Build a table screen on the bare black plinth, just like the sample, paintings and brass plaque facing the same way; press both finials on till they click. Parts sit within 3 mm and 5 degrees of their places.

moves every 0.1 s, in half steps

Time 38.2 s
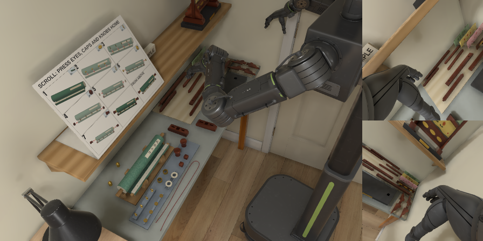C547 R598714593500600500423500564081t513490603i518589604m503589605r489590602l476588586e686688554 L502731526500600500577500436081t513510603i518411604m503411605r489410602l476412586e517690434

R501498497 L501498497
R504518491495500508500e515498490 L500490486497514499500
R509546480489498519500e533500470 L500478469493534497500
R513580465477500534500e542520440 L504464450490558495500
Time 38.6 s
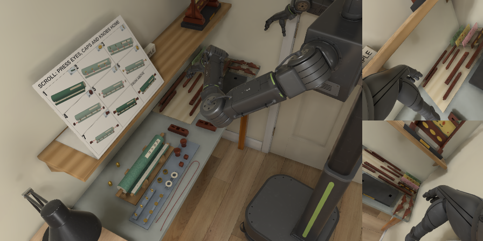C547 R599719592494600496423498564081t513490603i518589604m503590605r489590602l476588586e688688553 L502729524500600498570498428081t513510603i518411604m503410605r489410602l476412586e515689432

R515606453466506543500 L511454439487576491500
R512614445458514541500 L517452434486588490500
R505608445453520535500 L522454438488594489500
R494586449456524524500 L524462444489596490500
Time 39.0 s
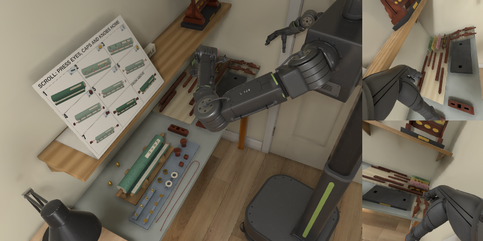C547 R599736583471592474428497570081t513490603i518589604m503590605r489590602l476588586e692695540 L505722513502599489528489405081t513510603i518411604m503410605r489410602l476412586e510681422

R487560454460526511500 L522472453492596491500
R479522456471522499500 L516484461494588494500
R475486457483518487500 L509494470496576498500
R476456456498506482500 L504500481499554498500
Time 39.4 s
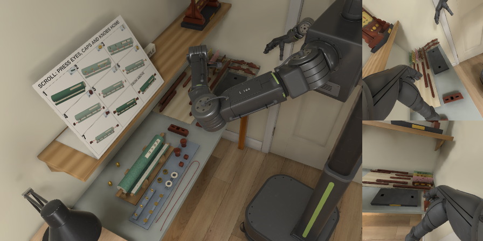C547 R596740575468587464438509578081t513490603i518589604m503590605r489590602l476588586e689701534 L507720507498599485480485403081t513510603i518411604m503410605r489410602l476412586e508676418

R481436460517494482500 L502500489499532498500
R490440462527486487500
R496456460528482492500 L503498498
R498476468519484497500
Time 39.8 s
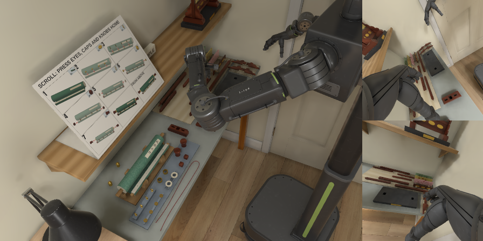C547 R594732569477594474433504574081t513490603i518589604m503590605r489590602l476588586e689700536 L508720507497599485471485405081t513510603i518411604m503410605r489410602l476412586e507676418

R500488478512490500500
hold
hold
hold
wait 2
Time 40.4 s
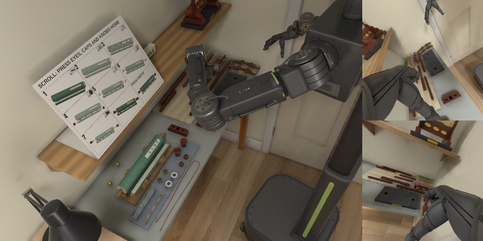C547 R594731568477595477431501572081t513490603i518589604m503590605r489590602l476588586e690699535 L508720507497599485471485405081t513510603i518411604m503410605r489410602l476412586e507676418

hold
R503500498 L502498496
hold
R502498496 L502498496
R502498496
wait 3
R502502499 L501502497
R502510499e497512502 L501510497e498508501
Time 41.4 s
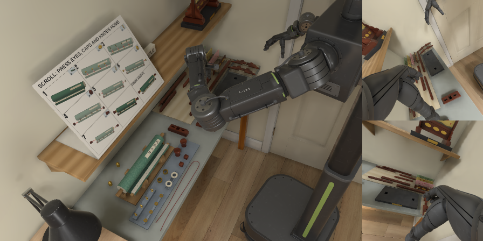C547 R594731568477595477431501572081t513490603i518589604m503590605r489590602l476588586e691699535 L508720506497599485471485405081t513510603i518411604m503410605r489410602l476412586e507676418

R502522499e497524502 L501522497e498520501
R501534497e497538502 L502534499e498534501
R501546497e497548502 L502546499e500546500
R501558497e497556499 L502558499e501556502
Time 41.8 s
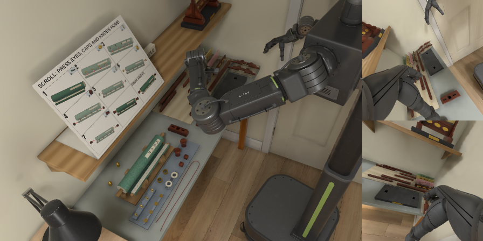C547 R594735568477595476431501572081t513490603i518589604m503590605r489590602l476588586e690704535 L508724506497599485471485405081t513510603i518411604m503410605r489410602l476412586e507680418

R502566499e497560499 L502566499e503562501
R502566499e497560499 L502566499e503562501
R502560499e497558499 L502560499e500560500
R502556499e498558501 L501556497e500556500
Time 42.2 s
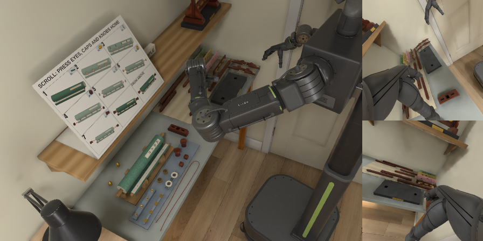C547 R594747568477595476431501572081t513490603i518589604m503590605r489590602l476588586e690714535 L508736506497599485471485405081t513510603i518411604m503410605r489410602l476412586e508690418

R502554499e498558501 L501554497e500556500
R502556499e498558501 L501556497e500558500
R501556497e498558501 L502556499e501558502
R501558497e498558501 L502558499e501558502
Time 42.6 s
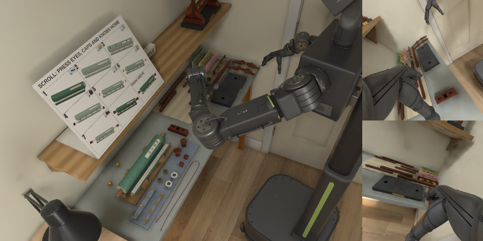C547 R594756568477595476431501572081t513490603i518589604m503590605r489590602l476588586e690723535 L508745506497599485471485405081t513510603i518411604m503410605r489410602l476412586e508699418

R501554497e497556502 L502554499e500556500
R502554499e498556501 L502554499e500556500
R502552499e498556501 L502552499e500556500
R502552499e498556501 L501552497e500556500
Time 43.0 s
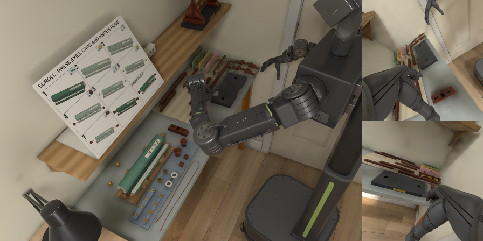C547 R594765568477595476431501572081t513490603i518589604m503590605r489590602l476588586e690733535 L508755506497599485471485405081t513510603i518411604m503410605r489410602l476412586e508709418

R502554499e498556501 L501554497e500556500
R502556499e498556501 L501556497e500556500
R501554497e498556501 L502554499e500556500
R501552497e498556504 L502552499e500554500
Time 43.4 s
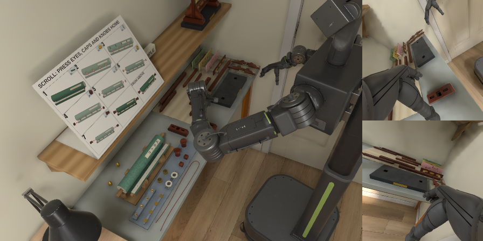C547 R594773568477595476431501572081t513490603i518589604m503590605r489590602l476588586e690742535 L508763506497599485471485405081t513510603i518411604m503410605r489410602l476412586e508718418

R501552497e498556504 L502552499e500556500
R502548499e498556504 L502548499e498554501
R502542499e499552506 L502540499e498550501
R502528499e499538506 L502528499e498536501
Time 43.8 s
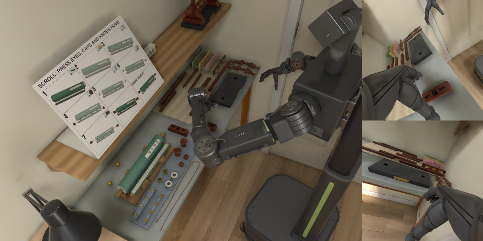C547 R594783568477595476431501572081t513490603i518589604m503590605r489590602l476588586e690751535 L508772506497599485471485405081t513510603i518411604m503410605r489410602l476412586e507727418

hold
R502506499 L501506497
hold
hold
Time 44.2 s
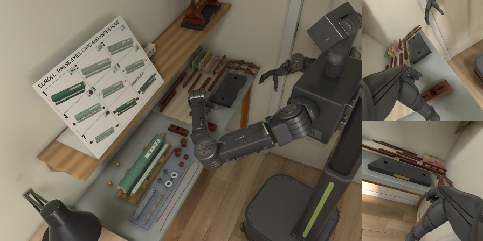C547 R594785568477595477431501572081t513490603i518589604m503590605r489590602l476588586e691753535 L508774506497599485471485405081t513510603i518411604m503410605r489410602l476412586e507729418

hold
Li501500500r500507501l500501501
Lm501500500r500532497l501517506
Li502500500m502500500r501553476l505544499
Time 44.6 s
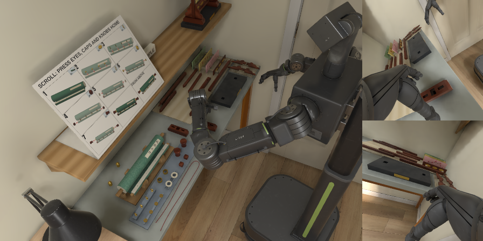C547 R594785568477595476431501572081t513490603i518589604m503590605r489590602l476588586e691753535 L508774506497599485471485405081t513510603i519411604m504410605r489429602l477421590e507729418

Lr502548460l506553476
Lr502526458l504537460
Lr501505474
Lr500500492l500500484
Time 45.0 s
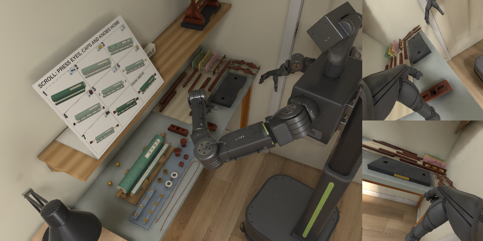C547 R594785568477595476431501572081t513490603i518589604m503590605r489590602l476588586e691753535 L508774506497599485471485405081t513511603i520411604m505410605r492466558l482467553e507729418

Lr500500496l501499495
L501504502507506500500t500495501i500508501m500506500r500500498
L503514508516518499500t500489501i500514501m500511500
L502528506521526496500t500489501i500514501m500512500
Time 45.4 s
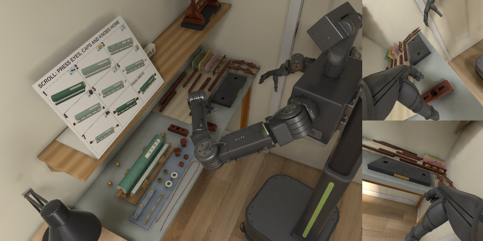C547 R594785568477595476431501572081t513490603i518589604m503590605r489590602l476588586e691753535 L508775507497599490466490407071t513503604i520421606m505418605r492466556l482467550e508730417

L499540498523526492500t500487500i500511500m500512500
L497538492519518493500t500488500i500511500m500512500
L499526491t500488500i500505500m500512500
Lt500494500i500504500m500505500
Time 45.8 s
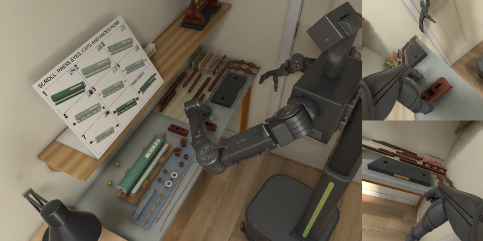C547 R594785568477595477431501572081t513490603i518589604m503590605r489590602l476588586e691753535 L508781507500600500456500410045t513490605i520432606m505432605r492466556l482467550e509733415

Lt500496500i500503500m500504500
L502500499502500499500t500496500i500504500l500500499
Lt501481497i499511499m500510498r500500498l500500498
Lt500498500i500502500m500502500r500500499l500501500
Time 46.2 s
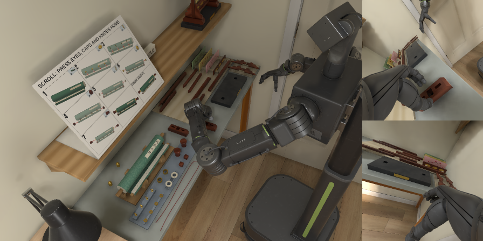C547 R594785568477595476431501572081t513490603i518589604m503590605r489590602l476588586e691753535 L508781507500600501456501410028t513479604i519439605m505438605r492466555l482467549e510733414

Lt500503500i500498500m500499500r500500501
Li501495500r500500501
hold
L500502500
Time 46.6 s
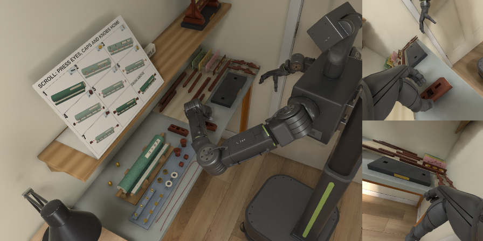C547 R594785568477595476431501572081t513490603i518589604m503590605r489590602l476588586e691753535 L508781507500600501456501410039t513486604i520435605m505435605r492466556l482468550e510733414

L501514502498502501500
L502526503
L504534502
L503534501
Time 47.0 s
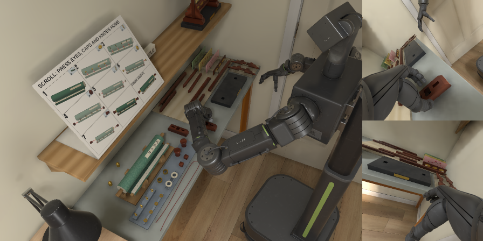C547 R594785568477595476431501572081t513490603i518589604m503590605r489590602l476588586e691753535 L508785507500600500456500410039t513487604i520435605m505435605r492466556l482468550e510735415

L502526499500500500500
L502516499t500496500i500503500m500502500
L502510499t500494500i500505500m500505500
L502508499
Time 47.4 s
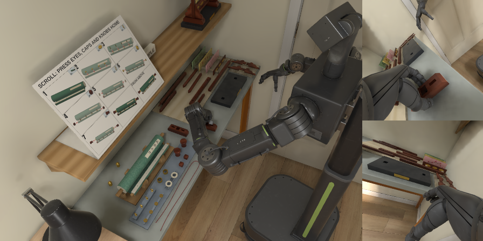C547 R594785568477595476431501572081t513490603i518589604m503590605r489590602l476588586e691753535 L508788507500600500456500410032t513483604i520439605m505438605r492466556l482468550e511736416

Lt500496500i500505500m500505500
Lt500496500i500505500m500505500
Li500505500m500505500
Lt500501500i499500500m500505500
Lt500497500i499501500m500501500
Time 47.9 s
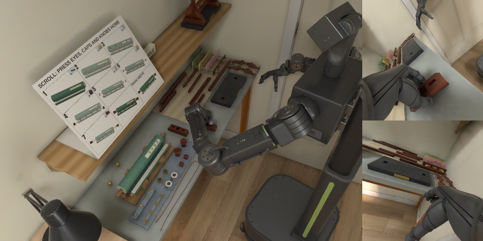C547 R594785568477595476431501572081t513490603i518589604m503590605r489590602l476588586e691753535 L508789507500600500456500410026t513481605i520443606m505443606r492466556l482468550e511737416

L501496497t500492498i499503499m500502499r500500498l500499499
L501486497t501486497i500506499m500503498l501500498
L500474500m500504498r500500497
L500464500i500507498m500506498l501500498
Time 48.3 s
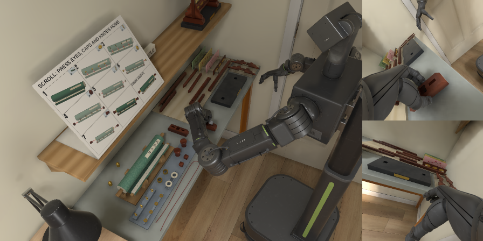C547 R594785568477595476431501572081t513490603i518589604m503590605r489590602l476588586e691753535 L508787507500600500456500410024t513479604i520443606m505442605r492466554l483467549e511736416

L502462499r500500498l500500498
L502472499i499507498r500500498l500500498
L502484499t501488497r500500498l500500498
hold
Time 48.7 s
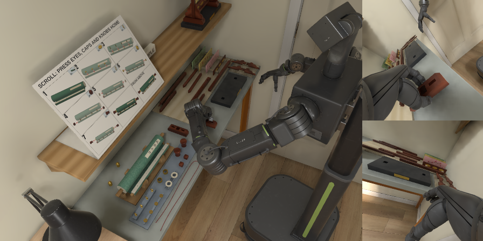C547 R594785568477595476431501572081t513490603i518589604m503590605r489590602l476588586e691753535 L508783507500600500456500410024t513479604i520443605m506443605r492467551l482467546e510734415

Lr500500498l500500498
hold
hold
L506484510502502499500r500499498l500499499
L514470526503504498500
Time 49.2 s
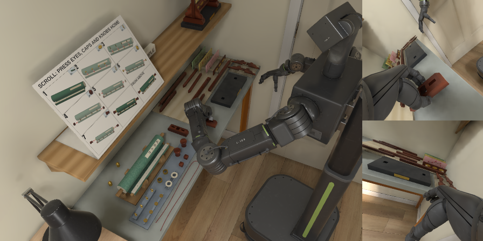C547 R594785568477595477431501572081t513490603i518589604m503590605r489590602l476588586e691753535 L508781508500600500455500411024t513479604i520443605m506443605r492466549l482467544e510734416

L530470554506508494500
L548482579506508491500
L565496601504506488500
L576504615501504487500t502488497r499499499l500499499e516516611
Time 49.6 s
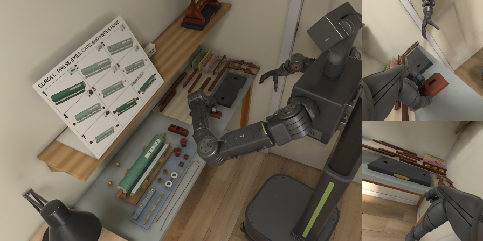C547 R594785568477595477431501572081t513490603i518589604m503590605r489590602l476588586e691753535 L516779521506600502452505413024t513479604i520443605m506443605r492466548l482466544e510736426

L580502625496500490500
L579496628495496496500
L570490624493496504500
L558492613495496510500
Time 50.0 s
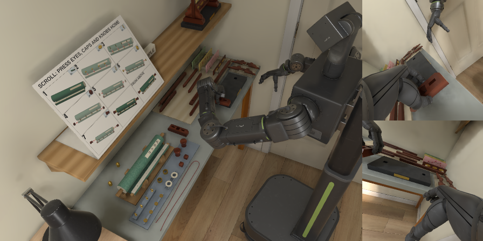C547 R594785568477595477431501572081t513490603i518589604m503590605r489590602l476588586e691753535 L528779542508600499453503412024t513479604i520443605m506443605r491465547l482465543e514737447

L540504588499498513500
L523518559502498511500
L512518530
hold
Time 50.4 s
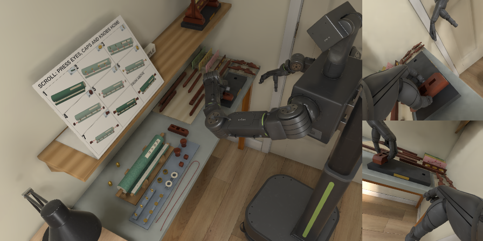C547 R594785568477595476431501572081t513490603i518589604m503590605r489590602l476588586e691753535 L532781552503600498453500412024t513479604i520443605m506443605r491465547l482465543e520736459

hold
L500500500501500502500
hold
hold
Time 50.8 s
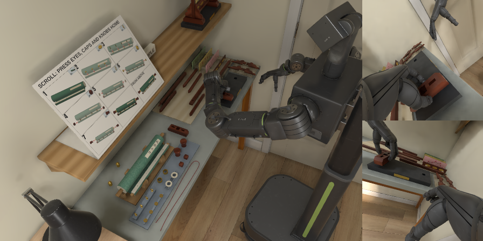C547 R594785568477595476431501572081t513490603i518589604m503590605r489590602l476588586e691753535 L532781553503600499453500412024t513479604i520443605m506443605r491465547l482465543e520736459

L501498497
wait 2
L500504496502500503500
L498508494503502505500
L498510494
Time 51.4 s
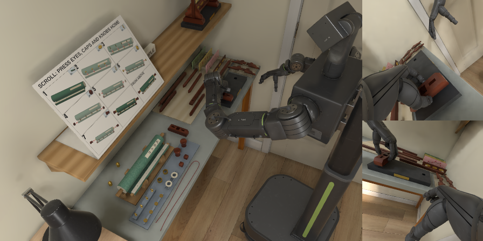C547 R594785568477594476431501572081t513490603i518589604m503590605r489590602l476588586e691753535 L532782552501600500453500412024t513479604i520443605m506443605r491465547l482465543e520736459

L500508496
L501506497501500502500
L501506497
hold
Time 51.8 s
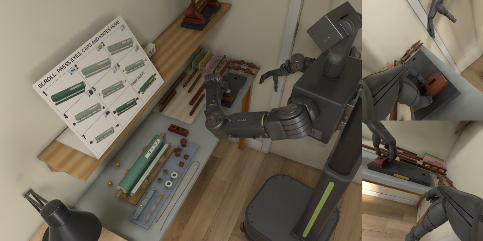C547 R594785568477594476431501572081t513490603i518589604m503590605r489590602l476588586e691753535 L532784552500600500453500412024t513479604i520443605m506443605r491465547l482465543e520737459

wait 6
Lt500494498i499503499m500503499r500499500
Lt500501500i500501500m500501500r500500499
Li500499500m500499500r500501500
Lt500501500i500498500m500498500r500501500
Lt500502500i500497500m500497500
Lt500502500i500497500m500497500r500499500
Lt500507500i500493500m500493500r500500503l500500502
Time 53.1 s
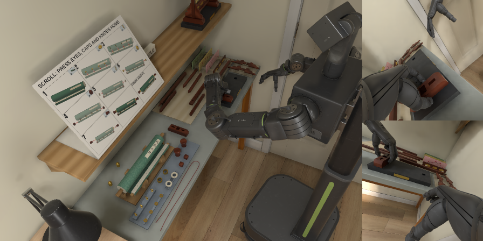C547 R594785568477595476431501572081t513490603i518589604m503590605r489590602l476588586e691753535 L532784552500600500453500412030t513482604i520440605m506440605r491466547l482465543e520737458

Ll500501503
Li500495500m500495500r500501506l501502505
hold
Lt499500500r500500502l500500503
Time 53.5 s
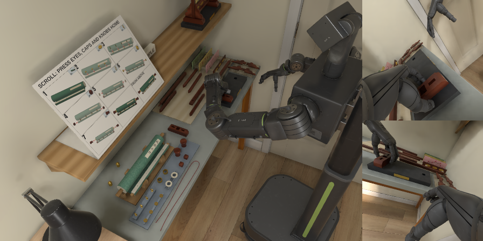C547 R594785568477595476431501572081t513490603i518589604m503590605r489590602l476588586e691753535 L532784552500600500453500412042t513488604i520434605m506434605r491466552l482467547e520737458

Lr500500502l500500501
L501490497l500500502
L501476497
L499462498r500500502
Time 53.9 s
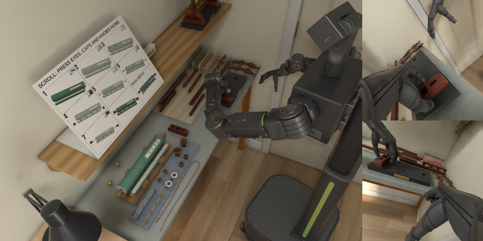C547 R594785568477595476431501572081t513490603i518589604m503590605r489590602l476588586e691753535 L532782552500600501453500412042t512488604i520434605m506434605r492466554l482467550e520737458

L499456498r500500501
L501462497
L501476497
hold
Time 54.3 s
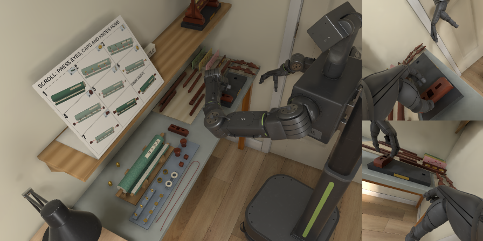C547 R594785568477594476431501572081t513490603i518589604m503590605r489590602l476588586e691753535 L532777552500600501453500412042t512488604i520434605m506434605r492466555l482467550e519734458

L501496497
hold
hold
L497488488499504498500
L490480473500506496500
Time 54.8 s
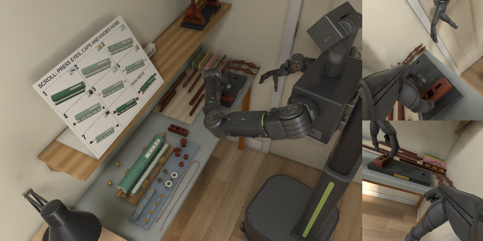C547 R594785568477594476431501572081t513490603i518589604m503590605r489590602l476588586e691753535 L532776551500600500452500412042t512488604i520434605m506434605r492466555l482467550e518734458

L480484446502510492500
L472496418501512487500e469504429
L463506391500510486500
L460510371499508487500
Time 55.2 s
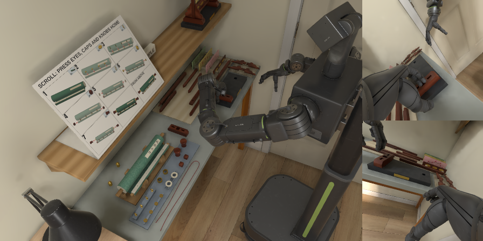C547 R594785568477594476431501572081t513490603i518589604m503590605r489590602l476588586e691753535 L527775538506600501447504415042t512488604i520434605m506434605r492466555l482467550e514735448

L460506359499506487500
L462500356500504488500
L462494356502504489500
L463490360505504492500
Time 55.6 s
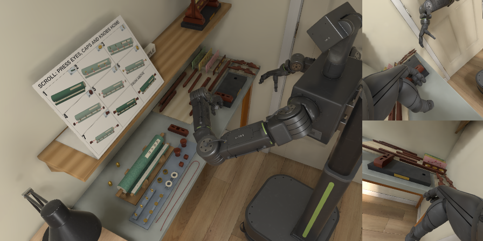C547 R594785568477594476431501572081t513490603i518589604m503590605r489590602l476588586e691753535 L521775516512599502446508416042t512488604i520434605m506434605r492466555l482467550e510736426

L465490378507508493500
L471490402507508493500
L480494439506508494500
hold
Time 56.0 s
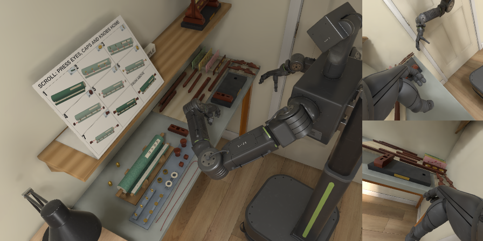C547 R594785568477595477431501572081t513490603i518589604m503590605r489590602l476588586e691753535 L517774501516599505443513419042t512488604i520434605m506434605r492466555l482467550e511734410

L498498489
hold
hold
B501500499
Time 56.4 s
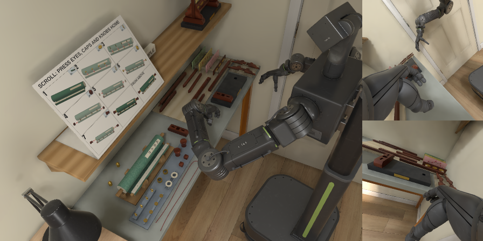C547 R594785568477595476431501572081t513490603i518589604m503590605r489590602l476588586e691753535 L516774500516599505442514420042t512488604i520434605m506434605r492466555l482467550e511733409

B508503489
B522508471
B534513455
R490502504499500498500 B540515448
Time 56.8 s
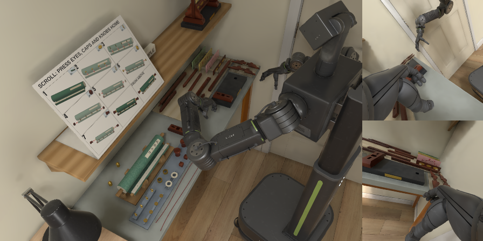C547 R595785574475594479438501578081t513490603i518589604m503590605r489590602l476588586e688753533 L512773514516599504435514425042t512488604i520434605m506434605r492466555l482467550e500733421

B538514451
B528510464
B512505483
hold
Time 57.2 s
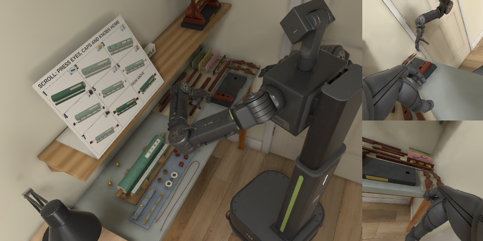C547 R594785580474595480445502583081t513490603i518589604m503590605r489590602l476588586e685753530 L506774528517598502429514431042t512488604i520434605m506434605r492466555l482467550e485733438

hold
hold
L495504503500500500500
R497502502 L495502503
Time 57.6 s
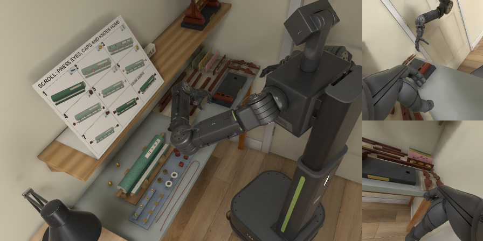C547 R595785579474595481445502583081t513490603i518589604m503590605r489590602l476588586e685753530 L507774527517599502429514431042t512488604i520434605m506434605r492466555l482467550e485733438

hold
hold
hold
hold
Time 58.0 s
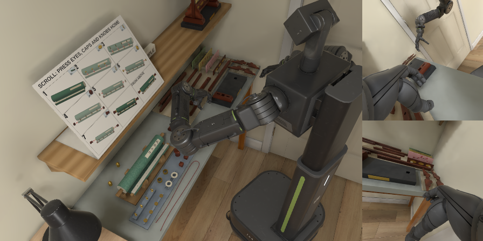C547 R596785579474595481445502583081t513490603i518589604m503590605r489590602l476588586e685753530 L507773527516599502429514431042t512488604i520434605m506434605r492466555l482467550e485733438

hold
L477504479498496501500t500497500i500501500m500501500
L453508456496492505500t501492499i500504499m499504499r500500499l500500499
L424510432492484510500t500498500i500501500m500501500r500500501l501500500
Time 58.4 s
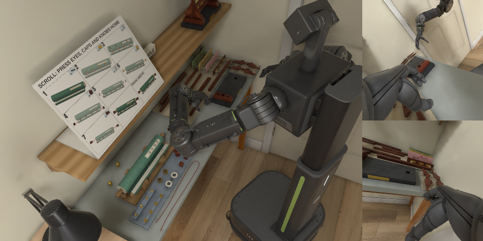C547 R596785579474594481445502583081t513490603i518589604m503590605r489590602l476588586e685753530 L503774523515599501431512429035t513484604i520436605m505436605r492466555l482467550e485733435

L403510419490478514500t500501500r500500501
L391504415489472516500r500500501
L389502415491470515500
L393502421495470515500
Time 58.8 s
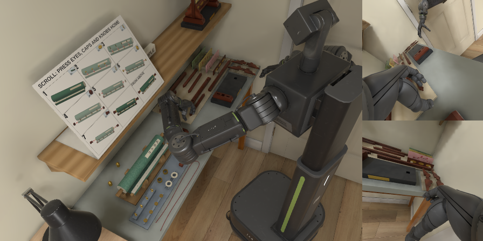C547 R596785579474595481445502583081t513490603i518589604m503590605r489590602l476588586e685753530 L485775510507600498442503419039t512486604i520435605m506435605r492466556l483467550e484727423

L404510431500472514500
L428522451503480512500
L453534468504486510500
L478528483
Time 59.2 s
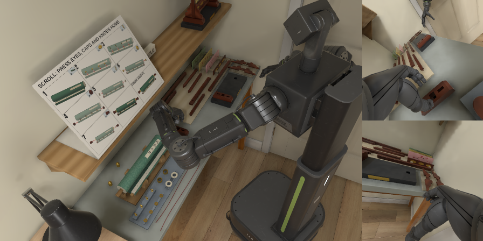C547 R596785579474595481445502583081t513490603i518589604m503590605r489590602l476588586e685753530 L474779502502600500451500413039t512486604i520435605m506435605r492466556l483467550e485723416

hold
hold
L502500499
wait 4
L503498501
hold
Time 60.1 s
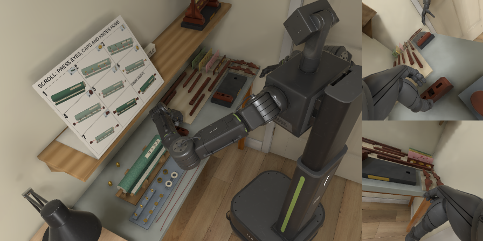C547 R596785579474595481445502583081t513490603i518589604m503590605r489590602l476588586e685753530 L472781501500600500452500412039t512486604i520435605m506435605r492466556l483467550e486723415

L501498502
hold
hold
hold
L503512498
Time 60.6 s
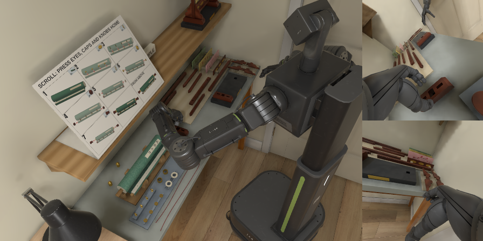C547 R596785579474595481445502583081t513490603i518589604m503590605r489590602l476588586e685753530 L472781502500600500452500412039t512486604i520435605m506435605r492466556l483467550e486723415

L505526497
L505538497e500506504
L505538497e502508503
L502528496
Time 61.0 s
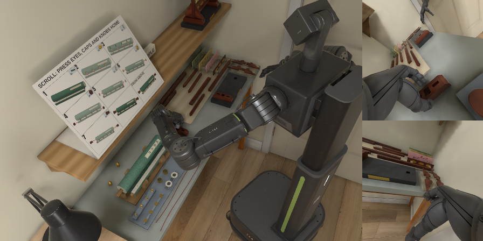C547 R596785579474595481445502583081t513490603i518589604m503590605r489590602l476588586e685753530 L473786501500600500452500412039t512486604i520435605m506435605r492466556l483467550e486724416

L503518498t500497500i500503500m500503500
L502510499t500495500i500505500m500505500
hold
Lt500496500i500505500m500505500
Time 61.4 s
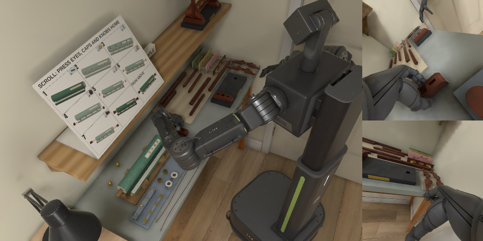C547 R596785579474595481445502583081t513490603i518589604m503590605r489590602l476588586e685753530 L473788501500600500452500412031t512482604i520439605m506439605r492466556l483467550e486725416

Lt500496500i500505500m500505500
L502500499i500505500m500505500
Lt500496500i500505500m500505500
Lt500497500i500501500m500501500
L502498499t501492498i499502499m499502498r500500498l500500499
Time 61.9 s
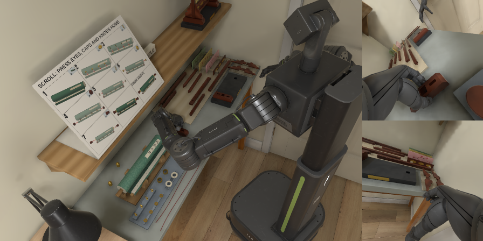C547 R596785579474595481445502583081t513490603i518589604m503590605r489590602l476588586e685753530 L473788501500600500452500412025t512481605i520443606m506443606r492466556l483467550e486725416

L502488499t501487497i499504499m499504498l500500498
L502474499r500500497
L500464500i499507498m500507498l501500498
L502462499r500500498l501500498
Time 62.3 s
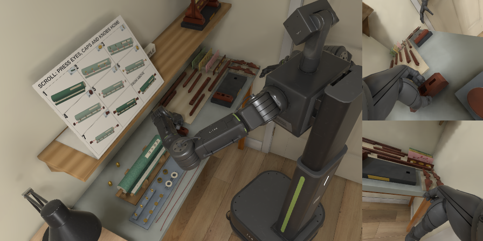C547 R596785579474595481445502583081t513490603i518589604m503590605r489590602l476588586e685753530 L473786501500600500452500412024t513479604i520442606m505442605r492466553l482467548e486724416

L501472497r500500498
Lt501488497r500500498l500500498
L502492499
Li500506499r500500498l500500498
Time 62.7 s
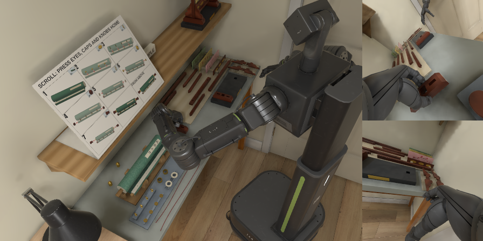C547 R596785579474595481445502583081t513490603i518589604m503590605r489590602l476588586e685753530 L473782501500600500452500412024t513479604i519443605m505443605r492467551l483467546e486723415

hold
hold
L514484515503500493500r500499498l500499499
L529468534506502487500
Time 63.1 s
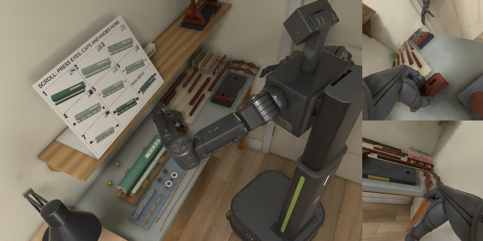C547 R596785579474595481445502583081t513490603i518589604m503590605r489590602l476588586e685753530 L473782502501600500452501412024t513479604i520443605m505443605r492467549l482467544e486723415

L553460564509504480500
L576460589508506476500
L593468609507504477500
L604474619503504482500t500488497r500499499l500499499e494538591
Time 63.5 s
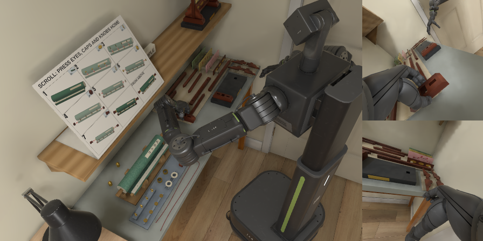C547 R596785579474595481445502583081t513490603i518589604m503590605r489590602l476588586e685753530 L484776515513599504451510414024t513479604i520443605m505443605r492466548l482466544e485728423

L608480621
L612484623498500494500
L612488623497500499500
L613490625495500503500
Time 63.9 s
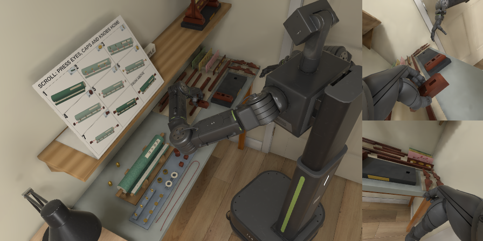C547 R596785579474595481445502583081t513490603i518589604m503590605r489590602l476588586e685754530 L502773535518598503450512414024t512479604i520443605m505443605r492465547l482465543e485733441

L615492624494500506500t501488497r499499499
L615494624494498509500
L615496624495498510500e543500641
L615496624496498512500
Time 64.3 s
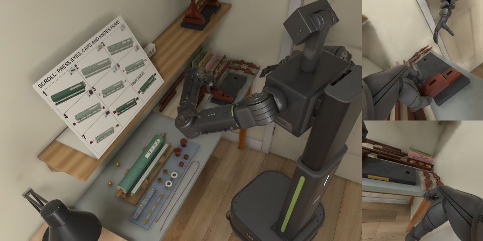C547 R596785579474595481445502583081t513490603i518589604m503590605r489590602l476588586e685754530 L520773555515599499450506413024t512479604i520443605m505443605r491464547l482465543e490736464

L615498624495498515500
L615500621498498515500
L611504619498498515500
L608508614500498514500
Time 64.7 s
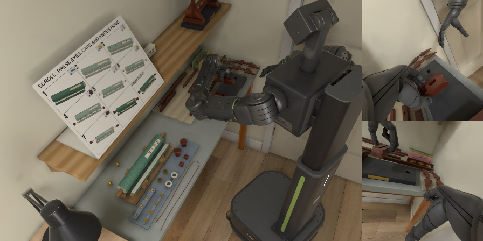C547 R596785579474595481445502583081t513490603i518589604m503590605r489590602l476588586e685753530 L539773576507600496451500413024t512479604i520443605m505443605r491464547l482465543e502734487

L593516597503500512500
L576528578504500510500e584478577
L549540551e561482551
L529546531505500504500e542486532
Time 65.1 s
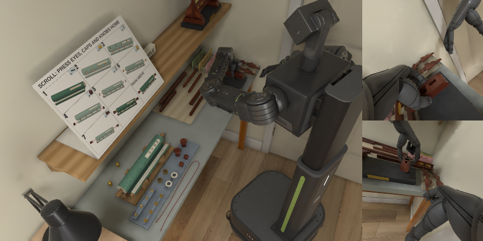C547 R596785579474595481445502583081t513490603i518589604m503590605r489590602l476588586e685754530 L552777590502600496450497413024t512479604i520443605m505443605r491464547l482465543e517730501

L512536516e524494515
hold
hold
hold
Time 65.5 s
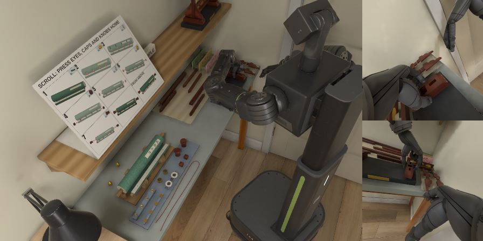C547 R596785579474595481445502583081t513490603i518589604m503590605r489590602l476588586e685753530 L554782593501600497450498413024t512479604i520443605m505443605r491464547l482465543e520729503

Lt502488497
hold
hold
hold
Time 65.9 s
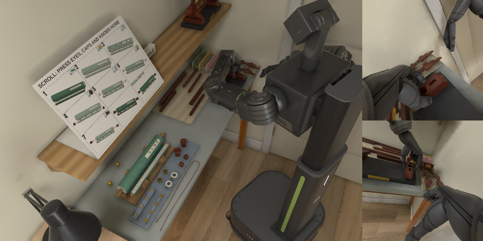C547 R596785579474594481445502583081t513490603i518589604m503590605r489590602l476588586e685753530 L554782593501600498451498413024t513479604i520443605m505443605r491464547l482465543e520729503

hold
hold
L500498496
L498498494
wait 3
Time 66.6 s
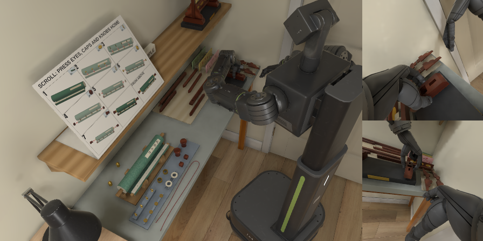C547 R596785579474594481445502583081t513490603i518589604m503590605r489590602l476588586e685753530 L554782592501600498451498413024t513479604i520443605m505443605r491464547l482465543e519729503

hold
L497500495502498499500
L497504492504498495500e491502496
L497506492e490500495
L500506496e494494499
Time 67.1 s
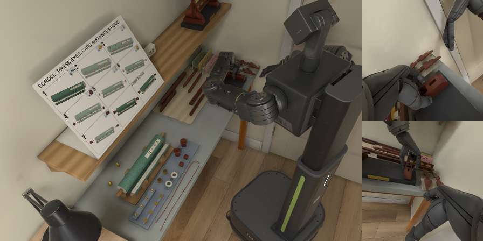C547 R596785579474594481445502583081t513490603i518589604m503590605r489590602l476588586e685753530 L553783592503600499451501413024t513479604i520443605m505443605r491464547l482465543e518730502

L501506497e498492501
Le500490504
L501502497
Li499507498m500505499
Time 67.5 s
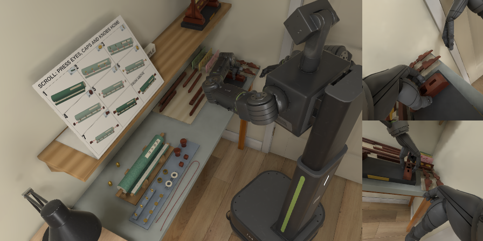C547 R596785579474594481445502583081t513490603i518589604m503590605r489590602l476588586e685753530 L553784592503600499451501413024t513479604i520443605m505443605r491464547l482465543e518728502

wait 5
Lt500494499i499503499m500503499
Lt500501500i500501500m500501500
Li500499500m500499500
Lt500502500i500498500m500498500
Lt500502500i500497500m500497500
Lt500502500i500497500m500497500
Lt500507500i500493500m500492500r500501503l500500501
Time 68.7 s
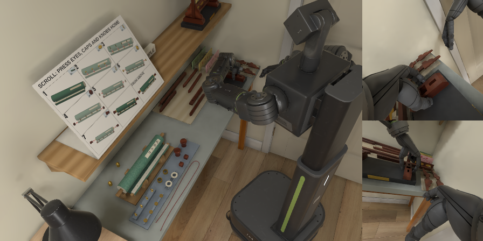C547 R596785579474594481445502583081t513490603i518589604m503590605r489590602l476588586e685753530 L553784592503600499451501413030t513482605i520440605m506440606r491464547l482465543e518728502

Lt500506500l500502505
Li500495500r500501506l500501504
Lr500501505l500501502
Lr500500503l501501502
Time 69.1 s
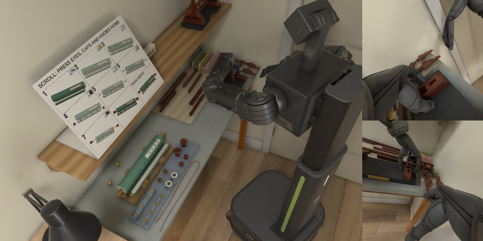C547 R596785579474594481445502583081t513490603i518589604m503590605r489590602l476588586e685753530 L553784592503600499451501413042t512488605i520434605m506433605r491466553l481466547e518728502

Lr500500502l501501502
L501490497r500500502
L499474498
L499462498l500500501
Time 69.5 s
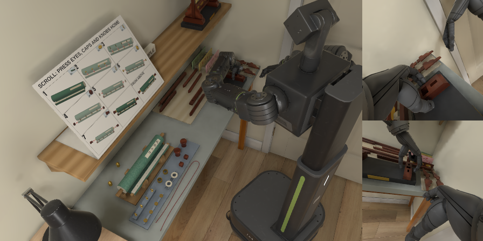C547 R596785579474594481445502583081t513490603i518589604m503590605r489590602l476588586e685753530 L553782592503600499451501413042t512488605i520434605m506433605r491466555l482467549e517728502

L498456497l500500501
L498462497
hold
L501488497
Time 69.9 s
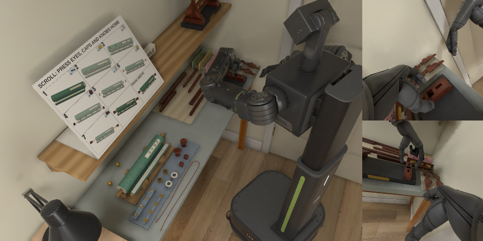C547 R596785579474594481445502583081t513490603i518589604m503590605r489590602l476588586e685753530 L553776592503600499451501413042t512488605i520434605m506433605r491466555l482467550e515725502

hold
hold
hold
R491514468492506510500 L498490489502502503500
R481532436482510521500 L496484479504508507500
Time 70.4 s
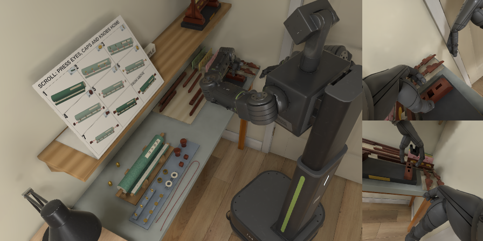C547 R595786577471593479446502584081t513490603i518589604m503590605r489590602l476588586e685754529 L553776591502600500451501413042t512488605i520434605m506433605r491466555l482467550e515725502

R469548399471520533500 L498482456506516510500
R462556377465526541500 L502484437508524512500
R458558363464534547500 L509482432508528512500
R458556363466538548500 L512480438507526507500e458488472
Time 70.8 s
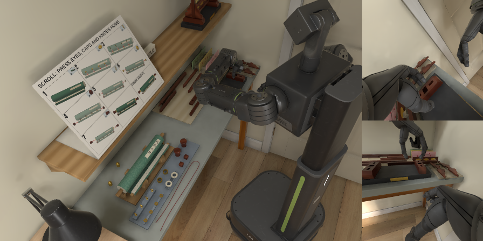C547 R588795557447579469458508590081t513490603i518589604m503590605r489590602l476588586e682759509 L553773583496600504440501420042t512488605i520434605m506433605r491466555l482467550e508724497

R463546379476532537500 L511482457502518503500e475490483
R471536402486522523500 L508490476500510500500e487494491
R482522438
hold
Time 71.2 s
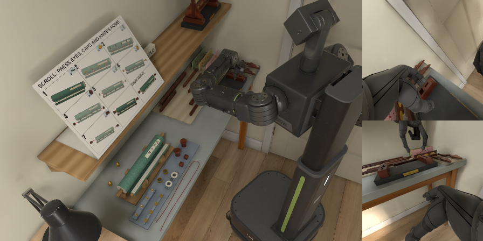C547 R583800543433568470468510594081t513490603i518589604m503590605r489590602l476588586e677759487 L555771579496600505435501424042t512488605i520434605m506433605r491466555l482467550e505723495

hold
R500500496
hold
hold
L499498498 B500496500
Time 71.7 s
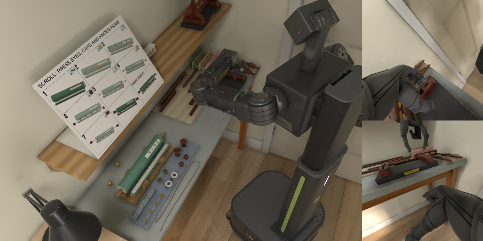C547 R583800542433568470468510594081t513490603i518589604m503590605r489590602l476588586e677759485 L555771579496600505435501424042t512488605i520434605m506433605r491466555l482467550e505723495

B498486500
B496472500
B494458499
B493448499
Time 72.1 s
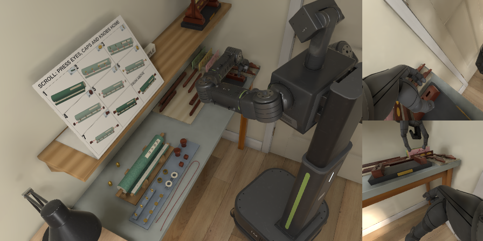C547 R591800547433568470468510594081t513490603i518589604m503590605r489590602l476588586e686759491 L563771584496600505435502424042t512488605i520434605m506433605r491466555l482467550e514723501

B492443499
B492444499
B493449499
B494458499
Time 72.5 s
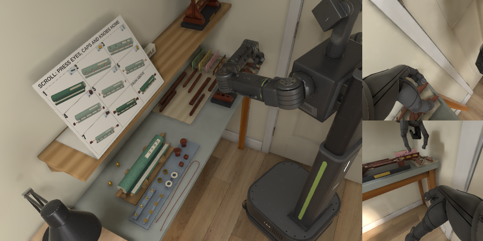C547 R613800560433568470469510594081t513490603i518589604m503590605r489590602l476588586e706759503 L585771597495600505435501424042t512488605i520434605m506433605r491466555l482467550e534723514

B496471500
B498486500
hold
hold
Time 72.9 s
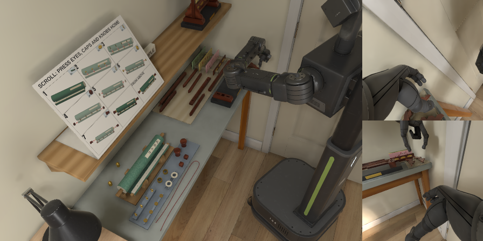C547 R619800564433568470469510594081t513490603i518589604m503590605r489590602l476588586e713759507 L591771601496600505435501424042t512488605i520434605m506433605r491466555l482467550e540723517

hold
hold
hold
hold
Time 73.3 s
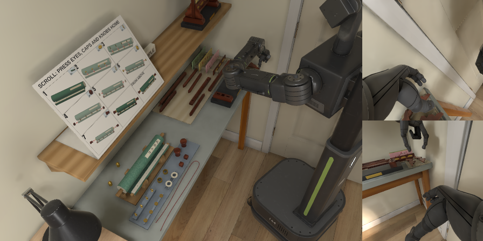C547 R619800564433568470469510594081t513490603i518589604m503590605r489590602l476588586e713759507 L591771601496600505435501424042t512488605i520434605m506433605r491466555l482467550e541723518

hold
L475520506506488498500t500501500i500498500m499499500
L452540518511478498500t500502500m499498500
L423544528508476502500i500498500
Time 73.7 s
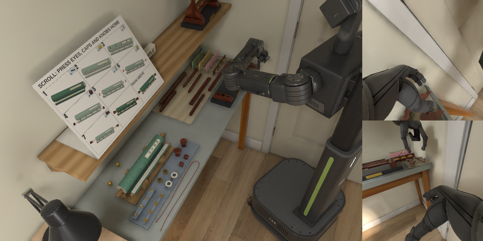C547 R619800564433568470469510594081t513490603i518589604m503590605r489590602l476588586e713759507 L588774603496600507439503421044t512489605i520432605m505432605r491466555l482467550e540725517

L406530534503480505500
L413522527495484503500
L434518519491486501500
L460514509
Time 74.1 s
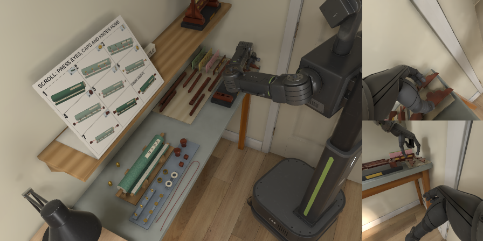C547 R619800564433568470469510594081t513490603i518589604m503590605r489590602l476588586e713759507 L574779608494600505447502415046t512490605i520432605m505431605r491466555l482467550e540726516

hold
L493502500498498501500
L499498498
hold
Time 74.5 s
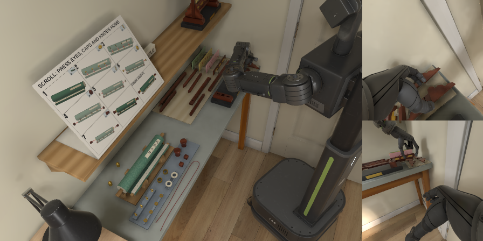C547 R619800564433568470469510594081t513490603i518589604m503590605r489590602l476588586e713759507 L572780608494600503449500414046t512490604i520432605m505431605r491466555l482467550e541726517

hold
hold
L501514497
L499526498
L500536500
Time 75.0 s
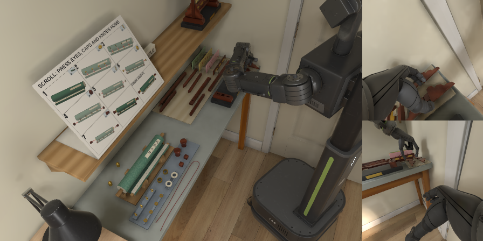C547 R619800564433568470469510594081t513490603i518589604m503590605r489590602l476588586e713759507 L572782608494600503449499414046t512490604i520432605m505431605r491466555l482467550e542727517

L502536499502500499500
L502528499
L501518497t500497500i500503500m500503500
L499508498t500495500i500505500m500505500
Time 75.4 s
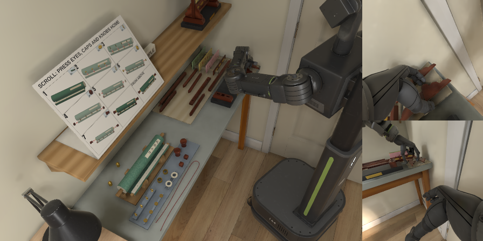C547 R619800564433568470469510594081t513490603i518589604m503590605r489590602l476588586e713759507 L572787608494600503449500414046t512490605i520432605m505432605r491466555l482467550e543730517

L501506497t500495500i500505500m500505500
Lt500495500i500505500m500505500
Lt500496500i500505500m500505500
Lt500496500i500505500m500505500
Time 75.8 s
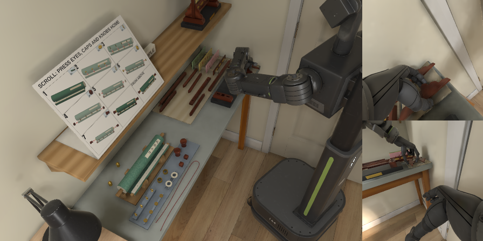C547 R619800564433568470469510594081t513490603i518589604m503590605r489590602l476588586e713759507 L572788608494600504449500414035t513485605i520438605m505437606r491466555l482467550e544730517

Lt500501500i500505500m501500500
Lt500498500i500501500m500502500
L499496498t501493499i499502500m500503499r500500499
L499486498t501487498i499503499m500506498r500500497l501500498
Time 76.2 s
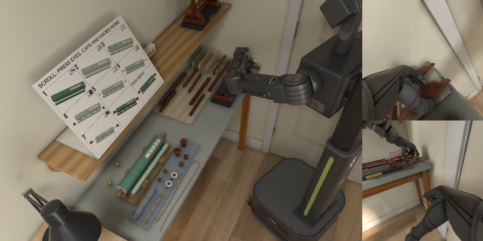C547 R619800564433568470469510594081t513490603i518589604m503590605r489590602l476588586e713759507 L572788608494600504449500414033t512485605i520440606m505439606r491466555l482467550e544730517

L499474498t501490498m500504498
L501464497t500490498i500505498m500506498e487478501
L501462497i500505499r500500498l501500498
L501472497t500490498r500500498
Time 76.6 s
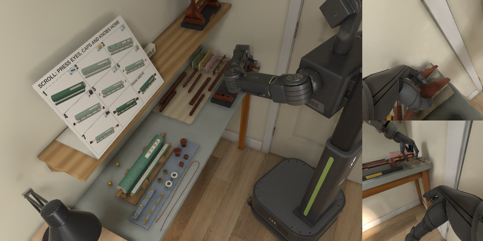C547 R619800564433568470469510594081t513490603i518589604m503590605r489590602l476588586e713759507 L572783608494600504449500414031t513484604i520441605m505439605r491466552l482467547e542727517

Lr500500498l500500498
Lt500489498i499505499r500500498l500500498
L502496499r500500498
Lr500499498l500499498
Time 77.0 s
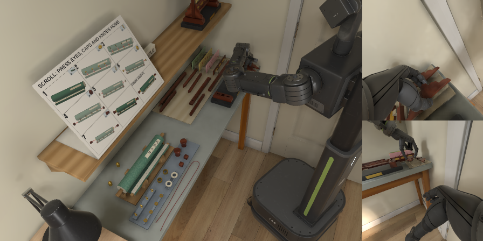C547 R619800564433568470469510594081t513490603i518589604m503590605r489590602l476588586e713759507 L572781608494600504449500414031t512484604i520441605m505439605r492466550l482467545e541726517

Lr500499498
Lt501488498i499506499m500507499
Lr500499498l500499499
hold
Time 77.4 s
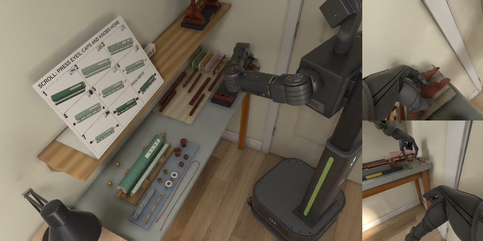C547 R619800564433568470469510594081t513490603i518589604m503590605r489590602l476588586e713759507 L572781608494600504449500414031t512484604i520441605m505439606r492465548l482466544e541726517

Lt501487498m500507498
L498484494502498499500r500499499l500499500
L498460489502494496500
L493442478504486491500
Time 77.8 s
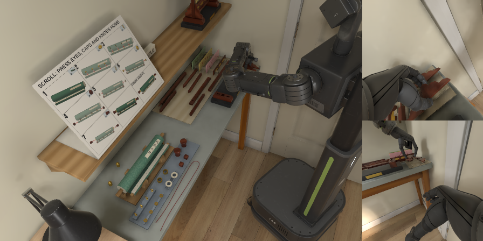C547 R619800564433568470469510594081t513490603i518589604m503590605r489590602l476588586e713759507 L572779608495600504450501413031t512484605i520441605m505439606r492464547l482465543e540726516

L491442463505478482500
L482456442509470473500
L475474423512462464500
L465492404518456453500
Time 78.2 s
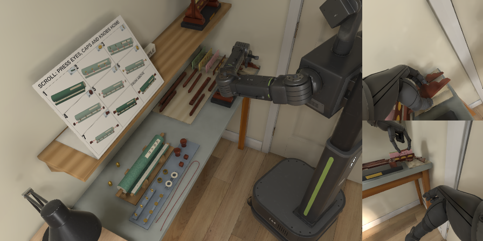C547 R619800564433568470469510594081t513490603i518589604m503590605r489590602l476588586e713759507 L570771601507599509465511407031t512484605i520441605m505439606r492464547l481465543e531726506

L453508385523450443500
L443516373528448432500
L433520369532450427500e475550298
L427518374533454425500
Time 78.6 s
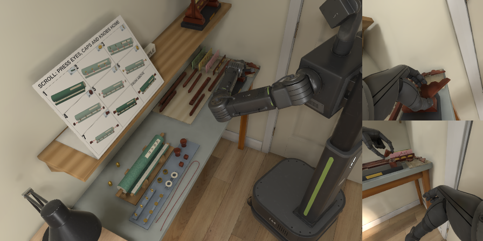C547 R619800564433568470469510594081t513490603i518589604m503590605r489590602l476588586e713759507 L562773582535589529500531405031t512484605i520441605m505439606r492464547l481465543e523736477

L423514383533456425500
L417506396534456424500
L410500408534454424500
L405490418532454423500
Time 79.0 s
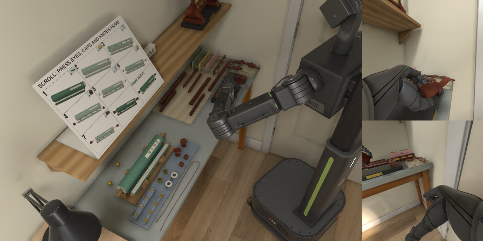C547 R619800564433568470469510594081t513490603i518589604m503590605r489590602l476588586e713759507 L550773566557561555537540416031t512484605i520441605m505439606r492464547l481465543e520731454

L407486429530454421500
L410482441527454423500
L414484455524454423500
L425490467520456430500
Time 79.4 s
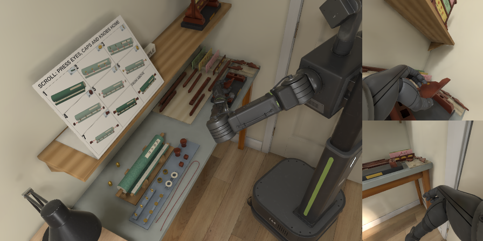C547 R619800564433568470469510594081t513490603i518589604m503590605r489590602l476588586e713759507 L535769556559525577572527436031t512484605i520441605m505439606r492464547l481465543e521727446

L437502479515462438500
L454518487510470453500
L468534494506478465500
L482538497503484479500
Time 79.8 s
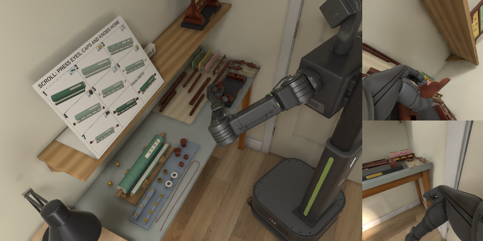C547 R619800564433568470469510594081t513490603i518589604m503590605r489590602l476588586e713759507 L525770554548503587587506452031t512484605i520441605m505439606r492464547l481465543e522731445

L492526498
hold
hold
L500500500
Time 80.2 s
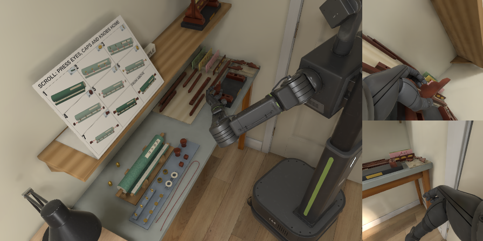C547 R619800564433568470469510594081t513490603i518589604m503590605r489590602l476588586e713759507 L524773554545500589589503455031t512484605i520441605m505439606r492464547l481465543e523733445

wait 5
L503498501
L504498502
Le496496505
hold
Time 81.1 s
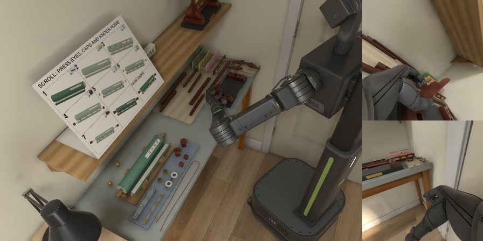C547 R619800564433568470469510594081t513490603i518589604m503590605r489590602l476588586e713759507 L524774554545500589589503455031t512484605i520441605m505439606r492464547l481465543e523733446

hold
hold
hold
L508502497495500503500
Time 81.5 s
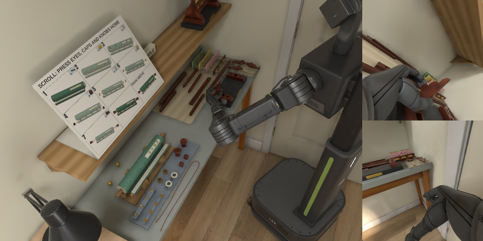C547 R619800564433568470469510594081t513490603i518589604m503590605r489590602l476588586e713759507 L524774554545500589589503455031t512484605i520441605m505439606r492464547l481465543e523732446

L511504495492500505500
L511504495492500505500
hold
hold
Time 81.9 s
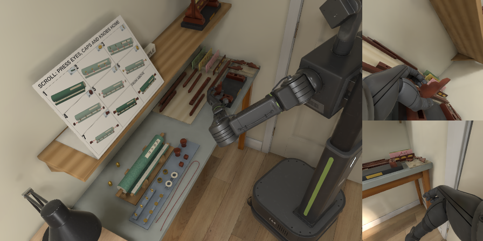C547 R619800564433568470469510594081t513490603i518589604m503590605r489590602l476588586e713759507 L526774554545505589589503455031t512484605i520441605m505439606r492464547l481465543e523732445

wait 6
L504500500498500501500
hold
L504502500
L502504499
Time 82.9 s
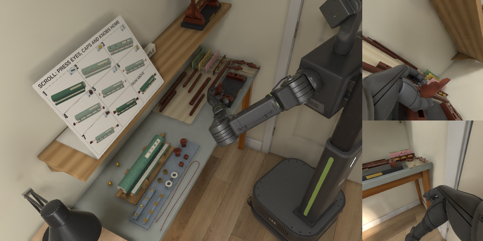C547 R619800564433568470469510594081t513490603i518589604m503590605r489590602l476588586e713759507 L526775554545506589589503455031t512484605i520441605m505439606r492464547l481465543e523732445

L502506499
L502508499
L502506499
L502506499
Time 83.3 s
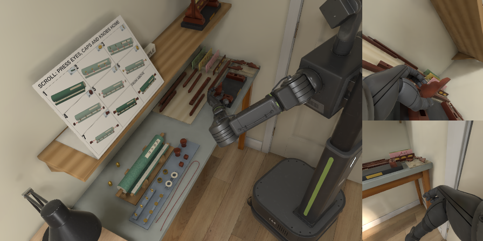C547 R619800564433568470469510594081t513490603i518589604m503590605r489590602l476588586e713759507 L526776554545506589589503455031t513483605i520441605m505439606r492464547l481465543e523733446

hold
hold
hold
Lt498488497i499507498
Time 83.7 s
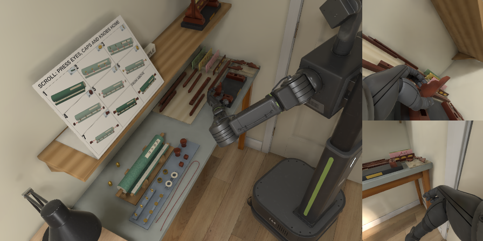C547 R619800564433568470469510594081t513490603i518589604m503590605r489590602l476588586e713759507 L526776554545506589589503455031t514483605i520440605m505439606r492464547l481465543e523733446

hold
hold
hold
L503506501499500503500
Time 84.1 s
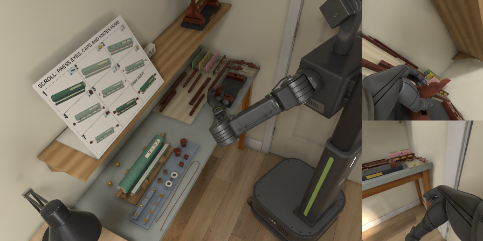C547 R619800564433568470469510594081t513490603i518589604m503590605r489590602l476588586e713759507 L526777554545506589589503455031t511484604i520441605m505439606r492464547l481465543e523733446

L504514500499498506500
L504516500499498506500
L504512500
L503508501499500503500t502486497i499505499m500508497
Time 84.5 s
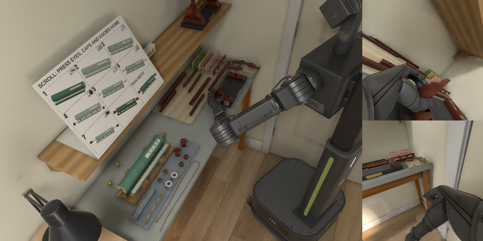C547 R619800564433568470469510594081t513490603i518589604m503590605r489590602l476588586e713759507 L526779554544508590590505456031t511484604i520441605m505439606r492464547l481465543e523734446

hold
L502502499
hold
L502500499
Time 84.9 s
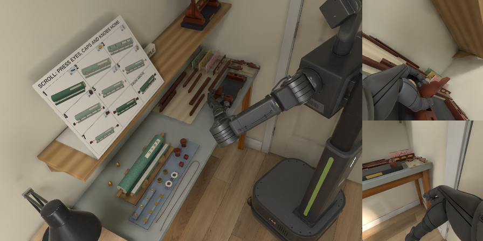C547 R619800564433568470469510594081t513490603i518589604m503590605r489590602l476588586e713759507 L526780554544508589589505456031t513483604i520441605m505440605r492464547l481465543e524735447

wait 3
Lt499487498
hold
hold
L502498499t500493499i499503500m500504499
L502496499t500500499i500500501m500501500
Lt500501500i500499500m500499500
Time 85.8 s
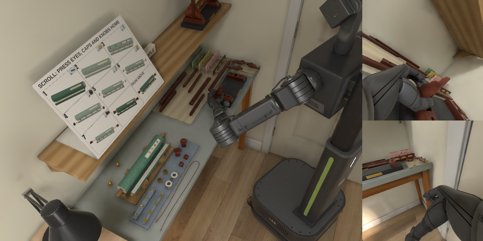C547 R619800564433568470469510594081t513490603i518589604m503590605r489590602l476588586e713759507 L526780554544508589589505456032t513484605i520440606m505439606r492464547l481465543e524734447

Lt500502500i500499500m500498500
L503496501t500502500i500498499m500498500
L501496497t500502500i500497500m500497500
L495498484t500507500i500491500m500492500r500501503l500501502
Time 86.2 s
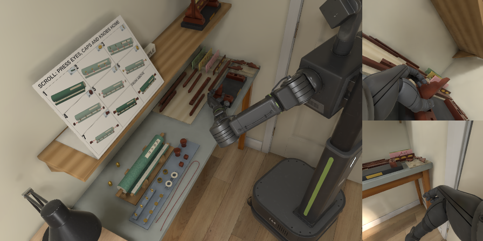C547 R619800564433568470469510594081t513490603i518589604m503590605r489590602l476588586e713759507 L526779554544508589589505456037t513487604i520438605m505437606r492464547l481465543e524734446

L488498470t500505500
L482498461r500502506l501502505
L482498461r500501503l500501503
L489498471
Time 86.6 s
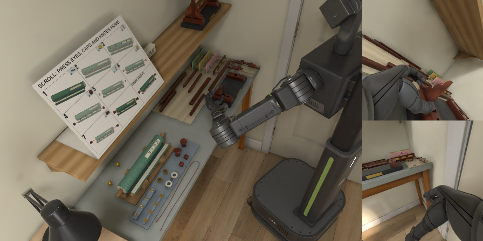C547 R619800564433568470469510594081t513490603i518589604m503590605r489590602l476588586e713759507 L523779549544508589589505456049t513491604i520430605m505430606r492466552l482467547e523732443

Lr500500502l500500501
Ll501500501
hold
Lr500500502l500500501
Ll500500501
Ll500500501
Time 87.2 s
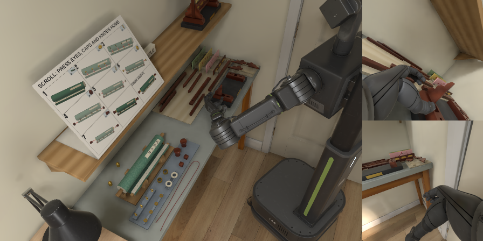C547 R619800564433568470469510594081t513490603i518589604m503590605r489590602l476588586e713759507 L523779547544508589589505456049t513492604i520430605m505429606r492466555l482467549e523731442

hold
Ll500500501
hold
R492488503489502502500 L496494498499500506500
R474470507470508505500 L487486494497502514500
R441450519448512507500e448546552 L479472497493504530500
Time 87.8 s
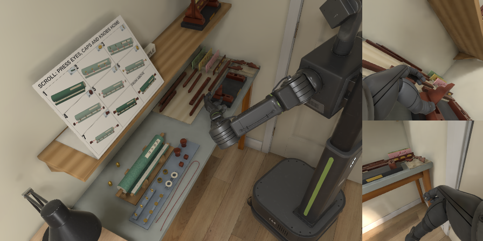C547 R617799564432566468470515594081t513490603i518589604m503590605r489590602l476588586e711761508 L522778546544510589589507455049t513492604i520430605m505429606r492466555l482467550e523730441

R406438534429516507500e416568596 L474458507488508548500
R391434541428514506500e407568626 L475450513484510565500
R400432540436512503500e415552630 L481448512481512571500
R430444528454508503500e442528606 L487450501483510566500
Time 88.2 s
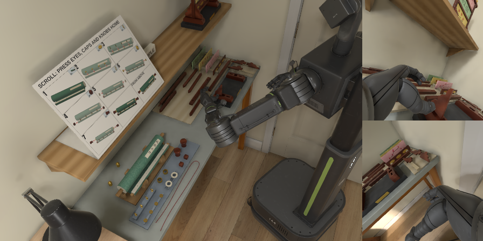C547 R599787570426545450477552582081t513490603i518589604m503590605r489590602l476588586e698771525 L517771548541534585579534449049t513492604i520430605m505429606r492466555l482467550e521725439

R463464516473504503500 L491454489486510552500
L494464487489506535500
L496478490
R503498501500500500500 L500490496
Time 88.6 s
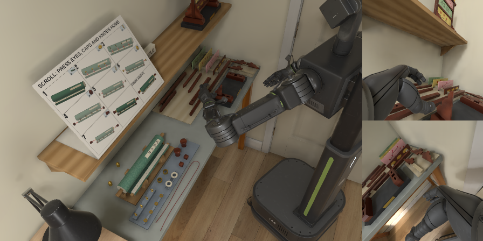C547 R596784571425540447477559578081t513490603i518589604m503590605r489590602l476588586e694772533 L516767546536546581569545444049t513492604i520430605m505429606r492466555l482467550e521719435

hold
hold
R502498499
B500501499
B499508493
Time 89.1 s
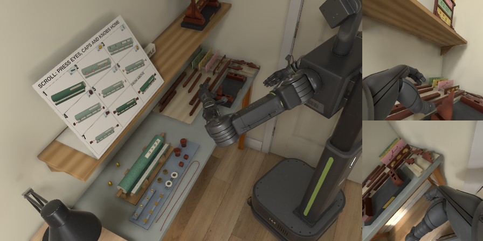C547 R596783571425541448477558578081t513490603i518589604m503590605r489590602l476588586e694772533 L516766546536546581569545444049t513492604i520430605m505429606r492466555l482467550e521719435

B498520483
B496534470
B495546460
B495554454
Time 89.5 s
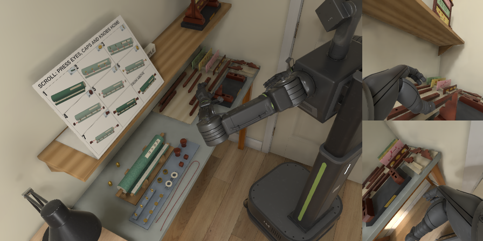C547 R594783566421540454483558579081t513490603i518589604m503590605r489590602l476588586e688772519 L512766547542546578564545438049t513492604i520430605m505429606r492466555l482467550e508719436

B495557451
B495556451
B495551455
B496543462
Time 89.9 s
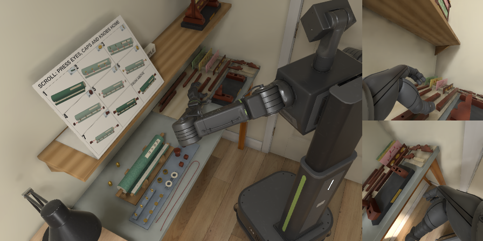C547 R588783555416541465495558581081t513490603i518589604m503590605r489590602l476588586e676772496 L504767548553546571555545430049t513492604i520430605m505429606r492466555l482467550e486719439

R506500501 B497531473
B498516486
hold
hold
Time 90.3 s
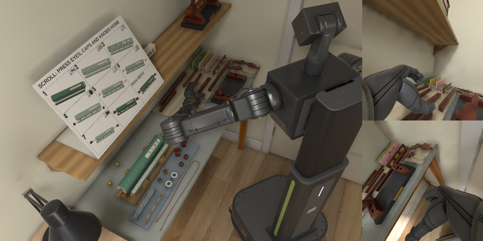C547 R586783552414541470499558581081t513490603i518589604m503590605r489590602l476588586e671772488 L502767549556546569551545427049t513492604i520430605m505429606r492466555l482467550e478719441

hold
hold
hold
hold
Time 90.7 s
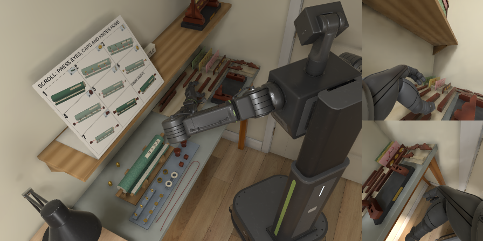C547 R587783552414541470499558581081t513490603i518589604m503590605r489590602l476588586e671772488 L502767549556546569551545427049t513492604i520430605m505429606r492466555l482467550e478719441

hold
hold
hold
Ri501500500r500491501l500498501
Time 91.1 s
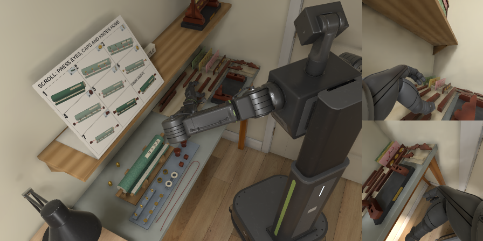C547 R587783552414541470499558581081t513490603i518589604m503590605r489590602l476588586e671772488 L502767549556546569551545427049t513492604i520430605m505429606r492466555l482467550e478719441

Rm501500500r500464495l502480506
Ri502500500m502500500r502446473l505455497
Rr502455456l506448474
Rr502478459l504465460
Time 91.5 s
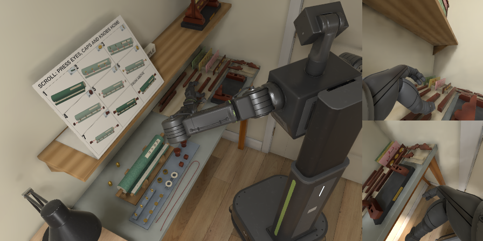C547 R587783552414541470499558581081t513490603i520589604m505590605r491534570l481537575e671772488 L502767549556546569551545427049t513492604i520430605m505429606r492466555l482467550e478719441

hold
Rl500499486
Ri500499500r500500497l500501495
R483486511497492499500t500506501i500491501m500494500r500500499e502500548
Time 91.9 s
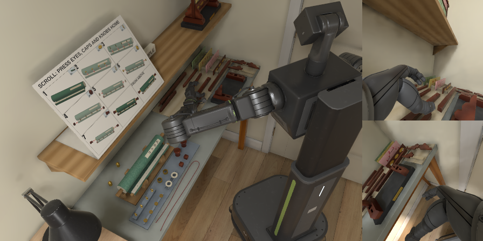C547 R587783552414541470499558581081t513489603i520589604m505590605r491534556l482532552e671772488 L502767549556546569551545427049t513492604i520430605m505429606r492466555l482467550e478719441

R456466531492480498500t500511501i500486501m500488500e502494622
R423444554487468494500t500511501i500486501m500488500e489476699
R401426572484464489500t500513500i500488500m500488500e467448742
R390412584486466478500t500511500i500496500m500489500e438416753
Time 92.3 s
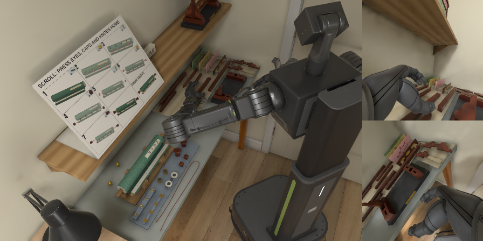C547 R574775560422540453487564575057t513503605i520571606m505575605r491534556l482533550e669770514 L502767549556546569552545427049t513492604i520430605m505429606r492466555l482467550e478719441

R387404586491472468500t500506500i500496500m500495500e415382742
R396406583500484460500i501500500e411350718
R412416575510496453500t500512499i500493499m500496499r500500499l501500499e419326685
R436432567518506450500t500502500i500499500m500498500r501500500l501500500e428316648
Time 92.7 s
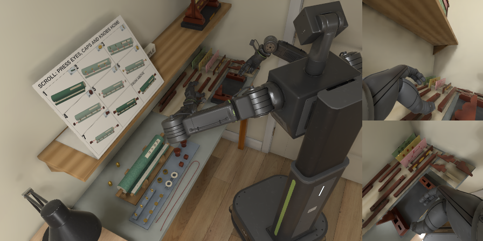C547 R557762572438556445495567574043t513512604i520567605m505569605r491534555l482533550e655749551 L502767549556546569552545427049t513492604i520430605m505429606r492466555l482467550e478719441

R455450560525514451500t501514499i499493500m500492499r500500499l500500499e433318611
R471466559532520449500t500496500i500502500m500500501r500500501l500500501e431322582
R484482560535524447500m500501500e427326556
R495496563538526445500e414336533
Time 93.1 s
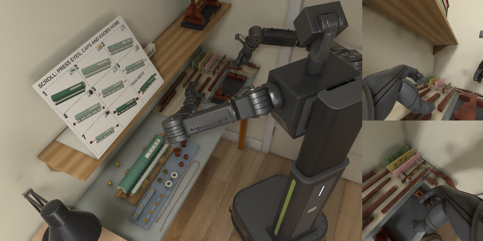C547 R551758582453580462521552583043t513512604i520568605m505568605r492534556l482533550e644720567 L502767549556546569552545427049t513492604i520430605m505429606r492466555l482467550e478719441

R506510569540526444500e408354511
R516526577541524445500e401390494
R525544588541522445500e396430481
R532562598538518448500e392466472
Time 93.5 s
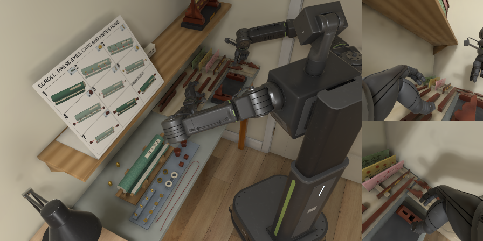C547 R554764596477596486544523587046t513510604i520569605m505569605r492534556l482533551e629700567 L502766549556546569551545427049t513492604i520430605m505429606r492466555l482467550e478719441

R535580611533512451500e392504460
R533582604523506462500e406538460
R525578588516500473500
R517558556509498485500
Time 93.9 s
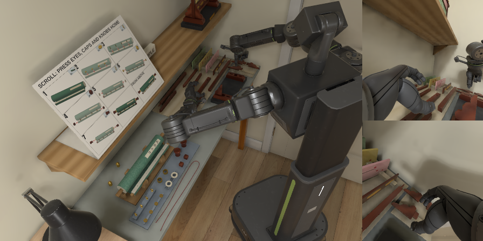C547 R560776613498600499550502586046t513510604i520569605m505569605r492534556l482533551e614703562 L502767549556546569552545427049t513492604i520430605m505429606r492466555l482467550e478719441

R512536526505498492500
hold
R503508498
hold
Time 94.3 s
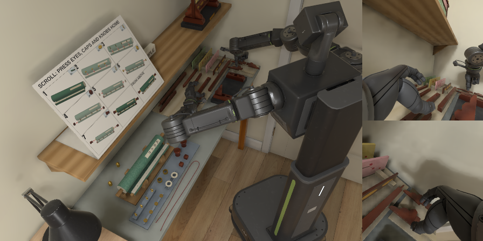C547 R561779616500600500550500587046t513510604i520569605m505569605r492534556l482533551e611707560 L502767549556546569551545427049t513492604i520430605m505429606r492466555l482467550e478719441

hold
hold
hold
R503502498
R502514496
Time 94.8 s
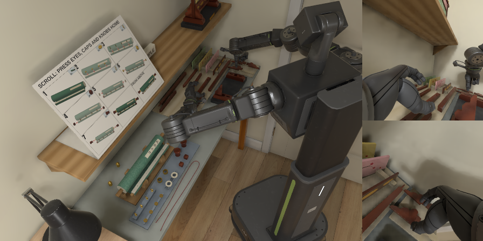C547 R560780616500600500550500587046t513510604i520569605m505569605r492534556l482533551e611708559 L502767549556546569551545427049t513492604i520430605m505429606r492466555l482467550e478719441

R501528494
R501536494
R502538496500502500500e490540485
R503528498e493536485
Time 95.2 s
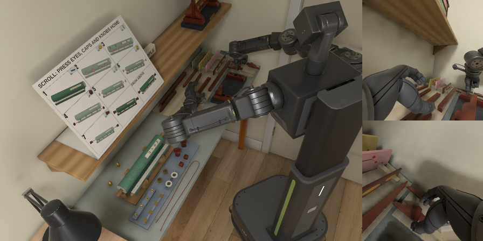C547 R560785615500600500550500587046t513510604i520569605m505569605r492534556l482533551e609712558 L502767549556546569552545427049t513492604i520430605m505429606r492466555l482467550e478719441

R503518498t500504500i500497500m500498500e498530489
R503508498t500506500i500495500m500495500e497520492
R505508497i500495500e497516495
Rt500504500i500495500m500495500e500510496
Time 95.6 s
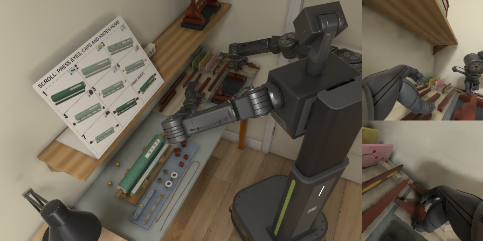C547 R560788615500600500550500586039t513514604i520565605m505566605r492534556l482533551e609716557 L502767549556546569551545427049t513492604i520430605m505429606r492466555l482467550e478719441

Rt500504500i500496500m500495500
Ri500496500
Rt500499500i500496500m500501500
Rt500501500i500500501m500499500r500500499
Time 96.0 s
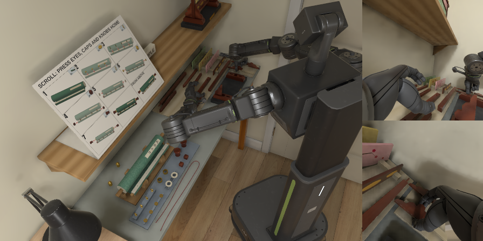C547 R560788615500600500550500586034t513515604i520561605m505563605r492534556l482533551e609716557 L502767549556546569551545427049t513492604i520430605m505429606r492466555l482467550e478719441

R502496499t500506499i500499500m500497499l500500499
R502486499t501512498i499497499m500494499r500500497l500500498
R503474498t501509499m500496499l501500498
R503464498t500509499i499495499m500495499l501500498
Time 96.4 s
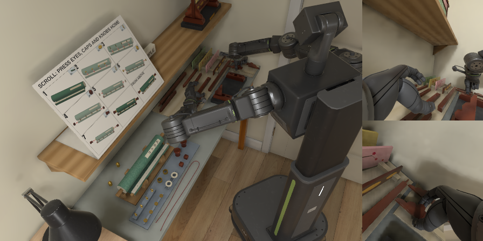C547 R560786615500600500550500586032t513517604i520561605m505562605r492534553l482533549e610715558 L502767549556546569551545427049t513492604i520430605m505429606r492466555l482467550e478719441

R503462498r500500498l501500498
R503470498m500494499r500500498
Rt500509498r500500498l500500498
Rr500500498l500500498
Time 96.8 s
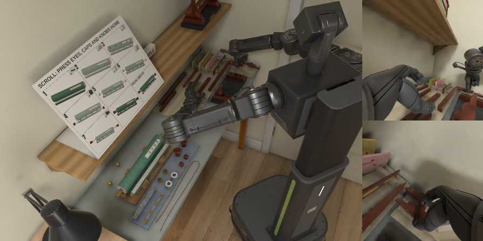C547 R560782615500600500550500586031t513517605i520560605m505562605r492533551l482533547e612712559 L502767549556546569551545427049t513492604i520430605m505429606r492466555l482467550e478719441

Rt501510498r500500498
Rr500500498l500500498
Rt500511498r500500498
Rm500494498r500501498l500501498
hold
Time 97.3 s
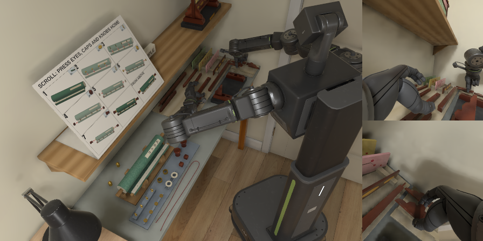C547 R560782615500600500550500586031t513517604i520560605m505562605r492534548l482534544e612712559 L502767549556546569551545427049t513492604i520430605m505429606r492466555l482467550e478719441

Ri500495499
Rr500501499l500501499
Rt501512498
hold
R504498500r499501499
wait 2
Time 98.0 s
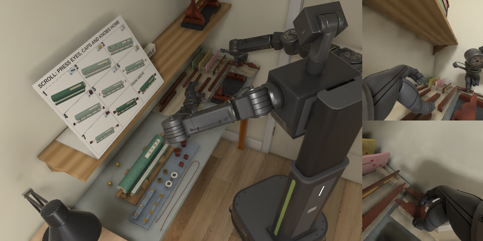C547 R560782615500600500550500586031t513517604i520560605m505562605r491535547l482535543e612712559 L502767549556546569551545427049t513492604i520430605m505429606r492466555l482467550e478719441

hold
R511474502498496504500 L497486466498508504500
R519452507494492506500e537460524 L494474431493516507500
R531444511487484513500e559444536 L498464392490526514500
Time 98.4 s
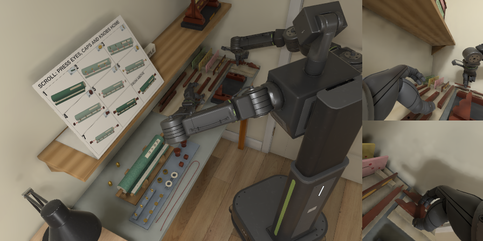C547 R562777616498600498548502588031t513517604i520560605m505562605r491536547l482535543e615709561 L501765543558549565547545424049t513492604i520430605m505429606r492466555l482467550e478716437

R539452513480478517500e570450536 L512462369487536517500
R545468511473472524500 L528470359485546524500
R546482509469468529500 L547476358482554528500
R542496499466466536500 L566488365480562536500
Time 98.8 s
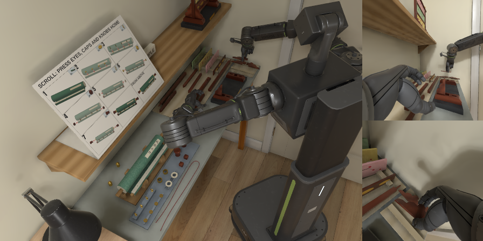C547 R567773617488598485535518592031t513517604i520560605m505562605r491536547l482535543e628702567 L505760523564560549525544414049t513492604i520430605m505429606r492466555l482467550e480702422

R537506488466464540500 L579496374480570539500
R532514472465464546500 L583500385482576542500
R528518458466464548500 L579504397482576542500
R524520442468466551500 L565504416484568539500
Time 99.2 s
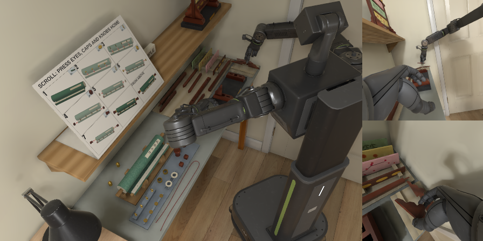C547 R572775612470587460506543590031t513517604i520560605m505562605r491536547l482535543e645706569 L519760501559579513475534409049t513492604i520430605m505429606r492466555l482467550e483693415

R522522427472468553500 L548502434487556532500
R524520404476470558500 L528500458491536520500
R530518384480474562500 L515498479495520510500
R541512367489480564500
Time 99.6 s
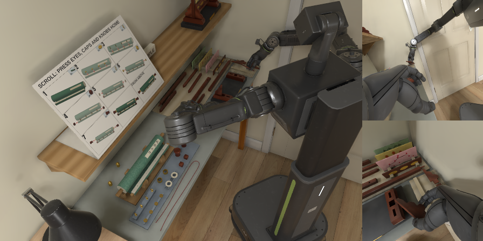C547 R575778596453568444476551582031t513517604i520560605m505562605r491536547l482535543e663715566 L523761494551586499454526415049t513492604i520430605m505429606r492466555l482467550e484689415

R552506358496486564500e644544439
R563498358504492562500e638530431
R572492364508498557500e631516423
R572488385511502547500e614504425
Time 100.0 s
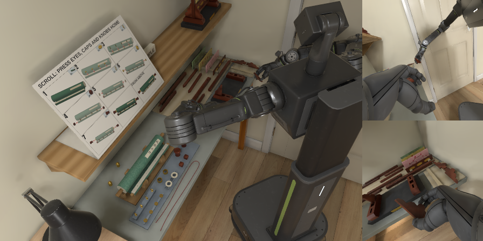C547 R584777574435551443457537582031t513517604i520560605m505562605r491536547l482535543e686720556 L523761493551586498453525415049t513492604i520430605m505429606r492466555l482467550e484689415

R566488410509504537500
R544490443508502523500
R523494469
R508498486500500504500
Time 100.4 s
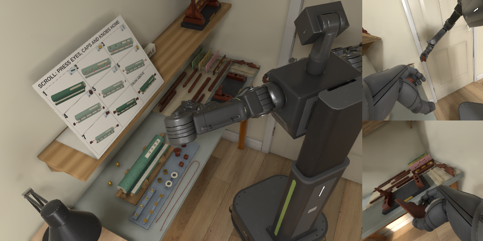C547 R591775565428545447454527585031t513517604i520560605m505562605r491536547l482535543e698720547 L523761493551586498453525415049t513492604i520430605m505429606r492466555l482467550e484689415

hold
hold
hold
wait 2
R498500497
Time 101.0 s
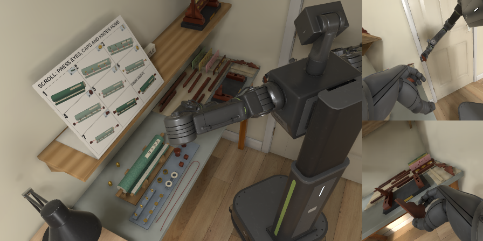C547 R591775564428544446454528584031t513517604i520560605m505562605r491536547l482535543e698720547 L523761493551586498453525415049t513492604i520430605m505429606r492466555l482467550e484689415

hold
hold
hold
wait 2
R500504496501498502500
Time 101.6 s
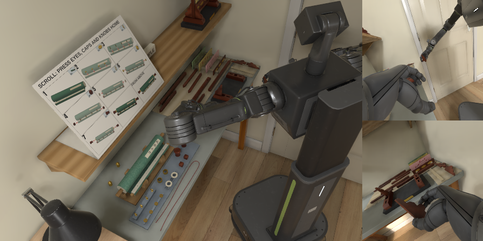C547 R591775564428544446454528584031t513517604i520560605m505562605r491536547l482535543e698720547 L523761493551586498453525415049t513492604i520430605m505429606r492466555l482467550e484689415

R495512489502494503500
R492522479502490503500
R487534468503484505500
R481550455505478508500
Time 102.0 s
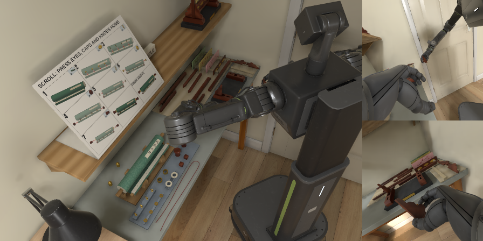C547 R590779562430544443450526582031t513517604i520560605m505562605r491536547l482535543e697724546 L523761493551586498453525415049t513492604i520430605m505429606r492466555l482467550e484689415

R472568435508472512500m500493498r500501500
R464586407509462518500
R457606369510452522500
R448620325510444531500
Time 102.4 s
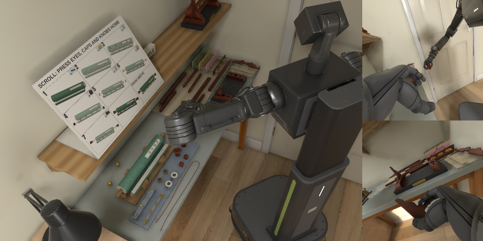C547 R584792548439541432432518571031t513517604i520560605m505562605r491536547l482535543e692741540 L523761493551586498453525415049t513492604i520430605m505429606r492466555l482467550e484689415

R443622280510442538500 L501500497
R442608252509450544500
R450582254508466542500
R461554283506482536500
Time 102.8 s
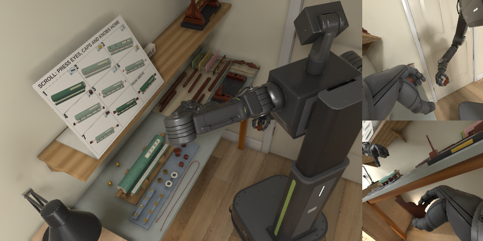C547 R576808515453533419414500550031t513517604i520560605m505562605r491536547l482535543e679764518 L523761493551586498453525415049t513492604i520430605m505429606r492466555l482467550e484689415

R473532332504496528500
R484516382503502519500
R494508431503504512500
R497504466
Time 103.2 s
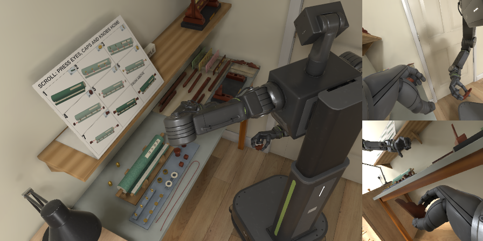C547 R571814487450527418413484547031t513517604i520560605m505562605r491536547l482535543e675770500 L523761493551586498453526415049t513492604i520430605m505429606r492466555l482467550e484689415

hold
R501500497500500500500
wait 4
R503498501
R504498502
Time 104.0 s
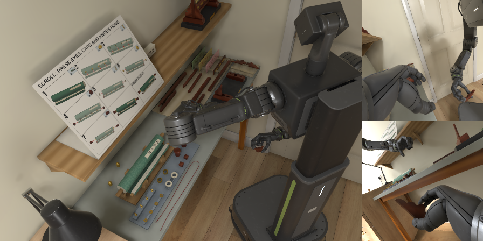C547 R571814486450527418414484548031t513517604i520560605m505562605r491536547l482535543e675770499 L523761493551586498453526415049t513492604i520430605m505429606r492466555l482467550e484689415

hold
hold
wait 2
L504500500
L514504500500508500500
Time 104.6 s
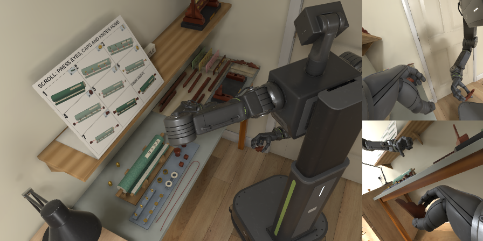C547 R571814486450527418414484548031t513517604i520560605m505562605r491536547l482535543e675770499 L523761493551586498453526415049t513492604i520430605m505429606r492466555l482467550e484689415

L531514500500518500500
L548524498500532500500
L566534496503542501500
L582542495504550500500
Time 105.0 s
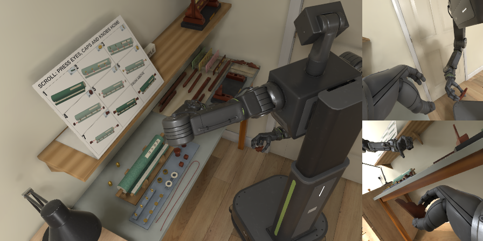C547 R571814486450527418414484548031t513517604i520560605m505562605r491536547l482535543e675770499 L529764493550586491441526423049t513492604i520430605m505429606r492466555l482467550e481695419

L593550493509554499500e484598553
L596554494513552499500e497624544
L594558495516544499500e518644524
L586560497517530501500e542654495
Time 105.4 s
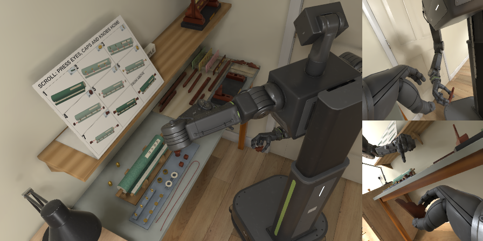C547 R571814486450528418414484548031t513517604i520560605m505562605r491536547l482535543e676771499 L545773491547586481422530446049t513492604i520430605m505429606r492466555l482467550e480714427

L570562498518514505500e564650471
L548564498514498510500e584636449
L527568494507484515500e596614431
L506568487500474519500e604590422
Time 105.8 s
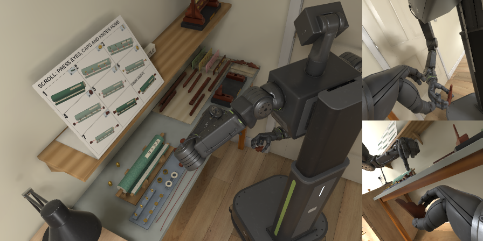C547 R571814486450527418414484548031t513517604i520560605m505562605r491536547l482535543e675771499 L554784491543589487419532451049t513492604i520430605m505429606r492466555l482467550e492737421

L489566479492470521500e605566419
L477560472488468522500e596544424
L474552467487472520500e581526437
L479538471489478516500e560512452
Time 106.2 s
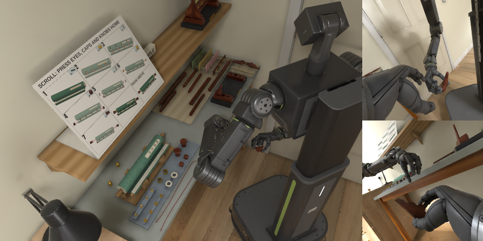C547 R571814486450527418414484547031t513517604i520560605m505562605r491536547l482535543e675771499 L551795488535593489425521437049t513492604i520430605m505429606r492466555l482467550e508746408

L487522480492486510500e537506472
L494510490
hold
hold
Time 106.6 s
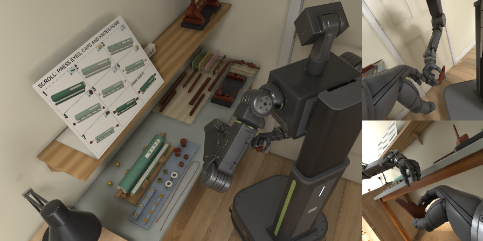C547 R571814486450527418414484548031t513517604i520560605m505562605r491536547l482535543e675771499 L549798485532594488429515431049t513492604i520430605m505429606r492466555l482467550e512747404

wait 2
R500496500 L503494501
R500486500e498486494 L503486501e498486501
R500474500e498474494 L500472500e498472501
R502460499e497458495 L500460500e501458502
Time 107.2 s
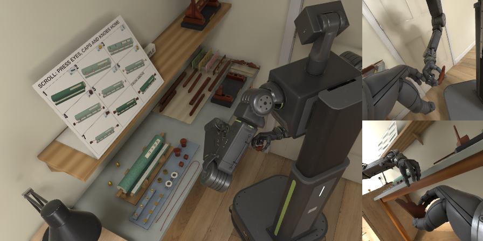C547 R571812486450527418414484547031t513517604i520560605m505562605r491536547l482535543e675769499 L549796485532594488429515432049t513492604i520430605m505429606r492466555l482467550e512745404

R502448499e500450500 L502448499e500450500
R503436501t501513497m500492497e505444504 L502436499e497444499
R501434502e505444504 L502434499e497442499
R501438502e503444501 L500440500e497444499
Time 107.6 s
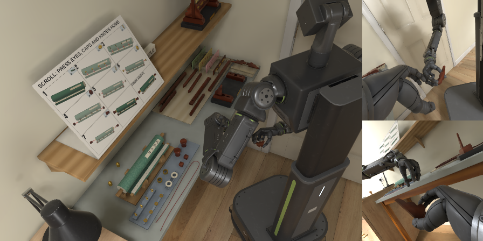C547 R571803486450527418414484548031t513517604i520560605m505561605r491536547l482535543e676760499 L549786485532594488429515432049t513492604i520430605m505429606r492466555l482467550e512736404

R500444500e500446500 L500444500e498446501
R502444499e500446500 L501446502e498446501
R502444499e500446500 L503444501e498446501
R502446499e500446500 L503446501e500446500
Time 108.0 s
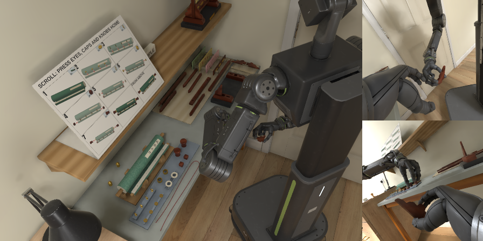C547 R571793486450527418414484548031t513517604i520560605m505561605r491536547l482535543e676751499 L549777485532594488429515432049t513492604i520430605m505429606r492466555l482467550e512727404

R502446499e500446500 L502444499e500446500
R500448500e497446499 L502446499e502448499
R500446500e498446501 L500446500e500446500
R500444500e500446500 L500444500e500446500
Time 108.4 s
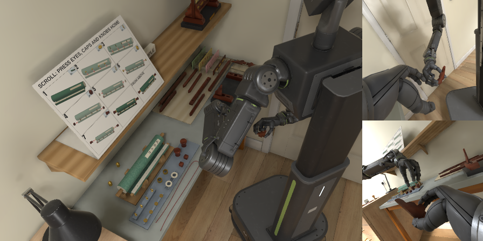C547 R571785486450527418414484548031t513517604i520560605m505561605r491536547l482535543e676743499 L549768485532594488429515432049t513492604i520430605m505429606r492466555l482467550e512719404

R502446499e500446500 L500446500e500448500
R502446499e500446500 L502448499e500448500
R502448499e499446498 L502448499e501448502
R503446501e499446498 L502446499e500446500
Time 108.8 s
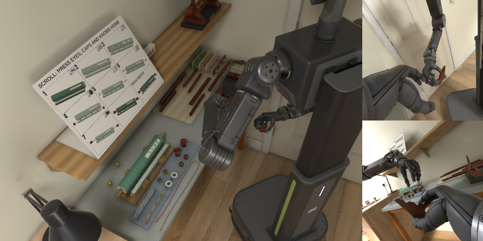C547 R571776486450527418414484548031t513517604i520560605m505561605r491536547l482535543e676734499 L549759485532594488429515432049t513492604i520430605m505429606r492466555l482467550e512710404

R503446501e499446498 L502446499e500446500
R502446499e498446501 L503446501e500446500
R500446500e498446501 L501446502e499446503
R500448500e497446499 L501448502e501448502
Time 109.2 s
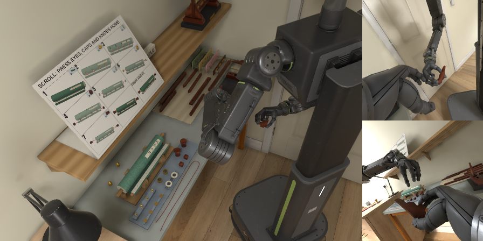C547 R571767486450527418414484548031t513517604i520560605m505561605r491536547l482535543e676725499 L549750485532594488429515432049t513492604i520430605m505429606r492466555l482467550e512701404

R500456500e493448497 L500456500e504450502
R502468499e493460497 L502468499e504460502
Le503476501
hold
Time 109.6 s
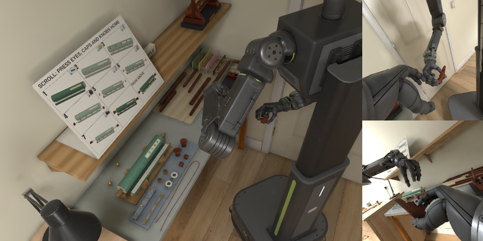C547 R571761486450527418414483547031t513517604i520560605m505561605r491536547l482535543e675718499 L549745485532594488429515432049t513492604i520430605m505429606r492466555l482467550e512694404

R501496502
hold
hold
hold
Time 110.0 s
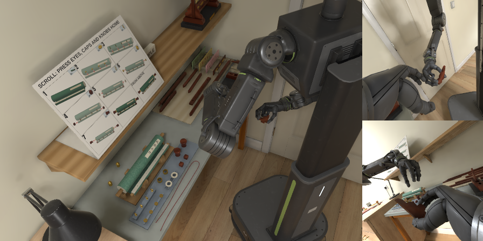C547 R571761486450527418414483547031t513517604i520560605m505561605r491536547l482535543e675717499 L549745485532594488429515432049t513492604i520430605m505429606r492466555l482467550e512694404

hold
B506498497
B516494491
B529489484
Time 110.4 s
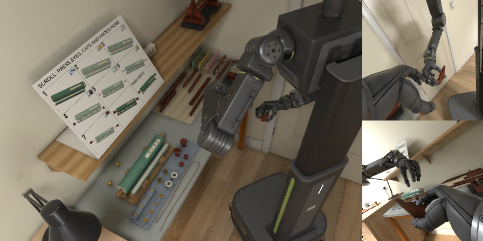C547 R571761490448528419414483549031t513517604i520560605m505561605r491536547l482535543e675717501 L549744489532594488428516433049t513492604i520430605m505429606r492466555l482467550e511694409

B540484477
B550481472
B556478469
B559477467
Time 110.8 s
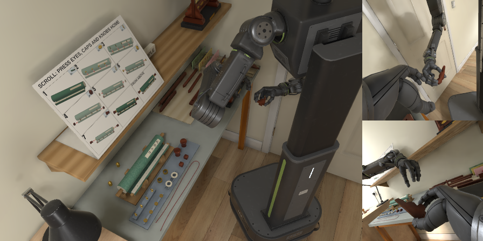C547 R574761518442527424419484556031t513517604i520560605m505561605r491536547l482535543e678717517 L551745519530594484422515439049t513492604i520430605m505429606r492466555l482467550e507694438

B558477467
B555478468
B550480472
B542483476
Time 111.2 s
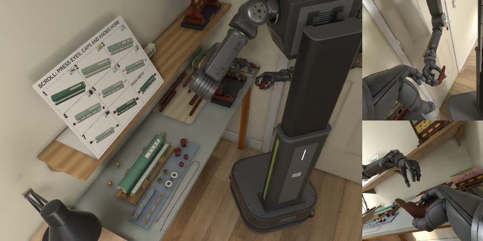C547 R579761545435527429424484563031t513517604i520560605m505561605r491536547l482535543e683717535 L557745548529594482417515446049t513492604i520430605m505429606r492466555l482467550e506694472

B532488482
B520493489
hold
hold
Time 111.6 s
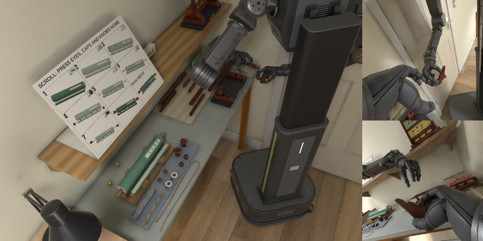C547 R581761553433527431426484565031t513517604i520560605m505561605r491536547l482535543e686717542 L559744557528594481416515449049t513492604i520430605m505429606r492466555l482467550e506693485

hold
hold
hold
hold
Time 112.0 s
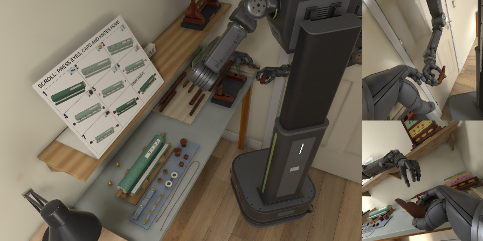C547 R581761552433527431426484565031t513517604i520560605m505561605r491536547l482535543e685717542 L559744556528594481416515449049t513492604i520430605m505429606r492466555l482467550e506694485

hold
Rt499513497
hold
hold
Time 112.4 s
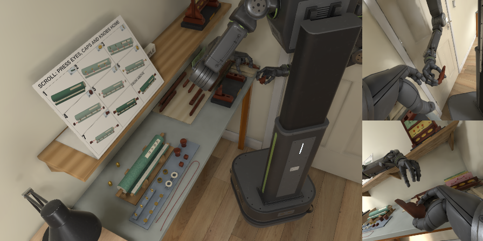C547 R581761552433527431426483565031t512518604i520560605m505562605r491536547l482535543e685717542 L559744556528594481416515449049t513492604i520430605m505429606r492466555l482467550e506694485

hold
R492504524503514508500 L502502518507504503500t500499500i500501500m500501500
R481510548506528517500 L506506536513510506500t500493500i500507500m500507500
R465518572510542527500 L523518554520512506500t500488500i500512500m500512500
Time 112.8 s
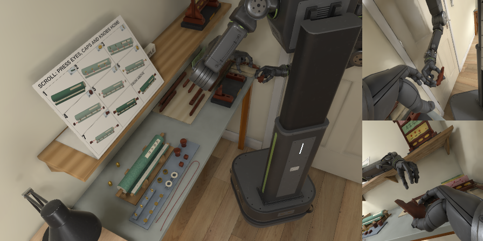C547 R579762557426525437433478571031t512518604i520560605m505562605r491536547l482535543e683718540 L559745560526595484414516452043t513489605i520434606m505433606r492466555l482467550e506695487

R458524583512550530500 L540528562522514505500t499488500i500512500m500513500
R459524581510548527500t502512498 L547528563515514505500t499489500i500509500m500512500
R465520568508542523500 L545524556506516506500t500497500i499506500m500506500
R477512543504528514500 L532514539500512504500t500497500m500504499
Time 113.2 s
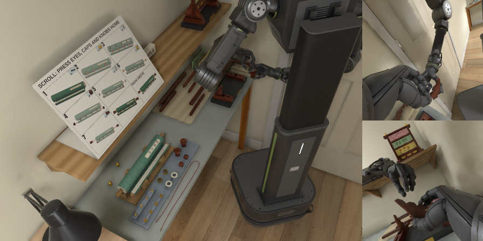C547 R572765571410515459456466583031t513517604i520560605m505561605r491536547l482535543e666722534 L566750570523597489410516461020t512478605i520445606m505446606r492466555l482467550e510704497

R490506521503516508500 Lt500499500m500502499
Lt501494499i500503499m500504499l501500499
R500500500 Lt500499500i500501500m501500500l501500500
L503498498t500496499i500503499m500502499
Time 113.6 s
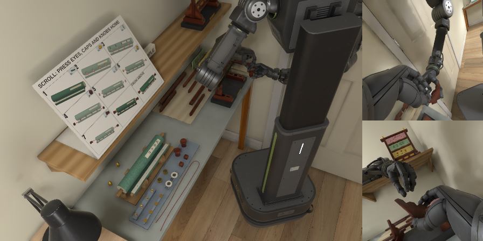C547 R571765572408513463461464585031t513517604i520560605m505561605r491536547l482535543e661722533 L567750571522597488409516462014t513475604i520447605m505448605r492466555l482467550e511706501

Lt499500500i500499500m500498500
hold
hold
L507524496t500501500
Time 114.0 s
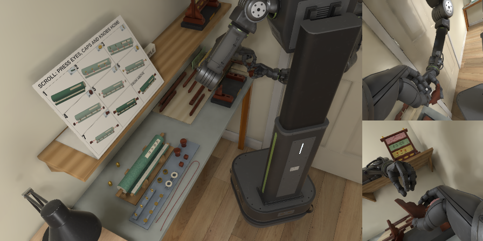C547 R571765573408514463461464585031t513517604i520560605m505561605r491536547l482535543e661722533 L567750571522597488409516462015t512474604i520447605m505447605r492466555l483467550e511706501

L512548492501502502500
L515562490
L516558492t500498500i500502500m500502500
L511542495t500496500i500504500m500504500
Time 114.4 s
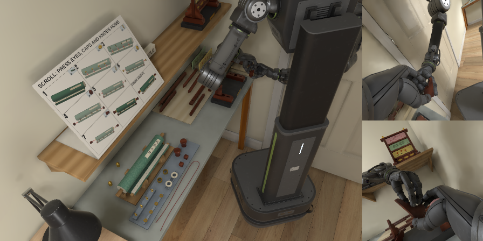C547 R571765572408514463461464585031t513517604i520560605m505561605r491536547l482535543e661722533 L569760570521597488408516463014t512474604i520447605m505447605r492466555l483467550e514708501

L507526496
Lt500496500i500504500m500504500
Lt500497500i500504500m500504500
L502500499t500497500i500504500m500504500
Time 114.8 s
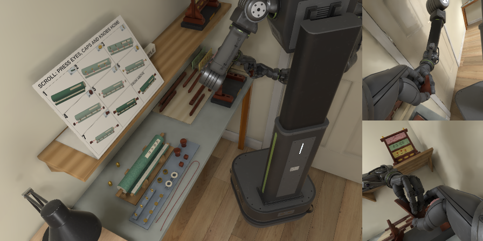C547 R571765572408514463461464585031t513517604i520560605m505561605r491536547l482535543e661722533 L570762570521597489408516463005t512470604i520452605m505452605r492466555l483467550e515709501

Rt500513497m500493498 Lt500497500i500505500m500505500
Lm500499500
Rt500510498i499497500m500495499 Lt501496499i500501499m500501499
R504498500t500503500i500499500m500498500 Lt501492497i499503498m500503498r500500498l500500498
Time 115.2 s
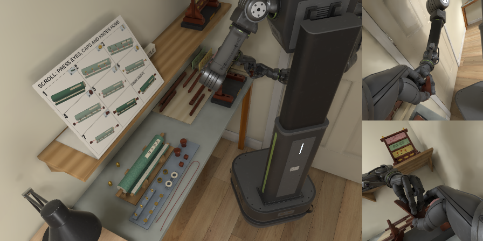C547 R571765572408514463461464585031t513517604i520560605m505562605r491536547l482535543e661722533 L570762570521597489408515463004t512469604i520454606m505452605r492466555l483467550e515709501

R506498501t501499500i500501500m500501500 Lt502488495i499504497m500506497
Rt500498500i500501500 Lt501490496i499505498r500500497
Rt500498500i500502500m500502500 Lt501490497i499506498l500500498
Rt500498500i500503500m500502500 Lm499506498r500500498
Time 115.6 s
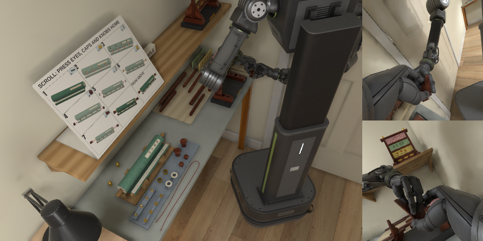C547 R571765573408514463461464585035t513515605i520562605m505563605r491536547l482535543e662722533 L570762570521597489408515463002t513468604i520454605m506453605r492466552l482467547e515709501

R506498501t500495500i500506500m500506500r500499501l500500501 Lr500500498l501500498
R520496506t500494500i500508500m500506500 Lr500500498l501499498
R539494513m500505500r500498505l500498504e535498506
R551492517r500499503l500499503 Lr500500498l500500498
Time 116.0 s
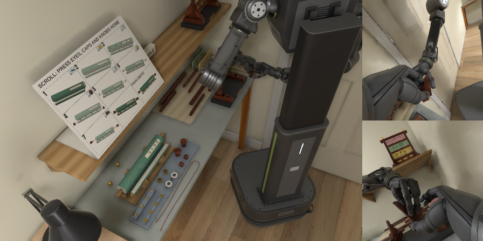C547 R575765574408514463461464585048t513509605i520569605m505569605r491534550l481534545e664722533 L570762570521597489408515463002t513468604i520454605m505453605r492466550l483466545e515709501

R552492519r500499503l501498505
R537494514r500500505
Rl501499503 Lr499499498l500499499
hold
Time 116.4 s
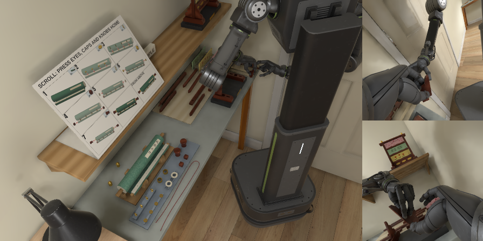C547 R580764576408514463461464585049t513508605i520570605m505570605r492534555l482533549e669721534 L570762570521597489408515463002t513468604i520454605m505453605r492466548l482466544e515709501

R502498499r500500501l500500501
hold
hold
hold
R535492503502514489500 L486484497503496501500
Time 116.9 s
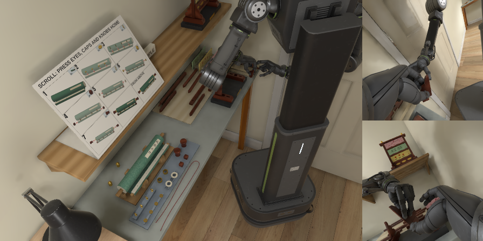C547 R580764576408514464461464585049t513508605i520570605m505570605r492534555l482533550e669721534 L570762570521597489408515463002t513468604i520454605m505453605r491465547l482465543e515709501

R571482504503528479500 L473472496508492502500
R610468501504542462500 L481470496515484502500
R628456492505550452500e612428381 L501478502520474502500
R623450488505542456500 L530494507524458504500
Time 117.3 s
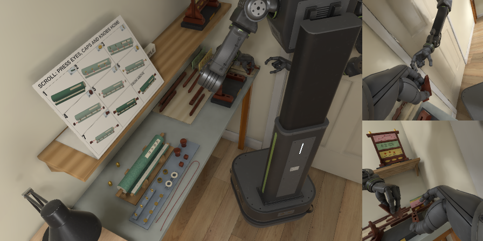C547 R597760577407535485474469592049t513508605i520570605m505570605r492534555l482533550e683715520 L567758570521598499412518455002t513468604i520454605m505453605r491465547l482465543e514706495

R602452489507530467500 L548508512522444505500
R565466494 L546516516515436505500
L531520518504438502500
R512494500 L504520526489444498500
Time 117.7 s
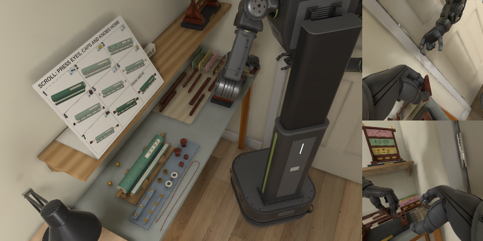C547 R608755576411545495479469593049t513508605i520570605m505570605r492534555l482533550e693706511 L574760573517598512432520430002t513468604i520454605m505453605r491465547l482465543e530708484

L477522534479452492500
L444526550466460484500
R498500501 L416528565459468476500
L392528580455478470500
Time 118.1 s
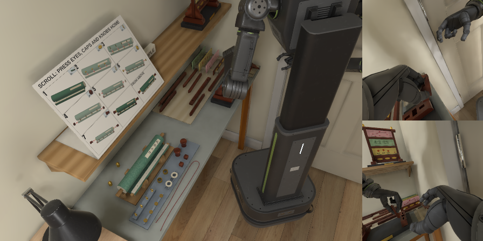C547 R608755576411545495479469593049t513508605i520570605m505570605r492534555l482533550e693706510 L565765581525597498451511414002t513468604i520454605m505453605r491465547l482465543e537713488

L382528590457486466500
L392524583465494468500
L414518569474498474500
L447510543485500484500
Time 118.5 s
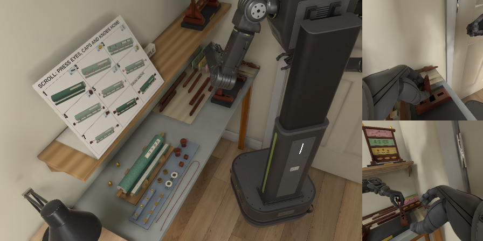C547 R608755576411545495479469593049t513508605i520570605m505570605r492534555l482533550e693706510 L549769593542588480455501411002t513468604i520454605m505453605r491465547l482465543e527717509

hold
hold
hold
hold
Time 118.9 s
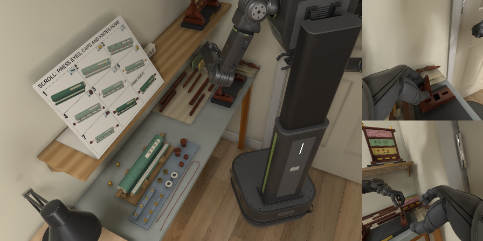C547 R608755576411545495479469593049t513508605i520570605m505570605r492534555l482533550e693706510 L547769595544587478455501411002t513468604i520454605m505453605r491465547l482465543e526717513

hold
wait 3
L500502500
hold
hold
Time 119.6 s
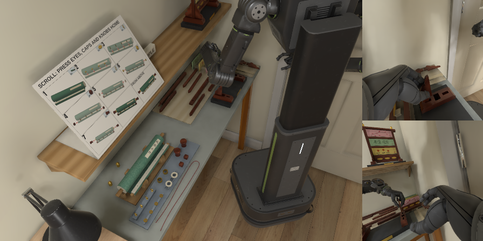C547 R608755576411545495479469593049t513508605i520570605m505570605r492534555l482533550e693706510 L547769595544587478455500411002t513468604i520454605m505453605r491465547l482465543e526717513

hold
L505502497501500502500
L508506495503498501500
L508506495
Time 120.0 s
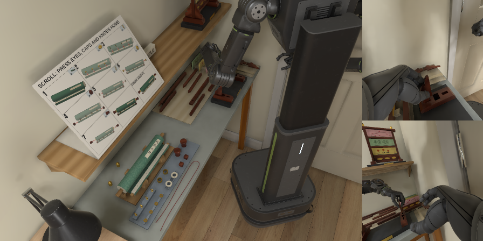C547 R608755576411545495479469593049t513508605i520570605m505570605r492534555l482533550e693706510 L548770595543588479455501411002t513468604i520454605m505453605r491465547l482465543e526717513

hold
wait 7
L502500499
L502500499500502500500
L502504499
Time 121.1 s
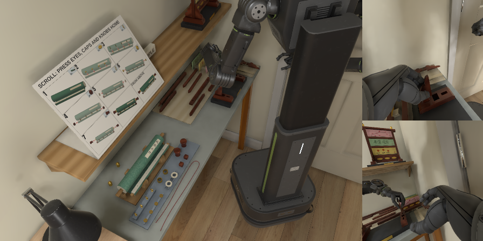C547 R608755576411545495479469593049t513508605i520570605m505570605r492534555l482533550e693706510 L548771594544588480455501410002t513468604i520454605m505453605r491465547l482465543e527717512

L502506499
L502506499
L502506499
L500506500
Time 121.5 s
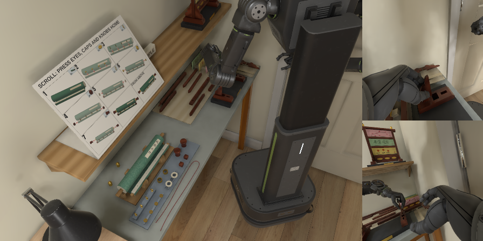C547 R608755576411545495479469593049t513508605i520570605m505570605r492534555l482533550e693706510 L548772594544588479455501411002t513468604i520454605m505453605r491465547l482465543e527717513

L500506500
hold
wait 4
Lt502489496r500499499l500499499
hold
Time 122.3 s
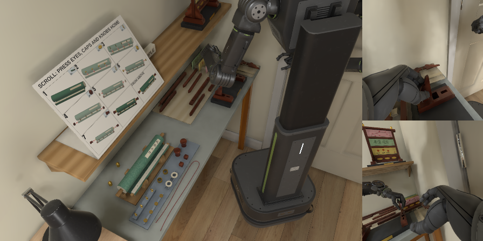C547 R608755576411545495479469593049t513508605i520570605m505570605r492534555l482533550e693706510 L548772594544588479455501411002t513468604i520454605m505453605r491465547l482465543e527717513

hold
L500508500500504500500
L500514500500508500500
L501516502
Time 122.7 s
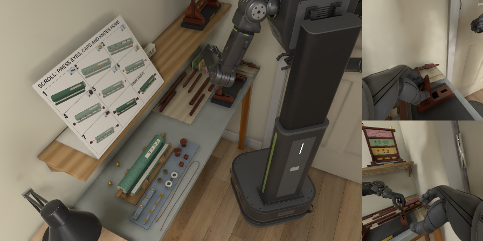C547 R608755576411545495479469593049t513508605i520570605m505570605r492534555l482533550e693706510 L548773594543588479453501412002t513468604i520454605m505453605r491464547l482464542e527717514

L502514499
L502510499
L502506499
hold
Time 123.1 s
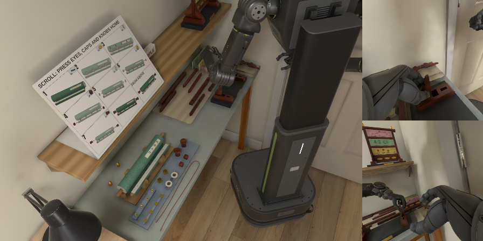C547 R608755576411545495479469593049t513508605i520570605m505570605r492534555l482533550e693706510 L548775594543588478452501412002t513468604i520454605m505454605r491464547l482464542e527717515

hold
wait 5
Lt500494498i499503499m500503499
L502498499t501500500i500501500m500501500
Lt500501500i500499500m500499500
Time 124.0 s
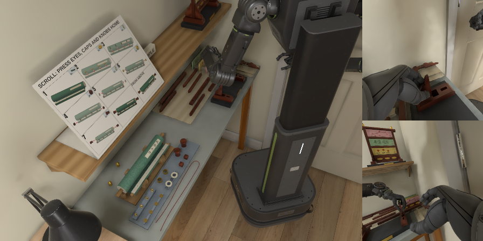C547 R608755576411545495479469593049t513508605i520570605m505570605r492534555l482533550e693706510 L548775595543588478452501412003t513469604i520453605m506453606r491464547l482464542e527717515

Lt500502500i500498500m500498500
Lt500502500i500497500m500497500
L500496500t500502500i500497500m500497500
L492484503t500505500i500494500m500493500r500500502l500501503
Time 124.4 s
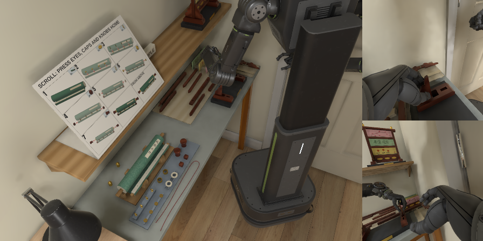C547 R608755576411545495479469593049t513508605i520570605m505570605r492534555l482533550e693706510 L549775594543588478452501412008t513471604i520451605m506451606r491464547l482464542e527717515

L485472507t500505500r500501503
L482464509m500496500r500502506l501502505
L482464509i500498500l500501502
L485474507l501502503
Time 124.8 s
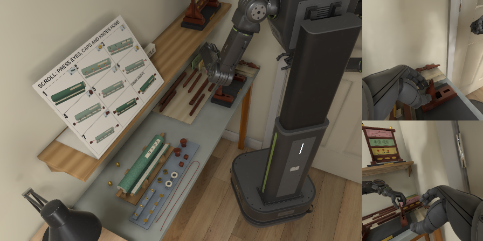C547 R608755576411545495479469593049t513508605i520570605m505570605r492534555l482533550e693706510 L546770596543588478452501412018t513476604i520446605m506445605r492466552l482466547e525717515

Lr500500502l500501502
Lr500500502
Ll500500502
Lr500500502
hold
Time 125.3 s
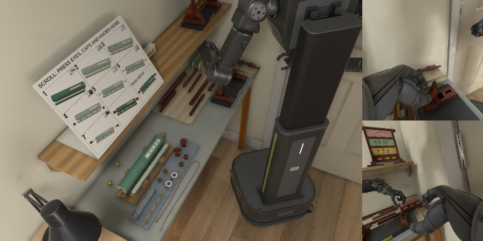C547 R608755576411545495479469593049t513508605i520570605m505570605r492534555l482533550e693706510 L545769596543588478452501412018t513476604i520445605m506445605r492466555l482467550e524716516

hold
Le478490500
Le441472500
Le409452506
Le395438515
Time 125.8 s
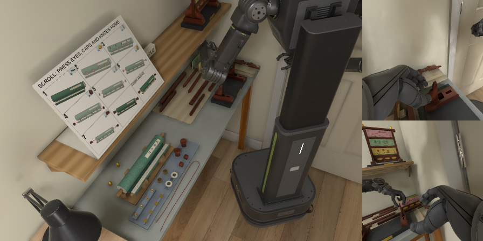C547 R608755576411545495479469593049t513508605i520570605m505570605r492534555l482533550e693706510 L545769597542588478452501413018t513476604i520445605m506445605r492466556l482467550e517713516

Le397430525
L501500497e407428533
Le419428540
Le431430544
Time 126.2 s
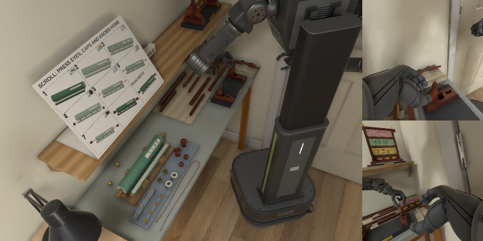C547 R608755576411545495479469593049t513508605i520570605m505570605r492534555l482533550e693706510 L545769597542588478451501413018t513476604i520445605m506445605r492466556l482467550e502702520

L500498500500500500500
L503502498
hold
hold
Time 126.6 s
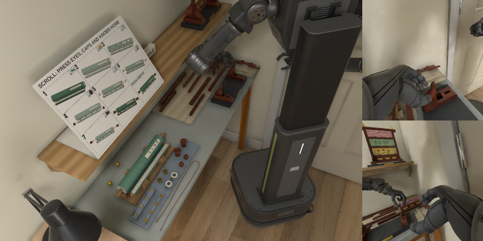C547 R608755576411545495479469593049t513508605i520570605m505570605r492534555l482533550e693706510 L546769596543588477451501413018t513476604i520445605m506445605r492466556l482467550e502702520

hold
hold
Le510510494
Le529526486
Le548540479
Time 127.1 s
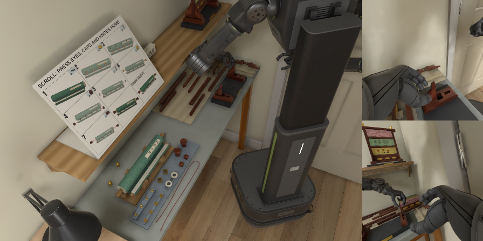C547 R608755576411545495479469593049t513508605i520570605m505570605r492534555l482533550e693706510 L546769596543587477451501413018t513476604i520445605m506445605r492466556l482467550e503704520

Le561546477
Le565546480
hold
Le531518492
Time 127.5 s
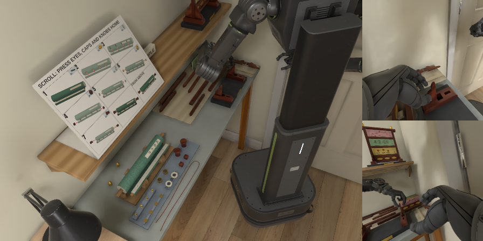C547 R608755576411545495479469593049t513508605i520570605m505570605r492534555l482533550e693706510 L546769596543587477451501413018t513476604i520445605m506445605r492466556l482467550e513711516

hold
hold
hold
hold
Rt505503500i500504500m500501500
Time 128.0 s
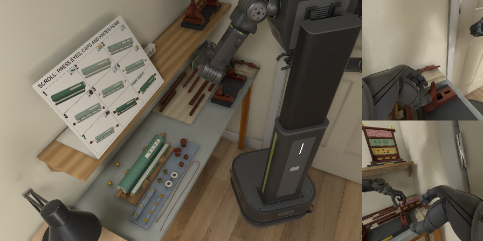C547 R608755576411545495479469593049t513508605i520570605m505570605r492534555l482533550e693706510 L546769596543588477451501413018t513476604i520445605m506445605r492466556l482467550e515712516

Rt528517498i500513499m500512502r500497506l500500501
Rt544537487i501535489m500527501r499508530l500501514
Rt541555472i502542480m499543491r495544545l493522535
Rt514562461i502535479m498542483r494582526l485558530
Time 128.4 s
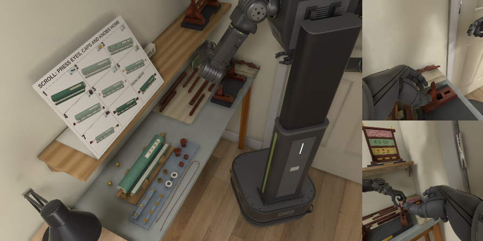C547 R608755576411545495479469593047t555539595i521601598m505596606r491540584l482533565e693706510 L546769596543588477451501413018t513476604i520445605m506445605r492466556l482467550e515712516

Rt491549467i501518486m499528485r495581499l484568509
Rt488526482i500507494m499514490r498544488l489548492
Rt495507495i498498502l497517490
Rt497493505i494478517m499482511r500492505l499504496
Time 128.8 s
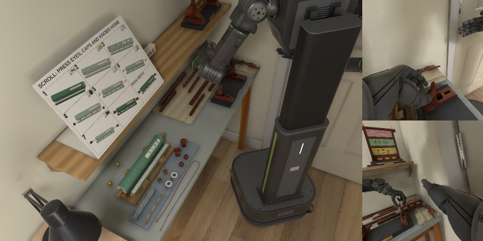C547 R608755576411545495479469593024t551585564i522619584m504624590r486615589l467598577e693706510 L546769596543588477451501413018t513476604i520445605m506445605r492466556l482467550e515712516

Rt493481511i492451524m499441512r502459512l502482509
Rt482470510i494431518m501417485r505427493l510448505
Rt473462500i497444507m502433462r506430464l514436482
Rt475469494m502467460r503458458l511453468
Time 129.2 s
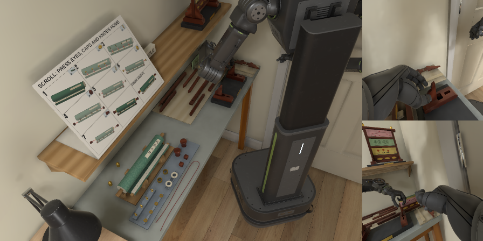C547 R608755576411545495479469593000t535558574i514555608m504544584r491545586l474550583e693706510 L546769596543588477451501413018t513476604i520445605m506445605r492466556l482467550e515712516

Rt484480495m501493479r500488471l507482469
Rt493492497i500496499r501499493l503498487
Rt498498498i500496499r500500495l501500495
R487512506505500492500t499498498i500497499r500500497l500500497
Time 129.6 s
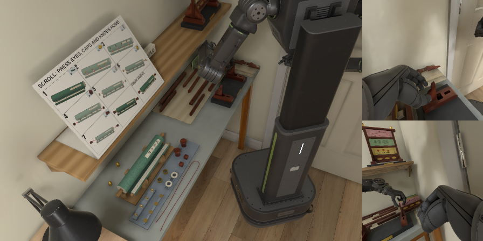C547 R608755576411545495479469593000t520538569i514543605m505537563r492534558l481532553e693706510 L546769596543588477451501413018t513476604i520445605m506445605r492466556l482467550e515712516

R462532515513498480500t499499499
R432552531524496463500t499499499
R407564547532494449500t499500499
R393566563536494441500t499500499
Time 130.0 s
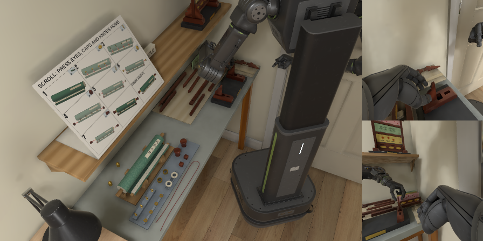C547 R599762581419559499472464589000t519537568i514540605m505537563r491533556l481532551e688711516 L546769596542588477451501413018t513476604i520445605m506445605r492466556l482467550e515712516

R386562575538494438500e458554650
R391554586540494436500
R398548596540494436500
R409546603538494438500
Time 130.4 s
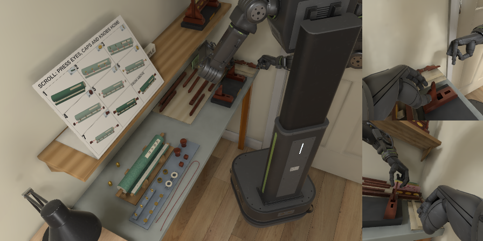C547 R581773595443581512456458579000t518537567i514540605m505537563r491533556l481532551e679720541 L546769596542588477451501413018t513476604i520445605m506445605r492466556l482467550e515712516

R418542609538494440500
R435540599533494451500e398500601
R454538577524496463500
R474530548515498476500
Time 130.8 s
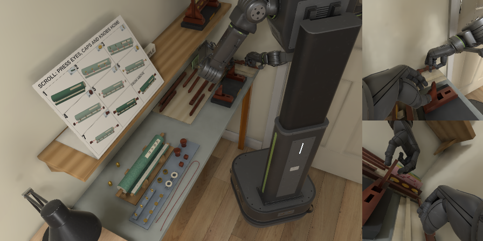C547 R570781612468591527442458570000t518537567i514540605m505537563r491533556l481532551e663721559 L546769596543588477451501413018t513476604i520445605m506445605r492466556l482467550e515712516

R489518524
R498506508
hold
hold
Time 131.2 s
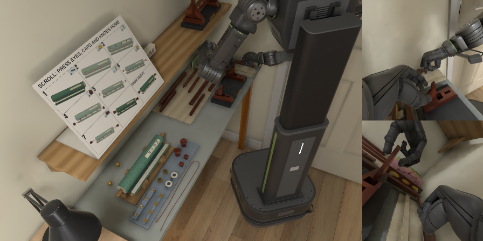C547 R568783615473591530439459568000t518537567i514540605m505537563r491533556l481532551e658720561 L546769596543588477451501413018t513476604i520445605m506445605r492466556l482467550e515712516

hold
hold
R503512498
R504524500
R504530500
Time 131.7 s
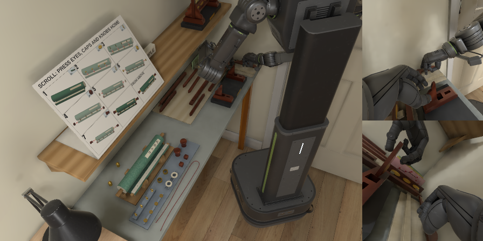C547 R569785615473591530439459568000t518537567i514540605m505537563r491533556l481532551e657720561 L546769596543587477451501413018t513476604i520445605m506445605r492466556l482467550e515712516

R504528500
R502520496
R502514496
hold
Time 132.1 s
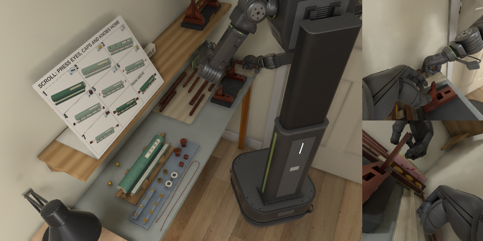C547 R569789615473591530439459568000t518537567i514540605m505537563r491533556l481532551e655721560 L546769596543587477451501413018t513476604i520445605m506445605r492466556l482467550e515712516

hold
R498500494
R494498487
R493498481
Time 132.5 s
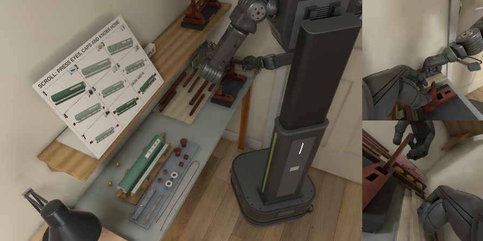C547 R568789614473591530439459568000t518537567i514540605m505537563r491533556l481532551e654721559 L546769596543587477451501413018t513476604i520445605m506445605r492466556l482467550e515712516

R489498476
R488498474
R488498474i500499500
hold
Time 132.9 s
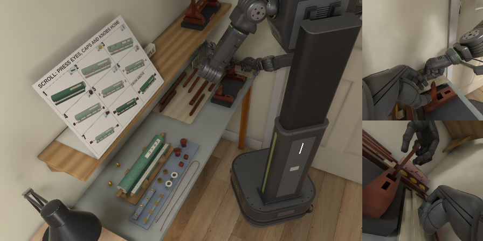C547 R566789611473591530439459568000t518537567i514541605m505537563r491533556l481532551e653721557 L546769596543587477451501413018t513476604i520445605m506445605r492466556l482467550e515712516

R498496489
R501480497
R503460501i500501500
R503440501
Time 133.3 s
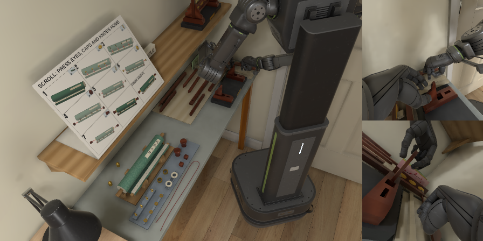C547 R566785610473591530439459568000t518537567i515539604m505537563r491533556l481532551e654721557 L546769596543587477451501413018t513476604i520445605m506445605r492466556l482467550e515712516

R503434501
R502450499
Ri500501501
hold
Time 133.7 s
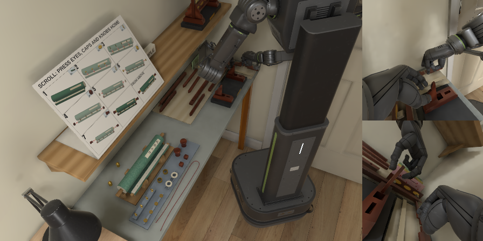C547 R566778610473591530439460568000t518537567i515539604m505537563r491533556l481532551e659721559 L546769596543587477451501413018t513476604i520445605m506445605r492466556l482467550e515712516

hold
hold
L482504497503498501500
L461510494506492501500
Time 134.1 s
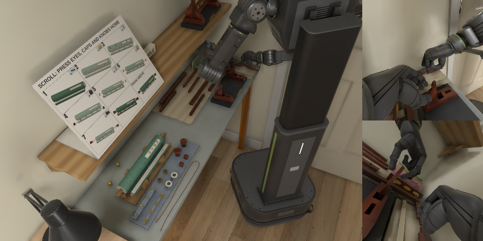C547 R566778610473591530439460568000t518537567i515540604m505537563r491533556l481532551e659721559 L545769596543588477451501413018t513476604i520445605m506445605r492466556l482467550e515712516

L447514477513482501500
L446514456521470503500
L446514437528462506500
L447512427530458507500
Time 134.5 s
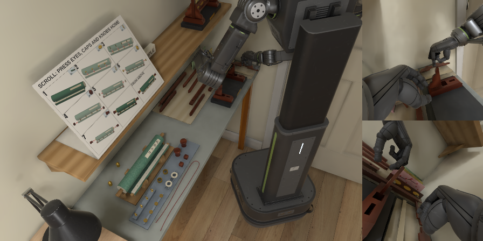C547 R566778610473591530439460568000t518537567i515540604m505537563r491533556l481532551e659721559 L535772590544590495466512407018t513476604i520445605m506445605r492466556l482467550e515710505

L449512428530458507500
L455512436528462506500
L469510456519474504500
hold
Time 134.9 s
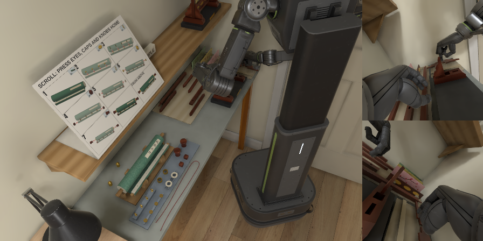C547 R566778610473591530439459568000t518537567i515540604m505537563r491533556l481532551e659721559 L528774582540590516484525404018t513476604i520445605m506445605r492466556l482467550e522708490

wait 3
L502498499
hold
hold
L503496498
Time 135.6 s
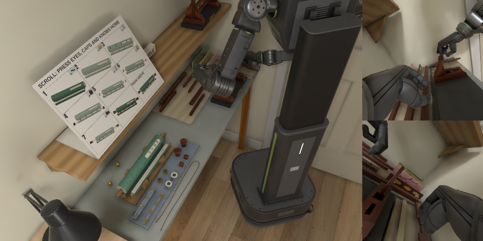C547 R566778610473591530439459568000t518537567i515540604m505537563r491533556l481532551e659721559 L528774581540590517485525404018t513476604i520445605m506445605r492466556l482467550e523708489

hold
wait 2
Li500499500
Lt512495500i500491501m500496501r500500501
Lt532481493i502467498m500476504r500500514l500501503
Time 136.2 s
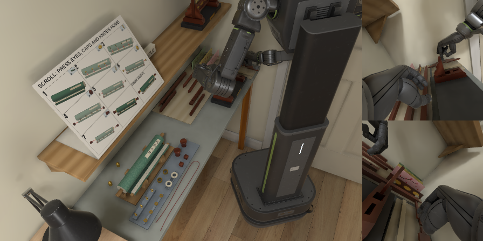C547 R566778610473591530439459568000t518537567i515540604m505537563r491533556l481532551e659721559 L528774581540590517485525404019t515475605i520443605m506445606r492466556l482467550e523708488

Lt542465481i502448487m499449497r497477541l497494525
Lt532454468i501449479m498438485r494434539l490464537
Lt505451462i500466480m498449476r494417515l483437524
Lt494467473i500484487r497434491l485436499
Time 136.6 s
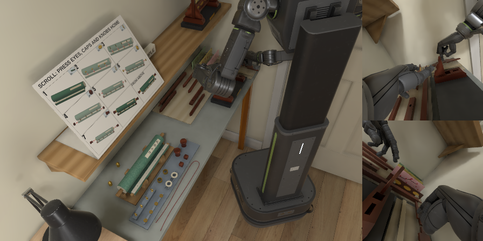C547 R566778610473591530439459568000t518537567i515540604m505537563r491533556l481532551e659721559 L528774581540590517485525404036t559439583i522392592m505389601r487430601l475453583e523708488

Lt494485487i500496496m499492493l495463488
Lt497500500i497508508m500506506r500490492l500491494
Lt498512509i492533521m499540519r500514509l500505504
Lt489523512i493559522m500577504r503559511l505532511
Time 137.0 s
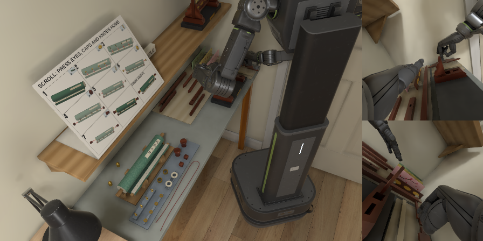C547 R566778610473591530439459568000t518537567i515540604m505537563r491533556l481532551e659721559 L528774581540590517485525404018t551418567i519391593m503384597r486384587l466404578e523708488

Lt479533507i495567512m501580471r505582484l513559494
Lt471537498i499545502m502552461r505566462l514557472
Lt478527493r503530459l506535466
Lt487515495i500505499l504510475
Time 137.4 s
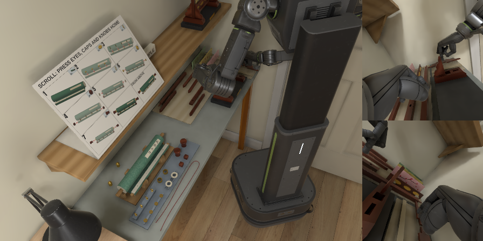C547 R566778610473591530439459568000t518537567i515540604m505537563r491533556l481532551e659721559 L528774581540590517485525404000t528452573i514453606m505462571r491465569l477465567e523708488

Lt495505497i500503499m501501495
L496500498500498500500t498501498i500503499m500500495r500500497l501500496
L471504485500492500500t498502498m500500496
L438508470500482500500i500502499
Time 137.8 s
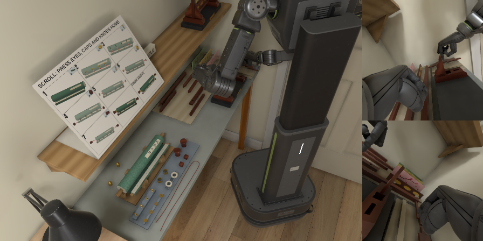C547 R566778610473591530439459568000t518537567i515540604m505537563r491533556l481532551e659721559 L526774581540590518486525404000t519462568i514458605m505463563r492467556l481468551e523708488

L400510459503466501500e518496479
L373508453506450498500i500502500e527500478
L355506448509434499500e538504478
L351502445511424498500e542508480
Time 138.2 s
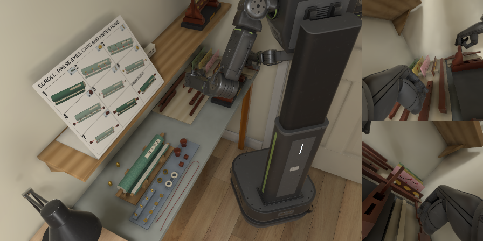C547 R566778610473591530439459568000t518537567i515540604m505537563r491533556l481532551e659721559 L507775574535589529509528404000t518463567i514460605m505463563r491467556l481468550e526707485

L355496443512416500500e550510485
L363494441512412500500e553514490
L373490439512410500500e558514494
L385490438512408500500
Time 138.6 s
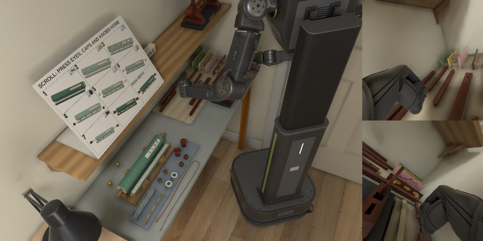C547 R566778610473591530439459568000t518537567i515540604m505537563r491533556l481532551e659721559 L484775566518586548552533421000t517463567i515460604m505463563r491467556l481468550e534709483

L400486443514410500500
L413486449514412500500
L430488457512416500500
L444488467512420500500
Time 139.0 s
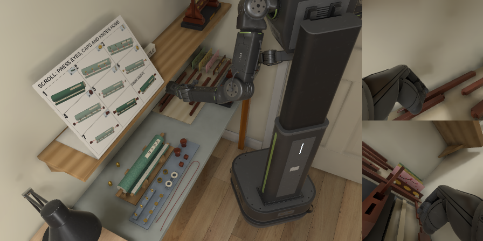C547 R566778610473591530439459568000t518537567i515540604m505537563r491533556l481532551e659721559 L467773558493582557583536458000t517463567i515460604m505464563r491467556l481468550e541711483

L458490479511424498500
L470494491510426496500
L483500504506430494500
L495506518505434492500e501526542
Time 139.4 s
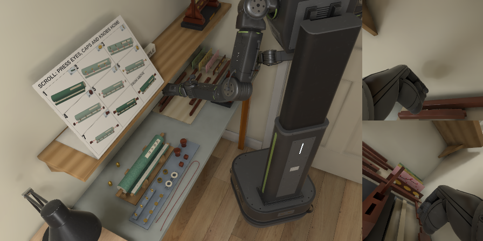C547 R566778610473591530439459568000t518537567i515540604m505537563r491533556l481532551e659721559 L460772555471579554593536497000t517463567i515460604m505464563r491467556l481468550e538710482

L504510536504440491500
L510516553502442489500
L514528579502442485500e503546612
L517536598500442481500e483540634
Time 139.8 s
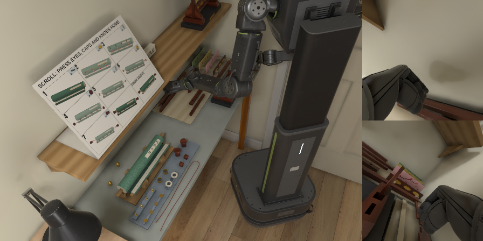C547 R566778610473591530439459568000t518537567i515540604m505537563r491533556l481532551e659721559 L460774560460580545592531526000t517463567i515460604m505464563r491467556l481468550e540717494

L518540602500452481500e471528633
L515536590499464484500e478516621
L510524557498478489500e486508582
L507510529
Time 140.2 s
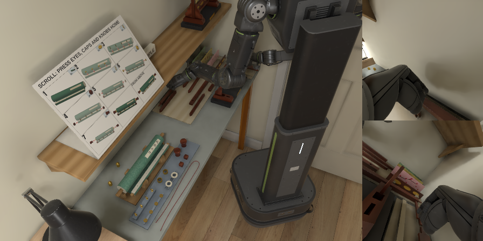C547 R566778610473591530439460568000t518537567i515540604m505537563r491533556l481532551e659721559 L462781577458584534584522550000t517463567i515460604m505464563r491467556l481468550e537720514

hold
hold
hold
L502498499
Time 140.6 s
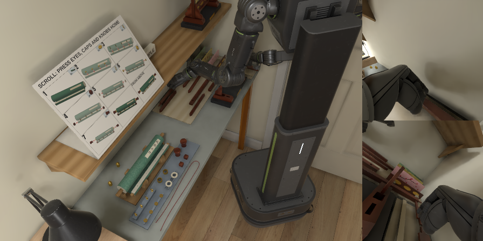C547 R566778610473591530439459568000t518537567i515540604m505537563r491533556l481532551e659721559 L462781578458585533583521552000t517463567i515460604m505464563r491467556l481468550e536721516

hold
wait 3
L500510500
L498522501
L498530501
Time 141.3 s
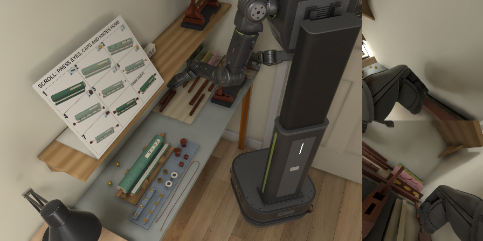C547 R566778610473591530439459568000t518537567i515540604m505537563r491533556l481532551e659721559 L462783578458585532583521551000t517463567i515460604m505464563r491467556l481468550e536721517

L500528500
L502520499
L502512499
hold
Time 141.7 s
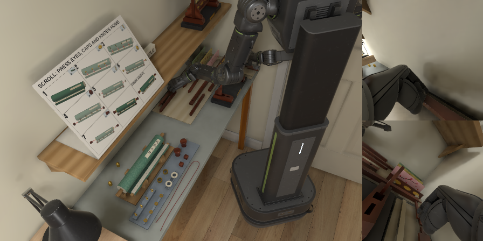C547 R566778610473591530439459568000t518537567i515540604m505537563r491533556l481532551e659721559 L462787578458585533583521551000t517463567i515460604m505464563r491467556l481468550e536721519

hold
L508500495
L515498490
L524498485
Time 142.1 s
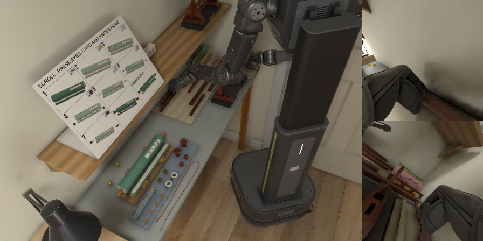C547 R566778610473591530439460568000t518537567i515540604m505537563r491533556l481532551e659721559 L463788578458585533583521551000t517463567i515460604m505464563r491467556l481468550e536721519

L530498483i500501500e510500475
L531498482e503500472
L528498484e500498474
L519498488i500499500e498498482
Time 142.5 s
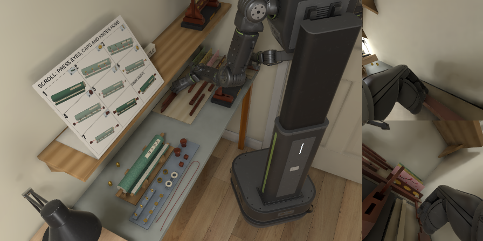C547 R566778610473591530439459568000t518537567i515540604m505537563r491533556l481532551e659721559 L467788575458585532583521551000t517463567i515461604m505464563r491467556l481468550e537721515

L511496495
L505484497
L503468501
L508452505i500499500
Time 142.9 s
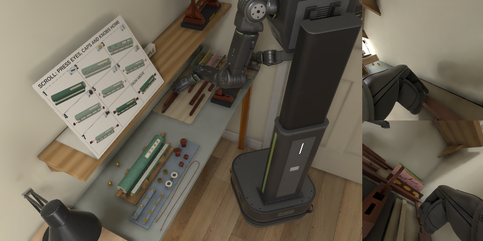C547 R566778610473591530439460568000t518537567i515540604m505537563r491533556l481532551e659721559 L468786575458585532583521551000t517463567i515462604m505464563r491467556l481468550e537720512

L515446509
L524444511503500501500i500499500
L526448512i500499500
L520462509
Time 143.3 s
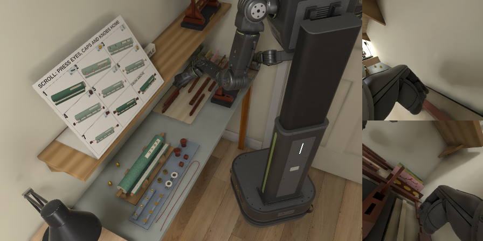C547 R566778610473591530439459568000t518537567i515540604m505537563r491533556l481532551e659721559 L471777577458585533583521552000t517463567i515462604m505464563r491467556l481468550e540720509

Li500499500
hold
Li500499500
hold
hold
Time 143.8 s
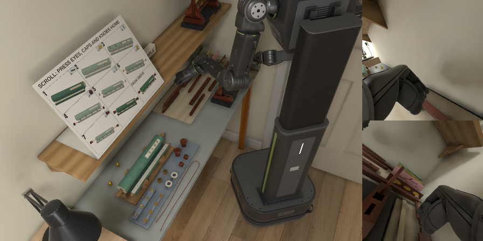C547 R566778610473591530439459568000t518537567i515540604m505537563r491533556l481532551e659721559 L472775577458585533583521552000t517463568i515463604m505464563r491467556l481468550e541721509

Lt500499502i499497501
Lt500500513i499484504m500499509
Lt498514532i499467505m499488529
Lt496538535i503457501m499469540l501499500
Lt496544524i504465499m500451533
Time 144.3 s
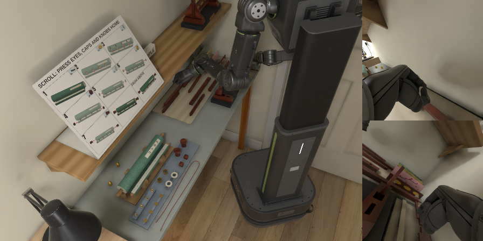C547 R566778610473591530439459568000t518537567i515540604m505537563r491533556l481532551e659721559 L472775577458585533583521552003t516467589i514444608m504460581r491467556l481468550e541721509

Lt497536507i505474496m501458516
Lm501473503
Lt500507498i502492498m501489499
Lt500503499
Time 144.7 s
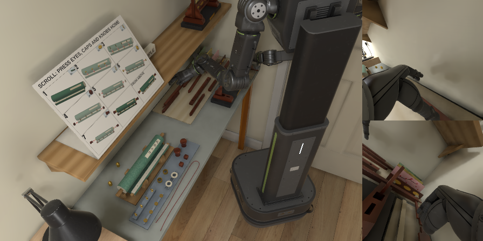C547 R566778610473591530439459568000t518537567i515540604m505537563r491533556l481532551e659721559 L472775577458585533583521552081t513509604i519412605m505412606r491467556l482467550e541720509

hold
R507494493 L504490488503500501500
R519488485497500499500 L507474470510500501500
R543494470493502500500 L514460436517500504500e503480415
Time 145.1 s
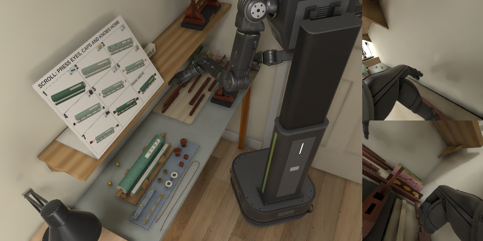C547 R566777609473592530439460568000t518537567i515540604m505537563r491533556l481532551e661721559 L473773576458584535583520552081t513510603i520411604m505410605r491467556l482467550e541720507

R570512450487504499500 L523454398521500508500e499460372
R593538434482508495500 L533454377519502511500e510448359
R610558423476510492500 L542456376511504514500e527444371
R619572419471514488500 L553458397501506516500e540450396
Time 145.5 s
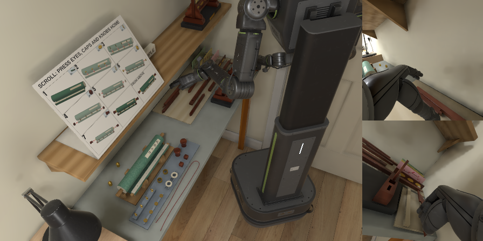C547 R580782600476594523441468574000t518537567i515540604m505537563r491533556l481532551e672721553 L477766559455578543583519553081t513510603i520411604m505410605r491467556l482467550e543713486

R622578420466520484500 L564460426491508520500e546458423
R623574417463528479500 L581460456485510521500e547468444
R619568412463538472500 L600462481482516523500
R612556415469538470500 L607464501482520523500
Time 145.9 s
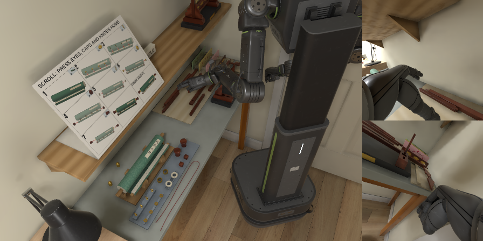C547 R600794585488599506450489586000t518537567i515540604m505537563r491533556l481532551e682719546 L489759549449575541583531546081t513510603i520411604m505410605r491467556l482467550e550707475

R594544424479532475500 L604470514488522522500
R569530444488520484500 L581478519492518517500e546494494
R539516468 L550488515
hold
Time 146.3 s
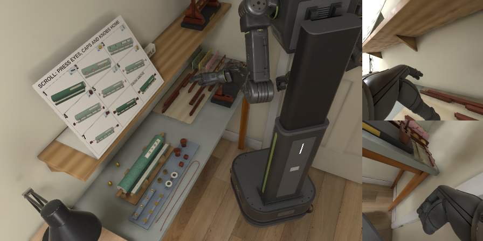C547 R613800575499600497462502593000t518537567i515540604m505537563r491533556l481532551e686717539 L503755551445573542583542536081t513510603i520411604m505410605r491467556l482467550e558706473

hold
hold
hold
hold
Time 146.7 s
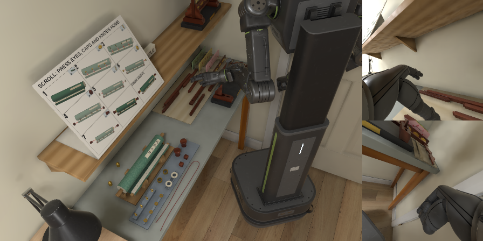C547 R614800574499600497463503593000t518537567i515540604m505537563r491533556l481532551e686717538 L504755552445572542583542535081t513510603i520411604m505410605r491467556l482467550e559706473

R500500500
L498502501
R498502501
hold
hold
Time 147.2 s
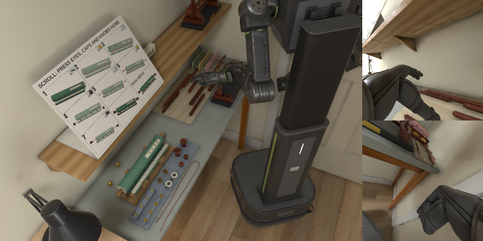C547 R613800574499600497463503593000t518537567i515540604m505537563r491533556l481532551e686717538 L504755552445572542583542535081t513510603i520411604m505410605r491467556l482467550e559706473

hold
hold
B497505502
B491515505
B484528508
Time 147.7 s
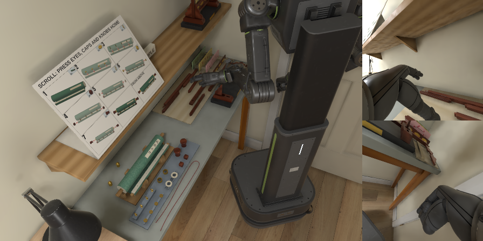C547 R612801573499600496462503592000t518537567i515540604m505537563r491533556l481532551e683717537 L502755550445572542583543536081t513510603i520411604m505410605r491467556l482467550e557706471

B477539510
B472547513
R496498493502500499500 B469551514
B469552514
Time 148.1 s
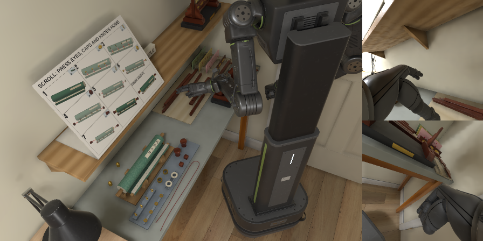C547 R592800557500600497459503591000t518537567i515540604m505537563r491533556l481532551e666717525 L483755530444572540582542539081t513510603i520411604m505410605r491467556l482467550e542706454

B472548513
B476541512
B481532509
B488520506
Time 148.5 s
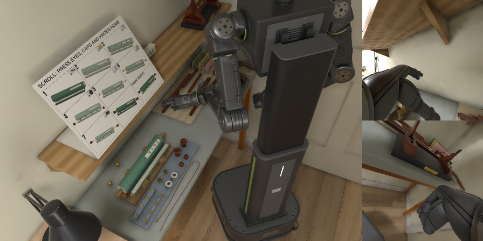C547 R575800542500600497456502590000t518537567i515540604m505537563r491533556l481532551e651717513 L468755512443572538581542541081t513510603i520411604m505410605r491467556l482467550e529706438

hold
hold
hold
hold
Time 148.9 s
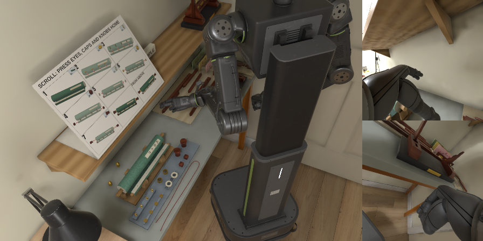C547 R575801542500600497455503589000t518537567i515540604m505537563r491533556l481532551e649717511 L467755510442572538580543542081t513510603i520411604m505410605r491467556l482467550e528706436

hold
hold
hold
hold
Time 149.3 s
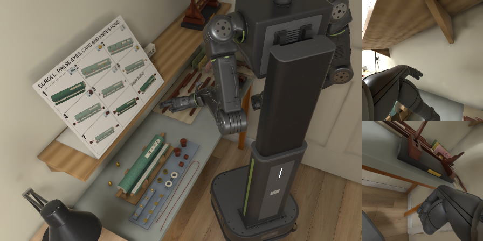C547 R574800541500600497455503589000t518537567i515540604m505537563r491533556l481532551e649717511 L466755510442572538580542542081t513510603i520411604m505410605r491467556l482467550e528706436

hold
hold
hold
hold
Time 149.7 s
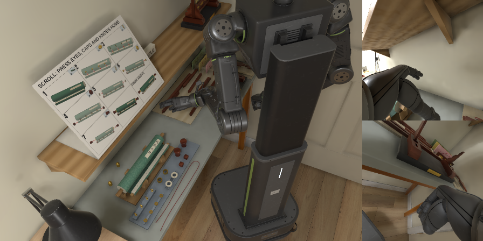C547 R574800541500600497455503589000t518537567i515540604m505537563r491533556l481532551e649717511 L467755510442572538580543542081t513510603i520411604m505410605r491467556l482467550e528706436

hold
L506490480490508506500t500490501i500508501m500506500
L511482462479516511500t500484501i500514501m500511500
L516478459473522513500t500484501i500514501m500512500
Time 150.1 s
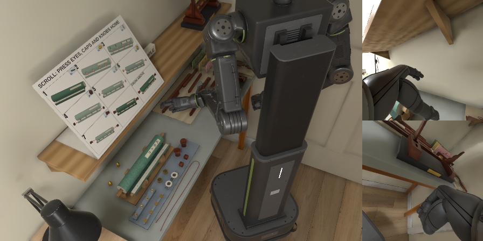C547 R574800541500600497455503589000t518537567i515540604m505537563r491533556l481532551e649717511 L467754508442573536581546537073t513503604i520418605m505415605r491467556l482467550e527704433

L519480471470522509500t500487500i500512500m500512500
L521488496470520505500t500487500i500512500m500512500
L522496524469520500500t500486500i500511500m500512500
L523506561470520491500t500493500i500511500m500512500
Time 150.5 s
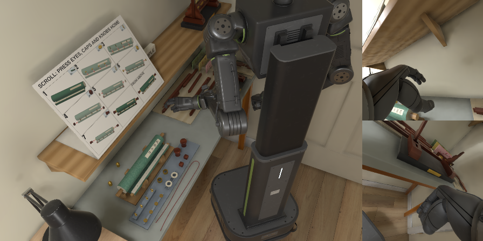C547 R574800541500600497455503589000t518537567i515540604m505537563r491533556l481532551e649717511 L471752505443576531582554518042t513486604i520434605m505430605r491467556l482467550e526699429

L524516596470520483500t500496500i500505500m500511500e487548551
L522526624473522477500t500498500i500505500m500505500e483566577
L518532640476522473500t500501500i500501500m500500499e478572595
L514538648480522468500t500495499i500504499m500501499r500500499l500500499e474572609
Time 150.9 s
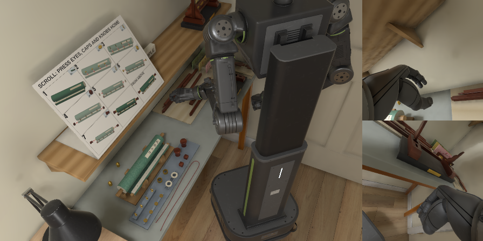C547 R574800541500600497455503589000t518537567i515540604m505537563r491533556l481532551e649717511 L475756522454586523588547501030t513482604i520440606m505439605r491467556l482467550e524709440

L509540651483524466500t500499500i500501500m500502500r500499500e467566616
L506542650486526464500t500497500i500502500m500502501e460556620
L500544649489528464500t500494499i500503500m500503500r500500499l501500499e453546620
L496548647491532463500t500499500i501500500m500501500r500501500l501500500e433532618
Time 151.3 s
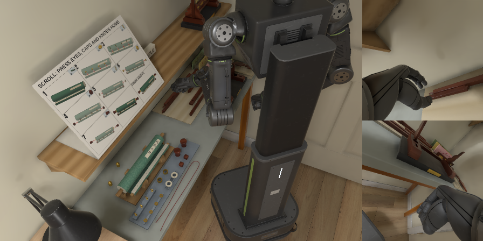C547 R574800541500600497455503589000t518537567i515540604m505537563r491533556l481532551e649717511 L476763547474595520595529485025t513479604i520443605m505441605r492466555l482467550e518719459

L491550646494534464500t500501500i500498500e411518616
L487554639495538463500r500500501
L481556626496542464500i500499500
L481556600500538469500
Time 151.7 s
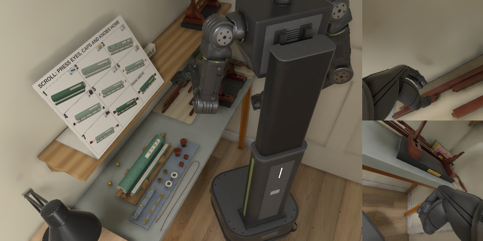C547 R574800541500600497455503589000t518537567i515540604m505537563r491533556l481532551e649717511 L476773570498598518593509464026t513480604i520441605m505441605r492467556l482467550e505721478

L483550570500530478500
L490532537501518487500
L494516513
L498504501502504496500
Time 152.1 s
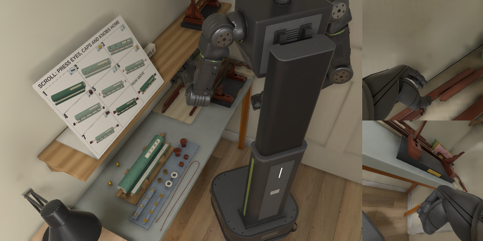C547 R574800542500600497455503589000t518537567i515540604m505537563r491533556l481532551e649717511 L474779580509598517588500452026t513480604i520441605m505441605r492466556l482467550e499720487

hold
hold
hold
hold
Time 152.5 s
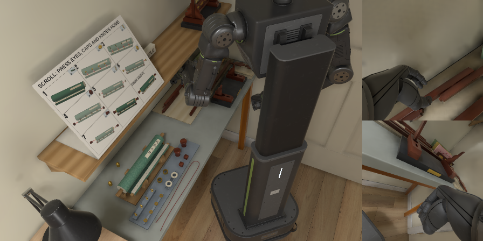C547 R574800541500600497455503589000t518537567i515540604m505537563r491533556l481532551e649717511 L474780580510598518587500451026t513480604i520441605m505441605r492466556l482467550e499720486

L501514497
L501526494
L501536494
L501536494
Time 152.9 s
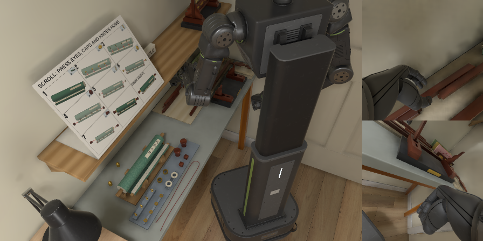C547 R574800541500600497455503589000t518537567i515540604m505537563r491533556l481532551e649717511 L474784579510598518587500451026t513480604i520441605m505441605r492466556l482467550e500720487

L502528496
L501516497501500502500t500498500i500503500m500502500
L502508499t500496500i500505500m500504500
L501506497i500505500m500505500
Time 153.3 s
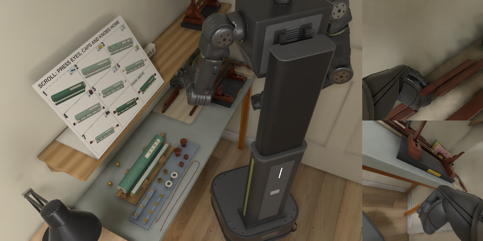C547 R574800541500600497455503589000t518537567i515540604m505537563r491533556l481532551e649717511 L474787579510598518587500451021t513478604i520444605m505444605r492466556l482467550e501720488

Lt500496500i500505500m500505500
Lt500497500i500505500m500505500
Lt500497500i500505500m500505500
Lt500497500i500506500m500505500
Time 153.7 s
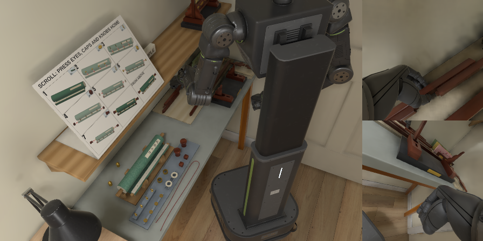C547 R574800541500600497455503589000t518537567i515540604m505537563r491533556l481532551e649717511 L474787579510598519587501451014t513475604i520449606m505449605r492466556l482467550e501720488

Lt500497499i499502499m500501499
L502498499t500491497i499504498m500502498r500500498l500500499
L502486499t501485495i498505497m500504497l500500498
L500474500i499506497m500505497r500500497
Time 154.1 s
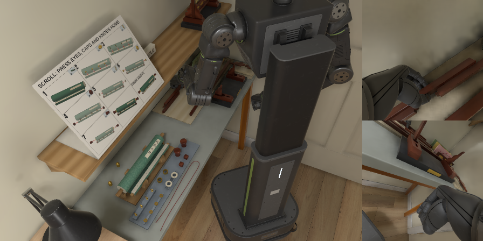C547 R574800541500600497455503589000t518537567i515540604m505537563r491533556l481532551e649717511 L474787579510598518587501451012t513473604i520449605m505449605r492466554l482467548e501720488

L499464498i499508498m499507498l501500498
L502462499i499508498r500500498l501500498
L502472499r500500498
L502484499m500506497r500500498l500500498
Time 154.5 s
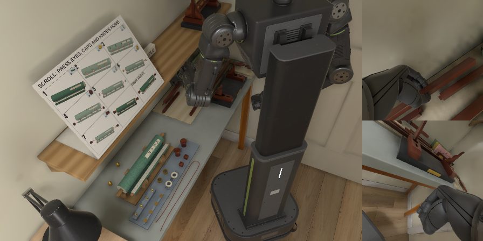C547 R574800541500600497455503589000t518537567i515540604m505537563r491533556l481532551e649717511 L474781579510598519587501451011t513474604i520450605m505450605r492467552l483467546e500720486

hold
Lr500500498l500500498
hold
hold
L517478496505504497500t502486496r500499498l500499499
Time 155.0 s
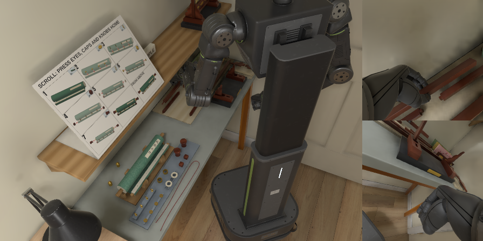C547 R574800541500600497455503589000t518537567i515540604m505537563r491533556l481532551e649717511 L474781579510598518587501451011t513474604i520450605m505450605r492467550l482467544e500720486

L533458493511512495500
L563444488523526499500
L585440484532542506500
L599444480539554516500
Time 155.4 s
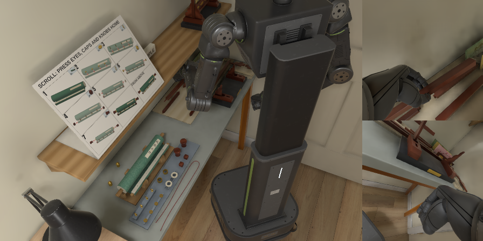C547 R574800541500600497455503589000t518537567i515540604m505537563r491533556l481532551e649717511 L482774578513596527581506441011t513474604i520450605m505450605r492466548l482466544e500720478

L605448476544562524500r500499499l500499499
L604456474547566532500
L602460473548568538500
L594464473547568544500
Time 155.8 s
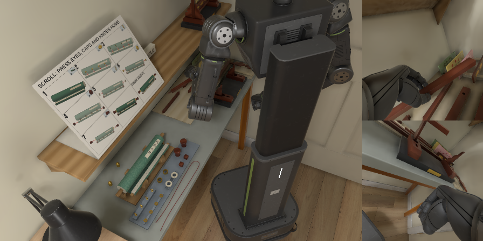C547 R574800541500600497455503589000t518537567i515540604m505537563r491533556l481532551e649717511 L498766575510589545553534422011t513474604i520450605m505450605r492465547l482465543e502718464

L589468472546566546500r499499499
L582470472546566549500
L576474470545564552500
L572476471543562553500
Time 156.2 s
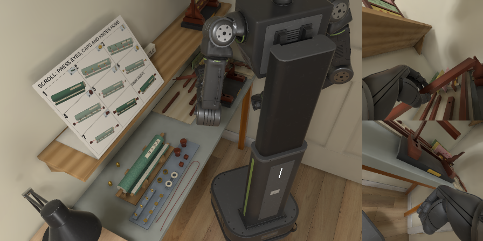C547 R574800541500600497455503589000t518537567i515540604m505537563r491533556l481532551e649717511 L512760571507577563510563423011t513474604i520450605m505450605r491464547l482465543e509717456

L568476469544562555500
L563478469544560555500
L556478469545560556500e485498495
L553478468545558556500
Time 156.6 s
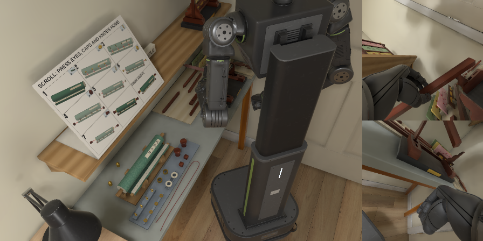C547 R574800541500600497455503589000t518537567i515540604m505537563r491533556l481532551e649717511 L522755567509562578465575445011t513474604i520450605m505450605r491464547l482465543e514716453

L548478467545558556500
L542478466544558557500
L540480465545556559500
L534480464546554561500
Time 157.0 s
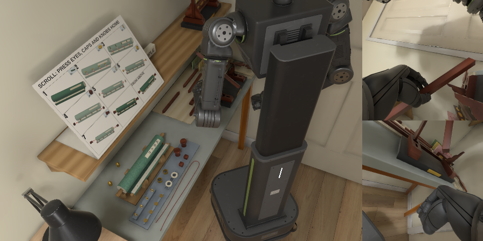C547 R574800541500600497455503589000t518537567i515540604m505537563r491533556l481532551e649717511 L530751562518545587428567480011t513474604i520450605m505450605r491464547l482465543e507716453

L531480463548554560500
L526480462548554560500
L517482460548552560500
L511486457548550560500
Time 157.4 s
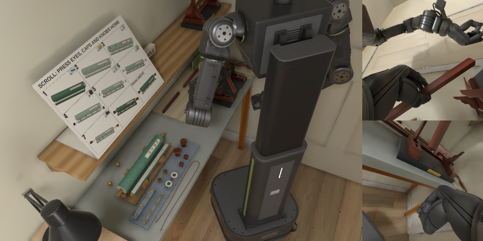C547 R574800541500600497455503589000t518537567i515540604m505537563r491533556l481532551e649717511 L535747556532530590410539519011t513474604i520450605m505450605r491464547l482465543e498714454

L504490457545546556500
L497500462537536547500
L495508470529526534500
L495512482517514520500
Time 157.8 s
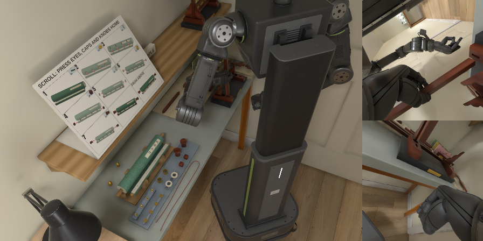C547 R574800541500600497455503589000t518537567i515540604m505537563r491533556l481532551e649717511 L535747549544520587410506544011t513474604i520450605m505450605r491464547l482465543e490711454

L498508489509508511500
hold
hold
hold
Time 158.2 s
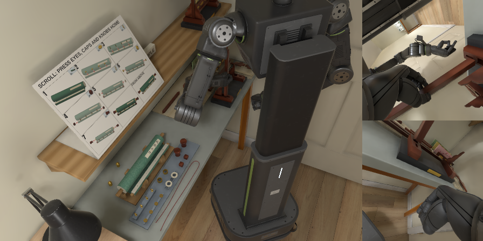C547 R574800541500600497455503589000t518537567i515540604m505537563r491533556l481532551e649717511 L535748548546519587412500547011t513474604i520450605m505450605r491464547l482465543e490710453

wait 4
L496500505498500501500
L489500509
L486502511497502502500e496504512
L484502512497502502500
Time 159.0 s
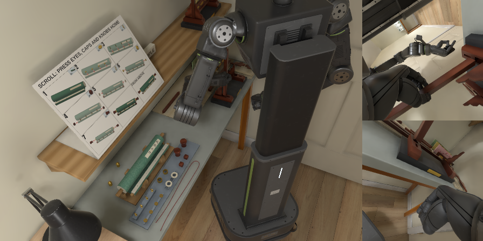C547 R574800541500600497455503589000t518537567i515540604m505537563r491533556l481532551e649717511 L534748549546520586412500547011t513474604i520450605m505450605r491464547l482465543e489710455

hold
hold
hold
hold
hold
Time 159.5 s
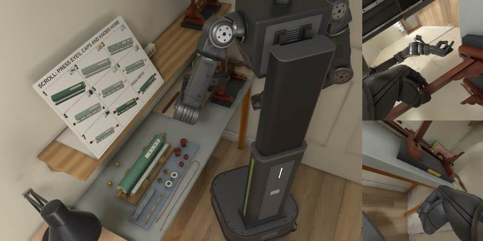C547 R574800541500600497455503589000t518537567i515540604m505537563r491533556l481532551e649717511 L532748550547521586412500548011t513474604i520450605m505450605r491464547l482465543e488711456

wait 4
L501502497
L501504497t501486495m500505498
L501506497
L501506497
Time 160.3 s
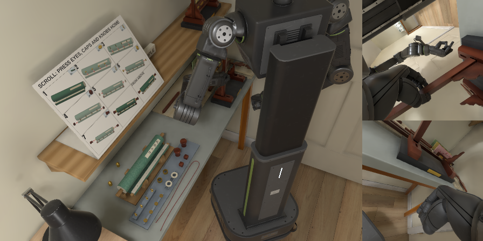C547 R574800541500600497455503589000t518537567i515540604m505537563r491533556l481532551e649717511 L532749550547521586412500548011t513473604i520450606m506449605r491464547l482465543e489711456

L500506500501500502500
L500508500
L500508500
L502508499
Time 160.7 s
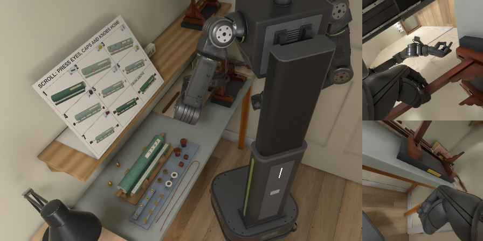C547 R574800541500600497455503589000t518537567i515540604m505537563r491533556l481532551e649717511 L532750550547521586412499548011t513473604i520450606m506449605r491464547l482465543e489711456

L502506499
hold
hold
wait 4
L499506498
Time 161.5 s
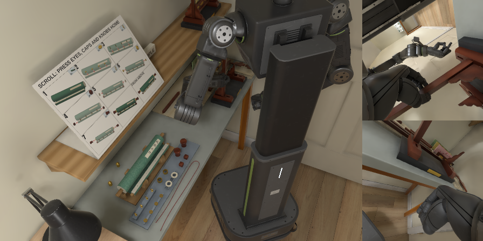C547 R574800541500600497455503589000t518537567i515540604m505537563r491533556l481532551e649717511 L532751550547521586412499548011t513473604i520450606m506449605r491464547l482465543e489711456

L499512498
L500518500500502500500
L500518500
L499510503
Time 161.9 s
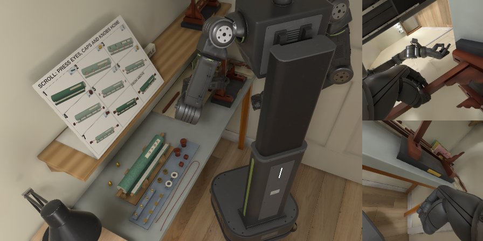C547 R574800541500600497455503589000t518537567i515540604m505537563r491533556l481532551e649717511 L532754550547521586413499549011t513473604i520450606m506449605r491464547l482465543e490712457

L498502504
L498494504
L498492504
L499490503
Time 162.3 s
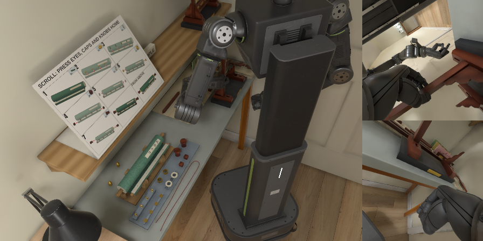C547 R574800541500600497455503589000t518537567i515540604m505537563r491533556l481532551e649717511 L532753551547521586413499549011t513473604i520449606m506449605r491464547l482465543e489712458

hold
hold
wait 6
L501492497
L501486497
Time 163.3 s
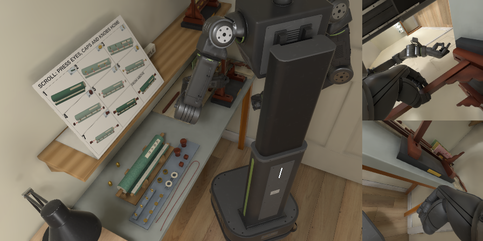C547 R574800541500600497455503589000t518537567i515540604m505537563r491533556l481532551e649717511 L532752551547521586413499549011t513473604i520449606m506449605r491464547l482465543e489712458

L501482497500502500500
L501480497502502499500
L501480497
L501480497503502501500
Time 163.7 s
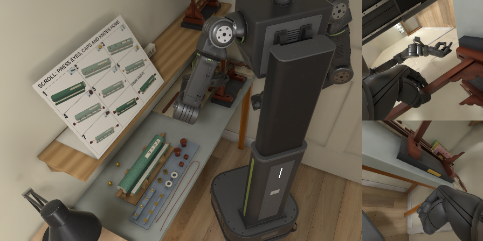C547 R574800541500600497455503589000t518537567i515540604m505537563r491533556l481532551e649717511 L531749550548521585413499549011t513473604i520450606m506449605r491464547l482465543e488711457

L502482499
L503486501i498509497m499506498
L503488501
L504490502
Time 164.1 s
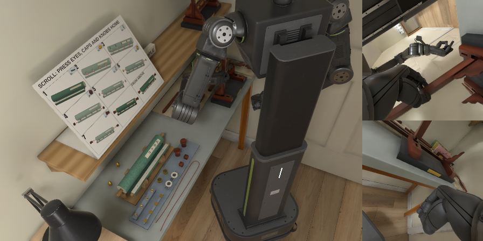C547 R574800541500600497455503589000t518537567i515540604m505537563r491533556l481532551e649717511 L532747551548520585413499550011t513473604i520450606m505449605r491464547l482465543e487710457

L503492501t500486495
L503494501
L502500499
L501506497
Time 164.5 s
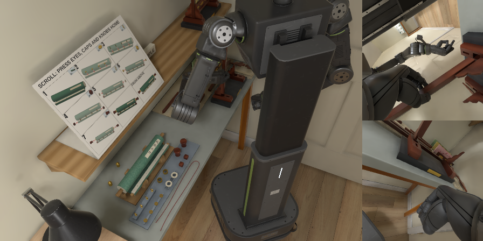C547 R574800541500600497455503589000t518537567i515540604m505537563r491533556l481532551e649717511 L532746551549520585413499550011t513473604i520450606m505449605r491464547l482465543e487710457

L499510498
L499512498
L500510500
L502508499
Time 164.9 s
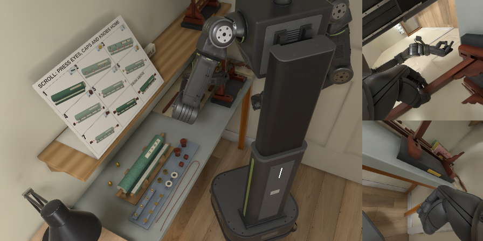C547 R574800541500600497455503589000t518537567i515540604m505537563r491533556l481532551e649717511 L532747551549520585413499550011t513473604i520450606m505449605r491464547l482465543e487711457

L502506499
L502506499
L500506500
L500506500
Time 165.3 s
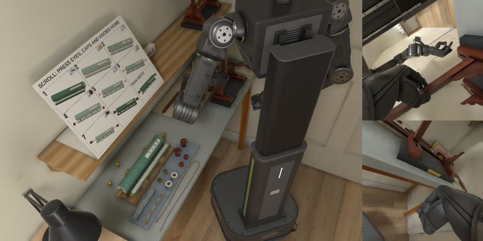C547 R574800541500600497455503589000t518537567i515540604m505537563r491533556l481532551e649717511 L532749551549520585413499550011t513473604i520450606m505449605r491464547l482465543e488711457

L500504500
hold
hold
L502500499
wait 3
L500506500500498500500
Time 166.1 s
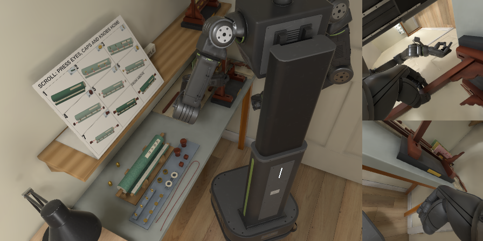C547 R574800541500600497455503589000t518537567i515540604m505537563r491533556l481532551e649717511 L532750551549520585413499550011t513473604i520450606m505449605r491464547l482465543e488711457

L501514497
L501516497500496500500
L501514497
L500510500
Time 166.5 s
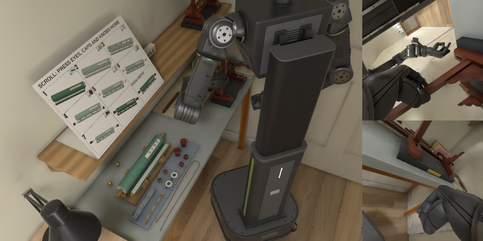C547 R574800541500600497455503589000t518537567i515540604m505537563r491533556l481532551e649717511 L532752550547520586412499548011t513473604i520449606m505449605r491464547l482465543e489712457

L500508500
hold
hold
hold
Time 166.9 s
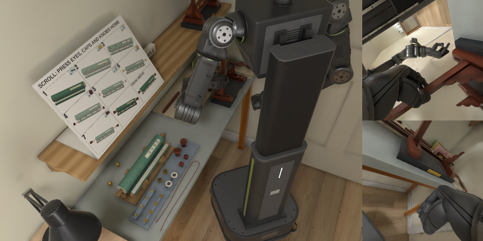C547 R574800541500600497455503589000t518537567i515540604m505537563r491533556l481532551e649717511 L532753551547520586412499548011t513473604i520449606m505449605r491464547l482465543e489712458

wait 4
L502496499
L502492499
hold
hold
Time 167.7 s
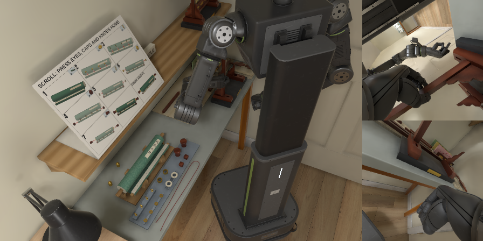C547 R574800541500600497455503589000t518537567i515540604m505537563r491533556l481532551e649717511 L532752551547520586412499548011t513473604i520449606m505449605r491464547l482465543e489712457

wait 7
L500506500
L500514500
L502516499498500501500
L502514499
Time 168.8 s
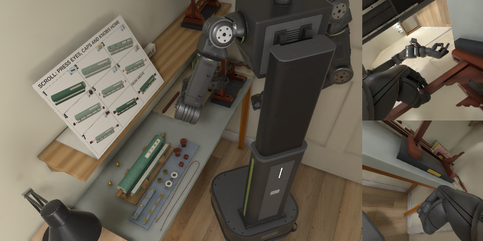C547 R574800541500600497455503589000t518537567i515540604m505537563r491533556l481532551e649717511 L532754551547520586412499548011t513473604i520449606m505449605r491464547l482465543e489712458

L502512499
L500510500
hold
hold
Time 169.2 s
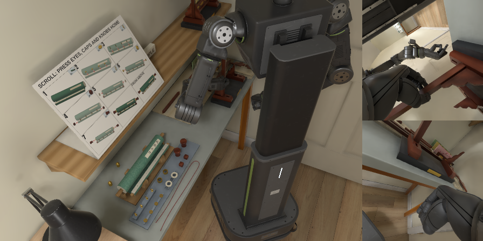C547 R574800541500600497455503589000t518537567i515540604m505537563r491533556l481532551e649717511 L532756551547521586412499548011t513473604i520449606m505449605r491464547l482465543e490712458

L502500499
hold
hold
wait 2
L500498500t500493498i500505498m500503498
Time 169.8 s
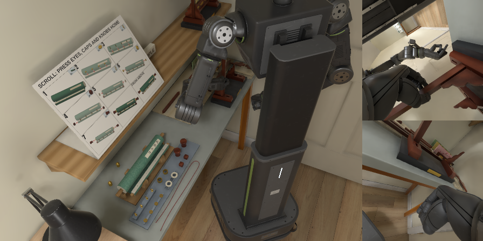C547 R574800541500600497455503589000t518537567i515540604m505537563r491533556l481532551e649717511 L532756551547521586412499548011t513473604i520449606m505449605r491464547l482465543e490712458

L500496500t501500500i500501500m500501500
Lt500501500i500499500m500499500
L502496499t500501500i499498500m500498500
Lt499501500i499497500m500497500
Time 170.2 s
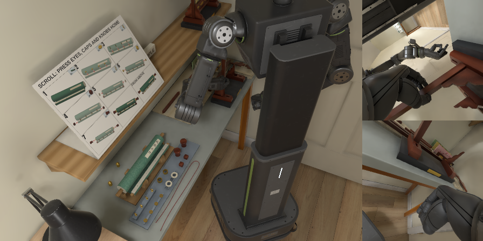C547 R574800541500600497455503589000t518537567i515540604m505537563r491533556l481532551e649717511 L532755551547521586412499548015t513475604i520448606m505448605r491464547l482465543e490712458

L501498497t499502500i500497500m500497500
L493496485t500507500i500492500m500492500r500501503l500501503
L486496471t500506500
L481494462r500502506l501502505
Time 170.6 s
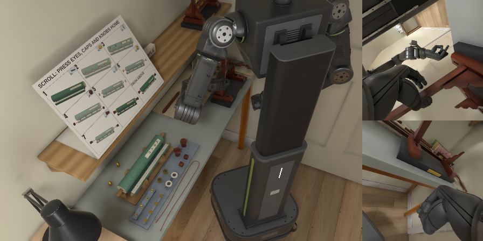C547 R574800541500600497455503589000t518537567i515540604m505537563r491533556l481532551e649717511 L531755549547521586412499548026t513480604i519441606m505441605r491465549l482466545e489711457

L480494461r500500504l500501503
L487494473r500500502l500500502
Lr500500502l500500501
Li501500500l500500501
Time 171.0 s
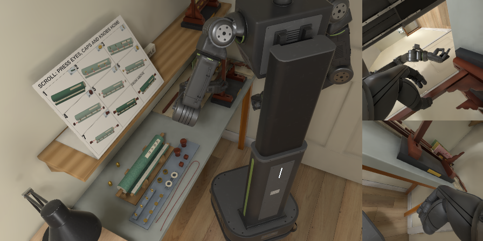C547 R574800541500600497455503589000t518537567i515540604m505537563r491533556l481532551e649717511 L528754544547521586412499548030t512482604i519439606m505439605r491466553l482466548e488709453

hold
Lr500500502l500500501
hold
Ll501500501
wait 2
L506500513500498500500
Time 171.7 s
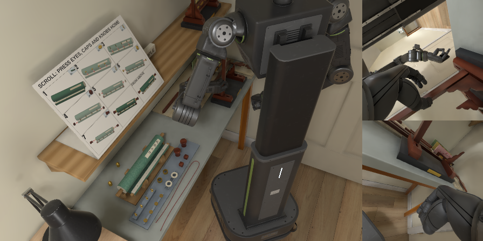C547 R574800541500600497455503589000t518537567i515540604m505537563r491533556l481532551e649717511 L528754544547521586412499548030t512482604i520439606m505439605r491466555l482467549e488709453

L513502525l500501501e514514517
L517504534
L518504536498498501500t500498500i500504499m500503500
L514502529t500496500i500507499m500505500
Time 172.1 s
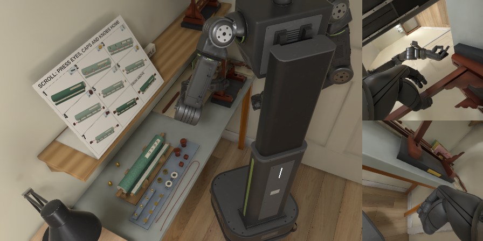C547 R574800541500600497455503589000t518537567i515540604m505537563r491533556l481532551e649717511 L530755548546521586412499547029t513482604i520440606m505440605r491466555l482468550e490711456

L509500518i500506500
L505500508500498500500t500496500i500504500m500505500
Lt500497500i500504500m500505500
Lt500497500i500505500m500505500
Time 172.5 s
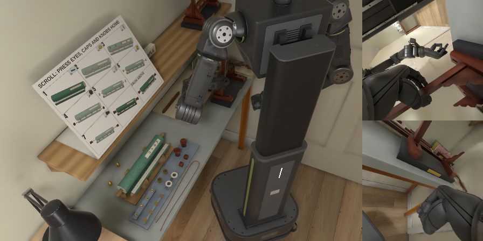C547 R574800541500600497455503589000t518537567i515540604m505537563r491533556l481532551e649717511 L531755551545522587412499547018t513477604i520447605m505446605r491466555l482468550e490712458

Lt500497500i500505500m500505500
Lt500497500i499505500m500505500
Lt500501500i499500500m500505500
Lt500497499i499502499m500501499
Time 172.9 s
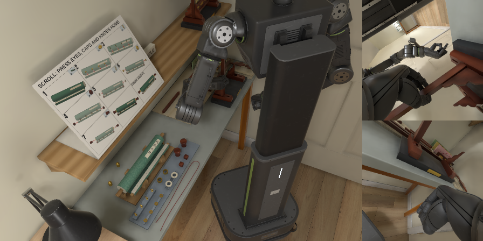C547 R574800541500600497455503589000t518537567i515540604m505537563r491533556l481532551e649717511 L531755551545521587411499546014t513477605i520450606m505451606r491466555l482468550e490712458

Lt501490497i499505498m500503497r500500498l500499498
Lt502483495i499508497m500505496l501500498
Lt502483495i499508497m500507497r500500497
Lt501485495i499509497l501499498
Lr500500498l501500498
Lr500500498
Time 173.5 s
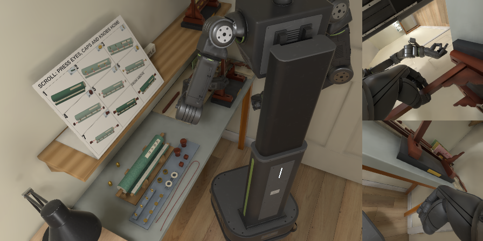C547 R574800541500600497455503589000t518537567i515540604m505537563r491533556l481532551e649717511 L531755551545521587411499546011t513474604i521450605m506451605r492466552l483467547e490712458

Lr500500498l500500498
hold
Lr500500498l500500498
hold
Lr500499498l500499498
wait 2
L499498498
L499494498502502499500t502485496r500499499l500499499
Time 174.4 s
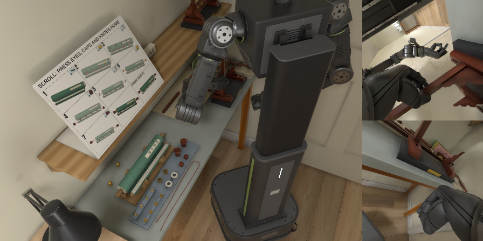C547 R574800541500600497455503589000t518537567i515540604m505537563r491533556l481532551e649717511 L531755551545521587411499546011t513474604i521450605m506451605r492465548l482466543e490712458

L499492498
L502490499
L503490501
L504490500
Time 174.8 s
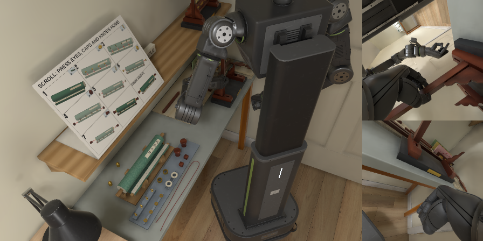C547 R574800541500600497455503589000t518537567i515540604m505537563r491533556l481532551e649717511 L531753551546521586412499547011t513474604i521451605m506451605r492464548l482465543e490712457

L502492499
L502492499
hold
hold
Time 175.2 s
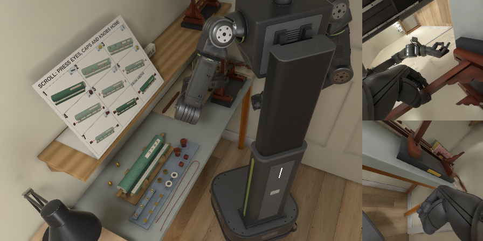C547 R574800541500600497455503589000t518537567i515540604m505537563r491533556l481532551e649717511 L531752551546521586412499547011t513475604i521451605m506451605r492464548l482465543e489712457

hold
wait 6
L499504498501500497500
L497508499500500496500
L497510499
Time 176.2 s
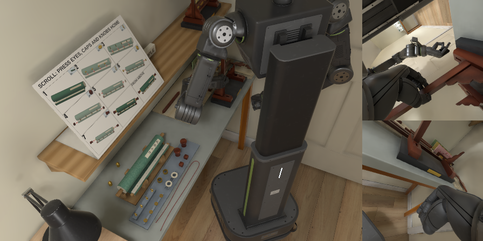C547 R574800541500600497455503589000t518537567i515540604m505537563r491533556l481532551e649717511 L531753551546520586412500547011t513475604i521451605m506451605r492464548l482465543e490712457

L500508500
L503502501499500498500
L504496500
L504492500
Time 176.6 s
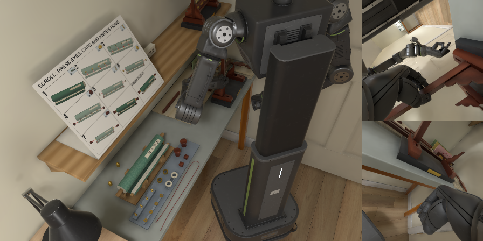C547 R574800541500600497455503589000t518537567i515540604m505537563r491533556l481532551e649717511 L531753551547520586412501547011t513475604i521451605m506451605r492464548l482465543e490712458

L503490498
hold
hold
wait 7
L500502500t503484494r500499499
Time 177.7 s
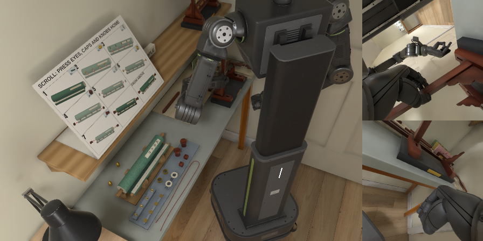C547 R574800541500600497455503589000t518537567i515540604m505537563r491533556l481532551e649717511 L532752551547520586412502547011t513475604i521451605m506451605r492464548l482465543e490712457

L500504500
L503508501
hold
L504502500
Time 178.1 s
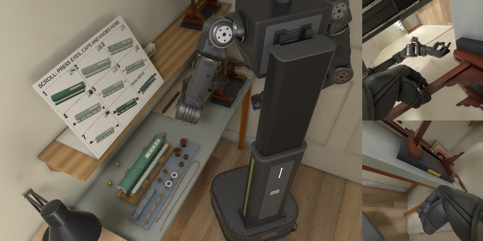C547 R574800541500600497455503589000t518537567i515540604m505537563r491533556l481532551e649717511 L532753551547520586412502547011t513474604i521451605m506450605r492464547l482465542e490712458

L504498500
L503494498
L503492498
L503492498
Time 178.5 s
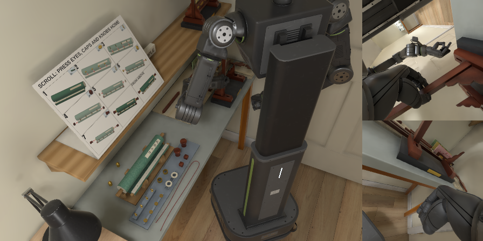C547 R574800541500600497455503589000t518537567i515540604m505537563r491533556l481532551e649717511 L532753551547520586412502547011t513474604i521451605m506450605r492464547l482465542e490712458

hold
L502496499
hold
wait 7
L500504500
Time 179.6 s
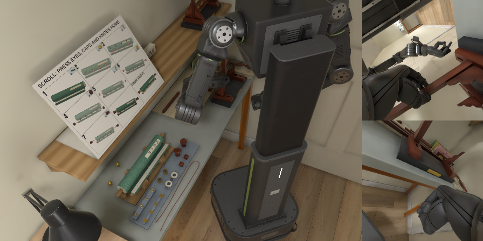C547 R574800541500600497455503589000t518537567i515540604m505537563r491533556l481532551e649717511 L532752551547520586412501547011t513474604i521451605m506450605r492464547l482465542e490712457

L500508500
L500510500
L500510500
L500508500
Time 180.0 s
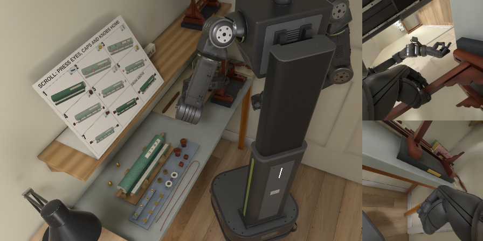C547 R574800541500600497455503589000t518537567i515540604m505537563r491533556l481532551e649717511 L532754551547520586412502547011t513474604i521451605m506450605r492464547l482465542e490712458

L500508500
L500508500
L500506500
L500506500
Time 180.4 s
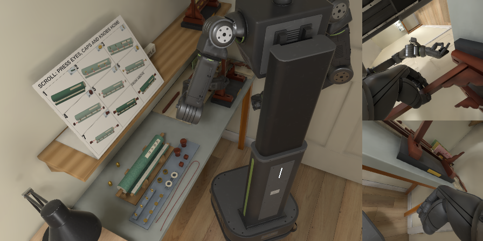C547 R574800541500600497455503589000t518537567i515540604m505537563r491533556l481532551e649717511 L532755551547520586412502547011t513474604i521451605m506450605r492464547l482465542e491713458

L500508500
hold
hold
hold
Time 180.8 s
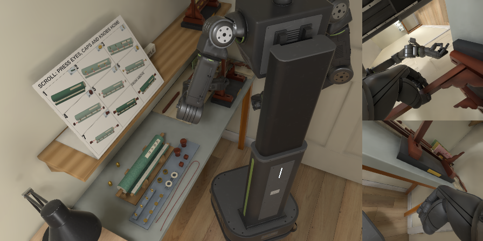C547 R574800541500600497455503589000t518537567i515540604m505537563r491533556l481532551e649717511 L532756551547520586412502547011t513474604i521451605m506451605r492464547l482465542e491713459

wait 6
L499504498
L499508498
L499510498
L499512498
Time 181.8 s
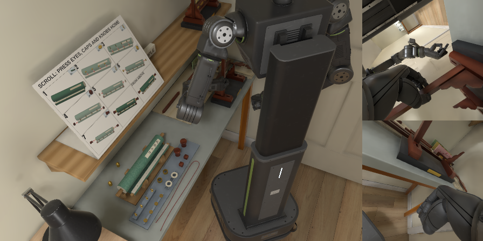C547 R574800541500600497455503589000t518537567i515540604m505537563r491533556l481532551e649717511 L532757551547520586412501547011t513474604i521451605m506450605r492464547l482465542e491713459

L497512499
L498510501
L500508500
L500508500
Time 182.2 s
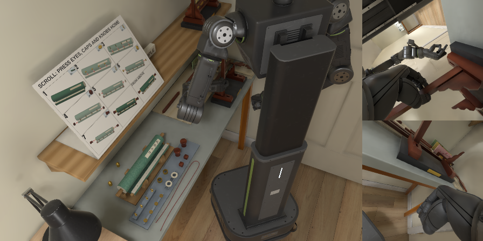C547 R574800541500600497455503589000t518537567i515540604m505537563r491533556l481532551e649717511 L532758551547520586412502547011t513474604i521451605m506450605r492464547l482465542e492714460

hold
hold
Lt504485496i498509497
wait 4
L499502503t503492498i499505499m500504499
L499500503t500500499i500501500m500501500
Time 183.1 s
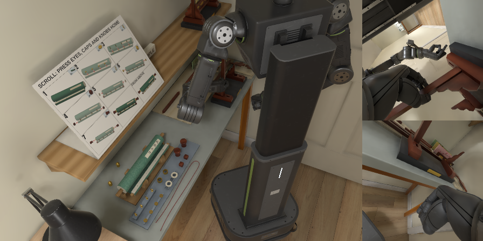C547 R574800541500600497455503589000t518537567i515540604m505537563r491533556l481532551e649717511 L532759551547520586412502547012t512475604i520450606m506450606r492464547l482465542e492714460

Lt500501500i500499500m500499500
Lt500502500i500498500m500498500
L500498500t500502500i500498499m500498499
L499498498t500503500i500497499m500497499
L493496485t500507500i500490499m500491499r500501503l500501503
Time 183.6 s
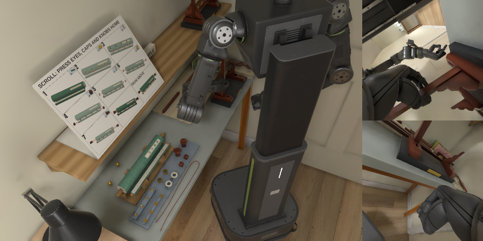C547 R574800541500600497455503589000t518537567i515540604m505537563r491533556l481532551e649717511 L531759551547520586412502547017t512478604i520448605m506447605r492464547l482465542e492714460

L486494471t500505500i500491500
L482494461t501503500i500494500r500502506l501502505
L480494461r500500503l500501502
L486496471r500500503
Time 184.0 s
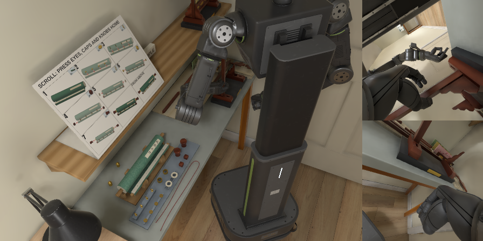C547 R574800541500600497455503589000t518537567i515540604m505537563r491533556l481532551e649717511 L529758547546520586412501547030t512482604i520439605m506439605r492465551l482467546e490711456

Lr500500502l500500501
hold
hold
Lr500500501l500500501
Ll500500501
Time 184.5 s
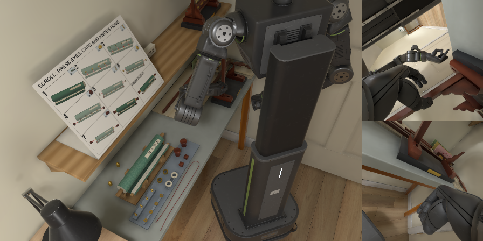C547 R574800541500600497455503589000t518537567i515540604m505537563r491533556l481532551e649717511 L528758544547520586412502547030t513482604i520440605m506439605r492465554l482467548e490710454

Ll500500501
Lr500501501l500500501
hold
Ll501500501
R511500481499496503500 L499494491498500497500
R530500447499490506500 L494486475492502491500
R553496409498482511500 L497474462482504479500
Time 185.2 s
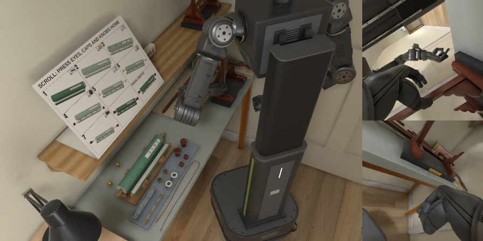C547 R577800537498600496453502588000t518537567i515540604m505537563r491533556l481532551e651716510 L527757542548521585412505548030t513482604i520440605m506439605r492466555l482467550e489710453

R570490379495476515500 L506460454472506463500
R583484362494468520500 L518450453463508450500e460474490
R587476354493464523500 L527442457456510438500e456474497
R592470354492460524500 L532440458450508432500e465478497
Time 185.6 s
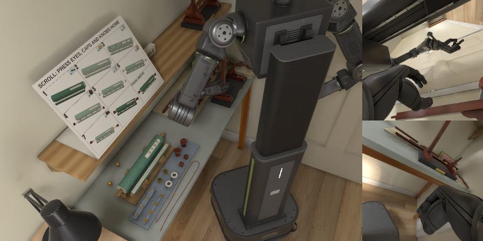C547 R589798515488599493438498579000t518537567i515540604m505537563r491533556l481532551e665708504 L530749534557524578420539546030t513482604i520439605m506439605r492466555l482467550e484706451

R591462356493456523500 L536440460449506428500e476482496
R586460367494458520500 L537444462449504428500e491488489
R576462385497464514500 L540448463451502427500
R556472417496474509500 L540452465449500428500
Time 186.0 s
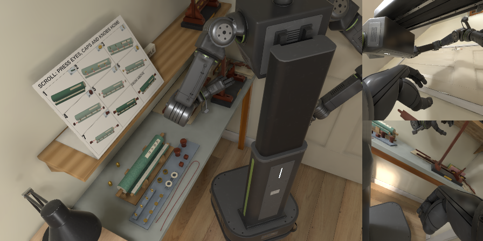C547 R601792496481597488424493565000t518537567i515540604m505537563r491533556l481532551e677697500 L536740528567521571441574533030t513482604i520439605m506439605r492466555l482467550e481703449

R532484453499484506500 L538456466449498428500
L537462469448498426500
R504498495 L536468470450496425500
L535474473449496428500
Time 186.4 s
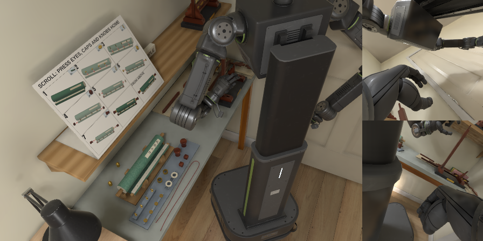C547 R605790490480597486420492559000t518537567i515540604m505537563r491533556l481532551e679694501 L543733522573511567482598503030t513482604i520439605m506439605r492466555l482467550e487703444

L532478475449496428500
L531482478450496430500
L530488481449496428500
L530492483449496431500
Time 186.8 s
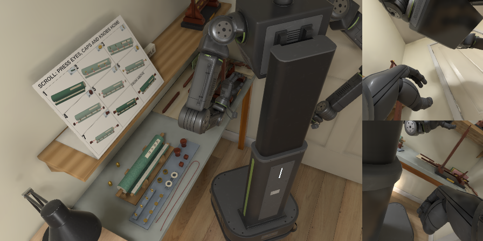C547 R605790490480597486420492559000t518537567i515540604m505537563r491533556l481532551e679694501 L548730518575501567522594474030t513482604i520439605m506439605r492466555l482467550e494703438

L528496484449496431500
L523498488452496436500
L519502493460498445500
L514502496473498461500
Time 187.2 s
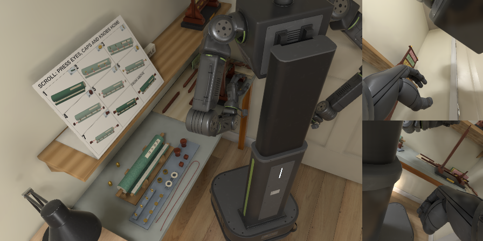C547 R605790490480597486420492559000t518537567i515540604m505537563r491533556l481532551e679694501 L552729516572493569552571453030t513482604i520440605m506439605r492466555l482467550e501701433

L507502500483500477500
hold
L498500501498500497500
hold
hold
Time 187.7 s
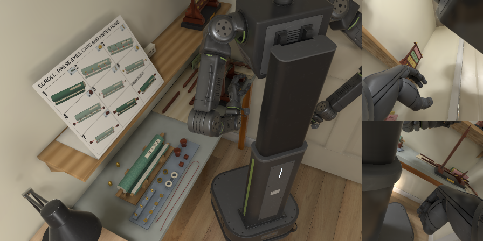C547 R605790490480597486420492559000t518537567i515540604m505537563r491533556l481532551e679694501 L553729516572491569557565450030t513482604i520439605m506439605r492466555l482467550e503701432

hold
R493500507499500503500
R474498519497498507500
R448496538494496516500
R422492559489490524500
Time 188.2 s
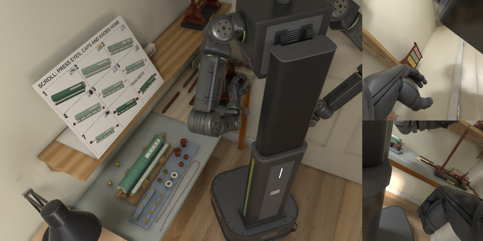C547 R600790493475595484420489558000t518537567i515540604m505537563r491533556l481532551e679695503 L553729516572491569557565450030t513482604i520440605m506439605r492466555l482467550e503701432

R398488582485486529500
R382480601483478530500
R374470616479472527500
R374460626479466518500e447538617
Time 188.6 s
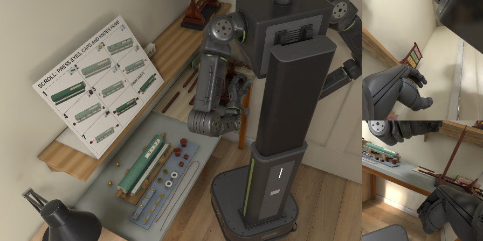C547 R581786509462588471415480550000t518537567i515540604m505537563r491533556l481532551e673702514 L553729516572491569557565450030t513482604i520440605m506439605r492466555l482467550e503701432

R383452636481464507500e441528628
R397448644486464492500e436514634
R414444652493468481500e435498643 L500500500
R434440656500474469500e435482643
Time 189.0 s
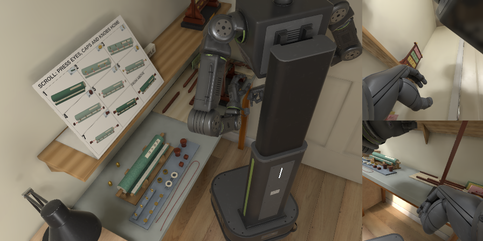C547 R565778532473586457407487533000t518537567i515540604m505537563r491533556l481532551e663706536 L553729516571491569557565450030t513482604i520439605m506439605r492466555l482467550e503701432

R449436658507482462500e438468637
R463434654513490456500e444456624
R474434645516500459500e448452609
R482438628519506462500e457450589
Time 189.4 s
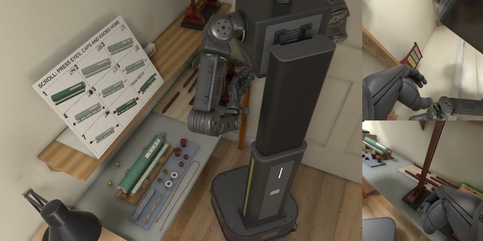C547 R560768557495592462404507528000t518537567i515540604m505537563r491533556l481532551e653700557 L553729516571491569557565450030t513482604i520440605m506439605r492466555l482467550e503701432

R490446604518508469500e468456568
R493458575515508479500e475466547
R497474544511506488500e487480527
hold
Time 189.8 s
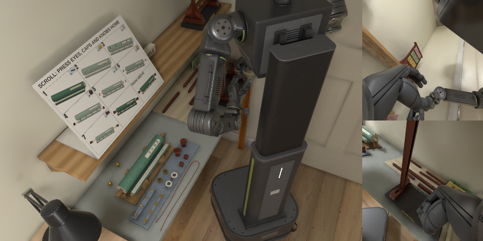C547 R559762569505595469407516533000t518537567i515540604m505537563r491533556l481532551e649694566 L553729516572491569557565450030t513482604i520440605m506439605r492466555l482467550e503701432

hold
R500498500
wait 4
R501498497
hold
hold
R501500497
hold
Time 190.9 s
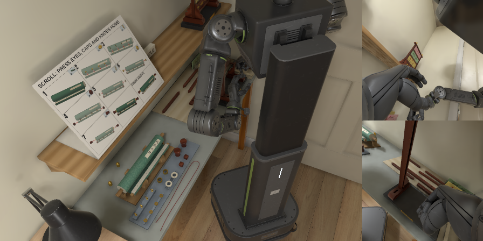C547 R559761569505595470407516534000t518537567i515540604m505537563r491533556l481532551e649693567 L553729516572491569557565450030t513482604i520440605m506439605r492466555l482467550e503701432

hold
L499498498
L493492500497502492500e486498504
L482482502493504481500e458496512
L469476503483506466500e422490523
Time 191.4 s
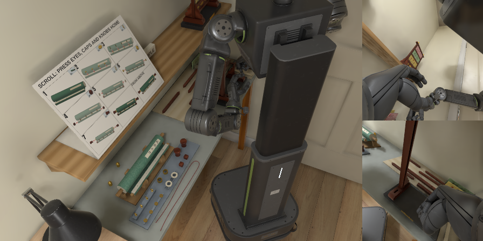C547 R559761569505595470407516534000t518537567i515540604m505537563r491533556l481532551e649693566 L551727517572488569560560447030t513482604i520439605m506439605r492466555l482467550e501700433

L454478503469508456500e391482537
L446490497455508452500e375470546
L444506491446508456500e376460548
L450516485445506466500e395458543
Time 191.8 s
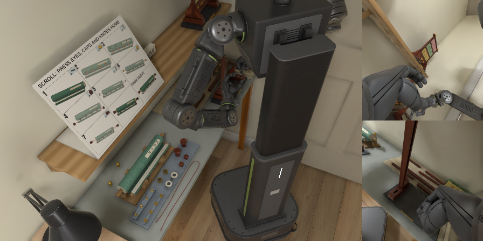C547 R559761569505595470407516534000t518537567i515540604m505537563r491533556l481532551e649693566 L542726516572487568569528433030t513482604i520439605m506439605r492466555l482467550e482696439

L463520483456504476500e423464532
L477514486473502487500e456478521
hold
hold
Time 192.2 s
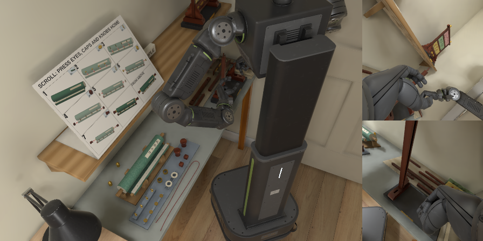C547 R559761569505595470407516534000t518537567i515540604m505537563r491533556l481532551e649693566 L538728515572492569570512429030t513482604i520439605m506439605r492466555l482467550e472692443

hold
hold
L494492506498486508500i499499500
L489486512495474515500t500495499i499502500m499502500
L490492514496468517500t500498500i500501500
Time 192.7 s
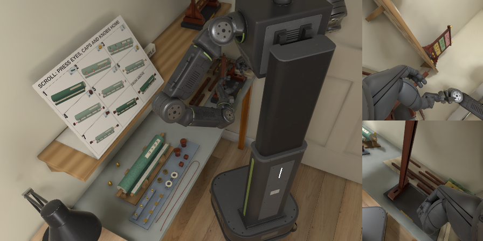C547 R559761569505595470407516534000t518537567i515540604m505537563r491533556l481532551e649693566 L537728516568495573573514433030t513482604i520439605m506439605r492466555l482467550e473691442

L493506507499472513500t500496500i500502500
L490526499508474509500t500491498i500504499m500504499r500500498l500500498e548524482
L484538494515476505500t500499500i500501500m500501500r499500500l500500501e556530483
L486532492515482502500t500503501m500500501l500500501e546526487
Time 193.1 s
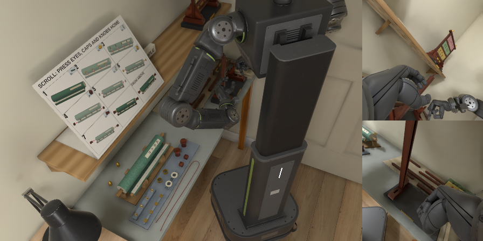C547 R559761569505595470407516534000t518537567i515540604m505537563r491533556l481532551e649693566 L535730517556497583582520446019t513474603i520443604m505443604r492466554l482467549e480695439

Lr500500501e528514492
L498508497
hold
hold
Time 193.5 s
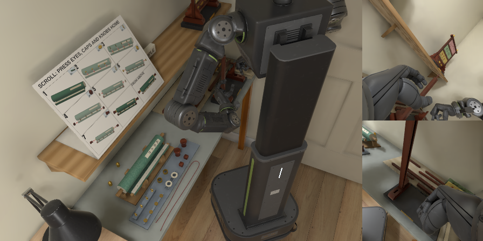C547 R559761569505595470407516534000t518537567i515540604m505537563r491533556l481532551e649693566 L534733516552493585584522450026t513480605i520442605m505441606r492466555l482467550e484697438

hold
Rt500500502i499503501
Rt499498515i499515503m500501509
Rt497484533i501533504m499509527
Rt496464535i502539501m499533540l501500500
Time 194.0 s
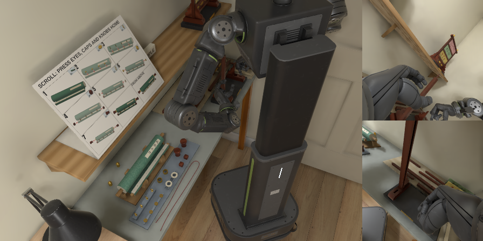C547 R559761569505595470407516534000t517536582i514553608m505537573r491533556l481532551e649693566 L534733516552493585584522450026t513480605i520442605m505441606r492466555l482467550e484697438

Rt496455522i505533498m500550533
Rt498466507i505521496m501541517
Rt499482498m501525502
Rt499493498m501510499
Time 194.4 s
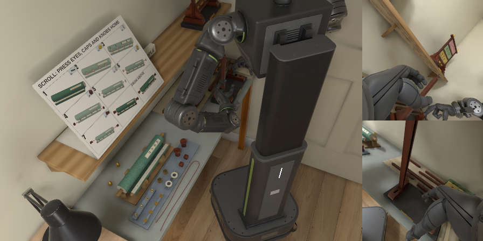C547 R559761569505595470407516534080t513493604i519587605m505584606r491533556l482532551e649693566 L534733516552493585584522450026t513480605i520442605m505441606r492466555l482467550e484697438

hold
R500500500t500504501i500498501m500498500
R481506512504504500500t500512501i500492501m500490500
R457516525510508501500t500516501i500488501m500488500
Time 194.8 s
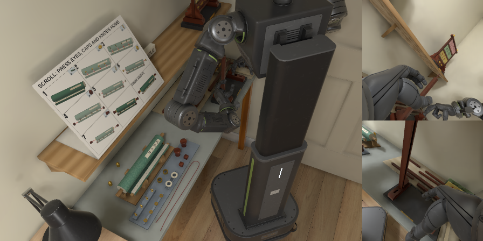C547 R558762570505595470407516534079t513494604i520586605m505585605r491533556l482532551e648694567 L534733516552493585584522450026t513480605i520442605m505441606r492466555l482467550e484697438

R426528540517512501500t500513500i500488500m500488500
R403538552523516502500t500511500i500490500m500488500
R387542558529516501500t500512500i500489500m500488500
R381542559532514501500t500508500i500489500m500488500
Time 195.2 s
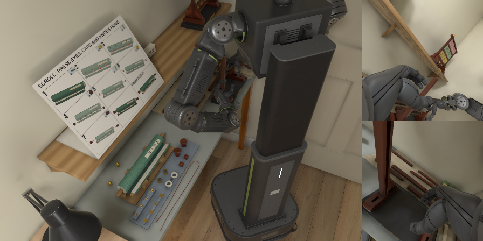C547 R544767578503598480410511542048t513510605i520571606m505570605r491533556l482532551e635699566 L534733516552493585584522450026t513480605i520442605m505441606r492466555l482467550e484697438

R390540554532510501500t500506500i500489500m500489500
R404538547529506505500t500503500i500495500m500495500
R432542534525504505500t500503500i500495500m500496500
R459546521518502505500t500503500
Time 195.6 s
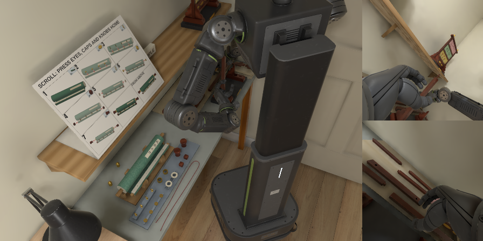C547 R528774587501600495412504547032t513516605i520562606m505560605r491533556l482532551e617704564 L533733516552493585584522450026t513480605i520442605m505441606r492466555l482467550e484697438

R482538509t500501500i500498500m500499500
R495524503t500505499i500496499m500497499r500500499l501500499 L503498498
Rt500501500i500499500m500499500r500501500
R502502499t500505499i500497499m500498499
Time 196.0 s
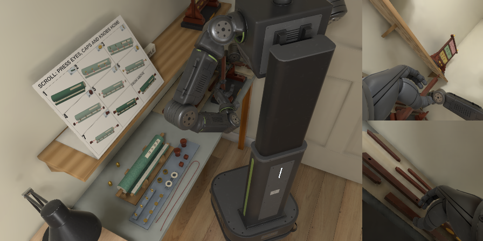C547 R525779588500600499412500548025t513520604i520558605m505558605r491534555l482532550e612705561 L533733516552493585584522450026t513480605i520442605m505441606r492466555l482467550e484697438

Rt500500501i500501500m500501500
hold
hold
Rt500499500m500501501
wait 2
R502512499
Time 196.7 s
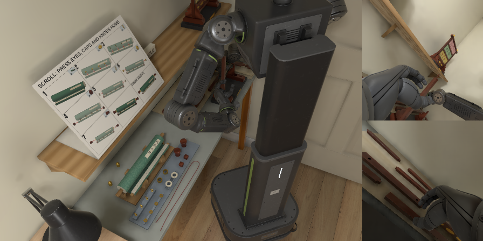C547 R525780588500600500412500548027t513519605i520559605m505559605r491534555l482532550e612706561 L533733516552493585584522450026t513480605i520442605m505441606r492466555l482467550e484696438

R502526499
R502536499
R502536499
R502528499
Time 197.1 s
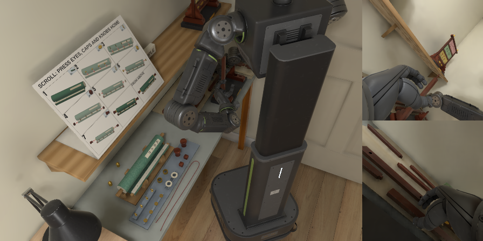C547 R525785588500600499412500548027t513519605i520559605m505559606r491534555l482532550e610706559 L533733516552493585584522450026t513480605i520442605m505441606r492466555l482467550e484696438

R502518499t500504500i500498500m500497500
R502510499t500506500i500496500m500494500
Rt500506500
R502502499t500505500i500496501m500494500
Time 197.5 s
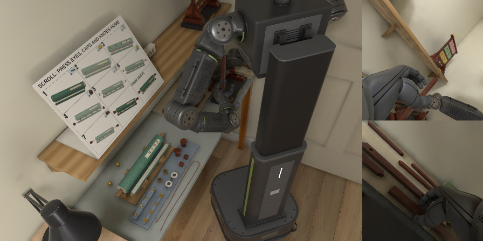C547 R525787588500600500412500548017t513525605i520555605m505554606r491534555l482532550e608707558 L533733516552493585584522450026t513480605i520442605m505441606r492466555l482467550e484696438

Rt500505500i500496501m500494500
Rt500505500i500495500m500494500
Rt500500499i500493499m500499499
Rt500500499
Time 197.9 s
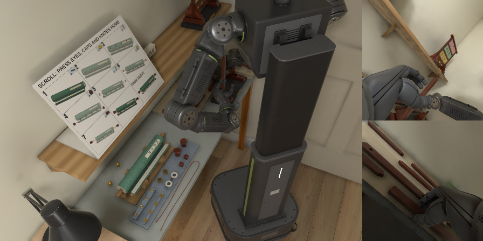C547 R525787588500600500412500548013t513525605i520551606m505551606r491534555l482532550e608707558 L533733516552493585584522450026t513480605i520442605m505441606r492466555l482467550e484696438

R502498499t501509498i500496499m500495498
R502486499t501517495i499495498m500492497r500500498l500500498
R502474499t502521494i499494498m500491497
R503464501t502519494i499493497m499491496r500500498l501500498
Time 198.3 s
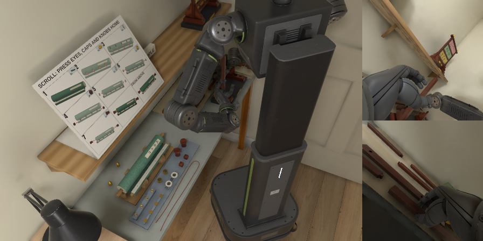C547 R525785588500600500412500548011t513527605i520551606m506551606r491534554l482533548e609707559 L533733516552493585584522450026t513480605i520442605m505441606r492466555l482467550e484696438

R503462501r500500498l501500498e521490518
R502472499t501517494i498492497r500500498
Rr500500498l500500498
hold
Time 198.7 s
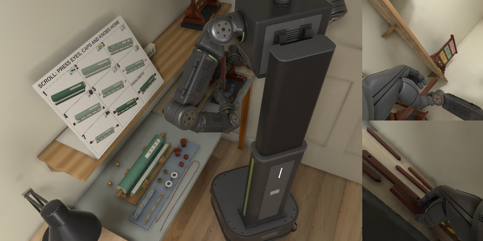C547 R525781589500600500412500548011t513527605i520551605m505551606r492534552l483533546e612706561 L534733516552493585584522450026t513480605i520442605m505441606r492466555l482467550e484697438

Rt502517494r500500498l500500498
hold
hold
R510480494506490506500m500490495r500501498l500501499
R521464484512480511500
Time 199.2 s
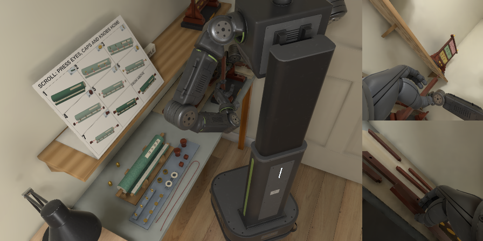C547 R525780588499600501411498545011t513527605i520551605m506551606r492534549l482533544e612705561 L533733516552493585584522450026t513480605i520442605m505441606r492466555l482467550e484697438

R539452473520464520500
R553450461527450530500
R565450454530440540500r500501498l500501499
R571454448533434545500
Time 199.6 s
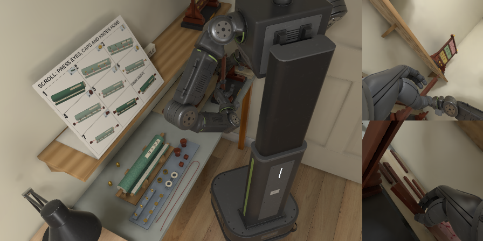C547 R533771583480597514404478518011t513527605i520551605m506550606r492535548l482534544e629704563 L534733516552493585584522450026t513480605i520442605m505441606r492466555l482467550e484697438

R574456445533432548500
R573460444532430551500
R572462445531430552500
R570462446531428552500
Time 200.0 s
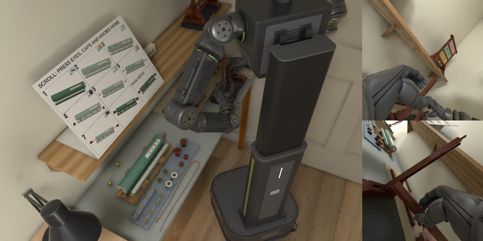C547 R543764574448584517415453475011t514527605i520551605m506550605r492536547l482535543e644697565 L534733516552493585584522450026t513480605i520442605m505441606r492466555l482467550e484697438

R565464446531428552500
R561466447530428550500
R555466448531428549500
R550466449531428549500
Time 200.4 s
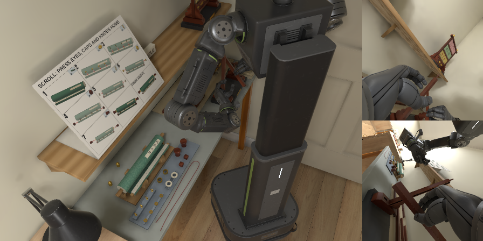C547 R552758566423563505448441438011t514527605i519551605m506550605r492536547l482535543e649692568 L534733516552493585584522450026t513480605i520442605m505441606r492466555l482467550e484697438

R544468450533428548500
R539468449533426548500t500517495i499493498l500501500
R530468450533426545500
R523468450535426544500
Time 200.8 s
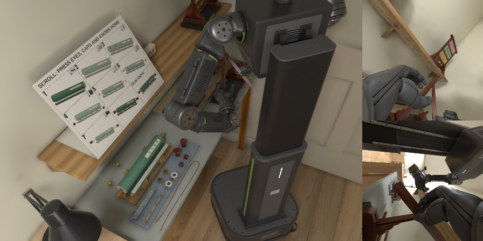C547 R558752557411542481494448415011t514527605i520551606m506550605r492536547l481535543e646691570 L534733516552493585584522450026t513480605i520442605m505441606r492466555l482467550e484697438

R514470451539426542500
R504470450540426541500
R495470451541426538500
R485470450543428537500t499517494
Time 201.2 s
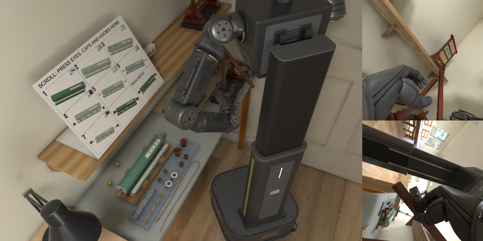C547 R558746548417530453539472412011t514527605i520551606m506550605r492536547l481535543e638689575 L534733516552493585584522450026t513480605i520442605m505441606r492466555l482467550e484697438

R473472453544430536500
R460474452546432535500e410458538
R449476454549434533500e394446539
R440478458550438530500e388442533
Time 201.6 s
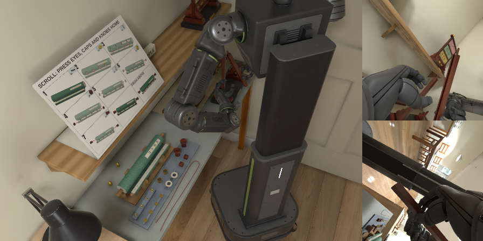C547 R553743540431529434569500428011t513527605i519551606m506550605r492536547l481535543e625683580 L534733516552493585584522450026t513480605i520442605m505441606r492466555l482467550e484697438

R438484462547446525500
R440488469539458520500
R458492479526474512500
hold
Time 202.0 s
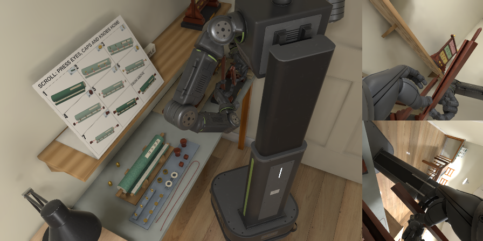C547 R543741535446539425584524452011t513527605i519551606m506550605r492536547l481535543e609676583 L533733516552493585584522450026t513480605i520442605m505441606r492466555l482467550e484697438

hold
hold
Ri500493498m498489495
hold
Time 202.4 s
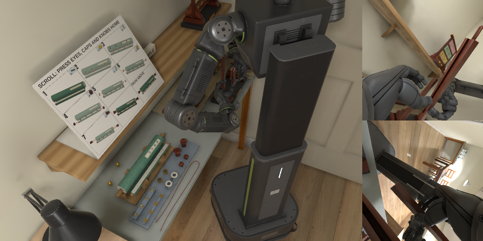C547 R543741535447540425585525453011t512527605i520551606m505550605r492536547l481535543e608675583 L534733516552493585584522450026t513480605i520442605m505441606r492466555l482467550e484697438

hold
L514504515510500496500e525520505
Rt501516494i499494498m500490495 L526506533519502493500e548538512
Rt501515495i499495498 L533504545521502492500e561544511
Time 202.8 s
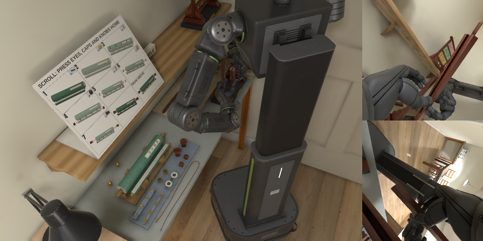C547 R543741535447540425585525453011t512527605i521551606m504550605r492536547l481535543e608675583 L535733518552488585584523451026t513480605i520442605m505441606r492466555l482467550e487699439

L533500545516502495500t500495500i500502501m500503500e558536506
Rm500491496 L525498532t500493500i500504501m500506500
Ri499495499 L516498518i500505500
Lt500494500i500507500m500506500
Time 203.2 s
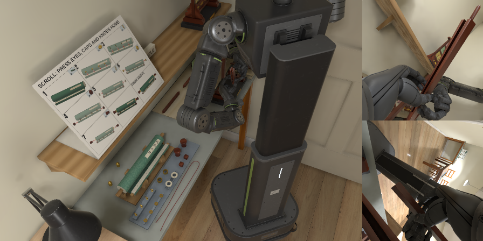C547 R543741535447539425584525453011t512527605i521551605m504550605r492536547l481535543e608675583 L539733525552481583584524452017t513475605i520445606m505446606r492466555l482467550e494704440

Lt500495500i500507500m500506500
Lt500499500i500506500m500501500
Lt500495498i499502498m500502498
Lt501489496i499503498m500504497r500500498l500500498
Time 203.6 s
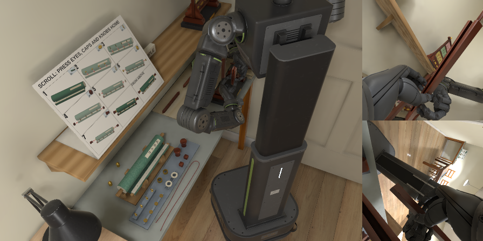C547 R543741535447540425585525453011t512527605i520551606m504550605r492536547l481535543e608675583 L539733525552482583584524452013t513474605i520448606m505448605r492466555l482467550e494704440

Rt501511497i499496499m500493497 Lt501485495i499504498m500506497
R503498498t500504499i500499500m500498499 Lt501487496i499506498r500500497
R503498501t500499500i500501500m500501500 Ll501500498
R504498502t500499500i500501500m500501500 Lr500500498
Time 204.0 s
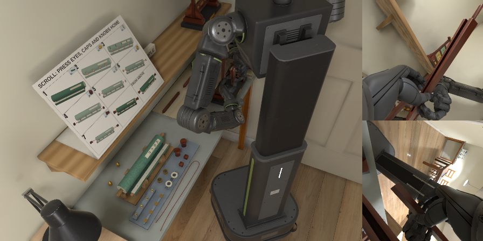C547 R543741535447540425584525453014t512525605i521552606m504552606r492536547l481535543e608675583 L539733525552482583584524452012t513472604i520448605m505448605r492466553l482467548e494704440

Rt500498500i500502500m500502500 Lr500500498l501500498
Rt500498500i500503500m500502500
R504498500t500495500i500506500m500505500r500499501l500499501 Lr500500498l500500498
R513490513t500493499i500508499m500508499r500498503l500500502
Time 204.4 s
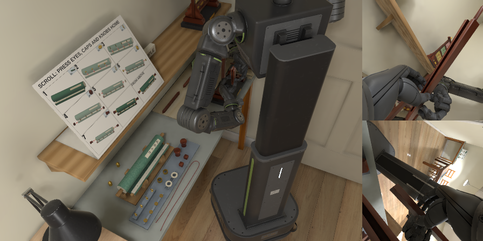C547 R544741535446539425584525453021t512522605i521556606m504555606r492535547l481535543e608675583 L539733525552482583584524452012t513472604i520448605m505448605r492467550l483467546e494704440

R523484528t501495499r500499505l500499503 Lr500500498l500500498
R529478538i499503500m501504500r500499504l501498505
R532478539e523470514
R523484528500498500500r500500502l500500502e514474510 Lr500499499l500499499
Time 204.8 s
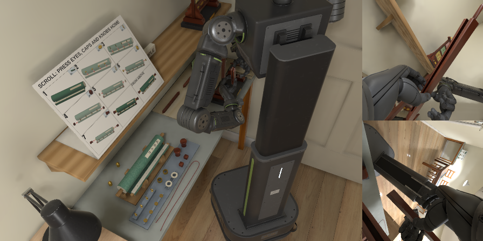C547 R548737541446540425584525453030t513518604i520561606m505561606r492534552l482533548e612672585 L540733525552482583584524452012t513472604i520448605m505448605r492467549l482467544e494704440

R513490513r500500502l500500501e504482507
Rl500500502
Rr500500502l500500501
Rr500500502l500500501 Lr499499499l500499499
hold
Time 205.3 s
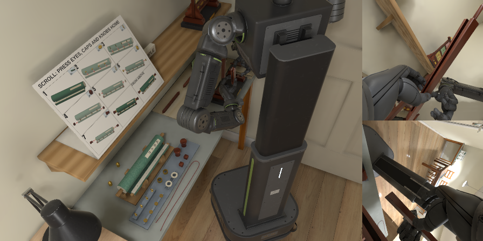C547 R549737542447540425585525453030t513518604i520560606m505561606r492534555l482533550e613670586 L539733525552482583584524452012t513472604i520448605m505448605r492465548l482465543e494704440

R502500499
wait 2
R511502502493504500500
R522508505483510499500
R533526496467522500500
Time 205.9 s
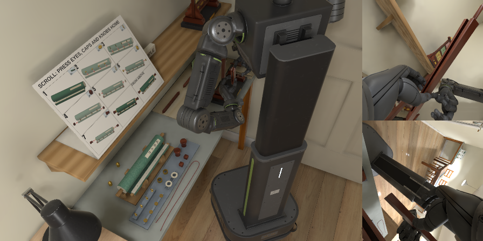C547 R550737543446537425584523451030t513518604i520560606m505561606r492534555l482533550e614671585 L539733525552482583584524452012t513472604i520448605m505448605r491465547l482465543e494704440

R538542481454532499500
R536562460444546498500
R531572445437556495500 L500500496
R525578432438564492500 L480504477495500496500e500482478
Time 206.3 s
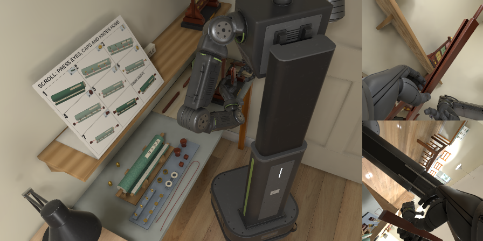C547 R554745538430516431571505429030t513518604i520560606m505560606r492534555l482533550e624686579 L540733525552482583584524452012t513472604i520448605m505448605r491465547l482465543e494704440

R521578425440570491500 L458508456488498489500e487462465
R514574422445576488500 L432510441477498479500e464440454
R509570421448578486500 L417506437465498470500
R505564423454582484500 L414500443456500464500e416410468
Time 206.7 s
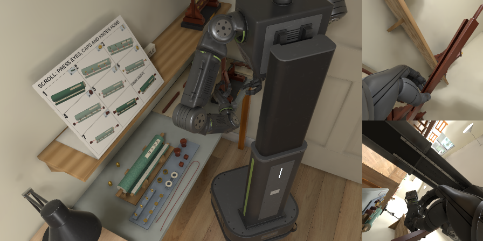C547 R556757527408503461537474411030t513518604i520560606m505560606r492534555l482533550e634703563 L530735517551486585586510450012t513472604i520448605m505448605r491465547l482465543e489696433

R500558426458584482500 L417494451448500462500e402400484
R496548431465586479500 L430490461447500465500e398402503
R493540438469584477500 L447488470447502470500e397410525
R493528448475580476500 L471486481452504481500e407426540
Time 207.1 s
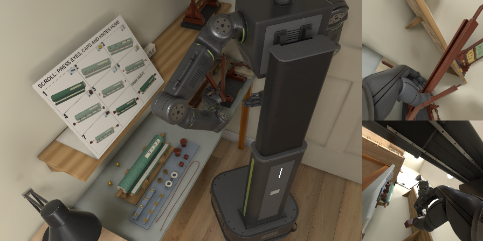C547 R555765517401509506490453412030t513518604i520560606m505560606r492534555l482533550e645712543 L518734510550502587585479451012t513472604i520448605m505448605r491465547l482465543e473680432

R494516461481574474500 L495488492459508491500t502488496r500499499e426448545
R495504477488566474500 L524488508468510506500e461480532
R499492491494558475500 L554492525477514520500e498512511
R504478510500550478500 L583496549488518534500
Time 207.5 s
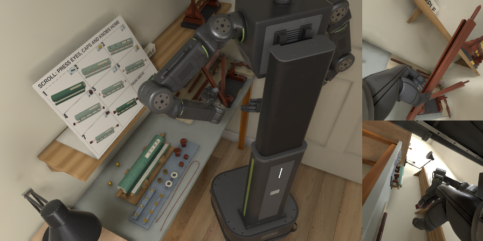C547 R554768514413524542452450428030t513518604i520560606m505560606r492534555l482533550e654714525 L520733510554520582582469453012t513472604i520448605m505448605r491464547l482465543e464674438

R514466526508544479500 L603500569498520542500
R530448554516532480500 L611504588505520544500
R548434576524522482500 L609508601509516544500
R563432588527510487500 L600512612511514540500
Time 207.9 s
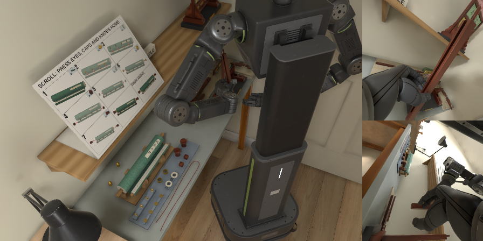C547 R559761521426531560432461437030t513518604i520560606m505560606r492534555l482533550e664709517 L537734522556533577583489445012t513472604i520448605m505448605r491464547l482465543e479689435

R572442587526498493500e573436551 L590516618511510536500
R574458576524492497500e560438564 L577518621508508528500
R575476561519488500500 L565520624507504522500
R571492540515490502500 L553520628504500517500
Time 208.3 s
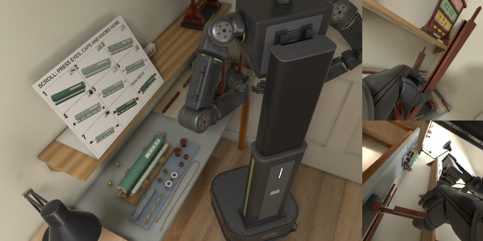C547 R571753533426526562433473431030t513518604i520560606m505560606r492534555l482533550e675698525 L550738542553538576581506441012t513472604i520448605m505448605r491464547l482465543e497707442

R564506523 L543522631503498512500
R544508510506496501500 L533522633500494507500
R523506502 L523524637498492501500
R507502500 L511526640494488494500
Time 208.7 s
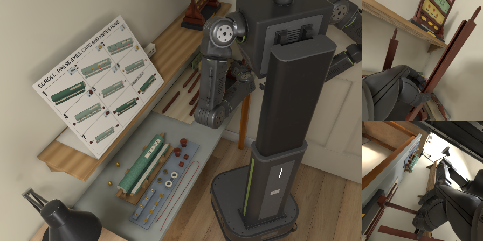C547 R580754536424523561435475428030t513518604i520560606m505560606r492534555l482533550e679694529 L557741564549539578582511443012t513472604i520448605m505448605r491464547l482465543e511718457

L499528640491484489500e560534616
L490526622489484486500
L489524597489486486500
L488516560
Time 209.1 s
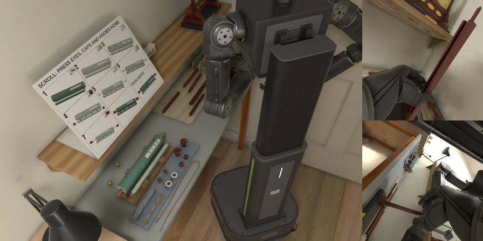C547 R580754536424523561435475428030t513518604i520560606m505560606r492534555l482533550e679694529 L557746585545540580586503450012t513472604i520448605m505448605r491464547l482465543e519722474

hold
hold
hold
hold
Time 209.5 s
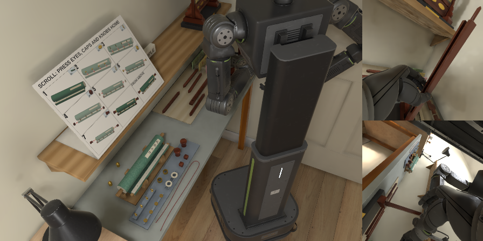C547 R580754536424522561435475428030t513518604i520560606m505560606r492534555l482533550e679694529 L556747588544541580587500451012t513472604i520448605m505448605r491464547l482465543e520723477

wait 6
R496500498 L496498498
hold
hold
hold
L493502500
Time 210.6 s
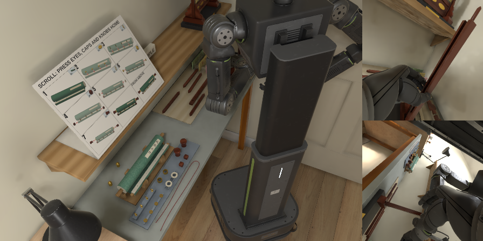C547 R579754536424522561435475428030t513518604i520560606m505560606r492534555l482533550e678694528 L556747588544541580587500451012t513472604i520448605m505448605r491464547l482465543e520723477

L487504501503498501500
L482506505504498502500
L482506505507498503500
L485504502
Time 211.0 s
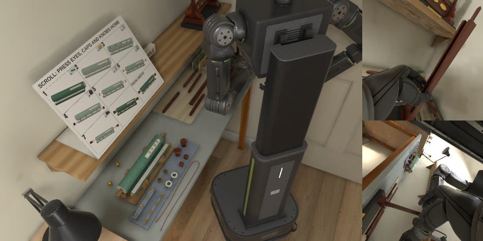C547 R579754536424522561435475428030t513518604i520560606m505560606r492534555l482533550e678694529 L553748589543540581588502452012t513472604i520448605m505448605r491464547l482465543e519723478

hold
hold
hold
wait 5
L501500497
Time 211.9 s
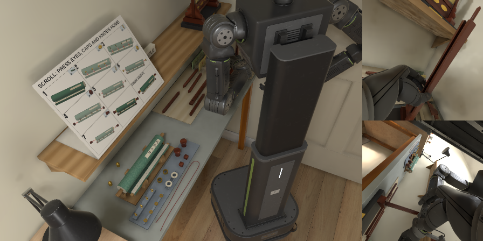C547 R579754536424522561435475428030t513518604i520560606m505560606r492534555l482533550e678694529 L552748589543539581588503453012t513472604i520448605m505448605r491464547l482465543e519723478

L502502499
L502504499
L500506500
L499506498
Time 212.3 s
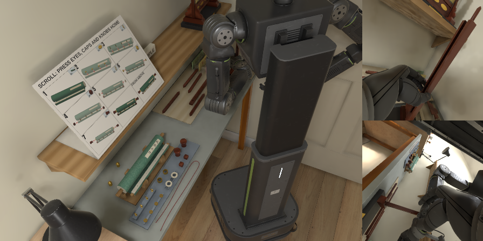C547 R579754536424522561435475428030t513518604i520560606m505560606r492534555l482533550e678694529 L553749590543539581588503453012t513472604i520448605m505448605r491464547l482465543e519723478

L499508498
L498508497
L499508498
hold
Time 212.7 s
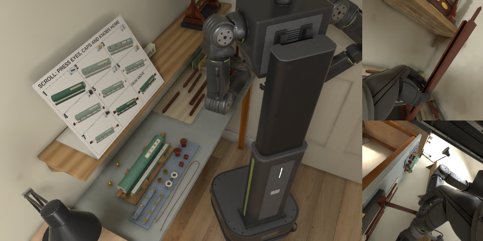C547 R579754536424522561435475428030t513518604i520560606m505560606r492534555l482533550e678694529 L553751589543539582588503453012t513472604i520448605m505448605r491464547l482465543e519723478

hold
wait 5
L496506498
L496514498
L496520498501498497500t500489496
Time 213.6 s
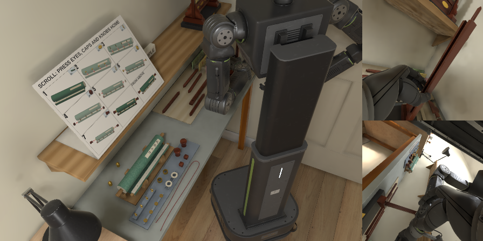C547 R579754536424522561435475428030t513518604i520560606m505560606r492534555l482533550e678694529 L553752590543539581588503453012t513472604i520448605m505448605r491464547l482465543e519723479

L496518498
L497510499501498497500
L498500501
L498494501
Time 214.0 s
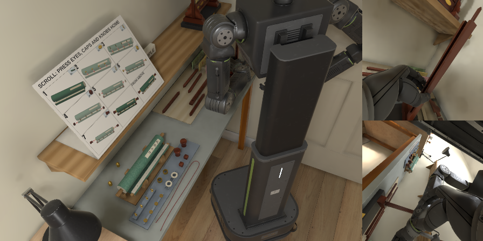C547 R579754536424522561435475428030t513518604i520560606m505560606r492534555l482533550e678694528 L552754590542538582588502453012t513472604i520448605m505448605r491464547l482465543e520723479

L498492501
L498490501
hold
L499498498
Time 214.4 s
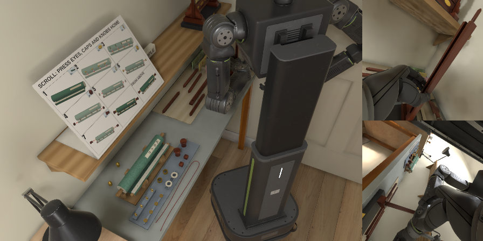C547 R579754536424522561435475428030t513518604i520560606m505560606r492534555l482533550e678694529 L552753590542538582589502453012t513472604i520448605m505448605r491464547l482465543e520723479

L498506497
L500510496
L498512497
L499510498
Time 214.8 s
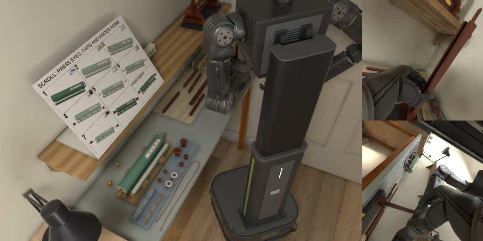C547 R579754536424522561435475428030t513518604i520560606m505560606r492534555l482533550e678694529 L552754590542538582589502454012t513472604i520448605m505448605r491464547l482465543e520723479

L499508498
L499508498
L499506498
L499506498
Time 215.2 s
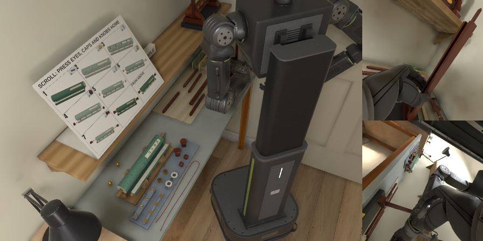C547 R579754536424522561435475428030t513518604i520560606m505560606r492534555l482533550e678694528 L552756590542538582589502454012t513472604i520448605m505448605r491464547l482465543e520723480

L499506498
hold
hold
L498500497
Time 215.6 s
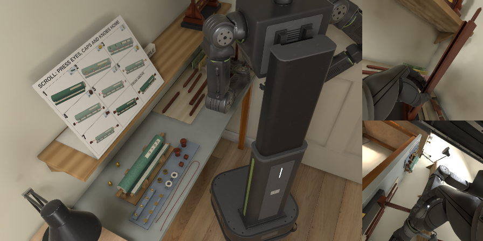C547 R579754536424522561435475428030t513518604i520560606m505560606r492534555l482533550e678694529 L553757590542538582589502454012t513472604i520448605m505448605r491464547l482465543e520723480

hold
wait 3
L501506497
L501512497501498502500t502489497
L501514497
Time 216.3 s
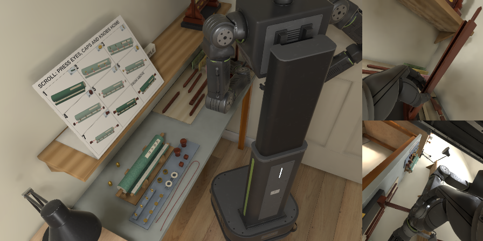C547 R579754536424522561435475428030t513518604i520560606m505560606r492534555l482533550e678694529 L553757590542538582589502454012t513472604i520448605m505448605r491464547l482465543e520723480

L499512498
L499510498
L499508498
hold
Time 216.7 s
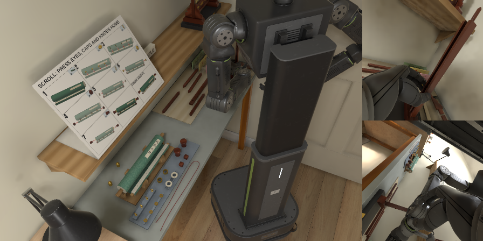C547 R579754536424522561435475428030t513518604i520560606m505560606r492534555l482533550e678694528 L553759590541538583589503454012t513472604i520448605m505448605r491464547l482465543e521723481

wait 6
L499498498t500494498i500503499m500503499
L499496498t499500500i500501500m500501500
Lt500501500i500499500m500499500
Lt500501500i500498500m500498500
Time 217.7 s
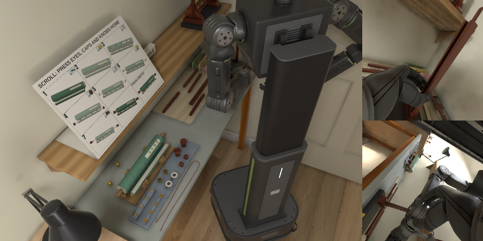C547 R579754536424522561435475428030t513518604i520560606m505560606r492534555l482533550e678694529 L553759590541538583589503454014t513474605i520447606m505448605r491464547l482465543e521723481

Lt501502500i500497500m500497500
L497498495t501502500i500497500m500497500
L490494485t500507500i500494500m500494500r500501503l500501503
L484488472
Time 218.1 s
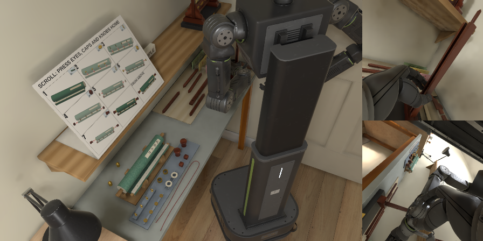C547 R579754536424522561435475428030t513518604i520560606m505560606r492534555l482533550e678694528 L553759590541538583589502454019t514476605i520444605m506445605r491464547l482465543e520723480

L481486462t499505500m500496500r500502506l500502505
L480486461r500501503l500501503
L484490472l500500502
Lr500500502l501500501
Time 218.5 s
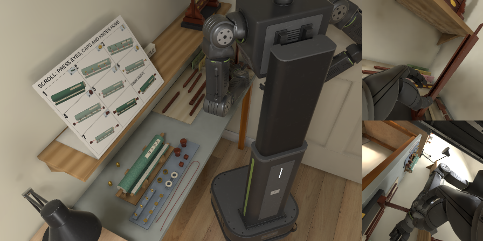C547 R579754536424522561435475428030t513518604i520560606m505560606r492534555l482533550e678694529 L550757584541539582589502454029t513481605i520440605m506440605r492466552l481467547e518722474

Ll501500501
Ll500500501
L499498498r500500502l500500501
Ll500500501
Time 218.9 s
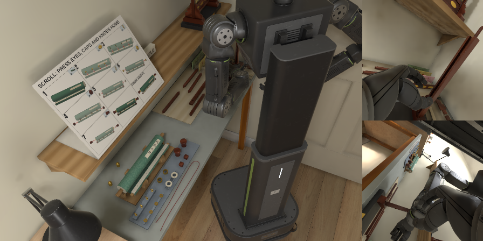C547 R579754536424522561435475428030t513518604i520560606m505560606r492534555l482533550e678694529 L549757583541538583589503454029t513482605i520440605m506440605r492466555l482467549e517722474

hold
Lr500500501
L499500498l500500501
hold
R504498514496510500500t500495500i500506499m500506499
R514498544488528503500t500492500i500508499m500508499
R524500575478548507500m500508500
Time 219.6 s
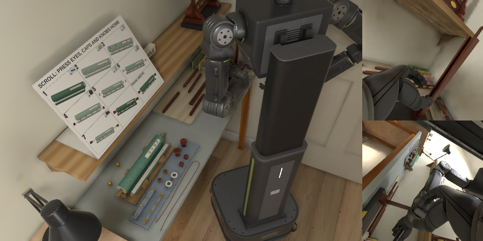C547 R580754539427524564432473432037t513515604i520565605m505565605r492534555l482533550e679694528 L549757583541538583589502454029t513482605i520440605m506440605r492466556l482467550e517722474

R529504598469562510500
R531510608460572516500
R529516612455574522500
R527522609451574527500
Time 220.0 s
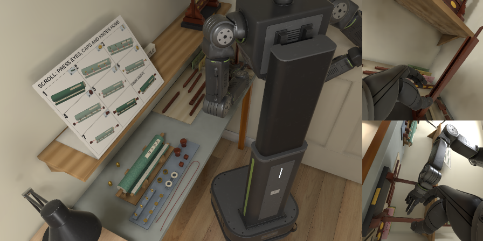C547 R586756556451534580416457467046t513510604i520568605m505569605r492534555l482533550e678696522 L549757583541538583589503454029t513482605i520440605m506440605r492466556l482467550e517722474

R522524605450572530500e470538467
R519526600449572532500e463540469
R515528595449570535500
R510530591447568536500
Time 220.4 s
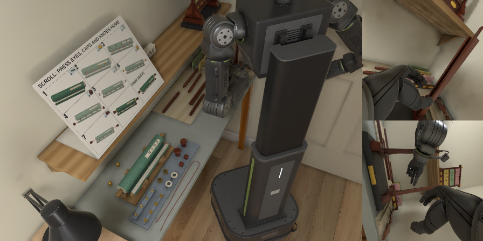C547 R590761573476551582422439515046t513510604i520568605m505569605r492534555l482533550e673702517 L549757583541538583589503454029t513482605i520440605m506440605r492466556l482467550e517722474

R505530587448568538500
R502530584448566538500
R497530580449566539500
R494530580448566541500e417550484
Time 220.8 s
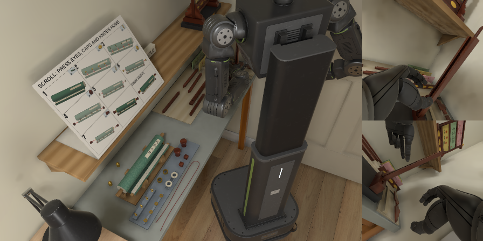C547 R592766588492571570450436558046t513510604i520568605m505569605r492534555l482533550e663710512 L549757583541538583589502454029t513482605i520440605m506440605r492466556l482467550e517722474

R488530579448566541500e411548498
R482528576448566541500e407544514
R476528574448566538500
R471524573448566538500
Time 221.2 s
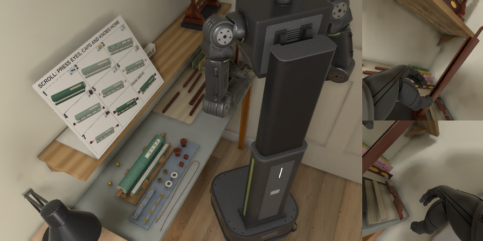C547 R590772600496587550491450586046t513510604i520568605m505569605r492534555l482533550e648718513 L549757583541538583589502454029t513482605i520440605m506440605r492466556l482467550e517722474

R465522572447566536500
R457518570446564534500
R450516567446562530500
R448516557451554524500
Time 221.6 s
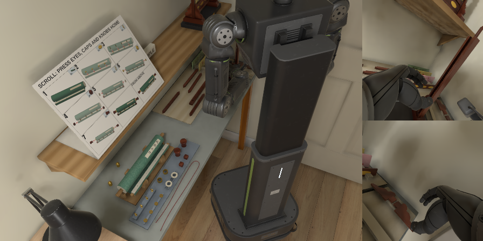C547 R584776612491597524532480593046t513510604i520568605m505569605r492534555l482533550e630722524 L549757583541538583589502454029t513482605i520440605m506440605r492466556l482467550e517722474

R452518545461542518500
R465514527475526509500
R481508515486514504500
R493502504
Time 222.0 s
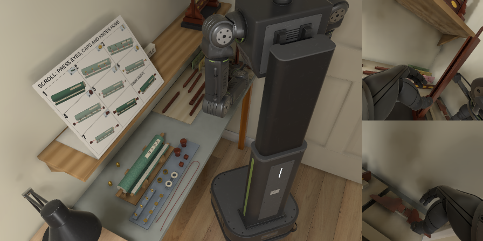C547 R578779617486599508550499586046t513510604i520568605m505569605r492534555l482533550e617720533 L549757583541538583589502454029t513482605i520440605m506440605r492466556l482467550e517722474

hold
hold
hold
hold
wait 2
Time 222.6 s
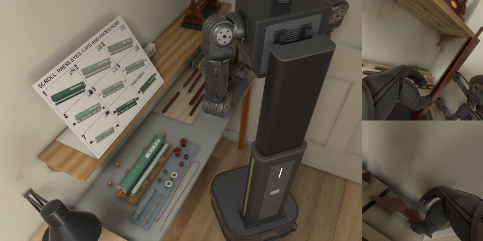C547 R577780618486599508551500586046t513510604i520568605m505569605r492534555l482533550e616720534 L549757583541538583589502454029t513482605i520440605m506440605r492466556l482467550e517722474

R503498498
hold
hold
hold
hold
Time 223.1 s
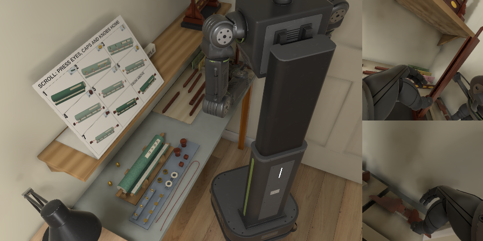C547 R578779618486599508551500586046t513510604i520568605m505569605r492534555l482533550e616720534 L549757583541538583589502454029t513482605i520440605m506440605r492466556l482467550e517722474

R501514497
R501528497
R501538497500498500500
R501538497
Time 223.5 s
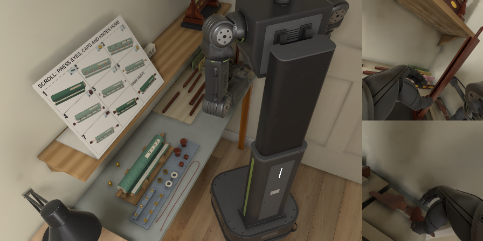C547 R578784617486599508551500586046t513510604i520568605m505569605r492534555l482533550e615720534 L549757583541538583589502454029t513482605i520440605m506440605r492466556l482467550e517722474

R501528497
R501516497t500504501i500497501m500497500
R502508499t500506501i500495501m500495500
R502506499t500506500i500495500m500495500
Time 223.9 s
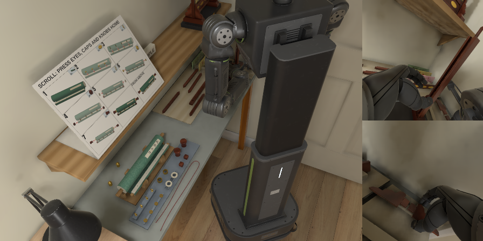C547 R578787617486599508550500587039t513514605i520565606m505566605r492534555l482533550e615719535 L549757583541538583589502454029t513482605i520440605m506440605r492466556l482467550e517722474

Rt500505500i500495500m500495500
Rt500505500i500494500m500495500
Rt500499500i500499500m500495500
Rm500495500
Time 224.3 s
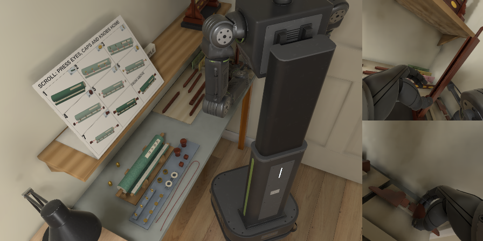C547 R578788617486599508550500586034t513515605i520563606m505561606r492534555l482533550e614719535 L549757583541538583589502454029t513482605i520440605m506440605r492466556l482467550e517722474

Rm500494500
R501498497t500506499i500496499m500499499
R501486497t500512498i500494499m500499499r500500498l501500499
R501474497t500510499i500496500m500500499l501500498
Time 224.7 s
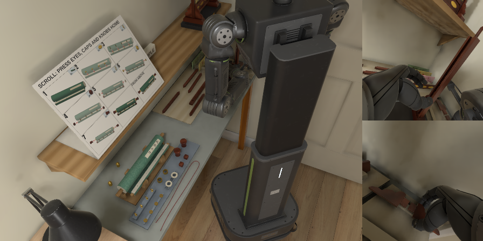C547 R578787617486599508550500587032t512516604i520562605m505560605r492534555l482533549e615719535 L549757583541538583589502454029t513482605i520440605m506440605r492466556l482467550e517722474

R499464498m500498499r500500497
R499462498t501508499i499494499m500497499l500500498
R499472498t501508499m500496499r500500498l500500498
Rr500500498
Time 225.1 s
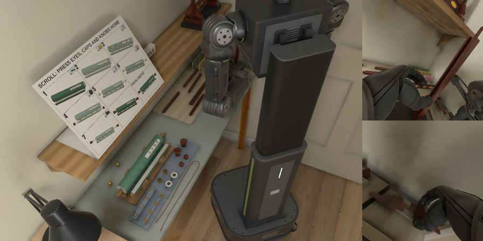C547 R578781617486599508550500586031t512517605i520562605m505559605r492534552l482533547e616720534 L549757583541538583589502454029t513482605i520440605m506440605r492466556l482467550e517722474

Rt502509498r500500498l500500498
hold
Rr500500498l500501498
hold
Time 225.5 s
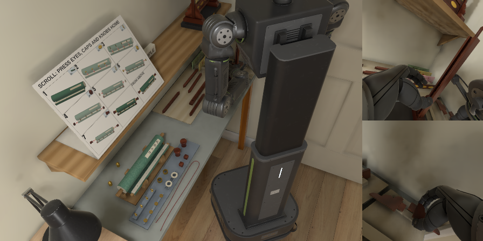C547 R578781617486599508550500586031t513517604i520562605m505559605r492534549l482534545e616720534 L549757583541538583589502454029t513482605i520440605m506440605r492466556l482467550e517722474

hold
R516486488506496501500r500501499l500501499 L505488482511500502500
R532474472511492502500 L509476470521500503500
R560466445523486502500 L511460465533502507500
R579462419532482501500t501510498i499493499r499501499l500500499 L507450470537504510500
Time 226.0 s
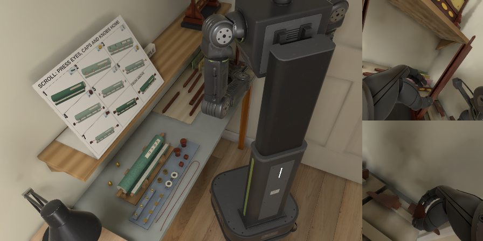C547 R581779615485598511548498588031t513517604i520562605m505559605r492534549l482535544e623721528 L550755581541533585589506455029t513482605i520440605m506440605r492466556l482467550e516722471

R587460395540480500500t501511498m500496499 L504460481529504508500
R585458380543478501500t501513498i499492499 L501476490
R575456372547480499500r500501499 L501490497
R563452368547484499500 L499496498503500501500
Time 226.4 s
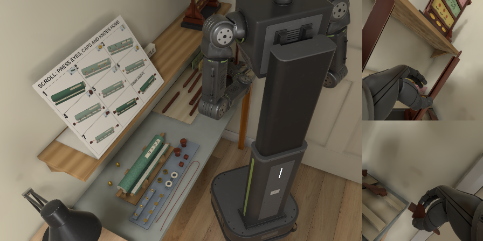C547 R596771597483593533537475590031t513517604i520562606m505559605r491535548l482535543e643719505 L551748578541522588588517455029t513482605i520440605m506440605r492466556l482467550e513722471

R544448365546488497500i499492498
R529446363544492498500
R513446361542496499500
R499444361540500503500
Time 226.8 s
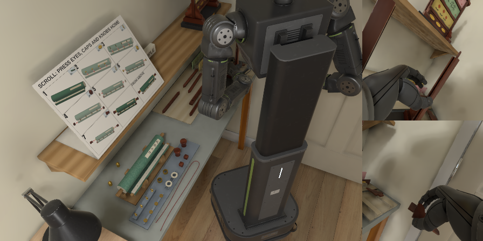C547 R602762575482583553532453583031t513517605i520562605m505559605r492536547l482535543e652709483 L551748578541522588588517455029t513482605i520440605m506440605r492466556l482467550e513722471

R483444362534506509500
R470446367529508515500e506452432
R468460387517510520500e502462451
R473476413508508523500e503472467
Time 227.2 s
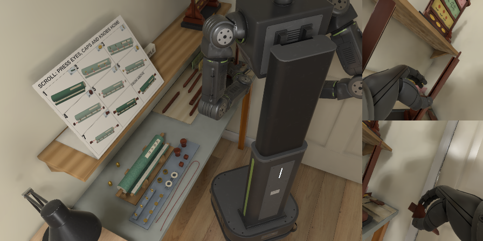C547 R599753554480572567538443573031t513517605i520562605m505559605r492536547l482535543e653701470 L551748578541522588588517455029t513482605i520440605m506440605r492466556l482467550e513722471

R483488447
hold
R497498492500500504500t501510498i499493499
R499500498t500508499i499494499m500497499
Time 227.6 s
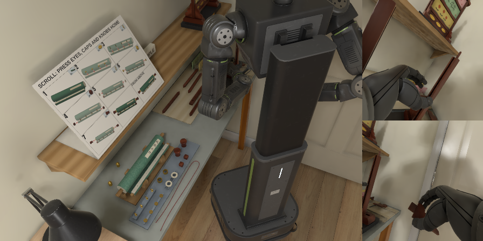C547 R597752548476569568544445571031t513517605i520562605m505559605r492536547l482535543e653699468 L551748578541522588588517455029t513482605i520440605m506440605r492466556l482467550e513721471

hold
hold
hold
hold
R498502501 L499500503
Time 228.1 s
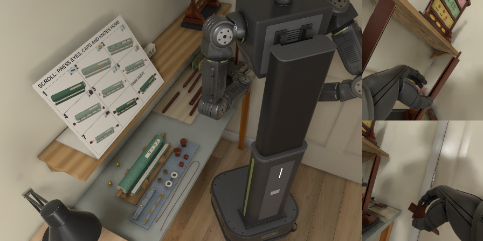C547 R597752548475569568544446571031t513516605i520561605m505559605r492536547l482535543e653699468 L551748578541522588588517455029t513482605i520440605m506440605r492466556l482467550e513721471

hold
hold
R498500501
L500500500
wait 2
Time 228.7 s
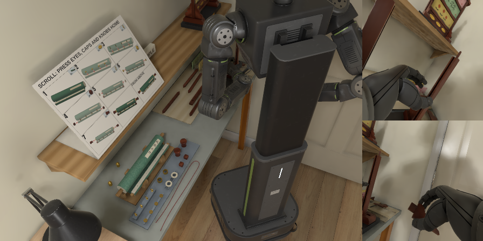C547 R597752548475569568544446571031t513516605i520561605m505559605r492536547l482535543e653699468 L551748578541522588588517455029t513482605i520440605m506440605r492466556l482467550e513721471

B499497502
B498489506
B496478513
Rt502509498m500498499 B494466520
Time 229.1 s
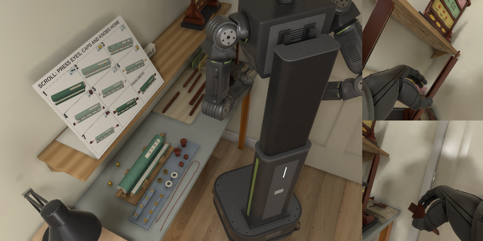C547 R600752549474569567542445573031t513516605i520561605m505559605r492536547l482535543e658699470 L553748578539522589589517457029t513482605i520440605m506440605r492466556l482467550e518721471

B493456526
B492447531
B491442534
B490439536
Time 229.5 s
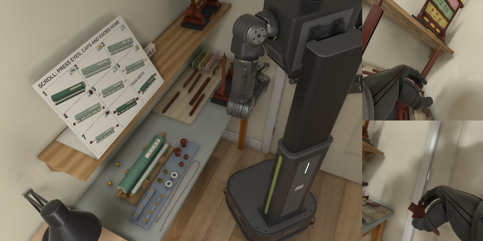C547 R618752554467569564535446576031t514516604i520562605m505559605r492536547l482535543e680699480 L569748579530522593592517466029t513482605i520440605m506440605r492466556l482467550e541721469

B490438537
B490439536
B491443533
B492450530
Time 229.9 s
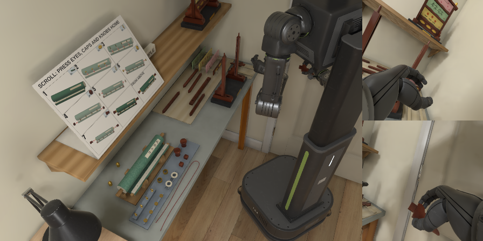C547 R634752561462569561528446579031t514516604i520562605m505559605r492536547l482535543e705699495 L582748581522522595595517474029t513482605i520440605m506440605r492466556l482467550e568721469

Rt500509499m500498500 B493459525
B495469518
B497481511
hold
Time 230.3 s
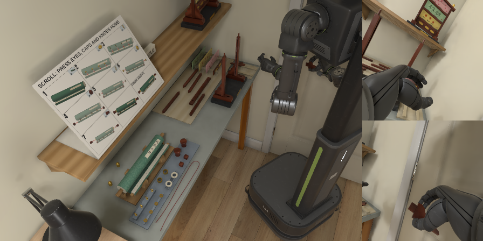C547 R643752566458569559523446581031t513517605i520562605m505559605r492536547l482535543e718699504 L591748583516522596596517480029t513482605i520440605m506440605r492466556l482467550e582721470

hold
hold
hold
hold
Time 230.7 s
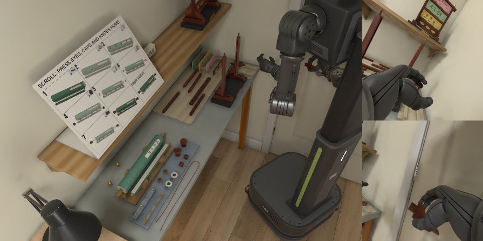C547 R642752566458569559523445581031t513517605i520562605m505559605r492536547l482535543e718699504 L590748583516522596596517480029t513482605i520440605m506440605r492466556l482467550e582721470

hold
hold
hold
R493498497503498498500 L494498494t499499500i500501500m500501500
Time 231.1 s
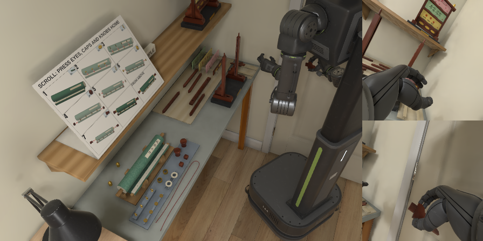C547 R643752566458569559523446581031t513517605i520562605m505559605r492536547l482535543e718699504 L590748583516522596596517480029t513482605i520440605m506440605r492466556l482467550e583721470

R467496485515490490500 L474488474501498497500t499494500i500506500m500505500
R438492470532480480500 L448476448500498493500
R407486455549470469500 L420462418502496489500t500495500i500505500m500506500
R388482443562464463500 L403452400508494486500t501496499i499502499m500503499
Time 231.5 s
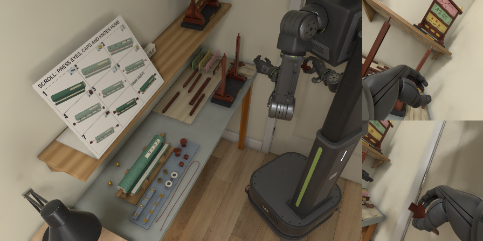C547 R635751563459564565511433573031t513517605i520562605m505559605r492536547l482535543e714702504 L584745576516522596597514481019t512476605i520445605m506445606r492466556l482467550e578719462

R380480439569462459500t501511498i499493498m500497499 L394444390511494484500t500498500i500501500m500502500
R380480439573462458500t501512498i499492499m500496499 L393440388514494484500t500499500e408430397
R383480439576462459500 L393438388516496485500
R385480443576462459500i499492499 L391440389518498484500
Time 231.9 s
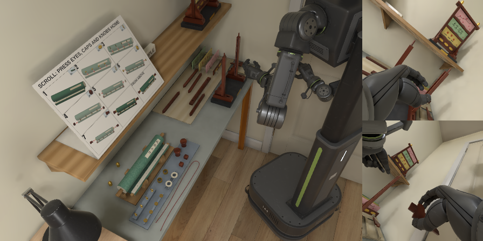C547 R613747552457542580476409535031t513517605i520561606m505559605r492536547l482535543e703710507 L564734555515513598599505485016t513475605i520446605m506447605r492466556l482467550e564709445

R389480445576462459500i499492498e450538544 L389442388521500484500
R391480448576460459500 L389446388523504483500
R393480452575460457500 L386452388523508483500
R395480455575460457500 L384458389523512483500
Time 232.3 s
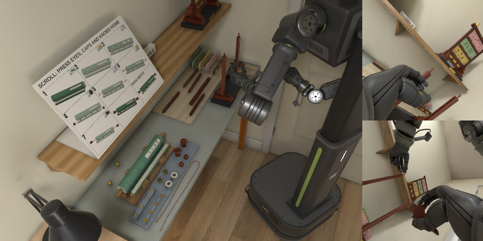C547 R597743544448521583454411494031t513517605i520561605m505559605r492536547l482535543e695716514 L547727539517502598598499483016t513475605i520446605m506447605r492466556l482467550e546688433

R396478460574460455500 L381468391523518483500
R397476461573458454500 L382476397523524483500
R397476466573458454500 L394486411519526485500
R399474467571458452500 L412492428514524489500
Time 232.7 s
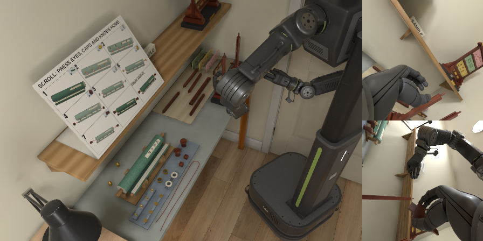C547 R576738537432502573440442445031t513517605i520561605m505559605r492536547l482535543e690719521 L527722520531488595595492468016t513475605i520446605m506447605r492466556l482467550e529666435

R398474470569458451500 L442498454507516493500
R399472472568458450500
R398470477567458448500
R398468482568458447500 L501498497502500499500
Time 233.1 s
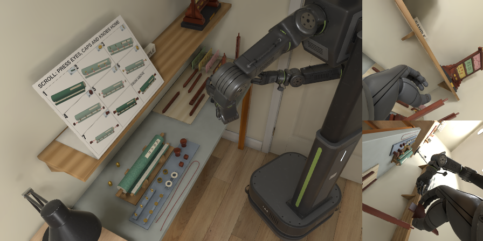C547 R558733531417498555445485418031t513517605i520561605m505559605r492536547l482535543e682722531 L521722516535486592592490463016t513475605i520446605m506447605r492466556l482467550e525662438

R396468486567458445500
R396468490566460444500e361480643
R397468495563460443500e336454645
R399468498561462442500e317422645
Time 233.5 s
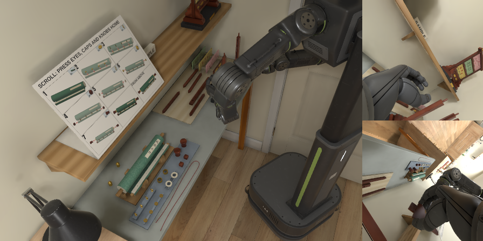C547 R540729529407508537467531411031t513517605i520561605m505559605r492536547l482535543e662720552 L521722516535485592592490463016t513475605i520446605m506447605r492466556l482467550e526662438

R412470499553466445500e320396634
R429474505544472453500e339382612
R458482505529482467500e391406572
R482490505e441442538
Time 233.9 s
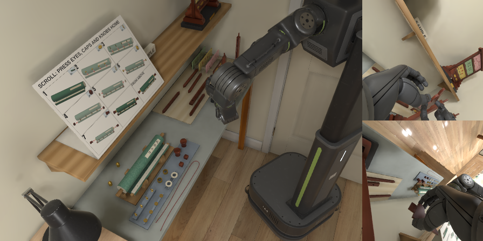C547 R529726529407523527490556418031t513517605i520561605m505559605r492536547l482535543e637705571 L521722516535485592592490463016t513475605i520446605m506447605r492466556l482467550e525662438

hold
Rt501511498i499493499m500497499
Rt501509499i499494499m500498500
hold
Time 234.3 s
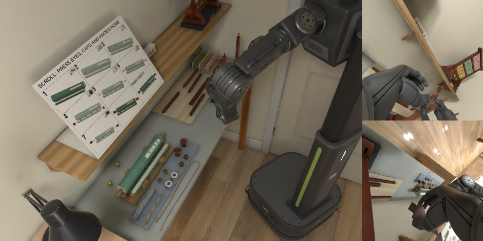C547 R529726529407525527492557419031t513517605i520561605m505559606r492536547l482535543e634702573 L521722515535485592592490463016t513475605i520446605m506447605r492466556l482467550e526662438

hold
hold
hold
R506496498 L506498498
hold
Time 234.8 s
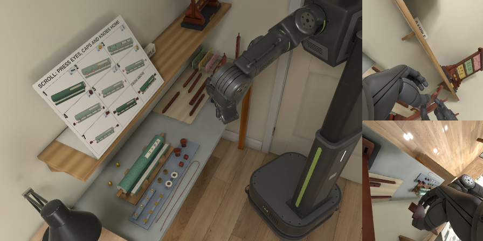C547 R528726529407525527492557419031t513517605i520561605m505559606r492536547l482535543e634702573 L521722516535485592592490463016t513475605i520446605m506447605r492466556l482467550e526662438

hold
hold
hold
L511492524496504493500
L517488546491506487500
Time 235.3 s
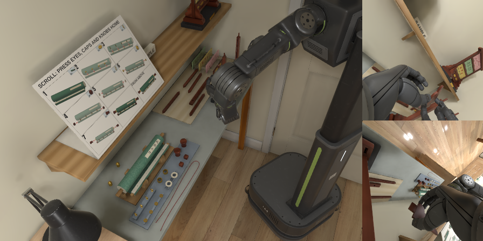C547 R529726529407525527492557419031t513517605i520561605m505559606r492536547l482535543e634702573 L522722516535485592592489463016t513475605i520446605m506447605r492466556l482467550e525661438

L523486561490506485500
L523488559494504490500t500497500i500503500m500503500
L518490543497502495500t500495500i500506500m500506500
L511492524t500495500
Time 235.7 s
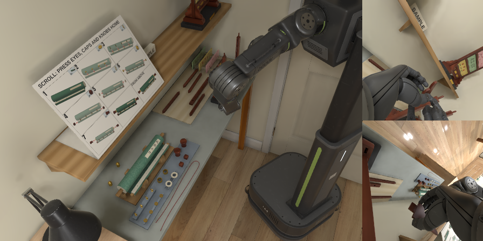C547 R529726529407525527492557418031t513517605i520561605m505559606r492536547l482535543e634702573 L525720526537486592590481461011t513473605i520449606m506449606r492466556l482467550e525662439

L506496510t500495500i500506500m500506500
Lt500495500i500506500m500506500
Lt500498500i500506500m500501500
Lt500496498i499502499m499502498
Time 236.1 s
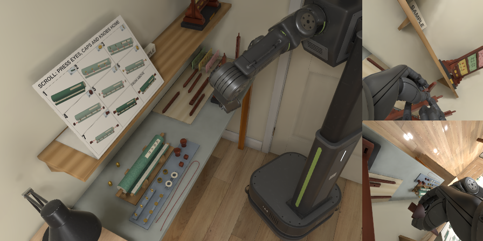C547 R529726529407525527492557419031t514516605i520561605m505559606r492536547l482535543e634702573 L525720527537486592590481461004t513470605i521454606m506453607r492466556l482467550e525662439

Lt501490496i498503498m499504497r500500498l501500498
Rt500507499i499495499 Lt501486495i498505497m499506497
R504498500t500502500i500498500m500499500 Li499503497r500500497
R506498498t500499500i500501500m500501500 Ll500500498
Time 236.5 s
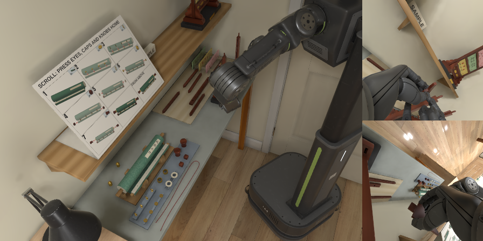C547 R529726529407525527492557418032t514516605i520562605m505559606r492536547l482535543e634702573 L525720527537486592590481461002t512469605i520455606m505454605r492466554l482467548e525662439

R506498498t500498500i500501500m500502500 Li499504497r500500498
Rt500498500i500502500m500502500 Lr500500498l500500498
Rt500498500i500502500m500503500
R506498498t500495500i500505500m500507500r500499501l500500501 Lt501489496i498506498r500500498l501499498
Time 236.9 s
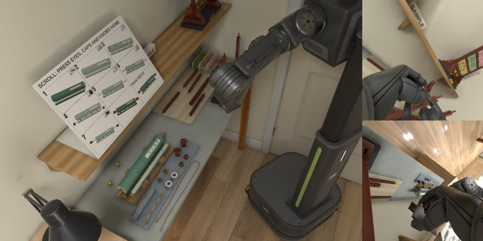C547 R529726529407525527492557418036t514514605i520564606m505562606r492536547l482535543e635702573 L525720527537486592590481461002t513468604i520454605m505454605r492466551l482467546e525662439

R522492493t500493500i500507500m500509500r500499504
R540488489t499495500i500505500r500499503l501498504 Lr500500498l500499498
R552486486t499497499m500504499r500499506l500499503
R555486486l501499505
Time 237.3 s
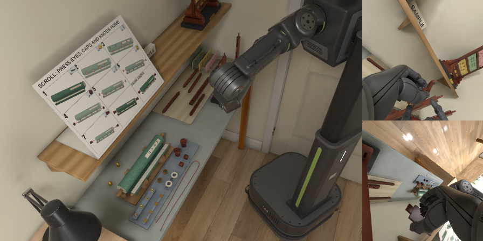C547 R534724528407525527492557419049t513508605i520570606m505570606r492534551l482533546e638703574 L525720527537486592590481461002t513468604i519453606m505454605r492466549l482466544e525662439

R540488489r500499504 Li499507497r500499498l500499498
Rr500500502l501499503
Rl500500501
Rt500501500l500500501
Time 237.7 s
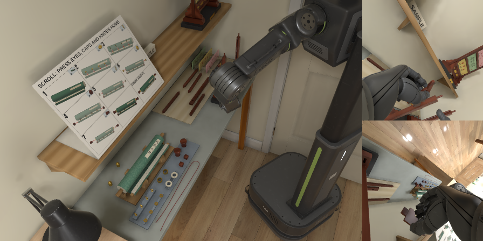C547 R538723526407525527492557418050t513508604i520570606m505571605r492534555l482533549e640705574 L525720527537486592590481461002t513468604i520454605m505454605r492466547l482465543e525662439

Li499506498r500499500
hold
hold
R518488495492508503500
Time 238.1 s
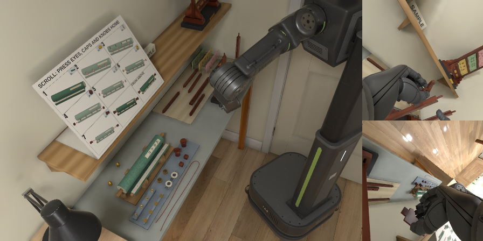C547 R538723526407525527492557418049t513508604i520570606m505571605r492534555l482533550e640705574 L525720527537486592590481461002t513468604i520454605m505454605r492465547l482465542e525662439

R532476491483516506500
R539462494468530509500
R537456502455538512500
R530456517441546512500
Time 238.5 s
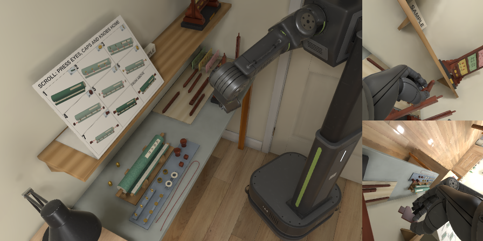C547 R543718526410526535479544413049t513508604i520570606m505571605r492534555l482533550e647711569 L525720527537486592590481461002t513468604i520454605m505454605r492465547l482465542e525662439

R525462529432548512500
R520470539425548512500
R518478550421544514500
R515488557419542514500 Lt500490496r499499499
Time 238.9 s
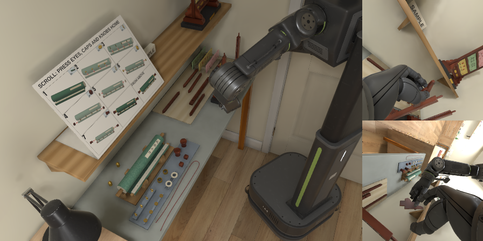C547 R547713532419537545454506411049t513508604i520570606m505571605r492534555l482533550e657718559 L525720527537486592590481461002t513468604i520454605m505454605r492465547l482465542e525662439

R514496562419540514500
R512508568418540512500e549520431
R510518572418540512500e540516432
R506528577418540512500e530512431
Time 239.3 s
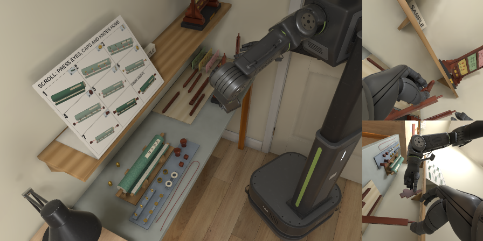C547 R549714542425552541437464431049t513508604i520570606m505571605r492534555l482533550e665721549 L525720527537486592590481461002t512468604i520454605m505454605r491464547l482465542e525662439

R503536579419540511500
R501540580425540510500
R500542578435538506500
R505536578450530503500e497500488
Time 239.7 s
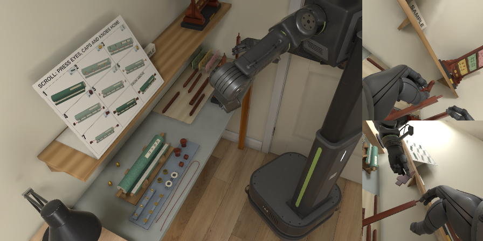C547 R549720555430564531429438468049t513508604i520570606m505571605r492534555l482533550e668722540 L525720527537486592590481461002t512468604i520454605m505454605r491464547l482465542e525662439

R509526573468522502500e499500510
R508514554482514502500e500500519
hold
hold
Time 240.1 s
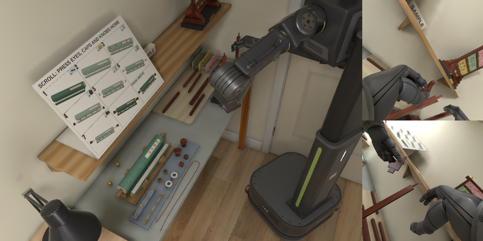C547 R550724565432568528427434485049t513508604i520570606m505571605r492534555l482533550e668722542 L525720527537487592590481461002t512468604i520454605m505454605r491464547l482465542e525662439

hold
hold
hold
B497497498
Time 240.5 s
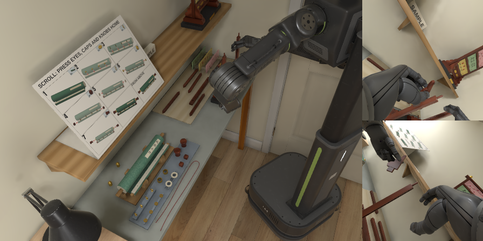C547 R550724565432568528427434485049t513508604i520570606m505571605r492534555l482533550e668722542 L525720527537486592590481461002t512468604i520454605m505454605r491464547l482465542e525662439

B489490492
R506498498500500500500 B477480485
B466471478
B459465474
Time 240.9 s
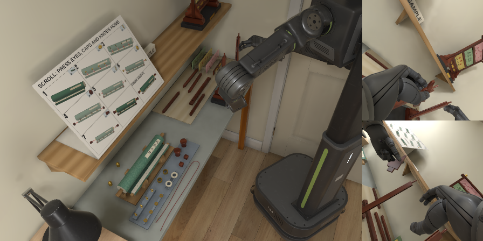C547 R562725565434569531426434488049t513508604i520570606m505571605r492534555l482533550e681722537 L536720528540486590588481458002t512468604i520454605m505454605r491464547l482465542e533662440

B457464473
B460466474
B468472478
B479481486
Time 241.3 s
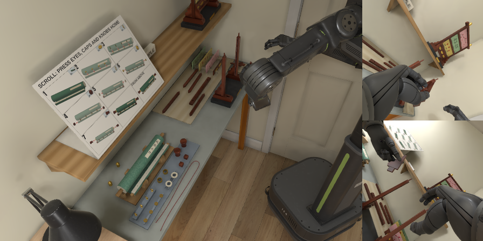C547 R591724563436568536426433494049t513508604i520570606m505571605r492534555l482533550e704722527 L562719528547486587585482451002t512468604i520454605m505454605r491464547l482465542e550662441

B491492494
hold
hold
L498500501
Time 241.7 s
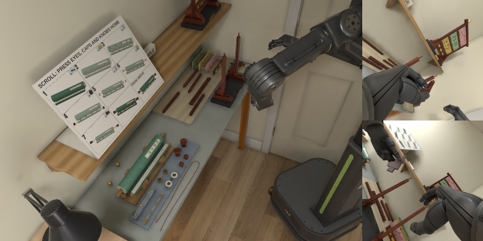C547 R593724563437568537425434494049t513508604i520570606m505571605r492534555l482533550e707722525 L564720528548486587585481450002t512468604i520454605m505454605r491464547l482465542e553662441

hold
hold
Lt499490497
hold
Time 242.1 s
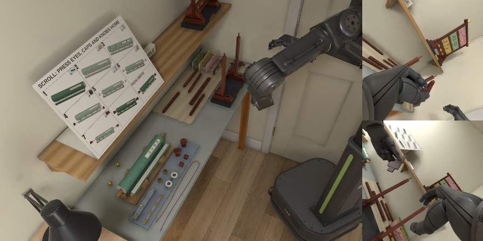C547 R593724563437568537425434494049t513508604i520570606m505571605r492534555l482533550e707722525 L565719528548486587585481450002t512468604i520454605m505454605r491464547l482465542e552662441

hold
hold
hold
hold
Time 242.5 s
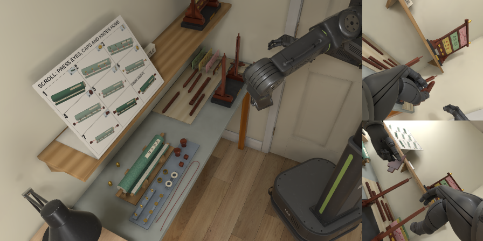C547 R593724563437568536425434494049t513508604i520570606m505571605r492534555l482533550e707722525 L564720529548486587585481450002t511468604i520454605m505454606r491464547l482465542e552662441

L512520492502480506500
L519544488503460512500
L525568484504438517500
L529580486500424519500
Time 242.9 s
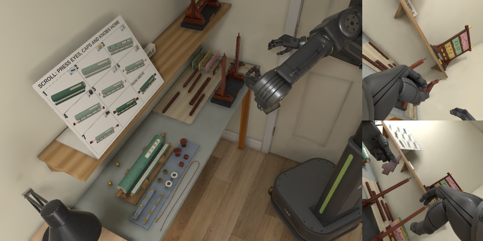C547 R593724563437568536425434495049t513508604i520570606m505571605r492534555l482533550e707722525 L565724528537487592591485461002t511468604i520454605m505454606r491464547l482465542e561673435

L530586491495416518500
L528588499489412516500
L519584511483414511500
L508578521479416504500t501490497m500506497e667622550
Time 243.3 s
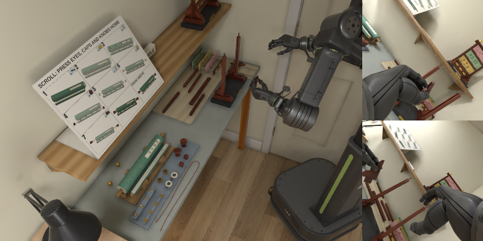C547 R593724563437568537425434494049t513508604i520570606m505571605r492534555l482533550e707722525 L567740527486491599599496513002t511468604i520455605m505454606r491464547l482465542e588699431

L495568529475422497500e654602570
L483558537470426491500e647586586
L467548545469434484500e619572602
L451540553466438477500t502489496
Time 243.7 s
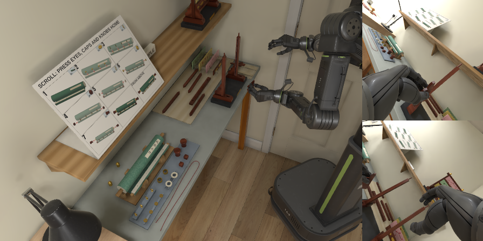C547 R593724563437568537425434494049t513508604i520570606m505571605r492534555l482533550e707722525 L563751532446506584584499554002t511468604i520455605m505454605r491464547l482465542e612715444

L428536565462442467500
L410534574460446459500
L403536574462454455500
L405538567466464458500
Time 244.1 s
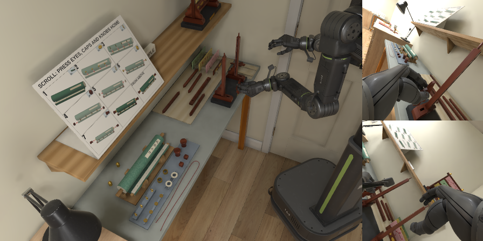C547 R593724563437568537425434495049t513508604i520570606m505571605r492534555l482533550e707722525 L549758542427534560563499578002t511468604i520455605m505454605r491464547l482465542e618722468

L426542547477474467500
L450540530485484476500
L475530513
hold
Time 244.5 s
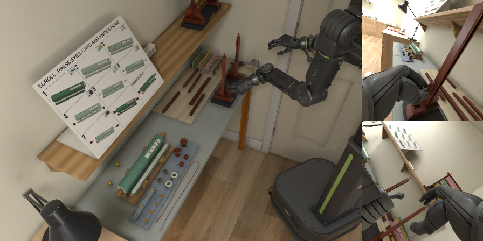C547 R593724563437568536425434495049t513508604i520570606m505571605r492534555l482533550e707722525 L539766549428551546553499585002t511468604i520455605m505454605r491464547l482465542e613722484

hold
hold
hold
hold
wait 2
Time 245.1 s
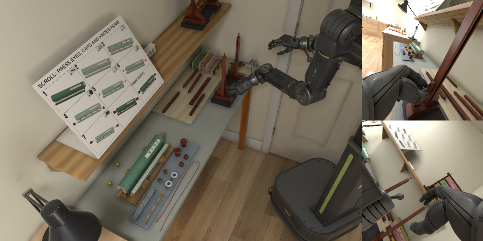C547 R593724563437568536425434495049t513508604i520570606m505571605r492534555l482533550e707722525 L539766549428552546553499585002t511468604i520455605m505454605r491464547l482465542e613722485

L499500498502494499500
L496500500503488501500
L494502502504484500500
L494502502504482500500e489494531
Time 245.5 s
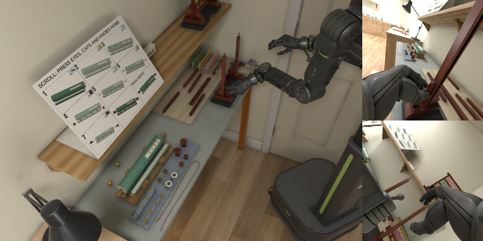C547 R593724563437568537425434495049t513508604i520570606m505571605r492534555l482533550e707722525 L538767549425552542548497588002t511468604i520455605m505454605r491464547l482465542e613722487

hold
hold
L500498500t503489497
hold
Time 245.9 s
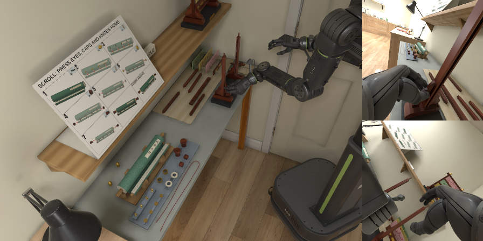C547 R593724563437568537425434495049t513508604i520570606m505571605r492534555l482533550e707722525 L537767549424551539544496590002t512468604i520455605m505454605r491464547l482465542e612722490

hold
L502498499
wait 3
L503500498499500503500
L503502498
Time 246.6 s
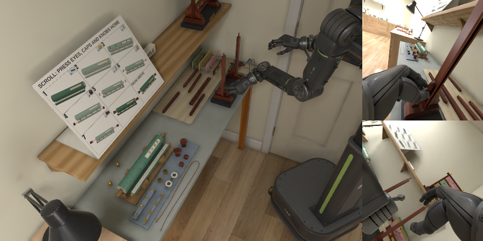C547 R593724563437568537425434494049t513508604i520570606m505571605r492534555l482533550e707722525 L537767549424551539544497590002t512468605i520454605m505454605r491464547l482465542e612722490

L503504498499502503500
L502506499
L502506499
L502506499
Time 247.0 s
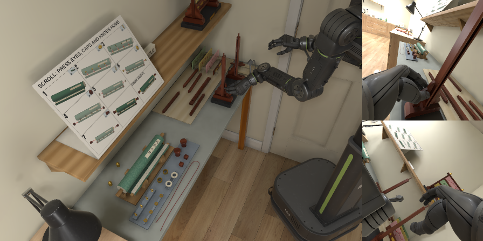C547 R593724563437568536425434494049t513508604i520570606m505571605r492534555l482533550e707722525 L537768549423551540545497589002t512468605i520454605m505454605r491464547l482465542e611721490

L502506499
L502506499
hold
hold
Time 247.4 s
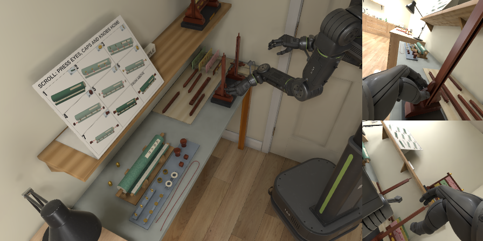C547 R593724563437568537425434495049t513508604i520570606m505571605r492534555l482533550e707722525 L537769549423551540545497589002t512468605i520454605m505454605r491464547l482465542e611721490

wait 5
L502504499
L503512498
L503514498
L502512499
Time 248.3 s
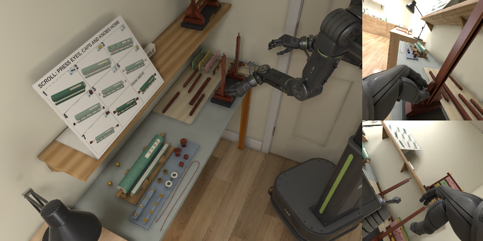C547 R593724563437568537425434494049t513508604i520570606m505571605r492534555l482533550e707722525 L537771549423551540545497589002t512468605i520454605m505454605r491464547l482465542e611721491

L502508499
L502506499
hold
hold
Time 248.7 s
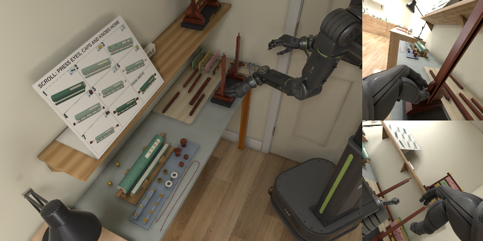C547 R593724563437568536425434495049t513508604i520570606m505571605r492534555l482533550e707722525 L537772549423551540545497589002t512468605i520454605m505454605r491464547l482465542e611721492

hold
hold
L502500499
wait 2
L502498499t501491497i499504499m500504498
L502496499t500497499i500501499m500502499
Lt500501500i500499500m500499500
L502496499t500502500i500499500m500499500
Lt500502500i500498500m500498500
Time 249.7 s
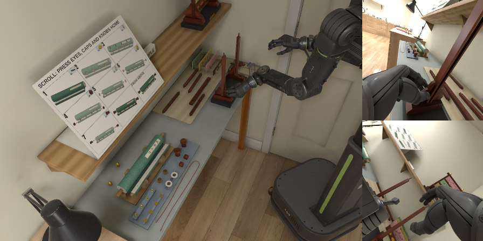C547 R593724563437568536425434494049t513508604i520570606m505571605r492534555l482533550e707722525 L537772549424551540545497589005t512470605i520453605m505453606r491464547l482465542e611721492

L505496497t500502500i500498500m500497500
L513490491t500505500i500494500m500494500r500501501l500501501
L526484486t501506500i500493500m500494500l501502502
L534480483r500500504l500501503
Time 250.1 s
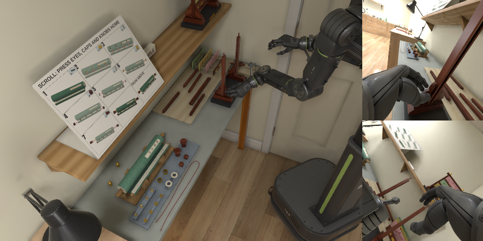C547 R593724563437568536425434495049t513508604i520570606m505571605r492534555l482533550e707722525 L539771548424551540545497589014t512474605i520448605m505447606r491465547l482465543e612722490

L536478482t500502500r500501503l501501505
L527484487r500501506
Ll500500503
Lr500501504l500500501
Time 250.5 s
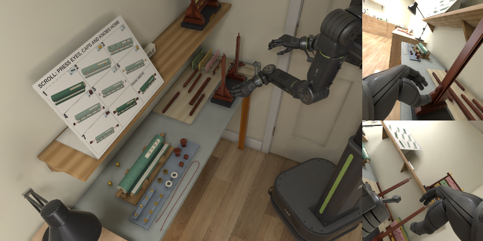C547 R593724563437568537425434494049t513508604i520570606m505571605r492534555l482533550e707722525 L544768546424551540545497589019t512476605i520445605m505445606r491466553l482466548e616722486

Lr500500502l500500501
Ll500500501
Lr500500501
hold
hold
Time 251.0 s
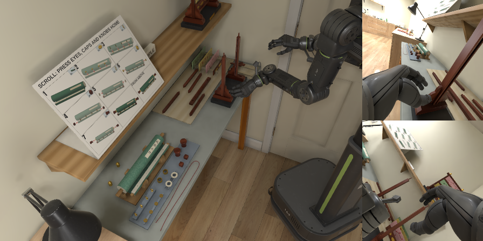C547 R593724563437568537425434494049t513508604i520570606m505571605r492534555l482533550e707722525 L544768546423551540545497589019t512476605i520445605m505445606r491466555l482466549e616722486

L511500481504514502500
L524500459508530502500
L539502435515550502500
L553502419520564502500e500478315
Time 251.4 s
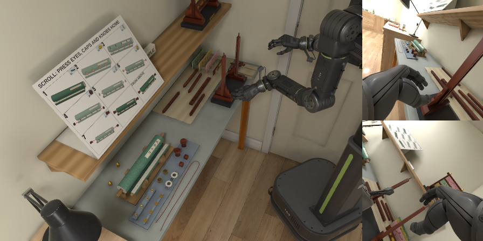C547 R593724563437568536425434495049t513508604i520570606m505571605r492534555l482533550e707722525 L547769540431548555560493580019t512476605i520445605m505445606r491466556l482466549e618723474

L564504411520574502500e483456302
L574504415519578500500e468438312
L579502426514574503500e464432343
L578494441509564506500e465434378
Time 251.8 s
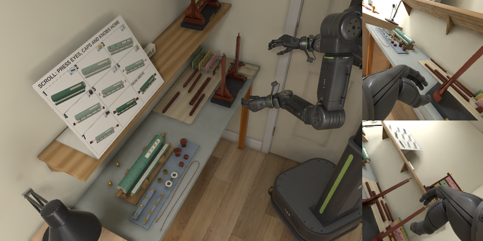C547 R593724563437568537425434494049t513508604i520570606m505571605r492534555l482533550e707722525 L560769527460540582587488548018t512476605i520445605m505445606r491466556l482466549e615715444

L567478457504550517500
L553458471501536528500
L528442477505526542500
L507430477513522551500
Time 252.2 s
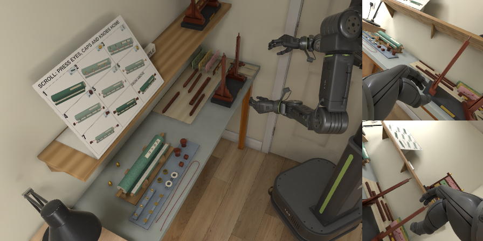C547 R593724563437568537425434494049t513508604i520570606m505571605r492534555l482533550e707722525 L568762522472534590596502529018t512476605i520445605m505445606r491466556l482466549e611707432

L491434475518522550500
L484444475520520542500
L485464481514516529500
hold
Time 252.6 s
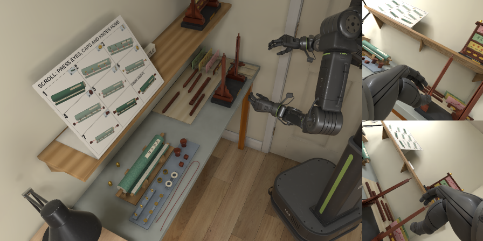C547 R593724563437568537425434494049t513508604i520570606m505571605r492534555l482533550e707722525 L565753519476520595596521520018t512476605i520445605m505445606r491466556l482466549e604703428

hold
L503496501
hold
hold
R502500499
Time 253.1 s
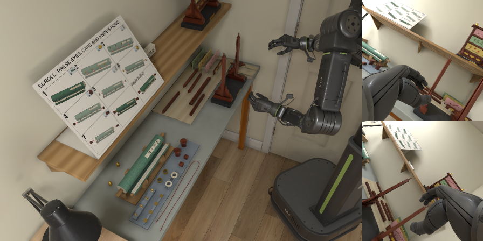C547 R593724563437568537425434494049t513508604i520570606m505571605r492534555l482533550e707722525 L565753519476519595595523520018t512476605i520445605m505445606r491466556l482466549e603702428

R503506498494502499500
R510516496488504496500e504500495
R515532493478508495500e509500492
R523546488469512492500e516502488
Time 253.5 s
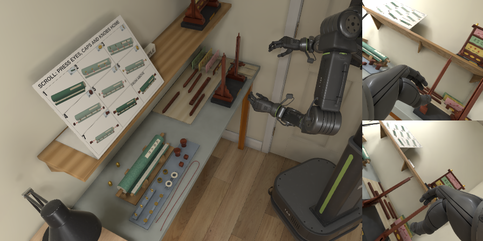C547 R594728562439572533424435502049t513508604i520570606m505571605r492534555l482533550e707722525 L565753519476519595595523520018t512476605i520445605m505445606r491466556l482466549e603702428

R530562483457518489500e518502479
R538574481448524486500e521502473
R545584478441532485500e523500469 L502498499
R554592477435540484500e527500464
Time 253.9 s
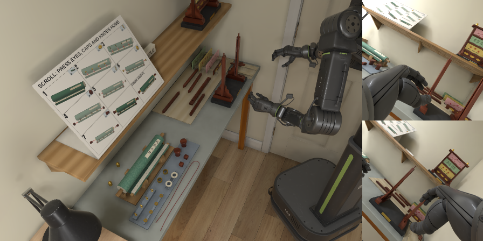C547 R599738559447583520422444526049t513508604i520570606m505571605r492534555l482533550e711723521 L565753519476519595595523520018t512476605i520445605m505445606r491466556l482466549e603702428

R562596475432550486500e530498462
R569598475430558487500e532498458
R577598475430568490500e534496457
R585596477434576493500e535494454
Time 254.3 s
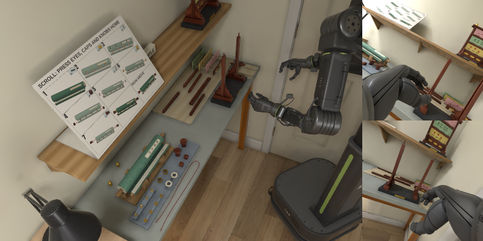C547 R612757553457590498436471571049t513508604i520570606m505571605r492534555l482533550e716722514 L565753518476519595595523520018t512476605i520445605m505445606r491466556l482466549e603702428

R590590478438584497500e536492453
R596582479446590501500e535488451
R597572481456592505500e535488451
R599560484464594511500e535486454
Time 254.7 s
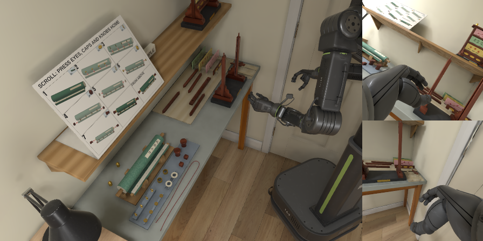C547 R627770550453588492480498598049t513508604i520570606m505571605r492534555l482533550e722721507 L565753518476519595595523520018t512476605i520445605m505445606r491466556l482466549e603702428

R596548486474592514500e533486455
R592536489483588518500e531484459
R588526489490582521500e527484461
R582518491496574524500e527482464
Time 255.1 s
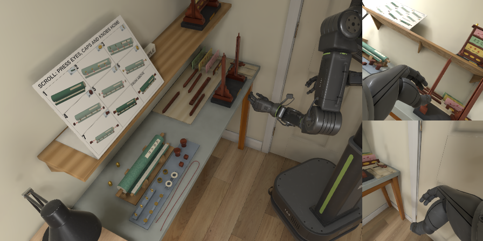C547 R640776548445583506523508597049t513508604i520570606m505571605r492534555l482533550e728718500 L565753518476519595595523520018t512476605i520445605m505445606r491466556l482466549e603702428

R573510491501566523500e523484469
R562504493505556523500e518486472
R551498494507546522500e515488479
R542498495506536517500e513490483
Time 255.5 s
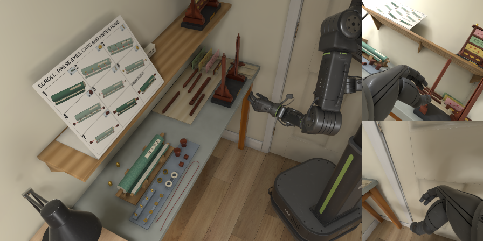C547 R651776548440574529555512583049t513508604i520570606m505571605r492534555l482533550e732716495 L565753518476519595595523520018t512476605i520445605m505445606r491466556l482466549e603702428

R528496496506524513500
R518498498503514508500
hold
R506500501501504502500
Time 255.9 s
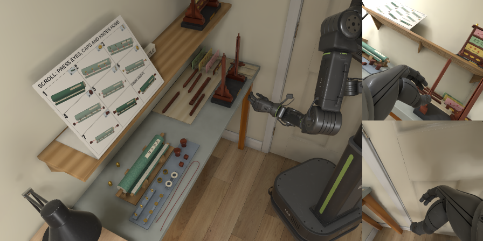C547 R654776547439571535561513578049t513508604i520570606m505571605r492534555l482533550e733715493 L565753518476519595595523520018t512476605i520445605m505445606r491466556l482466549e603702428

hold
hold
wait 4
R499502503
hold
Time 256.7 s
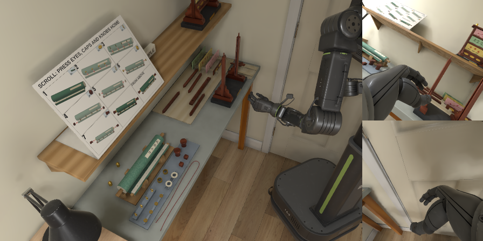C547 R654776547439571536561513578049t513508604i520570606m505571605r492534555l482533550e733715493 L565753518476519595595523520018t512476605i520445605m505445606r491466556l482466549e603702428

hold
hold
hold
B503502501
B511508503
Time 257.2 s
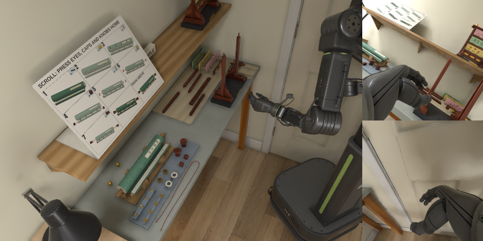C547 R654776548439570536561513578049t513508604i520570606m505571605r492534555l482533550e732715494 L565752518476519595595523520018t512476605i520445605m505445606r491466556l482466549e603702428

B521515506
B530522509
B538529512
B545534514
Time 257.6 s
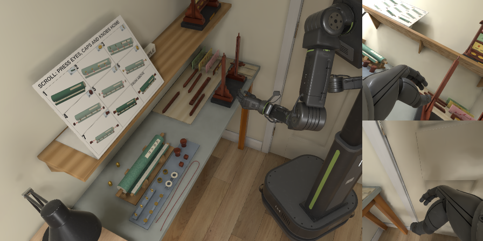C547 R637776556438571534559513580049t513508604i520570606m505571605r492534555l482533550e719715502 L549753524473519594595523523018t512476605i520445605m505445606r491466556l482466549e591702434

B550537515
B553539515
B553539516
B551538516
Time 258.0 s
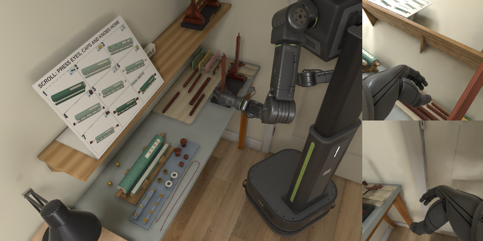C547 R609776567437571531555513582049t513508604i520570606m505571605r492534555l482533550e694715517 L522753531469519593594522527018t512476605i520445605m505445606r491466556l482466549e570702443

B548536515
B543532513
B536526511
R504498500 B528520508
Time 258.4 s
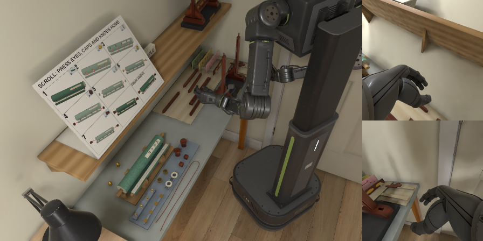C547 R586776575436571529552513584049t513508604i520570606m505571605r492534555l482533550e673715529 L501753536465519592593522530018t512476605i520445605m505445606r491466556l482466549e551702450

B518513505
B508506502
hold
hold
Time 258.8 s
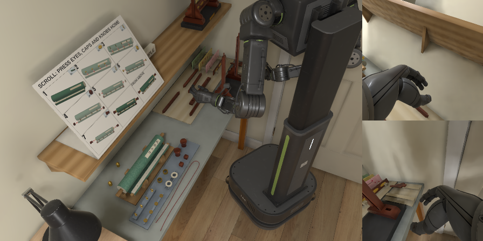C547 R583776577435571529552513585049t513508604i520570606m505571605r492534555l482533550e667715532 L498753537465519592592523531018t512476605i520445605m505445606r491466556l482466549e546702452

hold
hold
hold
hold
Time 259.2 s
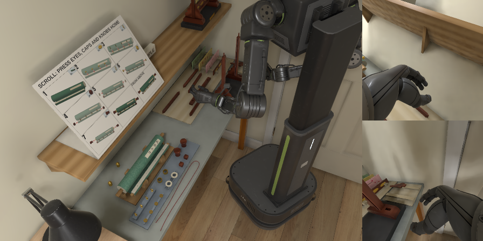C547 R583776577435571529552513585049t513508604i520570606m505571605r492534555l482533550e667715532 L498753537465519592592523531018t512476605i520445605m505445606r491466556l482466549e546702452

hold
hold
R517504527495498496500t500503500m500499500 L529478505506514494500t500499500i500502500m500501500
R530508554492496491500t500507500i500497500m500497500r500500499l500500499 L555460508513530487500
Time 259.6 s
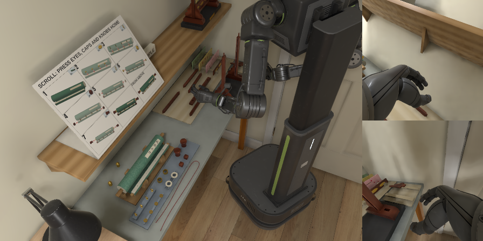C547 R584777578436572527551514585048t513510604i520570606m505570605r492534555l482533550e667715532 L500751537468518593594521528018t512476605i520446605m505446606r491466556l482466549e546702451

R536510582490494488500t500502500i500499500m500499500r500500501l500499500 L582454502519544478500
R527510594490492488500t500499500m500499500 L596460491519552471500
R510508601491492487500r500500501l500500501e501518568 L601476476517558463500
R487502603495490484500e482522576 L598494464509562459500
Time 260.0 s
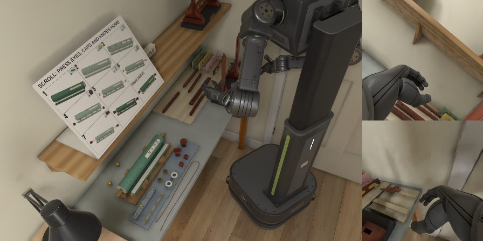C547 R588778593440577521549514586046t513510604i520569606m505569605r492534556l482533550e670717541 L516745535499511599600503501016t512475605i520447605m505446606r491466556l482466549e539691443

R462496605497488481500e456526580 L586514452498564456500
R440490607498486475500e432528584 L570530446485566455500
R419482607497484469500e405528589 L548540445470566457500
R406478605496484464500e384522590 L530544450458566460500
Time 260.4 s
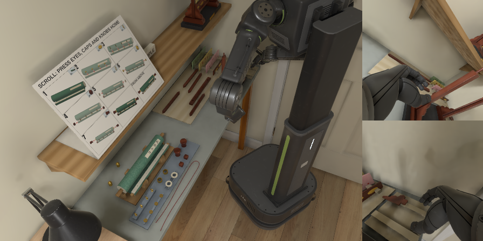C547 R580778608449584516545510589046t513510604i520569606m505569605r492534556l482533550e661721554 L528749528532513594594480471016t512475605i520447605m505446606r491466556l482466549e522680443

R408480594496486460500e377510586 L510536460455560470500
R423490580493490459500e380500576 L497528473458550479500
R447508558493494467500 L493516485470532491500
R470522538494496475500
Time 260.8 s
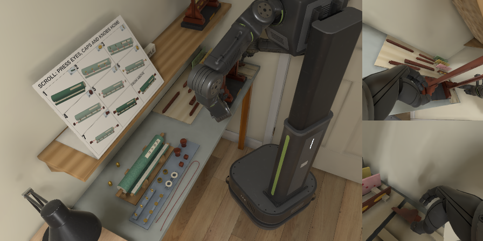C547 R566777623470595510540503592046t513510604i520569606m505569605r492534556l482533550e642722567 L529755522561527574577458452016t512475605i520447605m505446606r491466556l482466549e506670449

R489522519
L503498498
hold
hold
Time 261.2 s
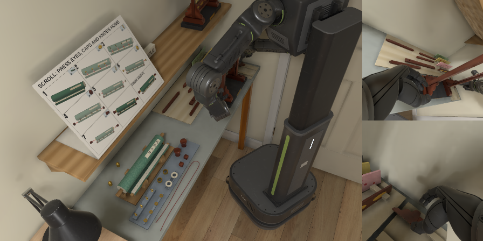C547 R566779624473596509539502592046t513510604i520569606m505569605r492534556l482533550e637721570 L530755522562528573576457452016t512475605i520447605m505446606r491466556l482466549e505669450

hold
hold
hold
hold
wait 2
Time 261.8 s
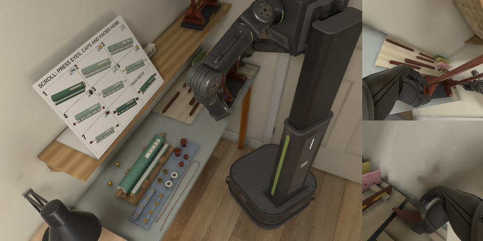C547 R566779624473596509539502592046t513510604i520569606m505569605r492534556l482533550e637721570 L529755522562528573576457452016t512475605i520447605m505446606r491466556l482466549e505669450

R503514498501500497500
R502528496
R501538497
R501538497
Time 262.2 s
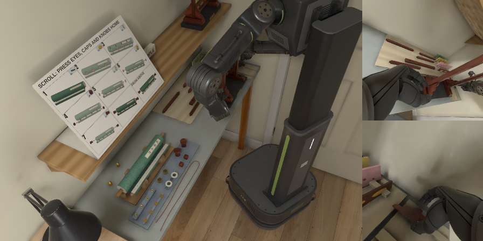C547 R566784624475596509539501592046t513510604i520569606m505569605r492534556l482533550e636721570 L529755522562528573576457452016t512475605i520447605m505446606r491466556l482466549e505669450

R502528499
R503518498t500503500i500497500m500497500
R502510499t500505500i500495500m500495500
R503506501t500505500
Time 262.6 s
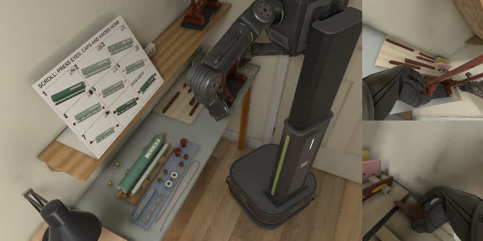C547 R566787624475596509539501592042t513512604i520567606m505567605r492534556l482533550e634721570 L529755522562528573576457452016t512475605i520447605m505446606r491466556l482466549e505669450

R503504501t500505500i500495500m500495500
Rt500504500i500494500m500495500
Rt500504500i500494500m500495500
Rt500499500i500494500m500501500
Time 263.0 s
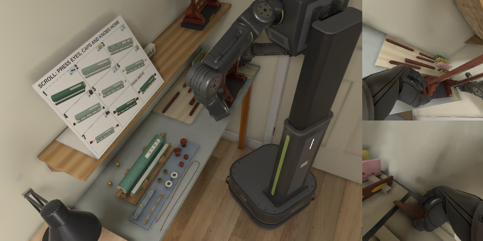C547 R566788624475596509539502592033t513515605i520560606m505561605r492534556l482533550e634721570 L529755522562528573576457452016t512475605i520447605m505446606r491466556l482466549e505669450

Rt500503500i500498500m500499500
R502498499t500508499i499497499m500497499r500500498l500500498
R502486499t501511499m500496499l501500498
R502474499t501508499m500497499r500500497
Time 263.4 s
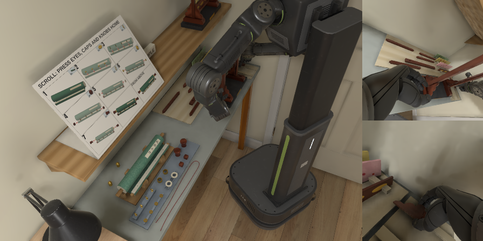C547 R566787624475596509539502592032t513516605i520560606m505561605r492534554l482533549e634721570 L529755522562528573576457452016t512475605i520447605m505446606r491466556l482466549e505669450

R503464501t501508499i500496499l501500498
R503464501m500496499r500500498
R502474499r500500498l500500498
Ri499496499r500500498l500500498
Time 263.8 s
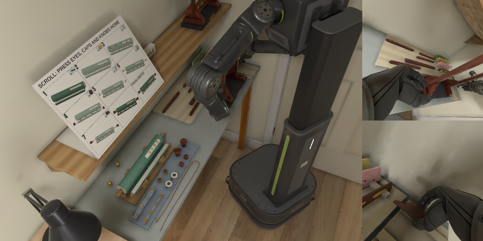C547 R566782624474596509539502592032t513516605i520560605m505561605r492534552l482533547e636721569 L529755522562528573576457452016t512475605i520447605m505446606r491466556l482466549e505669450

R502494499
Rr500500498l500500498
hold
hold
R515498486505492511500m500497499r500501498l500501499
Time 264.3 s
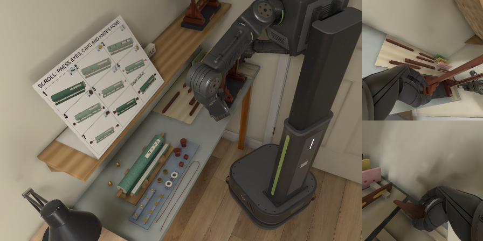C547 R566781624475596509539502592032t513516605i520560605m505561605r492534550l482533545e636721569 L529755522562528573576457452016t512475605i520447605m505446606r491466556l482466549e505669450

R529496467512484523500e580506480
R548496438521472536500
R563496413525462543500t500509498m500496499r500501499l500501499
R568490388530452543500t500510498i500495499
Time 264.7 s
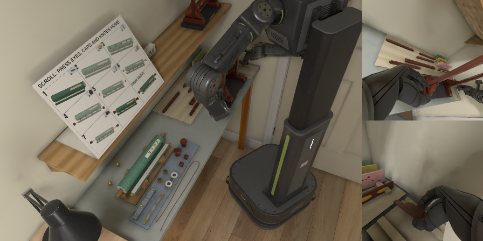C547 R571780617458590514528498596032t513516605i520560605m505561605r492535548l482534544e652722564 L529755522562528573576457452016t512475605i520447605m505446606r491466556l482466549e505669450

R565482371534446538500t500511498m500495499e649470448
R553472360537444528500i499494499r499501499e627464454
R536464356541442519500t501511498e601464464
R519456359544444510500e573468473
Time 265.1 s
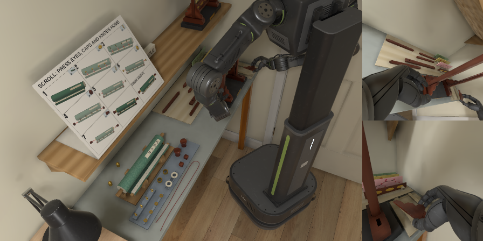C547 R580776596440578516500480598031t512517604i520560605m505561605r491536547l482535543e674717556 L530755522562528573576457452016t512475605i520447605m505446606r491466556l482466549e505669450

R504452365547444503500
R489450372551446498500
R475452379553448494500
R460452381557448492500
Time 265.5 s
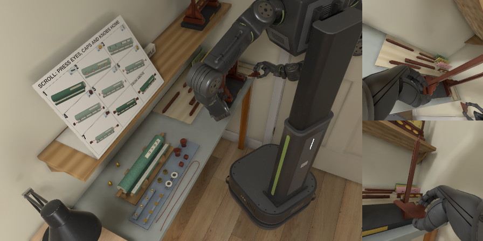C547 R579768574435574518471454584031t512517604i520560605m505561605r491536547l482535543e681714553 L530755522562528573576457452016t512475605i520447605m505446606r491466556l482466549e505669450

R447454384561448492500
R432454387566446491500
R420458390568444492500
R408462397569442494500
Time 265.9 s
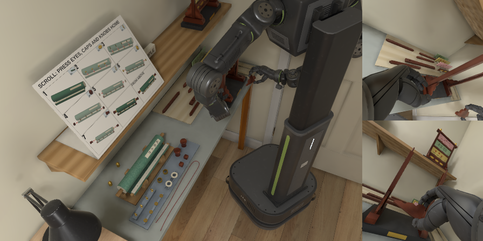C547 R568760556433570525447432551031t512517604i520560605m505561605r491536547l482535543e676716551 L530755522562528573576457452016t512475605i520447605m505446606r491466556l482466549e505669450

R398468404571440495500
R391474411570440498500
R389480419568440499500
R398488432559446500500
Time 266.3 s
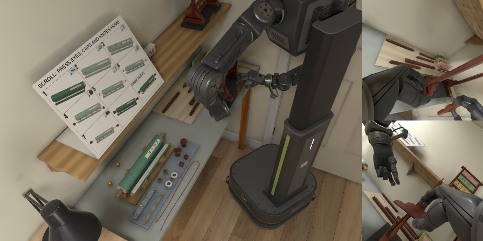C547 R551756541426561528437423503031t512517604i520560605m505561605r491536547l482535543e664720554 L530755522562528573577457452016t512475605i520447605m505446606r491466556l482466549e505669450

R414494451548454500500
R443496470529470501500
R471498485
hold
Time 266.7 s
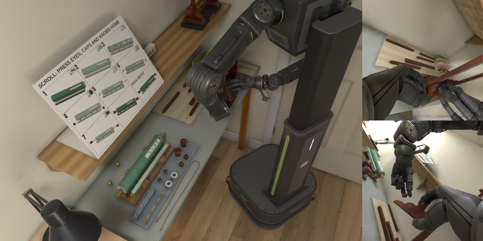C547 R539755534421556525439425474031t512517604i520560605m505561605r491536547l482535543e653722558 L529755522562528573576457452016t512475605i520447605m505446606r491466556l482466549e505669450

hold
R500500500500498500500
R501500502
hold
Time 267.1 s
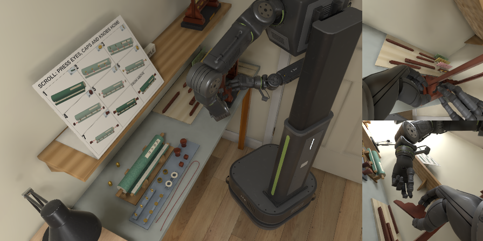C547 R539755534421556525439425473031t512517604i520560605m505561605r491536547l482535543e653722558 L530755522562528573576457452016t512475605i520447605m505446606r491466556l482466549e505669450

hold
hold
L519504519500494496500
L535510537497488492500
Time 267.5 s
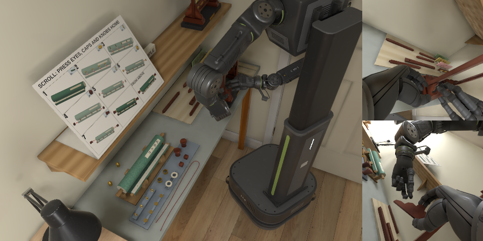C547 R539755534421556525439425473031t512517604i520560605m505561605r491536547l482535543e653722558 L531755523561528574577456453016t512475605i520447605m505446606r491466556l482466549e505669450

L546514549496488490500
Rt502511498 L545514548t500496500i500503500m500504500l501501501
L531508534498496497500t500494500i500505500m500506500
L517506520t500494500i500505500
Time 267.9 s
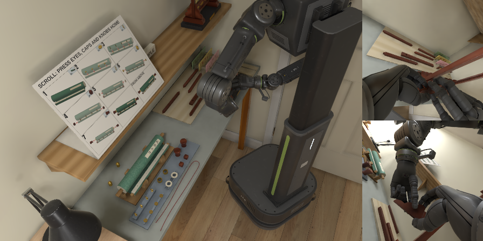C547 R539755534421556525439425473031t513517604i520560605m505561605r491536547l482535543e653722558 L537757530559527577577453457009t512472605i520450605m505450606r491466556l482467550e513676447

L506502510t500494500i500505500m500506500
Lt500494500i500506500m500506500
Lt500494500i500502500m500502500
Lt501495498i499502499m500502498
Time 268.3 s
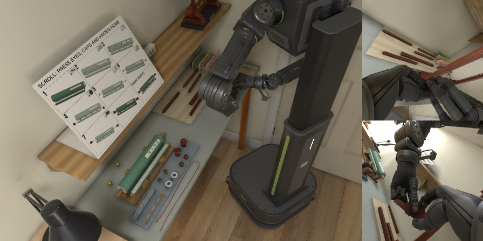C547 R539755534421556525439425473031t513517604i520560605m505561605r491536547l482535543e653722558 L537758531558527577577453458003t512469606i520453606m506453607r491466556l482467550e514677447

Lt501490496i499504498m499504497r500500498l500500498
Rt501509498i500496499m500496499 Lt502487494i498507497m499507496
R502498499t500503500i500499500m500499500 Lr500500497
R504496500t500499500i500501500m500501500e505500490 Lm500508496l501500498
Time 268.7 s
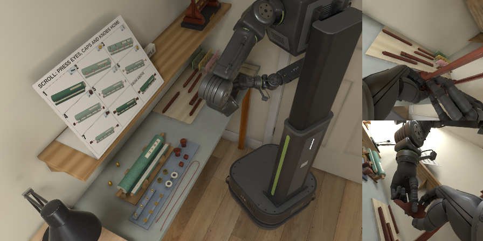C547 R539755534421556525439425473032t513516604i520560605m505562605r491536547l482535543e653722558 L537758531558527577577453458002t512467604i520453605m505453605r492467553l482467548e514677447

Rt500499500m500501500 Lr500500498
R504498500t500498500i500502500m500502500 Lm499507497r500500498l501500498
Rt500498500i500502500m500503500
R504498500t500495500i500507500m500506500r500499501l500500501 Lt501487496r500500498l500500498
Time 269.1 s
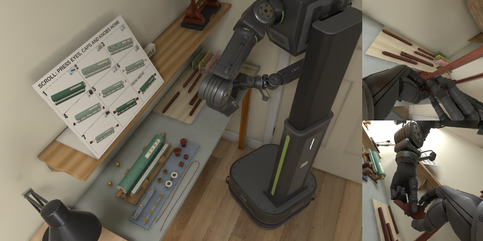C547 R539754534421556524439425473037t513514605i520562605m505564605r491536547l482535543e654722557 L537758531558527577577453458001t513468604i519453605m505454605r492467551l483467546e514677447

R517488496t500494500i500508500m500507500r500499504l500499503
R533478493r500499503 Lr500500498l500500498
R545470488r500499506l501499504
R546470487l500500503
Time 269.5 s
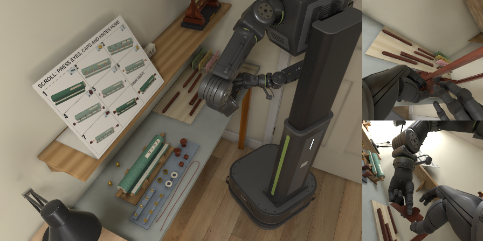C547 R544751532421556524439425473049t513508605i520570605m505570605r491534552l482534547e658722556 L537758531558527577577453458001t512468605i519453605m505454605r492467549l482467544e514677447

R532478491r500499504 Lr500499498l500499499
R518488495r500500502
Rl500500501
hold
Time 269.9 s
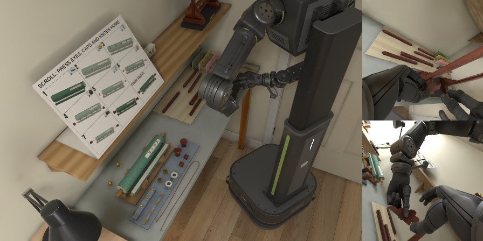C547 R547749531421556525439425473049t513508605i520570605m505571605r491534555l481534549e663721555 L537758531558527577577453458001t512468605i519453605m505454605r492466548l482466543e514677447

hold
hold
hold
Lt501487495r500499499l500499499
hold
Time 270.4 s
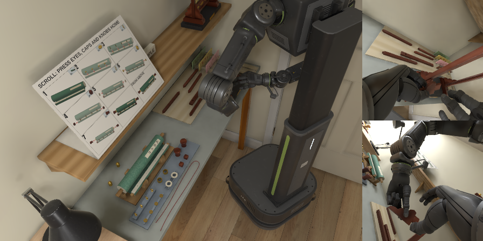C547 R547749531421556525439425473049t513508605i520570605m505571605r491534555l481534549e663721555 L537758531558527577577453458001t512468605i519453605m505454606r492466547l482466543e514677447

L501500502
hold
Lr499499500
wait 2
R521490503504500500500 L493500493499508510500
R541484509508502497500 L485500484498516520500
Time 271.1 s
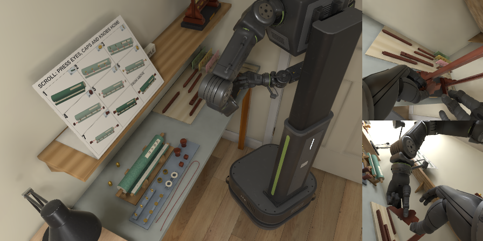C547 R548749531421556525439425473049t513508605i520570605m505571605r491534555l481534549e663720555 L537758531559527576577453457001t512468605i519453605m505454606r491464547l482465542e514677447

R557496530515506490500 L486500474498528534500
R562518553520512483500 L496500472497540544500
R570548572525520472500e564472455 L509502477496552550500
R577572584527526464500e559468436 L521504484494560554500
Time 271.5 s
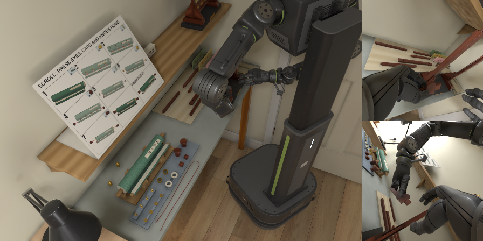C547 R557751538427559534432434469049t513508605i520570605m505571605r491534555l481534549e674717552 L536758526565542563576470442001t512468605i519453605m505454606r491464547l482465542e509673448

R584588587526532459500 L530508495492566555500
R590598585525534458500 L537510502491568556500
R592602581521534458500 L543512515491570556500
R595606579517532460500 L549514525489570554500
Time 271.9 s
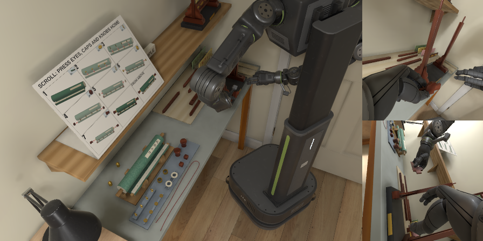C547 R572766553449567554414455475049t513508605i520570605m505571605r491534555l481534549e680712542 L541761525567566535556488418001t512468605i519453605m505454606r491464547l482465542e508672448

R594608577515530464500e505490475 L554516537489570554500
R596610576511528469500 L555516546489568554500
R593608576508522476500 L554516555491566556500
R588602574505518482500 L554516565494562558500
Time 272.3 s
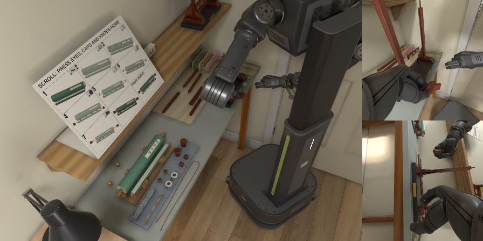C547 R586781564469570564405471485049t513508605i520570605m505571605r491534555l481534549e681712542 L549764529554583510526495404001t512467605i519453605m505454606r491464547l482465542e517682447

R575586566504512488500 L555514579497560562500
R560566554 L553512590499558565500
R539540535500502496500 L550508601503556567500
R521520518 L548506612508552568500
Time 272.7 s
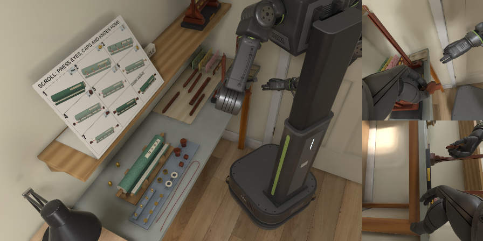C547 R599796575477570568403478491049t513508605i520570605m505571605r491534555l481534549e681713550 L558768543517598495490496401001t512467605i519453605m505454606r491464547l482465542e529699455

L540502622515548571500
L533498631521546574500
R500500500 L524494634528542577500
L515492635534538576500
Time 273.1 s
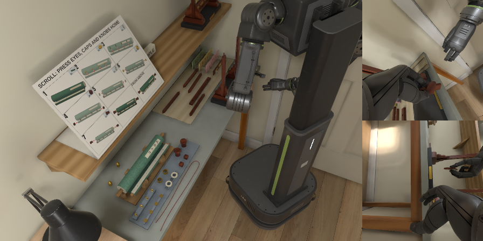C547 R600796576478571567403478491049t513508605i520570605m505571605r491534555l481534549e681713551 L562768564476597505465496406001t512467605i519453605m505454606r491464547l482465542e540714471

L505494627538532571500
L498500613539528561500
L494512584533522548500
L492520555523516533500
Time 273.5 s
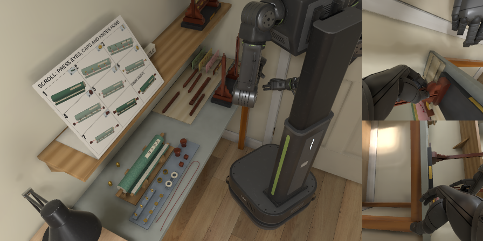C547 R600797576478571567403478491049t513508605i520570605m505571605r491534555l481534549e681713551 L561767585446578530451499413001t512467605i519453605m505454606r491464547l482465542e547720483

L494520528514510517500
hold
hold
hold
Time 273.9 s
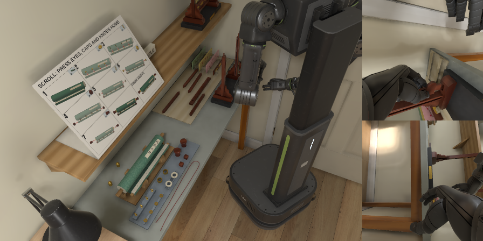C547 R600796576478571567403478491049t513508605i520570605m505571605r491534555l481534549e681713551 L561770588441572537447500415001t512467605i519453605m505454606r491464547l482465542e549720485

hold
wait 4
R497500499 L496500498t500487495r500499500
hold
hold
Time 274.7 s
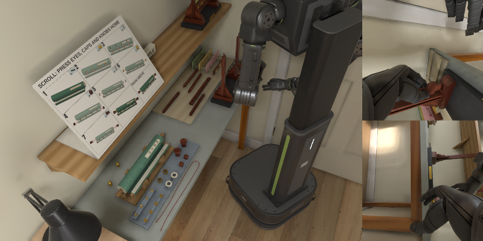C547 R599797576478571567403478491049t513508605i520570605m505571605r491534555l481534549e681714551 L560770588441572537447500415001t512467605i519453605m505454606r491464547l482465542e548720485

R499500498
hold
hold
L495504503503498501500
L490506504504494500500
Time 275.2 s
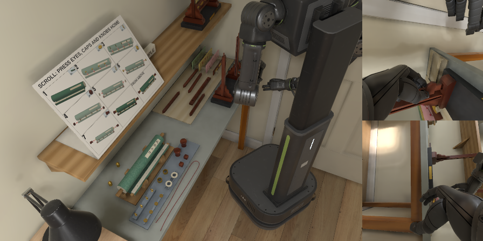C547 R599797575478571567403478491049t513508605i520570605m505571605r491534555l481534549e681714551 L560770588441572537448501415001t512467604i519453605m505454606r491464547l482465542e548720485

L490506504
hold
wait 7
L500500500
L501502502502498499500
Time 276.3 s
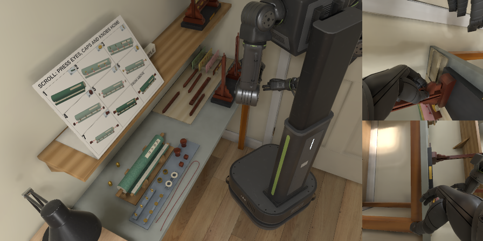C547 R599797575478571567403478491049t513508605i520570605m505571605r491534555l481534549e681714551 L559771589441572537449502414001t512467604i519453605m505454606r491464547l482465542e550720485

L501504502
L500506500
L499508498
L499508498
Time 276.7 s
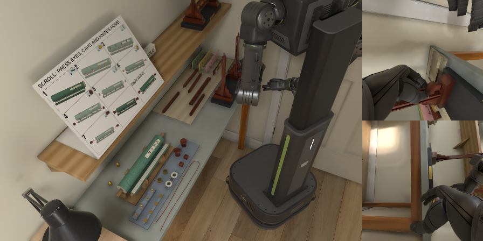C547 R599797576478571567403478491049t513508605i520570605m505571605r491534555l481534549e681714551 L559771589440572537450503413001t512467604i519453605m505454606r491464547l482465542e551720485

L499508498
L500506500
hold
hold
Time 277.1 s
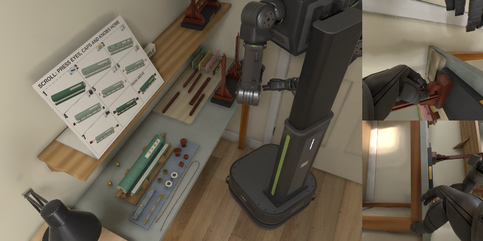C547 R599797575478571567403478491049t513508605i520570605m505571605r491534555l481534549e681714551 L559773589441572537450503413001t512467604i519453605m505454606r491464547l482465542e551720485

hold
hold
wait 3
L499508498
L499514498
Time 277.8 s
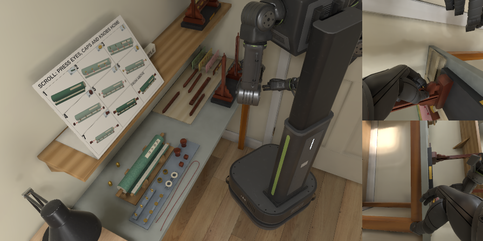C547 R599797575478571567403478491049t513508605i520570605m505571605r491534555l481534549e681714551 L559773589441572537450503413001t512467604i519453605m505454606r491464547l482465542e551720485

L499518498
L500514500502500499500
L500510500
L500508500
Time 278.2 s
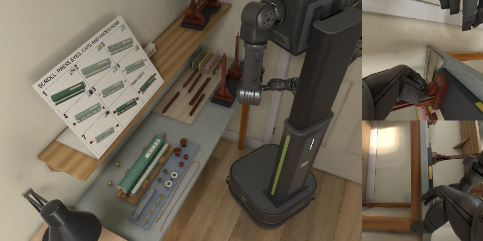C547 R599797575478571567403478491049t513508605i520570605m505571605r491534555l481534549e681714551 L559776589441571537450504413001t512467604i519453605m505454606r491464547l482465542e552720486

hold
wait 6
L500500500t501494498i500504499m500503499
L500498500t501500500i500501500m500501500
Lt500501500i500499500m500499500
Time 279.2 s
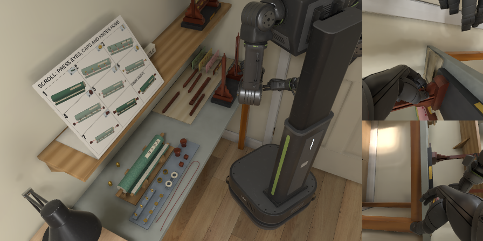C547 R599797575478571567403478491049t513508605i520570605m505571605r491534555l481534549e681714551 L559776589441571537450504413003t511468605i520453606m505453606r491464547l482465542e552721486

Lt500501500i499498500m500498500
Lt500501500i500497500m500497500
L501498497t500502500i500497500m500497500
L507488493t500507500i500494500m500493500r500502502l500501502
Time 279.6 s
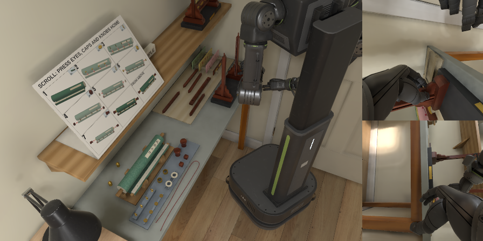C547 R599797576478571567403478491049t513508605i520570605m505571605r491534555l481534549e681714551 L559776589441571537450504413007t511470605i519451606m505451606r491464547l482465542e552721486

L519478488t501506500r500501502l500502504
L525472484i500496500r500502505l500501503
L525472484r500500504l501501505
L519478488r500501503
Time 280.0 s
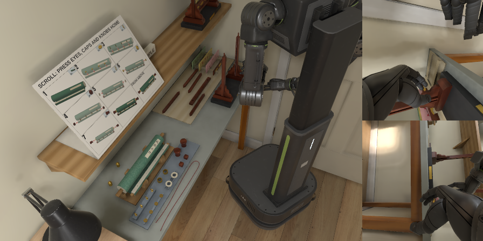C547 R599797575478571567403478491049t513508605i520570605m505571605r491534555l481534549e681714551 L562772587441572537450504413018t512476605i519446606m505445606r491466551l482467546e554720483

Lr500500502
Lm501500499r500500502
Lr500500502l500500501
Ll500500501
hold
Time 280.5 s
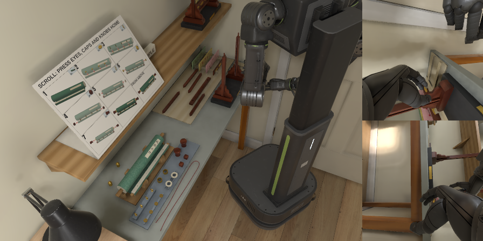C547 R599797576478571567403478491049t513508605i520570605m505571605r491534555l481534549e681714551 L564770586441571537450504413018t512476605i519445606m505445605r491466554l482467549e554720482

Lr500500501
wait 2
L515488483499500498500
L530478462497498492500
L546476430494500480500e498482444
L555482408488500467500e485474429
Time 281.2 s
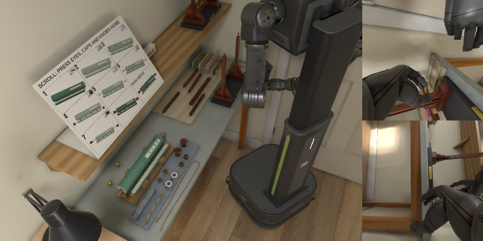C547 R599797576478571567403478491049t513508605i520570605m505571605r491534555l481534549e681714551 L567768583442573536451504413019t512476605i519445606m506445605r491466555l482467550e555718478

L560484393483498454500e479468423
L562482392479494449500e483464425
L556480405482492457500
L547482425486492471500
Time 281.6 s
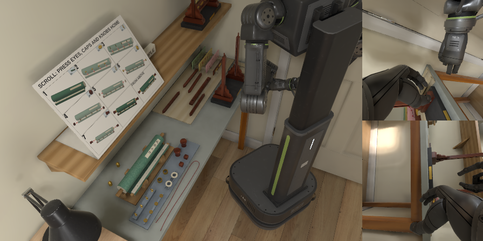C547 R599797575478571567403478491049t513508605i520570605m505571605r491534555l481534549e681714551 L578765564464589527454508412019t512476605i519445606m506445605r491466555l482467550e552713465

L531488452
hold
hold
hold
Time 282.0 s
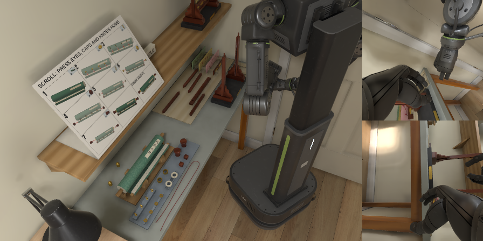C547 R599797575478571567403478491049t513508605i520570605m505571605r491534555l481534549e681714551 L582764557469592523457508410019t512476605i519445606m506445605r491466555l482467550e554710461

hold
hold
B498504500
B493511500
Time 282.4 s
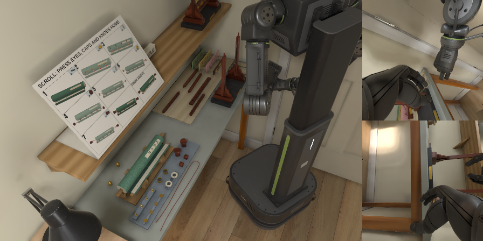C547 R599797575478571567403478491049t513508605i520570605m505571605r491534555l481534549e681714551 L582764557469592523457508410019t512476605i519445606m506445605r491466555l482467550e554710460

B488518501
L496498493502500499500 B483526501
B479533502
B475540502
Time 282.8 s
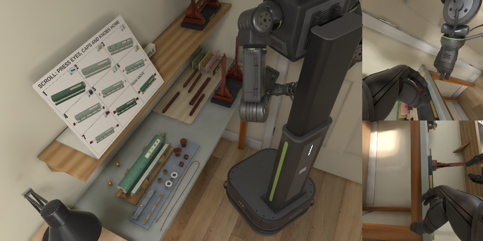C547 R593797564477571567403478490049t513508605i520570605m505571605r491534555l481534549e675714540 L577764546469592523457508410019t512476605i519445606m506445605r491466555l482467550e548710449

B471545502
B468550502
B466554502
B464557502
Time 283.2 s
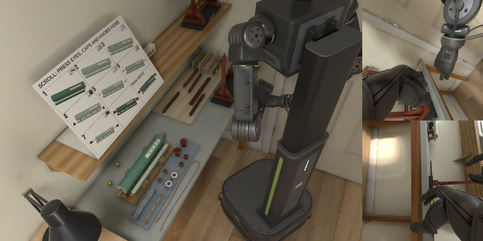C547 R582797542477571567403478490049t513508605i520570605m505571605r491534555l481534549e664714518 L565764524469592523457508410019t512476605i519445606m506445605r491466555l482467550e538710427

B462559502
B461560503
B461560503
B462559502
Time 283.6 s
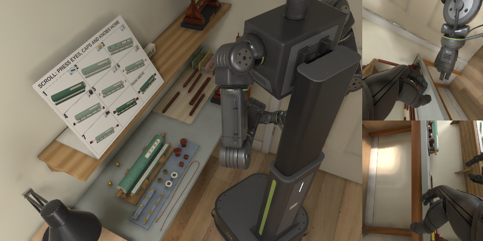C547 R570797518477571567403478489049t513508605i520570605m505571605r491534555l481534549e651714491 L554764500469592523458508410019t512476605i519445606m506445605r491466555l482467550e525710399

B464557502
B466554502
B468550502
B471545502
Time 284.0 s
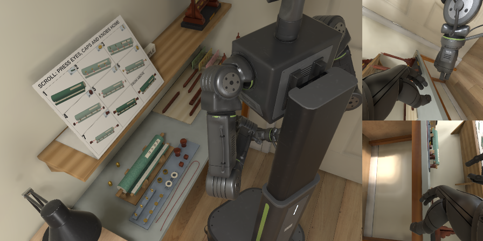C547 R557796489476570567403478488049t513508605i520570605m505571605r491534555l481534549e639714467 L540764471469592523459509409019t512476605i519445606m506445605r491466555l482467550e514710374

B474540502
B478534501
B483526501
B488519501
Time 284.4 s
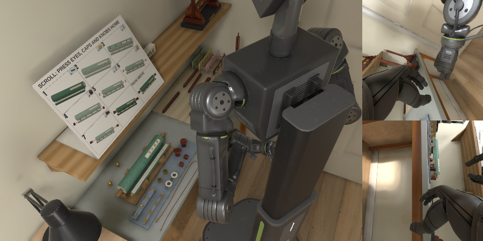C547 R549796473476570567403478488049t513508605i520570605m505571605r491534555l481534549e632714451 L532764454469592523459509409019t512476605i519445606m506445605r491466555l482467550e507710358

B493511501
hold
hold
B500500500
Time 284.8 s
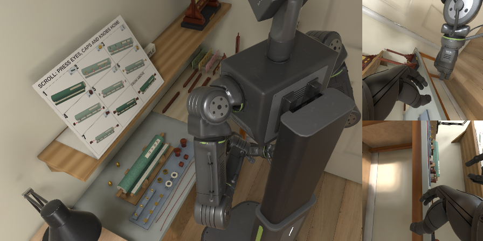C547 R548797470476571567403478488049t513508605i520570605m505571605r491534555l481534549e630714448 L531764452469592523459509409019t512476605i519445606m506445605r491466555l482467550e506710355

R500504500 L500504500
R499510498e500512500 L499510498e500512500
R499522498e500524500 L498522497e500524500
R498536501e502538499 L498536501e500538500
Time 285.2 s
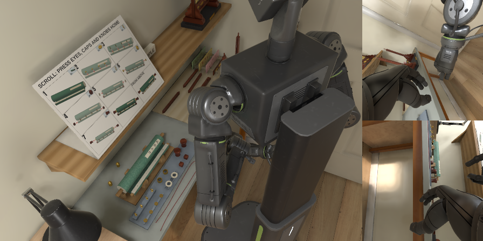C547 R548798470476571567403478488049t513508605i520570605m505571605r491534555l481534549e630715448 L531765452469592523459508409019t512476605i519445606m506445605r491466555l482467550e506711354

R500548500e500548500 L499548503e500548500
R500560500e495556503 L499560503e501554502
R500566500e492560505 L500566500e501556502
R498562501e493558504 L499564498e500556500
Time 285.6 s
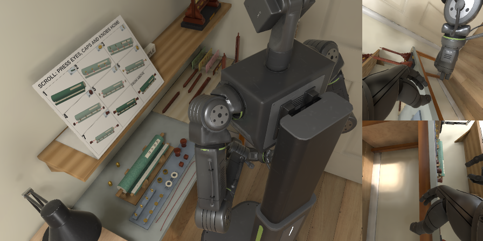C547 R548807470476571567403478488049t513508605i520570605m505571605r491534555l481534549e629724449 L531775452469592523459508409019t512476605i519445606m506445605r491466555l482467550e506720355

R498558501e498556501 L499558498e500554500
R500556500e500556500 L500556500e500554500
R500556500e500556500 L500556500e500556500
R500556500e500556500 L500556500e500556500
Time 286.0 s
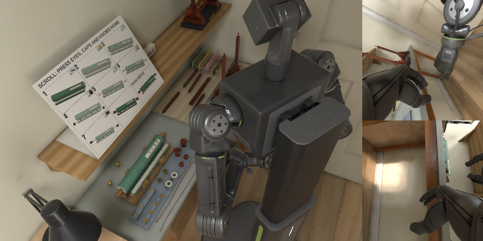C547 R548817470476571567403478488049t513508605i520570605m505571605r491534555l481534549e629733449 L531784452469592523459508409019t512476605i519445606m506445605r491466555l482467550e506729355

R500554500e502556499 L500554500e500556500
R500554500e500556500 L500554500e500556500
R500554500e502554499 L500552500e500556500
R498554501e500556500 L498554501e500556500
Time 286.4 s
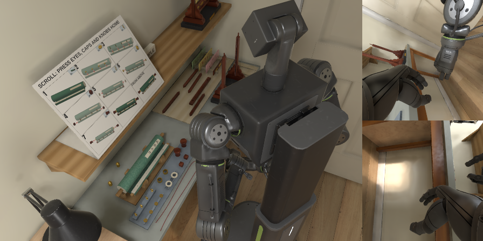C547 R548826470476571567403478488049t513508605i520570605m505571605r491534555l481534549e629742449 L531793452469592523459508409019t512476605i519445606m506445605r491466555l482467550e506738355

R498556501e500556500 L498556501e500556500
R500556500e500556500 L498556501e500556500
R500554500e500556500 L500556500e500556500
R500556500e500556500 L500556500e500556500
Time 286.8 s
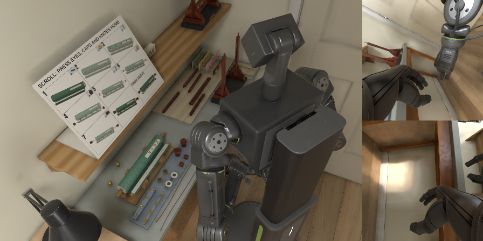C547 R548835470476571567403478488049t513508605i520570605m505571605r491534555l481534549e629751449 L531803452469592523459508409019t512476605i519445606m506445605r491466555l482467550e506747355

R500556500e500556500 L500556500e500556500
R500556500e500556500 L500554500e500556500
R500554500e500556500 L500554500e500556500
R500554500e500556500 L500554500e500556500
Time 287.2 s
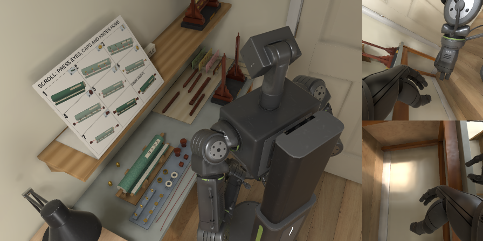C547 R548844470476571567403478488049t513508605i520570605m505571605r491534555l481534549e629760449 L531812452469592523459508409019t512476605i519445606m506445605r491466555l482467550e506756355

R500550500e503554498 L500550500e499554498
R500542500e508550495 L500542500e498554497
R500530500e508536495 L500530500e499540498
hold
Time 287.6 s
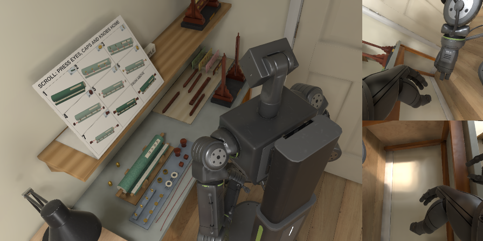C547 R548852470476571567403478488049t513508605i520570605m505571605r491534555l481534549e630769448 L531819452469592523459508409019t512476605i519445606m506445605r491466555l482467550e506765354

hold
hold
hold
hold
R508464509489504512500t500506500i500495500m500494500l501499501
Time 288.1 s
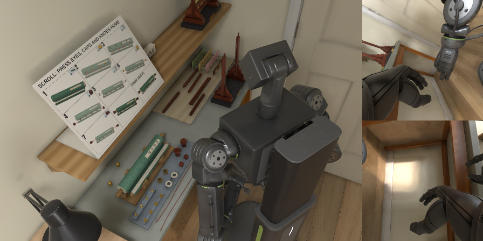C547 R548852470476571567403478488049t513508605i520570605m505571605r491534555l481534549e630769448 L531820452469592523459508409019t512476605i519445606m506445605r491466555l482467550e506766354

R518424517477508527500t500511500i500489500m500489500
R525382529462512541500t500512500i500489500m500488500
R525358536454514551500t500505499i499498499m500498499
R517350541453514553500t499500500i500498500m500498500
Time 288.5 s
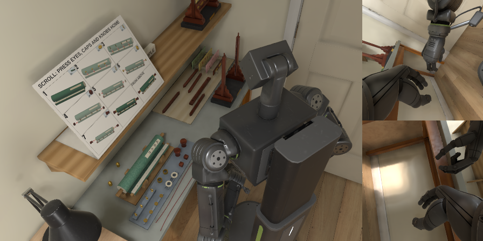C547 R551837474466576556408460499028t513519605i520560605m505560605r491534555l482533550e642762455 L531820452469592523459508409019t512476605i519445606m506445605r491466555l482467550e506766354

R506350543453514553500t500499500e567430571
R496360545457512549500t500504500i500496500m500496500
R485368547461510546500t500501500i500498500m500498500
R474378552465510541500t500503500i500498500
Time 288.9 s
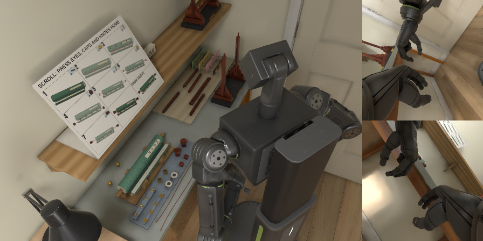C547 R551814480448576539423438518026t513520604i520558605m505558605r491534555l482533550e652751466 L531820452469592523459508409019t512476605i519445606m506445605r491466555l482467550e506766354

R463388554467508538500t500506499i500496499m500497499r500500499l500500499
R453398556471506533500t500501500i499500500m500499500r500500501l501500500
R444404557475504528500i500501500m500501500l500500501
R433414559478502521500m500501501r500500501l500500501
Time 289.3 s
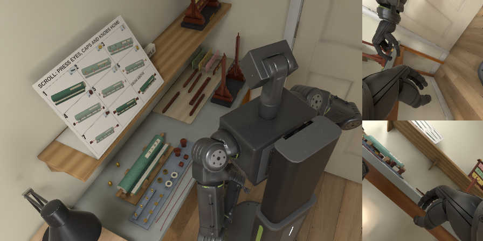C547 R544796489436571529437430533023t513522604i520557605m505557605r491534556l482533550e653748473 L531820452469592523459508409019t512476605i519445606m506445605r491466555l482467550e506766354

R423422561482502516500m500501500
R410428567483500511500
R398434570486500504500e432538567
R383440577487498499500e409526610
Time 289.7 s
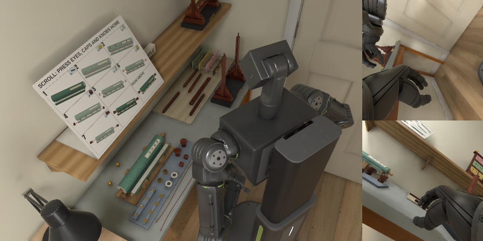C547 R530784500431569522442429541025t513521604i520558605m505558605r491534556l482533550e646753478 L531820452469592523459508409019t512476605i519445606m506445605r491466555l482467550e506766354

R372448582491496489500
R364458589493494481500
R361466591494494473500
R358472593495494465500
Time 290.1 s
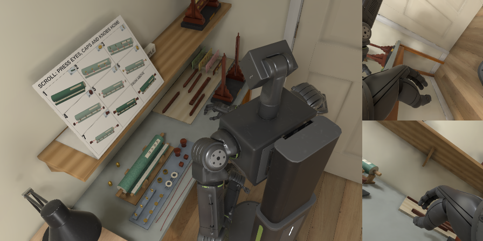C547 R511778512434573517438434543025t513521604i520558605m505558605r491534556l482533550e626754500 L531820452469592522459508409019t512476605i519445606m506445605r491466555l482467550e506766354

R356476594495494458500e334426630 L499500498
R358480598493496452500e324404615
R359484602492496446500e314384595
R364488606490500440500
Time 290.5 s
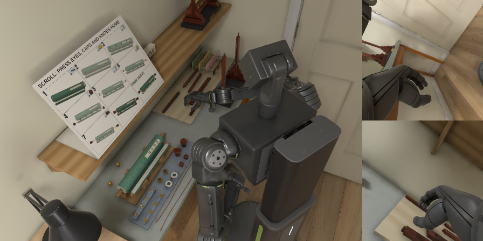C547 R485776530455589511422455543025t513521604i520558605m505558605r491534556l482533550e598741520 L531820452469592522459508409019t512476605i519445606m506445605r491466555l482467550e506766354

R367492608488502437500
R386496601487504439500
R409502589487506446500
R440514562489506460500
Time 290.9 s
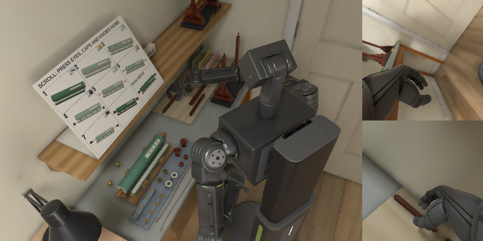C547 R467777547488599504413487547025t513521604i520558605m505558605r491534556l482533550e566724522 L531820452469592522459508409019t512476605i519445606m506445605r491466555l482467550e506766354

R464526540492506472500
R484524520
R495516510
hold
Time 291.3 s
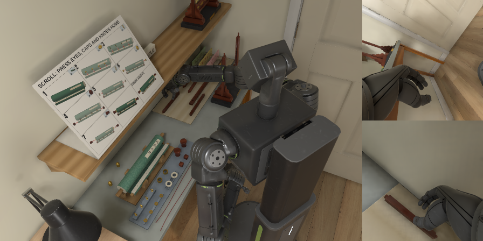C547 R462780551499600499413500549025t513521604i520558605m505558605r491534556l482533550e552722515 L531820452469592523459508409019t512476605i519445606m506445605r491466555l482467550e506766354

hold
hold
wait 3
R503498498
R505498497
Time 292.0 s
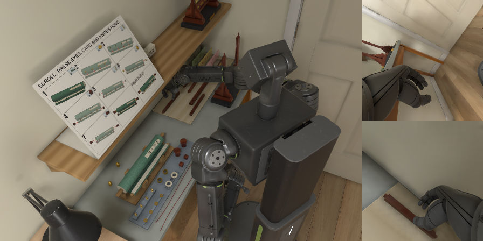C547 R462780552500600500413500549025t513521604i520558605m505558605r491534556l482533550e552722515 L531820452469592523459508409019t512476605i519445606m506445605r491466555l482467550e506766354

hold
hold
hold
hold
R505512497
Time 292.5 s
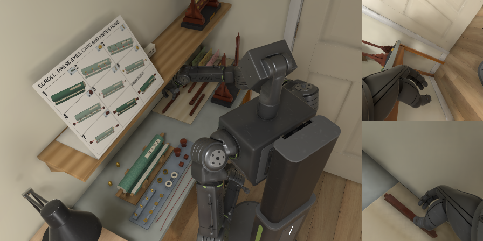C547 R463780552500600500413500549025t513521604i520558605m505558605r491534556l482533550e552722515 L531820452469592523459508409019t512476605i519445606m506445605r491466555l482467550e506766354

R510526496
R510536496
R505536497
R502526496
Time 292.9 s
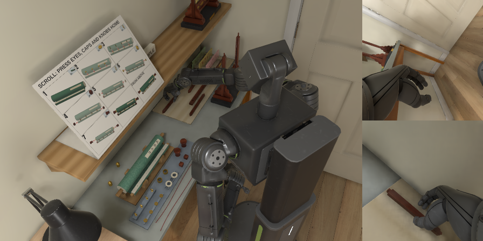C547 R464784551500600500413500549025t513521604i520558605m505558605r491534556l482533550e552725514 L531820452469592523459508409019t512476605i519445606m506445605r491466555l482467550e506766354

R502518496t500503500i500498500m500498500
R502508499t500505500i500495500m500495500
R502506499
R502502499t500504500i500495500m500495500
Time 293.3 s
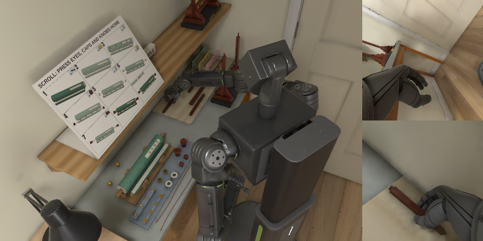C547 R464788551500600500413500549017t513525604i520554605m505554605r491534556l482533550e552726513 L531820452469592523459508409019t512476605i519445606m506445605r491466555l482467550e506766354

Rt500504500i500495500m500495500
Rt500504500i500495500m500495500
Rt500504500i500495500m500495500
Rt500503499i499499499m500499499r500500499
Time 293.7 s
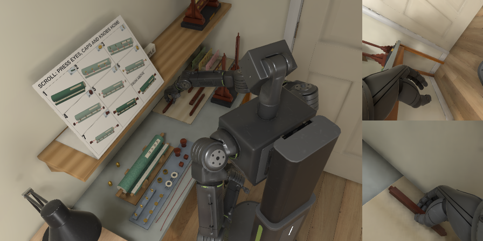C547 R464788551500600500413500549011t513526605i520550606m505550606r491534556l482533550e552726513 L531820452469592523459508409019t512476605i519445606m506445605r491466555l482467550e506766354

R502498499t500508497i499497498m500498498r500500498l500500498
R502486499t501512496i499496498m500496497r500500497l501500498
R502474499t501512496i499495498
R502462499m499494498r500500498l501501498
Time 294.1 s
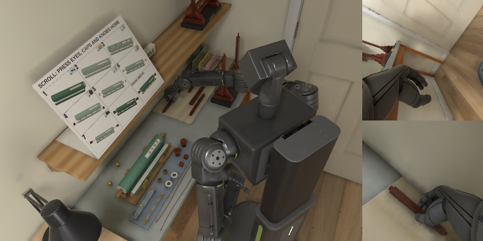C547 R464787551500600500413500549010t513528604i520551605m506551605r491534554l482533549e552726514 L531820452469592522459508409019t512476605i519445606m506445605r491466555l482467550e506766354

R501460497i499494498r500500498l501500498
R503470498r500500498
R502484499r500500498l500500498
hold
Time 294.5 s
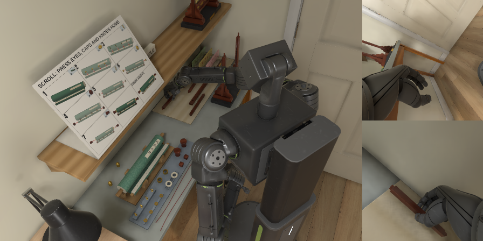C547 R464782551500600500413500549010t513528604i520550605m505550605r492534552l483533547e554724516 L531820452469592523459508409019t512476605i519445606m506445605r491466555l482467550e506766354

Rr500500498l500500498
hold
Rr500501498l500500498
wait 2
R517480486502498499500r500501498l500501499e526484522
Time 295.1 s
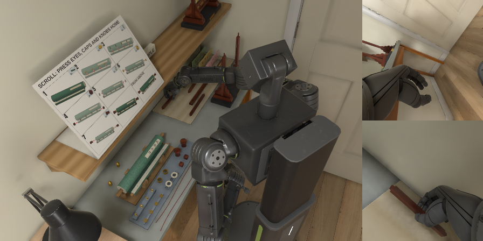C547 R464782551500600500413500549010t513528604i520550605m505550605r492535549l482533544e553723515 L531820452469592523459508409019t512476605i519445606m506445605r491466555l482467550e506766354

R536460470504496495500
R567440448506492494500
R591430430505492492500
R613424421505492492500
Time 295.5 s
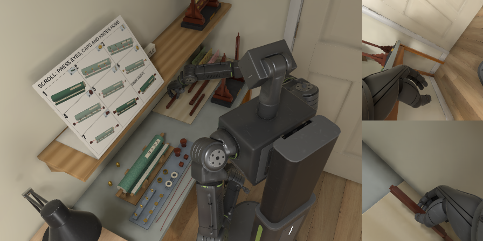C547 R472774545502600503411500547010t513528604i520550605m505550605r492535547l482534543e565719523 L531820452469592523459508409019t512476605i519445606m506445605r491466555l482467550e506766354

R624422419506492491500
R629422423505492492500e617454535
R631420426505492492500e613450525
R632420432503494493500e615448517
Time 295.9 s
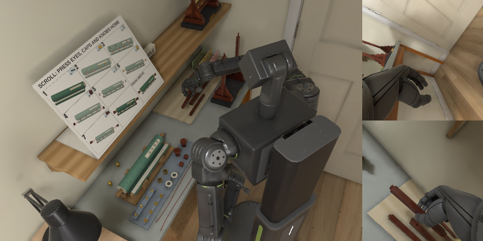C547 R492761532505600507410501543010t513528604i520550605m505550605r492535547l482534543e585712530 L531820452469592523459508409019t512476605i519445606m506445605r491466555l482467550e506766354

R633418441501494494500
R631416452501496494500
R628416463
R621416477
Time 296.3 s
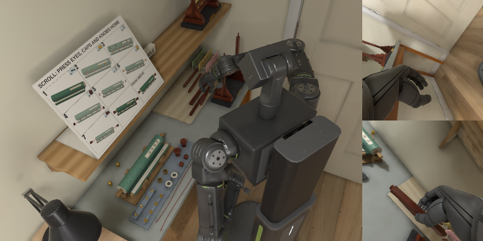C547 R513748524506599509409502541010t513528604i520550605m505550605r492535547l482534543e605704530 L531820452469592523459508409019t512476605i519445606m506445605r491466555l482467550e506766354

R613420492499500498500
R601422506497502499500
R591424520496502500500
R581426534496502500500
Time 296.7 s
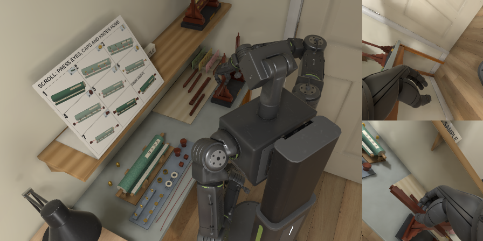C547 R530735525506599509409502541010t513528604i520550605m505550605r492535547l482534543e623699525 L531820452469592523459508409019t512476605i519445606m506445605r491466555l482467550e506766354

R571428545497502502500
R561430558495504503500
R551432569495504503500
R540436581495504503500e525482484
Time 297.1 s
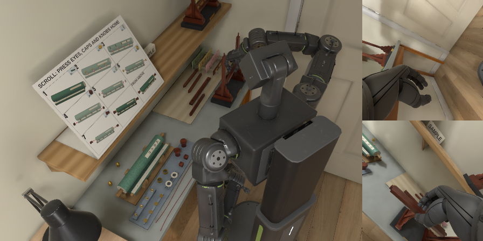C547 R541724534504600506410501543010t513528604i520550605m505550605r492535547l482534543e633697520 L531820452469592523459508409019t512476605i519445606m506445605r491466555l482467550e506766354

R531440594495504503500
R520444606495504503500
R510448617495504503500
R499456624495504503500e456480521
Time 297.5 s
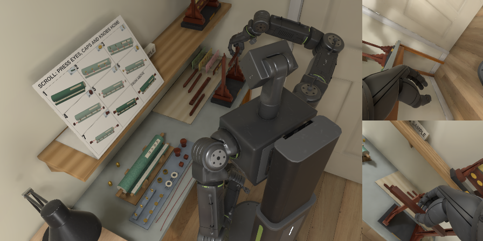C547 R545714550502600502411501545010t513528604i520550605m505550605r492535547l482534543e633695520 L531820452469592522459508409019t512476605i519445606m506445605r491466555l482467550e506766354

R490466625498504504500e447476524
R485482607499504503500
R486496582
R490504547
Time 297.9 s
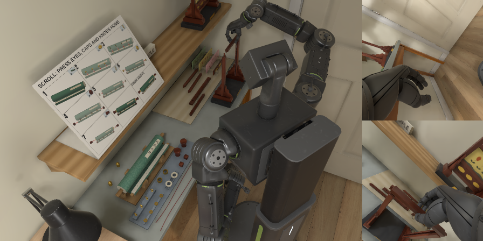C547 R544711569501600499411501546010t513528604i520550605m505550605r492535547l482534543e625692524 L531820452469592522459508409019t512476605i519445606m506445605r491466555l482467550e506766354

R494502520
R496500505
hold
hold
hold
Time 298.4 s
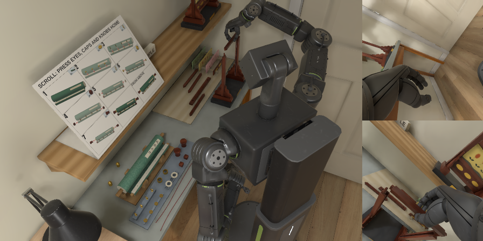C547 R543711572501600500411500546010t513528604i520550605m505550605r492535547l482534543e623692525 L531820452469592522459508409019t512476605i519445606m506445605r491466555l482467550e506766354

hold
Rt500510497r500501500l500501500
hold
hold
R497496495
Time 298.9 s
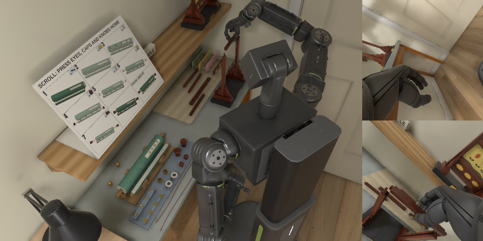C547 R543711572501600500411500546010t512528604i520550605m505550605r492536547l481535543e623692525 L531820452469592522459508409019t512476605i519445606m506445605r491466555l482467550e506766354

hold
hold
hold
hold
R501506497
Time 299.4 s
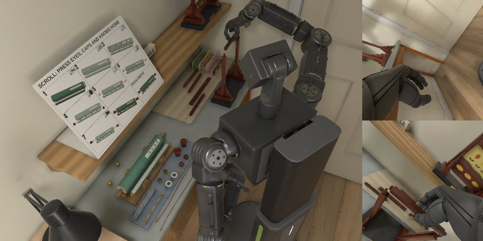C547 R542711572501600500411500546010t512528604i520550605m505550605r492536547l481535543e623692525 L531820452469592522459508409019t512476605i519445606m506445605r491466555l482467550e506766354

R500514496
R500520496499498503500
R500520496
R500520496500498504500
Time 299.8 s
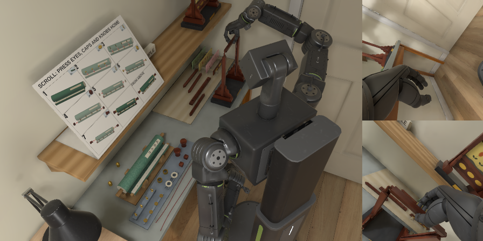C547 R542714572500600500411499546010t512528604i520550605m505550605r492536547l481535543e623693525 L531820452469592522459508409019t512476605i519445606m506445605r491466555l482467550e506766354

R500520496
hold
hold
R499500498
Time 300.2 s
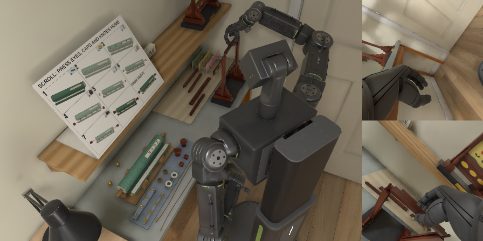C547 R542717572498600500411498546010t512528604i520550605m505550605r492536547l481535543e625694524 L531820452469592522459508409019t512476605i519445606m506445605r491466555l482467550e506766354

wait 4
R500498496
hold
hold
R499500498502500499500
R499502498503500498500
R499504498505498497500
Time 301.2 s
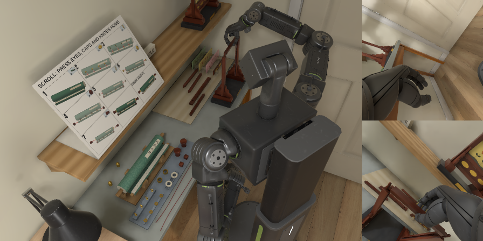C547 R542717572499600501411498546010t512528604i520550605m505550605r492536547l481535543e625694524 L531820452469592522459508409019t512476605i519445606m506445605r491466555l482467550e506766354

R498506497
R500506496503500498500
R500504496503500498500
R500502496
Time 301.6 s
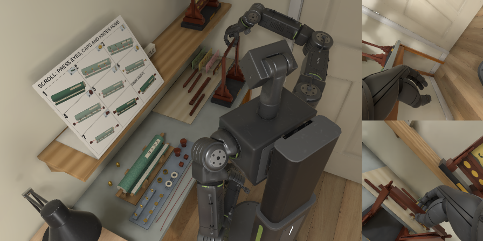C547 R542718572500600503411499545010t512528604i520550605m505550605r492536547l481535543e625695524 L531820452469592522459508409019t512476605i519445606m506445605r491466555l482467550e506766354

R498502497
R498502497500500500500
R498502497498500501500
R501502497497500502500i499495499m500494497
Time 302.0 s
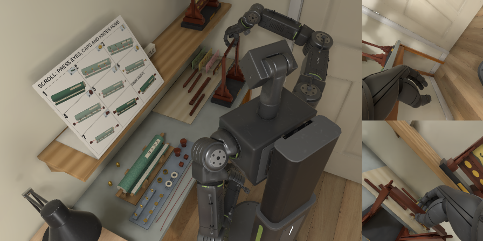C547 R542719572500600503411499545010t512528604i520550605m505550605r492536547l481535543e625695524 L531820452469592522459508409019t512476605i519445606m506445605r491466555l482467550e506766354

R501500497497500502500
R501500497497500502500
R501500497497500502500
hold
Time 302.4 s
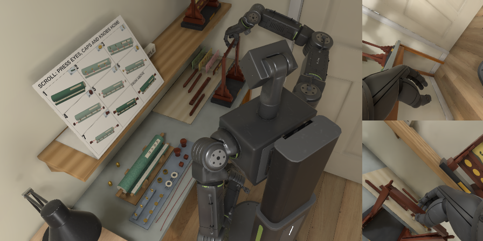C547 R542719572499600501411499545010t512528604i520550605m505550605r492536547l481535543e625695524 L531820452469592522459508409019t512476605i519445606m506445605r491466555l482467550e506766354

hold
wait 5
R501496497502502499500
R501494497505502497500
R500492496507502496500
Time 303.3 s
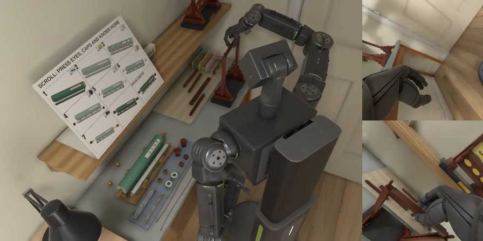C547 R542719572499600501411499545010t512528604i520550605m505550605r492536547l481535543e625695524 L531820452469592522459508409019t512476605i519445606m506445605r491466555l482467550e506766354

R500492496507500496500
R500494496505500497500
hold
hold
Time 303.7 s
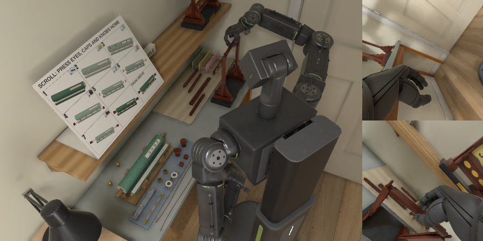C547 R543718572501600504411499546010t512528604i520550605m505550605r492536547l481535543e625695524 L531820452469592522459508409019t512476605i519445606m506445605r491466555l482467550e506766354

hold
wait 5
R499500498497500499500
R499502498494500499500
R499502498493500500500
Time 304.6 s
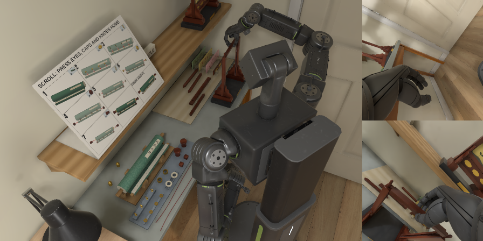C547 R543719572502600503411500546010t512528604i520550605m505550605r492536547l481535543e625695524 L531820452469592522459508409019t512476605i519445606m506445605r491466555l482467550e506766354

R499502498494500502500
R501502497495500503500
R501502497497500502500
R501502497497500502500
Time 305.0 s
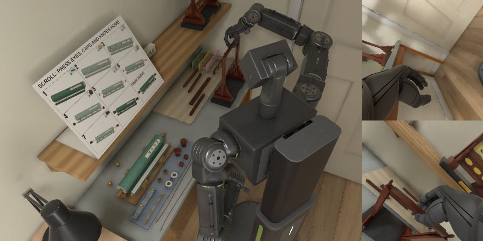C547 R543720572500600500411500546010t512528604i520550605m505550605r492536547l481535543e624695524 L531820452469592522459508409019t512476605i519445606m506445605r491466555l482467550e506766354

R499500498497500502500
hold
R499498498498500501500
hold
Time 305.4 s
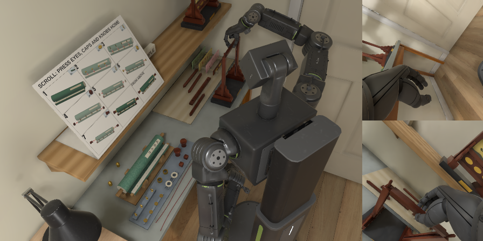C547 R543720572499600498411500546010t512528604i520550605m505550605r492536547l481535543e624695525 L531820452469592522459508409019t512476605i519445606m506445605r491466555l482467550e506766354

hold
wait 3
R500526496
R500554496
R501578497e512522497
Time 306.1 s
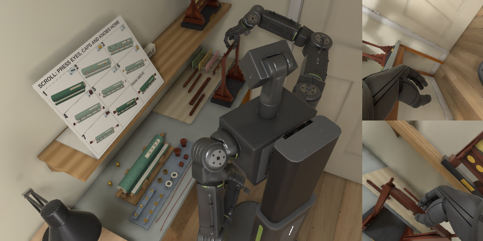C547 R543723572500600498411500546010t512528604i520550605m505550605r492536547l481535543e625697524 L531820452469592522459508409019t512476605i519445606m506445605r491466555l482467550e506766354

R501586497e511522495 Le500500500
R501588497
R501590497
R500588496498500501500
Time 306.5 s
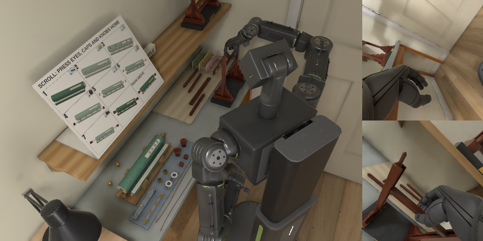C547 R543738572500600498411501546010t512528604i520550605m505550605r492536547l481535543e626701524 L531820452469592522459508409019t512476605i519445606m506445605r491466555l482467550e506766354

R500588496
R501590497
R501590497
R500588496
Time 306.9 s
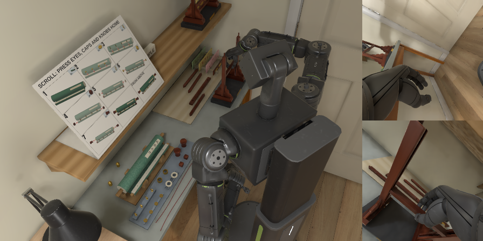C547 R543753572499600497411501546010t512528604i520550605m505550605r492536547l481535543e627706524 L531820452469592522459508409019t512476605i519445606m506445605r491466555l482467550e506766354

R500588496
R501588497501502502500t502511497i499494498m500495498e494522502
R501588497e489526502
R501584497e489524502
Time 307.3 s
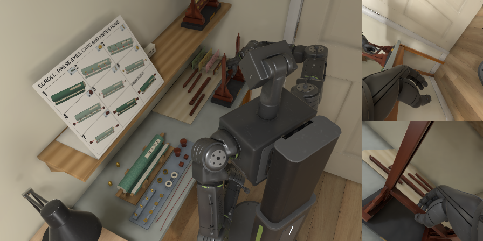C547 R543768572499600497411500546010t513528604i520550605m505550605r492536547l481535543e626710524 L531820452469592522459508409019t512476605i519445606m506445605r491466555l482467550e506766354

R501576497
R501556497
R499532498
R499516498
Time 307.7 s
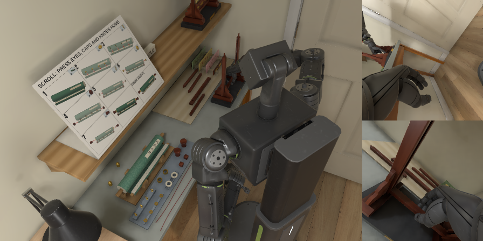C547 R543778572498600497411500546010t513528604i520550605m505550605r492536547l481535543e624714524 L531820452469592522459508409019t512476605i519445606m506445605r491466555l482467550e506766354

R501508497
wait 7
R501498497t500506498i500497499m500498499
Rt500501500i500499500m500499500
Rt500499500i500501500m500501500
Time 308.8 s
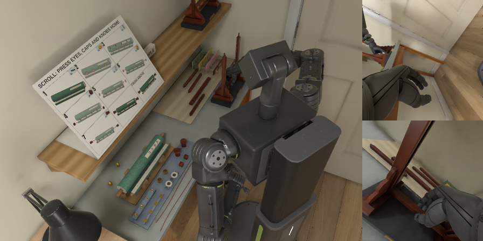C547 R543779572498600497412500547011t513527605i520551606m505551605r492536547l481535543e624714524 L531820452469592522459508409019t512476605i519445606m506445605r491466555l482467550e506766354

Rt500498500i500502500m500502500
Rt500498500i500502500m500502500
R499494498t500497500i500503500m500503500
R499482498t500493500i500507500m500507500r500500501l501498502
R499468498t500494500r500498505l500499502
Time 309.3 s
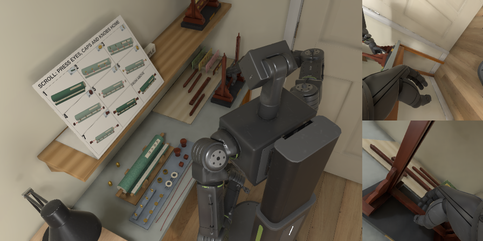C547 R543779572498600497412500547019t513523605i520554605m505554605r492536547l482535543e624714524 L531820452469592522459508409019t512476605i519445606m506445605r491466555l482467550e506766354

R499460498i500505500r500499504l500498505
R499460498m500502500l500500503
R499470498r500498503
Rr500498503l501500501
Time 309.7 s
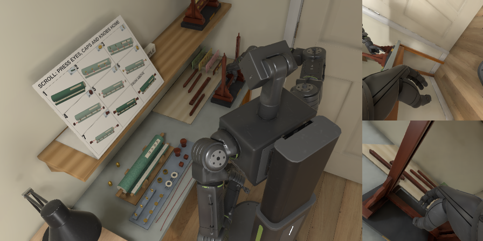C547 R543773572498600497412500547027t512519605i520559606m505559605r492535552l482534547e625712524 L531820452469592522459508409019t512476605i519445606m506445605r491466555l482467550e506766354

Rl500500501
hold
Rr500501501l500500501
Rl500500501
hold
Rr500500501l500500501
Rl501499501
hold
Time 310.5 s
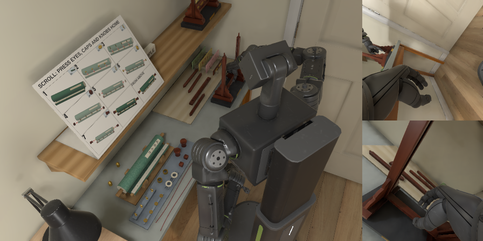C547 R543772572498600497412500547028t512519605i520559606m505559605r492533555l482533550e625712524 L531820452469592522459508409019t512476605i519445606m506445605r491466555l482467550e506766354

R502486492
R505466485498498501500
R515446467498494504500
R527434442495490508500
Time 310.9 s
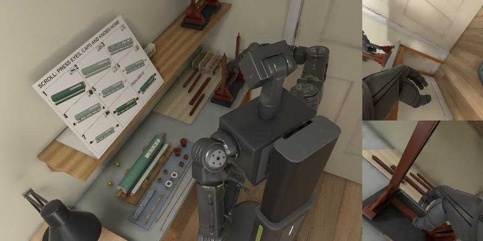C547 R544767569497600496411499545028t512519605i520559606m505559605r492533556l482532550e627711523 L531820452469592522459508409019t512476605i519445606m506445605r491466555l482467550e506766354

R542430417495484510500
R555430393490480511500
R563428379485476510500
R561424373481472507500
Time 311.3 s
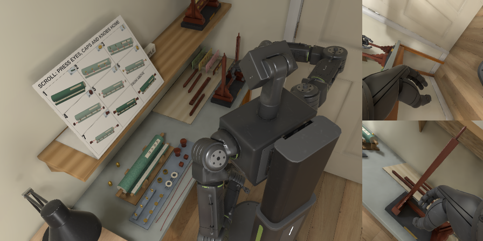C547 R551757555493599492407496537028t512519605i520559606m505559605r492533556l482532550e641707515 L531820452469592522459508409019t512476605i519445606m506445605r491466555l482467550e506766354

R548424382482472505500
R531430397484472501500
R516446425488478500500
R505468456
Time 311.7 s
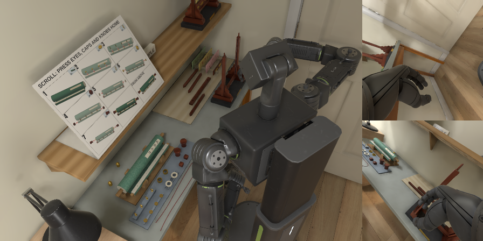C547 R558745537493598483403497523028t512519605i520559606m505559605r492533556l482532550e650703507 L531820452469592523459508409019t512476605i519445606m506445605r491466555l482467550e506766354

hold
hold
hold
hold
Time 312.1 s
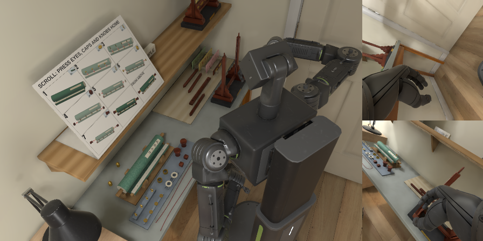C547 R558744535493598481402497521028t512519605i520559606m505559605r492533556l482532550e650703507 L531820452469592522459508409019t512476605i519445606m506445605r491466555l482467550e506766354

B503498499
B511491494
R500500500 B521480488
B531471482
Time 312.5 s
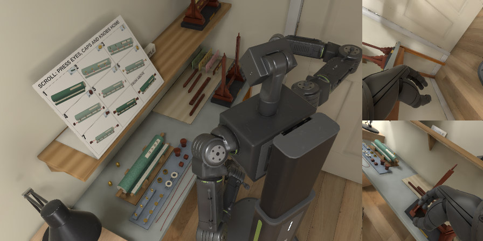C547 R562743542493598482403497523028t512519605i520559606m505559605r492533556l482532550e653703511 L533820460470592524457509410019t512476605i519445606m506445605r491466555l482467550e506766361

B539464478
B543460476
B542460476
B538464478
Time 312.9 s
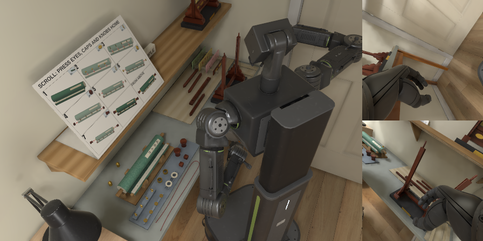C547 R576744567491598482405497530028t512519605i520559606m505559605r492533556l482532550e664703527 L542820487471592525451508413019t512476605i519445606m506445605r491466555l482467550e507766388

B532471482
B523479487
B512489493
hold
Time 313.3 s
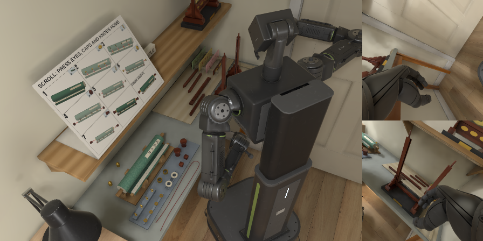C547 R584744578490598482406497533028t512519605i520559606m505559605r492533556l482532550e671703537 L546820498472592526448508415019t512476605i519445606m506445605r491466555l482467550e508766403

hold
hold
hold
hold
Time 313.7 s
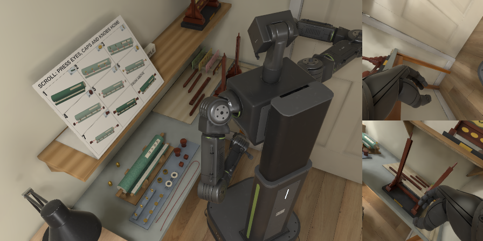C547 R583744576491598482406497533028t512519605i520559606m505559605r492533556l482532550e671703537 L546820497472592526448508415019t512476605i519445606m506445605r491466555l482467550e508766404

hold
hold
hold
hold
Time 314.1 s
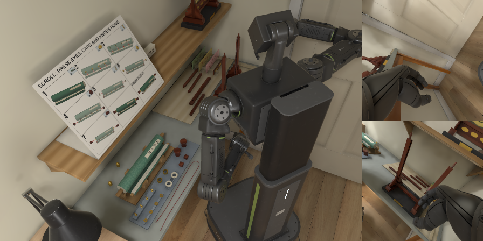C547 R583744577491598482406497533028t512519605i520559606m505559605r492533556l482532550e671703537 L546820497472592526448508415019t512476605i519445606m506445605r491466555l482467550e508766404

hold
R480512525499504503500t500501500i500498500m500499500
R457524551497510507500t500505500i500494500m500496500
R431540582496514509500
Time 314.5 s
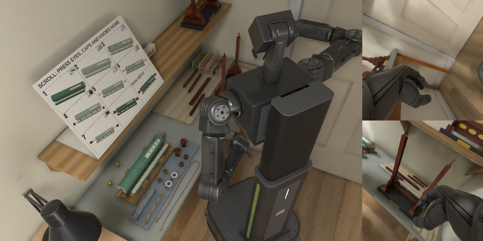C547 R580746581488598482407495536023t513521605i520556606m505557605r492533556l482532550e669704540 L546820497472592526448508415019t512476605i519445606m506445605r491466555l482467550e508766404

R416548599496518512500t500505500m500496500
R405554608498518511500t500504499i500498499
R401554608500516512500t500501500
R394554605504514510500t500502500i500498500m500499500e390534573
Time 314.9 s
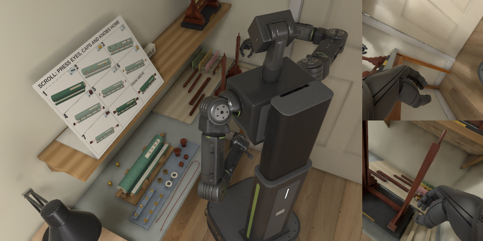C547 R564755599480596480411491544016t513525604i520553605m505554605r492533556l482532550e655710552 L546820498472592526448508415019t512476605i519445606m506445605r491466555l482467550e508766404

R391554600504510507500t501506499i499497500m500497499r500501498l500501499
R386556596507508503500t500499500i500502500m500501500r500501500l500500501
R386560589508506502500t500499500i500502500m500500501l500500501
R391564579511504498500m500501501r500500501l500500501
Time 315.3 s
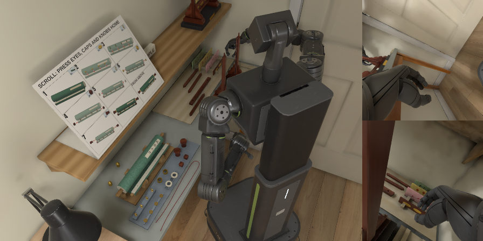C547 R546764616477596483413488547015t513526604i520554605m505554605r492534555l482533550e634716563 L546820498472592526448508415019t512476605i519445606m506445605r491466555l482467550e508766404

R402566565
R425566546510502496500t500499500
R449560528
R474542512
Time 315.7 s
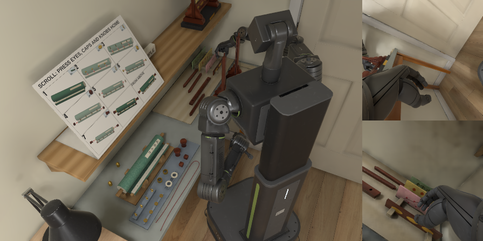C547 R535774623479597486413488547016t513525604i520554605m505554606r492534556l482533550e614722565 L546820497472592526448508415019t512476605i519445606m506445605r491466555l482467550e508766403

hold
hold
R499502498502500499500
R499500498
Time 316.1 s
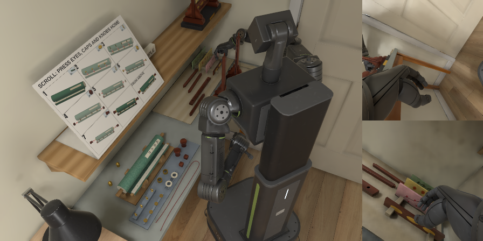C547 R534777624479597487413487547016t513525604i520554605m505554606r492534556l482533550e612724565 L546820497472592526448508415019t512476605i519445606m506445605r491466555l482467550e508766403

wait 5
R502498499
hold
hold
R500498500
hold
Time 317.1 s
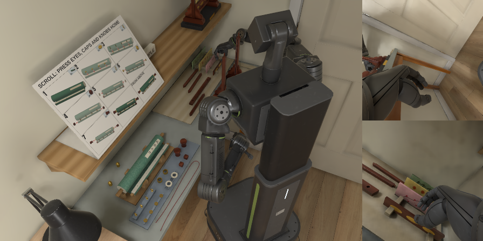C547 R534777624479597488413488547016t513525604i520554605m505554606r492534556l482533550e611724565 L546820497472592526448508415019t512476605i519445606m506445605r491466555l482467550e508766403

hold
hold
R502512496
R503526493500502500500
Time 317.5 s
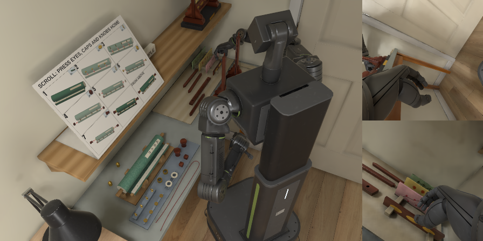C547 R534778624479597488413488547016t513525604i520554605m505554606r492534556l482533550e611724565 L546820497472592526448508415019t512476605i519445606m506445605r491466555l482467550e508766404

R503536493
R501536494e491512496
R501528497
R499518498t500502500i500498500m500497500
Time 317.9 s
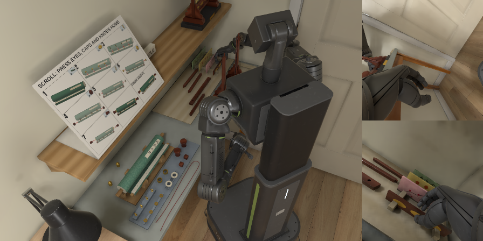C547 R534783624479597487413488548016t513525604i520554605m505554606r492534556l482533550e610726564 L546820497472592526448508415019t512476605i519445606m506445605r491466555l482467550e508766404

R499510498t500504500i500496500m500494500
Ri500496500
R501502497t500504500i500495500m500494499
Rt500504500i500495500m500494499
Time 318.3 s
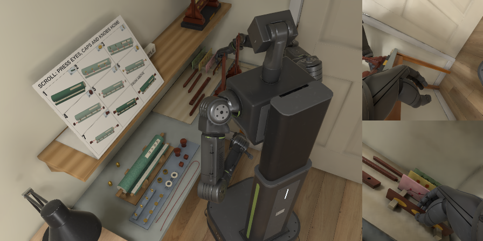C547 R534785624479597488413488548006t513529604i520549605m505547605r492534556l482533550e609727564 L546820497472592526448508415019t512476605i519445606m506445605r491466555l482467550e508766403

Ri500495500m500495500
Rt500504500i500495500m500501500
Rt500499500i500495500m500501500
R501496497t500504499i499498499m500496498
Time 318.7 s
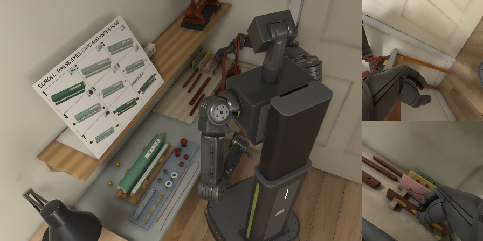C547 R534785624479597488413488548003t513530605i521546606m505547606r492534556l482533550e609727564 L546820497472592526448508415019t512476605i519445606m506445605r491466555l482467550e508766403

R501486497t501508497i498496498m500494498r500500498l500500498
R501474497t501512496i498495497m499493497
R501462497i499494497r500500497l501500498
R501458497m499493497l501500498
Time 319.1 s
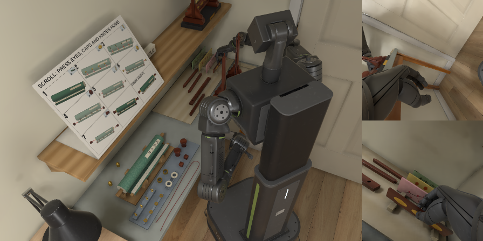C547 R534781624479597488413488548001t513532604i520545605m505545605r492534553l482533548e611726565 L546820497472592526448508415019t512476605i519445606m506445605r491466555l482467550e508766403

R499456498t501511496r500500498
R499458498r500500498l500500498
R499470498m500494497r500500498l500500498
hold
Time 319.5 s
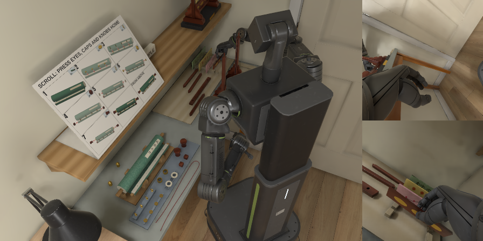C547 R534775624479597488413488548001t513532604i520545605m505545605r492534551l483533546e613722566 L546820497472592526448508415019t512476605i519445606m506445605r491466555l482467550e508766404

Rr499500498l500500498
hold
R501498497
Rr500501498l500501499
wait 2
R506466491504496502500
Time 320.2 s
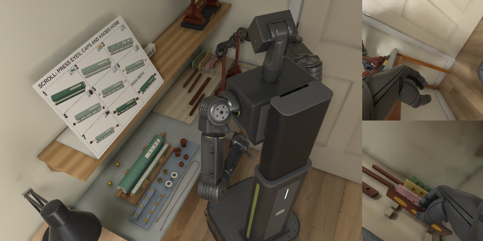C547 R534775624479597488413488548001t513532604i520545605m506545605r492535548l482534544e613722566 L546820497472592526448508415019t512476605i519445606m506445605r491466555l482467550e508766403

R514432481507492507500
R526394469510488512500e577462498
R534372460511486517500e589452495
R536360453513488520500
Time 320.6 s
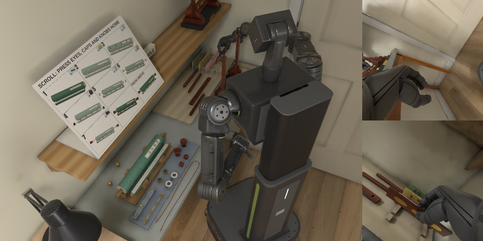C547 R537761620475596491412480542001t513532604i520545605m506545605r492535548l482534544e623717565 L546820497472592526448508415019t512476605i519445606m506445605r491466555l482467550e508766404

R538356448513492520500
R532356442510498520500
R527356435508504516500
R519358429505510511500
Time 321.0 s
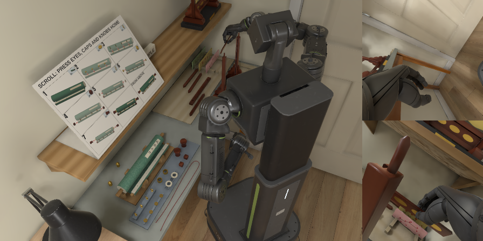C547 R542738612465594498413468539001t513532604i520545605m506545605r492535548l482534544e638709562 L546820497472592526448508415019t512476605i519445606m506445605r491466555l482467550e508767404

R514360422500514504500e553438478
R506368413496516498500e534432483
R499378406495516492500t502512496r500501499l500501499
R496394401491512487500
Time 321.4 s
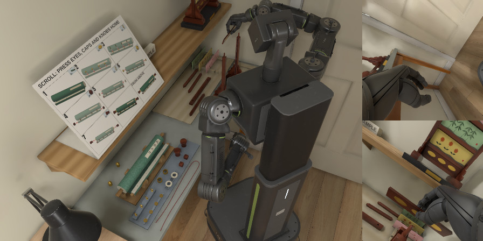C547 R544716599464593500417468546001t513532604i520545605m506545605r492535548l482534543e646699559 L546820497472592526448508415019t512476605i519445606m506445605r491466555l482467550e508766404

R492408398490508480500
R492430398488502474500
R490450399487496473500
R492474410488494474500
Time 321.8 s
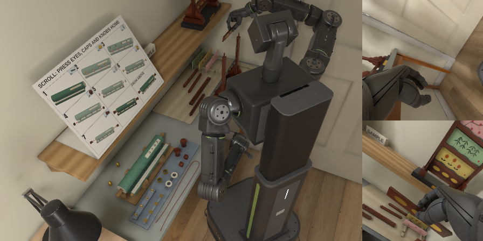C547 R543704583476597496415481550001t513532604i520545605m506545605r492536547l482535543e643691559 L546820497472592526448508415019t512476605i519445606m506445605r491466555l482467550e508766404

R493496426490492478500
R496520446494492483500
R496534464495492489500e492498503
R499532479
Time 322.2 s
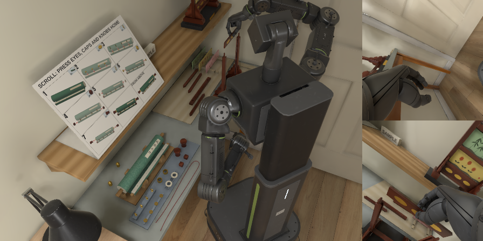C547 R543706573486599491412492547001t513532604i520545605m506545605r492536547l482535543e641688560 L546820497472592526448508415019t512476605i519445606m506445605r491466555l482467550e508766404

hold
R501506494499500498500
hold
hold
hold
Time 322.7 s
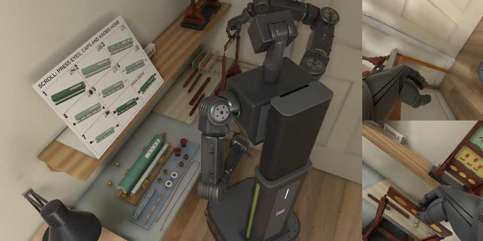C547 R543708572488599490412494546001t513532604i520545605m506545605r492536547l482535543e641688560 L546820497472592526448508415019t512476605i519445606m506445605r491466555l482467550e508766404

hold
R499500498502498499500
R500504500503498498500
R500512500
R499520498
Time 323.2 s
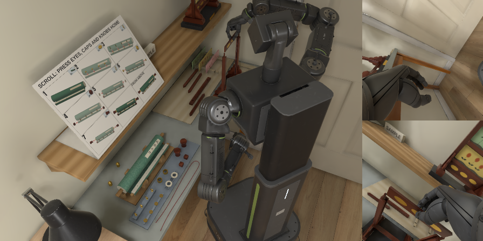C547 R543709572489599491411494545001t513532604i520545605m506545605r492536547l482535543e641689560 L546820497472592526448508415019t512476605i519445606m506445605r491466555l482467550e508766404

R499526498
R499526498
R501518497
hold
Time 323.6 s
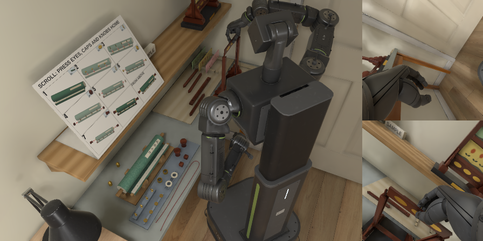C547 R543714572489599491411494545001t513532604i520545605m506545605r492536547l482535543e641690560 L546820497472592526448508415019t512476605i519445606m506445605r491466555l482467550e508766404

hold
R500500496
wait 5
R499498498502498499500
R499498498503498498500
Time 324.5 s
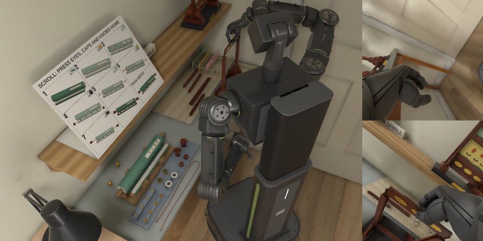C547 R543714572489599491411494545001t513532604i520545605m506545605r492536547l482535543e641691560 L546820497472592526448508415019t512476605i519445606m506445605r491466555l482467550e508766404

R499500498
R500504496503500498500
R500504496503500498500
R500504496503500498500
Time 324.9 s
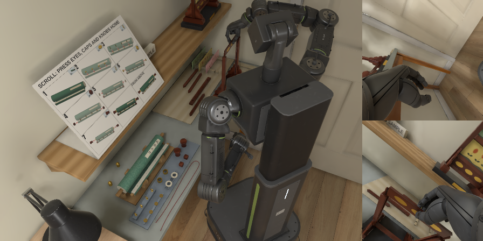C547 R543715572490599493411494545001t513532604i520545605m506545605r492536547l482535543e641691560 L546820497472592526448508415019t512476605i519445606m506445605r491466555l482467550e508766404

R500502496t500512496i499496499m499493497r500501500
R500502496
R500502496
R501502497498500501500
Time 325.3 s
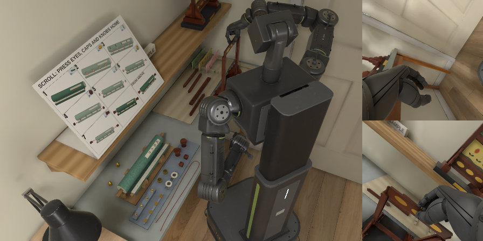C547 R543715572491599494411494544001t513532604i520546606m506545606r492536547l482535543e641691560 L546820497472592526448508415019t512476605i519445606m506445605r491466555l482467550e508766404

R499502498497500502500
R500502500
R500502500497500502500
R502502499497500502500
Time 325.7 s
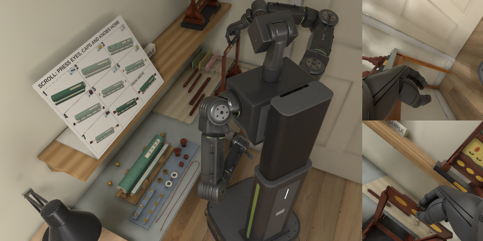C547 R543716572490599492411494545001t513532604i520546606m505545606r492536547l482535543e641691560 L546820497472592526448508415019t512476605i519445606m506445605r491466555l482467550e508766404

R501500497
hold
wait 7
R500500496
hold
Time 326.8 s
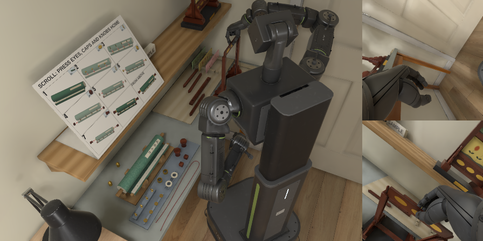C547 R543716572489599491411494545001t513532604i520546606m505545606r492536547l482535543e641692560 L546820497472592526448508415019t512476605i519445606m506445605r491466555l482467550e508766404

hold
hold
R500524496
R501550497
R501574497
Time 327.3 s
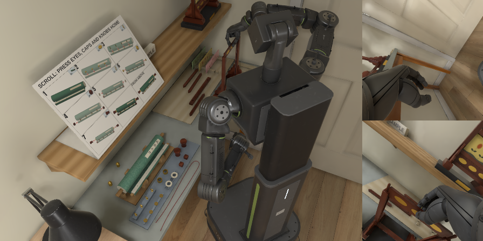C547 R543720572489599491411494545001t513532604i520546606m505545606r492536547l482535543e642693560 L546820497472592526448508415019t512476605i519445606m506445605r491466555l482467550e508766404

R501582497499500503500
R501586497e512532497
R501584497t501511496i499494498m499493496e508528497
R502584496501498502500
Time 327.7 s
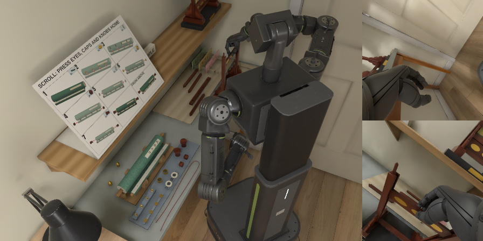C547 R543734572488599490411494545001t513532604i520546606m505545606r492536547l482535543e643699560 L546820497472592526448508415019t512476605i519445606m506445605r491466555l482467550e508766404

R502586496
R501586497
R501586497501500502500
R501584497499500503500
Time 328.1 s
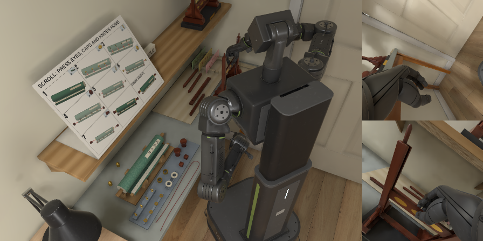C547 R543748572488599491410493544001t513532604i520545606m505545605r492536547l482535543e644704560 L546820497472592526448508415019t512476605i519445606m506445605r491466555l482467550e508766404

R501584497
R501584497
R501584497501500502500
R501580497e494530499
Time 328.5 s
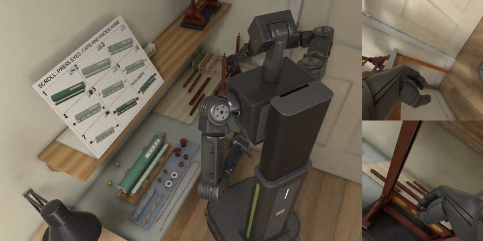C547 R543762572486599490410492544001t513532604i520545606m505544605r492536547l482535543e644711559 L546820497472592526448508415019t512476605i519445606m506445605r491466555l482467550e508766404

R501574497501500502500
R501552497
R501532497
R501516497
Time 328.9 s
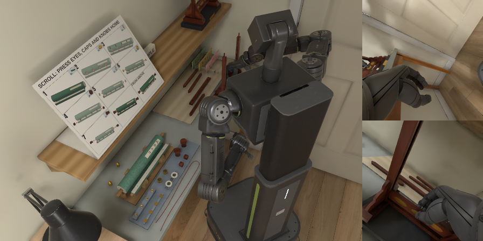C547 R543772572486598490411491544001t513532604i520545606m505544605r492536547l482535543e643715559 L546820497472592526448508415019t512476605i519445606m506445605r491466555l482467550e508766404

R501508497
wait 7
R501500497t500506498i499497499m500497499
R501498497t500501500i500499500m500499500
Rt500499500i500501500m500501500
Rt500498500i500502500m500502500
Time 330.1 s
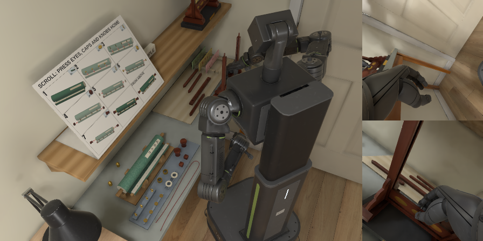C547 R543773572486598490411491544003t513530605i521547606m505546606r492536547l482535543e643715559 L546820497472592526448508415019t512476605i519445606m506445605r491466555l482467550e508766404

Rt500498500i500502500
R499496498t500497500i500503500m500503500
R502484499t500493500i500508500m500508500r500498502l500499503
R502470499t500495500r500499502
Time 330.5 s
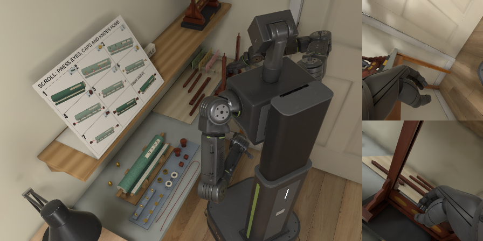C547 R543772572486598490411491544013t513526605i521552606m505551606r492535548l482534544e643715559 L546820497472592526448508415019t512476605i519445606m506445605r491466555l482467550e508766404

R503460501r500498505l501498505
R502460499i499502500r500500504l500500503
R502470499r500499503
Rr500500502l500500501
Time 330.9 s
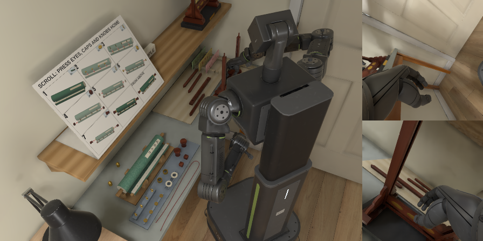C547 R544766572486598490411491544018t513524605i520555606m505555606r492534552l482534548e644712559 L546820497472592526448508415019t512476605i519445606m506445605r491466555l482467550e508766404

Rl500500501
Rr500500502
Rl500500501
Rr500499502l501499502
hold
Rr500500501
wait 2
R510478494507492507500
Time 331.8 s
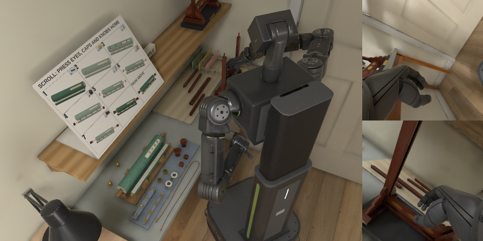C547 R544766572486598490411491544019t513524605i520555606m505555606r492534556l482533550e644712559 L546820497472592526448508415019t512476605i519445606m506445605r491466555l482467550e508766404

R522458490518486517500
R537450495531480530500
R546456501542478540500
R542464514552478545500
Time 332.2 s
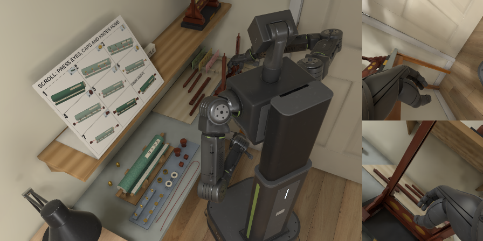C547 R548759572473596502409474533019t513524605i520555606m505555606r492534556l482533550e654711553 L546820497472592526448508415019t512476605i519445606m506445605r491466555l482467550e508766404

R533466522561480547500
R516466518564480545500
R499462510564478537500t500498500i500502500m500502500
R486462497558480527500t500497500i500503500m500503500
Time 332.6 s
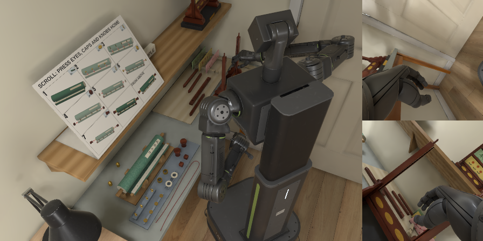C547 R551753576449581529417444508019t513524605i520556606m505555606r492534556l482533550e663714545 L546820497472592526448508415019t512476605i519445606m506445605r491466555l482467550e508766404

R479460490550484518500
R474456493542494514500t500498500
R471454502538506511500
R462460519535516511500
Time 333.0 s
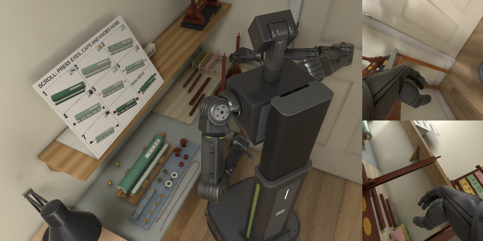C547 R547746576440566545422438488024t513521605i520558606m505558606r492534556l482533550e663722543 L546820497472592526448508415019t512476605i519445606m506445605r491466555l482467550e508766404

R450474534536524508500
R431494551535530503500
R413516565532536498500
R397538573523538495500
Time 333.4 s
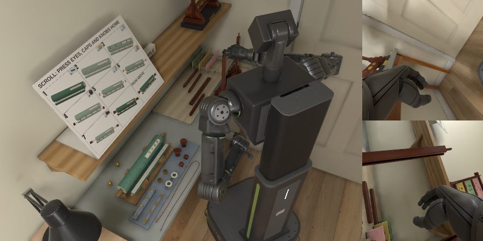C547 R537743585447554565422438488025t513521605i520558606m505558606r492534556l482533550e652737545 L546820497472592526448508415019t512476605i519445606m506445605r491466555l482467550e508766404

R386556575512540490500e349590527
R380570572498538485500e340566528
R377576567484534479500
R379580556466530477500
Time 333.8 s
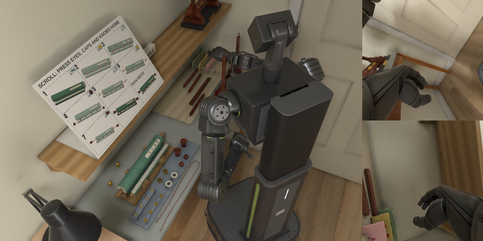C547 R520754598466556576417444504025t513521605i520558606m505558606r492534556l482533550e627749549 L546820497472592526448508415019t512476605i519445606m506445605r491466555l482467550e508766404

R386580544453526475500
R401572530444520476500
R414560517441516478500
R426550507437512479500
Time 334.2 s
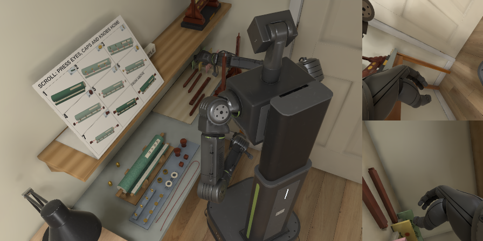C547 R503767604483579560413460528025t513521605i520558606m505558606r492534556l482533550e603747554 L546820497472592526448508415019t512476605i519445606m506445605r491466555l482467550e508766404

R435546499432510479500
R442542492426508481500
R448538486424508485500
R460532483433506488500
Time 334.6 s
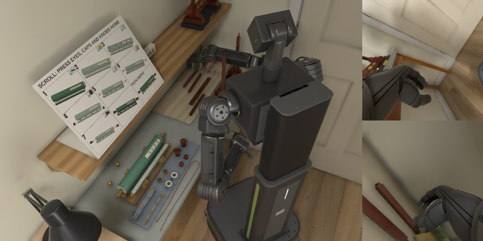C547 R493776603496597524412485545025t513521605i520558606m505558606r492534556l482533550e585739555 L546820497472592526448508415019t512476605i519445606m506445605r491466555l482467550e508766404

R474526481447504491500
R486518485468502494500
hold
hold
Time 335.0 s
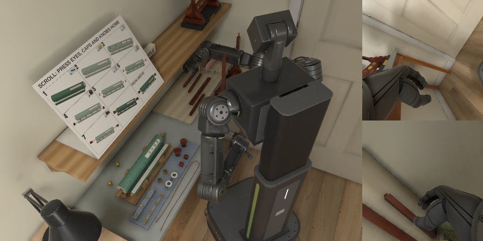C547 R490780600500600501412500548025t513521605i520558606m505558606r492534556l482533550e576734553 L546820497472592526448508415019t512476605i519445606m506445605r491466555l482467550e508766403

hold
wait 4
R503498501
hold
hold
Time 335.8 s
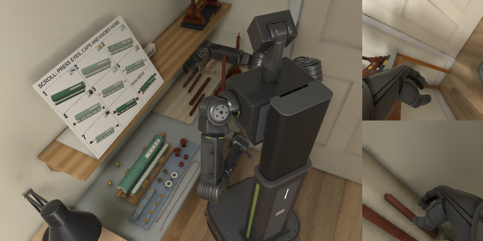C547 R490780600500600500412500548025t513521605i520558606m505558606r492534556l482533550e575734553 L546820497472592526448508415019t512476605i519445606m506445605r491466555l482467550e508766404

hold
R505512497498500501500
R510526496
R510536496
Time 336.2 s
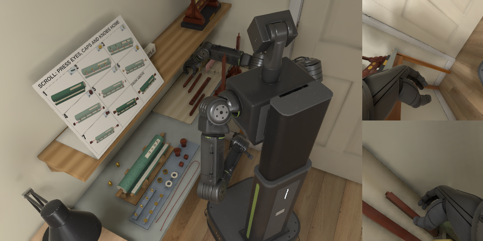C547 R490783600500600500412500548025t513521605i520558606m505558606r492534556l482533550e576735553 L546820497472592526448508415019t512476605i519445606m506445605r491466555l482467550e508766404

R508536497
R503528498
R502518499t500504500i500495500m500496500
R501510497t500506500i500493500m500494500
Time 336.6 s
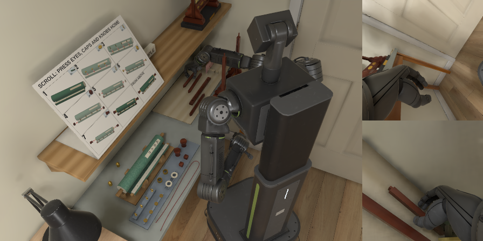C547 R491787600500600500412500548021t513522605i520556606m505556606r492534556l482533550e576737552 L546820497472592526448508415019t512476605i519445606m506445605r491466555l482467550e508766404

Rm500494500
Rt500505500i500493499m500494499
R502500499t500504500i500493499m500494499
R502500499t500501500i500494500m500494500
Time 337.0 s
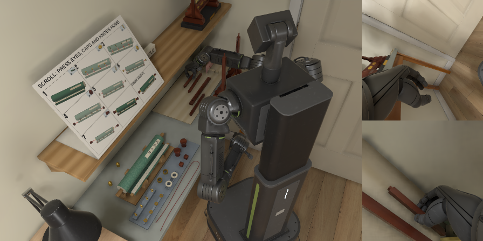C547 R491788600500600500412500548011t513526605i520549606m505550606r492534556l482533550e575737551 L546820497472592526448508415019t512476605i519445606m506445605r491466555l482467550e508766403

Rt500504498i500498499m500499499
Rt501510497i499498498m500498498r500500498l500500498
R502498499t501515495i499496498m500497497
R502486499i499495498m500495498r500500497
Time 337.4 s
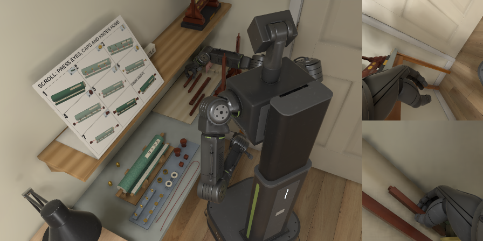C547 R491788600500600500412500548010t513528604i520550605m505550605r492534554l482533549e575737551 L546820497472592526448508415019t512476605i519445606m506445605r491466555l482467550e508766404

R502472499t501512497i499494498l501500498
R502464499t501511497r500500498
R502462499m499494497r500500498l501500498
R502472499
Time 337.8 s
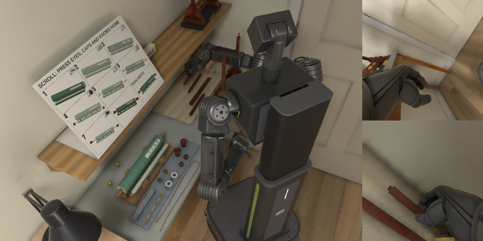C547 R491783600500600500412500548009t513528604i520550605m505550605r492534552l483533547e576736553 L546820497472592526448508415019t512476605i519445606m506445605r491466555l482467550e508766404

Rr500500498l500500498
hold
Rr500500498l500500498
hold
Rm500495498r499501498l500501499
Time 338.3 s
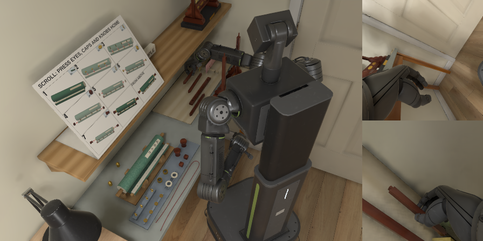C547 R491782600500600500412500548009t513528604i520550605m505550605r492534549l483533545e577736553 L546820497472592526448508415019t512476605i519445606m506445605r491466555l482467550e508766404

hold
hold
R493486485498504504500
R483474473496508509500r500501499l500501499
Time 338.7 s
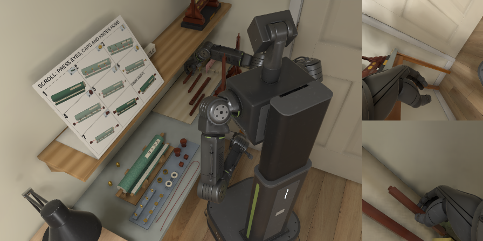C547 R490781599499600499413499549010t513528604i520550605m505550605r491534548l482534544e577736553 L546820497472592526448508415019t512476605i519445606m506445605r491466555l482467550e508766403

R480472458492514517500
R486478452488520522500
R505484452482526528500
R527482457479532530500e567548497
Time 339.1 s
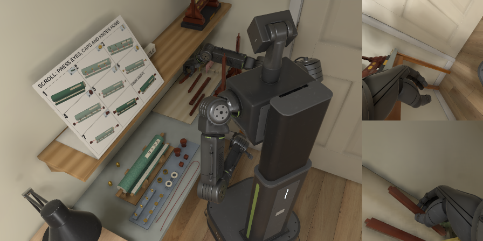C547 R488777592486599493420493559010t513528604i520550605m505550605r492535547l482535543e581740552 L546820497472592526448508415019t512476605i519445606m506445605r491466555l482467550e508766404

R557472463474536533500
R582456469470540535500
R609438473467540538500
R623418474468540539500
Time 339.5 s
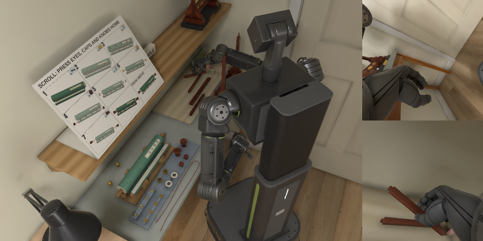C547 R501769586463592484437489577009t513528604i520550605m505550605r492535547l482535543e598749551 L546820497472592526448508415019t512476605i519445606m506445605r491466555l482467550e508766404

R627404471473536536500
R621396466479530535500
R605392459486522530500
R585392451492514529500
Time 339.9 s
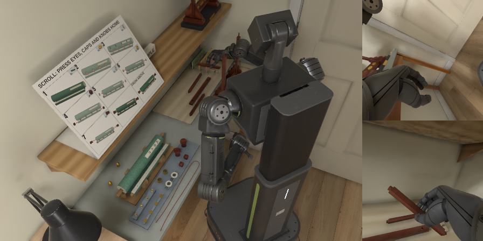C547 R519752581443580482454487588009t513528604i520550605m505550605r492535547l482535543e618754548 L546820497472592526448508415019t512476605i519445606m506445605r491466555l482467550e508766404

R563394443499508524500
R543400437504504521500
R524410437508500516500
R508422442509494511500e512476519
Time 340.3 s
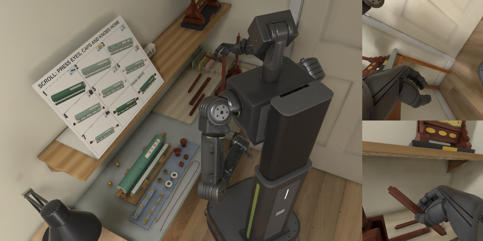C547 R526736571434573486458480589009t513528604i520550605m505550605r492535547l482535543e625754546 L546820497472592526448508415019t512476605i519445606m506445605r491466555l482467550e508766404

R502426463511484495500e512432552
R502426485514472477500e511384581
R508414497520462457500e504338595
R515402502524454442500t502512496i499494498r500501499e496310590
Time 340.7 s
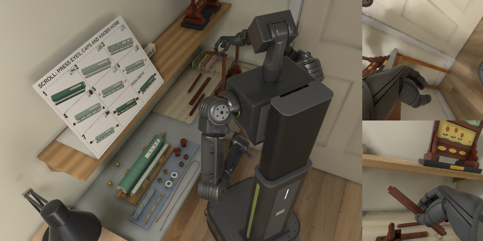C547 R526724568447583483443479579009t513528604i520550605m505550605r492535547l482535543e626739557 L546820497472592526448508415019t512476605i519445606m506445605r491466555l482467550e508766404

R529398501528450437500e495302570
R544404498531452437500e502310544
R559422503532456442500e523330518 Le498502501
R569444511530460450500e541356498
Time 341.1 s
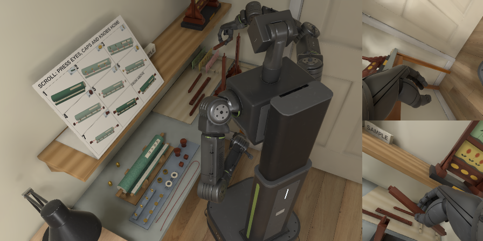C547 R534711569482598490419491558009t513528604i520550605m505550605r492536547l482535543e627708566 L546820497472592526448508415019t512476605i519445606m506445605r491466555l482467550e508766404

R565476516523470462500e546400487
R551504517516478473500e542442485
R531514511e529474489
hold
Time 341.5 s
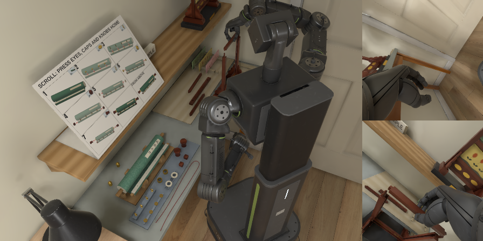C547 R543711572498600498412499547009t513528604i520550605m505550605r492536547l482535543e634695564 L546820497472592526448508415019t512476605i519445606m506445605r491466555l482467550e508766404

hold
R501498497501500497500
hold
hold
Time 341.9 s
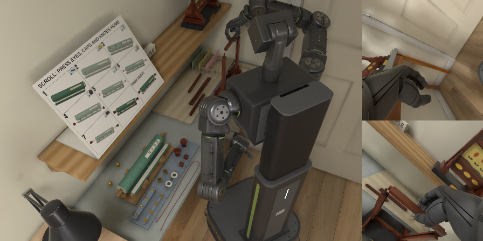C547 R543711572499600498412500547009t513528604i520550605m505550605r492536547l482535543e634695564 L546820497472592526448508415019t512476605i519445606m506445605r491466555l482467550e508766404

R501500497500500500500
hold
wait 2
R498498497
hold
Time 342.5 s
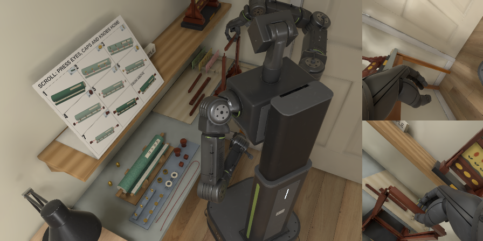C547 R543711572499600498412500547009t513528604i520550605m505550605r492536547l482535543e634695564 L546820497472592526448508415019t512476605i519445606m506445605r491466555l482467550e508766404

R498502497
R499510498e508496497
R499516498e510494496
R501520497502500499500e510494496
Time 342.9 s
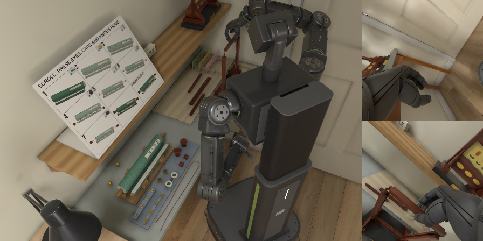C547 R543713572499600498412500547009t513528604i520550605m505550605r492536547l482535543e635694563 L546820497472592526448508415019t512476605i519445606m506445605r491466555l482467550e508766404

R499522498e510494496
R499522498503500501500e507492496
R499518498503500501500
hold
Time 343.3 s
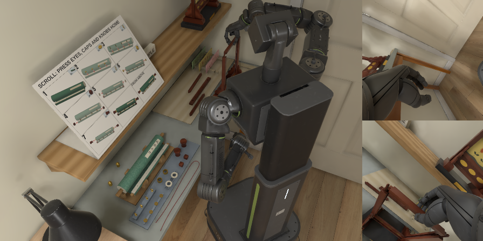C547 R543716572499600499412500547009t513528604i520550605m505550605r492536547l482535543e636693563 L546820497472592526448508415019t512476605i519445606m506445605r491466555l482467550e508766404

hold
hold
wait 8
R498500497
hold
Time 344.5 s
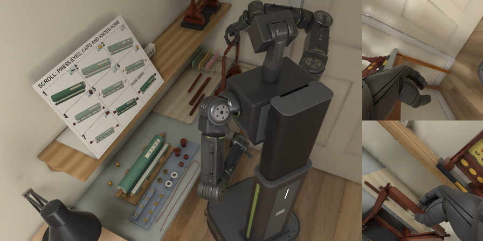C547 R543717572499600499412499547009t513528604i520550605m505550605r492536547l482535543e636693563 L546820497472592526448508415019t512476605i519445606m506445605r491466555l482467550e508766404

hold
hold
R501498497502500499500
R502498496503498498500e503490498
Re502482496
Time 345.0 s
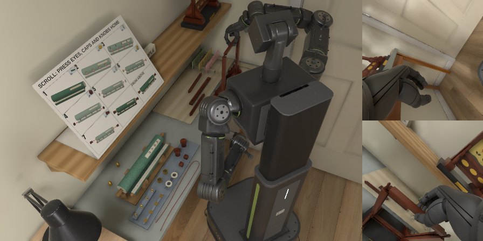C547 R543717572500600500412500547009t513528604i520550605m505550605r492536547l482535543e636693563 L546820497472592526448508415019t512476605i519445606m506445605r491466555l482467550e508766404

R501502497503500498500
R501504497503500498500e502484496
R499504498504500500500e502484496
R498502497e502484496
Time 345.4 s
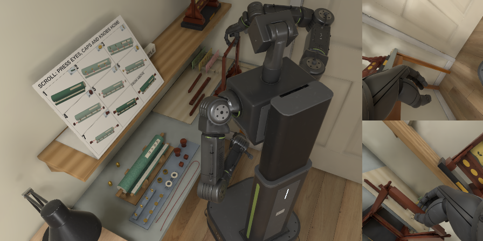C547 R543718572501600502411500547009t513528604i520550605m505550605r492536547l482535543e637690562 L546820497472592526448508415019t512476605i519445606m506445605r491466555l482467550e508766404

R500502496e502486496
R500500496500500500500
R501502497498500501500
R499502498497500502500
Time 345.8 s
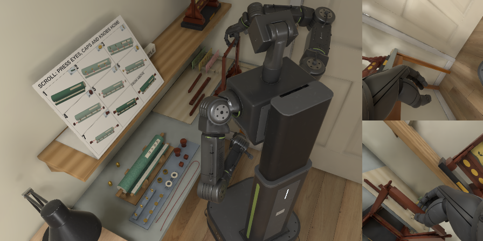C547 R543718572500600502411499547009t513528604i520550605m505550605r492536547l482535543e637689562 L546820497472592526448508415019t512476605i519445606m506445605r491466555l482467550e508766404

R501502497497500502500
R501502497497500502500
R501502497497500502500
hold
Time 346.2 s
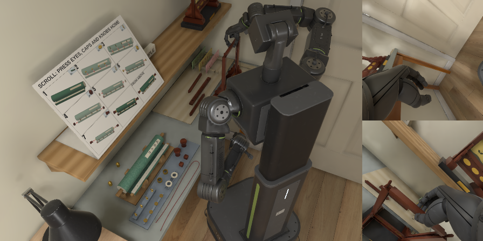C547 R543719572499600500411499546009t513528604i520550605m505550605r492536547l482535543e638689562 L546820497472592526448508415019t512476605i519445606m506445605r491466555l482467550e508766404

hold
hold
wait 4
R501524497
R501550497
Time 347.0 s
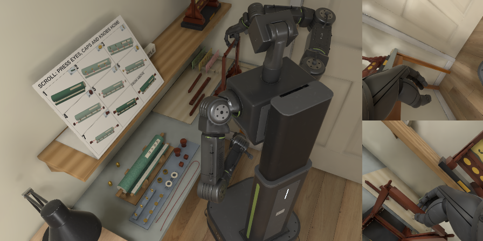C547 R543720572499600500411499547009t513528604i520550605m505550605r492536547l482535543e638690562 L546820497472592526448508415019t512476605i519445606m506445605r491466555l482467550e508766404

R501574497
R501582497
R501584497
R501584497e503532501
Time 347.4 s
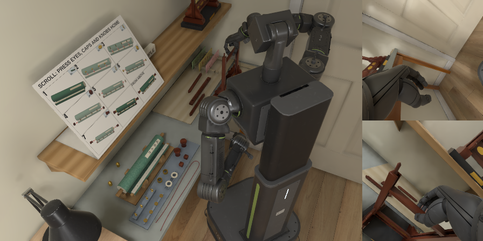C547 R543733572499600500412499547009t513528604i520550605m505550605r492536547l482535543e639696562 L546820497472592526448508415019t512476605i519445606m506445605r491466555l482467550e508766404

R501584497e503532501
R501584497e503534501
R501584497500500500500e498532501
R501586497
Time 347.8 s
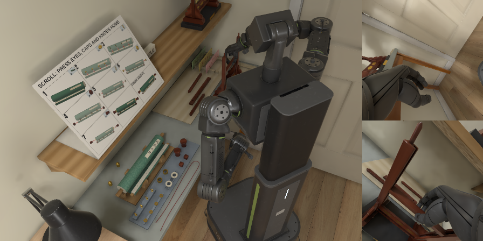C547 R543747572499600499411499546009t513528604i520550605m505550605r492536547l482535543e639701562 L546820497472592526448508415019t512476605i519445606m506445605r491466555l482467550e508766404

R501584497
R501584497
R501580497t500512496i499493498m500496499
R501572497
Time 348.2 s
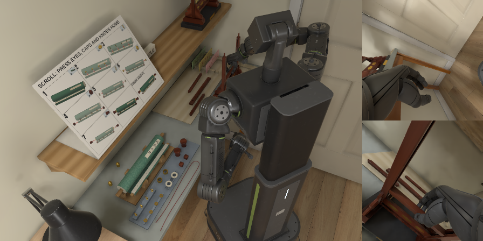C547 R543761572499600499412500547009t513528604i520550605m505550605r492536547l482535543e639707562 L546820497472592526448508415019t512476605i519445606m506445605r491466555l482467550e508767404

R501554497
R501532497
R501516497
R501508497
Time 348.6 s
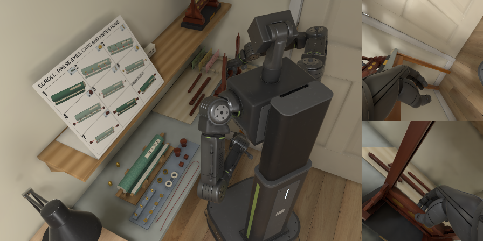C547 R543768572499600499411499547009t513528604i520550606m505550606r492536547l482535543e638711562 L546820497472592526448508415019t512476605i519445606m506445605r491466555l482467550e508767404

hold
hold
hold
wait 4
R499498498t500506499i499496499m500497499
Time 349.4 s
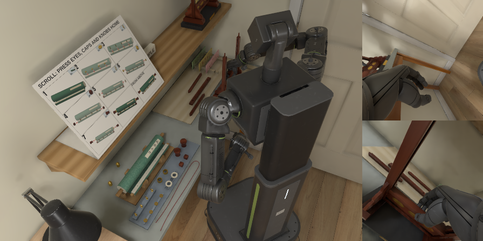C547 R543769572499600499412499547009t513528604i520550606m505550606r492536547l482535543e638711562 L546820497472592526448508415019t512476605i519445606m506445605r491466555l482467550e508767404

Rt500500501i500499500m500499500
R499496498t500499500i500501500m500501500
Rt500499499i500502500m500502500
R501498497t500499499i500503500m500503500
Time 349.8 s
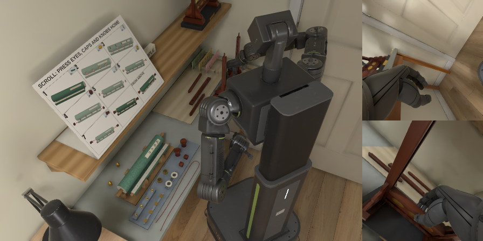C547 R543768572499600499412499547013t513526604i520552606m505552606r492536547l482535543e638711562 L546820497472592526448508415019t512476605i519445606m506445605r491466555l482467550e508767404

R501496497t500498500i500503500m500503500
R501484497t500492500i500508500m500508500r500499503l500500502
R501470497t500494500l500499503
R501460497m500505499r500498506l500498505
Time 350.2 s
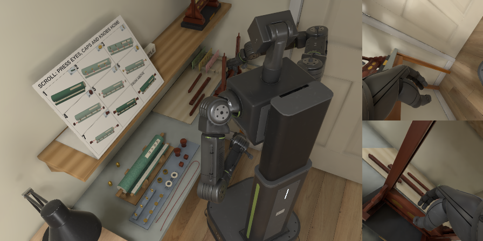C547 R543766572499600499411499547026t513520604i520559606m505559606r492535549l482534545e639710562 L546820497472592526448508415019t512476605i519445606m506445605r491466555l482467550e508767404

R499460498
R499472498r500500503l500500503
Rr500500502l501500501
Rr500500502l501500501
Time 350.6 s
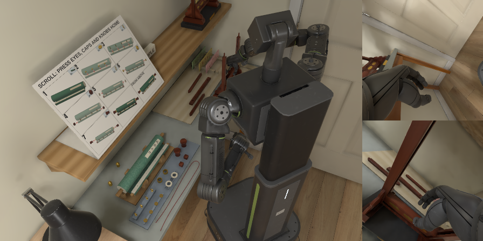C547 R543762572499600499412499547028t513519604i520560606m505560605r492534554l482533549e639708562 L546820497472592526448508415019t512476605i519445606m506445605r491466555l482467550e508767404

Rl500500501
Rl500500501
R501498497r500500501l500500501
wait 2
R498466497502500499500
R495430496505500497500e492460505
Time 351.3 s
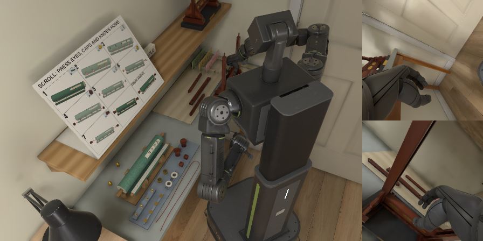C547 R543759572499600500412499547028t513519604i520560606m505560605r492534555l482533550e639708562 L546820498472592526448508415019t512476605i519445606m506445605r491466555l482467550e508767404

R490392492509502492500
R489372483514504489500
R493362471517508489500
R505360459516512492500e483414499
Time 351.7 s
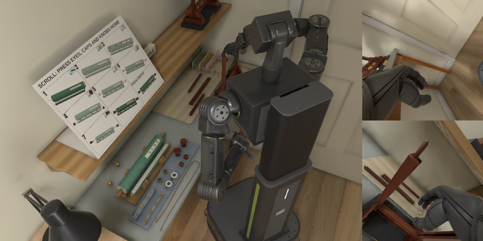C547 R542739570504600507413500549028t513519604i520560606m505560605r492534555l482533550e636698563 L546820497472592526448508415019t512476605i519445606m506445605r491466555l482467550e508767404

R520360449511516498500e502396485
R534362445503518501500e522380467
R546366445493520504500e540382451
R551372451484522505500e549394440
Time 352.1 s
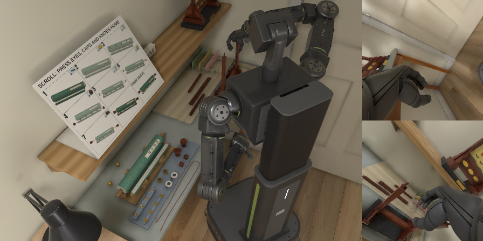C547 R547716561504600508418498558028t513519604i520560606m505560605r492534555l482533550e638680559 L546820497472592526448508415019t512476605i519445606m506445605r491466555l482467550e508766404

R547386463478520507500e547414439
R539406475477518505500e538434448
R522438486482512502500e522456464
R510468494488506500500
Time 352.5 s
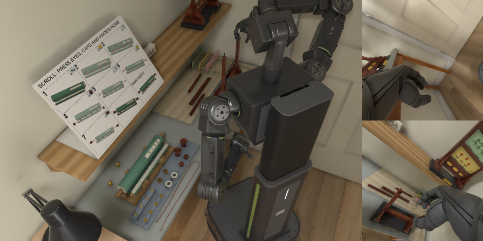C547 R553702557502600497424503565028t513519604i520560606m505560605r492534555l482533550e645668550 L546820497472592526448508415019t512476605i519445606m506445605r491466555l482467550e508766404

hold
hold
hold
hold
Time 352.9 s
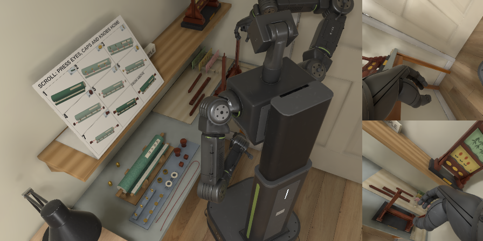C547 R553702557502600495424504565028t513519604i520560606m505560605r492534555l482533550e645667550 L546820497472592526448508415019t512476605i519445606m506445605r491466555l482467550e508766404

B500498505
B502493518
B504486536
B506480551
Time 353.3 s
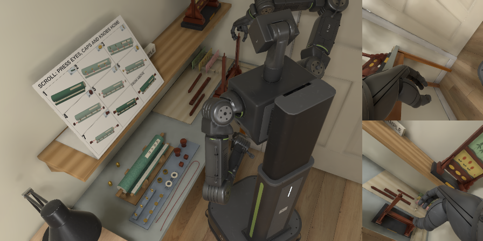C547 R548702558502600496420504559028t513519604i520560606m505560605r492534555l482533550e642667555 L546820498470592524454509411019t512476605i519445606m506445605r491466555l482467550e513766403

B507476559
B507476559
B506480551
B505486536
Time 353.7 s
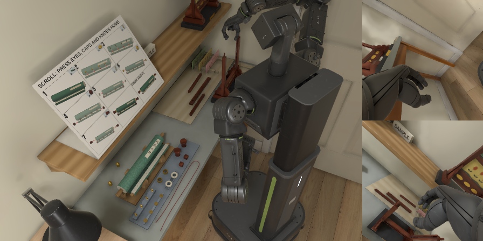C547 R539702561503600496411504546028t513519604i520560606m505560605r492534555l482533550e631667573 L546820501466592519469508405019t512476605i519445606m506445605r491466555l482467550e529766401

B502493517
hold
hold
hold
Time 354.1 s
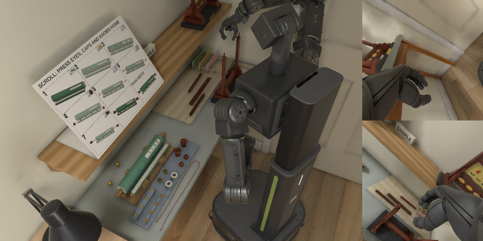C547 R538702560503600496410504544028t513519604i520560606m505560605r492534555l482533550e629667576 L546820501466592519471508405019t512476605i519445606m506445605r491466555l482467550e532766401

hold
hold
hold
hold
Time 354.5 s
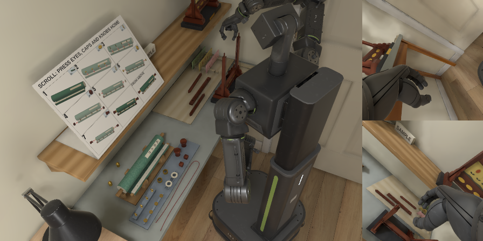C547 R538702561503600496410504544028t513519604i520560606m505560605r492534555l482533550e629667576 L546820501466592518471508405019t512476605i519445606m506445605r491466555l482467550e532766401

R496528519491496494500t500501500i500496499m500498500
R492558543484494486500t500504500i500494499m500495500
R487592572478492483500
R483610589479492485500t500504500m500496500
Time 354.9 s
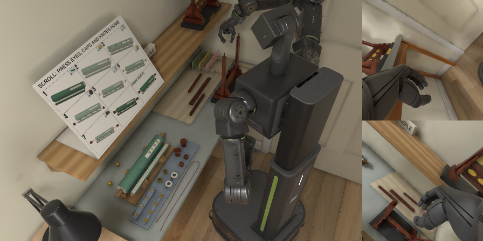C547 R537711568510599487410514540020t513523604i520555605m505555605r492534555l482533550e627672579 L546820501466592519471508405019t512476605i519445606m506445605r491466555l482467550e532766401

R482620602483496492500t500501500i499500500m500499500e488560526
R481620604487498499500t500505499i499498500m500498499r500500499l500500499e486558523
R482618609493500504500t500499500i500501500m500501500r500499500l501500500e489554519
R480614610496502509500t500503500i500499500m500498500r500500499
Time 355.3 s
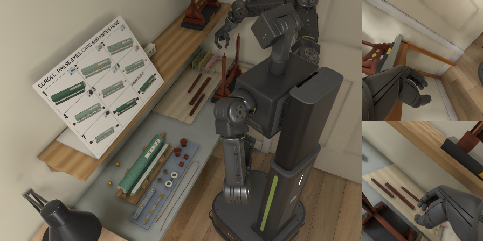C547 R534729583512597480409519537016t513525604i520554605m505554605r492534555l482533549e625681583 L546820501466592518471508405019t512476605i519445606m506445605r491466555l482467550e532766401

R478610614502504515500t500499501m500500501r500500501l500500501
R473606617506508520500t500502500m500499500
R469600619510510522500t500499500
R464594622512510526500
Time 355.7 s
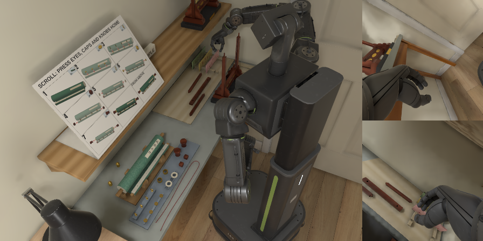C547 R529748605501598480409510541015t513525604i520553605m505553605r492534556l482533550e621691586 L546820501466592518471508405019t512476605i519445606m506445605r491466555l482467550e532766401

R458588624513510527500t500499500e457558511
R451582624514510529500
R445572618511510529500
R443566608510510522500
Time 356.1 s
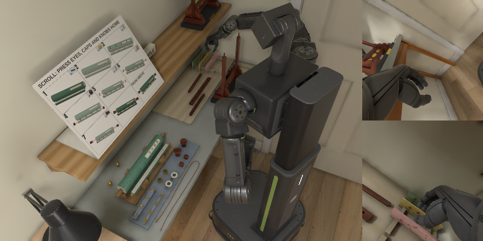C547 R520762625486598485411494545016t513525604i520553605m505553605r492534556l482533550e613702588 L546820501466592518471508405019t512476605i519445606m506445605r491466555l482467550e532766401

R452560581506508517500
R465552553
R481534526
R490516511502502503500
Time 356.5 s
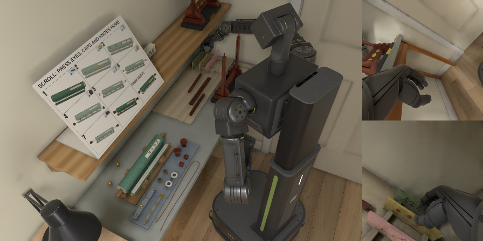C547 R515770634481597487413489547016t513525604i520553605m505553605r492534556l482533550e602712587 L546820501466592518471508405019t512476605i519445606m506445605r491466555l482467550e532766401

hold
hold
hold
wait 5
R500496496
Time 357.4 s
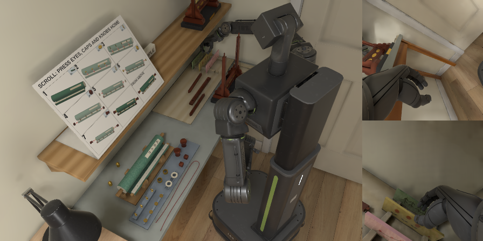C547 R514770635480597488413488548016t513525604i520553605m505553605r492534556l482533550e601713587 L546820501466592518471508405019t512476605i519445606m506445605r491466555l482467550e532766401

hold
hold
R501498497
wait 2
R502514499
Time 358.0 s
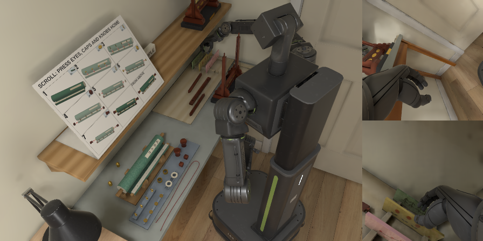C547 R514770634480597488413488548016t513525604i520553605m505553605r492534556l482533550e601713587 L546820501466592518471508405019t512476605i519445606m506445605r491466555l482467550e532766401

R503528498501500502500
R502538496
R502536496
R502528496
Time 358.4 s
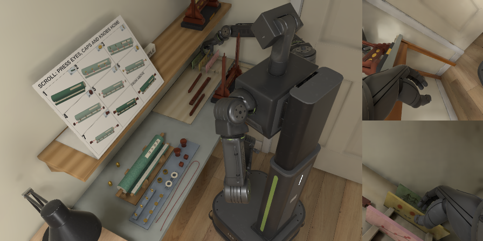C547 R514776634479597488413487547016t513525604i520553605m505553605r492534556l482533550e601716586 L546820501466592518471508405019t512476605i519445606m506445605r491466555l482467550e532766401

R501518497t500502500i500499500m500498500
R501510497t500504500i500497500m500496500
R499504498t500504500
R501502497t500504500i500496500m500496500
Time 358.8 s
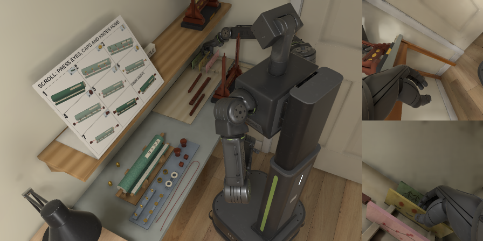C547 R514778634479597488413487548010t513528604i520551605m505550605r492534556l482533550e600718586 L546820501466592518471508405019t512476605i519445606m506445605r491466555l482467550e532766401

Rt500504500i500496500m500496500
Rt500504500i500496500m500496500
Rt500504500i500496500m500496500
Rt500504500i500496500
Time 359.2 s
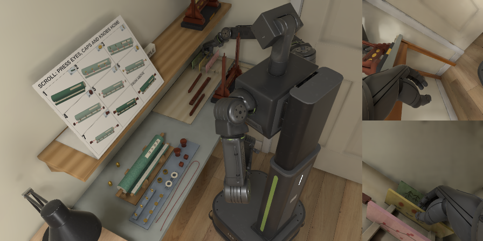C547 R515779634479597488413487548003t513531605i520547605m506547605r492534556l482533550e600718586 L546820501466592518471508405019t512476605i519445606m506445605r491466555l482467550e532766401

R499496498t500499500m500501500
R501486497t500505498i500499499m500498499r500500499l500500499
R501472497t501509496i499497498m499496497r500500498l500500498e503480505
R501462497t501514495i499496498m499494497r500500497l501500498e506472506
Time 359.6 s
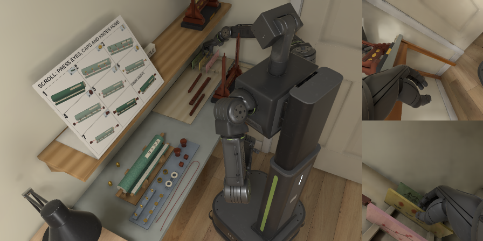C547 R514776634479597488413487548001t513532604i520546605m505546605r492534555l482533549e601717586 L546820501466592518471508405019t512476605i519445606m506445605r491466555l482467550e532766401

R501456497t501512496l501500498
R501456497r500500498l501501498
R501460497t501510497i499495498r500500498
R499470498r500500498l500500498
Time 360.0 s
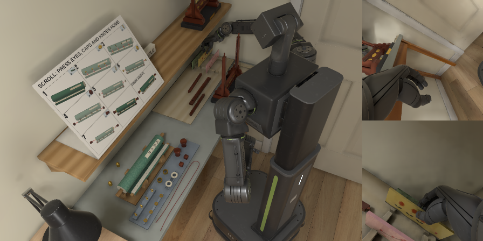C547 R515770634479597488413487548001t513533604i520546605m505546605r492534552l483534547e602712587 L546820501466592518471508405019t512476605i519445606m506445605r491466555l482467550e532766401

hold
Rr500500498l500500498
R501496497
hold
Rt501511496r500500498l500501498
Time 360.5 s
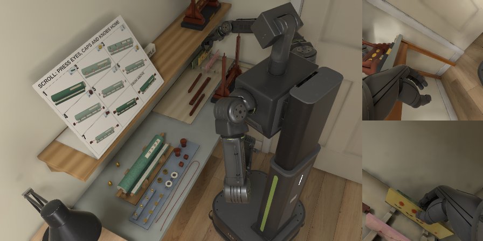C547 R515769634479597488413487548001t513533604i520546605m505546605r492534549l482534544e602711587 L546820501466592518471508405019t512476605i519445606m506445605r491466555l482467550e532766401

hold
hold
R506478491502502499500
R514456481502506499500m500495498r500501499l500501499
R532432461504512495500
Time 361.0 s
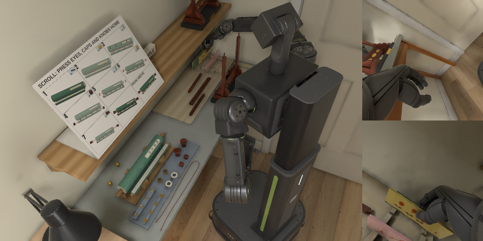C547 R516765633479597489414487549001t513533604i520546605m505546605r492534548l482535543e605709587 L546820501466592518471508405019t512476605i519445606m506445605r491466555l482467550e532766401

R550420437506518494500e581404501
R563410417505522490500e596400491
R571406403504524488500t501510496i498494498r499501500e594408483
R569400399503524486500
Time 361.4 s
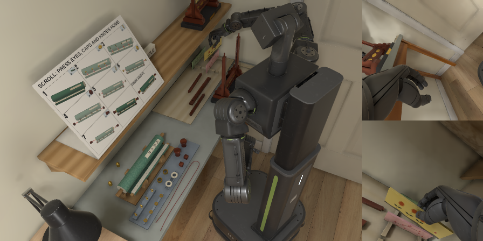C547 R526751620484599495420490559001t513533604i520546605m505546605r492535547l482535543e619694586 L546820501466592519471508405019t512476605i519445606m506445605r491466555l482467550e532766401

R565394401504522483500
R559388403504518483500
R554382406502514485500
R546378409499508484500
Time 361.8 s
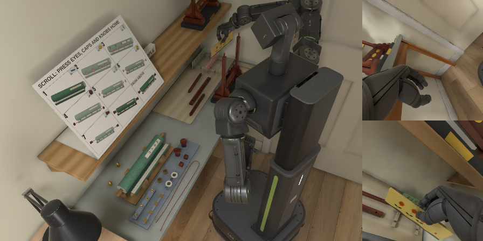C547 R534735607490599498425493566001t513532604i519546605m505546605r491535547l482536543e631685582 L546820501466592518471508405019t512476605i519445606m506445605r491466555l482467550e532766401

R538372411499502484500e525448477
R527368416500496486500e511440476
R518364420500490488500e502438477
R506364427499484491500e492440479
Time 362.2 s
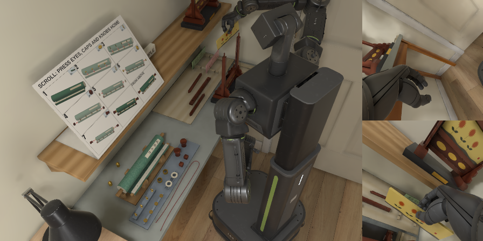C547 R540711592497600499424499565001t513532604i519546605m505546605r491535547l482536543e634677578 L546820501466592518471508405019t512476605i519445606m506445605r491466555l482467550e532766401

R493366438497478495500e484438479
R484382453497472499500e480442480
R477402467498472501500e478452483
R480436480499478503500
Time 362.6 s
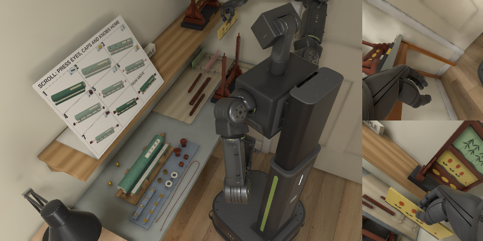C547 R538693585498600498416500554001t513532604i519546605m505546605r491535547l482536543e632668575 L546820501466592519471508405019t512476605i519445606m506445605r491466555l482467550e532766401

hold
hold
hold
hold
hold
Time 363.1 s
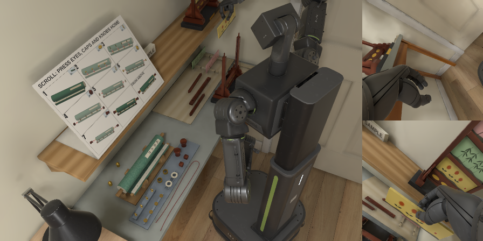C547 R537691585498600497414499551001t513532604i519546605m505546605r491535547l482536543e631666575 L546820501466592518471508405019t512476605i519445606m506445605r491466555l482467550e532766401

hold
Rt500510497i500495498r500501499
R501500497
hold
hold
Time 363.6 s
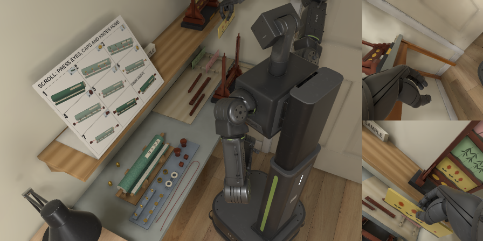C547 R537691585498600497414499551001t512532604i520546605m505546605r491536547l482536542e631666575 L546820501466592518471508405019t512476605i519445606m506445605r491466555l482467550e532766401

hold
B499501500
B493506500
B482516500
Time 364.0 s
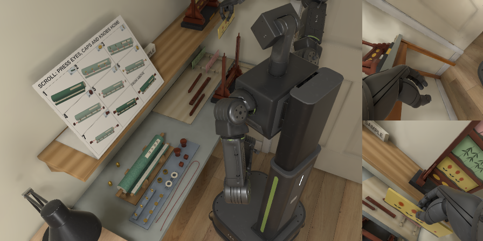C547 R537691583498600497414500551001t512532604i520546605m505546605r491536547l482536542e631666573 L546820499466592518471508405019t512476605i519445606m506445605r491466555l482467550e532766400

B471527499
B465533499
B464534499
B468530499
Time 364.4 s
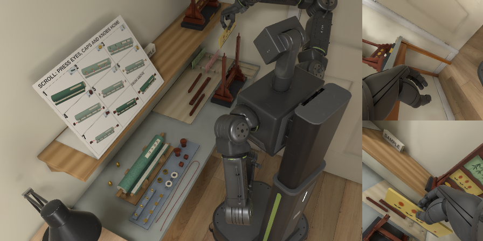C547 R536690561498600498414499551001t512532604i520546605m505546605r491536547l482536542e630666555 L545820478466592519470509405019t512476605i519445606m506445605r491466555l482467550e531766381

B477521499
B490509500
hold
hold
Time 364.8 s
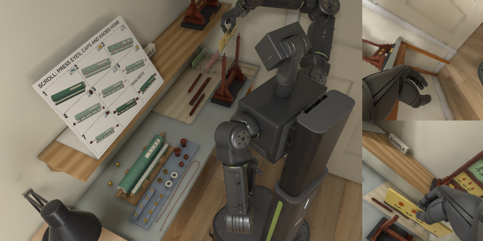C547 R536691557498600497414499551001t512532604i520546605m505546605r491536547l482536542e630666547 L545820473466592519470508405019t512476605i519445606m506445605r491466555l482467550e531767373

hold
R500496493500500500500
hold
hold
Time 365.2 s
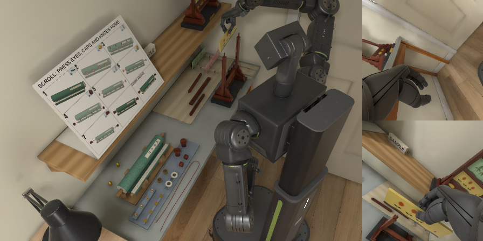C547 R536691557498600497414499551001t512532604i520546605m505546605r491536547l482536542e630666547 L544820473466592519470508405019t512476605i519445606m506445605r491466555l482467550e531766373

hold
hold
hold
R500498496
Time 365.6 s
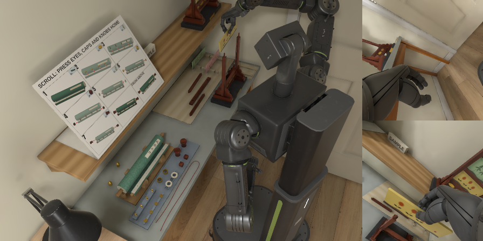C547 R536691557498600497414500551001t512532604i520546605m505546605r491536547l482536542e630666547 L544820474466592519470508405019t512476605i519445606m506445605r491466555l482467550e531766373

hold
hold
R513512520498496508500
R527524542496492517500
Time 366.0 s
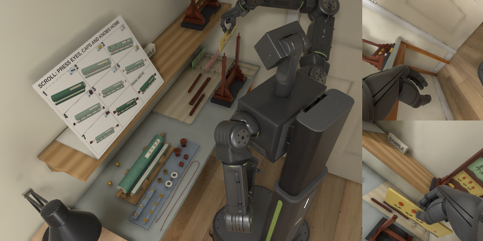C547 R536692559496600496414498550001t512532604i520546605m505546605r491536547l482536542e630667547 L544820473466592519470508405019t512476605i519445606m506445605r491466555l482467550e531766373

R541538564490488521500
R545544574486488519500
R536546565485492514500
R522542545489494509500
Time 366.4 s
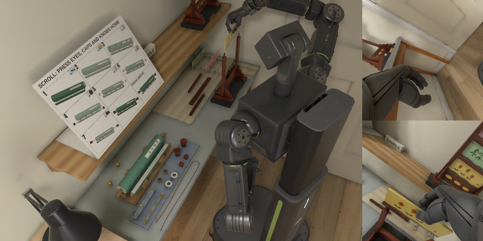C547 R543699570486598488411493545001t512532604i520546605m505546605r491536547l482536542e639678549 L545820474466592519470508405019t512476605i519445606m506445605r491466555l482467550e531766373

R510530522493498504500
hold
hold
hold
R501498497
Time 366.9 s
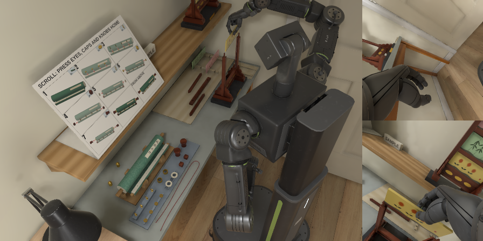C547 R543702572485598486411493545001t512532604i520546605m505546605r491536547l482536542e640681549 L544820474466592519470508405019t512476605i519445606m506445605r491466555l482467550e531766373

hold
hold
R499500498502504496500
R497502499503508493500
R497512499503508493500
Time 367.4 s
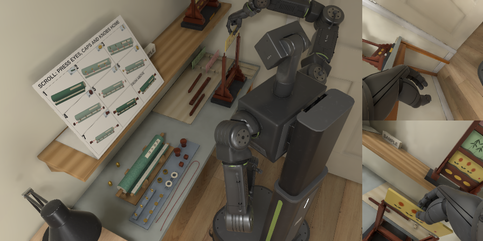C547 R543702572487598487412494547001t512532604i520546605m505546605r491536547l482536542e640681549 L545820474466592519470508405019t512476605i519445606m506445605r491466555l482467550e531766373

R498520497
R500526496e502500499
R501526497
R501518497
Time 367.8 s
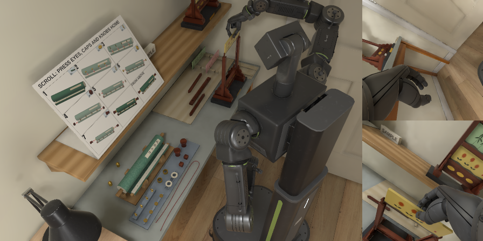C547 R543707572488598488413495549001t512532604i520546605m505546605r491536547l482536542e640681549 L544820474466592519470508405019t512476605i519445606m506445605r491466555l482467550e531766373

Rt501511496
hold
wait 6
R500500496
R498502497502500499500
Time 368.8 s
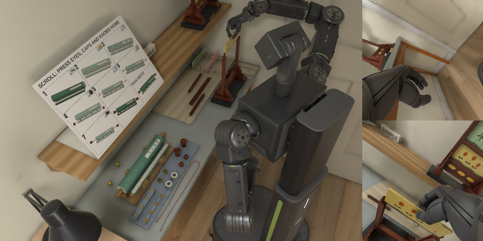C547 R543708572488598488413495549001t512532604i520546605m505546605r491536547l482536542e640681549 L544820474466592519470508405019t512476605i519445606m506445605r491466555l482467550e531766373

R498504497
R499506498
R501506497
R501506497
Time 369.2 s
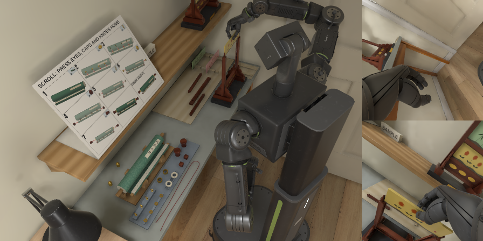C547 R543709572488599488413495549001t512532604i520546605m505546605r491536547l482536542e640681549 L544820474466592519470508405019t512476605i519445606m506445605r491466555l482467550e531766373

R500506496
hold
R501502497
R501500497
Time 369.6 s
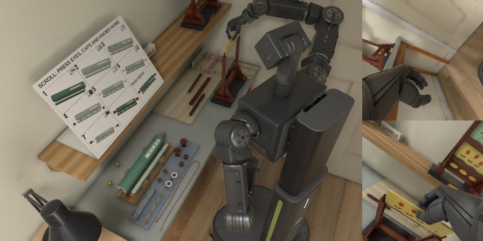C547 R543710572488599488413495549001t512532604i520546605m505546605r491536547l482536542e640682549 L544820474466592519470508405019t512476605i519445606m506445605r491466555l482467550e531766373

hold
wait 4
R500496496502500499500
R500494496505500497500
R498492494508500497500t502511496i498494497
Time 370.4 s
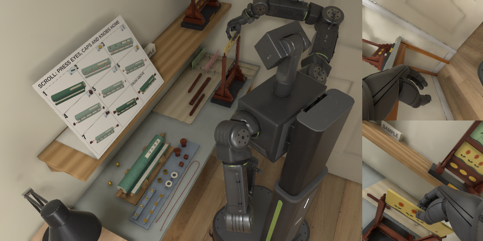C547 R543710572489599489413495549001t512532604i520546605m505546605r491536547l482536542e640682549 L544820474466592519470508405019t512476605i519445606m506445605r491466555l482467550e531766373

R498492494508500497500
hold
hold
R498498497502500499500i499495498
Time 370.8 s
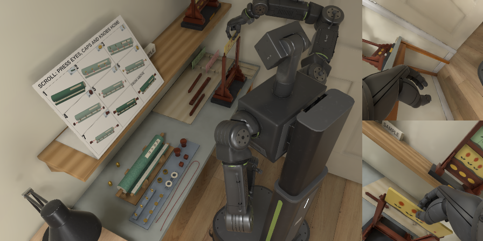C547 R543709572490599492413495548001t513532604i519546604m505546605r491536547l482536542e640681549 L544820474466592519470508405019t512476605i519445606m506445605r491466555l482467550e531766373

R498498497
hold
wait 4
R500498496
R498496494501500502500
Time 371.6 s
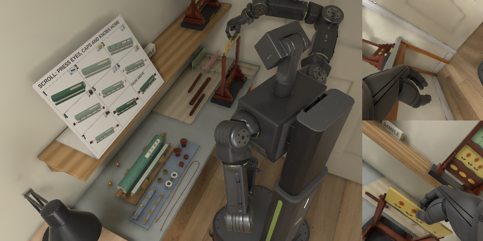C547 R543709572490599493413495548001t513533604i519546604m505546605r491536547l482536542e640681549 L544820474466592519470508405019t512476605i519445606m506445605r491466555l482467550e531766373

R500498496
R501500497499498503500
R502502499497498502500
R502502499497500502500
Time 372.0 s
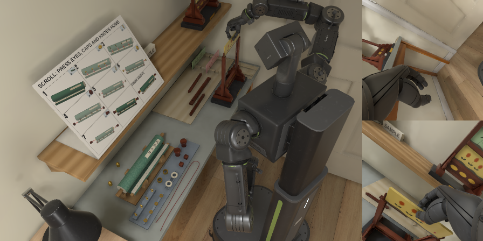C547 R543709572489599492412494548001t513533604i519546604m505546605r491536547l482536542e640681549 L544820474466592519470508405019t512476605i519445606m506445605r491466555l482467550e531766373

R502502499497500502500
Rt500510496m500494497
R501500497498500501500
hold
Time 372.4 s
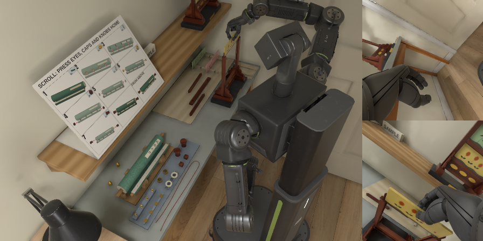C547 R543710572488599491412494548001t512532604i519546604m506546605r491536547l482536542e640682549 L544820474466592519470508405019t512476605i519445606m506445605r491466555l482467550e531766373

hold
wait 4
R501526497
R501556497
R501580497i500496499
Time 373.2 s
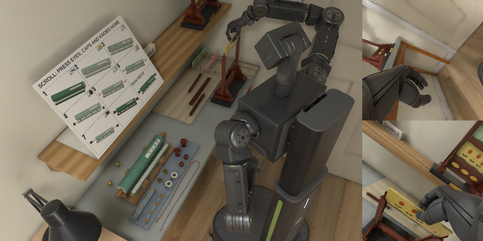C547 R543713572488599490412494548001t512532604i519546604m506546605r491536547l482536542e641683549 L544820473466592519470508405019t512476605i519445606m506445605r491466555l482467550e531766373

R501590497
R501592497e508524502
R501592497498498501500
R500592496
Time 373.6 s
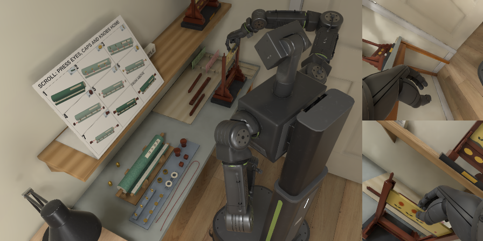C547 R543728572488599490412494548001t512532604i520546605m506546605r491536547l482536542e642688550 L545820474466592519470508405019t512476605i519445606m506445605r491466555l482467550e531766373

R501594497
R501594497
R501592497
R500588496
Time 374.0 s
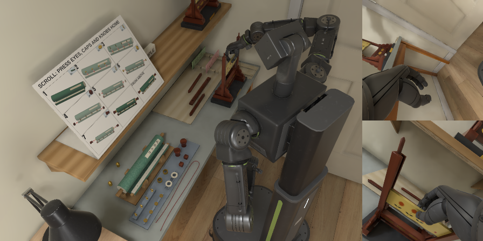C547 R543744572488599489412494547001t512532604i520546605m506546605r491536547l482536542e642692551 L544820474466592519470508405019t512476605i519445606m506445605r491466555l482467550e531766373

R500580496499500498500e487514509
R501558497
R501534497
R501516497
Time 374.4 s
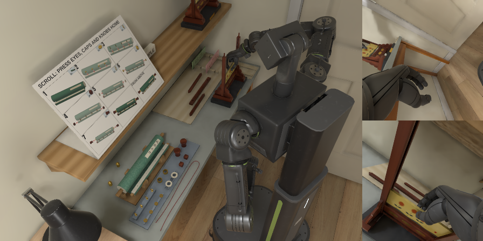C547 R543755572488599489412495547001t512532604i520546605m506546605r491536547l482536542e640694552 L544820474466592519470508405019t512476605i519445606m506445605r491466555l482467550e531766373

R501508497
hold
hold
hold
R501500497t502510496i499495498
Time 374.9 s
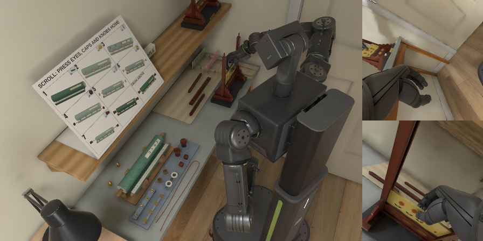C547 R543756572488599489412495547001t512533604i520546605m506546605r491536547l482536542e640695552 L544820473466592519470508405019t512476605i519445606m506445605r491466555l482467550e531766373

hold
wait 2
R501498497t501505498i499498499m499497498
R501496497t500500501i500501500m500500501
Rt500499500m500501500
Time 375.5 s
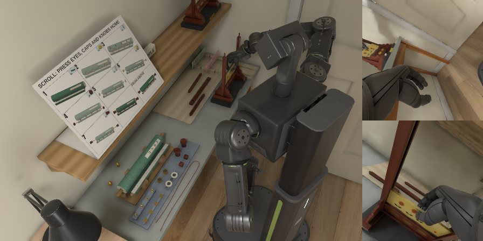C547 R543756572489599489412495547003t513531604i519547605m506546605r491536547l482536542e640695552 L544820474466592519470508405019t512476605i519445606m506445605r491466555l482467550e531766373

Rt500499500i500502500m500502500
Rt500498499i500502500m500502499
R499496498t500497500i500503500m500503500
R499484498t500494500i500506500m500507500r500499503l500499503
R502470499
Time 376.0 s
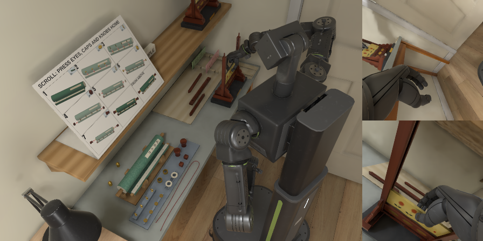C547 R543755572489599489412495547010t513528604i520550605m506550605r491536547l482535543e640694552 L544820474466592519470508405019t512476605i519445606m506445605r491466555l482467550e531766373

R502460499i500505500r500498506l501498505
R502460499t500498500r500500504l501497503
R502470499r500500503l501498503
R501484497r500500502l500500503
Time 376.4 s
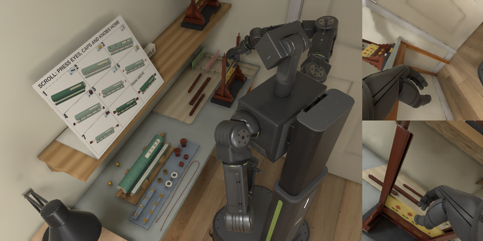C547 R544750572488599489412495547018t513524604i520555605m506555605r492535553l482532548e641693551 L545820474466592519470508405019t512476605i519445606m506445605r491466555l482467550e531766373

hold
Rr500500502l500500501
Rr500500501l500500501
hold
Rr500499501
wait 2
R489480505500502500500t500496500i500503500m500503500
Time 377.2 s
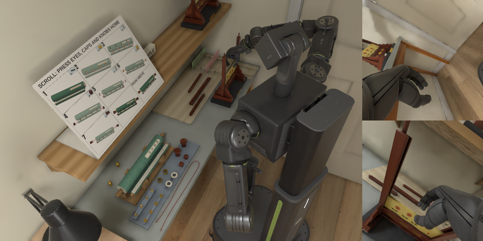C547 R544749572489599489412495547018t513524604i520555605m506555605r492534555l482533550e641693551 L544820474466592519470508405019t512476605i519445606m506445605r491466555l482467550e531766373

R474464512501504497500
R447460524500510496500e444466519
R422472538500514493500e413462527
R397494551504514495500e380464531
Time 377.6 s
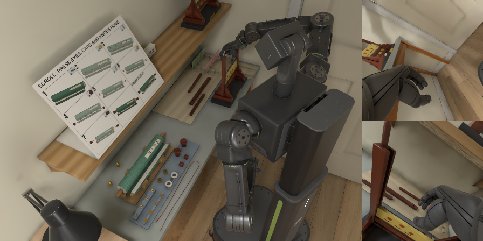C547 R537744576490599489414497551025t512520604i520558605m506558605r492534556l482533550e634689554 L545820473466592519470508405019t512476605i519445606m506445605r491466555l482467550e531766373

R378514559510512496500e365480529
R375538556515508498500e359498524
R377558550518502498500e359518517
R386582537517494496500e365534508
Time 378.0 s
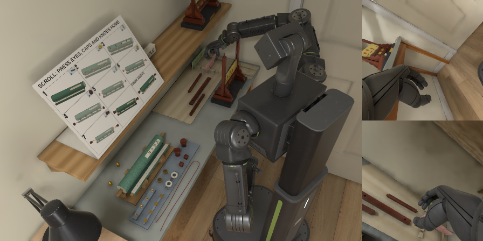C547 R517749586493600494417497555025t512520604i520558605m506558605r492534556l482533550e611687558 L544820474466592519470508405019t512476605i519445606m506445605r491466555l482467550e531767373

R395600524516488495500
R405618511510484494500
R417628501507482493500
R440620495505486492500
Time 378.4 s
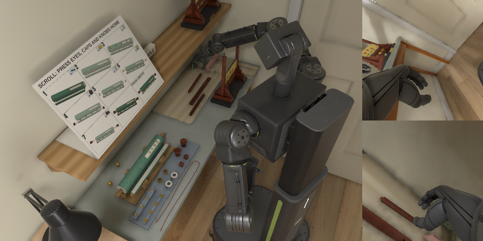C547 R501767589497600499412498548025t512520604i520558605m506558605r492534556l482533550e590698558 L544820473466592519470508405019t512476605i519445606m506445605r491466555l482467550e531766373

R460600493503490493500
R480564494
hold
R499512498
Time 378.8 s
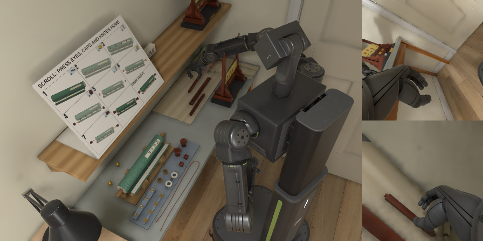C547 R496779589500600500410500544025t512520604i520558605m506558605r492534556l482533550e582707556 L544820473466592519470508405019t512476605i519445606m506445605r491466555l482467550e531766373

hold
hold
hold
hold
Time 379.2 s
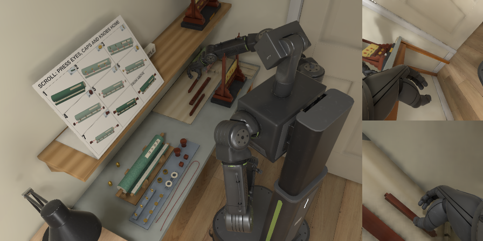C547 R496780589500600500410500544025t512520604i520558605m506558605r492534556l482533550e582707556 L544820473466592519470508405019t512476605i519445606m506445605r491466555l482467550e531766373

R503512498
R505526497
R505536497e492518495
R503536498499500503500e492520495
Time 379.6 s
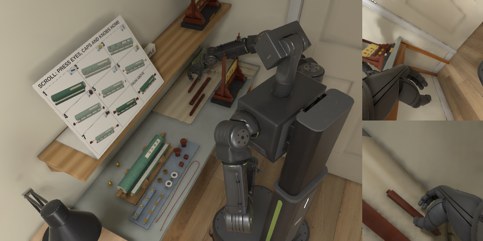C547 R497784589500600500410500544025t512520604i520558605m506558605r492534556l482533550e582709555 L544820473466592519470508405019t512476605i519445606m506445605r491466555l482467550e531766373

R503528498
R503518498t500502500i500499500m500498500
R502510499t500504500i500497500m500495500
R502506499
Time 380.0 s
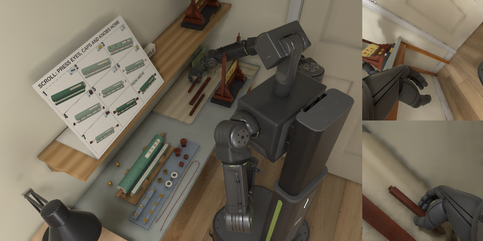C547 R497788589499600500410499544022t513522604i520557605m506556605r492534556l482533550e581711555 L544820473466592519470508405019t512476605i519445606m506445605r491466555l482467550e531766373

Rt500503500i500497500m500495500
Rt500503500i500497500m500495500
R501500497i500497500m500495500
Rt500503500i500497500m500495500
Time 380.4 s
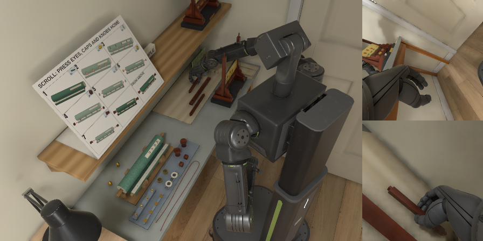C547 R497788589499600500410499544014t513525604i520553605m506550605r492534556l482533550e581712555 L544820473466592519470508405019t512476605i519445606m506445605r491466555l482467550e531766373

Rt500498501i500497501m499500500
R501496497t500498500i500497500
R501486497i500496500
R502474499i500494500
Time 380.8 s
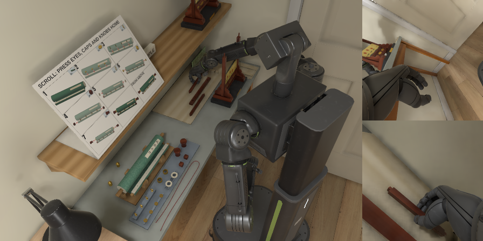C547 R497787588499600500410499544014t512523604i520549605m505550605r492534556l482533550e581711555 L544820473466592519470508405019t512476605i519445606m506445605r491466555l482467550e531766373

R502464499m501500500
R502462499i500495500
R501472497t500502500i500498500m500499500
Rt501507499i500497499m500496499r500500499l501500499
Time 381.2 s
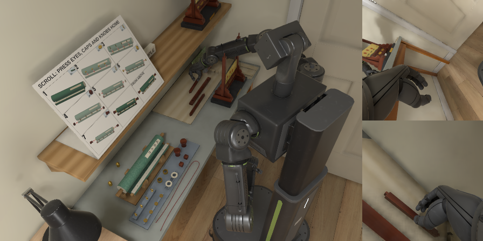C547 R497782589499600500410499544011t513524604i520545606m505550605r492534556l482533550e583708556 L544820473466592519470508405019t512476605i519445606m506445605r491466555l482467550e531766373

R501492497t500505500i500497500m500495500r500501500l501500500
Rt500504500m500495500r500501500
Rt500503501m500496500r500500501
Rt500504501m500496500
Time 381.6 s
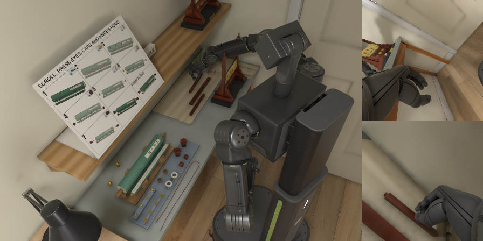C547 R497782588499600500410499544001t513529604i520542606m505544605r492534556l483533550e583708556 L544820473466592519470508405019t512476605i519445606m506445605r491466555l482467550e531766373

Rt500504500
Rt500506500
Rt500503499
Rt500506498i499497499m500497499r500500499l500500499
R501494497502498499500t500504498i500498499m500499499
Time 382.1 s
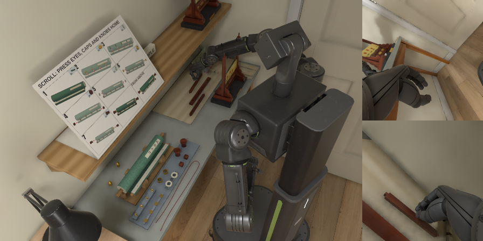C547 R497782588499600500410499544000t513534604i520542606m506542605r492534556l483533550e583708556 L544820473466592519470508405019t512476605i519445606m506445605r491466555l482467550e531766373

R502490496501496497500t500497500i501505501m500506500
R504486495t500489500i502513500m500514500
Rt500487500i501516501m500516500l500500501
Ri500515500
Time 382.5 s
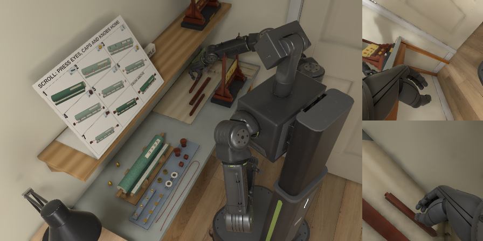C547 R497780588500600500409500542012t513526604i521550606m506553605r492534555l482533550e583707556 L544820473466592519470508405019t512476605i519445606m506445605r491466555l482467550e531766373

Ri499508499
hold
hold
hold
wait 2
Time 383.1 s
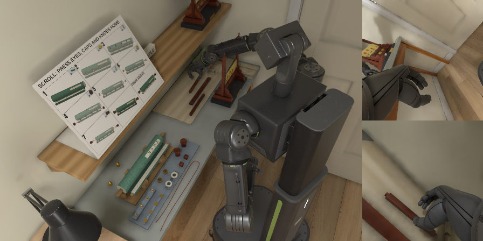C547 R497780588500600500409500542025t513520604i520558605m506558605r492534555l482533550e583707556 L544820473466592519470508405019t512476605i519445606m506445605r491466555l482467550e531766373

R503512498
R505526497
R505538497501500502500
R503538498
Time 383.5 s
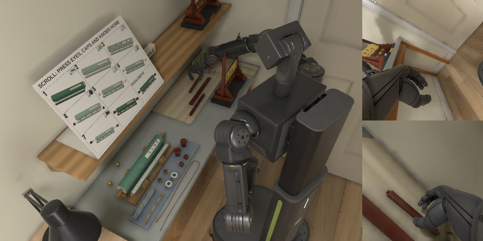C547 R498784588500600500409500542025t513520604i520558605m506558605r492534555l482533550e583709556 L544820473466592519470508405019t512476605i519445606m506445605r491466555l482467550e531766373

R502528499
R502516499t500502500i500498500m500498500
R502508499t500504500i500496500m500495500
R501506497500500500500t500504500e492500498
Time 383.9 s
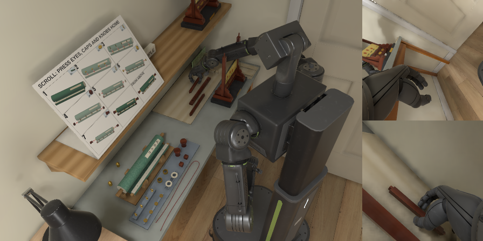C547 R498787588500600500409499542022t513522604i520556605m506557605r492534555l482533550e583711555 L544820473466592519470508405019t512476605i519445606m506445605r491466555l482467550e531766373

Rt500504500i500496500m500495500
Rt500503500i500496500m500495500
Rt500503500i500496500m500495500
Rt500503500i500496500m500495500
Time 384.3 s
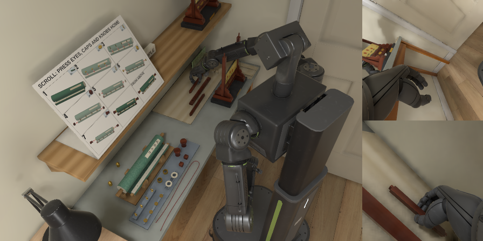C547 R498788588500600500409500542013t513525604i520551605m506551605r492534555l482533550e582711555 L544820473466592519470508405019t512476605i519445606m506445605r491466555l482467550e531767373

Rt500502500i500496500m500495500
R502496499t500499500i500495500m499500500
R502486499t500504499i500499500m499498499
R502474499t501510498i499498499m499497498r500500499l500500498
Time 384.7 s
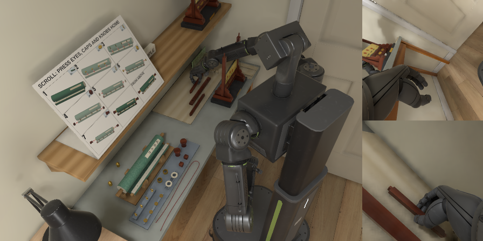C547 R498788588500600500409500542012t513524605i520548606m505549606r492534555l482533550e582711555 L544820473466592519470508405019t512476605i519445606m506445605r491466555l482467550e531767373

R501464497t501515496i499497498m500494497r500500497
R501462497t501513496l501500498
R501470497t501512496i499493498m500493497l501500498
Rr500500498
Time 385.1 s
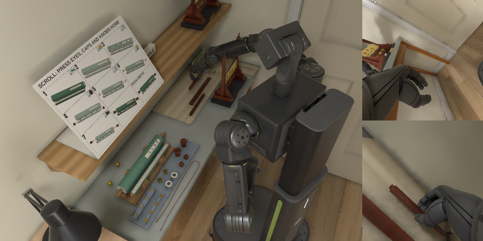C547 R498782588500600500409499542009t513527604i520550605m505549605r492534552l483533548e583707556 L544820473466592519470508405019t512476605i519445606m506445605r491466555l482467550e531766373

Rr500500498l500500498
hold
Rr500500498l500500498
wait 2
R507466493498502501500r500501498l500501498
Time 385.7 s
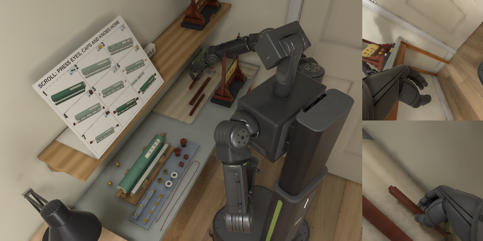C547 R498782588500600500409500542009t513527604i520549606m505549605r492533550l482533545e584707556 L544820473466592519470508405019t512476605i519445606m506445605r491466555l482467550e531766373

R519430488497504502500
R539392482494506502500e564424514
R561372477491506501500e581416515
R579364476491506501500e599416510
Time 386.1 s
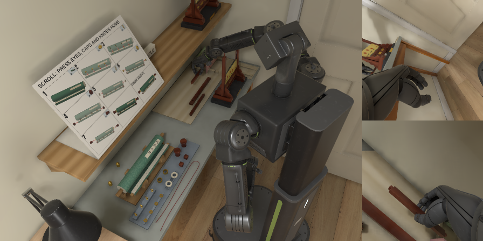C547 R503768586498600498411500545009t513527604i520549606m505549605r492534548l482534544e592697558 L544820473466592519470508405019t512476605i519445606m506445605r491466555l482467550e531767373

R590362478490504499500r499501499l500501499e611426503
R597362481
R598362483
R597360481496498498500
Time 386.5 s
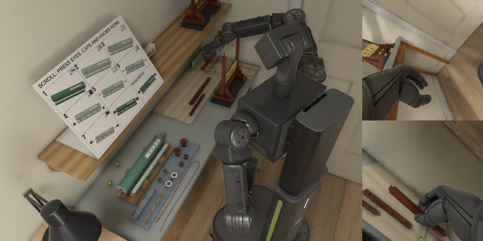C547 R518745583498600495412501547009t513527604i520549606m505549605r491535547l482535543e611686558 L544820474466592519470508405019t512476605i519445606m506445605r491466555l482467550e531766373

R595360478e601458476
R593360471499496498500
R589362465504496500500
R580376458507498500500
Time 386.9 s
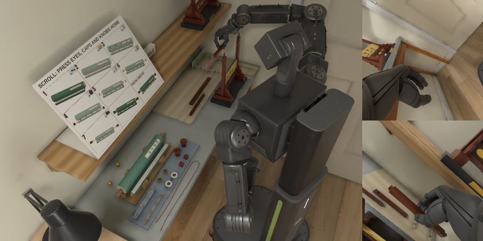C547 R533723579498600495411501546009t513527604i520549606m505549605r491535547l482535543e627680554 L544820474466592519470508405019t512476605i519445606m506445605r491466555l482467550e531766373

R567396457507498500500
R549438462507500500500
R533478470
R519500481
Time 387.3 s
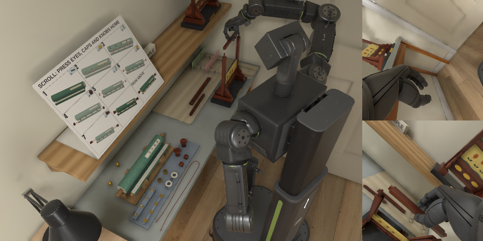C547 R542711573497600499411498545009t513527604i520549606m505549605r491535547l482535543e637680550 L545820473466592519470508405019t512476605i519445606m506445605r491466555l482467550e531766373

hold
hold
R500498496
hold
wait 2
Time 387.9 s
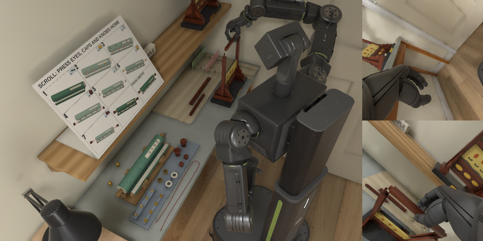C547 R543711572498600499411498545009t513527604i520549606m505549605r491535547l482535543e638680550 L544820474466592519470508405019t512476605i519445606m506445605r491466555l482467550e531766373

R500500496503500501500
R500502496
R500510496
R500518496501500502500
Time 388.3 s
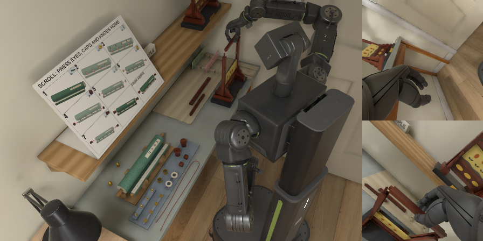C547 R543712572497600500411497545009t513527604i520549606m505549605r491535547l482535543e638680550 L544820474466592519470508405019t512476605i519445606m506445605r491466555l482467550e531766373

R498526497e504504500
R498528497
R501520497i499494497m499494498r500501500
hold
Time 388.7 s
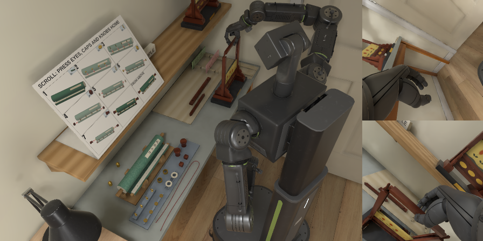C547 R543717572497600500411497545009t513527604i520549605m505549605r491536547l482535543e639681550 L544820474466592519470508405019t512476605i519445606m506445605r491466555l482467550e531766373

hold
hold
hold
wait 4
R498498497507498496500
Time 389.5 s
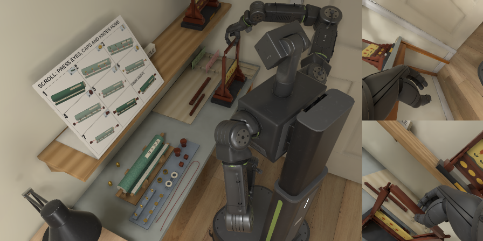C547 R543717572497600501411497545009t513527604i520549605m505548606r491536547l482535543e639682550 L544820474466592519470508405019t512476605i519445606m506445605r491466555l482467550e531766373

R496500498511498491500
hold
hold
R500498496
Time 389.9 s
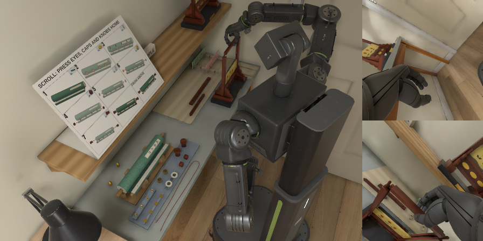C547 R543717572501600505410498544009t513527604i520549605m505548606r491536547l482535543e637680550 L544820474466592519470508405019t512476605i519445606m506445605r491466555l482467550e531766373

hold
hold
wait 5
R501502497
R501504497
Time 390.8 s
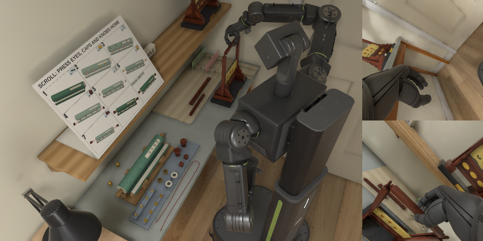C547 R543717572501600505410498544009t513527604i520549605m505548606r491536547l482535543e637680550 L544820474466592519470508405019t512476605i519445606m506445605r491466555l482467550e531766373

R501506497
R498506497
R498506497
R498506497
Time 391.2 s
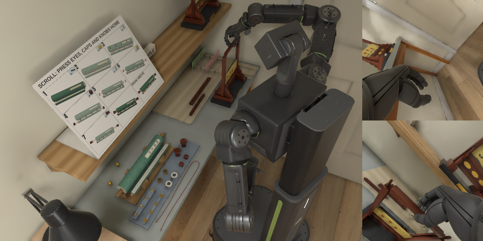C547 R543719572501600505410498544009t513527604i520549605m505548606r491536547l482535543e637681550 L544820474466592519470508405019t512476605i519445606m506445605r491466555l482467550e531766373

R501504497
R501502497
hold
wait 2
R501498497502498499500
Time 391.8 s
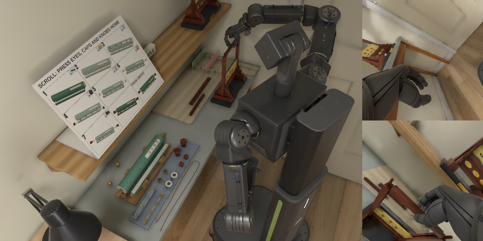C547 R543719572501600505410498544009t513527604i520549605m505548606r491536547l482535543e637681550 L544820474466592519470508405019t512476605i519445606m506445605r491466555l482467550e531766373

hold
Rt500512496m500494497
hold
hold
R500522496
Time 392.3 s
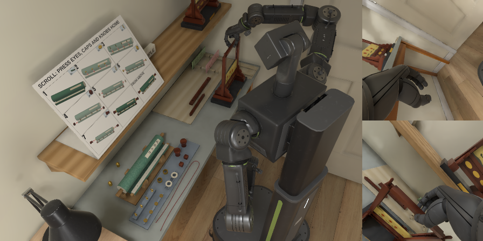C547 R543719572501600506410498544009t513526604i520549605m505548605r491536547l482535543e638681550 L544820474466592519470508405019t512476605i519445606m506445605r491466555l482467550e531766373

R500546496
R501568497
R499576498
R499578498e499520506
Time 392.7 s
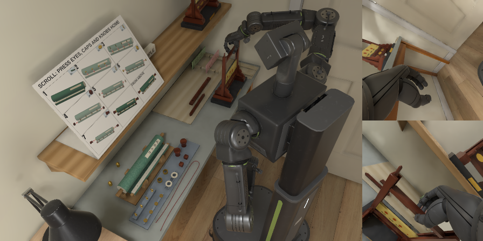C547 R543730572501600506410499544009t513526604i520549605m505548605r491536547l482535543e638684551 L544820474466592519470508405019t512476605i519445606m506445605r491466555l482467550e531766373

R501578497e496518505
R500578496
R501576497
R501574497
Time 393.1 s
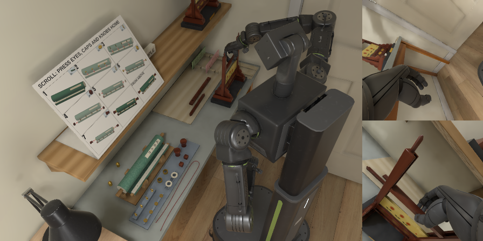C547 R543743572501600506410499544009t513526604i520549605m505548605r491536547l482535543e637688552 L544820474466592519470508405019t512476605i519445606m506445605r491466555l482467550e531767373

R501566497502500499500
R501548497
R500528496
R501514497500500500500
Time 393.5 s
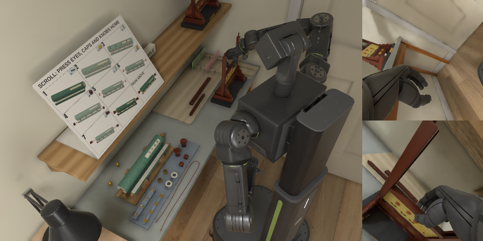C547 R543751572502600506410499544009t513526604i520549605m505548605r491536547l482535543e636691553 L544820474466592519470508405019t512476605i519445606m506445605r491466555l482467550e531767373

R501508497
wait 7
R499498498t500506498i499497499m500497499
R499496498t500499500i500499500m500499500
Ri500501500m500501500
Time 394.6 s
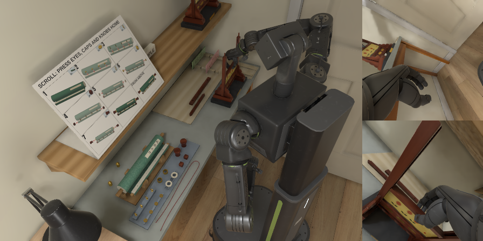C547 R543752572502600506410499544011t513525604i520549605m505548606r491536547l482535543e636691553 L544820474466592519470508405019t512476605i519445606m506445605r491466555l482467550e531767373

Rt500499500i500502500m500502500
Rt500499500i500503500m500503500
R500494496t500498500i500503500m500503500
R500482496t500493500i500508500m500509500r500499503l500499503
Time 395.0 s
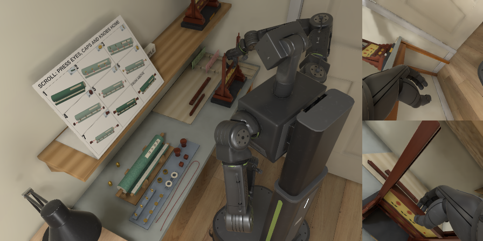C547 R543752572502600506410499544015t513524604i520552605m505551606r491536547l482535543e636691553 L544820474466592519470508405019t512476605i519445606m506445605r491466555l482467550e531767373

R500470496t500495500
R500462496t500497500r500498506l501498505
R500460496i500503501m500503500
R500470496r500500503l500500503e502482496
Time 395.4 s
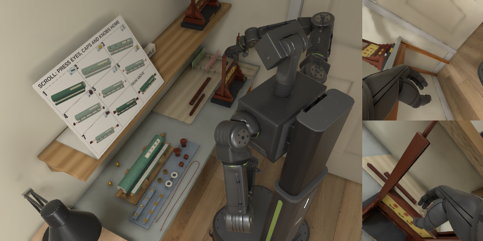C547 R542747572501600506410499544027t512519604i520559605m505559606r491534552l482533547e637690553 L544820474466592519470508405019t512476605i519445606m506445605r491466555l482467550e531767373

Ri500501500r500500502l500500502e499488498
Rr500500502
hold
Rl501500501
Rr500500501
hold
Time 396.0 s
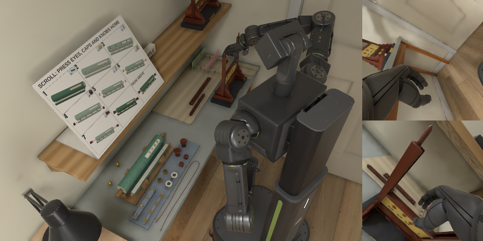C547 R542745572502600506410499544028t512519604i520560605m505560606r491534555l482533550e636688552 L544820474466592519470508405019t512476605i519445606m506445605r491466555l482467550e531766373

hold
R515486498501500502500 L519506471491502482500
R532476498505500504500 L538516440482506464500
R562482496507502507500 L556526410470506446500
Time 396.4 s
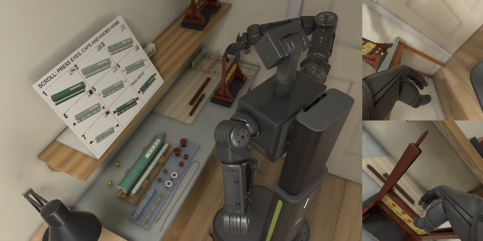C547 R545743572500600507410497544028t512519604i520560605m505560606r491534556l482533550e639689551 L548822468477596513470506405019t512476605i519445606m506445605r491466555l482467550e528765372

R588502496509502511500 L564532393466506439500
R614534496509502511500 L562532396471504447500
R631556497508502509500 L552528410478502462500
R641572498507500507500 L535518440
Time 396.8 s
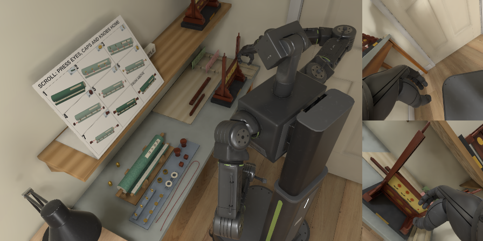C547 R564748572494599512411489544028t512519604i520560605m505560606r491534556l482533550e657699541 L559827452504600498468500405019t512476605i519445606m506445605r491466555l482467550e520761366

R644580498
R644582503506498501500 L506502487
R644580506506498498500
R646572509510496496500
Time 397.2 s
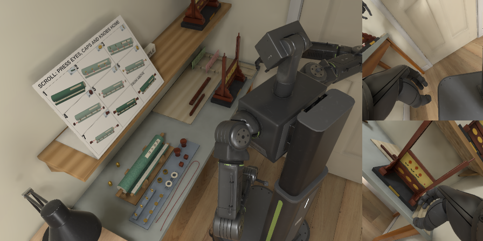C547 R587761573492599515411486543028t512519604i520560605m505560606r491534556l482533550e673712521 L560827449507600497468499405019t512476605i519445606m506445605r491466555l482467550e520760365

R645560512510494494500e544524394
R631542516510492494500e533518410
R608522517510492494500e521514432
R569510511e512506459
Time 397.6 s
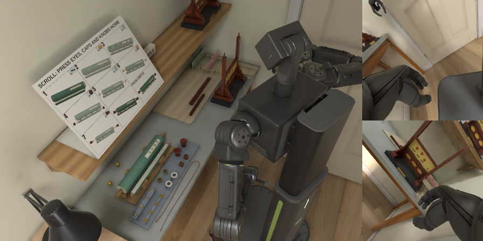C547 R608768575494598521409486538028t512519604i520560605m505560606r491534556l482533550e679715505 L560827449507600497468499405019t512476605i519445606m506445605r491466555l482467550e520760365

Re506504480
R511500502
hold
hold
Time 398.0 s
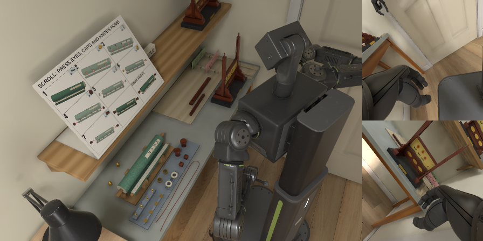C547 R611768576495598522408487538028t512519604i520560605m505560606r491534556l482533550e680716502 L560827449507600497468499405019t512476605i519445606m506445605r491466555l482467550e520760365

hold
B503498505
B514492518
B528484535
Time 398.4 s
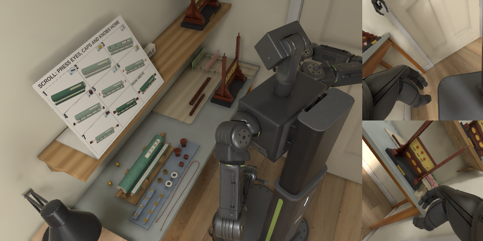C547 R606767580494597522407486534028t512519604i520560605m505560606r491534556l482533550e678716507 L559827452507600498472500404019t512476605i519445606m506445605r491466555l482467550e521760366

B539477549
R495508510499500498500 B545474557
R498502504 B546474558
B540477550
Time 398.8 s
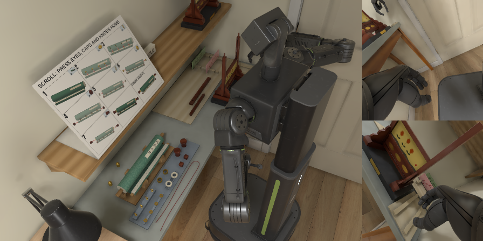C547 R577769606491598520403487519028t512519604i520560605m505560606r491534556l482533550e662716542 L552827471507600498488499401019t512476605i519445606m506445605r491466555l482467550e528760378

B528483536
B514492518
hold
hold
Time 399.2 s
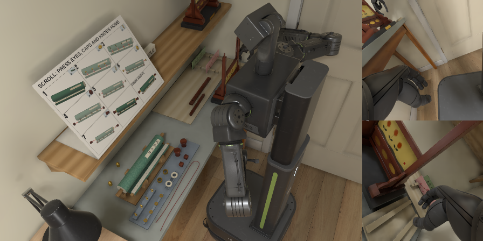C547 R568768611490597520402487514028t512519604i520560605m505560606r491534556l482533550e653716556 L549827475507600499492499400019t512476605i519445606m506445605r491466555l482467550e530760384

hold
hold
hold
hold
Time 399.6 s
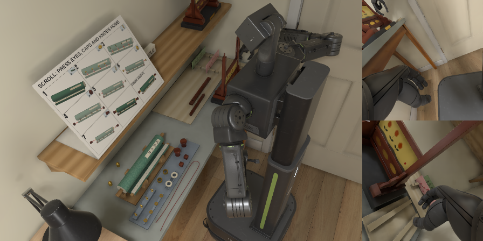C547 R568769611490598520402487514028t512519604i520560605m505560606r491534556l482533550e653716556 L549827476507600498492499400019t512476605i519445606m506445605r491466555l482467550e531760384

hold
R492476510498504489500t500502500i500499500m500498500
R480458525495506477500t500505500i500496500m500494500
R460450542494512473500
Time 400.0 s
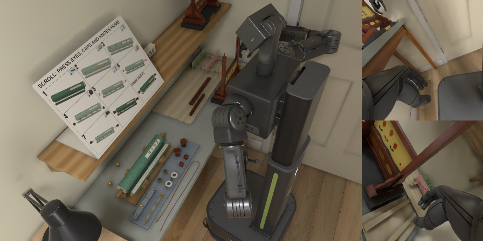C547 R567765613497598518402494516023t513522604i520558605m505556606r491534556l482533550e651714559 L550827475507600499492499400019t512476605i519445606m506445605r491466555l482467550e531760384

R440454550494516475500t500504500i500496500
R416464558492520484500i499500500m500498499
R397474561493522493500t501506499i499498500m500497499r500500499l500500499
R380488565493524504500t500501500i500500501m500499500r501500500l499500500
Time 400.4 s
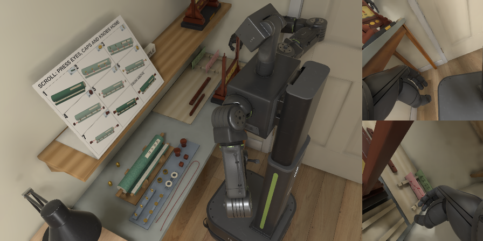C547 R554759623508599513404504527015t513526604i519555605m505553605r491534555l482533550e640708575 L549827476507600499492499400019t512476605i519445606m506445605r491466555l482467550e531760384

R369500562496524512500t500504499i500497500m500498500r500500499l500500499
R362508559497522521500t499498500i501499500m500501500r500500501l500500501
R361514553498522527500
R360520549500520533500e390482551 Le500500500
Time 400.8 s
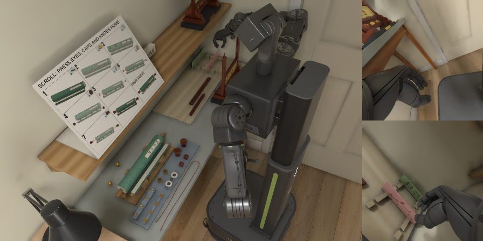C547 R531761633499600510408495539015t512526604i520554605m505553605r492534556l482533550e622703588 L549827476507600499492499400019t512476605i519445606m506445605r491466555l482467550e531760384

R363526542502518537500
R371528535506514539500
R386530525509510537500
R412536514508504531500
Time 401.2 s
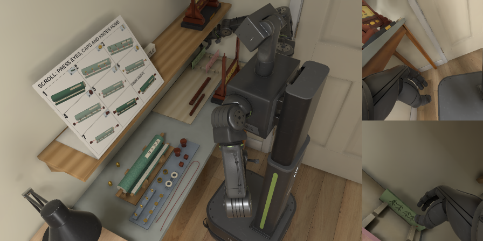C547 R510766639480597513414477546016t512525604i520554605m505553605r492534556l482533550e604702594 L549827476507600498492499400019t512476605i519445606m506445605r491466555l482467550e531760384

R442538506507502522500
R469530500504500514500
hold
hold
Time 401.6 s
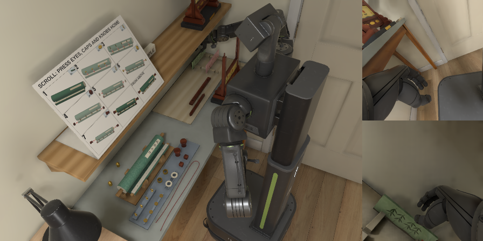C547 R504770639473595514417469546016t512525604i520554605m505553605r492534556l482533550e598706595 L549827476507600498492499400019t512476605i519445606m506445605r491466555l482467550e531760384

hold
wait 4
R502496499
hold
hold
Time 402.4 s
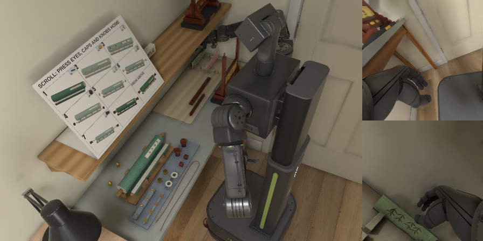C547 R504770640472595515417469546016t512525604i520554605m505553605r492534556l482533550e598706595 L549827476507600498492499400019t512476605i519445606m506445605r491466555l482467550e531760384

hold
R502512496
R504528495502500499500
R504538495
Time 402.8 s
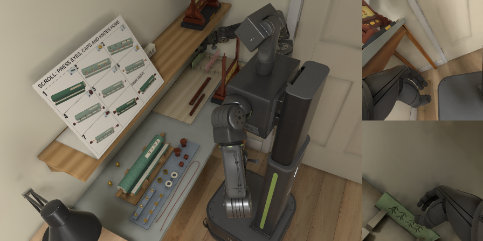C547 R505773639473595515417469546016t512525604i520554605m505553605r492534556l482533550e598707595 L549827476507600499492499400019t512476605i519445606m506445605r491466555l482467550e531760384

R502538496
R501528497
R501518497t500501500i500497500m500498500
R501510497t500504500i500495500m500496500
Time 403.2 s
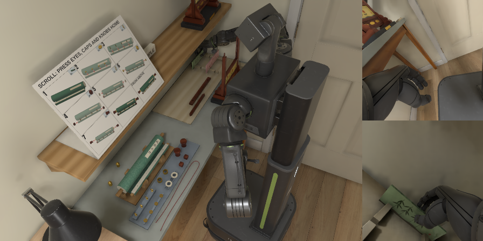C547 R505778639473595515417469546015t512525604i520553605m505552605r492534556l482533550e597711595 L549827476507600498492499400019t512476605i519445606m506445605r491466555l482467550e531760384

R501504497
R501502497i500495500m500496500
Rt500503500i500495500m500496500
Rt500503500i500495500m500496500
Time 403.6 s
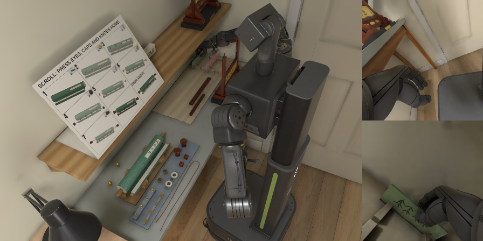C547 R505778639473595515417469546005t512529604i521547606m505547605r492534556l482533550e597711595 L549827476507600498492499400019t512476605i519445606m506445605r491466555l482467550e531760384

Rt500503500i499494499m500496500
Rt500500501i499496499m500495500
R501496497t500501500i499498500m500499500r500500499
R501486497t501507498i499497499m500499499l500500499
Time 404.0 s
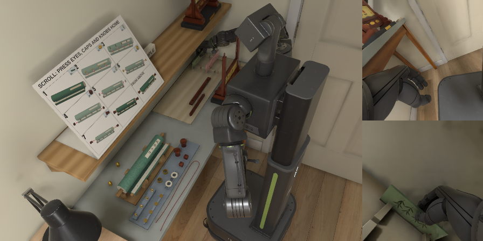C547 R505778639473595515417469546003t512529605i520545606m505545606r492534556l482533550e597711595 L549827476507600498492499400019t512476605i519445606m506445605r491466555l482467550e531760384

R501474497t502512495i499495498m500498497r500500497l501500498
R501462497t502513495i499494497m500496497
R501456497t501512496i498493498m500494498l501500498
R501456497m499494498r500500498l501500498
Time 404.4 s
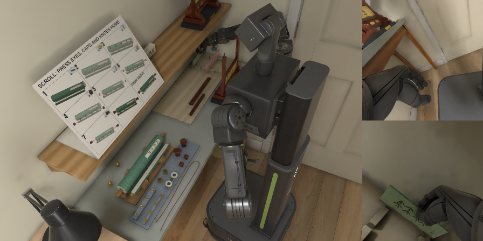C547 R505774639473595515417469546001t513531604i520545606m506546605r492534553l483533548e598709595 L549827476507600498492499400019t512476605i519445606m506445605r491466555l482467550e531760384

R501460497r500500498
R501470497i499493497r500500498l500500498
R501482497
Ri499494497r500500498l500500498
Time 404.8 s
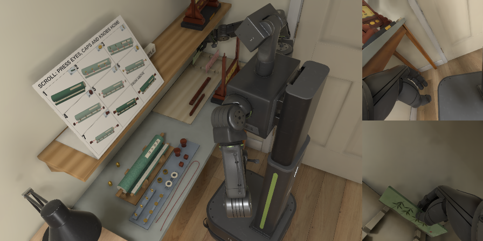C547 R505769639473595515417469546001t512531604i521543605m505545605r492534551l482533546e600706595 L549827476507600498492499400019t512476605i519445606m506445605r491466555l482467550e531760384

hold
hold
R513480491496498505500i498495498r500500498l500501498e516482499
R530462483490496511500
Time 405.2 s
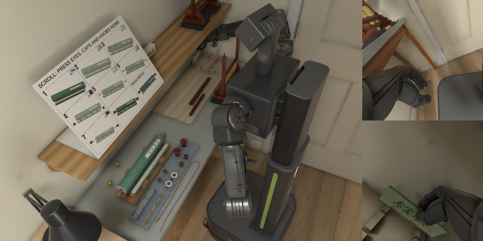C547 R506767639472595514417468545001t512531604i520544605m505545605r492534549l482533544e600706595 L549827476507600498492499400019t512476605i519445606m506445605r491466555l482467550e531760384

R561446468484496520500
R590438455478496526500
R612432445478500528500r500501499l500501499
R622426441481502529500
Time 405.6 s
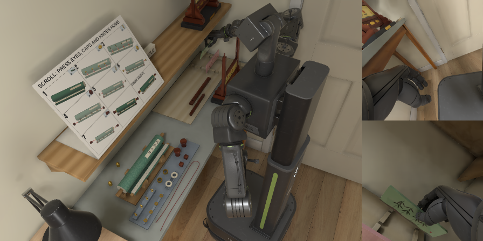C547 R520757633459591504421462548001t512531604i520544605m505545605r492534548l482534543e616703590 L549827476507600498492499400019t512476605i519445606m506445605r491466555l482467550e531760384

R622418439486504526500
R617412437491506523500
R606402439495506518500r499501500
R596396441497506514500
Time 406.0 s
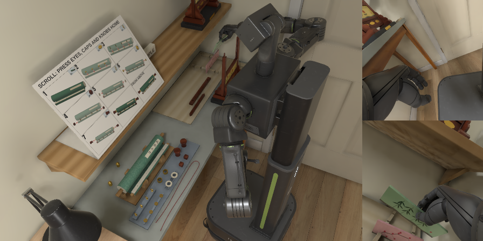C547 R538743623448585502428455553001t512531604i520544605m505545605r492535547l482535543e639707575 L549827476507600498492499400019t512476605i519445606m506445605r491466555l482467550e530760384

R579390445500506507500
R564386447502504503500
R545380452504500500500
R530376455503498498500
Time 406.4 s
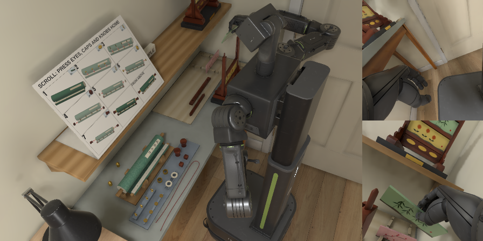C547 R548724615446584504430453554001t512531604i520544605m505545605r491535547l482535543e650710563 L549827476507600499492499400019t512476605i519445606m506445605r491466555l482467550e530760384

R511368455504492495500
R497364454505490492500
R478358455502484489500
R466360458501480490500
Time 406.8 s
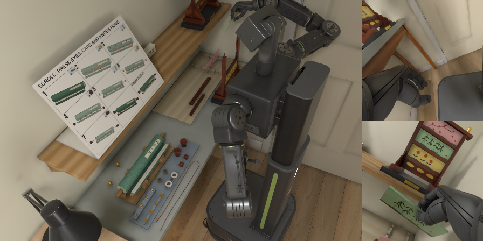C547 R548702608450586503425455549001t512531604i520544605m505545605r491535547l482535543e649707565 L550827476507600499492499400019t512476605i519445606m506445605r491466555l482467550e531760384

R457378463499478491500
R460402471497480492500
R471438481
hold
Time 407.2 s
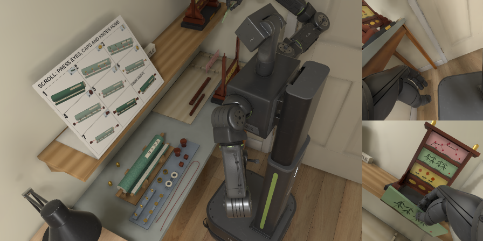C547 R543688604453588497419459542001t512531604i520544605m505545605r491535547l482535543e639702576 L549827476507600499492499400019t512476605i519445606m506445605r491466555l482467550e531760384

hold
hold
hold
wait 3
R496500498
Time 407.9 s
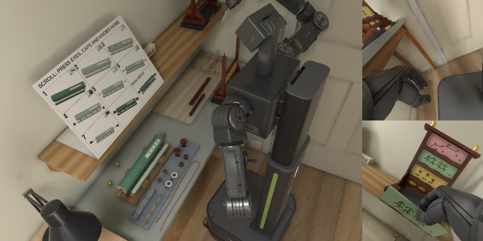C547 R542686604453588496419459541001t512531604i520544605m505545605r491535547l482535543e638702577 L549827476507600499492499400019t512476605i519445606m506445605r491466555l482467550e531760384

hold
hold
hold
hold
B496502495
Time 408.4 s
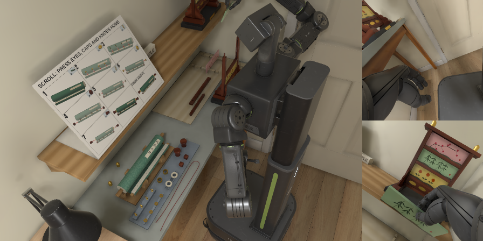C547 R542687604453588496419459541001t512531604i520544605m505545605r491535547l482535543e638702577 L549827476507600499492499400019t512476605i519445606m506445605r491466555l482467550e531760384

B486507482
Rt502512496i499496499r500501499 B472515465
R508492486503500501500 B460521451
B454525444
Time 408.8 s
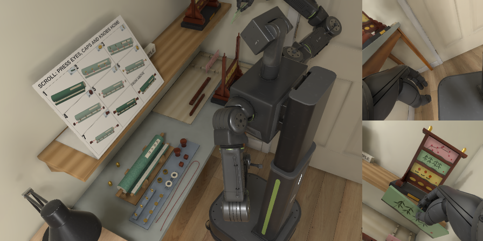C547 R559687596453589501423459549001t512531604i520545606m505545605r491536547l482535543e653702559 L555827467507600498483499401019t512476605i519445606m506445605r491466555l482467550e528760377

Rt501512496i499494498 B454525444
B460521451
B472515465
B487507483
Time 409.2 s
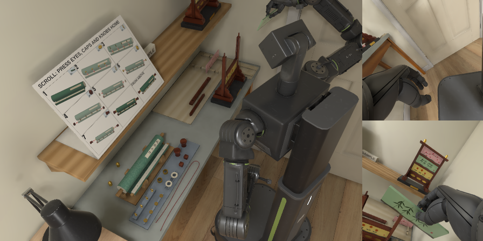C547 R586686576454588508431458559001t512531604i520544606m505545605r491536547l482535542e673702530 L564827451506600498469500405019t512476605i519445606m506445605r491466555l482467550e524760366

hold
hold
hold
hold
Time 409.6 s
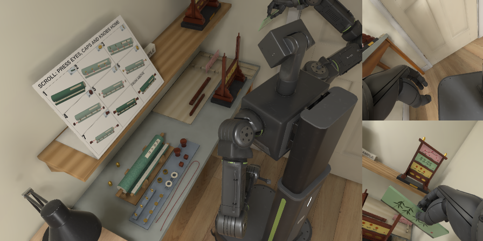C547 R586687578454589508431459559001t512531604i520544606m505545605r491536547l482535542e674702528 L563827451507600497469499405019t512476605i519445606m506445605r491466555l482467550e523760366

hold
hold
hold
hold
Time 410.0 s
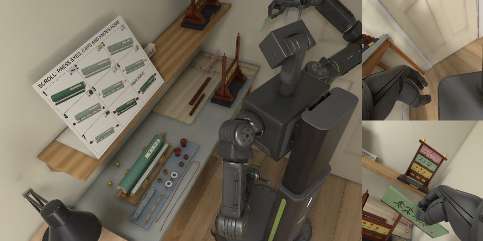C547 R587687577454588508431459559001t512531604i520544606m505545605r491536547l482535542e674702528 L564827451507600497469499405019t512476605i519445606m506445605r491466555l482467550e523760366

hold
hold
R467502493499490510500
R431508489496482519500
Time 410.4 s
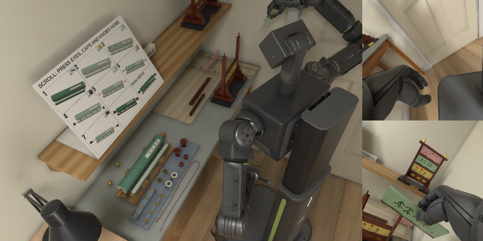C547 R586687577453588508431458559001t512531604i520544606m505545605r491536547l482535542e673702528 L564827451507600497469499405019t512476605i519445606m506445605r491466555l482467550e523760366

R394520490493472519500
R369530491491470508500
R353536489494476487500
R347538486500486467500
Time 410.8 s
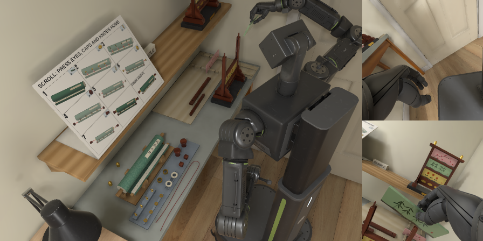C547 R564692575450587495423459548001t512531604i520544606m505545605r491536547l482535542e666699538 L564827451507600497469499405019t512476605i519445606m506445605r491466555l482467550e523760366

R359538481509500451500
R379536478516510447500e374454581
R409536477520514454500e396462557
R440536481519514467500e424468534
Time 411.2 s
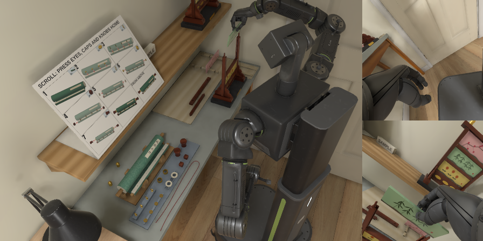C547 R545699573476597503416478549001t512531604i520544606m505545605r491536547l482535542e646693552 L563827451507600497469499405019t512476605i519445606m506445605r491466555l482467550e523760366

R468526487513510480500e455486519
R486514492508506490500
hold
hold
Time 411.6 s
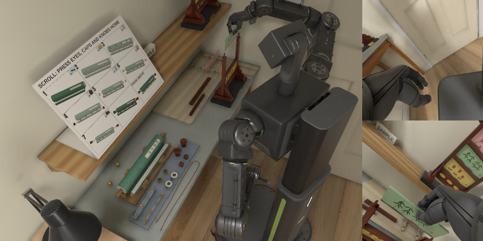C547 R543702572483598508416481551001t512531604i520544606m505545605r491536547l482535542e640691555 L563827451507600497469499405019t512476605i519445606m506445605r491466555l482467550e523760366

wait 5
R502498496
hold
hold
hold
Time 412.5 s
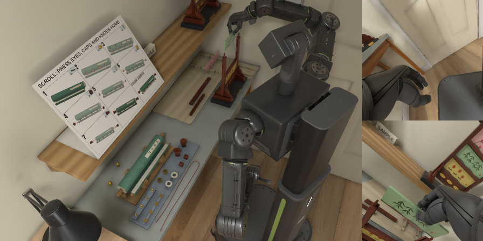C547 R543702572483598508416481551001t512531604i520544606m505545605r491536547l482535542e640691555 L563827451507600497469499405019t512476605i519445606m506445605r491466555l482467550e523760366

hold
R500502500497496495500
R498504501492494491500
R498514501492494491500
R499520498
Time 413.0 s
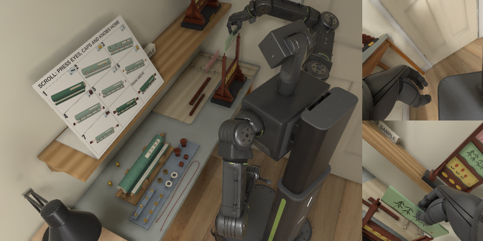C547 R543703572486599505414486550001t512531604i520544606m505545605r491536547l482535542e639691555 L563827451507600497469499405019t512476605i519445606m506445605r491466555l482467550e523760366

R501526497
R501526497
R501520497
hold
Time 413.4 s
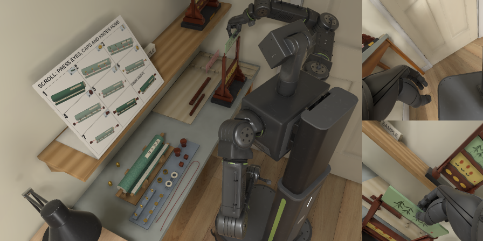C547 R543707572487599504414487549001t512531604i520544606m505545605r491536547l482535542e640692555 L563827451507600497469499405019t512476605i519445606m506445605r491466555l482467550e523760366

hold
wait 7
R498498497
R498502497
R498504497
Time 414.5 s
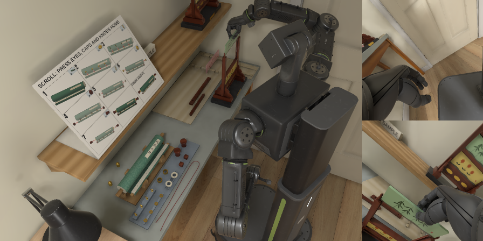C547 R543708572487599504414487549001t512531604i520544606m505545605r491536547l482535542e640692555 L563827451507600497469499405019t512476605i519445606m506445605r491466555l482467550e523760366

R501506497
R501506497
R501506497
R501506497
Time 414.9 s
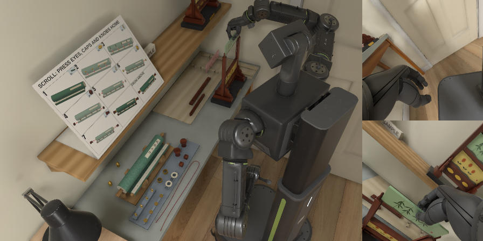C547 R543709572487599504414487549001t512531604i520544606m505545605r491536547l482535542e640693555 L563827451507600497469499405019t512476605i519445606m506445605r491466555l482467550e523760366

hold
hold
hold
Ri498493497
hold
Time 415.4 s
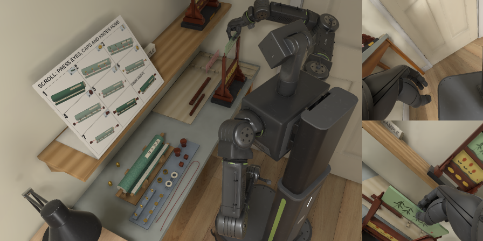C547 R543710572487599504414487549001t512531604i520544606m505545605r491536547l482535542e640693555 L563827451507600497469499405019t512476605i519445606m506445605r491466555l482467550e523760366

hold
hold
R501526497
R501554497502502499500
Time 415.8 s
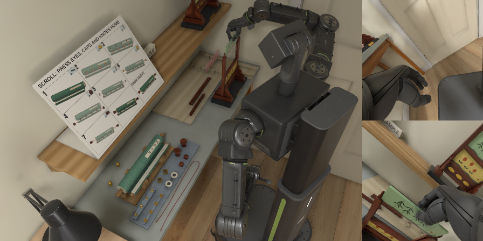C547 R543710572487599504414487549001t512531604i520544606m505545605r491536547l482535542e640693555 L563827451507600497469499405019t512476605i519445606m506445605r491466555l482467550e523760366

R501578497
R499586498
R499588498500500500500
R500588496e511518495
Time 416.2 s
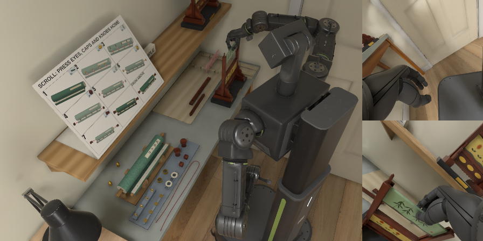C547 R543726572487599504414487550001t512531604i520544606m505545605r491536547l482535542e642698554 L563827451507600497469499405019t512476605i519445606m506445605r491466555l482467550e523760366

R500584496e508518497
R500576496
R501556497
R501534497
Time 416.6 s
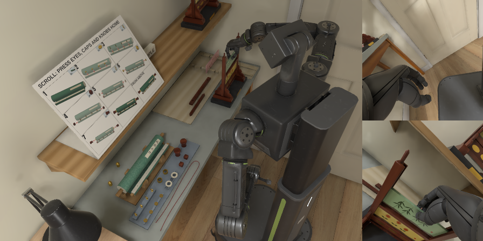C547 R543737572487599504414487550001t512531604i520544606m505545605r491536547l482535542e643701554 L563827451507600497469499405019t512476605i519445606m506445605r491466555l482467550e523760366

R501516497
R501508497
hold
hold
hold
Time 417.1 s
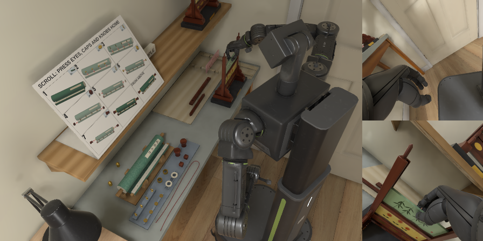C547 R543739572487599504414487550001t512531604i520544606m505545605r491536547l482535542e644702554 L563827451507600497469499405019t512476605i519445606m506445605r491466555l482467550e523760366

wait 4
R501498497t501506498i499497499m500497499
R499496498t499500500i500499500m500499500
Rt500499500i500501500m500501500
Rt500498500i500502500m500502500
Rt500498500i500503500m500503500
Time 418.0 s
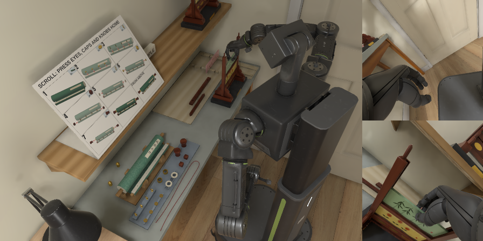C547 R543739572487599504414487550005t512529605i520546606m505546605r491536547l482535542e643702554 L563827451507600497469499405019t512476605i519445606m506445605r491466555l482467550e523760366

R501496497t500498500i500503500m500503500
R502484496t501493500i500509500m500508500r500499503l500499503
R502470496t501496500
R503460498t501497500r500498506l500498505
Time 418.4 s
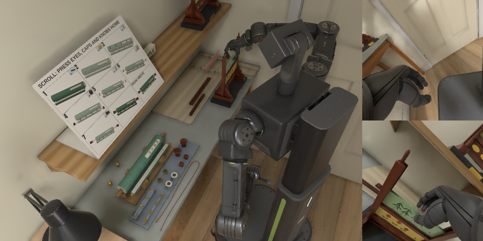C547 R543736572487599504414487550017t512524605i520554606m505554605r491535549l482534545e644701554 L563827451507600497469499405019t512476605i519445606m506445605r491466555l482467550e523760366

R503460498l500499503
R502472496r500500503
R501484497r500500502l501500501
Rm501500500r500500502l501500501
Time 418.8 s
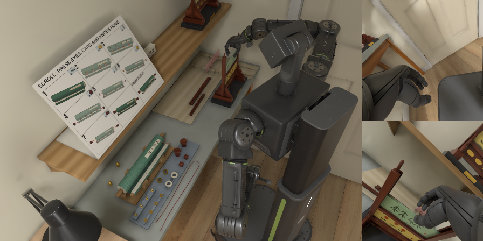C547 R543732572487599504414487550019t513524605i520555606m505555606r492534553l482533548e644700554 L563827451507600497469499405019t512476605i519445606m506445605r491466555l482467550e523760366

Rl501500501
Rl500500501
Rr500500501l500500502
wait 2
R499472491495500503500
R495446482488498508500
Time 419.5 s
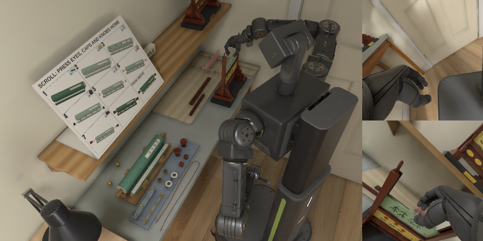C547 R543731572487599504414487550019t513524605i520555606m506555605r492534555l482533550e644700554 L563827451507600497469499405019t512476605i519445606m506445605r491466555l482467550e523760366

R488426463475496521500
R481420441461492532500
R481416422451488543500
R483416414449486547500
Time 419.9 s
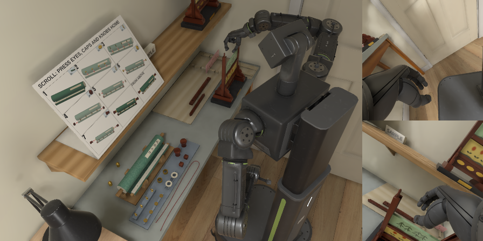C547 R540719563473595486415483549019t513524605i520555606m506555605r492534555l482533550e645698553 L563827451507600497469499405019t512476605i519445606m506445605r491466555l482467550e523760366

R490424421456488542500
R495436437464492533500
R499458458477496520500
hold
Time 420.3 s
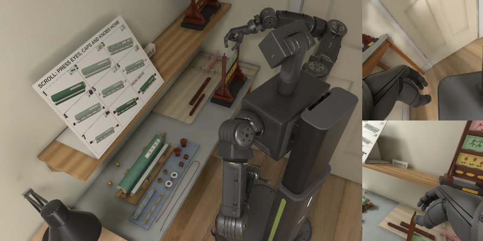C547 R539708552456583465416477549019t513524605i520555606m506555605r492534555l482533550e649699551 L563827451507600497469499405019t512476605i519445606m506445605r491466555l482467550e523760366

hold
hold
hold
B499500499
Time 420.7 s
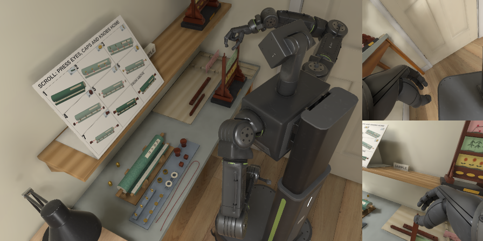C547 R538707551455581463416476550019t513524605i520555606m506555605r492534555l482533550e649699551 L563827451507600497469499405019t512476605i519445606m506445605r491466555l482467550e523760366

B495503489
R501498497 B486508472
B478514455
B474517446
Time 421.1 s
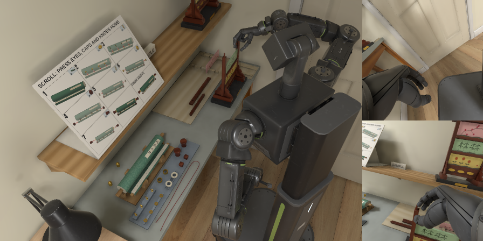C547 R551707547452581467422477557019t513524605i520555606m506555605r492534555l482533550e659699539 L566827445506600496460499408019t512476605i519445606m506445605r491466555l482467550e519760365

B474516447
B479512458
B488507476
hold
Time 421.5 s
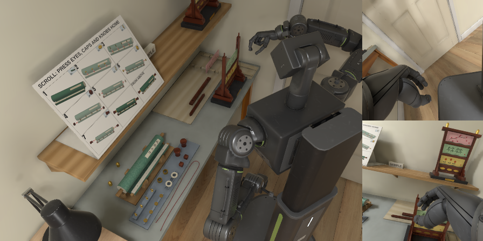C547 R563706539448581473428476565019t513524605i520555606m506555605r492534555l482533550e672699519 L568827437506600496451499413019t512476605i519445606m506445605r491466555l482467550e512760363

hold
hold
hold
hold
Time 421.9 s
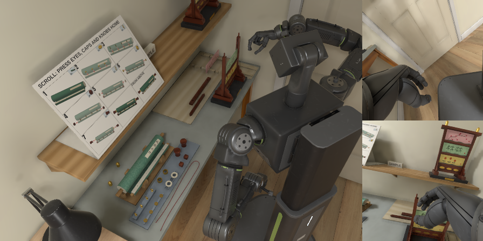C547 R563707541449581472428477565019t513524605i520555606m506555605r492534555l482533550e672699519 L568827438506600496451499413019t512476605i519445606m506445605r491466555l482467550e512760363

hold
hold
hold
hold
hold
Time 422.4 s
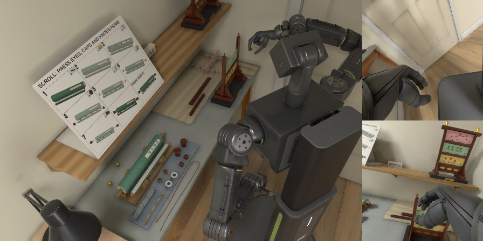C547 R563707541449581472428477565019t513524605i520555606m506555605r492534555l482533550e672699519 L568827438506600496451499413019t512476605i519445606m506445605r491466555l482467550e512760363

R469520489501500494500t500497500i499502500m500503500
R438542478502502489500i499503500
R403566467504500481500
R382578459508500479500
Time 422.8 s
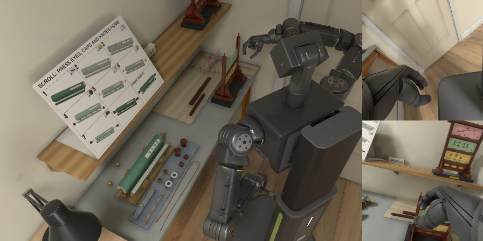C547 R558711539452583473427479565023t513521605i520557606m506557605r492534555l482533550e665699524 L568827438506600496451499413019t512476605i519445606m506445605r491466555l482467550e512760363

R372586456510498475500
R368590453513496475500e352506566
R369594455515494476500e345510554
R372596459515492476500e341512540
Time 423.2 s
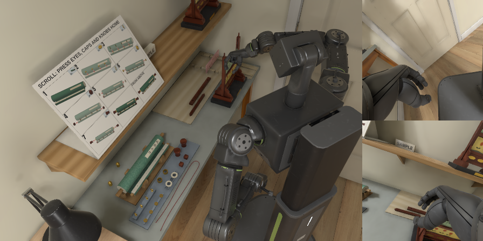C547 R535727532466591477423487562024t512521605i519558606m506558606r492534555l482533550e642700536 L568827438506600496451499413019t512476605i519445606m506445605r491466555l482467550e512760363

R373602465517490475500e339516527
R376606473519488474500
R380610484520488475500
R388614496521488477500
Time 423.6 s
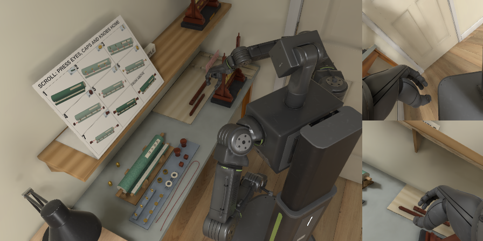C547 R515745528482597484418494556025t512521605i519558606m506558606r492534555l482533550e616703539 L568827438506600496451499413019t512476605i519445606m506445605r491466555l482467550e512760363

R401614509522488479500
R413616520520488480500
R430614535520490483500e404540469
R445614544518492484500
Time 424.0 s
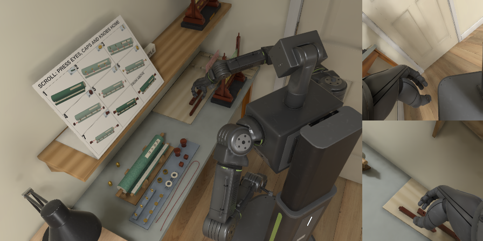C547 R499764531495600493413499550025t512521605i519558606m506558606r492534555l482533550e596710535 L568827438506600496451499413019t512476605i519445606m506445605r491466555l482467550e512760363

R464606544514494489500
R479590537512496492500
R493560526
R500530514504498500500
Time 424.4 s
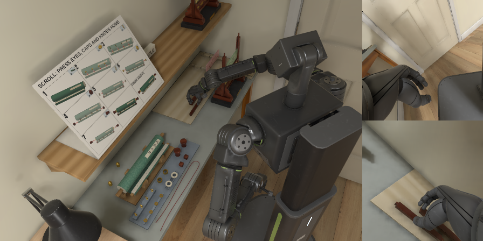C547 R495779537501600499412501547025t512521605i519558606m506558606r492534555l482533550e588717531 L568827438506600496451499413019t512476605i519445606m506445605r491466555l482467550e512760363

hold
R501502502
hold
hold
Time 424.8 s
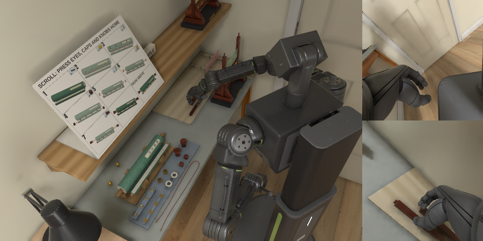C547 R494781538501600500412500547025t512521605i519558606m506558606r492534555l482533550e588718530 L568827438506600496451499413019t512476605i519445606m506445605r491466555l482467550e512760363

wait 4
R504498500
hold
hold
hold
R502512496
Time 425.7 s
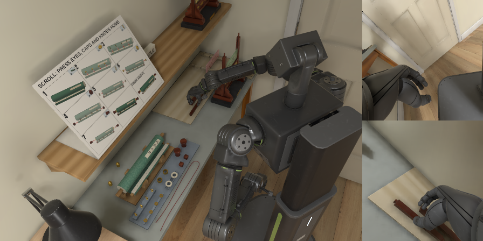C547 R495781538501600500412500547025t512521605i519558606m506558606r492534555l482533550e588718530 L568827438506600496451499413019t512476605i519445606m506445605r491466555l482467550e512760363

R504524495
R504534495
R502532496
R501526497
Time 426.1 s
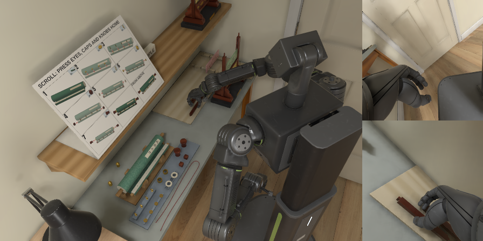C547 R495785538501600500412500547025t512521605i519558606m506558606r492534555l482533550e588720530 L568827438506600496451499413019t512476605i519445606m506445605r491466555l482467550e512760363

R501516497t500504500i500495500m500497500
R502510499501500502500t500506500i500493500m500494500
Rt500506500i500493500
R503504501t500505500i500493500m500494500
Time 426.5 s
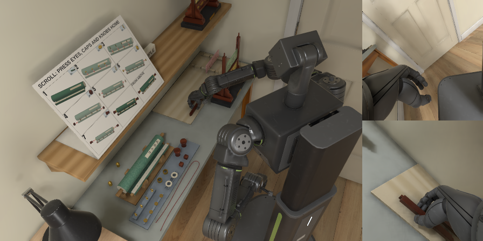C547 R495788538500600501412500547015t513525605i520552606m506553606r492534555l482533550e588722529 L568827438506600496451499413019t512476605i519445606m506445605r491466555l482467550e512760363

Rt500505500i500493500m500494500
Rt500500499i500498499m500494500
Rt500504499i500496499m499498499
Rt501509497i499495498m499498498r500500499l500500499
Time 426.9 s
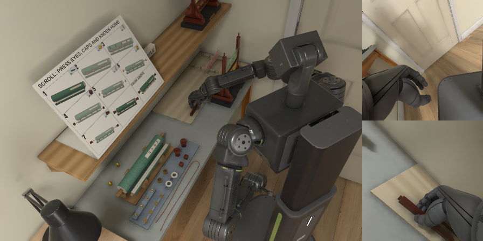C547 R495788538500600501412500547011t512525605i520549606m506549606r492534555l482533550e588722529 L568827438506600496451499413019t512476605i519445606m506445605r491466555l482467550e512760363

R502498499t502515496i499494498m499497497r500500497l501500498
R502486499i499493497m500496497e502486503
R502474499m500495498l501500498
R502462499t501513496i499492497m500494498r500500498l501500498
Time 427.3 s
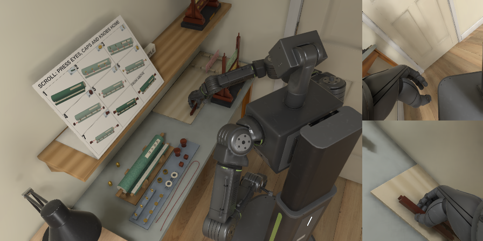C547 R495787538500600501412500547009t513527605i520549606m505550605r492534553l483533548e588721529 L568827438506600496451499413019t512476605i519445606m506445605r491466555l482467550e512760363

R501460497r500500498
R501470497r500500498l500500498
R502484499
Rt502513496r500500498l500500498
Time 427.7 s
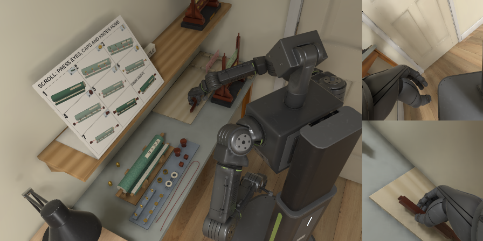C547 R495782538500600501412500547009t512527604i521549606m506550606r492534551l482533546e589718530 L568827438506600496451499413019t512476605i519445606m506445605r491466555l482467550e512760363

hold
hold
R506462501504498500500r500501498l500501499
R508424505512498500500
R515384512519496500500e517428520
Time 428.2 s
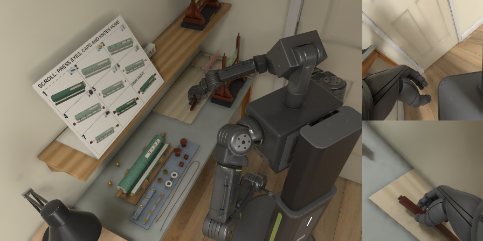C547 R495777538500600503411499546009t512527604i521549606m506550606r492534548l482534544e590716531 L568827438506600496451499413019t512476605i519445606m506445605r491466555l482467550e512760363

R523362518523496499500e530414521
R532350525524494501500t503513496r500501499l500501499e538410523
R541348531523494502500e552410519
R550352537519494504500
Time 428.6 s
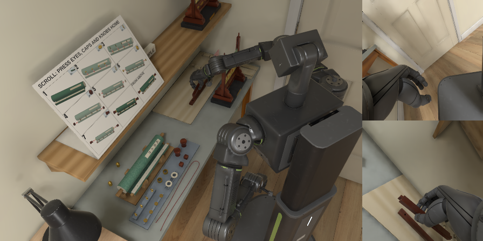C547 R499757542499599515410493544009t513527605i521549606m506550606r492535548l482534543e596701535 L568827438506600496451499413019t512476605i519445606m506445605r491466555l482467550e512759363

R558354543513496506500
R569358549506498506500
R578364552499500506500e586444509
R588372556492502505500e593448505
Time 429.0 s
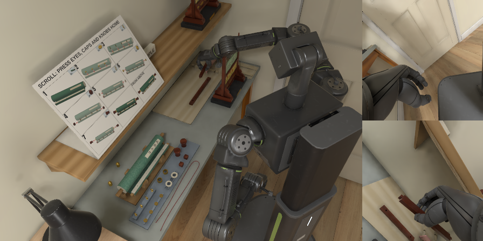C547 R510731550495598521410487541009t513527605i521549606m506550605r492535547l482535543e608691537 L568827438506600496451499413019t512476605i519445606m506445605r491466555l482467550e512760362

R597380559484504505500e593456500
R605392561479506501500e592466496
R610406560476510499500
R602430551476510496500
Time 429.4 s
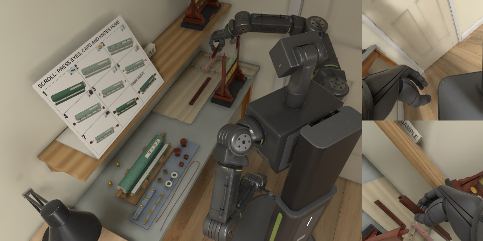C547 R526713560494599512411489545009t513527605i521549606m506550605r492535547l482535543e623684537 L568827438506600496451499413019t512476605i519445606m506445605r491466555l482467550e512760363

R590458540479512492500
R568492528483510492500
R545516519
R524520508495504496500
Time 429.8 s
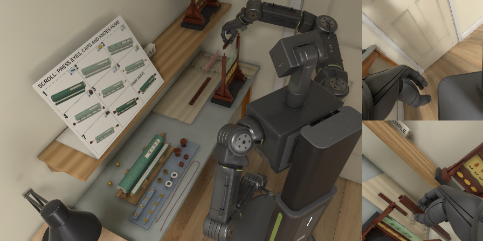C547 R538709565497600503414496550009t513527605i521549606m506550605r492535547l482535543e630684536 L568827438506600496451499413019t512476605i519445606m506445605r491466555l482467550e512760363

hold
hold
R501500497
hold
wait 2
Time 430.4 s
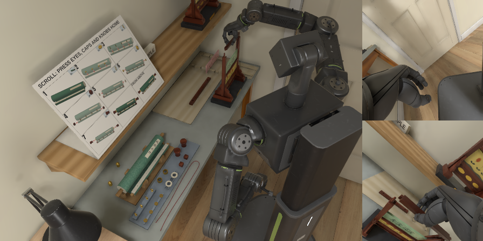C547 R540711566498600501414498551009t513527605i521549606m506550605r492535547l482535543e631685536 L568827438506600496451499413019t512476605i519445606m506445605r491466555l482467550e512760363

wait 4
R498506497501500497500
R498514497504500495500
R498520497506498494500
R498520497507498493500
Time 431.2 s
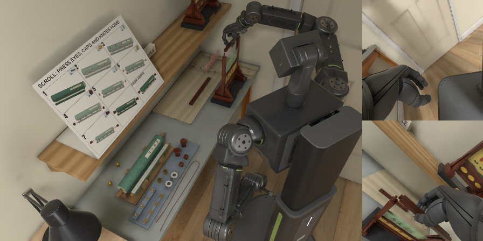C547 R539714566501600503414499551009t513527605i521549606m506550605r492535547l482535543e631686536 L568827438506600496451499413019t512476605i519445606m506445605r491466555l482467550e512760363

R500520496506498494500
R500520496506498494500
hold
R499508498503500498500
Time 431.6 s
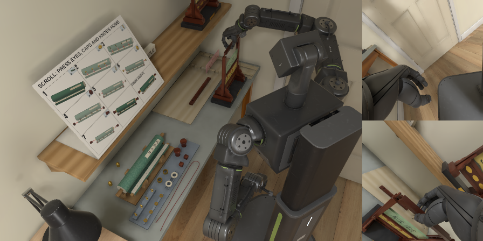C547 R539717565504600506413500550009t513527605i521549606m506550605r492535547l482535543e630686537 L568827438506600496451499413019t512476605i519445606m506445605r491466555l482467550e512760363

hold
R501500497
hold
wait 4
R500500500
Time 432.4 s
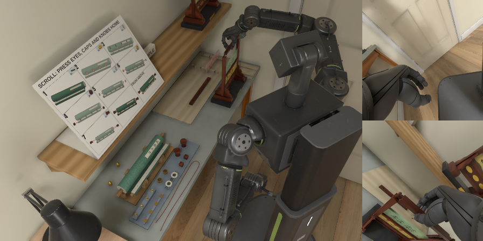C547 R539717565504600506414500550009t513527605i521549606m506550605r492535547l482535543e630686537 L568827438506600496451499413019t512476605i519445606m506445605r491466555l482467550e512760363

R500502500
R502504499
R501506497
R501506497
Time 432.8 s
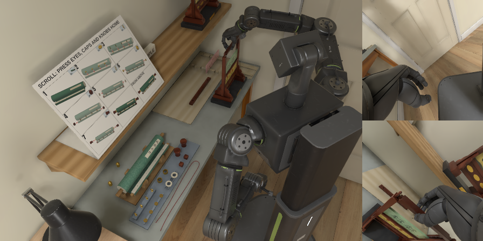C547 R539718566504600506414500550009t513527605i521549606m506550605r492535547l482535543e630687537 L568827438506600496451499413019t512476605i519445606m506445605r491466555l482467550e512760363

R501506497e502498499
R501506497e502496499
R501504497
hold
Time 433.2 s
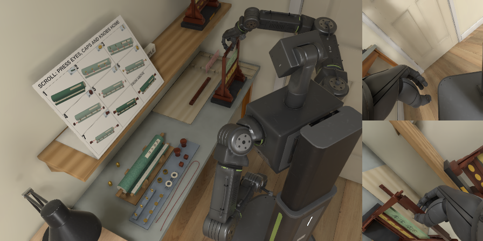C547 R539719565504600507414500550009t513527605i521549606m506550605r492535547l482535543e630686537 L568827438506600496451499413019t512476605i519445606m506445605r491466555l482467550e512760363

hold
hold
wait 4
R501528497
R501558497
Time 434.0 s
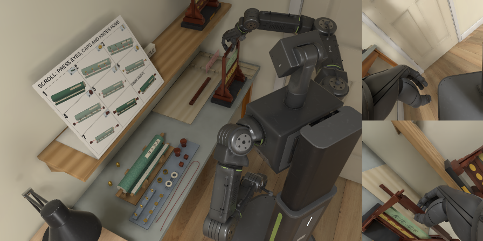C547 R539721565504600506414500550009t513527605i521549606m506550605r492535547l482535543e631687537 L568827438506600496451499413019t512476605i519445606m506445605r491466555l482467550e512760363

R501580497
R502580499
R502560496
R502538496
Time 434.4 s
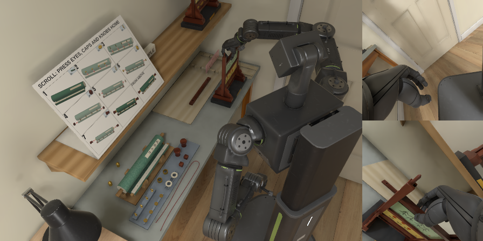C547 R539733565504600506414500550009t513527605i521549606m506550605r492535547l482535543e631693537 L568827438506600496451499413019t512476605i519445606m506445605r491466555l482467550e512760363

R501518497
R501508497
hold
hold
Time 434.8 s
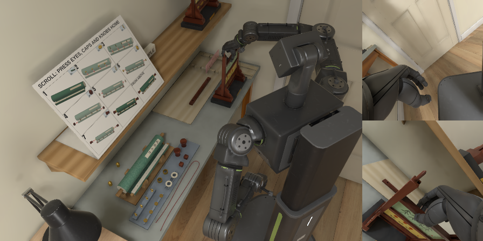C547 R539735565504600507414500550009t513527605i521549606m506550605r492535547l482535543e632694538 L568827438506600496451499413019t512476605i519445606m506445605r491466555l482467550e512760363

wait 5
Rt501507498i499496499m500497499
R502496499t500501500i500499500m500499500
Rt500499500i500501500m500501500
Rt500498500i500502500m500502500
Rt500498500i500503500m500503500
R499494498t500498500i500503500m500503500
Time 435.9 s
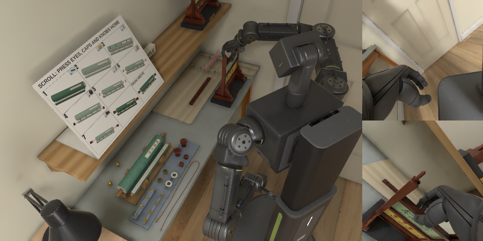C547 R539735565504600506414500550014t513525605i521551606m506552606r492535547l482535543e632694538 L568827438506600496451499413019t512476605i519445606m506445605r491466555l482467550e512760363

R498484497t500493500i500509500m500508500r500500502l500500501
R498470497t500495500i499508500r500499503l500498505
R500462496i499506499r500497504l500499504e496476498
R501460497r500499505l500499502
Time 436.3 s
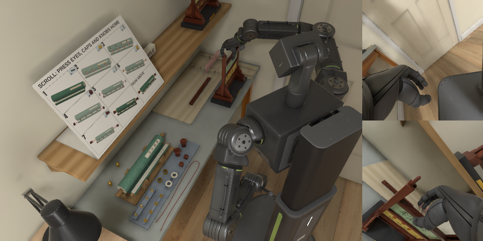C547 R539731565504600507414500550027t513519605i520559606m506559606r492534550l482533546e631692537 L568827438506600496451499413019t512476605i519445606m506445605r491466555l482467550e512760363

R501472497l501499502
Rl501499502
R501494497r500500502l501500503
Rl500500502
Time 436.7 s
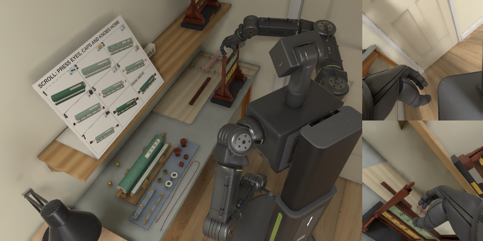C547 R539728565504600507414500550028t513519605i520559605m506560606r492534554l482533549e631690537 L568827438506600496451499413019t512476605i519445606m506445605r491466555l482467550e512760363

Rr500500502
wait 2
R511472491494498499500
R525450477487496501500
R550438449468496509500
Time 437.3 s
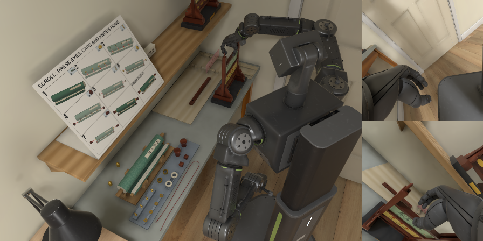C547 R540725564504600504413502550028t513519605i520559605m506560606r492534556l482533550e632689537 L568827438506600496451499413019t512476605i519445606m506445605r491466555l482467550e512760363

R572444419451498520500
R578444398442508528500
R572440393442518532500
R554434402451524531500e589500465
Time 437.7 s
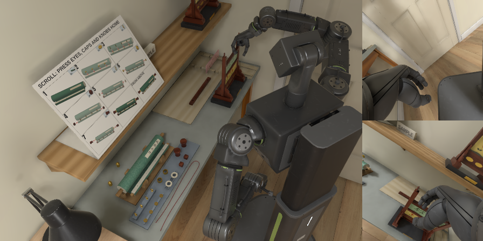C547 R551715549490597477414504552028t513519605i520559605m506560606r492534556l482533550e647691533 L568827438506600496451499413019t512476605i519445606m506445605r491466555l482467550e512760363

R538434419462524526500e568496469
R522450446476516518500
hold
hold
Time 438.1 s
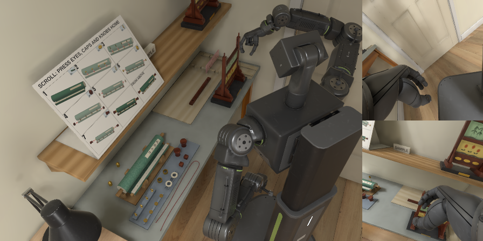C547 R556706538475590464420503560028t513519605i520559605m506560606r492534556l482533550e656690529 L568827438506600496451499413019t512476605i519445606m506445605r491466555l482467550e512760363

R500498496498502501500
hold
hold
hold
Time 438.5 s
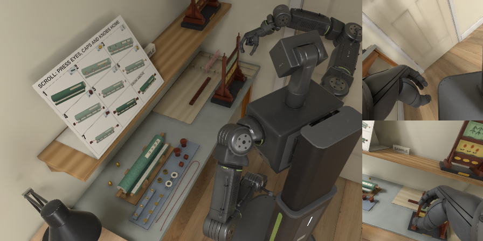C547 R556706538475589463421503561028t513519605i520559605m506560606r492534556l482533550e656690529 L568827438506600496451499413019t512476605i519445606m506445605r491466555l482467550e512760363

B503499500
B514497501
B528495503
B541492504
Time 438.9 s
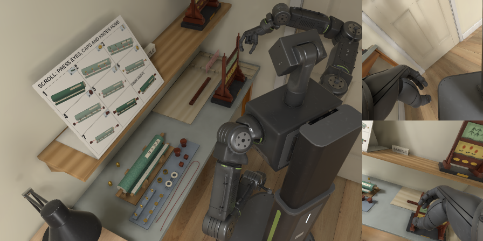C547 R554705542475590464420502560028t513519605i520559605m506560606r492534556l482533550e654690535 L566827442506600496451500413019t512476605i519445606m506445605r491466555l482467550e510760368

B550490504
B556489504
B556489505
B552490505
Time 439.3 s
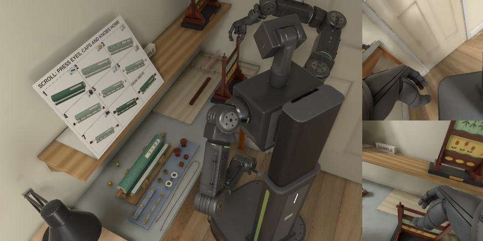C547 R546706562475589463420503560028t513519605i520559605m506560606r492534556l482533550e646690557 L560827463506600496452499412019t512476605i519445606m506445605r491466555l482467550e504760389

B543492504
B531494502
B517497501
hold
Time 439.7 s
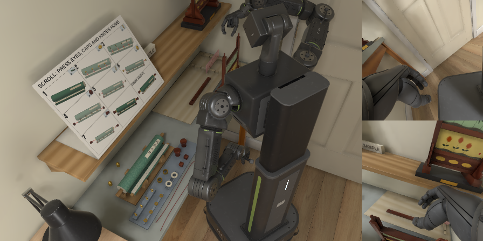C547 R539707579476589462419503559028t513519605i520559605m506560606r492534556l482533550e640690571 L554827479506600495453499412019t512476605i519445606m506445605r491466555l482467550e500760402

hold
hold
hold
hold
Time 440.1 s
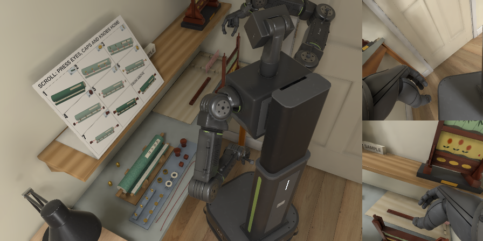C547 R539706578476589463419503559028t513519605i520559605m506560606r492534556l482533550e640690571 L554827478506600496453499412019t512476605i519445606m506445605r491466555l482467550e500760402

hold
R501498497
hold
hold
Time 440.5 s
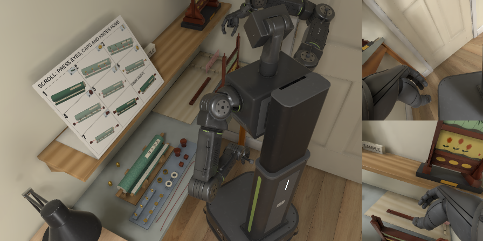C547 R539706578476589462419503559028t513519605i520559605m506560606r492534556l482533550e640690571 L554827478506600496453499412019t512476605i519445606m506445605r491466555l482467550e500760402

hold
R503512527504494495500t500505499i500498500m500495499
R508528557509488487500t500506499i500496500m500494499
R513550587511484484500t500505500
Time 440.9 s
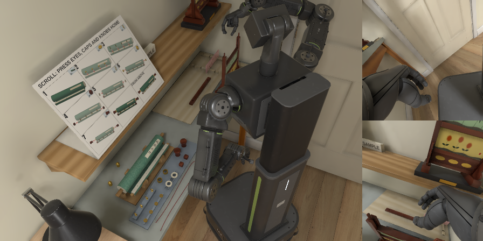C547 R540708582479591463418504557022t513522604i520558605m506556605r492534556l482533550e639691572 L554827478506600496453499412019t512476605i519445606m506445605r491466555l482467550e500760402

R515570602514484481500i500496500
R513590606516488485500t500501500i499500500
R511602602516492488500t500507498i499497499m499496499r500500498l500500499
R505610597516496492500t500501499i500501500m499500500r499500500l500501500e477532512
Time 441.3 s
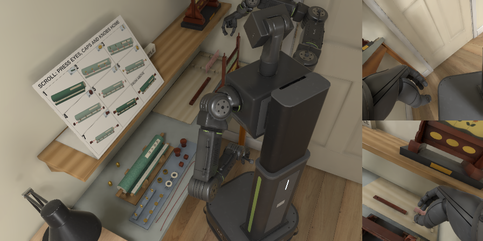C547 R542721599490594469414507550016t513526604i519555605m506553605r492534556l482533550e635695575 L554827479506600496453499412019t512476605i519445606m506445605r491466555l482467550e500760402

R496616590516500495500t500504499i500498500m500499500r500500499
R486618585515502498500t500506498i500497499m500498499r500500498l500500498
R474622578514502500500t501509498i500495499m500496499l501500498
R462622574513502501500r500500497
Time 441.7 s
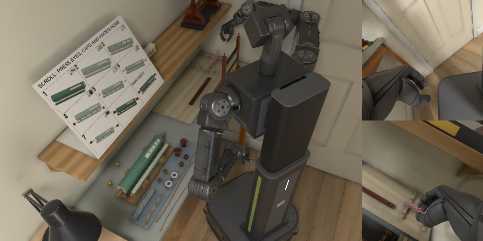C547 R541740614492597475414506550006t513532602i519552604m505551604r492534553l482533548e629701577 L554827478506600496453499412019t512476605i519445606m506445605r491466555l482467550e500760402

R449622568511500502500t499493502i501502501m500503501r500500502l500500501
R437618561509498504500t499490503r500500502e412554514
R428610555510496505500i500503501e401556509
R433596543m500502501r500500501l500500501e405550504
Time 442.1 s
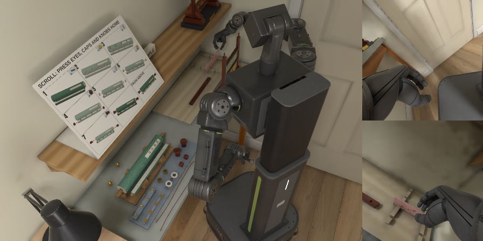C547 R531760625491597479413502549014t513526604i520553605m505553605r492534555l482533549e615710580 L554827479506600496453499412019t512476605i519445606m506445605r491466555l482467550e500760402

R446576530507496503500e418546498
R465550515e447526496
Re472516497
hold
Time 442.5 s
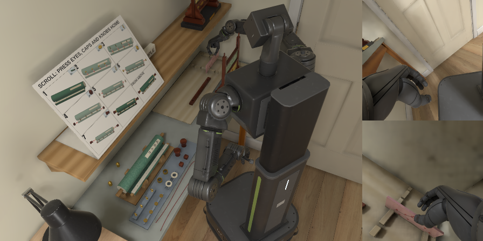C547 R524770629490598481412501548016t513525605i520554605m505554605r492534555l482533550e605716579 L554827478506600496453499412019t512476605i519445606m506445605r491466555l482467550e500760402

hold
hold
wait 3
R500496500
hold
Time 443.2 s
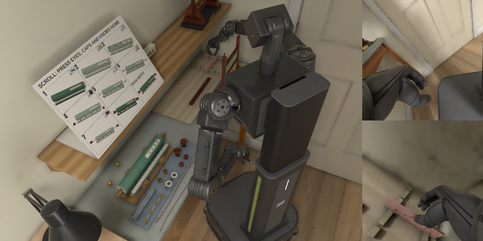C547 R524771629490598482412500548016t513525605i520554605m505554605r492534555l482533550e604716579 L554827478506600496453499412019t512476605i519445606m506445605r491466555l482467550e500760402

hold
hold
R502512496501500502500
R502526496
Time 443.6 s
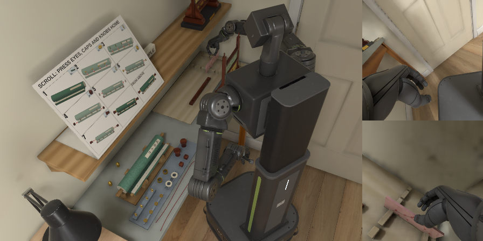C547 R524771630490598482412500548016t513525605i520554605m505554605r492534555l482533550e604717579 L554827478506600496453499412019t512476605i519445606m506445605r491466555l482467550e500760402

R504538495
R502538496
R502530496
R501516497t500504500i500498500m500497500
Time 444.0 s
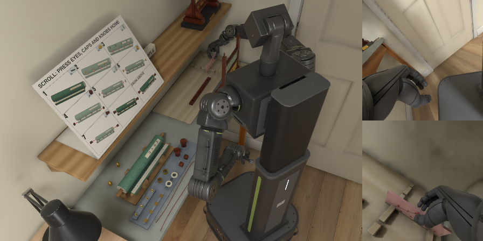C547 R524777629489598482412499548016t513525605i520554605m505554605r492534555l482533550e604720578 L554827478506600496453499412019t512476605i519445606m506445605r491466555l482467550e500760402

R501510497t500506500i500496500m500495500
R501506497t500506500m500495500
Rt500506500i500496500m500495500
Rt500505500i500496500m500495500
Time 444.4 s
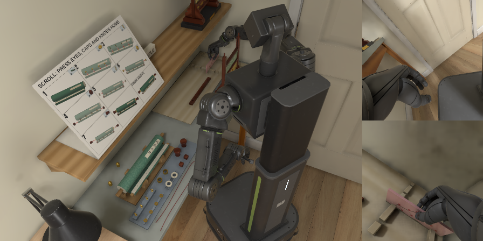C547 R524778629490598482412499548005t513532605i520549605m505548606r492534555l482533550e603721578 L554827478506600496453499412019t512476605i519445606m506445605r491466555l482467550e500760402

Rt500505500i500496501m500495500
Rt500501499i500496500m500499499
Ri500494500m500500499
R500496500t500507498i500498499m500496498
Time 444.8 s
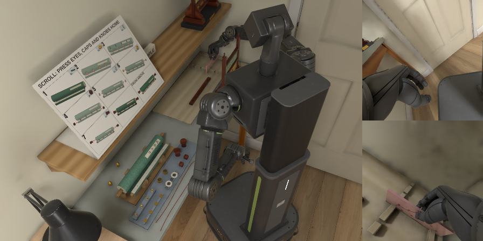C547 R524778629490598482412499548003t513531605i521546607m505547605r492534555l482533550e603721578 L554827478506600496453499412019t512476605i519445606m506445605r491466555l482467550e500760402

R499486498t501513496i499497498m500494498r500500498l500500499
R501472497t502517494i498495496m500493497l501500498
R501462497i498494496r500500497
R502458499t502514495m499493497l501500498
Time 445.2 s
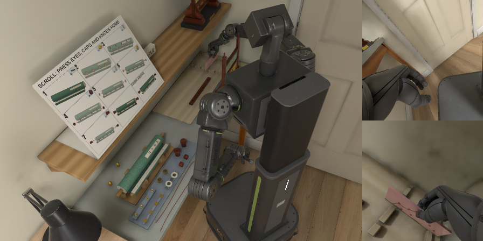C547 R524774629490598482412499548000t513534604i520547605m506547606r492534553l483533548e604719579 L554827478506600496453499412019t512476605i519445606m506445605r491466555l482467550e500760402

R501458497r500500498l500500498
R501460497r500500498e508476505
R501470497
Rm499492496r500500498l500500498
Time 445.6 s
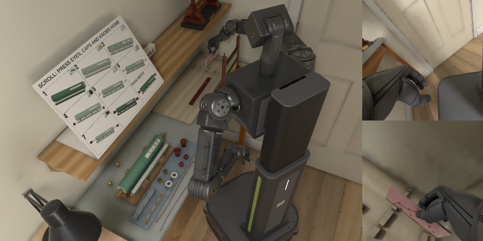C547 R524769629490598483412499548001t513534605i520547605m505546606r492534551l482533546e606716579 L554827478506600496453499412019t512476605i519445606m506445605r491466555l482467550e500760402

hold
hold
Rr500501498l500501498
hold
hold
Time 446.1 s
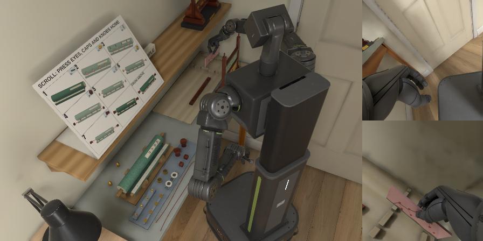C547 R524768629490598482412499548001t513533605i520547605m505546606r492534548l482534543e606715579 L554827478506600496453499412019t512476605i519445606m506445605r491466555l482467550e500760402

R510482494507494503500
R522466486513486506500t501513496r499501499l500501499
R540450474524472511500
R556444462533460515500
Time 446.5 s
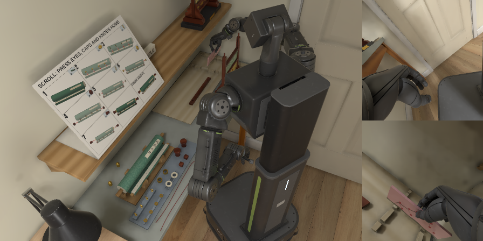C547 R528763627487599490408492539001t513533605i520547605m505546605r491535547l482535542e612714579 L554827478506600496453499412019t512476605i519445606m506445605r491466555l482467550e500760402

R563436450536454515500
R562428441536454515500
R554414432530458514500e597478474
R544400424526464514500e585470474
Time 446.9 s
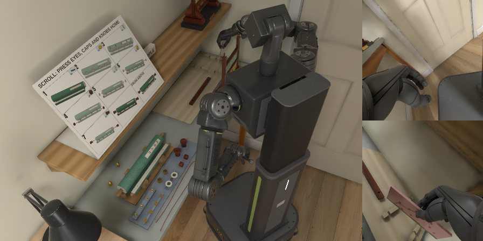C547 R537751619479598506403479513001t513533605i520547605m505546605r491535547l482535542e630712576 L554827478506600496453499412019t512476605i519445606m506445605r491466555l482467550e500760402

R532382416518474510500e570460476
R520372409e560452478
R509364406500498500500
R501364405492508498500
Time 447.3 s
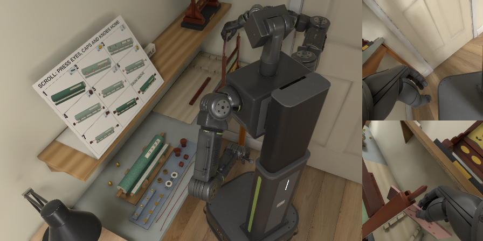C547 R541731605476597510403475504001t513533605i520547605m505546605r491535547l482535542e640705572 L554827478506600496453499412019t512476605i519445606m506445605r491466555l482467550e500760402

R497364402484518494500
R495368399479524490500
R497376398475532487500
R500388396473536484500
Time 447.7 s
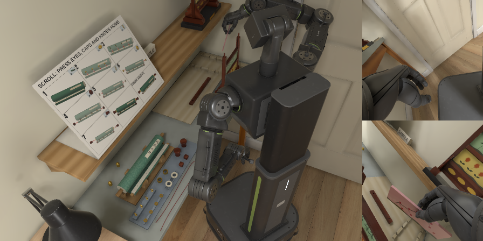C547 R540710589482598502404482520001t513533605i520547605m505546605r491535547l482535542e640696572 L554827478506600496453499412019t512476605i519445606m506445605r491466555l482467550e500760402

R506410401475538483500e479436501
R512438411477534482500t500514495i499494498r500501500e485436495
R516472428480528484500e496448490
R516500447485520488500e504468491
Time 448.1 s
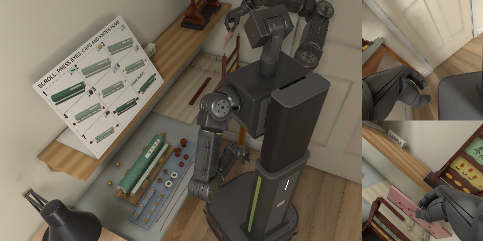C547 R542701575490599492408494540001t512533605i520547605m505546605r491536547l482535542e638686571 L554827478506600496453499412019t512476605i519445606m506445605r491466555l482467550e500760402

R510508467
R506506484495506496500
hold
hold
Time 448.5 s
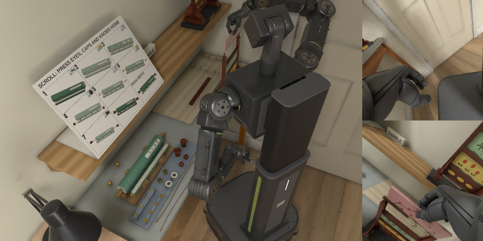C547 R543702572492599489410498543001t512533605i520547605m505546605r491536547l482535542e639684571 L554827478506600496453499412019t512476605i519445606m506445605r491466555l482467550e500760402

hold
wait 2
R499510498499498498500
R499520498
R497528499496496498500
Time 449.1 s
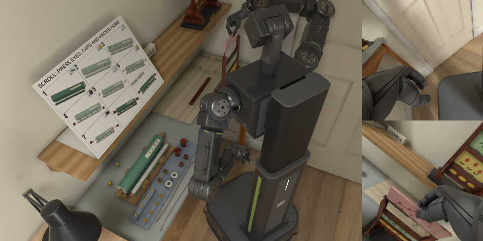C547 R543703572493599489410498543001t512533605i520547605m505546605r491536547l482535542e639685571 L554827478506600496453499412019t512476605i519445606m506445605r491466555l482467550e500760402

R500528500
R499520498
R501512497499498498500
hold
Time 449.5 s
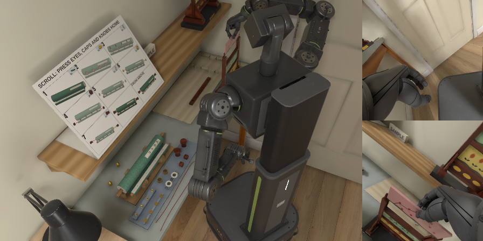C547 R543707572494599487409500541001t512533605i520547605m505546605r491536547l482535542e639686571 L554827478506600496453499412019t512476605i519445606m506445605r491466555l482467550e500760402

R501500497
hold
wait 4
R499498498503500501500
R499498498504502500500
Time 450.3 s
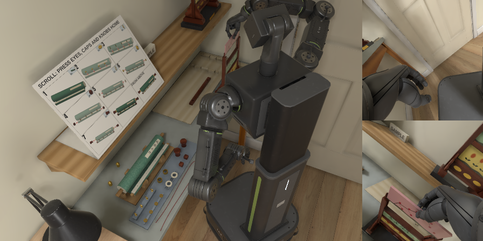C547 R543708572494599487409500541001t512533605i520547605m505546605r491536547l482535542e639686571 L554827478506600496453499412019t512476605i519445606m506445605r491466555l482467550e500760402

R498500497
R500502496504500500500
R500504496503500498500
R500504496503500498500
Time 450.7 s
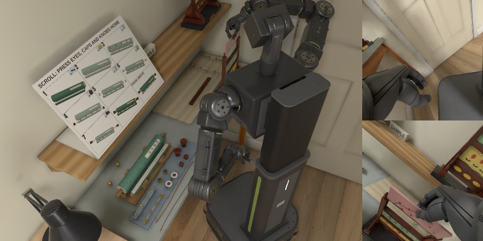C547 R543708572495599490409500541001t512533605i520547605m505546605r491536547l482535542e639686571 L554827478506600496453499412019t512476605i519445606m506445605r491466555l482467550e500760402

R500504496
hold
R498502497
R499502498498500501500
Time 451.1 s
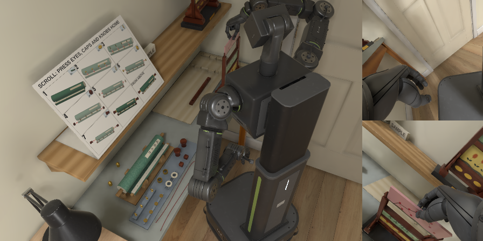C547 R543709572496599490409500542001t512533605i520547605m505546605r491536547l482535542e638686571 L554827478506600496453499412019t512476605i519445606m506445605r491466555l482467550e500760402

R500502500497500502500
R502502499495500503500
R502502499
R502502499497500502500
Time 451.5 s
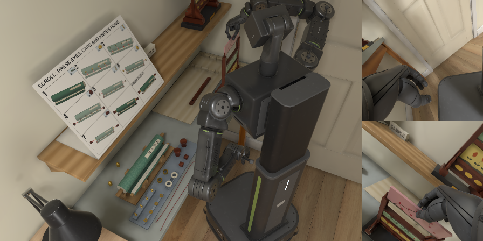C547 R543709572494599488409500542001t512533605i520547605m505546605r491536547l482535542e639687571 L554827478506600496453499412019t512476605i519445606m506445605r491466555l482467550e500760402

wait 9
R501500497
hold
Rt499513495m500492496
hold
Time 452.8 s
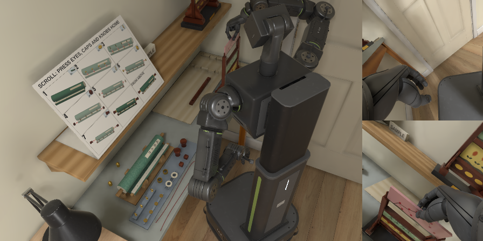C547 R543710572494599487409500542001t512533605i520547605m505546605r491536547l482535542e639687571 L554827478506600496453499412019t512476605i519445606m506445605r491466555l482467550e500760402

hold
R501524497
R501548497
R501564497
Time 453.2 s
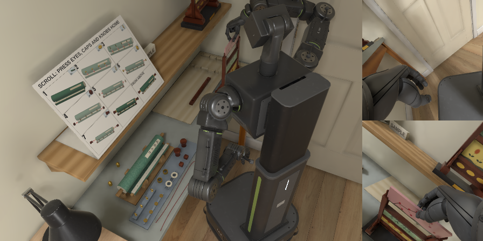C547 R543713572494599487409500542001t512533605i520547605m505546605r491536547l482535542e640689571 L554827478506600496453499412019t512476605i519445606m506445605r491466555l482467550e500760402

R501564497
R501548497
R501530497
R501516497
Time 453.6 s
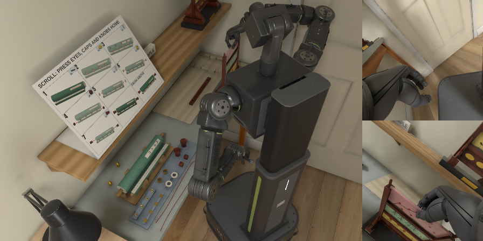C547 R543722572494599487409500542001t512533605i520547605m505546605r491536547l482535542e641693571 L554827478506600496453499412019t512476605i519445606m506445605r491466555l482467550e500760402

R501508497
R501504497
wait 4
Rt501513495
hold
hold
R499500498t500507498i499497499m500496498
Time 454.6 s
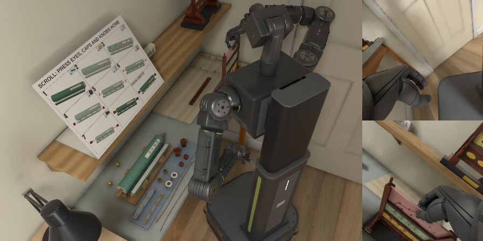C547 R543723572494599487409499542001t512532605i520547605m505546605r491536547l482535542e641693571 L554827478506600496453499412019t512476605i519445606m506445605r491466555l482467550e500760402

R499498498t499500500i500501500m500500501
Rt500499500m500501500
Rt500499500i500502500m500502500
R501498497t500498500i500502500m500502499
R501496497t500498500i500503500m500503500
R502484499t500492499i500508500m500508500r500498502l500499503
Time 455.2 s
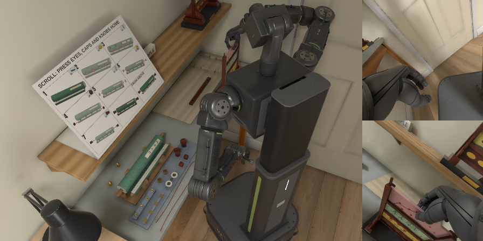C547 R543723572494599487409500542006t512530605i520549605m505548605r491536547l482535542e641693571 L554827478506600496453499412019t512476605i519445606m506445605r491466555l482467550e500760402

R502470499i500506500m500507500r500498503e501482497
R500460500r500498505l501498505
R500460500t500498500r500500504l500499502
R500472500r500500503
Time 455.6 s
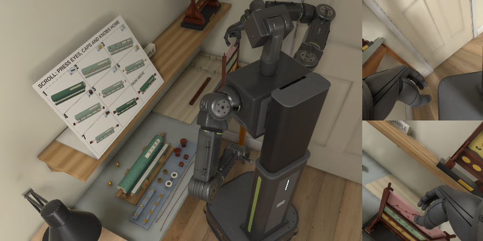C547 R543717572494599487409500542019t512523604i520555605m505555605r491534552l482533547e641690571 L554827478506600496453499412019t512476605i519445606m506445605r491466555l482467550e500760402

Rl500500501
Rr500500502
hold
Rr500500502l501500501
Rl500500501
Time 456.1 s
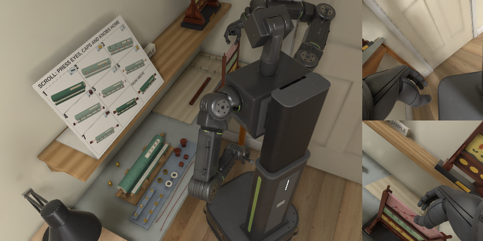C547 R543716572494599487409500542019t512523605i520555605m505555605r492534555l482533548e641690571 L554827478506600496453499412019t512476605i519445606m506445605r491466555l482467550e500760402

Rl500500501
Rl500500501
Rl500500501
hold
R504488495498500501500l501500501
R510468494497500502500
R527460478488504503500
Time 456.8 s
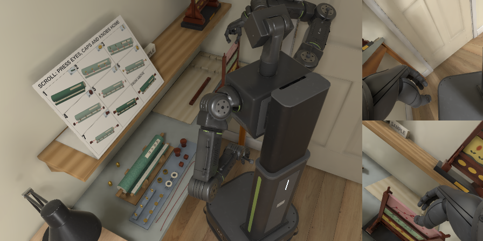C547 R544713572493599486409499542019t512523605i520555605m505555605r492534555l482533550e641689571 L554827478506600496453499412019t512476605i519445606m506445605r491466555l482467550e500760402

R546468457477512505500
R563488439467516507500
R570508434460518509500
R567530445462512508500
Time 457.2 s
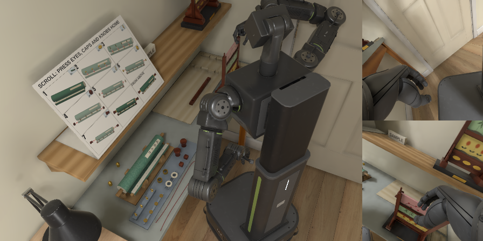C547 R554711563487594470413503549019t512523605i520555605m505555605r492534555l482533550e650691565 L554827478506600496453499412019t512476605i519445606m506445605r491466555l482467550e500760402

R558550461465504505500
R549576483472492504500
R540600503479480501500
R531620523488470500500
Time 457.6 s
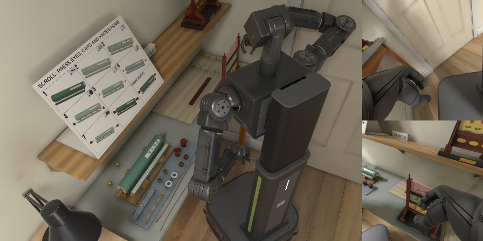C547 R562724560487588455410509544019t512523605i520555605m505555605r492534555l482533550e660698558 L554827478506600496453499412019t512476605i519445606m506445605r491466555l482467550e500760402

R522630538497462499500
R514624541502464499500
R510602531504474495500
R516590514501490490500
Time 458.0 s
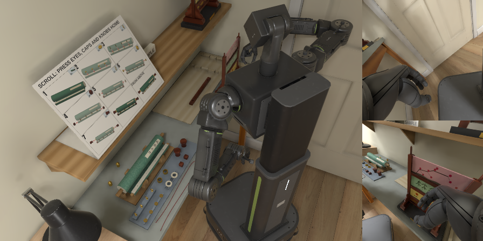C547 R565743566496588453404510526019t512523605i520555605m505555605r492534555l482533550e660703558 L554827479506600496453499412019t512476605i519445606m506445605r491466555l482467550e500760402

R526592493497508481500
R537610476493522474500
R544628465491532468500e514510489
R546642457490536469500
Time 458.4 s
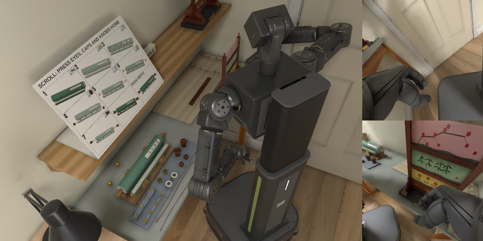C547 R571762562503586449410525537019t512523605i520555605m505555605r492534555l482533550e661705557 L554827478506600496453499412019t512476605i519445606m506445605r491466555l482467550e500760402

R542648454491538470500
R537650450490538473500
R532652449490538478500
R525652446491538482500
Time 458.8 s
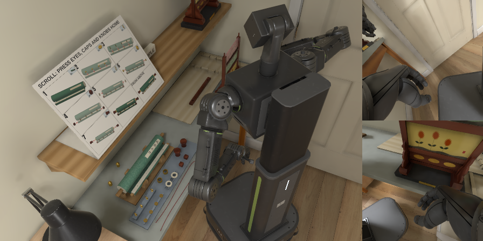C547 R577787555504582443425540553019t512523605i520555605m505555605r492534555l482533550e661709557 L554827478506600496453499412019t512476605i519445606m506445605r491466555l482467550e500760402

R519654445493538485500
R509654444494538490500
R501654442496538493500
R491652442496540498500
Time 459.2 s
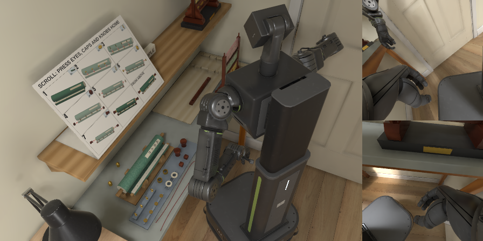C547 R578813546496579439440547565019t512523605i520555605m505555605r492534555l482533550e655720560 L554827478506600496453499412019t512476605i519445606m506445605r491466555l482467550e500760402

R481650441497540499500
R471650440499542503500
R462648441500542504500e457634447
R453646442502544506500e455638426
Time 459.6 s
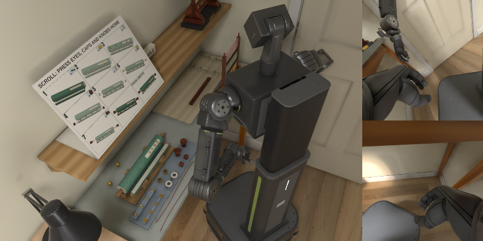C547 R573837536481578440456548576019t512523605i520555605m505555605r492534555l482533550e648740556 L554827478506600496453499412019t512476605i519445606m506445605r491466555l482467550e500760402

R445642443501544509500e453636407
R434640445502546511500e446634385
R428636446502546511500
R423634447503544508500
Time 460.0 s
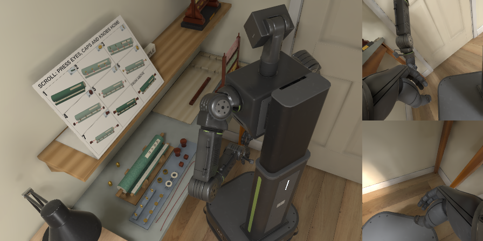C547 R562860527463576446472546584019t512523605i520555605m505555605r492534555l482533550e638761540 L554827478506600496453499412019t512476605i519445606m506445605r491466555l482467550e500760402

R421630451503542508500
R430618454502538506500
R449600461500530504500
R471572469
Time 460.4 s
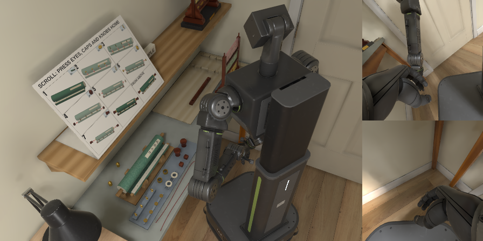C547 R551877521451574454485545588019t512523605i520555605m505555605r492534555l482533550e621776517 L554827478506600496453499412019t512476605i519445606m506445605r491466555l482467550e500760402

R488542481
hold
R499506498502504499500
hold
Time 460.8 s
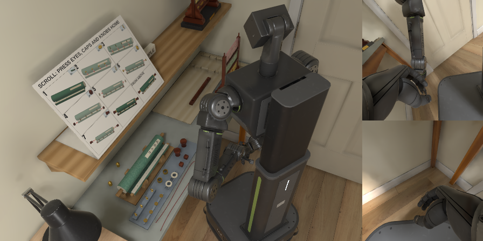C547 R549883519449574456489545588019t512523605i520555605m505555605r492534555l482533550e615778510 L554827478506600496453499412019t512476605i519445606m506445605r491466555l482467550e500760402

hold
hold
hold
B497495504
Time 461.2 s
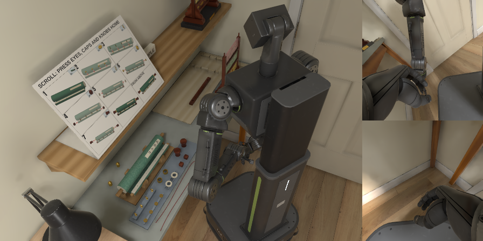C547 R549883519449574457490545589019t512523605i520555605m505555605r492534555l482533550e614778509 L554827478506600496453499412019t512476605i519445606m506445605r491466555l482467550e500760402

B492487510
B486478517
B481469524
B476461531
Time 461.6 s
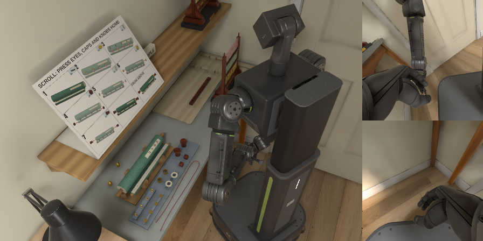C547 R558883517451574454485545588019t512523605i520555605m505555605r492534555l482533550e622778511 L565827477507600496458499409019t512476605i519445606m506445605r491466555l482467550e513760398

B472454536
B469449540
B467444544
B466442546
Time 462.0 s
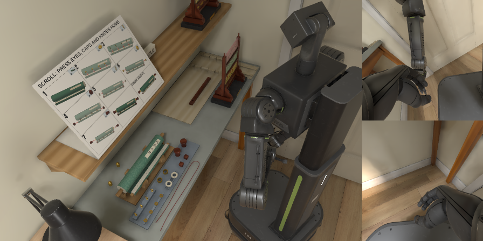C547 R577883516457574448474545586019t512523605i520555605m505555605r492534555l482533550e641778517 L590827477507600497470499405019t512476605i519445606m506445605r491466555l482467550e545760393

B466441546
B466442545
B467444544
B469448541
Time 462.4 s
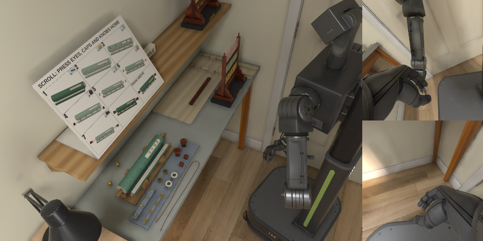C547 R598883517464574443463545581019t512523605i520555605m505555605r492534555l482533550e661778527 L616827480507600498482499402019t512476605i519445606m506445605r491466555l482467550e583760391

B472453537
B475459532
B480467526
B485476519
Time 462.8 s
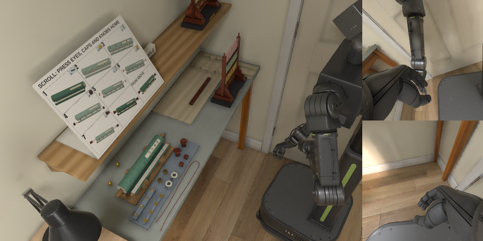C547 R613882520469574440456545578019t512523605i520555605m505555605r492534555l482533550e675778535 L633827484507600498491499400019t512476605i519445606m506445605r491466555l482467550e611760392

B491486511
hold
hold
hold
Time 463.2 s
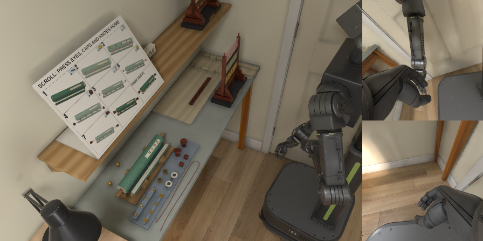C547 R614883520471574440455545577019t512523605i520555605m505555605r492534555l482533550e678778537 L635827485507600499493499400019t512476605i519445606m506445605r491466555l482467550e617760393

hold
hold
L473480510513498499500t500503500i500497500m500498500
L441458519527496497500t500506500i500494500m500494500
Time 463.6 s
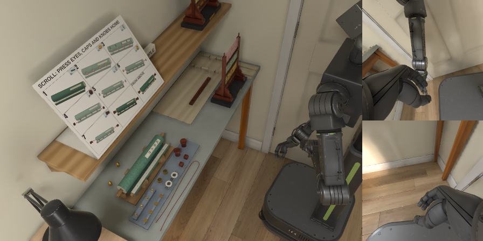C547 R614883520470574440455545577019t512523605i520555605m505555605r492534555l482533550e678778537 L633826486508600502493502400021t512477605i519444606m506444605r491466555l482467550e616760393

L406438531537494495500
L385426540544492495500
L374422545546490494500
L369420548546490494500
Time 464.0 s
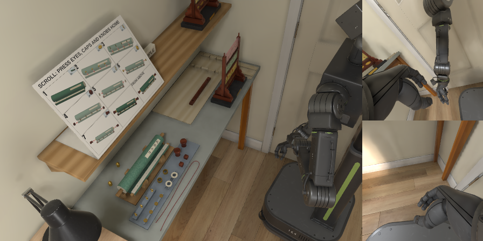C547 R614883520470574440455545577019t512523605i520555605m505555605r492534555l482533550e678778537 L615814493510596526498526403030t512482605i519439606m506439605r491466555l482467550e602756389

L369422551544490495500
L365424553543488496500
L365428556540488496500
L365430556538488497500
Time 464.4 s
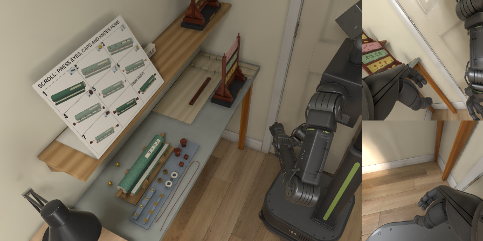C547 R614883520471574440455545577019t512523605i520555605m505555605r492534555l482533550e678778537 L596803501510589545504545411030t512482605i519439606m506439605r491466555l482467550e586752390

L363432557534488497500
L363434557531486497500
L364436558528486499500
L365438560525486498500
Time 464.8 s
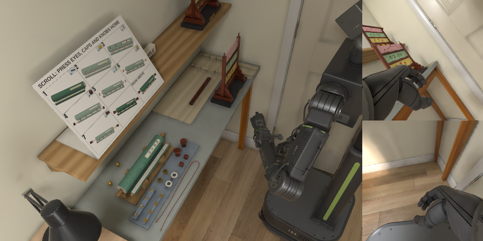C547 R614883520471574440455545577019t512523605i520555605m505555605r492534555l482533550e678778537 L574792511508579561510560421030t512482605i519439606m506439605r491466555l482467550e573749395

L364440563522486498500
L363442564519486497500
L364444565516484499500
L362446567513484499500
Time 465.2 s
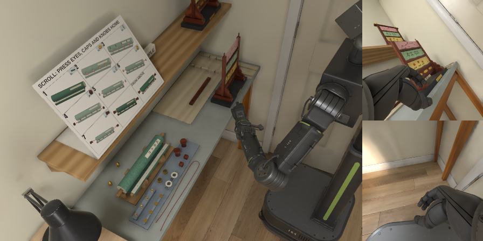C547 R614883520471574440455545577019t512523605i520555605m505555605r492534555l482533550e678778537 L548782523504570571518569430030t512482605i519439606m506439605r491466555l482467550e562747404

L363448568508482497500
L364450570505482497500
L365454572500480496500
L366456576494480494500
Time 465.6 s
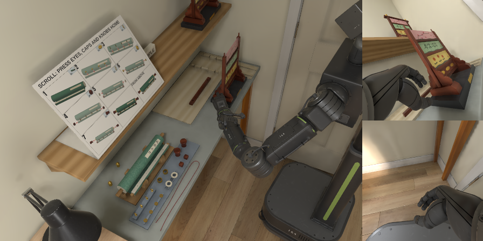C547 R614883520471574440455545577019t512523605i520555605m505555605r492534555l482533550e678778537 L528775533500568573525571434030t512482605i519439606m506439605r491466555l482467550e551743416

L365458579488476493500
L366460583482474490500
L371466587473470487500
L381470588466468484500
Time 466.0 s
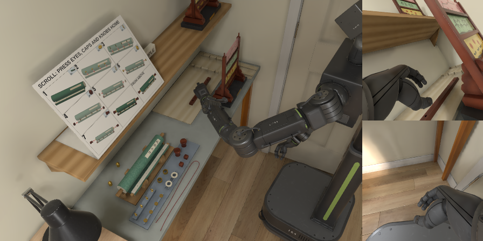C547 R614883520471574440455545577019t512523605i520555605m505555605r492534555l482533550e678778537 L503768548495576565540561432030t512482605i519439606m506439605r491466555l482467550e541734434

L400476581462466481500
L421480569460466483500
L446486556459466481500
L465492549460466478500
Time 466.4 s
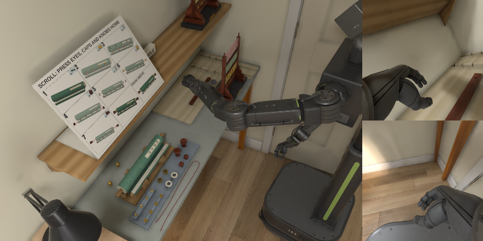C547 R614883520471574440455545577019t512523605i520555605m505555605r492534555l482533550e678778537 L490766559494588547559541430030t512482605i519439606m506439605r491466555l482467550e536719454

L486500542462466477500
L505508537462466474500
L523516528467466474500e524478579
L537522521471466473500
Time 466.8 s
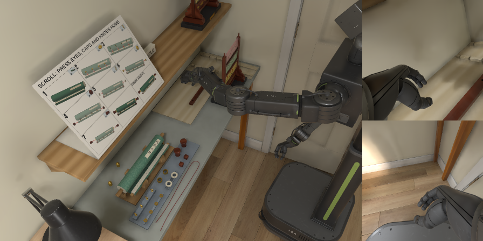C547 R614883520471574440455545577019t512523605i520555605m505555605r492534555l482533550e678778537 L490768564500596528576518438030t512482605i519439606m506439605r491466555l482467550e539714469

L550536511475466476500
L554548506480468477500
L548558500486476483500
L534560497492484488500
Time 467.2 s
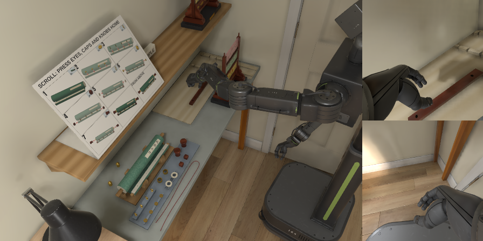C547 R614883520471574440455545577019t512523605i520555605m505555605r492534555l482533550e678778537 L498775565509598519587502450030t512482605i519439606m506439605r491466555l482467550e542714476

L521544496
L510524496
hold
hold
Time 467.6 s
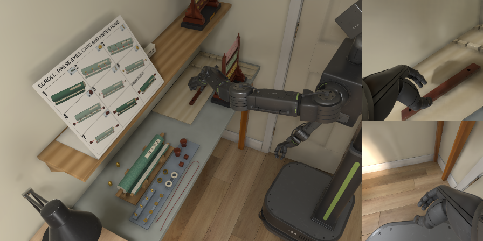C547 R614883520471574440455545577019t512523605i520555605m505555605r492534555l482533550e678778537 L500780565510598518588500452030t512482605i519439606m506439605r491466555l482467550e543717477

hold
hold
hold
L504498500
hold
hold
L503498498
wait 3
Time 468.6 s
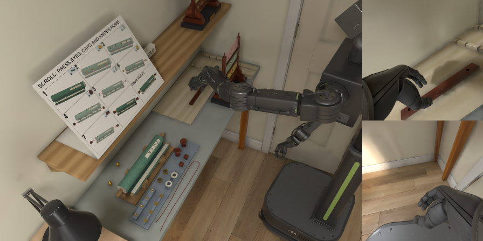C547 R614883520471574440455545577019t512523605i520555605m505555605r492534555l482533550e678778537 L500780565510598518588500452030t512482605i519439606m506439605r491466555l482467550e543717477

L501512497
L501526494
L501536494
L501534494
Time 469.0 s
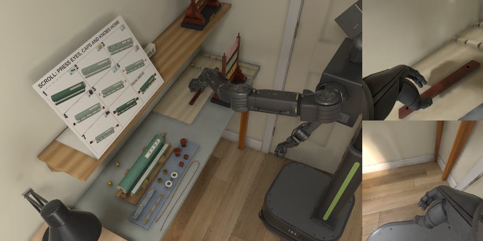C547 R614883520471574440455545577019t512523605i520555605m505555605r492534555l482533550e678778537 L500783564510598518588500452030t512482605i519439606m506439605r491466555l482467550e543719478

L501526497
L502516499t501495500i500503500m500502500
L502508499t501493500i500506500m500505500
L502506499
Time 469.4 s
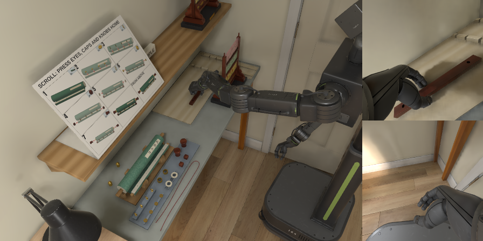C547 R614883520471574440455545577019t512523605i520555605m505555605r492534555l482533550e678778537 L500787564510598518588500452025t513479605i519442606m506440605r491466555l482467550e544721479

Lt500494500i500506500m500505500
Lt500495500i500506500m500505500
L503498498500498500500t500500499i500501499m500505500
Lt500498499i500503499m499500500
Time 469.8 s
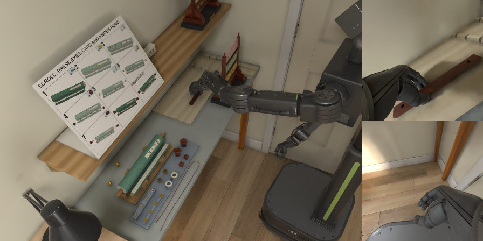C547 R614883520471574440455545577019t512523605i520555605m505555605r492534555l482533550e678778537 L500788564510598518588500452017t513476605i520446606m506446605r491466555l482467550e545721479

Lt500493498i500504499m499501499
Lt501487497i500506499m500502499r500500498l500500498
L501486497t501485496i499507498m500505498l501500498
L501474497i499508498r500500498
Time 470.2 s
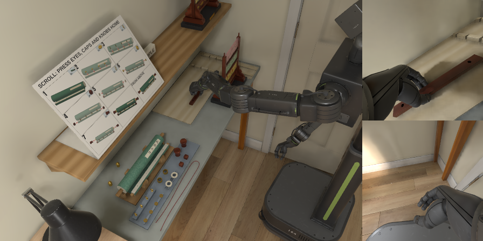C547 R614883520471574440455545577019t512523605i520555605m505555605r492534555l482533550e678778537 L500787564510598518588500453016t513474605i520446606m505445605r491466554l482467549e544721479

L502462499r500500498l501499498e490476495
L502460499r500500498e490474495
L502470499t502487496r500500498l500500498
hold
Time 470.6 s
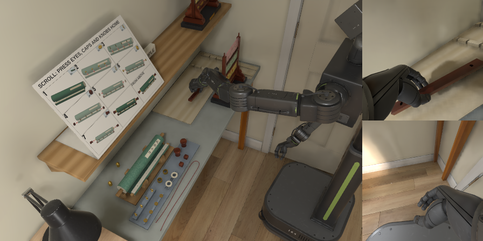C547 R614883520470574440455545577019t512523605i520555605m505555605r492534555l482533550e679779537 L500782564510598518588500453016t512474605i520447606m505445605r492466552l483466547e543717477

Lr500500498l500500498
hold
hold
L498474489500504500500r500499498l500499498
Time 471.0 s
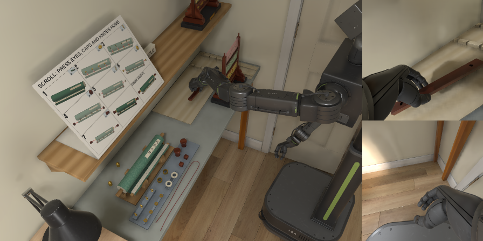C547 R614883520471574440455545577019t512523605i520555605m505555605r492534555l482533550e679779538 L500781564510598518588500453016t512474605i520446606m505445605r492466550l482466545e543717477

L492448477499508503500
L483420451498514504500
L477404427498516504500
L479396407499514503500t503487496i498508497r500499499l500499499e461440394
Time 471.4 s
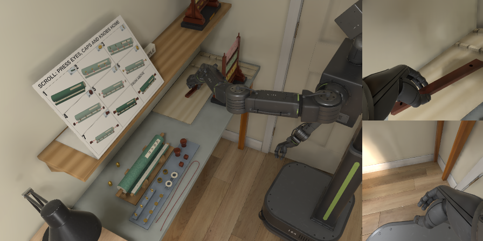C547 R614883520471574440455545577019t512523605i520555605m505555605r492534555l482533550e679779538 L497769556509598517585501447015t512474604i520446606m505445605r492465548l482466543e538711469

L484392401504508500500e469440385
L497392407510500496500e479444385
L508392416513494494500e487454394
L522394431515488490500e496456408
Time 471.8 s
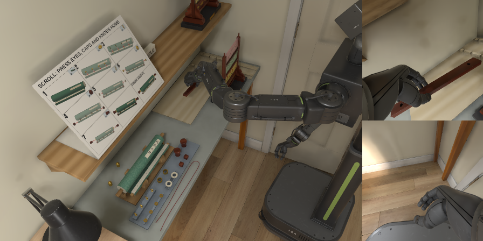C547 R614883520471574440455545577019t512523605i520555605m505555605r492534555l482533550e678778537 L496752542510597522585504447015t513474605i520446606m505446605r492464547l482465542e534702450

L532394446515484490500
L545392462516480488500
L554392477516478488500
L563394491514480489500
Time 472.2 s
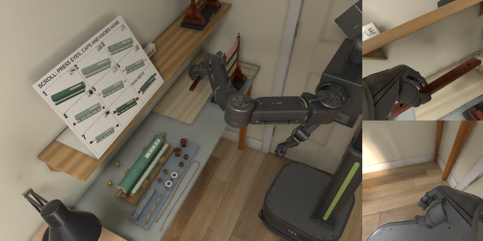C547 R614883520471574440455545577019t512523605i520555605m505555605r492534555l482533550e679779538 L503734536512594532590503457015t513474605i520446606m505446605r492464547l482465542e534696438

L568396506512480490500
L573400522508484490500e505452516
L579402535506486491500t501487496
L585408548503490493500
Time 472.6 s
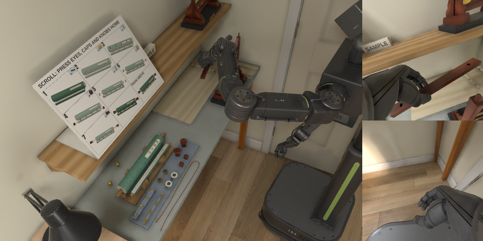C547 R614883520471574440455545577019t512523605i520555605m505555605r492534555l482533550e678778537 L514718540514591538594500466015t513474605i520446606m505446605r492464547l482465542e535688438

L587414558501494497500e513436565
L588424567496500500500e522424576
L585434574492504503500e532414584
L580450577489508505500e539420587
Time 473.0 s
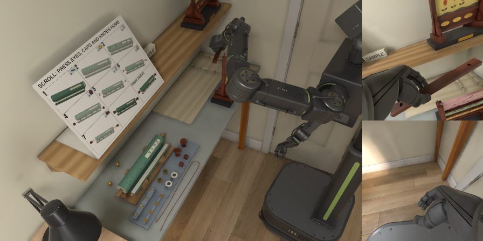C547 R614883520471574440455545577019t512523605i520555605m505555605r492534555l482533550e678778537 L528706551514592536594499466015t513474605i520446606m505446605r492464547l482465542e538677449

L572466575487512506500e543428586
L560488568488512508500e538450578
L549508559490514506500e530474569
L537528543492510505500
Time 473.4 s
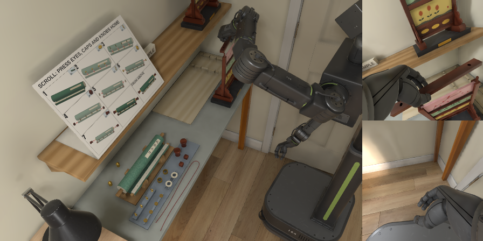C547 R614883520471574440455545577019t512523605i520555605m505555605r492534555l482533550e678778537 L538705562513595528591500460015t513474605i520446606m505446605r492464547l482465542e544667463

L524540527493508504500
L514532515
hold
hold
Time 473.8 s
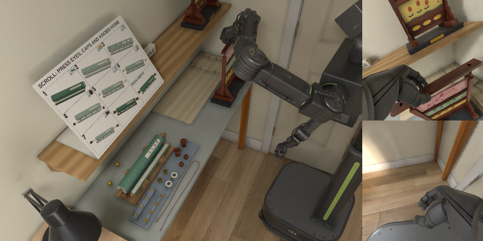C547 R614883520471574440455545577019t512523605i520555605m505555605r492534555l482533550e678778537 L540710564512596526590500457015t513474605i520446606m505446605r492464547l482465542e545669467

hold
L502500499
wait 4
L499504498502504499500
L497510499503508498500
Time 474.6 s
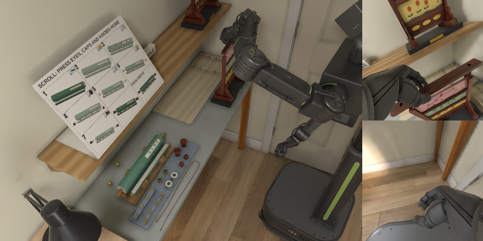C547 R614883520471574440455545577019t512523605i520555605m505555605r492534555l482533550e678778537 L540710565512596526590500456015t513474605i520446606m505446605r492464547l482465542e545669467

L497510499503508498500
hold
hold
hold
Lt500488496
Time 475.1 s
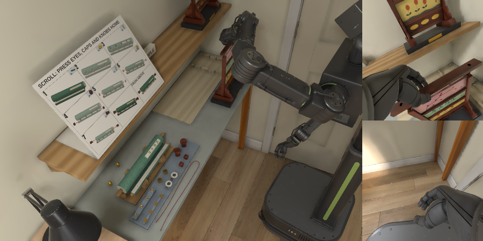C547 R614883520471574440455545577019t512523605i520555605m505555605r492534555l482533550e678778537 L539711565514595527589500454015t513474605i520446606m505446605r492464547l482465542e544671466

hold
hold
hold
hold
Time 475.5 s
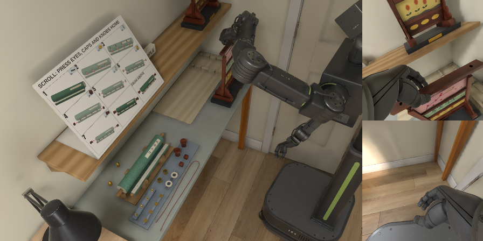C547 R614883520471574440455545577019t512523605i520555605m505555605r492534555l482533550e678778537 L539711565514595527589500454016t512474604i520447605m505446605r492464547l482465542e544671466

L503500498501500502500
hold
L503502498t502487497
L502504499
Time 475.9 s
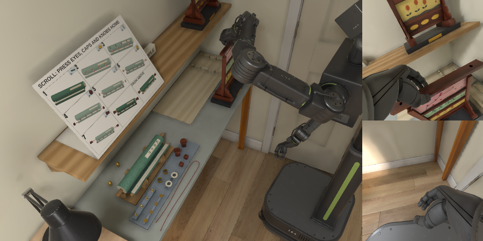C547 R614883520471574440455545577019t512523605i520555605m505555605r492534555l482533550e678778537 L539712565513595527589501454016t512474604i520447605m505446605r492464547l482465542e544671466

L502506499
L502508499
L502512499
L502516499
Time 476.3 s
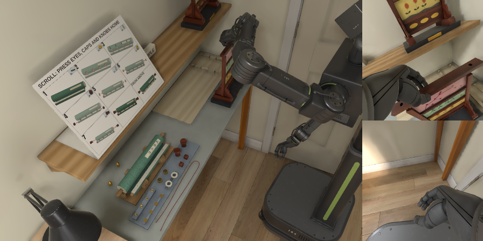C547 R614883520471574440455545577019t512523605i520555605m505555605r492534555l482533550e678778537 L539713565513595527589501454016t512474605i520447605m505446605r492464547l482465542e543671466

hold
hold
hold
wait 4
L501496497506500498500
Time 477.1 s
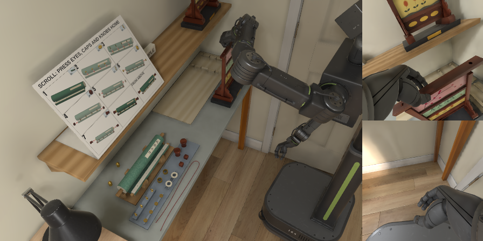C547 R614883520471574440455545577019t512523605i520555605m505555605r492534555l482533550e678778537 L539715565513595527589501454016t512474605i520447605m505446605r492464547l482465542e543672466

L501494497510500496500t503487496m500505498
L500492496511500495500
L501492497508500495500
L501494497507500496500
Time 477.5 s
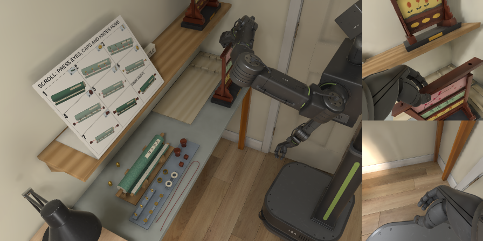C547 R614883520471574440455545577019t512523605i520555605m505555605r492534555l482533550e678778537 L539714565515593532589501454016t513474605i520447605m506446605r492464547l482465542e542673464

hold
hold
hold
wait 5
L504496502499500498500
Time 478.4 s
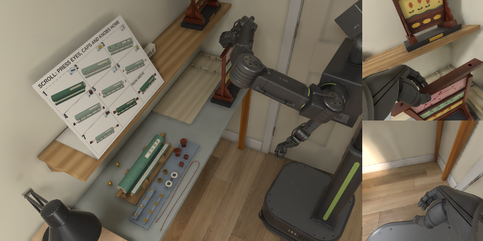C547 R614883520471574440455545577019t512523605i520555605m505555605r492534555l482533550e678778537 L539714565517593533589501454016t513474605i520447605m506446605r492464547l482465542e542673464

L503498505495500496500
L503498505
L502500503494500499500
L503500501496500500500
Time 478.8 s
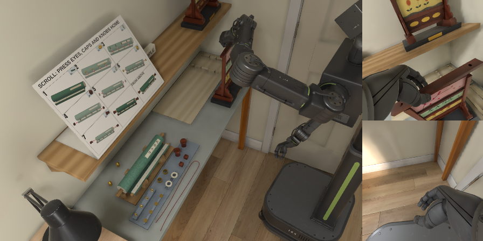C547 R614883520471574440455545577019t512523605i520555605m505555605r492534555l482533550e678778537 L539714566518593531589498454016t513474605i520447605m506446605r492464547l482465542e542673465

L503500501495500503500
L503500501493500504500
L503502501492500505500
L503500501492500505500
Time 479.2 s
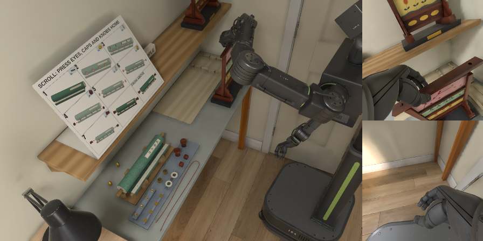C547 R614883520471574440455545577019t512523605i520555605m505555605r492534555l482533550e678778537 L539715566516595527589498454016t513474605i520447605m506446605r492464547l482465542e543673467

hold
hold
hold
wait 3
L503506493
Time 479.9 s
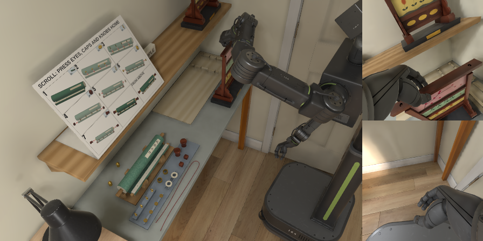C547 R614883520471574440455545577019t512523605i520555605m505555605r492534555l482533550e678778537 L539715566515596525589498454015t513474605i520447605m506446605r492464547l482465542e544672468

L502510492
L502514492
L501512494
L501508497
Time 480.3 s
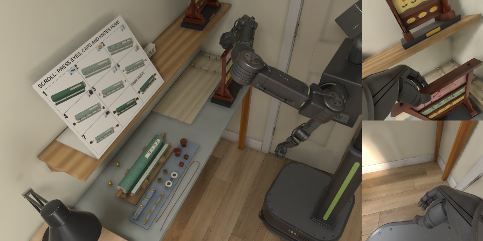C547 R614883520471574440455545577019t512523605i520555605m505555605r492534555l482533550e678778537 L539717565515596525589498454015t513474605i520447605m506446605r492464547l482465542e543673467

L501506497
hold
hold
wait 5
Lt501490497i499505499m500503499
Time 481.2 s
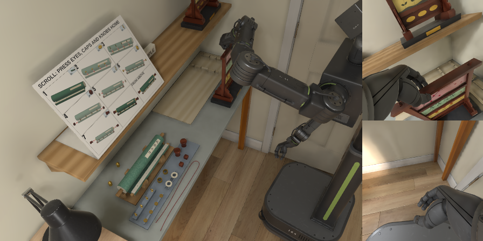C547 R614883520471574440455545577019t512523605i520555605m505555605r492534555l482533550e678778537 L539718565515596525589498454015t513474605i520447605m506446605r492464547l482465542e543674467

L502496499t500497500i500502500m500501500
Lt500501500i500499500m500499500
Lt500502500i500499500m500499500
L503496498t500502500i500498500m500498500
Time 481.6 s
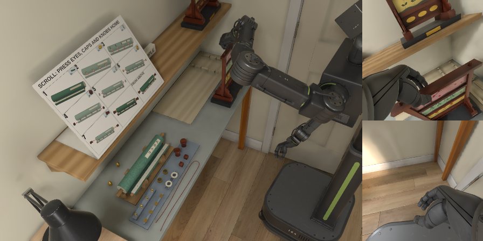C547 R614883520471574440455545577019t512523605i520555605m505555605r492534555l482533550e678778537 L539717565515596525589498454019t513477605i520445606m506445605r492464547l482465542e543674467

L503494498t500502500i500497500m500497500
L502484496t500507500i500494500m500494500r500500501l500500501e503490498
L498472494t500508499i500493499m500493500l500501503e505484497
L498462494t500506499m500496500r500502505l501502505
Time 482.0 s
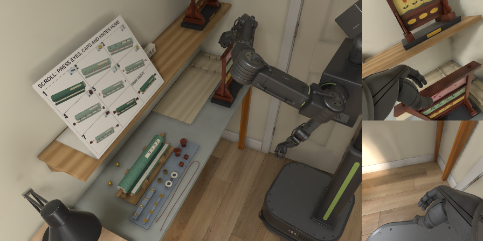C547 R614883520471574440455545577019t512523605i520555605m505555605r492534555l482533550e678778537 L539715564515596525589498454032t513483605i520439605m506438605r492464548l482465544e543672467

L497460492r500501504l500501503
L500472496i500499500r500501502l501502503
L501484497r500500502l500501502
Ll501501502
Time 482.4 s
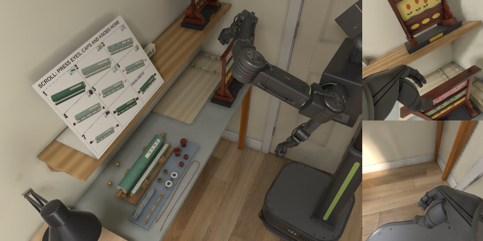C547 R614883520471574440455545577019t512523605i520555605m505555605r492534555l482533550e678778537 L539710564515596525589498454034t513484604i520437605m506438605r492466552l482467548e544670466

Lr500500503
Ll500500501
Ll500500501
Lr500500501l500500501
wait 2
L496488483
L491482463499502503500
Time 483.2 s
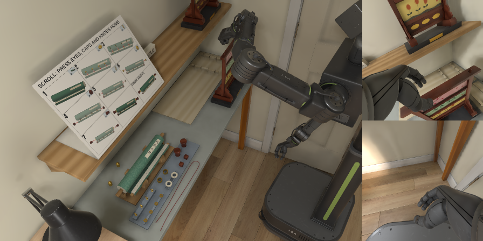C547 R614883520471574440455545577019t512523605i520555605m505555605r492534555l482533550e678778537 L539710564515596525589498454034t513484604i520437605m506438605r492466555l482468550e544670466

L482484431497502507500
L474496400496500509500e484496408
L467512374499498510500e481504381
L462522358500496512500
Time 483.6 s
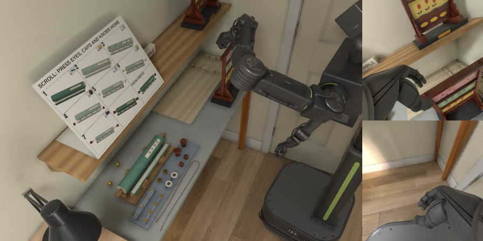C547 R614883520471574440455545577019t512523605i520555605m505555605r492534555l482533550e678778537 L535709550511596525589502454034t513484604i520437605m506438605r492466555l482468550e541669452

L459532353504496510500
L456540353505494511500
L454546354506492510500e508556348
L452550355508490509500e520564350
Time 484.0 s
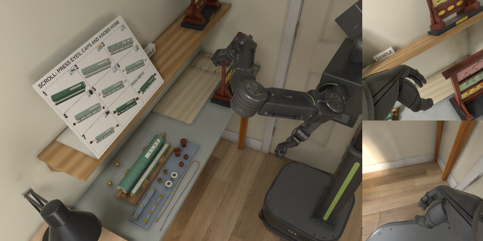C547 R614883520471574440455545577019t512523605i520555605m505555605r492534555l482533550e678778537 L527715526504596528590509457034t513484604i520437605m506438605r492466555l482468550e540676428

L452554358510488508500e532572354
L450560361510486508500e542582362
L448568367511484510500e553584371
L446572371511484510500
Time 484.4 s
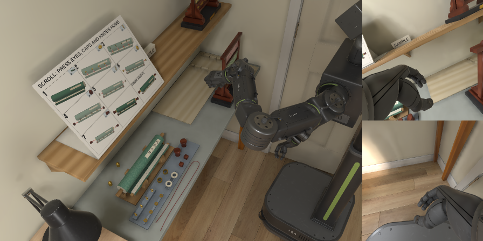C547 R614883520471574440455545577019t512523605i520555605m505555605r492534555l482533550e678779537 L518724503497594534592516464034t513484604i520437605m506438605r492466555l482468550e546689404

L443578377513482509500
L441584381512480507500
L441592388510476508500
L442594397508476509500
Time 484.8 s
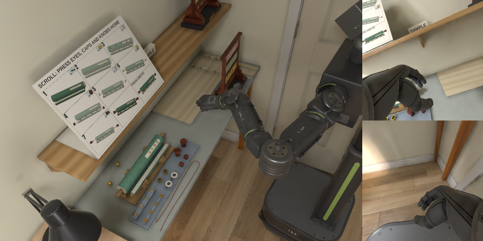C547 R614883520471574440455545577019t512523605i520555605m505555605r492534555l482533550e678779538 L509736486490591540594522474034t513484604i520437605m506438605r492466555l482468550e557701388

L449586416505478508500
L459572436504482507500
L475546461
hold
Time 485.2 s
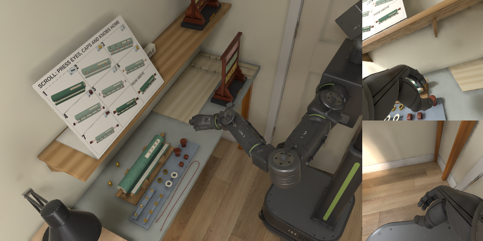C547 R614883520471574440455545577019t512523605i520555605m505555605r492534555l482533550e678779538 L499751472481589542595527487034t513484604i520437605m506438605r492466555l482468550e562705384

hold
hold
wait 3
L502498503
hold
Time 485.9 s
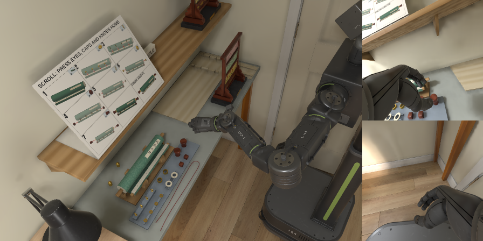C547 R614883520471574440455545577019t512523605i520555605m505555605r492534555l482533550e678779538 L499752472480589541595527487034t513484604i520437605m506438605r492466555l482468550e562705384

hold
hold
hold
B502506497
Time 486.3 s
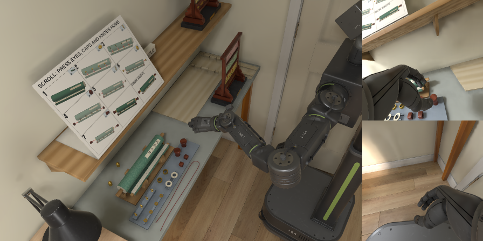C547 R614883520471574440455545577019t512523605i520555605m505555605r492534555l482533550e678779538 L498752472480589541595527487034t513484604i520437605m506438605r492466555l482468550e562705384

B506517491
L499500498 B510530483
B514541477
B517550473
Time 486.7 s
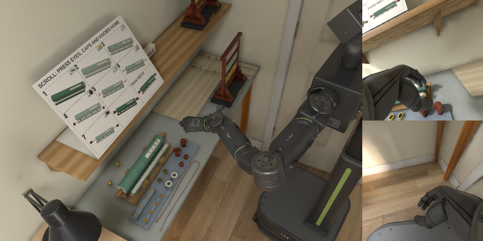C547 R605883514467574441459545579019t512523605i520555605m505555605r492534555l482533550e671779530 L487751472482589542595527482034t513484604i520437605m506438605r492466555l482468550e548705381

B520556470
B521559467
B521560466
B521558467
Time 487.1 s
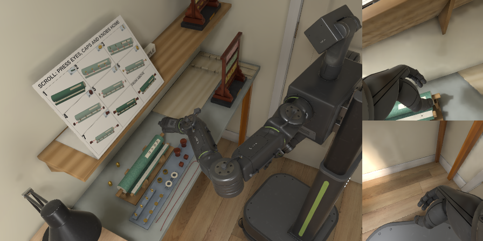C547 R588883505463574444466545583019t512523605i520555605m505555605r492534555l482533550e655779514 L467752473486589544593527474034t513484604i520437605m506438605r492466555l482468550e518705377

B519553470
B516546474
B513537480
B509526486
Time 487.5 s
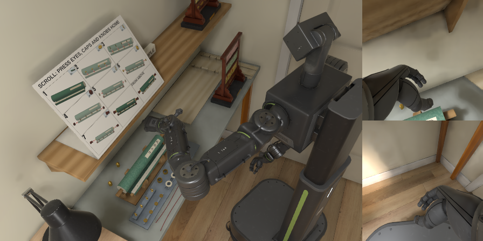C547 R572883498458574448473545585019t512523605i520555605m505555605r492534555l482533550e640779502 L448752476490589545590527467034t513484604i520437605m506438605r492466555l482468550e493705377

B504514492
hold
hold
hold
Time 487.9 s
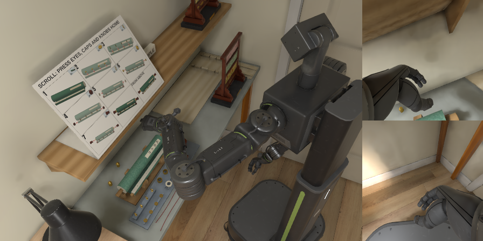C547 R571883497457574448474545585019t512523605i520555605m505555605r492534555l482533550e637779500 L448751477490589545590527466034t513484604i520437605m506438605r492466555l482468550e489705377

hold
L494502494500502500500
L471500476496512505500
L441502452490524514500t500495500i500502500m500502500
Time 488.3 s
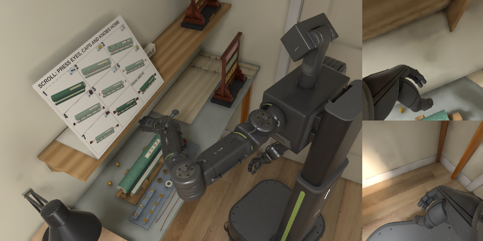C547 R571883497458574448474545585019t512523605i520555605m505555605r492534555l482533550e637779500 L445752475491589544588528463034t513484604i520437605m506438605r492466555l482468550e489705376

L411512424482532521500t500498500
L395524403475534528500i500501500m500501500
L392538391470530531500t500495499i500503499m499503499r500500499l500500499
L395548384467524533500t500501500i500499500m499500500r500501500l500500501
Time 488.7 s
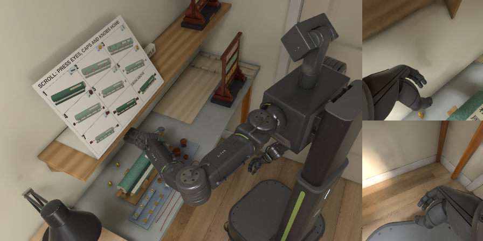C547 R571883497458574448474545585019t512523605i520555605m505555605r492534555l482533550e637779500 L428757460485593534575533443028t513480604i520440605m505440604r492466555l482468549e493706372

L400560384463518531500t500496500i500502500m500502500l500499500
L404568383458512524500t500493499i500503500m500503500r500500498l500499498
L405574388457510511500t501489498i500505499m500505499l501500498
L406574394457506496500t500501500i500499500m500499500r500500501l500500501
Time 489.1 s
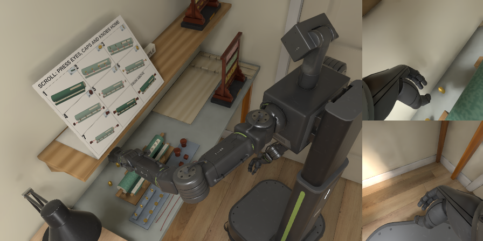C547 R571883497458574448474545585019t512523605i520555605m505555605r492534555l482533550e637779500 L411769440477596514567526431017t513473603i520443604m505444604r492466553l482467548e491705374

L414564413465506479500t500506501i500499501m500498501r500500502l500500501
L426554436474508467500l500500502
L444548464485508462500e438518608
L463546486493508467500
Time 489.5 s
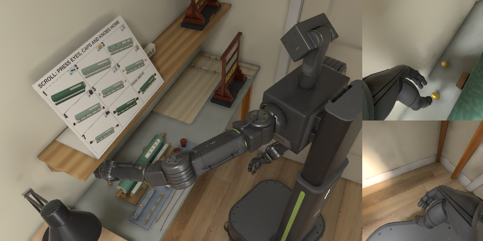C547 R571883497458574448474545585019t512523605i520555605m505555605r492534555l482533550e637779500 L399779429495600501567504426026t513480604i520441606m505441605r492466555l482467550e482707387

L480530498
hold
L501504502
hold
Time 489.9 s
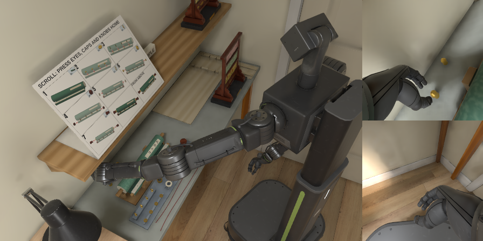C547 R571883497458574448474545585019t512523605i520555605m505555605r492534555l482533550e637779500 L398782429501600500566500425027t513480604i520441606m505441605r492466555l482467550e478710396

hold
hold
hold
L510508501
L514520500
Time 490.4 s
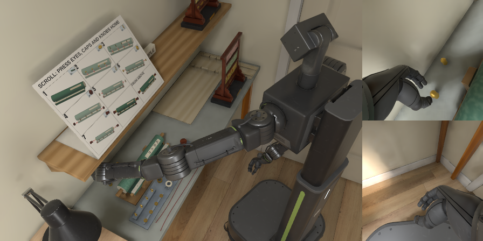C547 R571883497458574448474545585019t512523605i520555605m505555605r492534555l482533550e637779500 L398783429500600500566500425027t513480604i520441606m505441605r492466555l482467550e478710397

L515530498
L511532498500498500500
L507524500
L504514500t500498500i500503500m500503500
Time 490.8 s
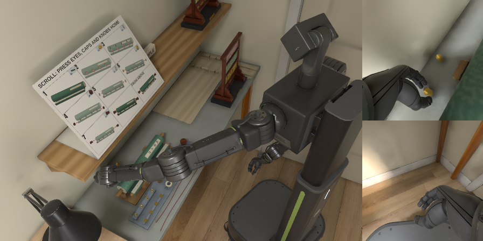C547 R571883497458574448474545585019t512523605i520555605m505555605r492534555l482533550e637779500 L399788429501600500567500425027t513480604i520441606m505441605r492466555l482467550e478712397

L503508501t500495500i500506500m500505500
L503504501m500505500
Lt500496500i500506500m500505500
Lt500497500i500506500m500505500e502508499
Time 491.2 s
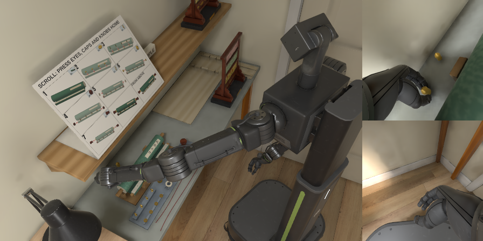C547 R571883497458574448474545585019t512523605i520555605m505555605r492534555l482533550e637779500 L399789429501600500567499426017t513476604i520447606m505446605r492466555l482467550e478713397

Lt500497500i500506500m500505500
Lt500496500i500506500m500505500
Lt500496500m500505500
L503496501t500501500i500501499m500506500
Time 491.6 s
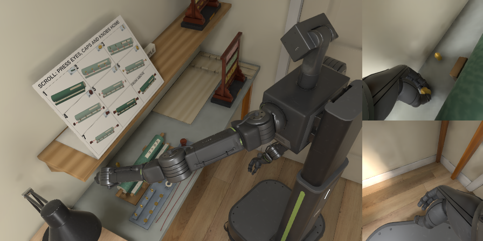C547 R571883497458574448474545585019t512523605i520555605m505555605r492534555l482533550e637779500 L399789429501600500567500426010t513474605i520452606m505451606r492466555l482467550e478713397

L503486501t500496499i499504499m500502499
L503472501t501491497i499505498m500503497r500500499l500500498
L503462498t501488497r500500497
L503460498t501490497i499505498l501500498
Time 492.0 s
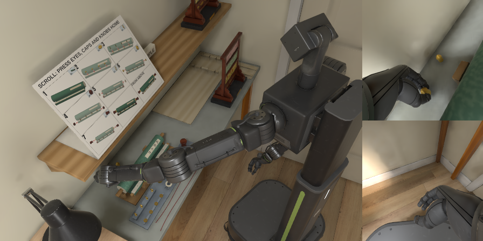C547 R571883497458574448474545585019t512523605i520555605m505555605r492534555l482533550e637779500 L399786429501600500567499426008t513473604i520454606m505452605r492466554l482467549e479712395

L504470500m500504499l501500498
Li499506498r500500498
L503492501t501491498m500505498r500500498l500500498
Lr500500498l500500498
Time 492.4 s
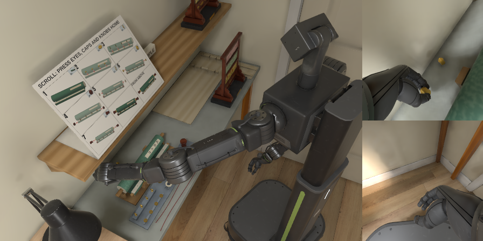C547 R571883497458574448474545585019t512523605i520555605m505555605r492534555l482533550e637779500 L400783429501600500567499426007t513473604i520454606m506452606r492466552l483467547e479710394

Lr500500498
Lt501490497r500500498l500500498
Lr500500498
hold
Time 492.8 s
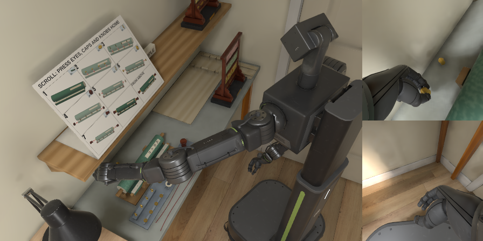C547 R571883497458574448474545585019t512523605i520555605m505555605r492534555l482533550e637779500 L399783429501600500567499426007t513473604i521454606m506452605r492466549l482467545e479710394

hold
L512486516504498500500m499505498r499499499l500499499
L523474535510494496500
L541466569516486492500
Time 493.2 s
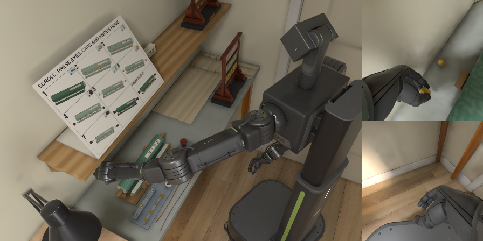C547 R571883497458574448474545585019t512523605i520555605m505555605r492534555l482533550e637779500 L401781431501600502568501426007t513472604i521454606m505452605r492466548l482466544e480709392

L561464596521482489500t502490497r500499499l500499499
L577466617525478487500t502488496i498506498m500506497
L589468628526478486500i498507498r500499499
L595470634525480484500r500499499
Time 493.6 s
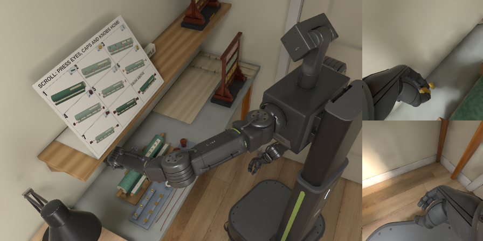C547 R571883497458574448474545585019t512523605i520555605m505555605r492534555l482533550e637779500 L411776449507599514576504435006t513472604i520454606m505452605r492465547l482465543e482706388

L601470632524482485500
L603468631520482487500
L606466629519484488500
L609464627517486489500
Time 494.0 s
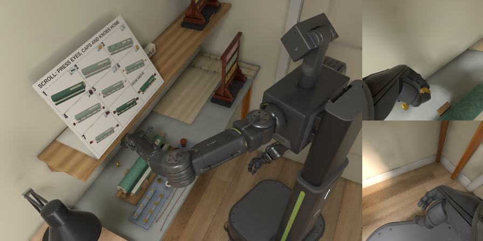C547 R571883497458574448474545585019t512523605i520555605m505555605r492534555l482533550e637779500 L428772471512596526582505443006t513472604i521454606m505453605r492464547l482465543e482705388

L612462623513488491500
L614460619511490491500e477492543
L616456616507492493500
L619452612505496492500
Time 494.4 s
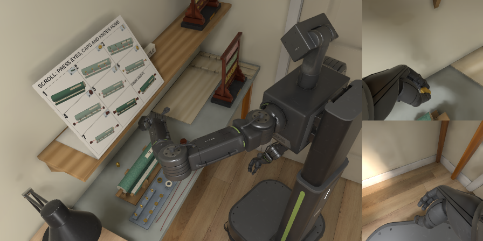C547 R571883497458574448474545585019t512523605i520555605m505555605r492534555l482533550e637779500 L446766491515593533586504449006t513472604i521454606m505453605r492464547l482465543e479704394

L620448611
L623444607498500497500e473484588
L622438602e477478602
L624432599493502500500e480468610
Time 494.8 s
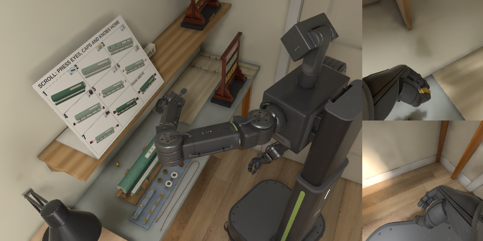C547 R571883497458574448474545585019t512523605i520555605m505555605r492534555l482533550e637778500 L466757508517593533586502450006t513472604i521454606m505453605r492464547l482465543e474702408

L626428593491504501500e487464617
L627422587488508503500e496454624
L626416583484510505500e507440631
L625410581483510506500e524406634
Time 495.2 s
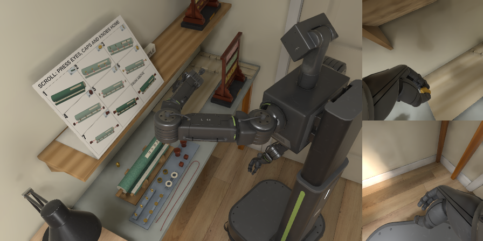C547 R571883497458574448474545585019t512523605i520555605m505555605r492534555l482533550e638779500 L486745523517595527585500447006t513472604i521454606m505453605r492464547l482465543e473695428

L625406577481510507500e547372634
L623400574480510510500e576344627
L620394568480512513500e604334614
L616388563480510513500e624340599
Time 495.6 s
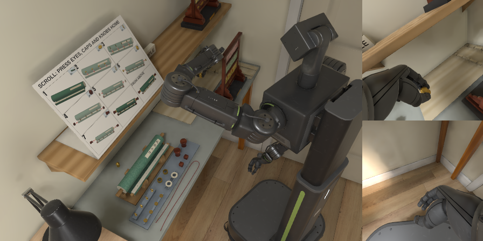C547 R571883497457574448474545585019t512523605i520555605m505555605r492534555l482533550e637779500 L506729535513598515582498442006t513472604i521454606m505453605r492464547l482465543e483672449

L614386563481510515500e638360585
L608388562482508516500e639392577
L601396559482506516500e640416567
L587422551486504516500e625440555
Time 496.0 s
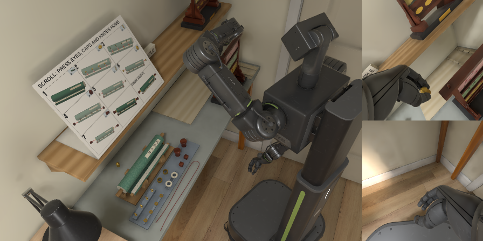C547 R571883497457574448474545585019t512523605i520555605m505555605r492534555l482533550e637779500 L523711546505600503579498439006t513472604i521454606m505453605r492464547l482465543e506652463

L569452541491502513500e606460544
L546492528496502509500e571482533
L525520517
L512526507
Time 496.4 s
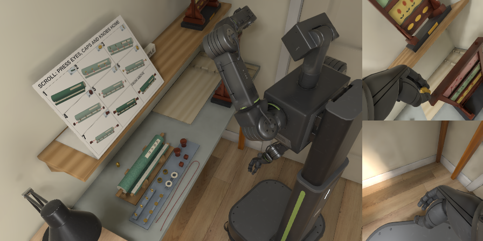C547 R571883497457574448474545585019t512523605i520555605m505555605r492534555l482533550e637779500 L532707551498600499578501438006t513472604i521454606m505453605r492464547l482465543e520647469

L504516502501500502500
L501506497
hold
hold
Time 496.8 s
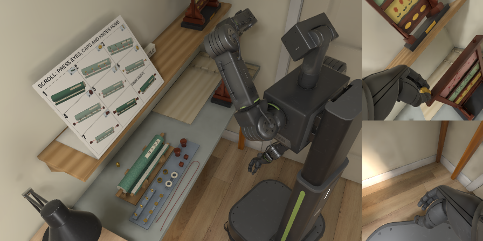C547 R571883497457574448474545585019t512523605i520555605m505555605r492534555l482533550e637779500 L533710552498600499578501438006t513472604i521454606m505453605r492464547l482465543e521648470

hold
Lt501489496i498508496m500505498
hold
hold
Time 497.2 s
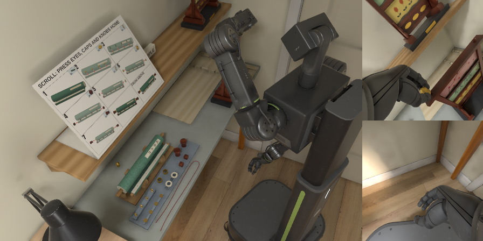C547 R571883497457574448474545585019t512523605i520555605m505555605r492534555l482533550e637779500 L533710552498600499578501438006t513472604i521455605m505453605r492464547l482465543e521648470

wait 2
L500498496
hold
L500500496
L500500496
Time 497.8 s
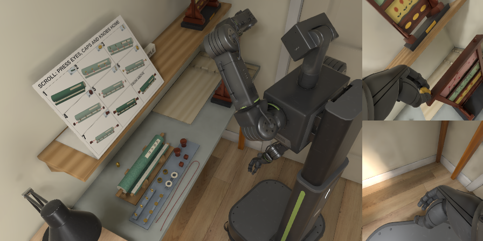C547 R571883497457574448474545585019t512523605i520555605m505555605r492534555l482533550e637779500 L533710552498600499578501438006t513472604i521455605m506453605r492464547l482465543e520648470

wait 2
L501498497
L501500497499500503500
L499504498501500509500
L499506498503500512500e505504508
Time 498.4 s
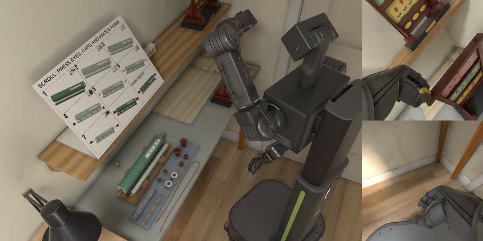C547 R571883497457574448474545585019t512523605i520555605m505555605r492534555l482533550e637779500 L532710552495600499578503438006t513472604i521455605m506453605r492464547l482465543e521648470

hold
L501502497
hold
hold
hold
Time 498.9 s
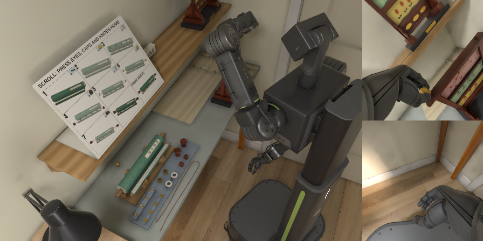C547 R571883497457574448474545585019t512523605i520555605m505555605r492534555l482533550e637779500 L532711552492600500578506438006t513472604i521455605m506453605r492464547l482465543e521648471

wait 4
L501502497
L501504497e492510505
L501506497e490510506
L501506497
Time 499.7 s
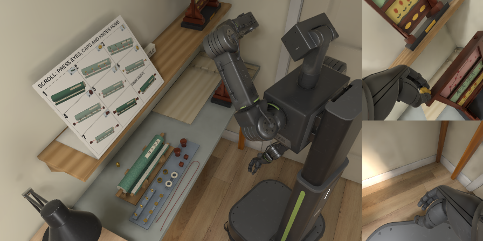C547 R571883497457574448474545585019t512523605i520555605m505555605r492534555l482533550e637779500 L532712552492600500578506438006t513472604i521455605m506453605r492464547l482465543e520649471

L501506497
L501506497
L501508497
L501510497t502488497i497507498
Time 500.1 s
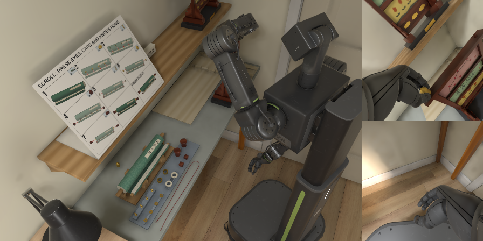C547 R571883497457574448474545585019t512523605i520555605m505555605r492534555l482533550e637778500 L532713552492600501578507438006t513472604i521455605m506453605r492464547l482465543e520650472

hold
hold
hold
hold
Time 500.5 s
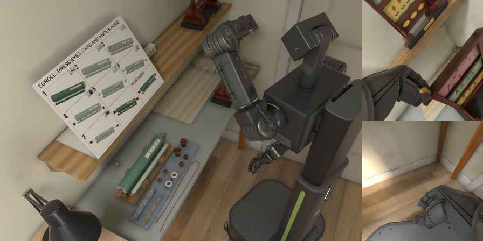C547 R571883497457574448474545585019t512523605i520555605m505555605r492534555l482533550e637778500 L532714552492600500578506438006t513472604i520454606m505452605r492464547l482465543e520650472

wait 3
L501500497
L501502497
L501504497
L501506497
L501508497
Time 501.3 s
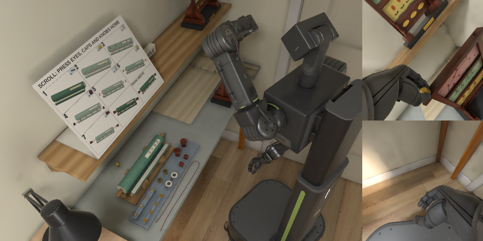C547 R571883497457574448474545585019t512523605i520555605m505555605r492534555l482533550e637778500 L532714552492600501578507438006t513472604i520454606m505452605r492464547l482465543e519650472

L499508498
L499508498
L499508498
hold
L501504497
L501500497
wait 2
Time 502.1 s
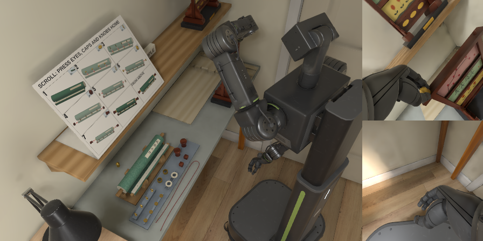C547 R571883497457574448474545585019t512523605i520555605m505555605r492534555l482533550e637779500 L532715552492600501578507438006t513472604i520454606m505453605r492464547l482465543e519650472

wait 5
L499498498
L499496498
L499494498
L501492497
Lt500488496
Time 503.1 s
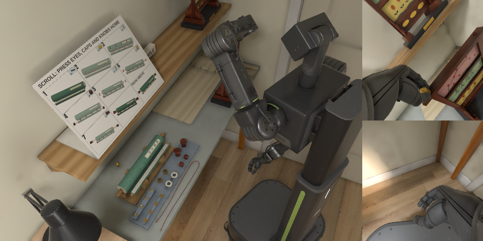C547 R571883497457574448474545585019t512523605i520555605m505555605r492534555l482533550e637779500 L532714552492600500578506438006t513472604i520454606m505452605r492464547l482465543e519650472

L501492497500500500500
L501494497
hold
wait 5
L501500497
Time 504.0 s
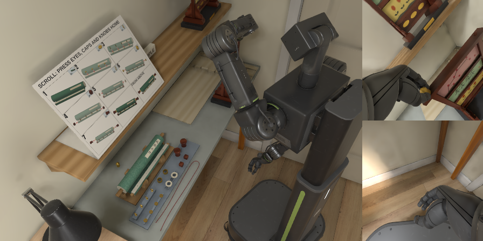C547 R571883497457574448474545585019t512523605i520555605m505555605r492534555l482533550e637778500 L532714552492600500578506438006t513472604i520454606m505452605r492464547l482465543e519650472

L501502497
L501504497
L501504497
hold
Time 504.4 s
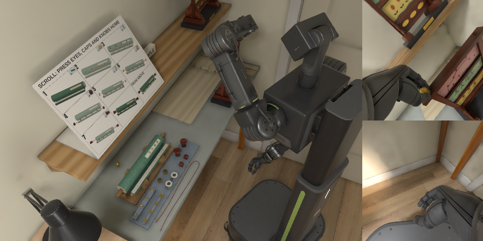C547 R571883497457574448474545585019t512523605i520555605m505555605r492534555l482533550e637778500 L532715552492600500578506438006t513472604i520454606m505452605r492464547l482465543e519650472

L501502497t500493498i499505498m500504498
L501504497t500498499i500502499m500501499
L501506497t500501500i500499500m500499500
Lt500501500i500498500m500498500
Lt500501500i499498500m500498500
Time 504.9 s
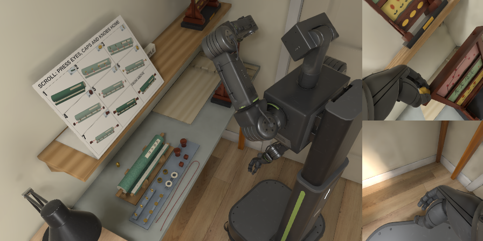C547 R571883497457574448474545585019t512523605i520555605m505555605r492534555l482533550e637778500 L532715552492600500578506438010t513474605i520453606m505451605r492464547l482465543e519651472

Lt500502500i500497500m500497500
L501500497t500505500i500492500m500493500r500501501l500500501
L501486497t500510500i501483500m500487500r500503503l501502502
L501468497t500507500i500482499m500490500r500501505l500502504
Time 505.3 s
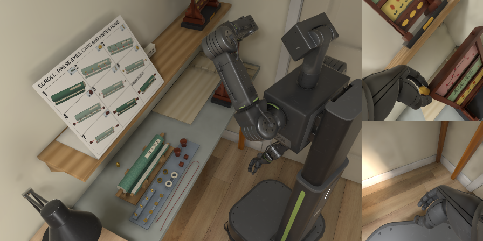C547 R571883497457574448474545585019t512523605i520555605m505555605r492534555l482533550e637779500 L532714552492600500578506438026t512480605i520442606m506442605r492466548l482466544e519651472

L501454497t500504500i500489499m500495500r500501504l500501503e513480487
L502454496i500499500l500500502e516478485
L502466496i500504501r500499503l500499503
Lr500499503
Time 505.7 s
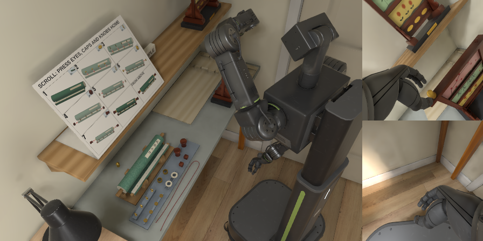C547 R571883497457574448474545585019t512523605i520555605m505555605r492534555l482533550e637779500 L532708552492600500578506438032t512483605i520438606m506439605r492466553l482467548e521648470

Lr500500504
Lr500500502
Lr500501501l501501501
hold
hold
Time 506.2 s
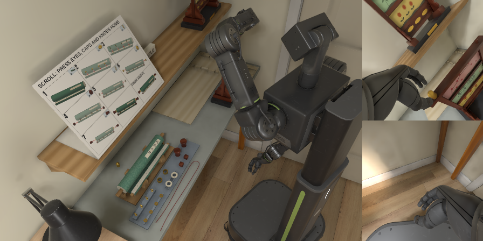C547 R571883497457574448474545585019t512523605i520555605m505555605r492534555l482533550e637779500 L532708552492600500578506438031t512483605i520439606m506439605r492466555l482467550e521647470

L495488489502508496500
L489478479506516494500
L470476457510532486500
L455482436514548484500
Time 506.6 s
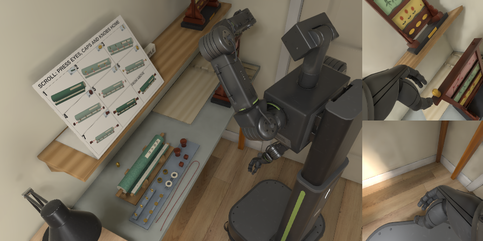C547 R571883497457574448474545585019t512523605i520555605m505555605r492534555l482533550e637779500 L530705548497600504571505430031t512483605i520439606m506439605r492467555l482467550e516646465

L435492413514562481500e363524364
L424500396514572481500e355552339
L416506383515574486500e360578326
L413510378513574491500e380600323
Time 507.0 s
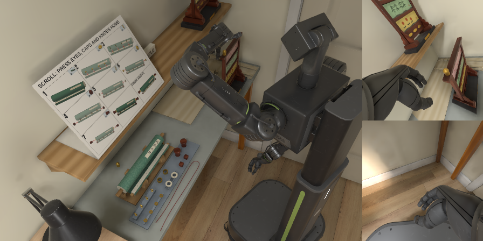C547 R571883497458574448474545585019t512523605i520555605m505555605r492534555l482533550e637779500 L518705532509599511539507408031t512483605i520439606m506439605r492467555l482467550e493652441

L413514375513570499500e404614327
L414520377515566505500e431622335
L417530377517560513500e457624343
L421540380519554519500
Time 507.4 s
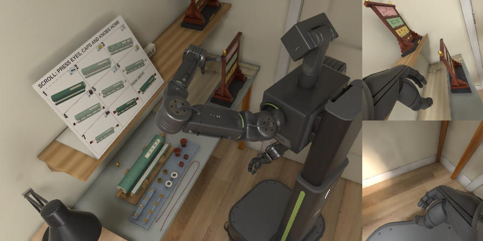C547 R571883497458574448474545585019t512523605i520555605m505555605r492534555l482533550e637778500 L504708512511598517503517401031t512483605i520439606m506439605r492467555l482467550e480671413

L432554387524546523500
L442566397528538525500
L456570416529530524500
L471566436525520520500
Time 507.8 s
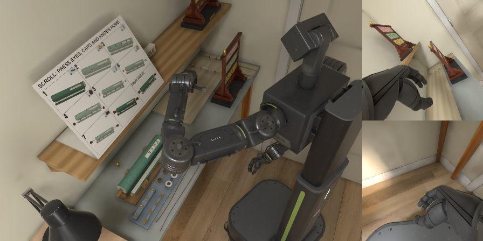C547 R571883497458574448474545585019t512523605i520555605m505555605r492534555l482533550e637778500 L494719497503595531479531407031t512483605i520439606m506439605r492467555l482467550e481691391

L485546462517512513500
L495524482
hold
hold
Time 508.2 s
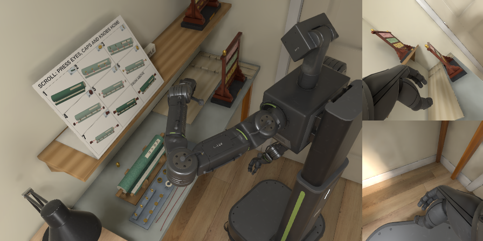C547 R571883497458574448474545585019t512523605i520555605m505555605r492534555l482533550e637778500 L492723493500593537474536410031t512483605i520439606m506439605r492467555l482467550e484698383

hold
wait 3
L506498501
hold
hold
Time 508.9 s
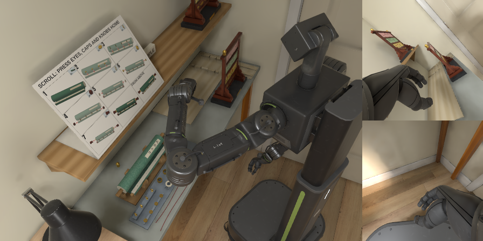C547 R571883497458574448474545585019t512523605i520555605m505555605r492534555l482533550e637778500 L492723494500593537475535410031t512483605i520439606m506439605r492467555l482467550e484698384

hold
R503500501 L503500501
R503510501e500510500 L503510501e498508501
R502526499e500528500 L503526501e498524501
R502544499e498544497 L503544501e500542500
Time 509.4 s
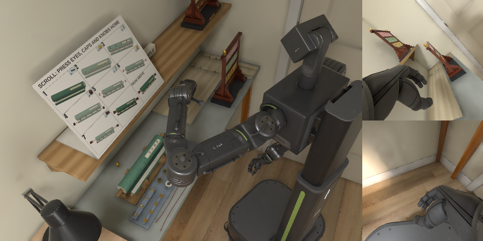C547 R571885497458574448474545585019t512523605i520555605m505555605r492534555l482533550e637780500 L492726494500593537475535410031t512483605i520439606m506439605r492467555l482467550e484699384

R500558500e493554493 L503556501e500552500
R502560499e493558493 L504558500e500556500
R503554501e501556502 L504552500e500556500
R502538499e510544508 L504536500e500544500
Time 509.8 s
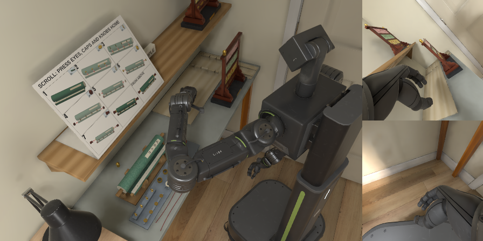C547 R571895497458574448474545585019t512523605i520555605m505555605r492534555l482533550e636789499 L492735494500593537475535410031t512483605i520439606m506439605r492467555l482467550e484708384

Re510526508
hold
hold
hold
B500500499
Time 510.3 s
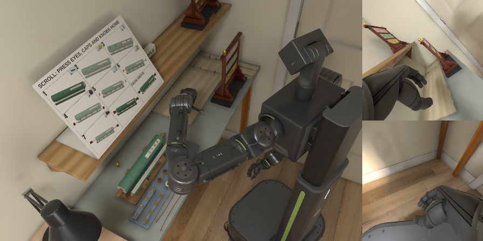C547 R571896497458574448474545585019t512523605i520555605m505555605r492534555l482533550e637792500 L492737494500593537475536410031t512483605i520439606m506439605r492467555l482467550e484711384

B502498489
B505496472
R501500502 B507494456
B508493451
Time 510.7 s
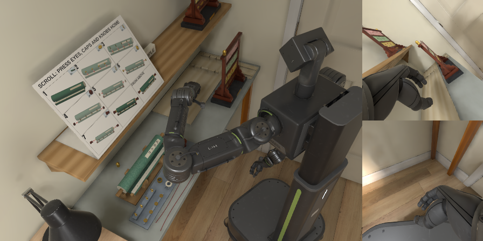C547 R576896503453574452482545587019t512523605i520555605m505555605r492534555l482533550e641792499 L497737506504593536466536413031t512483605i520439606m506439605r492467555l482467550e480711395

B507493456
B505495472
hold
hold
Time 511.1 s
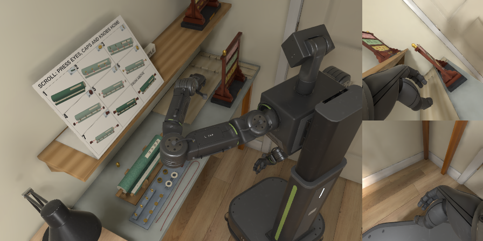C547 R580896507450574455488545588019t512523605i520555605m505555605r492534555l482533550e646792498 L502737516506593536460535415031t512483605i520439606m506439605r492467555l482467550e476711409

L500498496
hold
hold
hold
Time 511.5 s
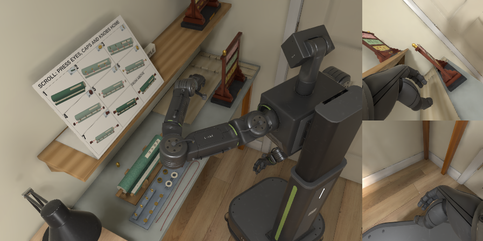C547 R580896507450574455488545588019t512523605i520555605m505555605r492534555l482533550e646792498 L502737516506593536461535415031t512483605i520439606m506439605r492467555l482467550e476711408

hold
hold
L484512475498492501500t500497500i500503500m500501500
L462528448494484502500t501493499i500505499m500503499r500500499l500500499
L436544422493476504500t500497500i500502500m500501500r500499500l500500501
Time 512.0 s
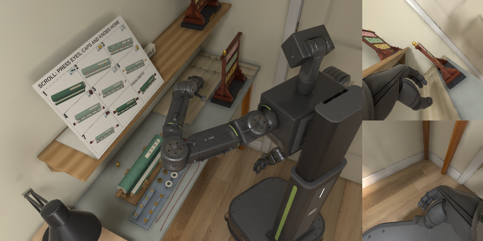C547 R580896507450574455488545588019t512523605i520555605m505555605r492534555l482533550e646792498 L499738512505593535464535414027t513480604i520442606m505440605r492467555l482467550e478714405

L419552407492472505500t500501500i500499500m500501500
L404556402494472509500t500502500r500500501l500500501e566576410
L395558403493474512500t500502500e566566422
L390558406492476514500e563558436
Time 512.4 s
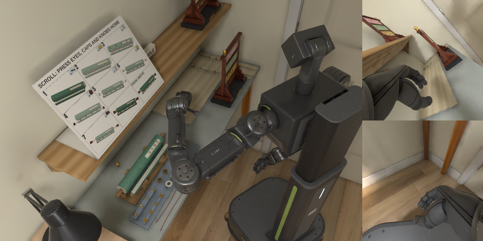C547 R580896507450574455488545588019t512523605i520555605m505555605r492534555l482533550e646792498 L484747497496594533476531408027t513480604i520441606m505441605r492466556l482467550e487726390

L385556412492478514500e554544451
L380552415492482514500e542534466
L376550420491484515500e530524476
L372548423491486515500e517514486
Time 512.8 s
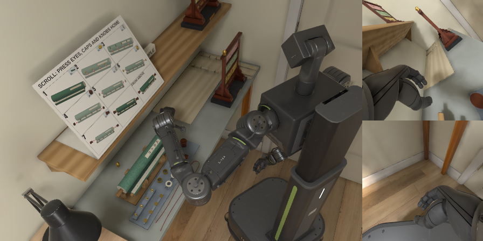C547 R580896507450574455488545588019t512523605i520555605m505555605r492534555l482533550e646792498 L464756483486595529484526405027t513480604i520441606m505441605r492466556l482467550e495732383

L370544426491486515500e507508496
L367542428491488515500e494500506
L366540431490488514500e482494516
L364540432486488511500e468486528
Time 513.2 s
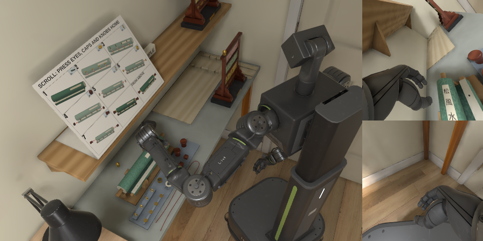C547 R580896507450574455488545588019t512523605i520555605m505555605r492534555l482533550e646792498 L442763472477595523489521403027t513480604i520441606m505441605r492466556l482467550e495733384

L364538435484488508500
L362538436481488503500
L366540436477486498500
L380544442477486493500e436432571
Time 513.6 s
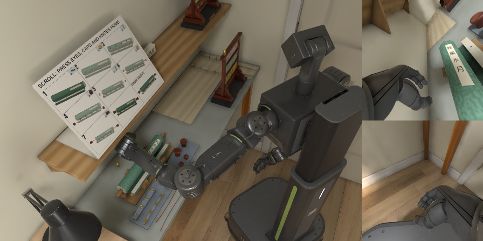C547 R580896507450574455488545588019t512523605i520555605m505555605r492534555l482533550e646792498 L422770462475596514494513401027t513480604i520441606m505441605r492466556l482467550e487728391

L399546450479486492500e441432578
L429548462482488495500
L453546475488490496500
L475534487
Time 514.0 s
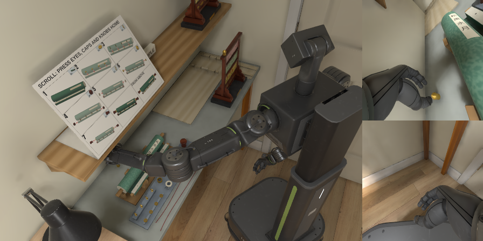C547 R580896507450574455488545588019t512523605i520555605m505555605r492534555l482533550e646792498 L406779453480598501502502400027t513480604i520441606m505441605r492466556l482467550e479718402

L490518495496496500500
hold
hold
hold
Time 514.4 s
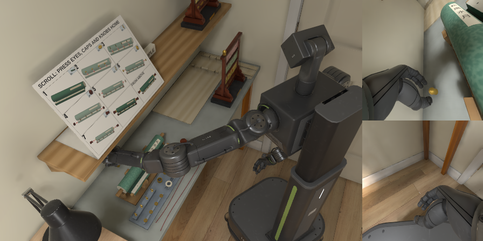C547 R580896507450574455488545588019t512523605i520555605m505555605r492534555l482533550e646792498 L405782453480598499503500400027t513480604i520441606m505441605r492466556l482467550e478717405

hold
hold
L502496499
hold
L503496501
L503496501
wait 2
L503510501
L504524502
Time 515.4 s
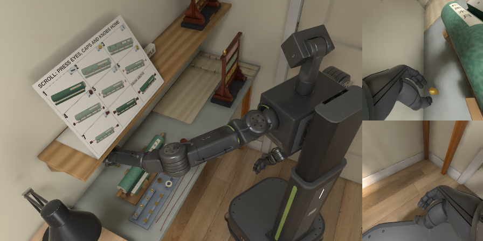C547 R580896507450574455488545588019t512523605i520555605m505555605r492534555l482533550e646792498 L404782453480598499503500400027t513480604i520441606m505441605r492466556l482467550e478717405

L504532502
L506534501501500502500
L504526500
L504516500t500498500i500504500m500502500
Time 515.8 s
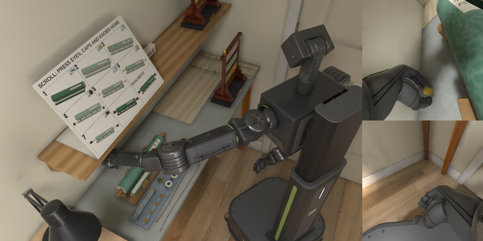C547 R580896507450574455488545588019t512523605i520555605m505555605r492534555l482533550e646792498 L405787453480598499503500400027t513480604i520441606m505441605r492466556l482467550e477717407

L503508501t500495500i500506500m500505500
L503504498i500506500
Lt500496500i500506499m500505500
Lt500496500i500506499m500505500
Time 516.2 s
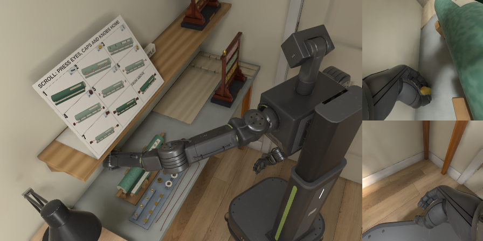C547 R580896507450574455488545588019t512523605i520555605m505555605r492534555l482533550e646792498 L405789453479598499503500400017t513476604i520447606m505446605r492466556l482467550e476717408

L503498501i500506500m500505500
L503498501t500496500m500505500
Lt500501500m500503500
L502496499t500495499i500501499m500501499r500500499l500500499
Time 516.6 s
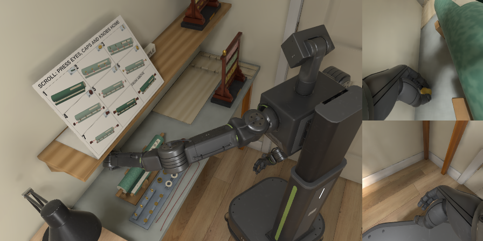C547 R580896507450574455488545588019t512523605i520555605m505555605r492534555l482533550e646792498 L405789453479598500503500400011t513475605i520452606m506450606r492466556l482467550e476717408

L503486498t501491497i499503498m500503498r500500498l500500498
L503472498t501486496i499504498m499504498r500500497l501500498
L504462500t501488496m499505498l501500498
L503460501i499506498m499506498r500500498l501500498
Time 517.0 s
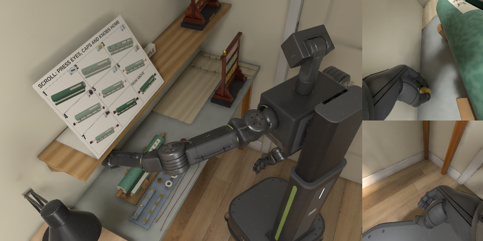C547 R580896507450574455488545588019t512523605i520555605m505555605r492534555l482533550e646792498 L405786453479598500503500400008t513472604i520451605m505450605r492466553l483467548e477717406

L503470501r500500498
Lr500500498l500500498
Lr500500498l500500498
hold
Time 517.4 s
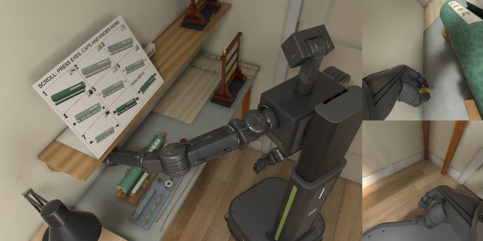C547 R580896507450574455488545588019t512523605i520555605m505555605r492534555l482533550e646792498 L405783453479598499503500400008t513471604i520452605m505451605r492467551l482467546e478717405

Lr500500498l500500498
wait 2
L512478507503500501500r500499498l500499499
L521460515506500501500
L541448531512502504500
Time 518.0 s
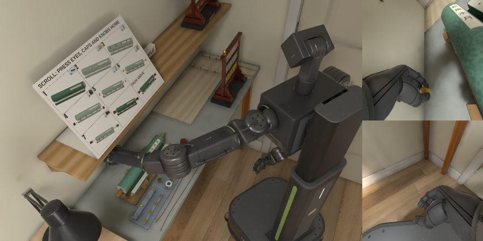C547 R580896507450574455488545588019t512523605i520555605m505555605r492534555l482533550e646792498 L406780454479598501503501400008t513471604i520452605m505451605r492466548l482466544e479718403

L561448547519504507500e533520441
L588454567523506509500t500491498r499499499l500499499
L609458585527508509500
L623460597526512507500
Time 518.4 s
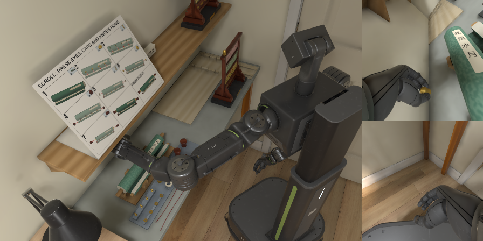C547 R580896507450574455488545588019t512523605i520555605m505555605r492534555l482533550e646792498 L415774463475596510501510401008t513472604i520452605m505451605r492465547l482466543e485722393

L629462602525514505500
L633460605524516504500
L633460605520518502500
L632456606516518499500e496498505
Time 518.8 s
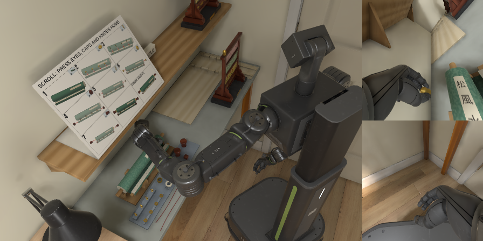C547 R580896507450574455488545588019t512523605i520555605m505555605r492534555l482533550e646792498 L438767482473593526492525403008t512472604i520452605m505451605r491465547l482465543e488722388

L630454607513518499500
L629450605511516498500
L629446605508516497500
L626440605505514497500
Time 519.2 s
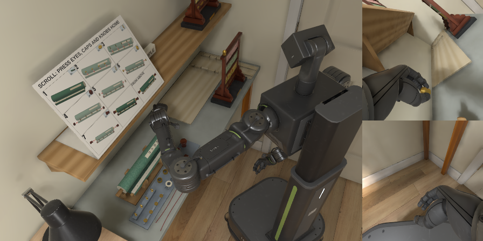C547 R580896507450574455488545588019t512523605i520555605m505555605r492534555l482533550e646792498 L459759499476591533484530406008t512472604i520452605m505451605r491465547l482465543e485720392

L624436606503512498500
L622432605501510497500
L621430603498510497500
L619426604498508497500e455448619
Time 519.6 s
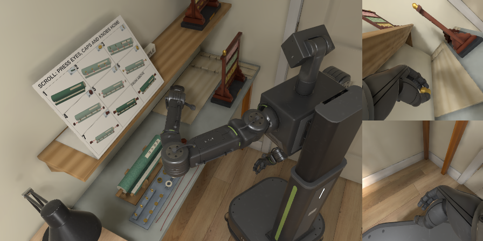C547 R580896507450574455488545588019t512523605i520555605m505555605r492534555l482533550e646792498 L476749514479591535479531407007t512472604i520453605m505451605r491465547l482465543e477715406

L618424603497506495500e462438631
L616422604495502496500e472426639
L613420603493500497500
L613418603492498495500
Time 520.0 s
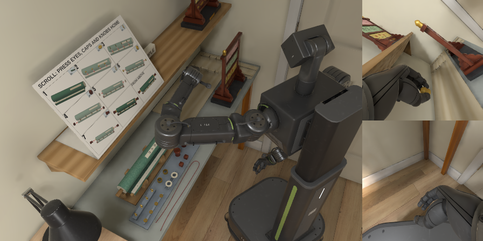C547 R580896507450574455488545588019t512523605i520555605m505555605r492534555l482533550e646792498 L497736534482593532477528407007t512472604i520453605m505451605r491465547l482465543e472703429

L612418604492498495500
L612416604492496495500e539418653
L612416604491494496500e555416650
L612416604491490496500e574418645
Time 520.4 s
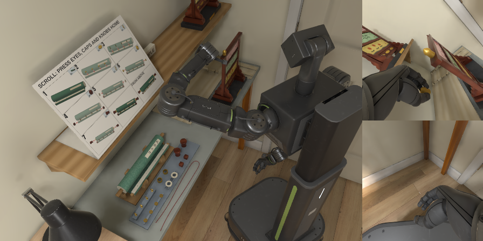C547 R580896507450574455488545588019t512523605i520555605m505555605r492534555l482533550e646792498 L515723551484595526480523405007t512472604i520453605m505451605r491465547l482465543e477690454

L611418607488488496500e589426643
L609420608488486496500e604434637
L609422611488484496500e620444632
L605430609488482496500e634450621
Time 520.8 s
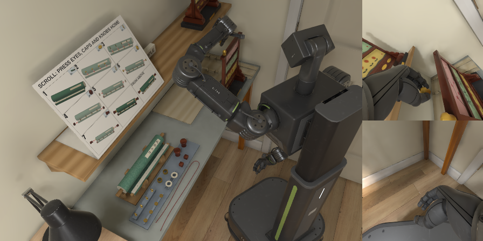C547 R580896507450574455488545588019t512523605i520555605m505555605r492534555l482533550e646792498 L530711566484597518486516402007t512472604i520453605m505451605r491465547l482465543e493678477

L599440603489480498500e644462610
L589458591490480499500e637478593
L576476578493482500500
L559496562494484499500
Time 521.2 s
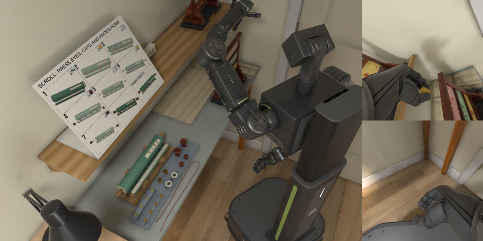C547 R580896507450574455488545588019t512523605i520555605m505555605r492534555l482533550e646792498 L548702584484598508499508400007t512471604i520453605m505451605r491465547l482465543e516674494

L544516550497486499500
L527536535497490499500t502490497m501506497r500499500
L517546523
L508536512500496500500
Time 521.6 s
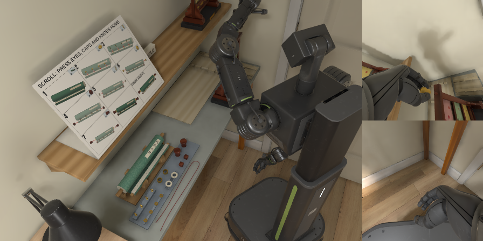C547 R580896507450574455488545588019t512523605i520555605m505555605r492534555l482533550e646792498 L555706591484599504505505400007t513472604i520453605m506451605r491464547l482465543e526677501

hold
L499506498t500492497m499504498
Lt500494498i499503499m499503499
hold
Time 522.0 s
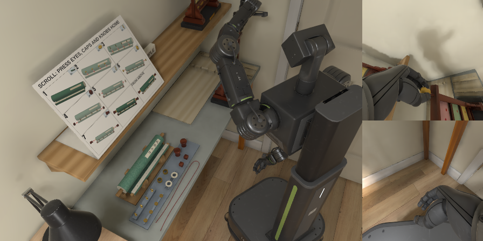C547 R580896507450574455488545588019t512523605i520555605m505555605r492534555l482533550e646792498 L555709592484599504506505400007t513472604i520453605m505451605r491464547l482465543e526678502

hold
Lm500504498
hold
hold
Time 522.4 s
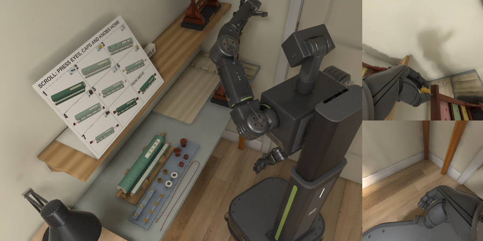C547 R580896507450574455488545588019t512523605i520555605m505555605r492534555l482533550e646792498 L555709592484599504506505400007t513472604i520453605m505451605r491464547l482465543e526678502

hold
hold
L497500495
hold
hold
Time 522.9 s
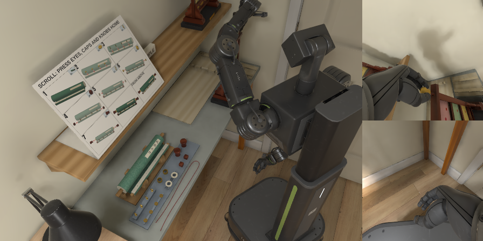C547 R580896507450574455488545588019t512523605i520555605m505555605r492534555l482533550e646792498 L555709592484599504506505400007t513472604i520453605m505451605r491464547l482465543e526678502

hold
L500498496
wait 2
L498506497501500494500
L498512497502500492500
L496514498502500492500
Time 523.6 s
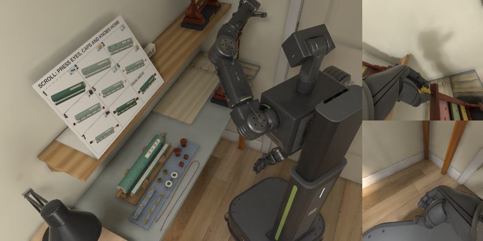C547 R580896507450574455488545588019t512523605i520555605m505555605r492534555l482533550e646792498 L554710592486599505506506400007t513472604i520453605m505451605r491464547l482465543e524679501

L499512498
L499508498
L501508497
L501508497
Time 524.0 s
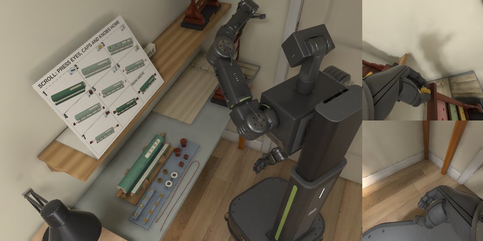C547 R580896507450574455488545588019t512523605i520555605m505555605r492534555l482533550e646792498 L554712592488599505506506400007t513472604i520453605m505451605r491464547l482465543e523680501

L501510497
hold
hold
hold
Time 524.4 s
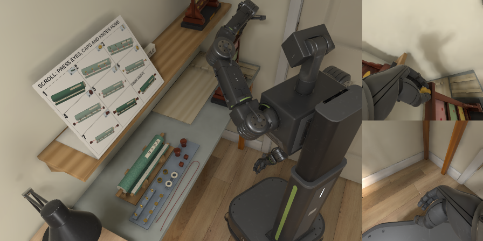C547 R580896507450574455488545588019t512523605i520555605m505555605r492534555l482533550e646792498 L554714592488599505506506400007t513472604i520453605m505451605r491464547l482465543e523680501

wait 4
L500502496
L501504494
L501506494
L501506494e493514504
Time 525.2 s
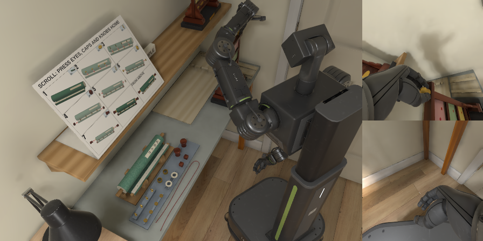C547 R580896507450574455488545588019t512523605i520555605m505555605r492534555l482533550e646792498 L554714592488599505506506400007t513472604i520453605m505451605r491464547l482465543e522680501

L500508496e493518507
Lt500493498e493520507
L499506498t500491498i499504499
Lt500490497m500504498
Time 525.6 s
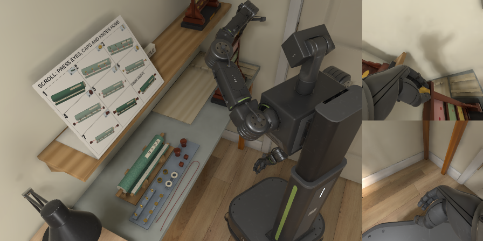C547 R580896507450574455488545588019t512523605i520555605m505555605r492534555l482533550e646792498 L554715592488599505506506400007t513471604i520453605m505451605r491464547l482465543e521683502

L501502497i499505498
L501500497m500505498
hold
L499498498
hold
hold
L501500497t500494498i499503499m500503499
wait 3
L501496497
L501494497
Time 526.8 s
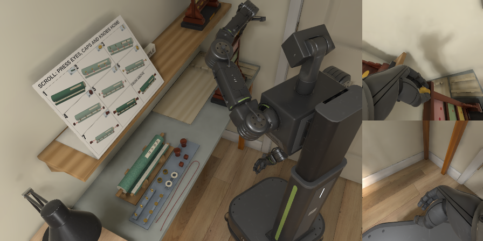C547 R580896507450574455488545588019t512523605i520555605m505555605r492534555l482533550e646792498 L554715592488599505506506400007t512472604i520453605m505451605r491464547l482465543e521683502

L501492497
L500490496
L500490496
Lt501492498i499504499m500505498
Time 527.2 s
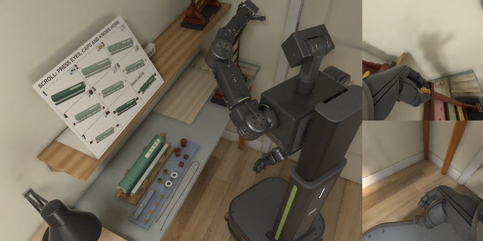C547 R580896507450574455488545588019t512523605i520555605m505555605r492534555l482533550e646792498 L554714592488599505506506400007t512472604i520453605m505451605r491464547l482465543e521683502

Lt501491497i499505498
Lt501490497
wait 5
L501500497
L501502497
L501504497
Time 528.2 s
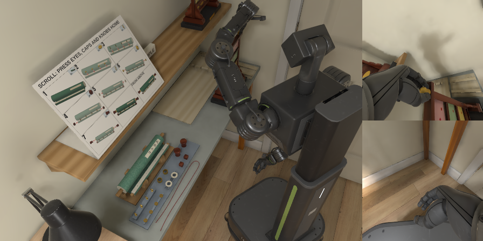C547 R580896507450574455488545588019t512523605i520555605m505555605r492534555l482533550e646792498 L554714592488599505506506400007t513472604i520453605m505451605r491464547l482465543e521683502

L501504497
hold
Lt500492498i499503499m500504498
L500502496t500498499i500501499m500501499
L498504497t500501500i500499500m500499500
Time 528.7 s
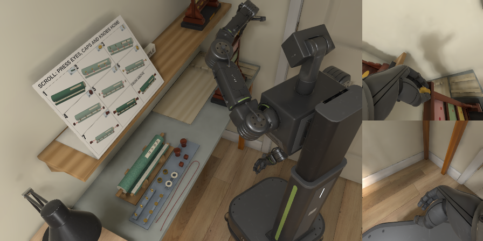C547 R580896507450574455488545588019t512523605i520555605m505555605r492534555l482533550e646792498 L555715592488599505506506400007t513471604i520453605m505451605r491464547l482465543e521683502

Lt500502500i500499500m500499500
Lt500502500i500498500m500498500
Lt500503500i500498500m500497500
L501498497t500507500i500493500m500493500r500501501l500500501
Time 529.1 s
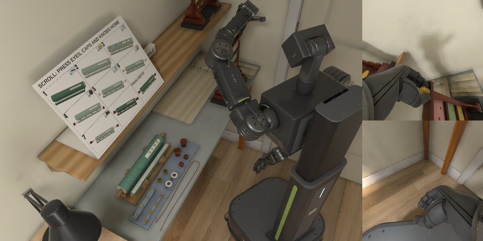C547 R580896507450574455488545588019t512523605i520555605m505555605r492534555l482533550e646792498 L554715592488599505506506400011t513473604i520450605m505448605r491464547l482465543e521683502

L501484497t500512500i500489500m500490500r500501504l501502502
L502468496t500513500m500492500r500501503l500502504
L502456496t500506500m500496500r500501506l500501503
L504454495t500500501l500500502
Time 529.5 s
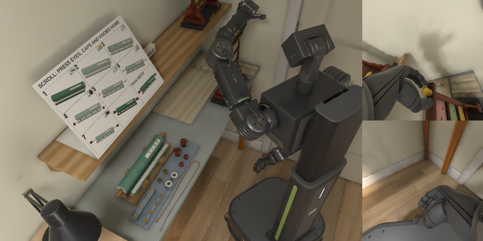C547 R580896507450574455488545588019t512523605i520555605m505555605r492534555l482533550e646792498 L555711592488599505506506400033t513485604i520440605m505439605r492466551l482467546e522682502

L502466496500500500500i500499501r500501504l500500501
Lr500500502l500500501
Ll500500501
Lr500500501l501500501
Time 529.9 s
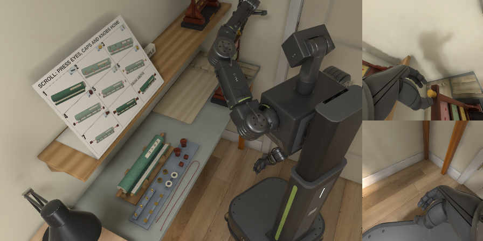C547 R580896507450574455488545588019t512523605i520555605m505555605r492534555l482533550e646792498 L555707591488599505506506400031t513483605i520439606m505439605r492466555l482467547e524681502

Ll501500501
Ll500500501
Ll500500501
Ll500500502
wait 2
L508462495506506506500t500505499i500496499m500495500
L518426491510510512500t500507499i500493499m500493500
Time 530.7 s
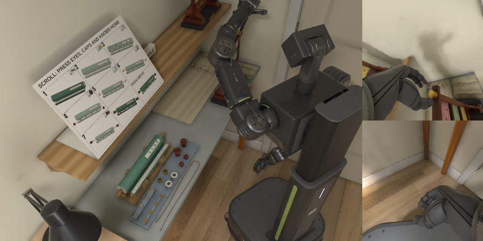C547 R580896507450574455488545588019t512523605i520555605m505555605r492534555l482533550e646792498 L555706591488599505506506400032t513483605i520438606m505439605r492466556l482467550e524680502

L532392472i500493500e535438473
L541380453506504506500t500504500e541426464
L542392440498496497500e544426460
L535414440491492489500e541440464
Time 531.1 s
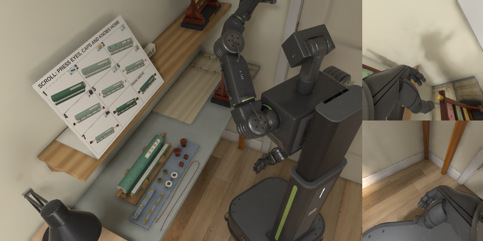C547 R580896507450574455488545588019t512523605i520555605m505555605r492534555l482533550e646792498 L561687585485598509503510401045t513490604i520431605m505432605r492466556l482467550e530670497

L523448457491492489500e531462478
L513472475
hold
L500496496
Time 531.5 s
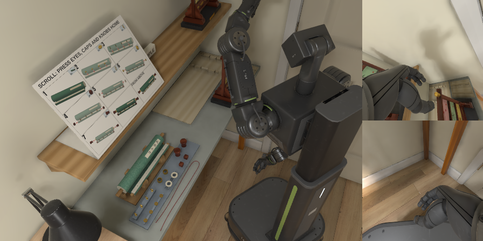C547 R580896507450574455488545588019t512523605i520555605m505555605r492534555l482533550e646792498 L564682581488599505506506400045t513490604i520431605m505432605r492466556l482467550e534665494

hold
hold
hold
hold
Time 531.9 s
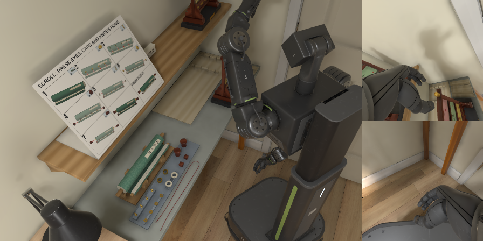C547 R580896507450574455488545588019t512523605i520555605m505555605r492534555l482533550e646792498 L564682581488599505506506400045t513490604i520431605m505432605r492466556l482467550e534665494

hold
hold
hold
hold
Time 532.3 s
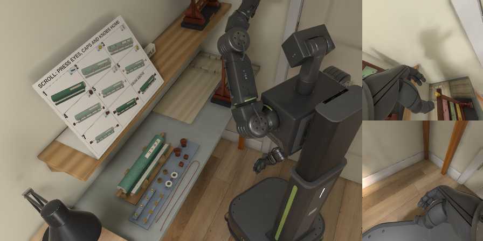C547 R580896507450574455488545588019t512523605i520555605m505555605r492534555l482533550e646792498 L564682581488599505506506400045t513490604i520431605m505432605r492466556l482467550e534665494

done
